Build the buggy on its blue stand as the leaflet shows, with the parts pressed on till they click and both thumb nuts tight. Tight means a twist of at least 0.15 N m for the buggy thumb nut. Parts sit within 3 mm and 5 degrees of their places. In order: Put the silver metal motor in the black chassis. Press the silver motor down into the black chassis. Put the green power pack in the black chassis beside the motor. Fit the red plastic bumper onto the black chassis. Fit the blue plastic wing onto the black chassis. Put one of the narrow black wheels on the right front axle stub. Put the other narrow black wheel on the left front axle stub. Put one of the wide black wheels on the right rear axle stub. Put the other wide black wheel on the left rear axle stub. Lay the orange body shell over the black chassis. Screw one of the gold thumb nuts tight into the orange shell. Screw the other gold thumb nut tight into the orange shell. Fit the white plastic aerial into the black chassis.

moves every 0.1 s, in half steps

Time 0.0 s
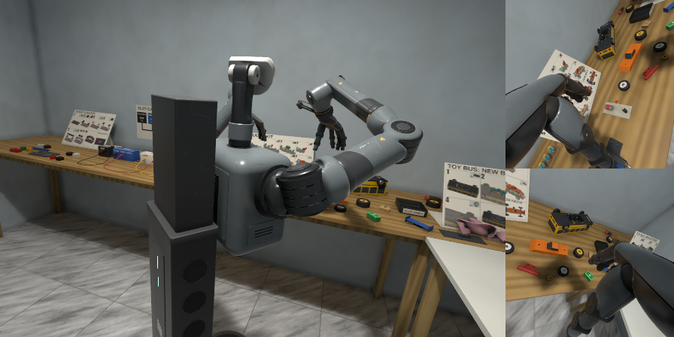C517 R574547506500600501582500557096t517487622i529606624m506607625r482607621e593523413 L505553565500600498418499443096t517513622i529394623m506393625r482393621e434577533

hold
R500496500 L500496500
R500488500e500488500 L500488500e500488500
R500476500e500476500 L500476500e500476500
R499464498e500464500 L499464498e500464500
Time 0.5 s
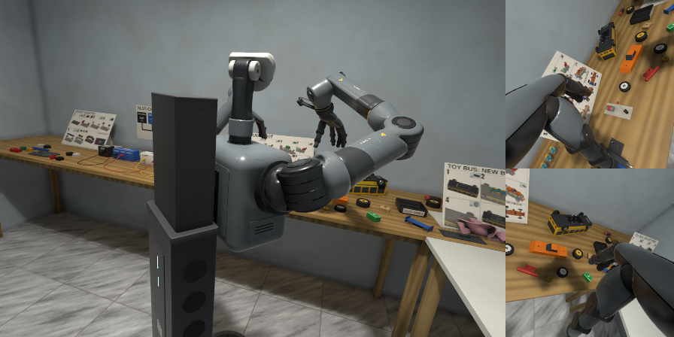C517 R575543506500600501582500557096t517487622i529606624m506607625r482607621e593520413 L505550565500600498418499443096t517513622i529394623m506393625r482393621e434574533

R499456498e500458500 L500456497e501458502
R500446500e498452501 L502446499e502448503
R500448500e498452501 L500448500e501448502
R500452500e500454500 L500450500e500452500
R499456498e500454500 L500456500e500456500
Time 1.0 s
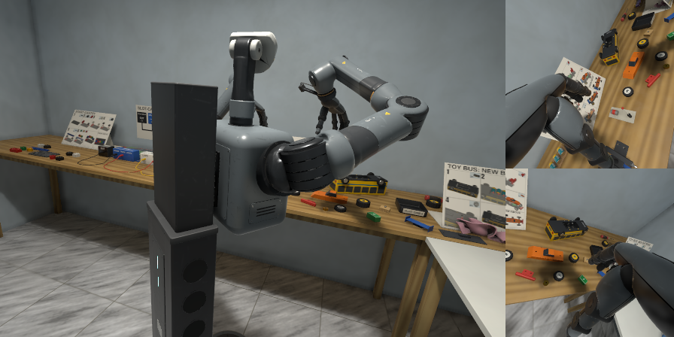C517 R574530506500600501582500557096t517487622i529606624m506607625r482607621e592508413 L505536565500600498418499443096t517513622i529394623m506393625r482393621e435562534

R500456500e500456500 L500456500e500456500
R500456500e500458500 L500458500e500458500
R500456500e500458500 L500456500e500458500
R499456498e500456500 L500456500e500458500
R499458498e502456499 L499458498e499458498
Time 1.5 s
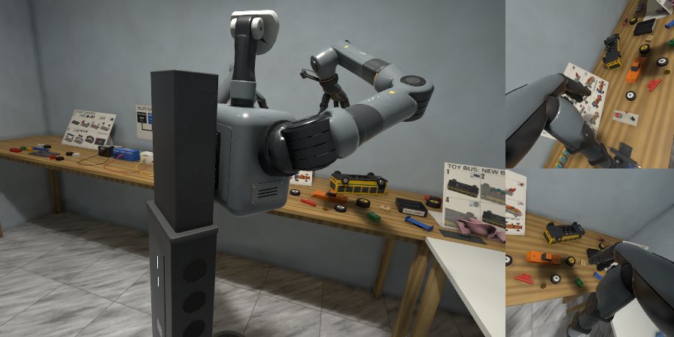C517 R574518506500600501582500557096t517487622i529606624m506607625r482607621e592496413 L505525565500600498418499443096t517513622i529394623m506393625r482393621e435550534

R500456500e500456500 L499456498e499456498
R502456499e500456500 L500456500e500456500
R500458500e500456500 L500458500e500458500
R500460500e500458500 L500458500e500458500
R500456500e500458500 L500456500e500456500
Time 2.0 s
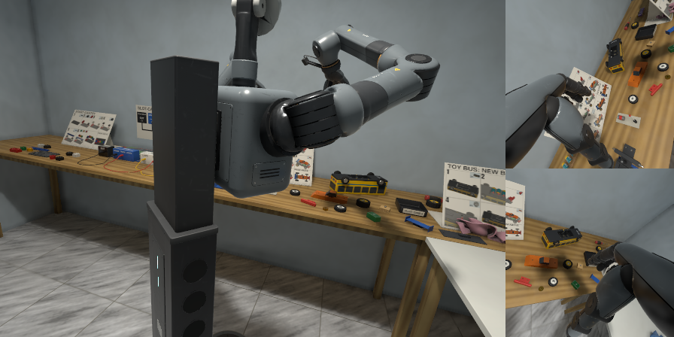C517 R574507506500600501582500557096t517487622i529606624m506607625r482607621e592484413 L505513565500600498418499443096t517513622i529394623m506393625r482393621e435538534

R500462500e502460499 L500462500e499462498
R500470500e503464498 L500470500e498468494
R500484500e503478498 L499484498e499482496
R502494499
hold
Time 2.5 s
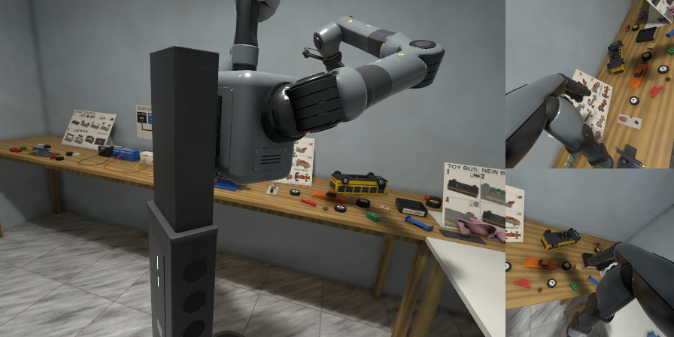C517 R574501505500600501582500557096t517487622i529606624m506607625r482607621e593477413 L505508565500600498418499443096t517513622i529394623m506393625r482393621e434532533

L503498500
hold
hold
B500500501
B501500506
B503500514
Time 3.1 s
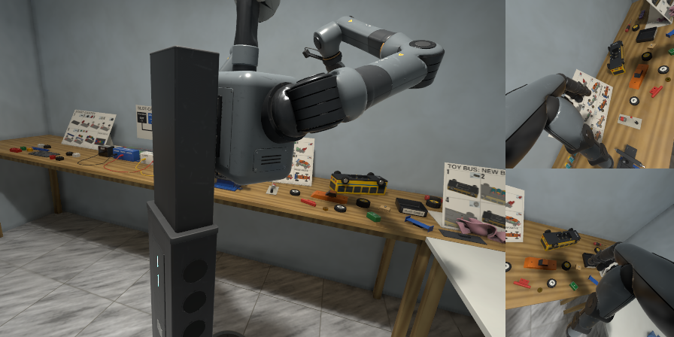C517 R574501506500600501582500558096t517487622i529606624m506607625r482607621e593477414 L505508565500600498418499442096t517513622i529394623m506393625r482393621e434532533

B505500523
R498500504 L497500502 B507500531
B509500538
B510500545
B511501551
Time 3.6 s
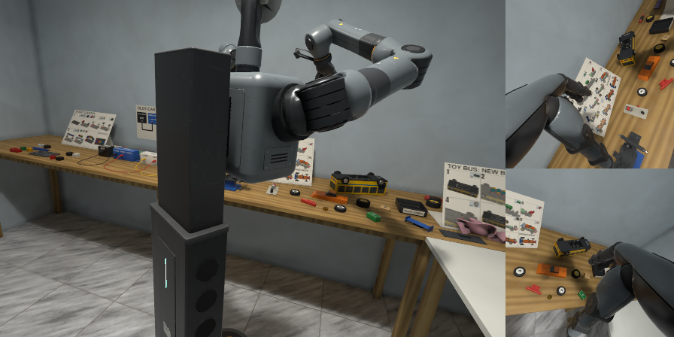C517 R566501519500600501574500567096t517487622i529606623m506607625r482607621e595477429 L490508569501600498426499433096t517513622i529394623m506393625r482393621e423532529

B513501558
R497500500 L497500500 B514501563
B515501568
R498500501 B516501572
B518501576
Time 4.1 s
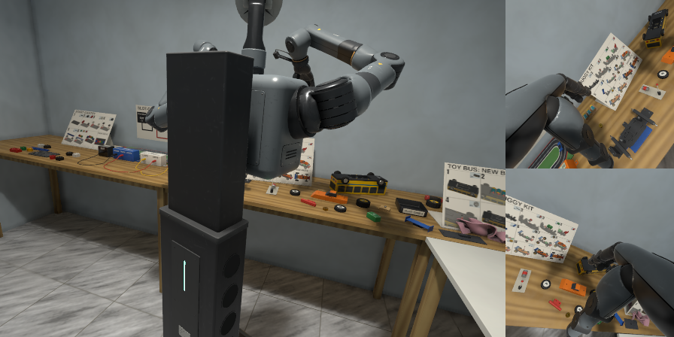C517 R544501541499600501556500583096t517487622i529606624m506607625r482607621e594477461 L459508571501600499444499417096t517513622i529394623m506393625r482393621e404532516

B518501580
B519502584
L497500500 B519502585
B519502585
B519502585
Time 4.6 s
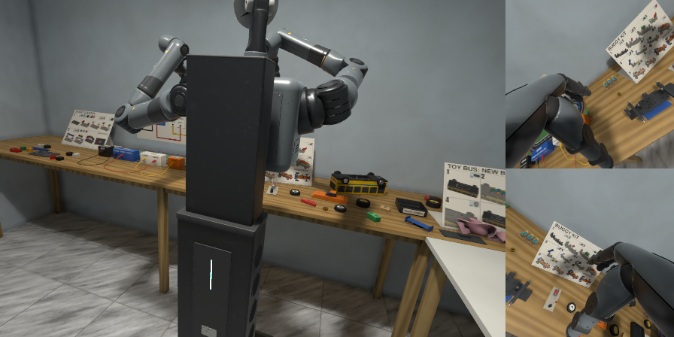C517 R511501561499600501528500596096t517487622i529606623m506607625r482607621e582477500 L419508564501600499472499404096t517513622i529394623m506393625r482393621e384532495

R499498498 B519502583
B518502581
L502498499 B518502580
B518502578
B517502574
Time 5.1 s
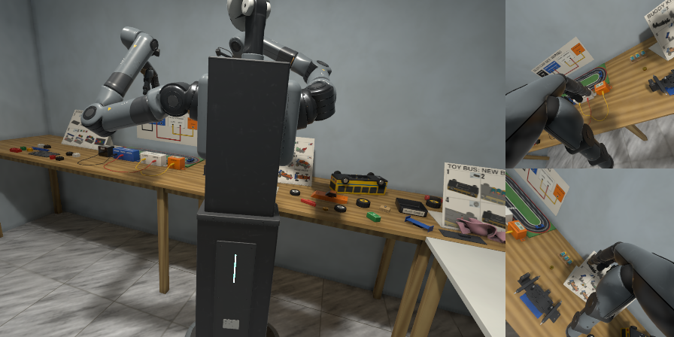C517 R473501569499600500498500600096t517487622i529606624m506607625r482607621e559477533 L385508544502600499502499400096t517513622i529394623m506393625r482393621e372532468

B515502568
R502500499 B514501563
B513501558
L503498500 B512501553
R503500500 B510501546
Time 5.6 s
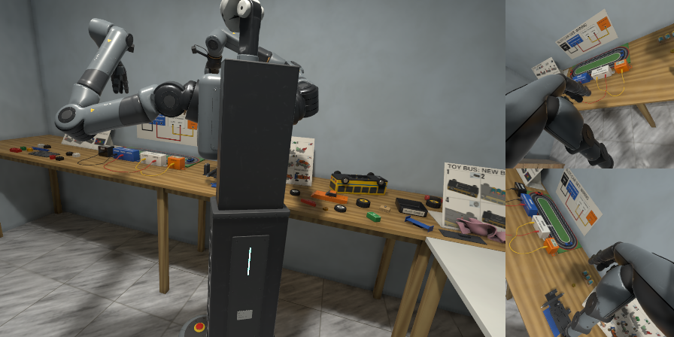C517 R443501568499600500475500597096t517487622i529606624m506607625r482607621e536477552 L364508523502600500525499403096t517513622i529394623m506393625r482393621e369532446

B509501538
B507501531
B505501524
R503498500 L503500500 B503501515
R504498499 L504498502 B502501508
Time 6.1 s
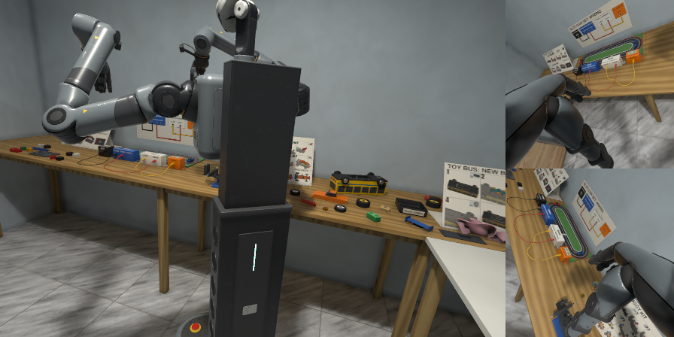C517 R431501565499600500466500594096t517487622i529606623m506607625r482607621e524477559 L356508513502600500534499406096t517513622i529394623m506393625r482393621e369532436

hold
hold
hold
hold
hold
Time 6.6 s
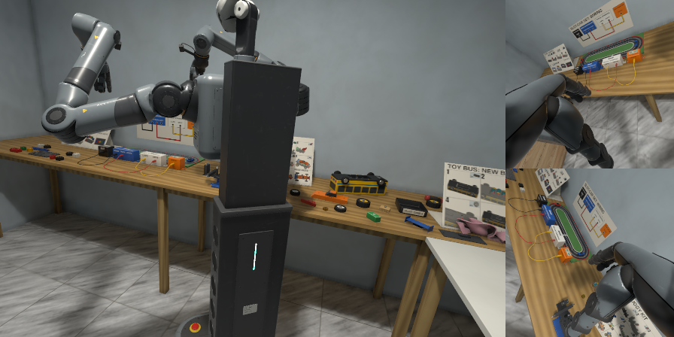C517 R430501565499600500465500594096t517487622i529606624m506607625r482607621e524477560 L356508513502600500535499406096t517513622i529394623m506393625r482393621e369532436

hold
R499502498497502502500
R496506495492504509500e507504502
R492510493488504514500
R489514493485508520500e518508506
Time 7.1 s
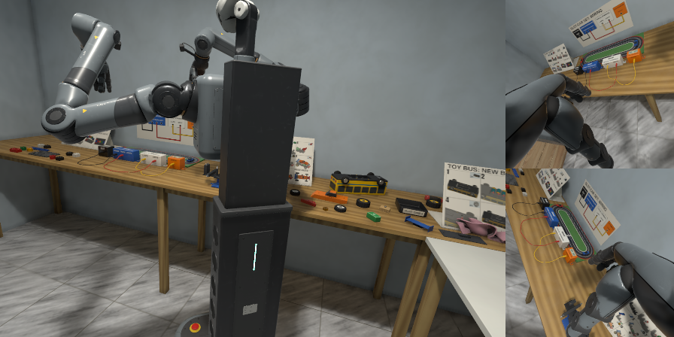C517 R428503563491599494467503594096t517487622i529606623m506607625r482607621e525478560 L355508512502600500535499406096t517513622i529394623m506393625r482393621e369532436

R489516489477512523500e522504505
R488518484471514528500e526510507
R485518481465518533500e530516509
R484516480457522536500e535516508
R486512478450528537500e537518509
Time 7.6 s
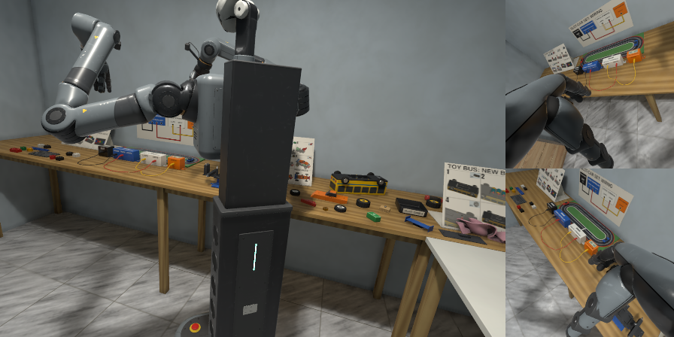C517 R423506558461586468480526594096t517487622i529606623m506607625r482607621e532481562 L355508512502600500535499406096t517513622i529394623m506393625r482393621e369532436

R486506476441532539500e542522508
R487500477433538540500e546522507
R489494483425544541500e549522504
R494488492416550538500e551526503
R498484501407556537500e554528501
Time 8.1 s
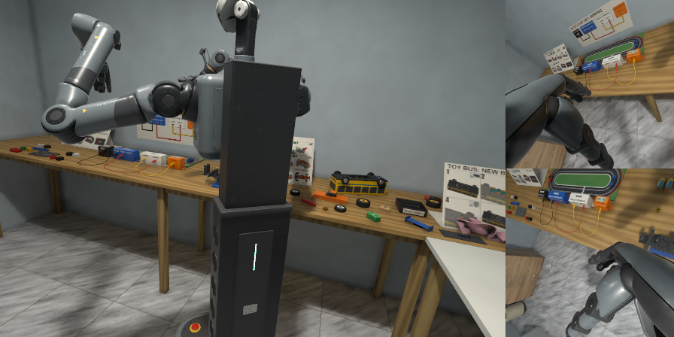C517 R418503553420534451494578562096t517487622i529606623m506607625r482607621e544487564 L356508513502600500535499406096t517513622i529394623m506393625r482393621e369532436

R502478516399560536500e559524497
R510476533391564533500e559524494
R520480551384566530500e561524490
R528488567378570530500e561526487
R537500586373572529500e562528485
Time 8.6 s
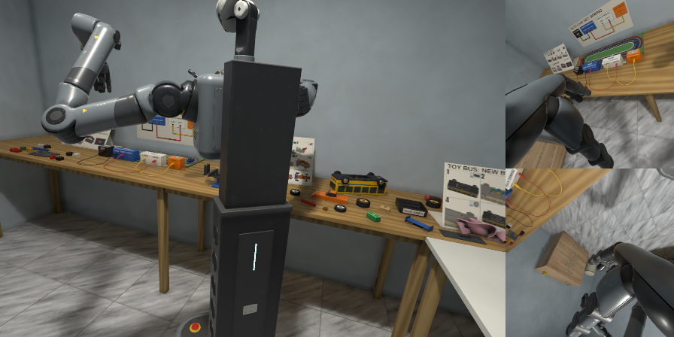C517 R422496569402479508478592469096t517487622i529606623m506607625r482607621e560493562 L356508513502600500535499406096t517513622i529394623m506393625r482393621e369532436

R548514597370572529500e561520480
R561530607368574530500
R575548612368578533500
R589566610372578535500
R601582606376580536500
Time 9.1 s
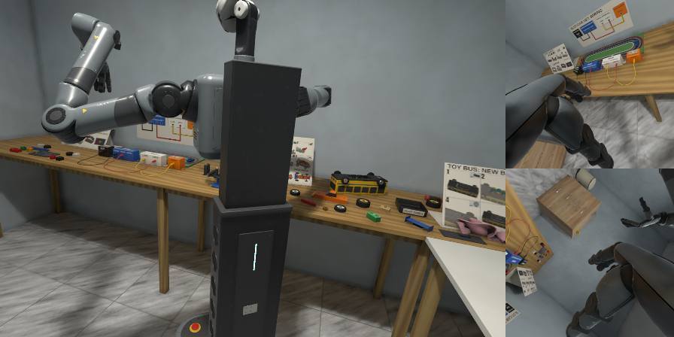C517 R443511600440515579421506439096t517487622i529606623m506607625r482607621e575498555 L356508512502600500535499406096t517513622i529394623m506393625r482393621e369532436

R611596596380584538500e551508468
R623608582387588538500e547500466
R630614565398588539500e546500464
R635618549407590537500e541500465
R640616532416592536500e538496465
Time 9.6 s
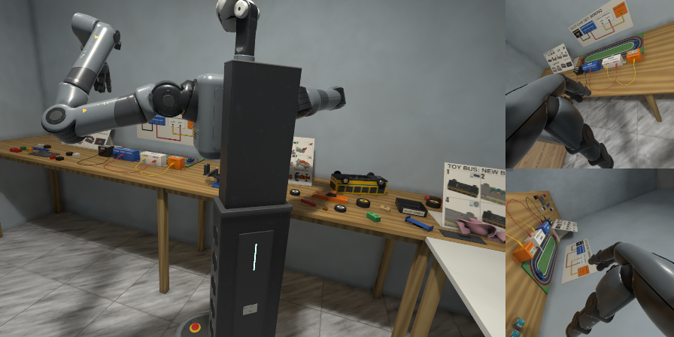C517 R479543617485578561418456537096t517487622i529606623m506607625r482607621e588499546 L356508512502600500535499406096t517513622i529394623m506393625r482393621e369532436

R641614514428592531500e534494466
R638606498440590527500e528494468
R633598485448586521500e525494470
R624586474455582517500e522490473
R616578467463576511500
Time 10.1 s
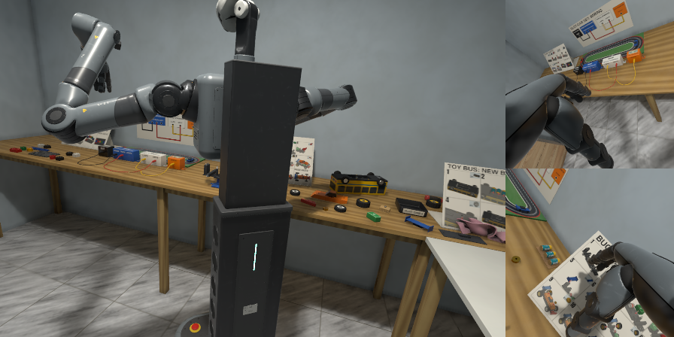C517 R514570613496598520485479597096t517487622i529606623m506607625r482607621e595497538 L356508512502600500535499406096t517513622i529394623m506393625r482393621e369531436

R606566463471568508500
R590554462475560504500
R577542462481552502500
R561532467486540498500
R545522473490530497500
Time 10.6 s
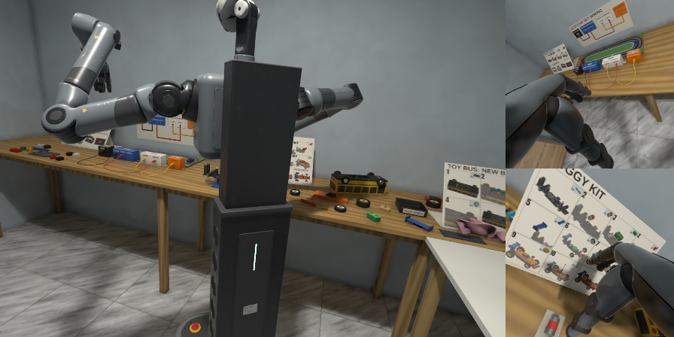C517 R536582603499600503533498594096t517487622i529606623m506607625r482607621e599496532 L356508512502600500535499406096t517513622i529394623m506393625r482393621e369532436

R531514481493520498500
R517508489496512498500
hold
R500500500500500500500
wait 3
Rm500492500r500498500
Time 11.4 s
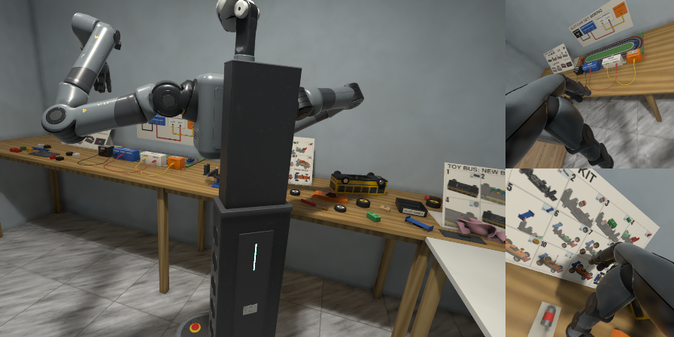C517 R539584601499600501540500592096t517487622i529606623m506607625r482607621e599496531 L356508512502600500535499406096t517513622i529394623m506393625r482393621e369532436

R500500500m500470495r502475501
Ri500499500m500448475r505446485
Rm500449455r504442459
Rm500471459r502463447
Rr500487467
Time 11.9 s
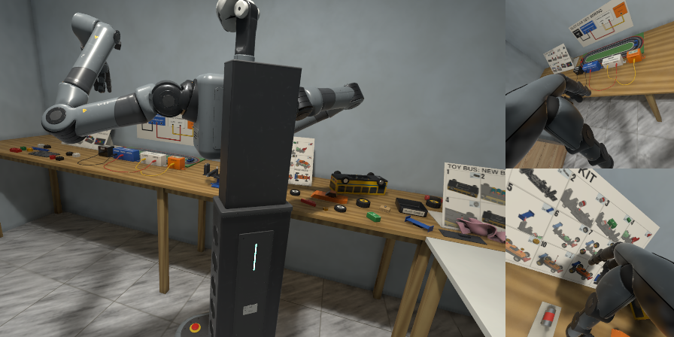C517 R539584601499600501540500592071t517487622i529605624m506545583r487542582e599496531 L356508512502600500535499406096t517513622i529394623m506393625r482393621e369532436

Rm500499492
Rr500500495
R500504500t500503501i499492502
R494520499499500498500t500508502i499486502m500499500
R492540496t500512502i499485501
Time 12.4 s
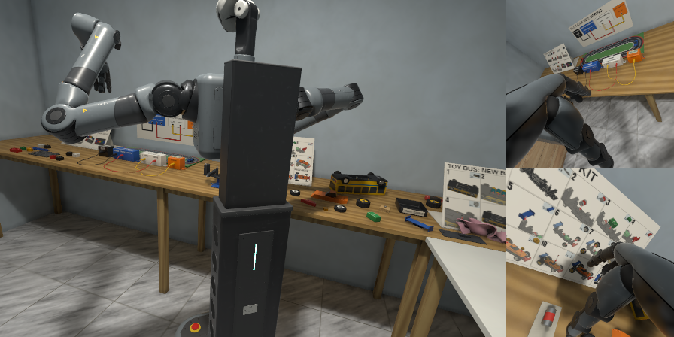C517 R539584601499600501540500592067t517489622i528600625m506544575r487540567e599497532 L356508512502600500535499406096t517513622i529394623m506393625r482393621e369532436

R491562489499500496500t500511501i499489500
R492574481499500496500t500511500i499490500
R494570469500498500500t500509500i500496500e494532512
R498560466502494506500t500510500i500496500e498518501
R500546477t500502500i500496500m500500499
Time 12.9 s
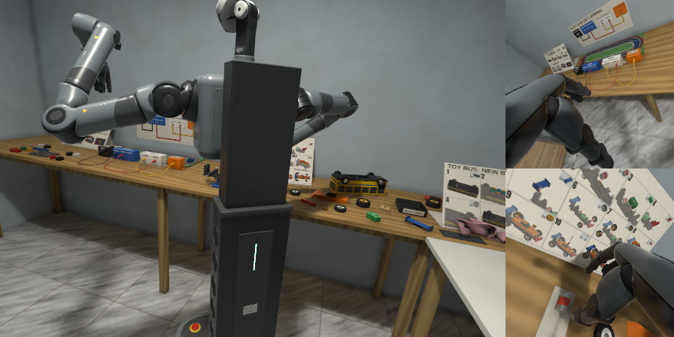C517 R537602595500600500538500592039t517508624i527583625m506543575r487540567e597505536 L356508513502600500535499406096t517513622i529394623m506393625r482393621e369532436

R500536490t501514499i499483498m500500497r500500498
R500520497t500501500i500499500m500501500r500501500
R501506502t499500500m500500501r500500501
R500500500r500500501
hold
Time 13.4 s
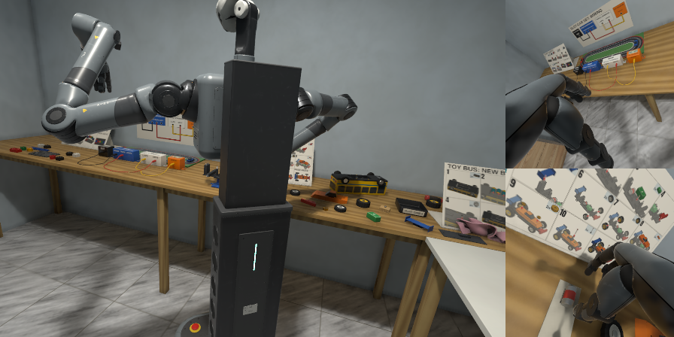C517 R537607594499600501538500593034t517512624i527580625m506544575r487540567e597507537 L356508513502600500535499406096t517513622i529394623m506393625r482393621e369532436

hold
R500502500
R501518502
R501536502
R503550500
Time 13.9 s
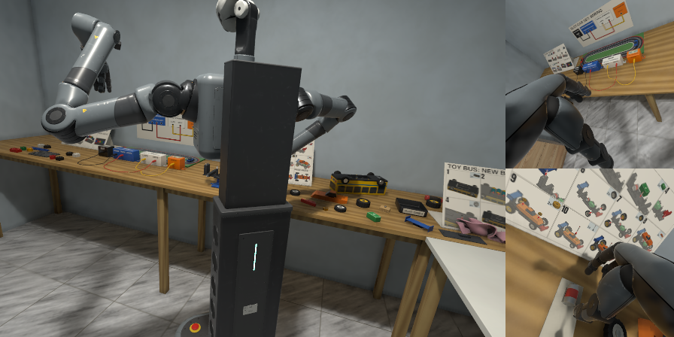C517 R537611594499600501537500593034t516511624i527581625m506544575r487540567e596510538 L356508512502600500535499406096t517513622i529394623m506393625r482393621e369532436

R503552500
R502546499
R499534498
R499518498
hold
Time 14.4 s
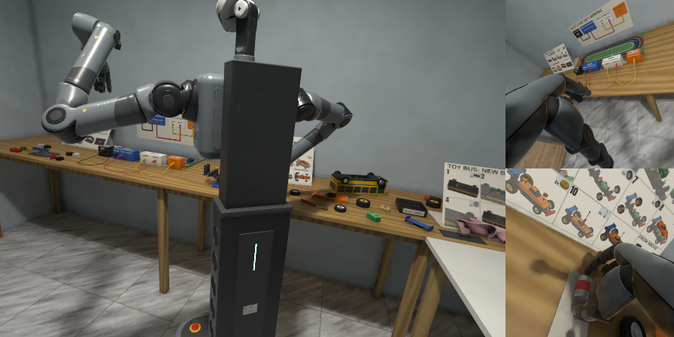C517 R537621594499600500537500593034t516511624i527581625m506544575r487540567e594517540 L356508513502600500535499406096t517513622i529394623m506393625r482393621e369532436

hold
Rt500503500i500497500
Rt500505500i499495500
Ri499495500
Rt500504500i499494500
Rt500504500i499494500
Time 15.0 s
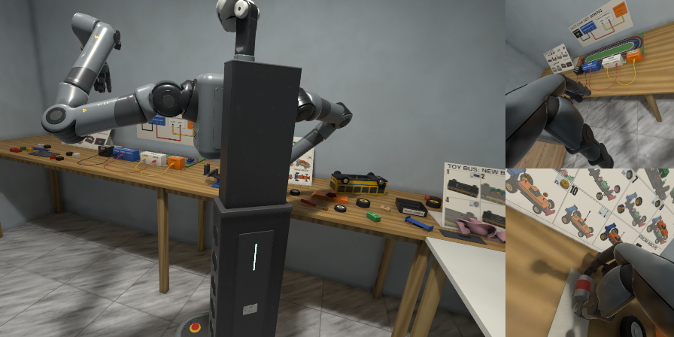C517 R537621594499600501537500593026t517516624i526575625m506544575r487540567e594517539 L356508512502600500535499406096t517513622i529394623m506393625r482393621e369532436

Rt500504500i499494500
Rt500505500i499493500
Rt500505500i499493500
Rt500501499i500497499
Rt502516497i499484495m500500498r500500498
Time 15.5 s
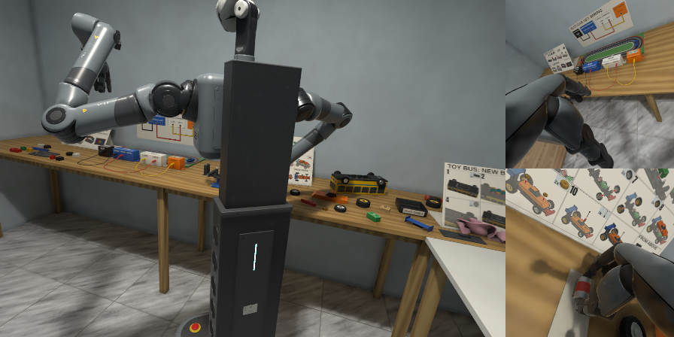C517 R537621594499600501537500593020t516519624i525568626m506544575r487540567e594517539 L356508512502600500535499406096t517513622i529394623m506393625r482393621e369532436

Rt503531491i497471488m500500497r500500497
Rt505541484i497463481m500500497r500500497
Rm500500497r500500497
Rt509540484i497462480m500500497r500500497
Rm500500497r500500497
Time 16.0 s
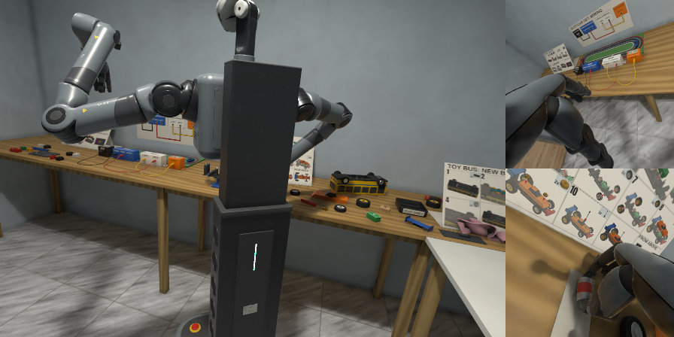C517 R537621594499600501538500593015t511524623i525567625m506544570r487540562e594517539 L356508512502600500535499406096t517513622i529394623m506393625r482393621e369532436

Rm500500497r500500497
R500498500
R501480502t512539485m500500497r500501497
R501462502
R501452502t513539485m500500497
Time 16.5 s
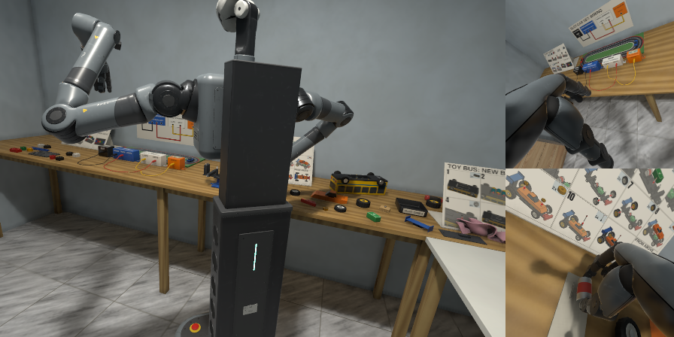C517 R538617594499600501537500593015t512523623i525566625m506544566r487541558e595514539 L356508513502600500535499406096t517513622i529394623m506393625r482393621e369532436

R500456500t512539484m500501498r500501499
R500470500
hold
hold
hold
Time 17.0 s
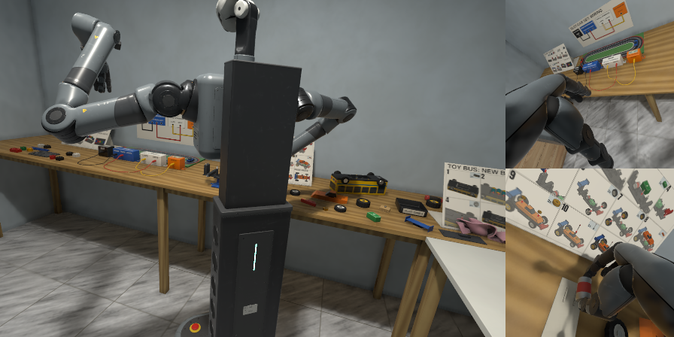C517 R538611594499600501537500593016t513523623i525567625m506545564r487542557e596510537 L356508512502600500535499406096t517513622i529394623m506393625r482393621e369532436

hold
R487488506501500502500t512539484i497461480m500500499r500501499
R471476512504502502500e490498513
R457462516504502502500e483496521
R444454519504502502500e480500523
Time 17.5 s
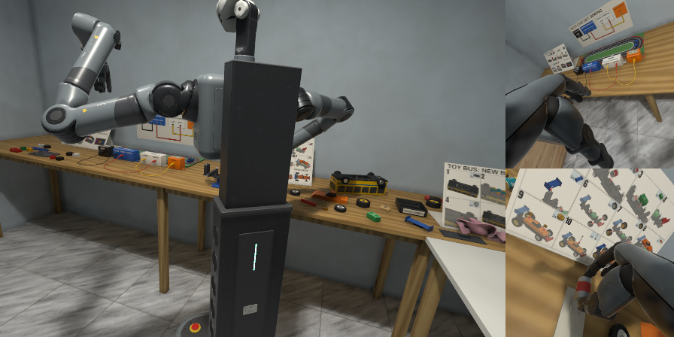C517 R531605597498600503538498592016t515523623i525567625m506545563r486543556e594510540 L356508512502600500535499406096t517513622i529394623m506393625r482393621e369532436

R425444521505502503500e472506529
R408442519505502506500e460510539
R399448514502500509500e455508543
R393458510499500508500
R388474507494506505500
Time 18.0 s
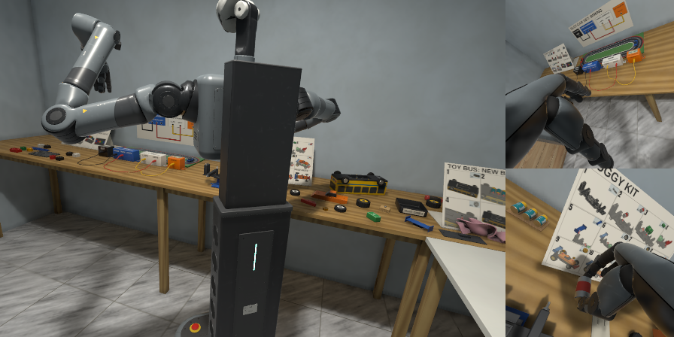C517 R505592601492600505540499592016t516523624i525567625m506545563r486543556e584512550 L356508512502600500535499406096t517513622i529394623m506393625r482393621e369532436

R381490504491510502500
R377506495489512499500e388536555
R378512487491512495500
R387504469499508496500
R401498455506500498500
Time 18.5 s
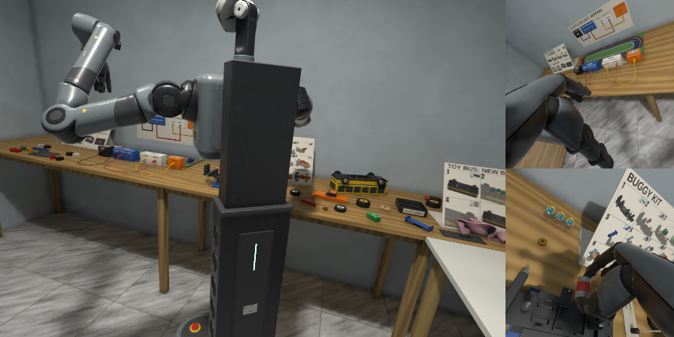C517 R474593596494600499548503588016t516523624i525567625m506545563r486543556e556522562 L355508513502600500535499406096t517513622i529394623m506393625r482393621e369532436

R429508459510498500500e435520508
R457526471508498501500
R476534486
R492532496
R500520500
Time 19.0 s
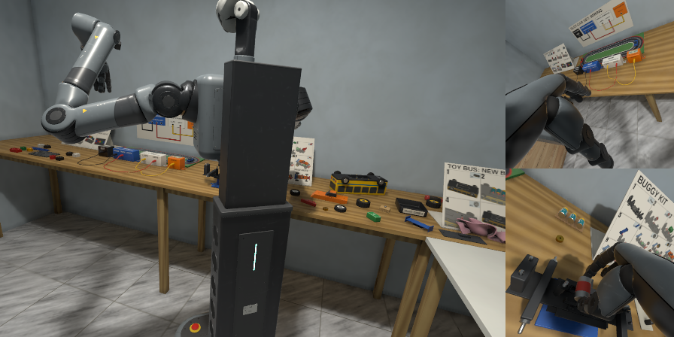C517 R465600591494600504547499588016t516523624i525567625m506545563r486543556e544528562 L355508513502600500535499406096t517513622i529394623m506393625r482393621e369532436

hold
hold
hold
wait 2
R501500502
hold
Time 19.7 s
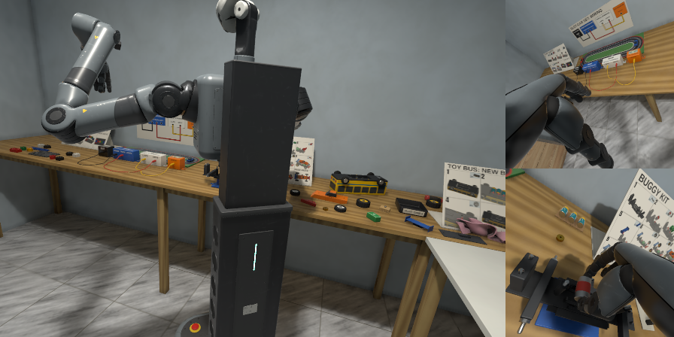C517 R465600591494600504547499588016t516523624i525567625m506545563r486543556e545528562 L356508513502600500535499406096t517513622i529394623m506393625r482393621e369532436

R501498502
hold
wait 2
R499506498
R498514497
R498518497500498500500
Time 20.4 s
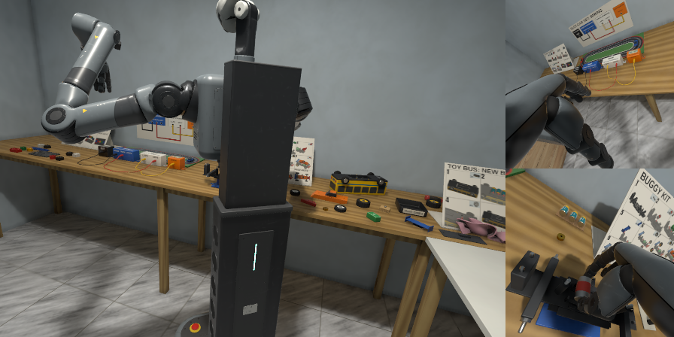C517 R465602591494600504547499588016t516523624i525567625m506545563r486543556e544529562 L356508512502600500535499406096t517513622i529394623m506393625r482393621e369532436

R499516498
hold
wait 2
R500500500
hold
R498504501t510540484i497460479
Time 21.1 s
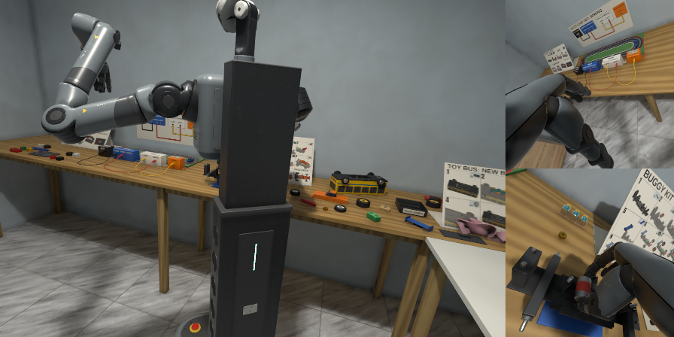C517 R465604591494600504546499589016t516523624i525567625m506545563r486543556e544530562 L356508512502600500535499406096t517513622i529394623m506393625r482393621e369532436

R498508501
R498510501
R500510500502502499500
hold
R502502499500500500500
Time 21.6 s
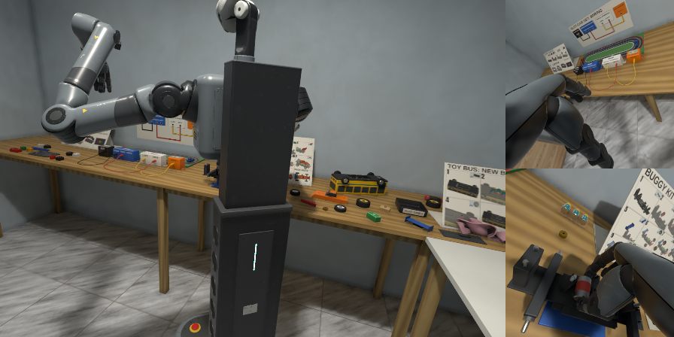C517 R464606591494600504547499588017t518522624i525567625m506545563r486543556e543531561 L356508512502600500535499406096t517513622i529394623m506393625r482393621e369532436

R500502500
hold
R500502500
R500506500
R498508501
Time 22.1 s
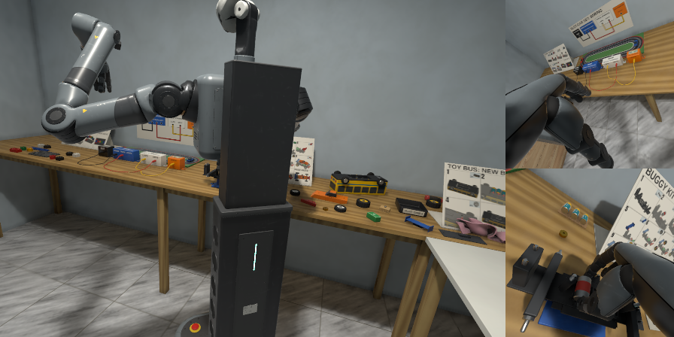C517 R465606591494600504547499588017t517522624i525567625m506545563r486543556e543531561 L356508512502600500535499406096t517513622i529394623m506393625r482393621e369532436

R498510501
R498512501t507531490i498469486
R498512501t503511498i499489497
Rt501500500i500501500
Rt501499500i500501500
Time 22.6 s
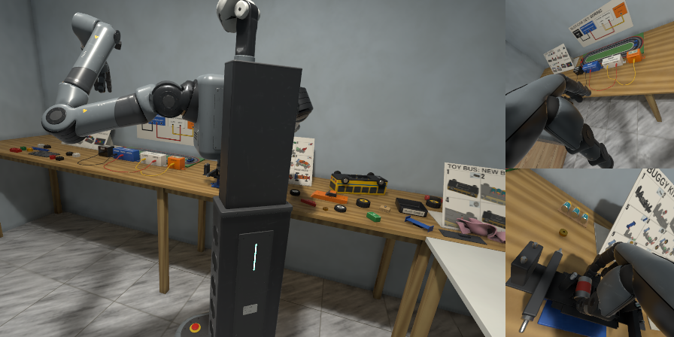C517 R465607591494600504547499588019t516521624i525568625m506545563r486543556e543532561 L356508512502600500535499406096t517513622i529394623m506393625r482393621e369532436

Rt501499500i500501500
Rt501498500i500501500
Rt501496500i501505500m500500502r500499502
Rt501493499i501509499m500500506r500499505
Rt500496500i501507500m500498507r500499505
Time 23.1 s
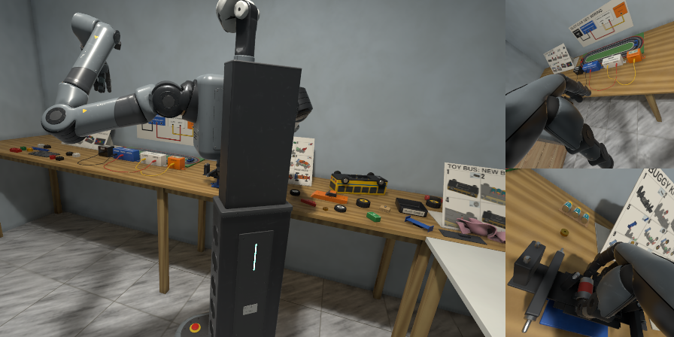C517 R464608592494600504547499588027t517516624i526574625m506544566r487542558e542532561 L356508512502600500535499406096t517513622i529394623m506393625r482393621e369532436

R501500502i500503500m500499507r500499505 L501500502
R501498502t500501500m500500506r500499505
R500490500r500499505e498488504
R500482500
R502482499500504500500m500500501
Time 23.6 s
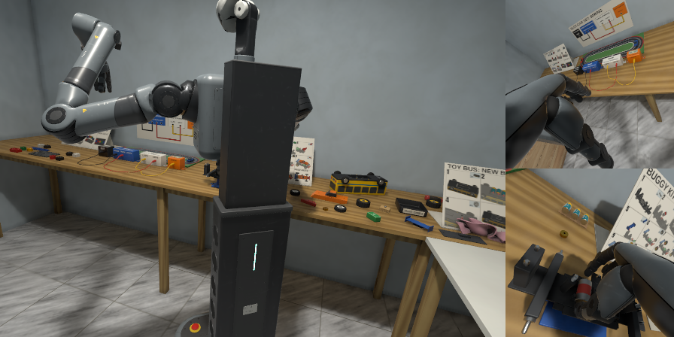C517 R464606592494600504547499588029t517515623i526578625m506544574r487541566e543530562 L356508513502600500535499406096t517513622i529394623m506393625r482393621e369531436

R500486497500506500500
R499492498500508500500 L499500498
R497496500500508500500
R500496500500508500500
R502496499498508501500
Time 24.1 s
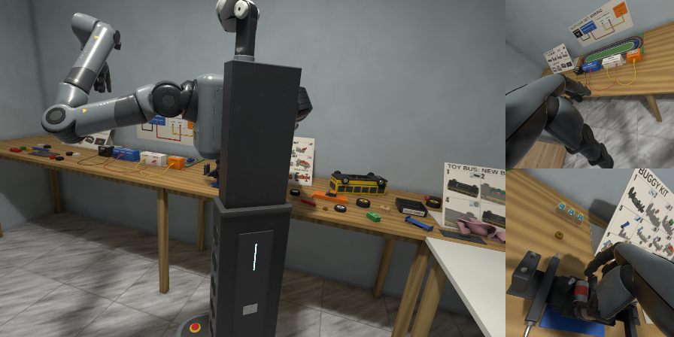C517 R464603592494600505553499585029t517515623i526578625m506544575r487541566e542530562 L355508512502600500535499406096t517513622i529394623m506393625r482393621e369532436

R500498497498508501500
R499498498500510500500
R499496498500510500500
R500498500500508500500
R502498499500508500500
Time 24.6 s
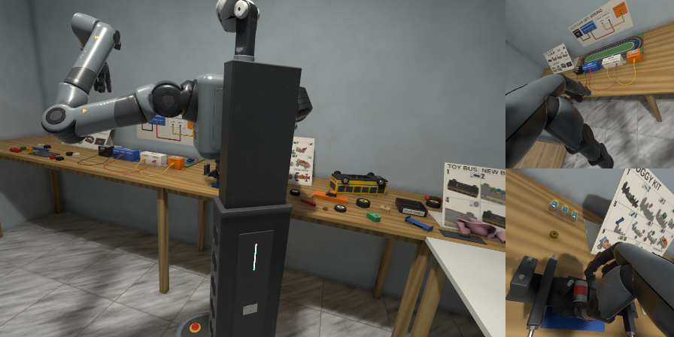C517 R464603591494600505559500581029t517515623i526578625m506544575r487541566e540531561 L355508512502600500535499406096t517513622i529394623m506393625r482393621e369532436

R502498499500508500500
R499496498500508500500
R499498498499508498500
R500498500
hold
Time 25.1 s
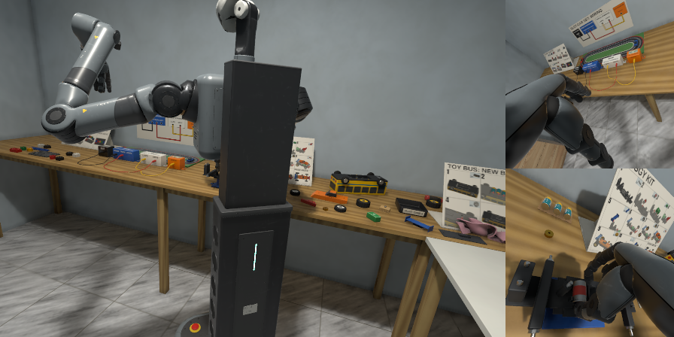C517 R464602591495600504565500576029t517515623i526578625m506544575r487541566e539532561 L355508512502600500535499406096t517513622i529394623m506393625r482393621e369532436

hold
Rt499505500i499494500
hold
Ri500494500
Rt500504500i499494500
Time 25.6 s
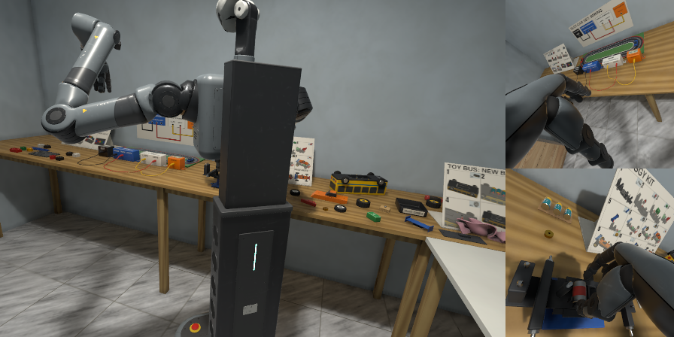C517 R464602591495600504565500576021t516520623i526571625m506544575r487541566e539532561 L355508512502600500535499406096t517513622i529394623m506393625r482393621e369532436

Ri499494500
Rt500504500i499494499
Rt500504500i499493499
Rt500504500
Rt500504500i500496500
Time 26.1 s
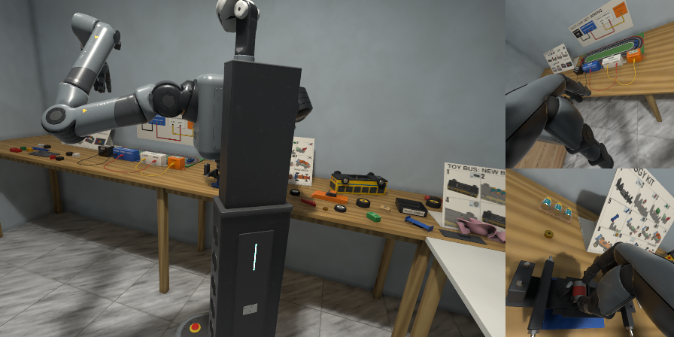C517 R464602591495600504565500576010t517525623i525561624m506544575r487541566e539532561 L355508512502600500535499406096t517513622i529394623m506393625r482393621e369532436

Rt500504500i500497500
Rt500504500i500497500
Rt500504500i500496500
Rt500505500i500496500
Rt500505500i500496500
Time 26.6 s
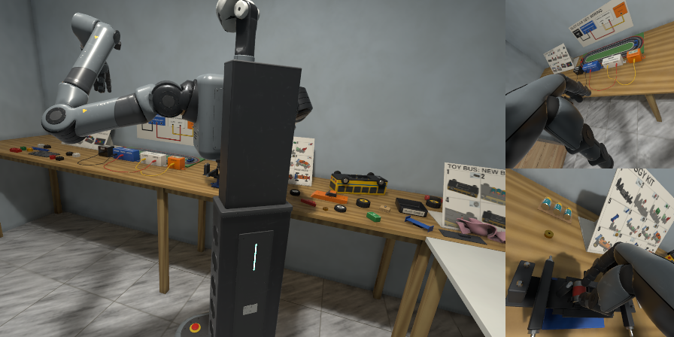C517 R464602591495600504565500576001t517532624i524556625m506544575r487541566e539532561 L355508512502600500535499406096t517513622i529394623m506393625r482393621e369532436

Rt500505500i500496500
Rt500505500i500496500
Rt500505500i500496500
Rt500505500
R500502500t500505500
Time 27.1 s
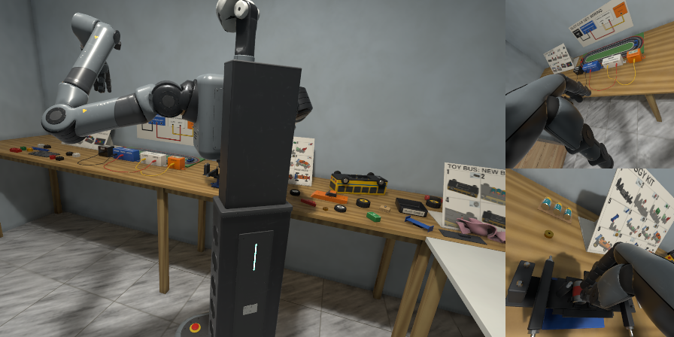C517 R464602591495600504565500576000t517539624i524551625m506544575r487541566e539532561 L355508512502600500535499406096t517513622i529394623m506393625r482393621e369532436

R499508498t501504499i500496499
R499510498t502516494i499483493m500500498r500500498
R500510500t504528486i498471483m500500497r500500497
R502514499t505532483i497468480m500500497r500500497
R503518500t507535480i497467477m500500497r500500497
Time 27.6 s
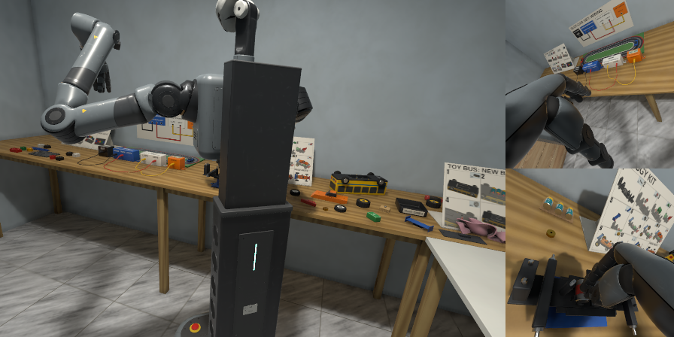C517 R463603591494600505564500577000t512546621i523542622m506544572r487541563e538533561 L355508512502600500535499406096t517513622i529394623m506393625r482393621e369532436

R506520501t509534481i498467477m500500497r500500497
R508516504t509526485i498479484m500500497r500500497 L504500505
R511514504t509524487i499482486m500500497r500500497
Rt507510497i500495497m500500497r500501497
Rt507509497m500500497
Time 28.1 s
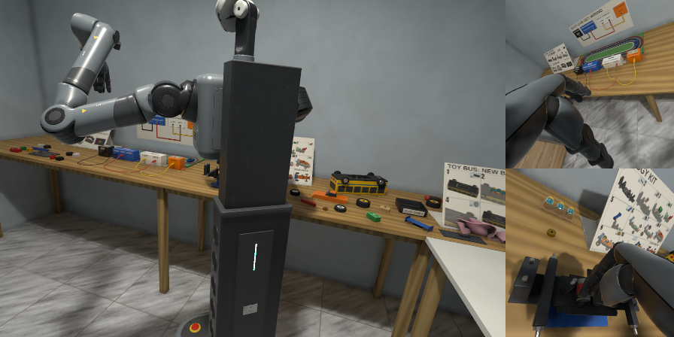C517 R463604591494600505564500577000t512551619i523537619m506546569r487541558e538533561 L355508512502600500535500406096t517513622i529394623m506393625r482393621e369532436

Rt510524486i499480484
R507504502t509525485m500500497r500501499
R508482501e509486505
R513452500497502502500i499482486r500501499e517474509
R526434495491506502500t510522487e533468510 L500498497
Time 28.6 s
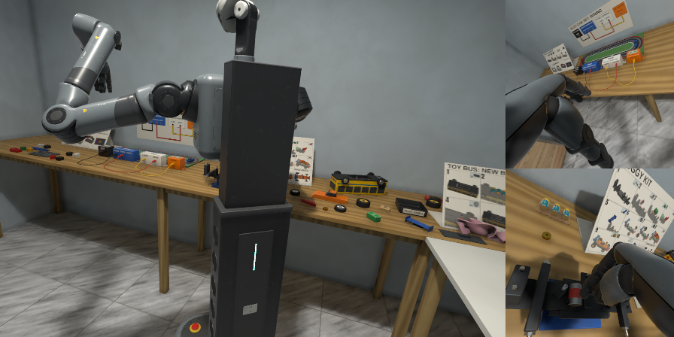C517 R466598591494600503565502576000t512554617i522534617m506547567r486543557e540531562 L356508513502600500535499406096t517513622i529394623m506393625r482393621e369532436

R558440490483510501500
R598462489476516501500t509521488m500499498
R627482487472520499500t508516492i499487491m500499499
R636490485472518497500t503493502i501510503m500498502r500498504e610472475
R634490486476514496500t503468507i503539509m500496506r500498507e605464468
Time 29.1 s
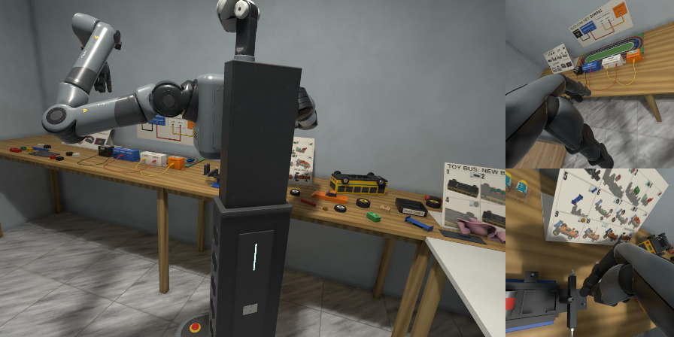C517 R494590587493598483575516564000t512552617i523537618m506546568r487541559e564524559 L356508513502600500535499406096t517513622i529394623m506393625r482393621e369532436

R629490490481512495500t502464506i504542507m500498505r500500507e596460463
R631492489484510492500t500466505i503535506m500500505r500500506e592454455
R634494486485510491500t503479501i502518500m500500503r500499504
R636496482488510491500r500499502
R634502476490510490500
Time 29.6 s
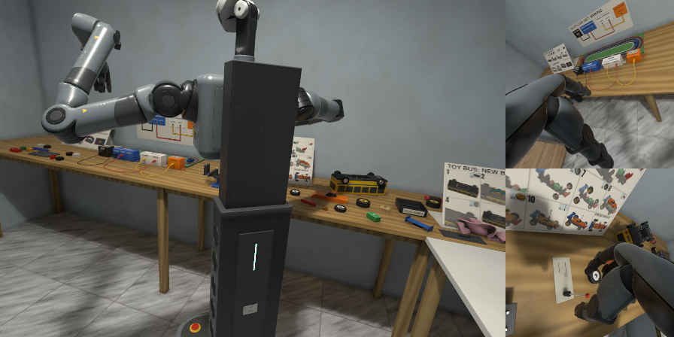C517 R530589582497596471582519554033t516512623i527581625m506544575r487540567e588512546 L356508513502600500535499406096t517513622i529394623m506393625r482393621e369532436

R632506470491512489500
R626512460493512491500
R623518452494514489500
R618526446497516487500
R611530441497516487500
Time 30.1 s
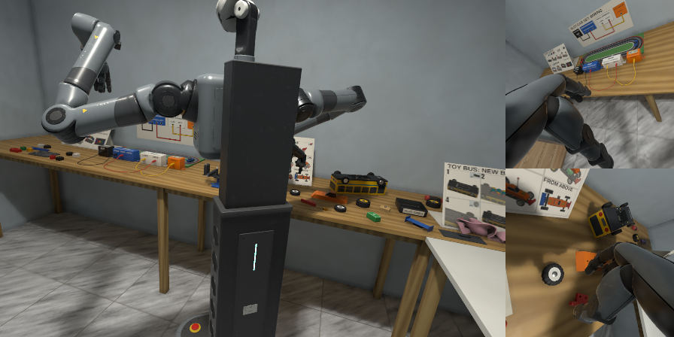C517 R563594570502594467590513542035t516511623i527582625m506544575r487540567e601498529 L356508512502600500535499406096t517513622i529394623m506393625r482393621e369532436

R609534435500516487500
R608530433500514487500
R608524433500514487500
R609518435501514489500
R611514433503514490500
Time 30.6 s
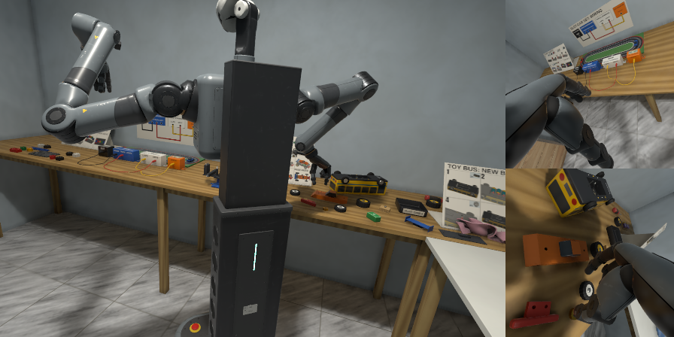C517 R593600552507594466596503529035t517511623i527582625m506544575r487540567e604486516 L356508512502600500535499406096t517513622i529394623m506393625r482393621e369532436

R614508431501512492500
R614504428501512492500
R612500429502510493500e490458467
R611498428503508495500e488460469
R608498428503508495500
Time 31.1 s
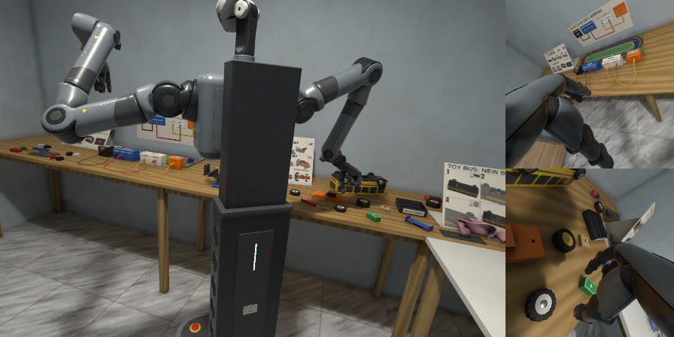C517 R623601533510594467598497520035t517511623i527582625m506544575r487540567e602474507 L356508512502600500535499406096t517513622i529394623m506393625r482393621e369532436

R607500429502508496500
R596506437502506496500
R578518447502504496500
R550526463
R527530479502502499500
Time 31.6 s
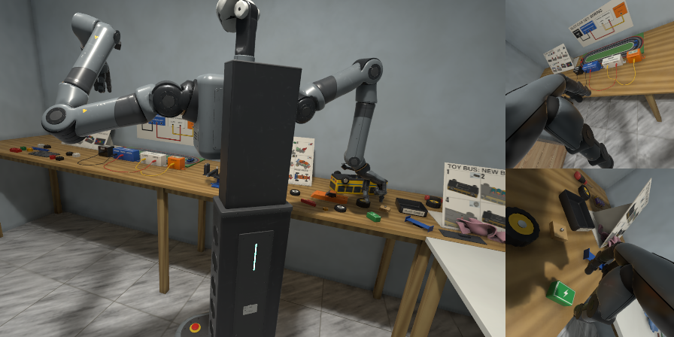C517 R644605520511594468599494516035t517511623i527582625m506544575r487540567e602473507 L356508512502600500535499406096t517513622i529394623m506393625r482393621e369532436

R509524493
R500512497
hold
hold
hold
hold
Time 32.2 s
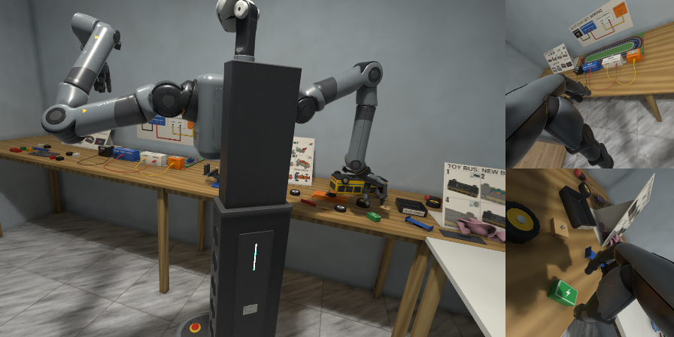C517 R644608519511594469599494515035t517511623i527582625m506544575r487540567e603476508 L356508512502600500535499406096t517513622i529394623m506393625r482393621e369532436

R503520498
R503538495
R504552492500498500500
R504556492
R501550492
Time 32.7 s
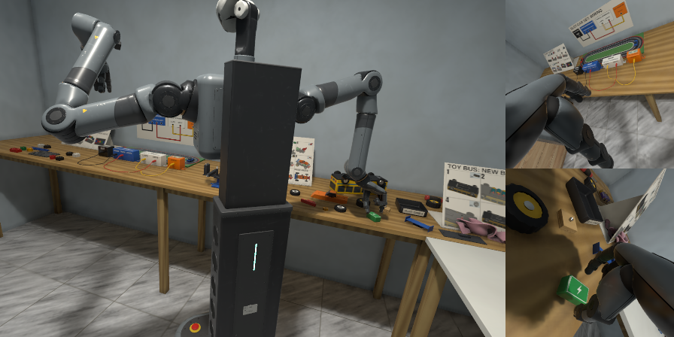C517 R645618517511594469598494516035t517511623i527582625m506544575r487540567e606485511 L356508512502600500535499406096t517513622i529394623m506393625r482393621e369532436

R499536496
R500520497
hold
R500500500
hold
Rt500506500i499496500
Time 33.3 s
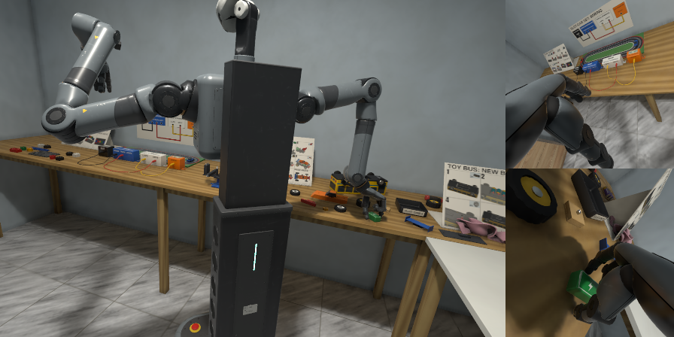C517 R645623517511594469598494516034t517512623i527582625m506544575r487540567e607490513 L356508512502600500535499406096t517513622i529394623m506393625r482393621e369532436

hold
Rt500506500i499495500
Rt500504500i499495499
Ri499494499
Rt500503500i499495500
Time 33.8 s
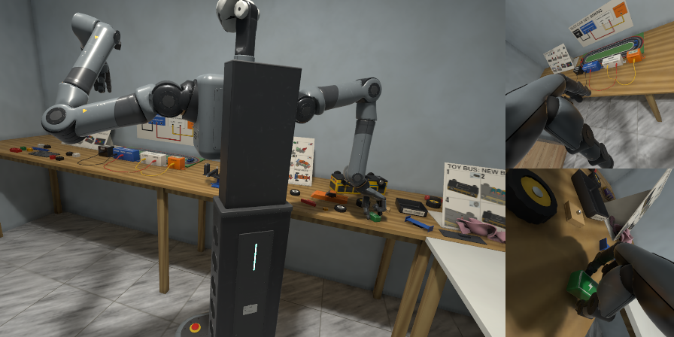C517 R645623517511594469598494516023t517519623i526573625m506544575r487540567e607490513 L356508512502600500535499406096t517513622i529394623m506393625r482393621e369532436

Rt500503500i499496500
Rt500504500i499496500
Rt500504500i499495500
Rt500504500
Rt500501500i500499500
Rt501514497i499486496m500500499r500500498
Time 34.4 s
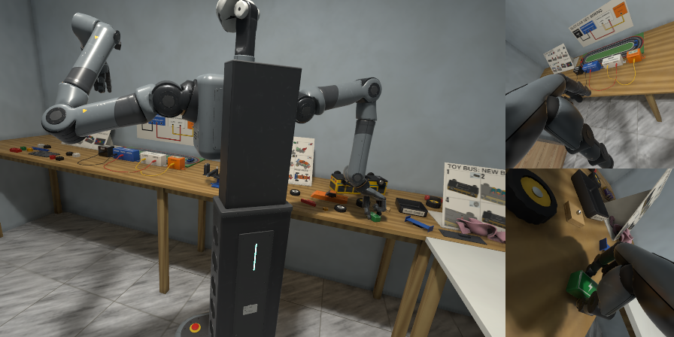C517 R645623517511594469598494516017t517523624i525569625m506544575r487540567e607490513 L356508512502600500535499406096t517513622i529394623m506393625r482393621e369532436

Rt503529491i498473489m500500497r500500497
Rt505538484i497464482r500500497
Rt506537485m500500497r500500497
Rt508538484i497464482m500500497r500500497
Rt510537485m500500497r500500497
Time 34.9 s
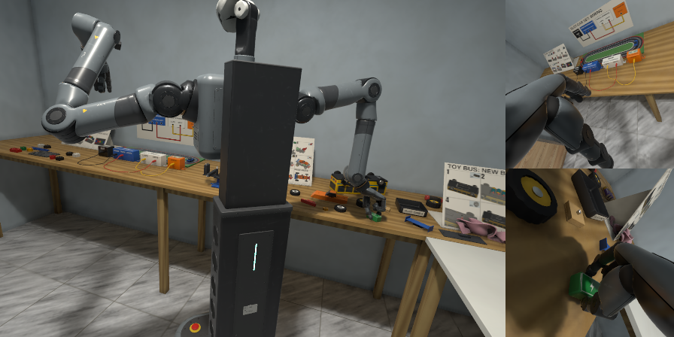C517 R645623517511594469598494516012t511527623i525567624m506544571r487541562e607490513 L356508512502600500535499406096t517513622i529394623m506393625r482393621e369532436

Rm500500497r500500497
R500490500
R500470500t512537485m500500497r500501497
R498456501
R498452501t513537484m500500497
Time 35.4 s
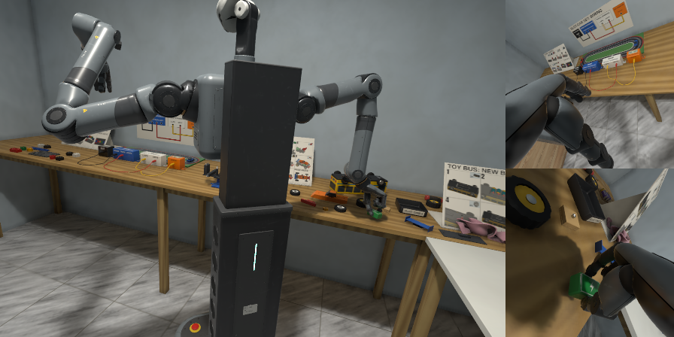C517 R645618517511594469598494516012t512526623i525567624m506544566r487541558e606485511 L356508513502600500535499406096t517513622i529394623m506393625r482393621e369532436

R498462501r500501499
R500482500
R500496500i497463481m500501499r500501499
hold
hold
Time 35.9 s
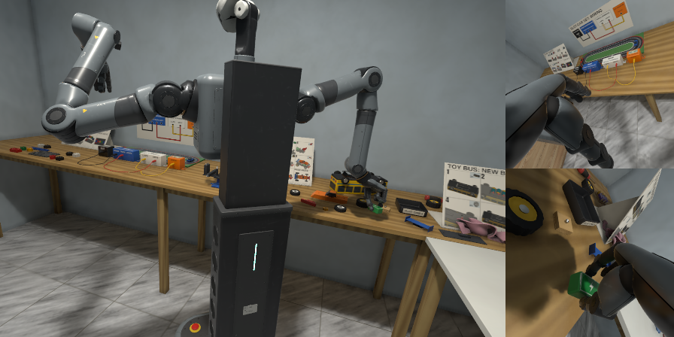C517 R645613517511594469598494516013t514526623i525567624m506545564r486543556e604480510 L356508513502600500535499406096t517513622i529394623m506393625r482393621e369532436

hold
hold
R500498497
hold
Rt512538484
hold
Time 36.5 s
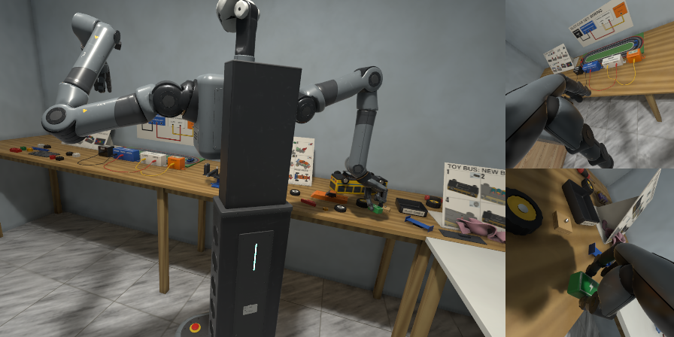C517 R645613517511594469598494516013t515526623i525567624m506545564r486543556e604480510 L356508512502600500535499406096t517513622i529394623m506393625r482393621e369532436

hold
R488494514497492502500
R474490531495482504500
R459486548493472508500
R446484560493464511500
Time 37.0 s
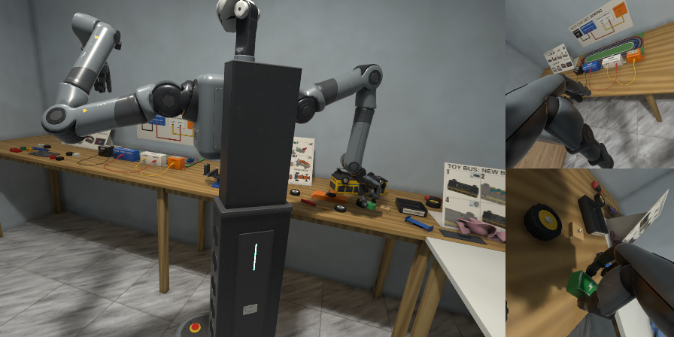C517 R640611522512594467596497528014t517525623i525567624m506545564r486543556e603478509 L356508512502600500535499406096t517513622i529394623m506393625r482393621e369532436

R436480573491456512500
R429476584488450514500
R427474588488448514500
R425472589488446514500
R422472589490446516500
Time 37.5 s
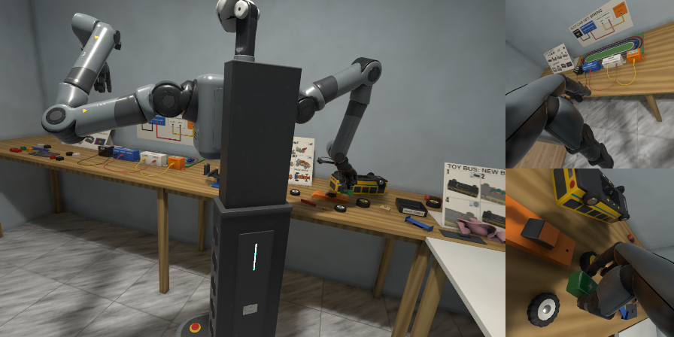C517 R619604547518592464569514570014t517525623i525567624m506545564r486543556e601473508 L356508512502600500535499406096t517513622i529394623m506393625r482393621e369532436

R418472587490446516500
R414474585490446513500e502504499
R413474584491446512500
R411476580493446513500
R408476580493446513500
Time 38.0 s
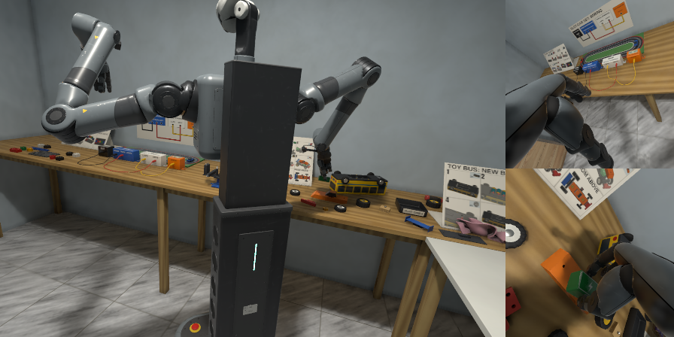C517 R595597569524591466525528593014t517525623i525567624m506545564r486543556e601474509 L356508512502600500535499406096t517513622i529394623m506393625r482393621e369532436

R402476579494446512500
R398476578496446511500
R395476577497444512500
R397476573497444512500
R396476572499444511500
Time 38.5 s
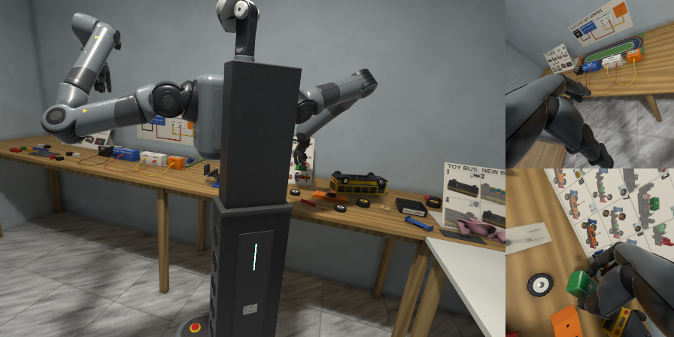C517 R568591589529593476473531591014t517525623i525567624m506545564r486543556e603484516 L356508512502600500535499406096t517513622i529394623m506393625r482393621e369532436

R394476568500444510500
R393478564500444510500
R395480557501444512500
R399480549503444510500
R400478541504444512500e476540550
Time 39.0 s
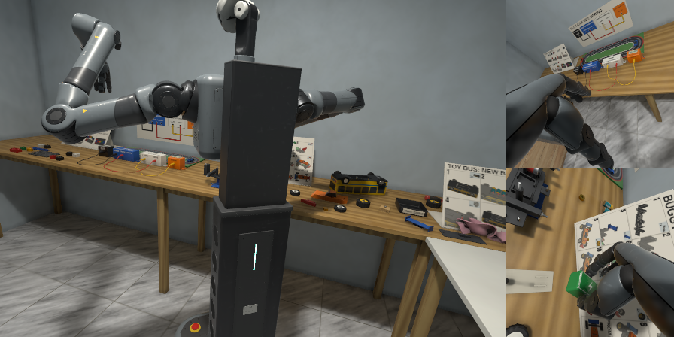C517 R540585605528596492429526565014t517525623i525567624m506545564r486543556e601500530 L356508513502600500535499406096t517513622i529394623m506393625r482393621e369532436

R399476531504446512500e471532548
R400476525504446512500
R405478511504444512500
R409478498506444513500
R414478484507446515500
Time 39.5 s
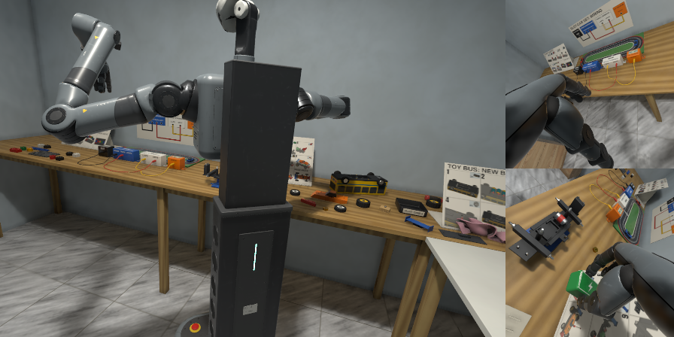C517 R514580609517598508404515522014t517525623i525567624m506545564r486543556e593508541 L356508513502600500535499406096t517513622i529394623m506393625r482393621e369532436

R419480472507448515500t507538483
R422482465507446515500
R429488462506446513500
R431494460506446513500
R436502461506446513500e473524521
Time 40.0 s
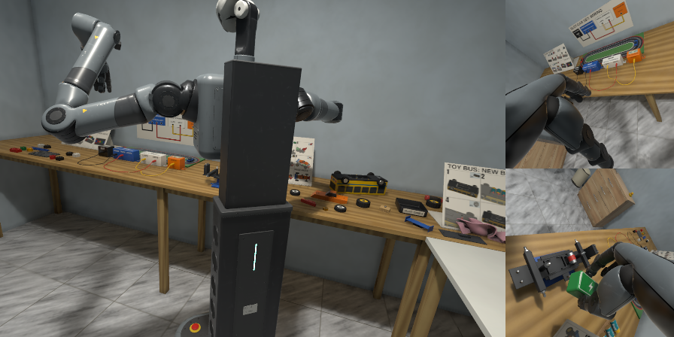C517 R494576599497598517404502473014t516526623i525567624m506545564r486543556e588514546 L356508512502600500535499406096t517513622i529394623m506393625r482393621e369532436

R442510462504444515500e467528523
R448518462503444513500e463532524
R457530468502446509500
R464544470501444507500
R472554471501446507500
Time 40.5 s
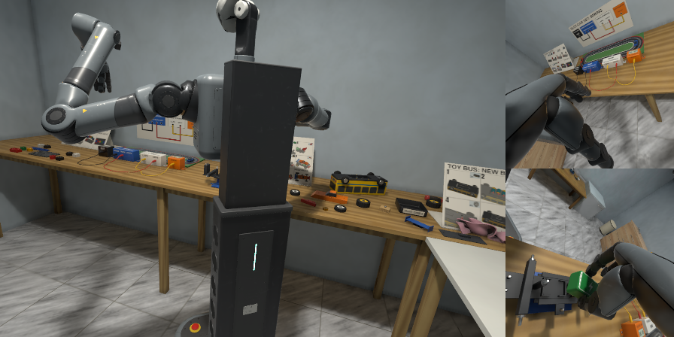C517 R481584590479597513430494429014t516526623i525567624m506545564r486543556e577523552 L356508512502600500535499406096t517513622i529394623m506393625r482393621e369532436

R478562472501448507500
R484568480501458504500
R489570489501470502500
R493558495501484502500
R497540500
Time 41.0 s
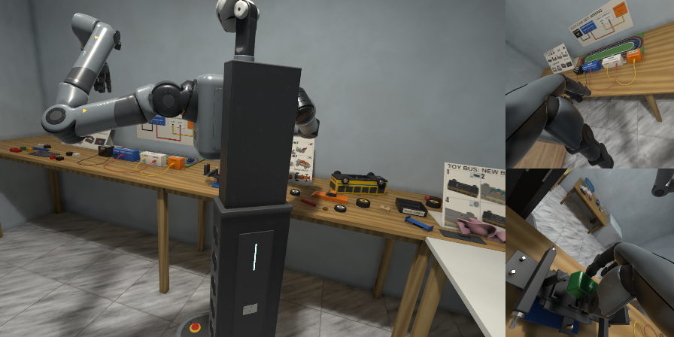C517 R477601586473596506454493412014t516526623i525567624m506545564r486543556e566534555 L355508513502600500535499406096t517513622i529394623m506393625r482393621e369532436

R501520502
hold
hold
hold
hold
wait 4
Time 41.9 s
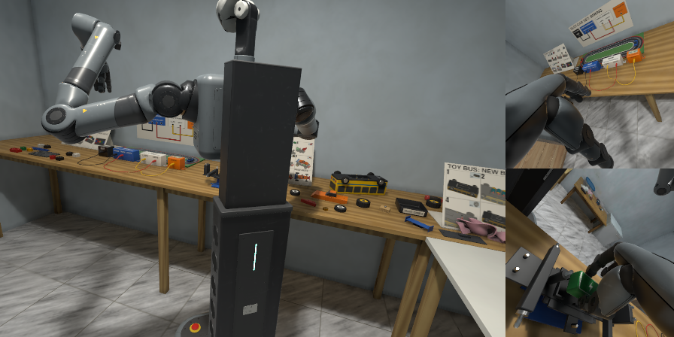C517 R478603587473596507453493412014t516526623i525567624m506545564r486543556e566535554 L356508512502600500535499406096t517513622i529394623m506393625r482393621e369532436

R500512497500498500500
R502520496e497502500
R502516496
R500504500
hold
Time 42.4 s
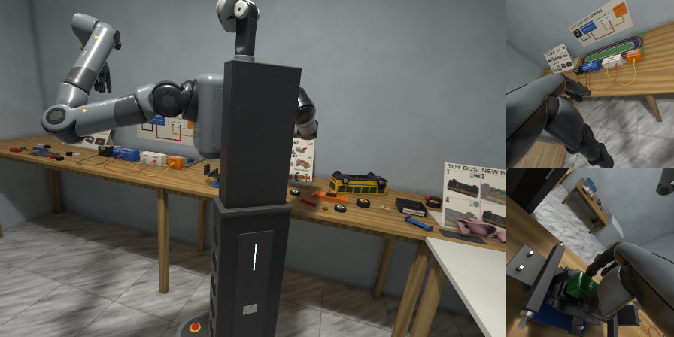C517 R478606586473596506454493412014t516526623i525567624m506545564r486543556e565535554 L356508512502600500535499406096t517513622i529394623m506393625r482393621e369532436

hold
R501502502501502502500
R501504502
R501504502
R501506502
R500508500
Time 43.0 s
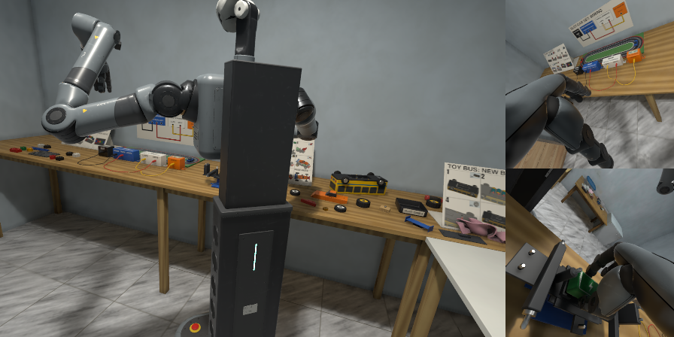C517 R478607586472596507453493412013t516526623i525567624m506545564r486543556e565536554 L356508512502600500535499406096t517513622i529394623m506393625r482393621e369532436

R499508498
R500508500
R502510499t510538484i497463482
R502508499
hold
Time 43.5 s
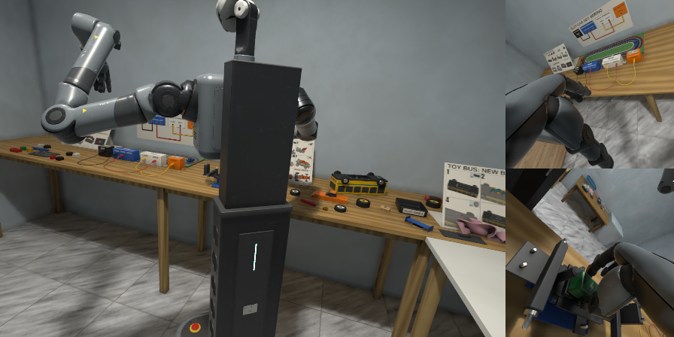C517 R478608586472596507453493412013t516526623i525567624m506545564r486543556e565537554 L356508512502600500535499406096t517513622i529394623m506393625r482393621e369532436

hold
R502500499
R500494497
R499488498
R500486500
R500488500
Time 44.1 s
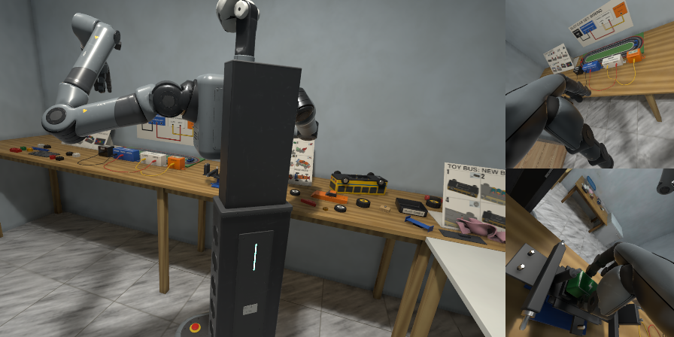C517 R478607586473596507453493412014t517525623i525567625m506545564r486543556e565536554 L356508513502600500535499406096t517513622i529394623m506393625r482393621e369532436

hold
hold
hold
R500500500501500502500
hold
R501500502501500504500
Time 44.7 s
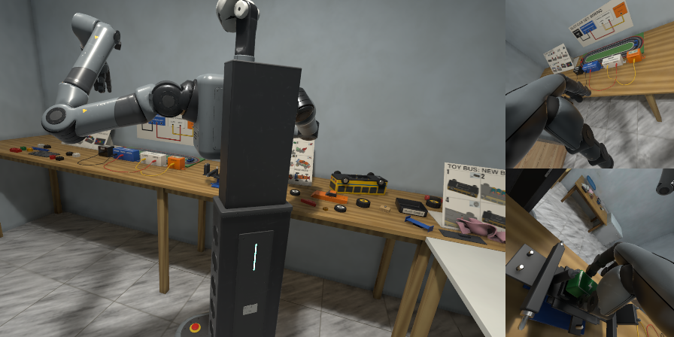C517 R478606586472596508453493412014t518525623i525567625m506545564r486543556e566536554 L356508512502600500535499406096t517513622i529394623m506393625r482393621e369532436

hold
R501500502501500504500
R500500500
R500502500502502503500
R500502497502502503500t506538484i497463481
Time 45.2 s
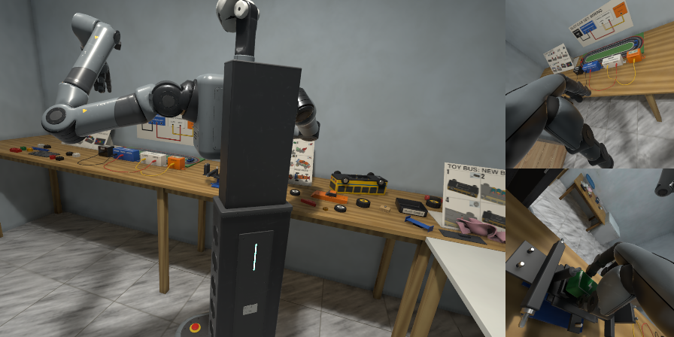C517 R477606587468594509453493412014t518525623i525567625m506545564r486543556e567536553 L356508512502600500535499406096t517513622i529394623m506393625r482393621e369532436

R502500499501500504500
hold
R500500500501500504500
hold
R500500500501500504500
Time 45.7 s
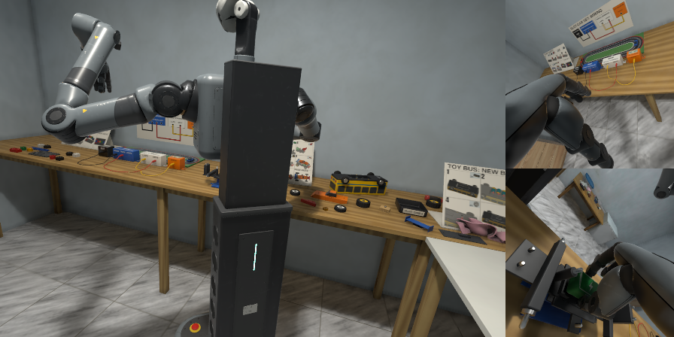C517 R477606587465593510453492412013t516526623i525567625m506545564r486543556e568537552 L356508513502600500535499406096t517513622i529394623m506393625r482393621e369532436

hold
R503502500501500502500
R502506499501500502500
R502508499
R500510500
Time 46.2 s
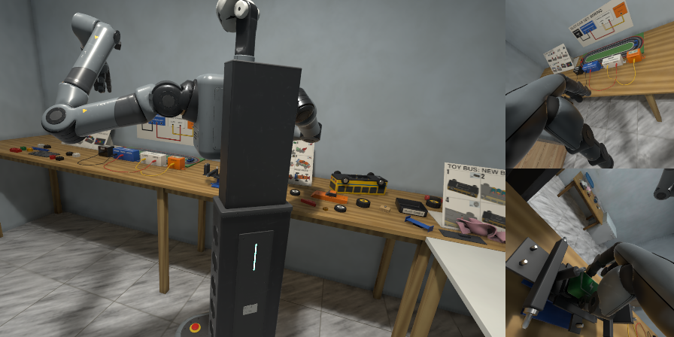C517 R477607587463592511453492412013t515526623i525567625m506545564r486543556e569538552 L356508512502600500535499406096t517513622i529394623m506393625r482393621e369532436

R500512500
R500516500
Rt511537484
hold
hold
R501504502
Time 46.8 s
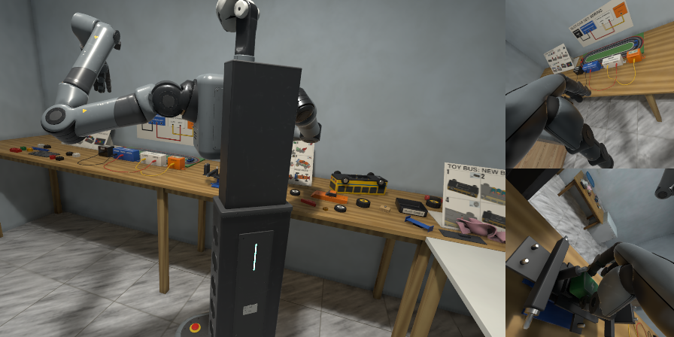C517 R477608587463592511453492412013t514527623i525567625m506545564r486543556e568538552 L356508512502600500535499406096t517513622i529394623m506393625r482393621e369532436

R501496502498500501500
R500490500
R498488501
hold
hold
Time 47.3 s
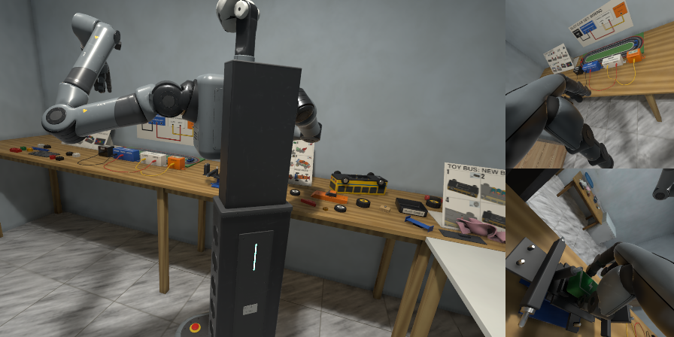C517 R477606587463592511453491412013t517526623i525567625m506545564r486543556e569538552 L356508513502600500535499406096t517513622i529394623m506393625r482393621e369532436

hold
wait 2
R500500497500498500500
R500500497501496502500
R499500498
R499504498500498500500
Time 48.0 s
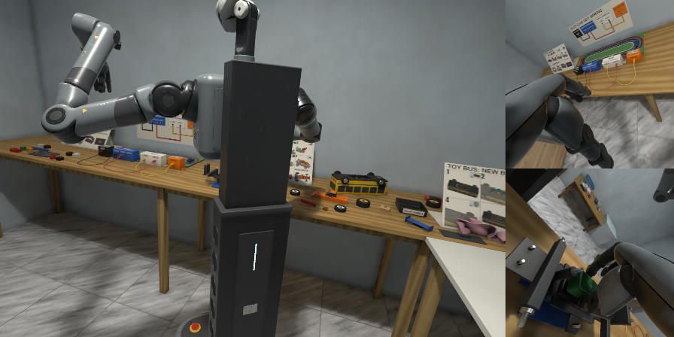C517 R477606587462592510455491411013t517526623i525567625m506545564r486543556e569538552 L356508512502600500535499406096t517513622i529394623m506393625r482393621e369532436

R500506500502498499500e497496505
R500508500e498496504
R500508500
R502510499
R502512499
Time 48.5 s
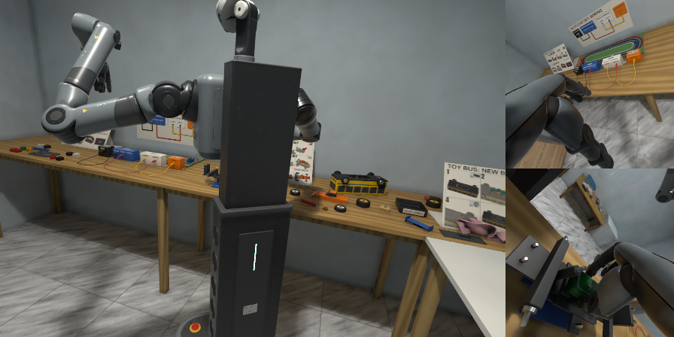C517 R477608586462592511456492411013t517526623i525567625m506545564r486543556e568538552 L356508512502600500535499406096t517513622i529394623m506393625r482393621e369532436

hold
hold
R500500500
R500492500
R500488500
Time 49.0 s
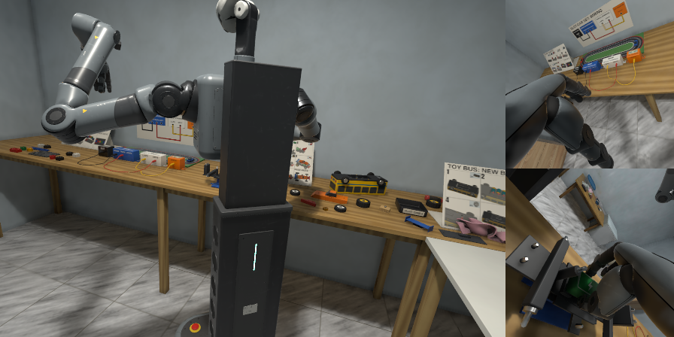C517 R477607586462592510456492411013t517526623i525567625m506545564r486543556e568538552 L356508512502600500535499406096t517513622i529394623m506393625r482393621e369532436

R500488500
R500490500
hold
hold
hold
R500500500499500498500
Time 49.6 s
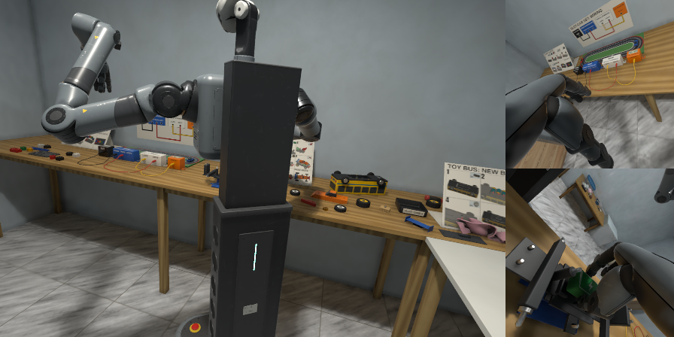C517 R477605586463592511456492411014t517526623i525567625m506545564r486543556e569537552 L356508512502600500535499406096t517513622i529394623m506393625r482393621e369532436

hold
R500500500498500497500
R500500500499500496500
R498500501499500496500
R498500501
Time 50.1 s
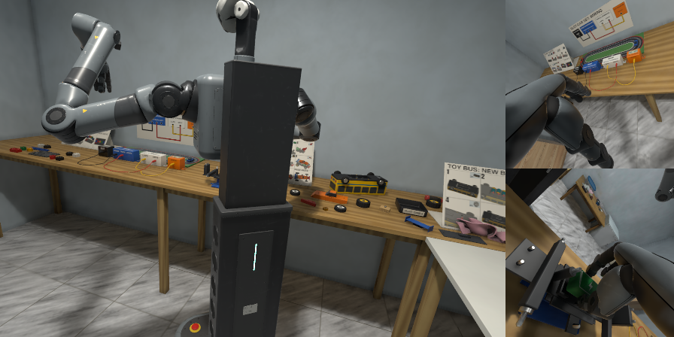C517 R477606587465593509455492411014t517526623i525567625m506545564r486543556e567537553 L356508512502600500535499406096t517513622i529394623m506393625r482393621e369532436

R498500501498500497500
R500502500499500496500
R500502500499500496500
hold
R500500500498500497500
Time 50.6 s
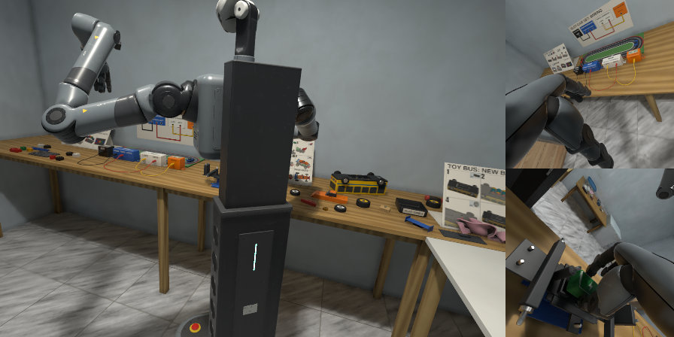C517 R477606587468594508455493411014t517526623i525567625m506545564r486543556e566537554 L356508512502600500535499406096t517513622i529394623m506393625r482393621e369532436

R500500500499500496500t507537484
R500500500499500496500
hold
R501502502500500497500
R501504502
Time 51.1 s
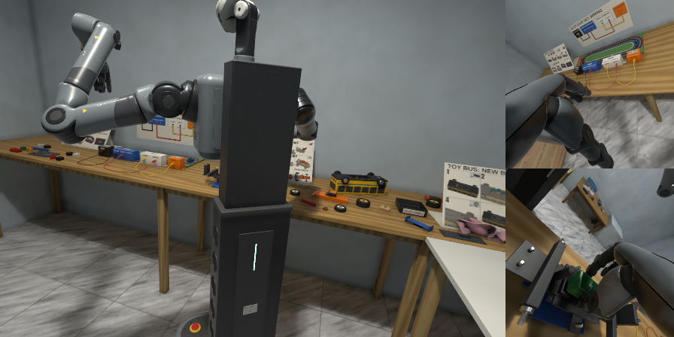C517 R477607587471595507455493411013t516526623i525567625m506545564r486543556e565536554 L356508512502600500535499406096t517513622i529394623m506393625r482393621e369532436

R500506500499500498500
R500510500
R500512500
R502514499
hold
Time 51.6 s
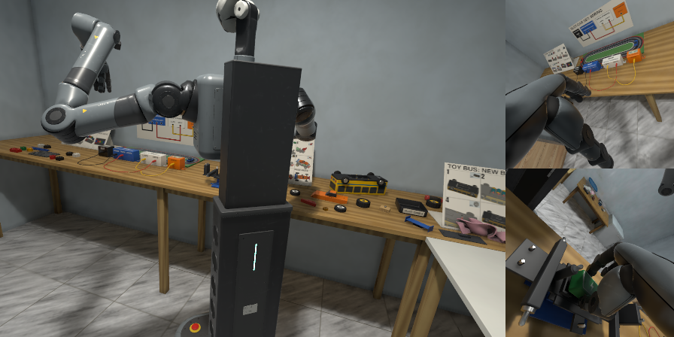C517 R477608587472596507455493411013t516526623i525567625m506545564r486543556e564537554 L356508512502600500535499406096t517513622i529394623m506393625r482393621e369532436

hold
hold
R503504500
R501496502
R501490502
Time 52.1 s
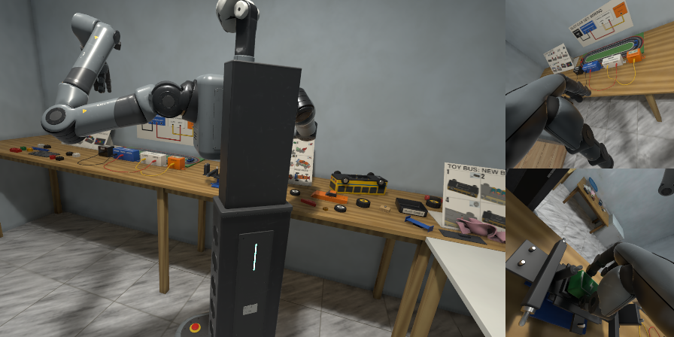C517 R477607587472596507455493411013t516526623i525567625m506545564r486543556e564537554 L356508512502600500535499406096t517513622i529394623m506393625r482393621e369532436

R501488502
R500490500
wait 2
R500498500
hold
R502500499501498502500
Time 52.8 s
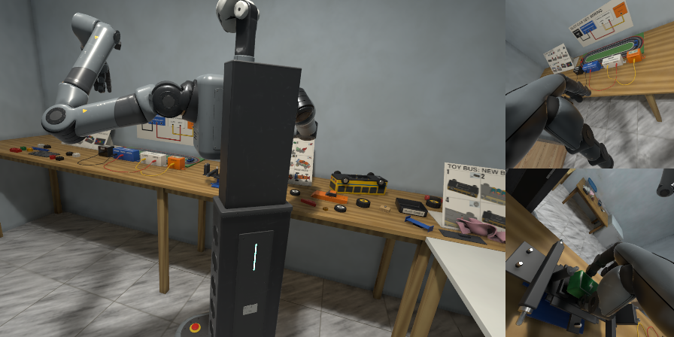C517 R477606587472596507455493411013t516526623i525567625m506545564r486543556e565536554 L356508513502600500535499406096t517513622i529394623m506393625r482393621e369532436

R502500499500498503500
R500500500501500504500
R500500500501500504500
hold
R502500499500498503500
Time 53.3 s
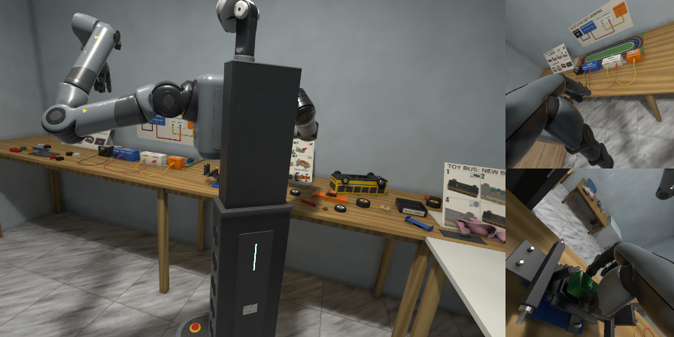C517 R477606587469595507456492411013t516526623i525567625m506545564r486543556e565537554 L356508512502600500535499406096t517513622i529394623m506393625r482393621e369532436

R499500498501498504500
R499500498501500504500
R502500499500500503500
R502500499500500503500
R500500500501500504500
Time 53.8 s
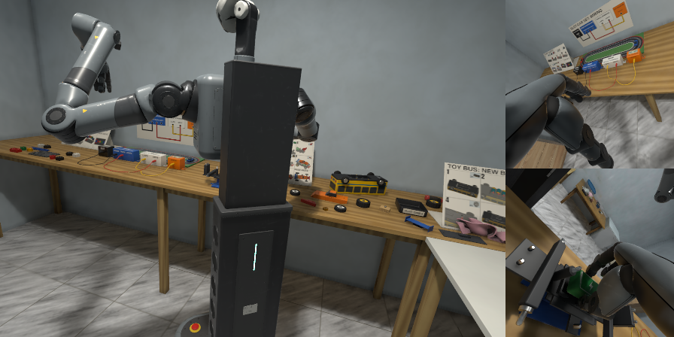C517 R477606587466594507457491410013t516526623i525567625m506545564r486543556e566537553 L356508512502600500535499406096t517513622i529394623m506393625r482393621e369532436

R500500500501498504500t510537484i497462480
hold
R500500500500500503500
R500500500501500504500
R502500499
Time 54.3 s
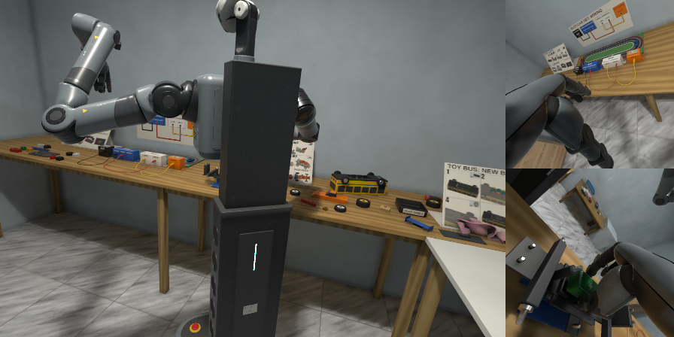C517 R477606587463592507458490410014t518526623i525567625m506545564r486543556e567538553 L356508512502600500535499406096t517513622i529394623m506393625r482393621e369532436

R500502497500498503500
R500506500e498498501
R500510500e497498502
R500510500
R501514502
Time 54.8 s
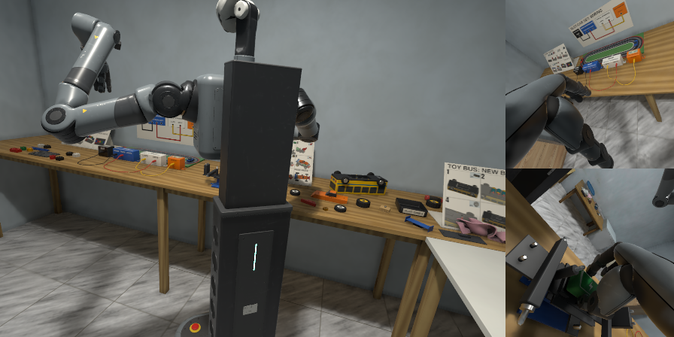C517 R477607586461592507459489410014t518526623i525567625m506545564r486543556e566538553 L356508512502600500535499406096t517513622i529394623m506393625r482393621e369532436

R501518502500500500500
Rt507537484
hold
hold
R500510503
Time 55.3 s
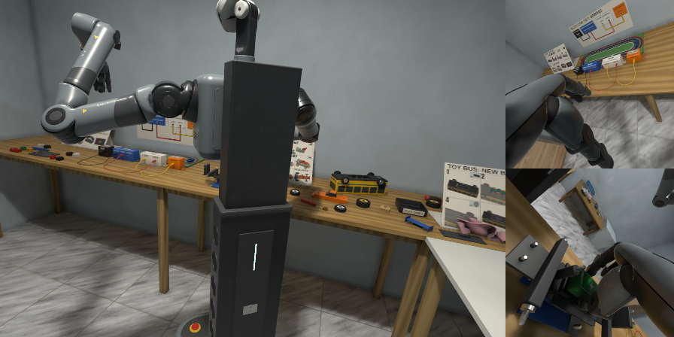C517 R477607586461592507458489410013t517526623i525567625m506545564r486543556e566538553 L356508512502600500535500406096t517513622i529394623m506393625r482393621e369532436

R500502503
R500496500
R500492500
hold
R500494500
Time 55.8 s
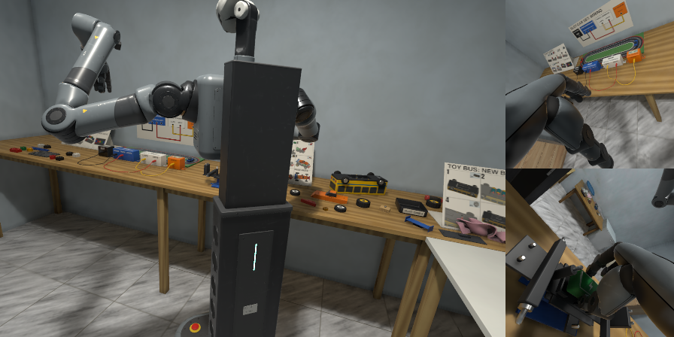C517 R477606587461592507459489410013t517526623i525567625m506545564r486543556e567538553 L356508512502600500535499406096t517513622i529394623m506393625r482393621e369532436

hold
hold
hold
R500500500499502498500
R502500499499502496500
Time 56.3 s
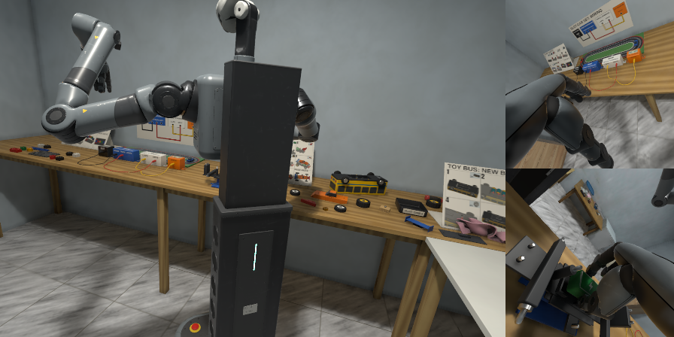C517 R477606587462592507458489410013t517526623i525567625m506545564r486543556e567538553 L356508513502600500535499406096t517513622i529394623m506393625r482393621e369532436

R502500499499502496500
R500500500499500496500
hold
R500502500498502497500
hold
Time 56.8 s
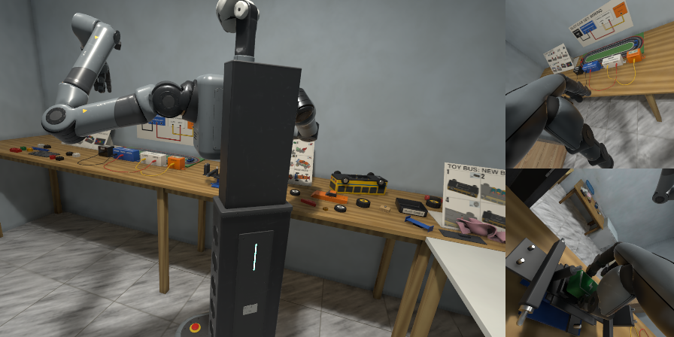C517 R477606587465593506457490410013t517526623i525567625m506545564r486543556e566537553 L356508513502600500535499406096t517513622i529394623m506393625r482393621e369532436

R502502499500502497500
R500504500500500497500
R500508500
R500510500
R502512499
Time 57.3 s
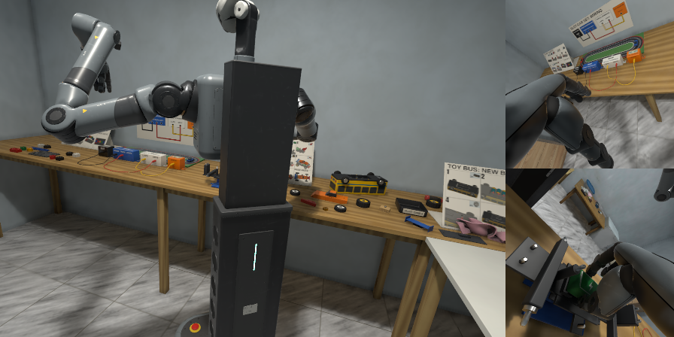C517 R477608587467594506456490411013t517526623i525567625m506545564r486543556e565538553 L356508513502600500535499406096t517513622i529394623m506393625r482393621e369532436

R502510499
R500506500
R500502500
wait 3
Rt506529490i498470487
Rt502510498i499489497
Rt500499500i500501500
Rt500499500i500501500
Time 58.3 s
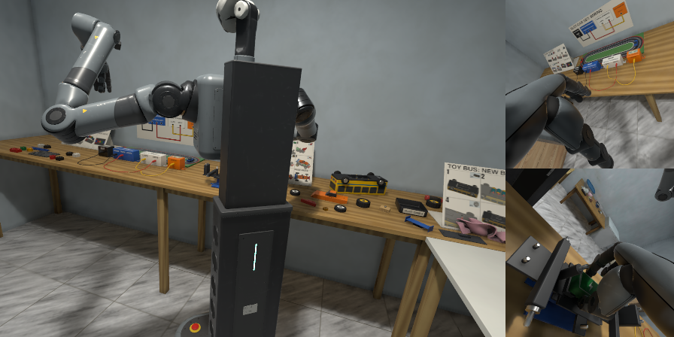C517 R477609587466594506456490411015t516525623i525568625m506545564r486543556e565538553 L356508512502600500535499406096t517513622i529394623m506393625r482393621e369532436

Rt500499500i500501500
Rt500498500i500501500
Rt501494500i501505500m500500502r500499502
Rt501491500i501510500m500499505r500499505
Rt501494500i501507500m500498507r500498506
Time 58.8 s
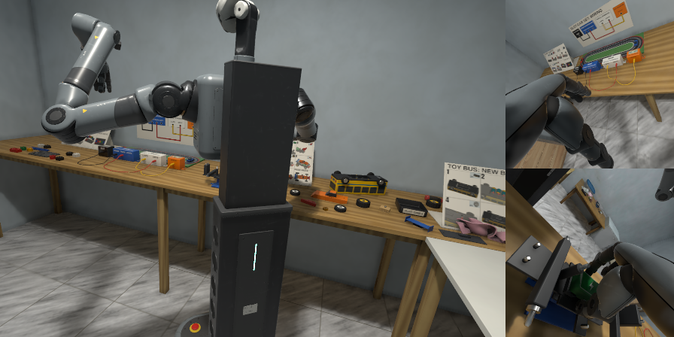C517 R477609587467594506456490411027t517517623i526577625m506544567r487542560e565538553 L356508512502600500535499406096t517513622i529394623m506393625r482393621e369532436

R500498500t500497500i500502500m500499507r500498506
Rm500500506r500499505
hold
Ri500499500r500500502
Rt500501500
Rr500500501
R500496500
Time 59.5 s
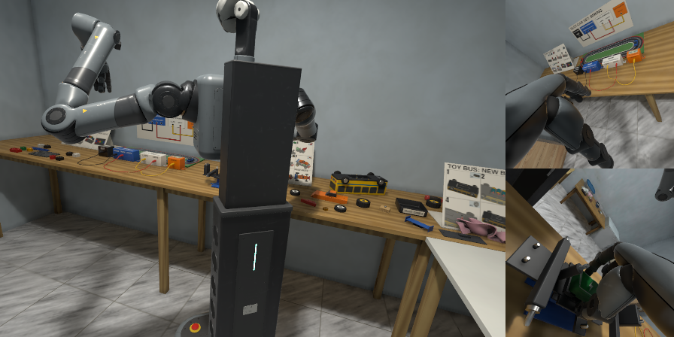C517 R477609587466594506456490411028t517516623i526577625m506544574r487540566e565538553 L356508512502600500535499406096t517513622i529394623m506393625r482393621e369532436

R506480501
R513460500500502500500
R523438500502508496500e539462498
R533428500505514493500e552448495
R545434505513528487500e566444484
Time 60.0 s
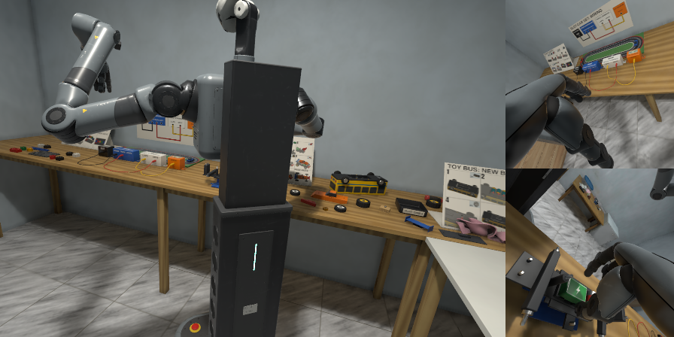C517 R482597587469595510451493413027t517516623i526577625m506544574r487540567e573531553 L356508513502600500535499406096t517513622i529394623m506393625r482393621e369532436

R556452510518542481500t500497500i500503500e572446472
R560462511520548480500t500492500i501508500e568442467
R560466511520548480500t500492500i501508500e558440467
R558468513521548478500
R560468514522550480500
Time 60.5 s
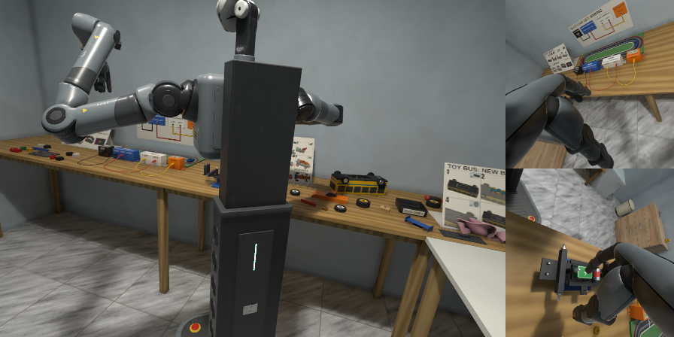C517 R498586591497594535421519442039t517508623i527585625m506544574r487540567e589515544 L356508512502600500535499406096t517513622i529394623m506393625r482393621e369532436

R562472515524550481500
R571476516524550481500
R576480516526550485500
R582486517527550486500
R588488515530548489500
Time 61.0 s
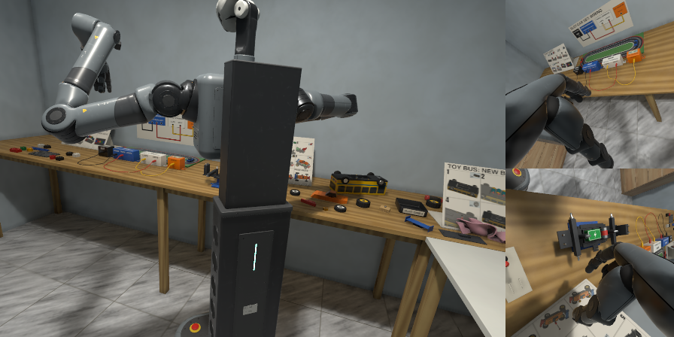C517 R519580596531582549409541489040t517508623i527585625m506544574r487540567e599505534 L356508512502600500535499406096t517513622i529394623m506393625r482393621e369532436

R594490515533548490500
R598492515534548491500
R604494512536546494500
R602500506539544498500
R597508497538544500500
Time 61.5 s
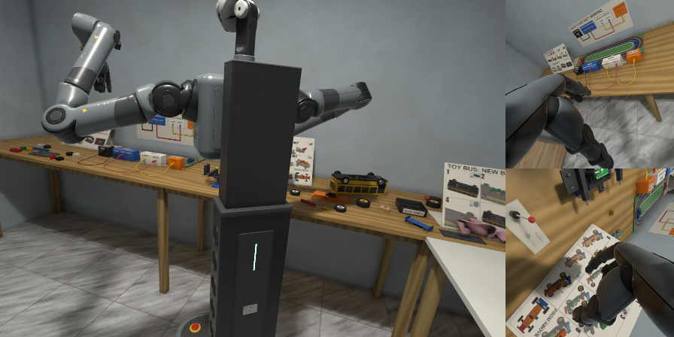C517 R546578599557563552418541541040t517508623i527585625m506544574r487540567e604494522 L356508512502600500535499406096t517513622i529394623m506393625r482393621e369532436

R586520480539542505500
R573532463540540509500
R553546438540536519500
R536558416537530527500
R532562398522522534500
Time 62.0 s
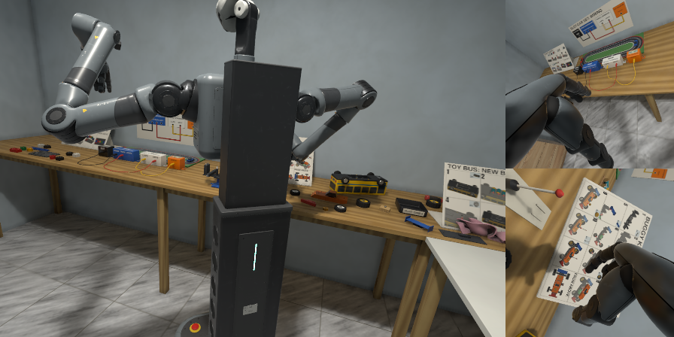C517 R564587587567554550436510576040t517508623i527585625m506544574r487540567e606495518 L356508513502600500535499406096t517513622i529394623m506393625r482393621e369532436

R533558393507514541500
R538546396487504545500
R543534405473496547500
R547526417466490544500
R546524429467490542500e467430488
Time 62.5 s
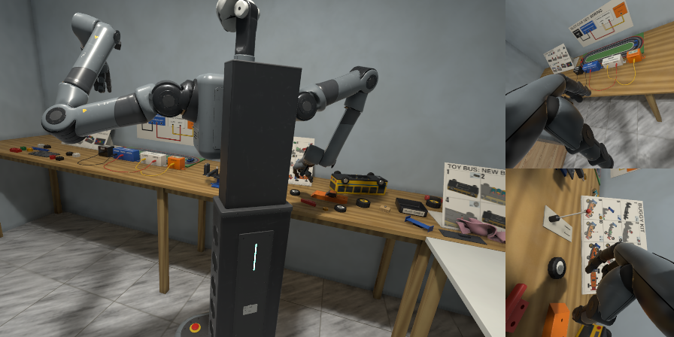C517 R572599560542581541437494577040t517508623i527585625m506544574r487540567e601478515 L356508512502600500535499406096t517513622i529394623m506393625r482393621e369532436

R544534443467490536500
R536544459473492527500
R525546477484496515500
R512540493
R501522502
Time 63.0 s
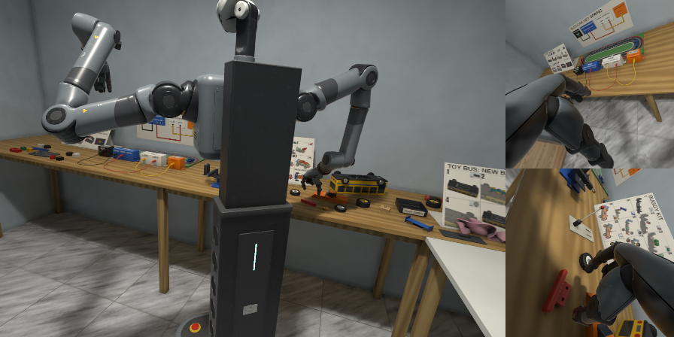C517 R579610550521594526434494575040t517508623i527585625m506544574r487540567e602478514 L356508513502600500535499406096t517513622i529394623m506393625r482393621e369532436

hold
hold
hold
R502516503498500501500
R505536506
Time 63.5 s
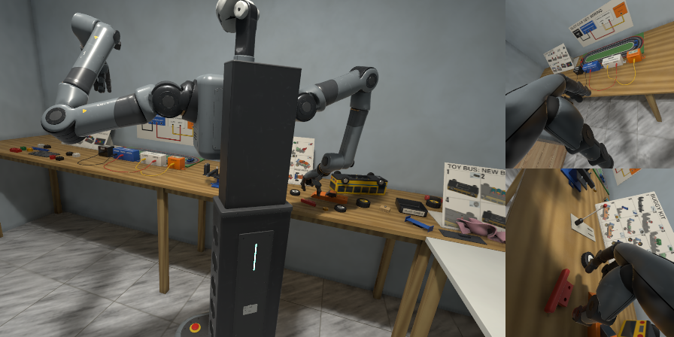C517 R579611550522594526434495575040t517508623i527585625m506544574r487540567e603481514 L355508512502600500535499406096t517513622i529394623m506393625r482393621e369532436

R506548508498502501500
R505550506
R502544503
R501534502
R502518499
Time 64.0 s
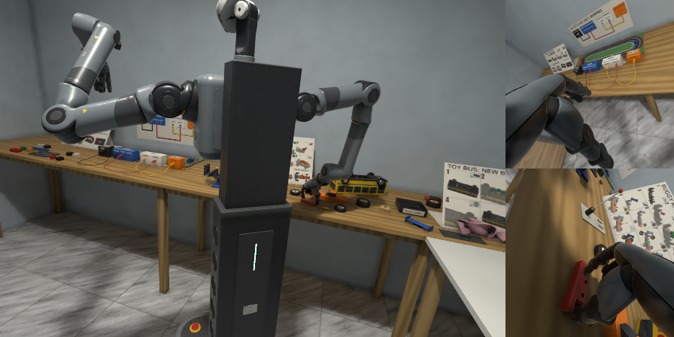C517 R580623551521595525434495575040t517508623i527585625m506544574r487540567e607493514 L356508512502600500535499406096t517513622i529394623m506393625r482393621e369532436

hold
R502504499499500498500
hold
hold
R502508499
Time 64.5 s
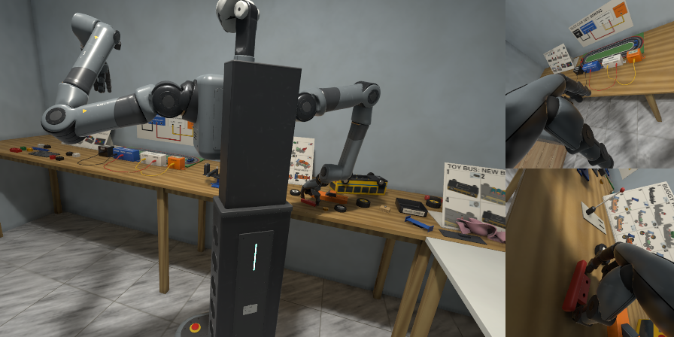C517 R580624551521594525435495575040t516507623i527585625m506544574r487540567e607493514 L356508512502600500535499406096t517513622i529394623m506393625r482393621e369532436

R502510499t501504500i500497500
R502510499t501507500i500495500
Rt501506500
hold
Ri499495500
hold
Ri500499500
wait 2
Rt501500500
R502508499t502514499i499484499m500500499r500500499
Rt503530495i498469494m500500497r500500497
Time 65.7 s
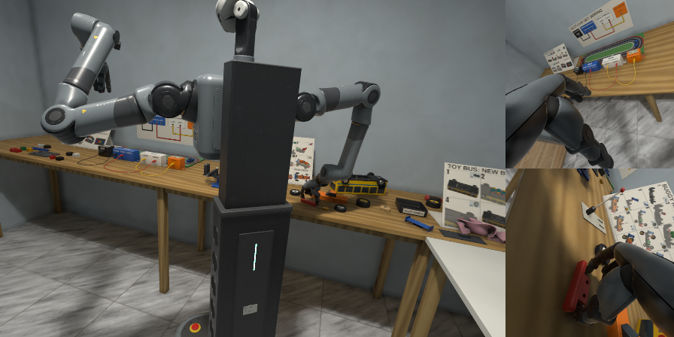C517 R580624552521594525435495575035t516512623i527584625m506544574r487540567e607493514 L355508512502600500535499406096t517513622i529394623m506393625r482393621e369532436

Rt504540490i496459488
Rt504533489i497465487m500500497r500500497
R506506495t506534488i497463486m500500497r500500497
Rt507534488i497462486m500500497r500500497
Rt508534488m500500497r500500497 L502498503
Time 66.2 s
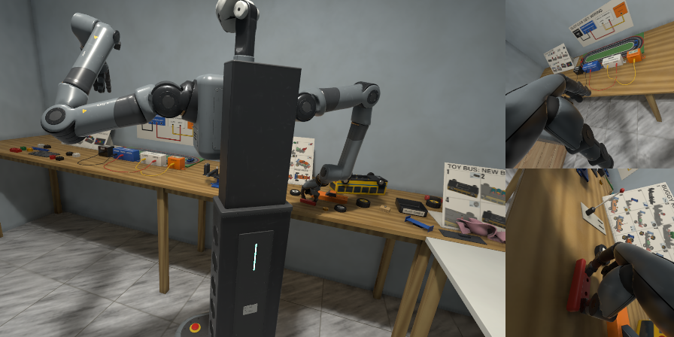C517 R579624552521594526435494575019t513523622i526575624m506544569r487540562e607494514 L355508512502600500535499406096t517513622i529394623m506393625r482393621e369532436

Rm500500497r500500497
hold
R506504495m500500497r500501498
R503488495
R502468496
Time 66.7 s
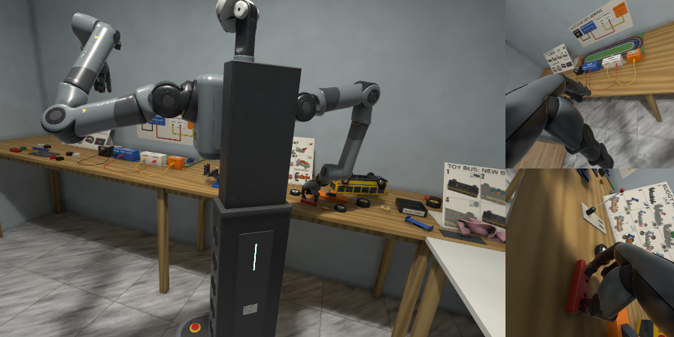C517 R580622551521594525434495575012t513528622i526569624m506544565r487541558e607492514 L356508513502600500535499406096t517513622i529394623m506393625r482393621e368531436

R502458499t508534486i497464484m500501499r500501499 L500500497
R498458501t506532489i498473490m500501499
R498472501t506524493i499481494m500501498r500501498
Rt507518496i499489498m500501498r500501498
Rt507519495i499488497r500501499 L501500502
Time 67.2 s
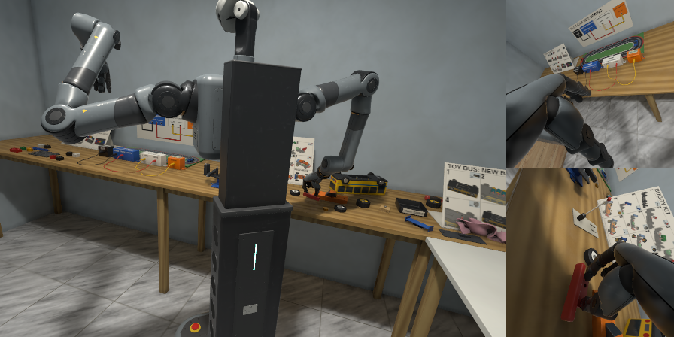C517 R580614551522594525435496575014t513525623i525566624m506545562r486542556e604483514 L355508512502600500535499406096t517513622i529394623m506393625r482393621e369532436

R500500500m500500501
R500498497502500499500t505517496i499484495m500500501 L501502502t500498501i500502501m500503500r500503500
R504496486505500493500 L510512510494500499500t500496501i500504501m500505500r500505500e499484486
R510494474510498484500 L524524521489500499500m500505500r500505500e496462472
R516492459515496473500 L542534533483498498500t500496501i499506500m500505500r500505500e494438464
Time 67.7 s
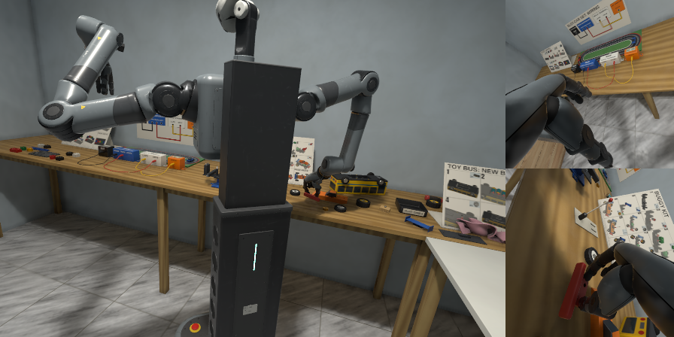C517 R581614549527592528434496575015t515525624i525567624m506545563r486543556e604483514 L358510515502600496535495407095t517509623i529398625m506398625r482398621e368528433

R516490452515494468500 L555544544479498496500t500492501i499506500m500505500r500505500e492418468
R488494466504484463500t504520494i499483494r500500501 L566554555479498493500i499505500m500505500r500505500e491414489
R455502492488474466500t504524493i498480493 L573562564484500492500i499506500m500505500r500505500e491422512
R429508523471468477500t504528491i498476491 L575562573491500489500t500497500i499506500m500505500r500505500e491434525
R417510543462466487500t504524493i498480493 L577560575499502488500t500497500i499505500m500505500r500505500e494436535
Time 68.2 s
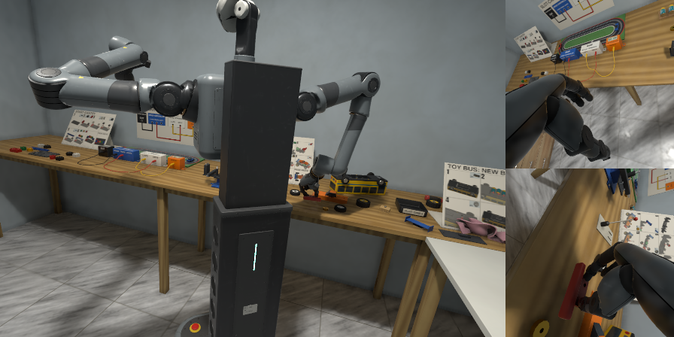C517 R576613544546583532423518562014t514524623i525566624m506545563r486543556e604484514 L376525529508597479535478409078t517501624i528408625m506405624r483406621e366506433

R421506545462470494500t506528491i498477491 L568548564504502489500t500497500i499505500m500505500r500505500e497450528
R436504535470474498500t508532489i498474489 L557536547508500491500t500497500i499505500m500505500r500505500e497474522
R444504532474476500500t508535486i497470486 L552530540511500491500t500497500i499505500m500505500r500505500e491520530
R444502529474476500500t509539484i497467484 L553528542511502494500t500497500i499505500m500505500r500505500e486546544
R443500527477474500500t509539483i497468484 L556532545511504494500t500497500i500505500m500505500r500505500e488554550
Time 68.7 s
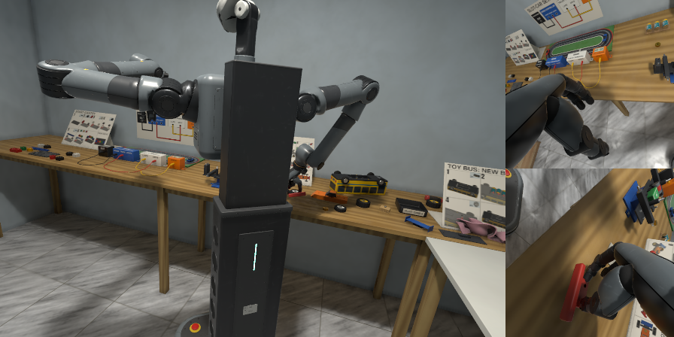C517 R558615553542589518412535533014t512524624i525565624m506545563r486543557e606490516 L392535542515597483533479408065t517496624i527416625m506413625r484414621e364503442

R444498526478472502500 L558534548510504497500t499497500i500505500m500505500r500505500
R445496520477466503500 L567538549512504499500t499497500i500505500m500505500r500505500
R440490514475458504500 L580546554512506503500t500497500i500505500m500505500r500505500
R441482509477452506500 L587552556515506509500t500497500i500505500m500505500r500505500
R444474503479448509500 L595556560518508514500t500497500i500505500m500505500r500505500
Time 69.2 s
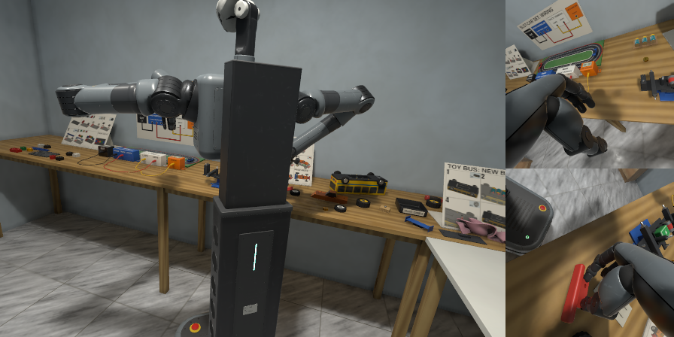C517 R542612558534593513406535494013t511525623i525564623m506545563r486543557e605499522 L411547556513599492528489405053t517492624i526424625m506421625r485421621e364518460

R449470500484446512500t512539483 L599556555519512518500t500496500i500505500m500505500r500505500
R451466496487444516500 L602556549519514521500t500496500i500505500m500505500r500505500
R456466496488446517500 L603556546520514520500t500496500i500505500m500505500r500505500
R457466501490448520500 L600560543522518515500t500495500i500505500m500505500r500505500
R452466510496448524500 L597564543521522511500t500495500i500505500m500505500r500505500
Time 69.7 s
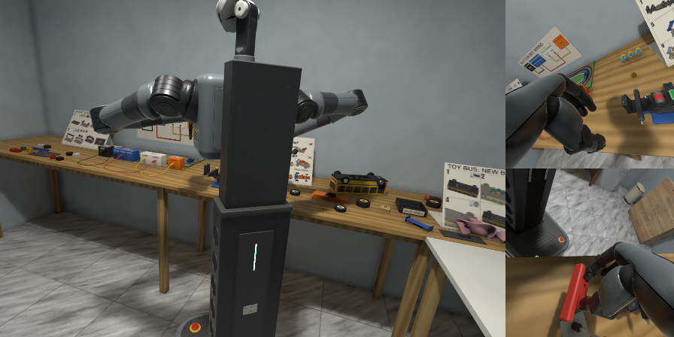C517 R528604558513598514418518446014t512524624i525564623m506545563r486543557e603502528 L437562571496599509516510402039t517486624i525431625m506429625r485429621e374534482

R448468521501452530500 L595566543522526505500t500494500i500505500m500505500r500505500e542546538
R446474532504456535500 L595568540526530500500t500494500i500505500m500505500r500505500e539544523
R445480546508460539500 L595570537526536495500t500493500i500505500m500505500r500505500e534546511
R445488559509468544500 L588572535524538491500t500493500i500505500m500505500r500505500e534548504
R444494564511472547500t512540483i498469485 L581574535523536490500t500493500i500505500m500505500r500505500e534548498
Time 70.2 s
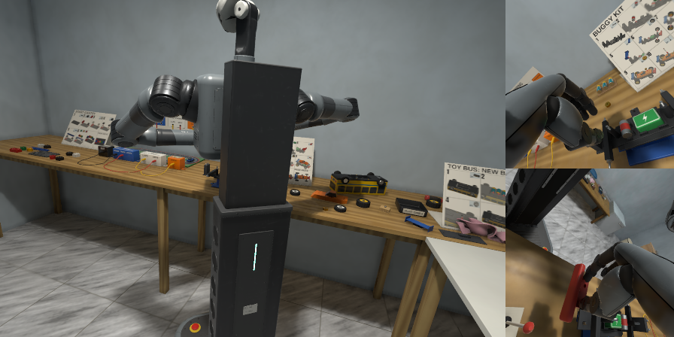C517 R512597568473595517443499418014t512524624i525564623m506545563r486543557e599511534 L463579581502595531488531406022t517476624i525439625m506437625r486437621e385546490

R449504561513478543500t512538484i498471486 L565574531520530490500t500493500i499505500m500505500r500505500e535544493
R458520551511482537500t511531489i498477491m500500499r500500499 L544572521514522492500t500493500i499505500m500505500r500505500e533542490
R472534535508488527500t509524493i499484495r500501498 L524562511508514494500t500493500i499506500m500505500r500505500e526536487
R487538516504494512500t507520494i499488496r500500499 L509550505505506496500t500493500m500505500r500505500e517528486
R495528504502498503500t505520494 L501532502t500493500m500505500r500505500
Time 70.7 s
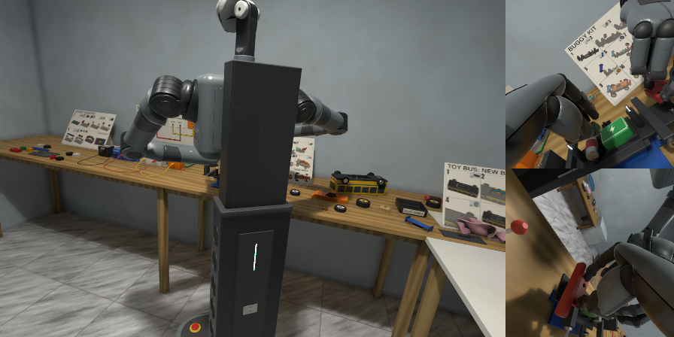C517 R501603580446582518457491410015t518524624i525566624m506545562r486544555e592526539 L475596587513591539474542413004t517466624i524447625m506445625r487445621e392555488

R500514500t503519494m500500501r500500501 L499516498t500493500m500504500
Lt500496499i500501499m500501499
Rt501518495i498484495 Lt501490496i500506497m500503498
Lt503477490i499513494m500507497
Lt505467482i498520490m500510495
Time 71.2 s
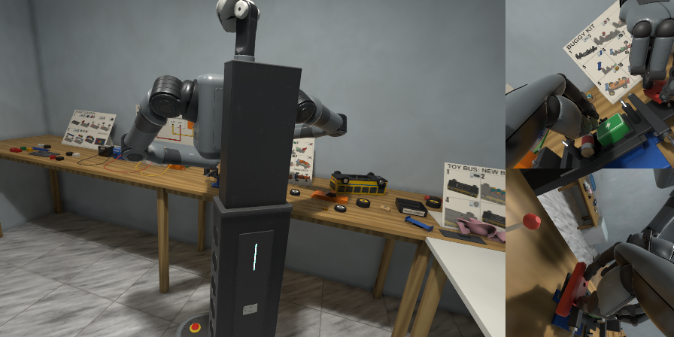C517 R501605580445582518457491410015t517524623i525567624m506545563r486543556e592527539 L475598587514591540474542413000t516458623i524449624m506450624r487448621e393557487

Lt506465480i498522489m500510495
R499500498502500496500 L500512500
R499500498504500492500 L500528500
R498500497503500490500 L502532499
R498500497501500489500 L502524499
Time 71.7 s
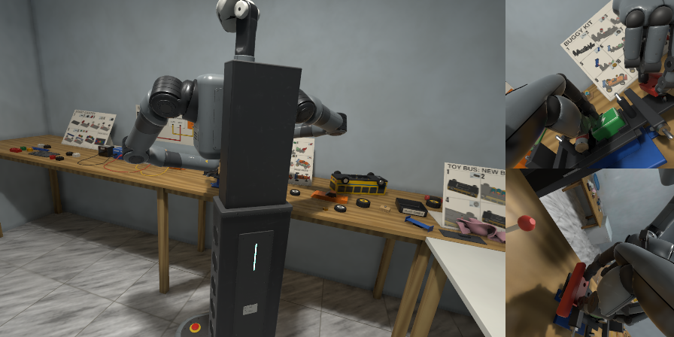C517 R501605579449584520457495410016t516524623i525567624m506545563r486543556e592526539 L475602587514591540474542413000t515455622i524449624m506450624r487448621e395559486

R498500497503500490500 L499520498
R498502497503502490500 L499524498
R496504498503502490500 Lt507470482m500511494
R496502501501500489500 Lt507471483
R497502502501500489500e495488509 L498522501
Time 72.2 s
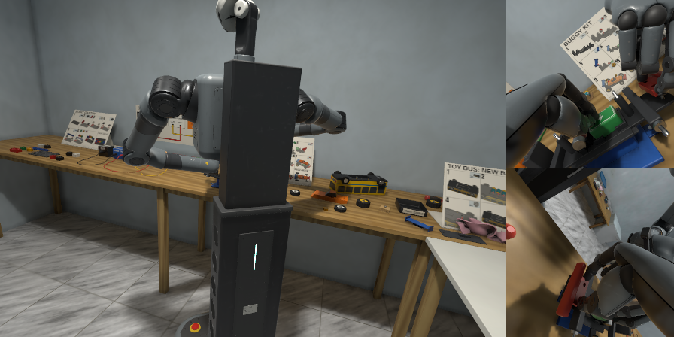C517 R500605578458588522456501410016t516524624i525567624m506545563r486543556e591524541 L475603586514590541474543414000t515452621i524448625m506449624r487448621e396560485

R498502501503500490500 L501522502
R500504500503500490500
R498504501503500490500
R498504501503500490500
R498502501501500492500t502519495i499485496
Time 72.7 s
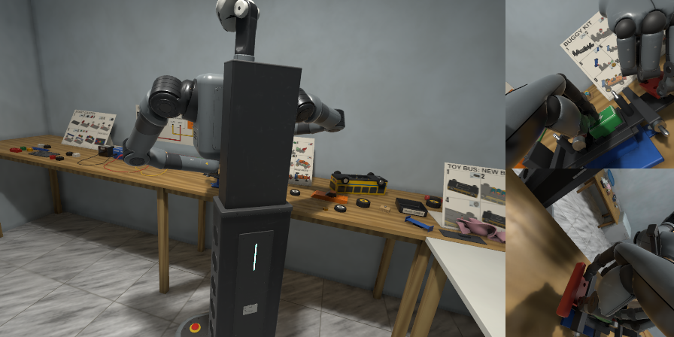C517 R500606578466591524456508410016t516524624i525567624m506545563r486543556e590523542 L475603586514590541474543414000t515452621i524448625m506448624r487448621e396560485

R500502503501500494500
R500502503
hold
hold
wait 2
R499504506 L498522501
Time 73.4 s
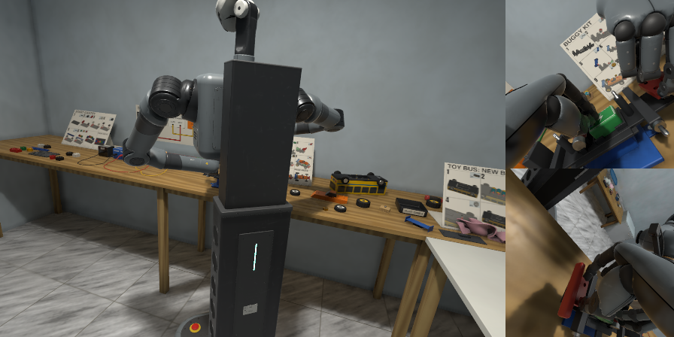C517 R500606578468591525456509410016t515524623i525568624m506545563r486543556e589522543 L475603586514590541474543414000t515452621i524448625m506448624r487448621e396560485

hold
hold
hold
R500504503499502498500
R500504503496504498500
R500504503496504498500
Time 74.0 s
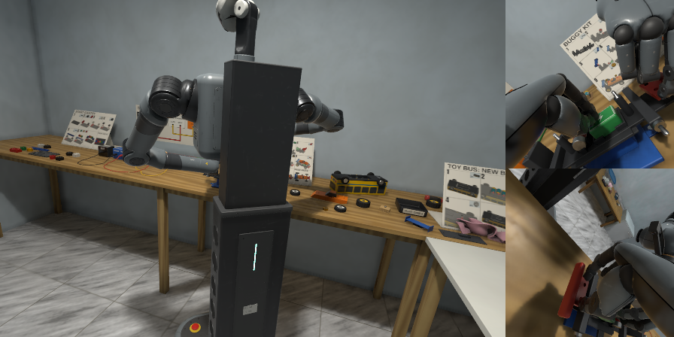C517 R500606578469592524455508411016t514524623i525568625m506545563r486543556e589523543 L475603586514590541474543414000t515452621i524448625m506448624r487448621e396560485

R501504504497504500500
R501504504497504500500
R498502504496504498500
R498502504
R501504504499502498500
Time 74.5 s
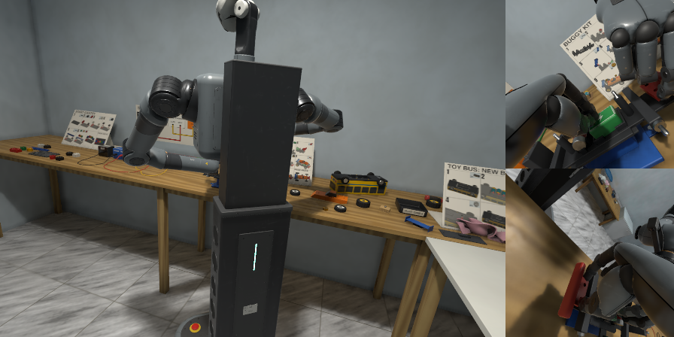C517 R500607578471593523452507412016t515524623i525568624m506545563r486543556e588523543 L475603586514590541474543414000t515452621i524448625m506448624r487448621e396560485

R501504504499502498500
hold
R500502503
hold
hold
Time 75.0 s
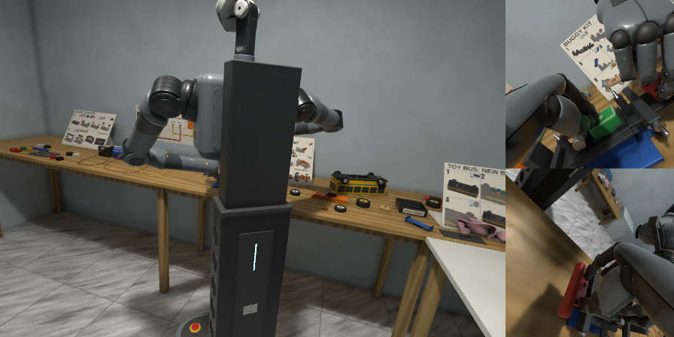C517 R500607578472593523452507413016t515524623i525568624m506545563r486543556e588523544 L475603586514590541474543414000t515452621i524448625m506448624r487448621e396560485

R500500503
R501500502501500502500
R501502502
R500506503500500503500
R500508503
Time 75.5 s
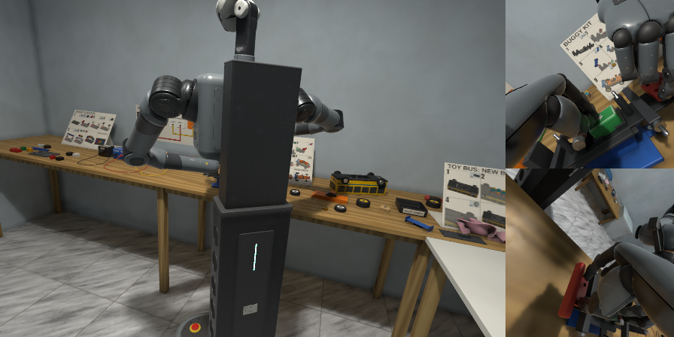C517 R500607578471593524452507413016t515524623i525568624m506545563r486543556e589523543 L475603586514590541474543414000t515452621i524448625m506448624r487448621e396560485

R500510503
hold
hold
hold
R500508503
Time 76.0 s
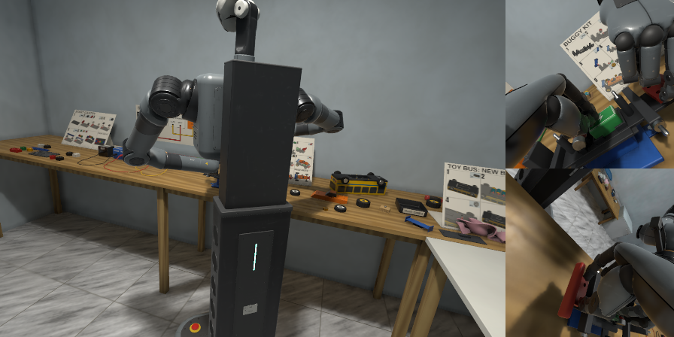C517 R500608578470593524452507413016t515524623i525567624m506545563r486543556e589524543 L475603586514590541474543414000t515452621i524448625m506448624r487448621e396560485

R500514503
R501514502500500500500
R501514502t505523493i498481493
R501514502t506527492i498477492
R500514503t506530490i498474490
Rt507534487i498471487
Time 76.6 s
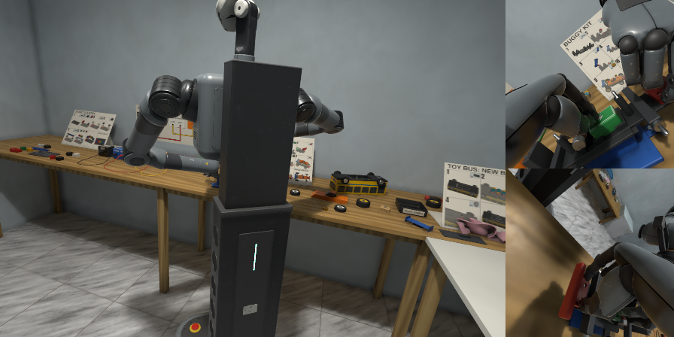C517 R500609578470592525451508413016t513523623i525566624m506545563r486543556e589524543 L475603586514590541474543414000t515452621i524448625m506448624r487448621e396560485

Rt507538485i497469485
R500512503t508540483i497467484
R500506503
R498500504
R499494506
R499492506
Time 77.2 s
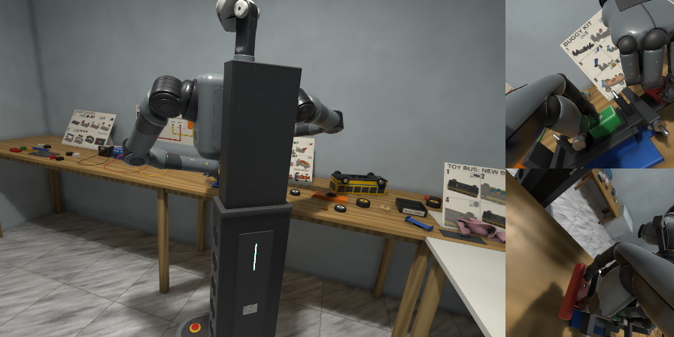C517 R500609578471593524451507413015t513523624i525565624m506545563r486543556e589524543 L475603586514590541474543414000t515452621i524448625m506448624r487448621e396560485

R500490503
hold
R500500503500500500500
hold
R500500503
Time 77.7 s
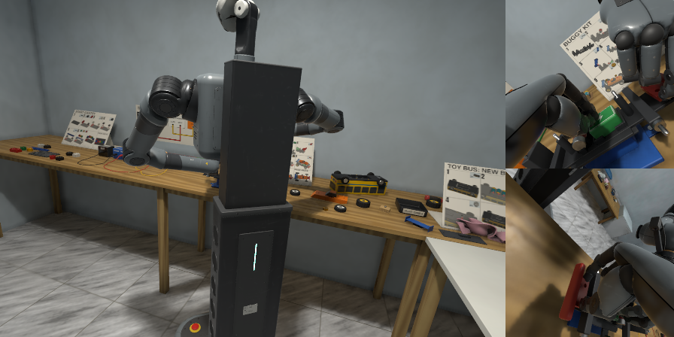C517 R501608578471593524451507413015t513524623i525565624m506545563r486543556e589524543 L475603586514590541474543414000t515452621i524448625m506448624r487448621e396560485

R498494504
R498488504
R500490503
Rt510534488i498474489
Rt510526492i498481493m500500499r500500499
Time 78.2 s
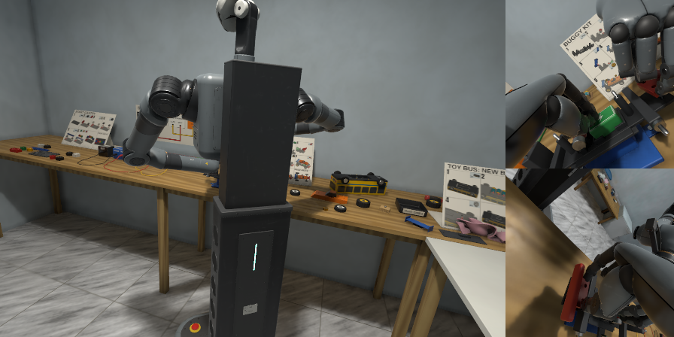C517 R500606578471592524451507413015t512524623i525565624m506545563r486543556e589523543 L475603586514590541474543414000t515452621i524448625m506448624r487448621e396560485

Rt509519495i499487496
hold
R500504503
R500504503499502498500
R500506503499504498500
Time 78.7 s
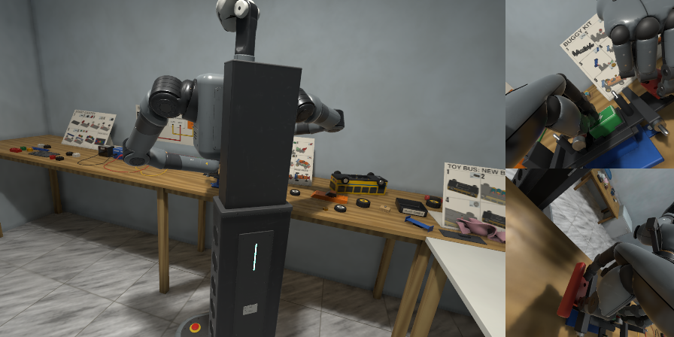C517 R500606578471593524451507413016t516523624i525567624m506545562r486543555e589523543 L475603586514590541474543414000t515452621i524448625m506448624r487448621e396560485

R498504504499504498500
R500504503t503519495m500500501r500500501
R501504504499502498500
R501506504498502497500
R500506503499504498500
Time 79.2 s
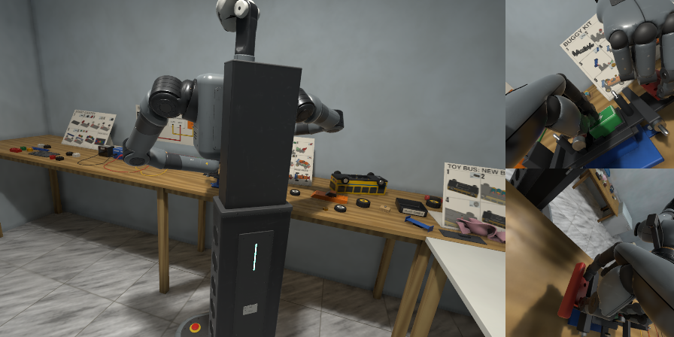C517 R500607578473593524449507415016t515523623i525567624m506545563r486543556e589523543 L475603586514590541474543414000t515452621i524448625m506448624r487448621e396560485

R500506503499504498500
R501508502
R500512503
R501514502t505521494i498483495
Rt506525492i499480493
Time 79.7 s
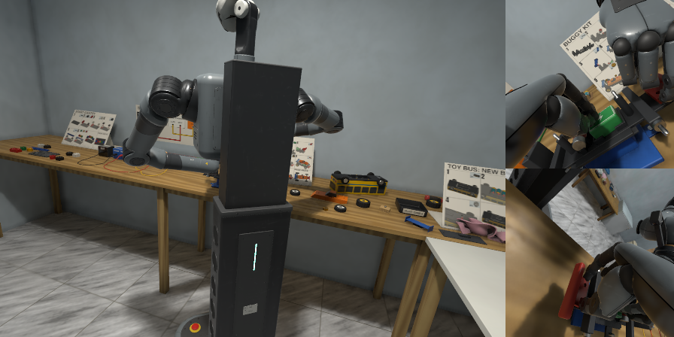C517 R500609578474594524447507415016t513524623i525567624m506545563r486543556e589524543 L475603586514590541474543414000t515452621i524448625m506448624r487448621e396560485

Rt506529491i498476491
Rt507533489i498473489
Rt506526492i498479493
Rt507519495i499487496m500500499
R501508504
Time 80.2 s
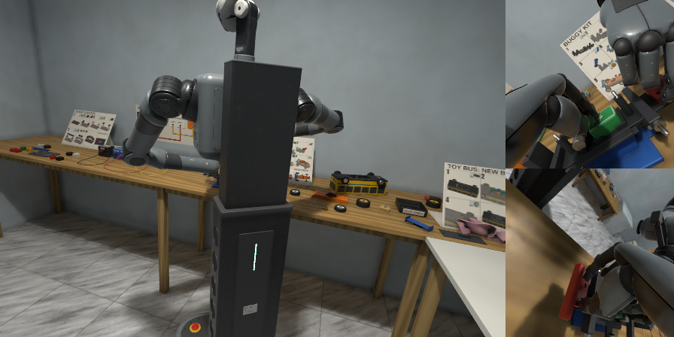C517 R500609578474594524447507415016t513523623i525566624m506545563r486543556e589524543 L475603586514590541474543414000t515452621i524448625m506448624r487448621e396560485

R501512504i499486496m500499500
R500514503t506521494i499484495m500500501
R500516503t506525492i498480493
R500520503t507529491i498476491
R500522503t508533488i498473489e494504505
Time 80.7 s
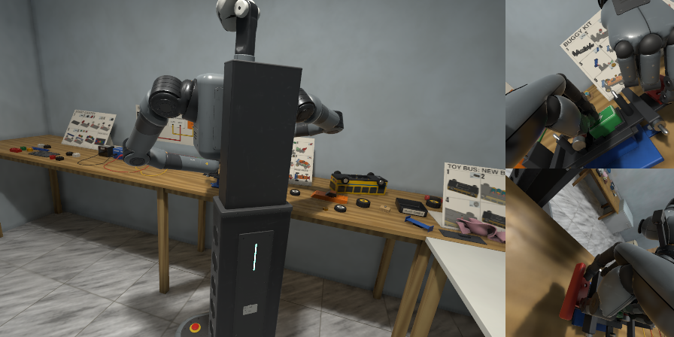C517 R500609578474593525447508416016t512523623i525566624m506545563r486543556e588525543 L475603586514590541474544414000t515452620i524448625m506448624r487448621e396560485

R500522503t508536486i498470486
Rt508539484i497467484
hold
hold
R499514506i497469485
R499508506
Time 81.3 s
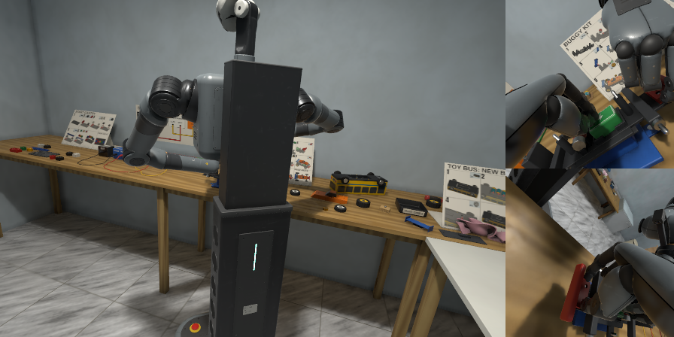C517 R501610578475593525446508416015t511523623i525564623m506545563r486543556e589524543 L475603586514590541474543414000t515452620i524448625m506448624r487448621e396560485

R499502506
R499498506
hold
R500498503
L500522503
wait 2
R500502503
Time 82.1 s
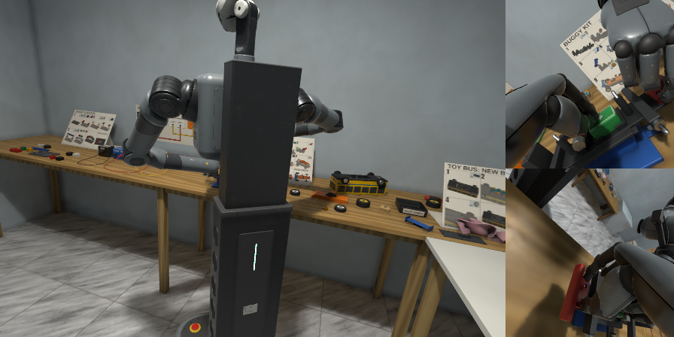C517 R500609578474594524447507415015t512523623i525565623m506545563r486543556e588524543 L475603586514590541474543414000t515452621i524448625m506448624r487448621e396560485

R500506503t506530491i498476490
Rt502511498i499491498
Rt500499500i500501500
Rt500499500
Rt500498500i500502500 L498522501
R499508506t500497500i500502500
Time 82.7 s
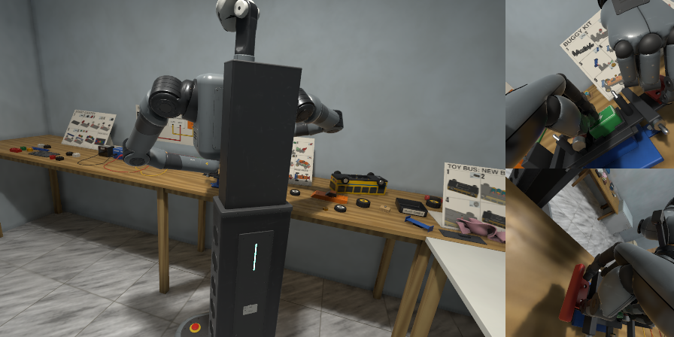C517 R500609578474594524447507415018t512522623i525567624m506545563r486543556e588524543 L475603586514590541474543414000t515452620i524448625m506448624r487448621e396560485

Rt501493500i500506501m500499502r500499502
R500506503t503487500i501515501m500499505r500498505
Rt505483500i501515501m500500506r500497506
Rt506484500i501509500m500500506r500498507
Rt505490500i500502500m500500506r500499505
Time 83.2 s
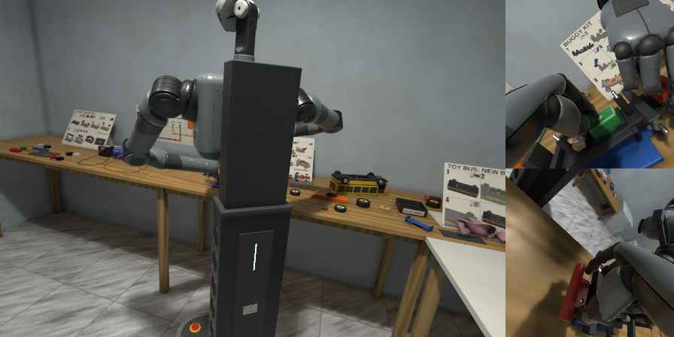C517 R500610578474594524447507415041t516506623i527583625m506544570r487540563e588524543 L475603586514590541474543414000t515452620i524448625m506448624r487448621e396560485

Rt502501500m500499505r500500504
Rt501503500
Rt501504500
Rt501504500
hold
Rt501504501
R501500502 L497518502
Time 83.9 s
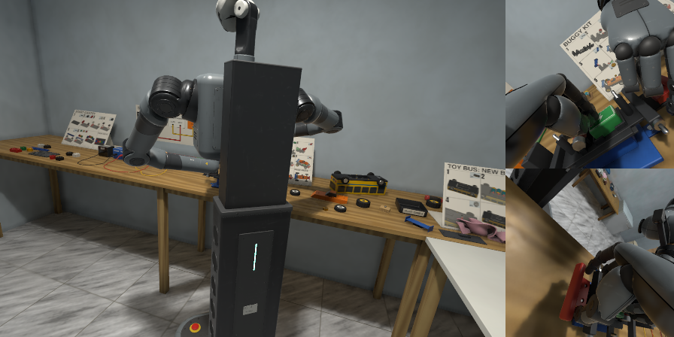C517 R500610578474594524447507415037t517509624i527582625m506543575r487540567e588524544 L475603586514590541474543414000t515452620i524448625m506448624r487448621e396560485

R505482496 L497506502
R511460491500502500500t501503500 L498488501
R521438494502508499500 L498468501e486480514
R531424501500516497500t499500500 L498452501e481474518
R548428513500532497500t499498500 L499456498
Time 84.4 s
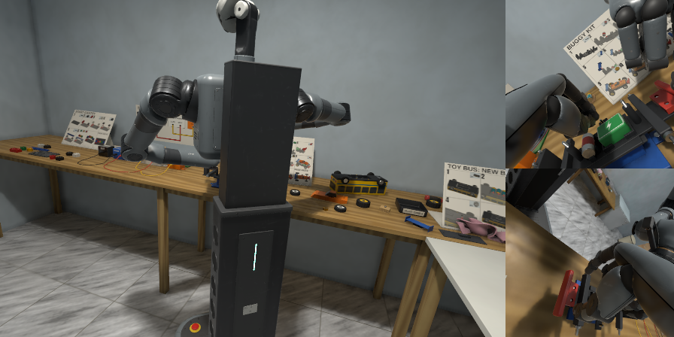C517 R506596578478594527440508420034t517512624i527582625m506543575r487540567e594515540 L475596586514591540474542413000t515453621i524449625m506449624r487448621e393557487

R562442527501548494500 L502468499
R571452536501556494500 L500482500
R570460537502556496500t500496500i500503500 L500496500
R570466531500556497500t500491500i501509500
R572468530497558500500t500486500i501514500
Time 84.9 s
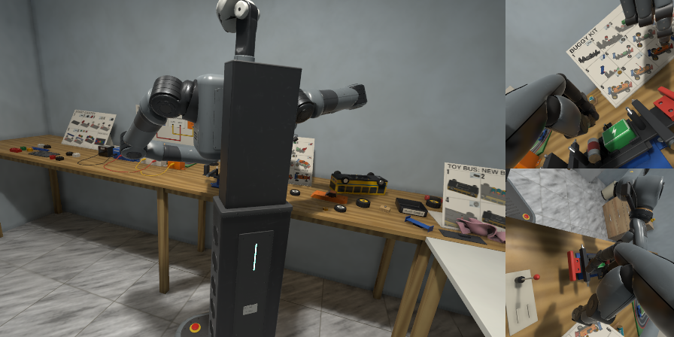C517 R525584586497594533409512460045t517505624i527589625m506543575r487540567e602496527 L475593586514591540474542413000t515453621i524449625m506449624r487448621e392555488

R573472529496558501500t500484499i502516500
R574476526494556502500t500485498i501514499
R574480523494556505500
R570480524495556507500
R570482524492556506500
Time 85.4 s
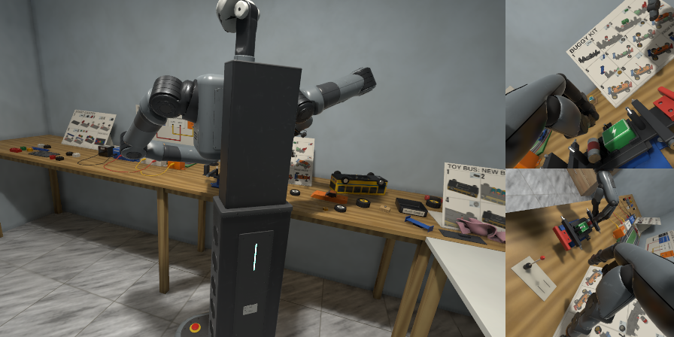C517 R544578593509596526401507511070t517487622i529605624m506543575r487540567e603482517 L475593586514591540474542413000t515453621i524449625m506449624r487448621e392555488

R570484524491556507500
R571486523492556509500
R572486520493556511500
R572490517492554509500
R571492513492554509500
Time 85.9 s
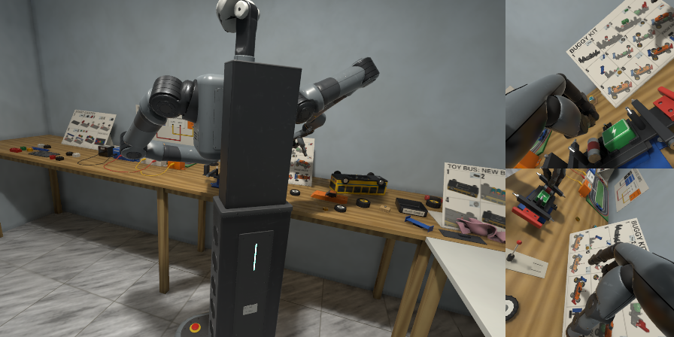C517 R563574598510599512419501559070t517487622i529605624m506543575r487540567e601474511 L475593586514591540474542413000t515453621i524449625m506449624r487448621e392555488

R570496508492556509500
R573498506492556509500e488476491
R575498505492556509500e486476496
R575496505491556507500e481474502
R576500499491556507500
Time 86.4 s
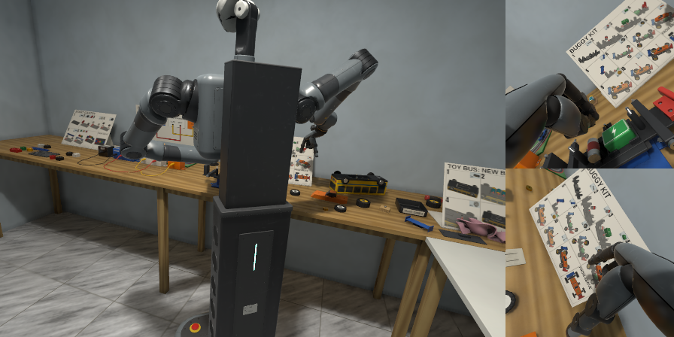C517 R582573599505600499459503591070t517487622i529605624m506543575r487540567e597468509 L475593586514591540474542413000t515453621i524449625m506449624r487448621e392555488

R573506496492556509500
R575508492490556510500
R569508491491552507500
R546504494495532504500
R516502498498512501500
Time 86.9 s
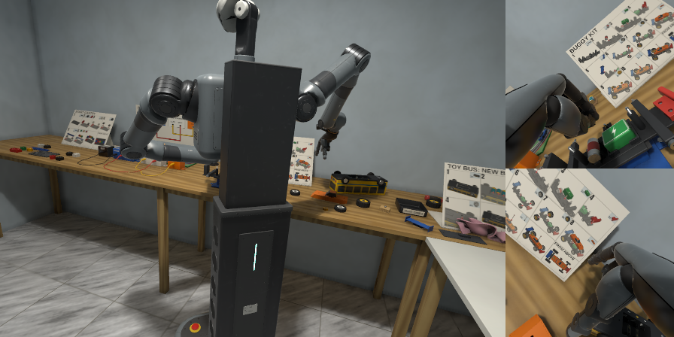C517 R598575598496600492498508600070t517487622i529605624m506543575r487540567e591463514 L475593586514591540474542413000t515453621i524449625m506449624r487448621e392555488

R503498500500502500500
hold
hold
R500500500
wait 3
R531506494495524504500
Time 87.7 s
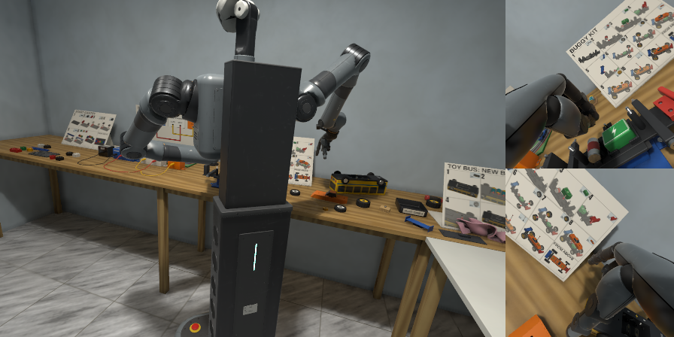C517 R598575598497600492498508600070t517487622i529605624m506543575r487540567e591463514 L475593586514591540474542413000t515453621i524449625m506449624r487448621e392555488

R559512487491546507500
R569516484489556509500
R569514484489556509500e489504524
R569514481489556509500
R567516478488554507500
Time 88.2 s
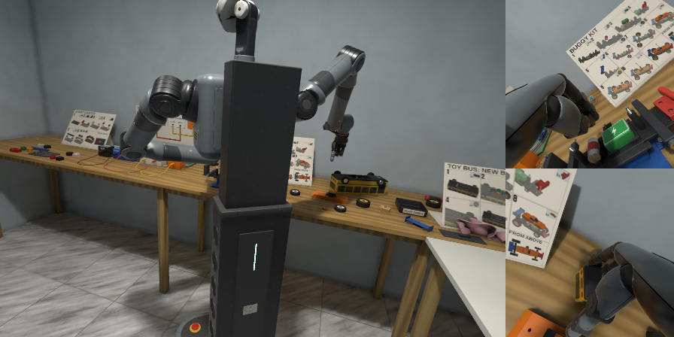C517 R614579594483598487543519588070t517487622i529605624m506543575r487540567e589464519 L475593586514591540474542413000t515453621i524449625m506449624r487448621e392555488

R572518472489556506500
R575518466489556506500
R574518462491556505500
R573520458490556503500
R574520452490556500500
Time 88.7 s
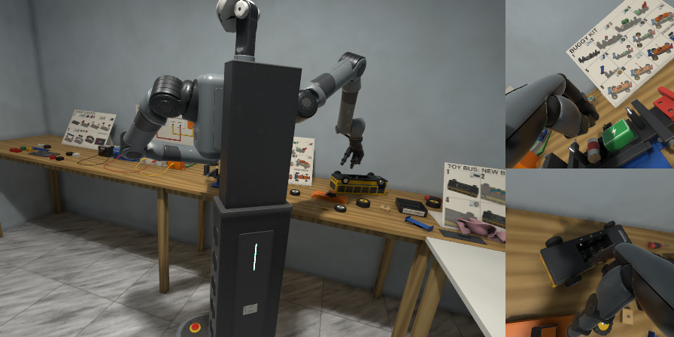C517 R634584585471595490580530553070t517487622i529605624m506543575r487540567e592469521 L475593586514591540474542413000t515453621i524449625m506449624r487448621e392555488

R575520446492556499500
R575520441492556499500
R572522433492556496500e511524507
R571522422492556493500e507520509
R568518416491556492500
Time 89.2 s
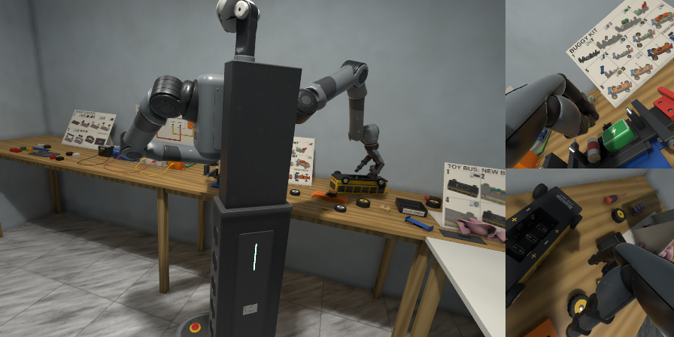C517 R654590569470595499595530503070t517487622i529605624m506543575r487540567e595475522 L475593586514591540474542413000t515453621i524449625m506449624r487448621e392555488

R565516411493556491500
R566518402493554488500
R566518397490554485500
R563518392489554483500
R563518389491554482500
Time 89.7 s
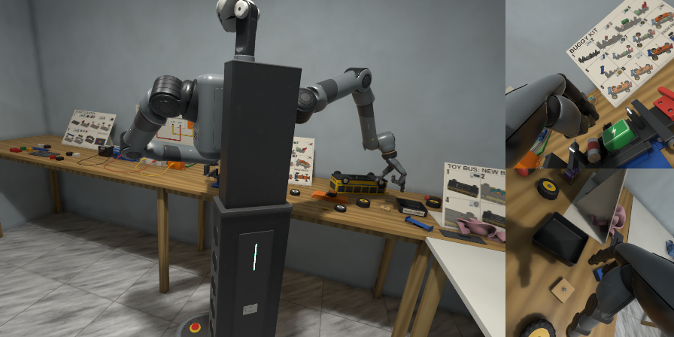C517 R673595543482598504586518453070t517487622i529605624m506543575r487540567e600481520 L475593586514591540474542413000t515453621i524449625m506449624r487448621e392555488

R562520388492552481500
R562522388491552482500
R561526396492548483500
R550534415493538488500
R536542436495528491500
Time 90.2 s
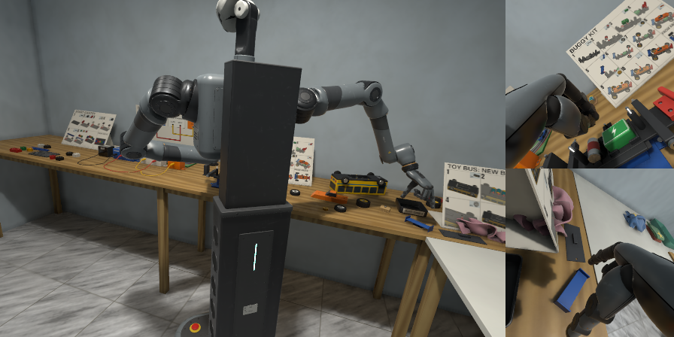C517 R690602515498600502559503419070t517487622i529605624m506543575r487540567e609494511 L475593586514591540474542413000t515453621i524449625m506449624r487448621e392555488

R520540461497518492500
R508534481499510496500
R502520496
R502506499499500498500
R500500500
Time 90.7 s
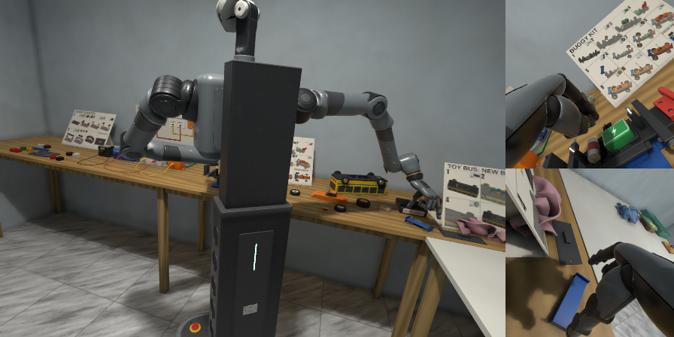C517 R693609509501600500551500414070t517487622i529605624m506543575r487540567e612503505 L475593586514591540474542413000t515453621i524449625m506449624r487448621e392555488

hold
hold
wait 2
Rt500499500i500502499m500500501
Rt500494497i501509496m500505512r500500506
Rt500485492i502516491m500528534r500510529
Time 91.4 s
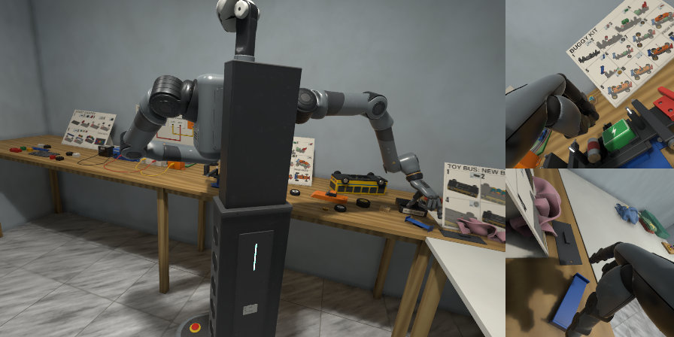C517 R693609509501600500551499414079t517483620i530611621m506546583r487540571e612503505 L475593586514591540474542413000t515453621i524449625m506449624r487448621e392555488

Rt500481488i502522485m500565536r497548546
Rt500484489i502513489m500577518r494575534
Rt500490491i501509491m500555499r494572508
hold
Rt500498498m500510495r498516493
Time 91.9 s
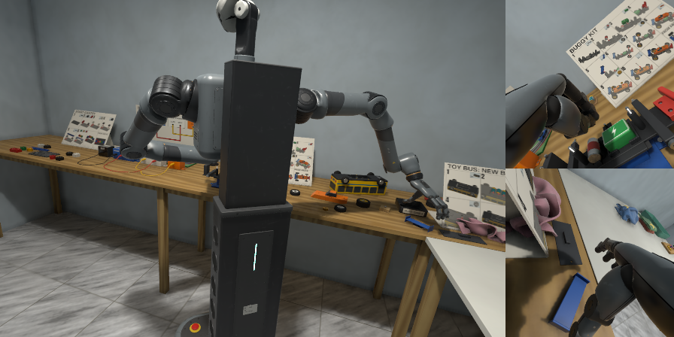C517 R693609509501600500551499414096t517464607i532629606m506626610r480623608e612503505 L475593586514591540474542413000t515453621i524449625m506449624r487448621e392555488

Rr499510494
R498510501t500505505i499495505m500496505r500498504
R500526503t500509509i499489510m500489510r501491508
R498544501t500511508i499488509m500488509r501489509
R498554501t500506504i499494505m500494504r501495504
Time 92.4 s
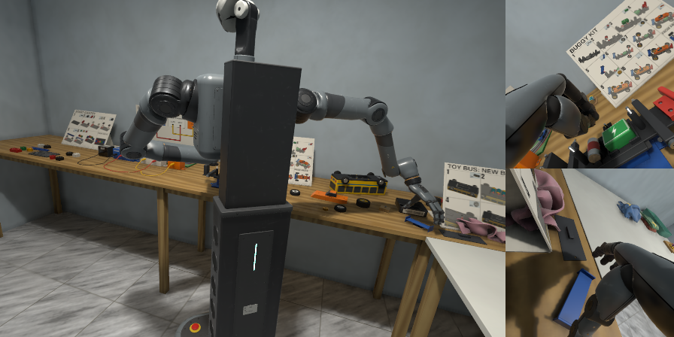C517 R692616509501600500551499414096t517473615i531619615m506619617r481618614e612508504 L475593586514591540474542413000t515453621i524449625m506449624r487448621e392555488

R498552501t500503501i499496503m500497502r500498502
R498542501
R498526501t500501500r500499500
Rt500499500i500498501m500499501
R499502498t500501500i500499500
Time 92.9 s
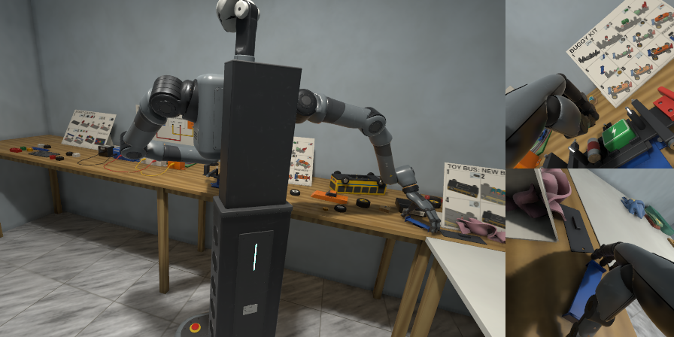C517 R692623509501600500551499414096t517475616i530616618m506617619r481617615e612518502 L475593586514591540474542413000t515453621i524449625m506449624r487448621e392555488

hold
hold
hold
Rt500505502i500496502m500495503r500496503
Rt500505503i500496503
Rm500494503r500496503
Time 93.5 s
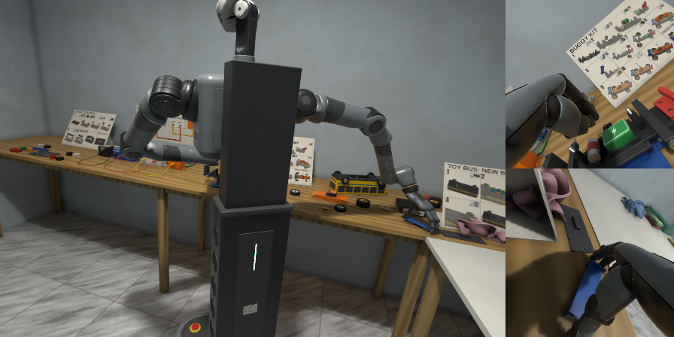C517 R692623509501600500551499414096t517481619i530613620m506612622r481613618e612518502 L475593586514591540474542413000t515453621i524449625m506449624r487448621e392555488

Rt500501501i500496503m500495503r501495503
Rt500499499i499494503m500495502r501495503
Rt500498498i499493503m500495501r501494502
Rt500503502i499494503m500495501r501494501
Rt500504503m500495501
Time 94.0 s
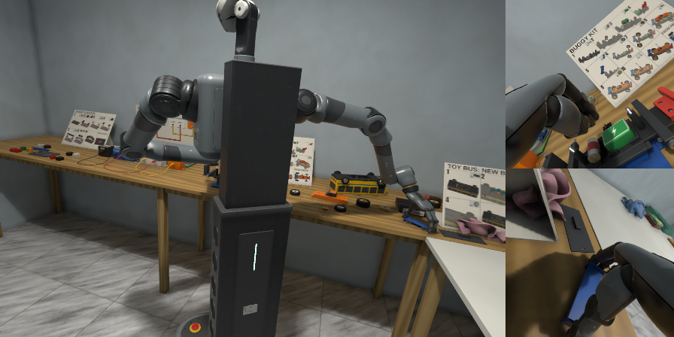C517 R692623509501600500551499414096t517481619i529606624m506604625r482605621e612518502 L475593586514591540474542413000t515453621i524449625m506449624r487448621e392555488

Rt500506503i500497501m500494500r501494500
R500502500501502502500t500502500i500501500r501494500
R500502500m500496500r500495500
R498502501500500500500t500504501i500499500m500499500r500497500
Rt500520506i499490503m500496500r500498500
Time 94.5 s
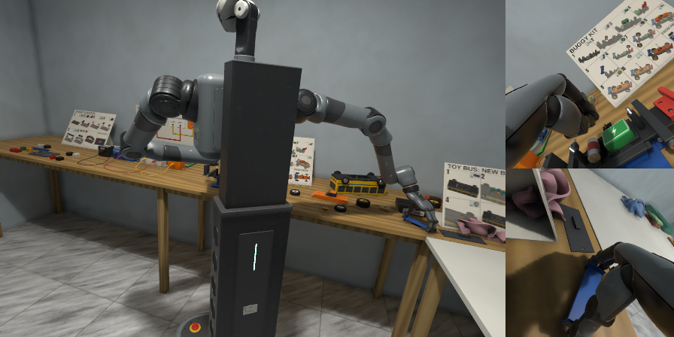C517 R692623509501600500551500414096t517482619i529605624m506600624r483598621e612518502 L475593586514591540474542413000t515453621i524449625m506449624r487448621e392555488

Rt500535507i499481504m500491500
R500490500t502547505i498474504m500487500
R502472499i498475504
R503458500i498475504
R501452502
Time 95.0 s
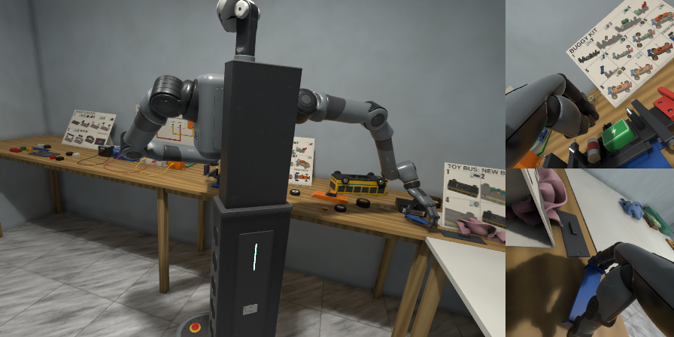C517 R692617510501600501551500414096t514484620i529604624m506600624r483597621e612512503 L475593586514591540474542413000t515453621i524449625m506449624r487448621e392555488

R500462500t505545504m500486500
R500480500
hold
hold
hold
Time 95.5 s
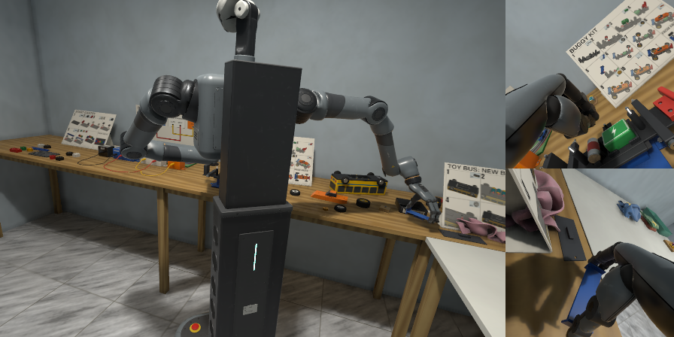C517 R693613510501600501551500414096t515484620i529605624m506600624r483597621e612507504 L475593586514591540474542413000t515453621i524449625m506449624r487448621e392555488

hold
Rt505545505
R499498496
R501496494
hold
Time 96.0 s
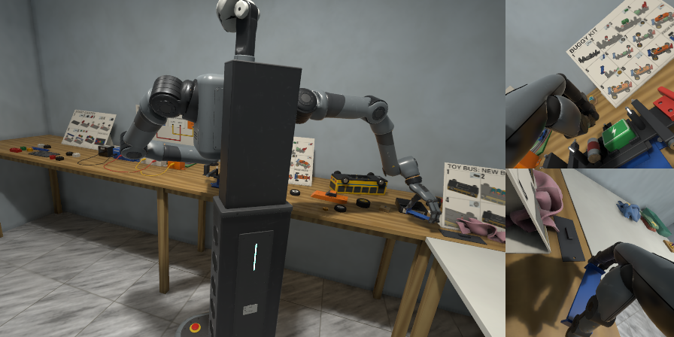C517 R693613509501600500551500414096t516483620i529604624m506599625r483597621e612507504 L475593586514591540474542413000t515453621i524449625m506449624r487448621e392555488

hold
hold
L483490491
L464478480
L440474466
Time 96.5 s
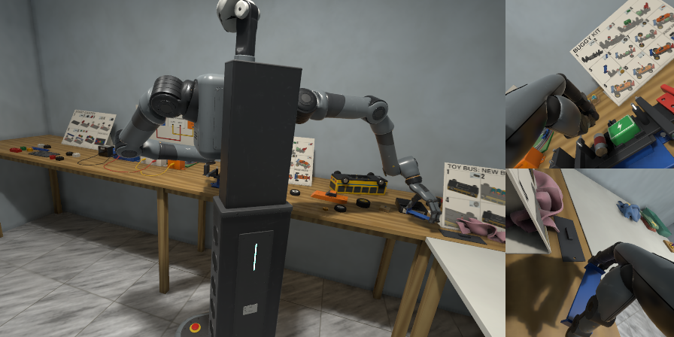C517 R693613509501600500551500414096t516483620i529604624m506599625r483597621e612506504 L470590584514591540474542413000t515453621i524449625m506449624r487448621e388553486

L421476455e437464443
L403484444e429454423
L392492440e434448407
Rt506545505m499487500 L387494437e441442396
L385494435e452434393
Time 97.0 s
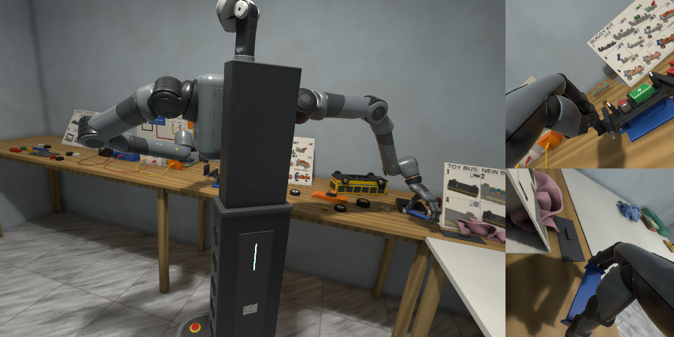C517 R693613509501600501551500414096t517483620i529604624m506599625r483597621e612507504 L443587568514591540474542413000t515453621i524449625m506449624r487448621e371541464

L388496435
L389496437
L403496444
Rt503545505m499487500 L417496456
L438500467
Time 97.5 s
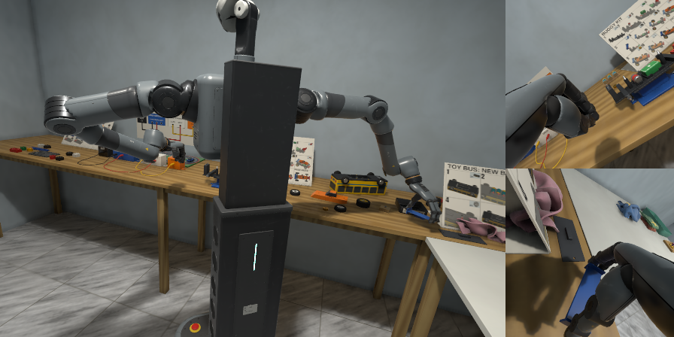C517 R693613509501600501551500414096t518483620i529604624m506599625r483597621e612507504 L417585553514591540474542413000t515453621i524449625m506449624r487448621e367526438

L460502478
L479502489
hold
hold
Rt502545505
hold
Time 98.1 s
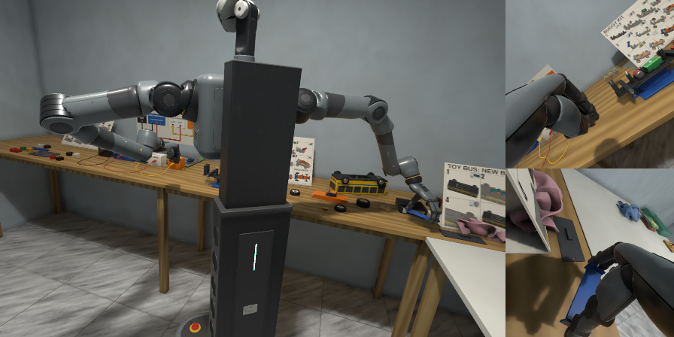C517 R693613509501600500551500414096t517483620i529604624m506599625r483597621e612506504 L414585551514591540474542413000t515453621i524449625m506449624r487448621e367525433

hold
R481492508494498505500
R462486517489498511500
R443478527484498518500
R426472535477496523500
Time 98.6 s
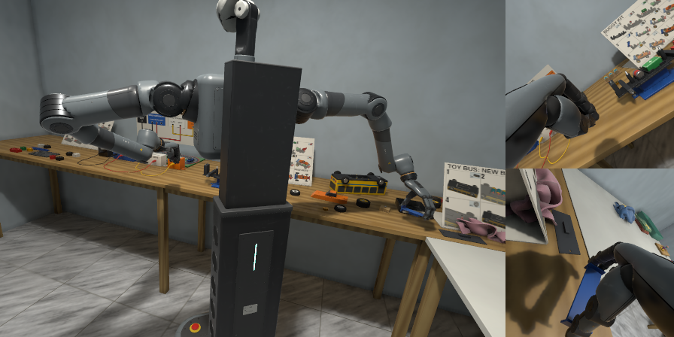C517 R685610512494600493552498415096t516483620i529604624m506599625r483597621e611503507 L414585551514591540474542413000t515453621i524449625m506449624r487448621e367525433

R411466545473494527500
R397464550471492531500
R390464554473490534500
R385466555479488534500
R385468555485486532500
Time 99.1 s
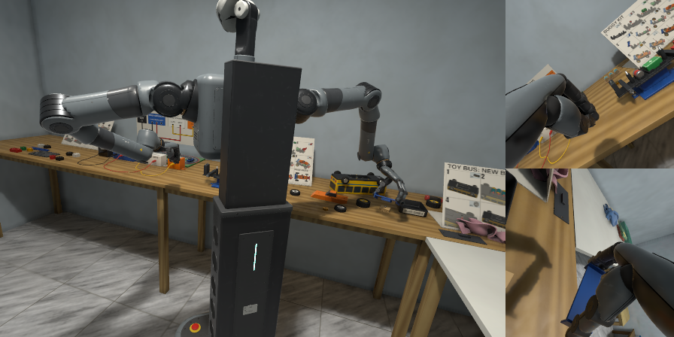C517 R657601524470590469560493421096t516483620i529604624m506599625r483597621e608494514 L414585551514591540474542413000t515453621i524449625m506449624r487448621e367525433

R382470554492484532500
R384474553496484531500
R387478553501482530500
R387482553505480532500
R386486556508480532500
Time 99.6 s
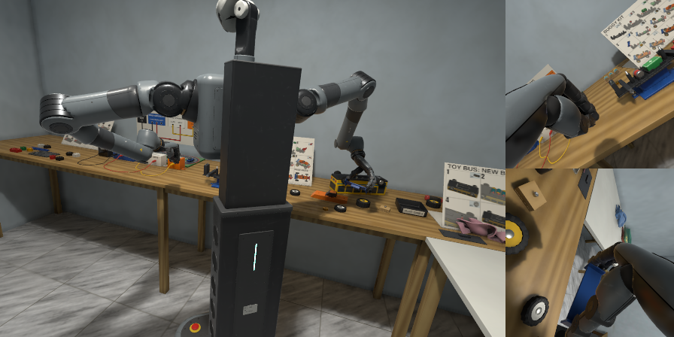C517 R625594538453579460573509432096t516483620i529604624m506599625r483597621e603485518 L414585551514591540474542413000t515453621i524449625m506449624r487448621e367525433

R384486556509478531500
R383488551512478531500
R383486551513478530500
R386484552515480529500t504544505i498475504m499486500
R390484554515478529500
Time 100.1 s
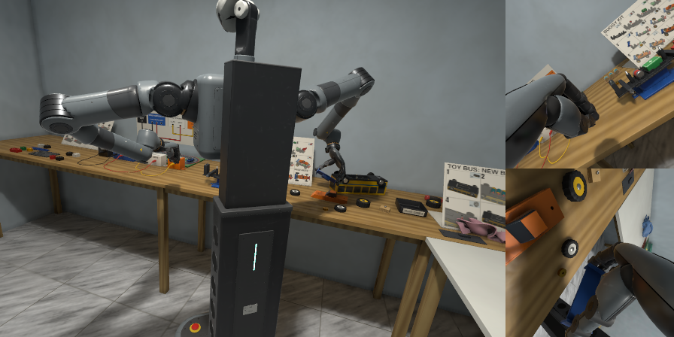C517 R593590552442569457579536450096t516483620i529604624m506599625r483597621e601482519 L413585551514591540474542413000t515453621i524449625m506449624r487448621e367525433

R388486555517476528500
R387486553518476526500
R384486550520474525500e522568498
R380482548520472522500
R380480548522472521500
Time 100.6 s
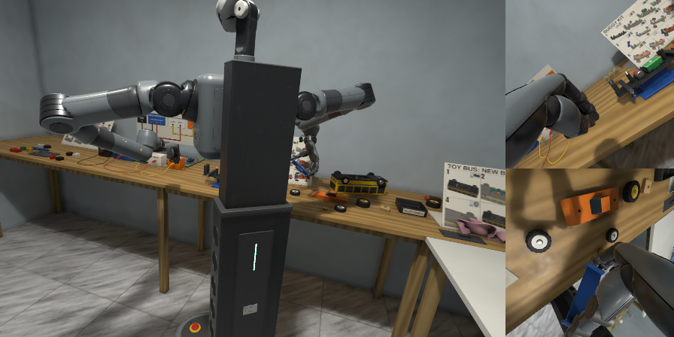C517 R562586565438562453577560478096t516485621i528600625m506599625r483597621e606498519 L414585551514591540474542413000t515453621i524449625m506449624r487448621e367525433

R382476547523472520500t504544505m499485500r500499500
R382476544525470516500m499485500
R377472541530466512500m499485500
R373470539534464511500m499486500 L501502502499500498500
R370470536536462507500 L511514504497504492500
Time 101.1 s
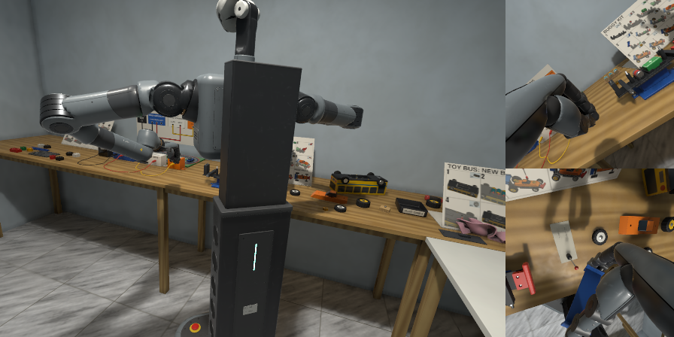C517 R529578577444567451569571518096t516484621i528600625m506598625r483596621e601518529 L414586551514591539474542413000t515453621i524449625m506449624r487448621e367525433

R374470533538462503500 L525528509494510487500
R372474532538462500500 L541546513491514476500
R374480530539464498500 L555552518487516470500
R374488530539466495500 L580530521477508465500
R374494530538468490500 L603496524470496468500
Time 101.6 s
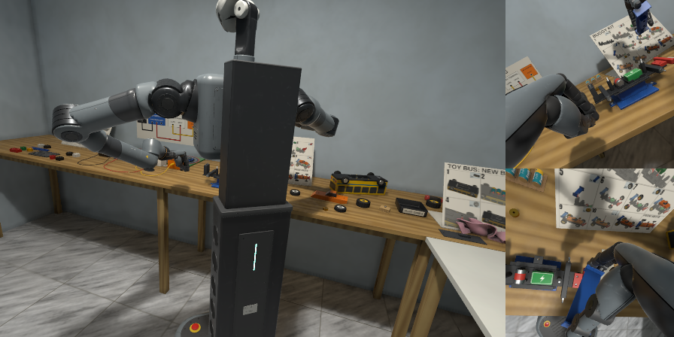C517 R495572586462583460555555563096t516484621i528599625m506598625r483596621e582530547 L428595555538589527475538411000t515453621i524449625m506449624r487448621e367532445

R374504530536470487500 L615476524471486479500
R375512529536472484500 L618474524475480494500e500482607
R376518526536474482500 L618500524487480510500e521522608
R375522525535476480500 L619526528503482523500e549568604
R379530524534478478500 L619530541512482531500
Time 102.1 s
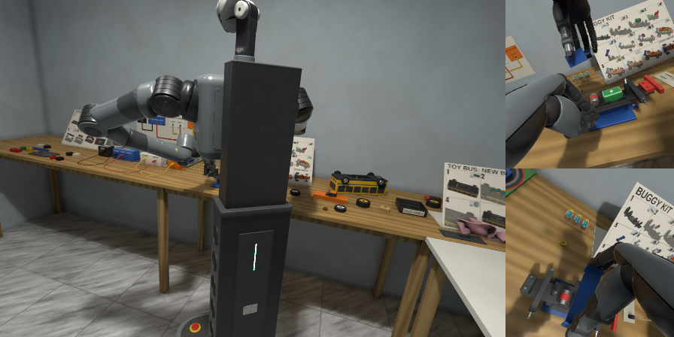C517 R462575595485597482541522589096t516484621i528599626m506598625r483596621e549531561 L459595562536591519490524403000t515453621i524449625m506449624r487448621e371535473

R389536521532480480500 L610516556516476533500
R410542518526482485500 L595488573520470532500e612568607
R437546514520488490500t504544505i499481503m499486500 L576466580522466531500e615542601
R469546509511494494500 L554478572519468524500e603528576
R491540505 L539502556514476517500
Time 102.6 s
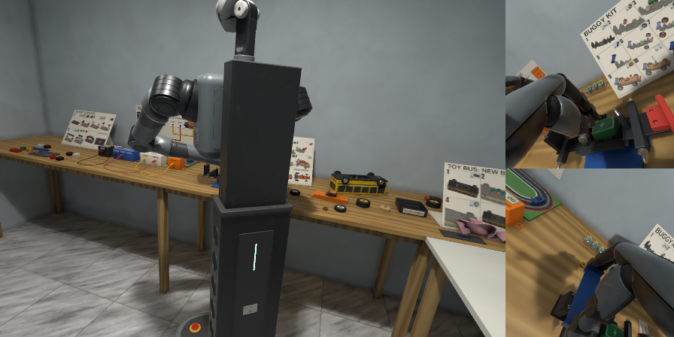C517 R441585599500600502529498596096t517484621i528599626m506598625r483596621e525531560 L481593581503592538507538408000t515453621i524449625m506449624r487448621e398551500

R501526502 L519522534507486509500
L506528513
R501502502 L498520501
hold
hold
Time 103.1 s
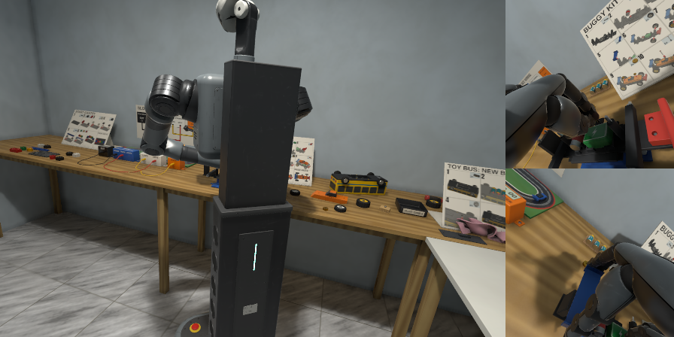C517 R441588599499600502529499596096t517484621i528599626m506598625r483596621e525532559 L483598585497591541511541410000t515453621i524449625m506449624r487448621e406554502

hold
Ri499481503m499485500
Ri499481503m499485500
R500500500i499481503m499486500
R501502502i499481503m499486500
Ri499481503m499486500
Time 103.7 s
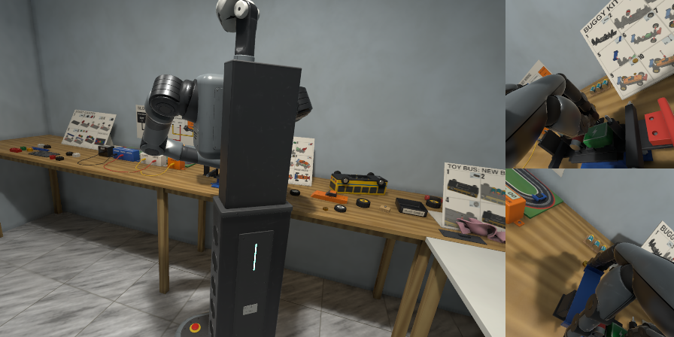C517 R441588600499600502529499596096t517484621i528599626m506598625r483596621e525533559 L483598585497591541511541410000t515453621i524449625m506449624r487448621e406554502

Ri499481503m499485500 L500500500501500502500
Ri499481503m499485500
Ri499481503m499485500
R502498499501500502500i499481503m499485500
R502500499501500504500i499481503m499485500 L500500500
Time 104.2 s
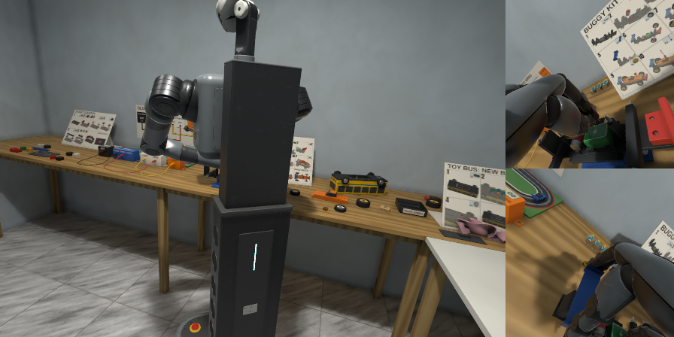C517 R441589600499600502529498596096t517484621i528599626m506598625r483596621e525533560 L483598585497591542511542410000t515453621i524449625m506449624r487448621e406554502

R502502499501500507500i499481503m499485500
R502502496500500510500t503544505i499481503m499485499
R502502496500500510500i499481503m499485499e518500504
R503502498500500510500i499482503m499485500
R502502499502500509500i499482503m499486500
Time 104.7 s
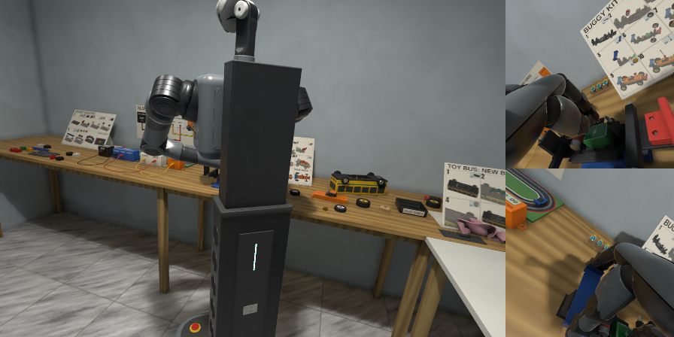C517 R441589599491600502529500596096t517484621i528599626m506598625r483596621e529533560 L483598585497591542511542410000t515453621i524449625m506449624r487448621e406554502

R502504499502500509500i500482503m499486500
R502502499500500510500i500482503m499485500
R503502498499500508500i500482503m499485500
R502502499500500510500i500482503m499485500
R502502499502502509500i500482503m499485499
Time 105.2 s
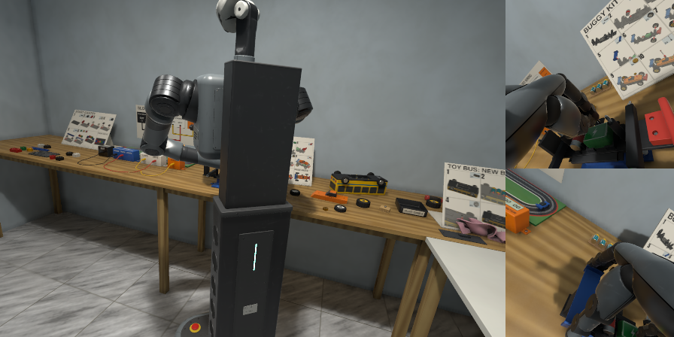C517 R441590599482598503529502596096t517484621i528599626m506598626r483596621e534535560 L483598585497591542511542410000t515453621i524449625m506449624r487448621e406554502

R502506499501502507500i500482503m499485499
R499510498501500507500i500482503m499485500
R500510500i500482503m498485500
Ri500482503m498485500
Ri500482503m498485500
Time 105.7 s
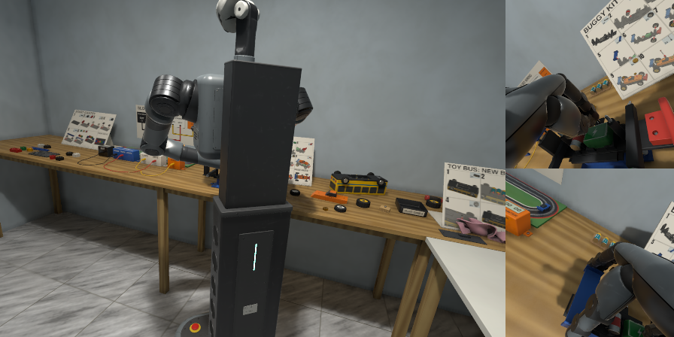C517 R441591599478597504529503596096t517484621i528599626m506598626r483596621e536537559 L483598585497591542511542410000t515453621i524449625m506449624r487448621e406554502

Ri500482503m498485500
Ri500482503m498485500
R500500500i500482503m498485500 L500508500
R497502500498500501500i500482503m498485500 L498522501
Ri500482503m498485500 L497530500500498500500
Ri500482503m498485500 L499526498e504504499
Ri500482503m498485500 L502520499
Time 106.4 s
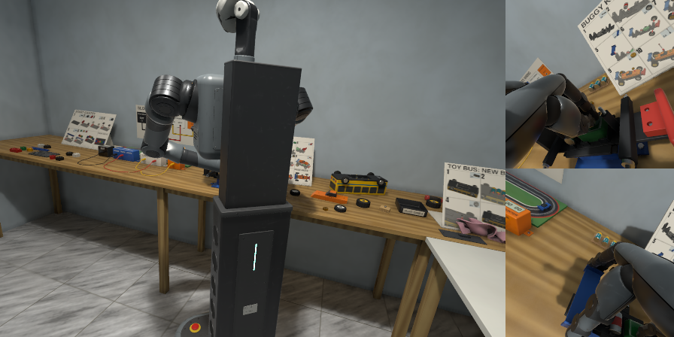C517 R441592599477597503529504596096t517484621i528599626m506598626r483596621e535537559 L483603585496591542511542410000t515452621i524449625m506449624r487448621e407555501

Ri500482503m498485500 L500518497t507471482
Ri500482503m498485499 L499522498
Ri500482503m498485499
Ri500482503m498485500 Lt507472483
Ri500482503m498485500
Ri500482503m498485500
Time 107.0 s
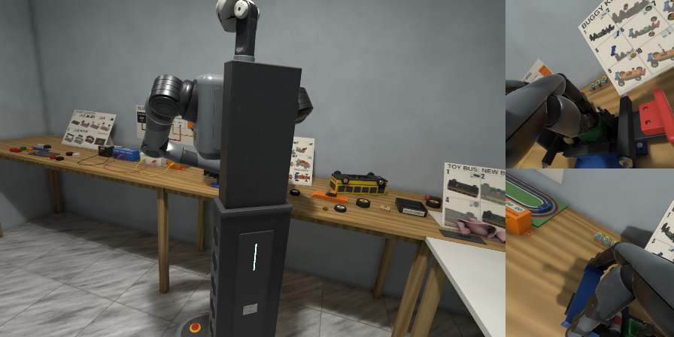C517 R441592598477597503529504596096t517484621i528599626m506598626r483596621e535537559 L483603585496590543511543411000t515451620i524448625m506448624r487448621e407555501

Ri500482503m498485500
Ri500482503m498485500
R499502506i500482503m498485500
Ri500482503m498485500
Ri500482503m498485500
Ri500482503m498485500
Ri500482503m498485500
R500502503i500483503m498485500
R500506503i500483503m498485500
R500510503t503543505i500483503m498485500
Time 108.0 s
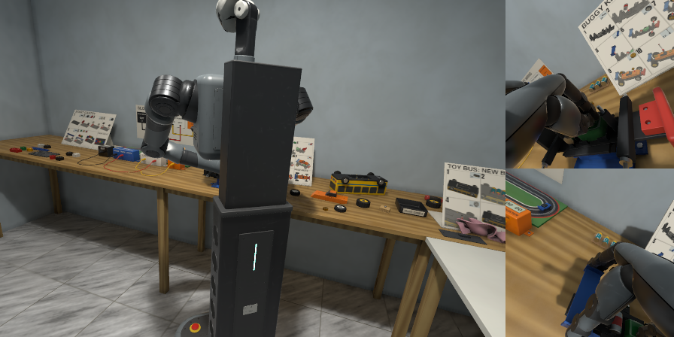C517 R441592599477597503529504596096t517484621i528599625m506598626r483596621e535537559 L483603585496590543511543411000t515451620i524448625m506448624r487448621e407555501

R500510503i500483503m498485500
R500510503i500483503m498485500
Ri501483503m498485500
Ri501483503m498485500
Ri501483503m498485500
Ri501483503m498485500
Ri501483503m498485500
R500506503i501483503m498485500
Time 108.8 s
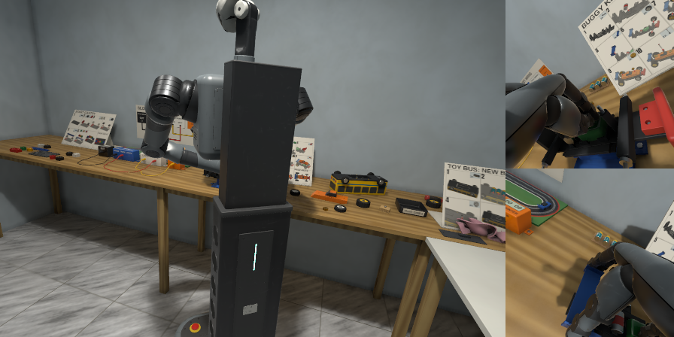C517 R441593599477597503529504596096t516484621i528599625m506598626r483596621e535538559 L483603585496590543511543411000t515451620i524448625m506448624r487448621e407555501

R501510504502500499500i501483503m498485500
R501512504i501483503m498485500
R501514504i501483503m498485500
R501518504i501483503m498485500
R501520504i501483503m498485500
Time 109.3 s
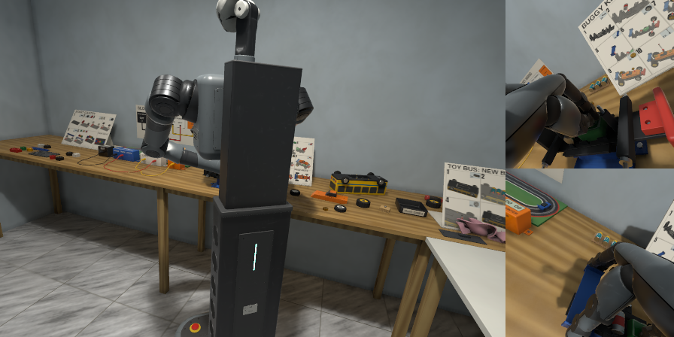C517 R441594599477597505529502596096t516484621i528599625m506598626r483596621e535538558 L483603585496590543511543411000t515451620i524448625m506448624r487448621e407555501

Ri501483503m498485500
Ri501483503m498485500
Ri501483503m498485500
Ri501483503m498485500
Ri501483503m498485500
R500514503i501483503m498485500
R500508503i501483503m498485500
R500502503i501483503m498485500
R501498502i501483503m498485500
Ri501483503m498485500
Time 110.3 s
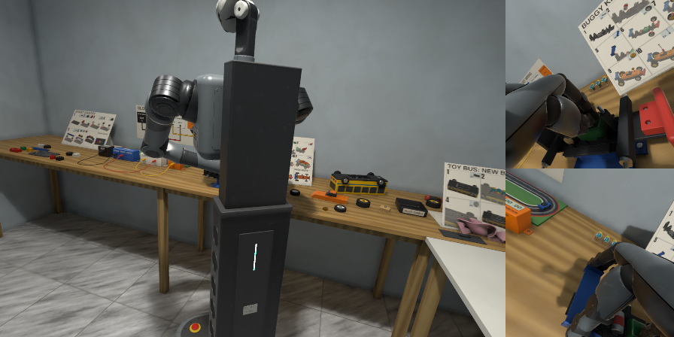C517 R441594599478597504529503596096t516485621i528599625m506598626r483596621e535538558 L483603585496590543511543411000t515451620i524448625m506448624r487448621e407555501

R500498503i501483503m498484500
Ri501483503m498484500
Ri501483503m498484500
Ri501483503m498484499
R501496504i501483503m498484499e501490504
Ri501483503m497484500
R501496504i501483503m497485500
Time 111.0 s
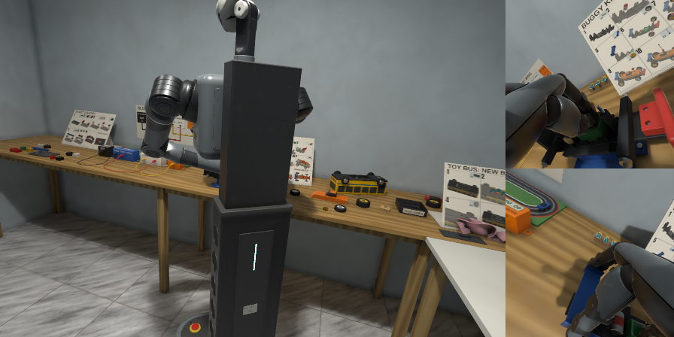C517 R441593599478597504530503596096t516484621i528599626m506598626r483596621e535537559 L483603585496590543511543411000t515451620i524448625m506448624r487448621e407555501

Ri501483503m497485500
Ri501483503m497484499
Ri501484503m497484499
Ri501484503m497484500
R498502501i501484503m497485500
R500508500t503532506i501488503m498488500
Rt501510503i500496501m499496500
Rt500499500i500501500m500501500r500501500
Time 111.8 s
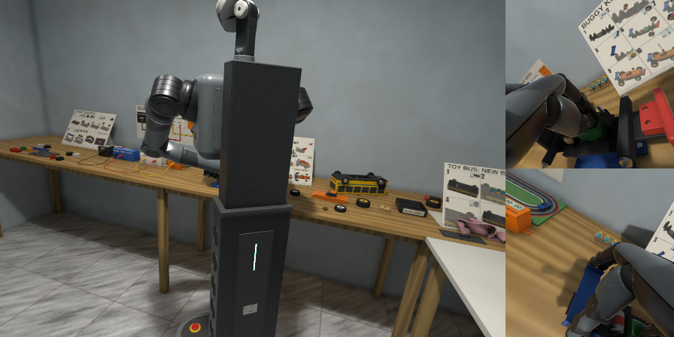C517 R441594599478597504529503596096t517484621i528600625m506600625r483596621e535538559 L483603585496590543511543411000t515451620i524448625m506448624r487448621e407555501

Rt500498499r500502500
Rt500498499i500501500m500501501r500503500
Rt500498498i500502499m500502500r500503500
Rt500494497i501507497m500507499r499507500
Rt500497498i501510495m500510496r499510499
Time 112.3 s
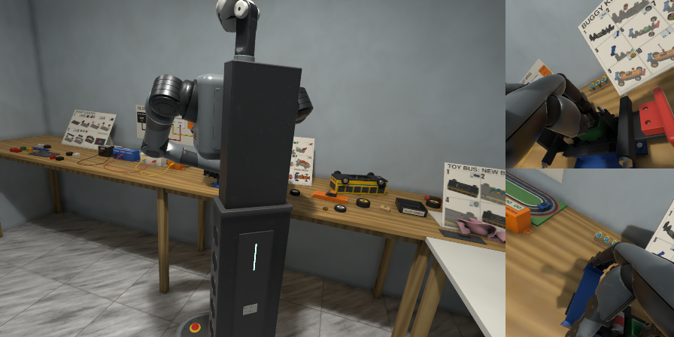C517 R441594599478597504529502596096t516478618i529603624m506605625r482603621e535538559 L483603585496590543511543411000t515451620i524448625m506448624r487448621e407555501

Rt500501500i501513494r499511497
Rt501504502i501509496m500505498
Ri501505497m500502499
hold
hold
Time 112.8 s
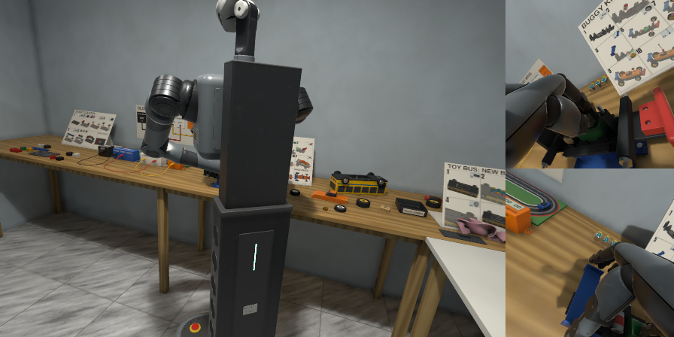C517 R441594599478597504529503596096t517482619i529609622m506612622r482612618e535538559 L483603585496590543511543411000t515451620i524448625m506448624r487448621e407555501

R504484502 L500504500
R508462501 L501488502
R515438503499500498500 L502466503
R527426505496502495500t500504502i499495502m500498502r500498501 L501450502e489482509
R554430516489510486500t500509504i499490503m500492503r501493503 L499456498
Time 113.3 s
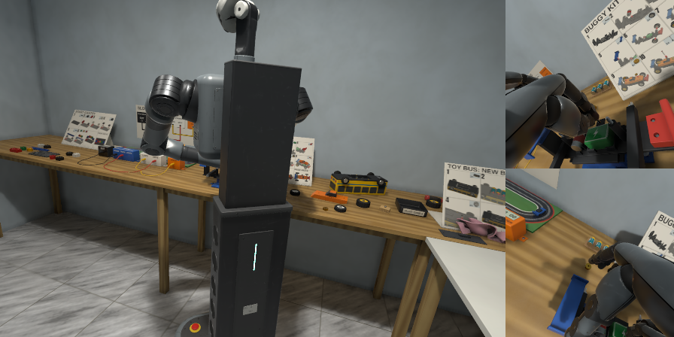C517 R446581600480598503531504595096t517484620i529605624m506611623r482611619e538534561 L483596585496591542511542410000t515452621i524449625m506448624r487448621e406554502

R583442531481516479500t500513504i499488502m500488502r501489503e527458515 L499470498
R604462538480522480500t500512502i499489500m500488501r501490502e545468508 L500486500
R615480537481526489500i500497499m500489500r501490500e561480500
R625500529486532501500t499504500i500497500m500495500r500495500e583494489
R628510524492534509500t499505500m500495500r500495500
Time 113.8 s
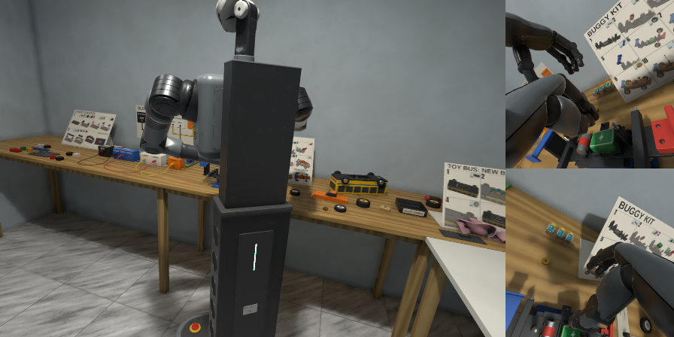C517 R476574608486599491553515584079t517498623i528593625m506595624r483596621e553527561 L483593585496591542511542410000t515452621i524449625m506448624r487448621e405552503

R628518517496536514500t500508501i500495500m500499500r500496500
R622520513497534515500t500502500i500499500m500498500r500498500
R621522504499532511500t500506500i500498500m500498500r500498500e595492456
R618522491499530506500t500498500i500502500m500499500e588482454
R616524480497526500500t500498500
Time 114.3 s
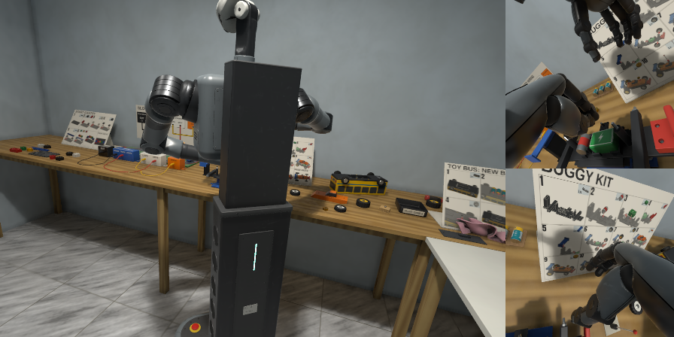C517 R508580609474597495573523564071t517503624i528591625m506592624r483592621e579526550 L483593585496591542511542410000t515452621i524449625m506448624r487448621e405553503

R616524473496524495500
R615524465497520492500
R613524459496518488500
R612526458496516485500
R611530456498516484500
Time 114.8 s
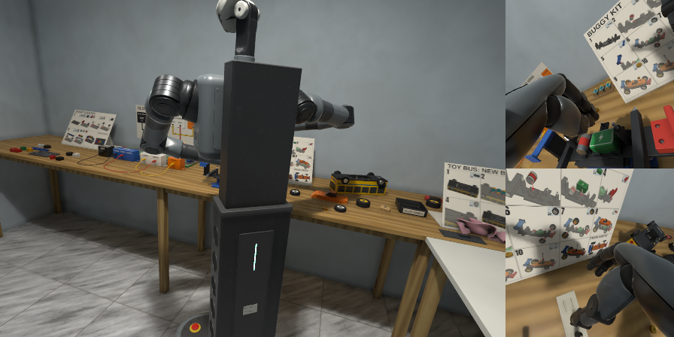C517 R539587600482598497585517550073t517502624i528592625m506592624r483592621e597517535 L483593585496591542511542410000t515452621i524449625m506448624r487448621e405553503

R604538448499514483500e537448453
R598544441501514482500e529452459
R582550433504512482500
R562556431505508483500
R542560444503506488500
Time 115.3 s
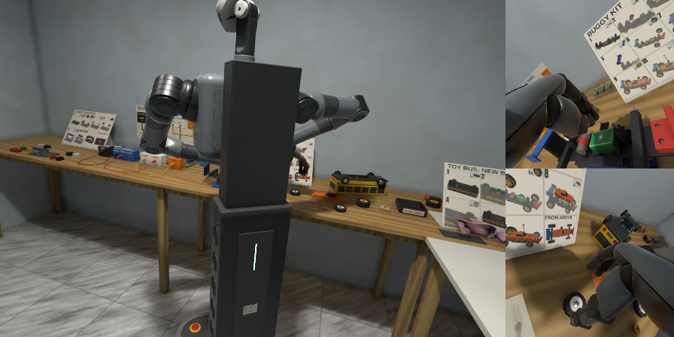C517 R562600583497600501591502541073t517502624i528592625m506592624r483592621e604507525 L483593585496591542511542410000t515452621i524449625m506448624r487448621e405552503

R526560465503504490500
R512552483
R503540495
R500520500
R499508498
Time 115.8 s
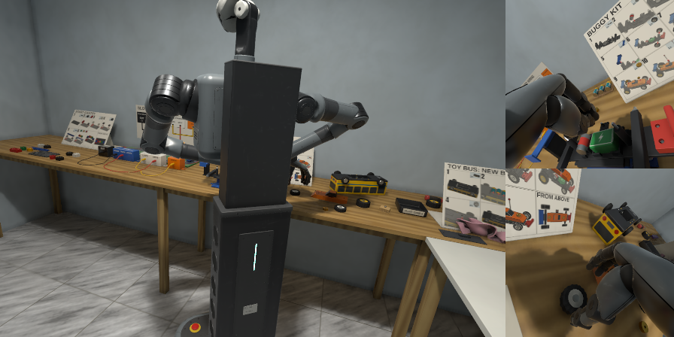C517 R564610580500600501592499540073t517502624i528592625m506592624r483592621e605515524 L483593585496591542511542410000t515452621i524449625m506448624r487448621e405552503

hold
hold
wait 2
R500498497
hold
hold
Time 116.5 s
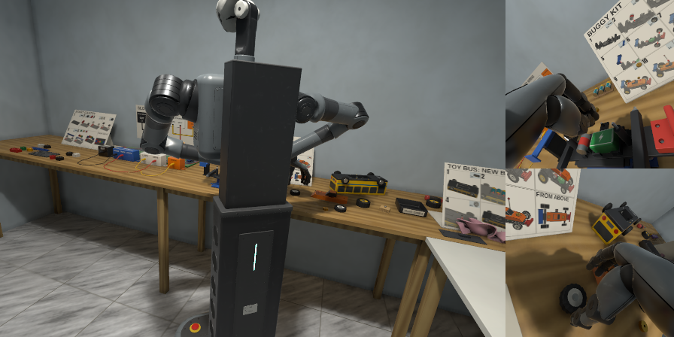C517 R564610580500600501592499540073t517502624i528592625m506592624r483592621e605515524 L483593585496591542511542410000t515452621i524449625m506448624r487448621e405552503

R500498500
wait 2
Ri500501500
Rt500496500i500504500m500502500r501493500
Rt500491500i501509500m500507501r503469491
Rt500488498i501511499m500512500r504452468
Rt500490498i501507499m500512500r503460451
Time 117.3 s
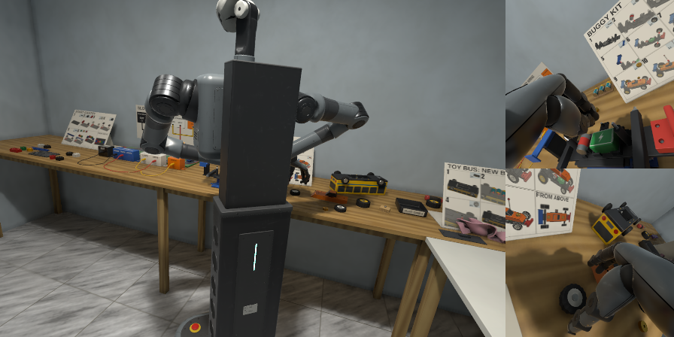C517 R564610580500600501592499540094t517491623i529603624m506602625r487549599e605514524 L483593585496591542511542410000t515452621i524449625m506448624r487448621e405552503

Ri501505498
Ri500503499
Rr500499493
Rr500500495
R499510498t500505502i499490502m500495500
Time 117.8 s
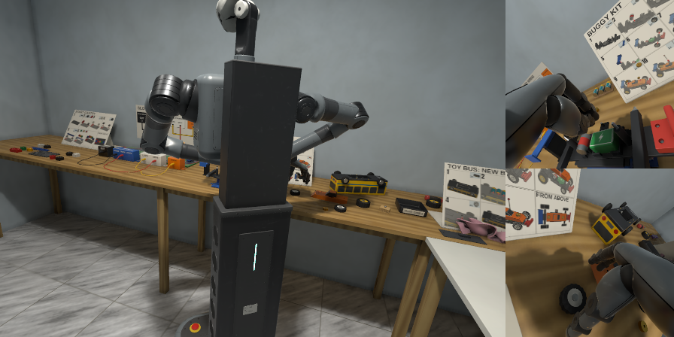C517 R564610580500600501592499540096t516487622i529606623m506607625r487540567e605514524 L483593585496591542511542410000t515452621i524449625m506448624r487448621e405552503

R498526497t500511502m500489500r500501499
R499540496t500511502m500489500
R502548496t500506500i500496500m500496500
R503548498t500503500i500496500m500496500
R502540499t500503500i500496500m500496500
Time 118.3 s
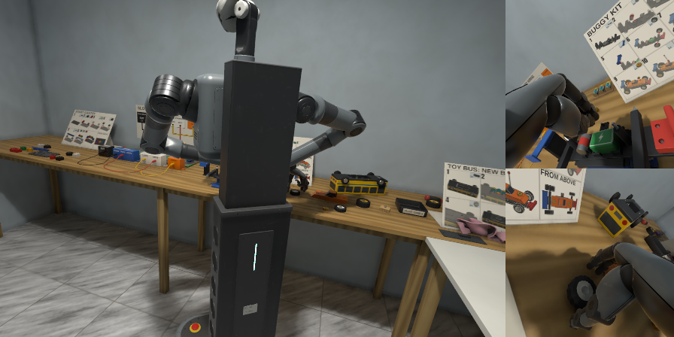C517 R565621579500600501592499540078t517499624i528594625m506595625r487540567e604523524 L483593585496591542511542410000t515452621i524449625m506448624r487448621e405552503

R502526499t500503501i500499500m500498500
Rt500514501i500495501m500494500r500500497
Rt500501500i500499500m500499500r500500499
Rt500508500i500496500m500495499r500500499
Rt500494499i500502499m500498500r500500502
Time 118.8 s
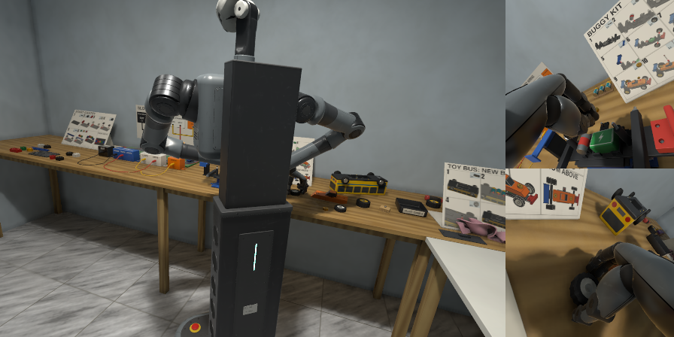C517 R565623579500600501592499540065t517508625i527589625m506589624r487540565e603525523 L483593585496591542511542410000t515452621i524449625m506448624r487448621e405552503

Rt500499499i500498499m500495500r500500501
Rt500499499i500497500m500495500
Ri500495500m500495500
Rt500504500i499495500m500495500
Rt500505500i500496500m500495500
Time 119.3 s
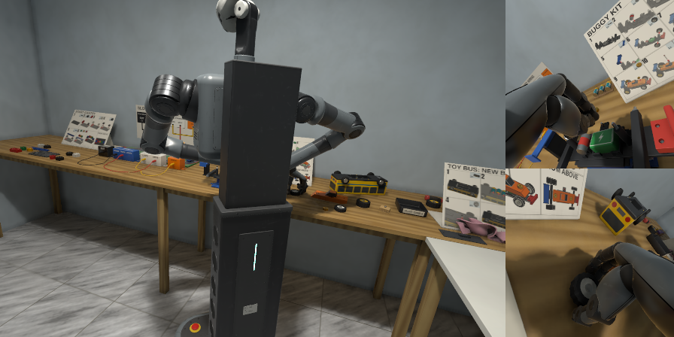C517 R565623579500600501592499540059t517508624i527584625m506582625r487540567e603525523 L483593585496591542511542410000t515452621i524449625m506448624r487448621e405552503

Ri500495500m500495500
Rt500504500i500495500m500495500
Rt500504500i500495500m500495500
Rt500499500i500495500m500500499
Rt500499500i500499500m500501500
Rt501516498i500494499m500492498r500500499
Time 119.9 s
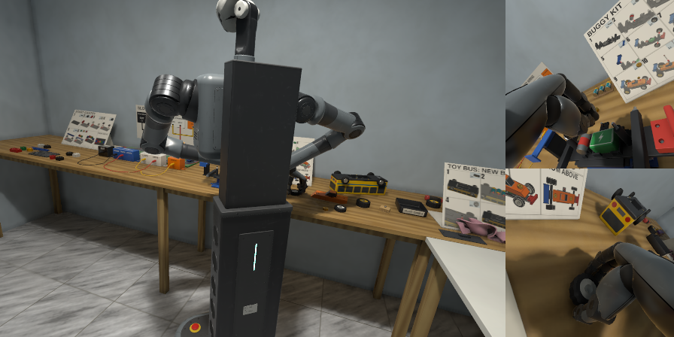C517 R565623579500600501592499540052t517509624i526578625m506578624r487540567e603525523 L483593585496591542511542410000t515452621i524449625m506448624r487448621e405552503

Rt502533494i499487498m500485496r500500497
Rt503542489i498481496m500480494
R497490500t504539489i498480496r500500497
R497470500t505540488i498478495m500478493r500500497e504474505
R500458500r500500497
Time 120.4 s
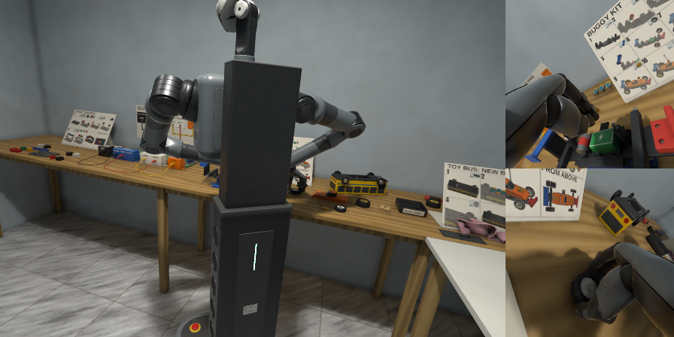C517 R564622579500600501592499540046t516515623i526578625m506576624r487540563e603523524 L483593585496591542511542410000t515452621i524449625m506448624r487448621e405552503

R502454499r500500497
R502464499498500501500
Rr500501497
hold
hold
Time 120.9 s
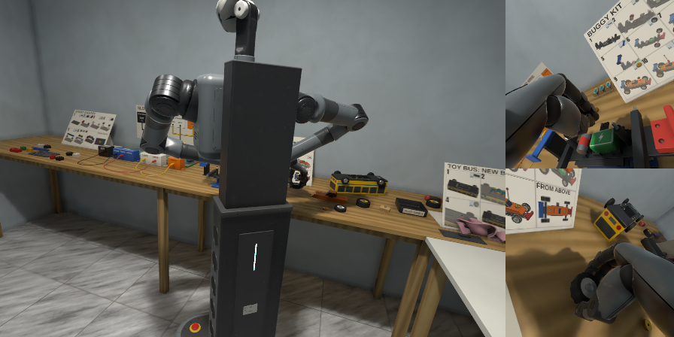C517 R565614579500600501592500540046t516515623i526578625m506576624r487541558e605517524 L483593585496591542511542410000t515452621i524449625m506448624r487448621e405552503

Rr500501499
R504490502504498499500 L495498507497502500500
R515474506510496497500 L488496520493508501500
R527454509518492494500 L475496527486514501500
R537440512525490490500 L466500524479518499500
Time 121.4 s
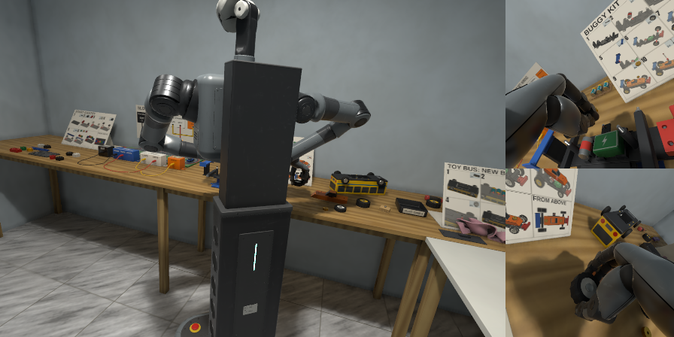C517 R568608580502600508590495542046t516515623i526578625m506576624r487542557e606511522 L480593588498593537506537407000t515452621i524449625m506448624r487448621e403550504

R545422513532486485500 L461500512473524498500e453456501
R552408518536480482500 L465500492469528496500e449448500
R550410514536474474500 L478490485466530499500
R541426506528470468500 L494478487467530503500
R522454498519470462500 L509484495474526505500
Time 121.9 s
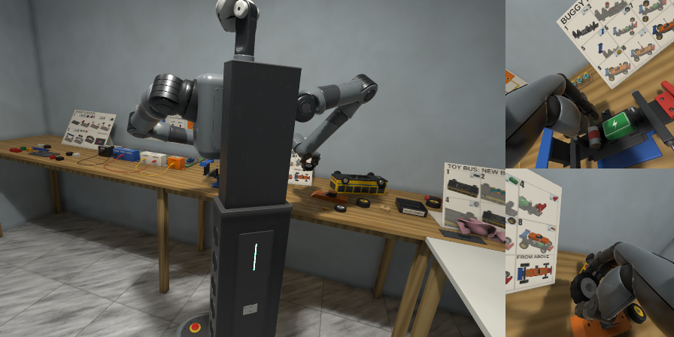C517 R580586585516591538576464554046t516515623i526578625m506576624r487542557e604487517 L474592586504599509482510402000t515452621i524449625m506448624r487448621e393536505

R505478493511470456500t506540488r500501499 L511510504479518506500
R492502486503472455500 L508530507488510504500
R482514484496472452500 L504532505
R471520482494474451500 L500524500
R465522482494476451500
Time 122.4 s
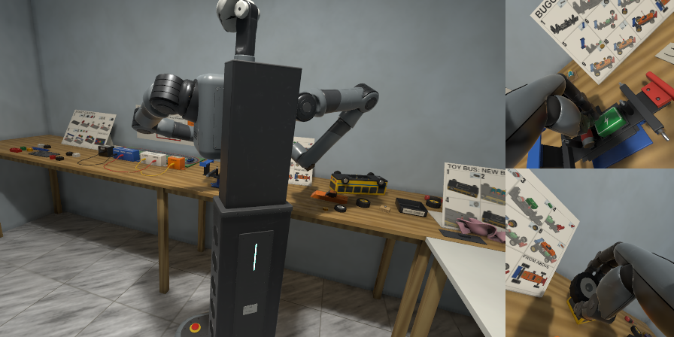C517 R579585582540578548538438569046t517514624i526578625m506576624r486543556e608499516 L476597587501600499473500404000t515452621i524449625m506448624r487448621e395535509

R459522484494476451500
R455518487496474450500 L500500500
R449514494500476452500
R442508497503476452500e486570514
R434502501506474452500
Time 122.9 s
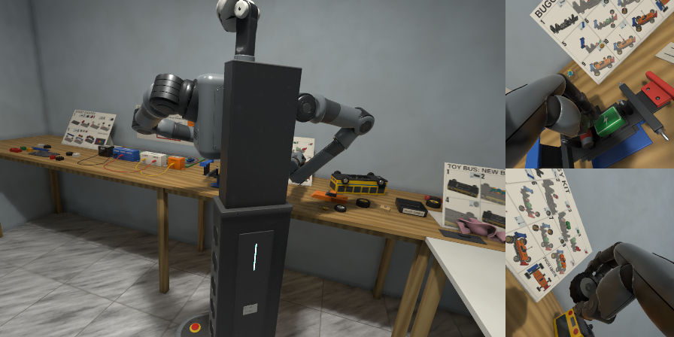C517 R567589579560555558491433573046t517514624i526578625m506576624r486543556e607521517 L476597587501600500473500404000t515452621i524449625m506448624r487448621e395535509

R428496506510474451500
R425492511511474453500
R420488515515474455500
R410490512515472455500
R401496504513472455500
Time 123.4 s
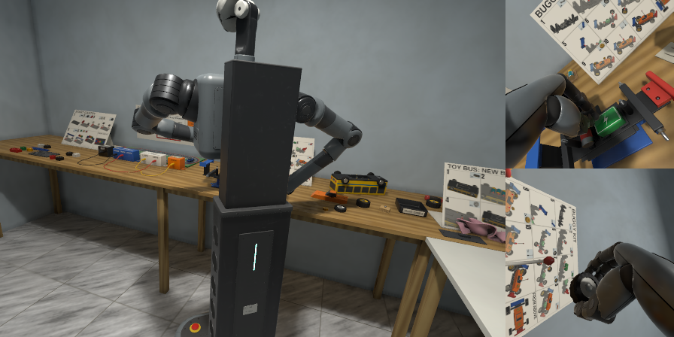C517 R545585582560519577446439557046t517514624i526578625m506576624r486543556e600535523 L476597587501600500473500404000t515452621i524449625m506448624r487448621e395535509

R396504490508472455500e464538531
R392514476504472456500e459538529
R389526463498472458500e460540521
R395536450493476462500e459546512
R400544441490480467500e457550506
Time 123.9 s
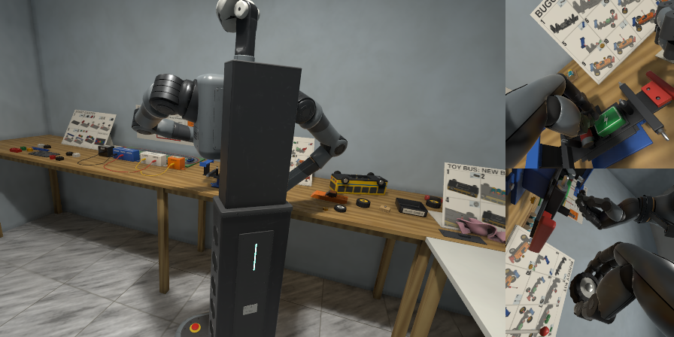C517 R516589575543496590415465539046t517514624i526578625m506576624r486543556e589547529 L476597587501600500473500404000t515452621i524449625m506448624r487448621e395535509

R405550437485482471500e453552499
R408552435483484472500e451552493
R410552434485486474500e446554489
R418550445486486478500e449546490
R432546462487488480500e455534492
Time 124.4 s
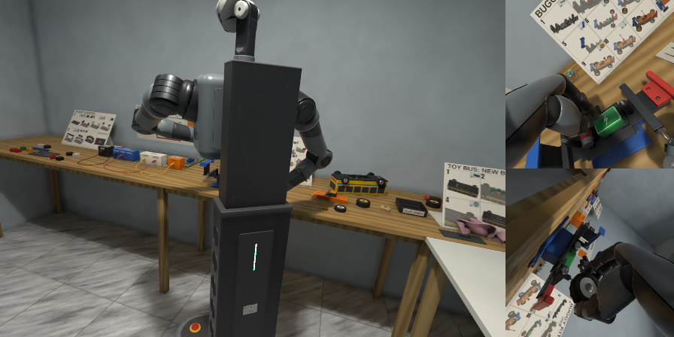C517 R491603559529499596404492529046t517514624i526578625m506576624r486543556e575562527 L476597587501600500473500404000t515452621i524449625m506448624r487448621e395535509

R459538487490492485500
R483528508
R498518517496498498500
R500508510497498500500
hold
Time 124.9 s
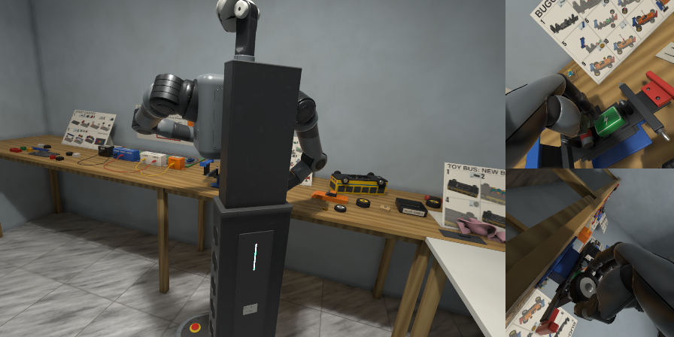C517 R486610559525501597403501525046t517514624i526578625m506576624r486543556e571564527 L476597587501600500473500404000t515452621i524449625m506448624r487448621e395535509

hold
hold
R502502509 L500516500
R505506516 L500530503
R505508519 L500532503
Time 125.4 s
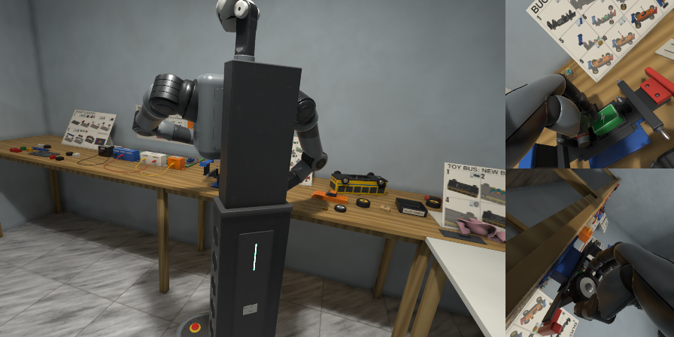C517 R486610561525502597403501525046t517514624i526578625m506576624r486543556e571563527 L476601587501600499473500404000t515452621i524449625m506448624r487448621e396537508

R505508516502498499500 L498526501
R503504510 L499520498
L498520497
hold
hold
hold
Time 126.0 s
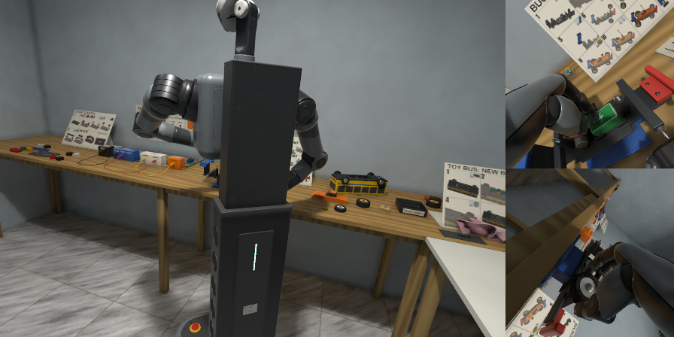C517 R487611563524501597403501524046t517514624i526578625m506576624r486543556e571563528 L476603588502600501473501404000t515452621i524450624m506449624r487448621e397538508

L498520497
R500502503
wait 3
R501502507498502501500
R502500509
R503500510
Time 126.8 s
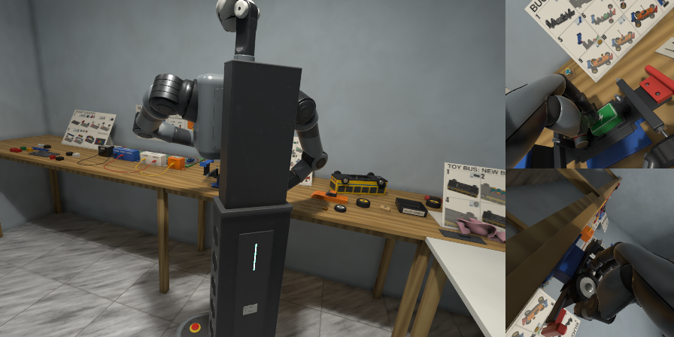C517 R487611563525501597403501525046t517514624i526578625m506576624r486543556e571563528 L476603588502600501473501404000t515452621i524450624m506449624r487448621e397538508

R503502513
R503502513
hold
Rt503540488
hold
hold
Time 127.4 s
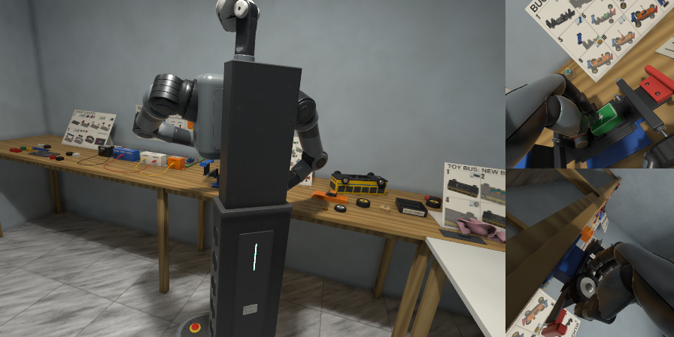C517 R487611563525501597403501525046t517514624i526578624m506576624r486543556e571563528 L476603587502600501473502404000t515452621i524449624m506449624r487448621e397538508

R501500504
R499502498
R499502498
hold
hold
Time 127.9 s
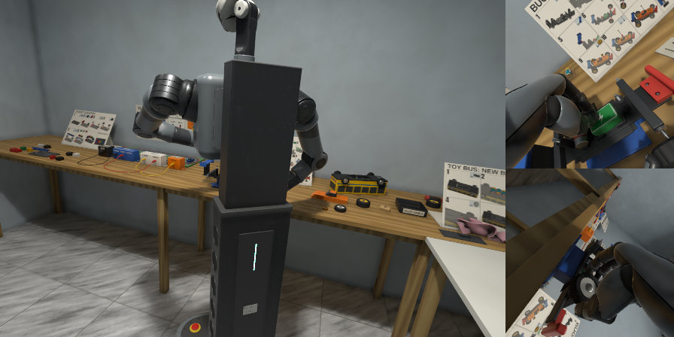C517 R487611563525501597403501525046t516514624i526578624m506576624r486543556e571563528 L476603588502600501473501404000t515452621i524450624m506449624r487448621e397538508

hold
R501500504
R502498506
R503498510
R503500510
hold
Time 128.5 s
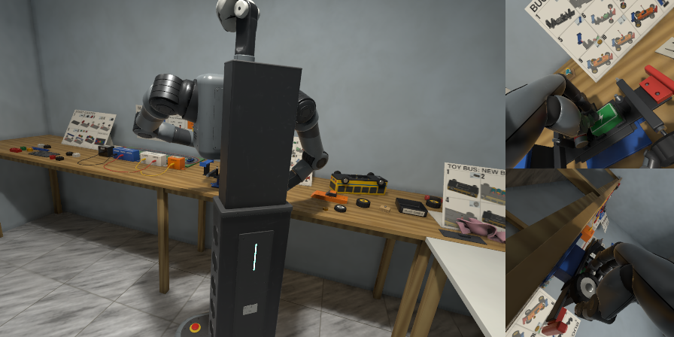C517 R487611564525501597403501525046t516514624i526578624m506576624r486543556e572562528 L476603588502600501473501404000t515452621i524450624m506449624r487448621e397538508

hold
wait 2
R498502504
R498500504
Rt505540488
R497500505
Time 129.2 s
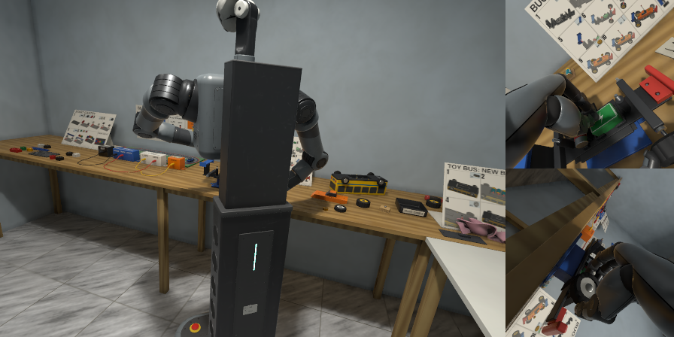C517 R487611564525501597403501525046t516514624i526578624m506576624r486543556e572563528 L476603588502600501473501404000t515452621i524450624m506449624r487448621e397538508

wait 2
R497500505
hold
R496500508
hold
R497500510
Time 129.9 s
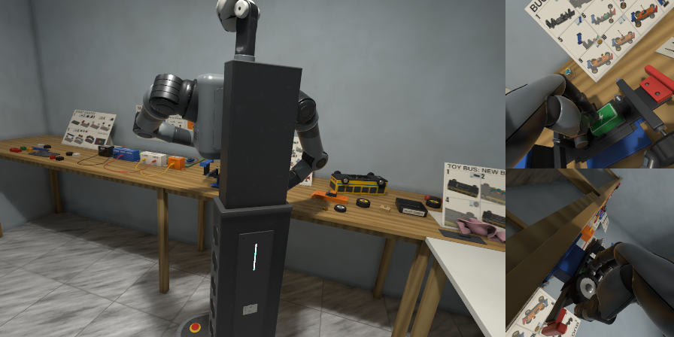C517 R487611564525501597403501525046t516513624i526577624m506575624r486543556e571563528 L476603588502600501473501404000t515452621i524450624m506449624r487448621e397538508

hold
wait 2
R498500507
hold
R497498505
R495498507
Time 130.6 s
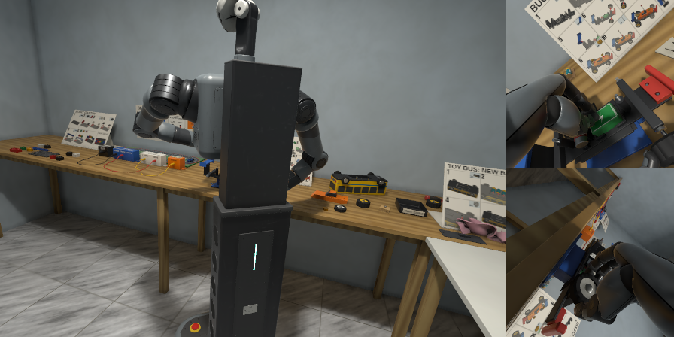C517 R487611564525501597403501525046t517513624i526577624m506574624r486543556e571563528 L476603588502600501473501404000t515452621i524450624m506449624r487448621e397538508

hold
hold
R496500508
R496502508
R498502507
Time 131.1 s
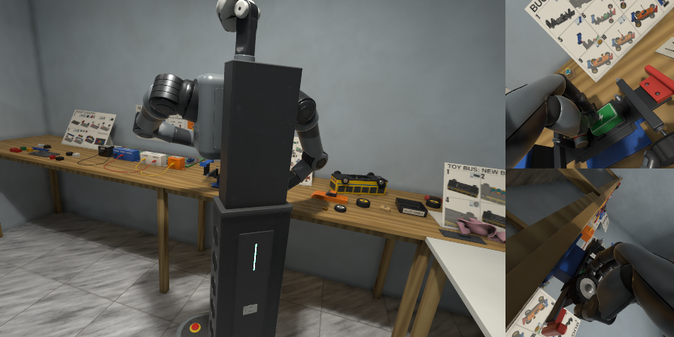C517 R487611564525501597403501525046t517513624i526576624m506574624r486543556e571563528 L476603588502600501473501404000t515452621i524450624m506449624r487448621e397538508

Rt506542488i499481496
R499500506
hold
R501500504
hold
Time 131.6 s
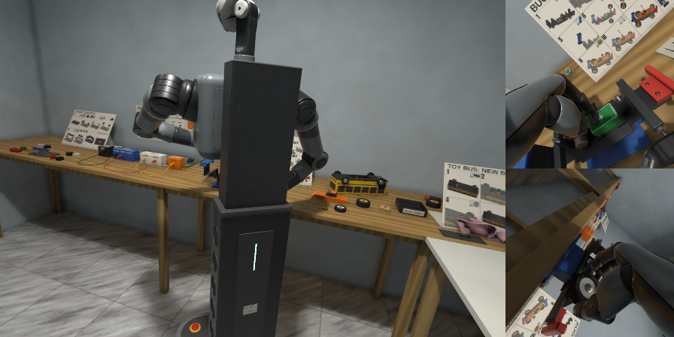C517 R487611564525501597403501525046t518513624i526577624m506574624r486543556e571563528 L476603588502600501473501404000t515452621i524450624m506449624r487448621e397538508

R499500506
hold
R497498502
Rt503542488
R495500504
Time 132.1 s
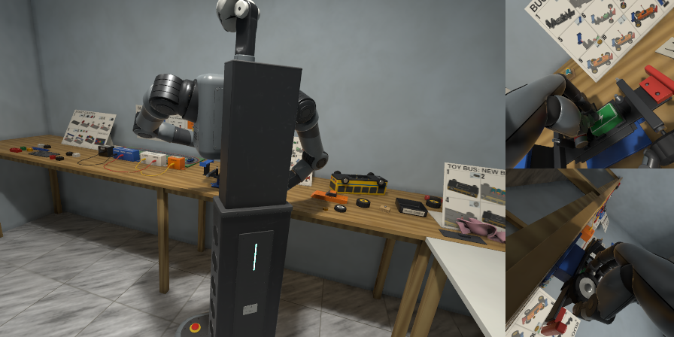C517 R487611564525501597403501525046t519513624i526577624m506574624r486543556e572563528 L476603588502600501473501404000t515452621i524450624m506449624r487448621e397538508

R494500505
R497500505
R498500507
hold
R498500507
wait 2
R501500512
R502500516t502542488m500481493
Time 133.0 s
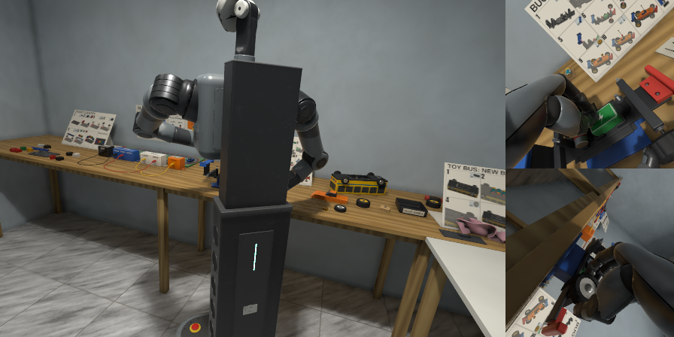C517 R487611565525501597403501525046t518513624i526577624m506574624r486543556e572562528 L476603588502600501473501404000t515452621i524450624m506449624r487448621e397538508

R502500516
R501502514
R501500514
R501500514
hold
hold
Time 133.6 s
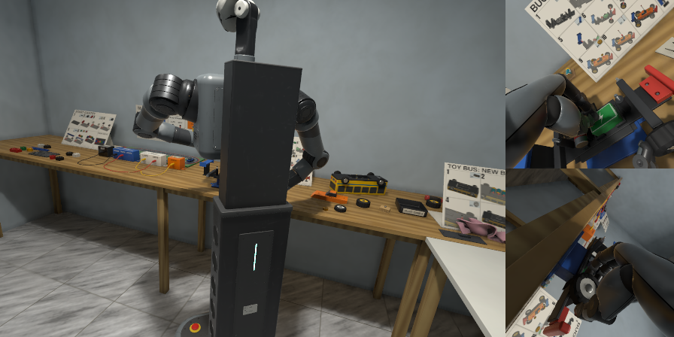C517 R488611566525501597403501525046t516513624i526576624m506574624r486543556e572562529 L476603588502600501473501404000t515452621i524450624m506449624r487448621e397538508

R499500508
R498500507
R497500502
R496500498e494500505
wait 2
R495500497
hold
R493498495t505542488
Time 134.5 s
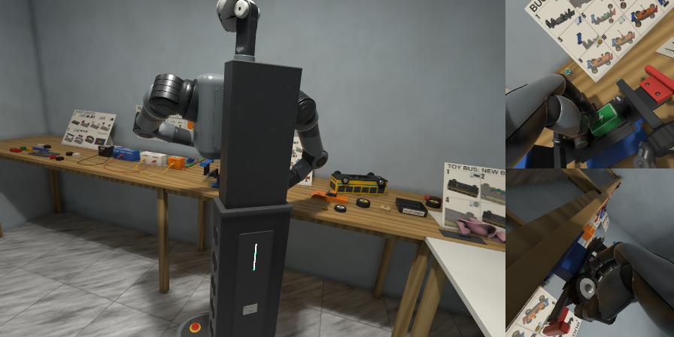C517 R488611566525501597403501525046t516513624i526576624m506574624r486543556e572562530 L476603588502600501473501404000t515452621i524450624m506449624r487448621e397538508

hold
hold
hold
R497502500
R500502503t503532492i499485497m500485495
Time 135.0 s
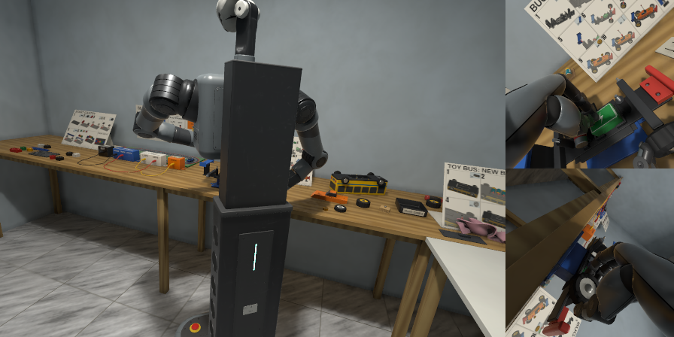C517 R488611566525501597403501525046t517513624i526577624m506574624r486543556e571562529 L476603588502600501473501404000t515452621i524450624m506449624r487448621e397538508

Rt501511499i500495500m500495499
Rt500499500i500501500m500501500
Rt500499500i500501500m500501500
Rt500499500i500502500m500502500
Rt500499500i500502500m500502500
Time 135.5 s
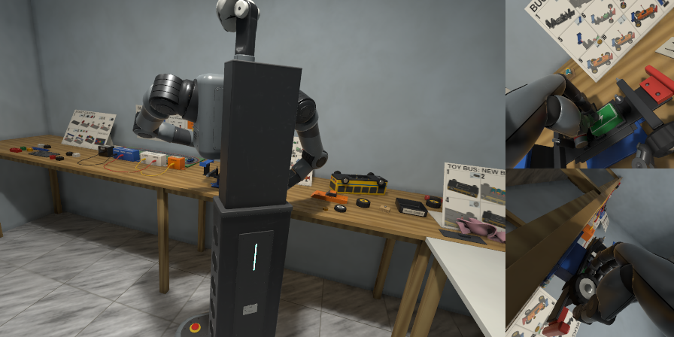C517 R487611566525501597403501525051t517510624i526579625m506577625r486543556e571562529 L476603588502600501473501404000t515452621i524450624m506449624r487448621e397538508

Rt500496500i501505500m500506500r500499502
Rt500492500i501510500m500511500r500498505
Rt500492500i501512500m500512500r500497506
R500502503t500496500i501507500r500498506
Rm500504500r500499505
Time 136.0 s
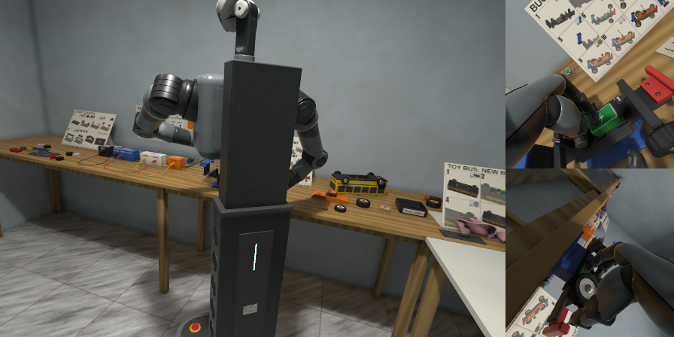C517 R487611566525501597403501525072t517502624i528591625m506590625r487540563e571562529 L476603588502600501473501404000t515452621i524450624m506449624r487448621e397538508

Rr500500504
hold
hold
R499480498t500501500
R499458496
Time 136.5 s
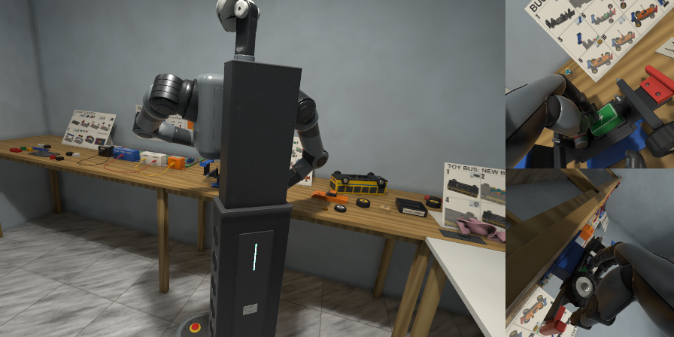C517 R487608565525501597403500525072t517502624i528591625m506591625r487540566e572561530 L476603588502600501473501404000t515452621i524450624m506449624r487448621e397538508

R506436495501504502500
R522426498502510506500t500499500i500501500m500501500
R561436506503526513500e535482493
R600456513503540520500m500501500e544482481 Le502498503
R617470520503546523500e547482473
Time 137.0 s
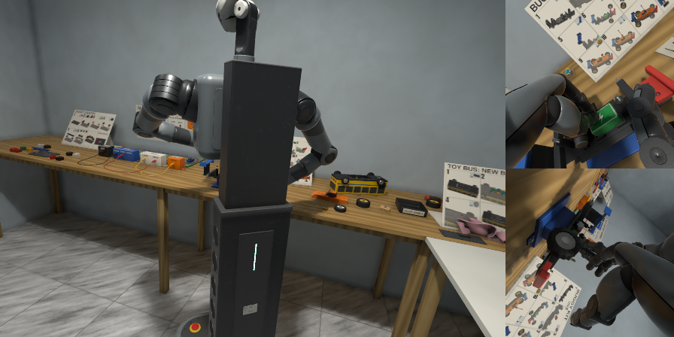C517 R503593566544504590411490544073t517502624i528592625m506592625r487540566e581556528 L476603588502600501473501404000t515452621i524450624m506449624r487448621e397538508

R623478523501548524500e547482466
R624486525499548521500e551484452
R622492526498546520500e553484435
R627498525495542519500e554470442
R631502524492540519500e554452462
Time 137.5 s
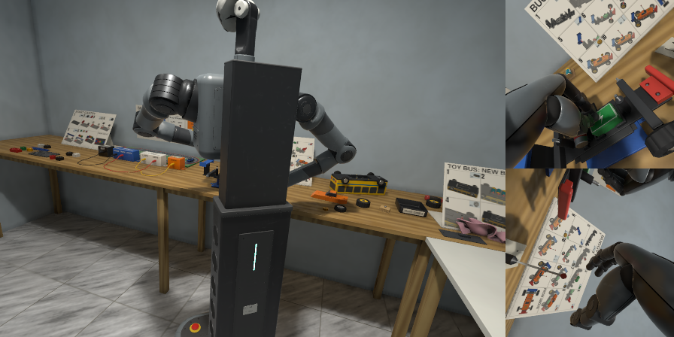C517 R537590571574518565439477576074t517501624i528592625m506592625r487540566e595550516 L476603588502600501473501404000t515452621i524450624m506449624r487448621e397537508

R631506514490538520500e551442470
R628508501490538523500e549434472
R627508484491536525500
R626508470494536528500
R623508456495536529500
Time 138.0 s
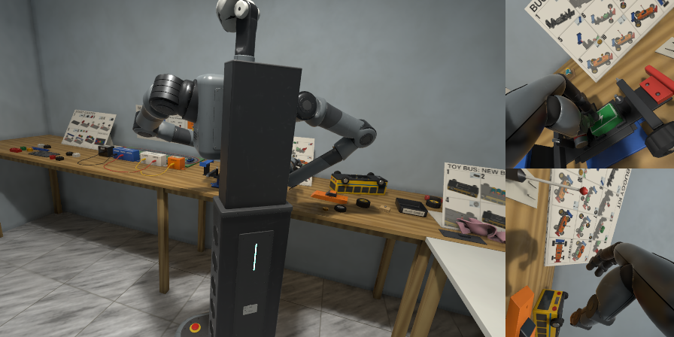C517 R571593566583541536473473593074t517501624i528592625m506592625r487540566e608530508 L476603588502600501473501404000t515452621i524450624m506449624r487448621e397537508

R616508447497534528500
R607514436493534523500
R598522428488536517500e505408506
R587534424481536512500
R577546427479534506500
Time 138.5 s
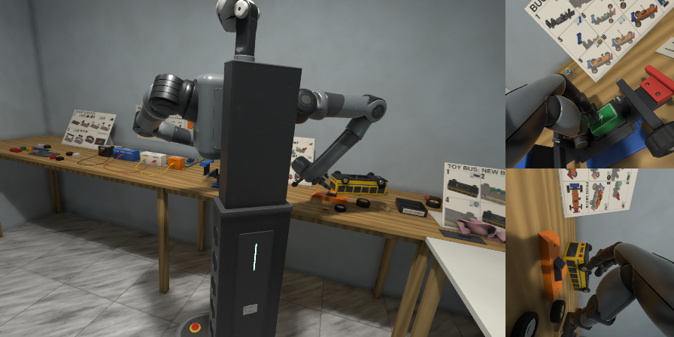C517 R597599546581558505507482598074t517501624i528592625m506592625r487540566e612506506 L476603588502600501473501404000t515452621i524450624m506449624r487448621e397537508

R564554439481528502500
R549556456486518501500
R533548477493510501500
R520538490497504500500 L498520497
R509522498
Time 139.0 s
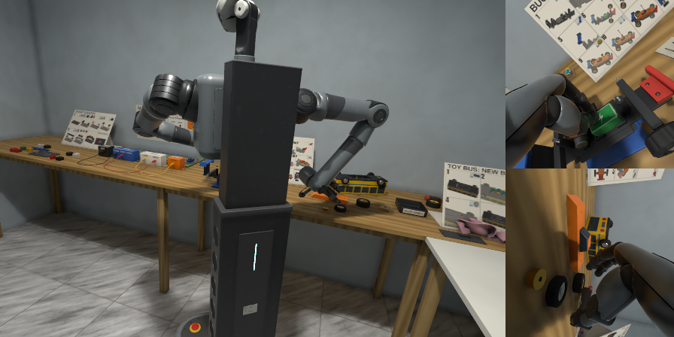C517 R607611537581558491518490598074t517501624i528592625m506592625r487540566e613510502 L476603588502600501473501404000t515452621i524450624m506449624r487448621e397537508

hold
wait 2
Ri500501500m500499500
Rt500497500i500504500m500487497
Rt500491500i501509500m500466483
Rt500488499i501511499m500459464
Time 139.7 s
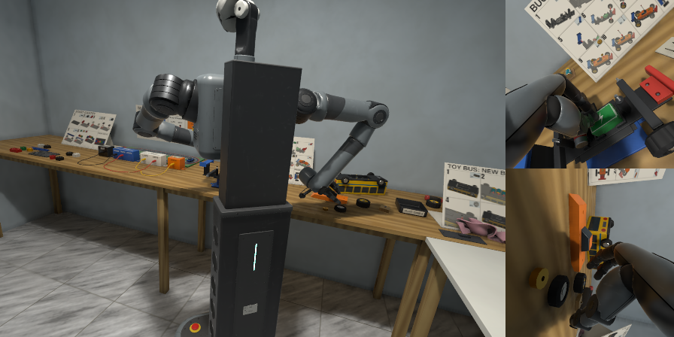C517 R607612537581558491518490598072t517497624i528597625m506574619r487540566e613511502 L476603588502600501473501404000t515452621i524450624m506449624r487448621e397537508

Rt500490498i501508499m500469456
hold
hold
hold
Rm500500499
hold
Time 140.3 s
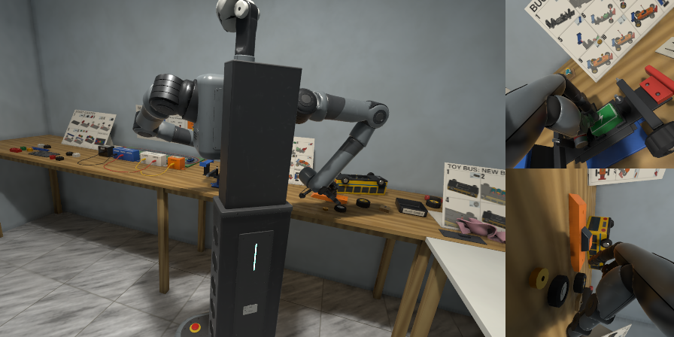C517 R607612537581558491518490598070t517487622i529605624m506544575r487540566e613511502 L476603588502600501473501404000t515452621i524450624m506449624r487448621e397537508

hold
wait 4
R508516501t500510502i499497501
R516532498t500511502i499491501
R520542497i499489501
R519546498t500505500i499495500
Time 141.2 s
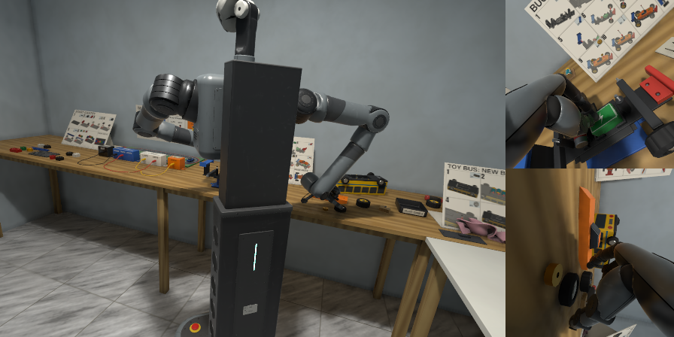C517 R611618536581558491518490598054t517498624i528595625m506544575r487540566e613515500 L476603588502600501473501404000t515452621i524450624m506449624r487448621e397537508

R514542499498500501500t500503500i500496500
R510530500t500501500i500499500
R504516502t500507501i499491501m500500499r500500499
Rt500501500i500499500r500500501
R500502503t500505500i500495500r500501500
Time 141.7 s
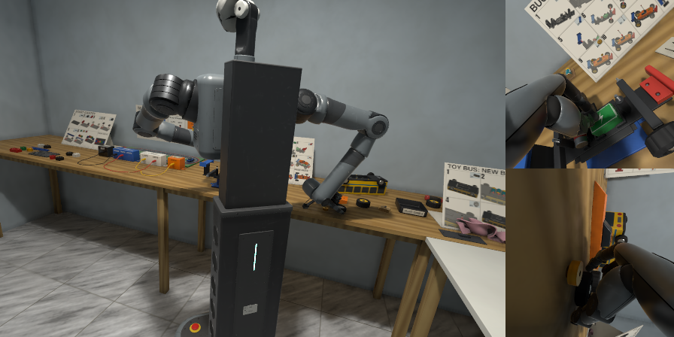C517 R612624536581558491518490598047t517503624i527590626m506544574r487540566e613520497 L476603588502600501473501404000t515452621i524450624m506449624r487448621e397537508

Rt500513500i499488500m500500497r500500498
Rt500501499i500498499m500500501r500500501
Rt500501499i500498499r500500501
Rt500500499i500496499m500500502r500500501
Rt500503500i499495500
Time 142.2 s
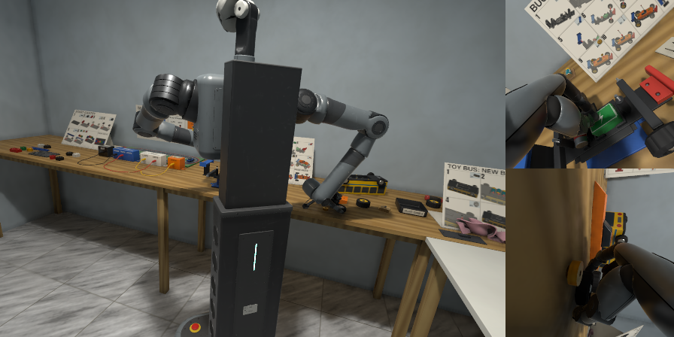C517 R612624536581558491518490598036t517509623i527581625m506544575r487540567e613520497 L476603588502600501473501404000t515452621i524450624m506449624r487448621e397537508

Rt500504500i500495500
Rt500504500i500495500
Rt500507500i499492499m500500499
Rt501523497i498477495m500500497r500500497
Rt503537491i497465489
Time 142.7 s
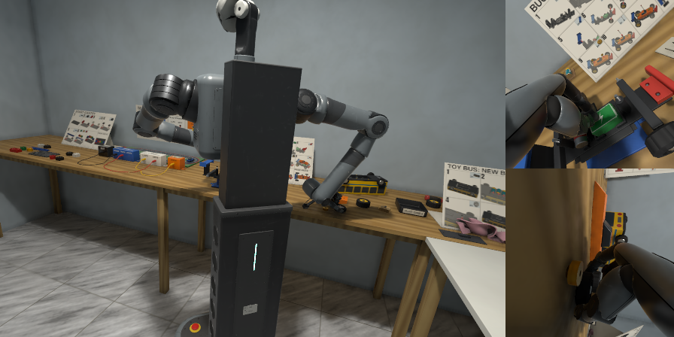C517 R612624536581558491518490598031t515512623i526577624m506544573r487540565e613520497 L476603588502600501473501404000t515452621i524450624m506449624r487448621e397537508

Rt505540490i497464488m500500497r500500497
Rt507542488i497462486m500500497r500500497
Rt509541488m500500497r500500497
Ri497462486m500500497r500500497
R500498503t510541488m500500497r500500497
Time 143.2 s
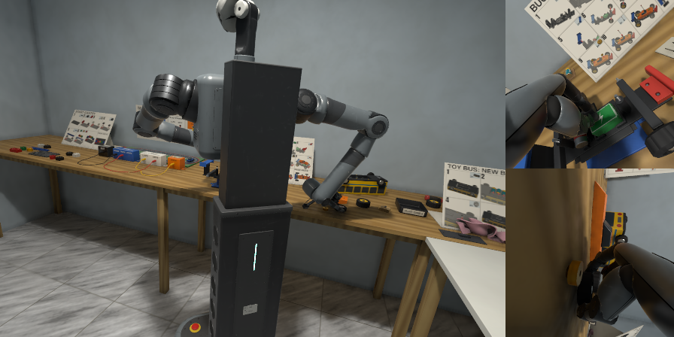C517 R612624536581558491518490598030t512514623i526576624m506544568r487540560e613520497 L476603588502600501473501404000t515452621i524450624m506449624r487448621e397537508

R501480502
R503462500m500500497r500501498
R501454502
R500456503
R500474503t511541488i497461485m500501498r500501499
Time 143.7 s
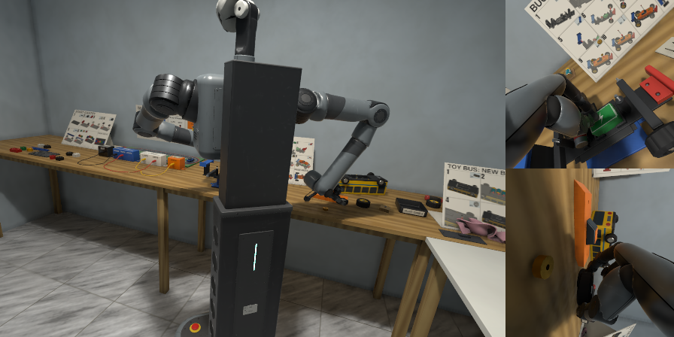C517 R613614536580559491518490598030t513514623i526576624m506544565r487541558e613510501 L476603588502600501473501404000t515452621i524450624m506449624r487448621e397537508

R500492503
hold
R500500503499500498500
hold
hold
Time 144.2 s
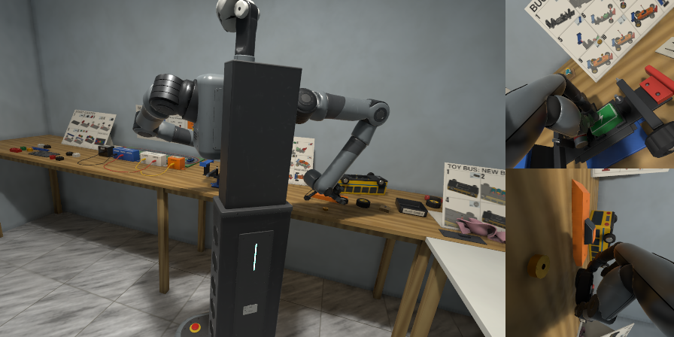C517 R613613536581558491518490598031t515513624i526576624m506545564r487542557e613509502 L476603588502600501473501404000t515452621i524450624m506449624r487448621e397537508

R486498514495500504500
R468496528488500507500
R449492542480500510500
R435490553476498514500
R421490565470498521500
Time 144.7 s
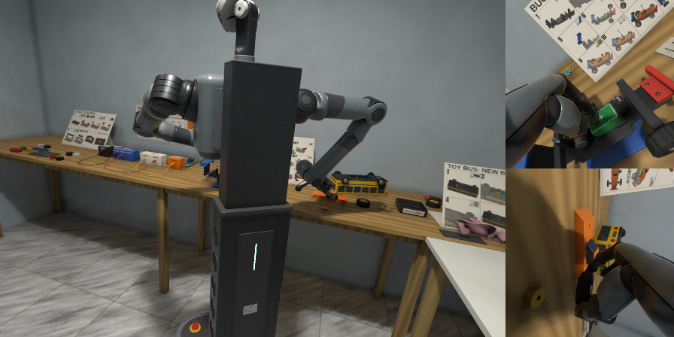C517 R601612545575563482518507598031t516513624i526576624m506545564r487542557e612508505 L476603588502600501473501404000t515452621i524450624m506449624r487448621e397537508

R412488572467496523500e491498537
R403480577465492527500e490498539
R402472572466488532500e490492533
R404466568468482538500e488480530
R407462566471480541500e490478526
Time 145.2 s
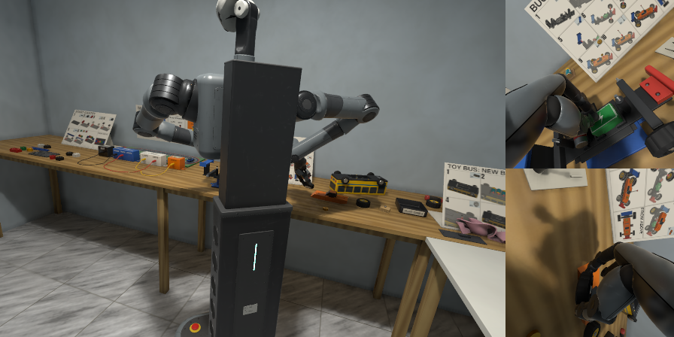C517 R577606561561573469503537593031t516513624i526576624m506545564r487542557e609507514 L476603588502600501473501404000t515452621i524450624m506449624r487448621e397537508

R407464566472480542500
R409468569475482545500
R411476578477486546500
R412484582479490547500
R412490585479492547500
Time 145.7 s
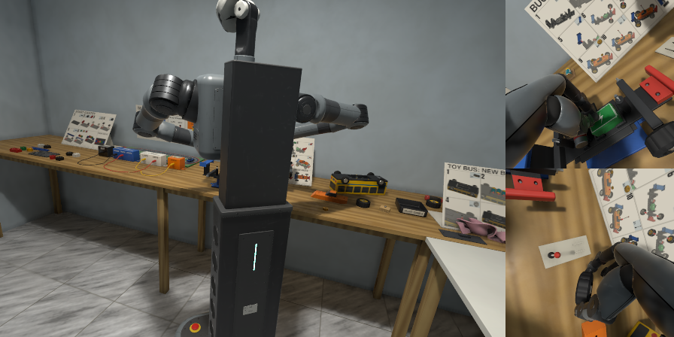C517 R548598581530585457467552579031t516513624i526576624m506545564r487542557e605515522 L476603588502600501473501404000t515452621i524450624m506449624r487448621e397537508

R413492584480494546500
R409494579482492545500
R404494573482488542500
R399492562481480538500
R393488551482470532500
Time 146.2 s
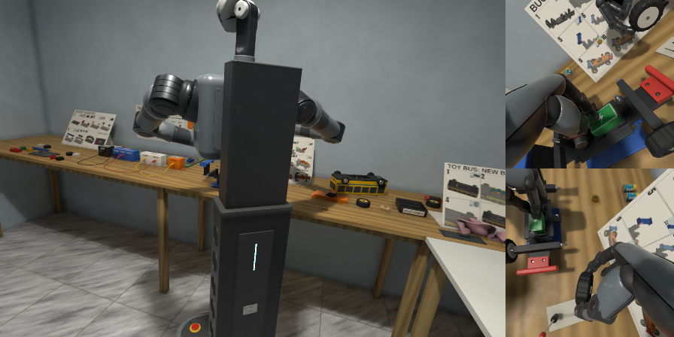C517 R522595599505582443439548563031t516513624i526576624m506545564r487542557e589534538 L476603588502600501473501404000t515452621i524450624m506449624r487448621e397537508

R390488538484464528500
R390490528487462523500
R410506518490466516500
R435522511493474511500
R467534506495486507500t509542487r500501499
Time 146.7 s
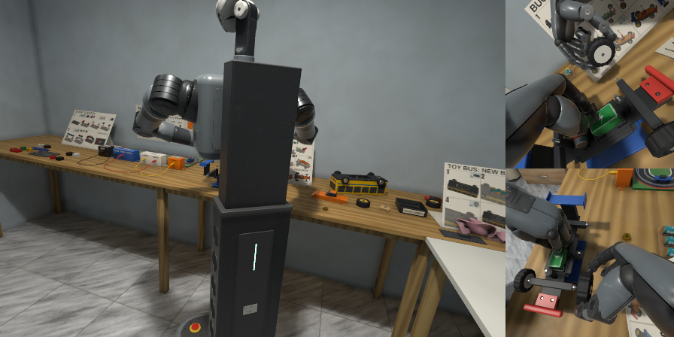C517 R499595603510576436416541536031t516513624i526576624m506545564r487542557e564540553 L476603588502600501473501404000t515452621i524450624m506449624r487448621e397537508

R490534503500496503500
R501522502
R501510502
hold
hold
R498516501500498500500
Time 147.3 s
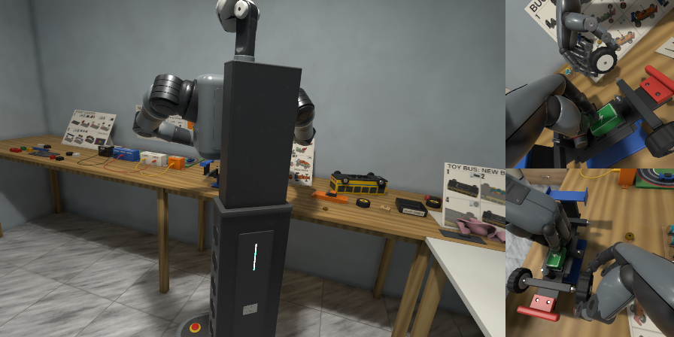C517 R498599603510577437416540536031t517513624i526577624m506545564r486543556e561542553 L476603588502600501473501404000t515452621i524450624m506449624r487448621e397537508

R498532501500496500500
R498544501
R500546503
R499540498
R498530497
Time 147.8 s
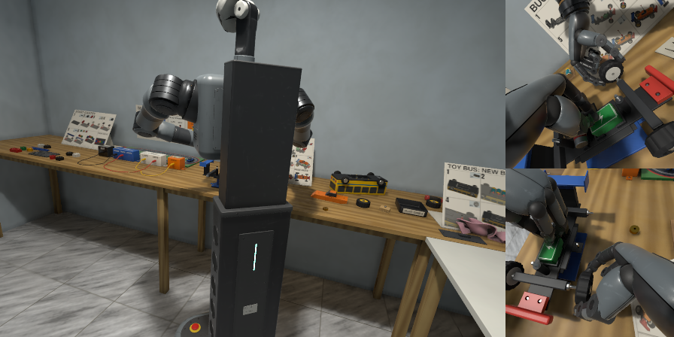C517 R498609603511577437415540535031t517513624i526577624m506545564r486543556e557545552 L476603588502600501473501404000t515452621i524450624m506449624r487448621e397537508

R498516497
hold
hold
hold
R500504500
R500506497
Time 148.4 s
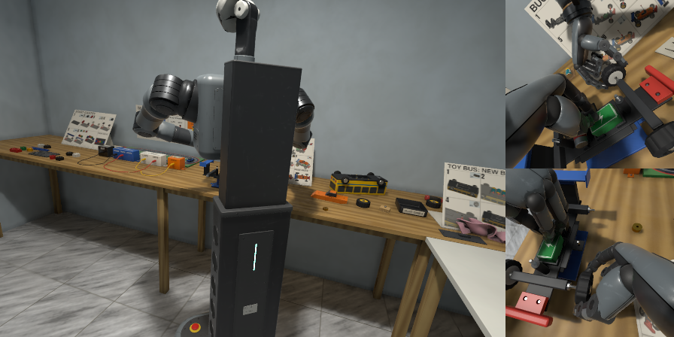C517 R498611602511577437415540535031t517513624i526577624m506545564r486543556e557545552 L476603588502600501473501404000t515452621i524450624m506449624r487448621e397537508

R501504494
R499502493
R498500497
R498500497500498500500
hold
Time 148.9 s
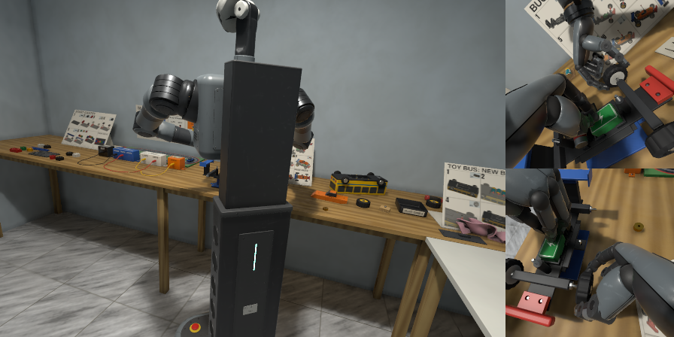C517 R498611601511577437415540535031t516513624i526577624m506545564r486543556e559546551 L476603588502600501473501404000t515452621i524450624m506449624r487448621e397537508

hold
hold
R498502501
R498502504
R497502502
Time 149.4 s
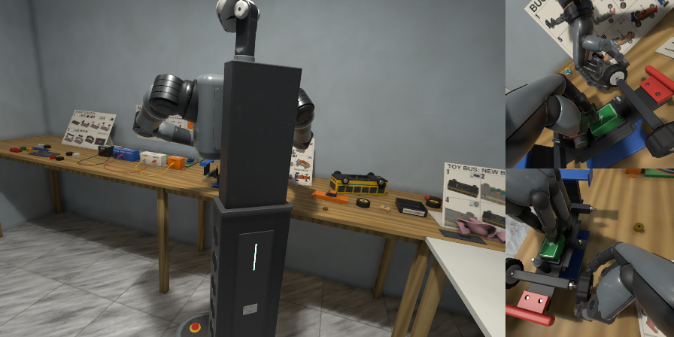C517 R498611601511577437415540535031t517513624i526577624m506545564r486543556e558546551 L476603588502600501473501404000t515452621i524450624m506449624r487448621e397537508

R495502504
hold
hold
R500500500
hold
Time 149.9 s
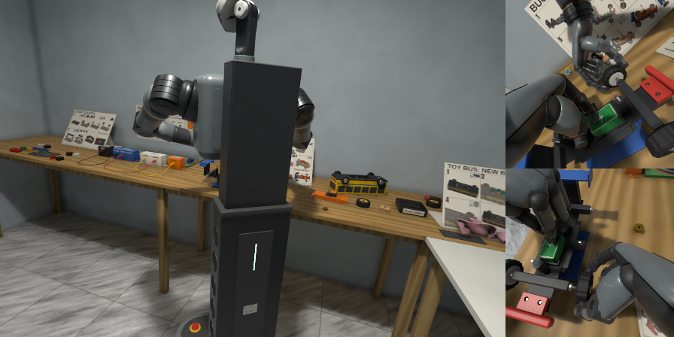C517 R497611601511577437415540534031t517513624i526577624m506545564r486543556e558546551 L476603588502600501473501404000t515452621i524450624m506449624r487448621e397537508

R503500500
hold
R503502500
R501504502
hold
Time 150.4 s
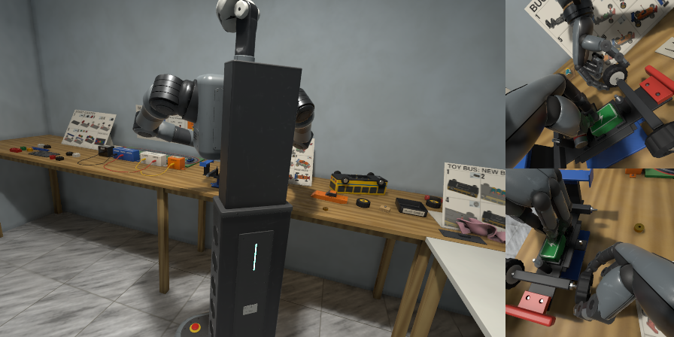C517 R498611601511577437415540534031t517513624i526577624m506545564r486543556e558546551 L476603588502600501473501404000t515452621i524450624m506449624r487448621e397537508

R500504503
R500506503t506541488i497461486
R498506504
hold
R497504502
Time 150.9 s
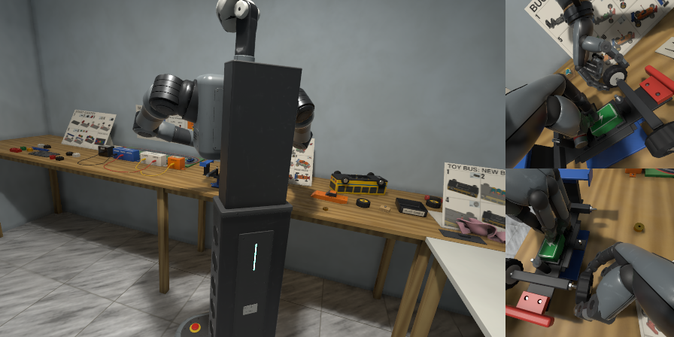C517 R498611601511577437415540534031t516513624i526577625m506545564r486543556e558546551 L476603588502600501473501404000t515452621i524450624m506449624r487448621e397537508

R497500502
hold
R499500498
R500500497
R500502497
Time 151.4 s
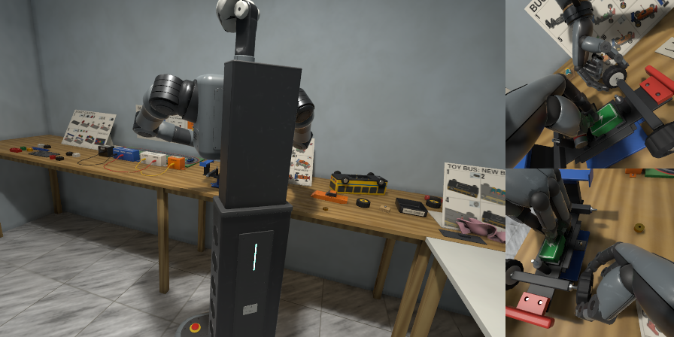C517 R497611601511577438415540535030t515514624i526577625m506545564r486543556e558546551 L476603588502600501473501404000t515452621i524450624m506449624r487448621e397537508

hold
hold
hold
R500502500
R501502502t510541487
hold
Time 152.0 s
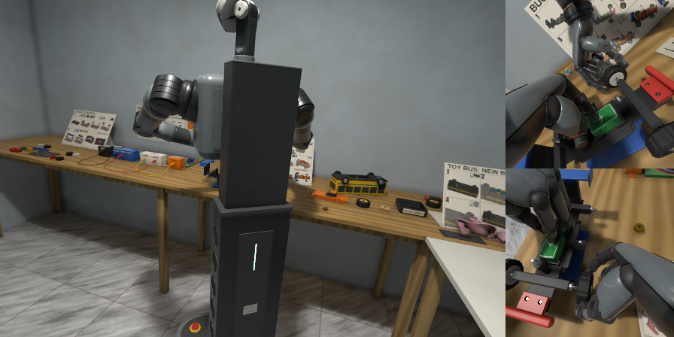C517 R498611601511577437415540535030t516514624i526577625m506545564r486543556e558546551 L476603588502600501473501404000t515452621i524450624m506449624r487448621e397537508

R501500502
hold
R500500500
R500500500
hold
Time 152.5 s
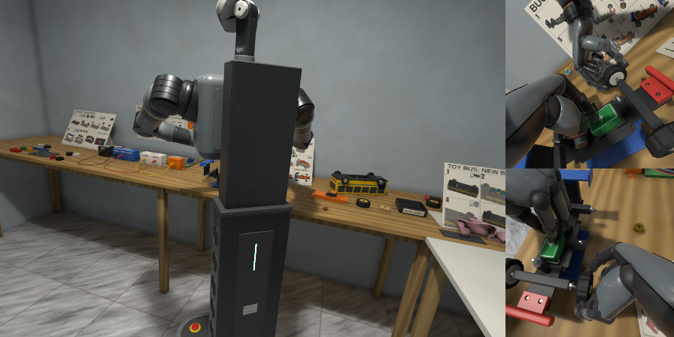C517 R498611601511577437415540534030t517514624i526577625m506545564r486543556e558546551 L476603588502600501473501404000t515452621i524450624m506449624r487448621e397537508

R499502498
hold
R499502498
hold
hold
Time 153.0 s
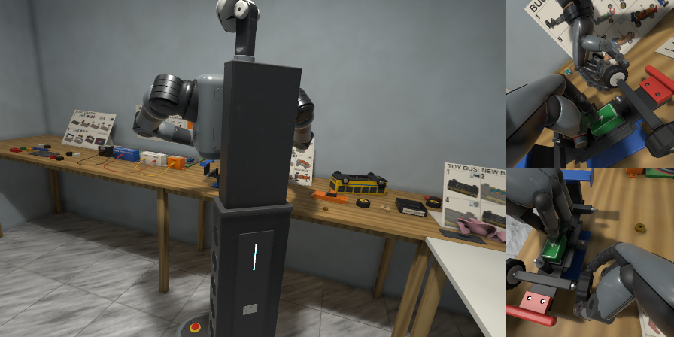C517 R498611600511577437415540534031t518514624i526577625m506545564r486543556e559546551 L476603588502600501473501404000t515452621i524450624m506449624r487448621e397537508

hold
R498504497
R495502491t506541488i497460485
R497502490
R497504492
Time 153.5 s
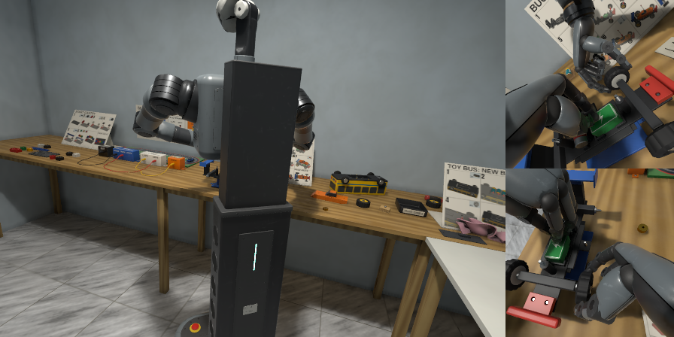C517 R497610599511577437415540534031t517514624i526577625m506545564r486543556e560547550 L476603588502600501473501404000t515452621i524450624m506449624r487448621e397537508

R498504494
R498504494e507496499
R498504494
hold
hold
R500504500
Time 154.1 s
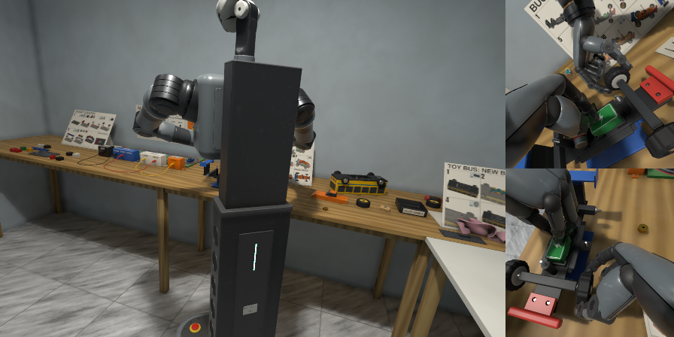C517 R497610598511577438415540535030t516514624i526577625m506545564r486543556e561546550 L476603588502600501473501404000t515452621i524450624m506449624r487448621e397537508

R501504504
R502504509
R503504510
hold
hold
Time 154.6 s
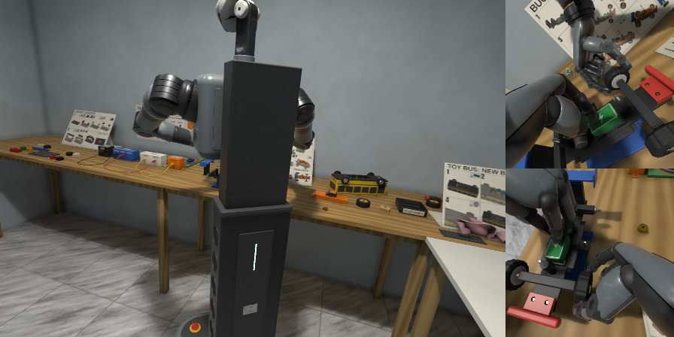C517 R497611599511577437415540534031t518513624i526577625m506545564r486543556e560546551 L476603588502600501473501404000t515452621i524450624m506449624r487448621e397537508

R501504504
R498502501t503532493i497469491
Rt501511499i499489499
Rt501500500i500501500
Rt501499500i500501500
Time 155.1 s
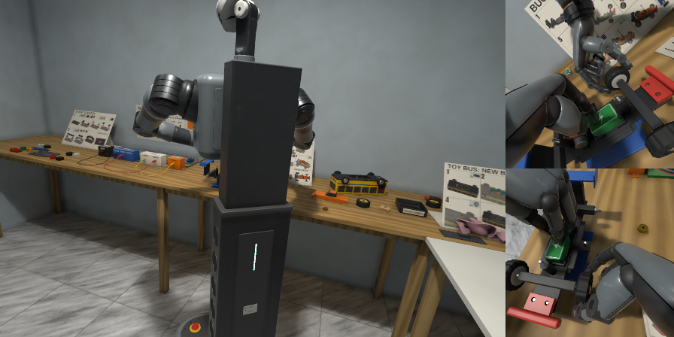C517 R497610599511577437415540534034t518511624i526579625m506545564r486543556e560546550 L476603588502600501473501404000t515452621i524450624m506449624r487448621e397537508

Rt501499500i500502500
Rt500499500i500502500
Rt500495499i500505500m500500502r500499502
Rt500490499i501510500m500499505r500499505
Rt499491500i501510500m500498507r500499505
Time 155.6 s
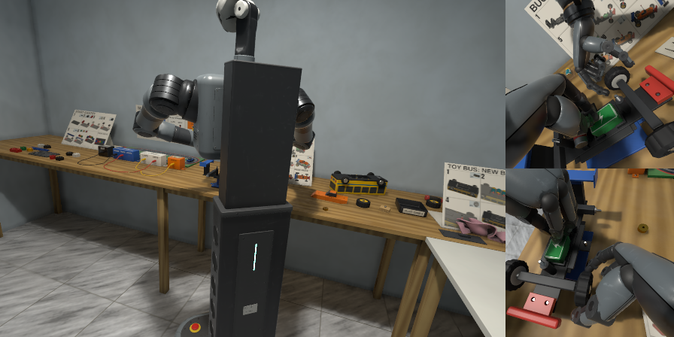C517 R497611599511577437415540534045t518503623i527587625m506544567r487542560e560546550 L476603588502600501473501404000t515452621i524450624m506449624r487448621e397537508

Rt499496500i501505500m500499507r500499505
Rm500500506r500499505
Rt500502500r500499504
Rt500501500r500499503
hold
Rm500500501
R500500503 L498518497
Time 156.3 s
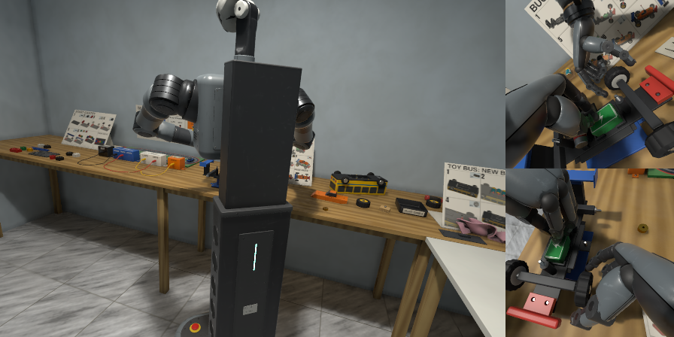C517 R497611599511577437415540534048t517502623i527590625m506544574r487540566e560546550 L476603588502600501473501404000t515452621i524450624m506449624r487448621e397537508

R496484508 L498504497
R490464516 L498488497
R488440517503498500500 L499468498
R495424517510496503500 L498452501
R532422515523488507500 L499456498
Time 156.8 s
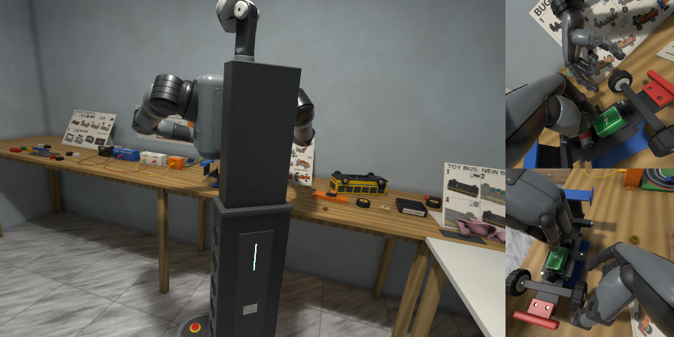C517 R495599602512579440414539534048t517502623i528590625m506544575r487540566e561542552 L475597587502600500473500404000t514452621i524450624m506448625r487448621e395535509

R572434514536480510500t499498500i500503500 L499468498
R605452504540476509500t500494500i501506500 L502482499
R617470490535474506500t500495500
R620490474524474499500
R617502461514476492500e579460445
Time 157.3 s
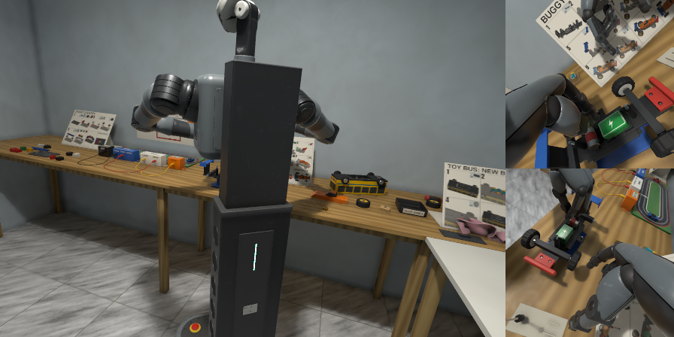C517 R522589603516594471406524525056t517497623i528596625m506544575r487540566e586535541 L476593587501600500473500404000t514452621i524450624m506448625r487448621e394533509

R614510454506480488500
R612514448500480484500
R609518445498480484500
R609522445496480482500
R611526443494476482500
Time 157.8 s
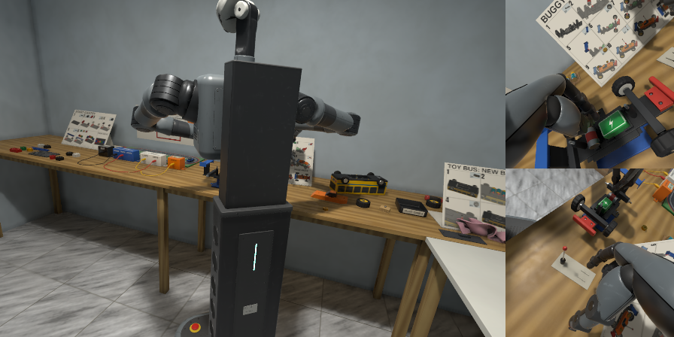C517 R552592590534592478407536508056t517497623i528596625m506544575r487540566e602523527 L475593587501600500473500404000t514452621i524450624m506448625r487448621e394533509

R612524445490472485500
R613520449489466489500
R614518451485460491500
R606514457483454495500
R597508465480450498500
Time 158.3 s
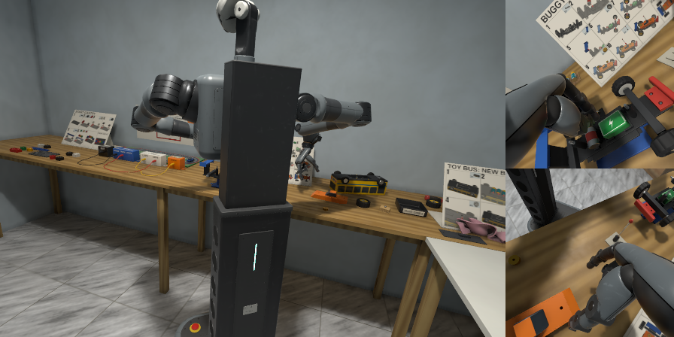C517 R583597576548586484414543473056t517497623i528596625m506544575r487540566e607512519 L475593587501600500473500404000t514452621i524450624m506448625r487448621e394533509

R583504473478448502500
R572502479478448505500
R567502485478450505500
R569500484478450505500
R575500479478450505500
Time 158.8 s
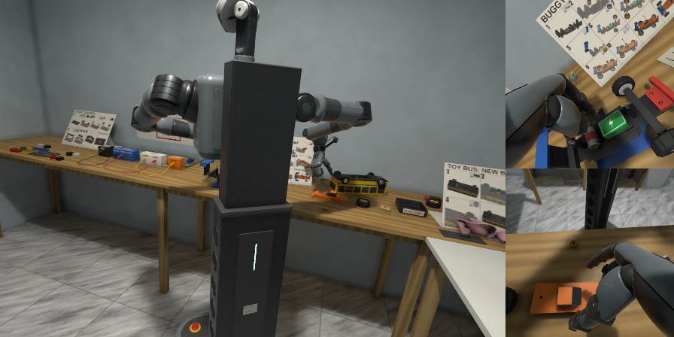C517 R604598571551586491437530429056t517497623i528596625m506544575r487540566e607512519 L475593587501600500473500404000t514452621i524450624m506448625r487448621e394533509

R585500472475452504500 L500500500
R597502462475454504500
R608504456478458505500
R609510455481466502500
R603516457484474500500
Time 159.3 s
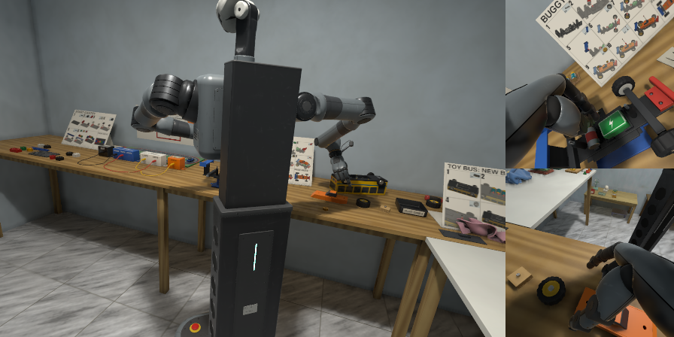C517 R628598563550587494467512406056t517497623i528596625m506544575r487540566e608508516 L475593587501600500473500404000t514452621i524450624m506448625r487448621e394533509

R580528465490482500500
R557538475493488501500
R532538485
R514532492499498498500
R503518498
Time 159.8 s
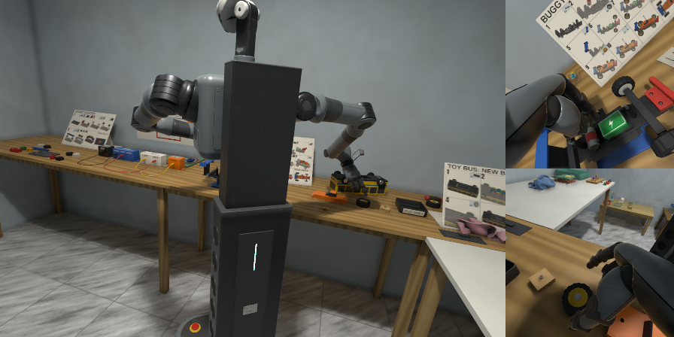C517 R645606556550586493479504402056t517497623i528596625m506544575r487540566e609514515 L475593587501600500473500404000t514452621i524450624m506448625r487448621e394533509

hold
hold
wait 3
R499500498
hold
R500498497
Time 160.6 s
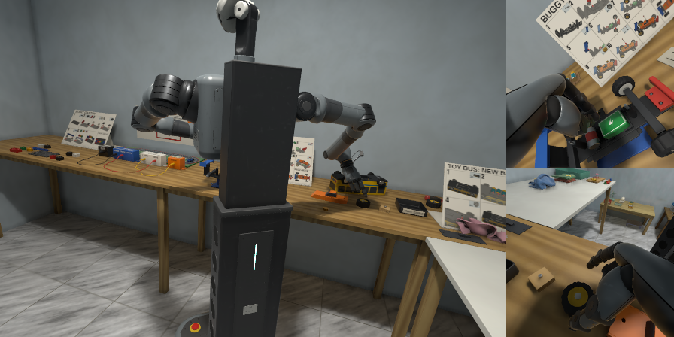C517 R645608556550586493479505402056t517497623i528596625m506544575r487540566e609515515 L475593587501600500473500404000t514452621i524450624m506448625r487448621e394533509

hold
hold
hold
R503518500
R506538498
R510552497
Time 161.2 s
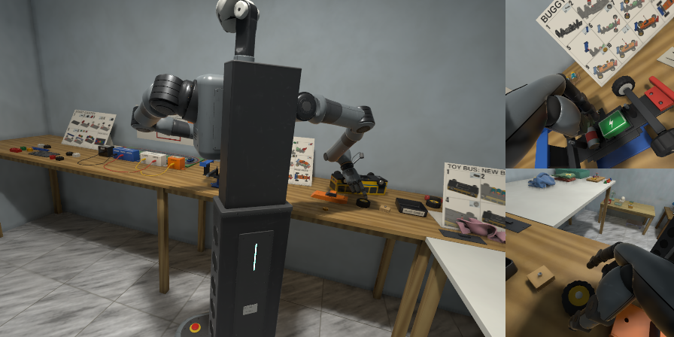C517 R645612555550586493479504402056t517497623i528596625m506544575r487540566e608519515 L475593587501600500473500404000t514452621i524450624m506448625r487448621e394533509

R513554497
R510546497
R506534498
R503518500502498499500
hold
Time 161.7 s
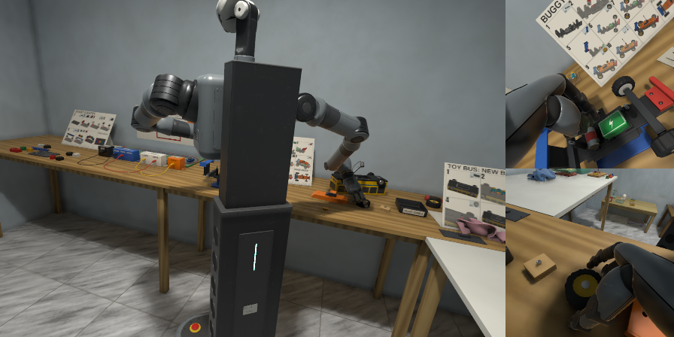C517 R648622555551586493479505402056t517497623i528596625m506544575r487540566e606528516 L475593587501600500473500404000t514452621i524450624m506448625r487448621e394533509

R500502500
hold
Rt500507500i500496500
hold
Rt500506500i500496500
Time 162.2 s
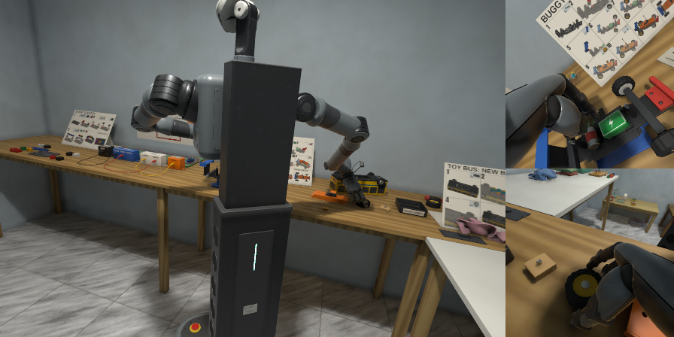C517 R648622555551586494480505402049t517502623i528593625m506544575r487540566e606528516 L475593587501600500473500404000t514452621i524450624m506448625r487448621e394533509

Rt500506500i500496500
Rt500506500i500496500
Rt500506500i500496500
Rt499500500i500496500
Ri500496500
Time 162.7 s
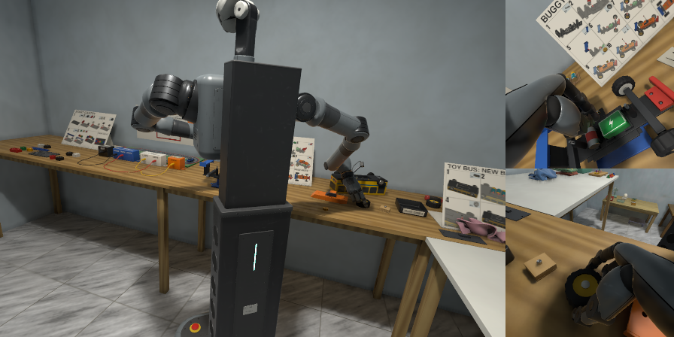C517 R648622555551586494480505402042t517507623i527587625m506544575r487540566e606528516 L475593587501600500473500404000t514452621i524450624m506448625r487448621e394533509

Ri500496500
Rt501515500i499487500m500500499r500500499
Rt502530496i498472496m500500497r500500497
Rt504542491i497461490
Rm500500497r500500497
Rt504541490i496460489m500500497r500500497
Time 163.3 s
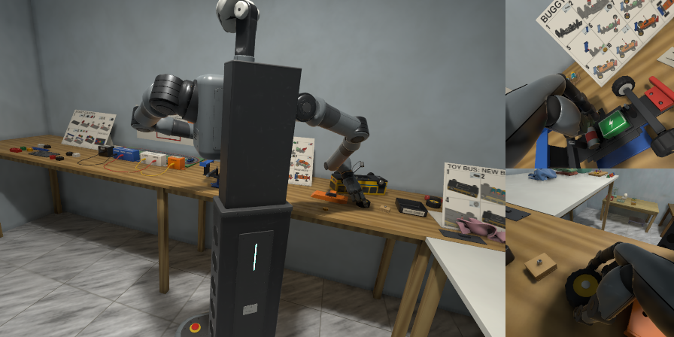C517 R648622555551586494480505402037t516510624i527584625m506544572r487540563e606528516 L475593587501600500473500404000t514452621i524450624m506448625r487448621e394533509

Rm500500497r500500497
Rm500500497r500500497
R499492498
R499474498t506540490m500500497r500501497
R500460497
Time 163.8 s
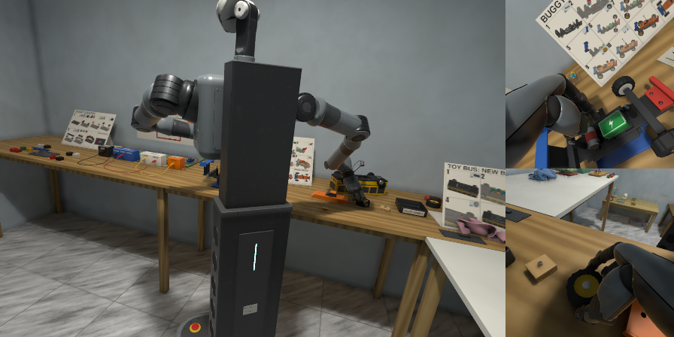C517 R648620555551586494480505402037t512511623i527584625m506544567r487541559e607526515 L475593587501600499473500404000t514452621i524450624m506448625r487448621e394533509

R502454499
R499462498t510540490m500501497r500501499
R498480501
hold
hold
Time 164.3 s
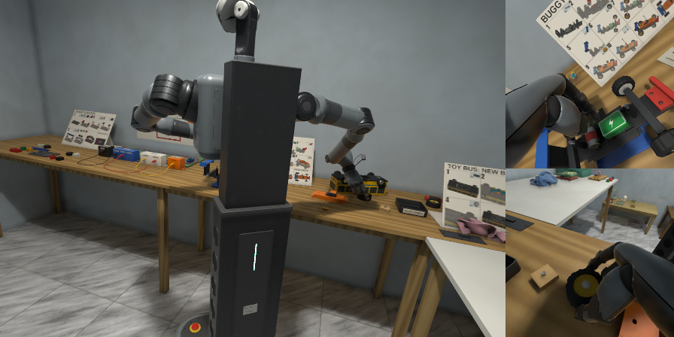C517 R648612555551586494480505402038t514510624i527584625m506545563r487542557e608519514 L475593587501600500473500404000t514452621i524450624m506448625r487448621e394533509

hold
R498486504503504495500
R497470510509506485500
R495456517514510476500
R495448522518514471500
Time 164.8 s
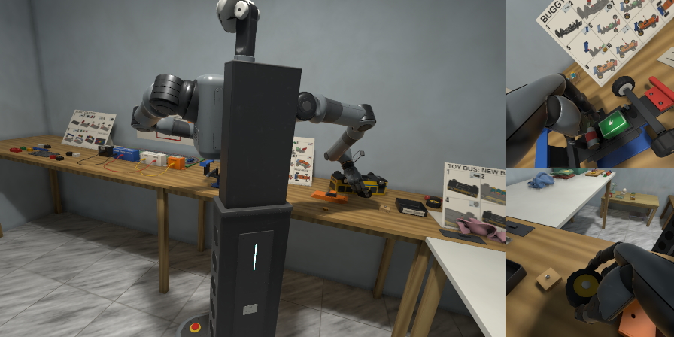C517 R648607557559581497476513404038t515510624i527584625m506545563r487542557e609515514 L475593587501600500473500404000t514452621i524450624m506448625r487448621e394533509

R492436529523516464500
R489426534528518461500
R484424538531520458500
R481430540535518460500
R473442544538516465500
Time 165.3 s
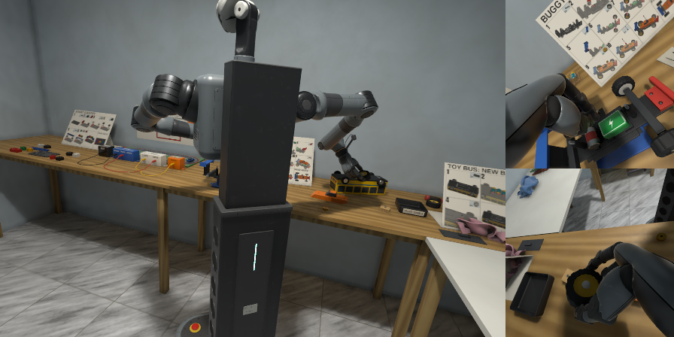C517 R645587566583555503472547416038t515510624i527584625m506545563r487542557e608502516 L475593587501600500473500404000t514452621i524450624m506448625r487448621e394533509

R463454547542512469500
R450464550549508474500t509540490i496459488r500501500
R443476550551504480500
R437488549553500486500
R433498550555498490500
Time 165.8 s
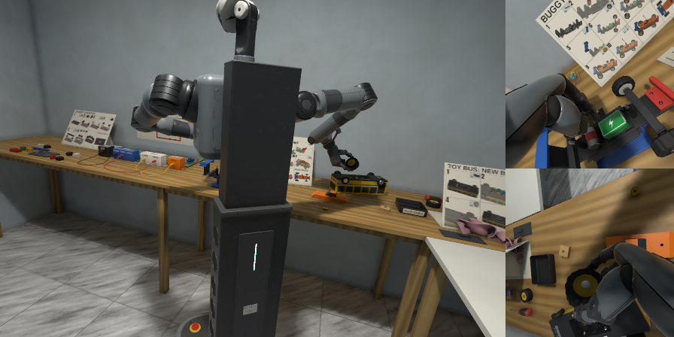C517 R632578580593532516481583448038t516510624i527584625m506545563r486543557e606495517 L475593587501600500473500404000t514452621i524450624m506448625r487448621e394533509

R426504545555496495500
R418508541556492500500
R408508529555492502500
R400508518555492508500
R391506504554490514500
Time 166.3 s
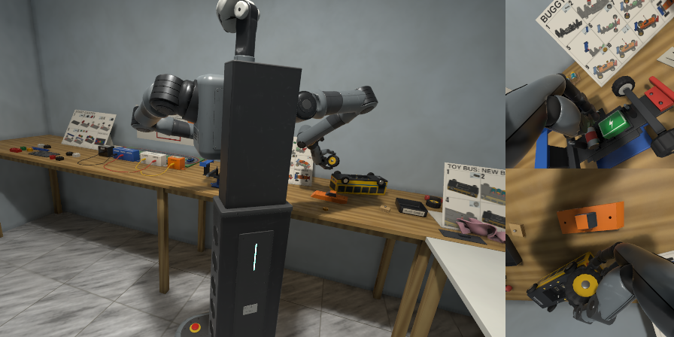C517 R609579590592519534482598494038t516510624i527584625m506545563r486543557e607499516 L475593587501600499473500404000t514452621i524450624m506448625r487448621e394533509

R383506493554490516500
R381506484550490519500
R377506480550490522500
R378502474547490524500
R376500468545490525500 L500498500498498501500
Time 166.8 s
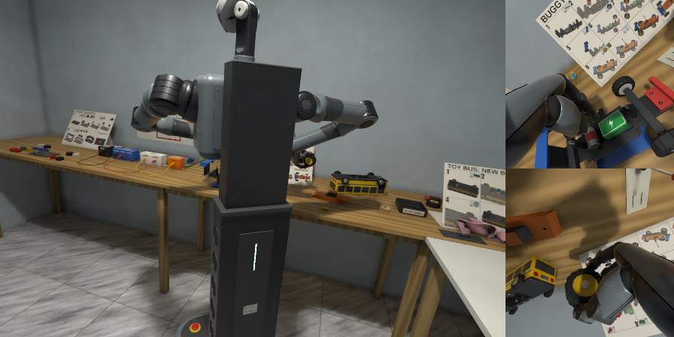C517 R577581587586516549463586536038t517510624i527584625m506545563r486543557e609515513 L475593587501600499473500404000t514452621i524450624m506448625r487448621e394533509

R375500461544488527500 L498482504496492498500
R378502458542488528500 L496464511493486498500
R380504454541488529500 L498446514490476497500e510470520
R383506457539488528500 L506438513488470497500e521468527
R382508463535488528500 L520432510487460500500e537470534
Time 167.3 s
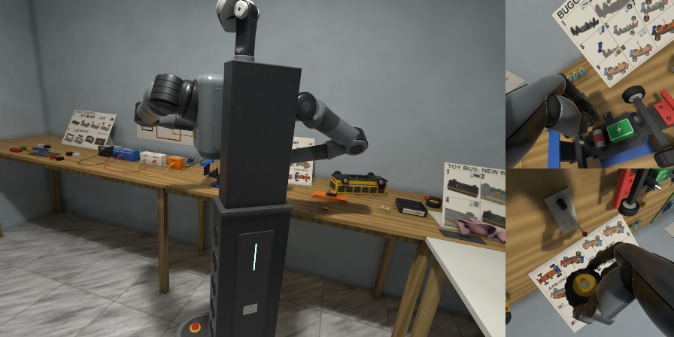C517 R544581577576515563440554559038t517510624i527584625m506545563r486543557e602542510 L475582590504600493490493401000t514452621i524450624m506448625r487448621e397528513

R380512467533488530500 L534444504489454506500e555476541
R381514469529488531500 L532492502496450508500e559496533
R381516469526486530500 L522540498502450509500
R378520468522484531500e428562506 L497560490509452508500
R378526471516484530500e428554508 L476556486515458506500
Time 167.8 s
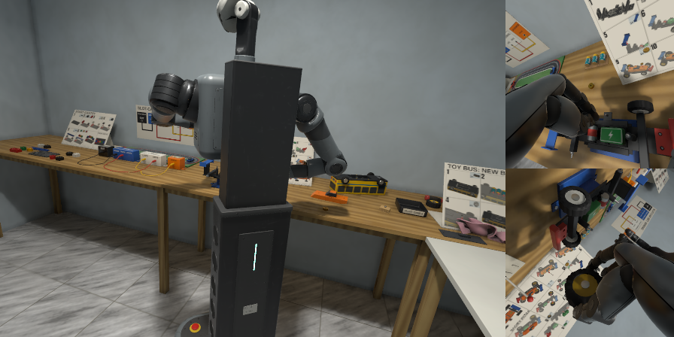C517 R511585569563518575423516561038t517510624i527584625m506545563r486543557e585563510 L480583590502600492534492406000t514452621i524450624m506448625r487448621e410529519

R379528473512484531500e427548507 L473558485514470502500
R382528476509482534500e428540506 L480560488508482501500
R380532483504480535500e431532509 L489552493504492502500
R382538489499478534500e432526510 L497536500
R381544494493476536500e436518512 L500520500
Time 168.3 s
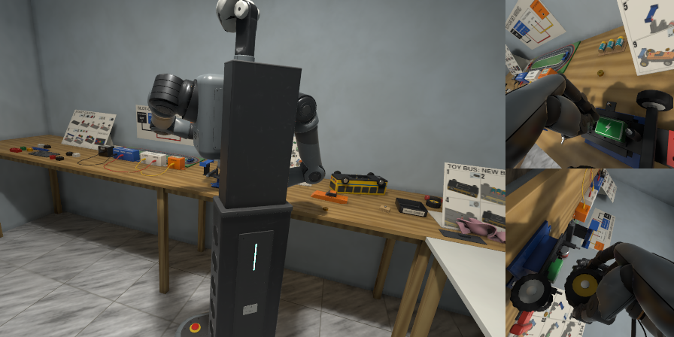C517 R477593564543529586413486548038t517510624i527584625m506545563r486543557e565574512 L475597588502600500549499413000t514452621i524450624m506448625r487448621e410536517

R385548499487476536500e443512515 L500506500500500500500
R390550503486476534500e446508519
R400548505489476531500
R419544513491478527500
R442540520492484522500
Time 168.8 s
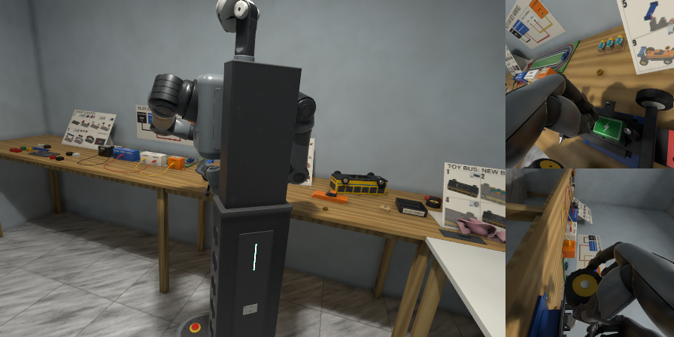C517 R447604565514545588413463533038t517510624i527584625m506545563r486543557e550576516 L475598588502600500549499413000t514452621i524450624m506448625r487448621e410536516

R470536526493490513500
R488530527495494507500
R499518518
R502506509500498500500
hold
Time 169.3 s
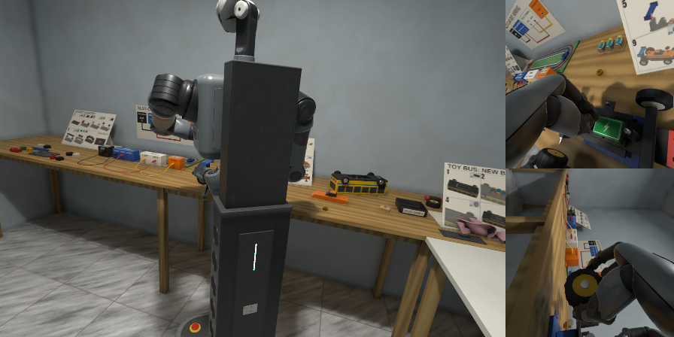C517 R442610569506548587414458529038t517510624i527584625m506545563r486543557e548575519 L475598588502600500549499413000t514452621i524450624m506448625r487448621e410536516

hold
hold
Rt505541490
hold
hold
hold
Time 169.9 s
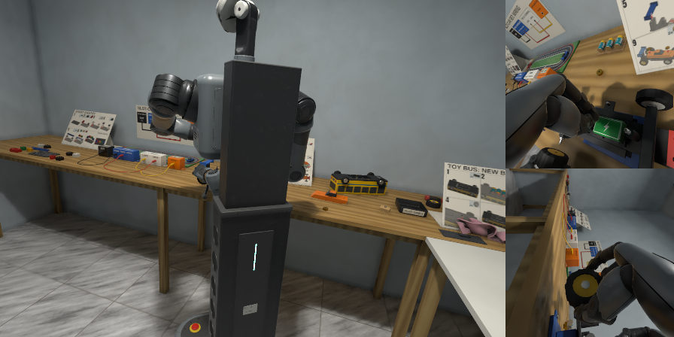C517 R443610569506548587414458529038t515510624i527584625m506545563r486543557e548575519 L475598588502600500549499413000t514452621i524450624m506448625r487448621e410536516

R503502508 L500516500
R504502515500502500500 L500530500
R504502518 L502530499
R504500515 L502522499
R502500509 L499516498
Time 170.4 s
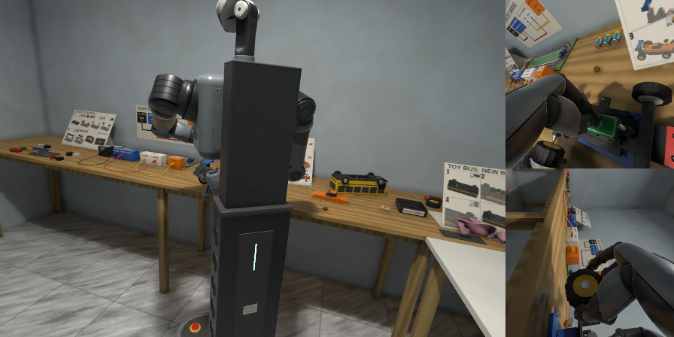C517 R443611573507548587414458530038t515510624i527584625m506545563r486543557e548575520 L476603588501600500549500413000t514452621i524450624m506449624r487448621e411539516

L499518498
L499520498
Rt508541490
hold
hold
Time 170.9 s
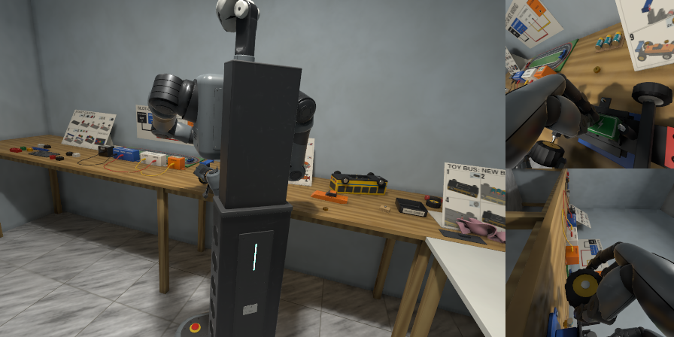C517 R443611573507548587414458530038t516510624i527584625m506545563r486543557e548575520 L476603588502600501549500413000t514452621i524451624m506449624r487448621e411539516

hold
hold
hold
R499502506
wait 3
R501500507
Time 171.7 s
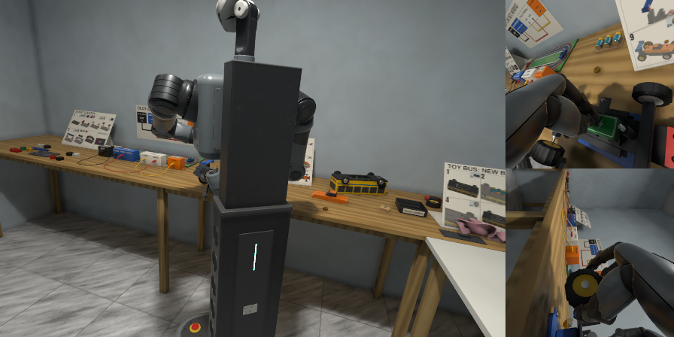C517 R443611573507548587414458530038t516510624i527584625m506545563r486543557e548575521 L476603588502600501549500413000t514452621i524451624m506449624r487448621e411539516

R501498512498502501500
R503500513
R503500510500500500500
R504502512
hold
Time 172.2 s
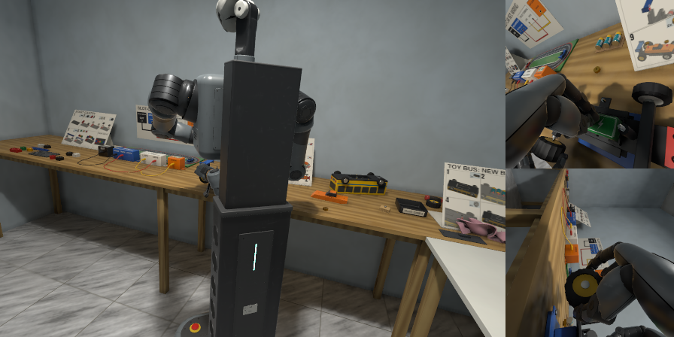C517 R444610575507548587415458530038t516510624i527584625m506545563r486543557e548574521 L476603588501600501549501413000t514452621i524451624m506449624r487448621e411539516

hold
hold
hold
R501502507
R501500512
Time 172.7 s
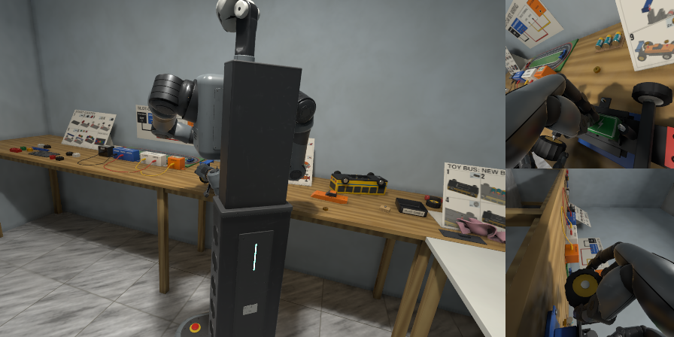C517 R444610576507548587415458530038t516510624i527584625m506545563r486543557e549574521 L476603588502600501549500413000t514452621i524451624m506449624r487448621e411539516

R501500512
R502502509
R503502510
R503502513
R503502513
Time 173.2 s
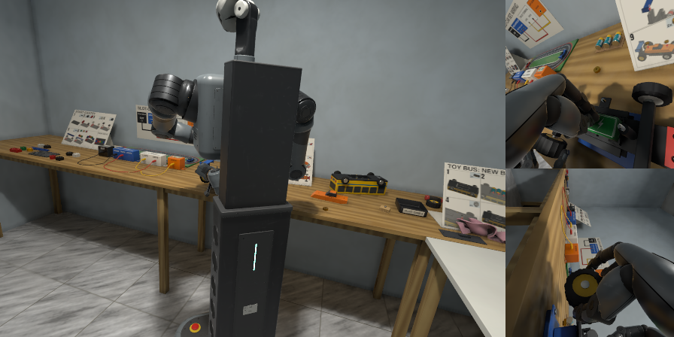C517 R445610577507548587415457530038t517510624i527584625m506545563r486543557e549574522 L476603588502600501549501413000t514452621i524450624m506449624r487448621e411539516

hold
hold
R499502506
R498502501
R499502498
R498502494
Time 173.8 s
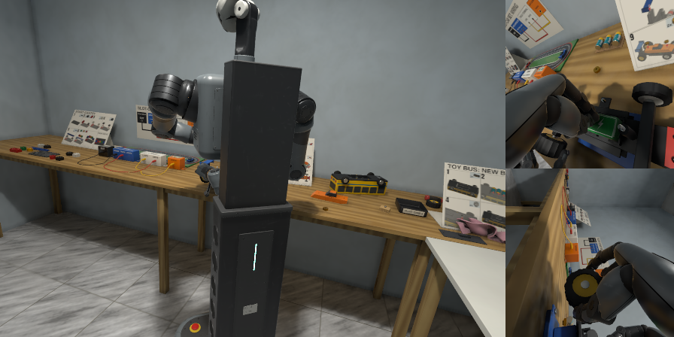C517 R445610576507548587415458531038t516510624i527584625m506545563r486543557e549574522 L476603588501600501549500413000t514452621i524451624m506449624r487448621e411539516

hold
R496502495
hold
hold
R500500503
R501500507t506531494i497469493
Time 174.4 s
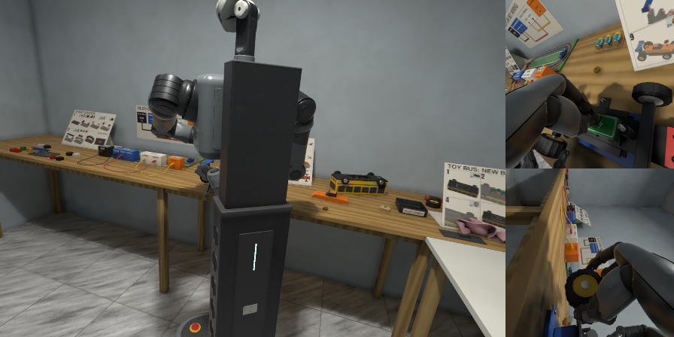C517 R444610576507548587415458531038t516510624i527584625m506545563r486543557e549574522 L476603588502600501549500413000t514452621i524451624m506449624r487448621e411539516

Rt502511499i499489499
Rt499500500i500501500
R501502504t499499500i500501500
Rt499499500i500502500
Rt499499500i500502500
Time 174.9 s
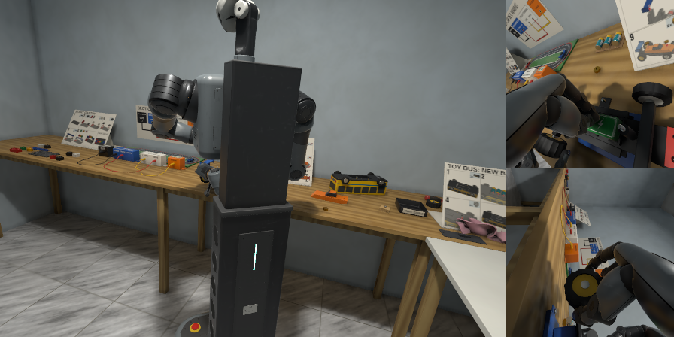C517 R444610577507548587415458530042t516507624i527586625m506545563r486543557e549574522 L476603588502600501549500413000t514452621i524451624m506449624r487448621e411539516

Rt500495500i501505500m500500502r500499501
Rt501489500i501510500m500499506r500499505
Rt501491500i501508500m500498507r500497507
Rt501495500i500503500m500499507r500498507
Rt501500500i500499500m500500505
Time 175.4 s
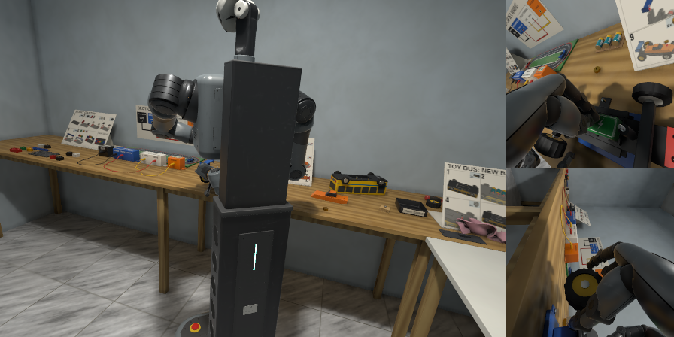C517 R445610577507548587415458530056t516496624i528596625m506543571r487540564e549574522 L476603588502600501549500413000t514452621i524451624m506449624r487448621e411539516

Rm500500502r500500503
Rm500500503
Rm500501503
Rm500501503
hold
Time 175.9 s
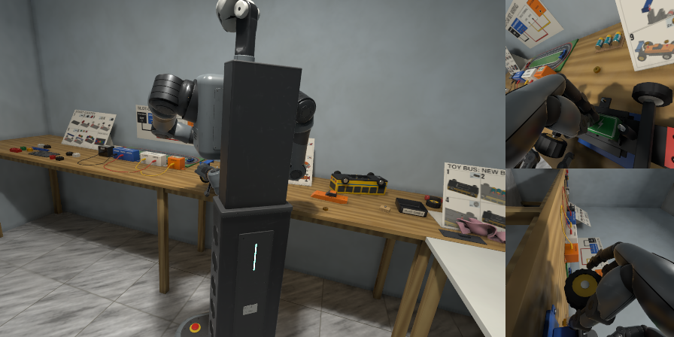C517 R444610577507548587415458530055t517497624i528595625m506544575r487540567e549574522 L476603588502600501549500413000t514452621i524451624m506449624r487448621e411539516

hold
R503486490 L499504498
R506472475 L498486497
R518460458497498500500e530500489 L497460500e489480506
R536456446495496497500m500500499e550494486 L497438500e486470508
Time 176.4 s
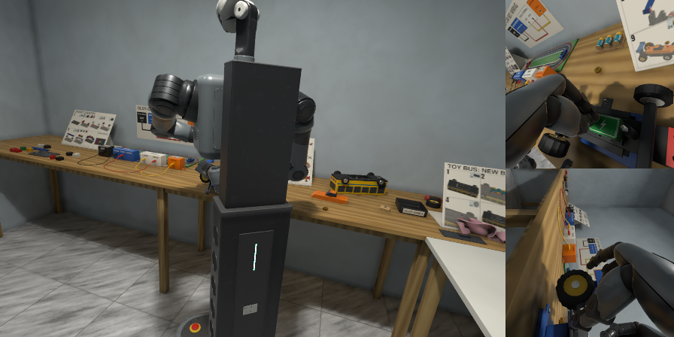C517 R446605572506549587414458530055t517497624i528595625m506544576r487540567e552574520 L475599588502600500549499413000t514451620i524450624m506448625r487448621e410537516

R573476448487492493500e585484482 L502436499e489472509
R607504454481488489500e616466483 L503444498
R624518461477486487500e630444484 L501456502
R630522464477486487500e630424484 L502468503
R628524465477486487500e623408488 L501484502
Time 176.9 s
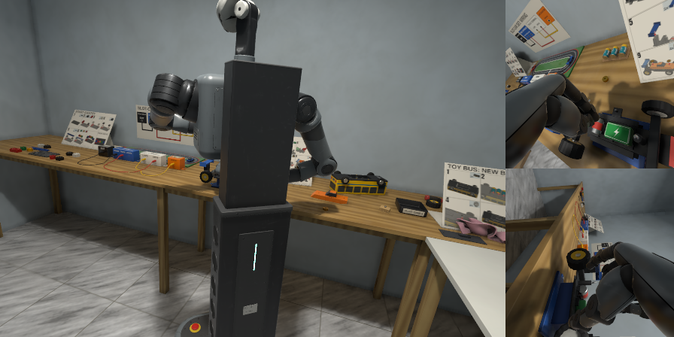C517 R473605559503563578408471526055t517497624i528595625m506544575r487540567e582563516 L476586588502600500549499413000t514451620i524450624m506448625r487448621e408531518

R625522465477488487500e609394490
R629520467476488486500
R629518473476490486500
R628514478479492486500
R629504485480496485500
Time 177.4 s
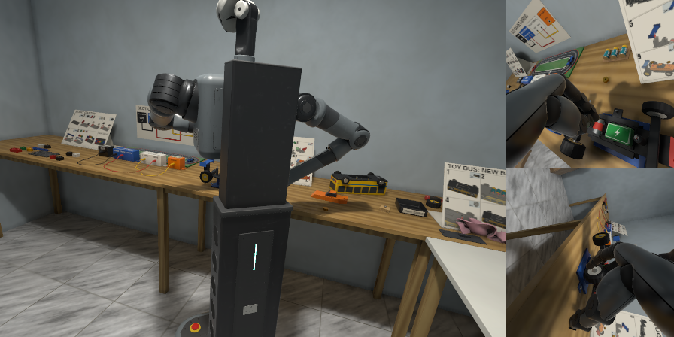C517 R507610550503577564403487521055t517497624i528595625m506544575r487540567e606530513 L476585588502600500549499413000t514451620i524450624m506448625r487448621e408531518

R626488495482500484500
R620474507485506481500
R614456525491514482500
R609444539495522481500
R607448546498530484500
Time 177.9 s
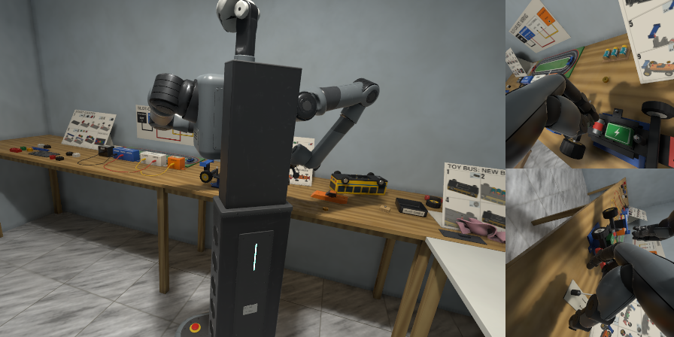C517 R540602553521582553404505529055t517497624i528595625m506544575r487540567e605487516 L476585588502600500549499413000t514451620i524450624m506448625r487448621e408531518

R610458549497538487500e457398491
R615478542498544491500e469434489
R622494536496550495500e480460490
R626510531494554499500e491482495
R620518530495554504500 L500500500
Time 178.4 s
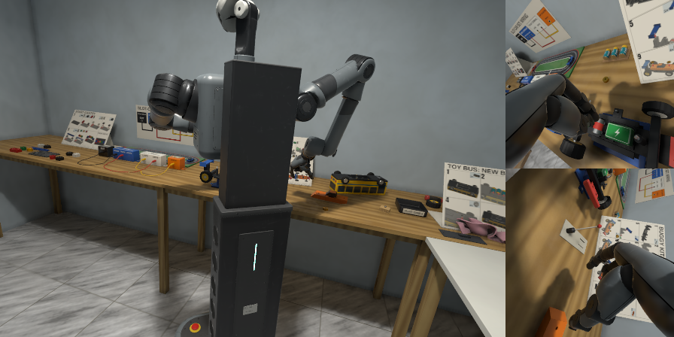C517 R571597563544582535425513565055t517497624i528595625m506544575r487540567e597470514 L475585588502600500549499413000t514451620i524450624m506448625r487448621e408531518

R606520528496554508500
R585516527498554514500
R555510525502552522500
R524500524505548529500
R490490523507542535500
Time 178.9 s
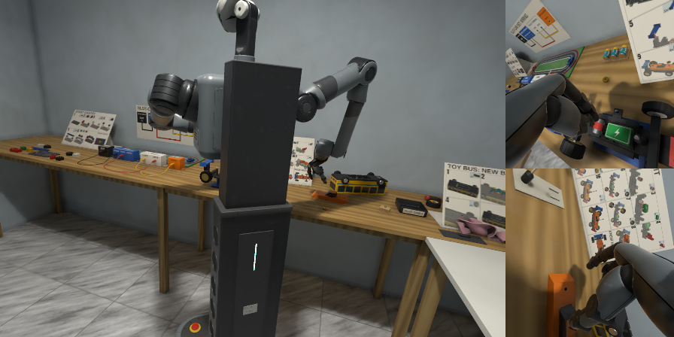C517 R590600570541590513462504593055t517497624i528595625m506544575r487540567e599472513 L476585588502600500549499413000t514451620i524450624m506448625r487448621e408531518

R463482524511538540500
R442476520515534542500
R434476516517528540500
R434476514513524536500
R443480512511520530500
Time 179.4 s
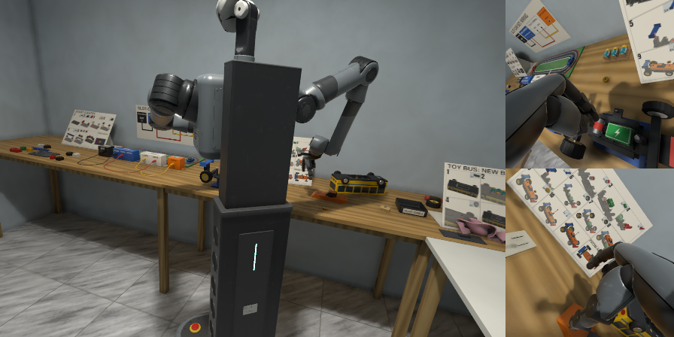C517 R575595575510598516494485599055t517497624i528595625m506544575r487540567e600472511 L475585588502600500549499413000t514451620i524450624m506448625r487448621e408531518

R461486508509514521500
R475492504507510515500
R490496503
R496500501
hold
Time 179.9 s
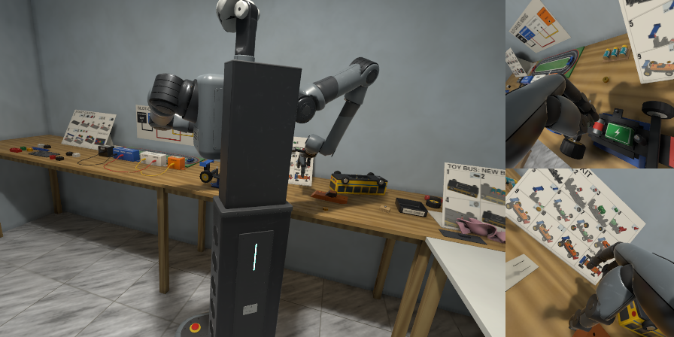C517 R568592577500598520504480598055t517497624i528595625m506544575r487540567e600474511 L475585588502600500549499413000t514451620i524450624m506448625r487448621e408531518

hold
hold
hold
R500498497
R499498496
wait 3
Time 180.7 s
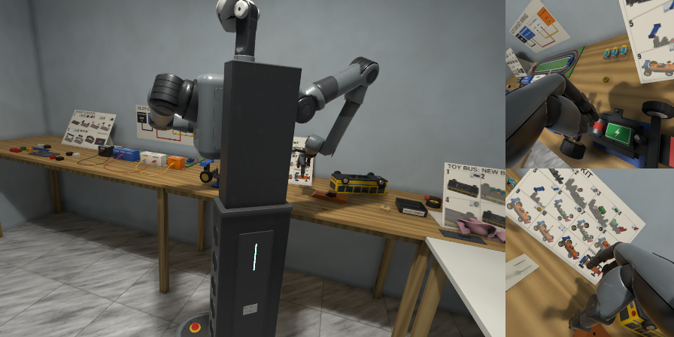C517 R568592576500598520503480598055t517497624i528595625m506544575r487540567e600473511 L475585588502600500549499413000t514451620i524450624m506448625r487448621e408531518

R500500500501500502500 B500500498
B500500493
R500500500500500500500 B501500486
B501500478
R502500499 B500500470
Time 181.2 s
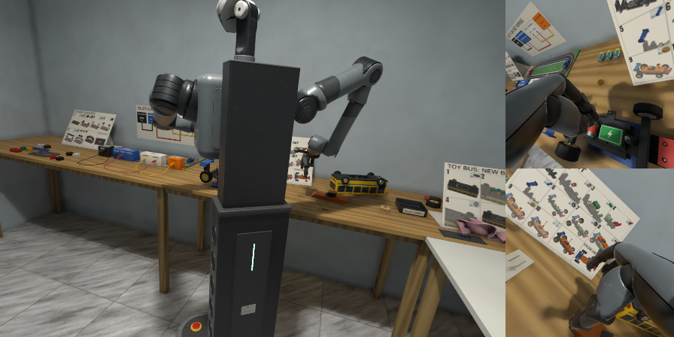C517 R573592573501598520508480598055t517497624i528595625m506544575r487540567e602473508 L481585589502600500545499411000t514451620i524450624m506448625r487448621e410531521

L503500500 B500500463
B500500458
R502500499 B500500452
B500500447
L502500499 B501500442
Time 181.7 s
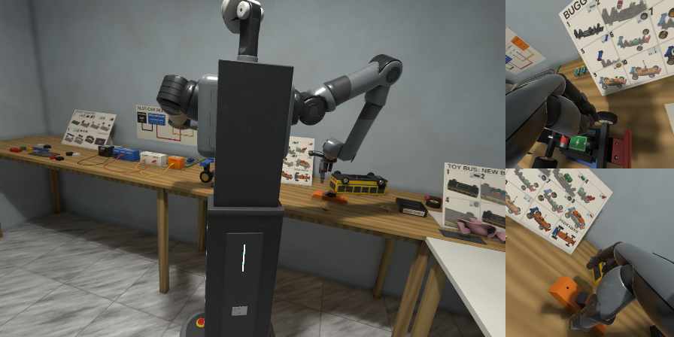C517 R593592557504598520525480595055t517497624i528595625m506544575r487540567e609473489 L506585589502600500529499404000t514451620i524450624m506448625r487448621e423531533

B501500435
R502500499 B501500430
B501500426
B501500423
R499498498500502500500 B501500419
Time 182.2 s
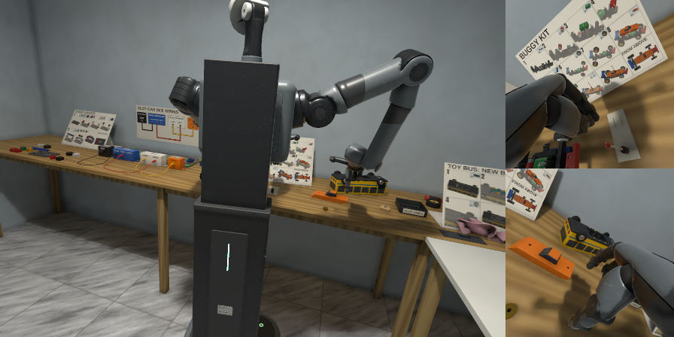C517 R618592527509598518549480585055t517497624i528595625m506544575r487540567e615473458 L541585581501600499502499400000t514451620i524450624m506448625r487448621e446531549

B501500417
B501500416
B501500414
B501500413
B501500413
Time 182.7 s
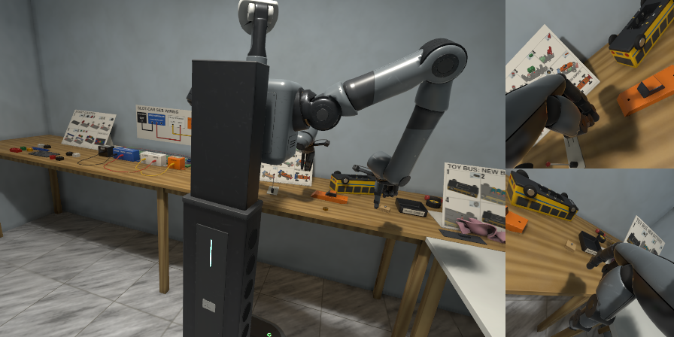C517 R634592485514598514574480565055t517497624i528595625m506544575r487540567e610473421 L579585560501600499471499404000t514451620i524450624m506448625r487448621e478531560

B501500414
B501501416
B501501417
B501501421
B501501423
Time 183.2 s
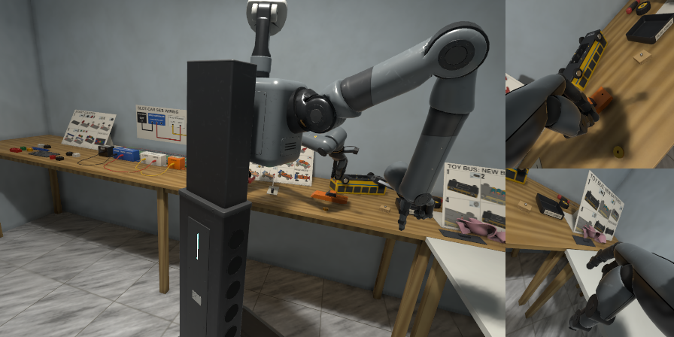C517 R637592442518598509590480540055t517497624i528595625m506544575r487540567e595473387 L607585530501600499443499418000t514451620i524450624m506448625r487448621e511531560

B501501426
B501501431
B501501436
B501501443
B501501448
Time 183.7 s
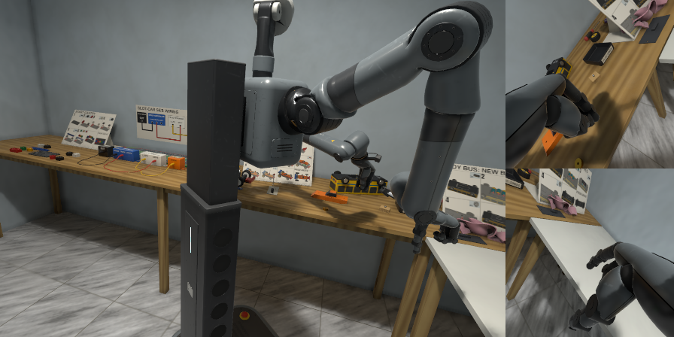C517 R631592408520598505596480517055t517497624i528595625m506544575r487540567e575473364 L622585501500600499425499433000t514451620i524450624m506448625r487448621e537531552

B501501454
R501500502 B501501460
B501501467
L500500503 B500501474
R500498503500498500500 B500501481
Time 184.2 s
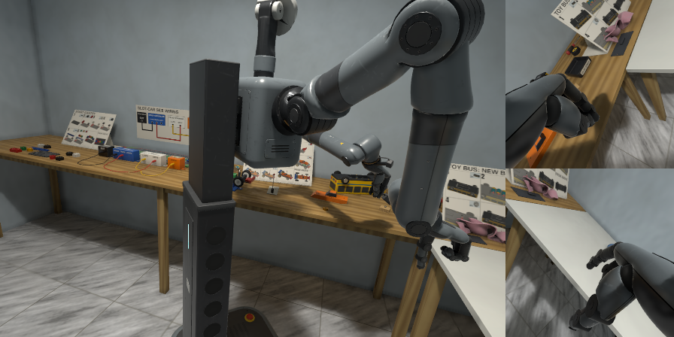C517 R624592391520598502598480504055t517497624i528595625m506544575r487540567e562473354 L627585484500600499417499444000t514451620i524450624m506448625r487448621e550531545

B501501488
R500500503
L500500503 B504501493
R501500502 B511501484
L501500502 B519500468
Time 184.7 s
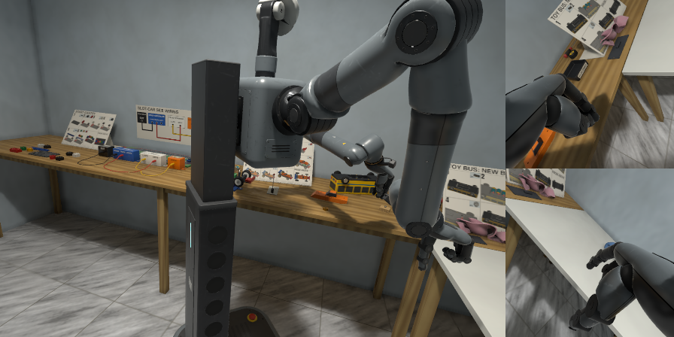C517 R624592389520598502598479503055t517497624i528595625m506544575r487540567e561473353 L630585482501600499416500446000t514451620i524450624m506448625r487448621e554531545

R503502500 L506502501 B526500451
R503502498 B532499436
R502502496 L503502495 B538497425
R499500496500502500500 B543496415
B547495412
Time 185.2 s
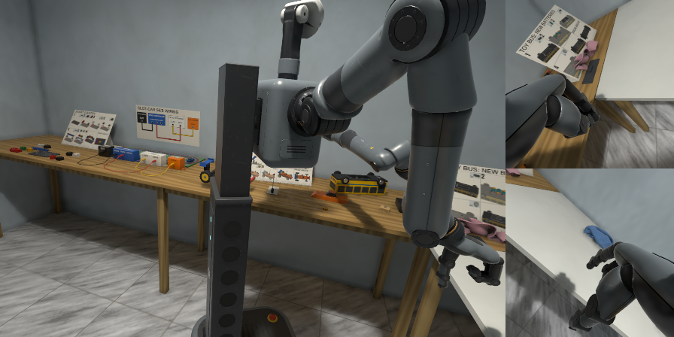C517 R626592369520598497596480481055t517497624i528595625m506544575r487540567e558473348 L651585459500600498406499465000t514451620i524450624m506448625r487448621e587531538

B550495411
B551494411
B552494411
B550494415
B548494422
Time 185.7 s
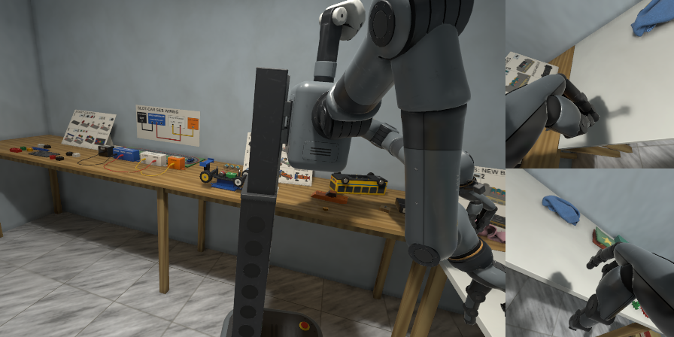C517 R620592342518598491586480453055t517497624i528595625m506544575r487540567e548473342 L672585419499600499400499495000t514451620i524450624m506448625r487448621e634531514

B544495429
B540495438
B534496449
R498500501 B528496460
L498498504 B521497472
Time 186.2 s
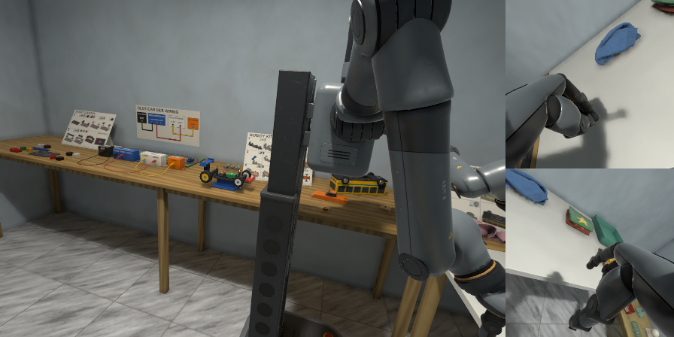C517 R611592324516598488574480436055t517497624i528595625m506544575r487540567e541473340 L678585389499600499401499516000t514451620i524450624m506448625r487448621e663531487

R500498503 B513497485
R501496504500498500500 L499498506 B505498496
R501496504
hold
hold
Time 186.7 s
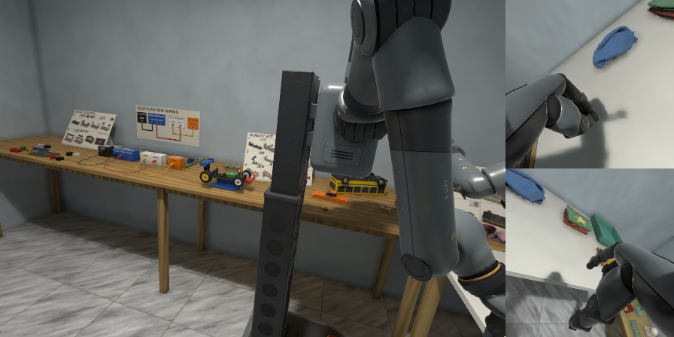C517 R612592323516598488574480436055t517497624i528595625m506544575r487540567e541473339 L679585388499600499401499517000t514451620i524450624m506448625r487448621e667531484

hold
hold
hold
hold
hold
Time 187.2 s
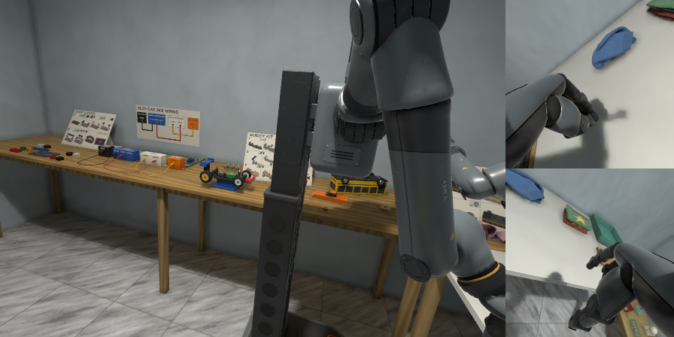C517 R611592323516598488574480436055t517497624i528595625m506544575r487540567e540473339 L679585387499600499401499517000t514451620i524450624m506448625r487448621e667531484

hold
Lt506476487i499517492m500508496 B500500500
Lt505483491i499510495m500509495r500501499
Lt501504502i501486503m500514482r501509492
Lt500536506i503465504m500514464r501517473
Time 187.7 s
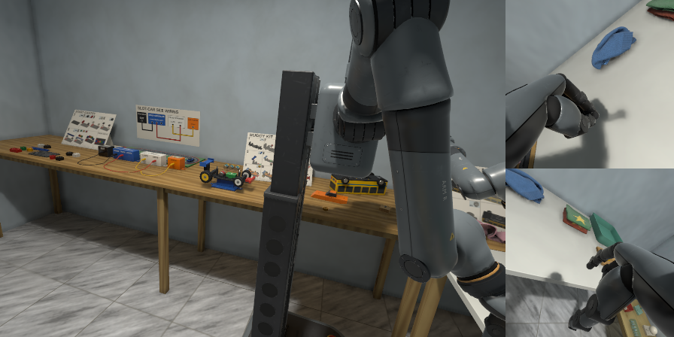C517 R611592323516598488574480435055t517497624i528595625m506544575r487540567e540473339 L679585387499600499402499517000t517454622i524442626m506451619r487455615e667531484

Lt499550504i504454501m500508455r500512456
Lt499544501i503464497m500498466r499502460
Lt502530496i502480496m500495485
Lt502517496i501489497
Lt501510497r500498497
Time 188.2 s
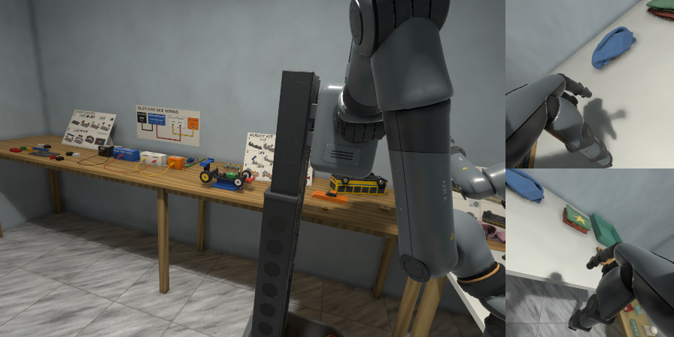C517 R611592323516598488574480435055t517497624i528595625m506544575r487540567e540473339 L679585387499600499402499517067t517510623i529396624m506456575r487461569e667531484

Lr500498497
hold
hold
L503486508495494504500t500491502i500505501
L508470514489486509500
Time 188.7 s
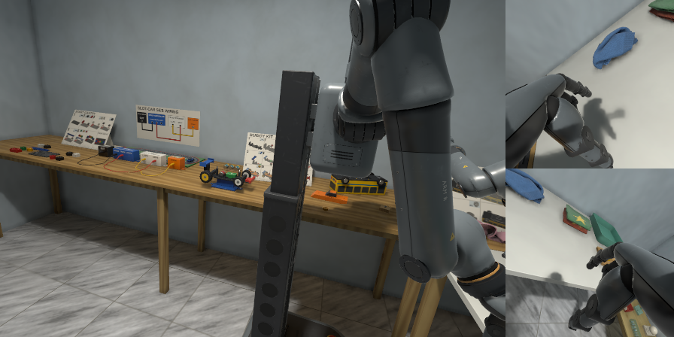C517 R611592323516598488574480435055t517497624i528595625m506544575r487540567e540473339 L680583388497600496401498514065t517508623i529398625m506456575r487459567e667532485

L512454521486480514500i500504501
L515440526481474518500i500502501
L524428540476468519500t500493501i500508501m500500499r500500499
L530422555472462519500t500499500i500502500m500500501r500501500e508498562
L536424578472458517500t500497500i500502500m500501500e506498582
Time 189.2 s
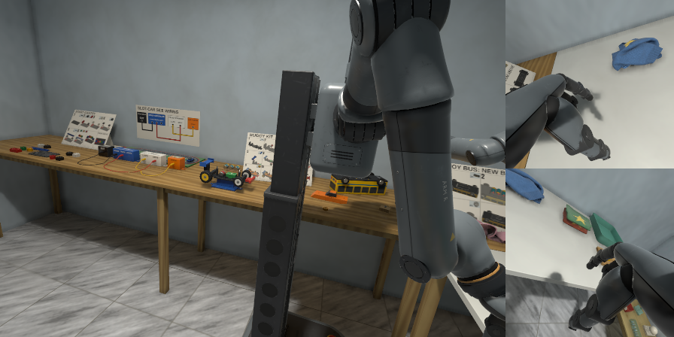C517 R611592323516598488574480436055t517497624i528595625m506544575r487540567e540473339 L685565398486595472402482488054t517501624i528404626m506456575r487460566e669532497

L538430597476460514500t500488501i499510501m500500498r500500498
L537440611479460509500t499500500i500501500m500500499r500499500
L536450617482462504500t499506499i500497499m500500501
L536462617486464501500t500509499e477496600
L536468617487466500500r500500501
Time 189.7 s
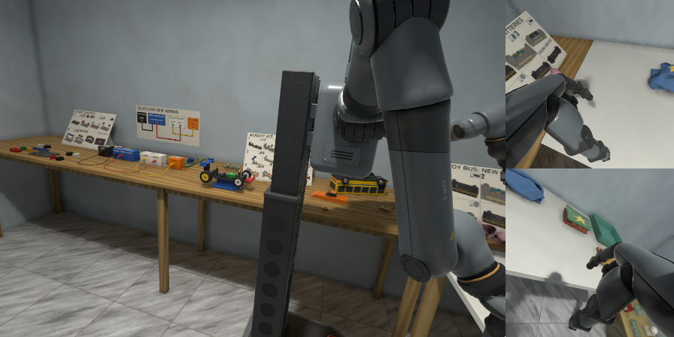C517 R611592323516598488574480436055t517497624i528595625m506544575r487540567e540473339 L696551427495587452413473459056t517503624i528404625m506457575r487459566e665533523

L539472617489466499500
L539474617490468497500
L537474618491468495500
L537476621492468493500e444478587
L534478624492470493500e436470586
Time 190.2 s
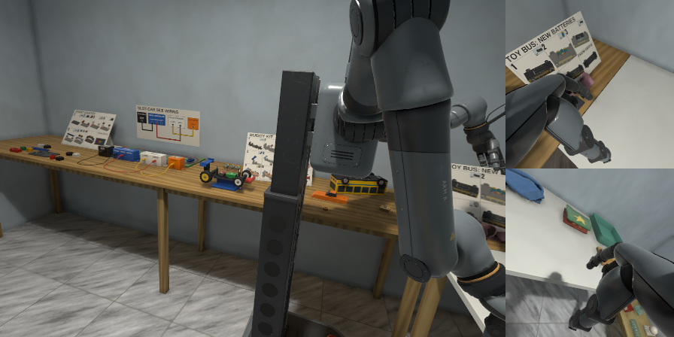C517 R611592323516598488574480436055t517497624i528595625m506544575r487540567e540473339 L707544459514582444427471438057t517504624i528404625m506457575r487459567e653530548

L531478623495470494500
L526484624497472492500
L525488625497474490500
L522494625499476488500
L517496622501476489500
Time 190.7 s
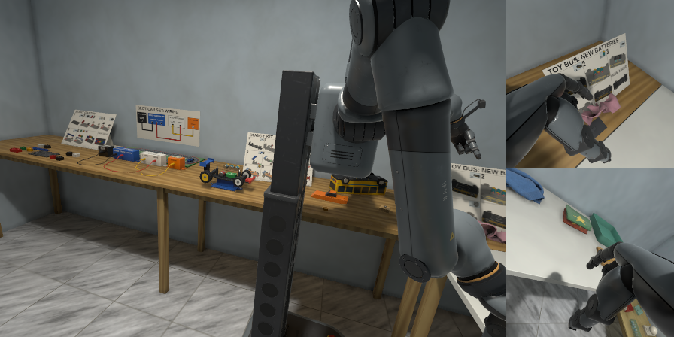C517 R611592323516598488574480436055t517497624i528595625m506544575r487540567e540473339 L714540493534578447441474424057t517504624i528404625m506457575r487459567e631525567

L511500624503476488500
L508506623506478485500
L504512624510480484500
L499516625512482483500
L498522624514484482500e411534504
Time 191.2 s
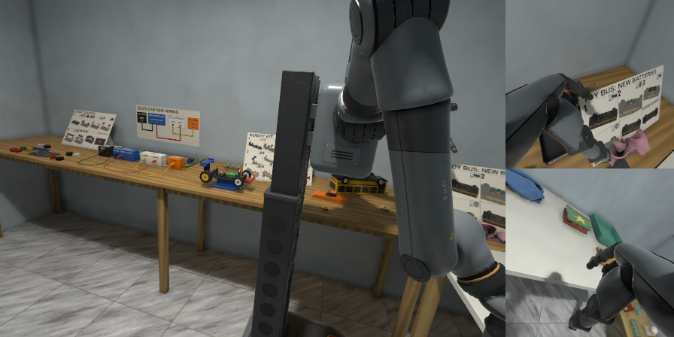C517 R611592323516598488574480436055t517497624i528595625m506544575r487540567e540473339 L716542527553575460453487413057t517504624i528404625m506457575r487459567e609534572

L495528623516486482500e412528501
L494532622518488481500e414526494
L492536623520490480500e416528487
L494542622518492481500e425524483
L496550618516494485500e440524481
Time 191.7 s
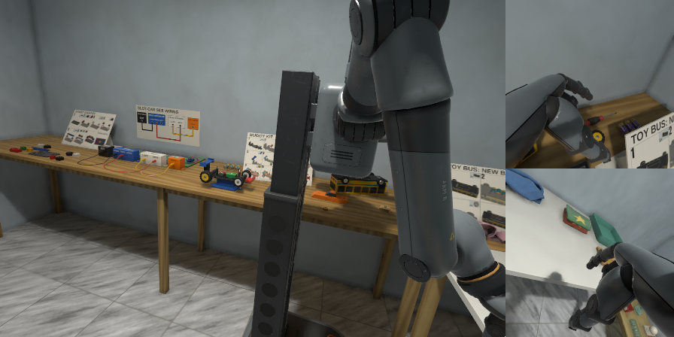C517 R611592323516598488574480436055t517497624i528595625m506544575r487540567e540473339 L715550560568569476460508409057t517504624i528404625m506457575r487459567e587541570

L501558611513496487500e458526479
L508570603508498491500e476524483
L516586589500504500500
L526598571493510508500
L539606546486516514500e546482517
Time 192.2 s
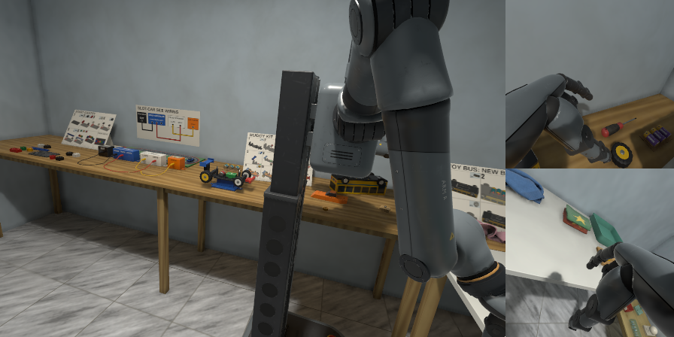C517 R611592323516598488574480436055t517497624i528595625m506544575r487540567e540473339 L719572584567569474456510411057t517504624i528404625m506457575r487459567e583544568

L549608523481520518500e565466525
L555608508482518519500e582470520
L554602501485514517500e589486506
L551586493490508510500e577508491
L544568488e562524482
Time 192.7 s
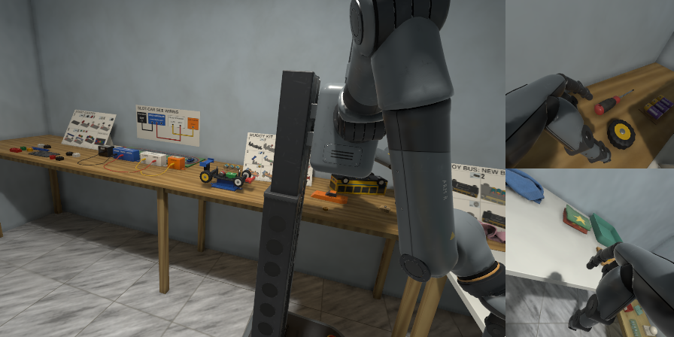C517 R612592323516598488574480436055t517497624i528595625m506544575r487540567e540473339 L732598584554573457444492417057t517504624i528404625m506457575r487459567e603540570

L533548484500500503500e544530478
L524532486
L513516490
hold
L500500500
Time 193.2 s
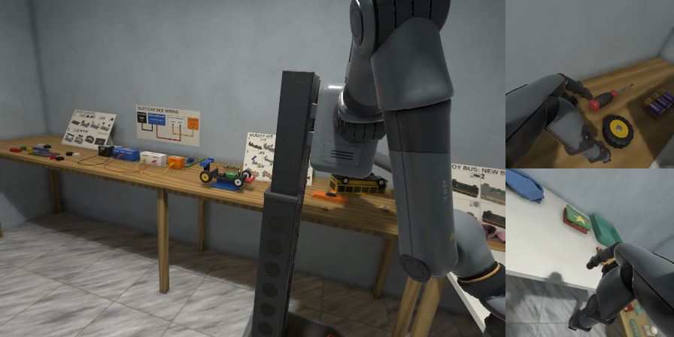C517 R611592323516598488574480436055t517497624i528595625m506544575r487540567e540473339 L736604582553573457444492417057t517504624i528404625m506457575r487459567e610545567

hold
L503500498
L514510489
L525524480
L538534470
L546542464
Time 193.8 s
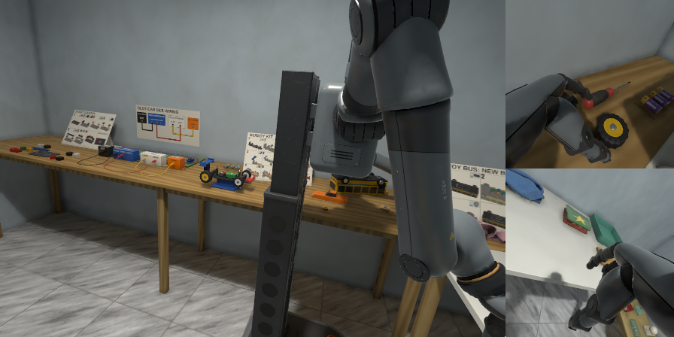C517 R611592323516598488574480436055t517497624i528595625m506544575r487540567e540473339 L741609578553573457444492417057t517504624i528404625m506457575r487459567e615549563

L544544465500500500500
L533546471
L521542481
L510534490
L502518496
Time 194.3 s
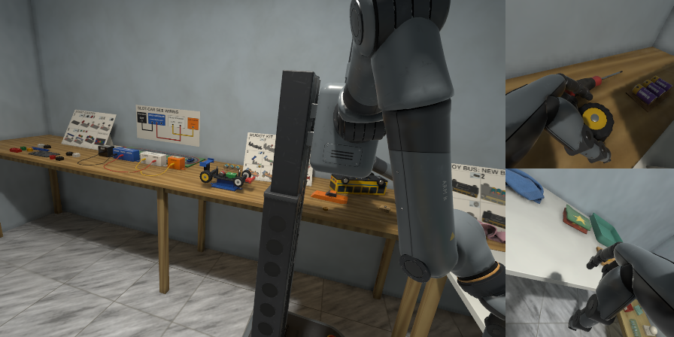C517 R611592323516598488574480436055t517497624i528595625m506544575r487540567e540473339 L749620572553573457444492418057t517504624i528404625m506457574r487459567e625556553

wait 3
Lt500498500i500502500
Lt500496500i500504500
Lt500496500
Lt500496500i500504500
Lt500496500i500504500
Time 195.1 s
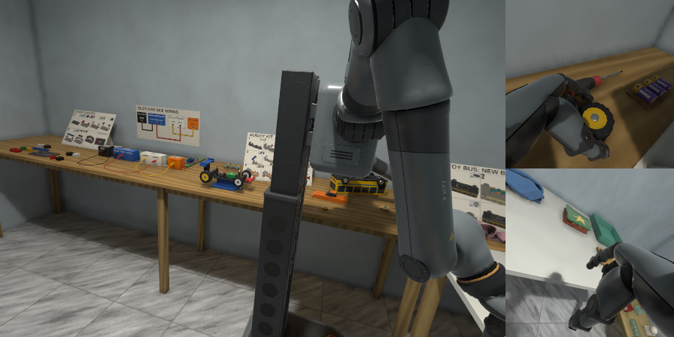C517 R611592323516598488574480436055t517497624i528595625m506544575r487540567e540473339 L749620572553573457444492417049t517498624i528409625m506457574r487459567e625556552

Lt500496500i500504500
Lt500496500i500504500
Lt500497500i500504500
Lt500497500i500504500
Lt500497500i500499500
hold
Lt500497500
Lt500495500i500508500m500500501r500500499
Lt501479498i498523497m500500498r500500497
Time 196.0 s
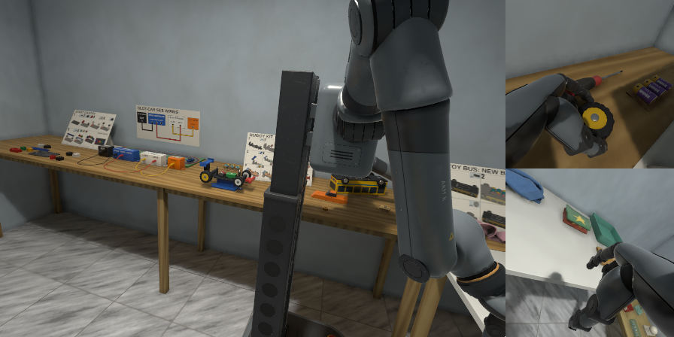C517 R611592323516598488574480436055t517497624i528595625m506544575r487540567e540473339 L749620572553573457444492417040t517492624i527414625m506456574r487459566e625556552

Lt502464493i497536492m500500497
Lt503460491i497538490m500500497r500500497
Lt504458490i497540489m500500497r500500497
Lt504459490m500500497r500500497
Lm500500497r500500497
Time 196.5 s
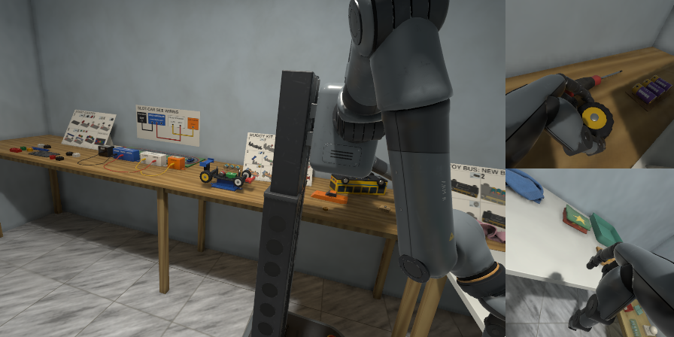C517 R611592323516598488574480435055t517497624i528595625m506544575r487540567e540473339 L749620571553573457444492417037t516490624i527416625m506456569r487459561e625556552

Lm500500497r500500497
L498504501
L498488504t505460490m500500497r500499497
L498470504
L500456503
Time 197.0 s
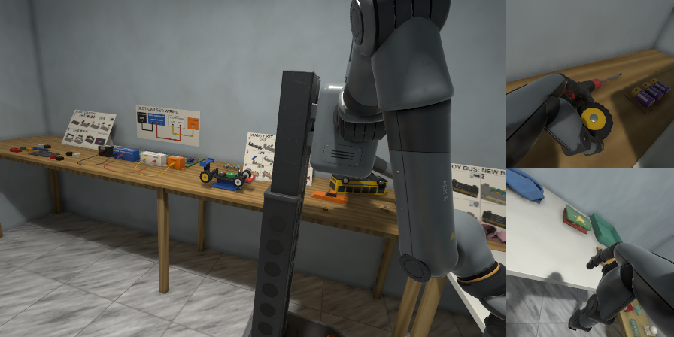C517 R612592323516598488574480435055t517497624i528595625m506544575r487540567e540473339 L749616572553573457444492417037t513489624i527416625m506456565r487458557e624555554

L497456500t509460490m500499499r500499499
L500468500
hold
hold
hold
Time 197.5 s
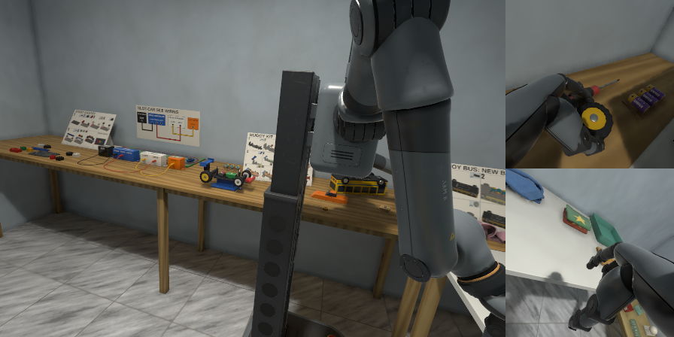C517 R612592323516598488574480436055t517497624i528595625m506544575r487540567e540473339 L749611572553573457444492417037t514489624i527416625m506455564r486458556e622553557

L485486504e484486518
L471470508t509460490e465478533
L453454514e445472540
L444438516
L449418510
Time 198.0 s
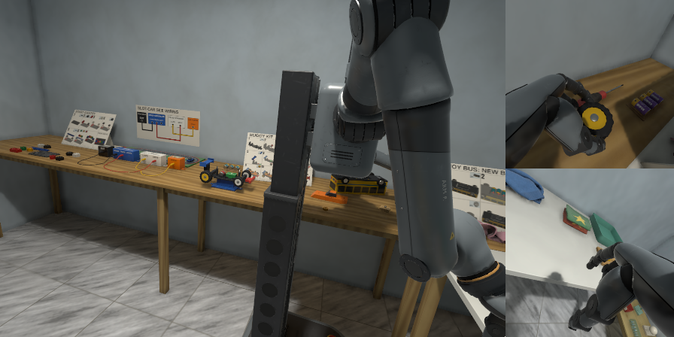C517 R611592323516598488574480436055t517497624i528595625m506544575r487540567e540473339 L738600575553573458445492417038t515490624i527416625m506455564r486458556e611547565

L461404502
L478390495
L491382489e483426534
L497378487
L497380487t509459489i497541488
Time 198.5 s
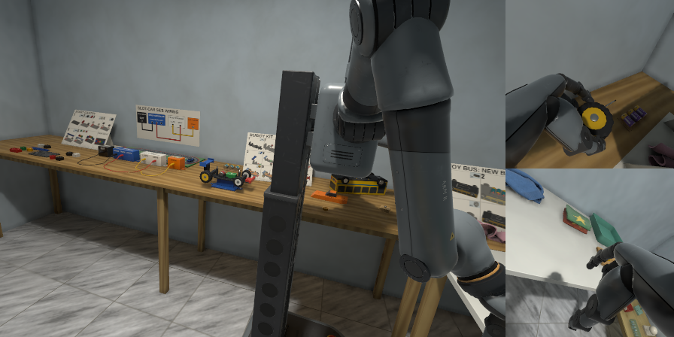C517 R611592323516598488574480436055t517497624i528595625m506544575r487540567e540473339 L734570573553573457445492417038t515490624i527416625m506455564r486458556e603531574

L495380484
L491382476e494450512
L485392456
L481402434
L474418419
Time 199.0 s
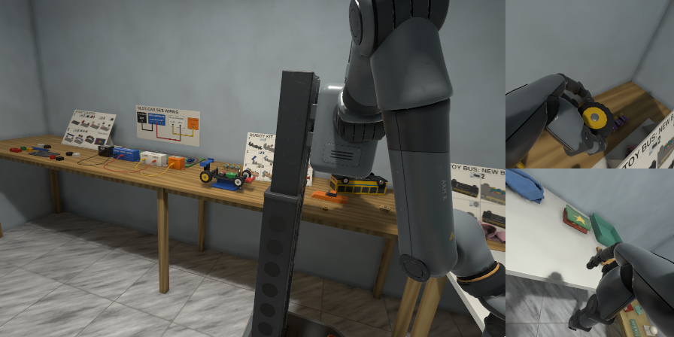C517 R611592323516598488574480435055t517497624i528595625m506544575r487540567e540473339 L730541561553573457444492417038t518490624i527416625m506455564r486458556e601520577

L470434414e501486502
L474448421e504484502
L478460433e508486501
L486472450
L494480467
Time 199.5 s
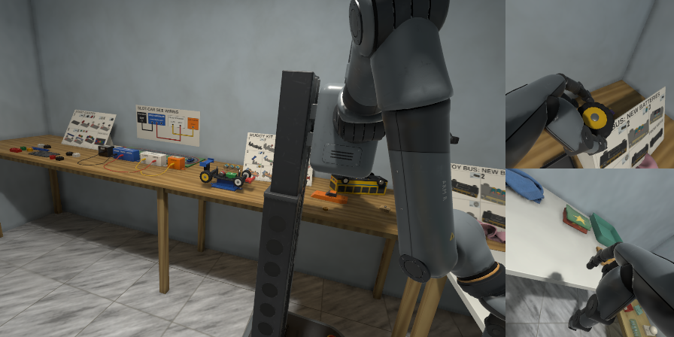C517 R611592323516598488574480435055t517497624i528595625m506544575r487540567e540473339 L724530544553573457445492417038t518490624i527416625m506455564r486458556e602517577

L498490484
L499498496
Lt505459490
hold
hold
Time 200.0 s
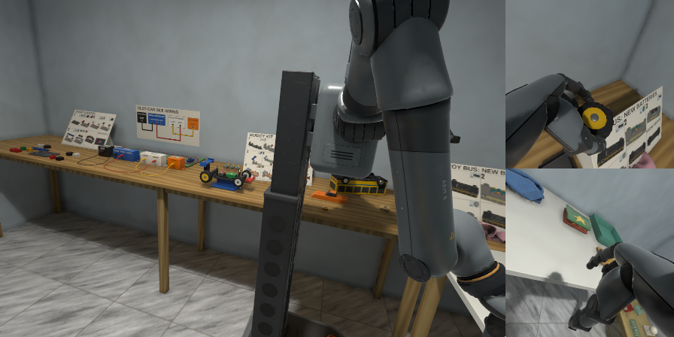C517 R611592323516598488574480436055t517497624i528595625m506544575r487540567e540473339 L724529542553573457444492417038t516490624i527416625m506455564r486458556e602517577

B496500501
B489500502
B481500504
B473500505
B466500507
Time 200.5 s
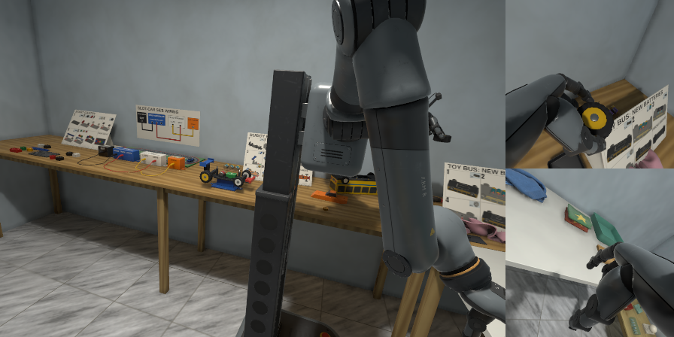C517 R605592326516598488575480436055t517497624i528595625m506544575r487540567e535473342 L715530547553573458445492417038t516490624i527416625m506455564r486458556e594517580

B459500508
B453500510
B446499511
Lt508459490 B442499512
B437499512
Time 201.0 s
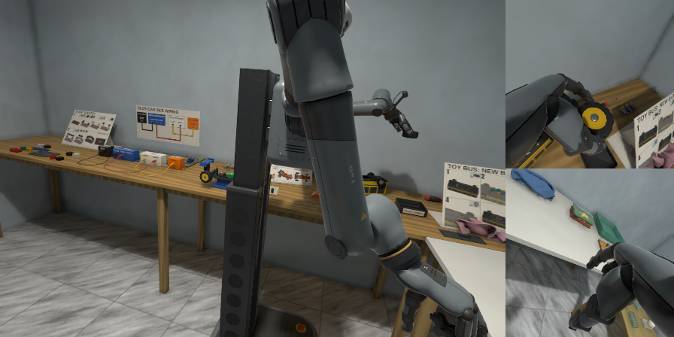C517 R583592337516598489577480439055t517497624i528595625m506544575r487540567e514473349 L685529562555573460449492415038t517490624i527416625m506455564r486458556e565517589

B434499512
B430499513
B429499513
B428499513
B427499514
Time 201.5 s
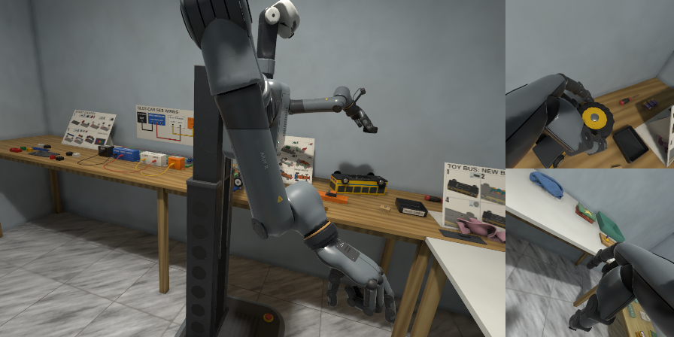C517 R556592348517598489580480443055t517497624i528595625m506544575r487540567e484473357 L647529577557573462452492412038t517490624i527416625m506455564r486458556e523517600

B428499514
B430499514
B432499513
B435499512
B440499511
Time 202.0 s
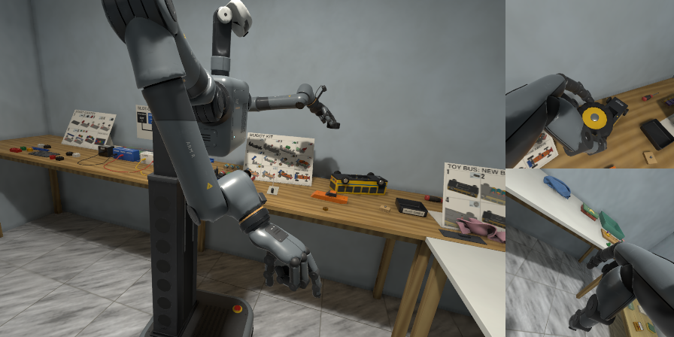C517 R526592359518598490582480447055t517497624i528595625m506544575r487540567e454473365 L605529593559573465457492410038t517490624i527416625m506455564r486458556e480517609

B445499510
B449499509
B457500507
B462500506
B470500506
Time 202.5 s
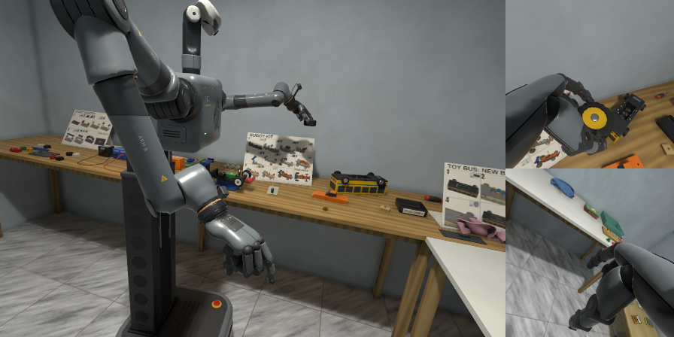C517 R504592366518598491584480450055t517497624i528595625m506544575r487540567e432473369 L574529602560573467460492409038t517490624i527416625m506455564r486458556e451517614

B478500506
B485500503
hold
B499500504
B501500510
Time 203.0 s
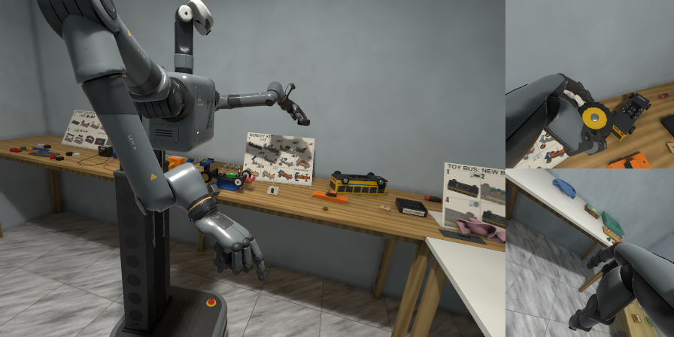C517 R500592367518598491585480451055t517497624i528595625m506544575r487540567e427473370 L568529604560573468461492408038t517490624i527416625m506455564r486458556e443517615

B500500519
B500500528
R500498503 L495498504 B500500536
B500500543
B500500549
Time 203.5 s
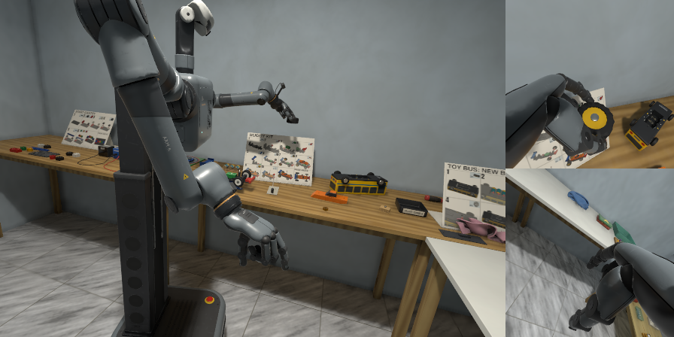C517 R515592377519598493590480462055t517497624i528595625m506544575r487540567e440473371 L553529621564573476473492404038t517490624i527416625m506455564r486458556e429517616

L500500500 B500500555
L498500501 B500500560
B500500566
B500500572
R501500502 L498500501 B500500576
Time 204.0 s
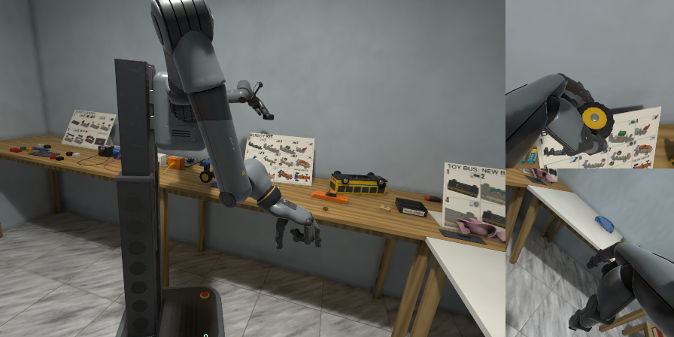C517 R539592402520598498597480484055t517497624i528595625m506544575r487540567e467473377 L518529648568573491496492400038t517490624i527416625m506455564r486458556e400517613

B500500580
B500500582
B500500584
B500500585
B500500587
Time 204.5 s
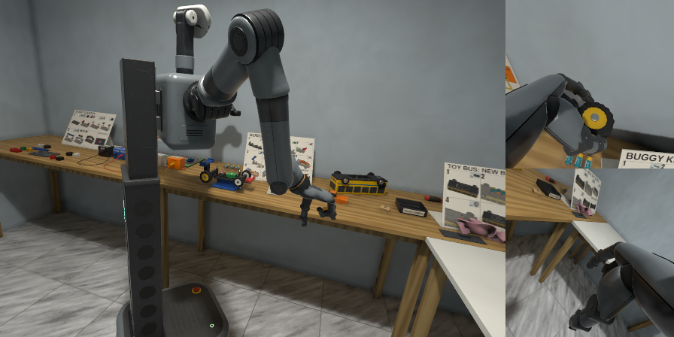C517 R560592440520598504597480514055t517497624i528595625m506544575r487540567e499473394 L466529668567573512526492404038t517490624i527416625m506455564r486458556e365517600

L499500498 B500500586
B500500584
B500500582
B500500579
B500500575
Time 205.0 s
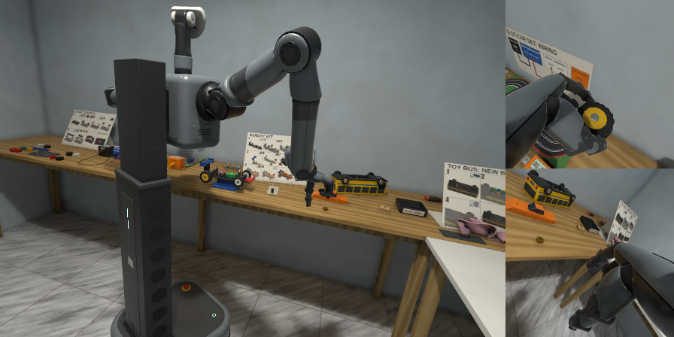C517 R569592483517598510588480543055t517497624i528595625m506544575r487540567e524473421 L411529672560573532554492416038t517490624i527416625m506455564r486458556e334517576

B500500571
B500500567
B500500561
B500500554
R500500497 L503498500 B500500547
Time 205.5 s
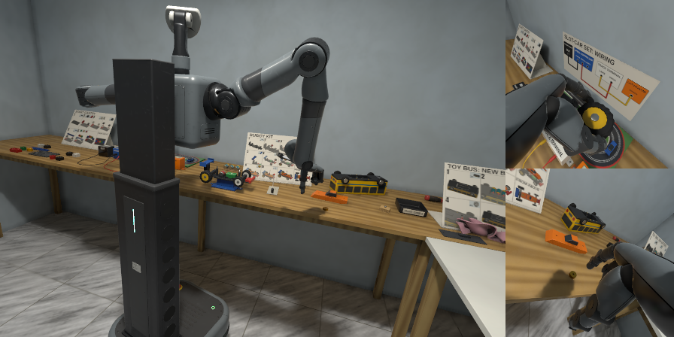C517 R567592516515598513576480561055t517497624i528595625m506544575r487540567e538473446 L370529664552573545572492431038t517490624i527416625m506455564r486458556e316517551

B500500540
B500500533
B500500525
L503500500 B500500517
R500500497 B500500509
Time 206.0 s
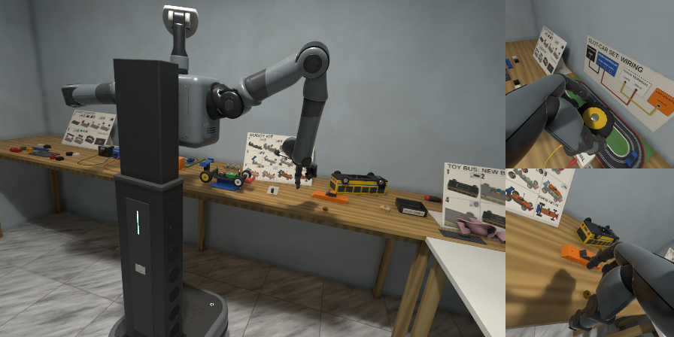C517 R564592529513598515570480569055t517497624i528595625m506544575r487540567e542473459 L353529658547573549578492438038t517490624i527416625m506455564r486458556e310517539

hold
hold
Lt505459490
hold
hold
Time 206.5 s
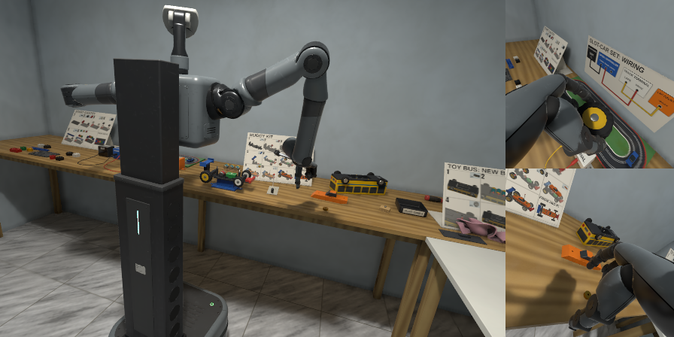C517 R564592529513598515570480569055t517497624i528595625m506544575r487540567e542473460 L353529657547573550578492439038t516490624i527416625m506455564r486458556e310517538

R490488513500500497500t500505500i500496500 L517508505495500494500
R478478527503498495500 L536516510490502485500
R466478544507494492500t500505500i500496500 L556526517486504476500
R457484562509490493500t500505500i500496500 L572536520482504471500
R446496580512484496500t500505500i500496500 L590542518477508465500e512464551
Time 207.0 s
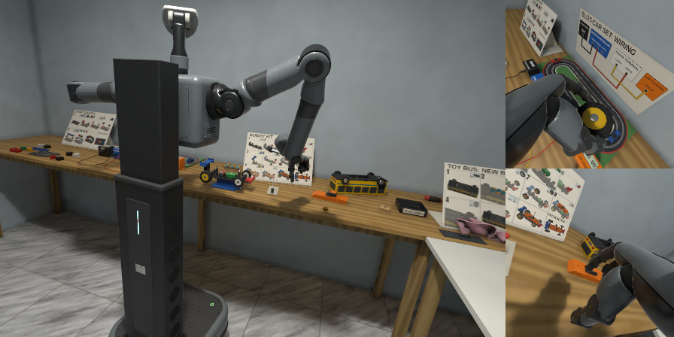C517 R556588541517596521565473571045t517505624i527589625m506544575r487540567e544475460 L367536661562568540573470439038t515490624i527416625m506455564r486458556e311514546

R439508591513480497500t500504500i500496500 L605548514473512463500t508459490
R428514592515476496500t500504500i500496500 L610552500470520465500
R416510587515474493500t500503500i500496500 L604554484469530471500
R401502575513474487500t500503500i500496500 L594554467470538478500
R391494562512474483500t500503500i500496500 L582550456472542484500e519498541
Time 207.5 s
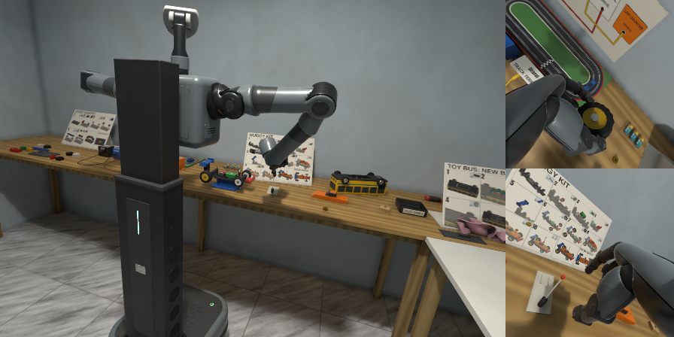C517 R533590564518592536545460580037t517510624i527583625m506544575r487540567e553502462 L395550656583555504545436438038t516490624i527416625m506455564r486458556e316502559

R386490552512474480500i500495500 L582548449473546488500e519550546
R384490543512476480500t500503500i500495500 L588550444473548491500
R383490539509478483500i500495500e492610545 L598548443469546493500
R384490537506480485500t500503500i500495500e486606554 L605544443465542494500
R386490539504484492500t499503500i499495500e477604564 L612540445462536497500
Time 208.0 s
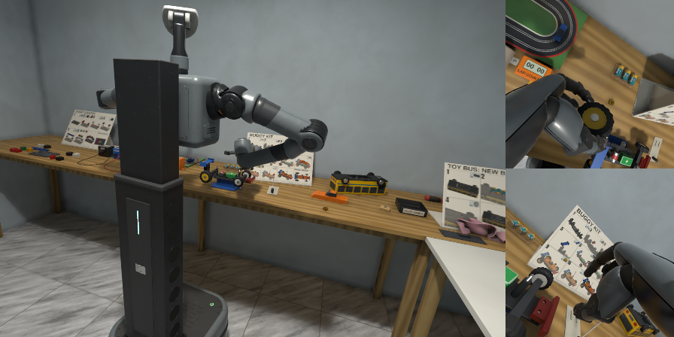C517 R502586575524585547520448583029t517514624i526575625m506544575r487540567e553531473 L421563639579543456516417447038t516490624i527416625m506455564r486458556e325520573

R385494542500488497500t499504500i499494500e467602572 L614540448459530499500
R390504541495494507500t500504500i500494500e454598574 L615540455455524505500
R400516538490498516500t500504500i499494500e446584570 L608544463453518511500
R415524534489500519500t500504500i499494500e449566561 L598552463455518517500
R434528529491502517500t500505500i499494500e455548546 L584562462459522525500
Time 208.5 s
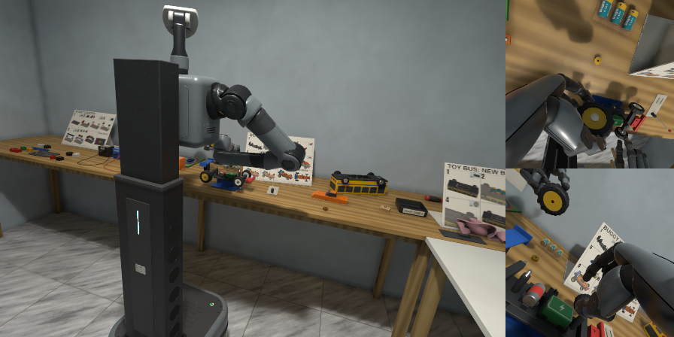C517 R475590585514589543522455587019t517519624i525566625m506544575r487540567e540556492 L449575627564524427517403483038t516490624i527416625m506455564r486458556e353535591

R462526517494502512500t500505500i499494500e471528525 L558570464465524530500
R482524506t500505500i499494500 L538578468473524534500
R496516501t500505500i499494500 L520578477484518528500
Rt500505500i499493500 L512572483489512519500
R499500498t500505500i499493500 L504558492495506509500t508459489
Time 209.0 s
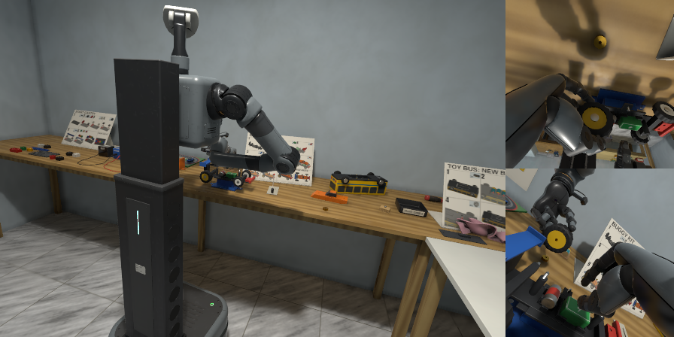C517 R472594587511591541525458587006t517527624i524556626m506544575r487540567e536560495 L456595619545520413538407498038t516490624i527416625m506455564r486458556e379539596

Rt500506500i499493499 L500540497
Rt500506500 L499520498
Rt500506500 L499508498
Rt500506500 L500500500
Rt500506500
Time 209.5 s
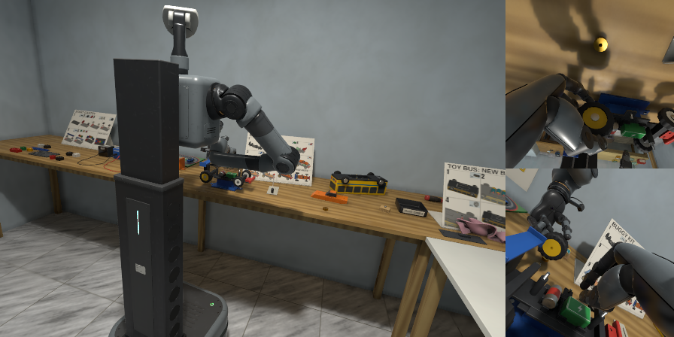C517 R471594587511591541524458587000t517536624i524550625m506544575r487540567e536560495 L456599619544521413538408498038t518490624i527416625m506455564r486458556e382541596

Rt500506500
Rt500506499
R502508499t501513495i499488495m500500498r500500499 L503508500500502500500
R502524499t503525488i498474486m500500497r500500497 L502520503500506500500
R502536499t506535480i497464476m500500497 L502534503500506500500
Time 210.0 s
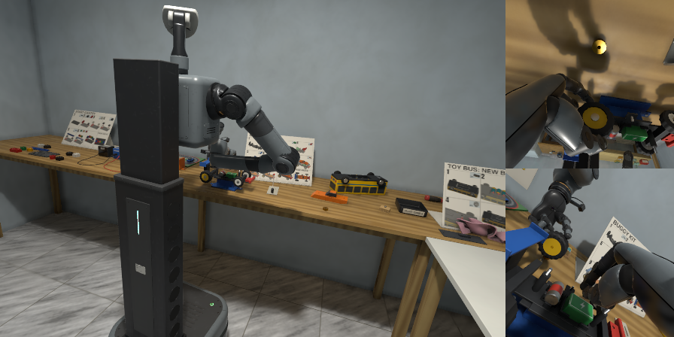C517 R472597587511591541524458587000t514543622i524548624m506544573r487540565e536560494 L456602619542521412538408497038t518490624i527416625m506455564r486458556e385541596

R501540502t507534480i497465475m500500497r500500497 L502546503
R500536503t509529483i498471479m500500497r500500497 L500546500
R498528501500502500500t509522487i499482486m500500497r500500497e497502502 L499536496
R499522498t509520488i499483487m500500497r500500497 L498522494
R499518498m500500497r500500497 L499510496
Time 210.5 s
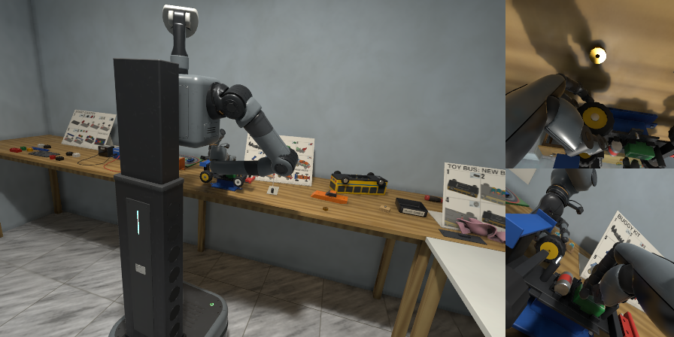C517 R472604587511590542525457587000t512555616i522533617m506546570r487540560e534561494 L456611619541520411538408496038t518490624i527416625m506455564r486458556e391543594

R500520497t509519489m500500497
Rt509518490m500500497r500501498
Rt508517491m500500497 L500500503t505459490
Rr500501499
Rr500501499
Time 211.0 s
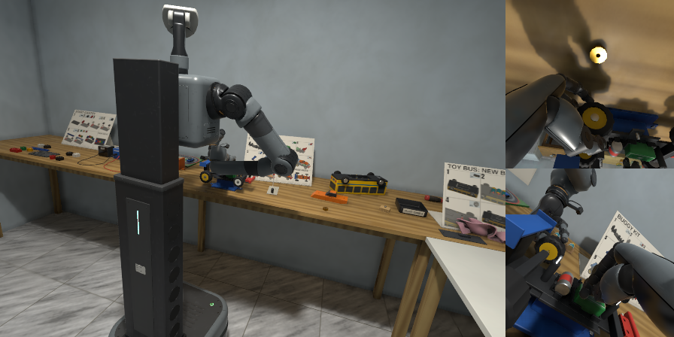C517 R471604587511590542525457586000t513557615i522534617m506548568r487541557e534562494 L456611618541521411538408496038t517490624i527416625m506455564r486458556e391544594

Rm500499498r500501499 L500500500
Rr500501499 L498500497
L497500492
L495500491
L497500492
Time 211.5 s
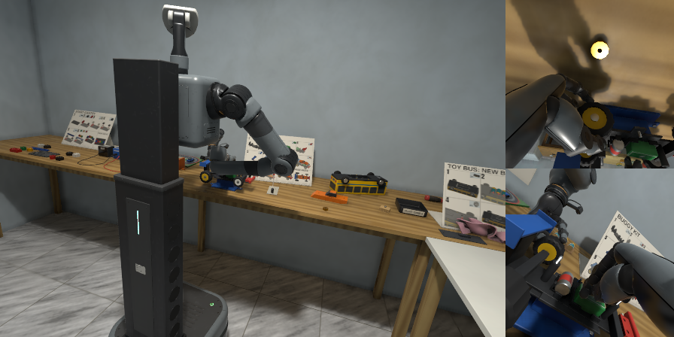C517 R471604587511590542525457587000t512557616i522534617m506548567r486542556e534562494 L455611617542521411538408496038t517490624i527416625m506455564r486458556e387544594

L499502498498500501500
hold
hold
hold
hold
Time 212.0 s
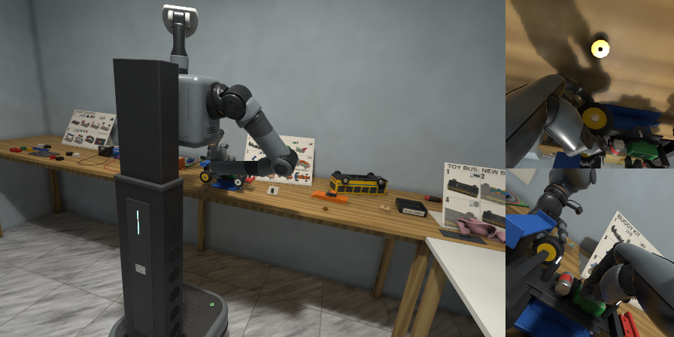C517 R471604587511590542525457587000t512556616i522534617m506548567r486542556e534562494 L455611616541520411538408497038t517490624i527416625m506455564r486458556e387545593

hold
L501502504
hold
hold
L499502496
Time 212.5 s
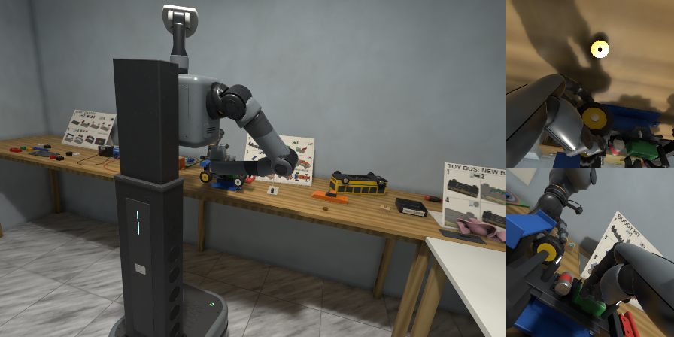C517 R471604587511590542525457586000t512556616i522534617m506548567r486542556e534562494 L455611616541521411538408497038t516490624i527416625m506455564r486458556e388545593

L497502490
L496502488
L495502491
L497502492
hold
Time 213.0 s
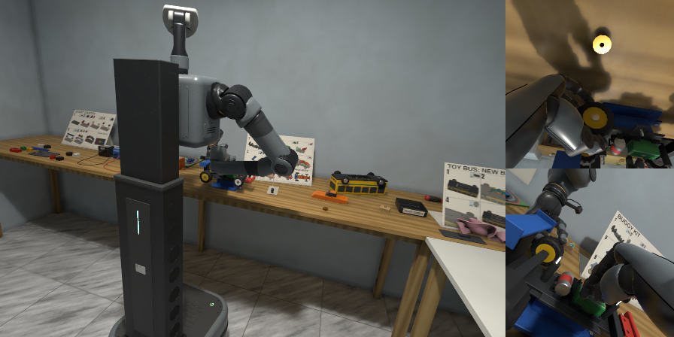C517 R471604587511590542525457587000t512556616i522533617m506548567r486542556e534562494 L454611615542521412538408496038t518490624i527416625m506455564r486458556e384545593

R502520499 L498502494
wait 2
L499502498
L500502503
L502502506
L503502510
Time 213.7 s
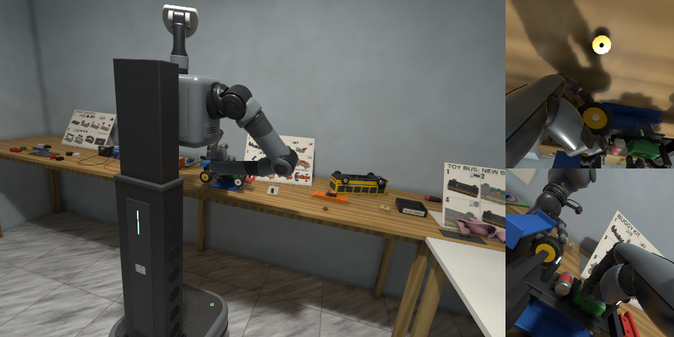C517 R471604587511590542526457587000t513557615i522533617m506548567r486542556e534562494 L454611615541520411538408497038t518490624i527416625m506455564r486458556e385545593

hold
hold
L501502507
hold
hold
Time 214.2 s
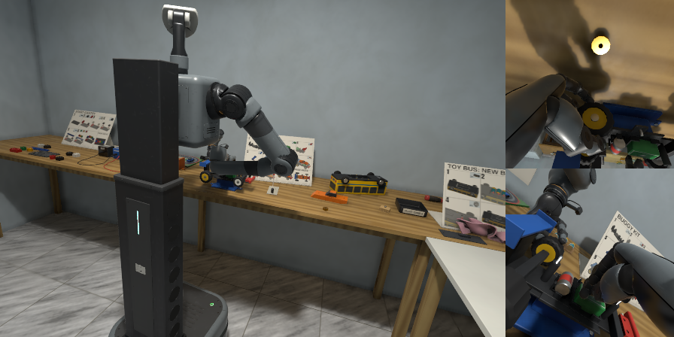C517 R471604587511590542525457586000t513557615i522534617m506548567r486542556e534562494 L455611615541520411539408497038t516490624i527416625m506455564r486458556e386545593

L500502503
L499502498t505469494i497531494
Lt501489499i499511499
Lt499500500i500499500
Lt499501500i500499500
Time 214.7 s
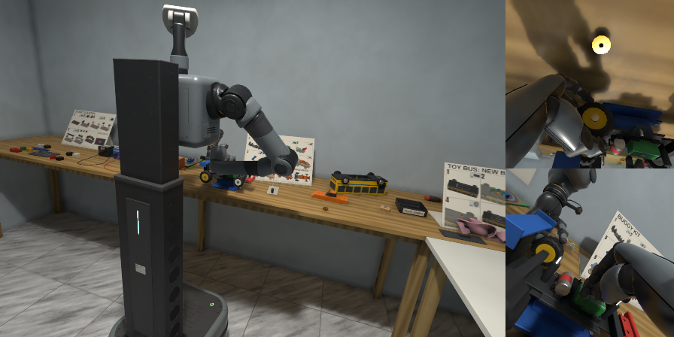C517 R471604587511590542525457587000t513557615i522533617m506548567r486542556e534562494 L454611615542520411538408497040t517492623i527415625m506455564r486458556e385545593

Lt500501500i500498500
Lt500501500i500498500
Lt500505500i500495500m500500502r500501502
Lt500511499i501490500m500501505r500501505
Lt501509500m500500506r500501505
Lt500505500i500497500m500500506r500501506
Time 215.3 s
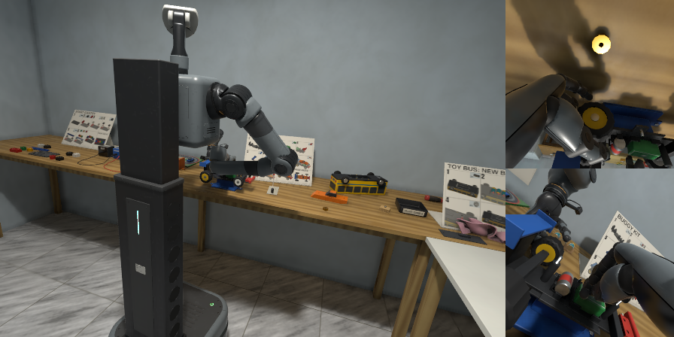C517 R471604587511590542525457587000t513557615i522533617m506548567r486542556e534562494 L454611615541521411538408497057t517503623i528404625m506456569r487459561e385545593

Lm500500506r500501505
Lt500499500m500501504r500501504
Lm500500504
Lm500500503r500500501
hold
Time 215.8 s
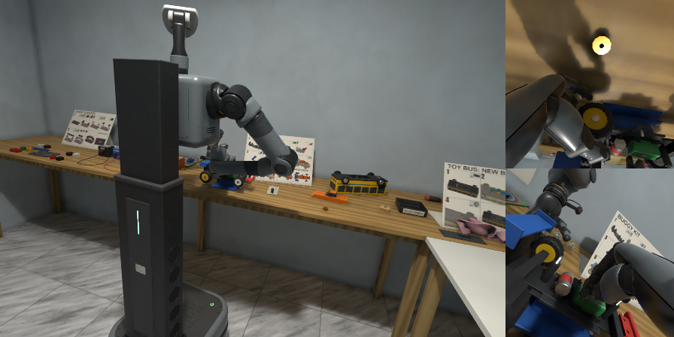C517 R471604587511590542525457587000t513557615i522533617m506548567r486542556e534562494 L454611615541521411538408496056t517503623i528405625m506456575r487460566e385545593

Lm500500502
R503518498 L499500498
R502500499 L487494503
R504480499497500500500 L472488509
R517454502496500498500 L457480513
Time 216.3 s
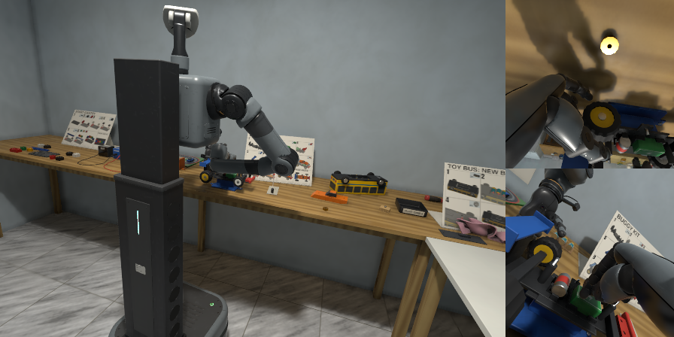C517 R472601587511591540525459587000t513557615i522533617m506548567r486542556e534561494 L450609617541521411539408497056t517503623i528405625m506456576r487460566e382545593

R536440500490502497500i499484487m500499499e530470502 L450476514m500500499
R572452497478504497500t505502500i500500499m500498500r500499502e546450497 L459476512e465484507
R603474495468504495500t501470510i503534511m500498502r500498506e554436485 L473482508
R622484493464504493500t502444509i505560509m500497506r500499507e557422478 L487490506
R623484492465502494500t500449507m500498504r500500507e553414476
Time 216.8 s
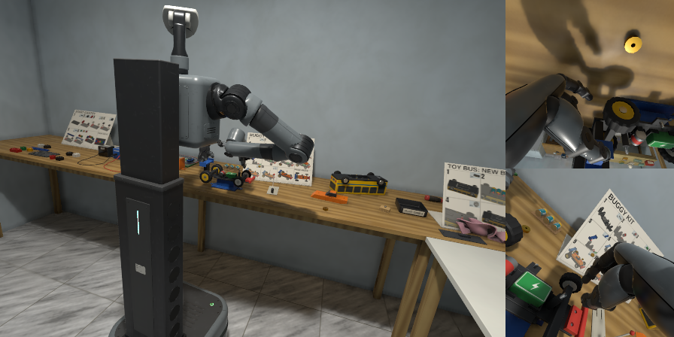C517 R496592585516597516527480594024t513520626i526577628m506545571r487541563e546547491 L442605619541521411539408497056t517503623i528405625m506456575r487460566e374542594

R621486492466500496500t504462499i503535498m500499504r500500505e546412474
R622486493468500495500m500499503r500499503e537414476
R622486493469500496500e530416477
R622486490472498499500m500500501
R624490489476498501500
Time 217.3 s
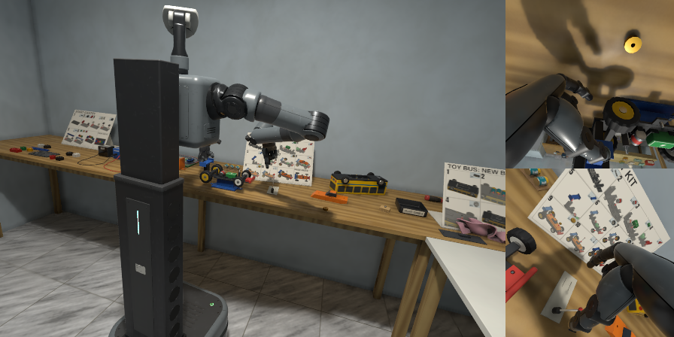C517 R529589581518598489525506597059t517495623i528598625m506544575r487540567e556524484 L442605619541520411538408497056t517503623i528405625m506456575r487460566e374542594

R623494488478500502500
R620502487482502504500
R620510484488502507500
R622518483492504509500
R623524482495506509500
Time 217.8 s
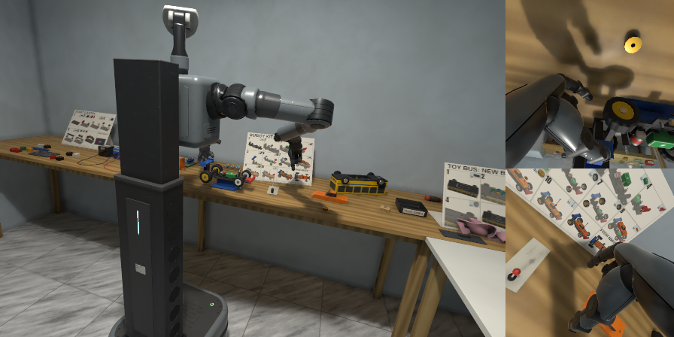C517 R562591577512596476526520594059t517495623i528598625m506544575r487540567e557513479 L442605619541520411538408497056t517503623i528405625m506456575r487460566e374542594

R623528482497508510500
R622528483500508510500e500498503
R620526482507508509500e502502509
R622524480513510507500
R618522476524512504500
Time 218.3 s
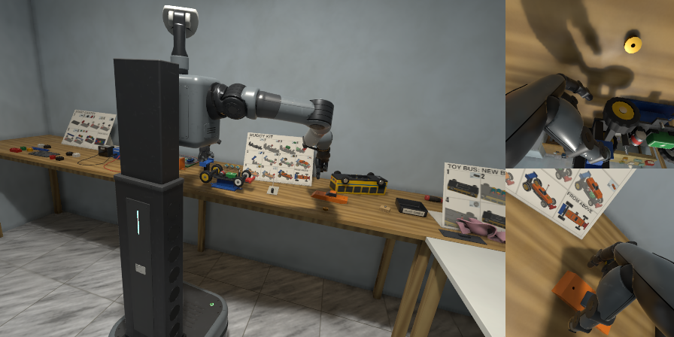C517 R594598573501598482532517593059t517495623i528598625m506544575r487540567e557514480 L442605619541520411539408497056t517503623i528405625m506456575r487460566e374542594

R611520473531512504500
R585530476528510501500
R556540484521508501500
R525544490513506500500
R508536497504502499500
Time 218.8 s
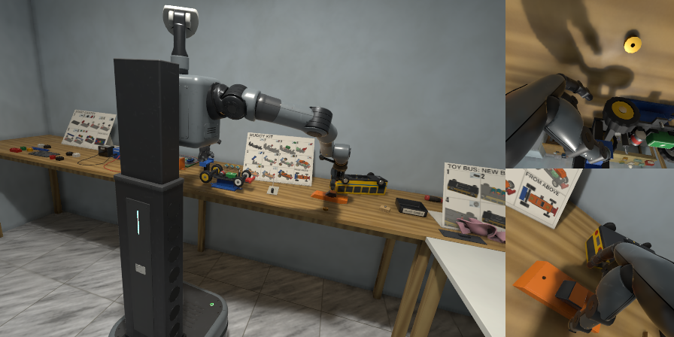C517 R611607569499600501539500592059t517495623i528598625m506544575r487540567e556520479 L442605619541520411539408497056t517503623i528405625m506456575r487460566e374542594

R498520501
hold
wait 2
R499500498
hold
L499498498
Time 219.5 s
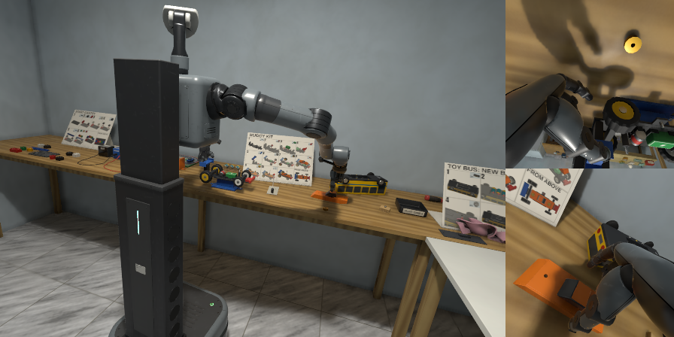C517 R610609569499600501538500592059t517495623i528598625m506544575r487540567e556522480 L442605619541520411538408497056t517503623i528405625m506456575r487460566e374542594

hold
hold
hold
Rt500499500m500500501
Rt500498500i500503500m500501511r500499505
Rt500495499i501506499m500510531r500501523
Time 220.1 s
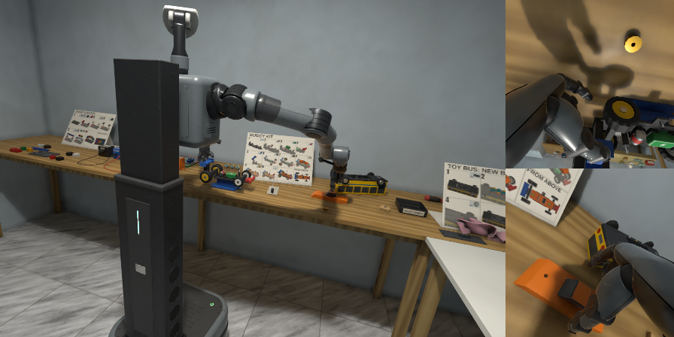C517 R610609569499600501538500592062t516493623i528600625m506544583r487539570e556521480 L442604619541520411539408497056t517503623i528405625m506456575r487460566e374542594

Rt501494499i501507499m500538545r499526548
Rt501494499m500559535r495561547
Rm500551516r495560527
Rt500499500i500501500m500524501r497535505
Rm500509499r499515498
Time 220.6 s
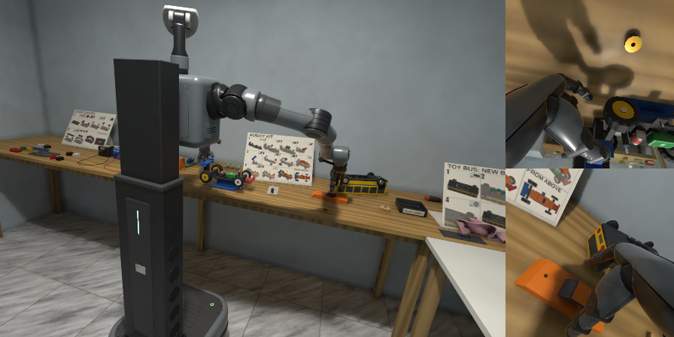C517 R610609569499600501538500592096t517487622i529606623m506603624r483600622e556522480 L442604619541520411538408497056t517503623i528405625m506456575r487460566e374542594

Rr499508499
R500510500t500504501i500495501m500495500r500498499
R500528503m500494500r500496500
R501544504t500506501i500496500m500494500r500496500
R501554504t499506501i500502499m500499500r500498500
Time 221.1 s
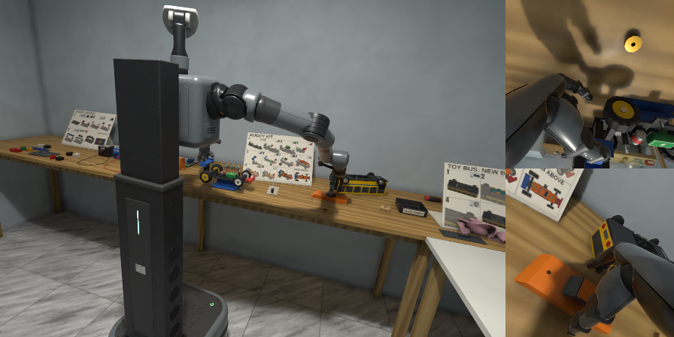C517 R611616570499600501538500592089t517493623i528597626m506599624r483601621e556525482 L442604619541520411538408497056t517503623i528405625m506456575r487460566e374542594

R500550503t500510502i500501500m500498501
R498538501t500501500i500503498m500499500
R499522498i500504498
R499510498
Rt500498500m500501500
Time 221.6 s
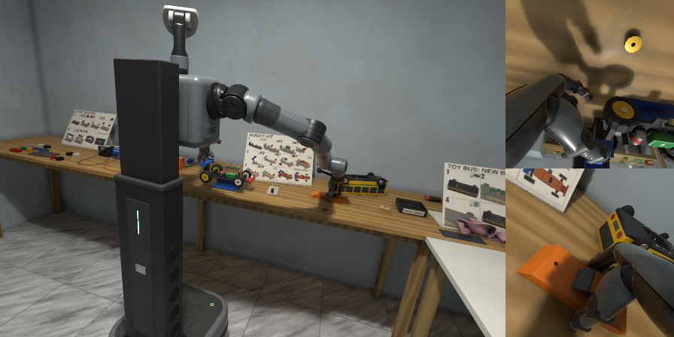C517 R610623570499600501538500592086t517495623i528597626m506598624r483599621e554531485 L442604619541520411538408497056t517503623i528405625m506456575r487460566e374542594

hold
Rt500504500i500503498m500497500r500498500
Rt500505500i500501498m500495500r500496500
Rt500504500m500495500r500496500
Rt500504500m500495500r500496500
Rt500505500i500497499m500495500r500495500
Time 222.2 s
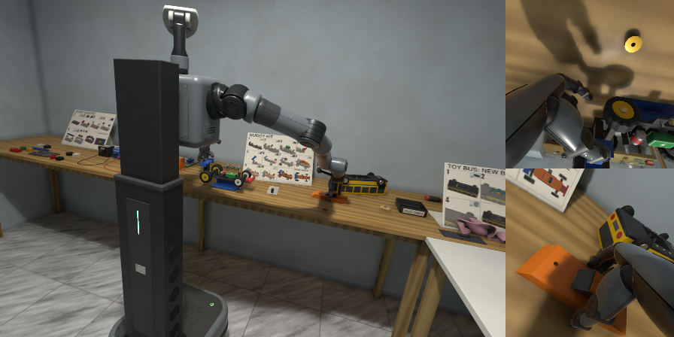C517 R610623570499600501538500592079t517500624i528597625m506593624r483595621e554531485 L442604619541520411538408497056t517503623i528405625m506456575r487460566e374542594

Ri499494500m500495500
Rt500504500i499494500m500495500r500495500
Rt500504500i499494500m500495500r500495500
Rt500504500i499494500m500495500r500495500
Rt500504500i499494500m500495500r500495500
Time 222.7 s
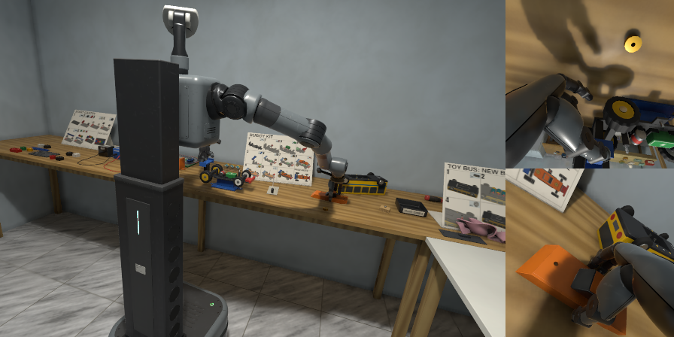C517 R610623570499600501538500592064t517506624i527588624m506586624r484587621e554531485 L442604619541520411538408497056t517503623i528405625m506456575r487460566e374542594

Rt500499500i499494500m500501500r500495500
Ri499494500m500501500r500495500
Rt500515499i499493500m500496499r500499500
Rt501533496i499486499m500491499r500497500
R500496500t503545491i498479497m500487498r500495499
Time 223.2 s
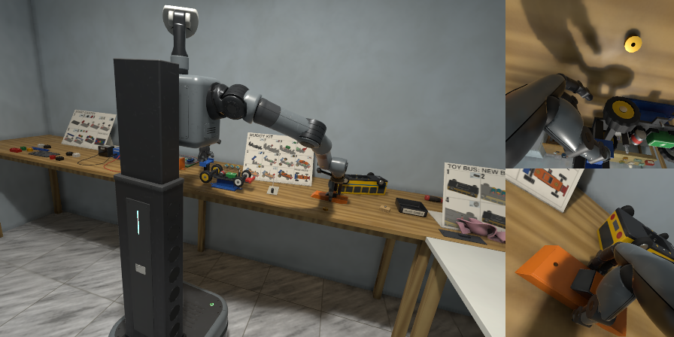C517 R610623570499600501538500592061t517506623i527583625m506584624r484584621e554531485 L442604619541520411538408497056t517503623i528405625m506456575r487460566e374542594

R500480500t504542491m500488498
R502462499t504543490i498476496m500486498
R500452497e509462483
R499454498
R498470501
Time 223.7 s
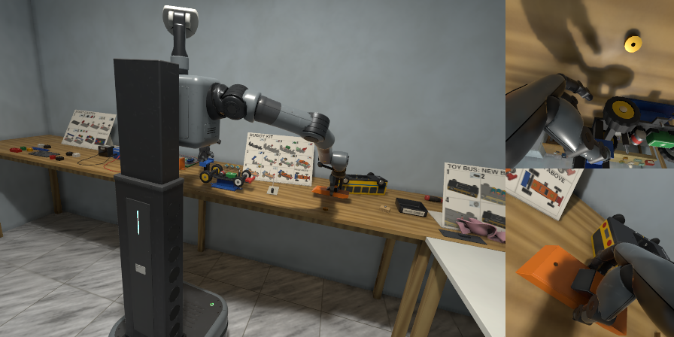C517 R610614569499600501538500592059t516508624i527583625m506584624r484584621e556525482 L442604619541520411538408497056t517503623i528405625m506456575r487460566e374542594

R498488501
hold
hold
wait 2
R500498503
hold
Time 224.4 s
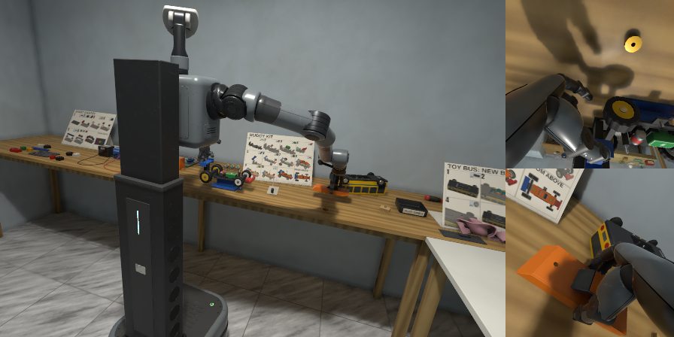C517 R610613570499600501538500592059t516508624i527583625m506584624r484584621e556524482 L442604619541520411538408497056t517503623i528405625m506456575r487460566e374542594

hold
hold
R487492506502494493500
R473484514504484489500
R459476519505476483500
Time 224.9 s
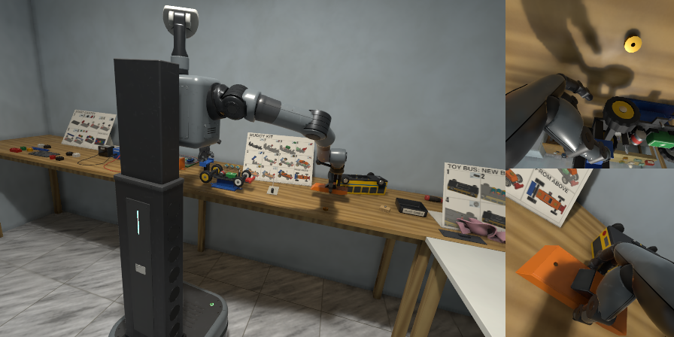C517 R608611571503600502533497594059t517508624i527583625m506584624r484584621e556522480 L442604619541520411539408497056t517503623i528405625m506456575r487460566e374542594

R449470525505470478500
R434466529506464475500t505543490r500494500
R424460537506458472500
R421458542506454472500
R418456544505450473500
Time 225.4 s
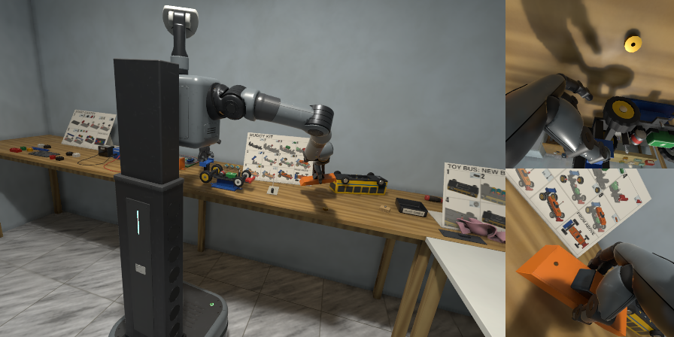C517 R591601580524596512497488599059t517508624i527583625m506584624r484584621e556518474 L442604619541520411538408497056t517503623i528405625m506456575r487460566e374542594

R413454548500450477500
R406452551495448481500
R399448556488448484500
R395446557481448489500
R394450556477450493500
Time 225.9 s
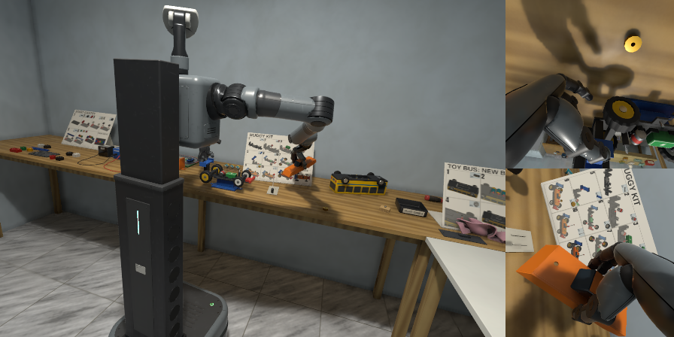C517 R567588594533592520450499587059t517508624i527583625m506584624r484584621e557510482 L442604619541520411539408497056t517503623i528405625m506456575r487460566e374542594

R396454549475450494500
R400462535477450493500
R405468524478448492500
R412478511480448490500
R414484501483450488500
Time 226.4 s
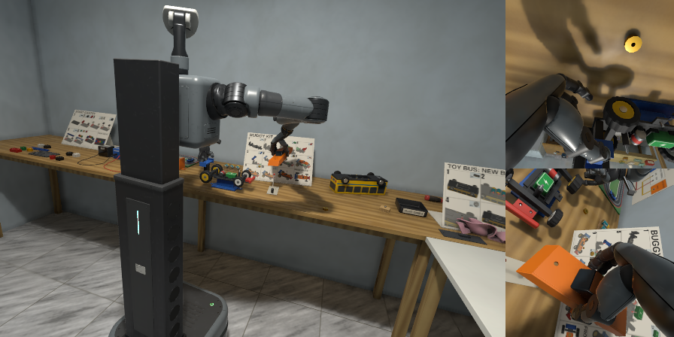C517 R541579602532593516417520552059t517508624i527583625m506584624r484584621e557511498 L442604619541520411539408497056t517503623i528405625m506456575r487460566e374542594

R417490491486450486500
R419494485486448486500
R421498478488448484500e493496533
R423502474490448485500e494496528
R427506471490446487500e492500529
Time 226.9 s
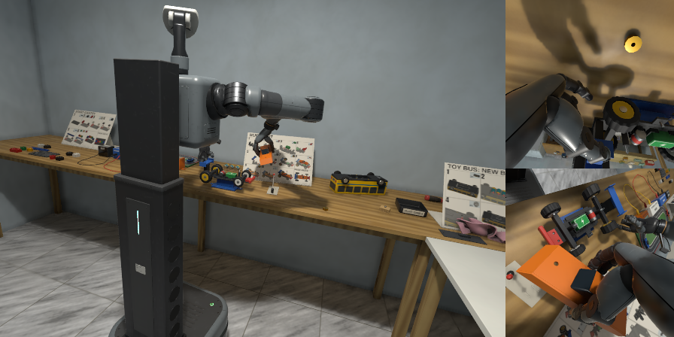C517 R520578598537590523407537505059t517508624i527583625m506584624r484584621e555511507 L442604619541520411539408497056t517503623i528405625m506456575r487460566e374542594

R429508472489446489500
R431510470487446490500
R429510472487448493500
R427510476483448498500
R428510480480448500500
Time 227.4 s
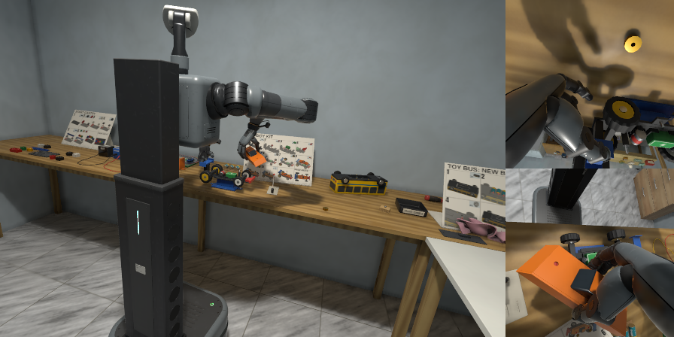C517 R503580591532590529418542461059t517508624i527583625m506584624r484584621e552514517 L442604619541520411538408497056t517503623i528405625m506456575r487460566e374542594

R433512486478450505500
R436514489475450507500
R441514496473452508500
R445514498471454512500
R447516501470458513500
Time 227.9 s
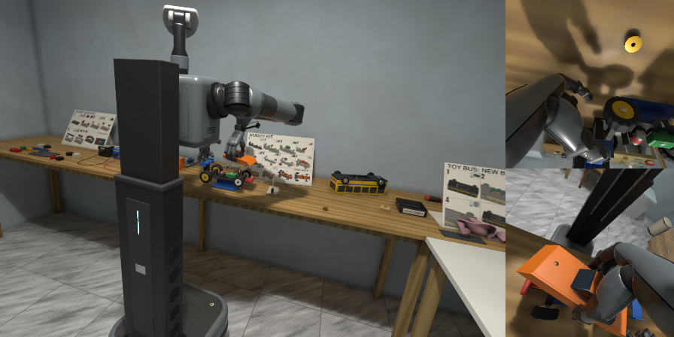C517 R484584588512598517448521417059t517508624i527583625m506584624r484584621e541519534 L442604619541520411539408497056t517503623i528405625m506456575r487460566e374542594

R447522501471460512500e439518561
R454532500476466509500
R464540500482474506500
R482542499491486505500
R494536499
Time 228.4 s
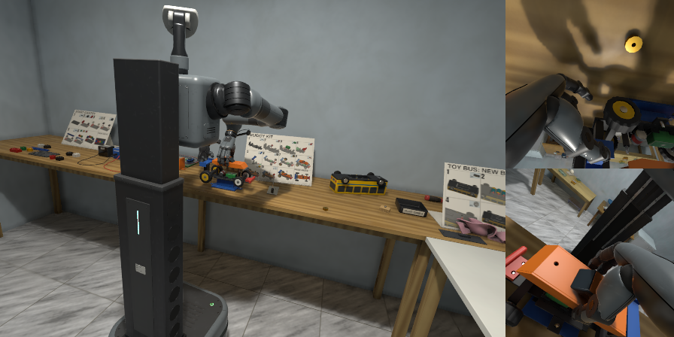C517 R473593588502600499472500404059t517508624i527583625m506584625r484584621e527525545 L442604619541520411538408497056t517503623i528405625m506456575r487460566e374542594

R501522502
hold
hold
R499498498
R500500497
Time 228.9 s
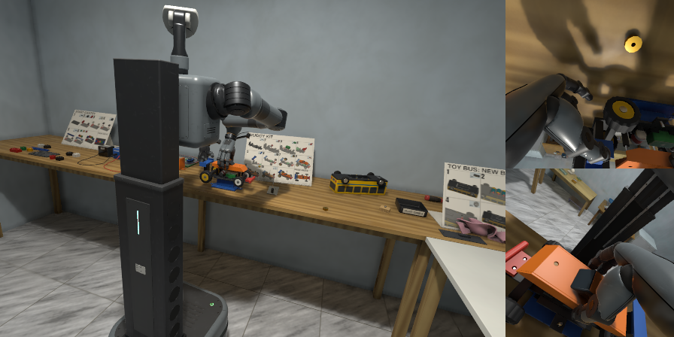C517 R473596588502600500472500404059t517508624i527583625m506584625r484584621e526526545 L442604619541520411538408497056t517503623i528405625m506456575r487460566e374542594

R500508497500498500500
R500516497500496500500
R500518497
R499516498500498500500 L499500498
R500510500
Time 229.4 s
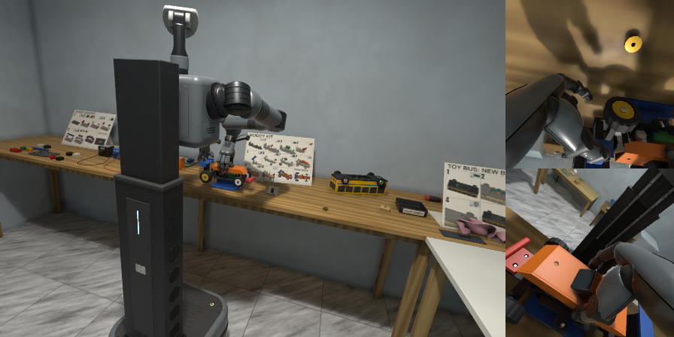C517 R473600587501600500474500403059t517508624i527583625m506584624r484584621e526528545 L442604619541520411538408497056t517503623i528405625m506456575r487460566e374542594

hold
hold
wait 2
R500504500
R500508500
R500510500
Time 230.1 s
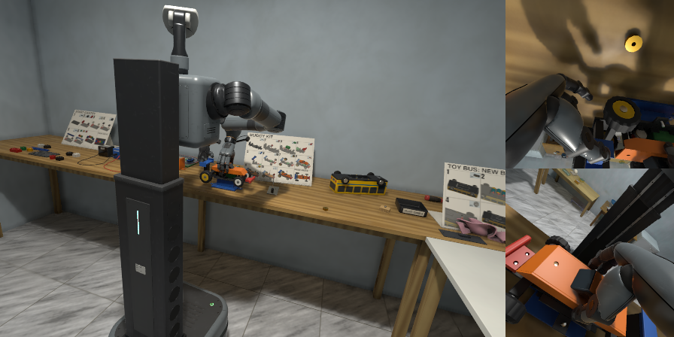C517 R473601587502600500474500403059t517508624i527583625m506584624r484584621e525529545 L442604619541520411538408497056t517503623i528405625m506456575r487460566e374542594

R500510500
hold
hold
hold
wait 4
R499504498
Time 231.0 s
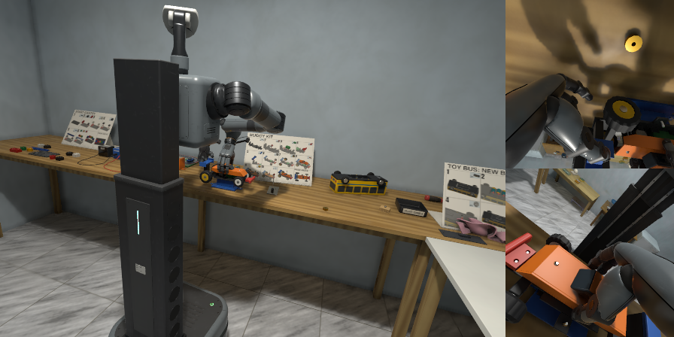C517 R473602587501600500474500403059t517508624i527583625m506584625r484584621e525529545 L442604619541520411538408497056t517503623i528405625m506456575r487460566e374542594

R500510500
R500512500
R500510500
R499506498
hold
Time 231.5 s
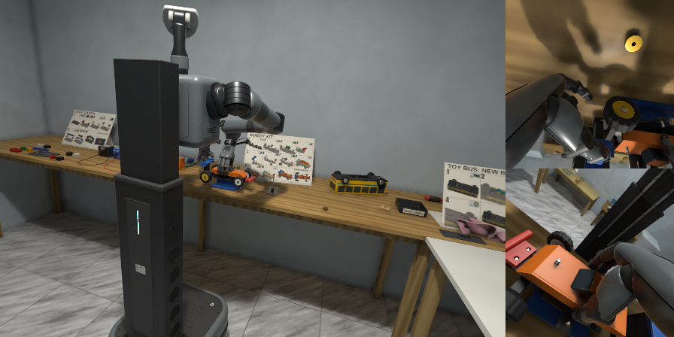C517 R473604587502600500474500403059t518508624i527583625m506584624r484584621e524530545 L442604618541520411538408497056t517503623i528405625m506456575r487460566e374542594

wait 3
R500502500t502533494i499482498m500490498r500496500
Rt500511500i500494500m500496500r500499500
R500502500498498501500t500499500i500501500m500501500r500501500
Rt500499500i500501500m500501500r500501500
R500502500500500500500t500499500i500502500m500502500r500502500
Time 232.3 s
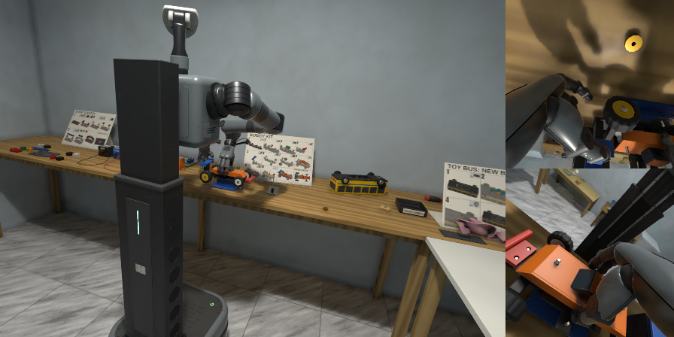C517 R473604587501600499475499403063t517505624i527585625m506585625r484585621e524531545 L442604618541520411538408497056t517503623i528405625m506456575r487460566e374542594

Rt500499500i500502500m500502500r500503500
R502500499t500495500i501505500m500505500r499506500
Rt500492499i501509500m500510500r499510500
Rt500495500i501506500m500507500r499506500
hold
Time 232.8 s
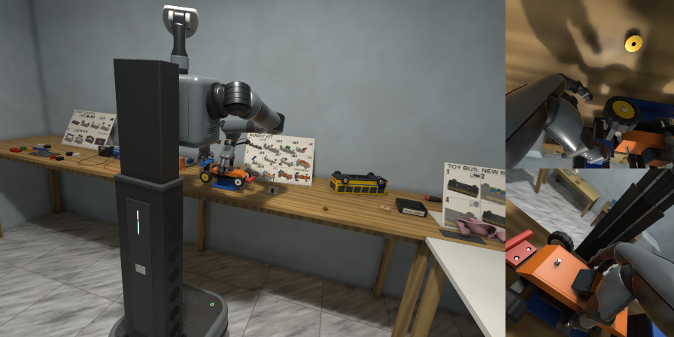C517 R473605587501600499475500403079t517498624i528594625m506594625r483594621e524531545 L442604618541520411538408497056t517503623i528405625m506456575r487460566e374542594

Rt500501500
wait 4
Lt500501500i500499500m500500504
Lt500504500i500495500m500494522
Lt500508499i501493499m500471542
Lt500508498i501493499m500448541
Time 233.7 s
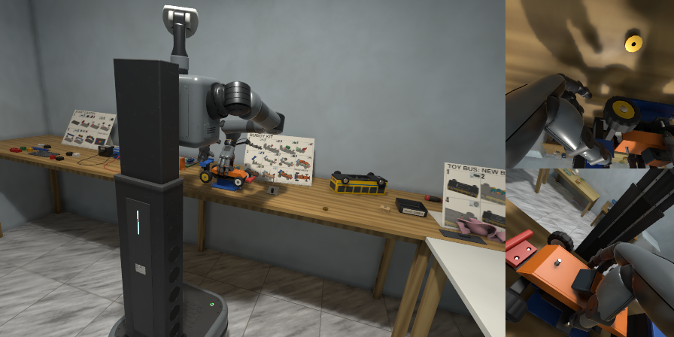C517 R473605587501600499475500403078t517499623i528594625m506594625r483594621e524531545 L442604618541520411538408497072t517508623i529399624m506441611r487460566e374542594

Lt500506499i501494499m500446524
Lm500467505
Lm500484500
hold
hold
hold
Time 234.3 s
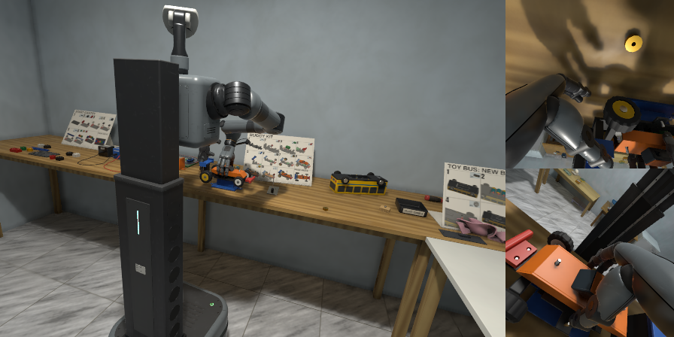C517 R473605587501600499475500403078t517499623i528594625m506594625r483594621e524531545 L442604618541520411538408497096t516513622i529395624m506393625r487460566e374542594

hold
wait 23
R499478498 L497484512507498505500t500490502i500504501m500504500
R500452497e512474503 L494466528513494513500t500484502i499510501m500510500
R506428498e522462498 L497448538522490521500t500484501i499510500m500512500
R518418494e528458493 L505440539530488525500t500489500i499508499m500512500
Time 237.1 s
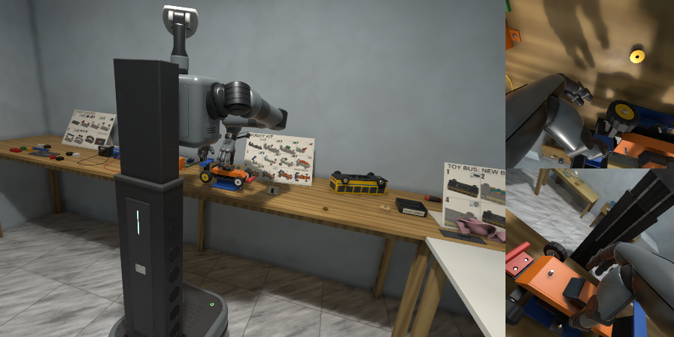C517 R474593587501600500475500403078t517499623i528594625m506594625r483594621e527526545 L441597625543535417549414488074t517496624i528407625m506404625r487460566e372538596

R556426481 L535428526538490526500t500490500i499508499m500512500
R595448469 L571426506545492525500i499511500m500512500
R619472460 L601438486551494526500t500493500i499512500m500512500
R625486455e567458430 L613458475551496526500i499506500m500506500
R625494455e556450433 L606494473546496530500i500505500m500505500e592472514
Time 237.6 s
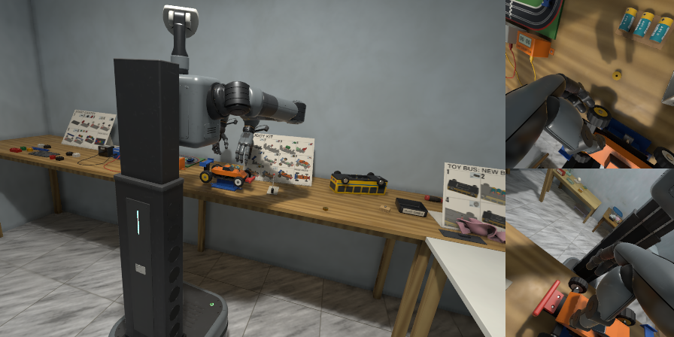C517 R501583578501600500475500403078t517499623i528594625m506594625r483594621e543516531 L463583626534576444569440459050t517486624i527420625m506420625r487460566e379529601

R619496457e548460432 L588526479544494534500t500497500i500503500m500504500e607470507
R603496462e536476439 L548546503546494535500t500497500m500503500e589484496
R585498469 L511552527548498531500t500494499i500504499m500503499e559498491
R562498479 L477556549549502527500t500499500i500501500m500501500
R542498485 L453556560549504523500
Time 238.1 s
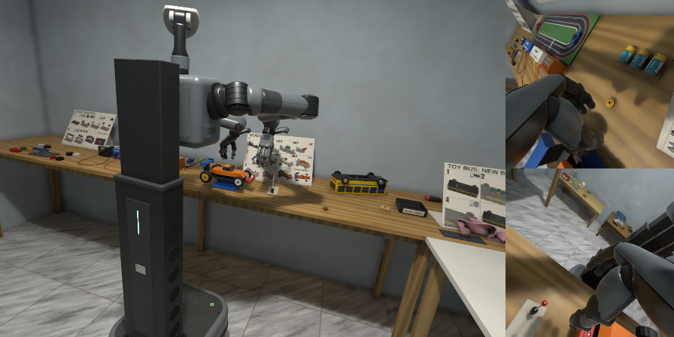C517 R525582569501600500475500403078t517499623i528594625m506594625r483594621e552509516 L468596633508598484581484444041t517482624i526424624m506424624r487460566e399525600

R521500494 L449560555541504516500m500499500
R506500498 L459560542529504511500
L476554521515502506500
L489542506
L499524498502500499500
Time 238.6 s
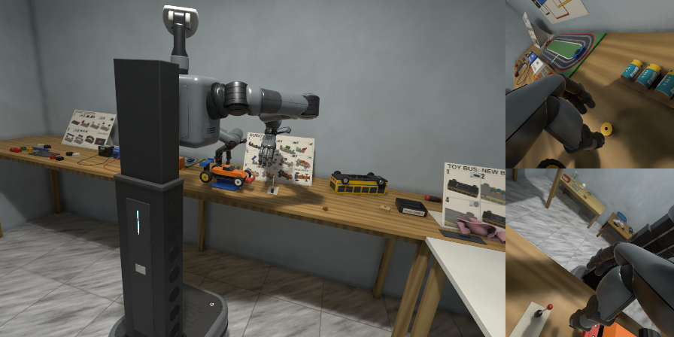C517 R526582569501600499475500403078t517499623i528594625m506594625r483594621e553509514 L461609641501600501580500441043t517483624i526424625m506423624r487460566e399531599

hold
hold
R500500500
L500502500500502500500
L499514498498506501500
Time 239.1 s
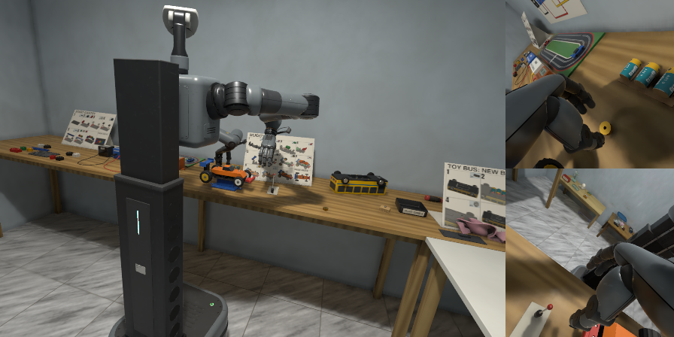C517 R526582569501600499475500403078t517499623i528594625m506594625r483594621e553509515 L461610641502600501580500440043t517483624i526424625m506423624r487460566e399532598

L496528498498512501500
L497542500500512500500e502508496
L497548500500510500500
L500544500
L500534500
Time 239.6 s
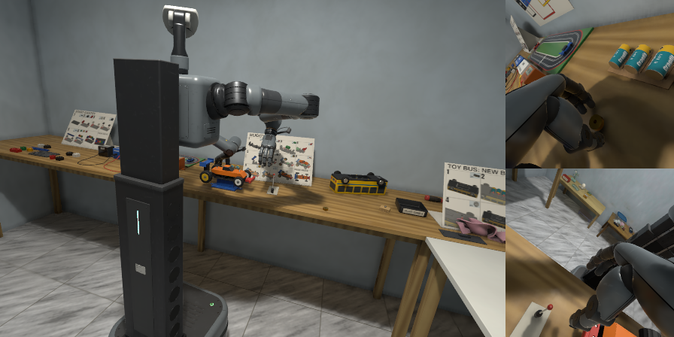C517 R526582569501600499475500403078t517499623i528594625m506594625r483594621e553509514 L461621640501600500575500433043t517483624i526424625m506423624r487460566e400535597

L500518500
L497506500
hold
hold
hold
Lt500496500i500503500m500502501
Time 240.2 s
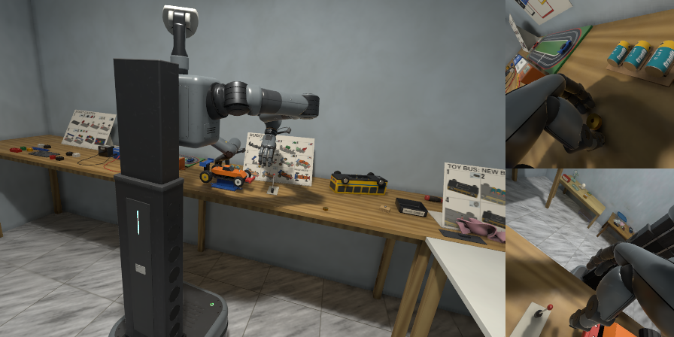C517 R526582569501600499475500403078t517499623i528594625m506594625r483594621e553509514 L460623641501600501575500434043t517483624i526424625m506423624r487460566e400536596

Lt500494500i500505500m500504501
Li500505500m500505500
L502500499t500495500i500505500m500506500
Lt500495500i500505500m500506500
Lt500495500i499505500m500506500
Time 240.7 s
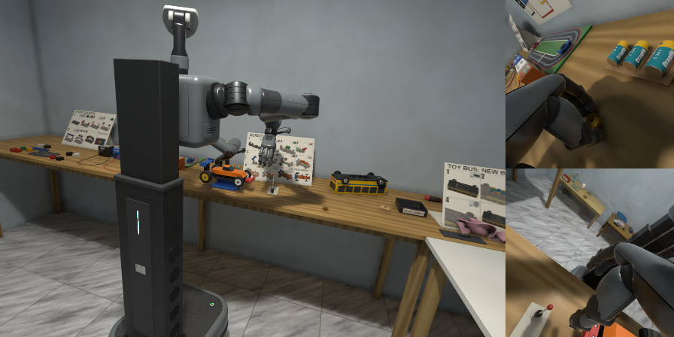C517 R526582569501600499475500403078t517499623i528594625m506594625r483594621e553509514 L460623640501600501575500434029t517476624i526431625m506431625r487460566e401536596

Lt500495500i499505500m500506500
Lt500495500i499506500m500506500
Lt500495500i499506500m500506500
Lt500500499i500501500m500506500
Lt501492497i500505498m500504498
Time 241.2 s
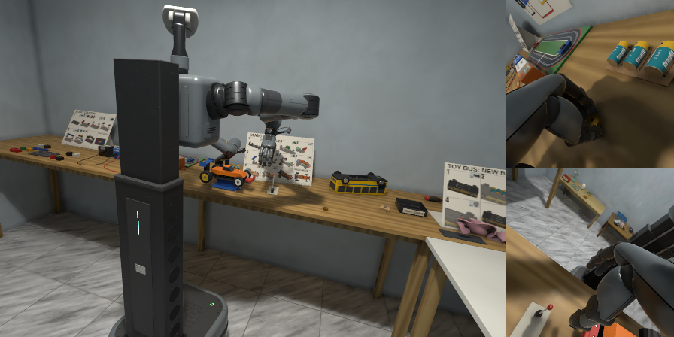C517 R526582569501600499475500403078t517499623i528594625m506594625r483594621e553509514 L460622640501600501575500434018t516473624i525436625m506439626r487460566e401536596

L500500500t503476492i499512496m500509495r500500498
Lt503469489i499515495m500512494r500500497
Lr500500497
Li499516494r500500497
Lt504473490i499517494m500512494r500500497
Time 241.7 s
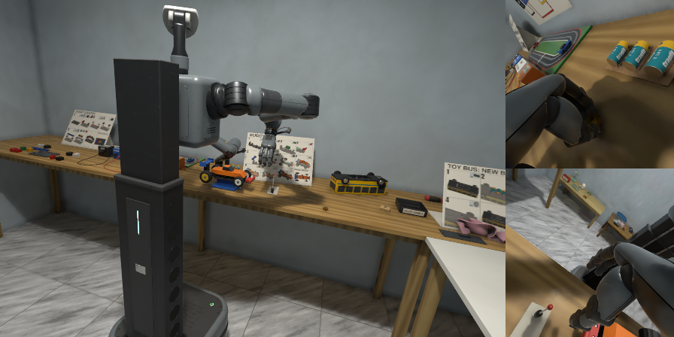C517 R526582569501600499475500403078t517499623i528594625m506594625r483594621e553509514 L460623640501600501575500434014t516469623i525437625m506440625r487460563e401536596

Lr500500497
hold
Lr500499497
L500496500
L500482500
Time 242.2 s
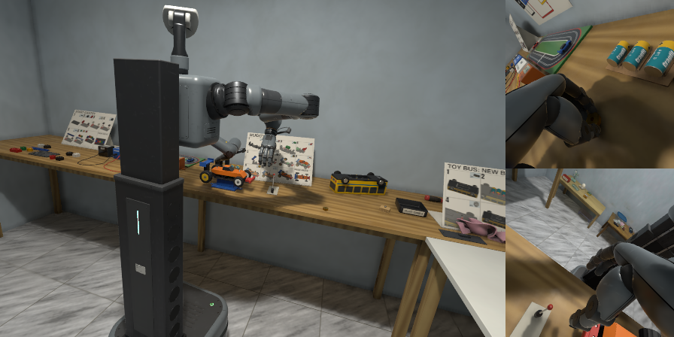C517 R526582569501600499475500403078t517499623i528594625m506594625r483594621e553509514 L460622640501600501575500434014t516469623i525437625m506440624r487459558e401536596

L498464501r500499498
L497454500
L499456498
L500472500
hold
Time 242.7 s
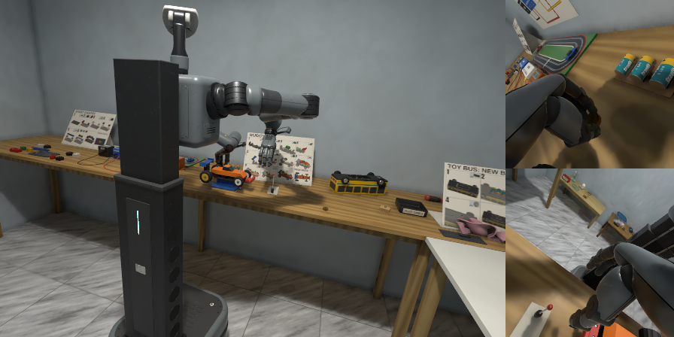C517 R526582569501600499475500403078t517499623i528594625m506594625r483594621e553509514 L460613640501600501575500434014t516469623i525437625m506440624r487458556e397532598

hold
hold
R500494500 L499496498e498490501
R499482498e500482500 L499482498e500476503
R499466498e500468500 L500464500e498464501
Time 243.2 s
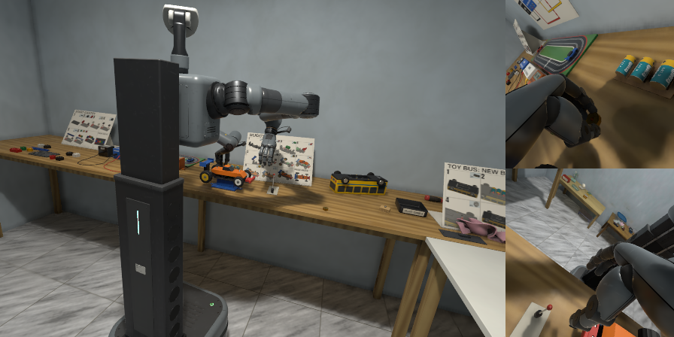C517 R526581569501600499475500403078t517499623i528594625m506594625r483594621e553507514 L460611640501600501575500433014t516469623i525437625m506440624r487458556e397530599

R499456498e500458500 L500454500e498458501
R500456500e500458500 L499456498e498458501
R500464500e498464501 L500464500e500464500
R500480500e498476501 L500480500e503476498
hold
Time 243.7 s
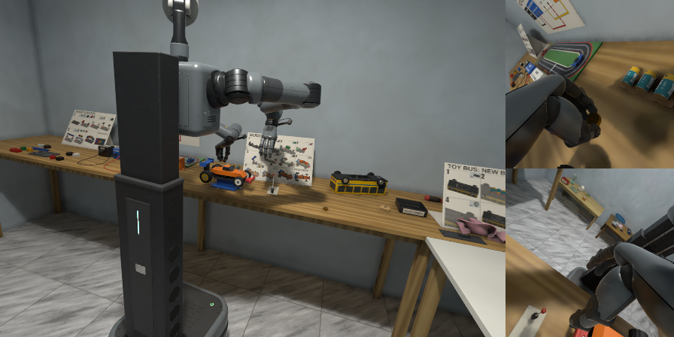C517 R526571569501600499475500403078t517499623i528594625m506594625r483594621e553498514 L460601640501600501575500434014t516469623i525437625m506440624r487458556e397520599

hold
hold
hold
L507482492497508500500
L512464483494518499500
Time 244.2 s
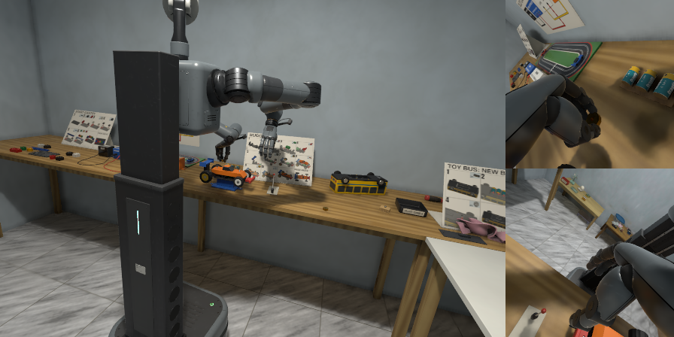C517 R526571569501600499475500403078t517499623i528594625m506594625r483594621e553498514 L461600640501600500573499432014t516469623i525437625m506440624r487458556e397520599

L517448466494526499500
L521442446494534499500
L523450419496540498500t505469487i498519493m500512494r500499500e471468512
L521460397498546497500t506466485i498521492m500514493
L508474384503548500500t507462482i498522491m500516492
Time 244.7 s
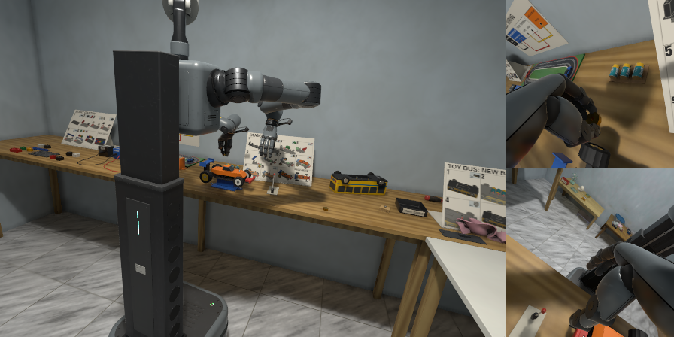C517 R526571569501600499475500403078t517499623i528594625m506594625r483594621e553498514 L467588622502600496547495412014t516469623i525437625m506440624r486457556e390512602

L490482383509546505500i498523491e482490504
L467486386508542504500t506463482e472488504
R498500501 L452490397504538499500e458492502
L456512425500528497500e462502500
L469536458496516495500e473514495
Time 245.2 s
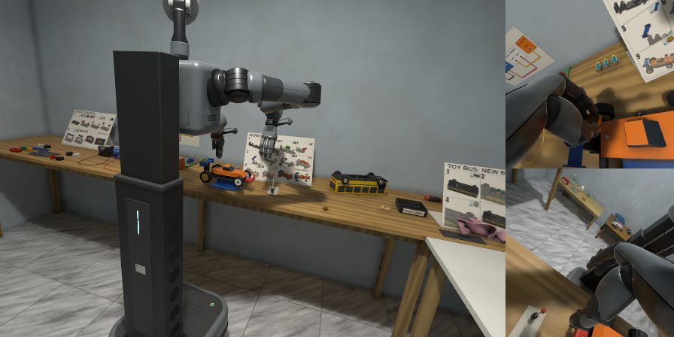C517 R526571569501600499475500403078t517499623i528594625m506594625r483594621e553498515 L459585595501600502513502401013t517468623i525436625m506441624r486457556e382511603

L488544484496508498500t506467485i498523491m500514493e489516496
R503500500 L499536498t504473489i498519492m500510495e500512497
L501520502498500501500t504474490i498519493
hold
hold
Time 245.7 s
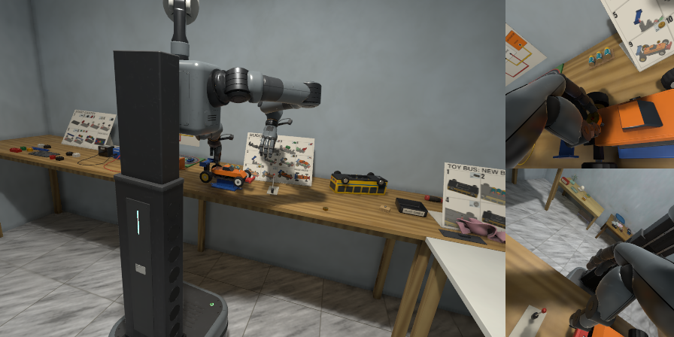C517 R526571569501600499475500403078t517499623i528594625m506594625r483594621e553498515 L458593593502600500509499400014t517469623i525436625m506441624r486457556e381513602

hold
L500500500
Le480538488
Le463574473
R499500498 Lt504472488e460586462
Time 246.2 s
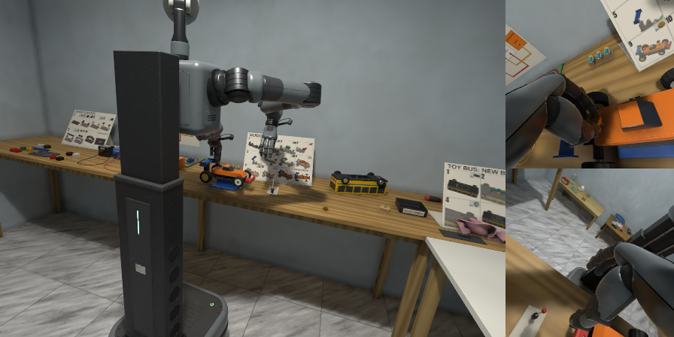C517 R526571569501600499475500403078t517499623i528594625m506594625r483594621e553498515 L458593593502600499509499400014t517469623i525436625m506441624r486457556e377521599

Lt505468486i498521492m500512494e465584456
Lt505465484i498523491m500514494e468584449
R500500500 Lt506463482i498524490m500515493e473582443
Le479578438
Le485574433
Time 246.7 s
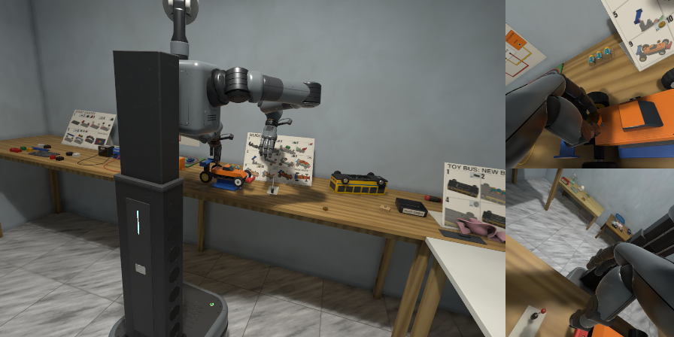C517 R526571569501600499475500403078t517499623i528594625m506594625r483594621e553497515 L458592593502600499509499400013t516468623i525436625m506442624r486457556e369543585

Le492572428
Le496566424
Le501560420
L502500499e507556415
Lt506465483i498526489m500509495e512552412
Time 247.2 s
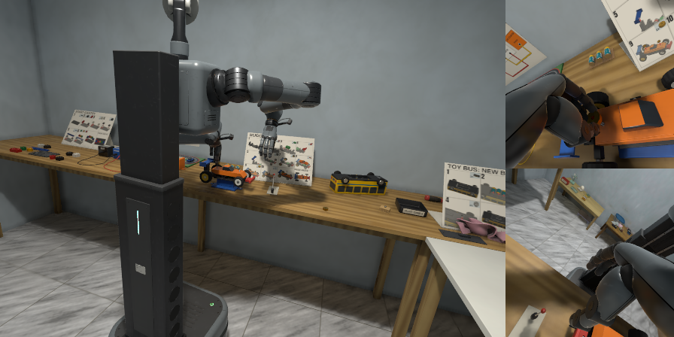C517 R526571569501600499475500403078t517499623i528594625m506594625r483594621e553497515 L457592593502600499509499400011t517467623i525436625m506445623r486457556e369560565

L502500499502500499500e518546410
Le520536416
L499500498
Le504506482
Lt505470487i498523491m500506498
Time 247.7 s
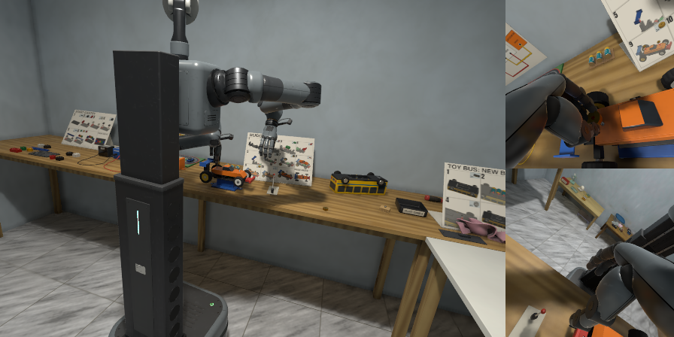C517 R526571569501600499475500403078t517499623i528594625m506594625r483594621e553498515 L457592593502600499509499400011t517467623i525436625m506445623r486457556e373567549

Lt504475490i498520492m500503499
hold
L500504500
L497514502499500496500
L496516501497500492500
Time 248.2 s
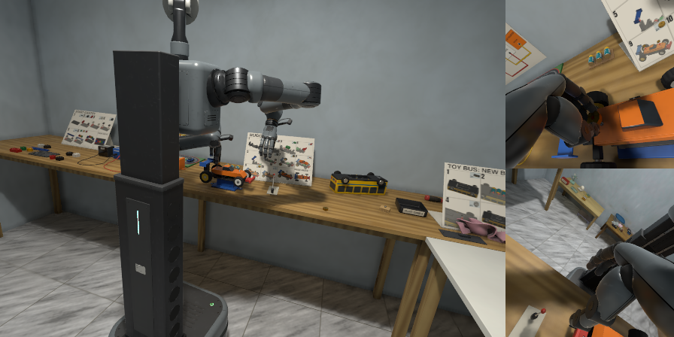C517 R526571569501600499475500403078t517499623i528594625m506594625r483594621e553498515 L457594593503600499509499400012t517467623i525435625m506443624r486457556e372567548

R500500500 L496508501
L497502500
hold
hold
L500502500501500502500
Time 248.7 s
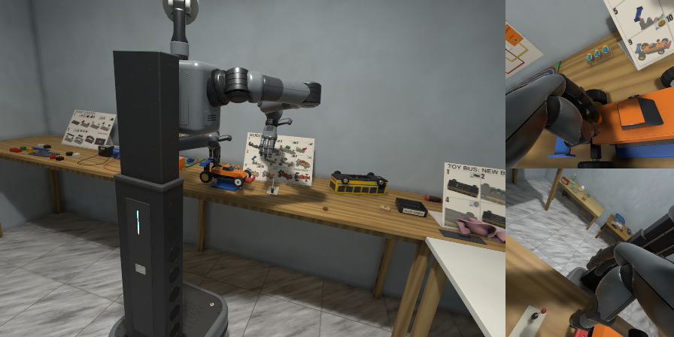C517 R526571569501600499475500403078t517499623i528594625m506594625r483594621e553498514 L457595593505600498509498400012t517467623i525435625m506443624r486457556e370567547

L500504500500500503500
L502506499
L502506499
L500508500
L500510500
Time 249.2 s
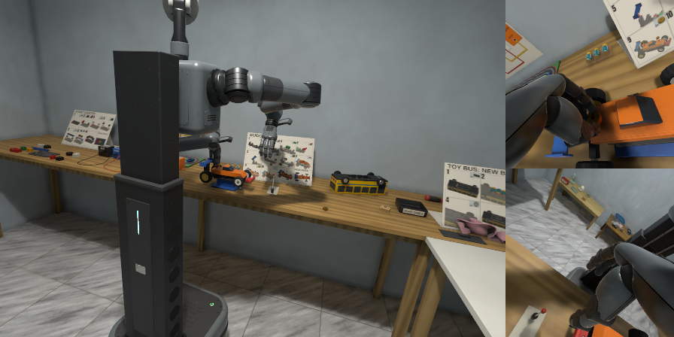C517 R526571569501600499475500403078t517499623i528594625m506594625r483594621e553498514 L457597593504600498509498400012t517467623i525435625m506443624r486457556e371567547

hold
hold
Li498521492
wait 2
L500502500
L500504500498504501500
L501504502498522501500
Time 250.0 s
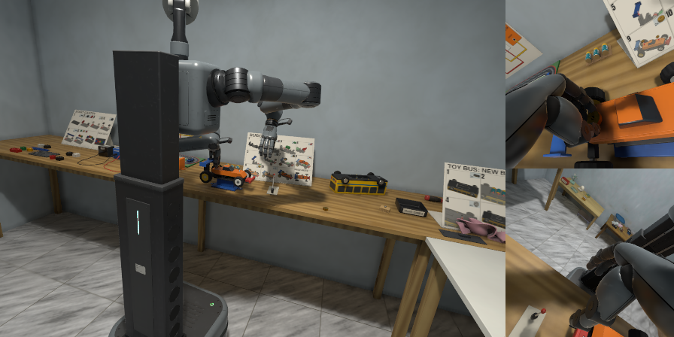C517 R526571569501600499475500403078t517499623i528594625m506594625r483594621e553498514 L457598593504600498508498400012t516468623i525436625m506444623r486457556e370567547

L500504503500544500500t505471488i498523491m500506497
L499504506500568500500t506468486i498525490m500507497e431470539
L499506506498588501500t506464483i498526489m500509496
L499504506498596501500
L502504506498598501500m500507497e429432568
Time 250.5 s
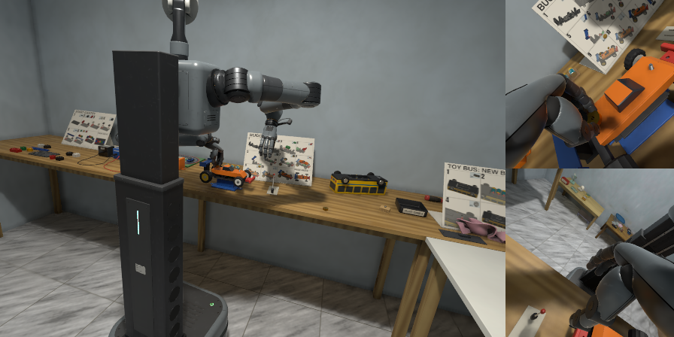C517 R526571568501600499475500403078t517499623i528594625m506594625r483594621e553498514 L457598593501600497447498415011t516468623i525436625m506445623r486457556e354559557

L502504506498598501500
L501504504497598500500
L501504504497598500500
L501504504500596500500
L502504503500596500500
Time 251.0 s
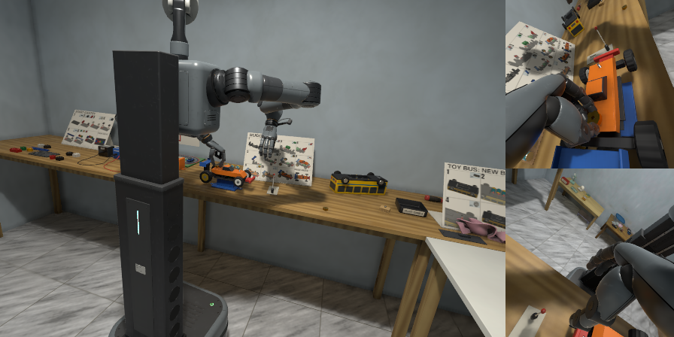C517 R526571569501600499475500403078t517499623i528594625m506594625r483594621e553498514 L457598593498600497401498488010t516467623i525436625m506445623r486457556e346537579

L502504503498596501500
L501504504498598501500e557454560
R500500503 L502504503498598501500
L502504503500598503500t507465483i498528488m500505497
L504504502500598503500
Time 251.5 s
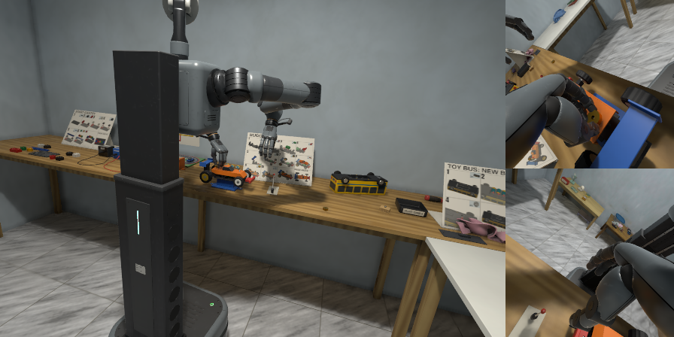C517 R526571569501600499475500403078t517499623i528594625m506594625r483594621e553498515 L457598593496600500428497570010t516467623i525435625m506445623r486457556e361526593

L503504500500598500500
L503504500500598500500
L502504499501598502500
L502504499501598502500
L502504499501598502500e582486507
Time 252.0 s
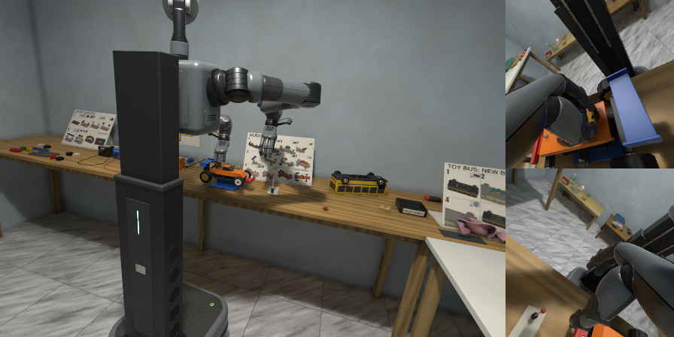C517 R526571569501600499475500403078t517499623i528594625m506594625r483594621e553498515 L457598593498600503510498600010t516466623i525435625m506445622r486457556e383526598

R502500499 L502504499501598502500
L499504498501598502500
L499504498503598500500e557478501
L499504498503598500500t507466483i498529487m500505498e551460506
L499504498500598500500e550442509
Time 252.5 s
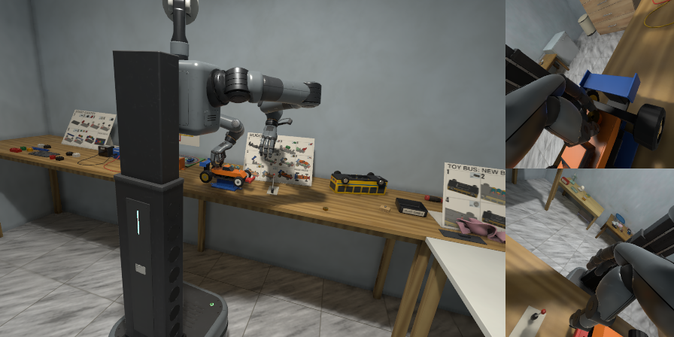C517 R526571568501600499475500403078t517499623i528594625m506594625r483594621e553498514 L457598593500600505584497555010t516466623i525435625m506445622r486457556e399519599

L497504500500598500500e536448507
L496504501500596500500
L497504502500576500500e511470504
L498504504500552500500t505474489i498522491m500503499e518460504
L500504503500528500500t502491497i499508498m500501500
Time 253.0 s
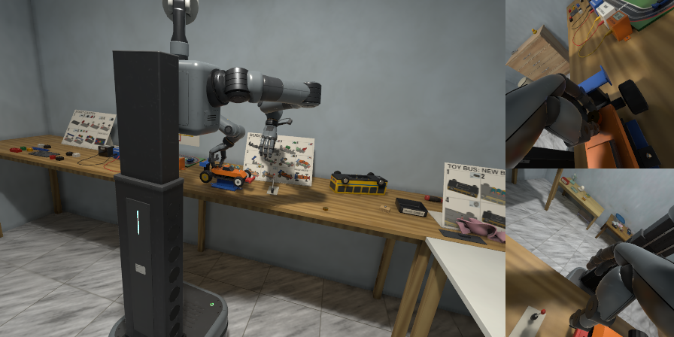C517 R526571568501600499475500403078t517499623i528594625m506594625r483594621e553498514 L457598593503600503599498485010t516467623i525435625m506445623r486457556e405508600

Lt500501500i500499500m500499500
L501504504t500501500i500499500m500499500
Lt500501500i500499500m500498500
Lt500502500i500498500m500497500
Lt500506500i500495500m500491501r500501502
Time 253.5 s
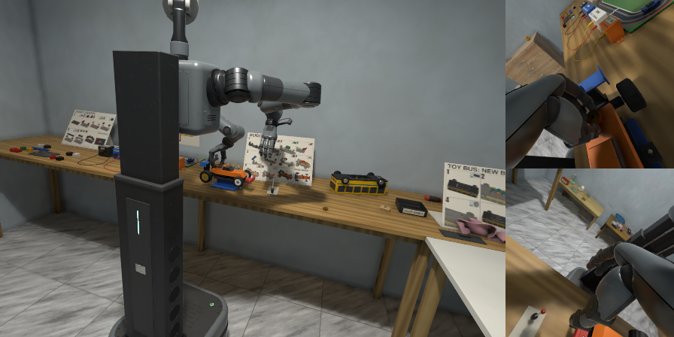C517 R526571568501600499475500403078t517499623i528594625m506594625r483594621e553498514 L457598593503600503598498481015t516469623i525432625m506444622r486457556e406507600

Lt500510500i501491499m500483501r500501505
Li501494500m500481502r500501505
R498500501 Lt501504500i500499499m500488501r500501505
Li500503500m500495501r500501505
Lt501501501m500497501r500501504
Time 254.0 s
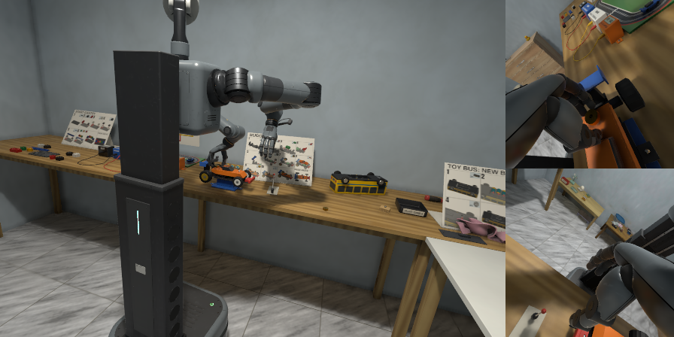C517 R526571569501600499475500403078t517499623i528594625m506594625r483594621e553498514 L458598593503600503598498481034t517477623i526426624m506428624r487459564e406507600

Lr500501503
R498500501 Li500501500m500497502
hold
L496498501t500501500
L497486505498500501500
L496474511498500504500m500497500
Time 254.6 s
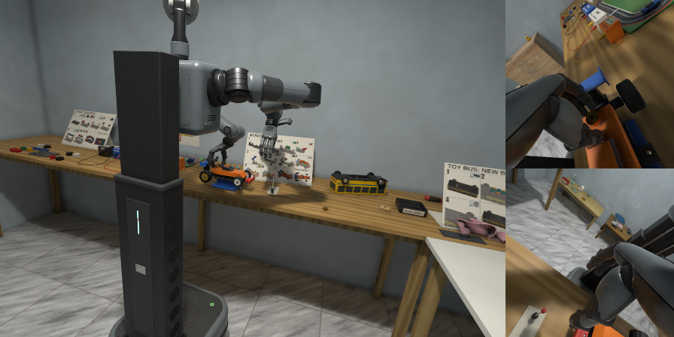C517 R526571569501600499475500403078t517499623i528594625m506594625r483594621e553498515 L457597594502600503598498481035t517479624i526428625m506427625r487460567e406506600

L497470510
L500474503498496501500
R502500499 L502482499500476500500m500502499
L502492499500452500500e497506500
L500500500500424500500m500502500e490512500
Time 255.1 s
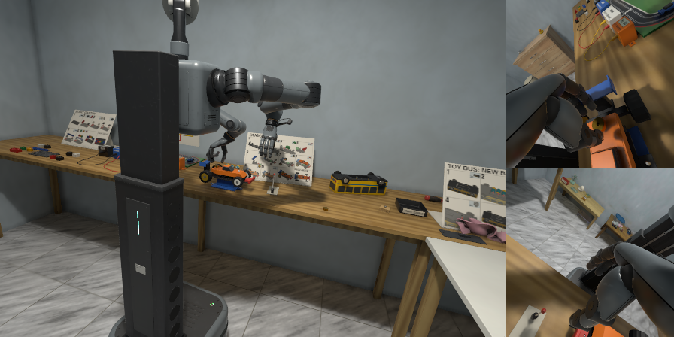C517 R526571569501600499475500403078t517499623i528594625m506594625r483594621e553498515 L456592595501600502600499498035t517479624i526428625m506427625r487460567e405505601

L498500501500402500500m500501500
L497500500499394498500
L499500498499392498500e455514507
L499500498499392498500
L499500498500390500500e435506508
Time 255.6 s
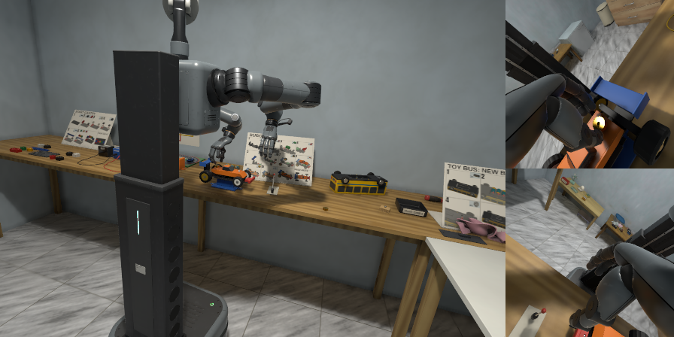C517 R526571569501600499475500403078t517499623i528594625m506594625r483594621e553498514 L456592593499600502559499581035t517479624i526428625m506428625r487460567e395509602

L499500498499392498500
L500500500499390498500e413498502
L497500500499392498500
L499500498500392497500e405484493
L497500500500390497500
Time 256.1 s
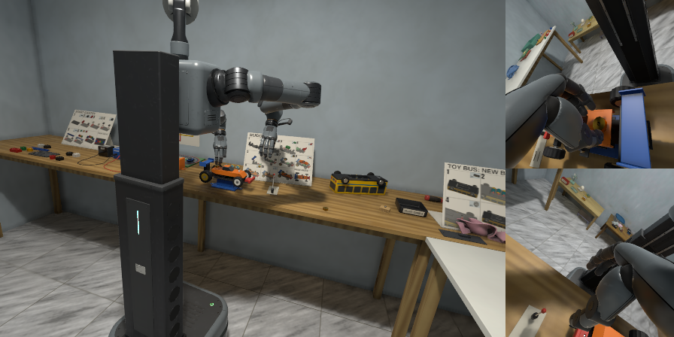C517 R526571569501600499475500403078t517499623i528594625m506594625r483594621e553498514 L456592592498600501463498593035t517479624i526428625m506428625r487460567e373507602

L499500498500394497500e420468486
L499500498500408497500
L500498497500424497500
L502498499500432497500
R500500500 L502500496500436497500e454526477
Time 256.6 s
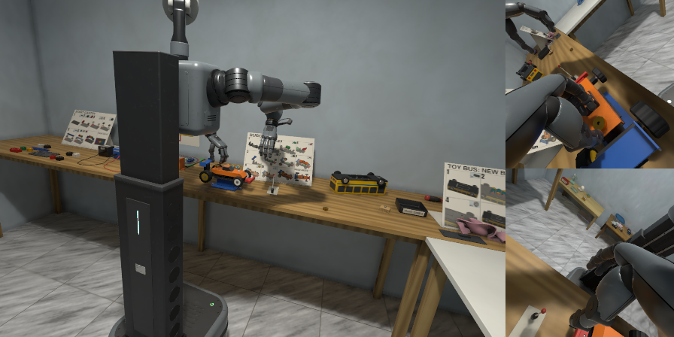C517 R526571569501600499475500403078t517499623i528594625m506594625r483594621e553498514 L457592592498600499407498537035t517479624i526428625m506428625r487460567e357501599

L502500493500436497500e444566465
L499498496502434499500
L498500497502420499500
L502500499503404498500
R500500500 L503500498503394498500
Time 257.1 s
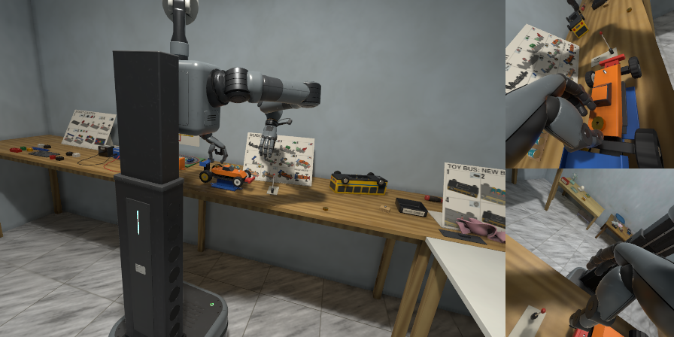C517 R526571569501600499475500403078t517499623i528594625m506594625r483594621e553498514 L458592592499600497405498467035t517479624i526428625m506428625r487460567e346522588

L503498500503392498500
L503496500504390499500e552600462
L503498500503390500500
L504498499503390500500
L503498498503392500500e602580461
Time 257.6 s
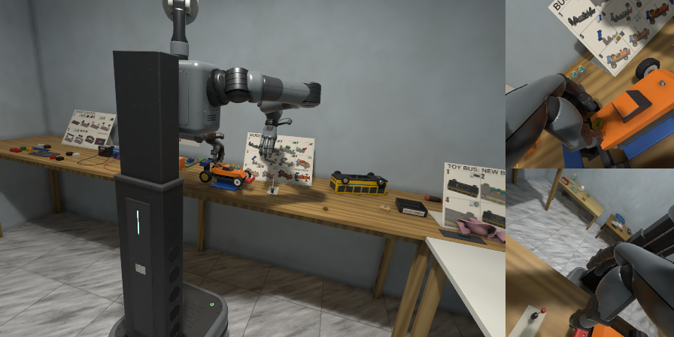C517 R526571569501600499475500403078t517499623i528594625m506594625r483594621e553498515 L458592594502600498477499403035t517479624i526428625m506428625r487460567e360548577

L500498497502408503500
L500498497502434503500
L502498499501462502500
hold
hold
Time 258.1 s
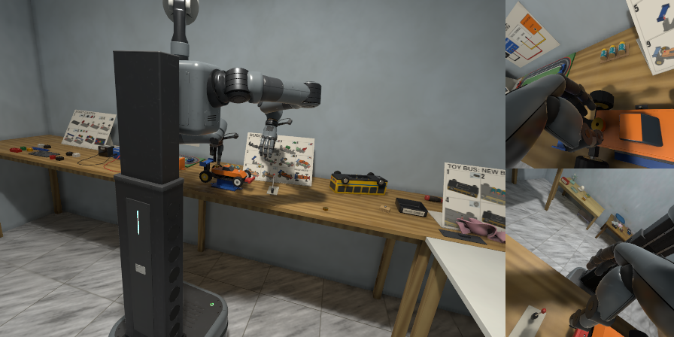C517 R526571569501600499475500403078t517499623i528594625m506594625r483594621e553498515 L458592594502600500529499404035t517479624i526428625m506428625r487460567e375558570

hold
hold
Le502510483
Le505526455
Le509536437
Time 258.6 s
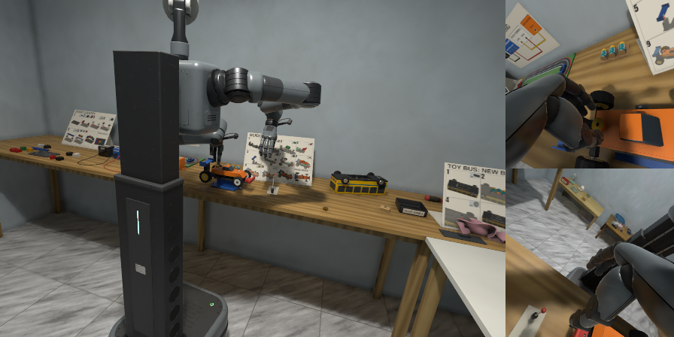C517 R526571569501600499475500403078t517499623i528594625m506594625r483594621e553498515 L458591594502600500529499404035t517479624i526428625m506428625r487460567e376560566

Le514536430
Le517532431
Le513520452
hold
R500500500
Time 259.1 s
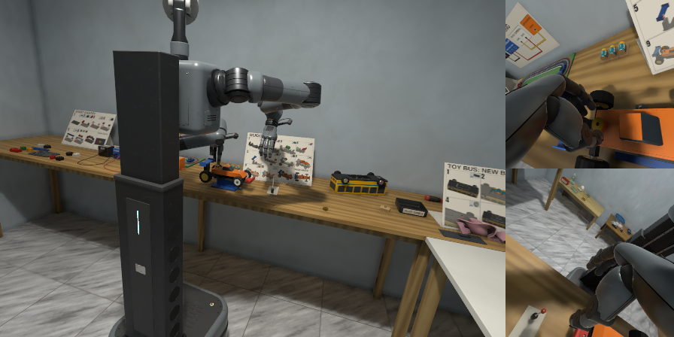C517 R526571569501600499475500403078t517499623i528594625m506594625r483594621e553498515 L458592594502600500529499404035t517479624i526428625m506428625r487460567e379567553

hold
hold
L498510501
L498522501
L497526500
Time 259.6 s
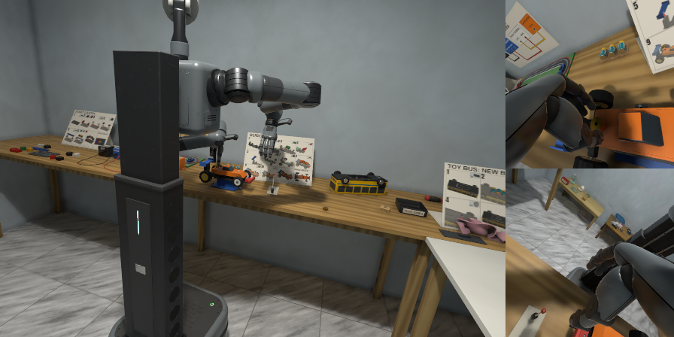C517 R526571569501600499475500403078t517499623i528594625m506594625r483594621e553498514 L458594594502600500529500404035t517479624i526428625m506428625r487460567e378567552

L497522500
L500514500
L500508500t500497500i500503500m500503500
Lt500495500i500505500m500505500
Lt500495500m500505500
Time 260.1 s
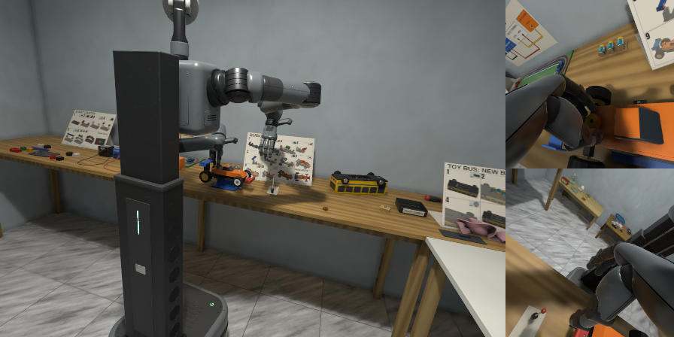C517 R526571569501600499475500403078t517499623i528594625m506594625r483594621e553498514 L458597594502600500529500404030t517476624i526430625m506430625r487460567e377567551

Lt500495500i500505500m500505500
Lt500496500i500505500m500505500
Lt500496500i500505500m500505500
Lt500501500i500505500m500505500
Li500501500m500505500
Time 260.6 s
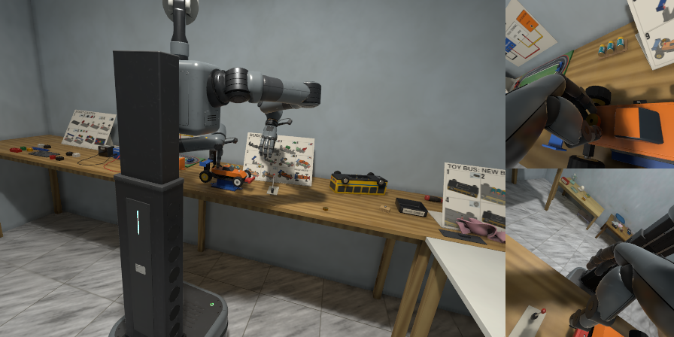C517 R526571569501600499475500403078t517499623i528594625m506594625r483594621e553498514 L458597594502600500529500404019t517473624i525437625m506438625r487460567e377567551

Lt500497499i500501499m500501499
L502500499t501482495i499508497m500506497r500500499
L502500499500504500500t503471490i499514496m500511495r500500497
L502498499500520500500t503471489i499514495m500512494
L500498500500542500500r500500497
L500500500500566500500t503473490i499514495r500500497e430474534
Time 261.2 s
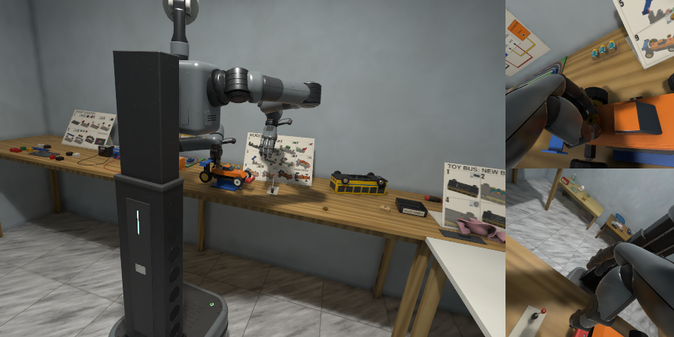C517 R526571569501600499475500403078t517499623i528594625m506594625r483594621e553498514 L458597594501600500513500401015t516470623i525438624m506439624r487460563e372566553

L500498500500584500500r500500497
L502498499500594500500t504470487i499516494m500514493r500500497
L502498499499594498500t505466485i499517493m500515492r500500497e416442551
L500498497499594498500t506463482i498519492m500517491
L500500497500594500500r500499498
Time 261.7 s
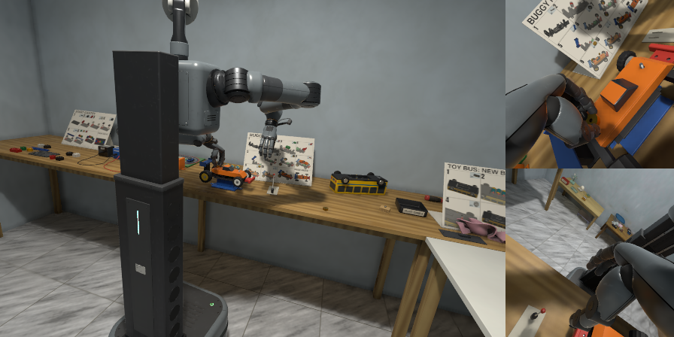C517 R526571569501600499475500403078t517499623i528594625m506594625r483594621e553498515 L458598593500600499436500423014t516469623i525438624m506439624r487460559e351552566

L500500497500594500500t506464483e455414566
L499500498497596500500r500499499
L499500498497594500500
L499500498497592500500r500499499
L500500500498590501500
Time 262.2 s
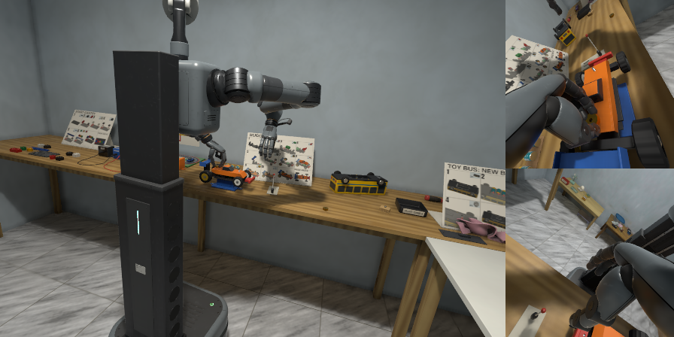C517 R526571569501600499475500403078t517499623i528594625m506594625r483594621e553498514 L457598591499600499400499500014t517469623i525438624m506440624r487458557e346528585

L498500501498590501500
L498500501498590501500e559460545
L497500500498592501500
L497500500498594501500
L497500500498594501500
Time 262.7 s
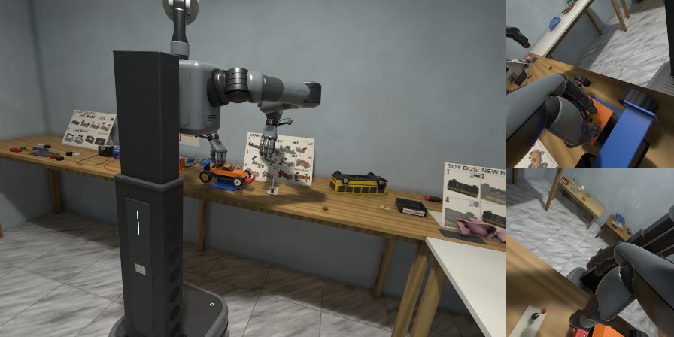C517 R526571569501600499475500403078t517499623i528594625m506594625r483594621e553498514 L456598592499600500433499574014t517469623i525438624m506440624r487458557e361518597

L497500500500596503500
L497500500501594502500
L497500500501594502500e583498511
L497500500501594502500
L497500500501594502500
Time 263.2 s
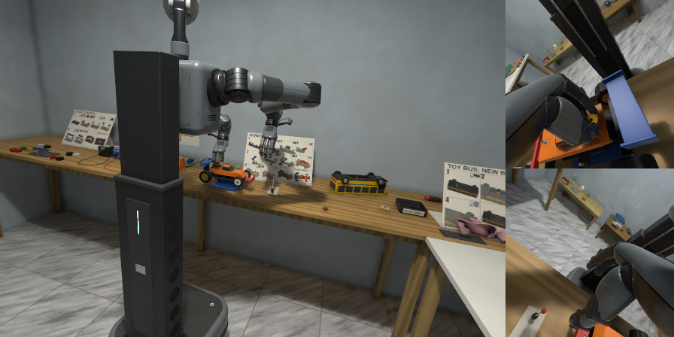C517 R526571569501600499475500403078t517499623i528594625m506594625r483594621e553498514 L455598593499600501515499599014t517469623i525438624m506440624r487458557e383519600

L498500501501594502500e571492500
L498500501501594502500
L498500501501592502500
L498500501500592500500e546484497
L501500502500594500500e544466501
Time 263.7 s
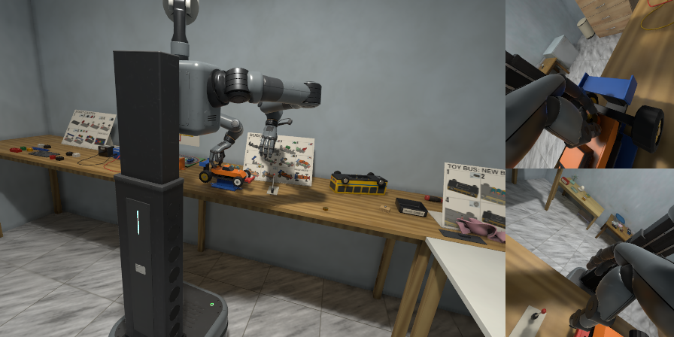C517 R526571569501600499475500403078t517499623i528594625m506594625r483594621e553498514 L455598594500600502585499553014t518469623i525438624m506440624r487458557e398517600

L500500503500594500500e538456503
L501500502501590502500
L501500502501572502500e521470501
L503500500500548500500t502472489i499515494m500513494r500499500e520460502
L501500502499524498500t500490497i500505498m500504498r500499500
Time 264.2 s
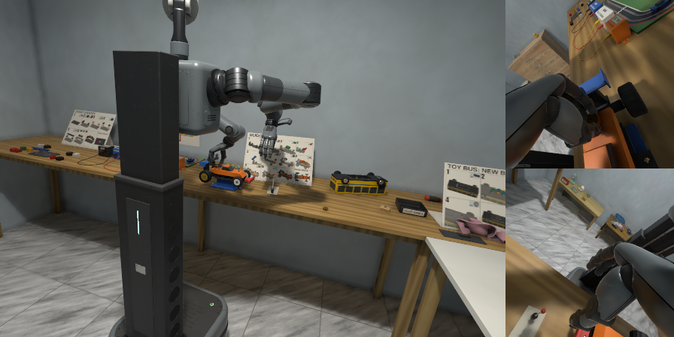C517 R526571569501600499475500403078t517499623i528594625m506594625r483594621e553498515 L456598595500600502599500484014t517469623i525438624m506440624r486458557e406507600

Lt500501500i500499500m500499500r500501500
L500500500500500500500t500501500i500499500m500499500r500501500
Lt500502500i500499500m500499500
Lt500502500i500498500m500498500
Lt500505500i500495500m500494500r500500502
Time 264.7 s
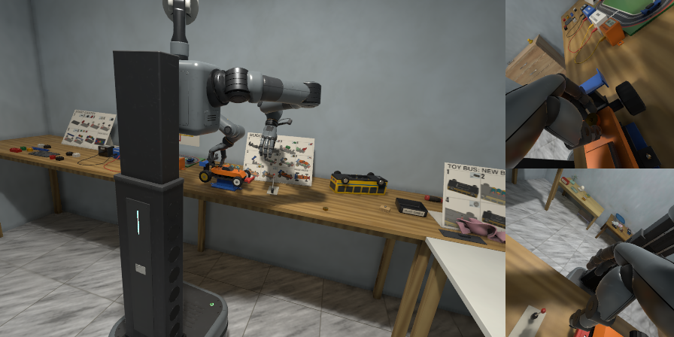C517 R526571569501600499475500403078t517499623i528594625m506594625r483594621e553498515 L456598595501600502598500481021t517472623i525435624m506436624r487458557e406506600

Lt500507500i501491500m500490500r500501505
Li501493500m500491500r500501505
Li500497500m500496500r500501506
Lm500497501r500501505
Li500501500
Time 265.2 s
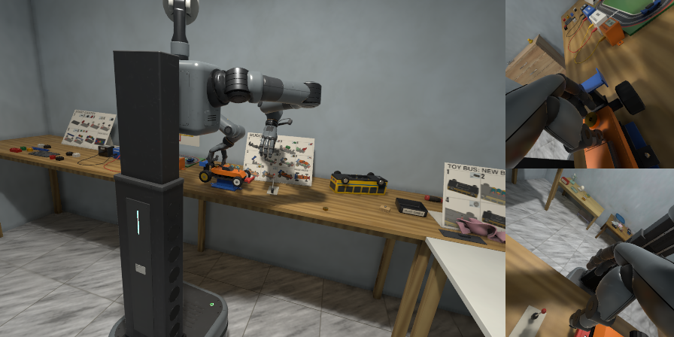C517 R526571569501600499475500403078t517499623i528594625m506594625r483594621e553498514 L457598595501600502598500481034t517479623i526427624m506429624r487460565e406506600

Lr500500502
Lm500497501
hold
L497498500
L499488498m500497501
L499476498
L500474500
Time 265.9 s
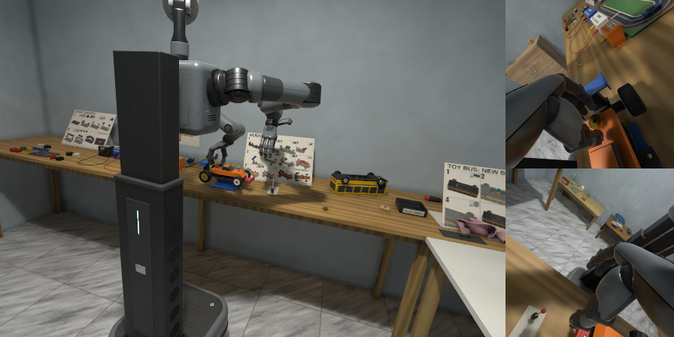C517 R526571569501600499475500403078t517499623i528594625m506594625r483594621e553498514 L456594595501600502598500481035t517479623i526428624m506426625r487460566e406504601

L500476500500496500500m500501499
L502484499500478500500m500502499
L502492499500454500500
L499498498500424500500e493512501
L497500500500404500500
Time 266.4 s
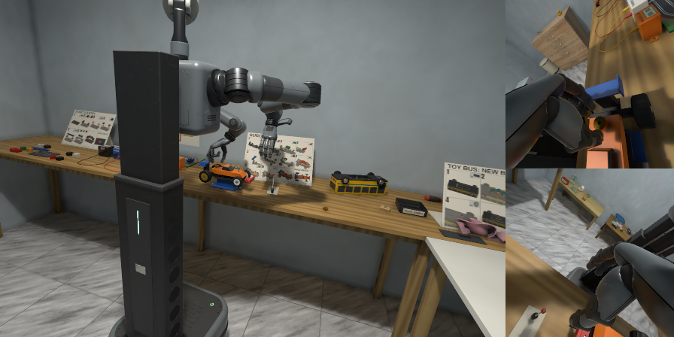C517 R526571569501600499475500403078t517499623i528594625m506594625r483594621e553498515 L456591594500600503597499523035t517479623i526428624m506428624r487460566e404505601

L498500501499396498500
L498502501499396498500e455512507
L498500501500394500500
L499500498500394500500
L499500498499392498500e424502507
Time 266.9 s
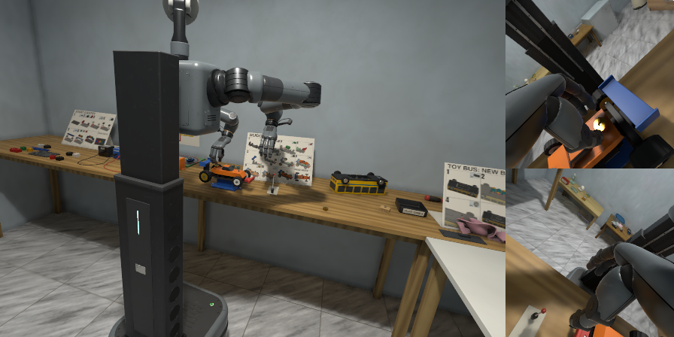C517 R526571569501600499475500403078t517499623i528594625m506594625r483594621e553498514 L455592593498600502535499594035t517479623i526428624m506428624r487460566e392508603

L497500500500392497500
L498498501500394497500
L499500498499394498500e409484495
L499500498499394498500
L500500500500396497500
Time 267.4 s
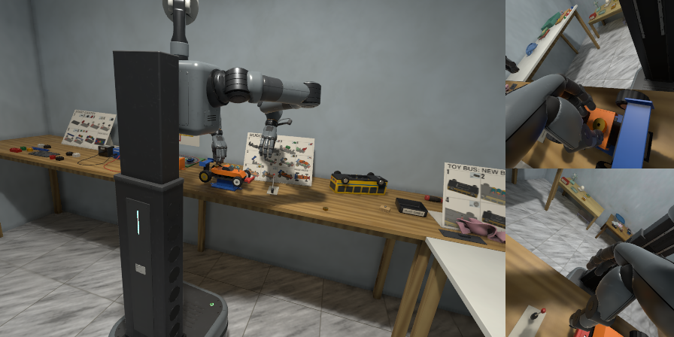C517 R526571569501600499475500403078t517499623i528594625m506594625r483594621e553498514 L456592592497600500441498581035t517479623i526428624m506428624r487460566e370505602

L500500497500408497500
L500500497500422497500e456468489
L499500498502430499500
L500498497500434497500e455506482
L502498493500438497500e444552470
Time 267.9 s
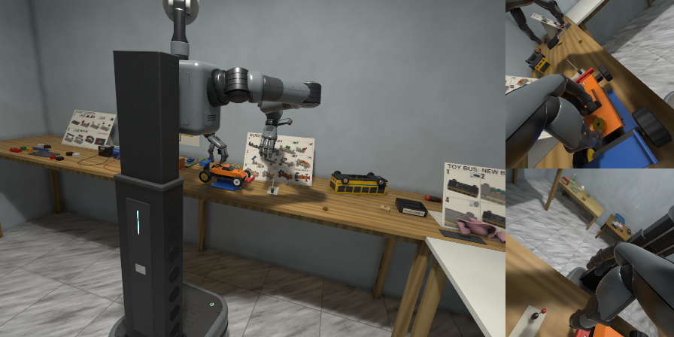C517 R526571569501600499475500403078t517499623i528594625m506594625r483594621e553498515 L457592592498600498403498525035t517479623i526428624m506428624r487460566e356500599

L501500494500434497500
L499500498502422499500
L499500498503412498500
L502500499503402498500
L504498499503396498500
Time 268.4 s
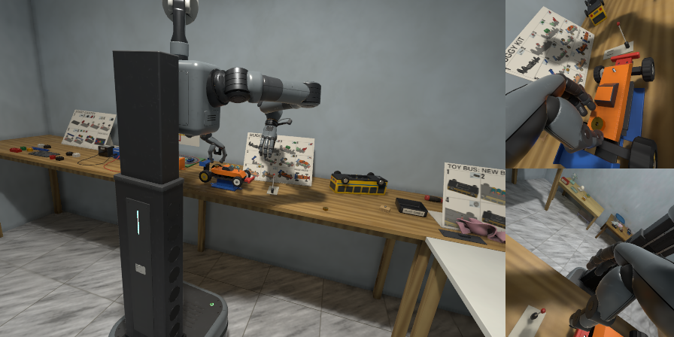C517 R526571569501600499475500403078t517499623i528594625m506594625r483594621e553498514 L457592592500600497414498449035t517479623i526428624m506428624r487460566e346524587

L506498501504392499500
L504498499503394500500e562598466
L503498500503394500500
L503498500503400500500e586578468
L502498496503420500500
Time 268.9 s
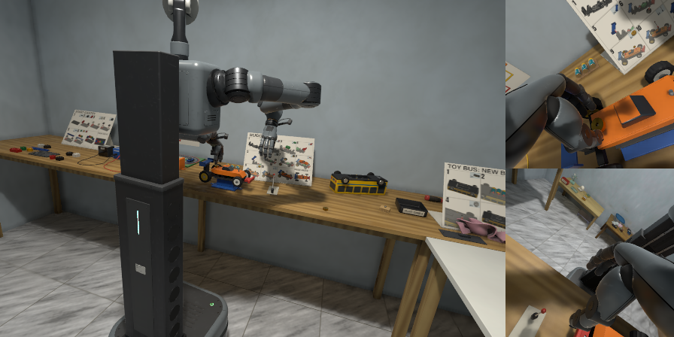C517 R526571569501600499475500403078t517499623i528594625m506594625r483594621e553498514 L458592594502600499491499400035t517479623i526428624m506428624r487460566e362548578

L500498497503446500500
L499500498501472502500
L500500500
hold
hold
hold
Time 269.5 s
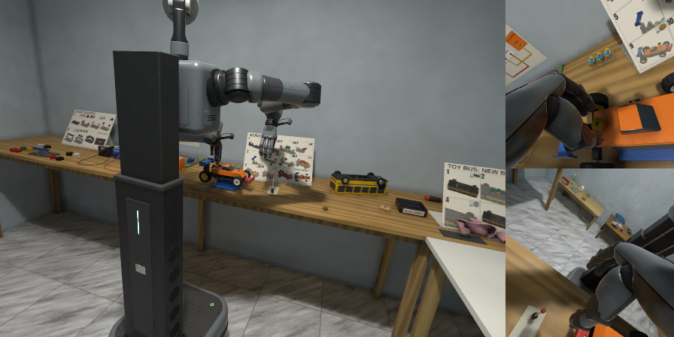C517 R526571569501600499475500403078t517499623i528594625m506594625r483594621e553498514 L458592594502600499509499400035t517479623i526428624m506428624r487460566e369553574

Le503518475
Le505538448
Le508544433
Le511542430
Le514536433
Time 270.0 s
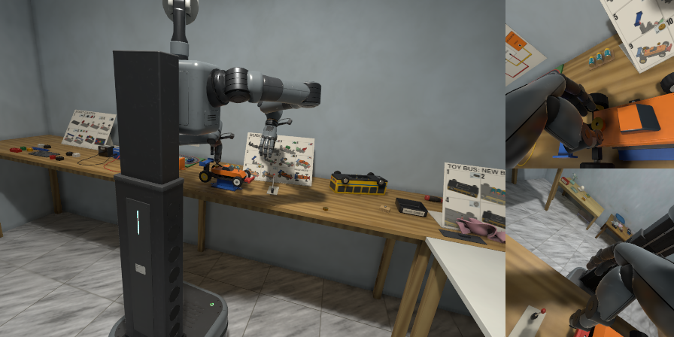C517 R526571569501600499475500403078t517499623i528594625m506594625r483594621e553498515 L458591594502600499509499400035t517479623i526428624m506428624r487460566e371562562

hold
hold
Le501502494
hold
hold
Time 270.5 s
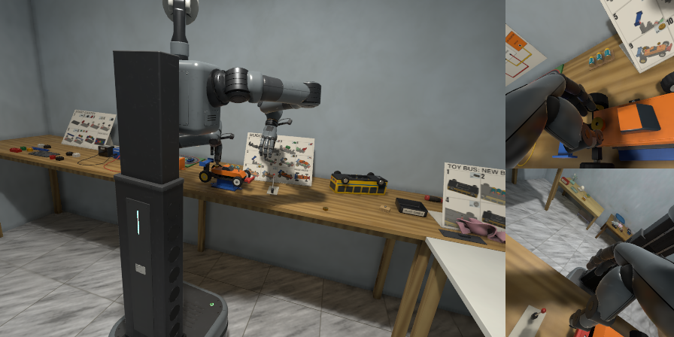C517 R526571569501600499475500403078t517499623i528594625m506594625r483594621e553498514 L458592594502600499509499400035t517479623i526428624m506428624r487460566e372565556

L498512501
L497524502
L497526502
L498522504
L500514503
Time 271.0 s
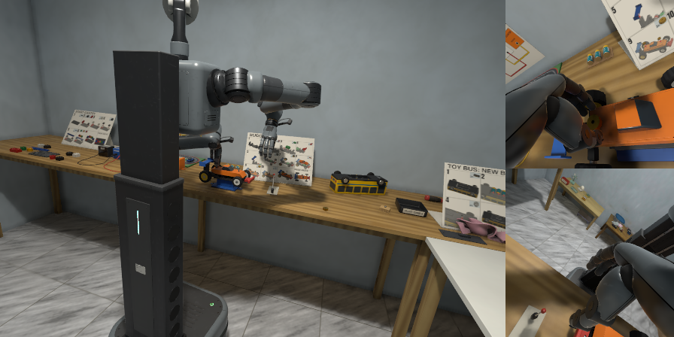C517 R526571569501600499475500403078t517499623i528594625m506594625r483594621e553498514 L458597594502600500509499400035t517479623i526428624m506428624r487460566e370565555

L500508500t500498500i500502500m500503500
Lt500496500i500504500m500505500
L499500498i500504500m500505500
Lt500497500i500504500m500505500
Lt500497500i500504500m500505500
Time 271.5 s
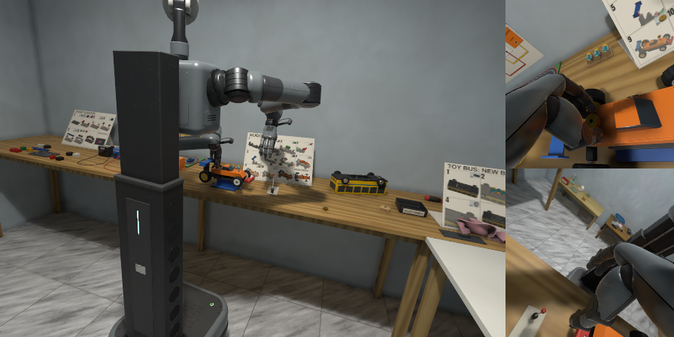C517 R526571569501600499475500403078t517499623i528594625m506594625r483594621e553498514 L458598594502600500509499400026t517475623i525432624m506434624r487460566e370565555

L500500500t500497500i500504500m500505500
Lt500497500i500504500m500505500
Lt500501500i500505500m500505500
Li500505500m500500499
Lt500493499i500503499m500503498
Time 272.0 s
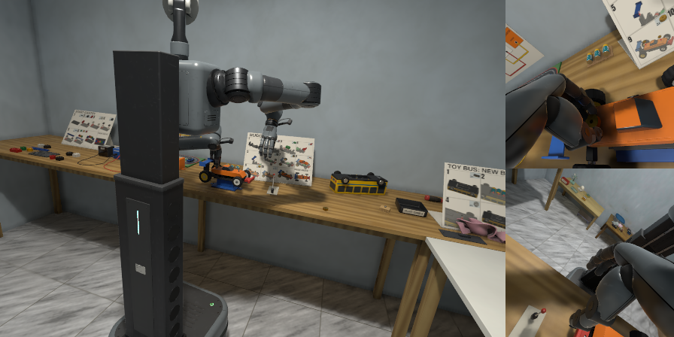C517 R526571569501600499475500403078t517499623i528594625m506594625r483594621e553498514 L458598595502600500509499400020t517475623i525438625m506439624r487460566e370565555

L500500497500504500500t502477493i499509496m500510495r500500498
L500500497500522500500t503471490i499513495m500513494r500500497
L500500497500544500500t503474491m500513494r500500497
L502500499500568500500i499514495r500500497e433464538
L502500499500586500500r500500497
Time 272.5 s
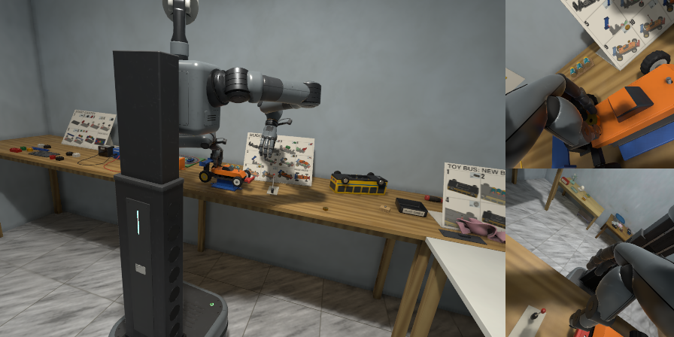C517 R526571569501600499475500403078t517499623i528594625m506594625r483594621e553498515 L458598594501600499471500404015t517471623i525438624m506440624r487460562e362561559

L500500497500596500500t503473490i499515494m500514494r500500497
L500500497500596500500t504470488i499517494m500515493r500500497e429426556
L500500497499598498500t504466485i498519493m500517492
L500500497497598500500t504465484i498519492m500518491r500499498
L500500497497598500500r500499498
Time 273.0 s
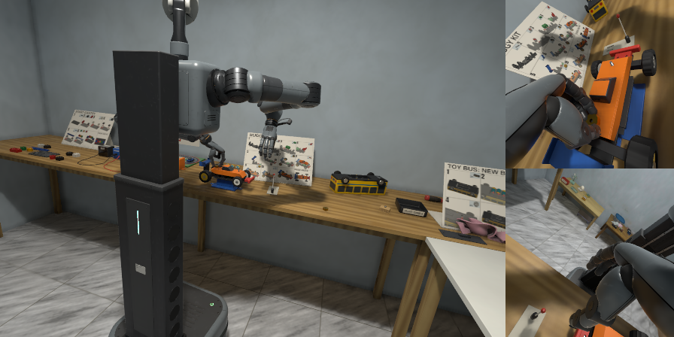C517 R526571569501600499475500403078t517499623i528594625m506594625r483594621e553498515 L457598592500600499410499456014t517470623i525438624m506440624r487459559e345541575

L500500497500596500500
L500500497500592500500
L500500500498590501500r500499499
L500500500498588501500
L500502500498588501500
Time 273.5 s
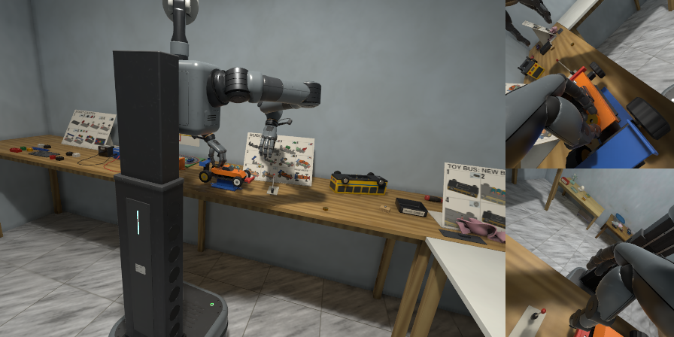C517 R526571569501600499475500403078t517499623i528594625m506594625r483594621e553498514 L456598592499600500411499545014t517470623i525439624m506441624r487458557e353517594

L500500500498590501500
L500500500498596501500
L500500500498598501500
L500500500500598503500
R500500500 L500500500500598503500
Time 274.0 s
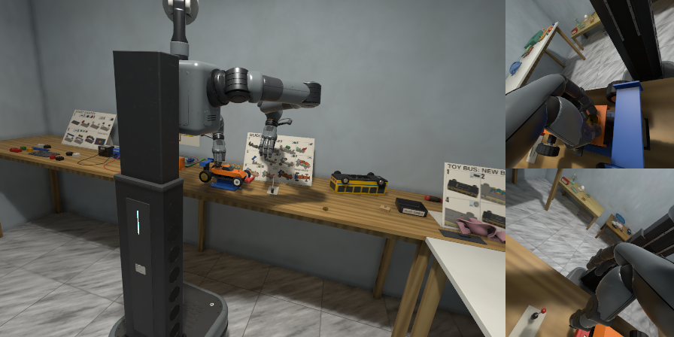C517 R526571569501600499475500403078t517499623i528594625m506594625r483594621e553498514 L455598592499600501478499597014t518470623i525439624m506441624r487458556e371518599

L500500500500600503500e593502508
L502500499500598503500
L502500499502600503500
L503500500502600503500e574490498
L503500500501598502500
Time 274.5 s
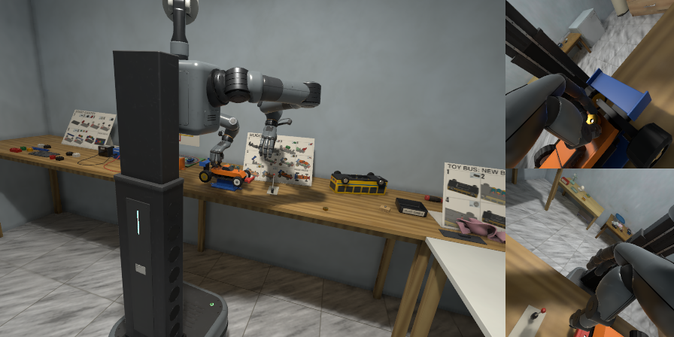C517 R526571569501600499475500403078t517499623i528594625m506594625r483594621e553498515 L455598594500600501563499578014t518470623i525438624m506441624r486458556e393517600

R502498499 L503500500501598502500
L504500499501598502500e546488494
R500500500 L504500499503600500500e548460500
L504500499503598500500
L504500499501580502500
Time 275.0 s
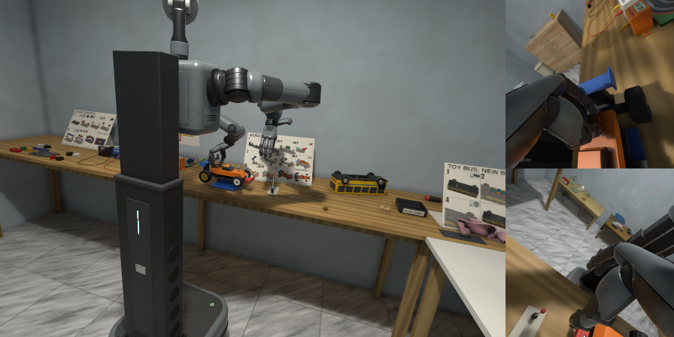C517 R526571569501600499475500403078t517499623i528594625m506594625r483594621e553498515 L456598595501600501600499501014t518470623i525438624m506441624r486458556e404510600

L504500499501558502500t502470488i499517494m500514493r500499500
L504500499503532500500t500487496i499507498m500506497
L504500499502512499500t500501500i500499500m500501500r500501500
Lt500501500m500499500r500501500
Lt500502500i500499500m500499500
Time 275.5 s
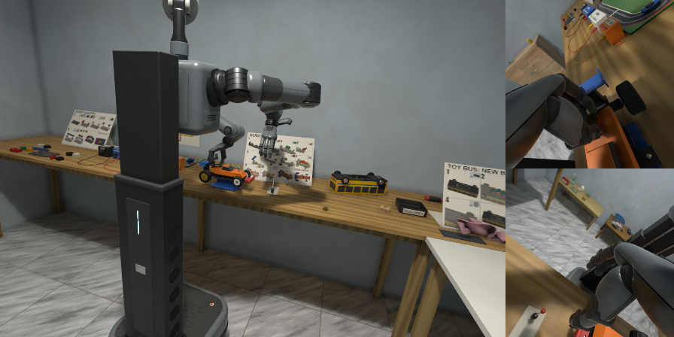C517 R526571569501600499475500403078t517499623i528594625m506594625r483594621e553498514 L456598595501600501598499481018t518472623i525435625m506439624r487458556e405509600

Lt500502500i500499500m500499500
Lt500504500i500497500m500496500r500500501
Lt499507500i501492499m500489499r500501505
Li501491499m500488499r500501505
R498500501 L499500498t499503500i500495500m500492500r500501505
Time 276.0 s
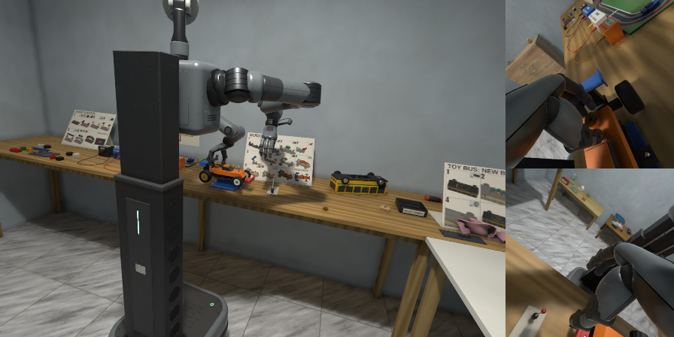C517 R526571569501600499475500403078t517499623i528594625m506594625r483594621e553498514 L457598595501600501598499481034t518478623i526427624m506429623r487459561e405509600

Lt499501501i500500501m500497501r500501505
Lr500501505
Lm500498501r500500503
Lm500498501
hold
Lm500497501
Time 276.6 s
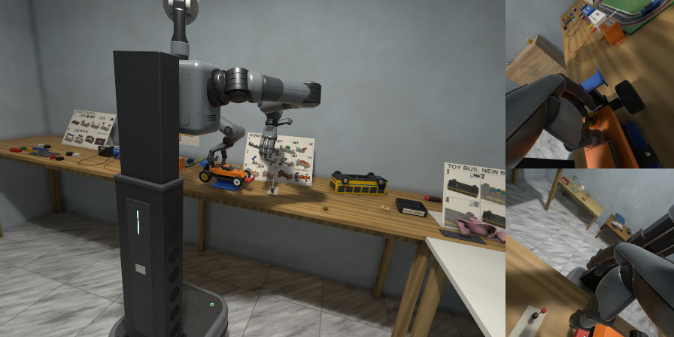C517 R526571569501600499475500403078t517499623i528594625m506594625r483594621e553498515 L457598595501600501598499481034t517479624i526428625m506429624r487460566e405509600

L499490498e504486502
L499480498e505474503
L500474500e504464505
L502474499500498500500m500501500e507470502
R502500499 L502480499500482500500e506486501
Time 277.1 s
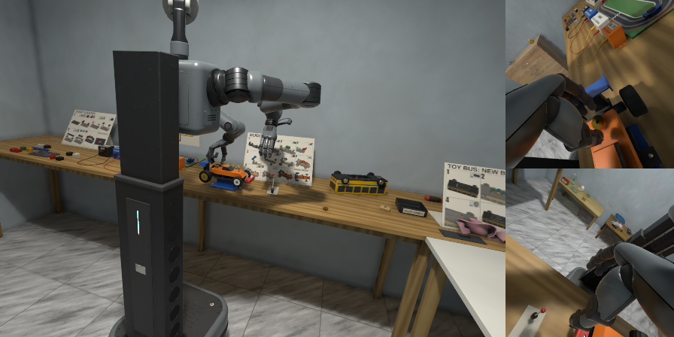C517 R526571569501600499475500403078t517499623i528594625m506594625r483594621e553498515 L456592594501600502598499483035t517479624i526428625m506427625r487460566e406503601

R502500499 L500490500500458500500e500502500
L500496503500430500500m500501500e488514501
L500500503500408500500
L497502500500396500500e471520505
L499500498500394500500
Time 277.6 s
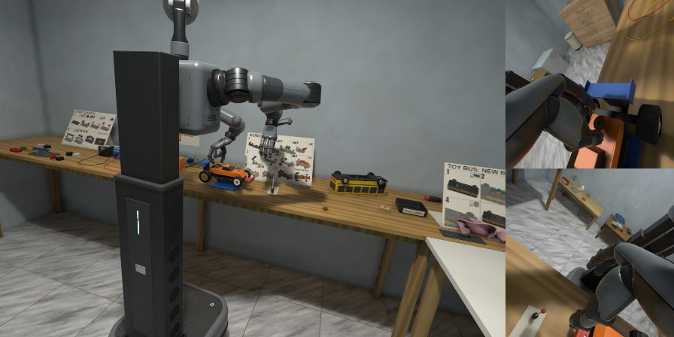C517 R526571569501600499475500403078t517499623i528594625m506594625r483594621e553498514 L456592594499600503583499555035t517479624i526428625m506428625r487460566e402506601

L500498500499394498500
L500500500499394498500
L497500500499392498500
L497500500499394498500
L497500500500394497500e412492501
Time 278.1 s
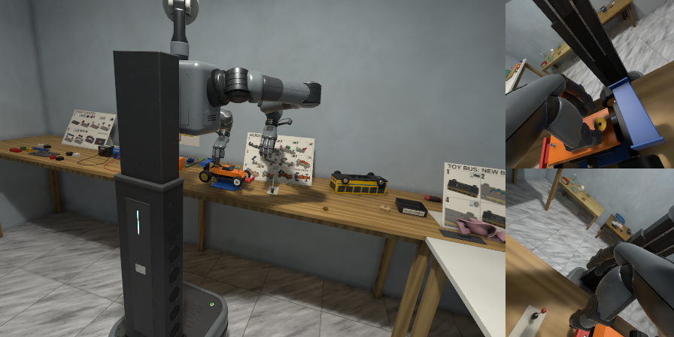C517 R526571569501600499475500403078t517499623i528594625m506594625r483594621e553498514 L456592592498600501500499600035t517479624i526428625m506428625r487460566e384509603

L497500500500394497500
L497500500499394498500
L500500500499394498500
L502502499502406499500e433470486
L500502497502420499500
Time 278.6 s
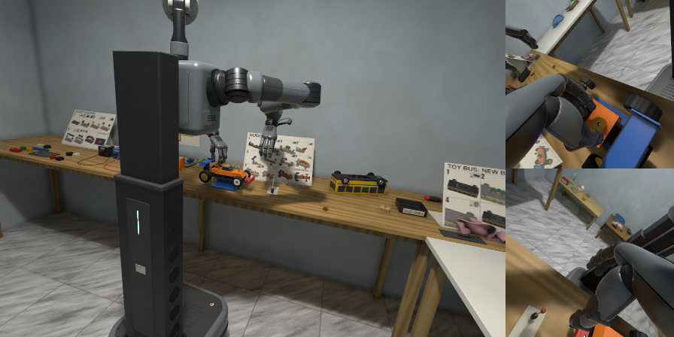C517 R526571569501600499475500403078t517499623i528594625m506594625r483594621e553498514 L456592592497600500420498560035t517479624i526428625m506428625r487460566e363504601

L500500497500426497500
L502498496500430497500
L501498492500434497500e449544471
L501500492503430498500
L499500496503420498500
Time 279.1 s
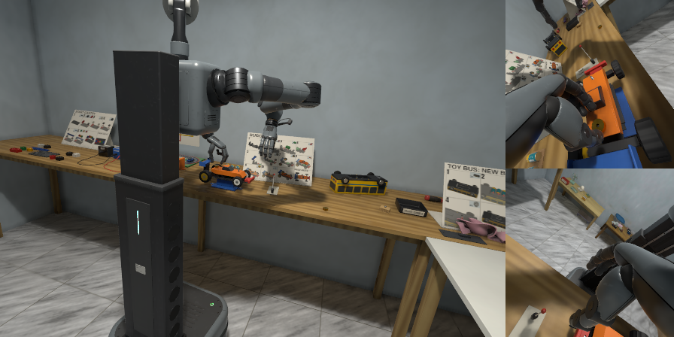C517 R526571569501600499475500403078t517499623i528594625m506594625r483594621e553498514 L457592592498600498400498505035t517479624i526428625m506428625r487460566e350510594

L500498497503410498500
R500500500 L502498499503402498500
L504498499503396498500
L504498499503394498500e543598464
L503498500503392500500
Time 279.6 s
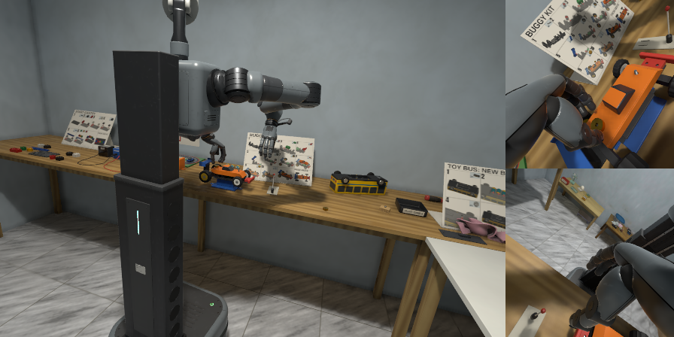C517 R526571569501600499475500403078t517499623i528594625m506594625r483594621e553498515 L458592593501600498442499419035t517479624i526428625m506428625r487460566e350536582

L503498500503392500500
R502500499 L502498499503400500500e587578465
L500498497504424502500
L500496497502450503500
L500498497501476502500
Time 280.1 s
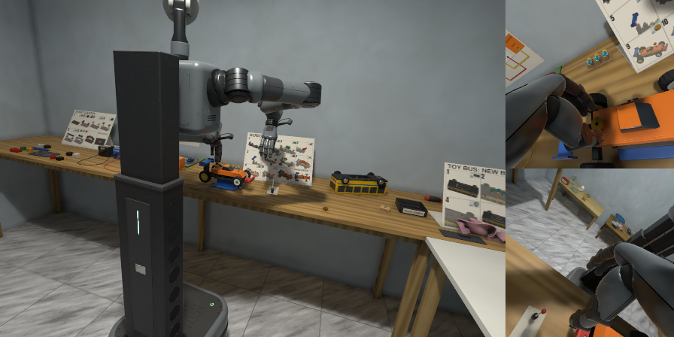C517 R526571568501600499475500403078t517499623i528594625m506594625r483594621e553498514 L458592593502600499508499400035t517479624i526428625m506428625r487460566e368553574

hold
hold
hold
Le505522471
Le507540444
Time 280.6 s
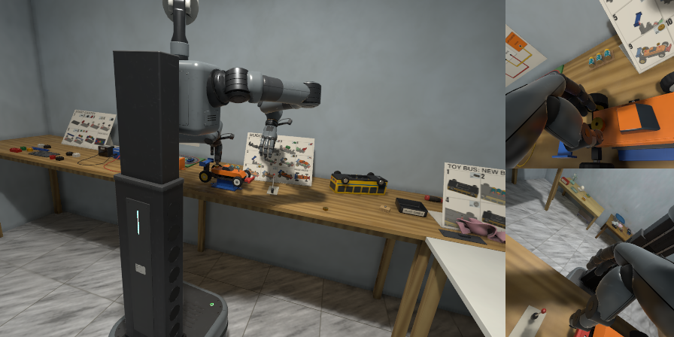C517 R526571569501600499475500403078t517499623i528594625m506594625r483594621e553498514 L458592593502600500509500400035t517479624i526428625m506428625r487460566e369556572

Le510544431
Le514540430
L500500500e515532435
Le511518459
hold
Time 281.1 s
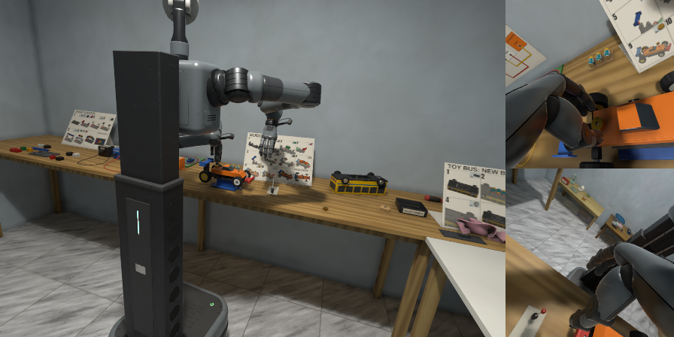C517 R526571568501600499475500403078t517499623i528594625m506594625r483594621e553498514 L458592593502600500509500400035t517479624i526428625m506428625r487460566e372565556

hold
hold
L498514504
L498526507
L497528505
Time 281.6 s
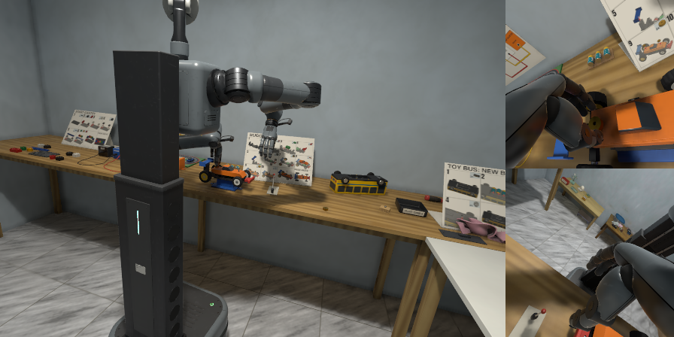C517 R526571569501600499475500403078t517499623i528594625m506594625r483594621e553498514 L458595594502600500509500400035t517479624i526428625m506428625r487460566e371565555

L498522501
L500514500
L500506500t500496500i500504500m500504500
Lt500494500i499506500m500506500
L500500500t500494500i499506500m500506500
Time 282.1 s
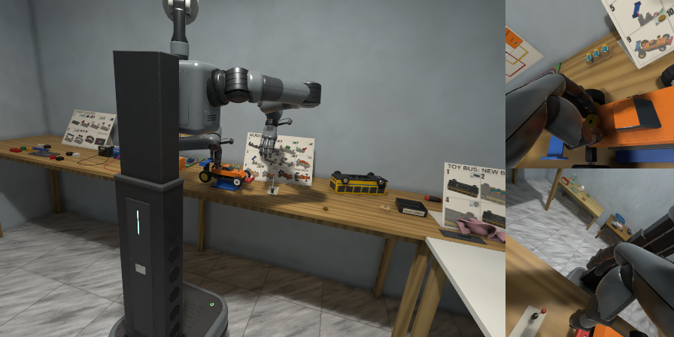C517 R526571569501600499475500403078t517499623i528594625m506594625r483594621e553498514 L458598595502600500509500400026t517475624i525432625m506432625r487460566e370565554

Lt500495500i499506500m500506500
Lt500500499i499506500m500506500
Li499507499m500506499
Li499507499m500506499
Lt501492499i500504499m500504499
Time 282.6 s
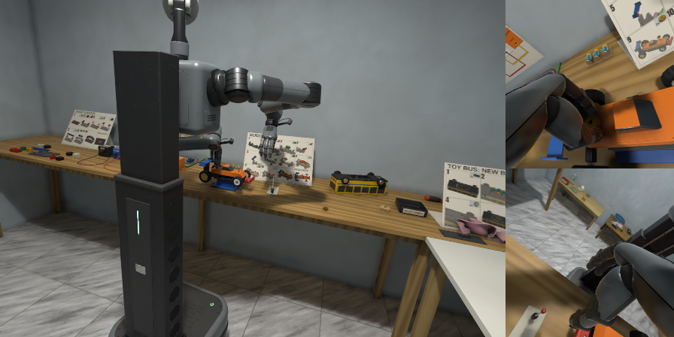C517 R526571569501600499475500403078t517499623i528594625m506594625r483594621e553498514 L458598595502600500509500400019t517475623i525440625m506440625r487460566e370565554

Lt502476493i499510496m500509495r500500498
Lt504463485i499516493m500515492r500500497
Lt505461483i499518492m500517491r500500497
Lt504465485r500500497
L498498501500502500500t503469488i499516494m500515493r500500497
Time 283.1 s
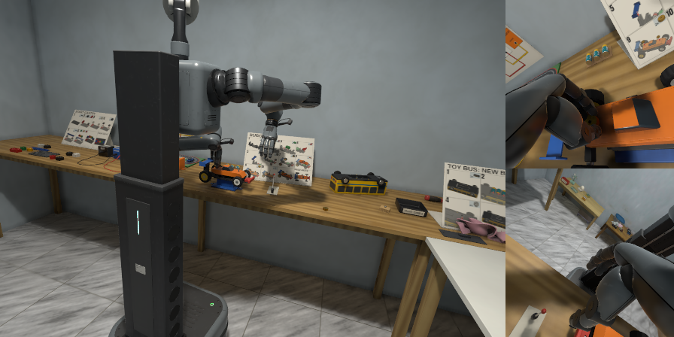C517 R526571569501600499475500403078t517499623i528594625m506594625r483594621e553498514 L458598594502600500509500400014t517471623i525441624m506440624r487460562e371565554

R498500501 L497498500500520500500t503472489i499514495m500514493r500500497
L497498500500544500500t503468487i499516494m500516492r500500497
L497500500500568500500t504464484i499518492m500518491e430464537
R497498500 L497500500500588500500t504463483r500499498
L497500500500598500500r500499498
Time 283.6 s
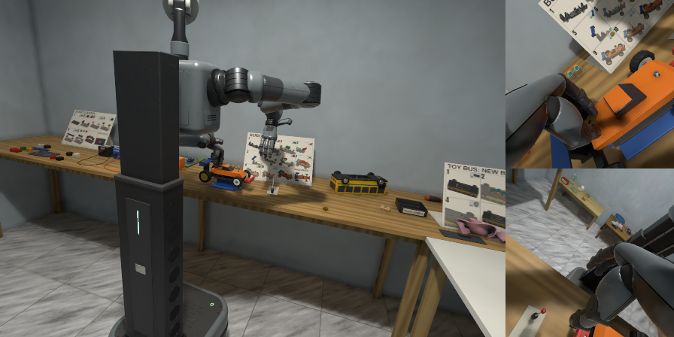C517 R526571569501600499475500403078t517499623i528594625m506594625r483594621e553498515 L458598593501600499455500411014t517471623i525441624m506440624r487459558e358558561

L497500500500598500500t504463483m500518490e426424558
L497500500500598500500
L497500500498598501500r500499499
L497500500498598501500
R502500499 L498500501499598498500
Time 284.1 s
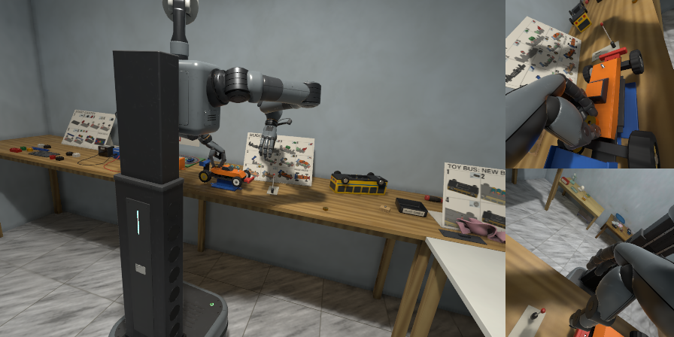C517 R526571569501600499475500403078t517499623i528594625m506594625r483594621e553498515 L457598592499600499402499480014t517471623i524442624m506440624r486458556e345536578

L500498503499594498500
L500498503498590501500
L501500504498588501500
L502500506498588501500
L502498503498594501500
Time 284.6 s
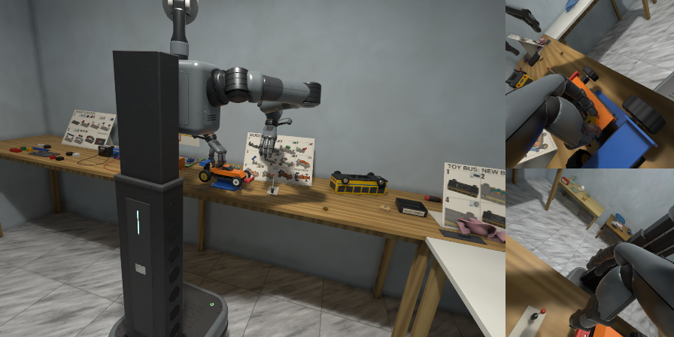C517 R526571568501600499475500403078t517499623i528594625m506594625r483594621e553498514 L456598592498600500419498559013t517471623i524442624m506440624r486458556e356517595

L504498502499598498500
L506498501497598500500
L507498499498598501500
L506500498498600501500
L506500498498600501500
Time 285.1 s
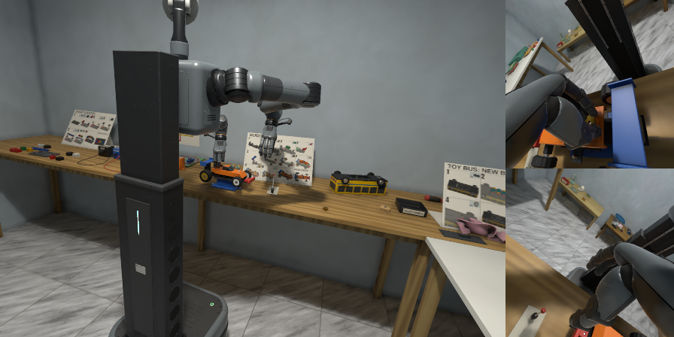C517 R526571569501600499475500403078t517499623i528594625m506594625r483594621e553498514 L455598593499600501496499600013t517471623i524443624m506440624r486458556e376519600

L505498496501600502500e588494505
L505498496501600502500
L506500498501600502500
L506500498500598500500t503463483i499515494r500499500
R500500500 L505498496500598500500e558486495
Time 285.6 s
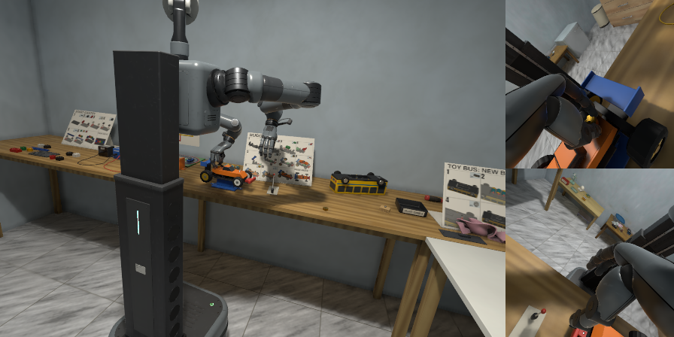C517 R526571569501600499475500403078t517499623i528594625m506594625r483594621e553498514 L456598594500600502576499565013t517470623i524443624m506439624r486457556e396518600

L505500496501600502500
R500500500 L505500496501600502500e547458501
L502500496501596502500
L502500496501580502500
L501500494498558501500t502469487i499512495m500517492e513482500
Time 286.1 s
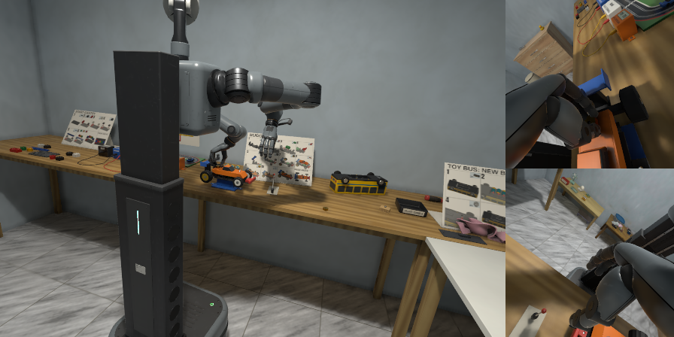C517 R526571569501600499475500403078t517499623i528594625m506594625r483594621e553498514 L457598595501600502600500490012t517470623i524443624m506439624r486457556e405510600

L499502496498532501500t500486496i500505498m500508497
L500502497500512500500t500501500i500499500m500500499
L500500497t500501500i500499500m500499500
R500500500 Lt500501500i500499500m500499500
Lt500501500i500499500m500498500
Lt500503500i500496500m500496500
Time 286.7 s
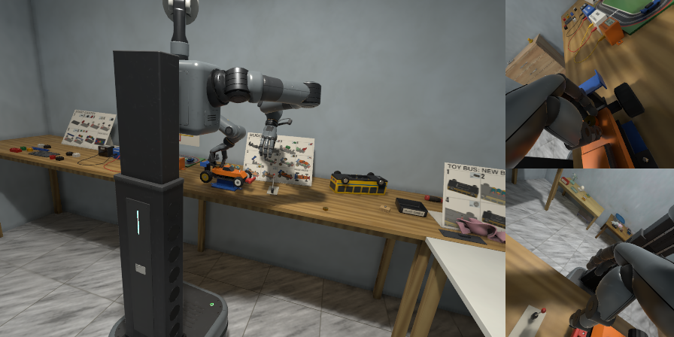C517 R526571569501600499475500403078t517499623i528594625m506594625r483594621e553498515 L457598595501600502598500481018t517473623i525440624m506436625r486457556e406509600

Lt500508500i501487500m500490500r500502504
L500500500500502500500i501486500r500501505
Lt500503500i501492500m500491500r500501505
Lm500492500r500501505
L494500502i500501500m500492501r500501505
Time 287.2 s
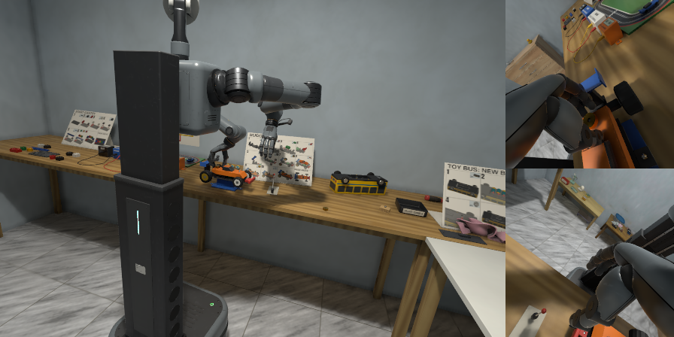C517 R526571569501600499475500403078t517499623i528594625m506594625r483594621e553498515 L458598595501600502598500480035t517479623i526427624m506429623r487459563e406509600

Lr500501504
hold
hold
L498488501t499500500m500494501e502478503
L498476501t499500501e508464504
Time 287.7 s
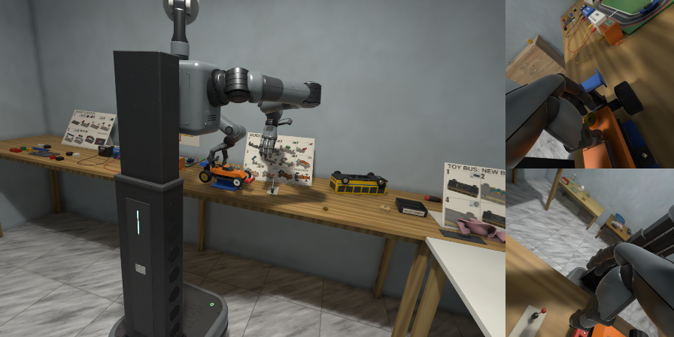C517 R526571569501600499475500403078t517499623i528594625m506594625r483594621e553498515 L458597595501600502598500480036t517479623i526428624m506425624r487460566e407507600

L498472501m500496501e504464505
L499476498500496500500m500499501
L500484497500476500500m500504500
R502498499 L502490499500452500500m500505499
L498498501500426500500m500504499
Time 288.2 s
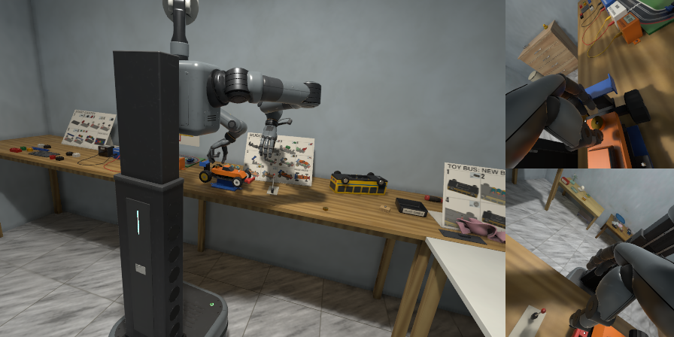C517 R526571569501600499475500403078t517499623i528594625m506594625r483594621e553498515 L457592594501600502600499505035t517479624i526428624m506426625r487460566e406504601

L498498501500404500500e480516503
L498500501499396498500m500501500
L498500501499394498500
L497500500500392500500
L499500498500394500500
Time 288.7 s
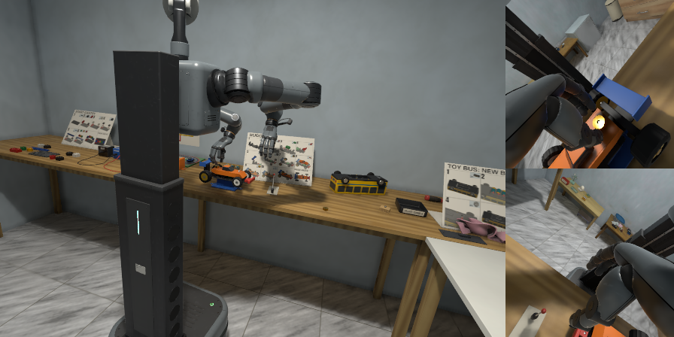C517 R526571569501600499475500403078t517499623i528594625m506594625r483594621e553498514 L456592593498600502552499585034t517479624i526428624m506428624r487460566e396508602

L497500500499396498500
L497500500499396498500e414498504
L497500500500394497500
L500500500500394497500
R498500501 L499500498500394497500e407482489
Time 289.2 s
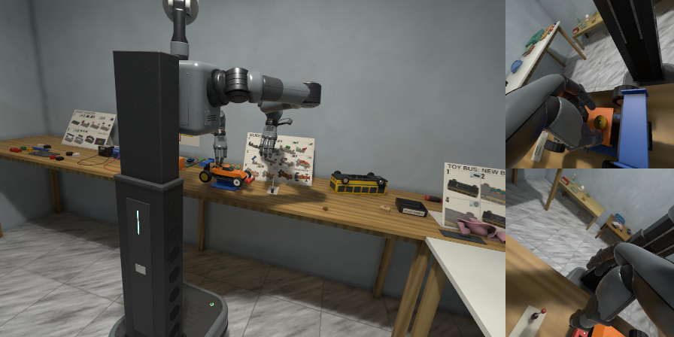C517 R526571569501600499475500403078t517499623i528594625m506594625r483594621e553498514 L457592592497600501459498591034t517479624i526428624m506428624r487460566e374508602

L499500498500396497500
R502500499 L499500498500406497500
L500502497500420497500
L502500496500428497500
R500500500 L502498496500430497500
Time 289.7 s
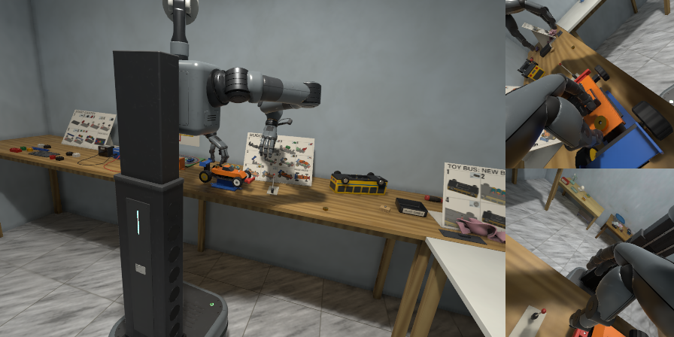C517 R526571569501600499475500403078t517499623i528594625m506594625r483594621e553498514 L457592592498600499406498534034t517479624i526428624m506428624r487460567e358503599

L502498493500432497500
L502500493500428497500e449580458
L502500496502418499500
L502500499503408498500
R500500500 L503498500503400498500
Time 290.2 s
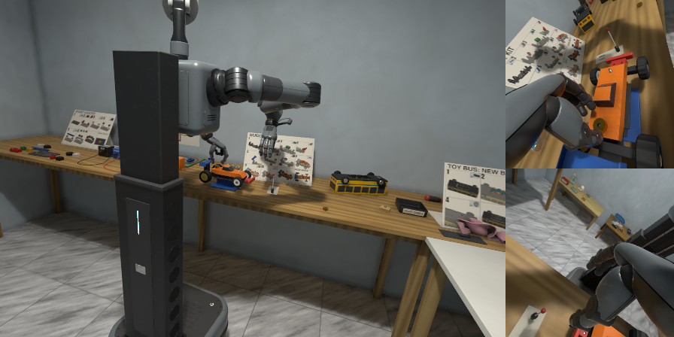C517 R526571569501600499475500403078t517499623i528594625m506594625r483594621e553498514 L458592592499600497405498469034t516479624i526428624m506428624r487460567e347522589

L504498499503396498500e521600456
L504498499504394499500
L503498500503392500500
L502498499503392500500e585588466
L503498498504406502500
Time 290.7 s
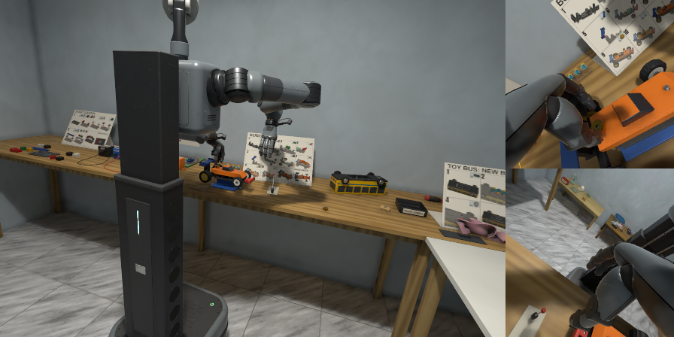C517 R526571569501600499475500403078t517499623i528594625m506594625r483594621e553498515 L459592593502600498481499402034t516479624i526428624m506428624r487460567e360547578

L503498498504428502500
L502498499501454502500
R499500498 L499498498501480502500
hold
hold
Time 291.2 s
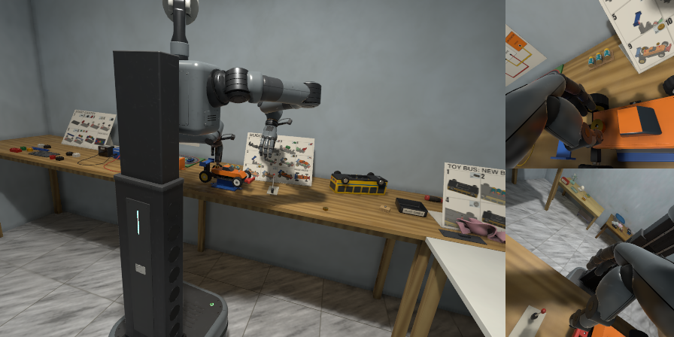C517 R526571569501600499475500403078t517499623i528594625m506594625r483594621e553498514 L459592594502600500509500400034t516479624i526428624m506428624r487460567e370555573

hold
hold
hold
L502498499
hold
hold
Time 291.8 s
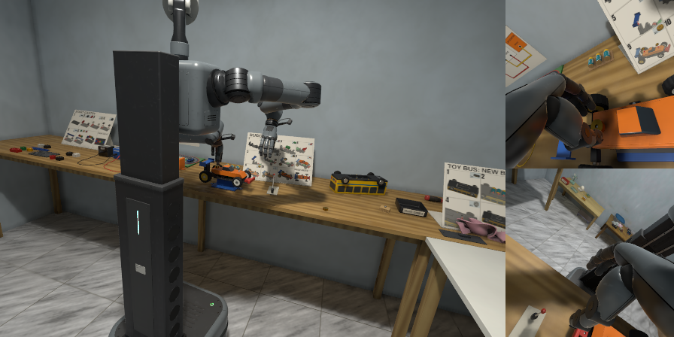C517 R526571569501600499475500403078t517499623i528594625m506594625r483594621e553498514 L459592594501600500509500400034t516479624i526428624m506428624r487460567e370555573

hold
hold
L500500500e501520472
Le505536448
Le506538439
Le506528452
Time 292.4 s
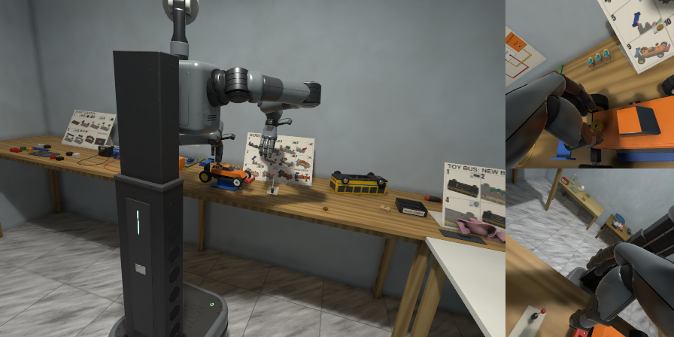C517 R526571569501600499475500403078t517499623i528594625m506594625r483594621e553498514 L459592594501600500509500400034t516479624i526428624m506428624r487460567e371560565

hold
hold
hold
hold
L500500500
L497506500
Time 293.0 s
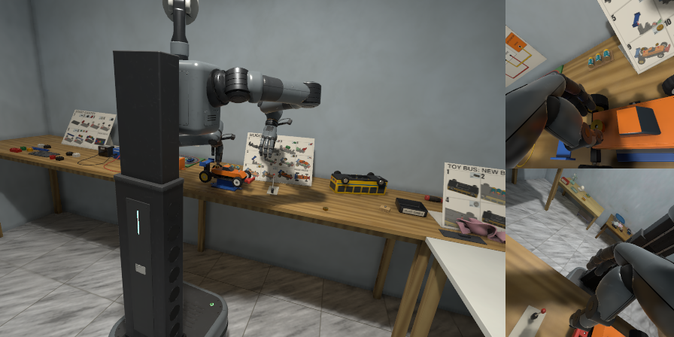C517 R526571569501600499475500403078t517499623i528594625m506594625r483594621e553498514 L459592594501600500509500400034t516479624i526428624m506428624r487460567e372562562

L494518499
L492524499
L494524499
L500518500
L502510499
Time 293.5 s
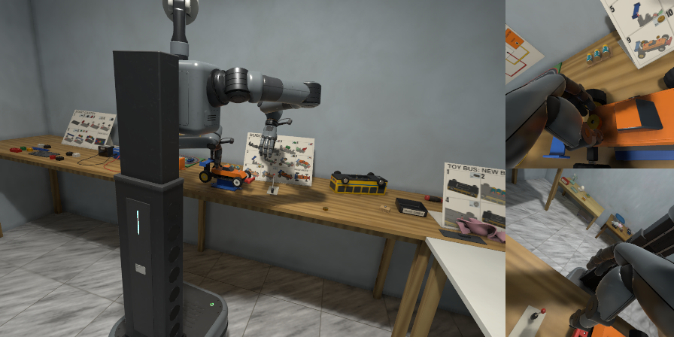C517 R526571569501600499475500403078t517499623i528594625m506594625r483594621e553498514 L458597594501600500509500400034t516479624i526428624m506428624r487460567e370562561

Lt500493499i500504500m500505500
hold
L500500500i500504500m500505500
Lt500497500i500504500m500505500
Lt500502500i500504500m500505500
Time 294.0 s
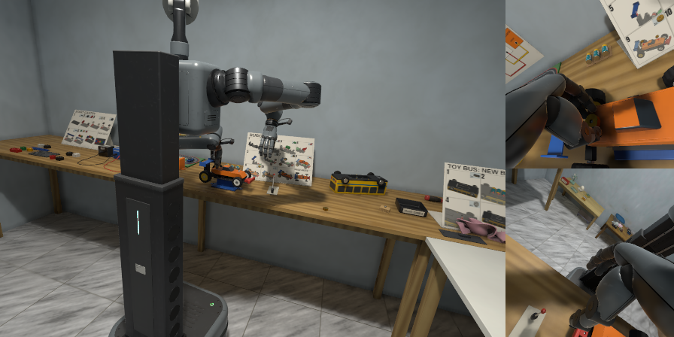C517 R526571569501600499475500403078t517499623i528594625m506594625r483594621e553498514 L458598593501600500509500400023t516473623i525433624m506434625r487460567e370562560

Li500504500m500505500
Li500504500m500505500
Li500504500m500499500
Li500504500
Li500504500
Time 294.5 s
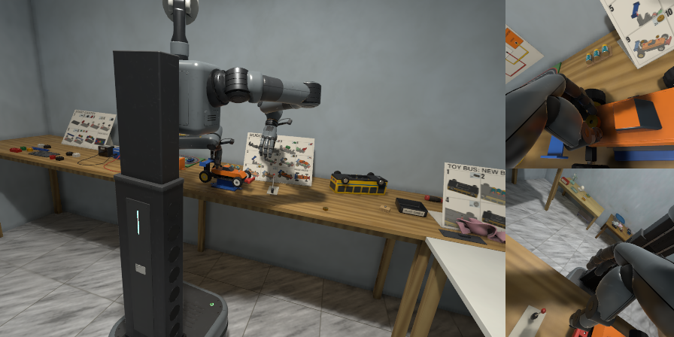C517 R526571569501600499475500403078t517499623i528594625m506594625r483594621e553498514 L458598594501600500509500400021t516475623i525439624m506436625r487460567e370562561

L499500498500508500500t501494499i500501499m500503499
L499500498500528500500t502480495i499508497m500511496r500500498
L499502498500552500500t504468488i499515494m500517493r500500497
L499500498500574500500t503473490i499514495m500514494r500500497e428454538
L499500498500588500500t502473490i499514495m500514494r500500497
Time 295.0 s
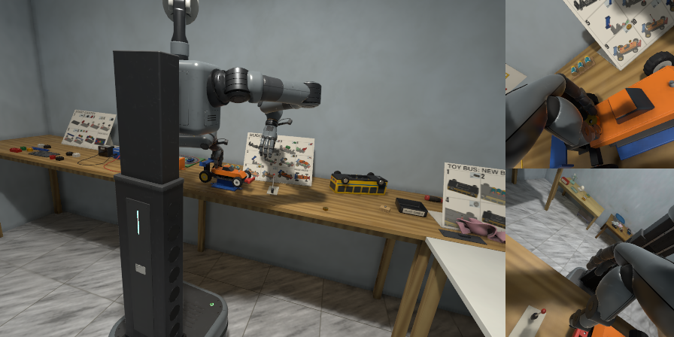C517 R526571568501600499475500403078t517499623i528594625m506594625r483594621e553498514 L459598593501600500474500403015t518470623i525440624m506439624r487460564e360557565

L500500500500594500500t503470488i499516494m500516493r500500497
L500500500497596500500t503466485i499518493m500518491r500500497
L500500500497594500500t504465484m500518491r500500497e453414557
L500500500499594498500
L498502501500594500500r500499497
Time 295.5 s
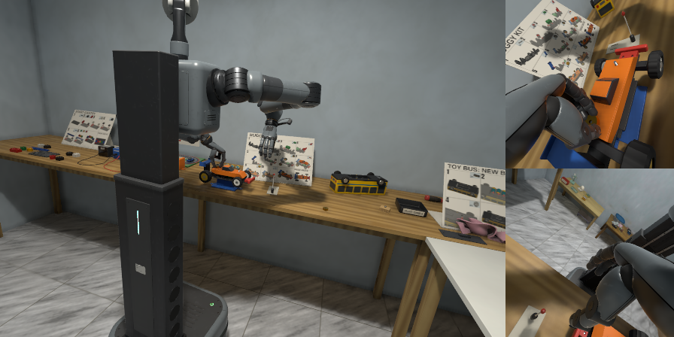C517 R526571569501600499475500403078t517499623i528594625m506594625r483594621e553498514 L458598591500600499409499458014t517470623i525441624m506439624r487460559e346536579

L498502501498590501500
L500500503497586500500
L501502504497582500500r500499499
L499502506500578500500
L499502506501580502500
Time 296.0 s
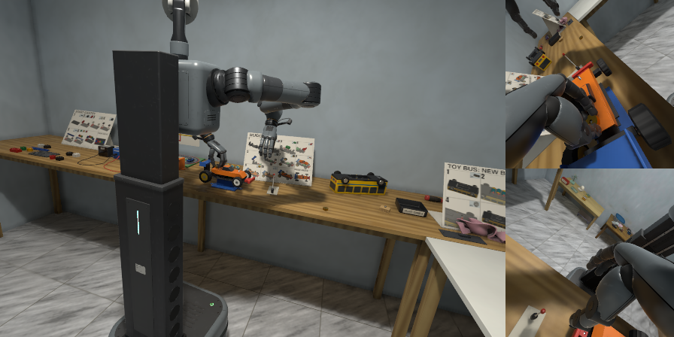C517 R526571568501600499475500403078t517499623i528594625m506594625r483594621e553498514 L457598591499600500406499533014t518470623i525441624m506439624r487458557e354513596

L499502506500586503500
L502500506498590501500
L504502505497592500500
R500500503 L502502503498594501500t502465484r500499500
L502502503500594503500
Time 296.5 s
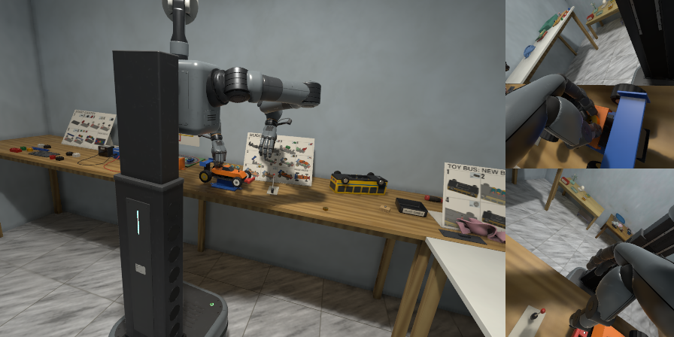C517 R526571569501600499475500403078t517499623i528594625m506594625r483594621e553498515 L456598591499600501460499592014t518470623i525441624m506439624r486458557e371514601

L504502502500596503500
L504502502500596500500e586504503
L504502502500594500500
L506502501501594502500
L506502501501588502500e569494494
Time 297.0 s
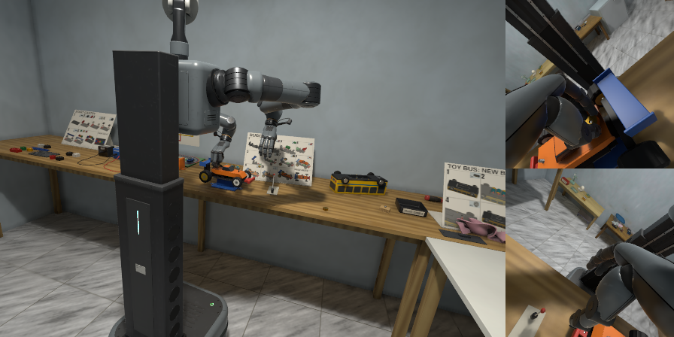C517 R526571569501600499475500403078t517499623i528594625m506594625r483594621e553498515 L455598593499600501544499590014t518470623i525441624m506439624r486457557e391515601

L507500499501570502500
L506500498501546502500t500476491i499512495m500512494
R502502499 L504500499501524502500t500494499i500503499m500503499
Lt500501500i500499500m500499500
Lt500501500i500499500m500499500
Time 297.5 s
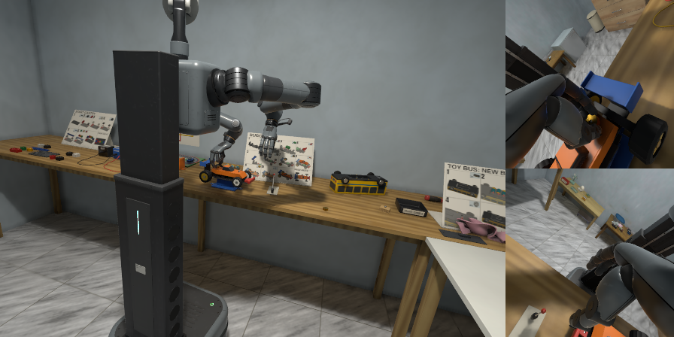C517 R526571569501600499475500403078t517499623i528594625m506594625r483594621e553498514 L455598594499600502574499568017t518471623i525439624m506438624r486457557e399514600

Lt500502500i500499500m500499500
Lt500502500i500498500m500498500
Lt499506500i501492500m500493500r500501502
R498498501 L500500500t499507500i501489500m500491500r500501505
Lt499504500m500494500r500501505
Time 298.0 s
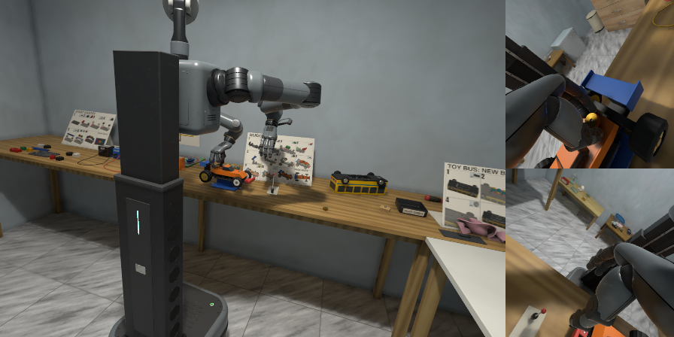C517 R526571569501600499475500403078t517499623i528594625m506594625r483594621e553498514 L456598594499600502574499568030t517477623i526431625m506430625r487458559e399514600

Li500497500r500501505
R500500500 Lr500501505
Lr500501504
hold
hold
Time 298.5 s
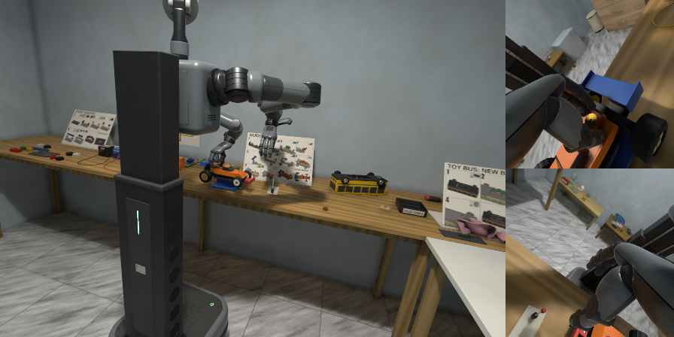C517 R526571569501600499475500403078t517499623i528594625m506594625r483594621e553498515 L456598594499600502574499568034t517479623i526428625m506428625r487459566e399514600

L500488500
L502476499r500500501
L503472500
L500476500500496500500
L500484500500478500500
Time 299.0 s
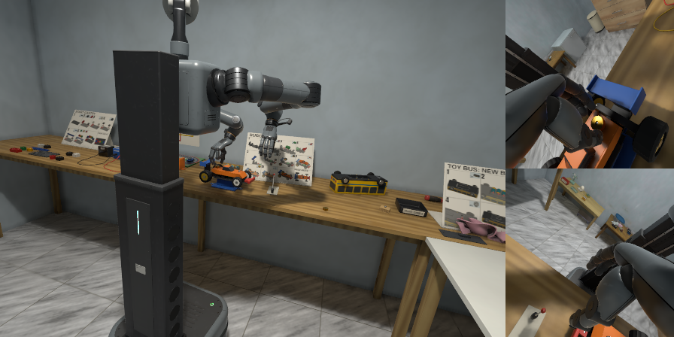C517 R526571569501600499475500403078t517499623i528594625m506594625r483594621e553498515 L456593594499600502573499568034t517479623i526428625m506428625r487459567e398512601

R502500499 L500492500499456498500e474496505
L499498498499430498500e457500506
L497500500500412500500
L497500500500404500500
L499500498499402498500e419498500
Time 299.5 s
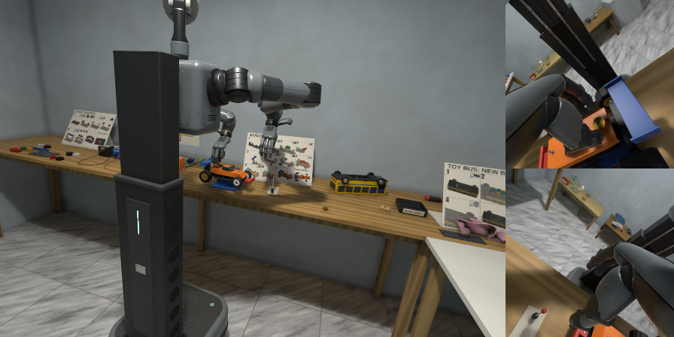C517 R526571569501600499475500403078t517499623i528594625m506594625r483594621e553498514 L456592593498600502517498599034t517479623i526428625m506428625r487459567e385512602

L499500498499402498500
L499500498499404498500
L500500497500402497500e417482489
L502500499500406497500
L502498499500424497500
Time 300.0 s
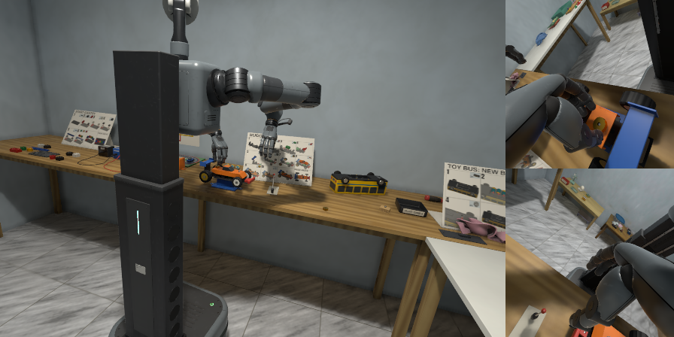C517 R526571569501600499475500403078t517499623i528594625m506594625r483594621e553498514 L457592592498600500433498575034t517479623i526428625m506428625r487459567e364508600

L500500497499448498500
R500500500 L500500497499474498500
hold
hold
hold
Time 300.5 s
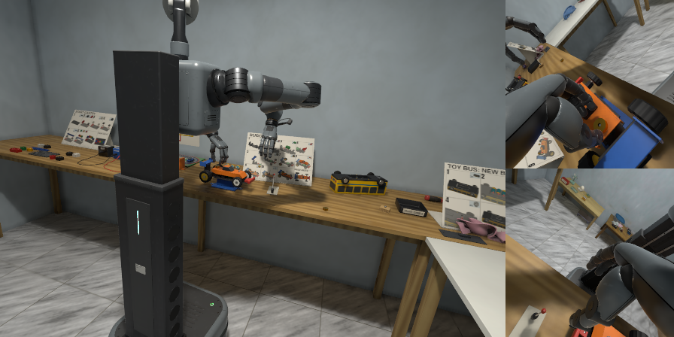C517 R526571569501600499475500403078t517499623i528594625m506594625r483594621e553498514 L457592591499600499417499556034t517479623i526428625m506428625r487459567e359507599

hold
hold
L498500501
L498502501
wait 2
L497500500
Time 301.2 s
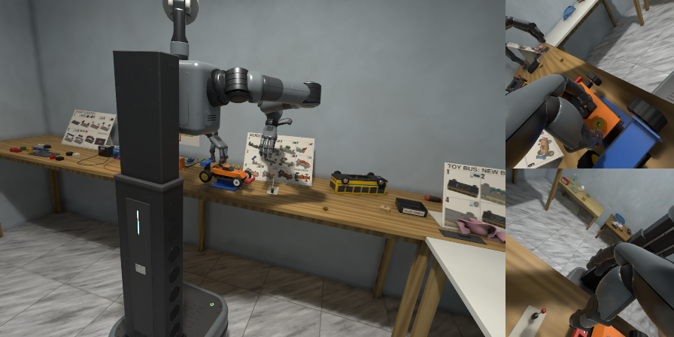C517 R526571569501600499475500403078t517499623i528594625m506594625r483594621e553498514 L457592592499600499418499557034t517479623i526428625m506428625r487459567e359507599

L497498500500498500500
R492506503498504501500t499506500i500495500m500495500r500496500 L499506498
R477518510497514505500 L500518497500500500500
R460528517493524508500t500506500i500495500m500495500r500496500 L499526498
R442532523490530510500t500506500i500495500m500495500r500496500 L500526500
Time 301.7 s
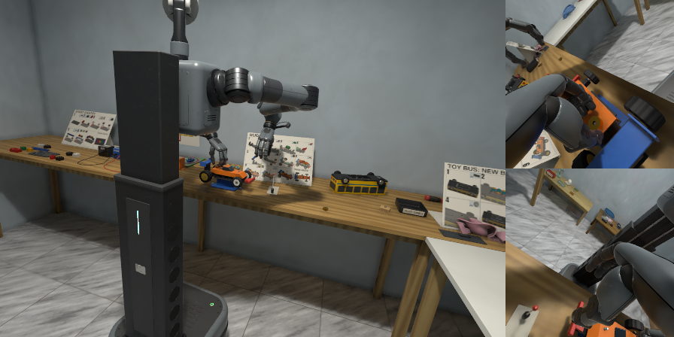C517 R520575571497600496463495407066t517505623i527588625m506589625r484590621e552501517 L457596591499600499417499556034t517479623i526428625m506428624r487459567e359509599

R423536528487538516500t500506500i500495500m500495500r500495500 L497520500
R409540530482544519500t500505500i500495500m500495500r500495500e472542539 L497516500
R407546530479548519500t500505500i500495500m500495500r500495500e470546536 Lt500496500i500505500m500503501
R411554526478550517500t500504500i500495500m500495500r500495500e469550529 Lm500503501
R422542523478550517500t500504500i500495500m500495500r500495500 Lt500496500i500505500m500503501
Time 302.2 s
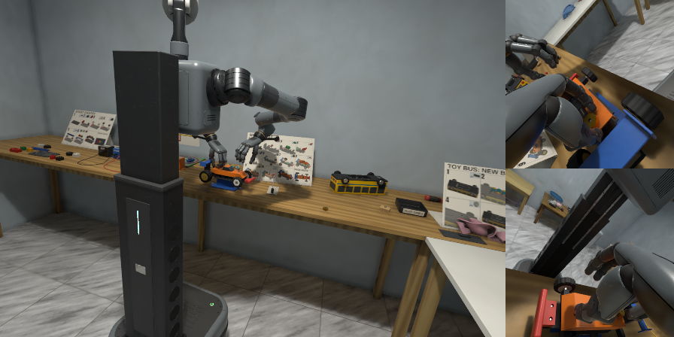C517 R495587577477596483431472433051t517513623i527580625m506581625r484582621e544513527 L456598591499600499417500556026t517475623i525432625m506434624r487459567e359510598

R437516524480550516500t500504500i500495500m500495500r500495500 Lt500497500i500505500m500499500
R455506523483544514500t500504500i500495500m500495500r500495500 Lt500497500i500505500
R470520521489534511500t500504500i500495500m500495500r500495500 Lt500497500i500505500m500497500
R486534514493522508500t500503500i500495500m500495500r500495500 Lt500497500i500505500
R495536507498510504500t500504500i500495500m500495500r500495500 Lt500496501i500501500
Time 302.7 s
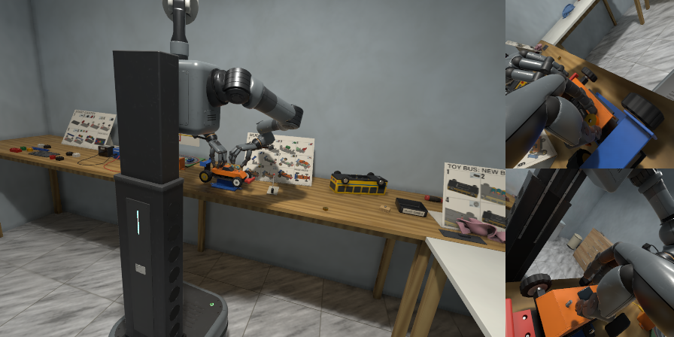C517 R485593582462591480418458461037t517519623i526572625m506573625r485574621e540521528 L456598591499600499417500556019t517472623i525438625m506435624r487459567e359510598

R500534500i500495500m500495500r500495500e491512505
R499532498t500504500i500495500m500495500r500495500 Lt500494498i500505498m500502499r500500499
R500528500t500504500i500495500m500495500r500494500 Lt502479492i499513496m500509497r500500497
R499526498t500503500i500495500m500495500r500494500 Lt504467484i498520492m500516493
R499528496t499501501i500495500m500495500r501494500 Lt505464483i498520492m500517493r500500497
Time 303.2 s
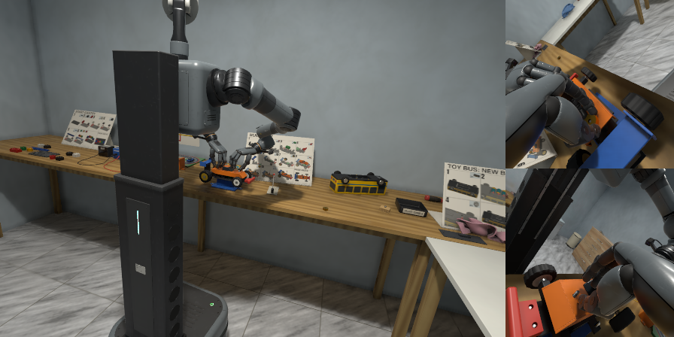C517 R485598583461590482418457461020t518528622i525564625m506565625r486568621e538524529 L456598591499600499417499556014t516469623i525440624m506436623r487459564e360510598

R499534496t499500501i500495500m500495500 L501500502t505464483i498520492m500517493r500500497
R499536496t499500501i500495500m500495500 Lr500500497
Rt499500501i499495500m500495500 Lr500500497
Rt499500501i499495500m500494500r501494500 Lt506463482r500500497
Rt499501501i499494500m500494500
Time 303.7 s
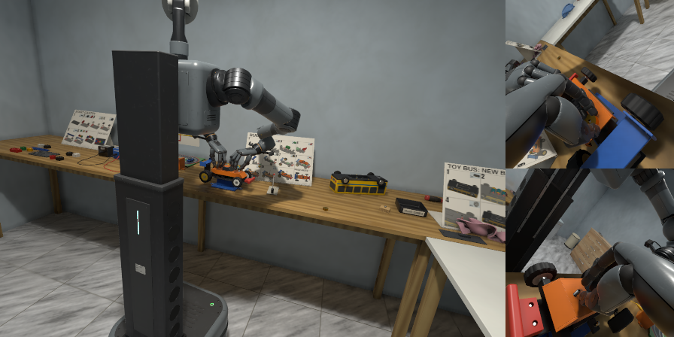C517 R485598583459590483420456460008t517533623i524558625m506558625r485569621e538525529 L456598591499600500417499556014t516469623i525441624m506437624r487459560e360511598

Rt500501501i499494500m500494500r500499500 Lr500499497
R499530496t500501501r500500501 L501500502500508500500
R496522495t500502501r500501501 L501502502500520500500
R496516495t500501501r500501501 L501502502500538500500m500517492r500499499
R496512495t500502501m500499500 L500500503498554501500e539508510
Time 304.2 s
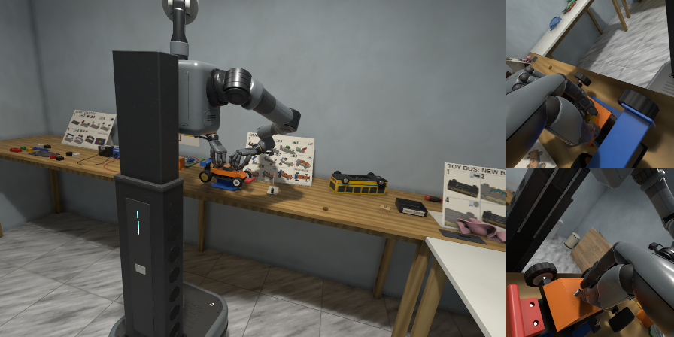C517 R485598583460590483419456461000t517538623i524552625m506552625r485570620e538525529 L456598591499600500430499571014t516469623i525441624m506437624r486458557e362512599

R496510495t500504500r500502501 L500500503498562501500
R499510496t500503500 L501500502501566502500
Rt502514495i499491497m500496498r500501501 L502500499501566502500e559506510
Rt504527487i499483492m500492495r500498501 L502500499500566500500
Rt505533481i498479489m500490494r500497500 L503500500498564501500
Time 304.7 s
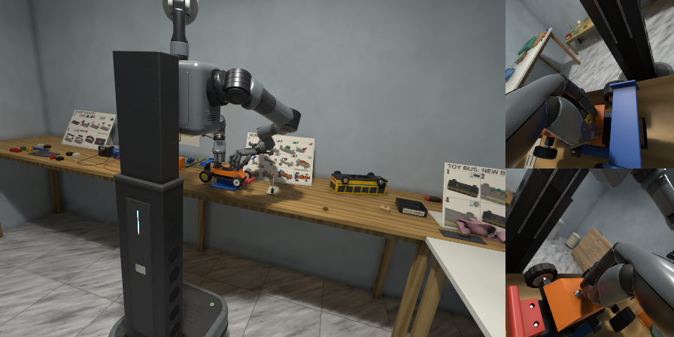C517 R485598582461590482419457461000t516544622i524551625m506550624r485571620e538525529 L455598592499600501481499598014t517469623i525441624m506437624r486457556e375514601

Rt506534480i498478488m500490494r500497500 L502500499500564503500
Rt506532481r500497500 L502500499501566502500e560500501
L502500499500566500500
L502500499500566500500
L502500499500566500500e552494498
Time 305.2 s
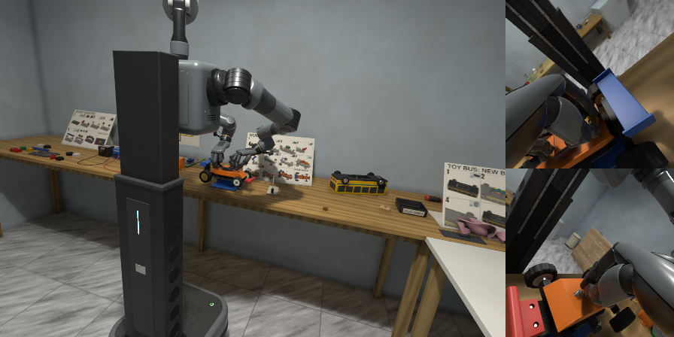C517 R485598582461590482419457461000t515546621i524551625m506550624r485571619e538525529 L455598593499600501540499592014t517469623i525441624m506437624r486457556e389515601

L502500499501556502500
L500500497501542502500
L500500497500528500500
L500500497
hold
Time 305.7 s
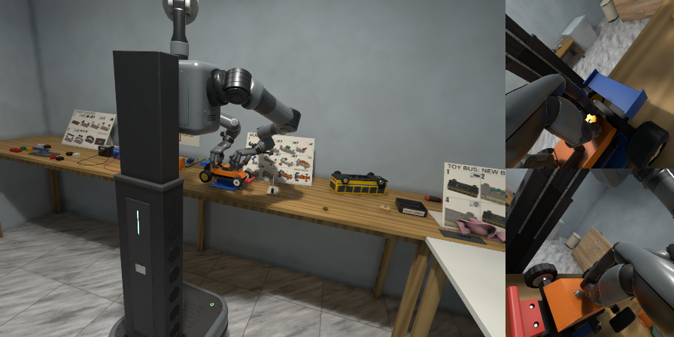C517 R485598582461590482419457461000t515546621i524551625m506550624r485571619e538525529 L455598594500600502563499578013t518469623i525441624m506438624r486457556e396514601

hold
R499510498 L500500500500510500500
L500500503500522500500
L501500504501536502500
L501500504501544502500
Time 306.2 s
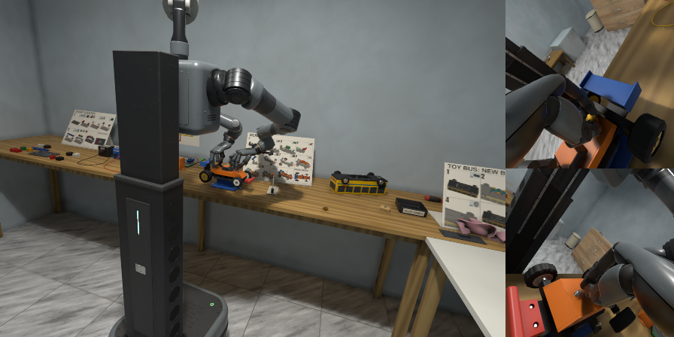C517 R485598582461590482419457461000t515546621i524551625m506550624r485571619e538525529 L455598594499600502577499564013t518469623i525441624m506437624r486457556e398514601

L501500504500548500500
L501500504500546500500e522488498
L501500504500536500500
L500500503500526500500
L500500503500514500500
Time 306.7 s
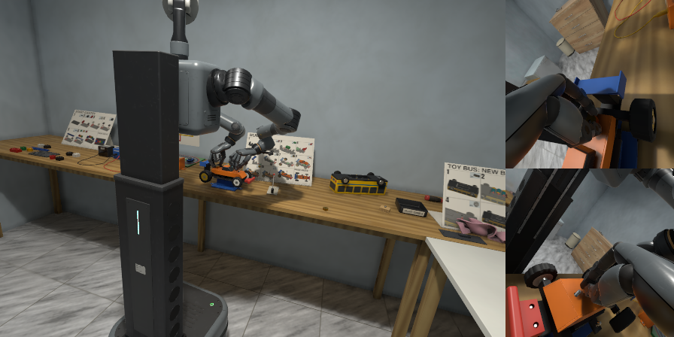C517 R485598582461590482419457461000t515546621i524551625m506550624r485571619e538525529 L456598595500600502593499536013t519468623i525441625m506438624r486457556e403512600

hold
Lt502465482
hold
L500500503500502500500
L500500503500510500500
L499500506500520500500
L501498504500532500500
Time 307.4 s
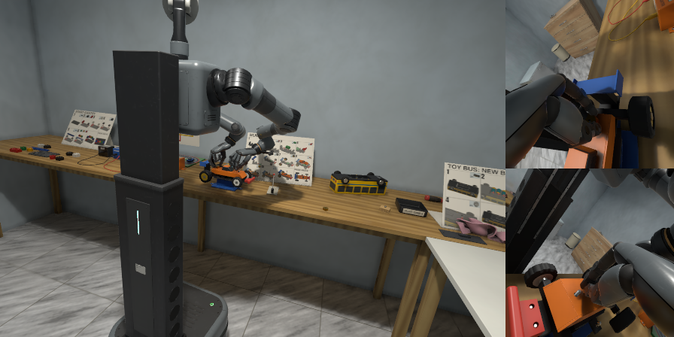C517 R485598582461590482419457461000t515546621i524551625m506550624r485571619e538525529 L456598595500600502596500529013t519468623i525441625m506437624r486457556e404512600

L502498503500540500500
L503498500500544500500t502466483i499514494m500518491
L502498499502544499500
R500510497 L502498499500536500500
L502498499500524500500
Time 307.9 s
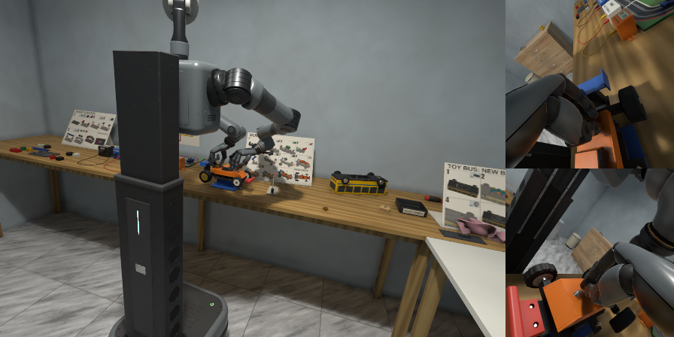C517 R485598582461590482419457461000t515546621i524551625m506550624r485571619e538525529 L457598596500600502600500493010t519467622i524444623m506436624r486457556e406510600

L502498499500512500500
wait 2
Lt499475490i499510496m500514494
Lt500491497i500503499m500505498
Lt500501500i500499500m500499500
Lt500501500i500499500m500499500
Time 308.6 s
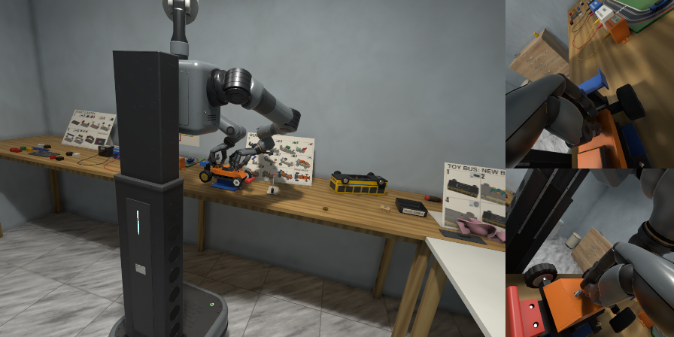C517 R485598582461590482419457461000t515546621i524551625m506550624r485571619e538525529 L457598596500600502599500488014t520469623i525442624m506435624r486457556e406509600

Lt499501500i500499500m500498500
Lt499502500i500499500m500498500
Lt499506500i501493500m500495500r500501502
Lt498510500i501486500m500491500r500501505
Lt498508501i501485500m500493500r500501505
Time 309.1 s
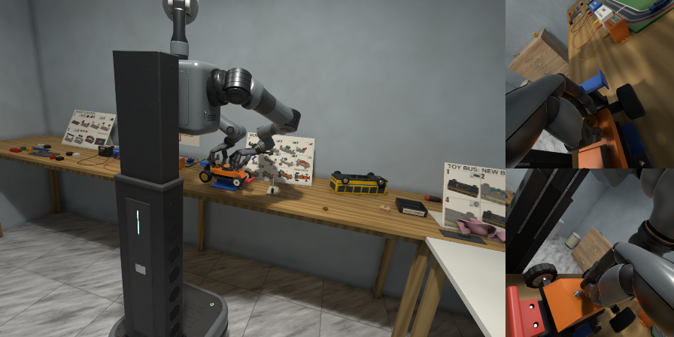C517 R485598582461590482419457461000t515546621i524551625m506550624r485571619e538525529 L457598595501600502599500488030t518476623i526431624m506429624r487459560e406509600

Li501493500m500494500r500501506
Lt499501501m500494501r500501505
L494500502i500502500r500501504
Lm500494501
Lm500493501r500500501
hold
Lm500492501
hold
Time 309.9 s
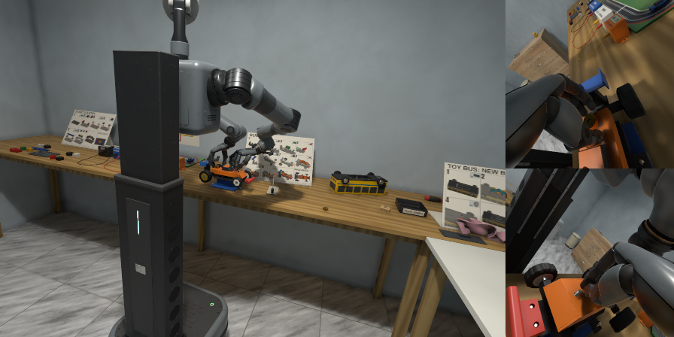C517 R485598582461590482419457461000t515546621i524551625m506550624r485571619e538525529 L458598595501600502599500488034t517479624i526428624m506428624r487460566e406509600

Lm500491501
L492492499
L489480496m500491502
L490476497m500491502e491476507
L494478499500498500500e494482505
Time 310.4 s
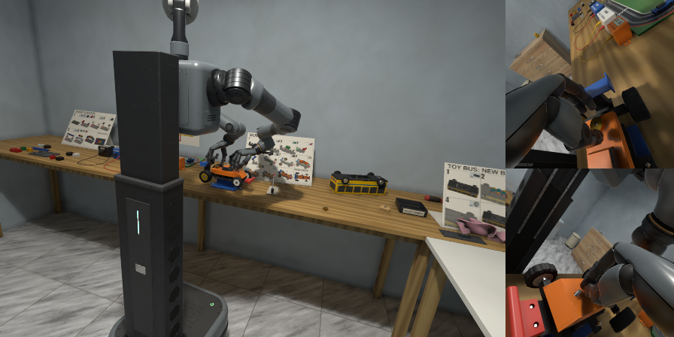C517 R485598582461590482419457461000t515546621i524551625m506550624r485571619e538525529 L456594594501600502599500488038t517479624i526428624m506421626r487460566e405507601

L498484501500480500500m500499500e494496502
L501494502500458500500m500507499e493506501
L501500502500436500500m500509499
L501500502499418498500m500507499
L500500503499410498500
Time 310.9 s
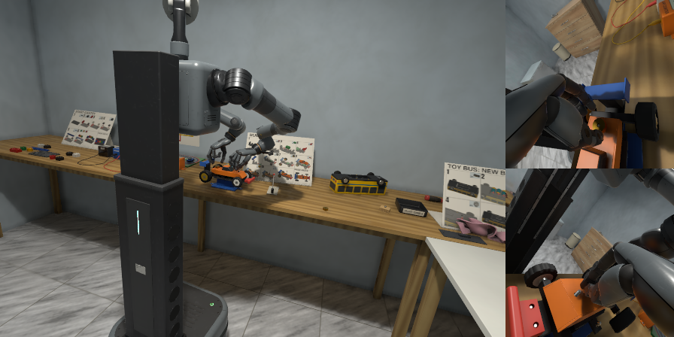C517 R485598582461590482419457461000t515546621i524551625m506550624r485571619e538525529 L456592594500600503592499540035t517479624i526428624m506427625r487460566e402508601

L497500502500408500500e467508506
L498500501498408501500
L501500502499412498500
L500502500499430498500
L498502501499452498500
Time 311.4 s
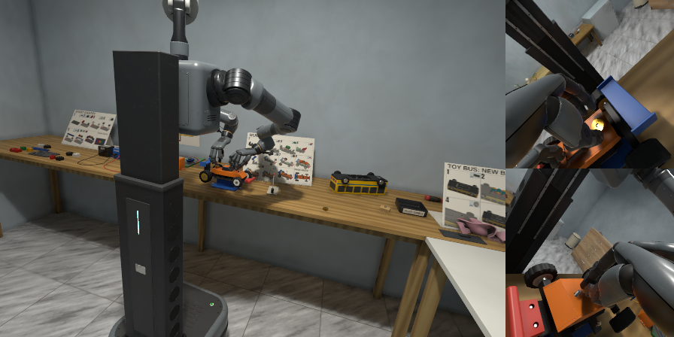C517 R485598582461590482419457461000t515546621i524551625m506550624r485571619e538525529 L455592593499600502540499592035t517479624i526428624m506427625r487460566e391511602

L501514502499476498500
L503526500e503508498
L502528499500500500500
L501522502
L498514501
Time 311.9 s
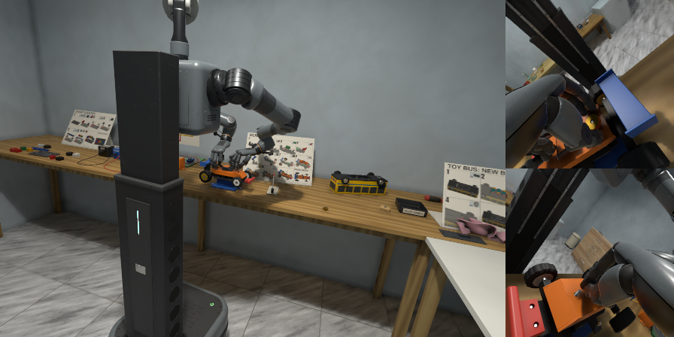C517 R485598582461590482419457461000t515546621i524551625m506550624r485571619e538525529 L455598593499600502534499594035t517479624i526428624m506428625r487460566e390513602

L498508501
hold
hold
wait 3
L502500503
hold
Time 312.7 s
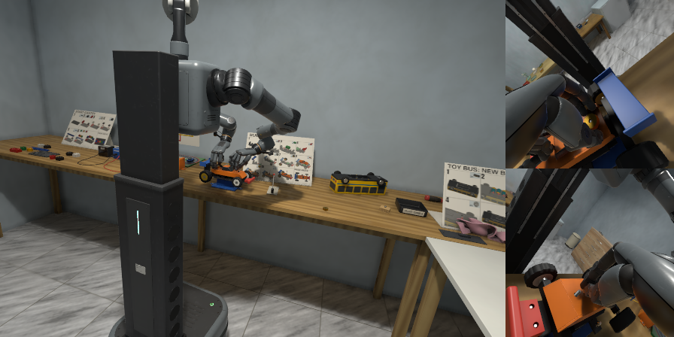C517 R485598582461590482419457461000t515546621i524551625m506550624r485571619e538525529 L455598593499600502534499594035t517479624i526428624m506428625r487460566e390514602

hold
hold
L503500498
L503500495t500497500i500502501m500503500
Lt500494500i500504501m500505500
Li500505500m500505500
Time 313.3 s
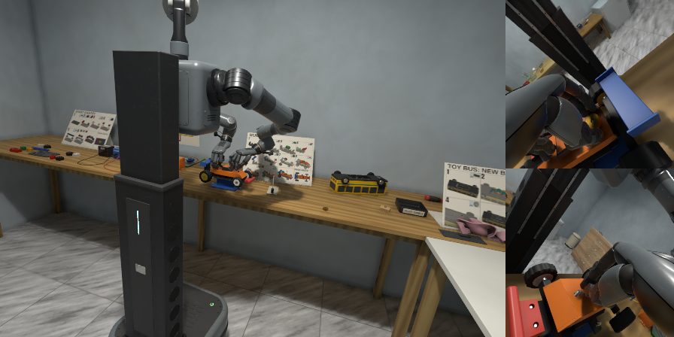C517 R485598582461590482419457461000t515546621i524551625m506550624r485571619e538525529 L456598592499600502534499594028t517475624i526431625m506431625r487460566e391514602

Lt500494500i499507500m500505500
Lt500495500i499507500m500505500
Lt500500499i499506500m500505500
Li500503499m500505500
Li500502499m500505500
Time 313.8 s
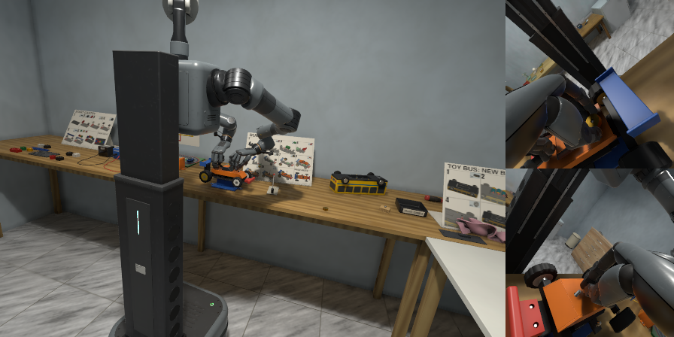C517 R485598582461590482419457461000t515546621i524551625m506550624r485571619e538525529 L456598592499600502534499594020t516474623i525437625m506439625r487460566e391514602

Lm500505500
Lm500505500
Lt501492499i500505499m500503498
Lt502477493i499512496m500509494r500500498
Lt503471490i499515495m500512493r500500497
Lr500500497
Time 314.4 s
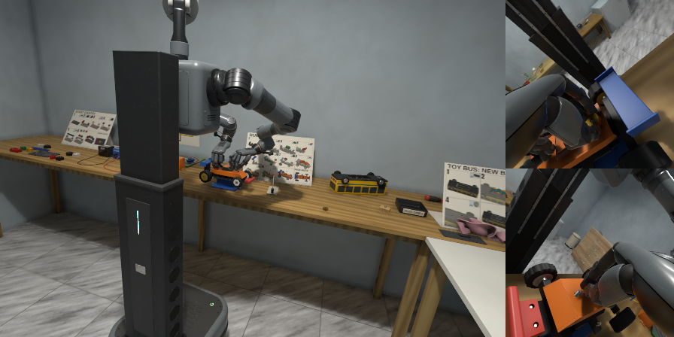C517 R485598582461590482419457461000t515546621i524551625m506550624r485571619e538525529 L456598592499600502534499594015t516471623i525438625m506442624r487460564e391514602

Lt504472490i499516494m500513494r500500497
L500500500500502500500i499517494r500500497
L500500500500510500500t504471489r500500497
L500500500500522500500t504470488i499517493m500514493r500500497
L500500500500534500500t504469488i499518493
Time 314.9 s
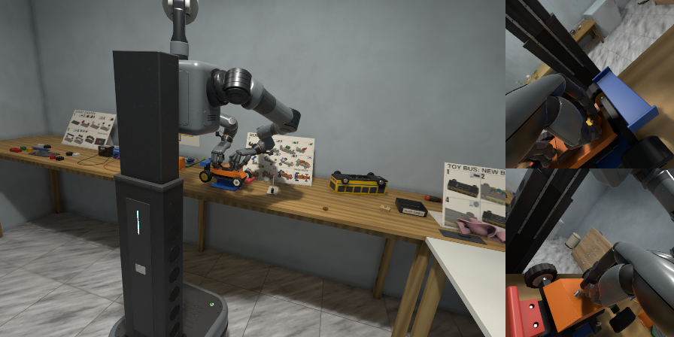C517 R485598582461590482419457461000t515546621i524551625m506550624r485571619e538525529 L456598592499600502544499590014t517471623i525439625m506443624r487460559e392514601

L500500500500540500500t503468487r500499498
L498500501501536502500t503465484i498519492m500515492r500499498
L498502501501526502500t502463483i498521491m500515492
L498502501500514500500r500499499
Lt500464483
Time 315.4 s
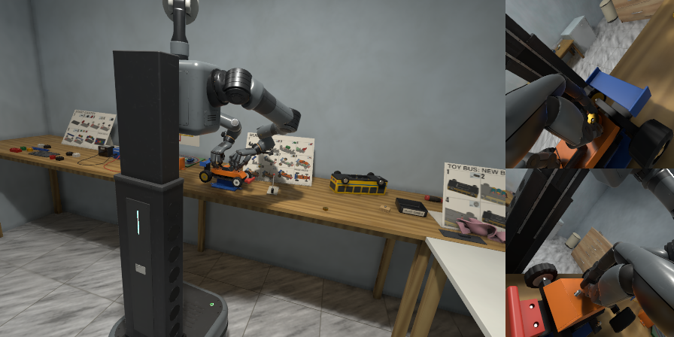C517 R485598582461590482419457461000t515546621i524551625m506550624r485571619e538525529 L456598593500600502564499577013t521471623i525438625m506444624r487458557e397514601

Lt499464483r500499499
hold
L497500502498502501500
L497500502498510501500e508492501
L498502501500520500500
L498502501500532500500t498464483
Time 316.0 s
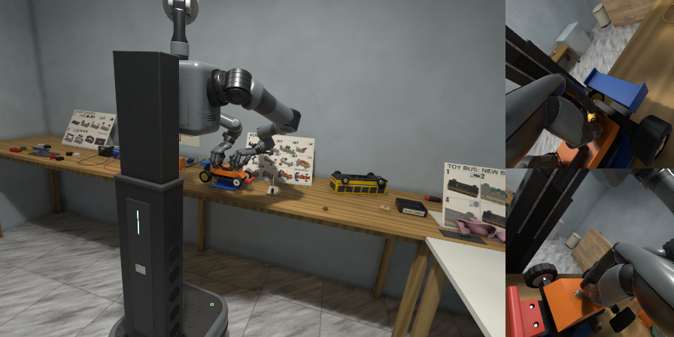C517 R485598582461590482419457461000t515546621i524551625m506550624r485571619e538525529 L456598593500600502571499571013t521470623i525438625m506444624r486458556e398513601

L497502502500538500500
L498502501501534502500
L498502501501524502500
L498502501500514500500t496464484
hold
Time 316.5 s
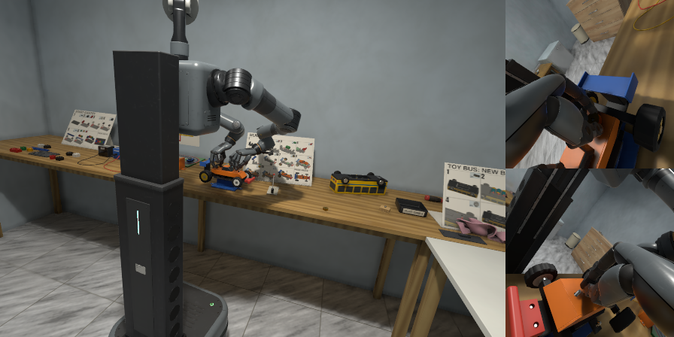C517 R485598582461590482419457461000t515546621i524551625m506550624r485571619e538525529 L456598593500600502584499554013t521470623i525438625m506444624r486458556e402513600

hold
L498502501500512500500
L498502501500526500500
L500502503500540500500t495464483m500514493
L500502503500548500500e519488498
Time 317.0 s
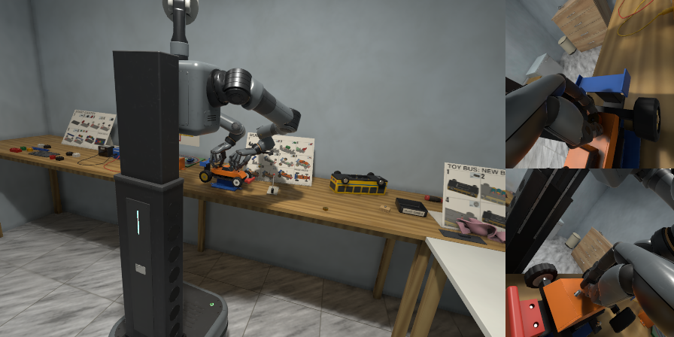C517 R485598582461590482419457461000t515546621i524551625m506550624r485571619e538525529 L456598593500600502593499536013t520470623i525438625m506444624r486458556e403512600

L500502503500542500500
L500502503500530500500
L501502504500516500500t504467485i498523490m500510494
Lt515472487i498523491m500513493
hold
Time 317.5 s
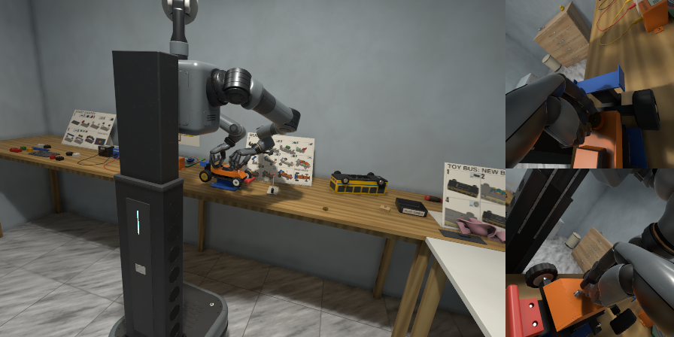C517 R485598582461590482419457461000t515546621i524551625m506550624r485570619e538525529 L456598593500600501598500518000t506461619i525440625m506450622r486458556e405511600

L504500505502500499500
Lt514470486i498524490m500514492
hold
Lt513470487i498521492
L503504508t511480493i499516494m500506496r500500502
Lt509500501i500501498m500490501r500501505
Lt506515503i501490499m500482502r500500507
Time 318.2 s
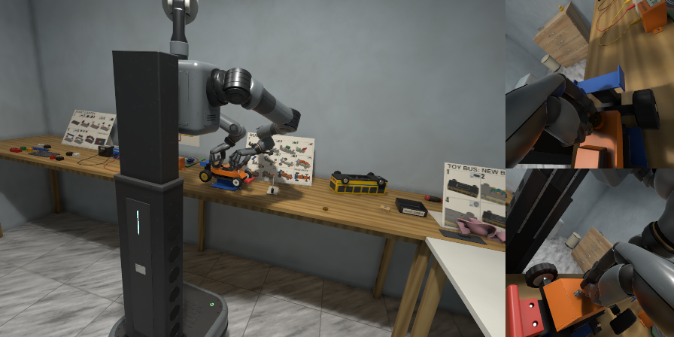C517 R485598582461590482419457461000t515546621i524551625m506550624r485570619e538525529 L456598593500600502599500517005t507462621i525437625m506445623r487458560e405511600

Lt506519503i501489499r500503507
Lt506518502i501489499m500487501r500502506
Lt508510501i500496500
L500500500t506504500
hold
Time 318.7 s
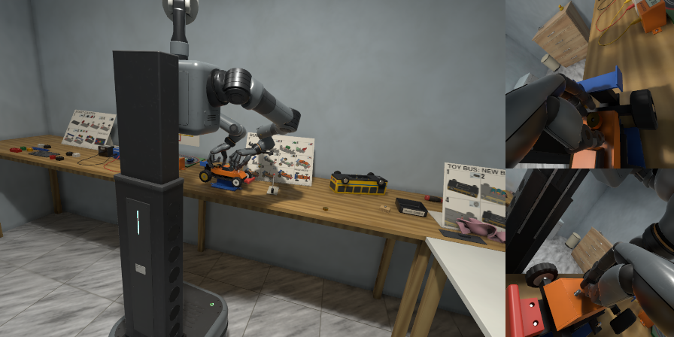C517 R485598582461590482419457461000t515546621i524551625m506550624r485571619e538525529 L456599594500600502598499517037t519481623i526427624m506428624r487460567e405511600

Lt500498500i500501500
L501500502t499497500
L499488506
L499476508t499499500
L499474506
L500476503500496500500
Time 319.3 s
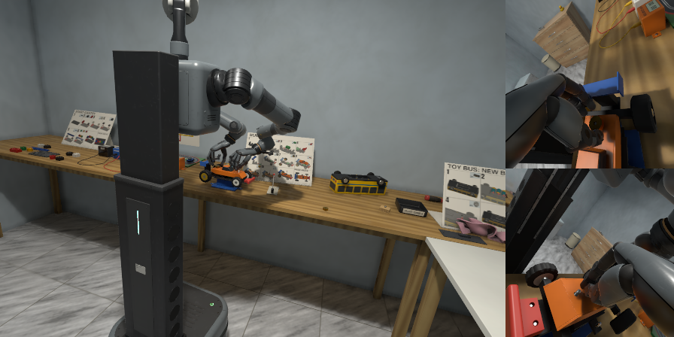C517 R485598582461590482419457461000t515546621i524551625m506550624r485571619e538525529 L456595595500600502598499518035t517479623i526428624m506428624r487460567e404508601

L501484502500478500500
L501492502500458500500
L500500500500434500500e484510502
L500502500499414498500
L498500501499406498500e455508507
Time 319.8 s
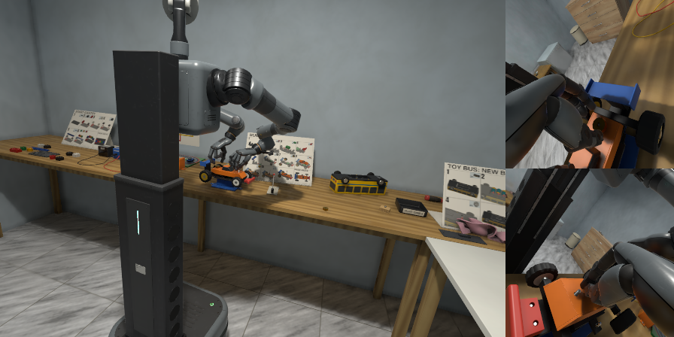C517 R485598582461590482419457461000t515546621i524551625m506550624r485571619e538525529 L456592594500600503580498560035t517479623i526428624m506428624r487460567e399510601

L498500501497408500500
L498500501497426500500
L500502500500450500500
L502514499500474500500
L502526499
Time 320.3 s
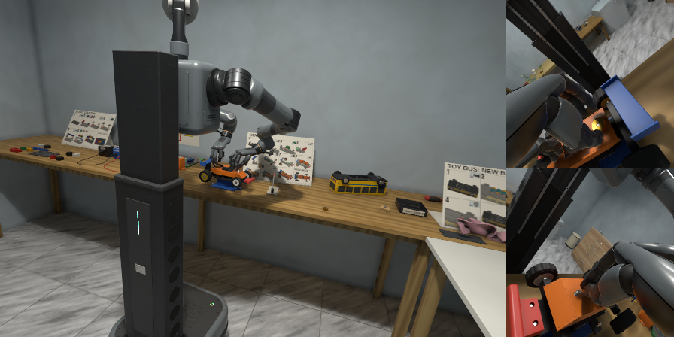C517 R485598582461590482419457461000t515546621i524551625m506550624r485571619e538525529 L455593593498600502534499594035t517479623i526428624m506428624r487460567e390512602

L500528500
L501522502e506504498
L500514503
L498508504
hold
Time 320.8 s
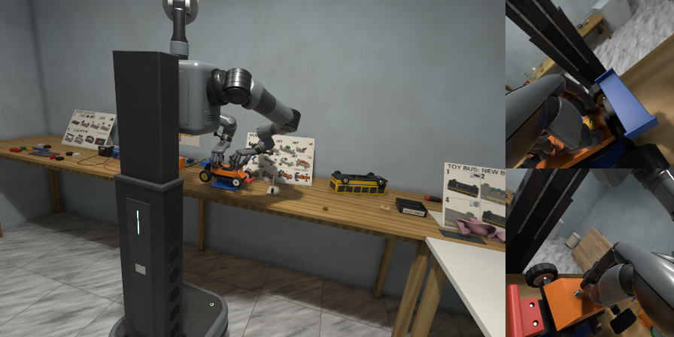C517 R485598582461590482419457461000t515546621i524551625m506550624r485571619e538525529 L455598593498600502534499594035t517479623i526428624m506428624r487460567e391514602

hold
L500500500
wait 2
L501500502
Lt500498500i500502500m500502500
Lt500496500i500504500m500505500
hold
Lt500496500i500504500m500505500
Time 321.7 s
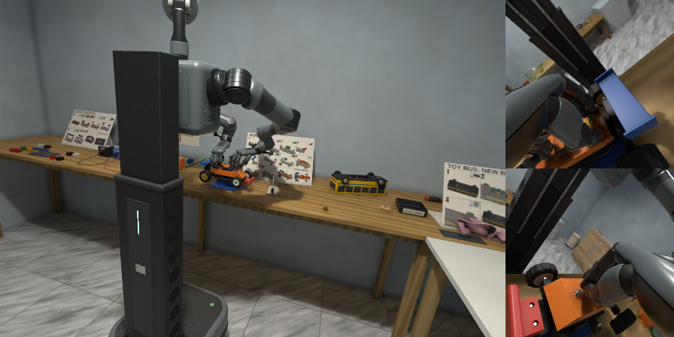C517 R485598582461590482419457461000t515546621i524551625m506550624r485571619e538525529 L455598593498600502534499594028t517476623i526431624m506432624r487460567e391514602

Lt500497500i500504500m500505500
Lt500497500i500504500m500505500
Lt500497500i500504500m500505500
Lt500496500i500504500m500502500
Lt500501500i500504500m500499500
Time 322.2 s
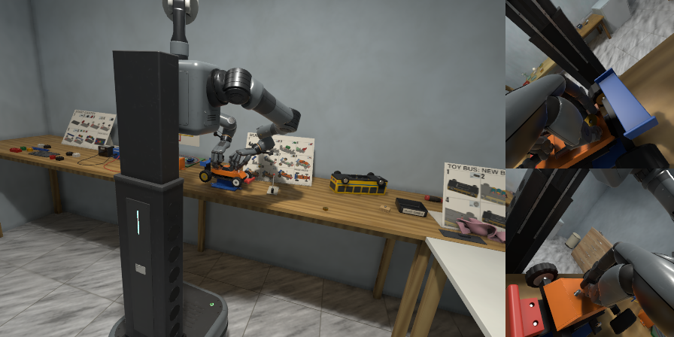C517 R485598582461590482419457461000t515546621i524551625m506550624r485571619e538525529 L455598593498600502534499594019t517473624i525437624m506437625r487460567e391514602

Li500504500
Li500504500
Lt501486497i500505498m500507497r500499499
Lt502476493i499509496m500512495r500500497
Lt501481495i499507497m500509497
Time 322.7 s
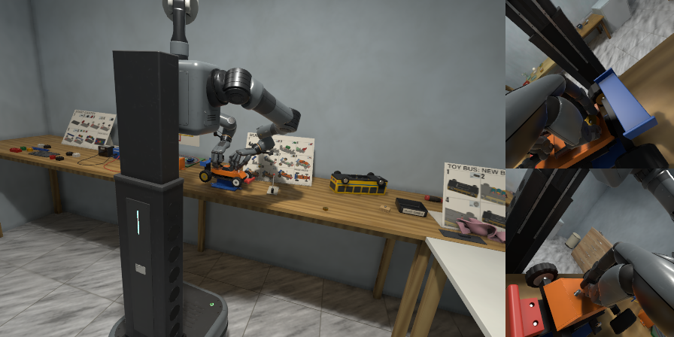C517 R485598582461590482419457461000t515546621i524551625m506550624r485571619e538525529 L455598593498600502534499594016t517471623i525440624m506438624r487460566e391514602

L503500500t502479493i499510497m500510496r500500497
L503500500500502500500t502474490i499513495m500513494r500500497
L503500500500512500500r500500497
L503500500500526500500t503471488i499514494m500515493r500500497
L503500500500542500500t503468486i499516493m500517492r500500497
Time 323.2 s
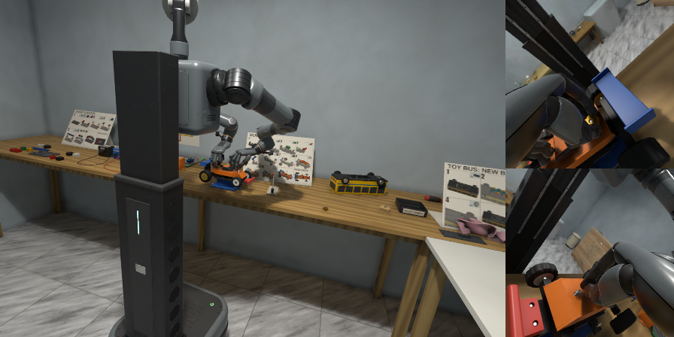C517 R485598582461590482419457461000t515546621i524551625m506550624r485571619e538525529 L455598594499600502546499589014t519469623i525439624m506439624r487460560e393514601

L503500500500550500500t503465483i498519492m500518491
L500500500500544500500r500499498
L500500500500532500500t499466484m500516492r500499498
L500500500500518500500e513492500
hold
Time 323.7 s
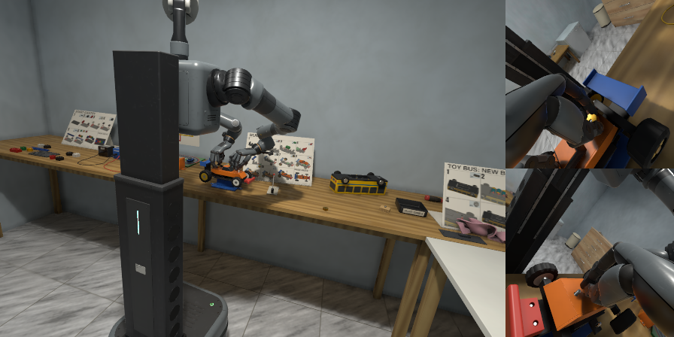C517 R485598582461590482419457461000t515546621i524551625m506550624r485571619e538525529 L455598594499600502569499572012t523468623i525439624m506440624r487459557e398513601

Lt496466484r500499499
hold
Lt496474489i499515494m500512494
Lt498491497i500505498m500504498
Lt500501500i500499500m500499500r500501501
Lt500501500i500499500m500499500
Lt499501500i500499500m500498500
Lt499501500i500498500m500498500
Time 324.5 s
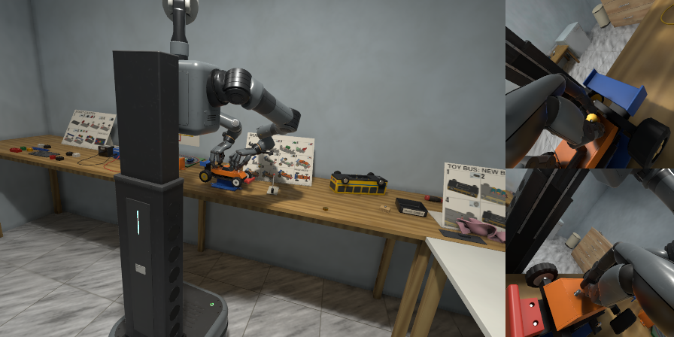C517 R485598582461590482419457461000t515546621i524551625m506550624r485571619e538525529 L455598594499600502569499572017t524471623i525437624m506438624r487459557e398513601

Lt498505500i501495500m500494500r500500501
Lt495510500i501491500m500488500r500501505
Lt494510500m500491500r500501506
Lt496504500r500501506
Lr500500504
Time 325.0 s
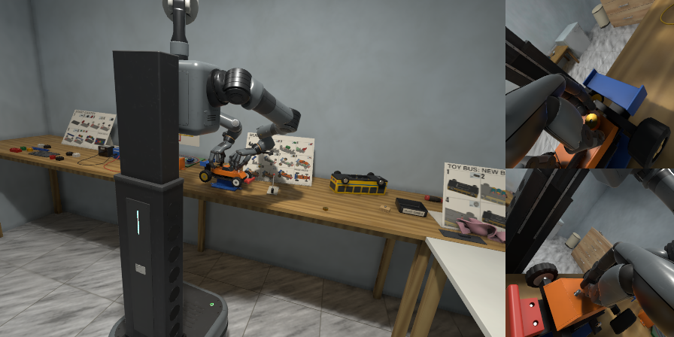C517 R485598582461590482419457461000t515546621i524551625m506550624r485571619e538525529 L456598594499600502569499572037t518481623i526428624m506427624r487460563e398513601

L503500500r500500503
L505500496
L506502495t499499500
L506502495
hold
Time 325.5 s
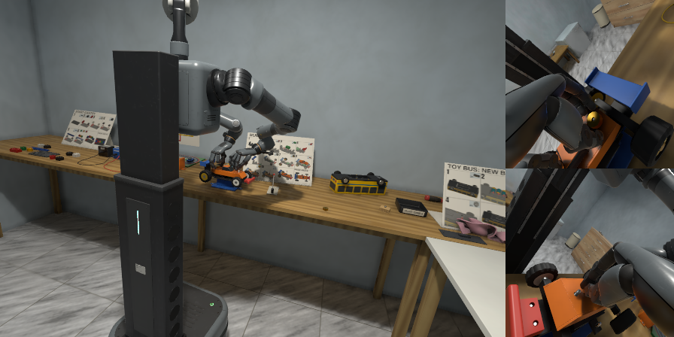C517 R485598582461590482419457461000t515546621i524551625m506550624r485571619e538525529 L457599593499600502569499572036t517480623i526427624m506427624r487460566e399513601

L502500499
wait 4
Lt500498500i500502500m500501500
Lt500496500i500504500m500504500
Li500504500
Lt500497500i500504500m500504500
Lt500497500i500504500m500504500
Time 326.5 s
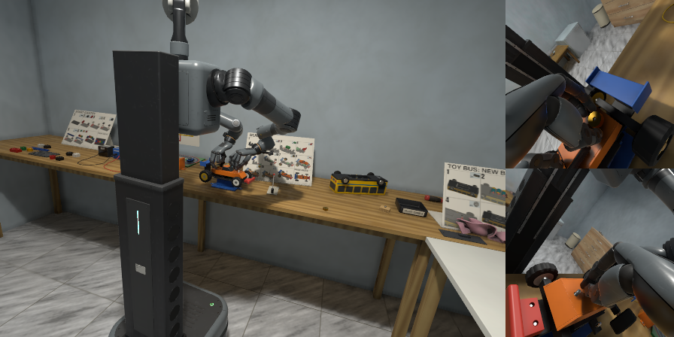C517 R485598582461590482419457461000t515546621i524551625m506550624r485571619e538525529 L457598593499600502569499572028t517476623i525432624m506431624r487460566e399513600

Li500504500
Lt500497500i500504500m500504500
Lt500497500i500504500m500504500
Lt500497500i500505500
Lt500502500i500499500m500504501
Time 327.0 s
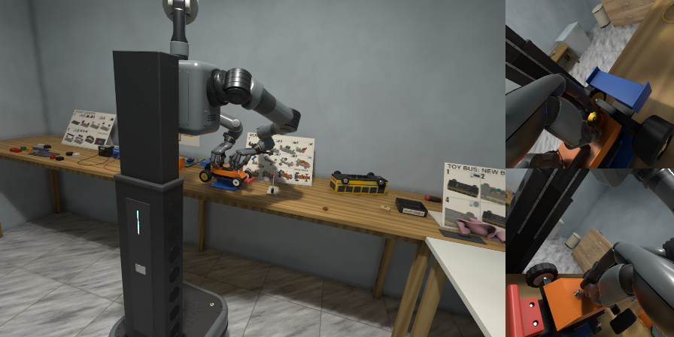C517 R485598582461590482419457461000t515546621i524551625m506550624r485571619e538525529 L457598593499600502569499572020t517473623i525436625m506437624r487460566e399513600

Lm500504501
Lm500504500
Lm500506500
Lm500505500
Lm500505500
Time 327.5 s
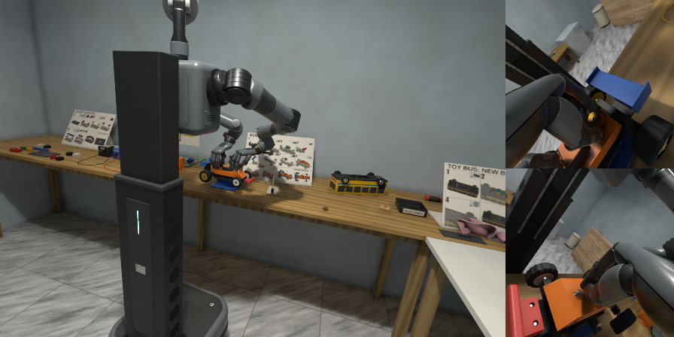C517 R485598582461590482419457461000t515546621i524551625m506550624r485571619e538525529 L457598593499600502569499572019t517475623i525435625m506444625r487460566e399513600

Lt500498500i500501500m500501499
Lt501484496i499508498m500507496r500499499
Lt503470490i499515495m500513492r500500497
L501500502500502500500t503470488i499516494m500514492
L500500500500512500500t503474490m500507496r500500497
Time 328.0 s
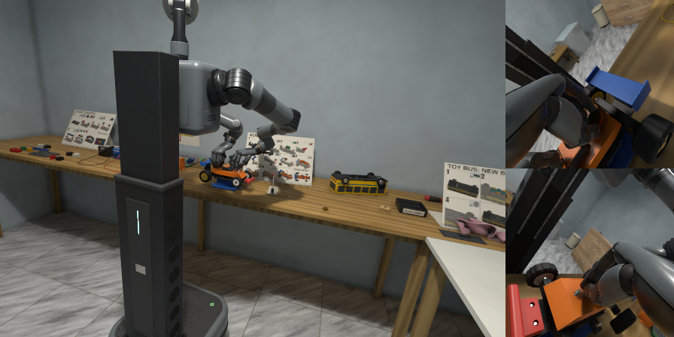C517 R485598582461590482419457461000t515546621i524551625m506550624r485571619e538525529 L457599593500600502570499571007t516468622i525436625m506455619r487460564e400513600

L497500500500524500500t504471488i498519493m500502500r500500497
L494500499500536500500t505468486i498522492r500500497
L494502499501546502500t505466484i498523491m500501500r500500497
L496502501501540502500t506465484i498525490m500509495r500500497
L495500507501528502500t508469485i498525490r500499497
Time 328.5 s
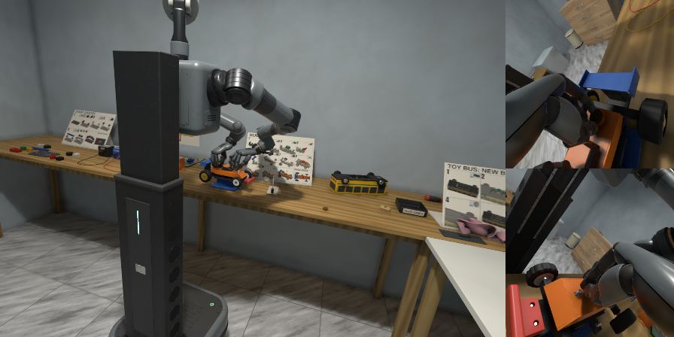C517 R485598582461590482419457461000t515546621i524551625m506550624r485571619e538525529 L457598592500600502589499546002t515465622i525436625m506457619r487460559e403513600

L495500507500516500500
Lt507467485i498526490m500509495r500499499
hold
Lt507466484i498527490m500509495r500499499
L496502508
Lt508465483i498528489m500510494r500499499
Lt506473489i498521492m500508495
Lt502490497i499507498m500502498
Lt499500500i500499500m500499500r500501501
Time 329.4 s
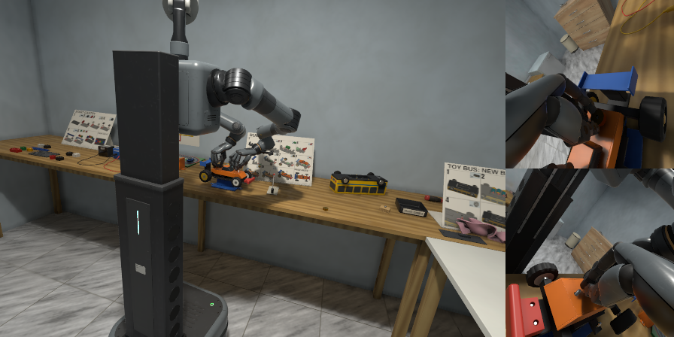C517 R485598582461590482419457461000t515546621i524551625m506550624r485571619e538525529 L457598592500600502591499542002t515467623i525437626m506459620r486457556e404512600

Lt500501500i500498500m500498500
Lm500497500
Lt500501499i500498499m500497500
L499502506t501504499i500495499m500491501r500500501
Lt502511500i501490499m500479503r500501505
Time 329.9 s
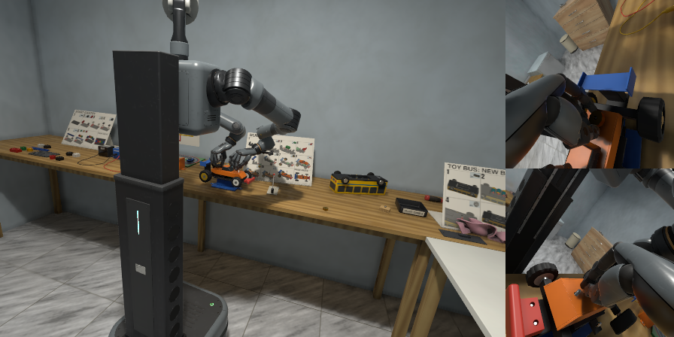C517 R485598582461590482419457461000t515546621i524551625m506550624r485571619e538525529 L457598593500600502591499541010t515470622i525433625m506454620r487458557e404512600

Lt502515501i501487499m500477504r500501505
Lt501509501i501494499m500473503r500501506
Lt500502501i500501500m500487502r500500505
Lt500498500m500495501
Lr500500502
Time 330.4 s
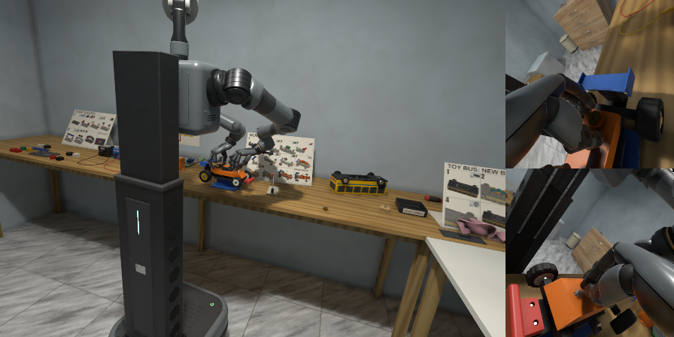C517 R485598582461590482419457461000t515546621i524551625m506550624r485571619e538525529 L457598593500600502591499541040t516482624i526425624m506425624r487460565e403512600

hold
Lm500501500
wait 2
R502490496499500498500 L500480500e497480505
R505470496 L497456500
R517450499504506499500r500497500e531464478 L492428503
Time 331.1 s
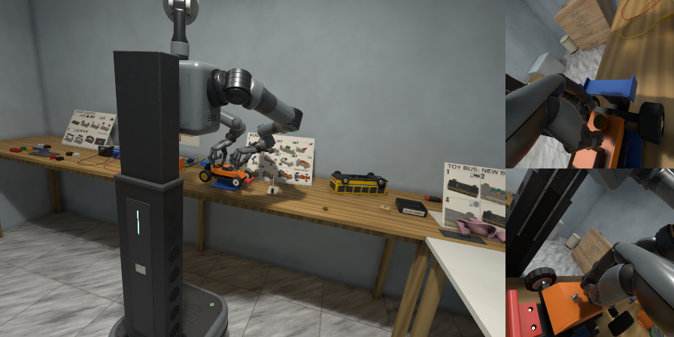C517 R486594582461590482419457461000t515546621i524551625m506550624r485569620e540523528 L456592593500600502591499541037t517480623i526426625m506426624r487460566e403509601

R540444502511514501500t507530483 L481416508
R572458502515526503500t504517491i499490495m500499498r500501501 L445424523
R601480499520536502500t502491501i501510501m500512501r499506501 L407448537
R617494490517542502500t501472503i502520501m500525503r499509501e543474413 L385472547e392462508
R619496480510540500500t500472502i502519500m500519501e534472417 L382490550e394468497
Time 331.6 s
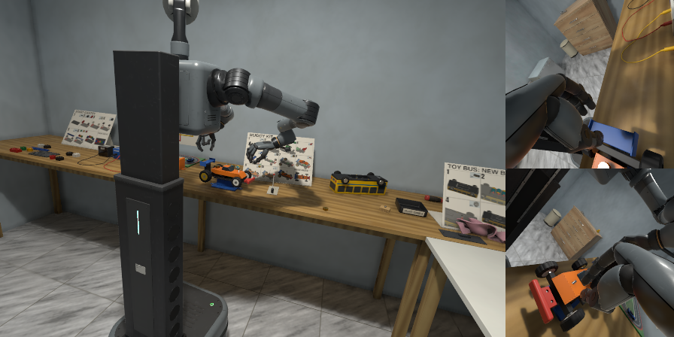C517 R509587582458591507410460481019t517530624i525565626m506567626r485574621e552515511 L436577602501600502591498541037t517480623i526426625m506426624r487460566e383497604

R619496470502540496500t500480501i502516499m500515499e527470425 L382496550e397474489
R614498461496538495500m500506499e521468430 L383496549e404476481
R614500454495538494500e516468436 L395494544
R611504451494536492500m500501500e510470439 L414496537
R609510445491536492500e507472444 L441498526
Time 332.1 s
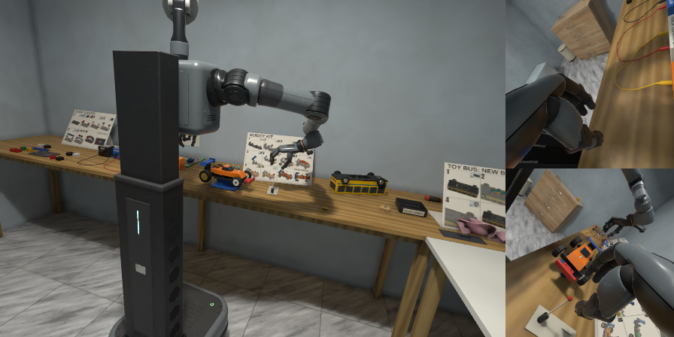C517 R540587571468593518407466514043t517517624i526576624m506576625r485576621e557507492 L409576613501600502591499541037t517480623i526426625m506426624r487460566e359491600

R604518438490538490500e504472446 L461500518
R599526435489538489500e502474450 L480498510
R595534433489536486500e499478457
R594536431486538486500e498482466
R592532433486540486500
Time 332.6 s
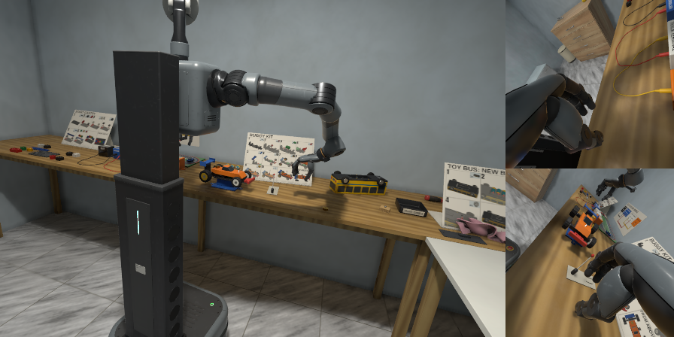C517 R564594555484597516414478546043t517517624i526576624m506576625r485576621e557500480 L405576615500600502591499541037t517480623i526426625m506426624r487460566e355490598

R590530430484540487500
R588526428483542488500
R582520430483542491500
R576518435484540492500
R562530446485532494500
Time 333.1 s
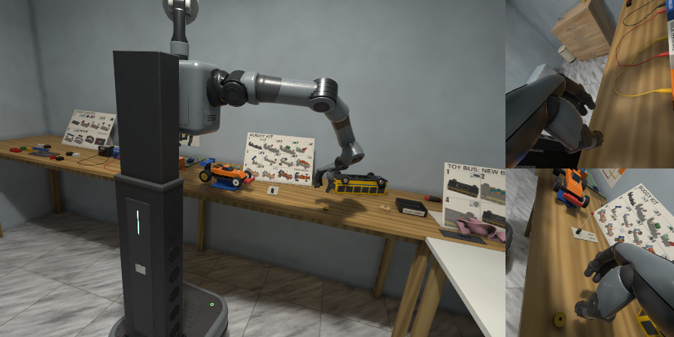C517 R589601535498600503439496579043t517517624i526576624m506576625r485576621e556498473 L405576615500600502591499541037t517480623i526426625m506426624r487460566e355490598

R543542461489522496500
R522544480495512497500e500532503
R509534495e498532501
R502520499e498524497
Re499506498
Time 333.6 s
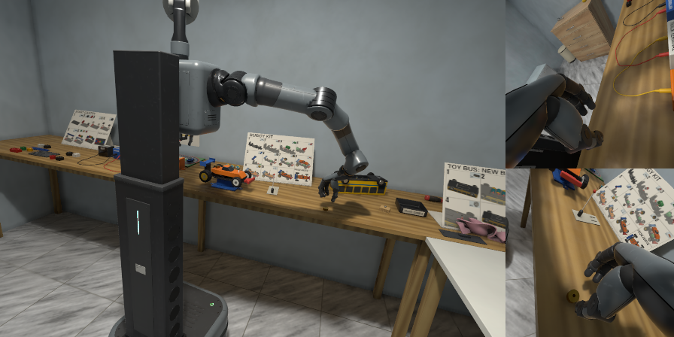C517 R593610531499600500445500584043t517517624i526576624m506576625r485576621e556505474 L405576615500600502591499541037t517480623i526426625m506426624r487460566e355490598

R499500498
R500498500500500500500 L500500500
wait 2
Rt500497500i500505501m500502500r500499500
Rt500488501i501512502m500509501r501488496
Rt500478500i502522500m500520501r502468476
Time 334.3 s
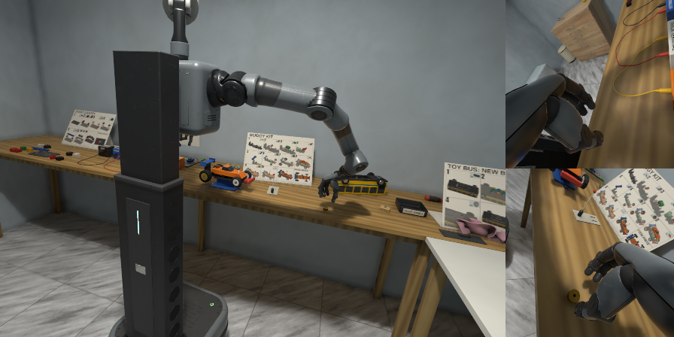C517 R593610531499600500445500584051t517513624i527582626m506580625r485573620e556505474 L405576615500600502591499541037t517480623i526426625m506426624r487460566e355490598

Rt500475498i502521499m500525500r502466457
Rt500482497m500521499r501481459
Ri501508498r500495474
Rm500504499r500501489
Rr500500494
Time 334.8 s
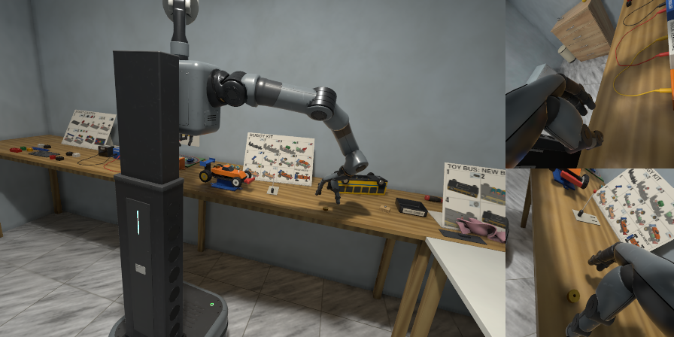C517 R593610531499600500445500584096t517488622i529605624m506607625r487540570e556505474 L405576615500600502591499541037t517480623i526426625m506426624r487460566e355490598

hold
hold
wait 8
Rt500509502i500498501m500497500
Rt500515502i499493501m500492500
Rt500517501i499489501m500488500
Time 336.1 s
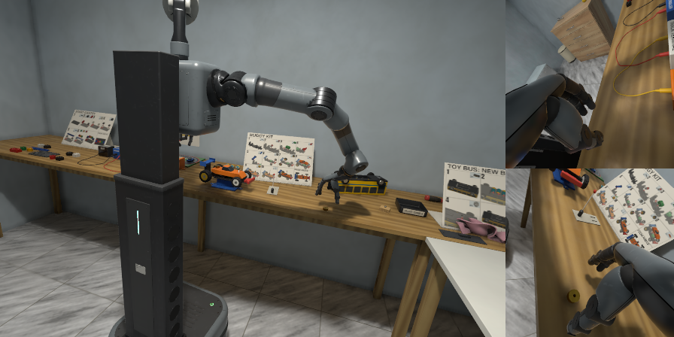C517 R593610531499600500445500584091t517495623i529603624m506603624r487540567e556505474 L405576615500600502591499541037t517480623i526426625m506426624r487460566e355490598

Rt500513500i499488500m500488500
Rt500512500i499488500m500488500
Rt500509500i499488500m500488500
Rt500509500i499488500m500488500
Rt500503500i500498500m500496500
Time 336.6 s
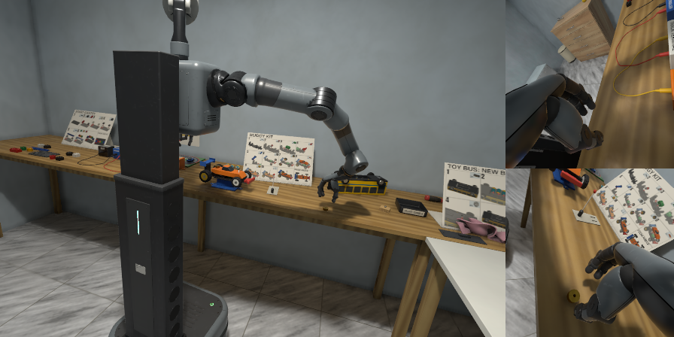C517 R593610531499600500445500584052t517514623i527583625m506583624r487540567e556505474 L405576615500600502591499541037t517480623i526426625m506426624r487460566e355490598

Rt501511499i500498500m500498500r500500498
Rt500499500i500498500m500498500r500500499
Rt500500501i500495500m500495500
Rt500498500i500499500m500498500r500500501
Rt501515498i500494500m500494499r500500499
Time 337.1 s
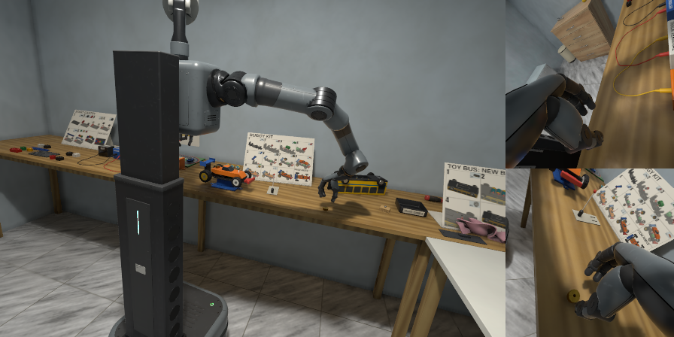C517 R593610531499600500445500584045t517517624i526579625m506578624r487540566e556505474 L405576615500600502591499541037t517480623i526426625m506426624r487460566e355490598

Rt500500499i500498500m500498500r500500501
R500502500t500496500
R498514501r500500501
R498532504
R499544506e495546509
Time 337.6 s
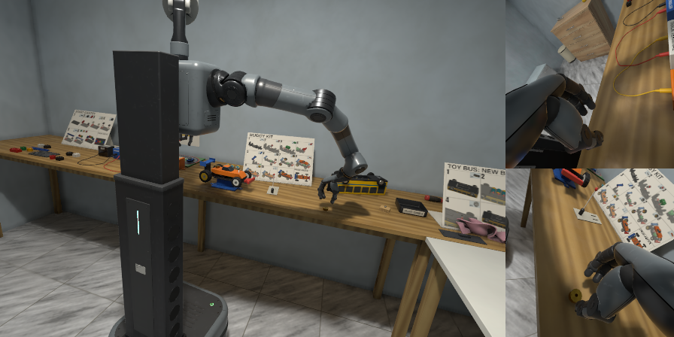C517 R593613532499600500445500584042t517517623i526577625m506576624r487540567e556507475 L405576615500600502591499541037t517480623i526426625m506426624r487460566e355490598

R499550506
R500546500
R500534500 L500500500
R500518500
R500506500
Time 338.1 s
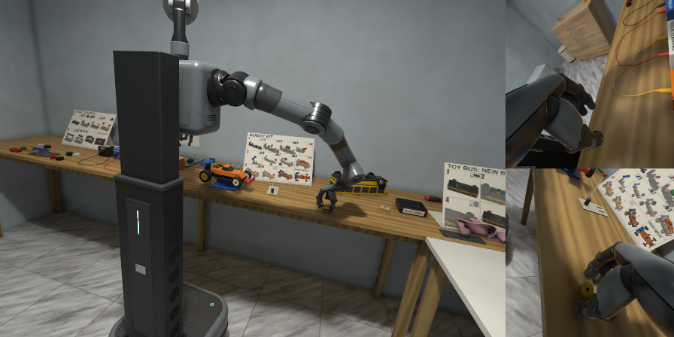C517 R593623532499600500445500584043t517517623i526577625m506576624r487540567e554517478 L405576615500600502591499541037t517480623i526426625m506426624r487460566e355490598

hold
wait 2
R500502500t500503500i500497500m500497500
Rt500505500i500495500m500495500
Ri500495500
Rt500504500i500495500m500495500
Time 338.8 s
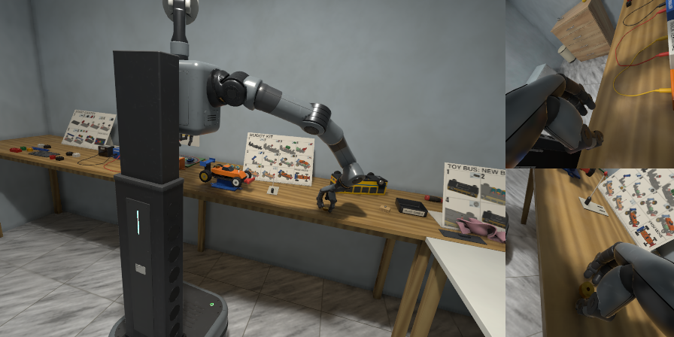C517 R593624532499600500445500584035t517521623i526572625m506572624r487540567e554518478 L405576615500600502591499541037t517480623i526426625m506426624r487460566e355490598

Rt500503500i500495500m500495500
Rt499503500i499495500m500495500
Rt499503500i499495500m500495500
Rt500503500i499495500m500495500
Rt500504500i499494500m500495500
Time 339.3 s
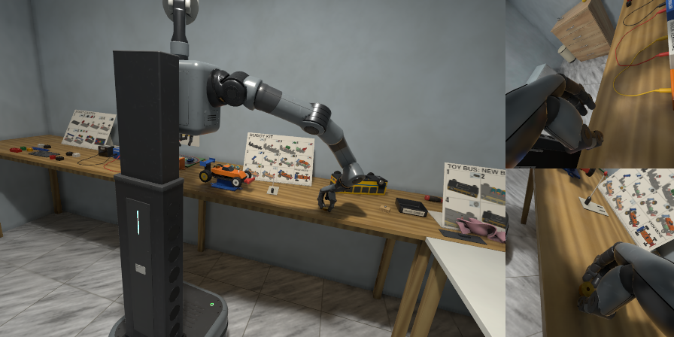C517 R593624532499600500445500584023t517525623i525565625m506564625r487540567e554518478 L405576615500600502591499541037t517480623i526426625m506426624r487460566e355490598

Rt500504500i499494500m500495500
Rt500501500i500496500m500495500
Rt501507499i500496499m500497499
Rt502522493i499489495m500491495r500500497
Rt504536486i499483493m500486492
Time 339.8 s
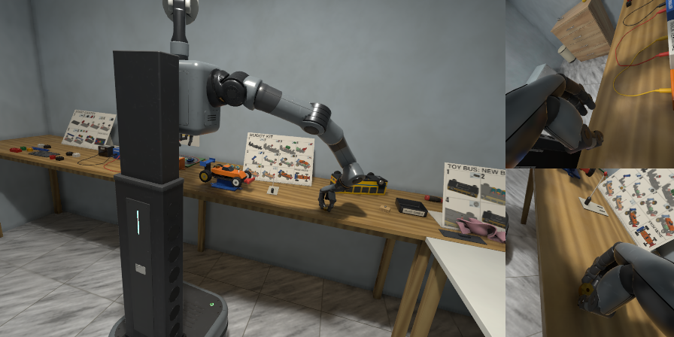C517 R593623532499600500445500584016t517527623i525560625m506560624r487540566e554518478 L405576615500600502591499541037t517480623i526426625m506426624r487460566e355490598

Rt505538483i498481492m500484491r500500497
Rt506538483i498480492m500483491r500500497
Rt506534485i498481492m500484492r500500497
Rt505527490i499484494m500487494r500500497
Rt505526490r500500497
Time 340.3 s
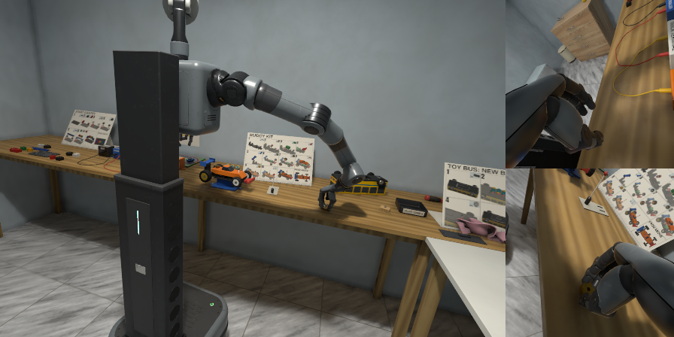C517 R593624532499600500445500584014t516529623i525560625m506560624r487540561e554518478 L405576615500600502591499541037t517480623i526426625m506426624r487460566e355490598

hold
Rr500501497
hold
hold
R499482498r500501499
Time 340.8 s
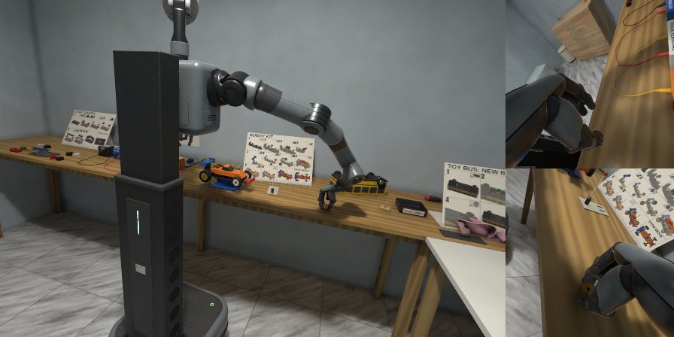C517 R593624532499600500445500584014t517529623i525560625m506560624r487541557e554518478 L405576615500600502591499541037t517480623i526426625m506426624r487460566e355490598

R499462498
R500452500
R500454503
R500472503
hold
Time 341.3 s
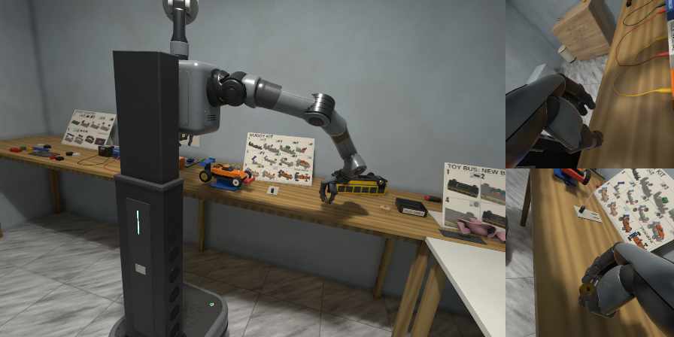C517 R593614532500600500445500584014t517529623i525560625m506560624r487542557e555509474 L405576615500600502591499541037t517480623i526426625m506426624r487460566e355490598

R500500500
hold
R498498501
R495496519499494498500
R489492541496486495500
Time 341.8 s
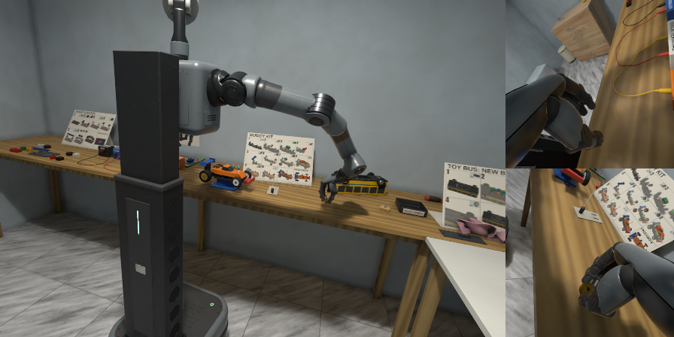C517 R593613534500600499444500583014t517529623i525560625m506560624r487542557e556510475 L405576615500600502591499541037t517480623i526426625m506426624r487460566e355490598

R484488566497476492500 L498500501
R477484584495470491500e504502548
R470484605493464488500e502508564
R469482616493458485500t504528489r500501500e498512578
R465478617493456485500t505532487i498482493m500485493e494514586
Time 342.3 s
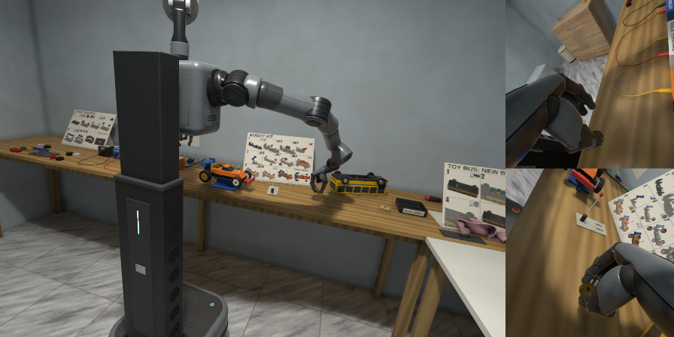C517 R587610557510599496423510563014t517529623i525561625m506560624r486542557e556512489 L405576615500600502591499541037t517480623i526426625m506426624r487460566e355490598

R459474619495454484500t505535485i498480492m500484492e489510590
R451476612494452482500t505537483i498479491m500483491
R444478607495450481500
R436478603500450480500t506536483
R427478598502450480500
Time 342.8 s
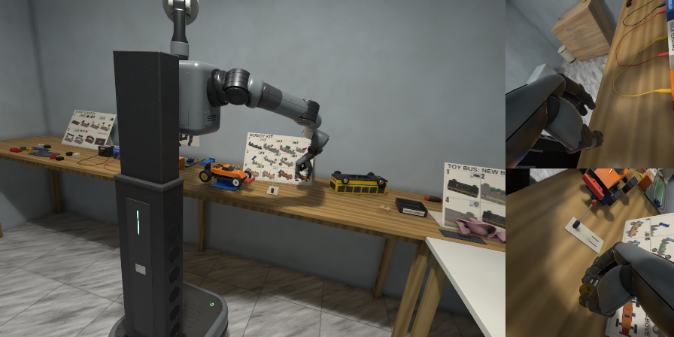C517 R575604587527596500406526523014t516530623i525561625m506560624r486543557e551515512 L405576615500600502591499541037t517480623i526426625m506426624r487460566e355490598

R420478586504448482500t506533485i498480491m500484492e478490556 L502500499
R413478576505448481500t505530488i498482493m500485493r500500499
R409480566508450481500t505527489i499483493m500487494
R405486557509450483500t505527490i499484494
R406488551509448483500t505529488i499482493m500486493
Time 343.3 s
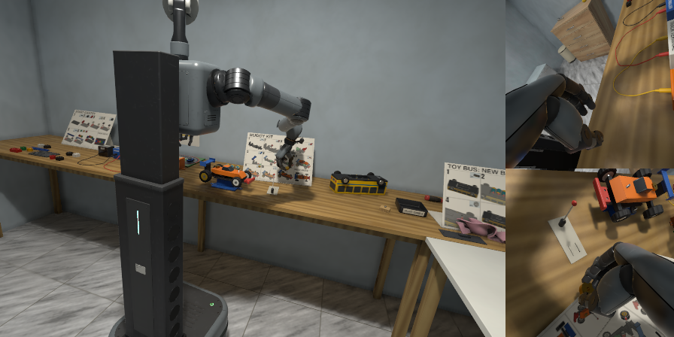C517 R552598608538590522412542480014t517530623i525561625m506560624r486543556e546513524 L405576615500600502591499541037t517480623i526426625m506426624r487460566e355490598

R405488547509448483500t505533486i498480492m500484492e482494532
R408486542508448484500t505535485i498479491r500500501e482488532
R410486535506448485500t505536483i498478490m500483491
R415486521503448488500
R419486510500446487500
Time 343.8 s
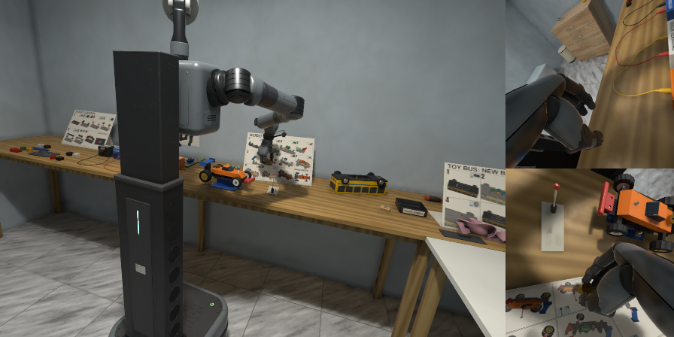C517 R531595619536583543434555448013t516530623i525561625m506560624r486543557e541512532 L405576615500600502591499541037t517480623i526426625m506426624r487460566e355490598

R425484495497446490500
R435486482494446489500
R446488466491446492500
R454488455487446493500
R463488443482448494500
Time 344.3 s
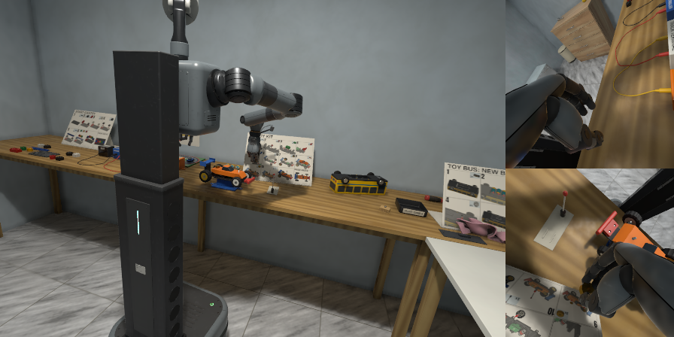C517 R511591614516583553478555420013t516530623i525560625m506560624r486543557e541509534 L405576615500600502591499541037t517480623i526426625m506426624r487460566e355490598

R466490438481450495500e508478497
R469490435478450495500
R468488436475450494500
R466486440474452493500
R464484447473454491500 L497500500
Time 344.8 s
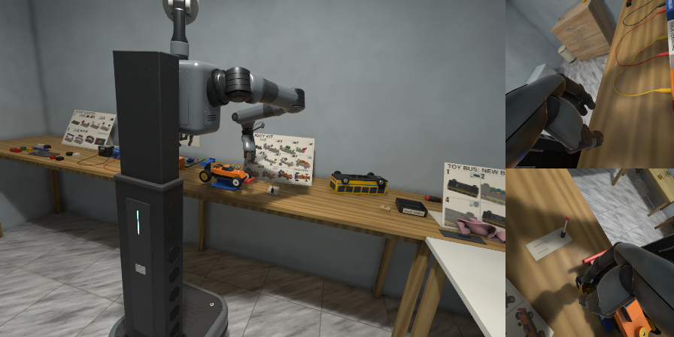C517 R502588597499592539522538410013t516530623i525560625m506560624r486543557e542504534 L406576615500600502591499541037t517480623i526426625m506426624r487460566e355490598

R463484453470454491500
R462484458467454490500
R462488464466458489500
R462496468469462489500e456494545
R469514474474468490500e457496539
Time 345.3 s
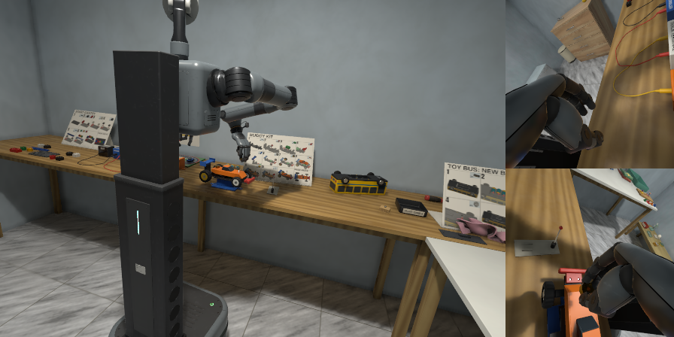C517 R491585585498600510559509420013t516530623i525560625m506560624r486543557e534502543 L405576615500600502591499541037t517480623i526426625m506426624r487460566e355490598

R478530479481476492500t506533485i498480491m500484492e459494535
R489538489489488496500t506530488i499482493m500486493r500500499 L503500500
R496536495t506527490i499483494m500487494
R499520498
R502506499500500500500t504526491i499483494m500488495
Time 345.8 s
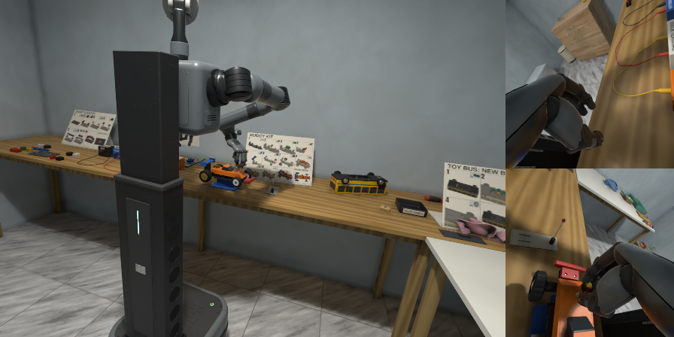C517 R488593582501600500568499427014t518530623i525561625m506560624r486543556e527504548 L405576615500600502591499541037t517480623i526426625m506426624r487460566e355490598

hold
hold
hold
R500500500e505516493
Re510540484
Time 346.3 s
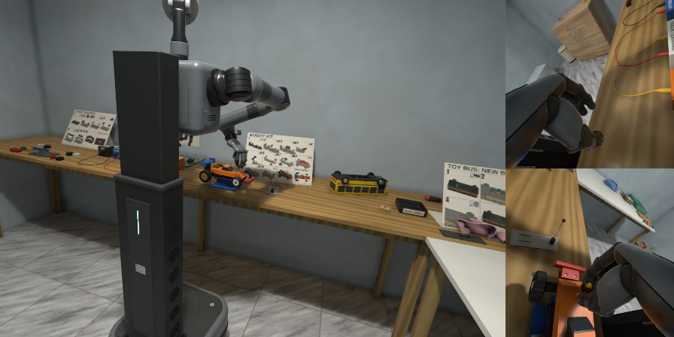C517 R488593582501600500568499427014t518529623i525561625m506559624r486543556e528505547 L405576615500600502591499541037t517480623i526426625m506426624r487460566e355490598

Rt502527490m500489495r500500501e511550479
Re508542481
L499500498
hold
hold
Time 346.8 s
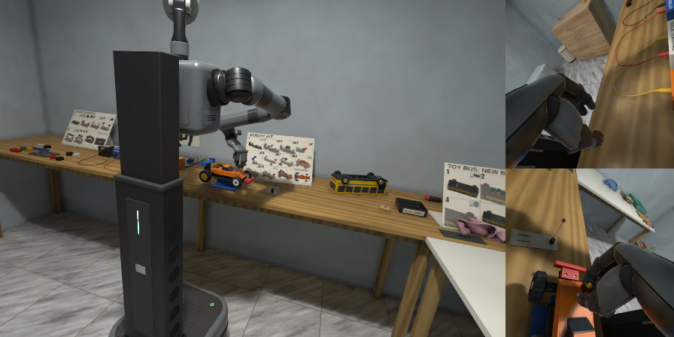C517 R489593582501600500568499427014t517529623i525561625m506560624r486543557e529513544 L405576615500600502591499541037t517480623i526426625m506426624r487460566e355490598

hold
hold
R500510500
R500518500503500500500e495494507
hold
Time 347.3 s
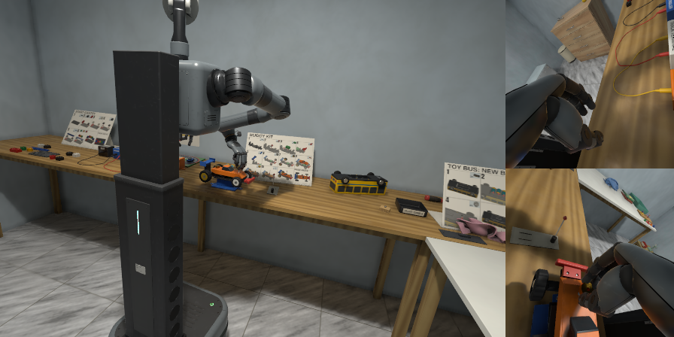C517 R488596582501600501568500427014t517529623i525561625m506560624r486543557e529513544 L405576615500600502591499541037t517480623i526426625m506426624r487460566e355490598

R500502500t503528489i499483493m500488494
Rt503527489
Rt503526490i499484493
R499502498i499484494
R499504498
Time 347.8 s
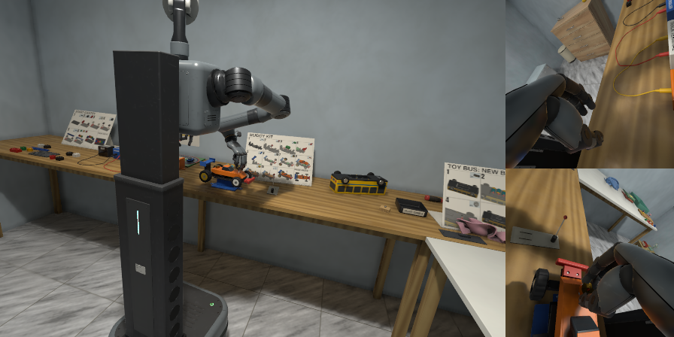C517 R488596582501600501568500427014t516529623i525560625m506560624r486543557e529513544 L405576615500600502591499541037t517480623i526426625m506426624r487460566e355490598

R499508498e495492507
R500510500e491484512
R500508500e495490507
R500508497498500501500t505530488i499483493m500487494e497498502
Rt505534486i498481492m500485493e497500502
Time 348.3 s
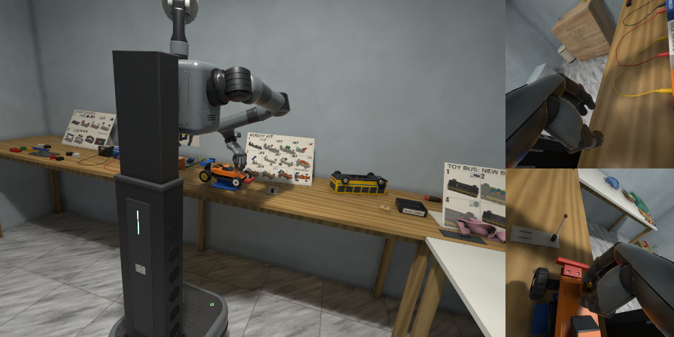C517 R488597582501600501568500427014t516529623i525560625m506560624r486543557e528510546 L405576615500600502591499541037t517480623i526426625m506426624r487460566e355490598

Rt506537483i498479491m500483492
hold
hold
R500504500m500483491
R500502500e497490505
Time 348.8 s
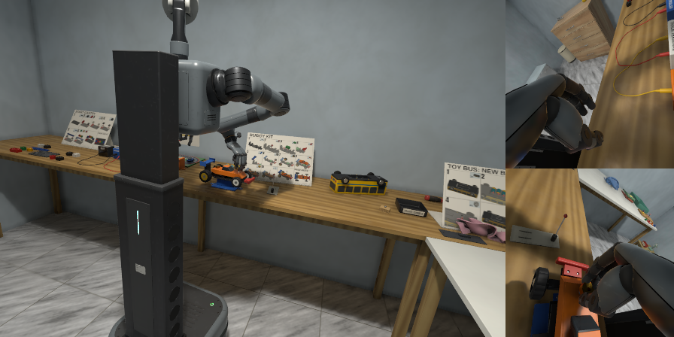C517 R488597582501600501568500427013t516530623i525560625m506560624r486543557e528510546 L405576615500600502591499541037t517480623i526426625m506426624r487460566e355490598

R500502500e493482511
Re493482511
R500506500
R502508499
R502508499
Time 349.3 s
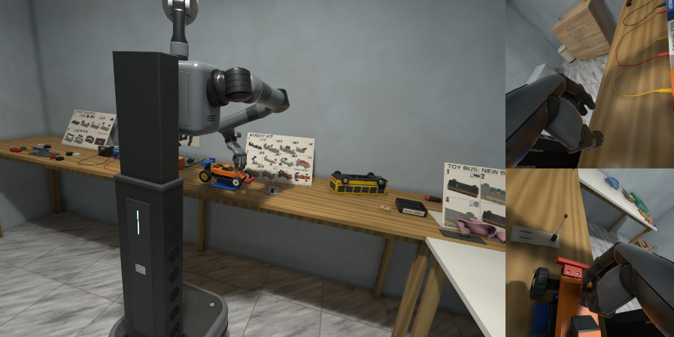C517 R488597582501600501568500427013t516530623i525560625m506560624r486543557e527506547 L405576615500600502591499541037t517480623i526426625m506426624r487460566e355490598

hold
hold
R500504500
R500502500
R502498499
R503496500
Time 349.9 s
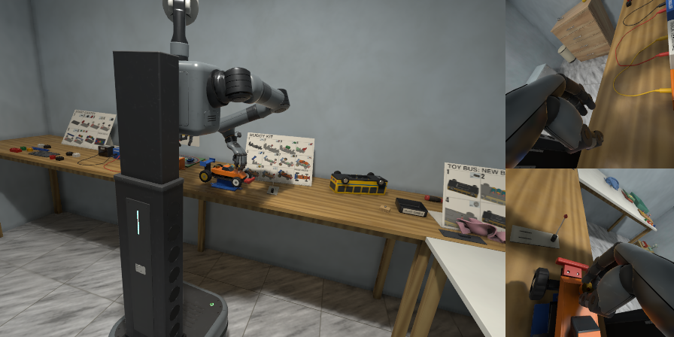C517 R489596582501600501568500427013t516530623i525560625m506559624r486543557e527506547 L405576615500600502591499541037t517480623i526426625m506426624r487460566e355490598

Rt506534485i498480491m500485492
Rt505527490i499484494m500488495r500500499
Rt504526490
Rm500489495
Rm500488494
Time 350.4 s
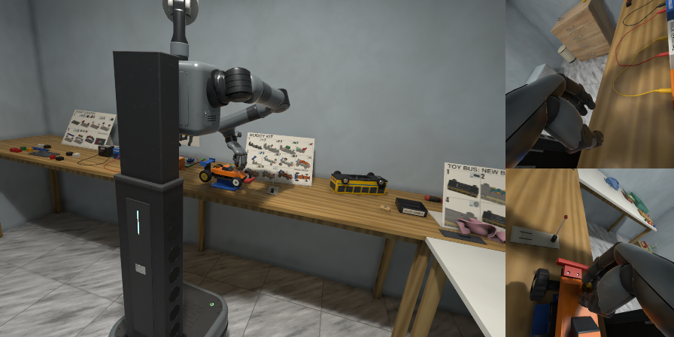C517 R489596582501600501568500427014t517530623i525561625m506560625r486543556e527506547 L405576615500600502591499541037t517480623i526426625m506426624r487460566e355490598

R500504500
R500506500
R499508498
R499508498
hold
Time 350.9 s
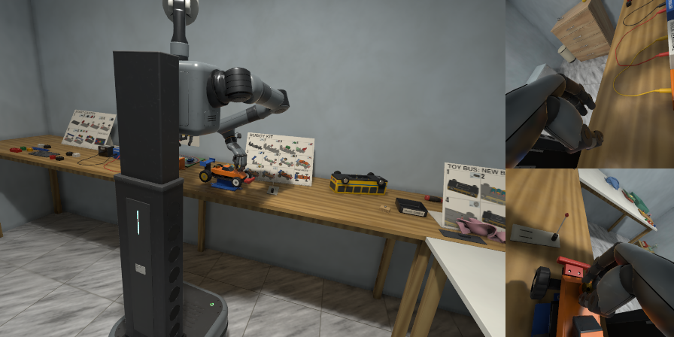C517 R489598582501600501568500427014t517529623i525561625m506560625r486543556e527507547 L405576615500600502591499541037t517480623i526426625m506426624r487460566e355490598

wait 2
R502502499
R502504499500502500500
R500502500500520500500
R500500500500542500500t504530488i499482493m500487494r500500501
R500500500500566500500t504529489i499483493
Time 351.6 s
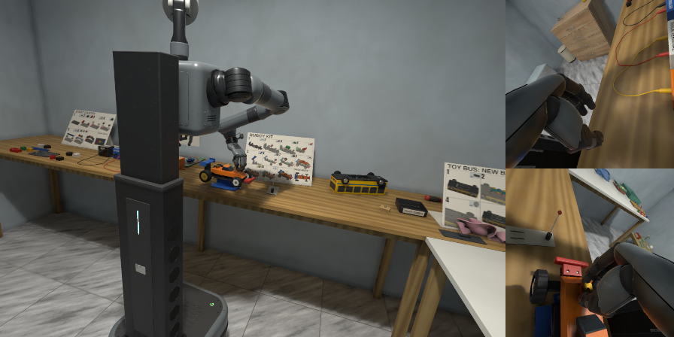C517 R489598582501600500556500417014t517529623i525560625m506559624r486543556e527509547 L405576615500600502591499541037t517480623i526426625m506426624r487460566e355490598

R500500500500584500500t503526491i499484494m500489495
R500500500500592500500t504528489i499483493m500488494e523510477
R500500500500592500500t504532487i499481492m500486493
R498500501501594502500t505535484i498480491m500484492
R498500501501596502500t506537483i498479491e542504459
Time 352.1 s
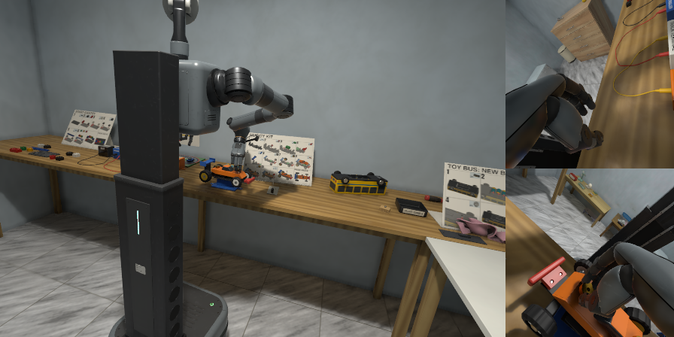C517 R489598581502600499477500403014t516529623i525560625m506559624r486543557e533512541 L405576615500600502591499541037t517480623i526426625m506426624r487460566e355490598

R498500501501594502500
R498500501500592500500
R497500500500592500500t505534485i498480491m500485492e547494443
R497500500501594502500t506535484
R498500501501594502500t506537483i498479491m500484492e543486435
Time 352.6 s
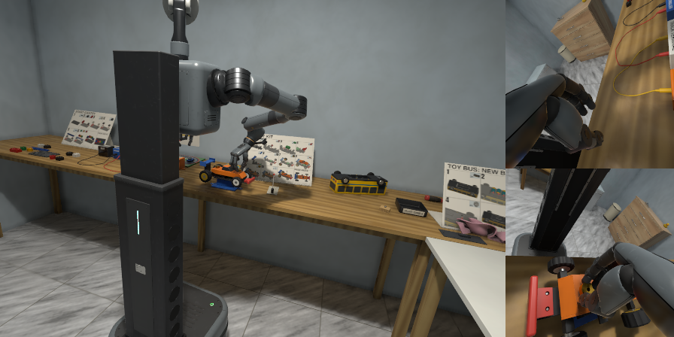C517 R488598580501600499411500455013t516529623i525560625m506559624r486543557e545511526 L405576615500600502591499541037t517480623i526426625m506426624r487460566e355490598

R498500501501594502500
R498502501500592500500
R501502502500588500500e526470452
R501502502500578500500
R503502500500570500500
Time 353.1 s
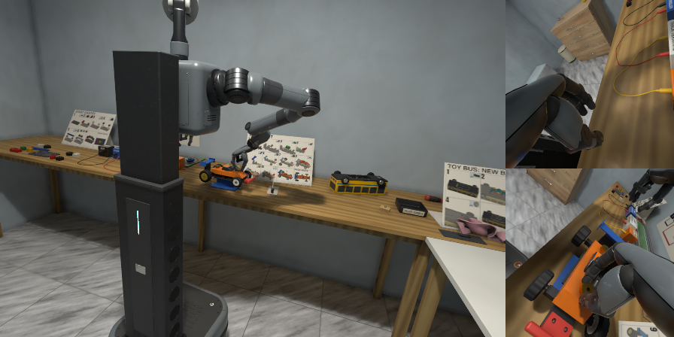C517 R487598581500600498406500534013t516529623i525560625m506559624r486543557e553505512 L405576615500600502591499541037t517480623i526426625m506426624r487460566e355490598

R500502500501566502500e512522447
R499502498501562502500e507562431
R499502498500568500500
R499502498500580497500
R500502500500590497500
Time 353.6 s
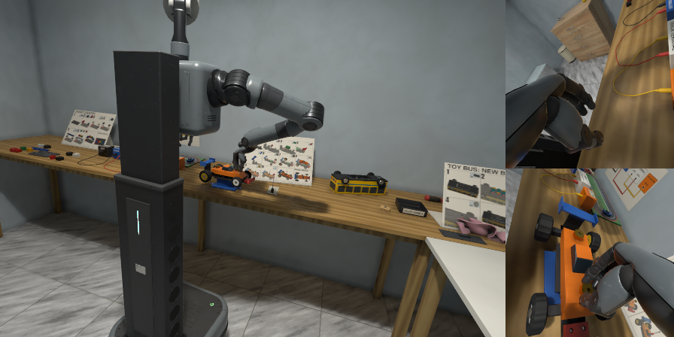C517 R486598581498600499445500584013t516529623i525560625m506559624r486543557e554519496 L406576615500600502591499541037t517480623i526426625m506426624r487460566e355490598

R501502502502594499500
R502502503502596499500
R502502503502594499500
R501502502499596498500
R503502500499596498500e427582524
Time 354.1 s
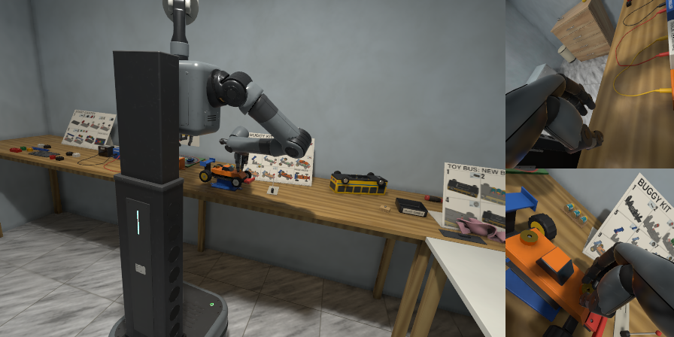C517 R486598582498600501528500596013t516529623i525560625m506559624r486543557e541544490 L405576615500600502591499541037t517480623i526426625m506426624r487460566e355490598

R503502500499596498500
R500504500499594498500
R502502499498582497500e420552537
R502502499498562497500t508536484i498480491
R502504499496536498500t503518495i499490497m500492497
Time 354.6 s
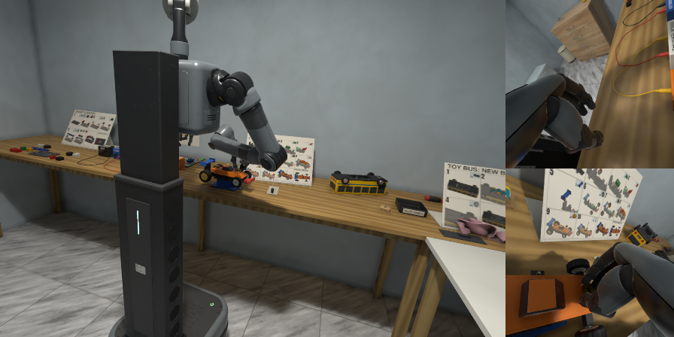C517 R487598583500600502586499551013t516529623i525560625m506559624r486543557e521559498 L405576615500600502591499541037t517480623i526426625m506426624r487460566e355490598

R500502497497514500500t499500500i500500501m500500501
Rt499499500i500501500m500501500
Rt500499499i500501499m500502499
Rt500499499i500502499m500502499
Rt500498500i500503500m500503500
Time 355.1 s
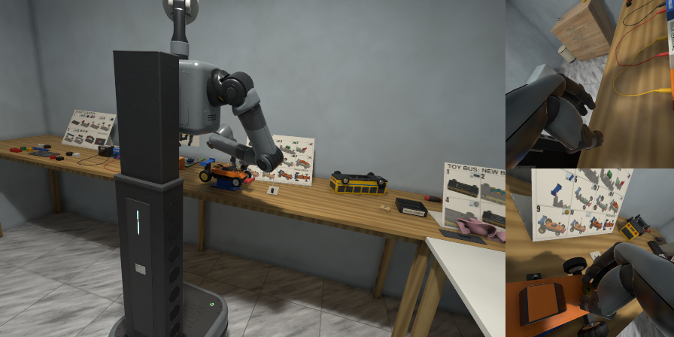C517 R487599583500600502589500545019t516526623i525563625m506562624r486543557e519560498 L405576615500600502591499541037t517480623i526426625m506426624r487460566e355490598

Rt501492500i501510499m500510500r500498504
Rt501494500i501512499m500512500r500498506
Rt501497501i501507500m500507501r500498507
Ri500502501r500499505
Ri500498500m500499500r500500504
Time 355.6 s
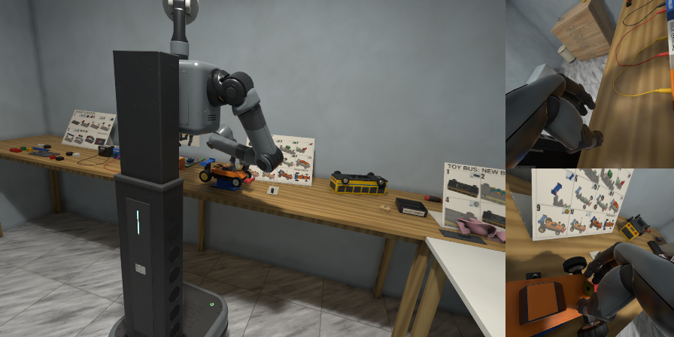C517 R487599583500600501589500545036t516520624i526574625m506573625r487540564e519560498 L405576615500600502591499541037t517480623i526426625m506426624r487460566e355490598

hold
R500500500t500501500i500499500
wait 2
R500498500
R497496500
R497496500500486500500
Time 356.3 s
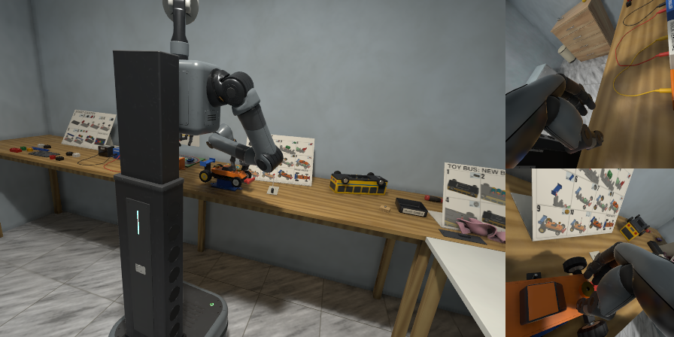C517 R487598583500600501589500546034t517521624i526572625m506572624r487541566e519560499 L405576615500600502591499541037t517480623i526426625m506426624r487460566e355490598

R499498498500464500500
R502500499500436500500e569462474
R502500499500412500500
R502500499500400500500
R499500498501394502500e588410466
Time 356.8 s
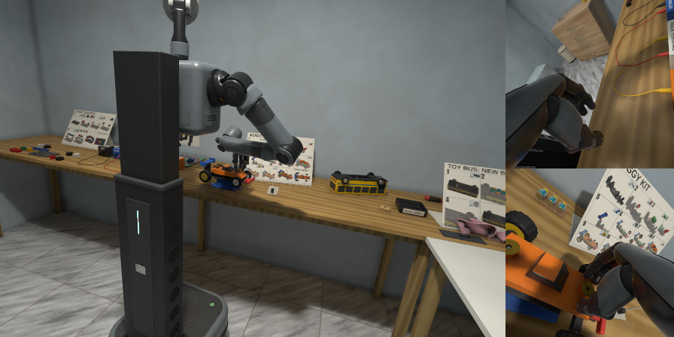C517 R486598582500600501537499593034t517521624i526572625m506572624r487541566e536549492 L405576615500600502591499541037t517480623i526426625m506426624r487460566e355490598

R499500498500392503500
R500498497500394503500
R502498499500394503500
R500498500500394503500e547388544
R501498502500404503500
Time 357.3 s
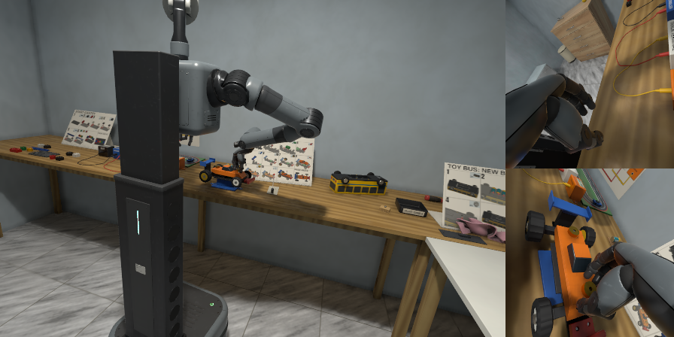C517 R486599580500600499444500583034t517521624i526572625m506572624r487541566e553523494 L405576615500600502591499541037t517480623i526426625m506426624r487460566e355490598

R502498503500420503500
R504498502500430503500
R504498502500434500500
R501498502500432500500
R500498500498424501500
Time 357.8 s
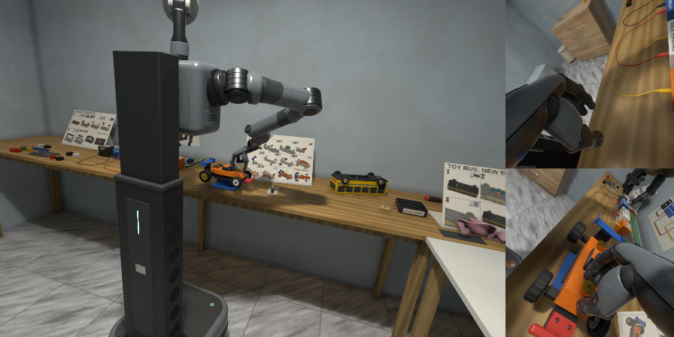C517 R487599580500600500405500531034t517521624i526572625m506572624r487541566e554504511 L405576615500600502591499541037t517480623i526426625m506426624r487460566e355490598

R497496500498414501500
R497496500498404501500
R497498500497398500500
R497498502497394500500e451522580
R497498502497392500500
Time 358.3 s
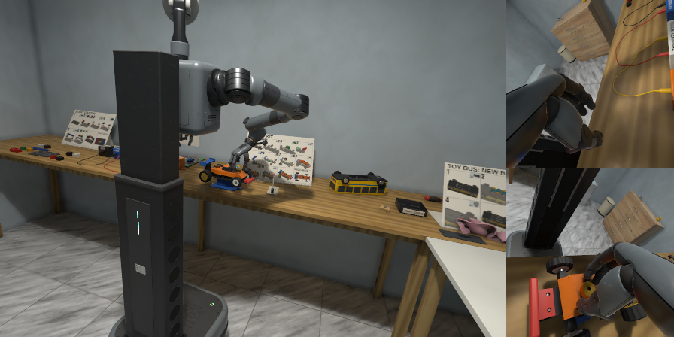C517 R488598580500600500417500445034t517521624i526572625m506572624r487541566e546510526 L405576615500600502591499541037t517480623i526426625m506426624r487460566e355490598

R497500502499392498500e443506576
R498500501499394498500
R500498500499394498500
R500500500499392498500e450494550
R500500503500394497500
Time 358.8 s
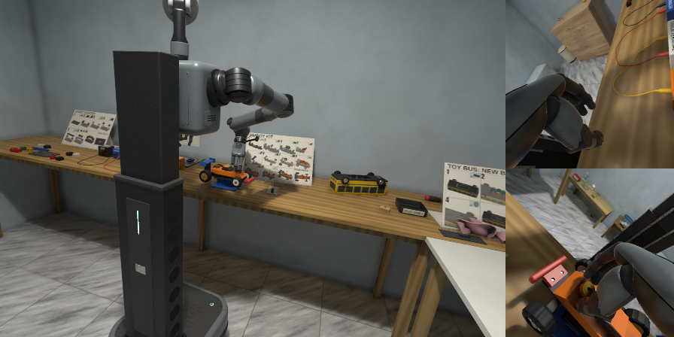C517 R489599582500600500500500400034t517521624i526572625m506572624r487541566e532511542 L405576615500600502591499541037t517480623i526426625m506426624r487460566e355490598

R498498501500392497500
R498498501500394497500e475484523
R498498501500396497500
R497498500500416497500
R499500498500440500500e496480508
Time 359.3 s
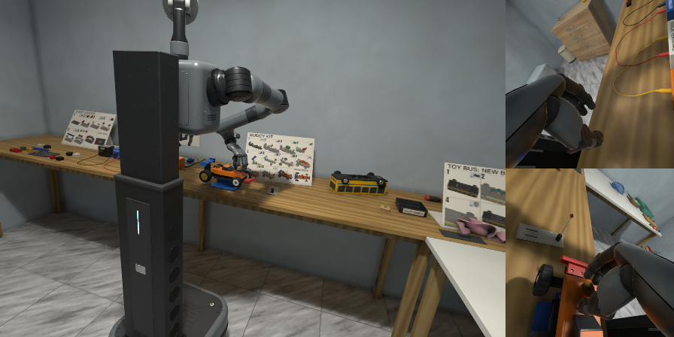C517 R488598583501600501576500435034t517521624i526572625m506572624r487541566e526507548 L405576615500600502591499541037t517480623i526426625m506426624r487460566e355490598

R500500500500468500500
hold
hold
R500500500500500500500
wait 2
Re505522491
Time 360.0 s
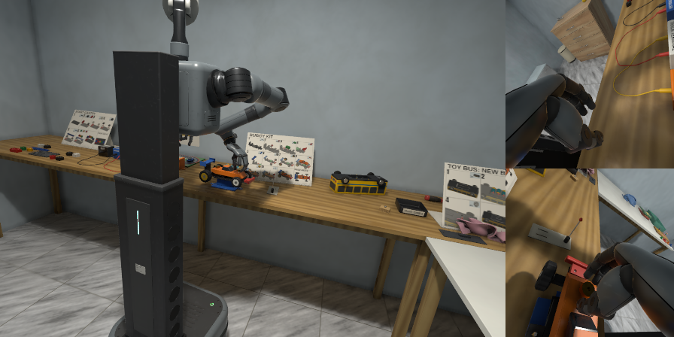C517 R488598583501600501581500442034t517521624i526572625m506572624r487541566e526505548 L405576615500600502591499541037t517480623i526426625m506426624r487460566e355490598

Re512544480
Re515556473
Re510556474
Re505540481
hold
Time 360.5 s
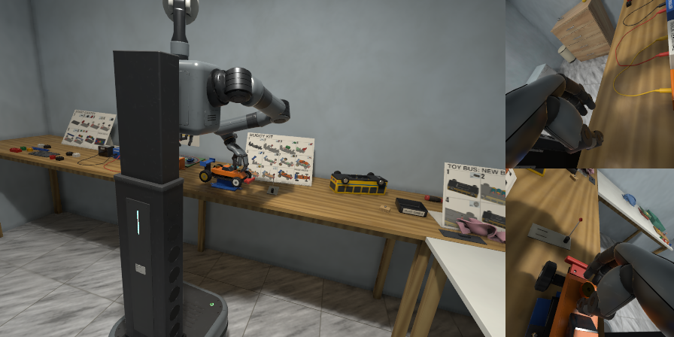C517 R488598583500600500581500442034t517521624i526572625m506572624r487541566e529517543 L405576615500600502591499541037t517480623i526426625m506426624r487460566e355490598

hold
L500500500
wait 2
R500500497
R499500496t500504500i500497500m500497500e501488504
Rt500506500i500495500m500495500
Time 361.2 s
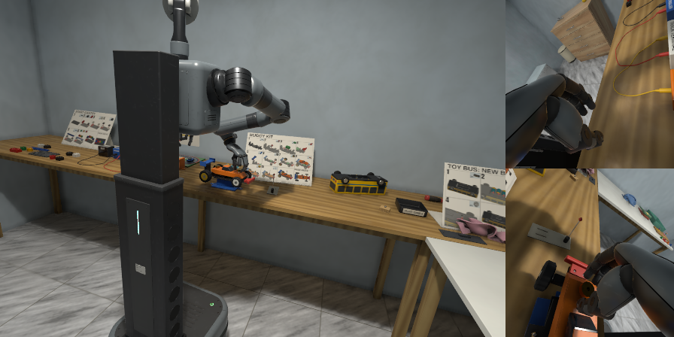C517 R488598582500600501581500442032t517522624i526571625m506571624r487541566e529517543 L405576615500600502591499541037t517480623i526426625m506426624r487460566e355490598

Rt500506500i500495500
Rt500505500i500495500m500495500
Rt500505500i500495500m500495500
Rt500500499i500495500m500495500
Ri499495500m500495500
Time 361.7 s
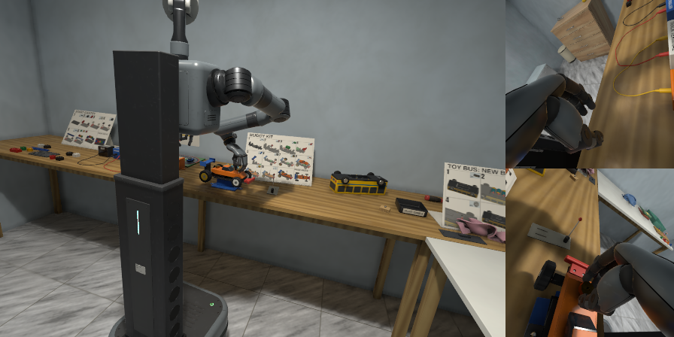C517 R488598582501600501581500442019t516528624i525564625m506563625r487541566e529516543 L405576615500600502591499541037t517480623i526426625m506426624r487460566e355490598

Ri500499500m500495500
Rt501507499i500496499m500498499
Rt503523493i499489496m500492496r500500498
R498500501500502500500t504530490i499485495m500489494r500500497
R500498500500520500500e496486508
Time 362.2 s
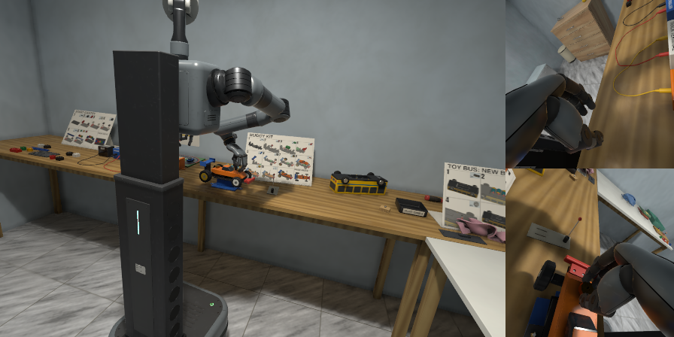C517 R488598582501600500580500440015t516530623i525562625m506560624r487541564e529516543 L405576615500600502591499541037t517480623i526426625m506426624r487460566e355490598

R500498500500542500500i499484494m500488494r500500497e492470516
R502498499500566500500r500500497e494472515
R502498499500584500500t504529489i499483494
R502500499500592500500t505533486i499482493m500486493r500500497
R502500499500596500500t506536483i498480492m500484492
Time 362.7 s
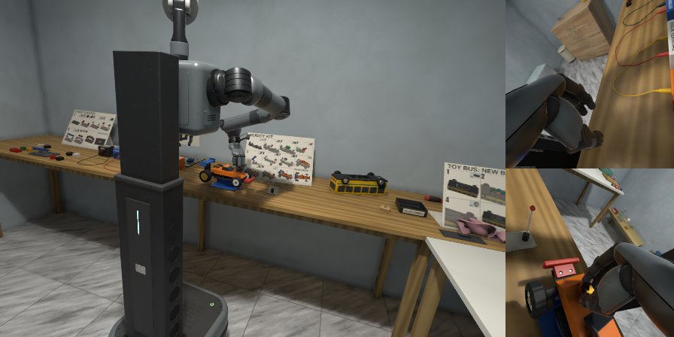C517 R488598582501600500523500403014t515530623i525562625m506560624r487541560e529514544 L405576615500600502591499541037t517480623i526426625m506426624r487460566e355490598

R503498498498594501500t507537482i498479491r500501497e527508473
R503500498500594503500
R502500499501594502500r500501498
R502498499500594500500
R502500499500594500500
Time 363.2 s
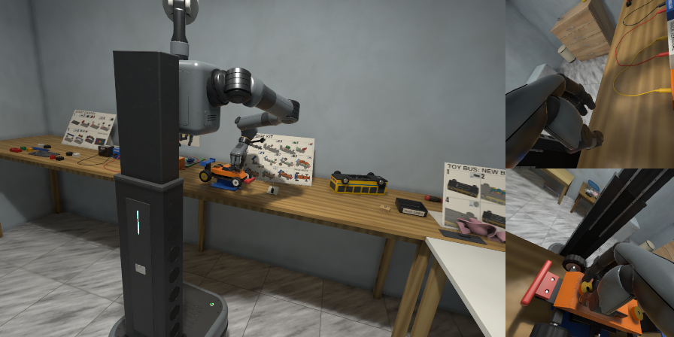C517 R488598581501600499448500415014t515531623i525562625m506560624r487542557e538516534 L405576615500600502591499541037t517480623i526426625m506426624r487460566e355490598

R500500497501594502500
R499500498501594502500
R499500498501594502500
R497500500500594500500
R497500500500594500500
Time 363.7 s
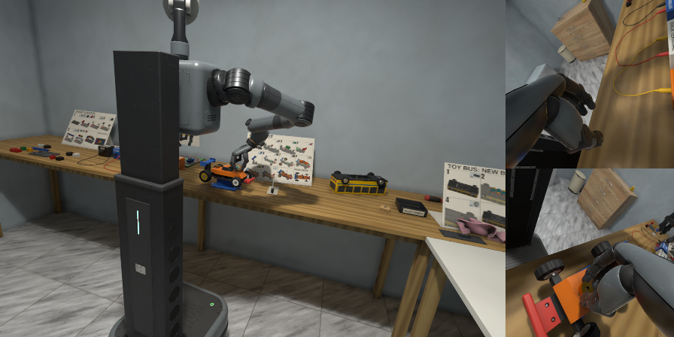C517 R487598580500600498400500494013t515531623i525562625m506560624r487542557e549516516 L406576615500600502591499541037t517480623i526426625m506426624r487460566e355490598

R498500501503592500500e531476435 L497500500
R498500501503590500500
R498500501501586502500e512518432
R496500501501582502500
R496500501502586499500t508537483r500501500
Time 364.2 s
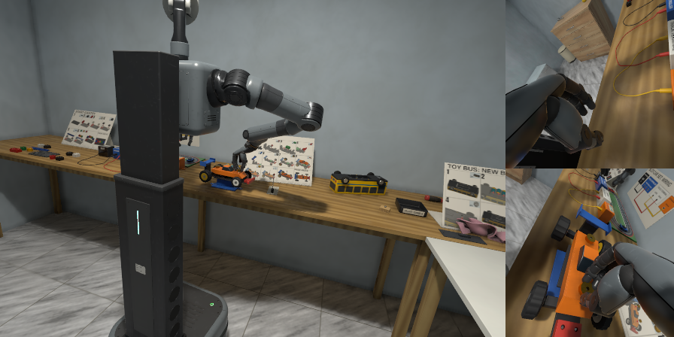C517 R487598581499600499426500567013t515530623i525562625m506559624r487542557e554517499 L405576615500600502591499541037t517480623i526426625m506426624r487460566e355490598

R494502502502590499500
R494502502503592500500
R495500504503594500500
R495502504502594499500
R497502505502596499500
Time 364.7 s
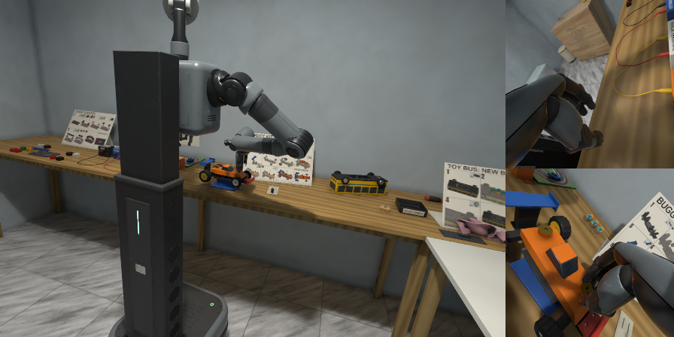C517 R486598582498600500502500600013t515530623i525562625m506559623r486543557e543541485 L405576615500600502591499541037t517480623i526426625m506426624r487460566e355490598

R498502504502596499500
R498502504499596498500
R500502503499594498500e410568535
R500502503499594498500
R500502500499582498500 L501500502
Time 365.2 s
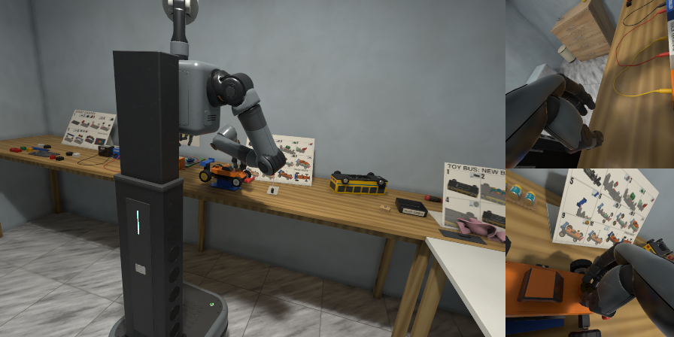C517 R487599583499600502577500563013t515530623i525562625m506559623r486543557e521561490 L405576615500600502591499541037t517480623i526426625m506426624r487460566e355490598

R500502500499560498500t508536484i498480492m500486494
R500500500499536498500t504518494i499490497m500493497
Rt499500500i500499500m500500499
Rt499499500i500501500m500501500
Rt500499500i500501500m500501500
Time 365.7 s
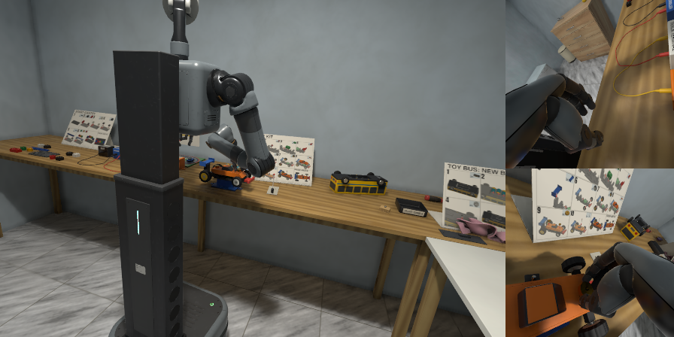C517 R487598584500600502589500545018t515527623i525564625m506560624r486543557e511565494 L405576615500600502591499541037t517480623i526426625m506426624r487460566e355490598

Rt500499500i500502500m500502500
Rt500498500i500503500m500503500
Rt501492499i501509499m500511500r500498504
Rt501494500i501507500r500498506
Rm500507501r500498507
Ri500501500r500499505
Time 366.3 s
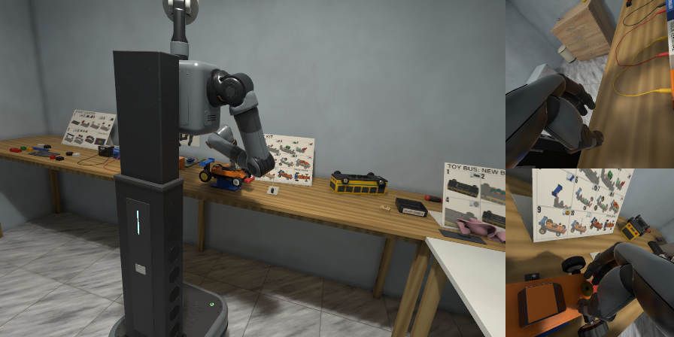C517 R487599584500600502589500545034t516521623i526572625m506572624r487540563e511565495 L405576615500600502591499541037t517480623i526426625m506426624r487460566e355490598

Rr500500504
Rt501501500
hold
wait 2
R499500498500496500500
R499500498500478500500e528488493
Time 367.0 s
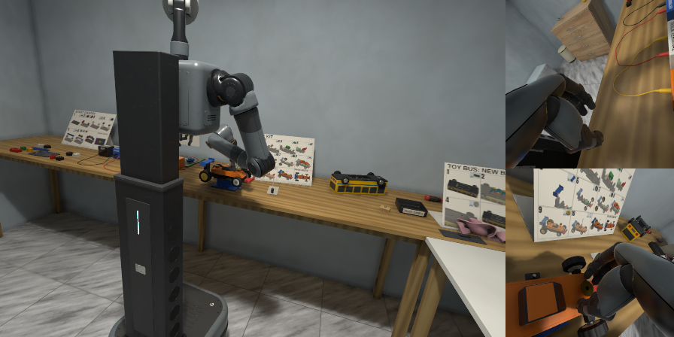C517 R487599583500600502588500548034t517521623i526572625m506572625r487541566e511565494 L405576615500600502591499541037t517480623i526426625m506426624r487460566e355490598

R500500500500454500500
R502500499500426500500
R500500497500406500500 L502500499
R500500497500398500500e600428462
R500498497498396501500
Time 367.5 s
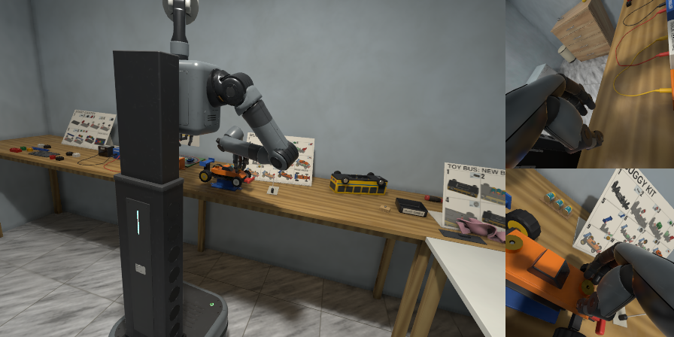C517 R486599583500600500530500595034t517521623i526572625m506572625r487541566e531554487 L405576615500600502591499541037t517480623i526426625m506426624r487460566e355490598

R500500497500394503500
R500500500500396503500
R500498500501394502500e572392533
R500496500500396503500
R503496500500406503500 L498500501
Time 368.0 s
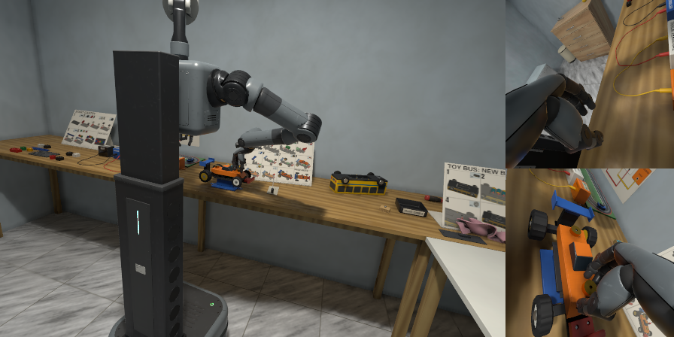C517 R486599581500600499439500579034t517521623i526572625m506572625r487541566e551527491 L405576615500600502591499541037t517480623i526426625m506426624r487460566e355490598

R504496502500416503500
R504498502498418501500 L500500500
R501498502498418501500
R497498500498416501500
R497498500498408501500
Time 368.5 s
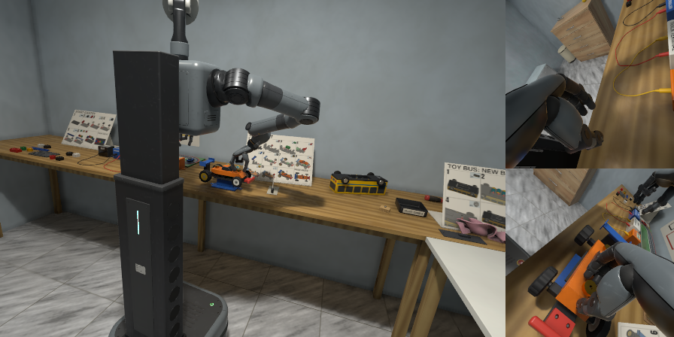C517 R488599581501600500401501515034t517521623i526572625m506572625r487541566e553513509 L405576615500600502591499541037t517480623i526426625m506426624r487460566e355490598

R498496501498398501500
R498496501498394501500
R497498502498394501500 L497500500
R496500501497394500500
R497498500499394498500e445502576
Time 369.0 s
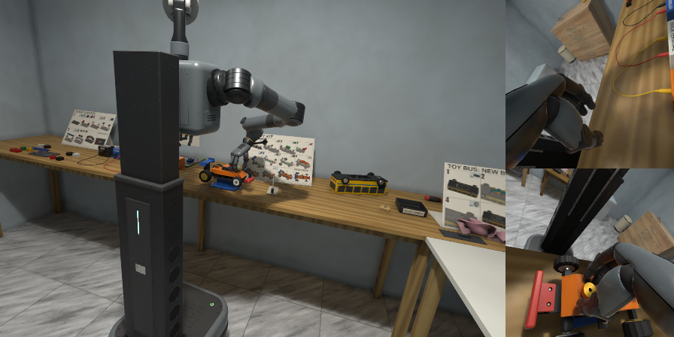C517 R488599581500600500431500428034t517521623i526572625m506572625r487541566e542518528 L405576615500600502591499541037t517480623i526426625m506426624r487460566e355490598

R498498501499394498500
R500498500499394498500 L502500499
R499500498499394498500e456492547
R498498501500394497500
R498498501500396497500
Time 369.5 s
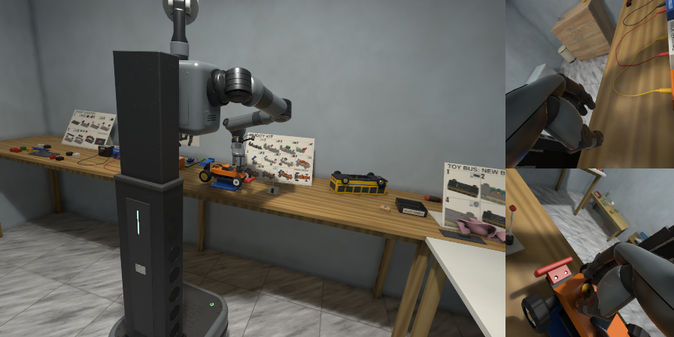C517 R489599582500600500511500401034t517521623i526572625m506572625r487541566e530516542 L405576615500600502591499541037t517480623i526426625m506426624r487460566e355490598

R498498501500400497500e475470530
R498500501500420497500e481458528
R498500501499444498500
R500500500500470500500
hold
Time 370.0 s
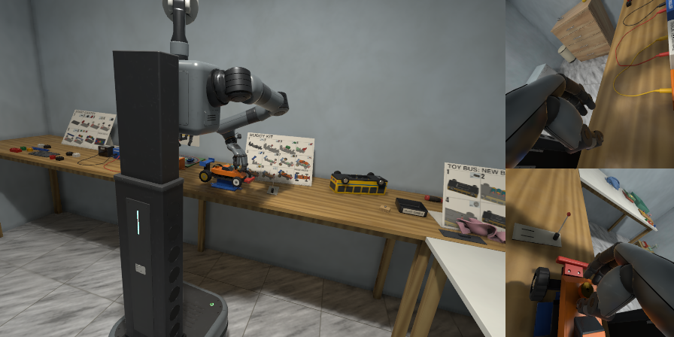C517 R489598583501600501568500427034t517521623i526572625m506572625r487541566e527510547 L405576615500600502591499541037t517480623i526426625m506426624r487460566e355490598

hold
hold
R496500501
R494500502t500502500i500497500m500497500
Rt500504500i500495500m500495500
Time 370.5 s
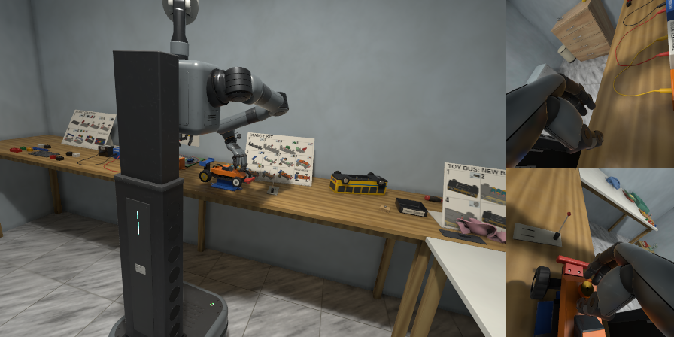C517 R488599583501600501568500427031t517522623i526571625m506570625r487541566e526510547 L405576615500600502591499541037t517480623i526426625m506426624r487460566e355490598

R498500501t500504500m500495500
Rt500504500i500495500m500495500 L500500500
Rt500504500i500495500m500495500
Ri500495500m500495500 L500500500
Rt500503500i500499500m500495500
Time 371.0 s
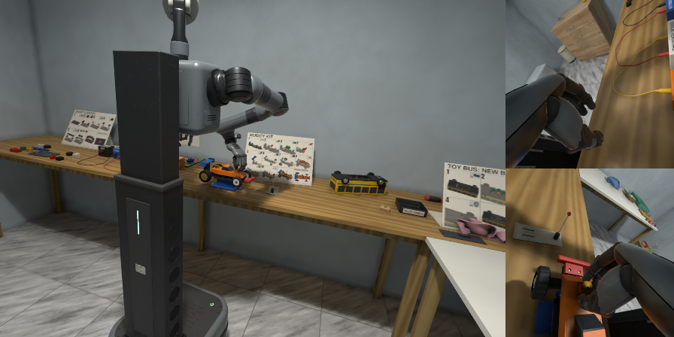C517 R488599583501600501568500427019t517528624i525565625m506562625r487541566e526510547 L405576615500600502591499541037t517480623i526426625m506426624r487460566e355490598

Rt500504500m500494500
Rt500506498i500495498m500497498
Rt502520493i499487496m500491495r500500498
Rt503527490i499484495m500488493r500500497
hold
R500498500500502500500m500488494r500500497
R499498498500520500500r500500497
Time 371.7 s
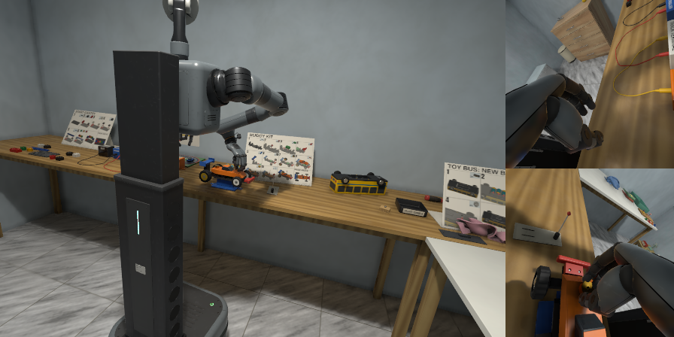C517 R488599583501600501567500425014t517531623i525563624m506560624r487541563e526510547 L405576615500600502591499541037t517480623i526426625m506426624r487460566e355490598

R499500498500542500500e500502500
R502500499500566500500r500500497
R502500499500584500500
R502500499498590501500t504527489i499484494m500487494r500501497
R502500499498592501500t504531487i499482494m500486493
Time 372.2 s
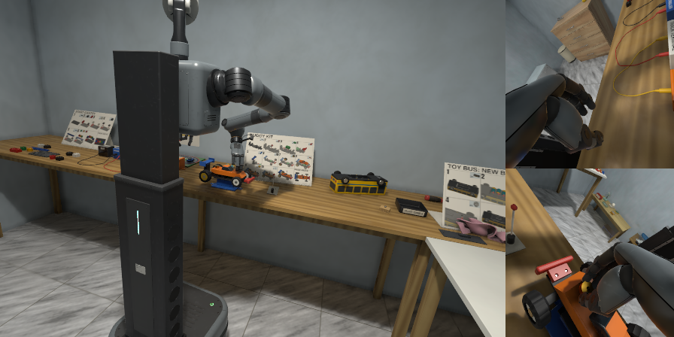C517 R488599583501600500504500400014t517531623i525563624m506560624r487541558e529513544 L405576615500600502591499541037t517480623i526426625m506426624r487460566e355490598

R502500499500594500500t505534484i498481492m500484492r500501498e535504467
R500498497500594500500t505535483i498480492m500483491r500501499
R500498497501590502500r500501499
R500498497501590502500
R500498497501592502500e550494440
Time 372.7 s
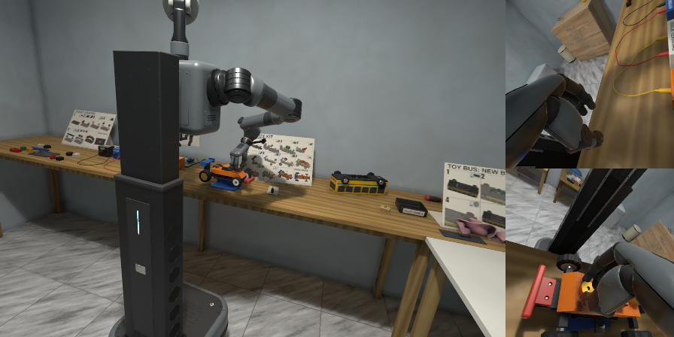C517 R488599581501600499427500432013t516531623i525563624m506560624r486543557e540514533 L405576615500600502591499541037t517480623i526426625m506426624r487460566e355490598

R500498497500592500500
R500498500500592500500
R500498500501592502500e541482432
R500500500503592500500
R500500500502590499500
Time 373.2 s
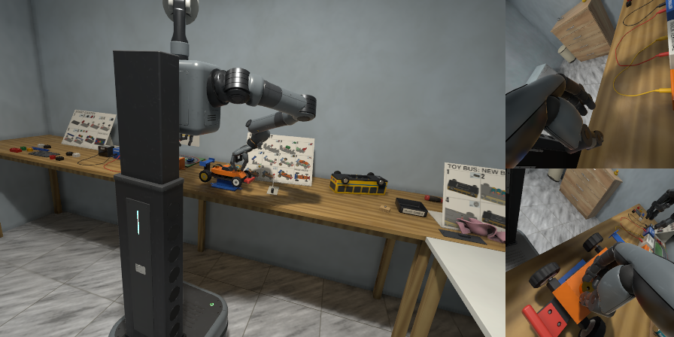C517 R487599581500600499401500511013t516531623i525563624m506560624r486543557e551511516 L405576615500600502591499541037t517480623i526426625m506426624r487460566e355490598

R500500500502582499500
R498500501503574500500
R497500500501570502500
R496500498501570502500e502558432
R496500498500574500500
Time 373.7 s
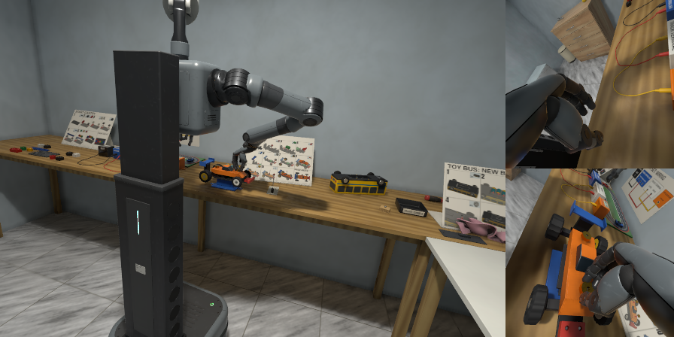C517 R487599582499600499425500566013t516531623i525562624m506560624r486543557e554513502 L405576615500600502591499541037t517480623i526426625m506426624r487460566e355490598

R494500499502582499500
R496500501502590499500
R497500502502594499500t507535483m500484492 L497500500
R498500504502594499500
R498500504502594499500
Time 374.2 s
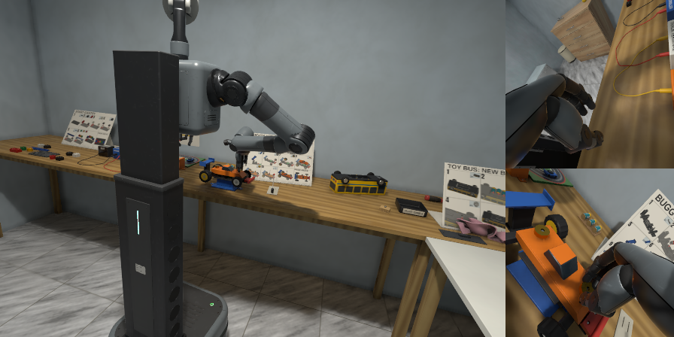C517 R486599583498600500506500600013t517531623i525562624m506560624r486543557e545538489 L405576615500600502591499541037t517480623i526426625m506426624r487460566e355490598

R498500504502594499500
R498500504500594497500e425578528
R500500503499594498500
R500500503499592498500
R498500501499576498500
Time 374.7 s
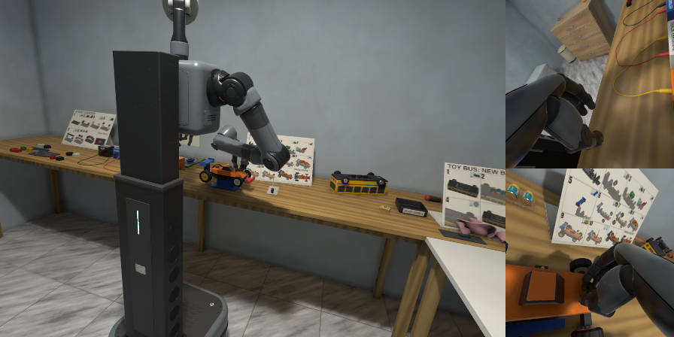C517 R487599584499600502578500562013t517531623i525562624m506560624r486543557e525558495 L405576615500600502591499541037t517480623i526426625m506426624r487460566e355490598

R500500500499558498500t505532487i498482493m500486494e444528532 L503500500
R500500500499534498500t502515495i499491497m500493497 L503500500
Rt499500500i500501500m500501500
Rt500499500
Rt500499500i500501500m500502500
Rt500499500i500502500m500502500
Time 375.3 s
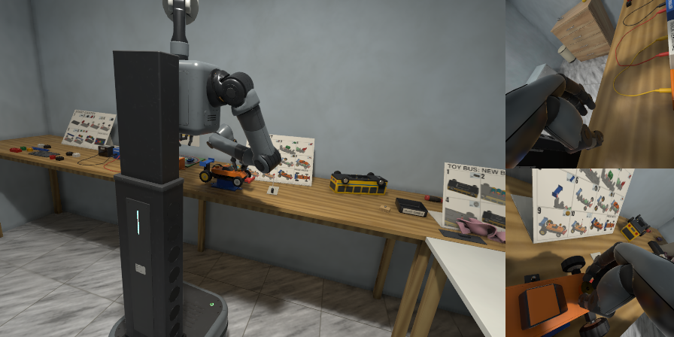C517 R487599585500600502589500545018t517528623i525565625m506562624r486543557e517561499 L405576615500600502591499541037t517480623i526426625m506426624r487460566e355490598

Rt500497500i500503500m500504500
Rt500492500i501509500m500511500r500498504
Rt500493500i501507500m500511500r500499505
Rt500496500i500503500m500506501r500499505
Rr500499506
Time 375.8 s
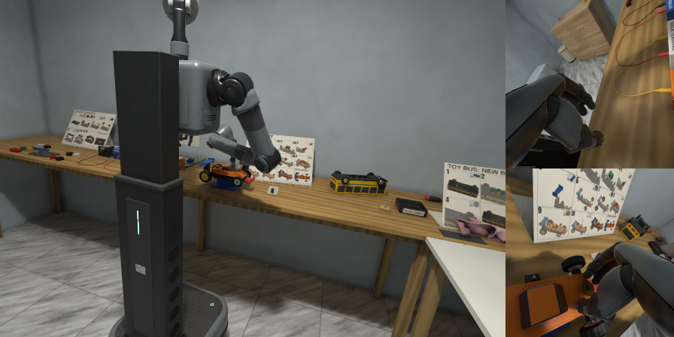C517 R487599585500600501589500545035t517521623i526572625m506573625r487541562e517561499 L405576615500600502591499541037t517480623i526426625m506426624r487460566e355490598

hold
Rr500499504
Rt500501500
Rr500500501
hold
R499500498
R499498498
R499498498500484500500
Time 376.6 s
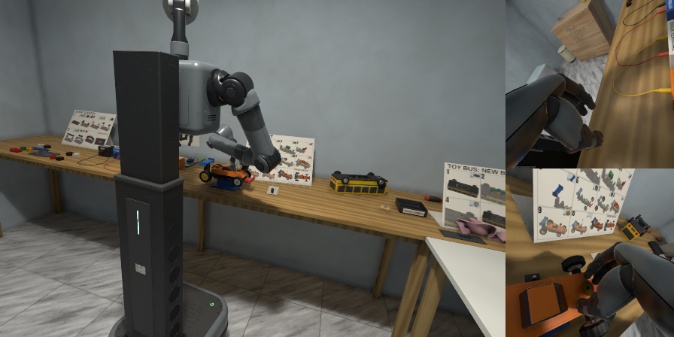C517 R487599584500600501589500545034t517522623i526572625m506572625r487540567e517561499 L405576615500600502591499541037t517480623i526426625m506426624r487460566e355490598

R500500500500460500500
R500500500500434500500
R502500499500412500500e587444462
R500500497500398500500
R500500497501394502500
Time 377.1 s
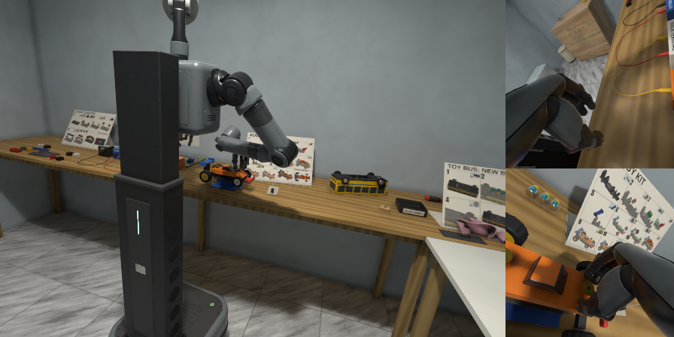C517 R487599584500600501554500584034t517522623i526572625m506572625r487540567e534551491 L405576615500600502591499541037t517480623i526426625m506426624r487460566e355490598

R499500498500394503500e582408479
R500498500500394503500
R500498500501396502500
R500498500500394503500 L498500501
R503498500500406503500
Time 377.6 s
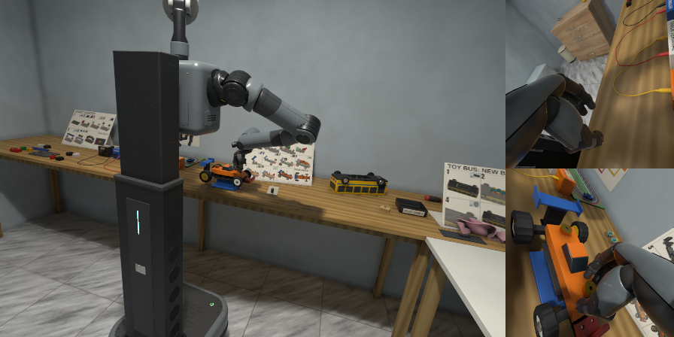C517 R486599582500600499451501587034t517522623i526572625m506572625r487540567e552526493 L405576615500600502591499541037t517480623i526426625m506426624r487460566e355490598

R504496502500420503500
R504498502500428503500
R503496500500430500500
R503498500500428500500
R500498500498418501500
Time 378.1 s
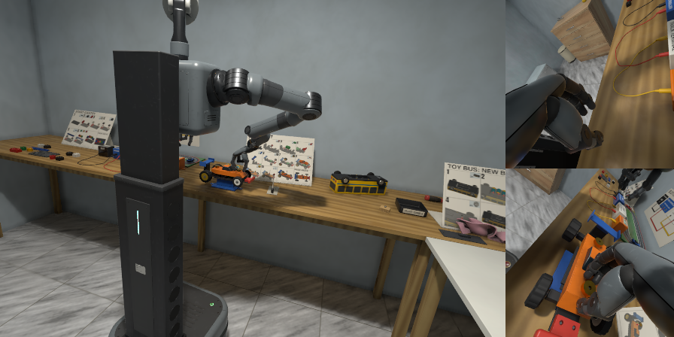C517 R488599582500600500407500536034t517522623i526572625m506572625r487540567e554508510 L405576615500600502591499541037t517480623i526426625m506426624r487460566e355490598

R497498500498410501500
R496498501498402501500
R496498501497396500500e457520577
R497498502497394500500
R497498502499394498500e445508579
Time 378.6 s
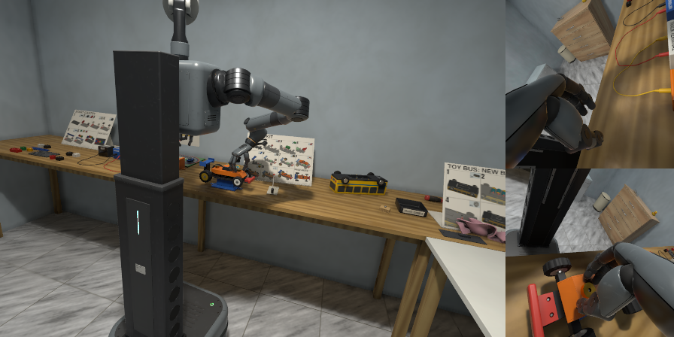C517 R488599582500600500414500450034t517522623i526572625m506572625r487540567e544513527 L405576615500600502591499541037t517480623i526426625m506426624r487460566e355490598

R498498501499394498500
R500498500499394498500
R500498500499394498500e446496558
R500498500499396498500
R500500503500396497500
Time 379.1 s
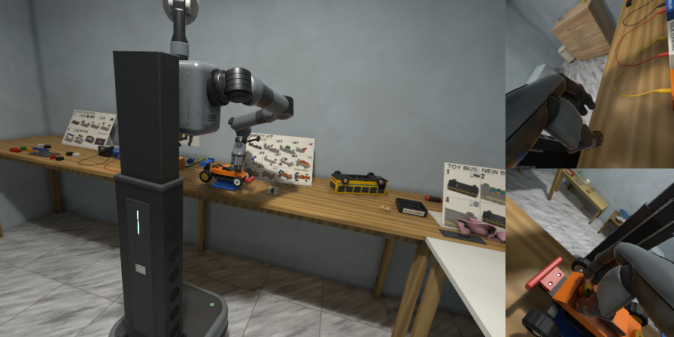C517 R489599583500600500483500401034t517522623i526572625m506572625r487540567e531513542 L405576615500600502591499541037t517480623i526426625m506426624r487460566e355490598

R498500501500394497500e466486532
R498498501500394497500
R498498501500400497500
R497500500499418498500
R499498498500444500500
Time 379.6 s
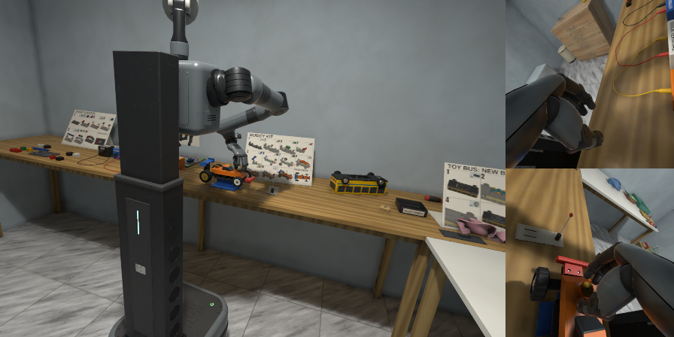C517 R489599584501600500573500432034t517522623i526572625m506572625r487540567e526509547 L405576615500600502591499541037t517480623i526426625m506426624r487460566e355490598

R499500498502470499500
R500500500
hold
hold
R500500503
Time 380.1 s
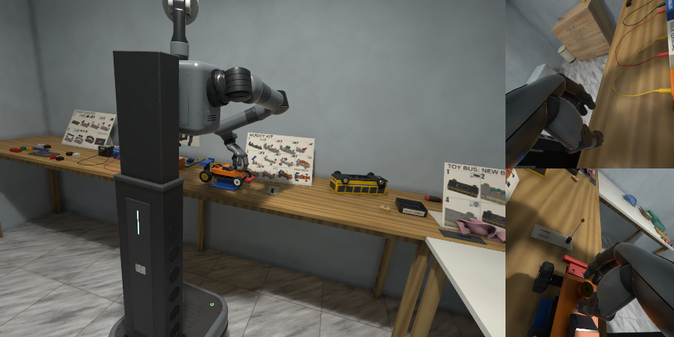C517 R488599584501600501581500442034t517522623i526572625m506572625r487540567e526508548 L405576615500600502591499541037t517480623i526426625m506426624r487460566e355490598

R500502503t500502500i500497500m500497500
R501502502t500504500i500495500m500494500
Ri500495500
R500500500t500503501i499495500m500494500
Rt500503501i499495500m500494500
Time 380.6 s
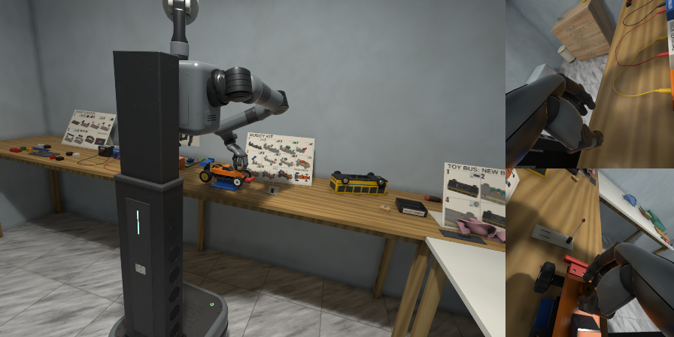C517 R489599585501600501581500442024t517525623i525566625m506566625r487540567e526508548 L405576615500600502591499541037t517480623i526426625m506426624r487460566e355490598

Rt500504500i499495500m500494500
Rt500506500i499494500m500494500
Rt500508498i500496499m500496498
Rt502523493i499489496m500490495r500500498e498494501
R498500501t504536484i499483492m500484491r500500497
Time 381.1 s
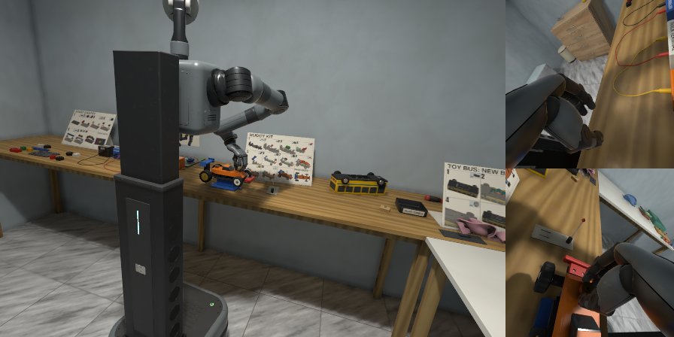C517 R489599585501600501581500442016t516529624i525562625m506561625r487540566e526508548 L405576615500600502591499541037t517480623i526426625m506426624r487460566e355490598

Rt505536483i499482492m500484491r500500497
Rt504528489i499485495m500487494r500500497
R500498500500504500500t504526490i499485495r500500497
R502498499500522500500r500500497
R502498499500544500500t505526490r500500497
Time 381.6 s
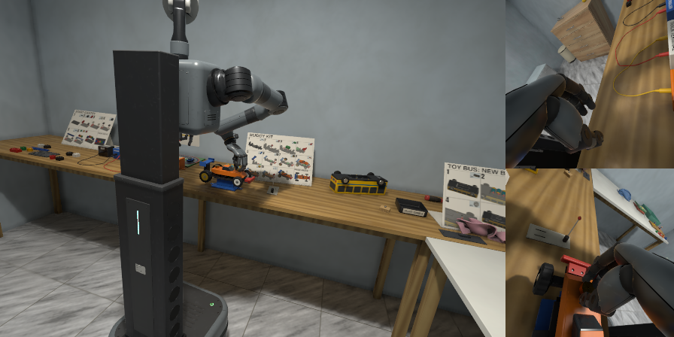C517 R489599585501600501574500433015t516530623i525563625m506561624r487540561e525508548 L405576615500600502591499541037t517480623i526426625m506426624r487460566e355490598

R502498499500568500500
R500498497500586500500r500501497e510516490
R500498497501594502500t505528489i499484494
R500498497500596503500t505532486i499482493m500485492
R502500499500596503500t505535484i498480492m500484492r500501499e531512471
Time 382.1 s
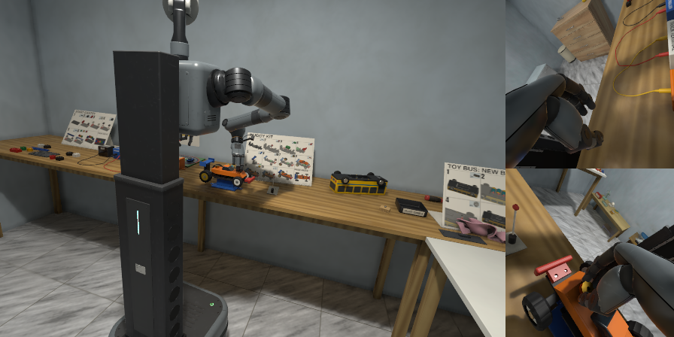C517 R489599583501600500503500400014t517530623i525563625m506560624r487541557e529513544 L405576615500600502591499541037t517480623i526426625m506426624r487460566e355490598

R502500499500596500500t505537482m500483491
R499498498500596500500r500501499e542502459
R499500498500596500500t506536483r500501499
R500498500501596502500
R499498498501596502500e552492436
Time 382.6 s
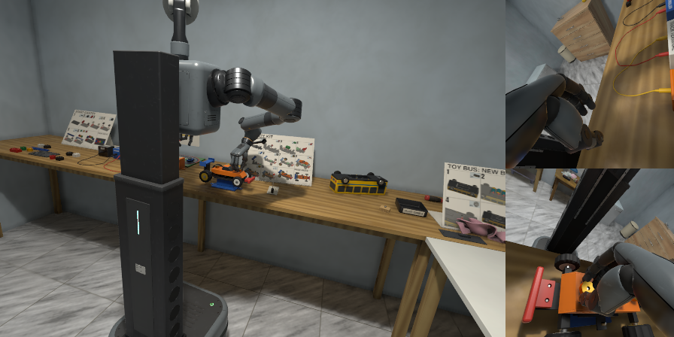C517 R488599582501600499424500435014t516531623i525563625m506560624r486543556e540514533 L405576615500600502591499541037t517480623i526426625m506426624r487460566e355490598

R499500498501596502500
R497500500501596502500 L499500498
R497500500500596500500e542478431
R497500500500596500500
R498500501500588500500
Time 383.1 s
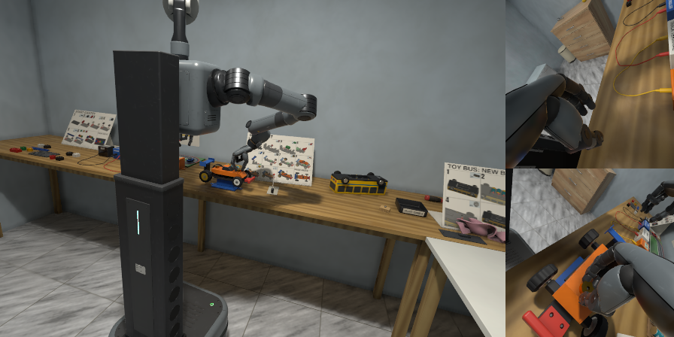C517 R487599582500600498402500518014t517531623i525563625m506560624r486543556e551510516 L405576615500600502591499541037t517480623i526426625m506426624r487460566e355490598

R497500500501580502500
R497500500503576500500e514518440
R496500501501574502500
R494500499501578502500
R494500499502582499500
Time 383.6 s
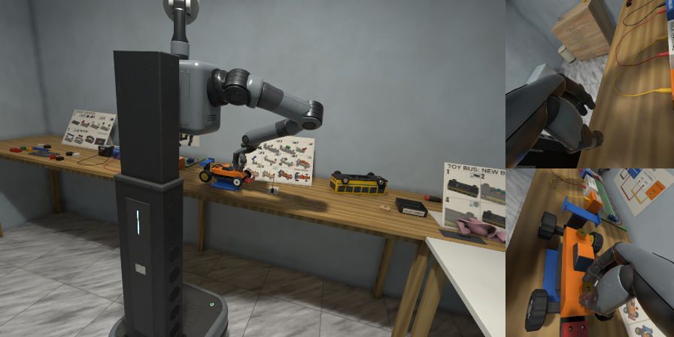C517 R487599583499600499437500578014t517530623i525563625m506560624r486543556e554516500 L406576615500600502591499541037t517480623i526426625m506426624r487460566e355490598

R494500502502588499500
R495500504502594499500
R497502502502598499500i498479491m500485492
R500500503502598499500
R500500503502598499500e431588509
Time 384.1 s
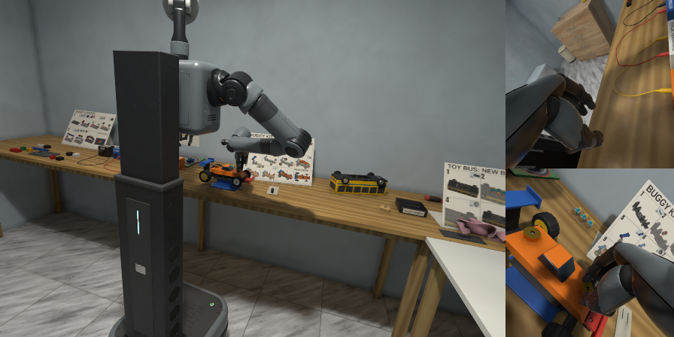C517 R486599584498600501519499598014t516531623i525562625m506560624r486543556e543541489 L405576615500600502591499541037t517480623i526426625m506426624r487460566e355490598

R501502502499598498500
R501502502499598498500
R501502502498598497500e408566545
R500500500498582497500t508536483
R500500500498560497500t507533486i498481492m500486493 L501500502
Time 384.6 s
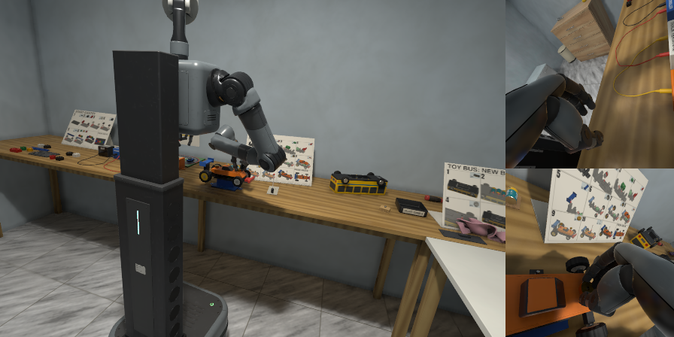C517 R487599585499600502584500554014t517531623i525563625m506559624r486543556e521559497 L405576615500600502591499541037t517480623i526426625m506426624r487460566e355490598

R500502500499534498500t503516495i499491497m500494497
Rt499500500i500499500m500501500
Rt499499500i500501500
R500502497497500500500t499499500i500501500m500501500
Rt499499500i500502500m500502500
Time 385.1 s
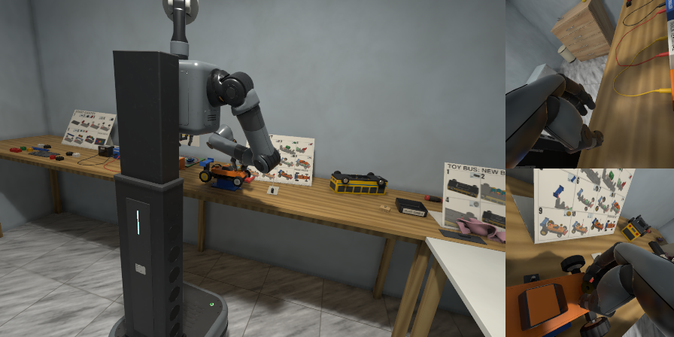C517 R487599585500600502589500545019t516528624i525565625m506562624r486543556e517562499 L405576615500600502591499541037t517480623i526426625m506426624r487460566e355490598

Rt500497500i500503500m500504500
R500500500t500492499i501509499m500510500r500498504
Rt501493500i501507500r500499505
Rm500506501r500500507
Rt500499500i500500501r500499506
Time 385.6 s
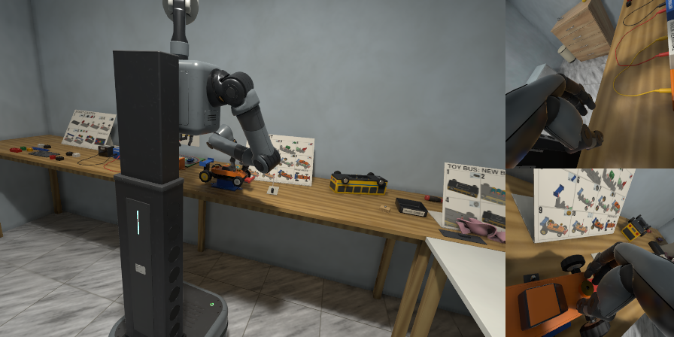C517 R487599585500600501589500545035t517520624i526573625m506572624r487542562e517562499 L405576615500600502591499541037t517480623i526426625m506426624r487460566e355490598

Ri500499500r500499505
Rt500501500
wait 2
R499500498
R499498498500496500500
R499498498500478500500
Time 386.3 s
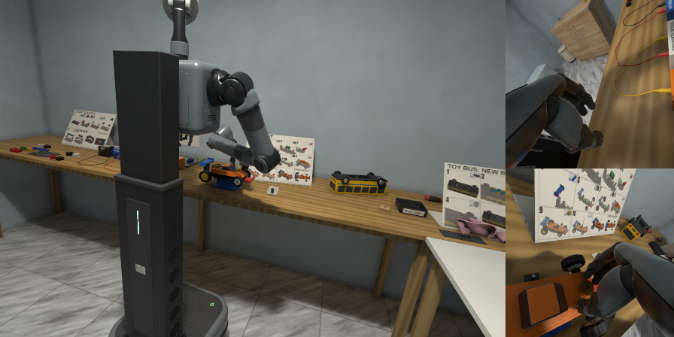C517 R487599585500600501589500546034t517521623i526572625m506572625r487541566e517561499 L405576615500600502591499541037t517480623i526426625m506426624r487460566e355490598

R500500497500454500500e551476480
R500500497500426500500
R502500499500406500500e592438461
R500500497501396502500
R500498497501394502500
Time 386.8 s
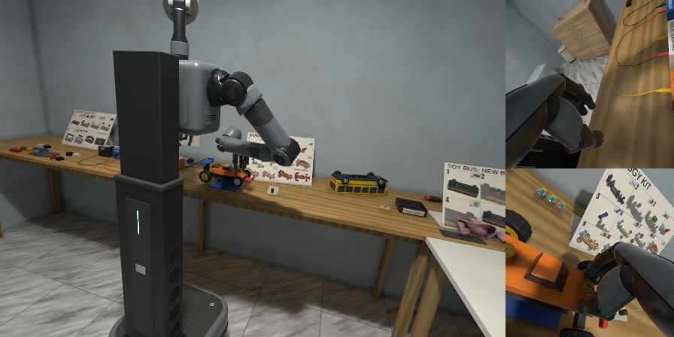C517 R486599584500600501539500592034t517521623i526572625m506572625r487541566e536549491 L405576615500600502591499541037t517480623i526426625m506426624r487460566e355490598

R499498498501396502500e579406487
R500498500500396503500
R500500500498396501500
R500500500500396503500
R501498502500408503500
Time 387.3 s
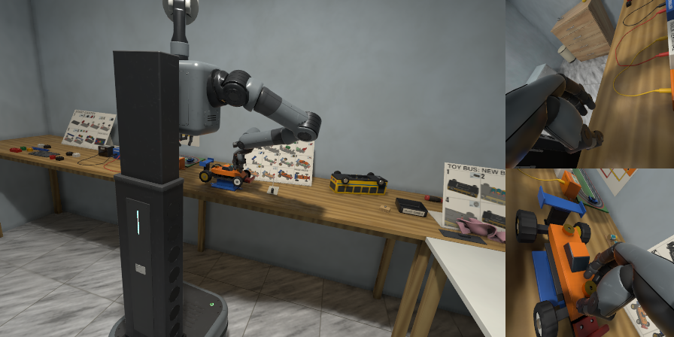C517 R486599582500600500447500585034t517521623i526572625m506572625r487541566e552523495 L405576615500600502591499541037t517480623i526426625m506426624r487460566e355490598

R504498502500422503500
R504500502498428501500
R504500502500430500500
R500500500500424500500
R499498498497414500500
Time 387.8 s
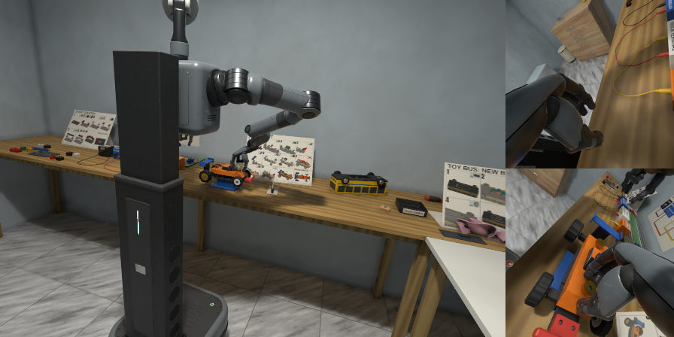C517 R487599582500600500405500531034t517521623i526572625m506572625r487541566e553507512 L405576615500600502591499541037t517480623i526426625m506426624r487460566e355490598

R499498498497406500500
R498498501498400501500
R498498501498396501500e454520574
R497498500497394500500
R497498502499394498500
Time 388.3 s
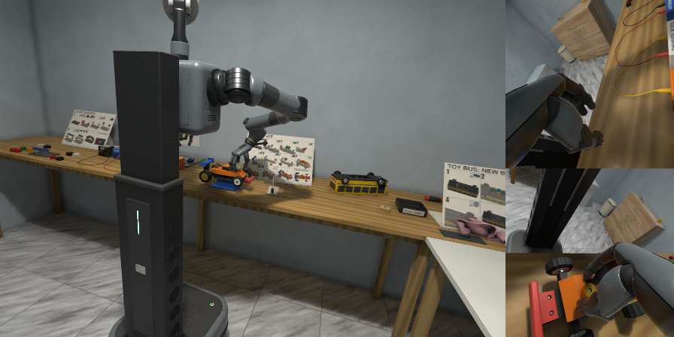C517 R488599582500600500417500444034t517521623i526572625m506572625r487541566e543513529 L405576615500600502591499541037t517480623i526426625m506426624r487460566e355490598

R498500501499394498500e440504573 L499500498
R498500501499394498500
R500498500500392497500
R500498500500394497500e455490543
R498498501499394498500
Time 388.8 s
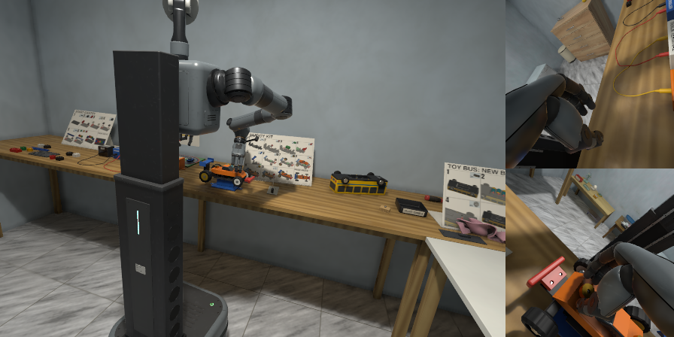C517 R489599583500600500500500400034t517521623i526572625m506572625r487541566e530512543 L405576615500600502591499541037t517480623i526426625m506426624r487460566e355490598

R498498501499396498500
R498500501500394497500e479478522
R498500501500404497500
R497498500502428499500
R499498498502456499500
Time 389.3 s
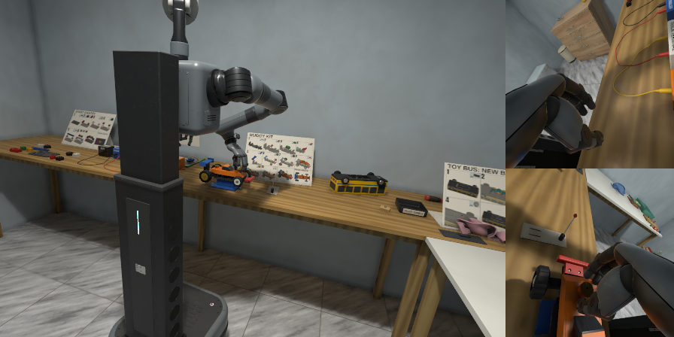C517 R488599585500600500576500435034t517521623i526572625m506572625r487541566e525508548 L405576615500600502591499541037t517480623i526426625m506426624r487460566e355490598

R500500500500480500500
hold
hold
hold
R498500501 Lt500496500i500505500m500505500
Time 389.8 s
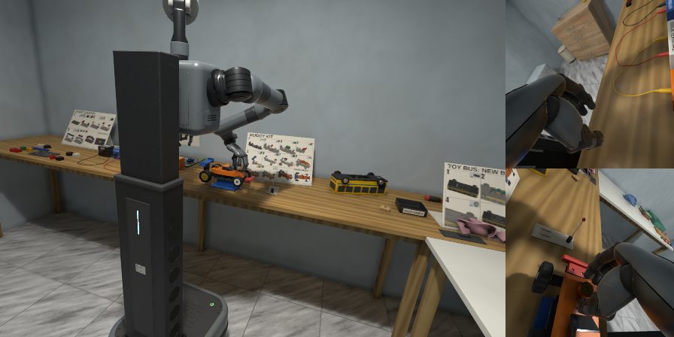C517 R488599585500600500581500442034t517521623i526572625m506572625r487541566e525507548 L405576615500600502591499541037t517480623i526426625m506426624r487460566e355490598

R500500503t500502500i500497500m500497500
R500500503t500505500i500495500m500495500 Lt500496500i500505500m500505500
Ri500495500m500494500 Lt500497500i500505500m500505500
Rt500504500i499495500m500494500 Lt500497500i500505500m500505500
Rt500504500i499495500m500494500 Lt500497500i499505500m500505500
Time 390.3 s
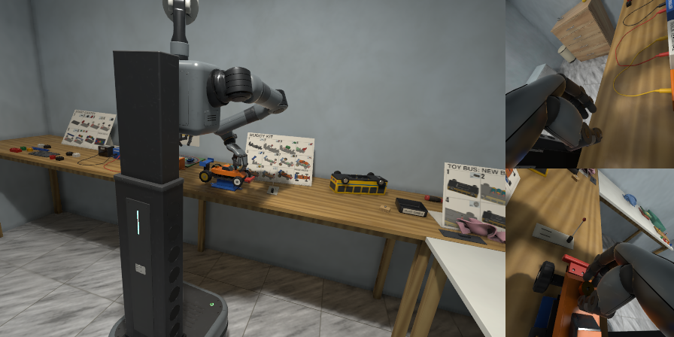C517 R488599585500600500581500442023t517526623i525566625m506566625r487541566e525507549 L405576615500600502591499541024t517475623i525434625m506435625r487460566e355490598

Ri499495500m500494500 Lt500496500i499505500m500505500
Rt500501500i499494500m500494500 Lt500496500i499505500m500505500
Rt501507498i500496499m500496498 Lt500496500i499506500m500505500
Rt502522493i499490496m500490495r500500498 Lt500496500i499506500m500505500
Rt504535485i499484493m500484491r500500497 Lt500496500i499506500m500505500
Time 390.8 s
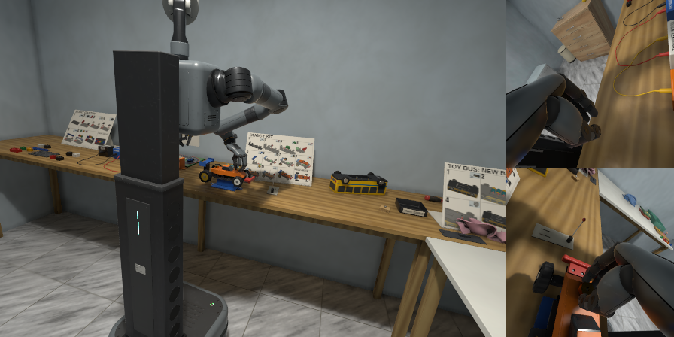C517 R488599585500600500581500442016t517528623i525562625m506561625r487541566e525507549 L405576615500600502591499541011t517469623i524443625m506442625r487460566e355490598

Rt505538483i499482493m500482491 Lt500496500i499506500m500505500
Ri498481492m500481490r500500497 Lt500496500m500505500
R500498500502502499500r500500497 Lt500496500i500503499
R500500500500520500500 Lt500496500
R502500499500542500500r500500497 Lt500495500
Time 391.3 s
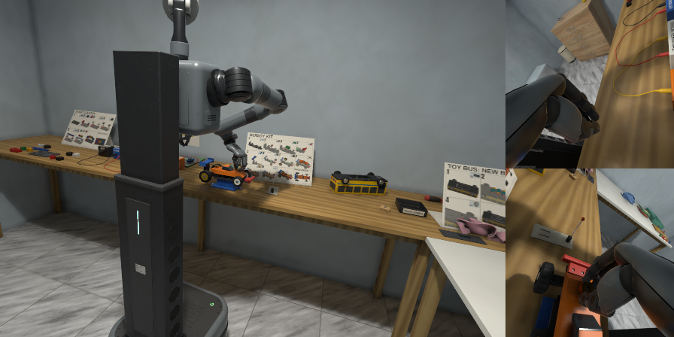C517 R488599585501600501578500437014t516531623i525562624m506561624r487541561e525508549 L405576615500600502591499541000t517463623i524449624m506449625r487460566e355490598

R503500498500566500500 Lt500495500
R503500498500584500500 L503500500t500495500
R502500496500592500500r500501498e514514486 L514504499498492501500t501491497i500505498m500504498r500500499
R502500496500594500500 L529508495498482504500t503479490i499512495m500510494r500500497
R502500496500594500500 L544512491497472505500t505468482i499518491m500516490
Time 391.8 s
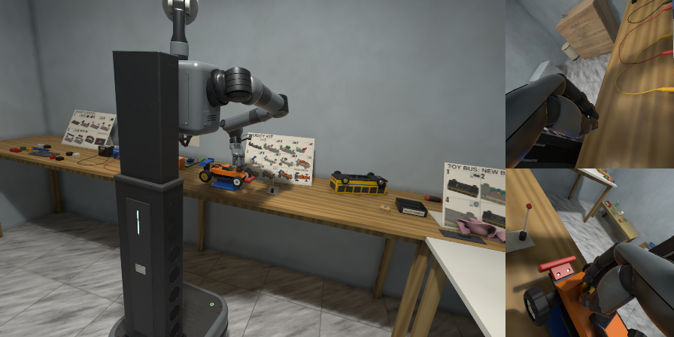C517 R489599584501600500514500401014t515530623i525561624m506561624r487541558e528512545 L408577614499600501588501547000t517458623i524448624m506451624r487460565e358491600

R502500499498592501500m500482491r500501499 L553514486492466506500t506466480i498520490m500516490r500500497
R502500499500594503500e540504463 L570514478489458509500r500500497
R502500499501594502500 L580512473487452510500r500500497
R500500497500594500500 L585514469485450510500r500500497
R500500497500592500500e550496443 L584514467483450511500r500500497e568532502
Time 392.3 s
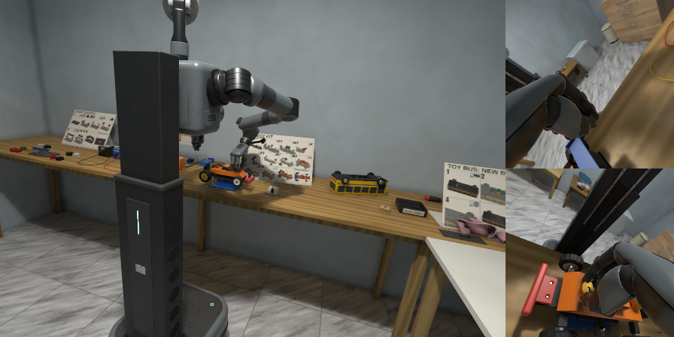C517 R488599583501600499434500425014t515530623i525561624m506561624r486542557e539514534 L426581608492599489563514576000t516455622i524449624m506453623r487460560e375500604

R499500498500592500500 L581512470485448510500e560530501
R499500498501592502500 L578510477486448508500r500499498e549528497
R499500498501592502500 L571508477485448507500e538528496
R499500498500592500500t508536483 L564504478484448505500r500499499
R500502500502590499500 L554498478482448504500r500499499
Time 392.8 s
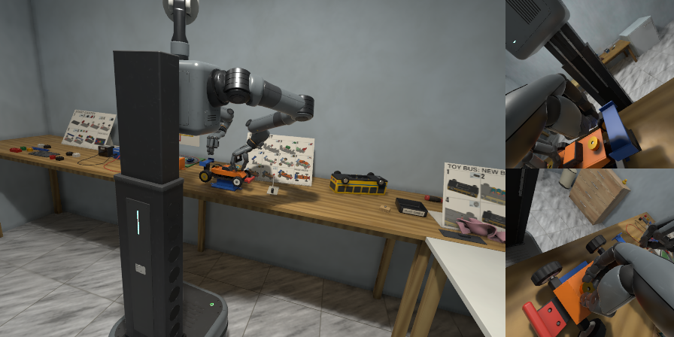C517 R487599582500600498400500501014t515531623i525561624m506561624r486542557e550510518 L447583599493595471520530593000t516455622i524449624m506453623r487459557e388508603

R500502500502586499500 L544498481482452504500r500499499
R500500500503578500500 L529516485486464501500r500499499
R499500498501570502500 L520536490489474499500
R499500498501568502500e506550434 L512540496e508522494
R498500497503570500500 L504534502497496500500
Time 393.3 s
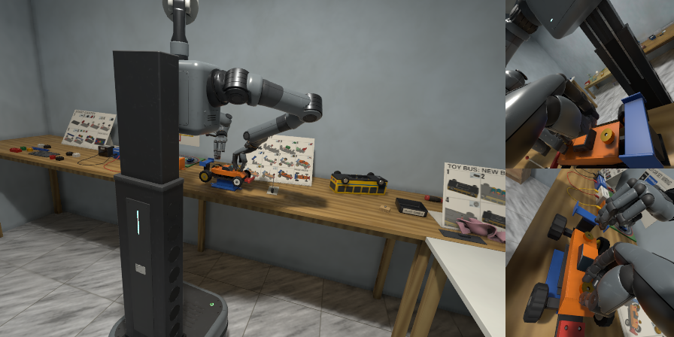C517 R486599583499600498425500567013t517531623i525562624m506560624r486542557e554512504 L455588595502591459491541591000t516455622i524449624m506453623r486457556e389515602

R498502497502578499500 L500532500500498500500
R496502498502586499500e468604436 L497534500
R499500498502592499500 L497530500
R500502500502594499500 L498524501
R500502500502594499500 L500520503
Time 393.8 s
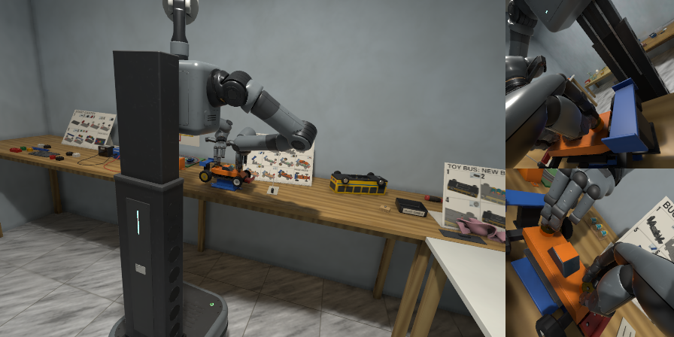C517 R486599584498600500495500600013t517531623i525562624m506560624r486542557e546537490 L455595595502591458491542590000t516454621i524448625m506453623r486457556e392519600

R501500502500594497500 L500520500
R501500502500594497500e426578525 Lt506471483
R501502502500592497500
R501502502499576498500
R501500502499554498500
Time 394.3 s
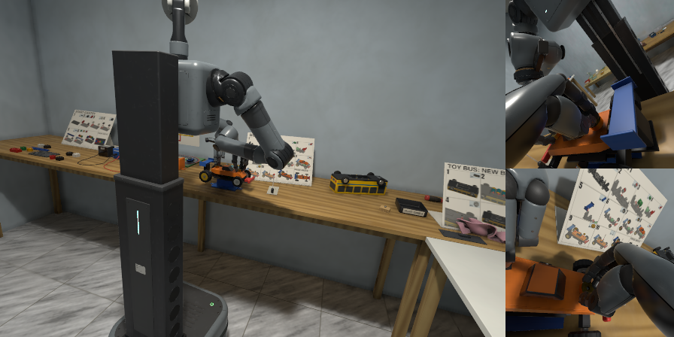C517 R487599584499600502570500572013t517531623i525562624m506560624r486542557e527556494 L455596595503591458491542590000t517453621i524447625m506453623r486457556e392519600

R501500502499530498500
hold
hold
R501502502499510498500
R503502500500520500500e484508512
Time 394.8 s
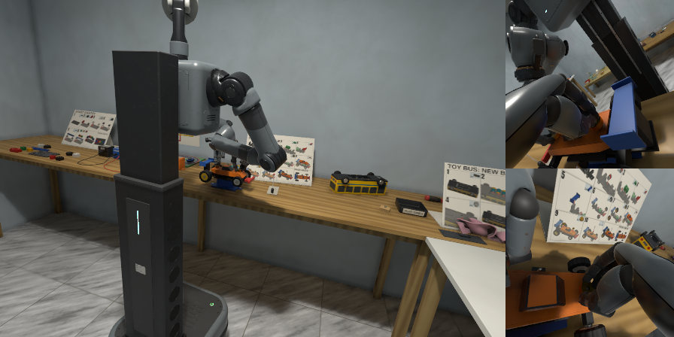C517 R487599584499600501579500561013t517531623i525562624m506560624r486542557e522559497 L455596595503591458491542590000t517453621i524447625m506453623r486457556e392519600

R503500500500524500500
R504502502500520500500t504528489i499485495m500487494
R504502502498512501500t501510497i500495498m500496498
Rt500499500i500501500m500501500
Ri500501500m500501500
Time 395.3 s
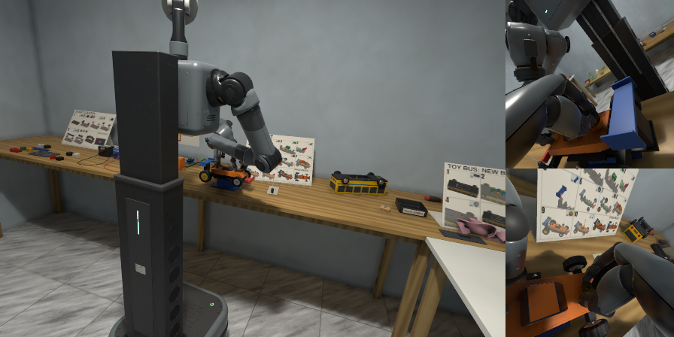C517 R487599585499600501588500548015t517530623i525563624m506560624r486542557e518561499 L455596595503591458491542590000t517453621i524447625m506453623r486457556e392519600

Rt500499500i500502500m500502500
Rt500499500i500502500m500503500
Rt500496500i501505500m500508500r500499502
Rt500492500i501510500m500510500r500499505
Rt500494500i501507500r500498506
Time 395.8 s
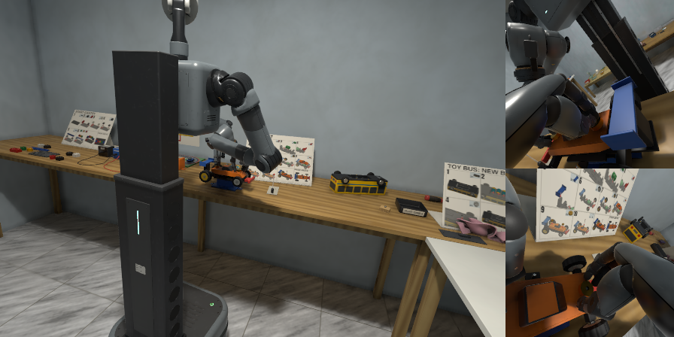C517 R487599584499600501588500548032t517522623i526572624m506570624r487541560e518561499 L455596595503591458491542590000t517453621i524447625m506453623r486457556e392519600

R500500503t500497500i500505500r500499506 L499518498
Ri500501500r500499505
R500500503t500501500i500499500
R498500501500496500500
R500500500500480500500
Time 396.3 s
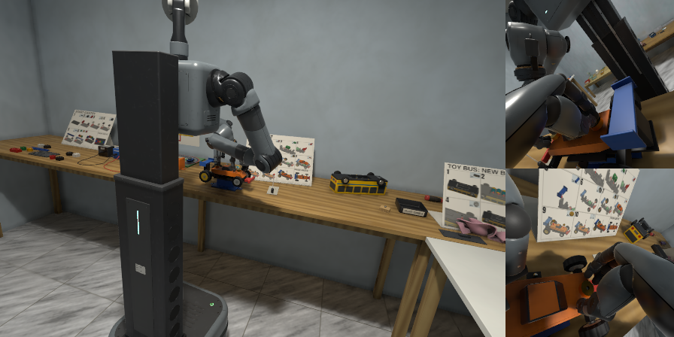C517 R487599584499600501587500550034t517521623i526573624m506572624r487540566e518561499 L455596595503591458491542590000t517453621i524447625m506453623r486457556e392519600

R501500502500460500500i500499500
R504502502500436500500e567460472
R504502502500416500500
R503502500500408500500
R500500500500408500500r500500501e578426469
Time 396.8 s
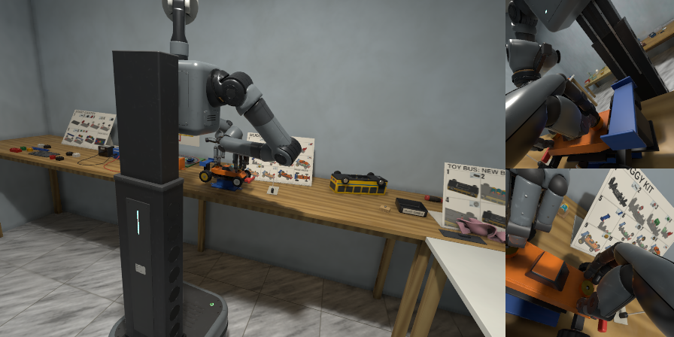C517 R486599584500600501536499593034t517522623i526572624m506572624r487540566e535550491 L455596595503591458491542590000t517453621i524447625m506453623r486457556e392519600

R500500500500406503500
R503500500500408503500
R504500502500408503500
R501500502500410503500
R502500503501428502500e536420536
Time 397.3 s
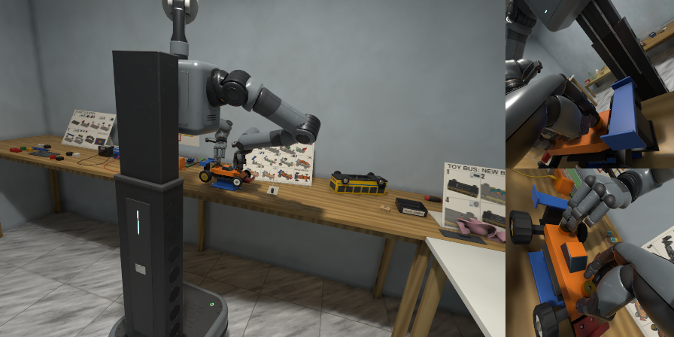C517 R486599582500600500455500589034t517522623i526572624m506572624r487540567e550528492 L455596595503591458491542590000t517453621i524447625m506453623r486457556e392519600

R504500505501452502500
R505500503498476501500
R504500502498492501500
hold
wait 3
R501504504
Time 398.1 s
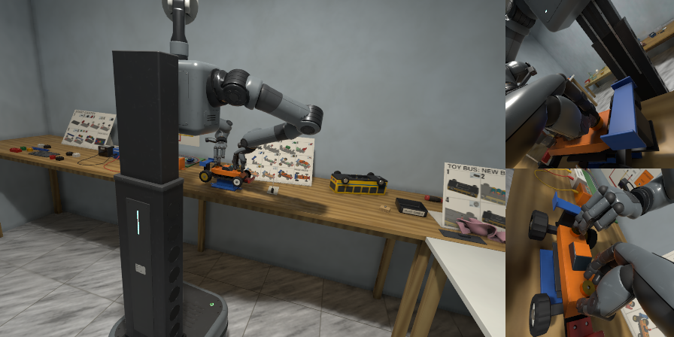C517 R487599582499600500442499581034t517522623i526572624m506572624r487540567e553520496 L455596595503591458491542590000t517453621i524447625m506453623r486457556e392519600

R499504506
hold
hold
hold
R501502502502500503500
R500504503507500505500t499502500i500498500m500498500
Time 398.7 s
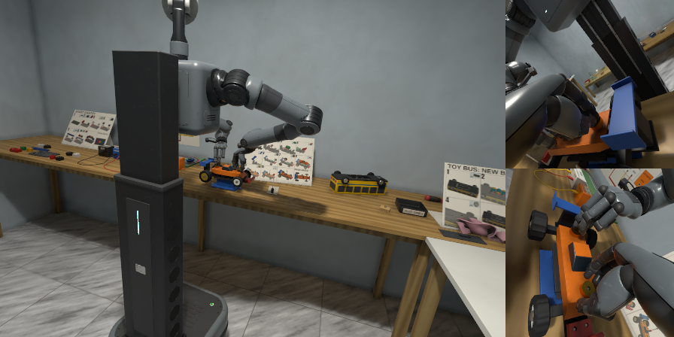C517 R486599583498600501442498581034t517522623i526572624m506572624r487540567e553521496 L455596595503591458491542590000t517453621i524447625m506453623r486457556e392519600

Rt499504500i500496500m500496500
Rt500504500i500496500m500496500
R502500503t500504500i500496500m500496500
Rt500503500i500496500m500496500
Rt500498500i500496500m500496500
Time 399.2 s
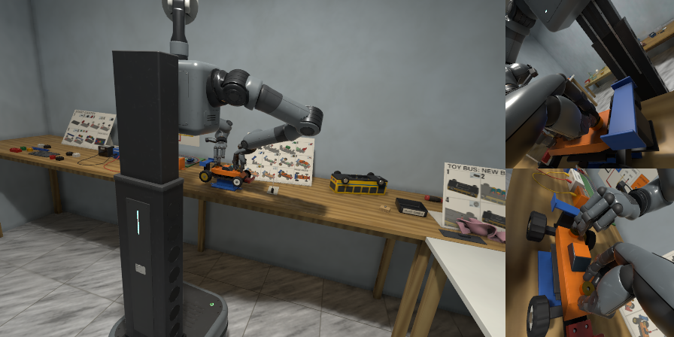C517 R486599583497600503442496581023t517526623i525566624m506567624r487540567e553521495 L455596595503591458491542590000t517453621i524447625m506453623r486457556e392519600

Ri500496500m500496500
Ri500496500m500496500
Ri500496500m500496500
R501502502t500503500i500499500m500499500
Rt501516496i500494497m500494497r500500498
Rt503529491i499487495m500488494r500500497
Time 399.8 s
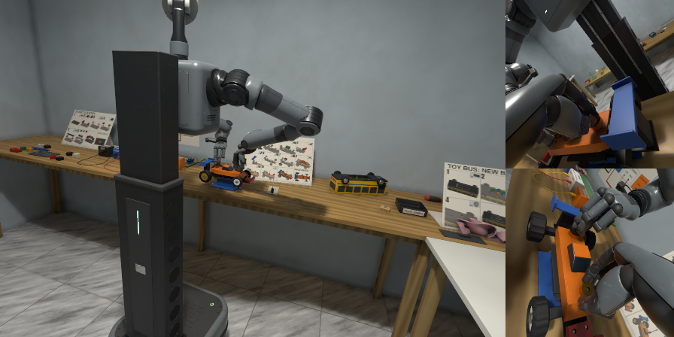C517 R486599583497600503442496581019t516527623i525562624m506562624r487540567e553521495 L455596595503591458491542590000t517453621i524447625m506453623r486457556e392519600

Rt505537484i499482492m500483491r500500497 L499518498
Rt506535485r500500497
R500502503501500502500t505531487i498481493m500483492r500500497
Rt504524491i499485495m500486494r500500497
Rt504525491r500500497
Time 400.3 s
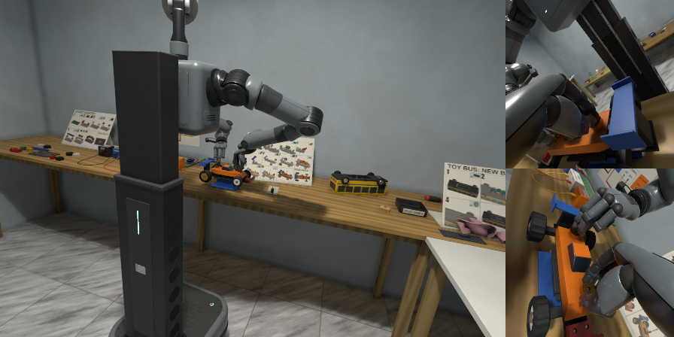C517 R486599583497600504442495581015t516530623i525561624m506561624r487540561e553521495 L455596595503591458491542590000t517453621i524447625m506453623r486457556e392519600

Rt504524491r500500497
Rt504526491
R500502503500512500500t504529489i499483494m500484493r500501498
R500504503500526500500t505533486i498482493m500483492
R500504503500538500500t505530488i499484494m500485493r500501499
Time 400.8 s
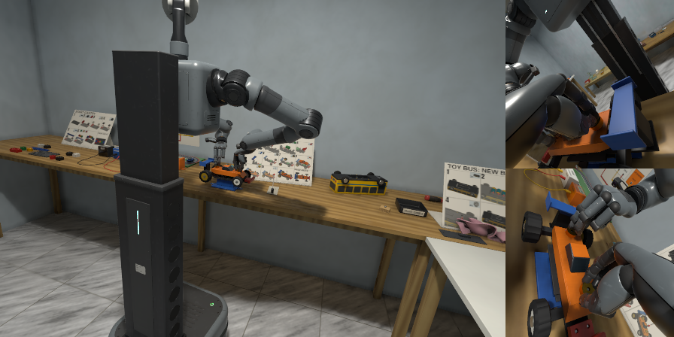C517 R486599583497600504449495586014t515529623i525560624m506561624r487541558e552525493 L455596595503591458491542590000t517453621i524447625m506453623r486457556e392519600

R501504502500550500500t506533486i499483493m500483492r500501499
R501504502501556502500t508535484i499482492m500482490r500501499
R502502503501556502500r500501499
R502502503500544500500r500501499
R502502503500530500500m500482491
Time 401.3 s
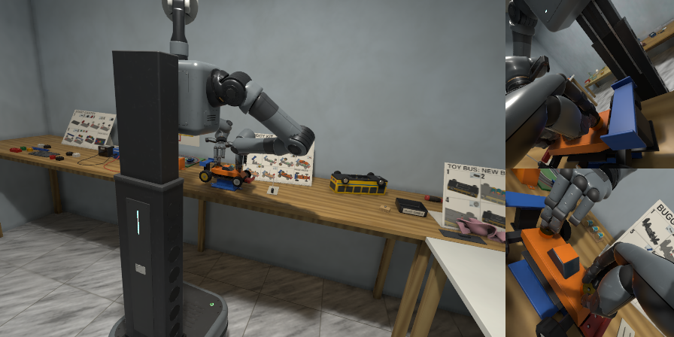C517 R486599584498600505492495600014t513530622i525560624m506561624r486542556e544540486 L455596595503591458491542590000t517453621i524447625m506453623r486457556e392519600

R502502503500516500500
hold
hold
R502502503500516500500t511535484
R502502503500530500500e480526503
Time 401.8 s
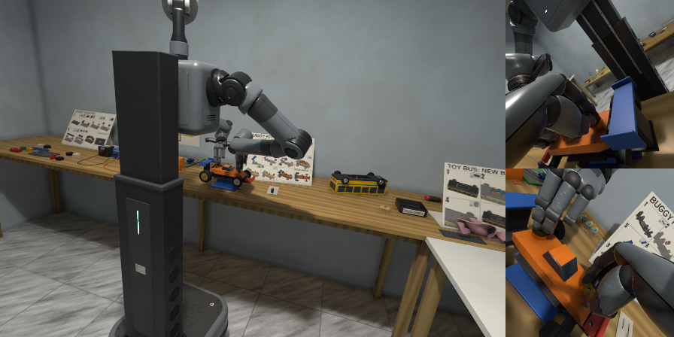C517 R486599584499600505502495600014t513530622i525560624m506561624r486543556e542543486 L455596595503591458491542590000t517453621i524447625m506453623r486457556e392519600

R502502503500534500500
R502502503499530498500
R504502502499520498500
hold
Rt512535484
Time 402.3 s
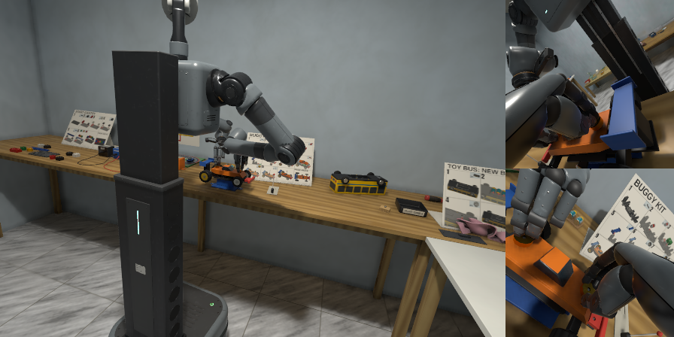C517 R486599584500600505523495597013t513530622i525560624m506561624r486543556e537548487 L455596595503591458491542590000t517453621i524447625m506453623r486457556e392520600

hold
R503502500500502500500
R501502502500512500500
R502502503500524500500
R502504503500538500500
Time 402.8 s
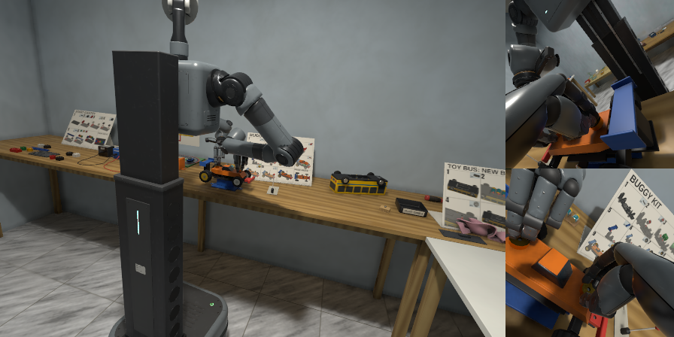C517 R486599584500600505528495596014t515530623i525560624m506560624r486543556e535550487 L455596595503591458491542590000t517453621i524447625m506453623r486457556e392519600

R502504503500546500500
R502504503500542500500e464528516
R502504503500530500500
R504504502500516500500
Rt513535483i499483493
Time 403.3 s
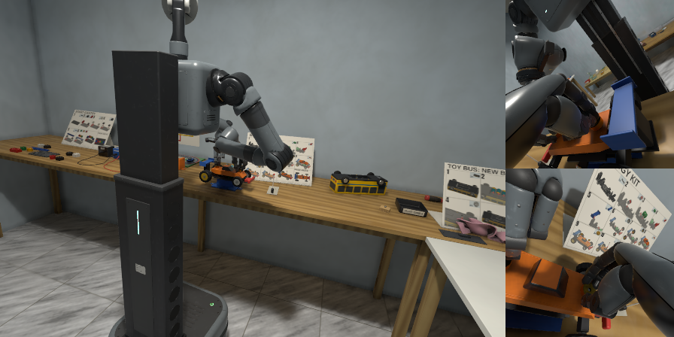C517 R486599585501600505557495582013t513530622i525559624m506561624r486543556e527556490 L455596595503591458491542590000t517453621i524447625m506453623r486457556e392519600

hold
hold
R504504502500516500500
R504504502500532500500
R504504502499536498500
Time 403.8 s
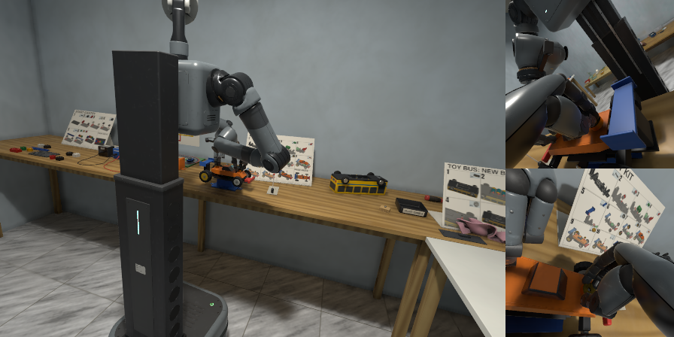C517 R486599585502600505565495575014t514530622i525559624m506561624r486543556e524559491 L455596595503591458491542590000t517453621i524447625m506453623r486457556e392519600

R504504502499530498500t513535484m500482490
R503504500500520500500
hold
hold
R504504502498516501500t514536483
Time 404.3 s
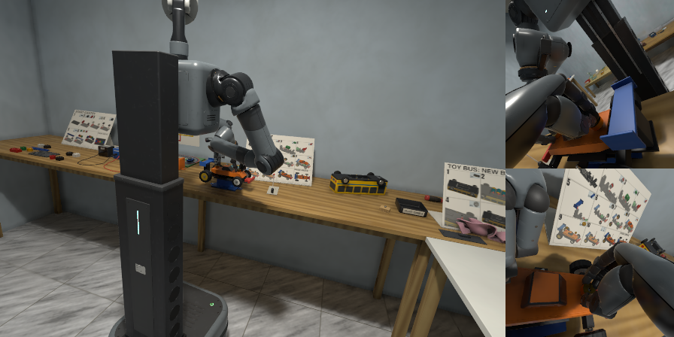C517 R486599585503600505575495566014t514530622i525559624m506561624r486543556e519561493 L455596595503591458491542590000t517453621i524447625m506453623r486457556e392519600

R504504502498530501500
R503504500499532498500e470512521
R503504500499528498500
R504504502500520500500
hold
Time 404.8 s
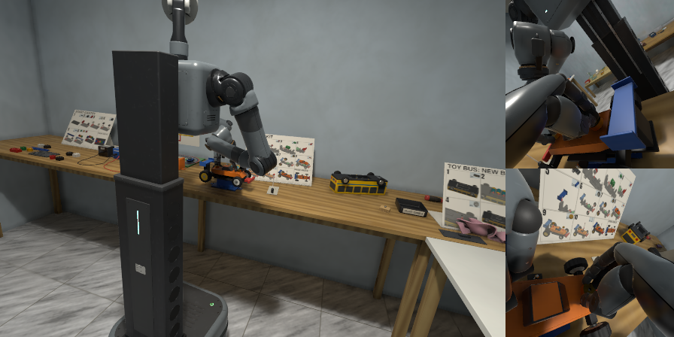C517 R487599585503600503588495548014t514530622i525559624m506561624r486543556e513564497 L455596595503591458491542590000t517453621i524447625m506453623r486457556e392519600

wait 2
Rt512527490i499488495m500485493
Rt504510498i500496499m500495498
Rt500499500i500501500m500501500
Rt500499500m500501500
R503504500t501499500i500502500m500501500
Rt501499500i500502500m500502500
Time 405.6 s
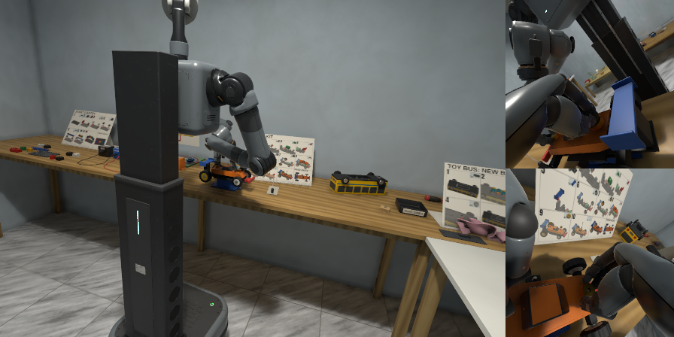C517 R487599585504600504589495546019t514527623i525562624m506563624r486543556e513564497 L455596595503591458491542590000t517453621i524447625m506453623r486457556e392519600

Rt501496500i501505500m500506500r500499502
Rt502491500i501512500m500510500r500499505
Rt503490500i501510500r500498507
R498504504t503491501r500498506
Rt503494501r500499505
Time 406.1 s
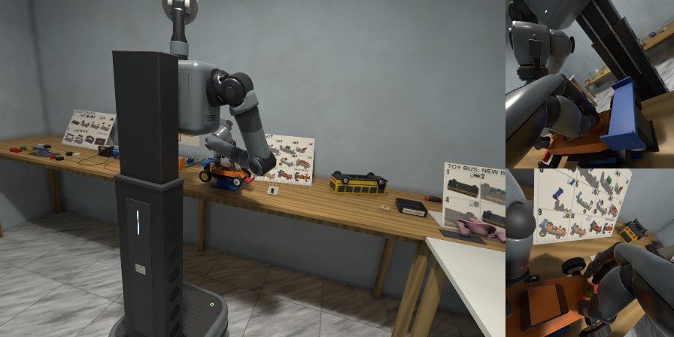C517 R487599585504600504589495545037t517519623i526573624m506573624r487540563e513564497 L455596595503591458491542590000t517453621i524447625m506453623r486457556e392519600

hold
Rr500500502
Rt501499501
Rr500500501
R500504503t500500501 L499516498
R500492503t500500501 L497506500
R500478503t500501500 L497492500t505472484
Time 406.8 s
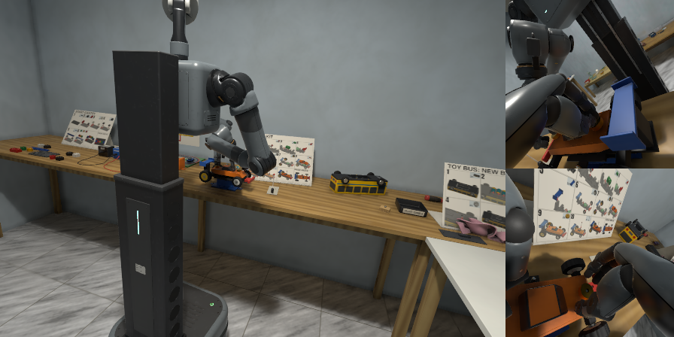C517 R487598585503600503589495546040t518517624i526574624m506573624r487540567e513564497 L455596595502591459491542591000t516453621i524447625m506453622r486457556e392519600

R498466504502494499500t499502500 L499480498503500500500t504483491i499512495m500505496r500501502e489480509
R496466501503486498500t499505499i500499500m500497500 L500474497507500499500t501506500i501494499m500488501r500501505
R496480495509472495500t499506499i500496500m500495500 L499482496514500502500t500523503i502483500m500480502r500500507
R499494493514460492500t500506499 L499494493520500502500t500524503m500483502r500500507
R501502492515448490500t500504500i500497500m500495500e570466453 L502498493524500501500i501487500m500485501r500501505
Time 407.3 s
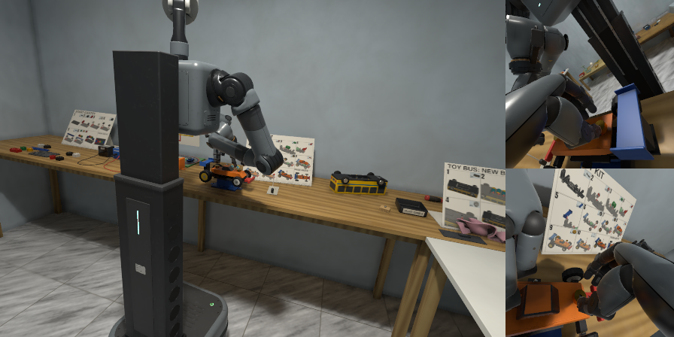C517 R487592585507599512575487565029t517524623i526570624m506569624r487540567e519561494 L455592595501595470490530595024t517474624i525432625m506435624r487458564e387513602

R501502492518440491500t500503500i500497500m500495500 L502500493525500503500r500502503
R498502491520438490500t500503500i500497500m500495500 L502500493525500503500r500501502
R498502491521436488500t500503500i500497500m500495500e576434448 L502500493524498501500
R498502491521436491500t500503500i500497500m500495500e571428454 L501502494521498501500
R499504493519438492500t500503500i500497500m500495500e561428457 L501506494520500502500
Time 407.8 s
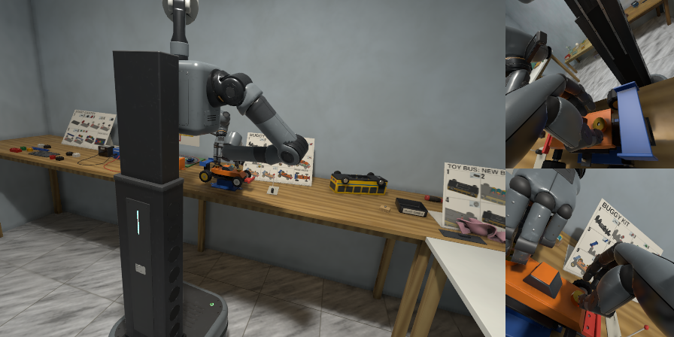C517 R486592583504594533526468591018t517528623i525566624m506561625r487540567e539546481 L455593594499600491489509599034t517478624i526428624m506428624r487460567e383507604

R499504493518444491500t500504500i500497500m500495500 L500516497514500502500
R499504493517450492500t500504500i500497500m500495500 L500522497
R499512496510464497500t500504500i500497500m500495500 L499526498
R502522496506480498500t500504500i500497500m500495500 L500522500e509508498
R500526497503490500500t500504500i500497500m500496500 L500514500
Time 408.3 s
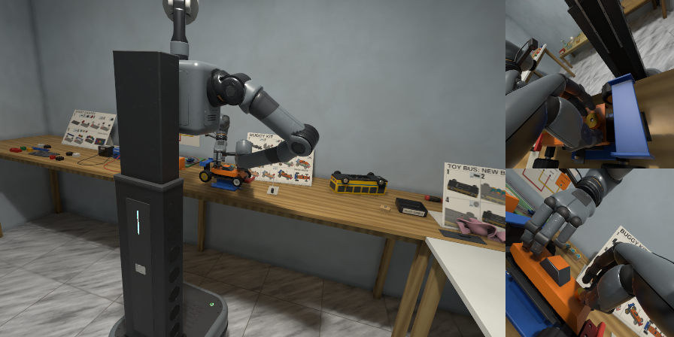C517 R486595582497591542494458590006t517534623i525561624m506553625r487540567e545536474 L455598594499600496489504599034t517478624i526428624m506428624r487460567e384507603

R500524500t500504500i500497500
R501518502500500500500t500504500i500497500
R502518503i500496501
R502518506t500503500
R502518506t500504500i500495500 L499502506
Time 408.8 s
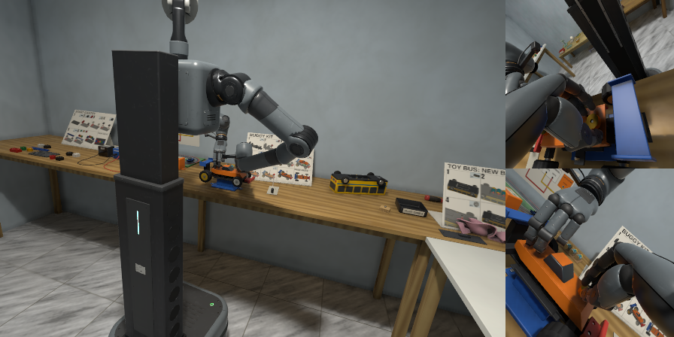C517 R485597581496590543493457590000t517538623i524556625m506553625r487540567e544537473 L455598593499600496489504599034t517478624i526428624m506428624r487460567e384507603

Ri499494499
Rt501506498i500495498m500495498
Rt503520492i499489496m500487494r500500498
Rt505533483i499484492m500481489r500500497
Rt506535481i499483492m500479488r500500497 L502504506
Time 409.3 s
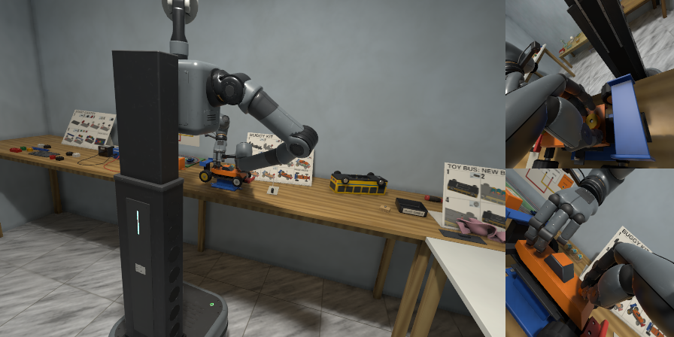C517 R485597581496590543493457590000t516541623i524549623m506552625r487540564e544537473 L455598593499600496489504599034t517478624i526428624m506428624r487460567e384507603

Rt505530484i499487493m500483490r500500497
Rt504526488i499490495m500485492r500500497 L502504506
Rt504521491i499492497m500488494r500500497
Rt503516494i500495498m500490495r500501498
Rt502511496i500497498m500492496 Lt499501500
Rt502506498i500499499m500495498r500501500
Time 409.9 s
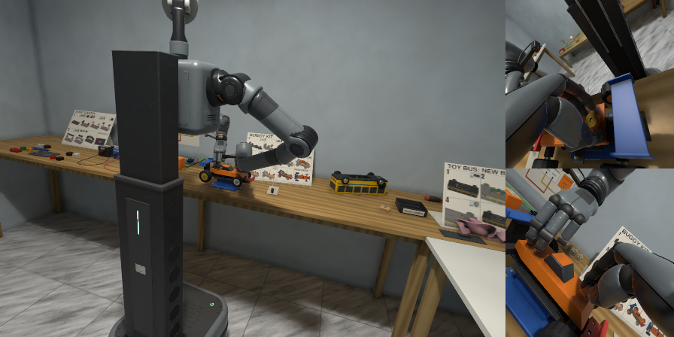C517 R485597581496590543493456590000t516541623i524551624m506552625r487541560e544537473 L455598594499600496489504599033t517478624i526428624m506428624r487460567e384508603

Rt501505499i500499500r500500502 L502506503t499502500
L504508502
hold
Rr500500502 Lt499496500i500504500m500504500
hold
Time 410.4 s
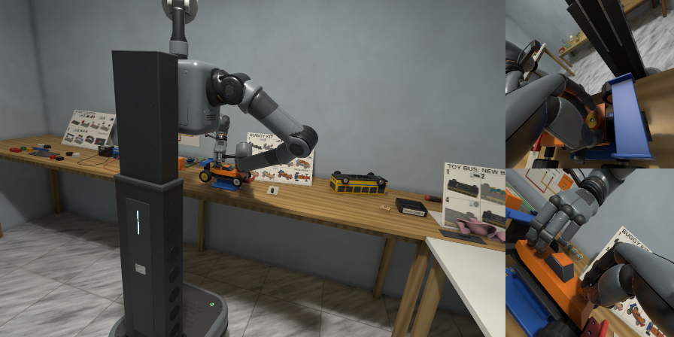C517 R485597581496590543493457590000t516541623i524552624m506552625r487541562e544537473 L456598593499600497489503599033t518478624i526429624m506429624r487460567e384508603

Lt499495500i500504500m500504500
Lt499495500i500504500m500504500
Lt499495500i500504500m500504500
Lt499495500i500504500m500504500
Lt500494500i500499500m500504500
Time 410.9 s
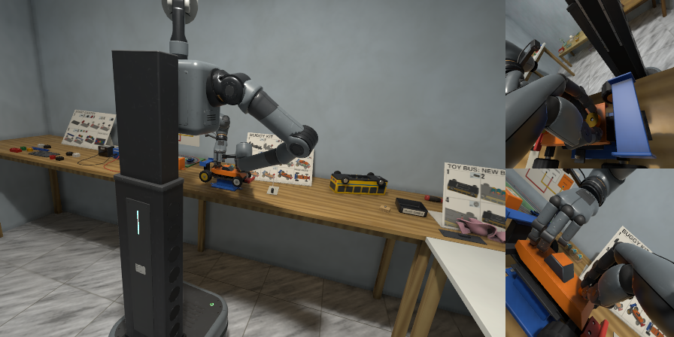C517 R485597581496590543493457590000t516541623i524552624m506552625r487541564e544537473 L456598594499600497489503599023t517474624i525434625m506436624r487460567e384508603

Lt500494499m500504500
L500508503t500493499m500504500
Lt500494499m500499500
Lt501493498i500503499m500503498
Lt502479493i499510497m500510495r500500497
Lt504467485i499517494m500517492
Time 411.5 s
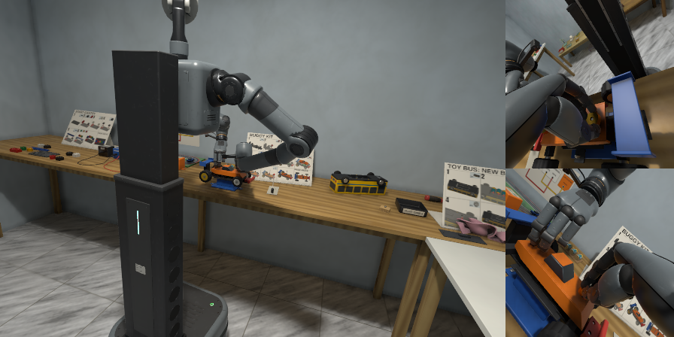C517 R485597581496590543493457590000t516541623i524552624m506552625r487541564e544537473 L456598594499600497489503599015t516468623i525435624m506439624r487460565e384508603

L498506501t505464483i499518494m500518491r500500497
Lr500500497
Lr500500497
Lr500500497
Lr500500497
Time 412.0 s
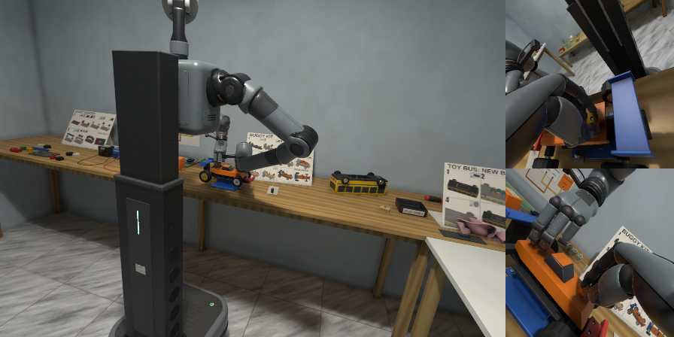C517 R485597581496590543493457590000t516541623i524552624m506552625r487541564e544537473 L456598594499600496489504599014t516467623i525435624m506440624r487460561e384508603

L498504501498506501500
L498504501498518501500r500499497
L498504501498532501500
L498504501498544501500
L498504501498544501500i498519493m500516492r500499499e538504496
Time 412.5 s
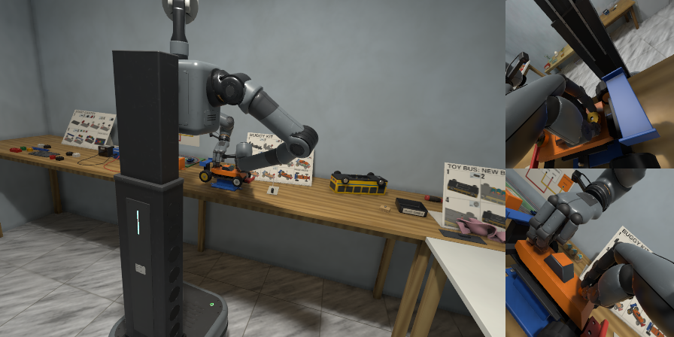C517 R485597581496590543493457590000t516541623i524552624m506552625r487541564e544537473 L456598594498600497510504599013t518468623i525435624m506441623r487459557e390509603

L497504502498536501500
L497506502498522501500
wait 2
Lt499466483m500513493r500499500
Lt499473489i499515495m500510495
Lt499491498i500505499m500504499r500501500
Lt500501500i500499500m500499500r500501500
Lt500501500i500499500
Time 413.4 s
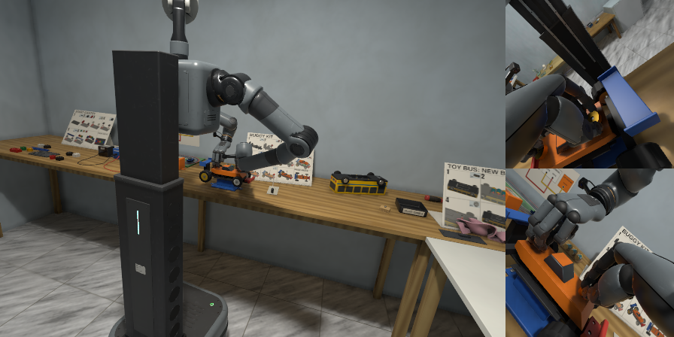C517 R485597581496590543493457590000t516541623i524552624m506552625r487541564e544537473 L456598594497600497526504596015t522469623i525434624m506442623r487458557e394509602

L495506504t500501500i500498500m500498500
Lt499502500i500498500m500497500
Lt499506500i501495500m500492500r500500502
Lt497510500i501494500m500487500r500501505
Lt495511500i500496500m500487501r500502506
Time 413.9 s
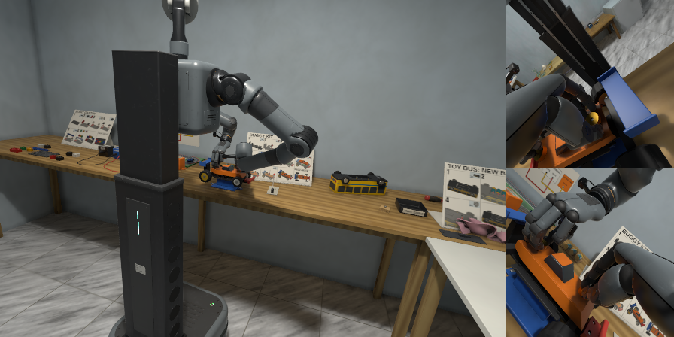C517 R485597581496590543493457590000t516541623i524552624m506552625r487541564e544537473 L455598594497600497527504596026t521473623i526428624m506433623r487458559e394509602

L501504504500502500500t495510501i500499500m500494501r500501506
Lt495509501i500501500m500500501r500500505
L501506504
Li500501500r500500502
Lt498503500
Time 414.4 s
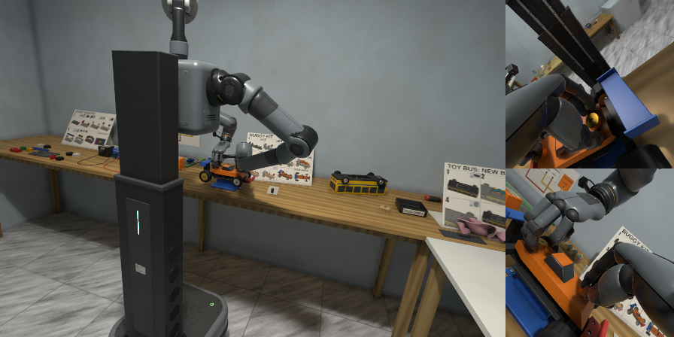C517 R485597581496590543493457590000t516541623i524552624m506552625r487541564e544537473 L455598594497600497527503596037t516481623i526428624m506428625r487460566e394509602

hold
R503516508 L502504506
R503498508 L502486506t499502501
R505476509e514482512 L502464506t500501501e492474506
R511444514497500492500t501506498i500497499 L503440500500494497500t502497500e482460509
R521420514494498482500t501505498 L506430488505484496500t502496500e469454509
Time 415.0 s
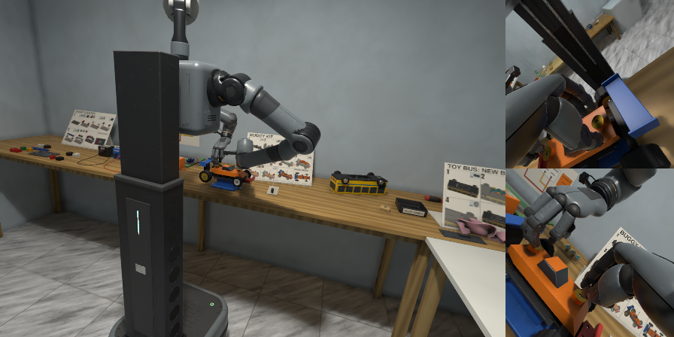C517 R487591583498591542492458591000t516541623i524552624m506550624r487541564e548533476 L456591595498600497526503597038t515482624i526428624m506428625r487460566e391504604

R540408522490498467500t501499499i500503500m500504500r500499501 L512448473511470491500e459460507
R556406532483496455500t501487501i501514501m500515501r500499502 L518474461516458488500t501497500i500502500m500503500e450468504
R569416540476492450500t501480501i502518501m500522501r500500503 L521492458517452486500t500494500i500504500m500505500e453474501
R578436541473488453500t500481501i502517500m500519500r500500502 L522500460516448485500i500504500m500505500e459476499
R582482537468478472500i501510500 L518502465515446483500t500495500i500504500m500505500
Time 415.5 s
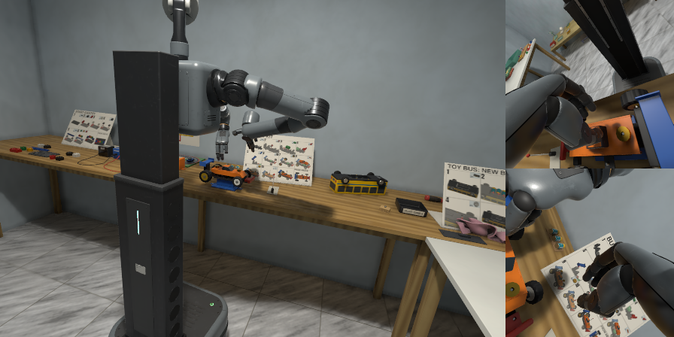C517 R504570591531591527474480595029t517524624i525569625m506570625r487540566e556511489 L461584585506599512488489599027t517475624i526431624m506432625r487460566e380495604

R584530533463470491500 L511502471512446483500t500495500i500504500m500505500
R585566530458468502500i500502500 L505502481506446485500t500495500i500504500m500505500
R581586528457470506500 L499502493500446484500t500495500i500504500m500505500
R581598528454472506500 L493502508496446482500t500495500i500504500m500505500
R578600528454472506500 L485504517491446482500t500495500i500504500m500505500
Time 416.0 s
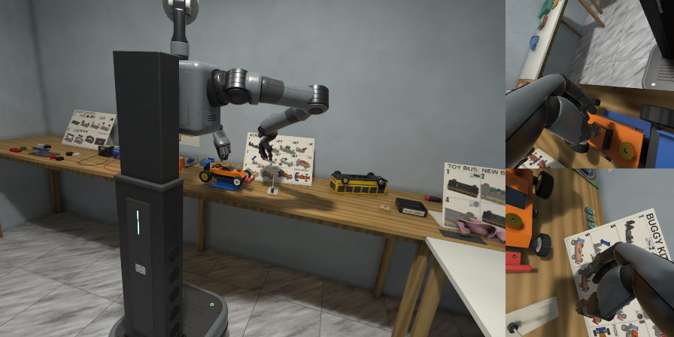C517 R526587597528596499448516584038t517519624i526574625m506574624r487540567e556502501 L463584582511597521440489580013t517468624i525437624m506440625r487460566e368492603

R571594516456472512500 L482506522488446481500t500495500i500504500m500505500
R560582499458472521500 L481506525488448484500t500495500i500505500m500505500
R541554471466476532500 L483506521487448487500t500495500i500505500m500505500
R519524447476484544500 L486508518487446490500t500494500i500505500m500504500
R503498429487492551500 L490508513487446490500i500505500
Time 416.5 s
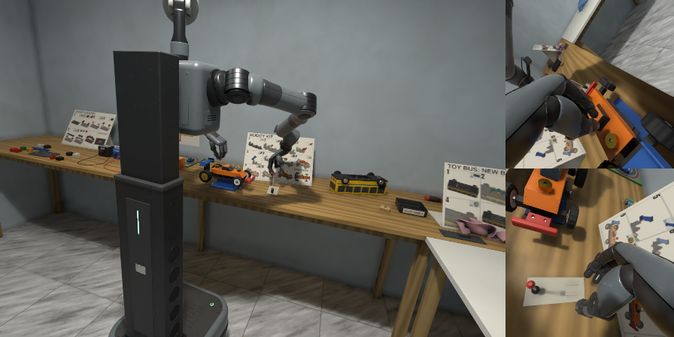C517 R539604593509595471426525562038t517519624i526574625m506574624r487540567e551509516 L459586587514598516409506541000t517460624i524444625m506448625r487460566e350503595

R489484425495498552500 L491508512487446493500t500498499i500501499
R484494431499500544500 L491508512485446494500t501490497i500505499m500505498r500500499
R485514446499500534500 L491508512486446496500t502480491i499510496m500510494r500500497
R490528465498500520500 L493508511488444497500t506464480i498518491m500517489
R495532484496500508500 L495508509488444497500t505470485i499515493m500514492r500500497
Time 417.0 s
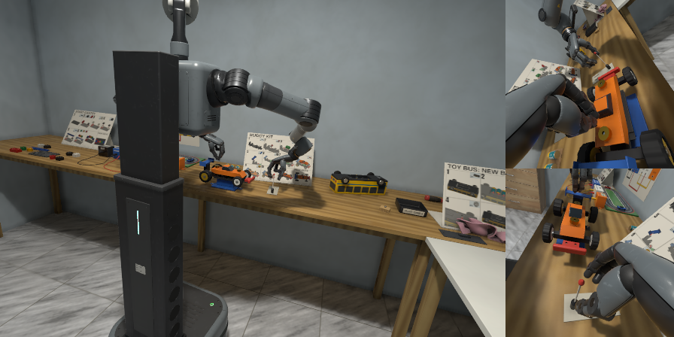C517 R534604578477592470420500561038t517519624i526574625m506574624r487540567e553515507 L458587590512599510401513497000t516455623i524447625m506450624r487460564e340521584

R495520494 L495506509489444499500t506466480i498519491m500516490r500500497
R498508497 L496504508490444500500t506468481i498519491r500500497
L501500504490444500500t505473486i499516493m500512493r500500497
L502500503491444502500t505475487i499515493r500500497e525552480
R502500499 L504498502491444505500m500511493r500499498
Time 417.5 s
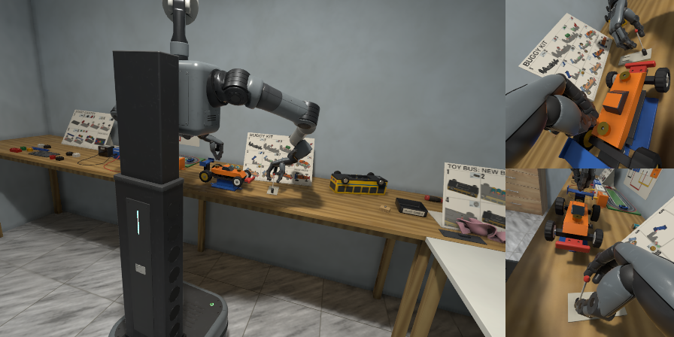C517 R533607576475592468420499560038t517519624i526574625m506574624r487540567e552517508 L457588592509599504419510442000t516453622i524446625m506451624r487459559e342536576

L505498503492444506500t504476487
L504498502495444507500t504474486r500499499
L504498502495448507500t505473486i499516493m500512493
L503500500495456507500t505473485m500512492r500499500
L503506500495464507500t505474486m500512493
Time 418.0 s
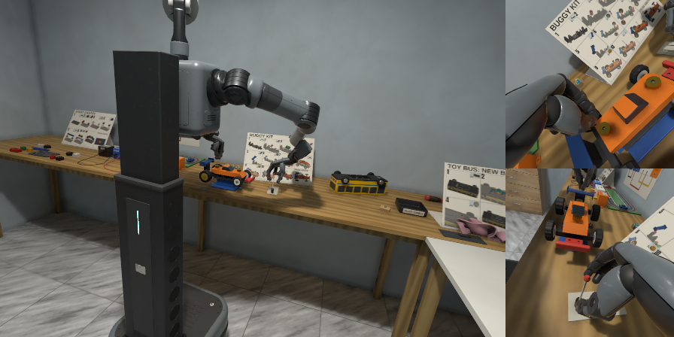C517 R534607576475592468420499560038t517519624i526574625m506574624r487540567e552517507 L458587594504600501455502411000t516453622i524446625m506451623r487458558e353549572

L503516500497474505500e533520497
L503524500497482502500e520512497
L503518500t504475487i499515493m500511493
hold
hold
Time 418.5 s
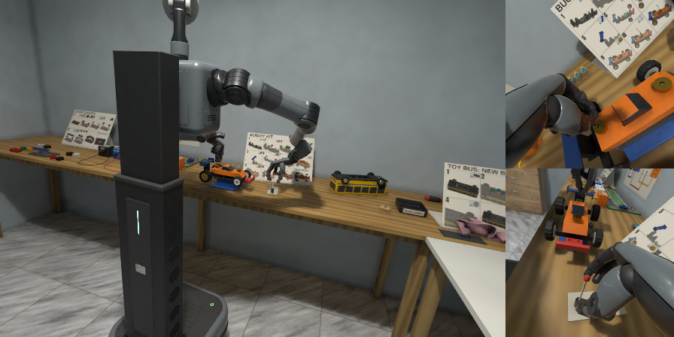C517 R534607576475592468420499560038t517519624i526574625m506574624r487540567e552517507 L459591594502600499468500405000t516453622i524446624m506451623r487458558e358552571

L499500498t505473486i499516493m500512493
Lt505473485m500512492
hold
L499500498t505474486m500512493
R499498498 L498498497t505473486m500512493
L498498497
Lt504475487
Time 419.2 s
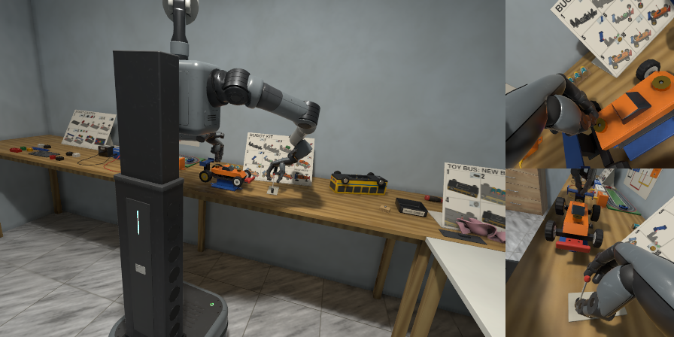C517 R533607576475592468420499560038t517519624i526574625m506574624r487540567e552516507 L458591593502600499468500405000t517453622i524446625m506451623r487458558e358552571

Lt504477488i499515494m500510494
hold
Lt504478489i499514494
Lt503480490i499513494m500509494
Lr500501501
Lt504477488i499514494m500510494
Lt505472484i499517492m500513492
Lt505472484r500499499
Lt505472484
Lt505472484i499518492
Lr500500499
hold
Lt505473485i499517492
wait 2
Li499518492
Lm500513492
hold
Lt505474485i499517492
hold
Lt505473485
R500508497 Lt505471484i499518492m500514492
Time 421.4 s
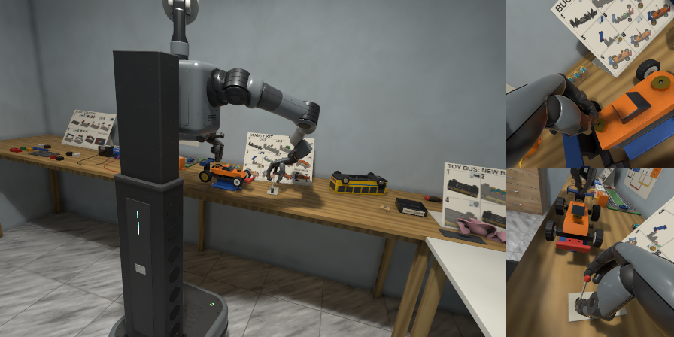C517 R533607576475592468420499560038t517519624i526574625m506574624r487540567e552516507 L458591593502600499468500405000t516452622i524446625m506451623r487458557e358552571

R499524496
R498540494501502502500 Lt505473485i499517492m500513492
R496546495 Lt504478489i499515494m500510494
R497542492 Lr500500501
R495536494e491514507
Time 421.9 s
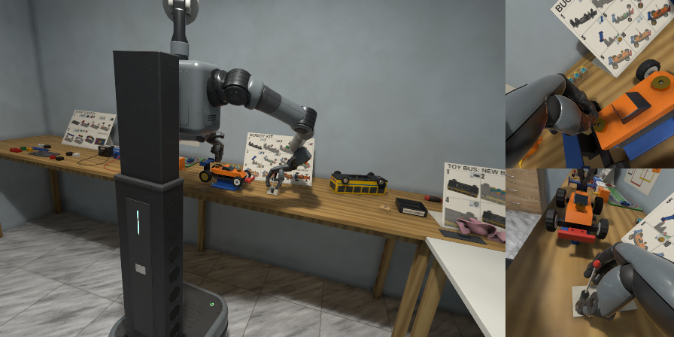C517 R533617575474591469421499561038t517519624i526574625m506574624r487540567e550522509 L458591594502600499468500405000t517453622i524445625m506452623r487458557e358552571

R496524495 Lt503481491i499513495m500509495
R499512498 Lm500508495
Lt503482491r500501501
Lt503483492i499512495
Lt503481491i499513494
Lt503479490i499514494m500509495
Lt504477488i499515493m500510494
Lt504476487m500511493
Lr500499500
Lt504474486i499517493m500512493r500499499
Lt505473485i499518492m500513492
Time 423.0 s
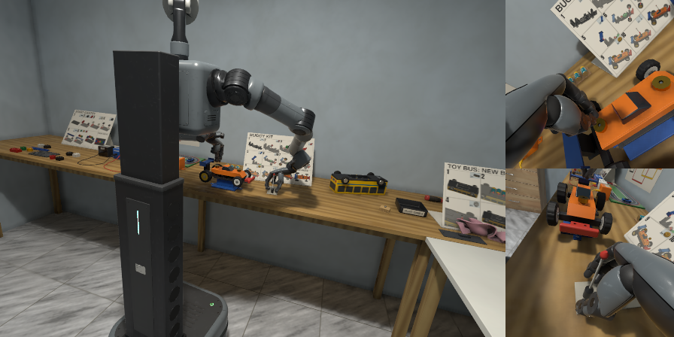C517 R532620574474592469421499561038t517519624i526574625m506574624r487540567e549524510 L458591593502600499468500405000t517452622i524446625m506452623r487458558e358552571

Lt505474486i499517493m500512493
Lt504477488i499515493m500510494
Lt504478489
hold
Lt504475487i499517493m500512493
Lt505474486
Rt500506500i499494500m500496501 Lt504476487i499516493m500511493
R502502499t500507500 Lt503480490i499514494m500509495
Rt500506500i499493500m500495500
R500500500t500506500i499493500m500494500 Lt504479490r500500501
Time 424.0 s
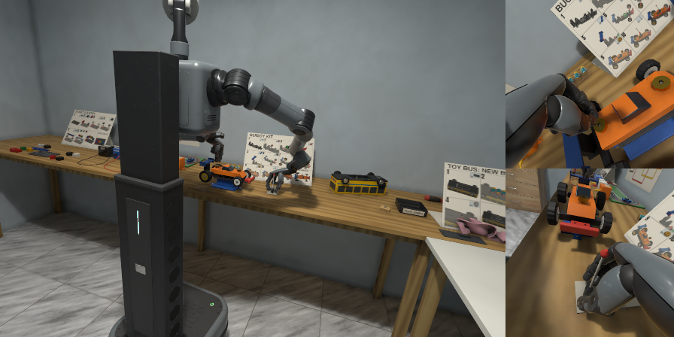C517 R533620574474592469421499561027t517525624i525568625m506570625r487540567e549524510 L458591593502600499468500405000t517453622i524446625m506452623r487458558e358552571

Rt500505500i499493500m500494500 Lt503480490
Rt500505500i499493500m500494500
Rt500505499i499493499m500494499
Rt500505499i499493499m500494499
Rt500505500i499494500m500494500
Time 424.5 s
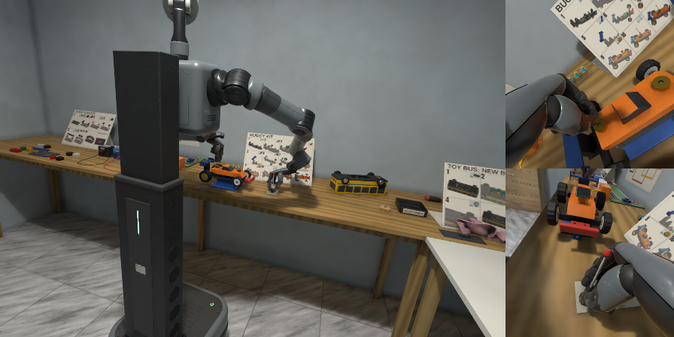C517 R533620574474592469421499561009t517533623i524556625m506560624r487540567e549524510 L458591593502600499468500405000t517453622i524446625m506452623r487458559e358552571

Rt500499500i500498500m500495500 Lr500501500
Rt501510497i500495498m500496498r500500499
Rt503525490i499489494m500491494r500500497
Rt504528488i499488494m500490494
Rt503527489i499487495m500488494r500500497
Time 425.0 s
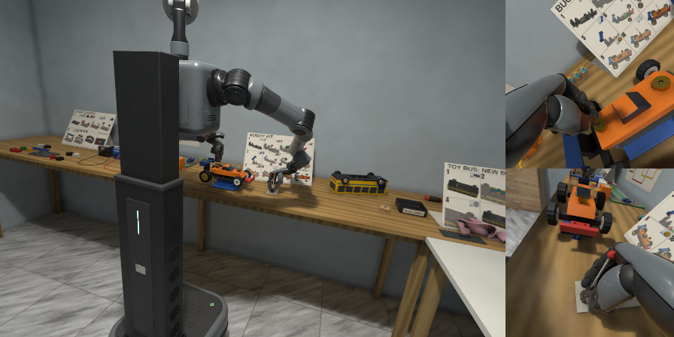C517 R533620574474592469421499561004t517535623i524554624m506559624r487540564e549524510 L458591593502600499468500405000t517453622i524446625m506452623r487459559e358552571

Rt503525490m500487494r500500497
Ri499489496m500486493r500500497
R500492500m500485493r500500497
R498474501
R498458501r500501497
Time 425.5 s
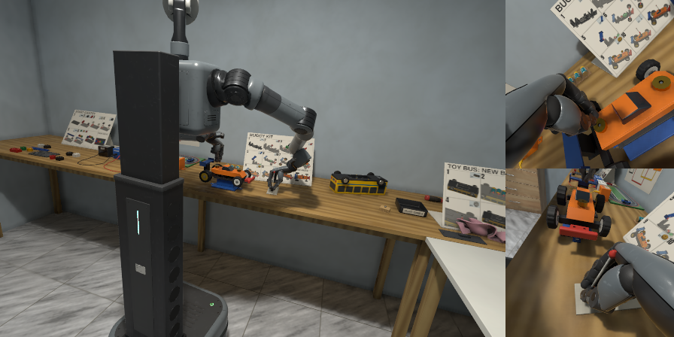C517 R533617574474592469421499561003t517536623i524552624m506559624r487540559e550522509 L458591594502600499468499405000t517453622i524446625m506452623r487459559e358552571

R499452498
R500458497
R499476498500500500500r500501499
hold
hold
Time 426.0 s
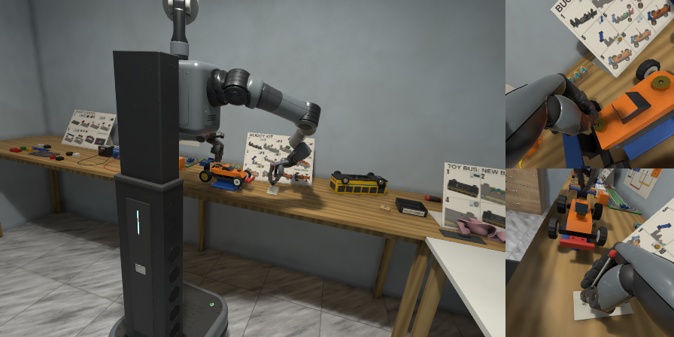C517 R532610574475592469421499561003t516536623i524552624m506559624r487542557e553517505 L458591593502600499468500405000t517453622i524446625m506452623r487459559e358552571

hold
R500500500
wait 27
Rt503523490i499490495m500484492r500501499
hold
R492488506
R481472515
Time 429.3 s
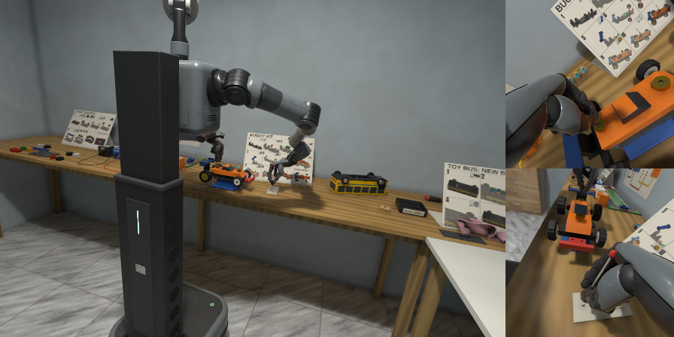C517 R531608575475592469421499561002t516537622i524552624m506559624r486543556e553517505 L458591593502600499468499405000t517453622i524446625m506452623r487459559e358552571

R466452522e508470504
R453438524
R442438530
R433448535498500501500t504527488i499488495m500482491 L499500498
R423464541 L500508500
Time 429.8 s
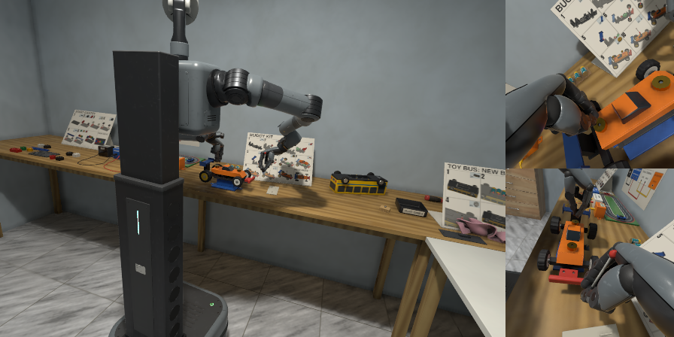C517 R517594583475592469421499561002t516537623i524552624m506559624r486543556e554510507 L458591593502600499468500405000t517453622i524446625m506452623r487459559e358552571

R415480541t503523491i499490496m500484492e488498537 L500518500500498500500
R410492540500500503500e485502542 L500522500
R407498540500502503500t504525489i499489495m500483491e482506545 L497522500
R407500540 L497520500
R407498540 L498516501
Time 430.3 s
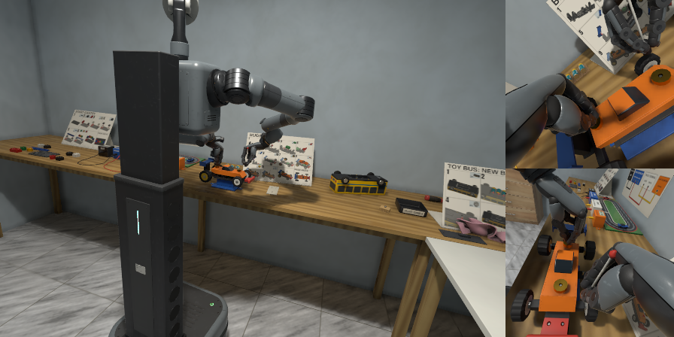C517 R492592594473591468421498562002t517537623i524552624m506559624r486543556e549511519 L458595593502600499469500405000t516453622i524446625m506452623r487459559e357553570

R416504536t504528487i499488494m500482490 L500516500m500509494
R428510531498500501500t505532484i499486493m500480488 L499520498t504478489
R446516522t505533483i499485493m500479488e476510534 L499522498i499514494m500510494
R461520512t505532484i499486494m500480489 Lt504476488
R477522506t504528487i499488495m500481490 Li499514494
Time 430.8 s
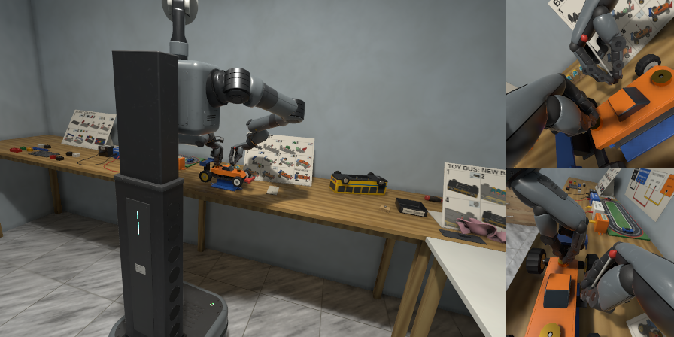C517 R476596599473591467421499562002t517537622i524552624m506559624r486543556e543515529 L458596594503600500469501405000t516453622i524447624m506452623r487459559e357553569

R482522504501502502500t503522491i499491496m500484492
R488516501 Lr500499499
hold
hold
hold
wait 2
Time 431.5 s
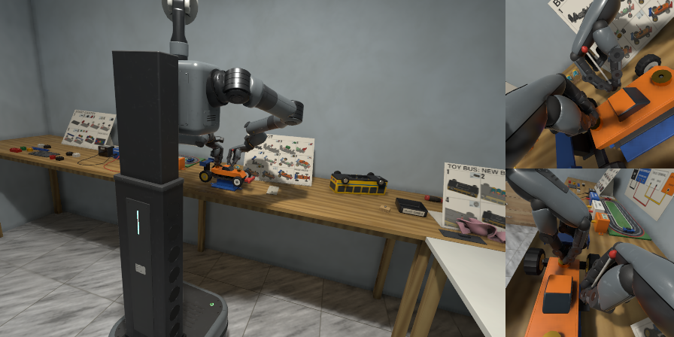C517 R474598599472591468422498562002t517536623i524552624m506559624r486543556e541517529 L458596594503600500469501405000t516453622i524447624m506452623r487458558e357553570

R505502503
hold
hold
hold
R500508503
R500516503500498497500
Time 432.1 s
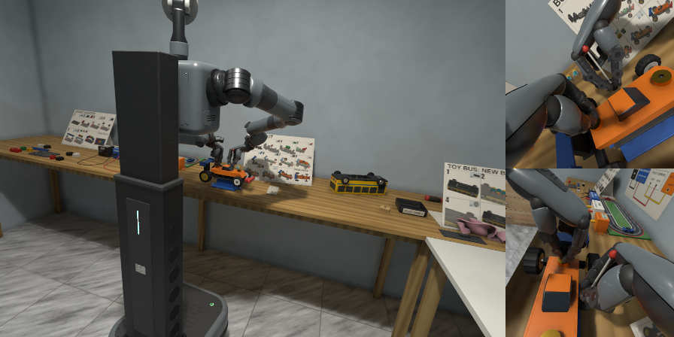C517 R474599599472591468422498562002t517536623i524552624m506559624r486543556e541517530 L458596594503600500469501405000t516453622i524447624m506452623r487458558e357553570

R500520503
R500518503
R501518502502500499500
R502518503503500498500
hold
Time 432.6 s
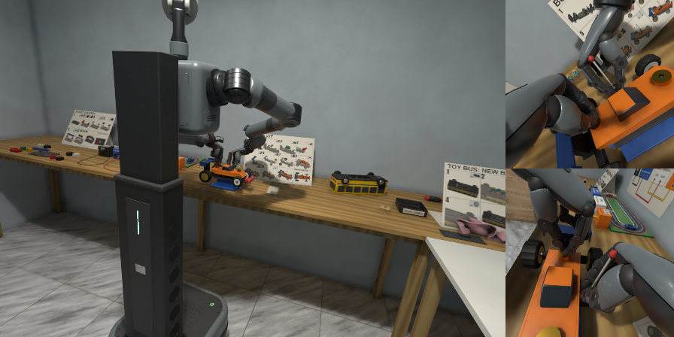C517 R474603599474592469421499562002t517536623i524552624m506559624r486543556e540520530 L458596594503600500469501405000t516453622i524447624m506452623r487458558e357553570

R500504503
hold
hold
R504502502497500500500
hold
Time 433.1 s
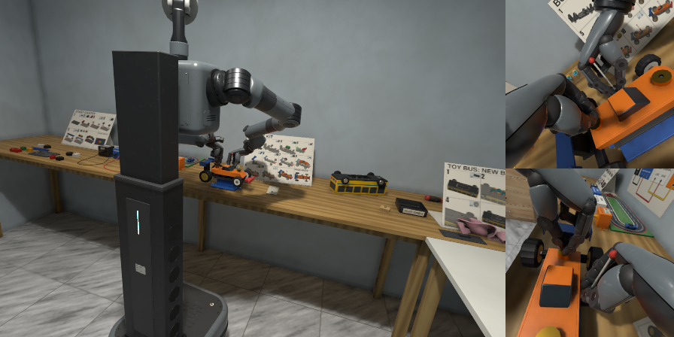C517 R474604599475592469421499562002t517536623i524552624m506559624r486543556e540520530 L458596594503600500469501405000t516453622i524447624m506452623r487458558e357553570

R504502502
R504502502498500501500
hold
R501502502
hold
hold
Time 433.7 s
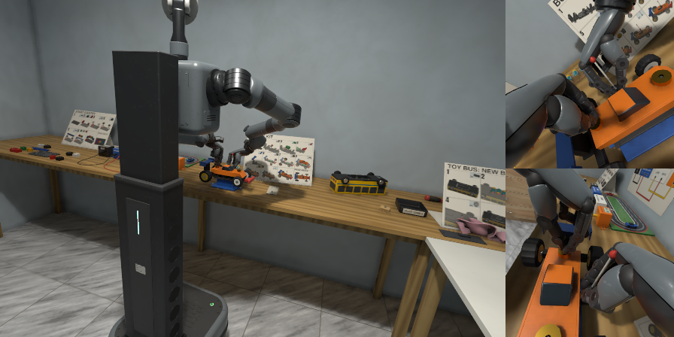C517 R475604599474591468421500561002t517536623i524552624m506559624r486543556e539520530 L458596594503600500469501405000t516453622i524447624m506452623r487458558e357553570

R501504502
R501506502
R501508502
R501510502502500499500
R500510500
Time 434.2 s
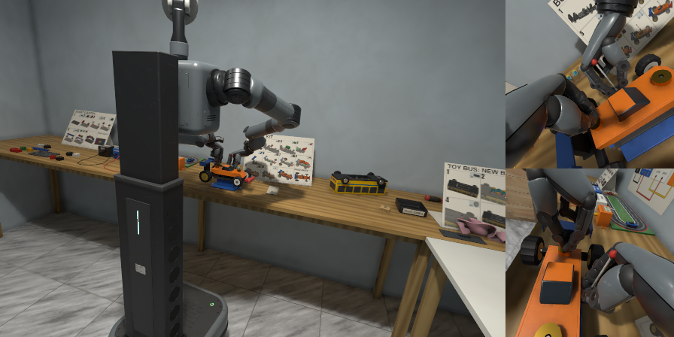C517 R475606599475592468421500562002t517536623i524552624m506559624r486543556e539521530 L458596594503600500469501405000t516453622i524447624m506452623r487458558e357553570

R500508500
hold
R501504502500500500500
hold
hold
R501502502503500500500
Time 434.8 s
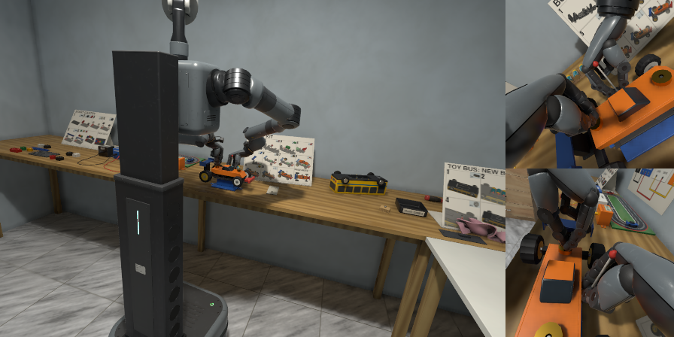C517 R474606599475592469421500562002t517536623i524552624m506559624r486543556e539521530 L458596594503600500469501405000t516453622i524447624m506452623r487458558e357553570

hold
R503504500502500499500t502523490i499492496m500483491
R501504502502500499500
R501504502503500500500
R501504502503500500500
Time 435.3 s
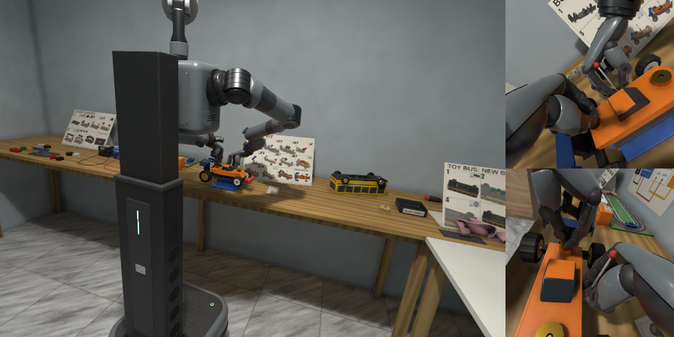C517 R474607599476593471421499562002t517536623i524552623m506559624r486543556e540521529 L458596594503600500469501405000t516453622i524447624m506452623r487458558e357553570

R501502502503500498500
R500502500503500498500
R501504502503500500500
R501508502503500500500
R501510502
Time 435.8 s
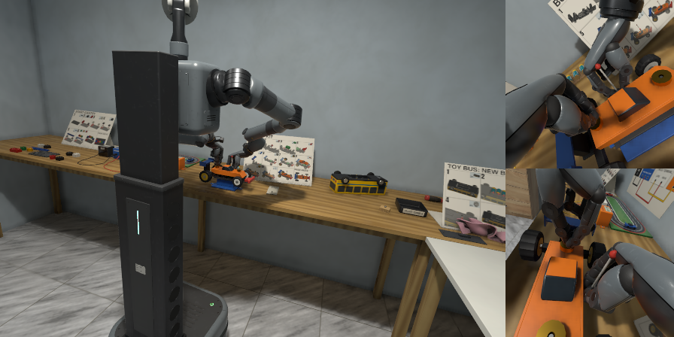C517 R474607599476594474421497561002t517536623i524552623m506559624r486543556e540521529 L458596594503600500469501405000t516453622i524447624m506452623r487458558e357553570

R503510500e498498504
R501514502502500499500t503527488i499491496m500482490
R501516502t503530485i499489495m500480488
Rt504533483i499487495m500479488
Lt504477488i499514494
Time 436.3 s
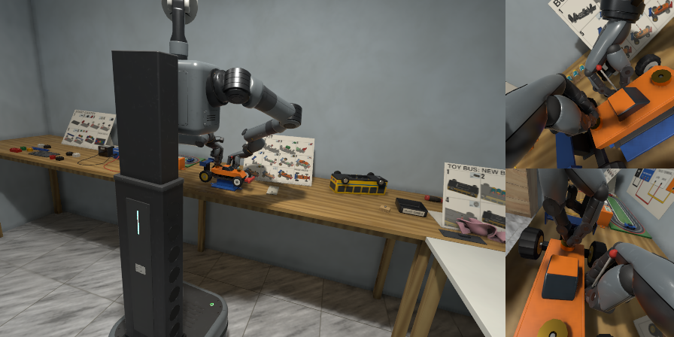C517 R474608599477594476421497561001t517537622i524551624m506558623r486543556e540520529 L458595594503600501469502405000t516453622i524447625m506452623r487458558e357553570

Ri499488494
Rt503533483
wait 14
R501508502
R501504502
R502498503
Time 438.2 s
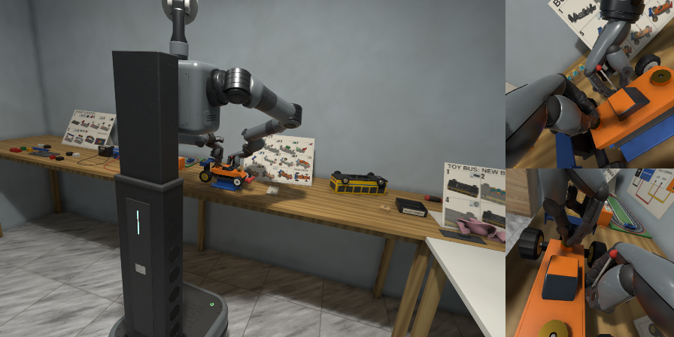C517 R474608599477594475421497561001t517537622i524551623m506558623r486543556e540520529 L458596594503600500469501405000t516453622i524447624m506452623r487458558e357553569

R502494503
R502492503t502531485i499491496m500480489 Lt504476488i499514494
Rt503532484i499490496m500479488
R501500502t502526488i500493497m500482490
Rt501523490i500495498m500483491
Lt504477488
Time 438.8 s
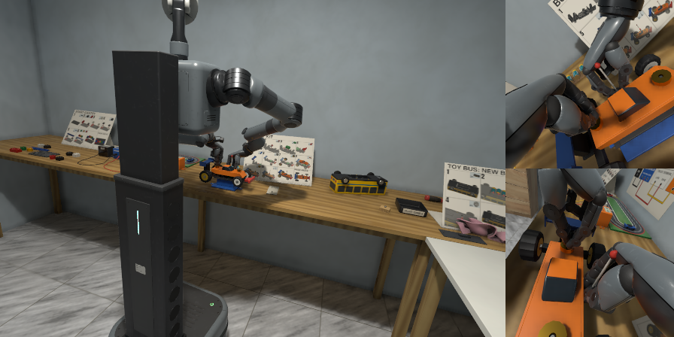C517 R474607599477594475421497561002t516537622i524551623m506559624r486543556e541520529 L458596594503600500469501405000t516453622i524447624m506452623r487458558e357553570

hold
hold
R501504502
Lt504476488
hold
hold
hold
hold
Lt504477488
hold
hold
hold
Lt504476488
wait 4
Lt504477488
hold
hold
R500500503498500501500
R500500503497500502500 Lt504476488
R502500503496500501500
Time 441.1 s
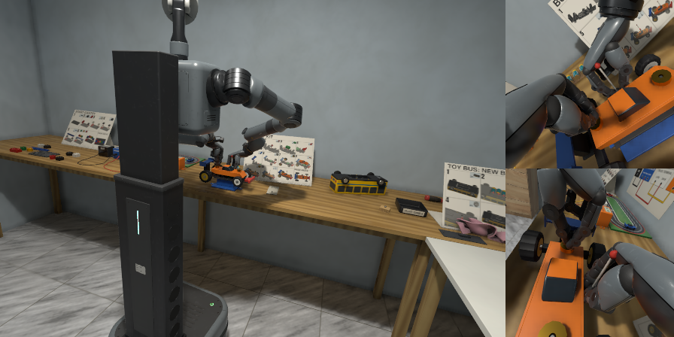C517 R474607599477594474421497561002t516536623i524551623m506559624r486543556e540520529 L458596594503600500469501405000t516453622i524447624m506452623r487458558e357553570

R502498503496500501500
R501498504494500502500
Lt504477488
R502500503496500501500
R502498503496500501500
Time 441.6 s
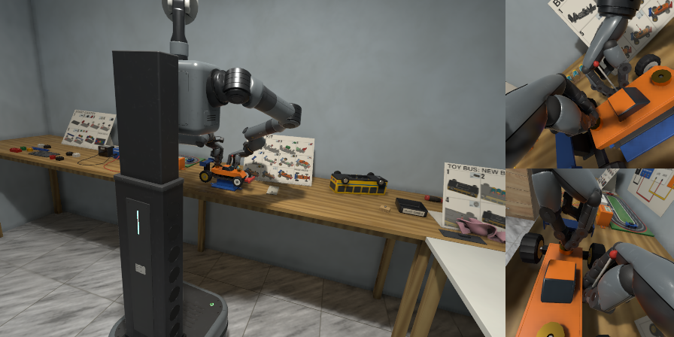C517 R474606599476593471421499561002t516536623i524551623m506559624r486543556e540520530 L458596594503600500469501405000t516453622i524447624m506452623r487458558e357553570

R502494503494500502500
R502494503 Lt504476488
R502496503
R502498503498500501500
hold
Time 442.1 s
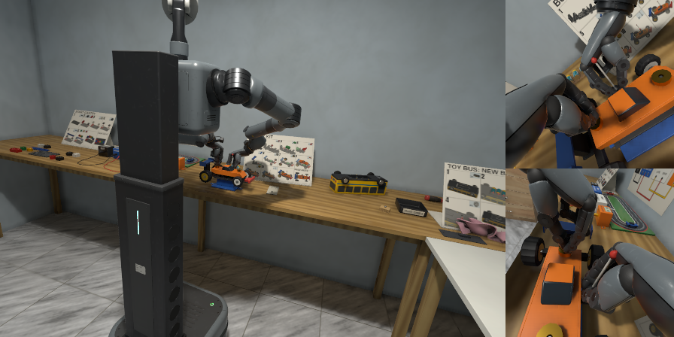C517 R475605599475591468421500561002t516536623i524551623m506559624r486543556e539520530 L458596594503600500469501405000t516453622i524447624m506452623r487458558e357553570

R501502502 Lt504477488
hold
hold
hold
Lt504476488
hold
hold
hold
Lt504477488
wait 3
Lt504476488
hold
hold
R500500503497500500500
R498498504496500498500t502524490i500496498m500482490 Lt504477488
R499498506496500498500
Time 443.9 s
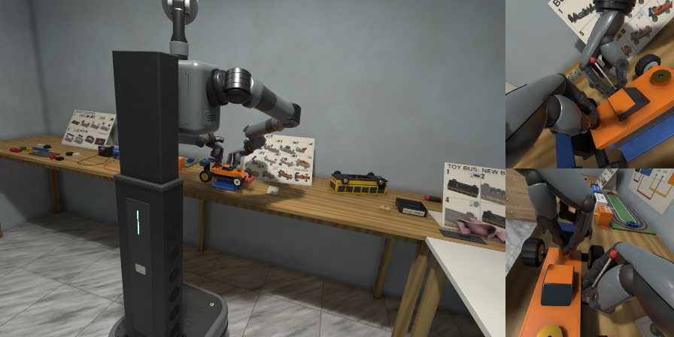C517 R474604599475591466421501562002t516536623i524551623m506559624r486543556e539520531 L458596594503600500469501405000t516453622i524447624m506452623r487458558e357553569

R501500504497500500500
R501502502498500501500
R503504500 Lt504476488
R503506500
R502508503 Lt504477488
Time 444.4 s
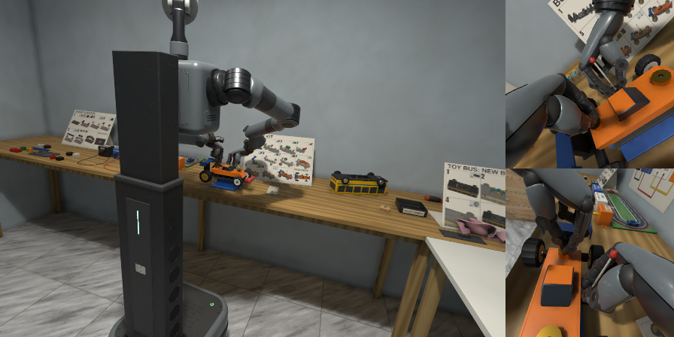C517 R474604599475590465421502562002t516536623i524552623m506559624r486543556e539520531 L458596594503600500469501405000t516453622i524447624m506452623r487458558e357553569

R502508503
R501506502502500499500
R500506500504500499500
R501506502 Lt504476488
hold
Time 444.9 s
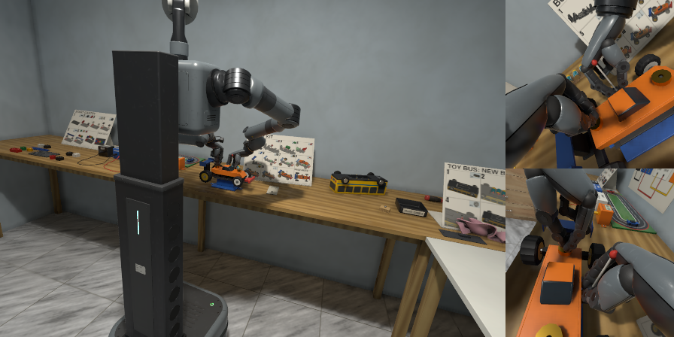C517 R474606599475591467421501562002t516536623i524552623m506559624r486543556e539521531 L458596594503600500469501405000t516453622i524447624m506452623r487458558e357553570

Lt504477488
hold
hold
hold
Lt504476488
hold
Lt504477488
hold
hold
hold
Lt504476488
hold
Lt504477488
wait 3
Lt504476488
hold
R500504503502500499500 Lt504477488
hold
R500504500504500499500
Rt503528487i500495498m500481489
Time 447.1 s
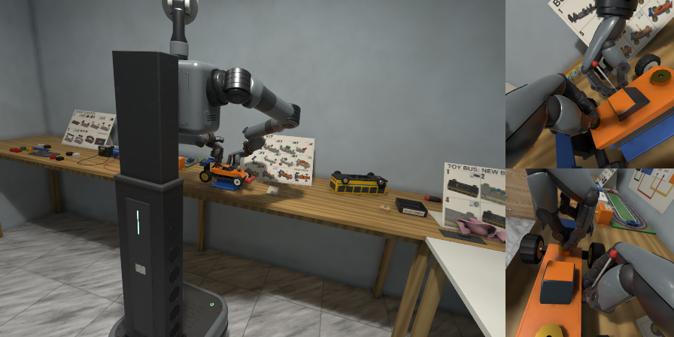C517 R474606599476592468421501562002t516536623i524552623m506559623r486543556e539521531 L458596594503600500469501405000t516453622i524447624m506452623r487458558e357553570

R501504502503500500500t503524489i500497499m500482490 Lt504476488
R500504503503498500500 L499522498498498504500
R498504501t502524490 Lt504477488
R498506501502500499500
R500508500502500499500t502528487i500494498m500481489
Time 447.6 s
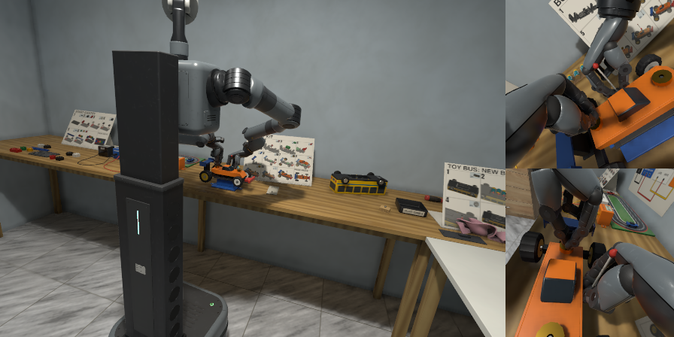C517 R474607599477593471421499561002t517536623i524552623m506559623r486543556e539521530 L458596594503600501470502405000t516453622i524447624m506452623r487458558e358553569

R500508500502500499500t503531485i500492497m500479488
R501510502t502526489i500495499m500482490
R501510502503500500500
R498512501t503529486i500495498m500480488
R500514500t503532483i500493496m500478487
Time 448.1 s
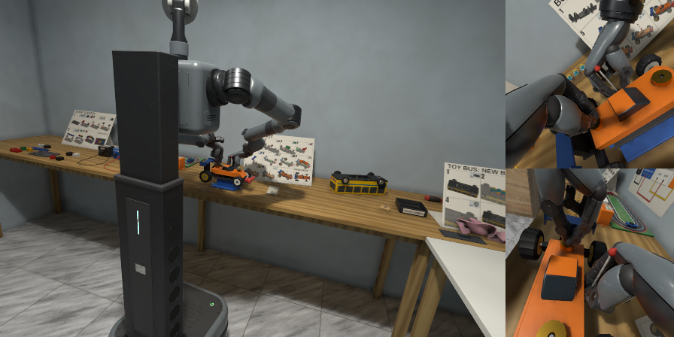C517 R474608599477594473421498561001t517537622i524550624m506559623r486543556e539521529 L458596594503600501470502405000t516453622i524447624m506452623r487458558e358553569

R500518500t503534482i500493496m500478487e497500505
R500518500e497500505
R501518502499500498500i500494498e496506501 L497522500
Re496508501
Rt504533482i499486492m500483492
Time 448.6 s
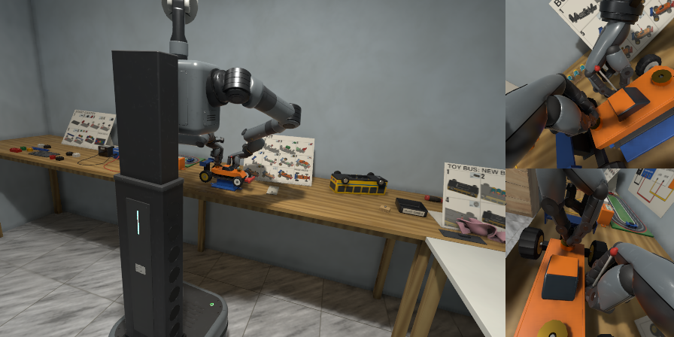C517 R474609599478594474421498561000t518537622i524550623m506559623r486543556e539521530 L458595593503600501470502405000t516453622i524447625m506452623r487458558e358553569

hold
R501518502
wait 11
L499522498495502504500
hold
R501514502
R501510502
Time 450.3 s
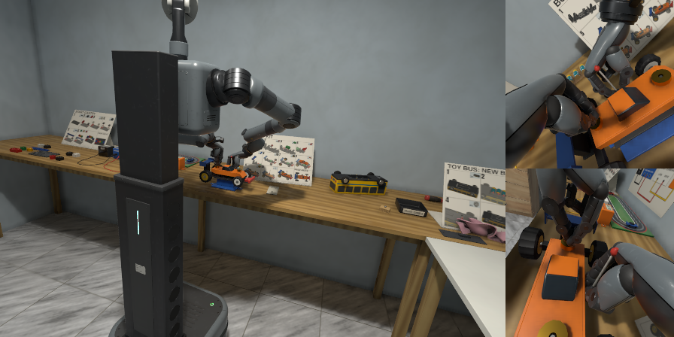C517 R474609599478594474421498561000t518538622i524549622m506559623r486543556e539521530 L458595593503600501469502405000t516453622i524447625m506452623r487458558e358553569

R501506502
R500502500
R500498500
R498496501
R500494503 Lt504476488
hold
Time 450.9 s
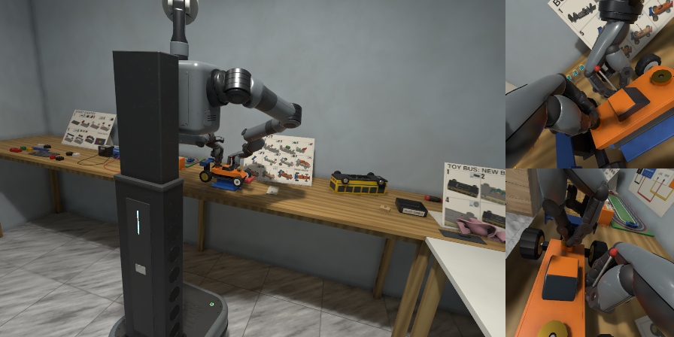C517 R474608599478594473421499561000t518538622i524550622m506559623r486543556e540520530 L458596594503600500469501405000t516453622i524447624m506452623r487458558e358553569

hold
Lt504477488
hold
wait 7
Rt505533483i499486494m500481491
hold
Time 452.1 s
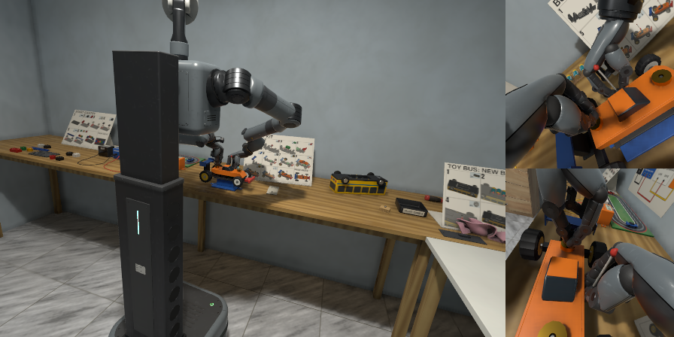C517 R474608599478594473421499561000t518538622i524549623m506559623r486543556e540520530 L458596594503600501469501405000t516453622i524447624m506452623r487458558e358553570

hold
R498500501
hold
R500502503
R500506503
hold
L497522500
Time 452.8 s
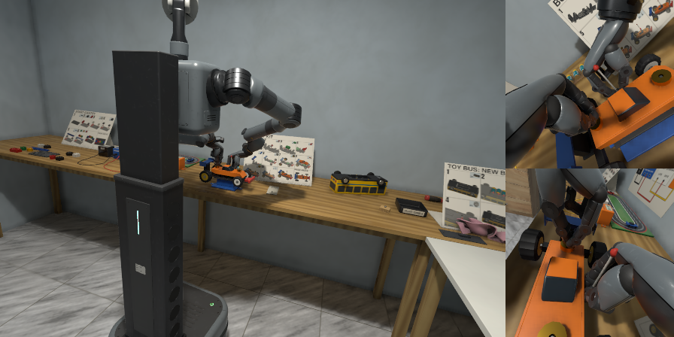C517 R474608599478594473421499561000t518537622i524549623m506559623r486543556e540520530 L458596594503600501469501405000t516453622i524447624m506452623r487458558e358553570

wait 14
R501506502 L499522498
hold
Rt503521491i499491495m500488495
Rt500504499i500498499m500498499
Rt500499500i500501500m500501500
Rt500499500i500502500m500501500
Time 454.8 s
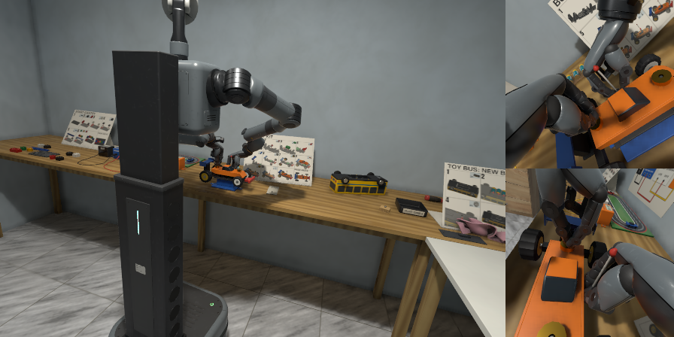C517 R474608599478594473421499561003t517535623i524550623m506560624r486543556e540520530 L458596594503600501469501405000t516453622i524447624m506452623r487458558e358553569

Rt500499499i500503500m500502500
Rt500498500m500502500
Rt500493500i501512501m500507500r500499503
Rt500492501i501516501r500498506
Rt500491502i501514502m500504501r500497507
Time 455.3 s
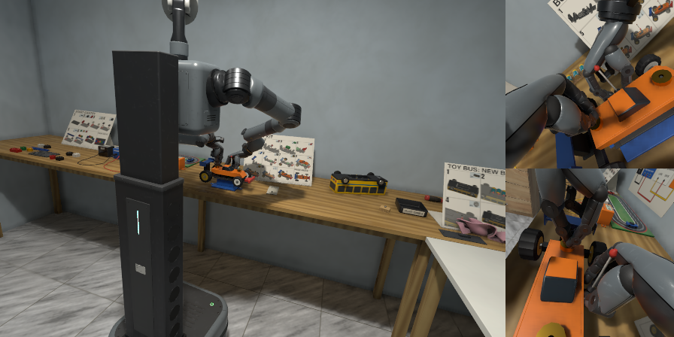C517 R474608599478594473421499561017t517531622i525564624m506567624r487541560e540520530 L458596594503600500469501405000t516453622i524447624m506452623r487458558e358553569

Rt500492502i500505501m500499501r500499506
Rt500492502r500500504
R503504500500498500500r500500503
R503504500500494500500t501494501
R502502503498492501500
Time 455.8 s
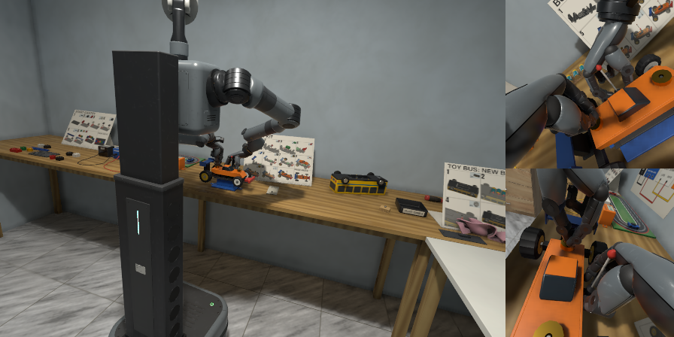C517 R474608599479594473419499559023t516526624i525566624m506565625r487540566e539521530 L458596594503600500469501405000t516453622i524447624m506452623r487458558e358553569

R502502503497492500500
R504502505t502498500
R504500505500496500500
Rt501500500
Rt501501500
Rt500502500
R500502503t500502500
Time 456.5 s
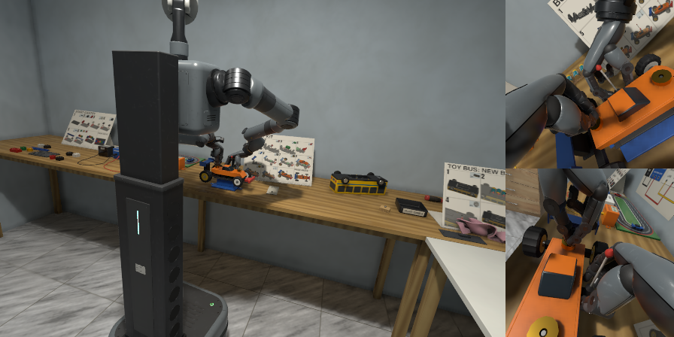C517 R475608599480594471417499555024t517525624i525566624m506565625r487540566e538522531 L458596594503600501469501405000t516453622i524447624m506452623r487458558e358553570

Rt500503500
hold
hold
Rt499501500
hold
L496520498
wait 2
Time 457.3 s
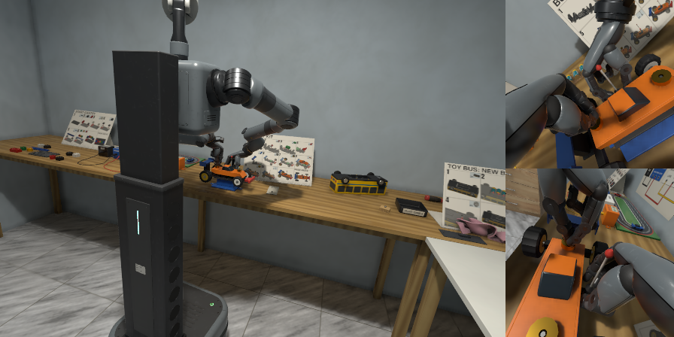C517 R474608600480594471417499556021t517528624i525566624m506565625r487540566e538522532 L458596594503600500469501405000t516453622i524447624m506452623r487458558e357553569

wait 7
R500500503t500504500i500498500m500497500
Rt500506500i500496500m500495500
Rt500506500i500496500m500495500
Rt500501500i500496500m500495500
R501502502i500496500m500495500 L499522498
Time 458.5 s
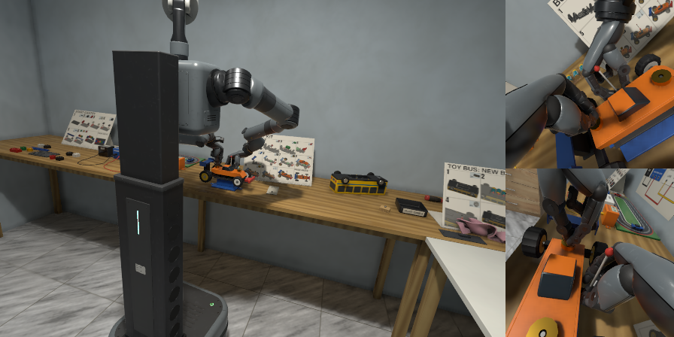C517 R474608600480594471417499556012t517531624i525561624m506559625r487540566e538521532 L458596594503600500469501405000t516453622i524447624m506452623r487458558e357553569

Ri500496500m500495500
Ri500495500m500495500
Ri500495500m500500499
Ri500495500m500501499
Rt500503499m500498499
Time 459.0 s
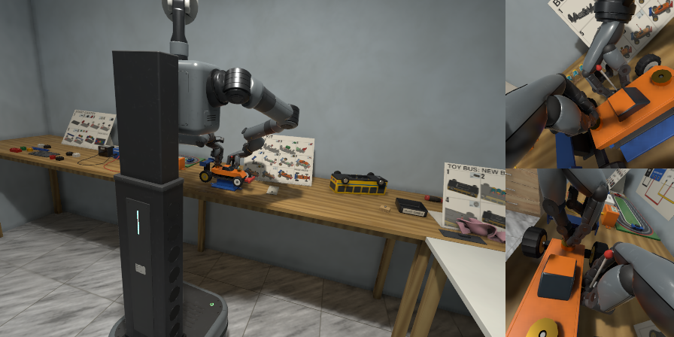C517 R474608600480594471417499555009t516530624i524555625m506557624r487540566e538522532 L458596594503600501469501405000t516453622i524447624m506452623r487458558e358553569

Rt502517495i500494497m500491497r500500499
Rt503529489i499489494m500486494r500500497
Rt504530488i499488494m500486493
Rr500500497
Rm500485492r500500497
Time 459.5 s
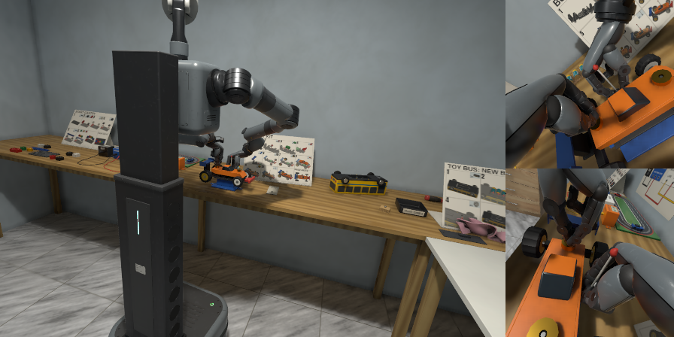C517 R474608600480594471417499556004t517534623i524554624m506556625r487540563e538522532 L458596594503600501469501405000t516453622i524447624m506452623r487458558e358553569

Rt503527489r500500497
Rr500500497
hold
Rr500501497
hold
hold
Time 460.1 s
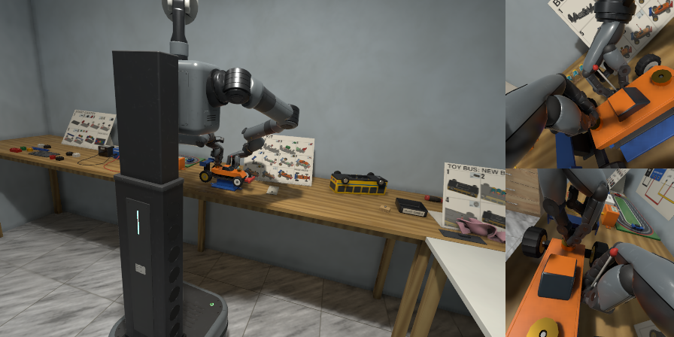C517 R474608600480594471417499556004t517534623i524554624m506556625r487541558e538522532 L458596594503600501469501405000t516453622i524447624m506452623r487458558e358553569

Rr500501499
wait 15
Rt502527489i499489496m500484491r500501499
hold
hold
hold
hold
hold
R502498503
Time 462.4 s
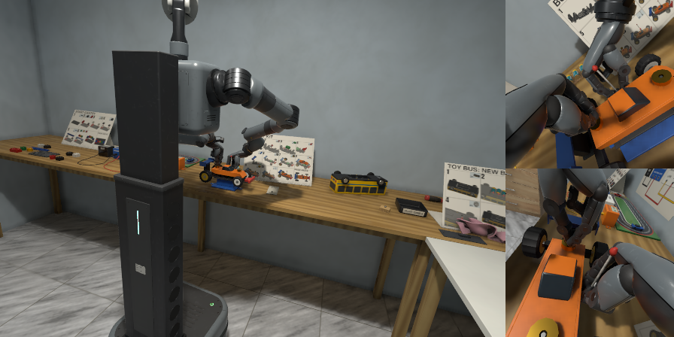C517 R474608600480594471417499556004t517534623i524553624m506556625r486543556e538522532 L458596594503600501469501405000t516453622i524447624m506452623r487458558e358553569

R502496503
R502496503t502528488i499489495m500483490
R502498503
R502498503t502527489i499490495m500484491
Rt502530487i499489495m500482490
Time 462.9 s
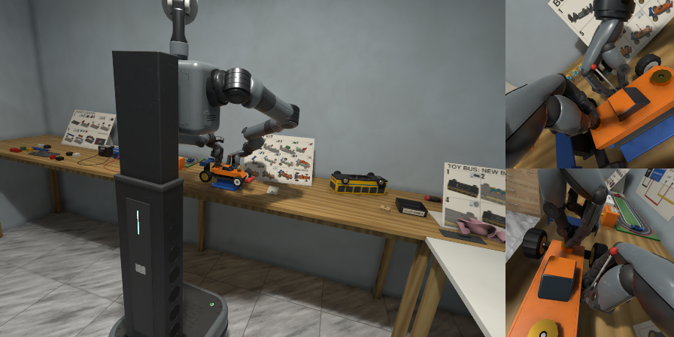C517 R474607600480594471417499556004t517534623i524553624m506556624r486543556e538521531 L458596594503600501469501405000t516453622i524447624m506452623r487458558e358553569

Rt503534484i499487494m500480488
Rt504537482i499485493m500479487
hold
hold
hold
hold
hold
hold
hold
hold
hold
hold
hold
hold
hold
Ri499486493m500478486
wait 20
Ri499487494m500477485
hold
hold
hold
hold
hold
R504498502503502500500
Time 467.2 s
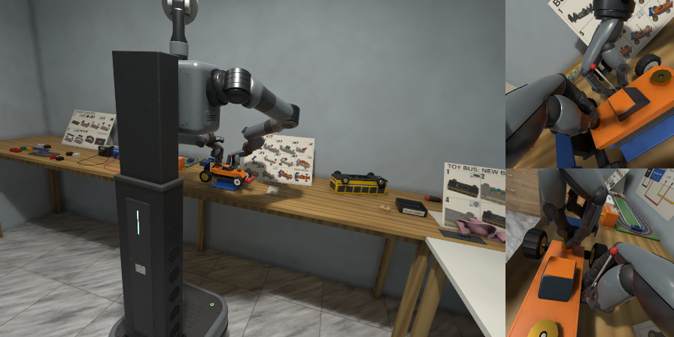C517 R474607600480594472417499556003t517534623i524553624m506556624r486543556e538521531 L458596594503600501469501405000t516453622i524447624m506452623r487458558e358553569

R504494502505502503500
R504492502507502505500
R504494502505502503500
R503494500507502502500t503534484i499489495m500478486
R503494500505500503500t502527488i500493497m500481488
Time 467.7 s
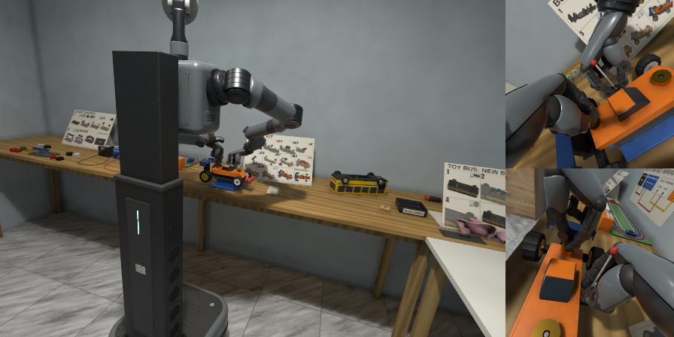C517 R475605600477595478418493557003t516534623i524553624m506555624r486543556e541521528 L458596594503600500469501405000t516453622i524447624m506452623r487458558e358553569

R501496502502500503500t501526489m500482489
hold
hold
R501502502500500500500
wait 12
Rt502526489m500481488
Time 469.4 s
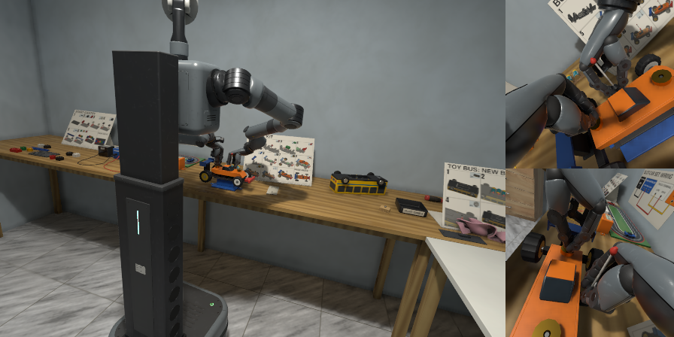C517 R475604599476595478418492557003t516534623i524553624m506556624r486543556e541521527 L458596594503600501469501405000t516453622i524447624m506452623r487458558e358553569

hold
hold
R501508502
R501514502500500503500
R501516502
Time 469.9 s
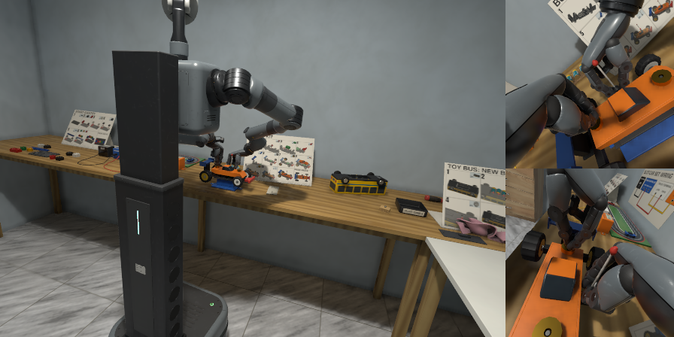C517 R475606599475594478418491557003t516534623i524553624m506555624r486543556e541522527 L458596594503600501469501405000t516453622i524447624m506452623r487458558e358553569

R500512503
hold
R501504502
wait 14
Ri500494498
hold
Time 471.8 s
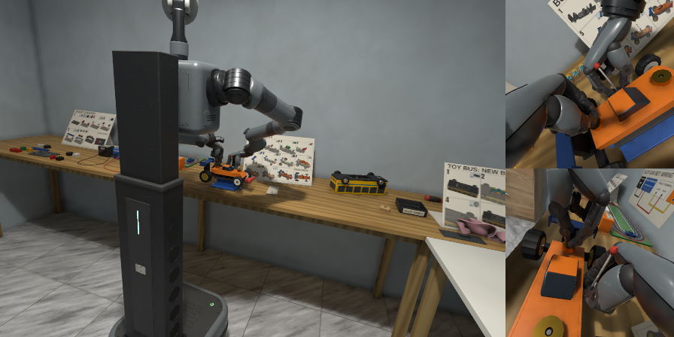C517 R474607599475594478418491557004t516534623i524553624m506555624r486543556e540523527 L458596594503600501469501405000t516453622i524447624m506452623r487458558e358553569

hold
R502506503
R502510503
R501514504
R501514504e495502504
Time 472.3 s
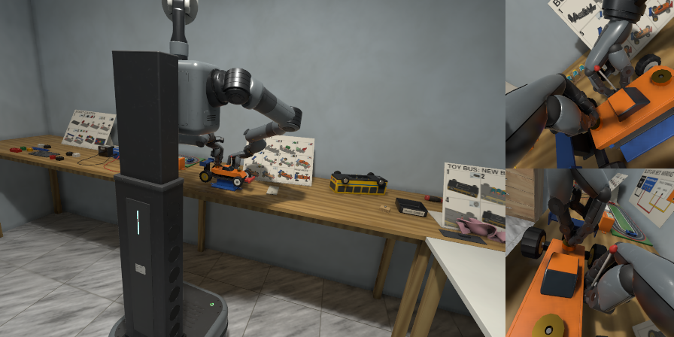C517 R474609599475594478418491557003t517534623i524553624m506555624r486543556e540524528 L458596594503600501469501405000t516453622i524447624m506452623r487458558e358553569

R501512502e497500502
R501514502t501529487i499491496m500479486e497504500
Rt502533485i499489495m500478485e497506500
R501514502t503536482i499488494m500476484 L497522500
Ri499489495
R501514502
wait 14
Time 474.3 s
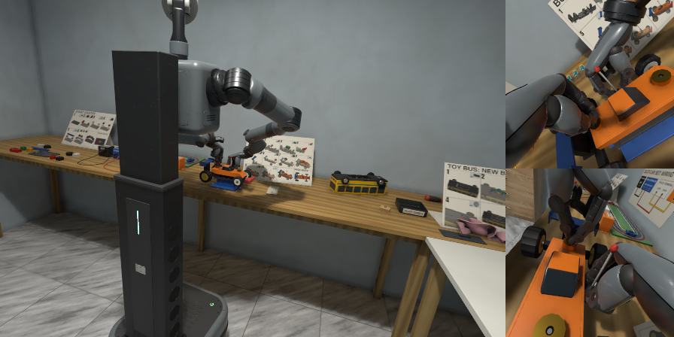C517 R474609599474594479418490557002t517534623i524552623m506555623r486543556e539524528 L458596594503600501469502405000t516453622i524447624m506452623r487458558e358553569

R503506500
R504500502
R502494503
R502492503
R502492503
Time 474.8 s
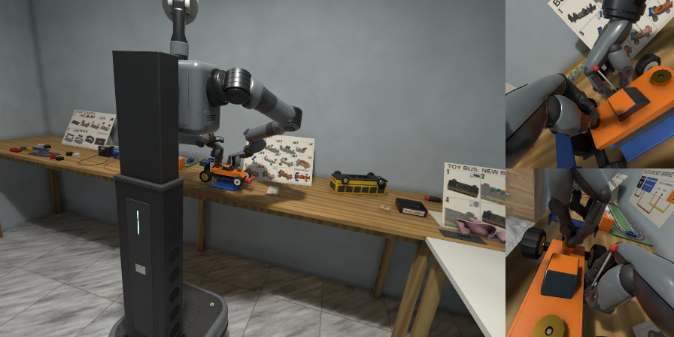C517 R474608599475594479418491557002t517535623i524552624m506555624r486543556e540523528 L458596594503600500469501405000t516453622i524447624m506452623r487458558e358553569

Rt501532485i499491496m500477485
Rt500526489i500494498m500480487
Rt500528488i500493497m500478486
Rt501532485i499491496m500477485
Rt500525490i500494498m500480487
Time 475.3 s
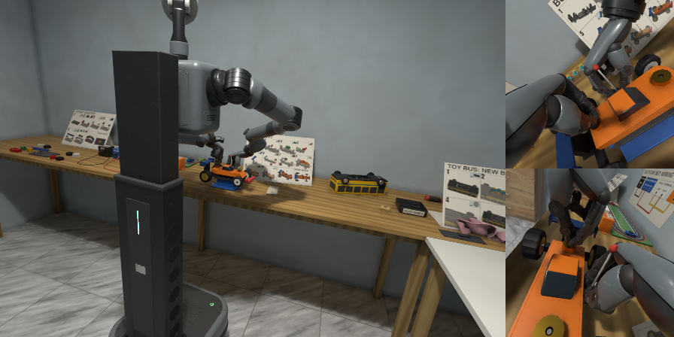C517 R474608599475594478418491557003t516535623i524553624m506556624r486543556e540523527 L458596594503600500469501405000t516453622i524447624m506452623r487458558e358553569

Rt501528488i500493497m500478486
Rt502532485i499491496m500476484
Rt503535483i499489495m500475483
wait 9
R502494503500500503500
R502488503501500504500
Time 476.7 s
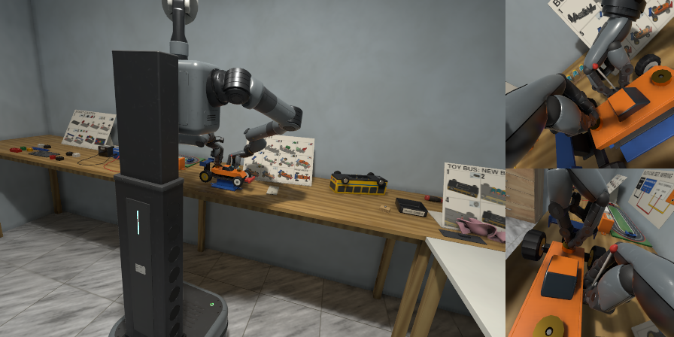C517 R474607599473594478418490557002t516535623i524552623m506556624r486543556e540523527 L458596594503600500469501405000t516453622i524447624m506452623r487458558e358553569

R502486503501500504500
R502488503501500504500
R501494502t501529487i500494497m500477485
R498500501498500501500t501525490i500496499m500479487
hold
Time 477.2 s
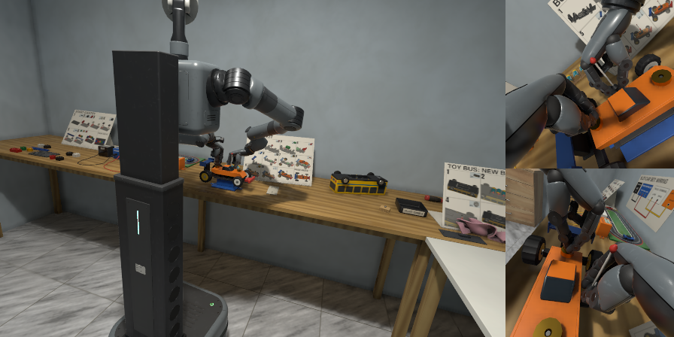C517 R474604599471593479419488557003t516534623i524552624m506556624r486543556e541523526 L458596594503600500469501405000t516453622i524447624m506452623r487458558e358553569

R500502503i500495498
hold
hold
Rt501527489m500479486
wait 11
R503508500
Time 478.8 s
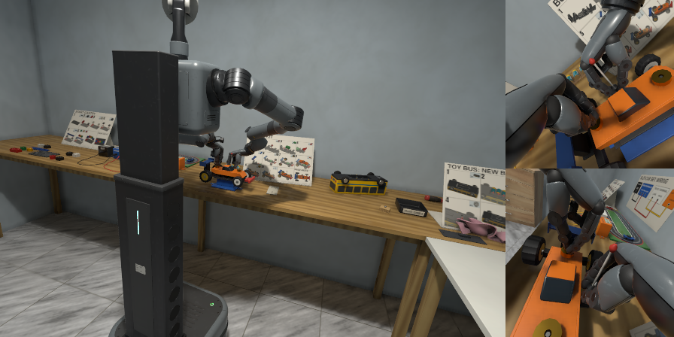C517 R474604599471593479419488557003t516534623i524552624m506556624r486543556e541523526 L458596594503600500469501405000t516453622i524447624m506452623r487458558e358553569

R503514500500500503500
R501516502
R501514502500500500500
hold
hold
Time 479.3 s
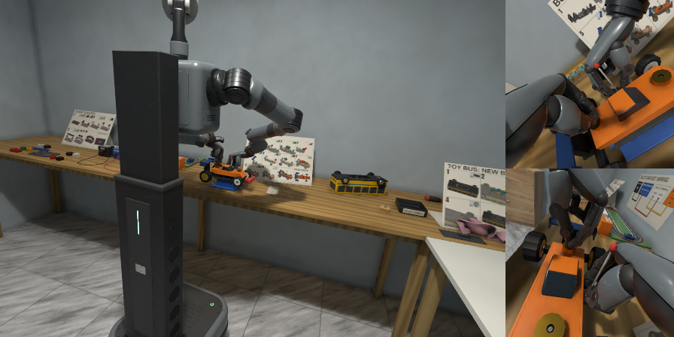C517 R474607599471593479419487557003t516535623i524552624m506556624r486543556e540525526 L458596594503600500469501405000t516453622i524447624m506452623r487458558e358553569

hold
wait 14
R502508503498500501500
R502512503497500502500
R502514503
R502512503e497500505
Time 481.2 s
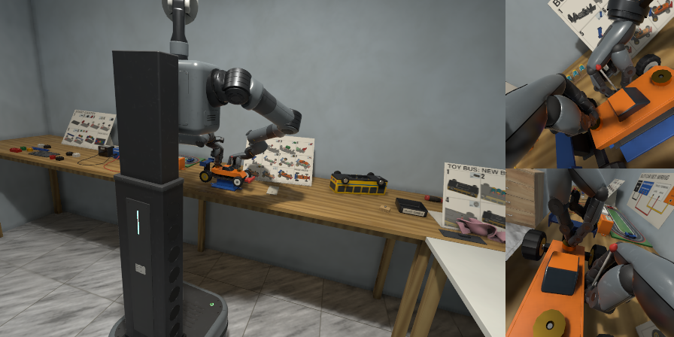C517 R474609599469593478419487557002t516535623i524552624m506556624r486543556e539526526 L458596594503600500469501405000t516453622i524447624m506452623r487458558e358553569

R501512502
R501514502t502529487i500493497m500477485
R501516502t503533484i499492496m500475483
R501520502t503535483i499491496
hold
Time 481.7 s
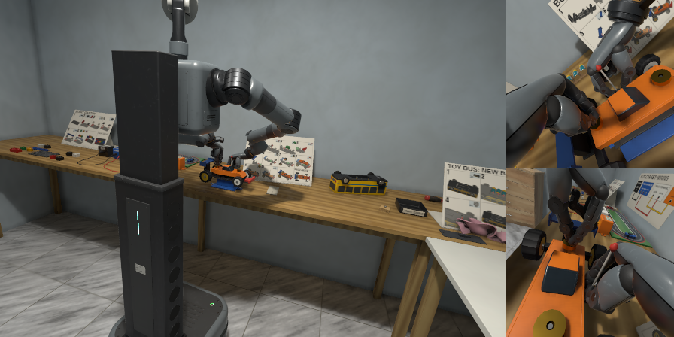C517 R474609599469593478419487557002t517535623i524551623m506556623r486543556e539526527 L458595593503600501469502405000t516453622i524447625m506452623r487458558e358553569

Rt505536481i499485493m500481491
L497522500
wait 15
R501512502
R501504502
R501500502
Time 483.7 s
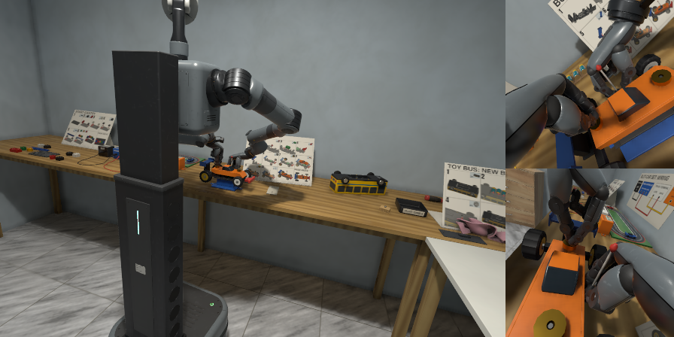C517 R474609599470593478419487557001t517536623i524551623m506556624r486543556e539526527 L458596594503600501469501405000t516453622i524447624m506452623r487458558e358553569

R501498502
Rt504533484i499487493m500481491
Rt503527488i499490495m500484493 Lt505477488
R500500503t503525490i499491496m500485493
Rt503525489
hold
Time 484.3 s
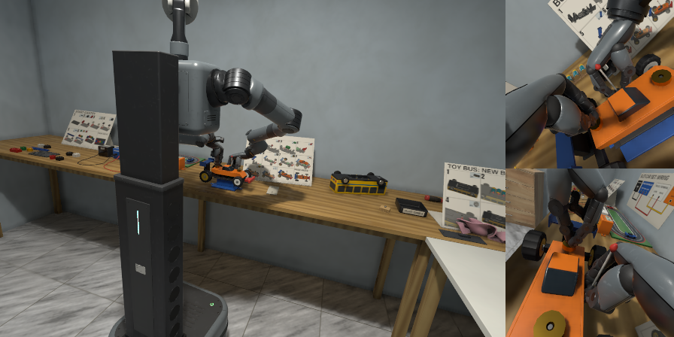C517 R474608599470593478419487557002t517535623i524552623m506556625r486543556e540525527 L458596594503600500469501405000t516453622i524447624m506452623r487458558e358553569

hold
hold
hold
hold
hold
hold
hold
hold
Ri499490495m500484492
hold
hold
hold
hold
hold
hold
R501500502
hold
R501500502
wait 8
Rt503525490m500483491
hold
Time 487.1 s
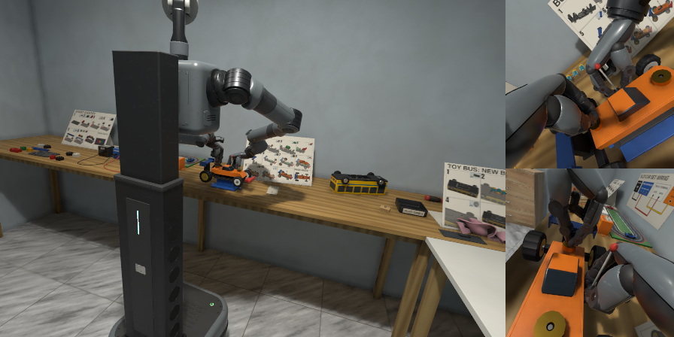C517 R474608599470593478419487557002t517535623i524552623m506556624r486543556e540525527 L458596594503600500469501405000t516453622i524447624m506452623r487458558e358553569

hold
hold
hold
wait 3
R501490502
R501478502500498500500
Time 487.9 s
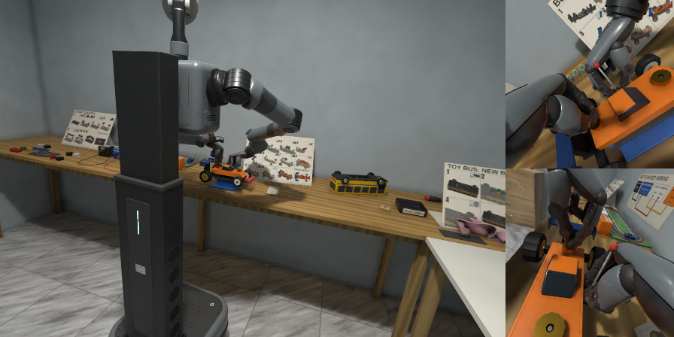C517 R474607599470593478419487557002t517535623i524552623m506556624r486543556e540525526 L458596594503600500469501405000t516453622i524447624m506452623r487458558e358553569

R501468504t503527488m500482490
R502464506t503525489i499491496m500483491
R502468506
R501478504
R501500502e501494502
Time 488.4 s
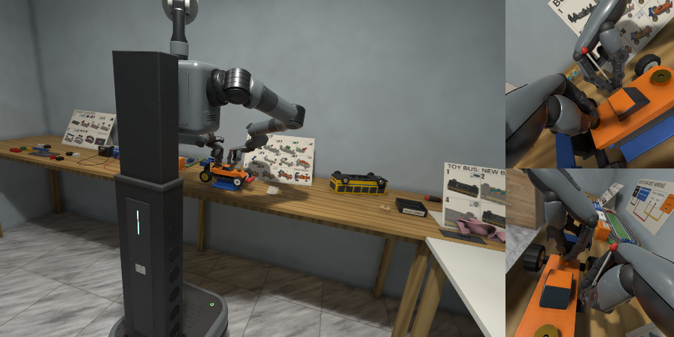C517 R474599600470593478418487556002t518535623i524552623m506556624r486543556e542521526 L458596594503600500469501405000t516453622i524447624m506452623r487458558e358553569

R500522500e495504504
R500532500
R498530501
R498518501
hold
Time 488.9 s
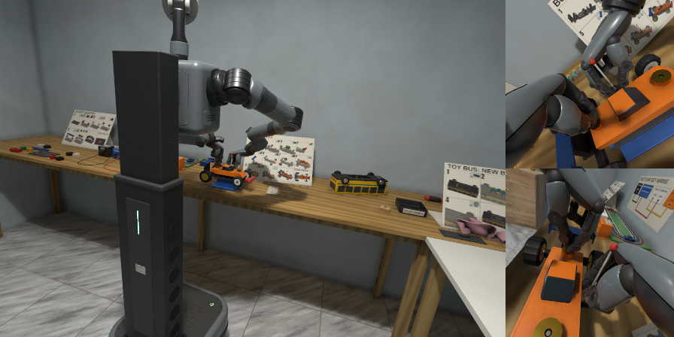C517 R474605599470593478418487556002t518535623i524552623m506556624r486543556e541523527 L458596594503600500469501405000t516453622i524447624m506452623r487458558e358553569

hold
hold
R501502502t501525490
R503502500
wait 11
R500508503500502500500
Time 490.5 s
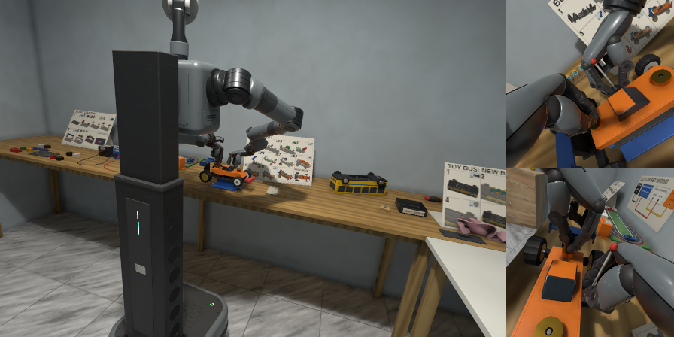C517 R474605599470593478418487556002t518535623i524552623m506556624r486543556e541523526 L458596594503600500469501405000t516453622i524447624m506452623r487458558e358553569

R501512504501502502500
R502514503
R502512503
hold
R500504503
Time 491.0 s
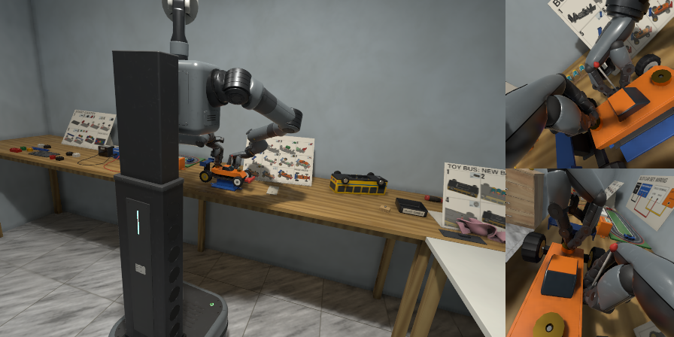C517 R474607599469593478419486557002t518535623i524552623m506556624r486543556e540525526 L458596594503600500469501405000t516453622i524447624m506452623r487458558e358553569

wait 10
R501502502
hold
hold
hold
hold
hold
R501508502
R501514502
R501514502
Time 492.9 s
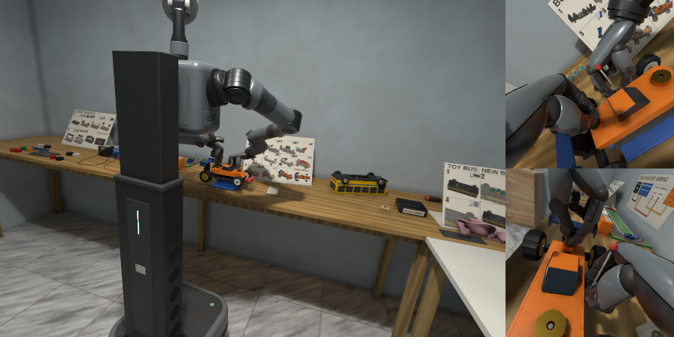C517 R474609599469593479419486557002t518535623i524552623m506556624r486543556e539526526 L458596594503600500469501405000t516453622i524447624m506452623r487458558e358553569

R501512504t500525490i499492497m500483491
R501514502t501527488i499491496m500482490
R502516503t501531485i499490495m500481489
R502520503t502534483i499488494m500480488 Lt504477488
R502524503t502536482i499488494m500479488
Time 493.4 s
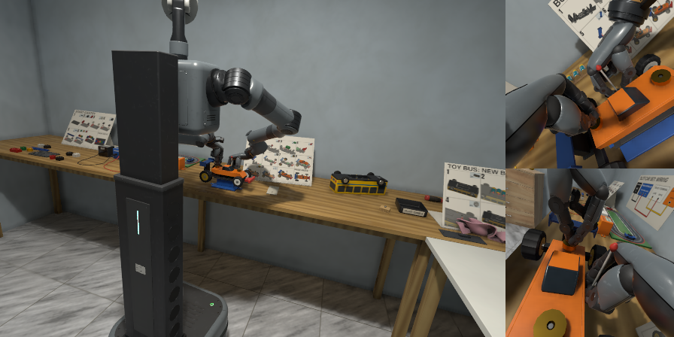C517 R474609599469593479419486557001t518535623i524551623m506555623r486543556e539527526 L458595593503600501469502405000t516452622i524446625m506452623r487458558e358553569

R502524503499500498500t504536481i499486493m500482491
hold
hold
hold
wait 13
R504516502
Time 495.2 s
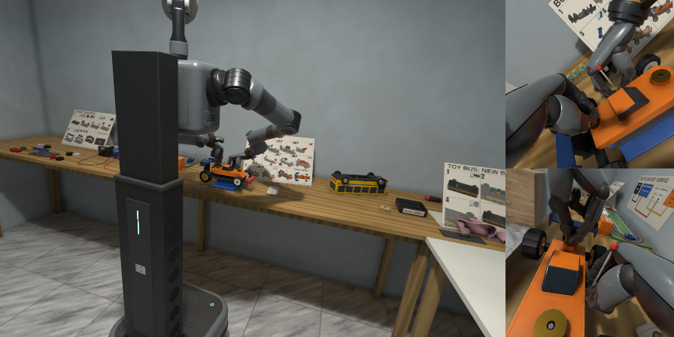C517 R474609599469593479419485556001t518535623i524550623m506555623r486543556e539527527 L458595593503600501469502405000t516452622i524446625m506452623r487458558e358553569

R504510502
R504506502
R504502502 L497522500
R504498502
R502496503
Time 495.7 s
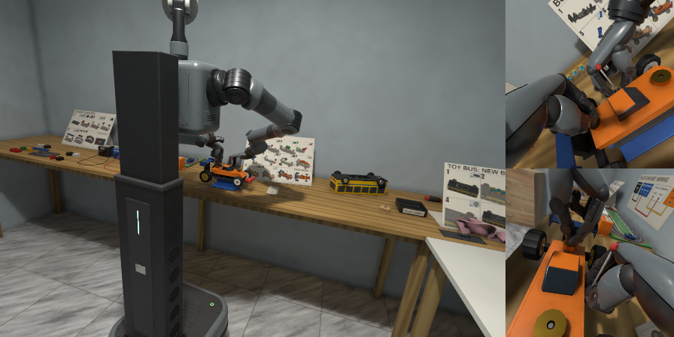C517 R474609599469593479419486557001t518536623i524551623m506556624r486543556e540526526 L458596594503600500469501405000t516452622i524447624m506452623r487458558e358553569

R502498503500500500500t503530487i499489495m500483492
Rt502525489i499491496m500485493
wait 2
Rt503527488i499489495m500484492
Rt503530486i499488494m500482491
Rt504534483i499486492m500481489
Rt504535482i499485492m500480489
hold
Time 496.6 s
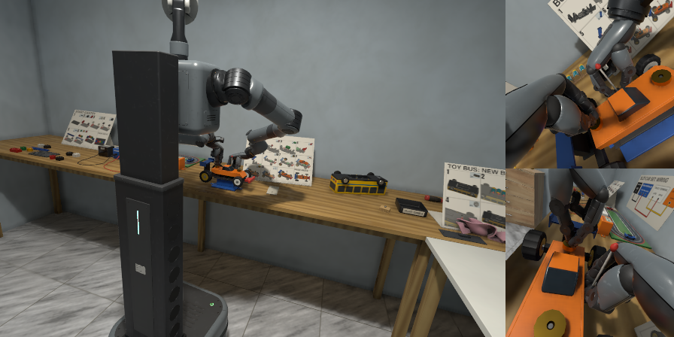C517 R474608599469593479419486557001t518536623i524551623m506556624r486543556e540526526 L458595594503600500469501405000t516452622i524447624m506452623r487458558e358553569

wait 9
R501504502
R501506502
Rt503532484i499487494
Rt502522491i499492496m500486493
Rt500508498i500497499m500495498
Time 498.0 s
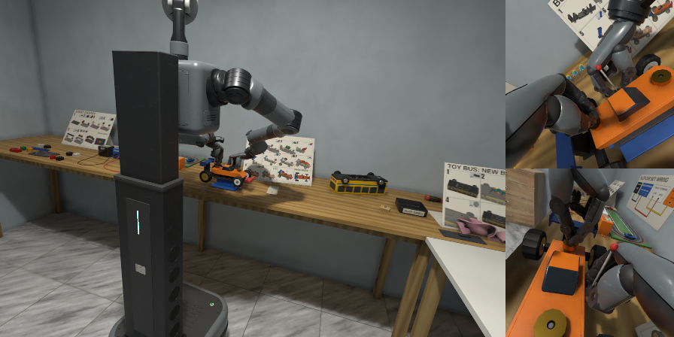C517 R474609599469593479419486557001t518535623i524551623m506556624r486543556e540526526 L458596594503600500469501405000t516452622i524447624m506452623r487458558e358553569

Rt500499500i500501500m500501500
Rm500501500
Rt500499500i500501500m500501500
Rt500498500i500502500m500502500
Rt500496500i500504500m500504500
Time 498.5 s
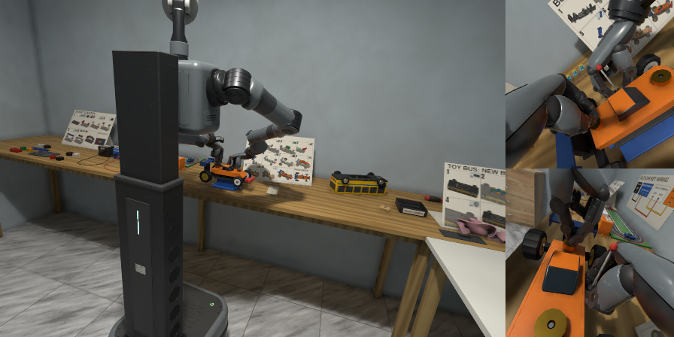C517 R474609599470593479419486557007t518533623i524554623m506559624r486543556e540526526 L458596594503600500469501405000t516452622i524447624m506452623r487458558e358553569

Ri500504500
Ri500503500
Rt501497500
Rt501498499i500499500
Rt501498499i500499500m500499500
hold
R501498502
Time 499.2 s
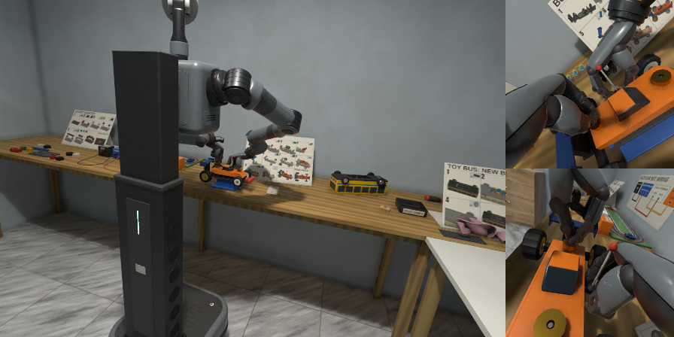C517 R474609599469593479419486557012t518530622i524556623m506561624r486543556e539526526 L458596594503600500469501405000t516452622i524447624m506452623r487458558e358553569

R502494503
R502492503t501499501e504488505
R500494503
hold
Rt501501500
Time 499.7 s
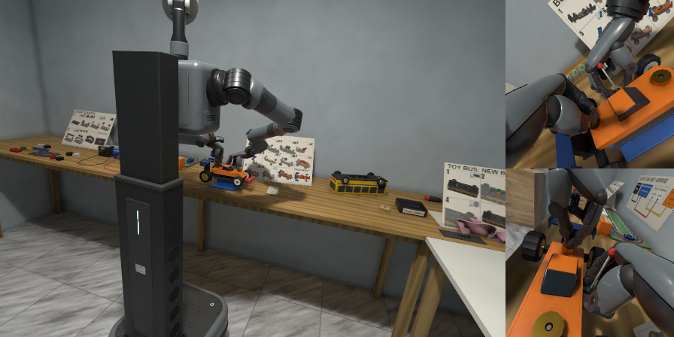C517 R475607599470593479419486557014t518528623i524556623m506561624r486543556e540524526 L458596594503600500469501405000t516452622i524447624m506452623r487458558e358553569

R501500502t502502500 Lt505476488
Rt502503500
Rt502503499 Lt505477488
Rt502504499 Lt504478489
hold
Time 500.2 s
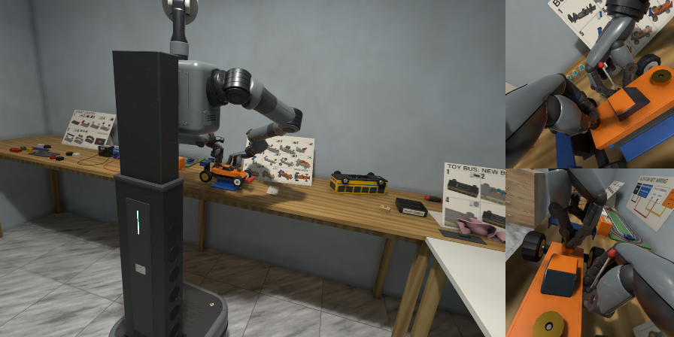C517 R475607599469593479419486557011t519531622i524557623m506561624r486543556e540524526 L458596594503600500469501405000t516452622i524447624m506452623r487458558e358553569

Rt499499501i501506501m500501500r500497511
Rt499502500i500501500m500498499r500497509 Li499513494
Rt499500501i500503501m500500499r500499505
R500502503t499499501i500503501m500502501r500500503 Lt504477488i499514494
Lt505475487i499515494m500511493
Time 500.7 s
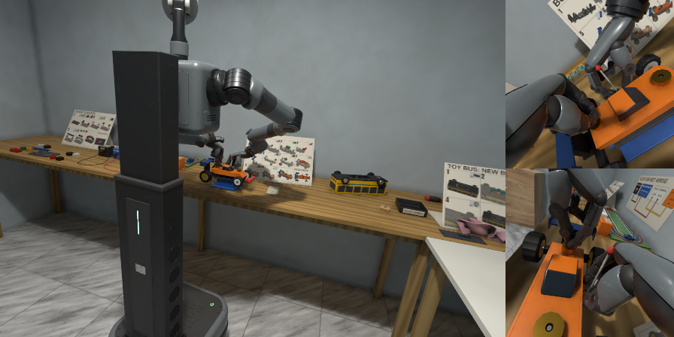C517 R474607599469593479419486557014t517531623i525561625m506562624r487540565e540524526 L458596594503600500469501405000t516452622i524447624m506452623r487458558e358553569

Rt499499501m500502501
R501502502 Lt504477488i499514494m500510494
Lt504480491i499512495m500508495
Lt504480491r500501501
Lt504480490
Lt503483492i499510496m500507496
hold
Lt504481491i499511495m500508495
hold
Lt504480490i499512495
Rt500504500i500498500m500498500 Lt504478488i499513494m500510494
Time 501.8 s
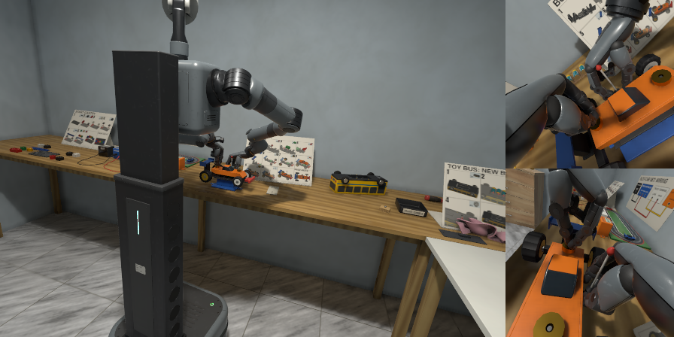C517 R474607599469593479419486557016t516530624i525563625m506563625r487540567e540524526 L458596594503600500469501405000t516453622i524447624m506452623r487459559e358553569

Rt500507500i499495500m500495500 Lt504477488i499514494
Ri499494500m500495500 Lt505475487i499515493m500511493
Rt500501499i499494500m500494500 Lt505473485i499516493m500512492r500499499
Ri499494500m500499500
Rt501508498i500497499m500497498
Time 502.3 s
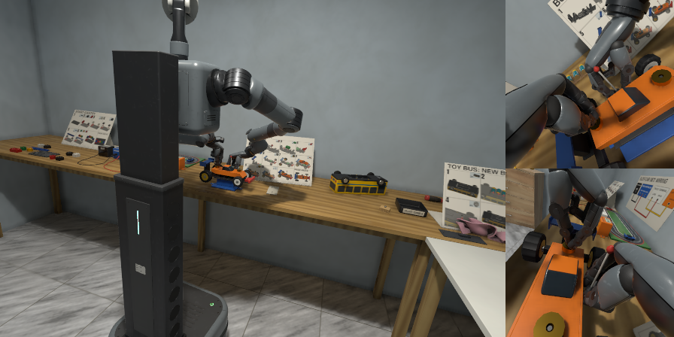C517 R474607599469593479419486557008t517532624i524555625m506559626r487540567e540524526 L458596594503600501469501405000t516452622i524447624m506452623r487458558e358553569

Rt502524492i499492496m500491495r500500498
Rt504533487i499488494m500486493r500500497 Lt505474486
Rt504532486i499488495m500485493r500500497
Rt504534484i499487494m500483491r500500497
Rt505537481i499485493m500481490r500500497 Lm500511493
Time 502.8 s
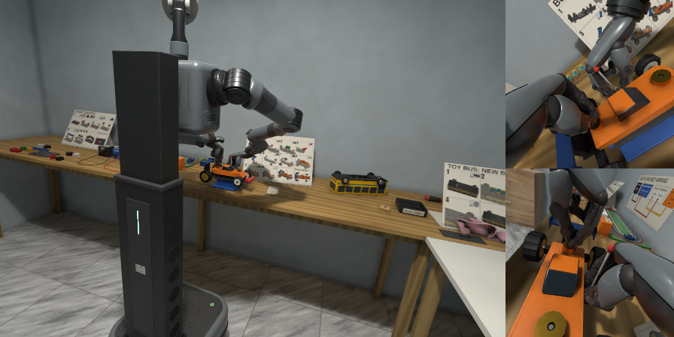C517 R475607599470593479419486557003t517536624i524553624m506559625r487540563e540524526 L458596594503600501469501405000t516452622i524447624m506452623r487458558e358553569

Rt505538479i499484492m500480489r500500497
Rr500500497
Rr500500497
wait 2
Rt504537480r500501499
hold
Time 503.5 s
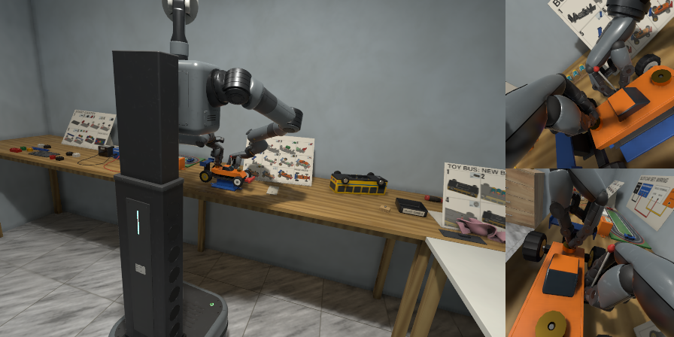C517 R475607599470593479419486557002t517537623i524552624m506559625r487540558e540524526 L458596594503600501469501405000t516452622i524447624m506452623r487458558e358553569

hold
Rr500501499
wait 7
R501502504498500501500
R501502504500500503500
R502502503501498504500 Lt505475486
R501504502499498506500 Li499515493
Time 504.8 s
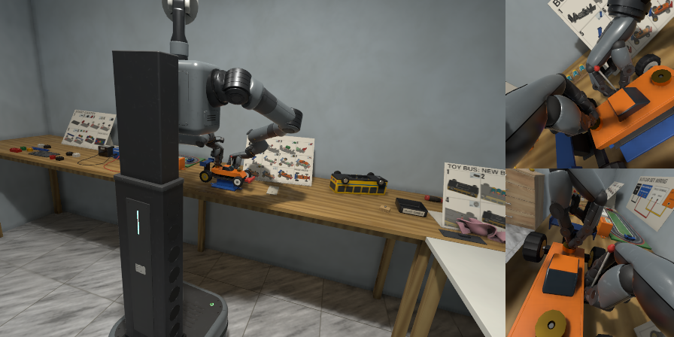C517 R475607599468592479419485556002t517537623i524552624m506559625r487542557e540525526 L458596594503600501469501405000t516452622i524447624m506452623r487458558e358553569

R501506502 Lt505474486i499516493
R501508502500500503500t502531485i499488495m500482490r500501499 Lt505473485m500512492
R501512502i499489495
R500514503t503534483i499487494m500480489 Lt505475486m500511493
R500516503t504537480i499485492m500479488 Li499516493
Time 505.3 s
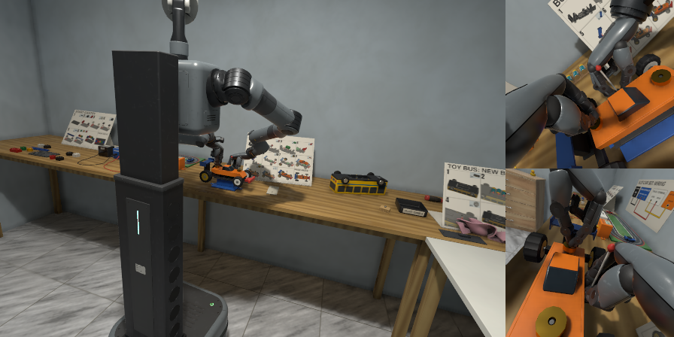C517 R475608599466592478419483556002t517537623i524553624m506559624r486543556e539527526 L458595594503600501469501405000t516452622i524447624m506452623r487458558e358553569

R501518504
R500522503t503537480i499486493
R500524503t505538479i499485492m500481490
hold
hold
hold
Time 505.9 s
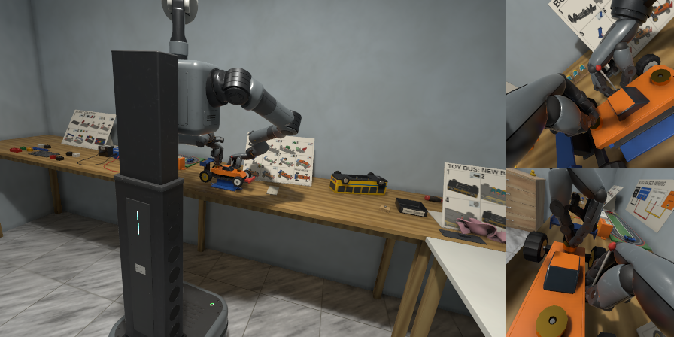C517 R475608599466592479419483556000t519538623i524551622m506558624r486543556e539527526 L458595593503600501469502405000t516452622i524446625m506452623r487458558e358553569

hold
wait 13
R502514503
R502508503
R502502503
R502498503 Lt505475487
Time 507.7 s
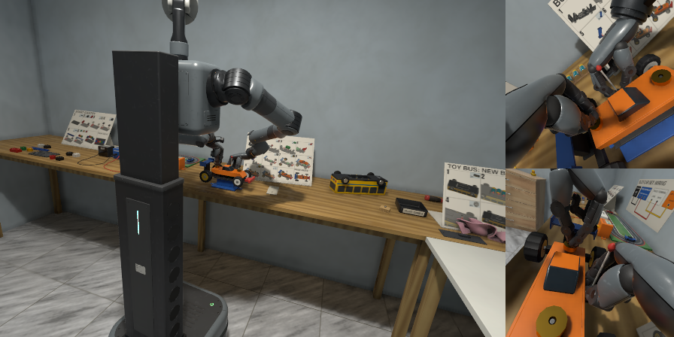C517 R475608599466592478419483556001t519538623i524552623m506559624r486543556e539527526 L458595594503600501469501405000t516452622i524447624m506452623r487458558e358553569

R501496504 Li499515493
R501494504t503531485i499488495m500483492 Lt505476487
Rt502526488i499490496m500485493 Lt505477488i499514494m500510494
Rt503529486i499488495m500483492 Lt505476487i499515493m500511493
Rt503533483i499485493m500481490
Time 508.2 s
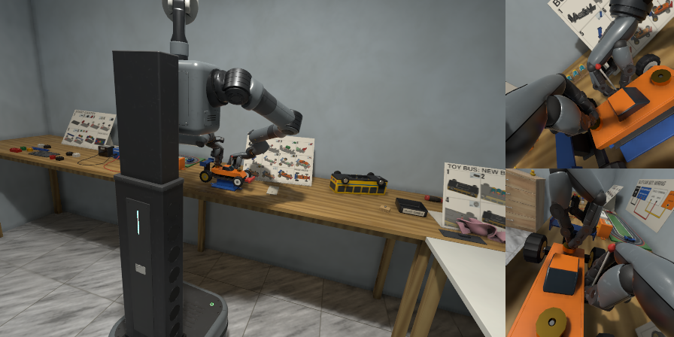C517 R475607599466592478419483556001t519539623i524552623m506559625r486543556e540527525 L458596594503600500469501405000t516452622i524447624m506452623r487458558e358553569

Rt502527488i499489495m500484492
Rt502526488 Lt505475486
Rt502528487i499489495
Rt503531485i499487494m500482491 Lt505474486m500512493
Rt502526488i499490495m500484492 Li499516493
Lt505475486
Lt505476487i499515493m500511493
Lt505477488i499514494m500510494
Lt505476487m500510493
hold
Li499515493m500511493
Lt505474486i499516493
Lm500512493
Lt505475486
Lt505476487i499515493m500511493
Lt505477488i499514494
Lt505476487
Li499515493
R502494503497500500500
R501488504494500499500
R501482504493500501500 Lt505475486
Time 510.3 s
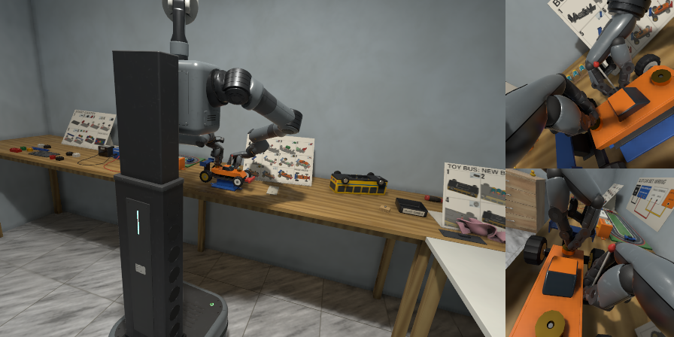C517 R475606599466591476419485556001t519539623i524552623m506559625r486543556e540526526 L458596594503600500469501405000t516452622i524447624m506452623r487458558e358553569

R500478503493500501500
R501474502t502525489 Lt505474486m500512493
R501474502 Li499516493
R501490502 Lt505475486i499515493m500511493
R501508502i499490496e498498504 Lt505476487
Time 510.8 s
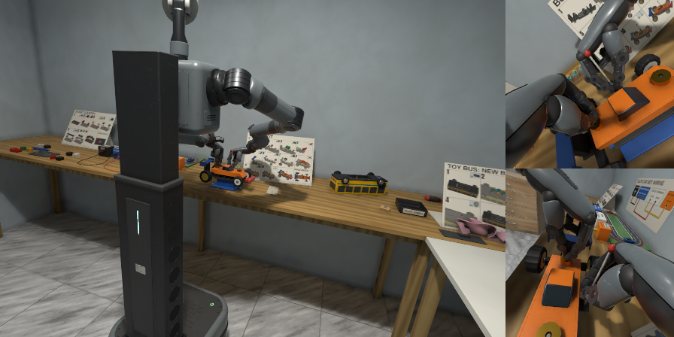C517 R475600599466590474419486557001t519539623i524552623m506559625r486543556e541523526 L458596594503600501469501405000t516452622i524447624m506452623r487458558e358553569

R501522502
R501524502 Lt505475486
Lt505474486
R501506502 Li499516493
hold
Lt505475487i499515494
Lt505476487
Lt504478489i499513494m500510494
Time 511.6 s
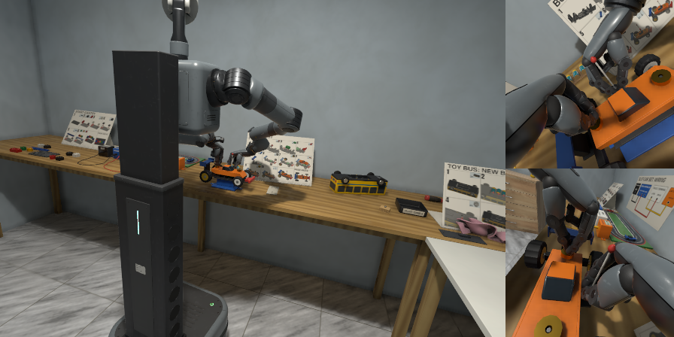C517 R475604599466590474419486557001t519538623i524552623m506559625r486543556e540524527 L458596594503600500469501405000t516452622i524447624m506452623r487458558e358553569

Lt504480491i499512495m500508495
Lt504480490
Rm500483491 Lt504479489i499513494m500509494
Lt504481491i499512495m500508495r500501501
Lt504479489i499513494m500509494
Lt505477488i499514494m500510494
hold
Lr500499499
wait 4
R500504503
R498506501497502500500
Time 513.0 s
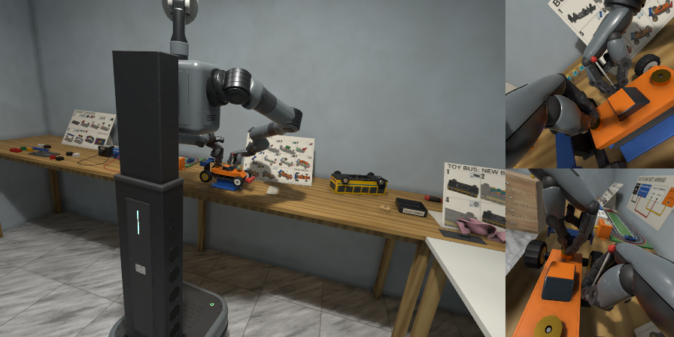C517 R475604599466590474419486557001t519538623i524552623m506559625r486543556e540524527 L458596594503600500469501405000t516452622i524447624m506452623r487458558e358553569

R498508501494504499500
R498508501t502527488i499489495m500482490
R498512501497502500500t503530486i499487494m500480489
R501516502t504534483i499486493m500479488
Rt504535482i499485493m500478488
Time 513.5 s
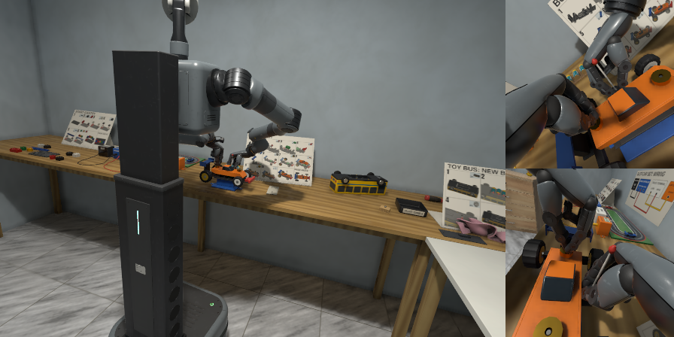C517 R475606599466590472420488559000t519539623i524551623m506559624r486543556e539525528 L458596594503600501469501405000t516452622i524447624m506452623r487458558e358553569

R500510500t504535481m500479488 Li499514494
Ri499488494m500478488 Lt504478489
hold
hold
hold
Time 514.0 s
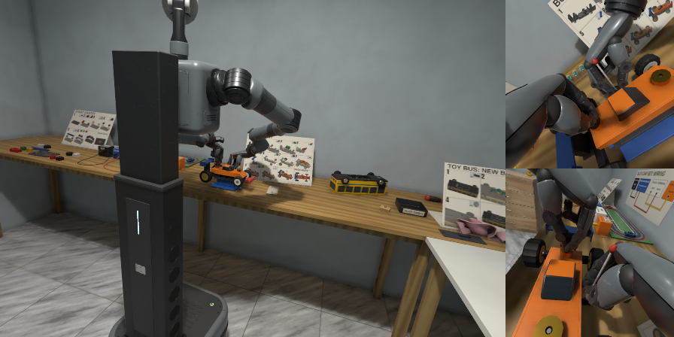C517 R475606599466590472420488559000t519539623i524550623m506559624r486543556e539525528 L458596594503600501469501405000t516452622i524447624m506452623r487458558e358553569

hold
hold
hold
hold
hold
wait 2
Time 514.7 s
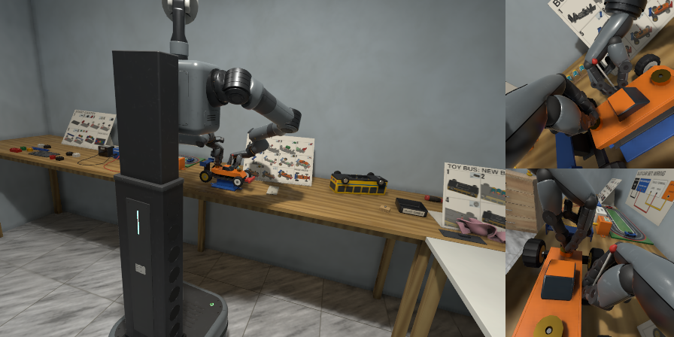C517 R475606599466590472420488559000t519539623i524550623m506559624r486543556e539525528 L458596594503600501469501405000t516452622i524447624m506452623r487458558e358553569

hold
hold
Rt503534482i499487493
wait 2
R500504500
R500500500
hold
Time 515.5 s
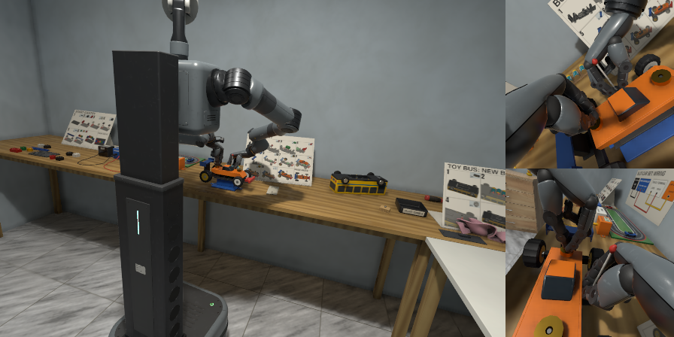C517 R475606599466590472420488559000t519539623i524550623m506559624r486543556e539525527 L458596594503600500469501405000t516452622i524447624m506452623r487458558e358553569

R500502500
R500506500
R500508500
hold
R500510500
hold
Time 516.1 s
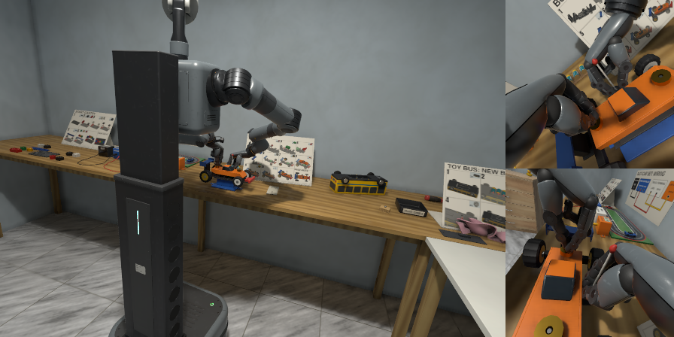C517 R475606599466590472420488559000t519539623i524550622m506559624r486543556e539525527 L458596594503600501469501405000t516452622i524447624m506452623r487458558e358553569

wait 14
Rm500477486
R502506499
R502502499
R502498499
R502496499
R502494499
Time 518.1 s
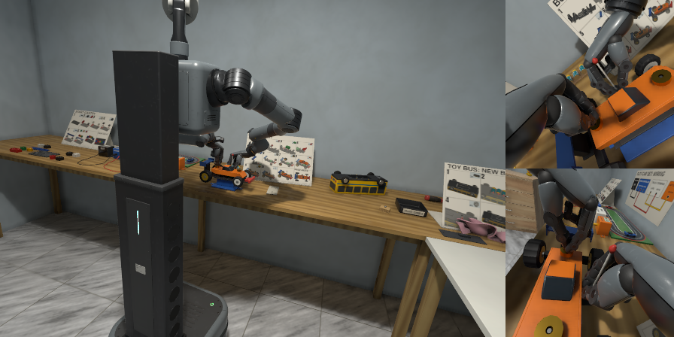C517 R475605599466590472420488559000t518539623i524550622m506559624r486543556e539525527 L458596594503600500469501405000t516452622i524447624m506452623r487458558e358553569

hold
hold
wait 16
R500500500497500500500
R498500501
R498500501496500501500
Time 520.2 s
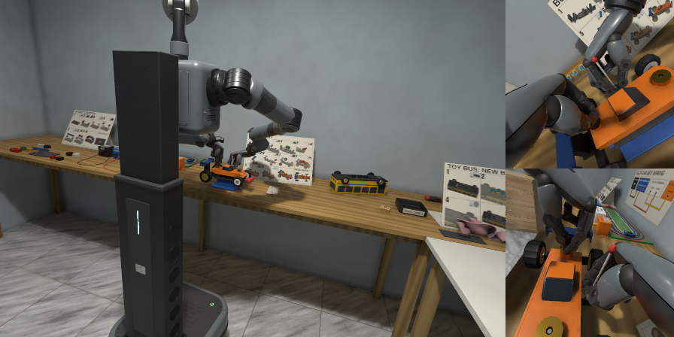C517 R475605599466590471420489559000t518539623i524550622m506559624r486543556e540524527 L458596594503600500469501405000t516452622i524447624m506452623r487458558e358553569

hold
R498502501496500501500
hold
R498502501496502501500
hold
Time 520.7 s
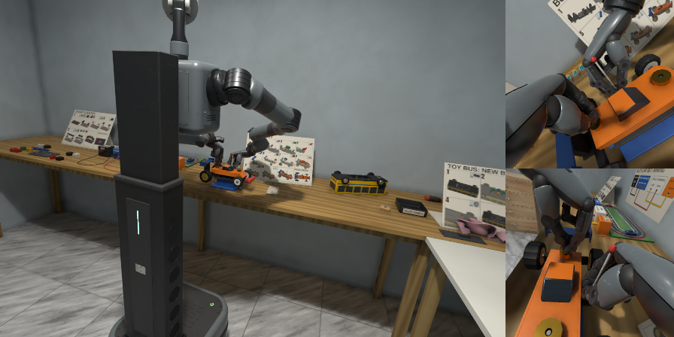C517 R475605599466589469421490560000t518539623i524550622m506559624r486543556e539525528 L458596594503600500469501405000t516452622i524447624m506452623r487458558e358553569

hold
R498502501497500500500
R498502501496500501500
R498502501496500501500
R498502501496502501500
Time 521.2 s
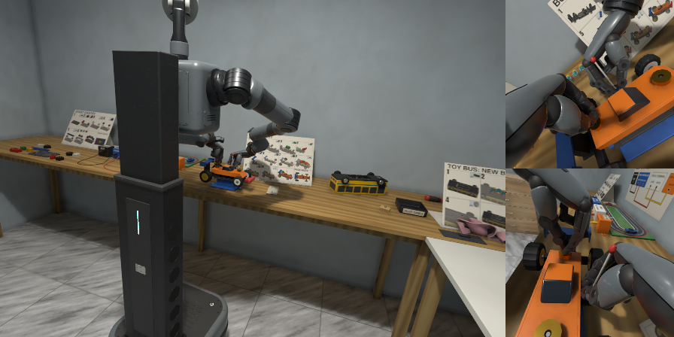C517 R475605599465588467421492561000t518539623i524550622m506559624r486543556e538525529 L458596594503600500469501405000t516452622i524447624m506452623r487458558e358553569

hold
R498500501496500501500
R498502501496500501500
R500502500
R502502499497502500500
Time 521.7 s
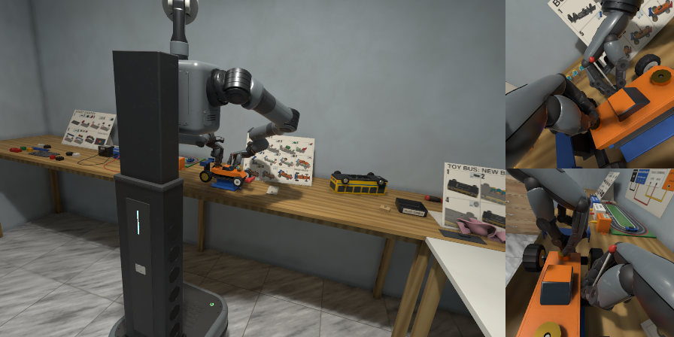C517 R475605599465587465421493561000t518539623i524550622m506559624r486543556e537525530 L458596594503600500469501405000t516452622i524447624m506452623r487458558e358553569

R500502500496502501500
Rt504533483
R500502500496500501500
hold
R500502500497502500500
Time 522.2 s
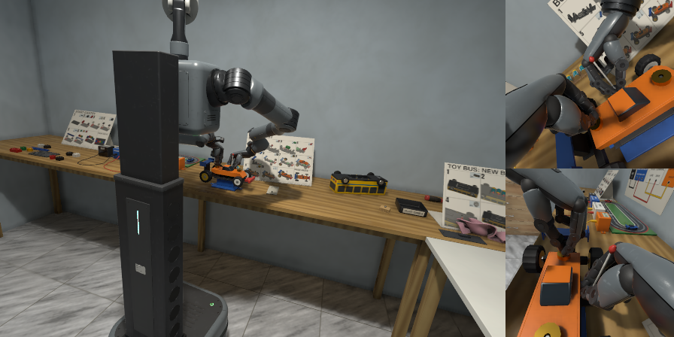C517 R475605599464586463422495562000t518539623i524550622m506559624r486543556e537525530 L458596594503600500469501405000t516452622i524447624m506452623r487458558e358553569

hold
R500500500498500501500
hold
hold
hold
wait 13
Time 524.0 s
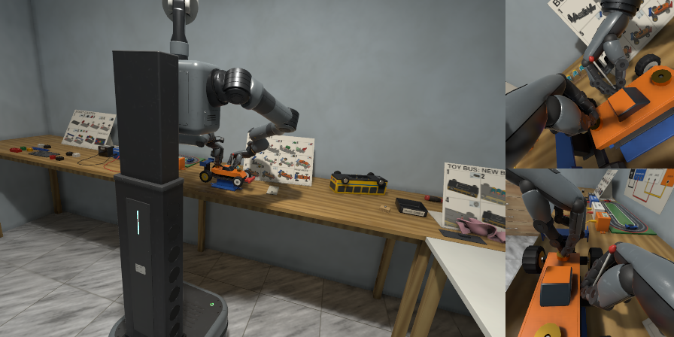C517 R475604599464585462422495563000t518539623i524550622m506559624r486543556e537525530 L458596594503600500469501405000t516452622i524447624m506452623r487458558e358553569

R502502499e502492503
R502502499499500498500e503492500
R502504499e502496499
R502508499
R500508497500500500500
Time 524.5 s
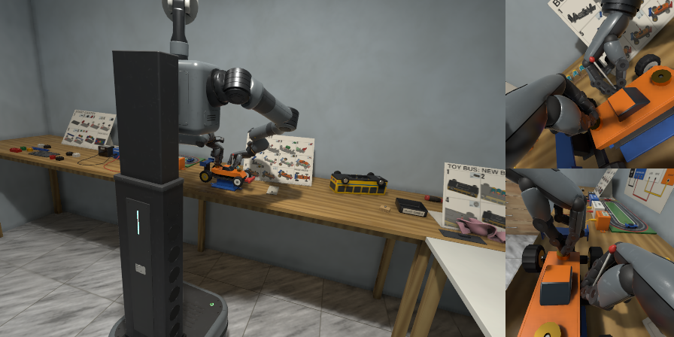C517 R475605599464585462422496563000t518539623i524550622m506559624r486543556e537524531 L458596594503600500469501405000t516452622i524447624m506452623r487458558e358553569

R500508497
R500508497502500499500
hold
R500506497502500499500
R500508497
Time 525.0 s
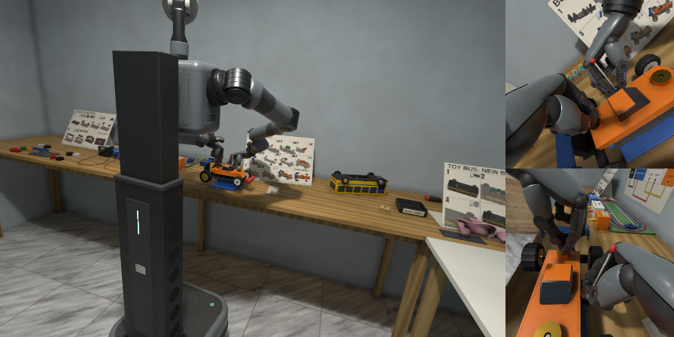C517 R475605599465587464422495563000t518539623i524550622m506559624r486543556e537524530 L458596594503600500469501405000t516452622i524447624m506452623r487458558e358553569

R500508497502500499500
R500510497
R500510497502500499500
hold
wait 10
Rt504532483m500476485
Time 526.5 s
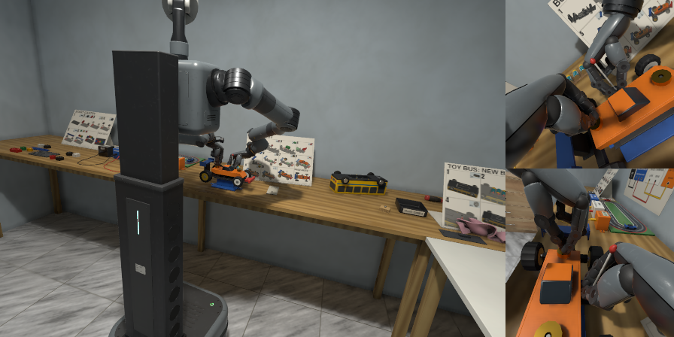C517 R475606599466587465422495563000t518539623i524550622m506559624r486543556e538524530 L458596594503600501469501405000t516452622i524447624m506452623r487458558e358553569

hold
hold
hold
hold
R502506499498502501500
R500502500
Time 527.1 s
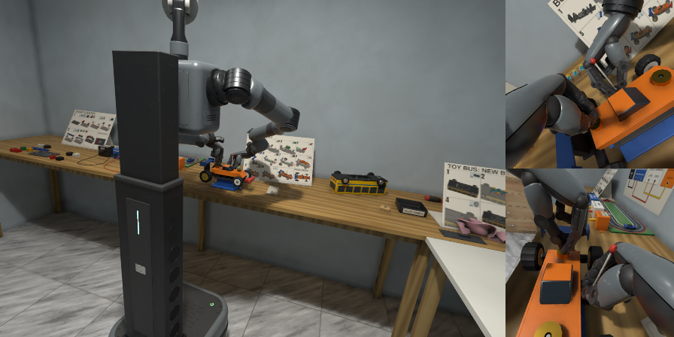C517 R475606599465587465423494563000t519539623i524550622m506559624r486543556e538524530 L458596594503600500469501405000t516452622i524447624m506452623r487458558e358553569

R500500500498500501500
R500496500496500501500
hold
R500500500
R500502500498500501500
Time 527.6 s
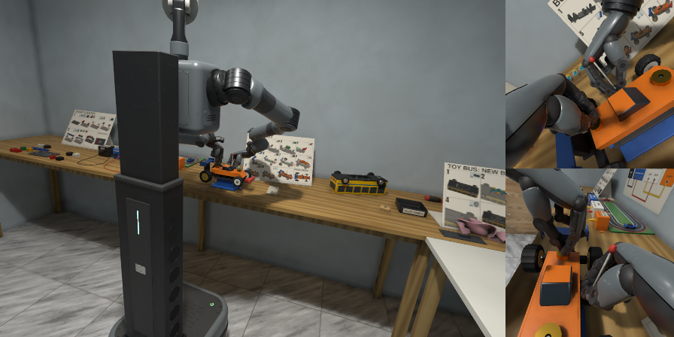C517 R475605599465586464423495563000t519539623i524550622m506559624r486543556e538524530 L458596594503600500469501405000t516452622i524447624m506452623r487458558e358553569

R500500500496500501500
hold
hold
R500502500497500502500
hold
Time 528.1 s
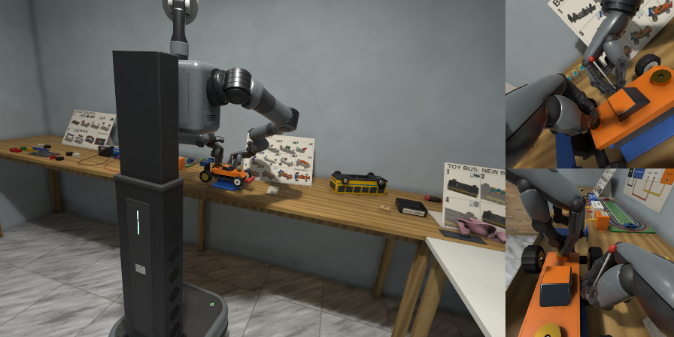C517 R475605599464585462423496564000t519539623i524550622m506559624r486543556e537524531 L458596594503600500469501405000t516452622i524447624m506452623r487458558e358553569

R502502499496498501500
hold
R500500500
R500500500497500502500
hold
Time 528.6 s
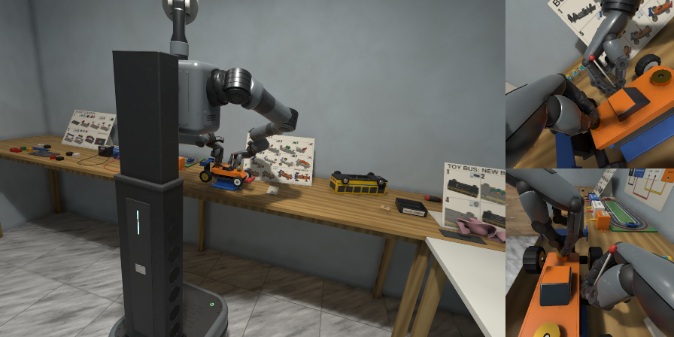C517 R475604599463584460423497563000t519540623i524547621m506558623r486543556e536525531 L458596594503600500469501405000t516452622i524447624m506452623r487458558e358553569

R498502501496500501500
Rt504528485i499490495m500494499
R502502503t505529484i499488495
R502500503498500501500t505531483i499486494m500494498
Rt506530482m500493496
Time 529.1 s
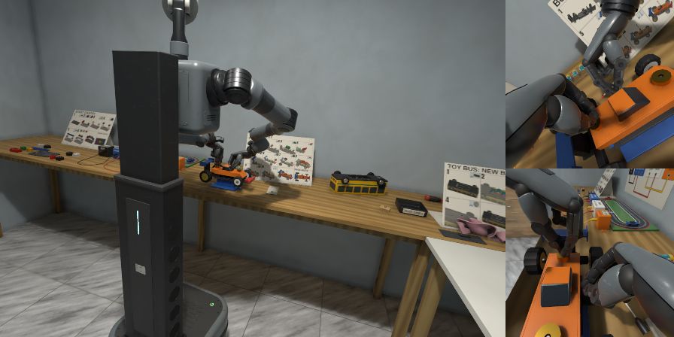C517 R475604599463583458423497563000t516545621i524552624m506547619r486543556e536525532 L458596594503600500469501405000t516452622i524447624m506452623r487458558e358553569

R500500503496500501500t506531482i499483492m500492496
R501502502
hold
R502502503498500501500i499482492
hold
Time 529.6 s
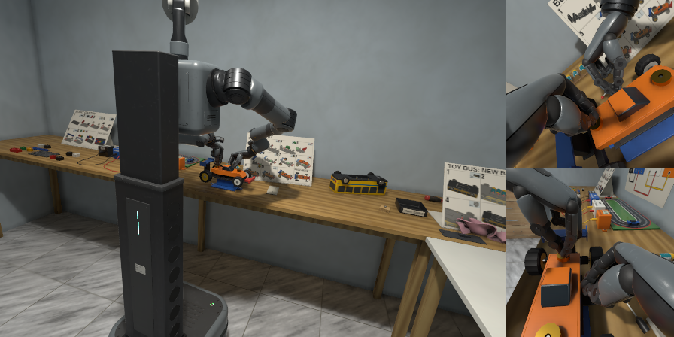C517 R475604599463582456423498563000t516545621i524552624m506546620r486543556e535525532 L458596594503600500469501405000t516452622i524447624m506452623r487458558e358553569

Rm500492495
Rt506532481i499482491m500491495
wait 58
R504490512t506530483i499483492m500493496r500500501 L496506498
R509480524500502500500t504519491i499490495m500498499r500499504 L496492498
R508476529500506497500t501497500i500504500m500511504r500500506 L497478500t504480490i499514494m500509494
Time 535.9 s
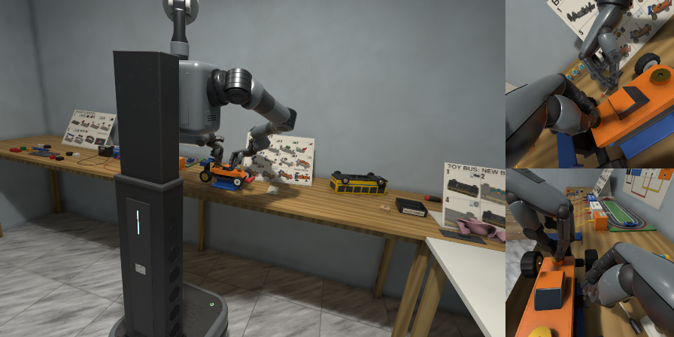C517 R476602602462582457423498564000t516544622i524552624m506547620r487542559e535524533 L458594593501600499469500405000t516452622i524446625m506452623r487458558e358553569

R504480528501508492500t501493502i500505501m500510505r500498508 L495466497t504481490i499513494r500501501
R499490521503514488500t500488502i501509501m500514505r500498507e508474507 L487468480t504480490i499514494e491494502
R495502517503520485500t500493501i500504500m500506502e513472500 L477480465t504478489i499515494m500510494e482496494
R496508514505524483500t500491500i501507500m500507500e514472499 L473488453t505476487i499516493m500511493e476498486
R496508514506524482500t500498500i500502500m500501500 L470490449t504479489i499515493m500510494r500499499e475500481
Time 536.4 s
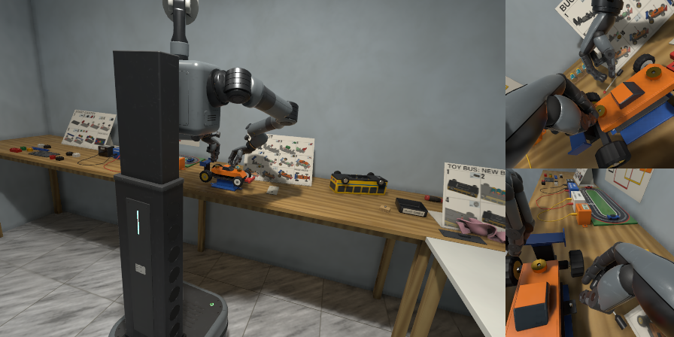C517 R476601608466587465435506576012t517532623i525562624m506561624r487540567e537518535 L453588585501600499469500405000t516451621i524446625m506452623r487458559e354552568

R494506512505522483500t500493500i501506500m500506500 L469492451e474500480
R496508514505522483500t500497500i500502500m500503500 L467494452i499515493e473500478
R496508514505524483500t500492500i501507500m500508500 L466494450t505476487i499517493m500511493e473498478
R496506514506524482500t500498500i500502500m500502500 L469492451m500512493e476498479
R494506515506522482500t500494500i501507500m500506500 L473494460m500511493e481498482
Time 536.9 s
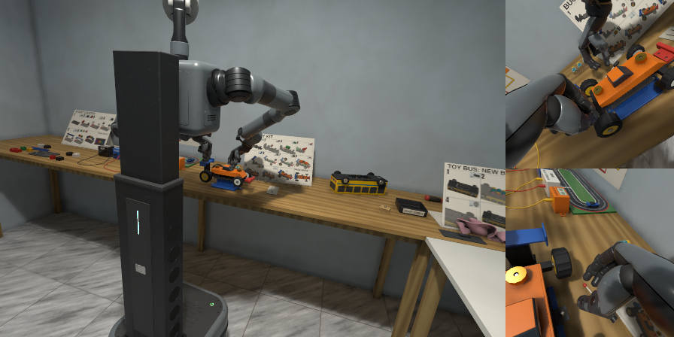C517 R475603613475593475454511588025t517526623i525568624m506568625r487540567e537508538 L445586573502600499469500405000t516451621i524446625m506452623r487458558e347552563

R493506513505522483500t500498500i500502500m500502500 L479496470t504480490i499515494m500510495e484498487
R493508513503524485500t500493500i501507500m500507500 L489500483t504481491i499514494m500509495e492500493
R494508515505524483500t500498500i500502500m500502500 Lt504482491r500501501
R496508514505524483500t500493500i501506500m500506500 Lt503484493i499512495m500507496
R496506514505524483500t500498500i500502500m500502500
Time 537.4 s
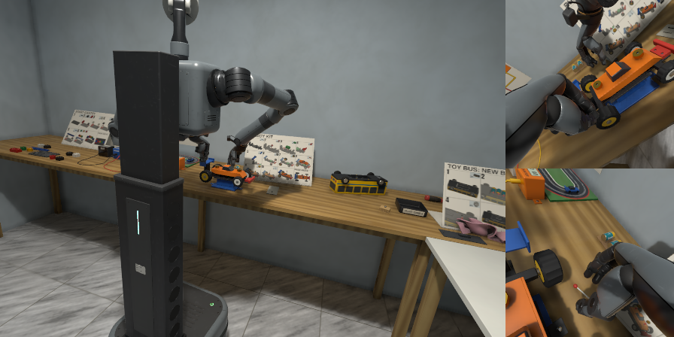C517 R473605617485597483475513596039t517519623i526575625m506575625r487540567e535507540 L443586570501600499469500405000t516452622i524445625m506452623r487458559e345552561

R494506515505522483500t500493500i501507500m500507500
R492508516506522482500t500498500i500502500m500502500 Lt503486493i499511495m500506496r500500501
R492508516505522483500t500493500i501506500m500506500 Lt503487494
R493508513506522485500t500498500i500501500m500501500 L500500500t503484493i499513495m500507496
R496506511504516489500t500493500i501506500m500507500 Lt505476487i499517493m500512493
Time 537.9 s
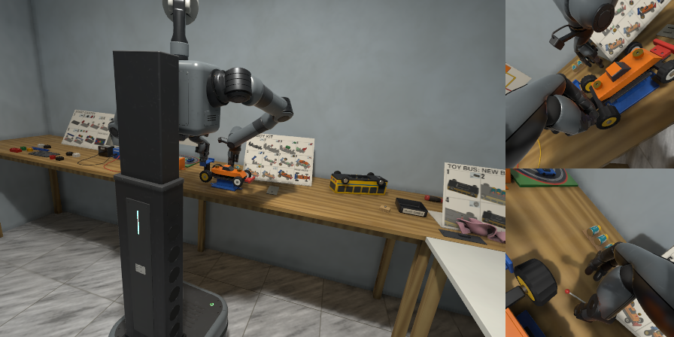C517 R472607621496599489497511599051t517513624i527581625m506581625r487540567e531515542 L443586570501600499469500405000t517451622i524445625m506452623r487458560e345552561

R498506504503510490500t500489500i501510500m500511500 Lt504476487m500511493r500500499
R498502504501506494500t500485500i501515500m500515500 Lt503483491i499514494m500508495
Rt500484500i501514501m500516500 Lt503482491
R500500500 Lt504481490i499515493m500509494
Ri500505499 Lt504479489i499516493m500510494
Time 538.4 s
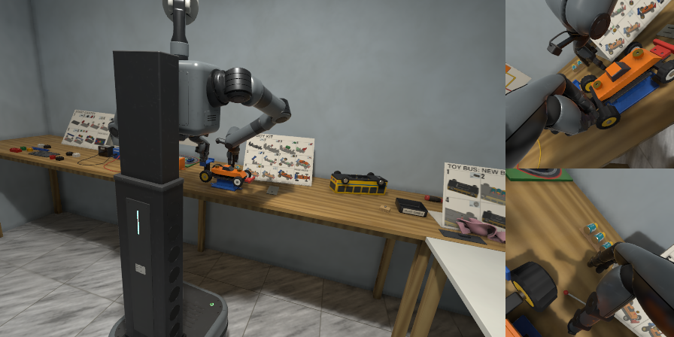C517 R472608622499599490501510599091t516493624i528600625m506601625r487540567e529517543 L443586570501600499469500405000t516451621i524445625m506452623r487458559e345552561

Lt504477488i499517493m500511494
Lt505476487i499517492m500512493
R499498498 Lt504479489i499516493m500510494r500499499
Lt504481490i499515493m500509494
Lt504479489m500510494
Lt504478488i499516493
Lt505476487i499517493m500512493
hold
Lt504478489i499516493m500511494
Lt504481491i499515494m500509495
Lt504482491i499514494r500500501
Rt500499500m500494500 Lt503485493i499512495m500507496r500501501
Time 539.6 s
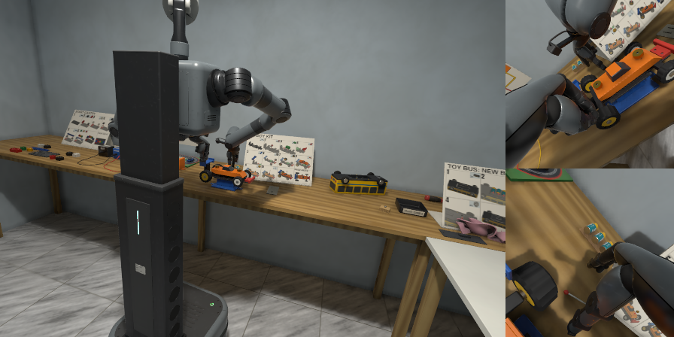C517 R472608622499599490501510599091t516492623i528598626m506602625r487540567e529516543 L443586570501600499469500405000t516451622i524445625m506452623r487458558e345552561

Rt501498499i501506498m500472494 Lr500501501
Rt501496499i501507498m500450473 Li499513495
Ri501507498m500454457 Lt503484492
Rt500497499m500474463
Lt503485493i499513495r500500501
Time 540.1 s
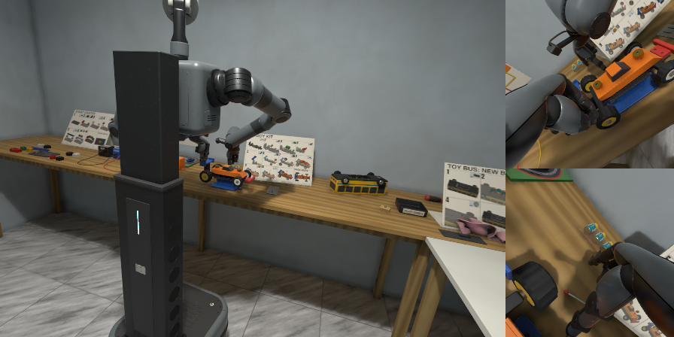C517 R472608622499599490501510599070t517488622i529604624m506546585r487540567e529517543 L443586570501600499469500405000t517451622i524445625m506452623r487458559e345552561

Rm500498493 Lt503483492i499513494m500508495
Ri500501500m500499495
Li499514494
Lt504478488i499516493m500510493r500500499
Rm500500499
Lt504477487i499517492m500511493
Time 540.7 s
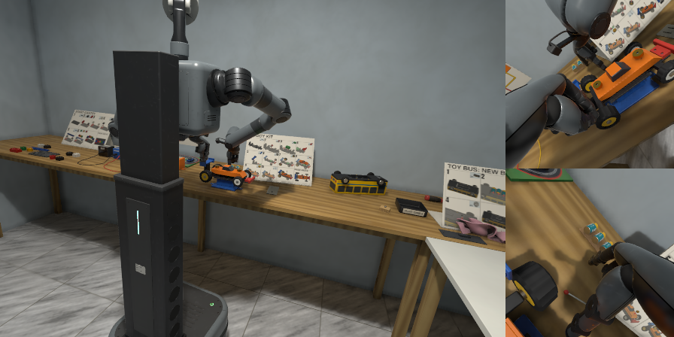C517 R472608622499599490501511599070t517487622i529604624m506544575r487540567e529517543 L443586570501600499469500405000t516450621i524445625m506452623r487458559e345552561

Lt505475486i498518492m500513493r500499499
Lt505474485i498519491m500513492
Lt505475486i499518492
Lt504477487i499517492m500511493r500500499
hold
Lt505476487i499518492m500512493
Lt505475486m500512492
Lt505476486
Lt505477487m500512493
Lt505476487
Lt505476486
Lt505477487
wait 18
Rt500509502i500498501
Rt500515502i499492501
Rt500516498i499488500
Rt500513493i499489498
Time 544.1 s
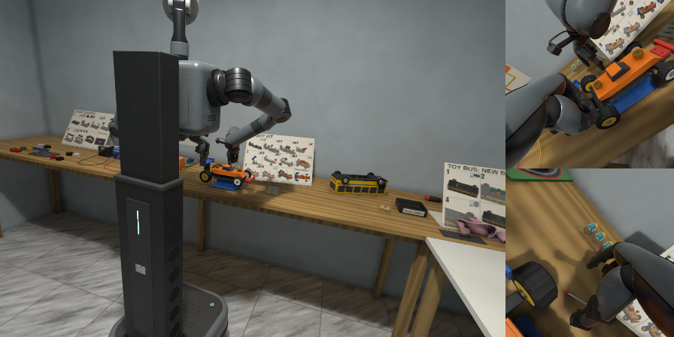C517 R472608622499599490501510599052t517501623i528595625m506544575r487540567e529517543 L443586570501600499469500405000t516450621i524445625m506452623r487458558e345552561

Rt500512487i499490493
Rt500512487i499488486
Rt500511491i499488486
Rt500510496i499490491
Rt500510499i499490497
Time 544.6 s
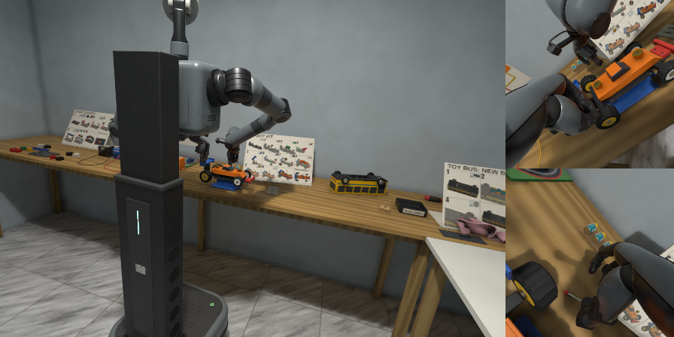C517 R472608622499599490501510599021t517521608i526574609m506544575r487540567e529517543 L443586570501600499469500405000t516450621i524445625m506452623r487458558e345552561

Rt500511500i499489500
Ri499489500
Ri500495500
Rt500499499
Rt500501497i499492496m500500498r500500498
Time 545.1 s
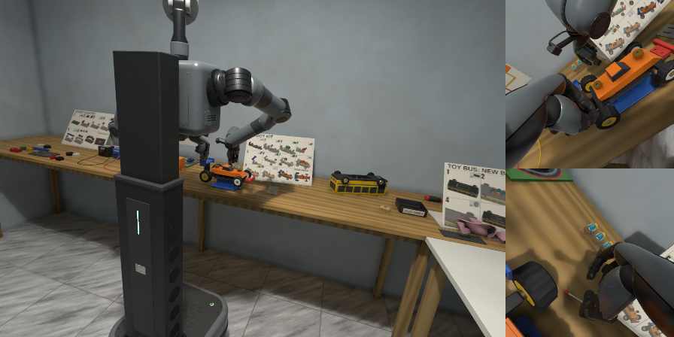C517 R472608622499599490501510599007t517530607i525563609m506544575r487540567e529517543 L443586570501600499469500405000t516450621i524445625m506452623r487458558e345552561

Rt500498500i500498500m500501500r500500501
Rt500499500m500500501r500500501
Rt501508498i500494498m500500499r500500499
Rt500501501i500501501m500499500r500501500
Rt500502500i500498500r500500499
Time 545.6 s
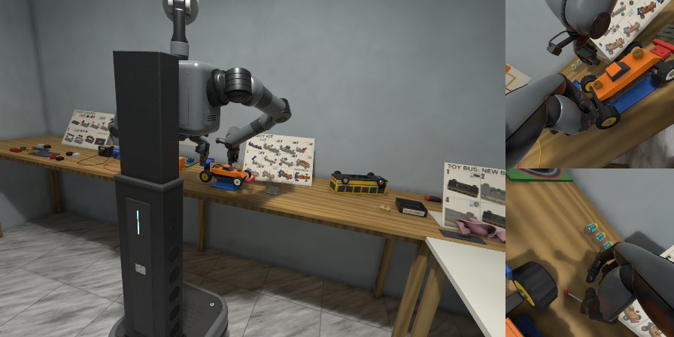C517 R472608622499599490501511599001t518533607i525558608m506544574r487541566e529517543 L443586570501600499469500405000t516450621i524445625m506452623r487458558e345552561

R502512499t499498502i500504502m500500501r500500501
R502524499500498500500
R500530500e490514503
R500530500t500499500e488512504
R501532502
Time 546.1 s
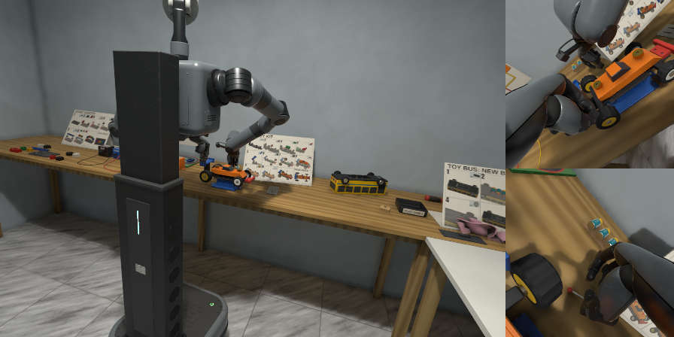C517 R472614622499599489500511599004t517532608i525561609m506544575r487540567e527519543 L443586570501600499469500405000t516450621i524445625m506452623r487458558e345552561

R500532500501498502500
R500532500
R504532499502498499500
R503528500
R503524500
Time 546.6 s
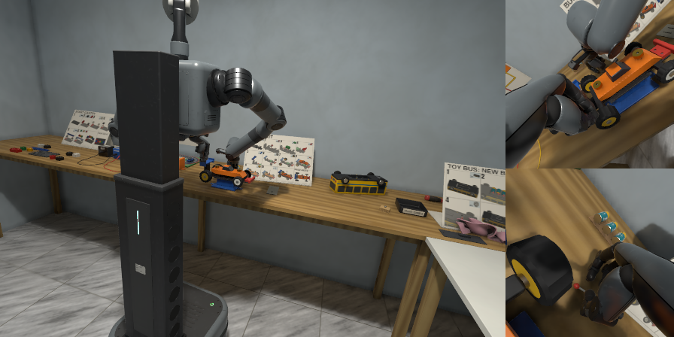C517 R473623622499599490498510599004t517531608i525561609m506544575r487540567e524525542 L443586570501600499469500405000t516450621i524445625m506452623r487458558e345552561

R500514500
hold
hold
R500500500
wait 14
R500506500
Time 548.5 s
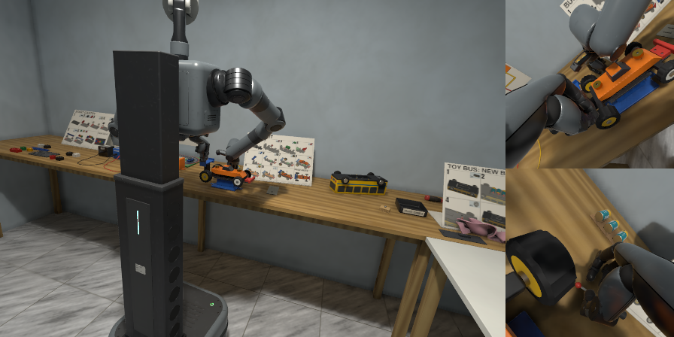C517 R473624622499600490498510600004t517531608i525561609m506544575r487540567e524526542 L443586570501600499469500405000t516450621i524445625m506452623r487458558e345552561

R500512497500502500500
R500516497500504500500
R500514500
R500514500502504499500
R499512498
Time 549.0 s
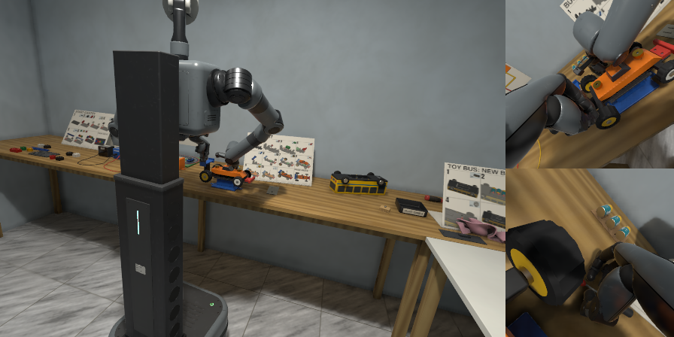C517 R473628622500600491501509600004t517531608i525560609m506544575r487540567e522529541 L443586570501600499469500405000t516450621i524445625m506452623r487458558e345552561

R502508499
hold
Ri500501501
Rt500503500i500498501
Rt500506500i500496501
Rt500505500
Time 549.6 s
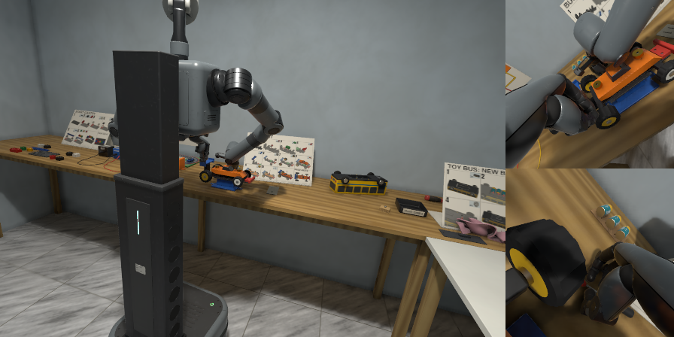C517 R473628622499600491502509600000t517534608i525558608m506544575r487540567e522530541 L442586569501600499469500405000t516450621i524445625m506452623r487458558e345552561

Rt500504500i500496501
Rt500503500i500496501
Rt500503500i500496501
Rt500499499i500500499
Rt501502498i500499498m500500498r500500499
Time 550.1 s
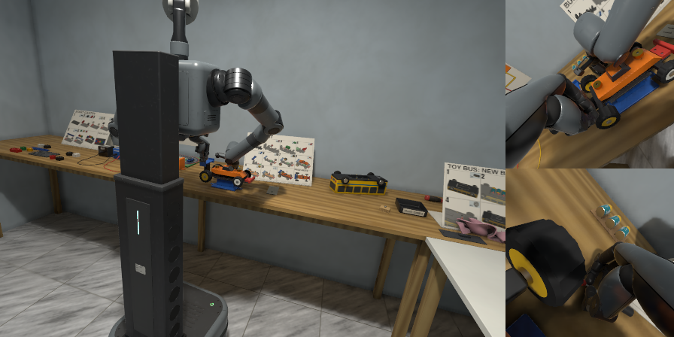C517 R473628622499600491502509600000t517537608i525553609m506544575r487540567e522530541 L442586569501600499469500405000t516450621i524445625m506452623r487458558e345552561

Rt501503498i500498498m500500497r500500497
Rm500500497
Rm500500497r500500497
Rm500500497r500500497
Rt500502499m500500497r500500497
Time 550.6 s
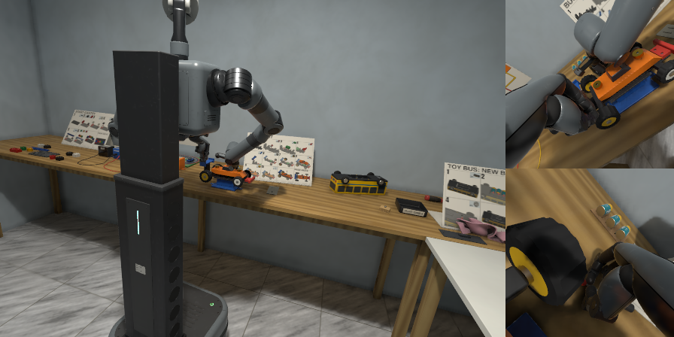C517 R473628622499600491502509600000t518538607i525553608m506544570r487540563e522530541 L443586569501600499469500405000t516450621i524445625m506452623r487458558e345552561

Rm500500497r500500497
Rm500500497r500500497
Rm500500497r500501498
hold
Rm500501499r500501499
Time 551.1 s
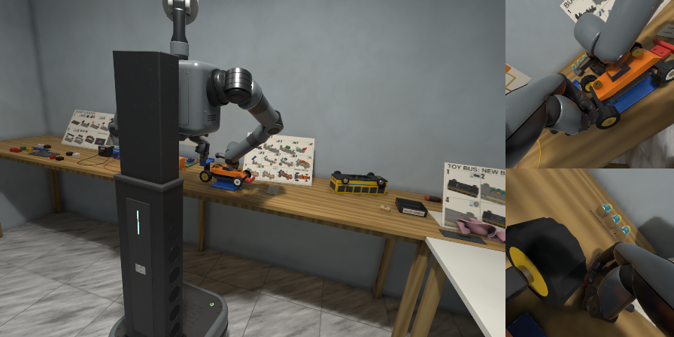C517 R473628622499600491502509600000t517538607i525553608m506545566r487542558e522530541 L443586569501600499469500405000t516450621i524445625m506452623r487458558e345552561

hold
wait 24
R499498498
R499494498
R500490500
R501486502i500497499
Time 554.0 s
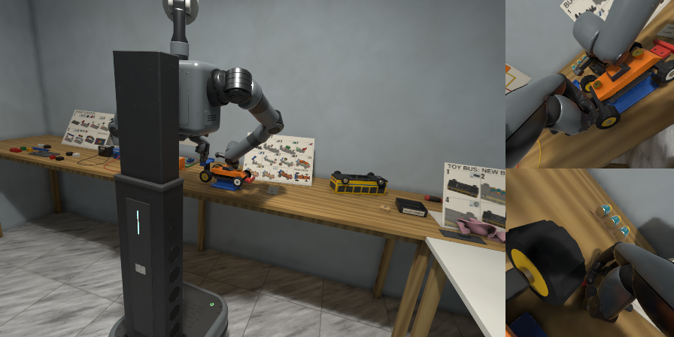C517 R473627622500600491502509600000t517538607i525553608m506545566r487542558e522529541 L443586570501600499469500405000t516450621i524445625m506452623r487458558e345552561

R500482500e508484504
R500480500e508482504
R500478500t500503499e510484503
R500478500e510482503
R500474500
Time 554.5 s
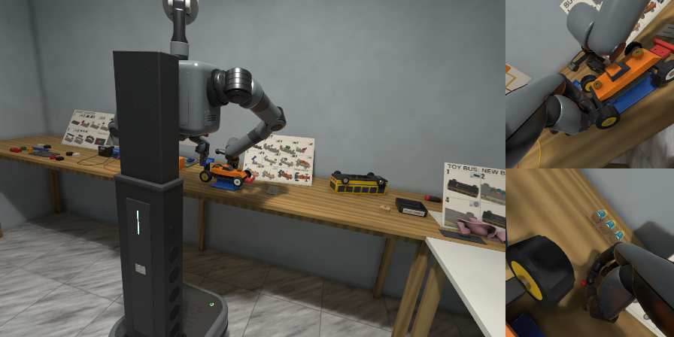C517 R473622622499600491502509600000t517539607i524552608m506545566r487542558e525525542 L443586569501600499469500405000t516450621i524445625m506452623r487458558e345552561

R500470500
R502472499
R502478499
R500482500
R500484500i500497499
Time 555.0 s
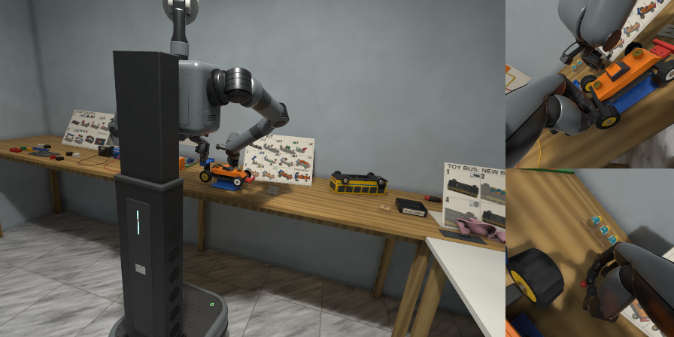C517 R473615622500600491502509600000t517539607i524552608m506545566r487542558e527521542 L443586569501600499469500405000t516450621i524445625m506452623r487458558e345552561

hold
hold
hold
hold
hold
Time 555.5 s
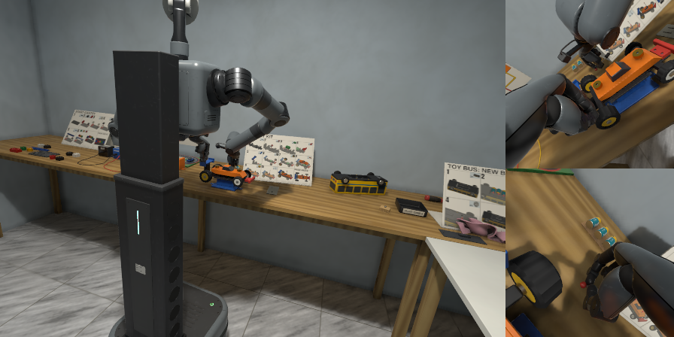C517 R473614622500600491502509600000t517539607i524552608m506545566r487542558e528521542 L443586570501600499469500405000t516450621i524445625m506452623r487458558e345552561

hold
hold
hold
hold
hold
hold
hold
hold
hold
hold
hold
hold
hold
hold
hold
hold
hold
hold
Ri500497498
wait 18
Rt502502500i500496497
hold
hold
hold
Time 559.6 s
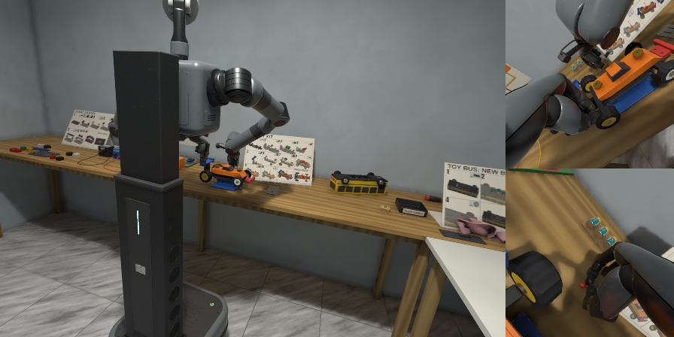C517 R473614622500600491502509600000t517539607i524552608m506545566r487542558e528521542 L443586570501600499469500405000t516450621i524445625m506452623r487458558e345552561

hold
hold
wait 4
R500480500500500503500
R500464500
R502460499499502508500
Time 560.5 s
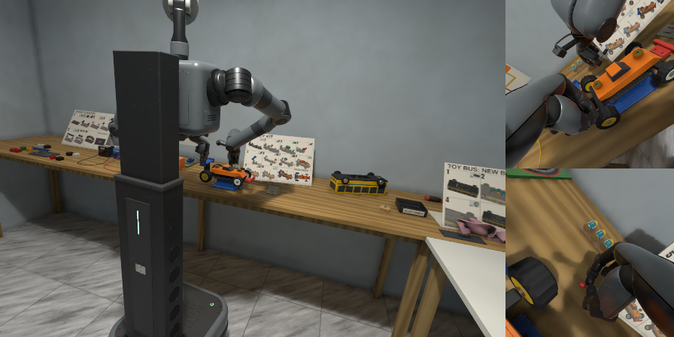C517 R473609622498600491502509600000t517539607i524552608m506545566r487542558e529518542 L443586570501600499469500405000t516450621i524445625m506452623r487458558e345552561

R502466496495502517500
R503470495495502519500
R502474493495502519500e521478488
R502476493493502521500e520476490
R503474495493502521500e520478487
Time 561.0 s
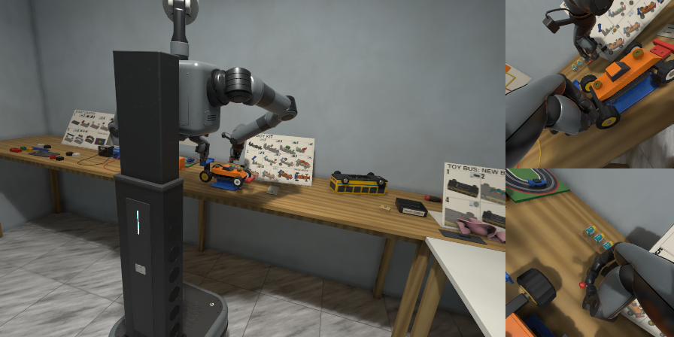C517 R473602620480597486502515599000t517539607i524552608m506545566r487542558e535513539 L443586570501600499469500405000t516450621i524445625m506452623r487458558e345552561

R502474493495502519500e517482489
R502474493495502519500
R503476495495502519500
R503476495495502519500
R503476495495502519500
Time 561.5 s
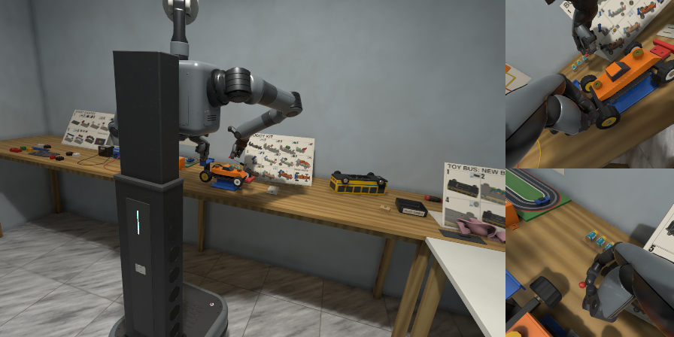C517 R473595618462591482500519598000t517539607i524552608m506545566r487542558e539509535 L443586570501600499469500405000t516450621i524445625m506452623r487458558e345552561

R503474495493502521500
R502476493493502521500
R502476493495502519500
R503480490495502519500
R503482490495502519500
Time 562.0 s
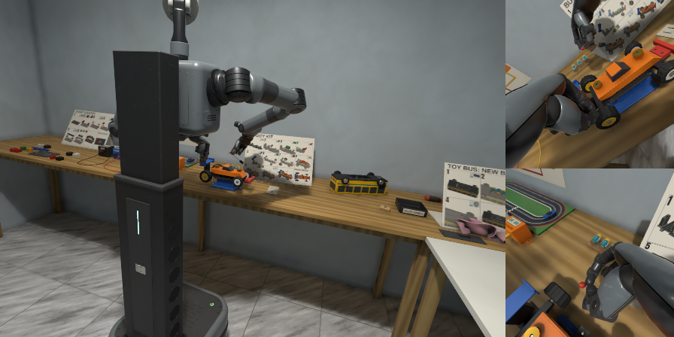C517 R473588616446581479498524597000t517539607i524552608m506545566r487542558e543505532 L443586570501600499469500405000t516450621i524445625m506452623r487458558e345552561

R501486489493502521500
R503490488495502519500
R503492488495502519500
R501494489495502519500
R503496488495502519500
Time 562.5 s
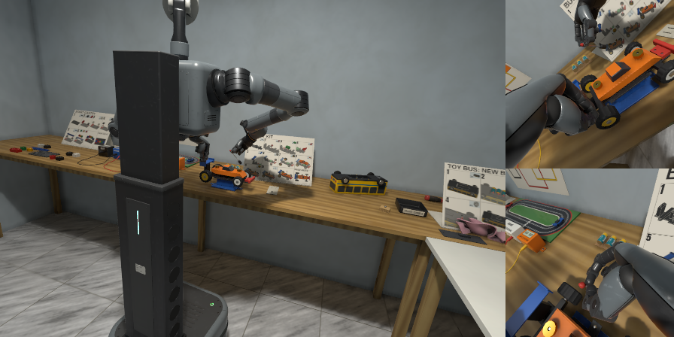C517 R472585613432569477496528596000t517539607i524552608m506545566r487542558e545507528 L443586569501600499469500405000t516450621i524445625m506452623r487458558e345552561

R503498488493502521500
R502498486493502521500
R500498487495500519500
R502498486495502519500
R502496486495502519500
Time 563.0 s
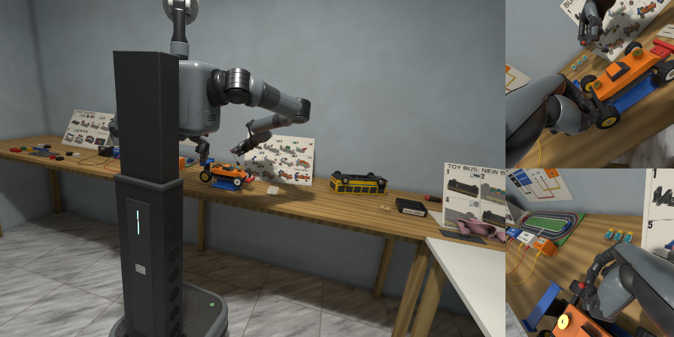C517 R473583609420554475492532594000t517539607i524552608m506545566r487542558e547514523 L443586570501600499469500405000t516450621i524445625m506452623r487458558e345552561

R503496485495502519500
R502498486496502521500
R502498486495502522500
R502498486493502521500
R500498487495502519500e497520487
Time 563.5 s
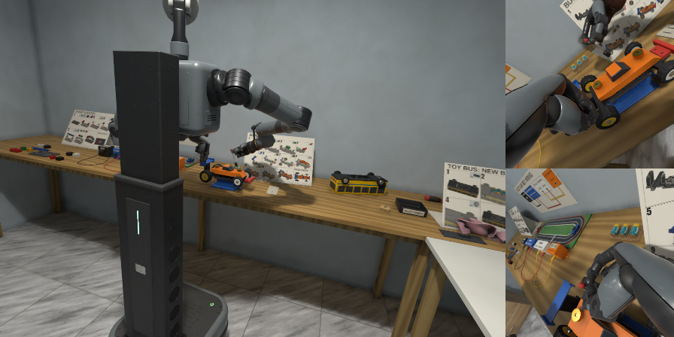C517 R473582605411537474487535593000t517539607i524552608m506545566r487542558e547522517 L443586570501600499469500405000t516450621i524445625m506452623r487458558e345552561

R501498489495502519500
R501496489495502519500
R502500486495502519500
R500510487497500515500
R499520488497500510500
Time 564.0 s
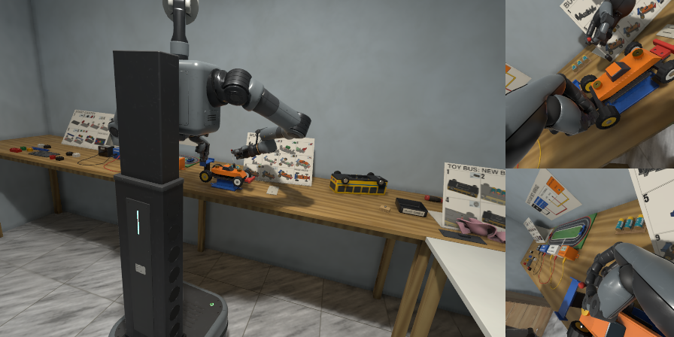C517 R473582602406521474483536592000t517539607i524552608m506545566r487542558e546528513 L443586569501600499469500405000t516450621i524445625m506452623r487458558e345551561

R497524490
R497522492500500503500
R499514496
hold
hold
hold
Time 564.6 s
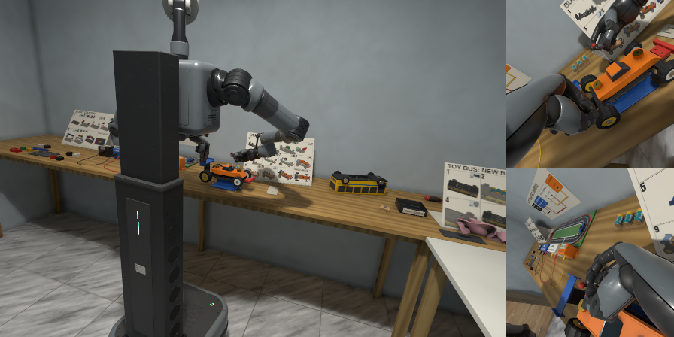C517 R473586601405519474482536592000t517539607i524552608m506545566r487542558e544531512 L443586570501600499469500405000t516450621i524445625m506452623r487458558e345551561

R499500498t500502500
hold
hold
R500500500
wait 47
L501498504500510500500
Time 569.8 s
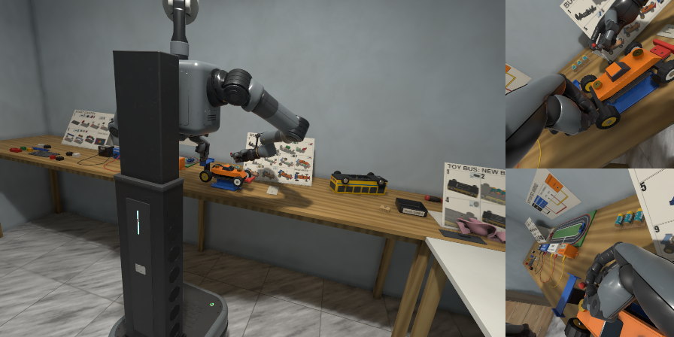C517 R472586601405520474482536592000t517540607i524552608m506545566r487542558e544531512 L443586570501600499469500405000t516450621i524445625m506452623r487458558e345551561

L503496508500520500500e482484506
L506494511500530500500e476504463
L507492512500538500500e475530407
L506492513500542500500e488544375
L507492515502542499500e507546370
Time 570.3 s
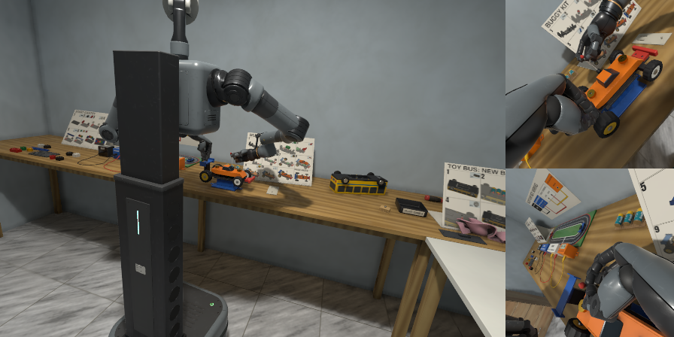C517 R472586601405520474482536592000t517540607i524552608m506545566r487542558e544531512 L444584572500600498443499418000t516450621i524445625m506452623r487458558e341555546

L507494515502542499500e526540381
L506494518502542499500e542534395
L505494519502542499500e546528426
L505494516503542500500e536518469
L507492515501542502500e517508512
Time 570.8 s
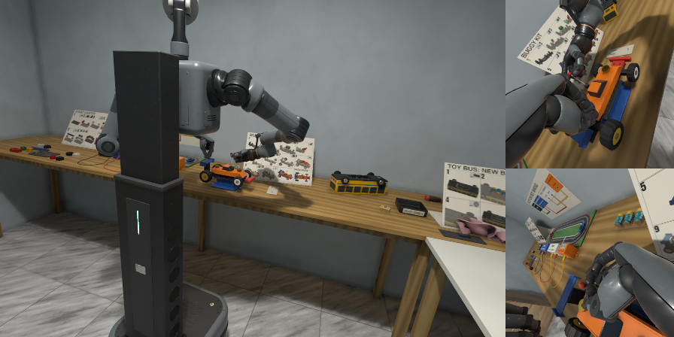C517 R472586601405520474482536592000t517540607i524552608m506545566r487542558e544531512 L446583576501600499416500446000t516450621i524445625m506452623r487458558e350564524

L507492515500542500500e501500543
L505494516500542500500
L505496516500540500500
L507496515500540500500
L507498515500542500500
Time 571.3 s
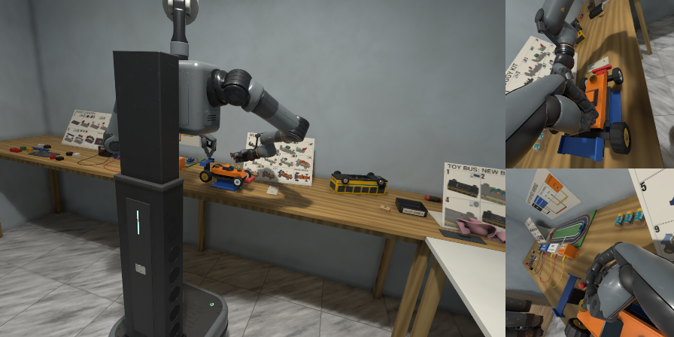C517 R472586601405520474482536592000t517540607i524552608m506545566r487542558e544531512 L447581580500600499402499481000t516450621i524445625m506452623r487458558e349562538

L510502515500542500500
L511506517500542500500
L511506517500542500500
L511506514500542500500e517492548
L513508513497542500500
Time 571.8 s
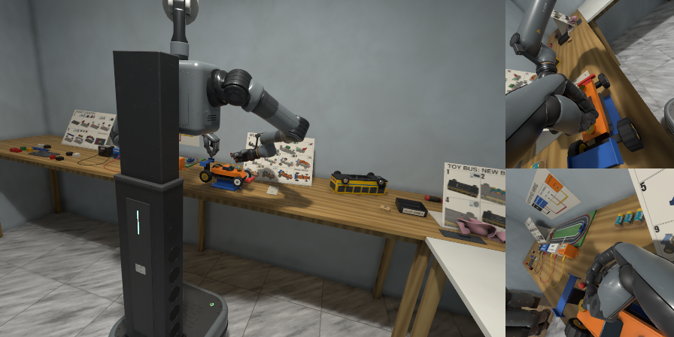C517 R472586601405520474482536592000t517540607i524552608m506545566r487542558e544531512 L449583584499600500402499521000t516450621i524445625m506452623r487458558e351559553

L513508513497540500500
L510508515500540500500
L511510514500542500500
L511508514500542500500
L511508514500542500500
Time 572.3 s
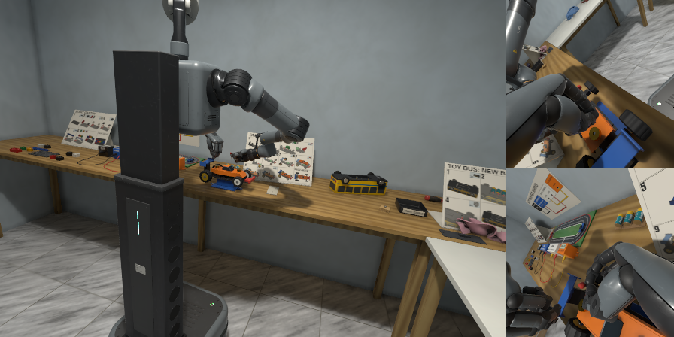C517 R472586601405520474482536592000t517540607i524552608m506545566r487542558e544531512 L452585587499600499418499557000t516450621i524445625m506452623r487458558e358556565

L512508516500542500500
L514508517500540500500
L512508516500540500500
L510508515500540500500
L509516511500534500500
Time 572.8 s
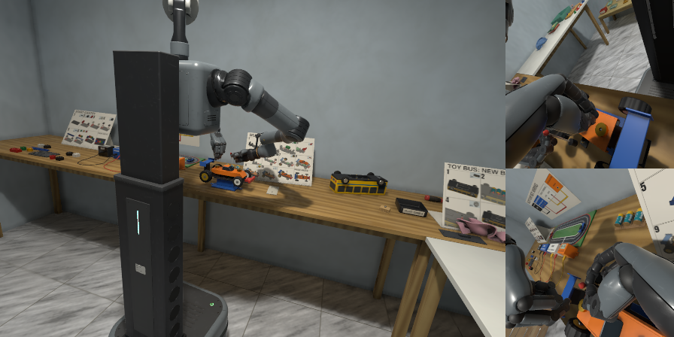C517 R472586601405520474482536592000t517540607i524552608m506545566r487542558e544531512 L455587592499600500445499584000t516450621i524445625m506452623r487458558e367552576

L506526508500522500500
L504530505500512500500
L501528502
L499526498
L499524498
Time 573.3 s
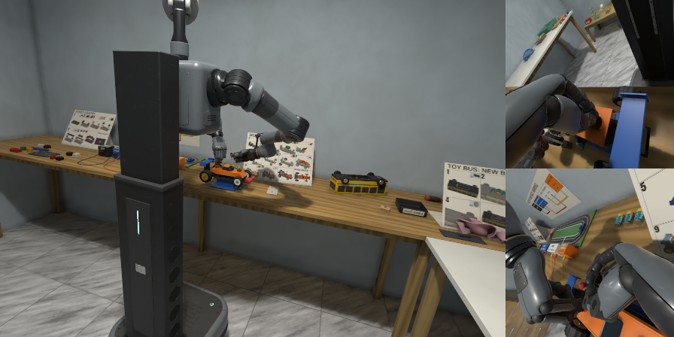C517 R472586601405520474482536592000t517540607i524552608m506545566r487542558e544531512 L455595593499600500455500589000t516450621i524445625m506452623r487458558e371551577

L500518500
L498516501
L498518501i499517493m500511493
hold
Lt505477487
Lt504479489i499515494m500510494
Lr500500501
Lt504480489
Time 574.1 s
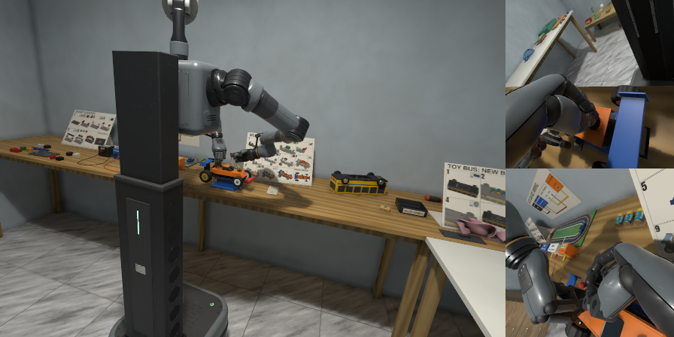C517 R472586601405520474482536592000t517540607i524552608m506545566r487542558e544531512 L455595593499600500455500589000t516451621i524447625m506452623r487458558e371552577

Lt504481491i499513494m500509495
Lt504480490i499514494
Lt504479489m500510494
Lt504479490m500509494
Li499514494
Lt504480490
Lt504482491i499512494m500508495
hold
Lt504480489i499514494m500509494
Lt505474485i499518492m500512492
Lt506471483i498519492m500513491
Li498519491m500514491r500500499
Lt505474485i499517492m500513492
Lt505476487i499516493m500511493
hold
R501502502498500501500 Lt505475486
R502502503498498501500 Lt505476487
R502502503498498501500
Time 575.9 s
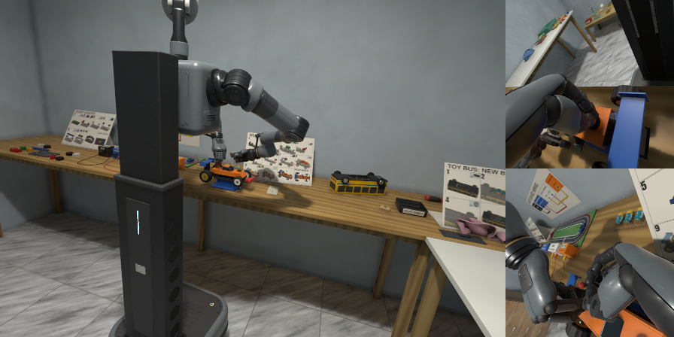C517 R472586600405519474482536591000t517540607i524552608m506545566r487542558e544531512 L455595593499600500455500589000t516451621i524446625m506452623r487458558e371552577

hold
R502502503498500501500
hold
R501500502500498503500
R500500503
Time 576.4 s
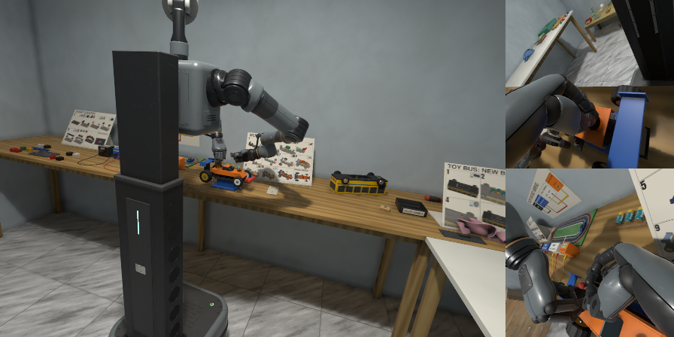C517 R473585600405518473480536591000t517540607i524552608m506545566r487542558e544532513 L455595593499600500455500589000t516451621i524446625m506452623r487458558e371552577

R500502503498498501500
hold
R502502503498500501500
hold
R501502502500498503500
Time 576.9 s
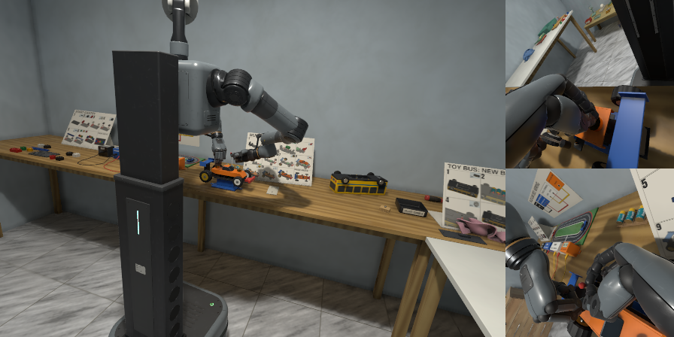C517 R473585600406517472479537591000t517540607i524552608m506545566r487542558e543532513 L455595593499600500455500589000t516451621i524446625m506452623r487458558e371552577

hold
R501502502498500501500
R500502503498500501500
R500502503498498501500
R501502504498498501500
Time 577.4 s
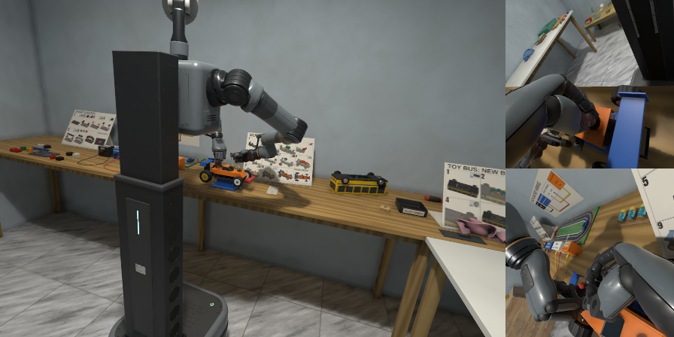C517 R472585600406515470478537590000t517540607i524552608m506545566r487542558e543533514 L455595593499600500455500589000t516451621i524446625m506452623r487458558e371552577

hold
R501502502498500501500
R501502502500498503500
hold
R501502504498500501500
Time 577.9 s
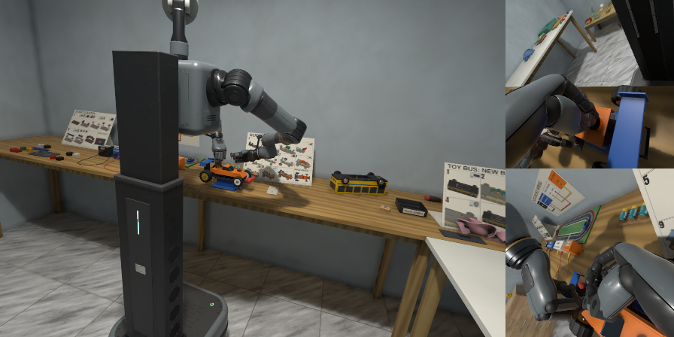C517 R473585600406513469476537590000t517540607i524552608m506545566r487542558e542534514 L455595593499600500455500589000t516451621i524446625m506452623r487458558e371552577

R500502503498500501500
R501502502
hold
hold
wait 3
R502502506
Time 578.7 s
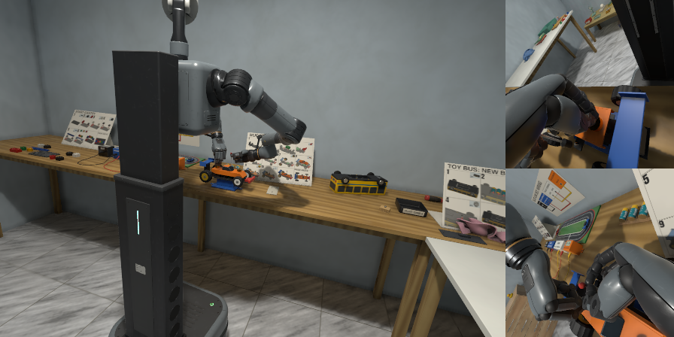C517 R473585600406513469476537590000t517540607i524552608m506545566r487542558e542534514 L455595593499600500455500589000t516451621i524446625m506452623r487458558e371552577

hold
hold
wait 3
R501502504498498501500
hold
hold
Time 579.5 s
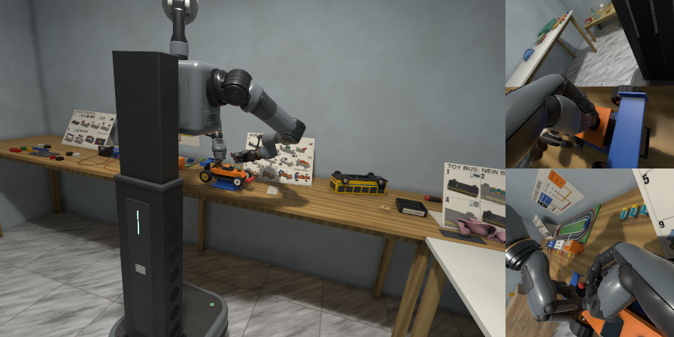C517 R473585601406512468475538589000t517540607i524552608m506545566r487542558e541534515 L455595593499600500455500589000t516451621i524446625m506452623r487458558e371552577

R500502503498500501500
R501502502
R502502503500498503500
R502502503
hold
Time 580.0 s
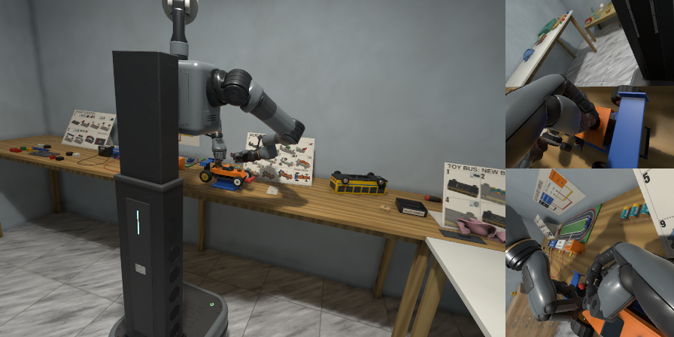C517 R473585601406511467474538589000t517540607i524552608m506545566r487542558e541535516 L455595593499600500455500589000t516451621i524446625m506452623r487458558e371552577

R502502503498500501500
hold
R502502503498498501500
R501502502498498501500
hold
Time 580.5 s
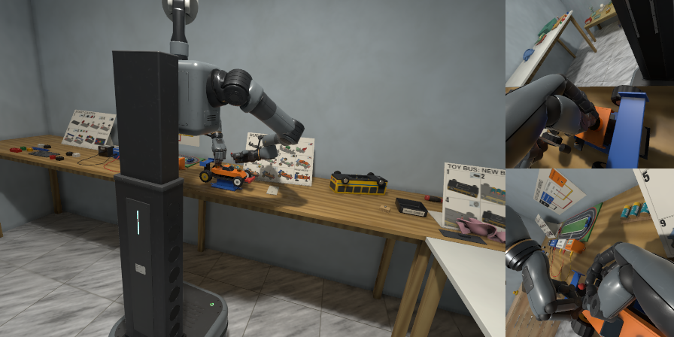C517 R473585601406510466472538588000t517540607i524552608m506545566r487542558e540535516 L455595593499600500455500589000t516451621i524446625m506452623r487458558e371552577

R501502502498500501500
R502502503500498503500
hold
R501502502498498501500
R501502502
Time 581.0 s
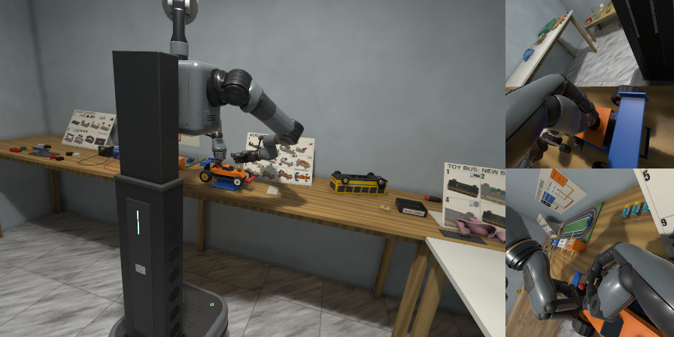C517 R473585600407508465471538588000t517540607i524552608m506545566r487542558e540535517 L455595593499600500455500589000t516451621i524446625m506452623r487458558e371552577

R501502502498500501500
hold
R502502503498498501500
hold
R501502504500500503500
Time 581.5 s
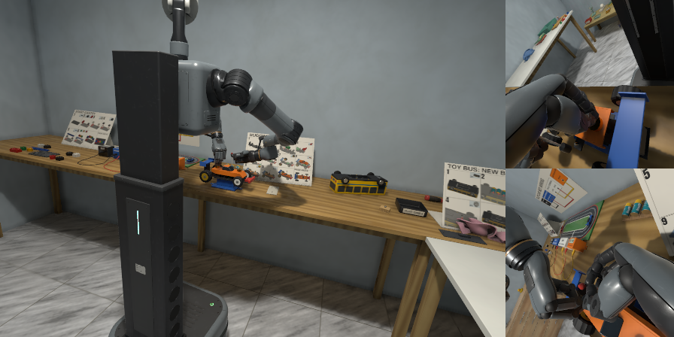C517 R473585600407507464470539587000t517540607i524552608m506545566r487542558e539535517 L455595593499600500455500589000t516451621i524446625m506452623r487458558e371552577

R500504503500500503500
R500508503
R501510504e496498508
hold
R500504503
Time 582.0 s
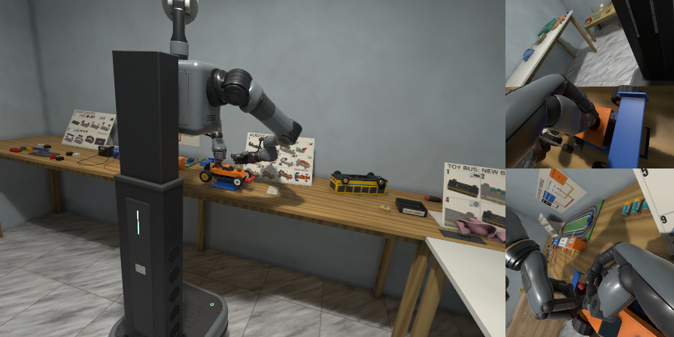C517 R473587601407506464469539587000t517540607i524552608m506545566r487542558e538536518 L455595593499600500455500589000t516451621i524446625m506452623r487458558e371551577

hold
hold
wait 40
R502502503498498501500
hold
hold
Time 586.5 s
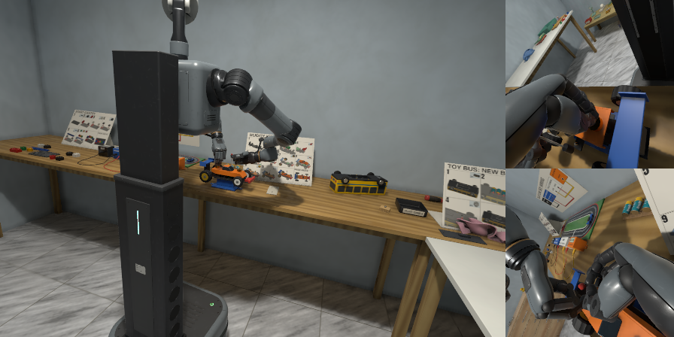C517 R473587600407505464468539587000t517540607i524552608m506545566r487542558e538536519 L455595593499600500455500589000t516451621i524446625m506452623r487458558e371551577

R501502502
hold
hold
R502502503497498500500
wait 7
R501500502498498501500
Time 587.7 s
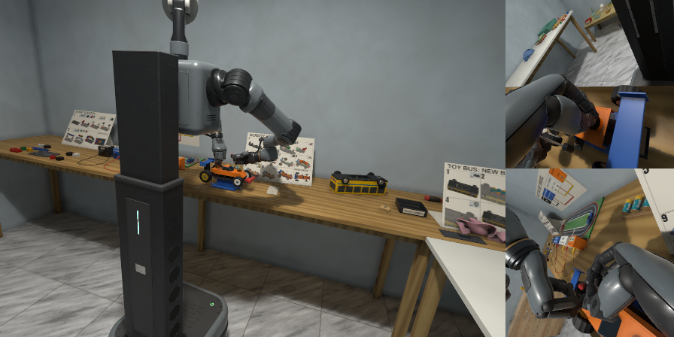C517 R474587600407505463468540586000t517540607i524552608m506545566r487542558e538536519 L455595593499600500455500589000t516451621i524446625m506452623r487458558e371551577

hold
R500502503
hold
hold
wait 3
R501502502497498500500
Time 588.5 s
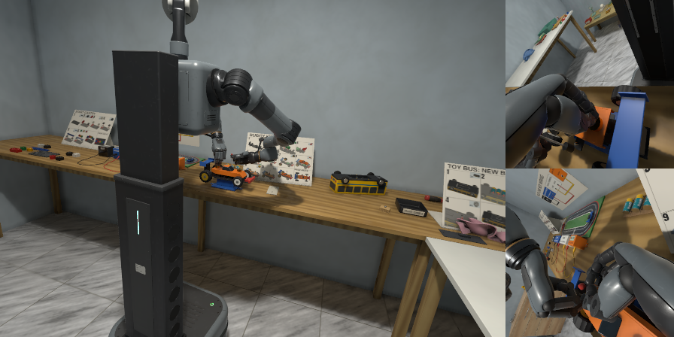C517 R473587600408504462467540585000t517540607i524552608m506545566r487542558e537536519 L455595593499600500455500589000t516451621i524446625m506452623r487458558e371551577

hold
hold
hold
R502500503
hold
hold
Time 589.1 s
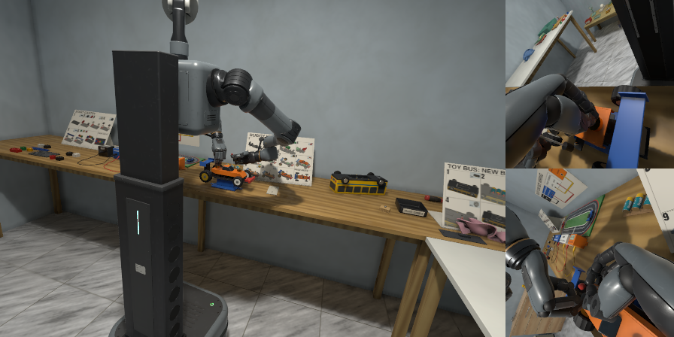C517 R474586600408504461466541585000t517540607i524552608m506545566r487542558e537535520 L455595593499600500455500589000t516451621i524446625m506452623r487458558e371551577

R500502503498498501500
R501504502
hold
hold
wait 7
R500502503498498501500
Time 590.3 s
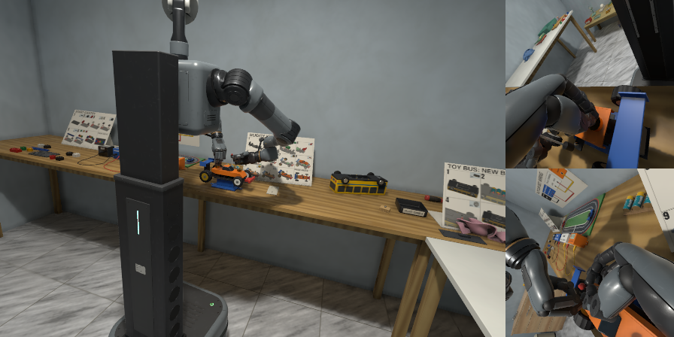C517 R474587600408504460465541584000t517540607i524552608m506545566r487542558e537536520 L455595593499600500455500589000t516451621i524446625m506452623r487458558e371551577

hold
hold
hold
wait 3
R502502503497498500500
hold
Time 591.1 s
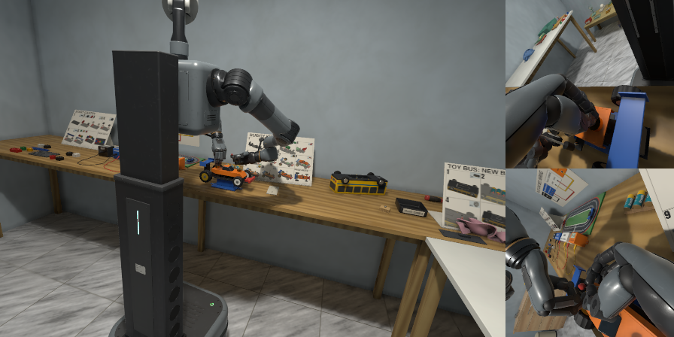C517 R474587600409503459464542583000t517540607i524552608m506545566r487542558e536536521 L455595593499600500455500589000t516451621i524446625m506452623r487458558e371551577

R500500503
hold
hold
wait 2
R502502503498498501500
hold
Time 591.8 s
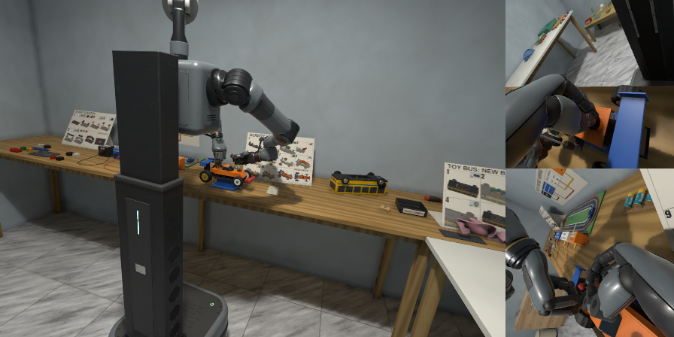C517 R474587600409502458463543582000t517540607i524552608m506545566r487542558e536536522 L455595593499600500455500589000t516451621i524446625m506452623r487458558e371551577

hold
R500502503
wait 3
R501500502
R501500502498498501500
hold
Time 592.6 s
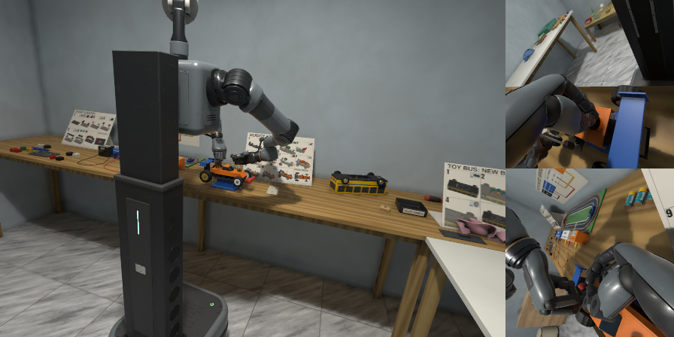C517 R474586600410501457462543582000t517540607i524552608m506545566r487542558e536536522 L456595593499600500455500589000t516451621i524446625m506452623r487458558e371551577

hold
hold
hold
hold
hold
R501502502497498500500
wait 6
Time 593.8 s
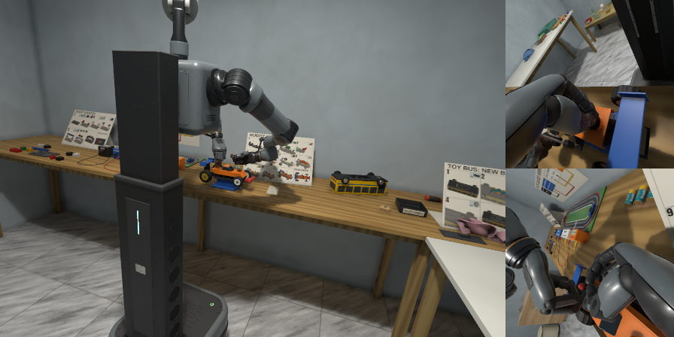C517 R474586600410501456461544581000t517540607i524552608m506545566r487542558e535536523 L455595593499600500455500589000t516451621i524446625m506452623r487458558e371551577

R501502504498498501500
hold
R501500502
hold
hold
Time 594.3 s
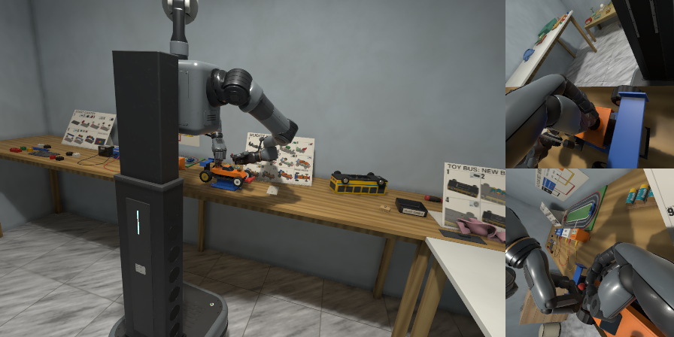C517 R474586600411501455460544580000t517540607i524552608m506545566r487542558e535536523 L455595593499600500455500589000t516451621i524446625m506452623r487458558e371551577

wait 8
R502502503
R502502503498498501500
hold
hold
hold
R500502503
hold
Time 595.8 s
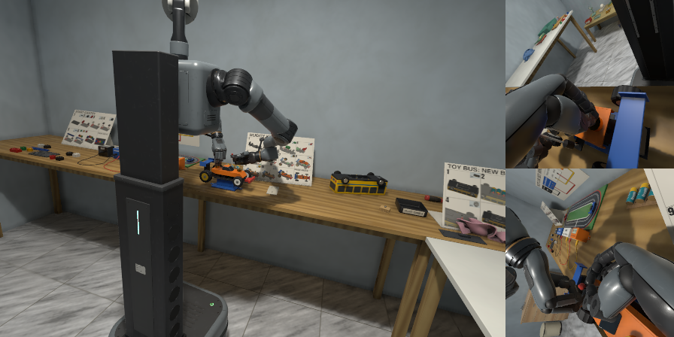C517 R474586600411500455459544580000t517540607i524552608m506545566r487542558e534536524 L456595593499600500455500589000t516451621i524447625m506452623r487458558e371551577

hold
R500502503497498500500
hold
hold
hold
R502502503
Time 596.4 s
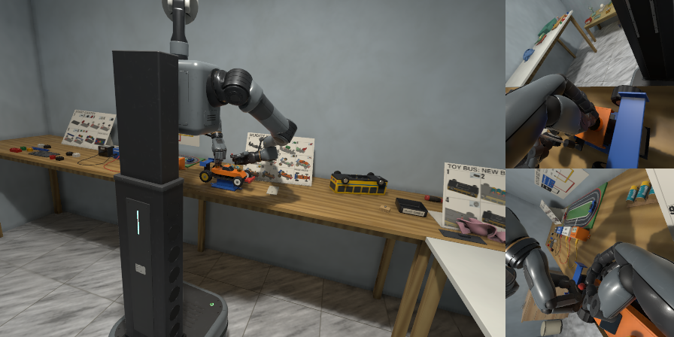C517 R474586600411500454459545579000t517540607i524552608m506545566r487542558e534536524 L456595593499600500455500589000t516451621i524446625m506452623r487458558e371551577

R504502502
hold
R501502502
R500502503498498501500
hold
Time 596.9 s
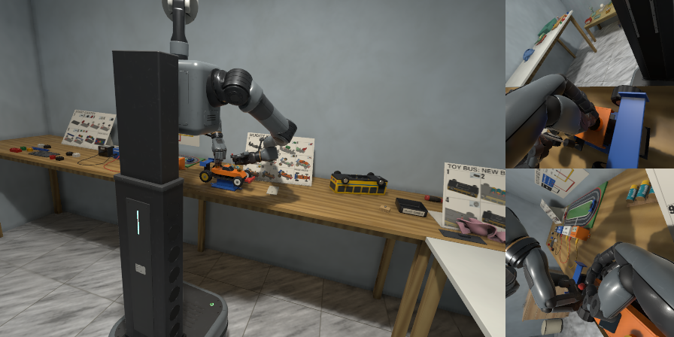C517 R474586600412499453458546578000t517540607i524552608m506545566r487542558e534536525 L456595593499600500455500589000t516451621i524447625m506452623r487458558e371551577

R500500503
hold
hold
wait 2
R502502503498498501500
hold
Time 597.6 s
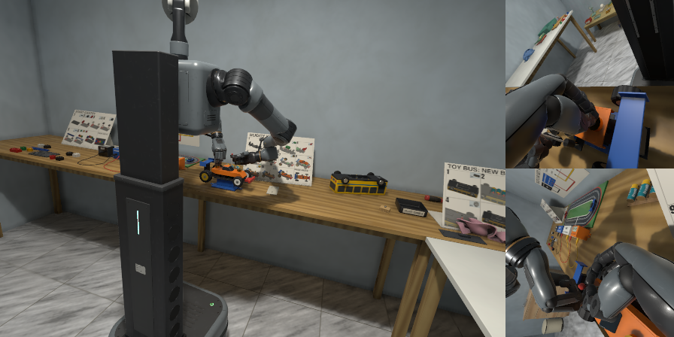C517 R474586599412498453457546578000t517540607i524552608m506545566r487542558e534536525 L456595593499600500455500589000t516451621i524447625m506452623r487458558e371551577

hold
hold
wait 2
R501502504499498498500
hold
hold
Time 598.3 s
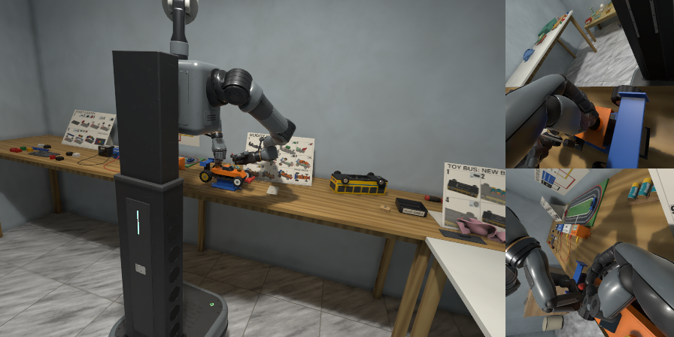C517 R474586600413499451456546577000t517540607i524552608m506545566r487542558e533536526 L455595593499600500455500589000t516451621i524446625m506452623r487458558e371551577

R501502502498500501500
hold
R501502502
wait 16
R498504501
hold
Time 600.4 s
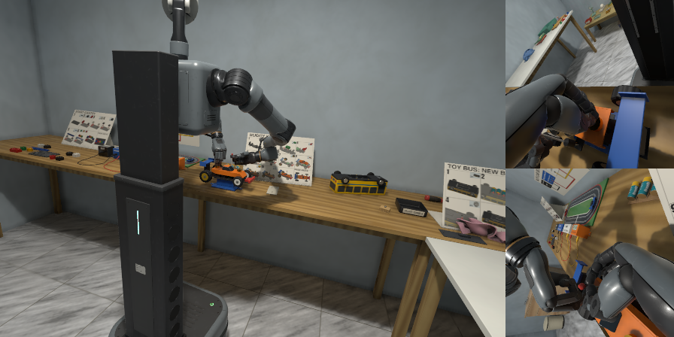C517 R474586599413498451456547577000t517540607i524552608m506545566r487542558e533536526 L456595593499600500455500589000t516451621i524446625m506452623r487458558e371551577

R497506500
R496506501
hold
hold
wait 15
R502504503
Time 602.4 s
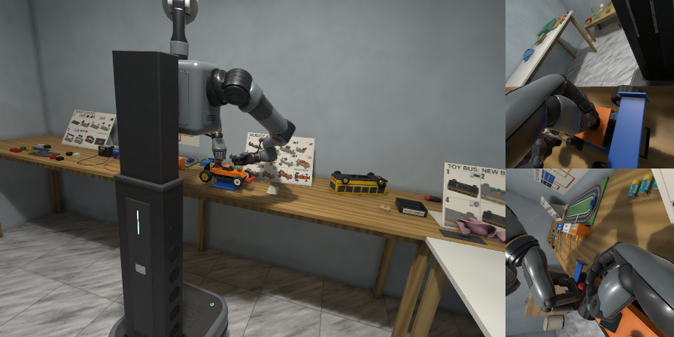C517 R473587599413498451456547577000t517540607i524552608m506545566r487542558e533536526 L456595593499600500455500589000t516451621i524446625m506452623r487458558e371551577

hold
R501506504
R500506503
R500506503
hold
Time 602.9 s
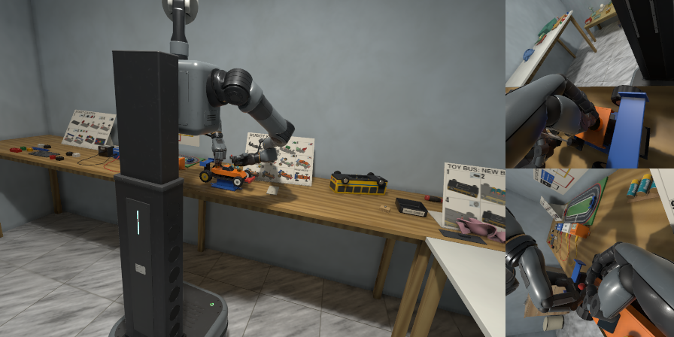C517 R473588599413498451456547577000t517540607i524552608m506545566r487542558e532537526 L456595593499600500455500589000t516451621i524446625m506452623r487458558e371551577

R501504502
hold
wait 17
R501504502
R502506503
R502506503
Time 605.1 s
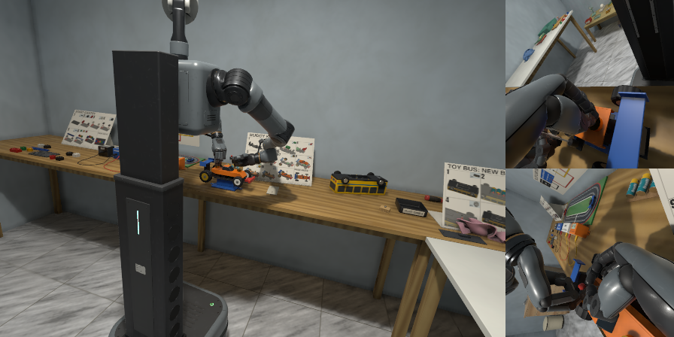C517 R473589599413498451456547577000t517540607i524552608m506545566r487542558e532537526 L456595593499600500455500589000t516451621i524447625m506452623r487458558e371551577

hold
hold
hold
hold
hold
hold
R500502503
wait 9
R502502503
hold
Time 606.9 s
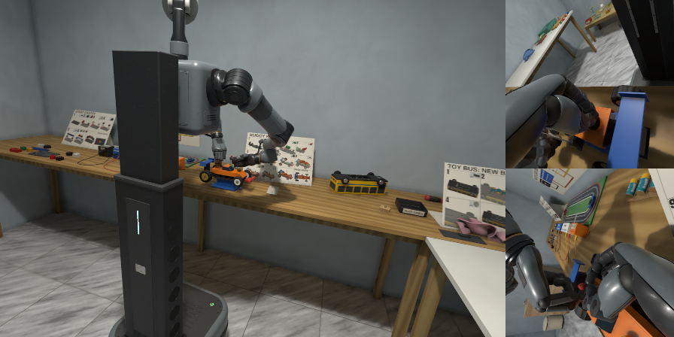C517 R473589599413498451456547577000t517540607i524552608m506545566r487542558e531537526 L456595593499600500455500589000t516451621i524446625m506452623r487458558e371551577

hold
hold
R500502503
hold
hold
R501502502498500501500
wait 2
R501502504
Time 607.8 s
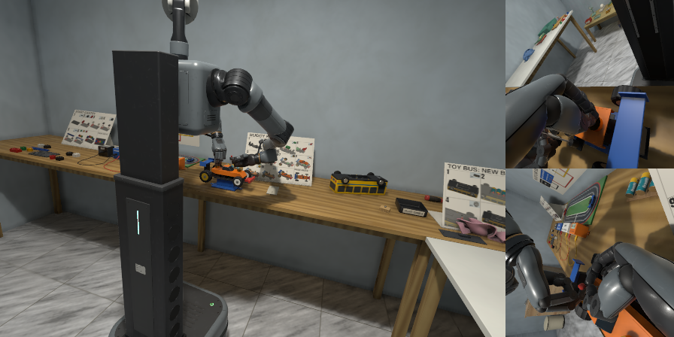C517 R473589599413497451456547577000t517540607i524552608m506545566r487542558e531537527 L456595593499600500455500589000t516451621i524446625m506452623r487458558e371551577

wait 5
R501502502
hold
hold
R500502503498500501500
hold
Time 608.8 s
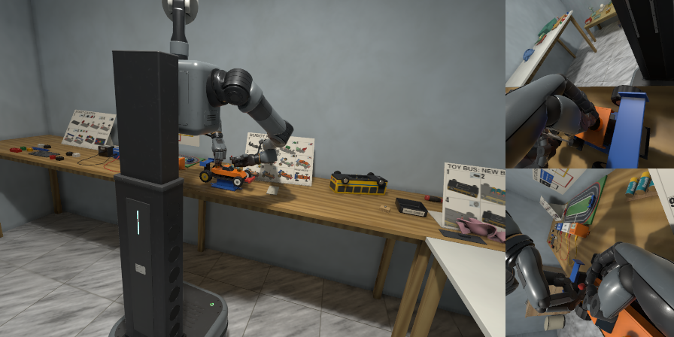C517 R473589599413497451456547576000t517540607i524552608m506545566r487542558e531537527 L456595593499600500455500589000t516451621i524446625m506452623r487458558e371551577

R501504504
R502504503
hold
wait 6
R502502503
R504502505498500501500
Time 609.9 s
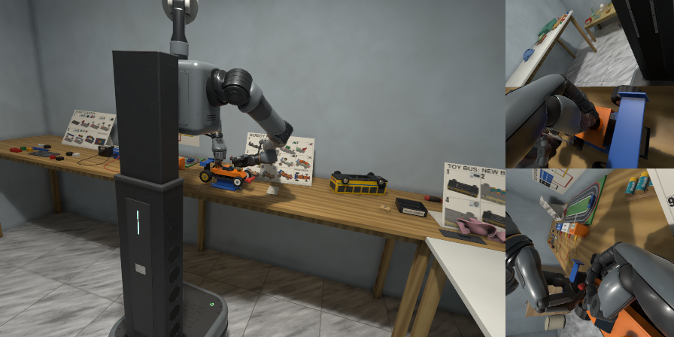C517 R474590599413497451456547576000t517540607i524552608m506545566r487542558e530538527 L456595593499600500455500589000t516451621i524446625m506452623r487458558e371551577

hold
hold
R500500503
hold
R500502503
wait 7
R502504503
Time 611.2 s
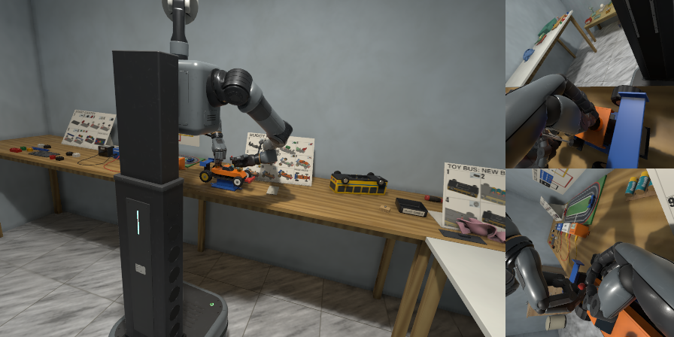C517 R473590600413496451455547576000t517540607i524552608m506545566r487542558e530538527 L456595593499600500455500589000t516451621i524446625m506452623r487458558e371551577

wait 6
R501502502498500501500
hold
hold
hold
hold
R501502504
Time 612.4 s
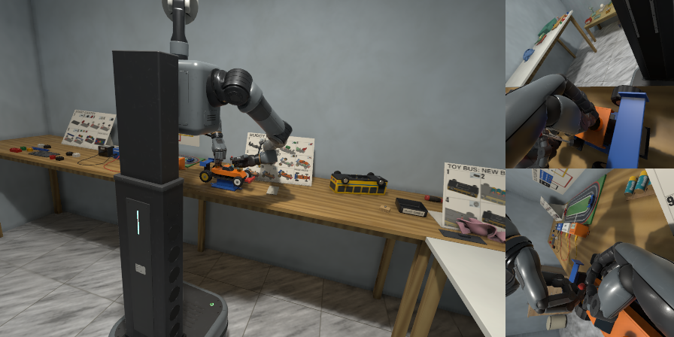C517 R474590600413495451455547576000t517540607i524552608m506545566r487542558e530538528 L456595593499600500455500589000t516451621i524446625m506452623r487458558e371551577

hold
hold
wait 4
R501504502
R501504502498500501500
hold
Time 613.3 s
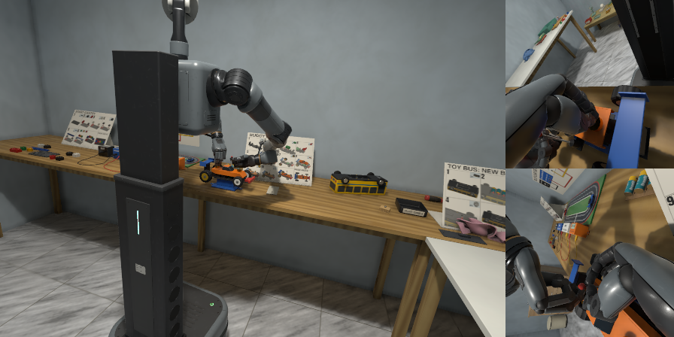C517 R474590600413495451455547576000t517540607i524551608m506545566r487542558e529538528 L456595593499600500455500589000t516451621i524447625m506452623r487458558e371551577

hold
hold
hold
hold
R502504503
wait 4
R501502502500500503500
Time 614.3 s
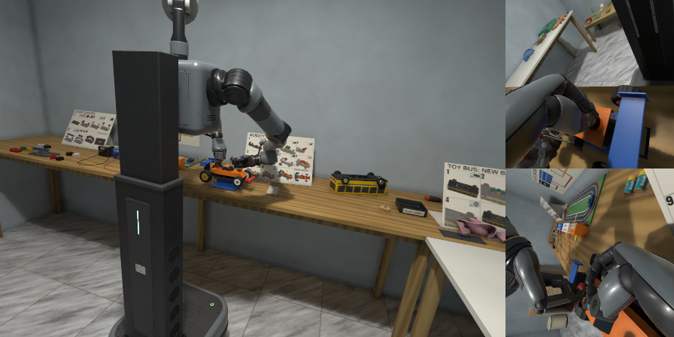C517 R474590600413495451455547576000t517540607i524552608m506545566r487542558e529538528 L456595593499600500455500589000t516451621i524446625m506452623r487458558e371551577

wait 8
R500504503
hold
hold
hold
hold
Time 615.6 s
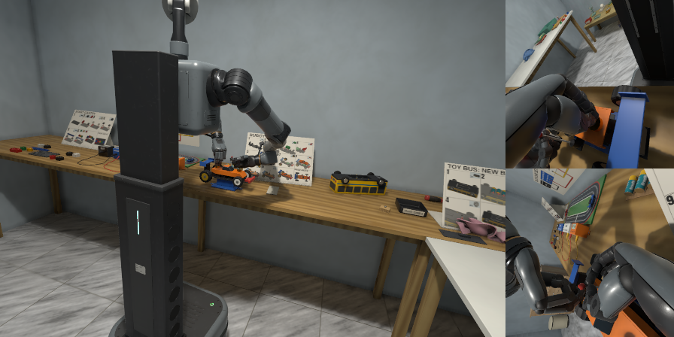C517 R474590600413494451454547576000t517540607i524551608m506545566r487542558e528538528 L456595593499600500455500589000t516451621i524447625m506452623r487458558e371551577

Le501508492
R501504504
hold
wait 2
R501504502498500501500
hold
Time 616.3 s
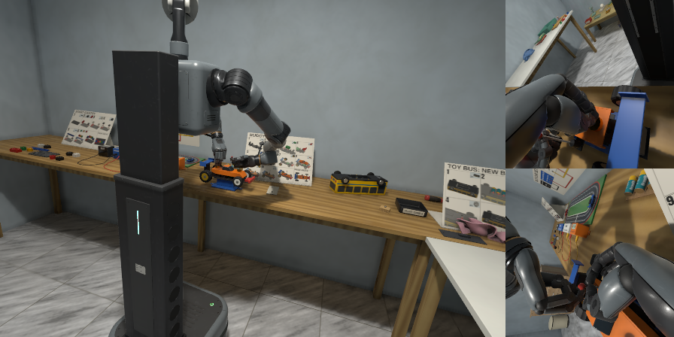C517 R474590600413493451454547576000t517540607i524551608m506545566r487542558e528539529 L456595593499600500455500589000t516451621i524447625m506452623r487458558e371552576

hold
hold
R502506503
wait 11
Rt501501500i500497498
Ri500499499
Rt500499500i500501500
Ri500502500
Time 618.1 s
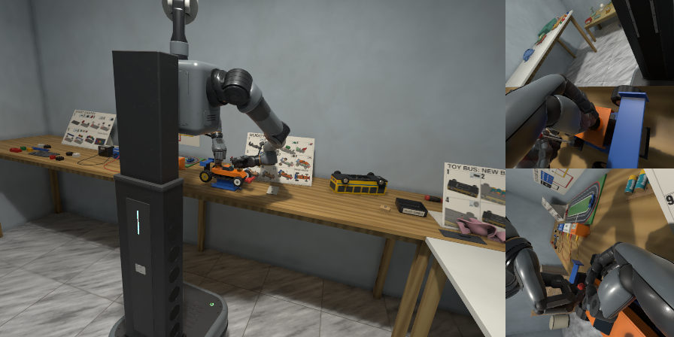C517 R474590600413493451454547575000t517539607i524552608m506545566r487542558e528539529 L456595593499600500455500589000t516451621i524447625m506452623r487458558e371552576

R502504503498500501500t499498500i500502500
Rt500497500i500503500
Rt500494500i501507500m500500501r500500501
Rt500490501i501511500m500499505r500499505
Rm500500506r500499505
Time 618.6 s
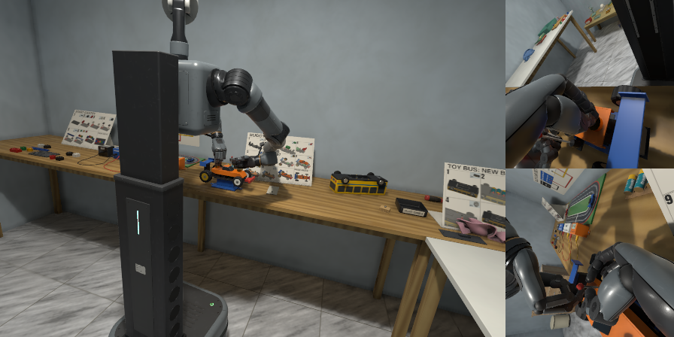C517 R474591600413492451454547575003t517532608i525560608m506544567r487541560e527539529 L456595593499600500455500589000t516451621i524446625m506452623r487458558e371552576

Rt500495500m500500506r500499505
Rm500500504r500499504
Rm500499503
Rr500500502
Rm500500501
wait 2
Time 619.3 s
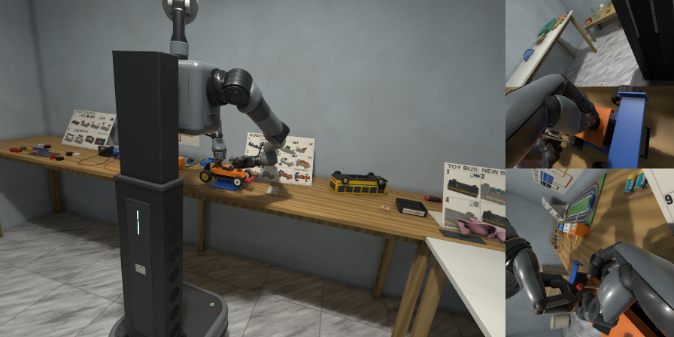C517 R474591600413492451454547575010t517528608i526565608m506544575r487540566e527539529 L456595593499600500455500589000t516451621i524446625m506452623r487458558e371552576

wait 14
R501494502
R501484502
R502478503 Lt505477487
R500478503e513500487
R500478503 Lt505476487
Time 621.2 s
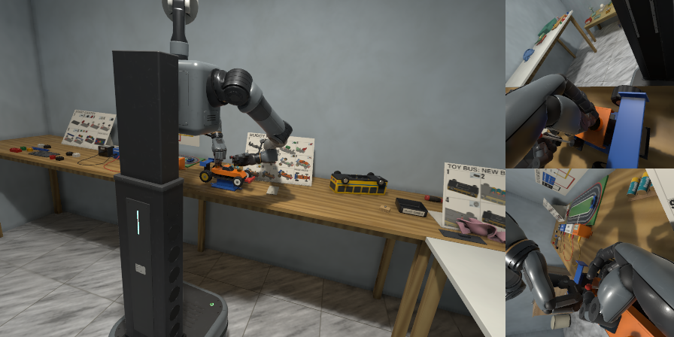C517 R474586600413492451454547575010t517528608i526565608m506544575r487540567e530538527 L456595593499600500455500589000t516451621i524447625m506452623r487458558e371552576

R501480502t501503500i500498500 Lm500512493
R498484501t501505500i500496500 Lm500511493
R496488501t500504500
R493494501i500496500
R494500499t500501500i500496500
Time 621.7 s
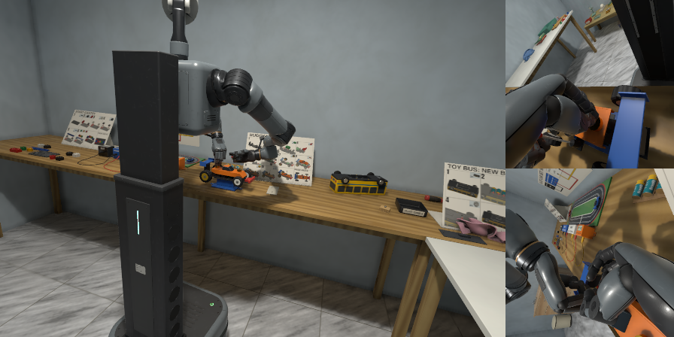C517 R473582600413492451454547575003t517532608i525561608m506544575r487540567e533537525 L456595593499600500455500589000t516451621i524446625m506452623r487458558e371552576

R497502500t500501500i500496500
Rt500503500i500496500
Rt500504500i500496500
Rt500504500i500496500
Rt500504500i500496500
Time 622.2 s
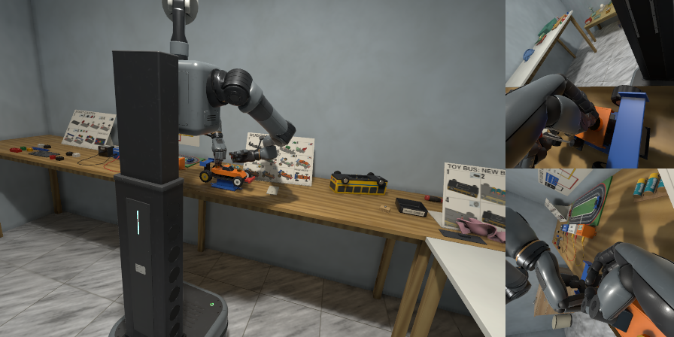C517 R472582599413492451454547575000t517536608i525554609m506544575r487540567e533537525 L456595593499600500455500589000t516451621i524446625m506452623r487458558e371552576

Rt500504500i500496500
Rt500504500
Rt500504500
Rt501502499i500498499
Rt501505497i499494497m500500498r500500498
Rt502509494i499490494m500500497r500500497
Rt502511494i499489493m500500497r500500497
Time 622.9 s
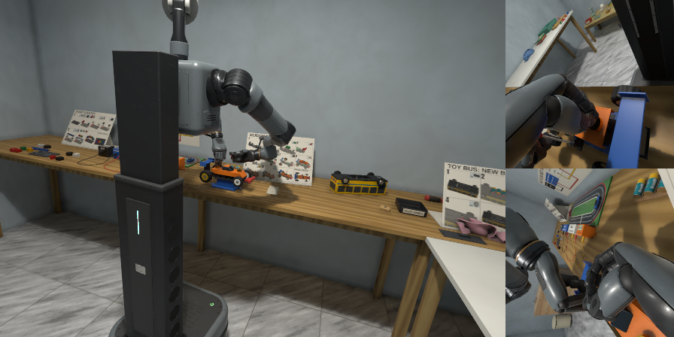C517 R472582599413492451454547575000t517541607i524550608m506544573r487540565e533537525 L456595593499600500455500589000t516451621i524446625m506452623r487458558e371552576

Rm500500497r500500497
Rm500500497r500500497
Rm500500497r500500497
Ri499491494m500500497r500500497
Rm500500497r500500497
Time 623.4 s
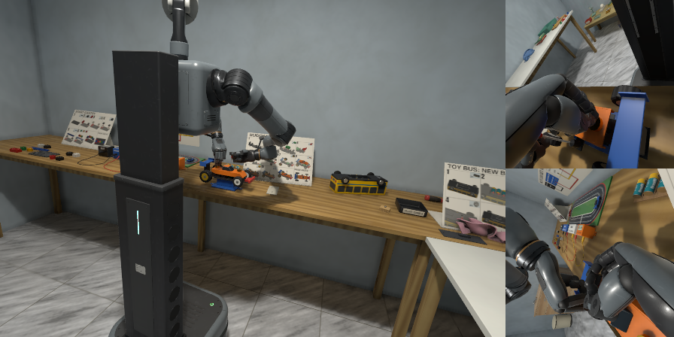C517 R472582599413492451454547575000t516541607i524549608m506544568r487540560e533537525 L456595593499600500455500589000t516451621i524446625m506452623r487458558e371552576

Rm500500497r500501498
Rm500500497
Rm500501498r500501499
Rr500501499
R500506503r500501499
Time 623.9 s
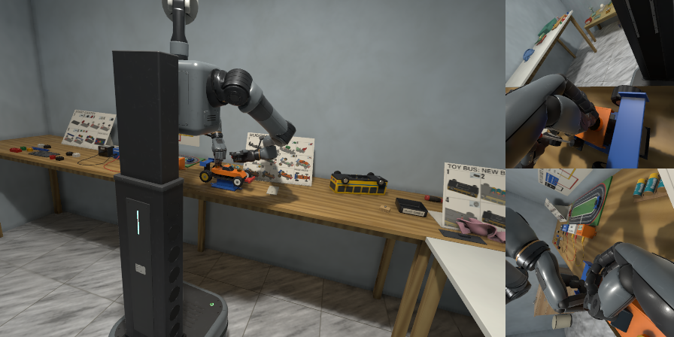C517 R472582599413492451454547575000t516541607i524549608m506545564r487542557e533537525 L456595593499600500455500589000t516451621i524446625m506452623r487458558e371552576

R500512503
R500514503r500501500
R500512503
R500510503i499490493m500500499
R500512503r500500499
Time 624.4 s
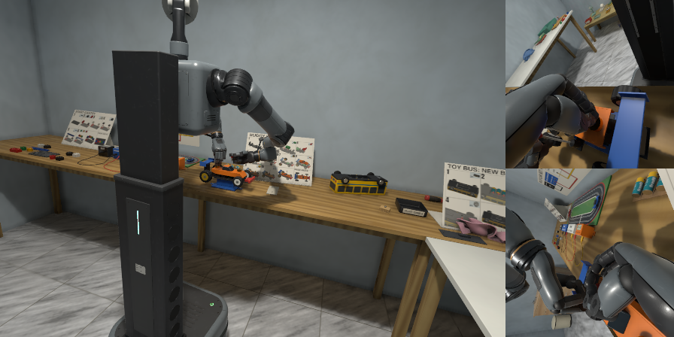C517 R472584599413492451454547575000t517541607i524549608m506545564r486543557e531538525 L456595593499600500455500589000t516451621i524447625m506452623r487458558e371552576

R501514504t502511494
R500516503
R501516502
R501518502
hold
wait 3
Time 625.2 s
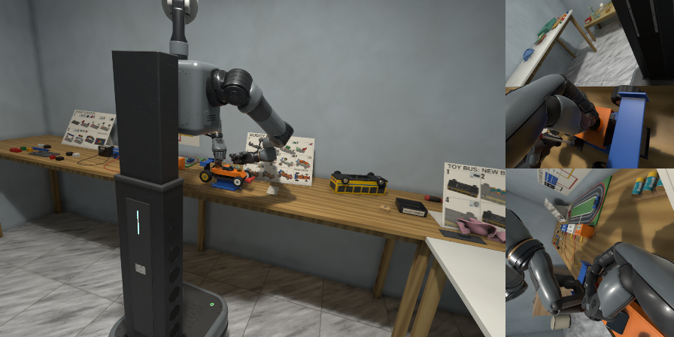C517 R472585599413493451454546576000t518540607i524548608m506545563r486543556e531538526 L456595593499600500455500589000t516451621i524447625m506452623r487458558e371552576

hold
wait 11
R501510502
R501502502
R502496503
R501492504
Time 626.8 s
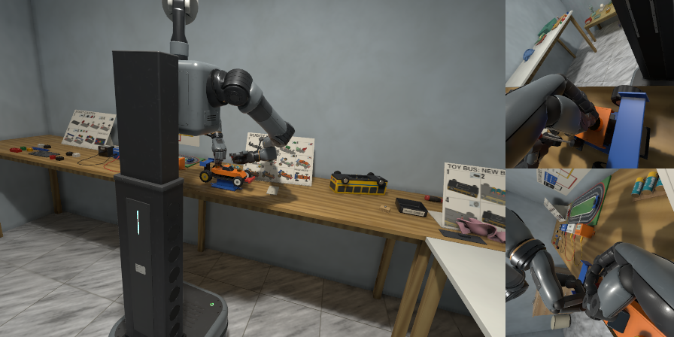C517 R472584599413493451454547575000t517541607i524548608m506545563r486543556e532538525 L456595593499600500455500589000t516451621i524447625m506452623r487458558e371552576

R501486504i499491493 Lt505477487
R505480503t503511495
R522476505t503504499i500498498m500500501r500500501 Lt505476487
R538474506t503503500i500499499m500499503r500499503
R543472507t503504499i500497498m500499504r500499504
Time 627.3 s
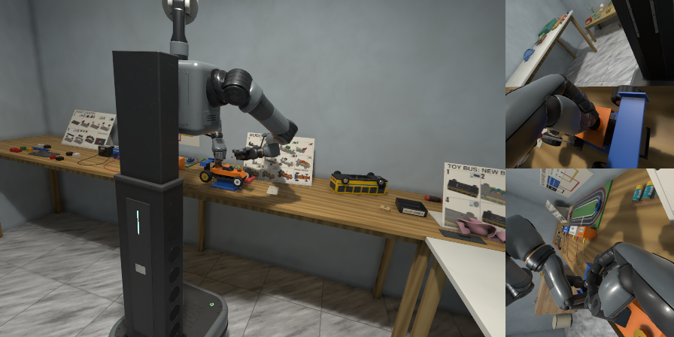C517 R477577600413492451454547575000t515542607i524550609m506544565r487542558e535536524 L456595593499600500455500589000t516451621i524447625m506452623r487458558e371552576

R543470507t503507497i499494496e517478499 Lt505477487
R537476504m500500501r500500501e514478499
R528482506t503506497i500495496 Lt505476487
R514492504t503505498i500496497
R505498503i500495497
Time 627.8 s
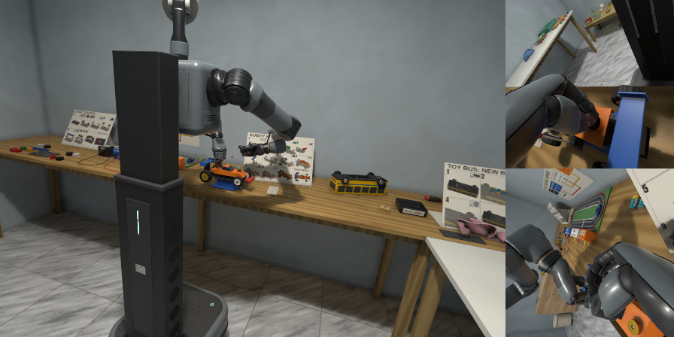C517 R484572601413492451454547575000t515542607i524550609m506544567r487542560e538532524 L456595593499600500455500589000t516451621i524447625m506452623r487458558e371552576

Rt503506497i499494496 Lt505477487
hold
Lt505476487
hold
Rr500500499
hold
Lt505477487
hold
Lt505476487
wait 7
R505494496500506500500t503507496i499493495 L498504501
R509488488500510500500t504512493i499489492r500500501 L498492501
R511482479500512500500t505513492i499488491e529500449 L500478500t505478488i499516493
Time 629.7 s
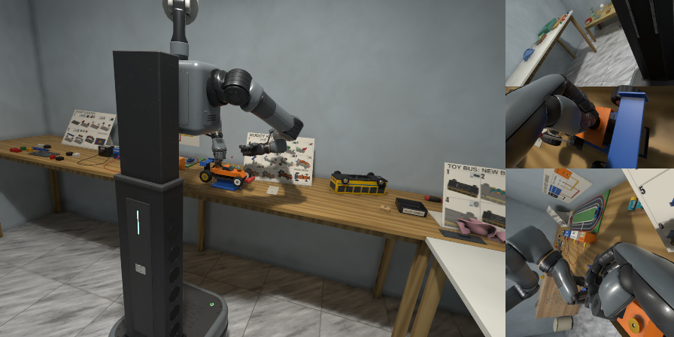C517 R485571600411492455457547577000t515543606i524549608m506544567r487542559e540531520 L455595593499600499455500589000t516451621i524446625m506452623r487458558e371552577

R510476474500512500500t504511494i499490493e525504445 L500468497t504479489i499516493m500510494
R510476474500512500500t504506497i499494496e524500446 L499464498501498502500r500500501
R510478477500512500500m500500501 L496462501500496500500
R510480480498512501500t504507497i499493495 L488462501500488500500
R511480481498512501500r500500501 L482462499500480500500i499515493
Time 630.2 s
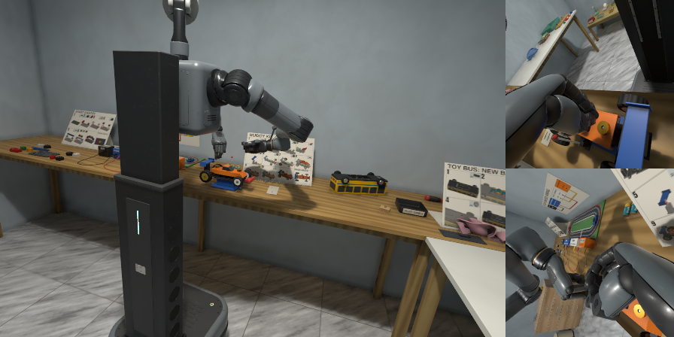C517 R488566595407493464465547581000t514544606i524549608m506544568r487542560e547530506 L455586593499600500452499588000t516451621i524446625m506452623r487458558e369551578

R511480479500512500500t503499505i500501504m500500502r500499502 L476464499500476500500t502494497i500503498m500498499r500501502
R510478477500512500500t502479515i502522515m500500505r500499504e514492453 L475466497500474500500t500524503i502484501m500480502r500501505
R510478477500512500500t501463516i503538516m500500506r500499505e509500450 L475468497500474500500t499542503i503466500m500462502r500501505
R511482479500512500500t501464510i503533509r500499505 L478468497500474500500r500501505
R513480477501512502500i502520502 L479466499500476500500t500529500i502480499m500476500r500501504
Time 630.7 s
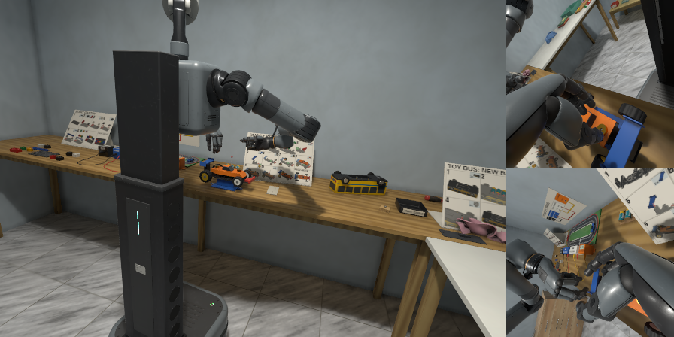C517 R491559589403493476475548584035t516512623i527583625m506544574r487540566e551528494 L448576592499600500432499573050t516484625i527416626m506419626r487459564e360551574

R511478479501512502500m500500501r500500501e508488455 L479466499500476500500m500489499
R508482481500510500500e503494459 L479466499500476500500
R508486484500508500500e500498467 L479468499498476501500
R505492491 L482474499498480501500
L487484500500486500500
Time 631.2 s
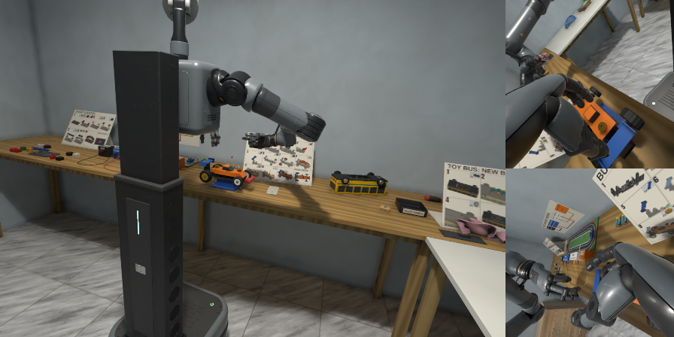C517 R493555585402493484482547586047t516503623i527590625m506544575r487540567e552525484 L443567592499600500418499557073t516498624i528409625m506408625r487460567e354550570

L494492499
R498500501
L500500500
hold
hold
hold
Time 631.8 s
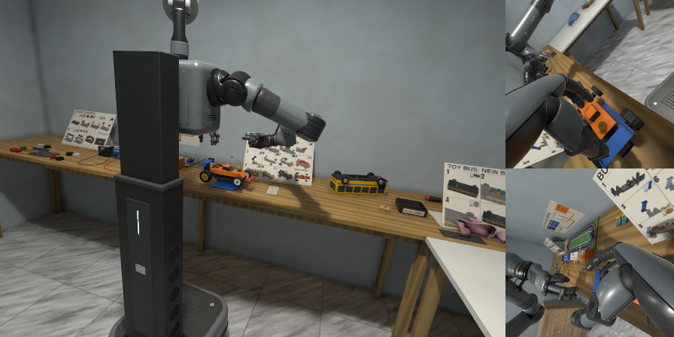C517 R493555585402492484482547586047t516503623i527590625m506544575r487540567e552526484 L442566592499600500416499555073t516498624i528409625m506408625r487460567e353550569

hold
R499498498
hold
hold
hold
hold
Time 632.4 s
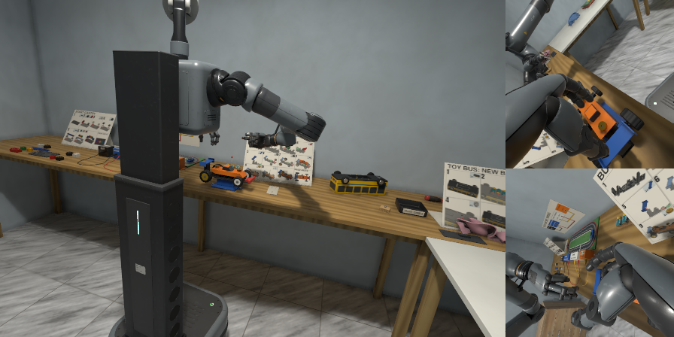C517 R493555585402492484482547586047t516503623i527590625m506544575r487540567e552525484 L442566592499600500416499555073t516498624i528409625m506408625r487460567e353550569

hold
hold
hold
hold
hold
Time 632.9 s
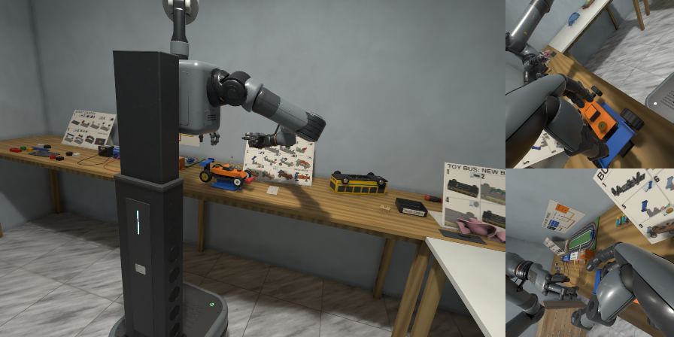C517 R493555585402492484482547586047t516503623i527590625m506544575r487540567e552525484 L443566592499600500416499555073t516498624i528409625m506408625r487460567e353550569

done
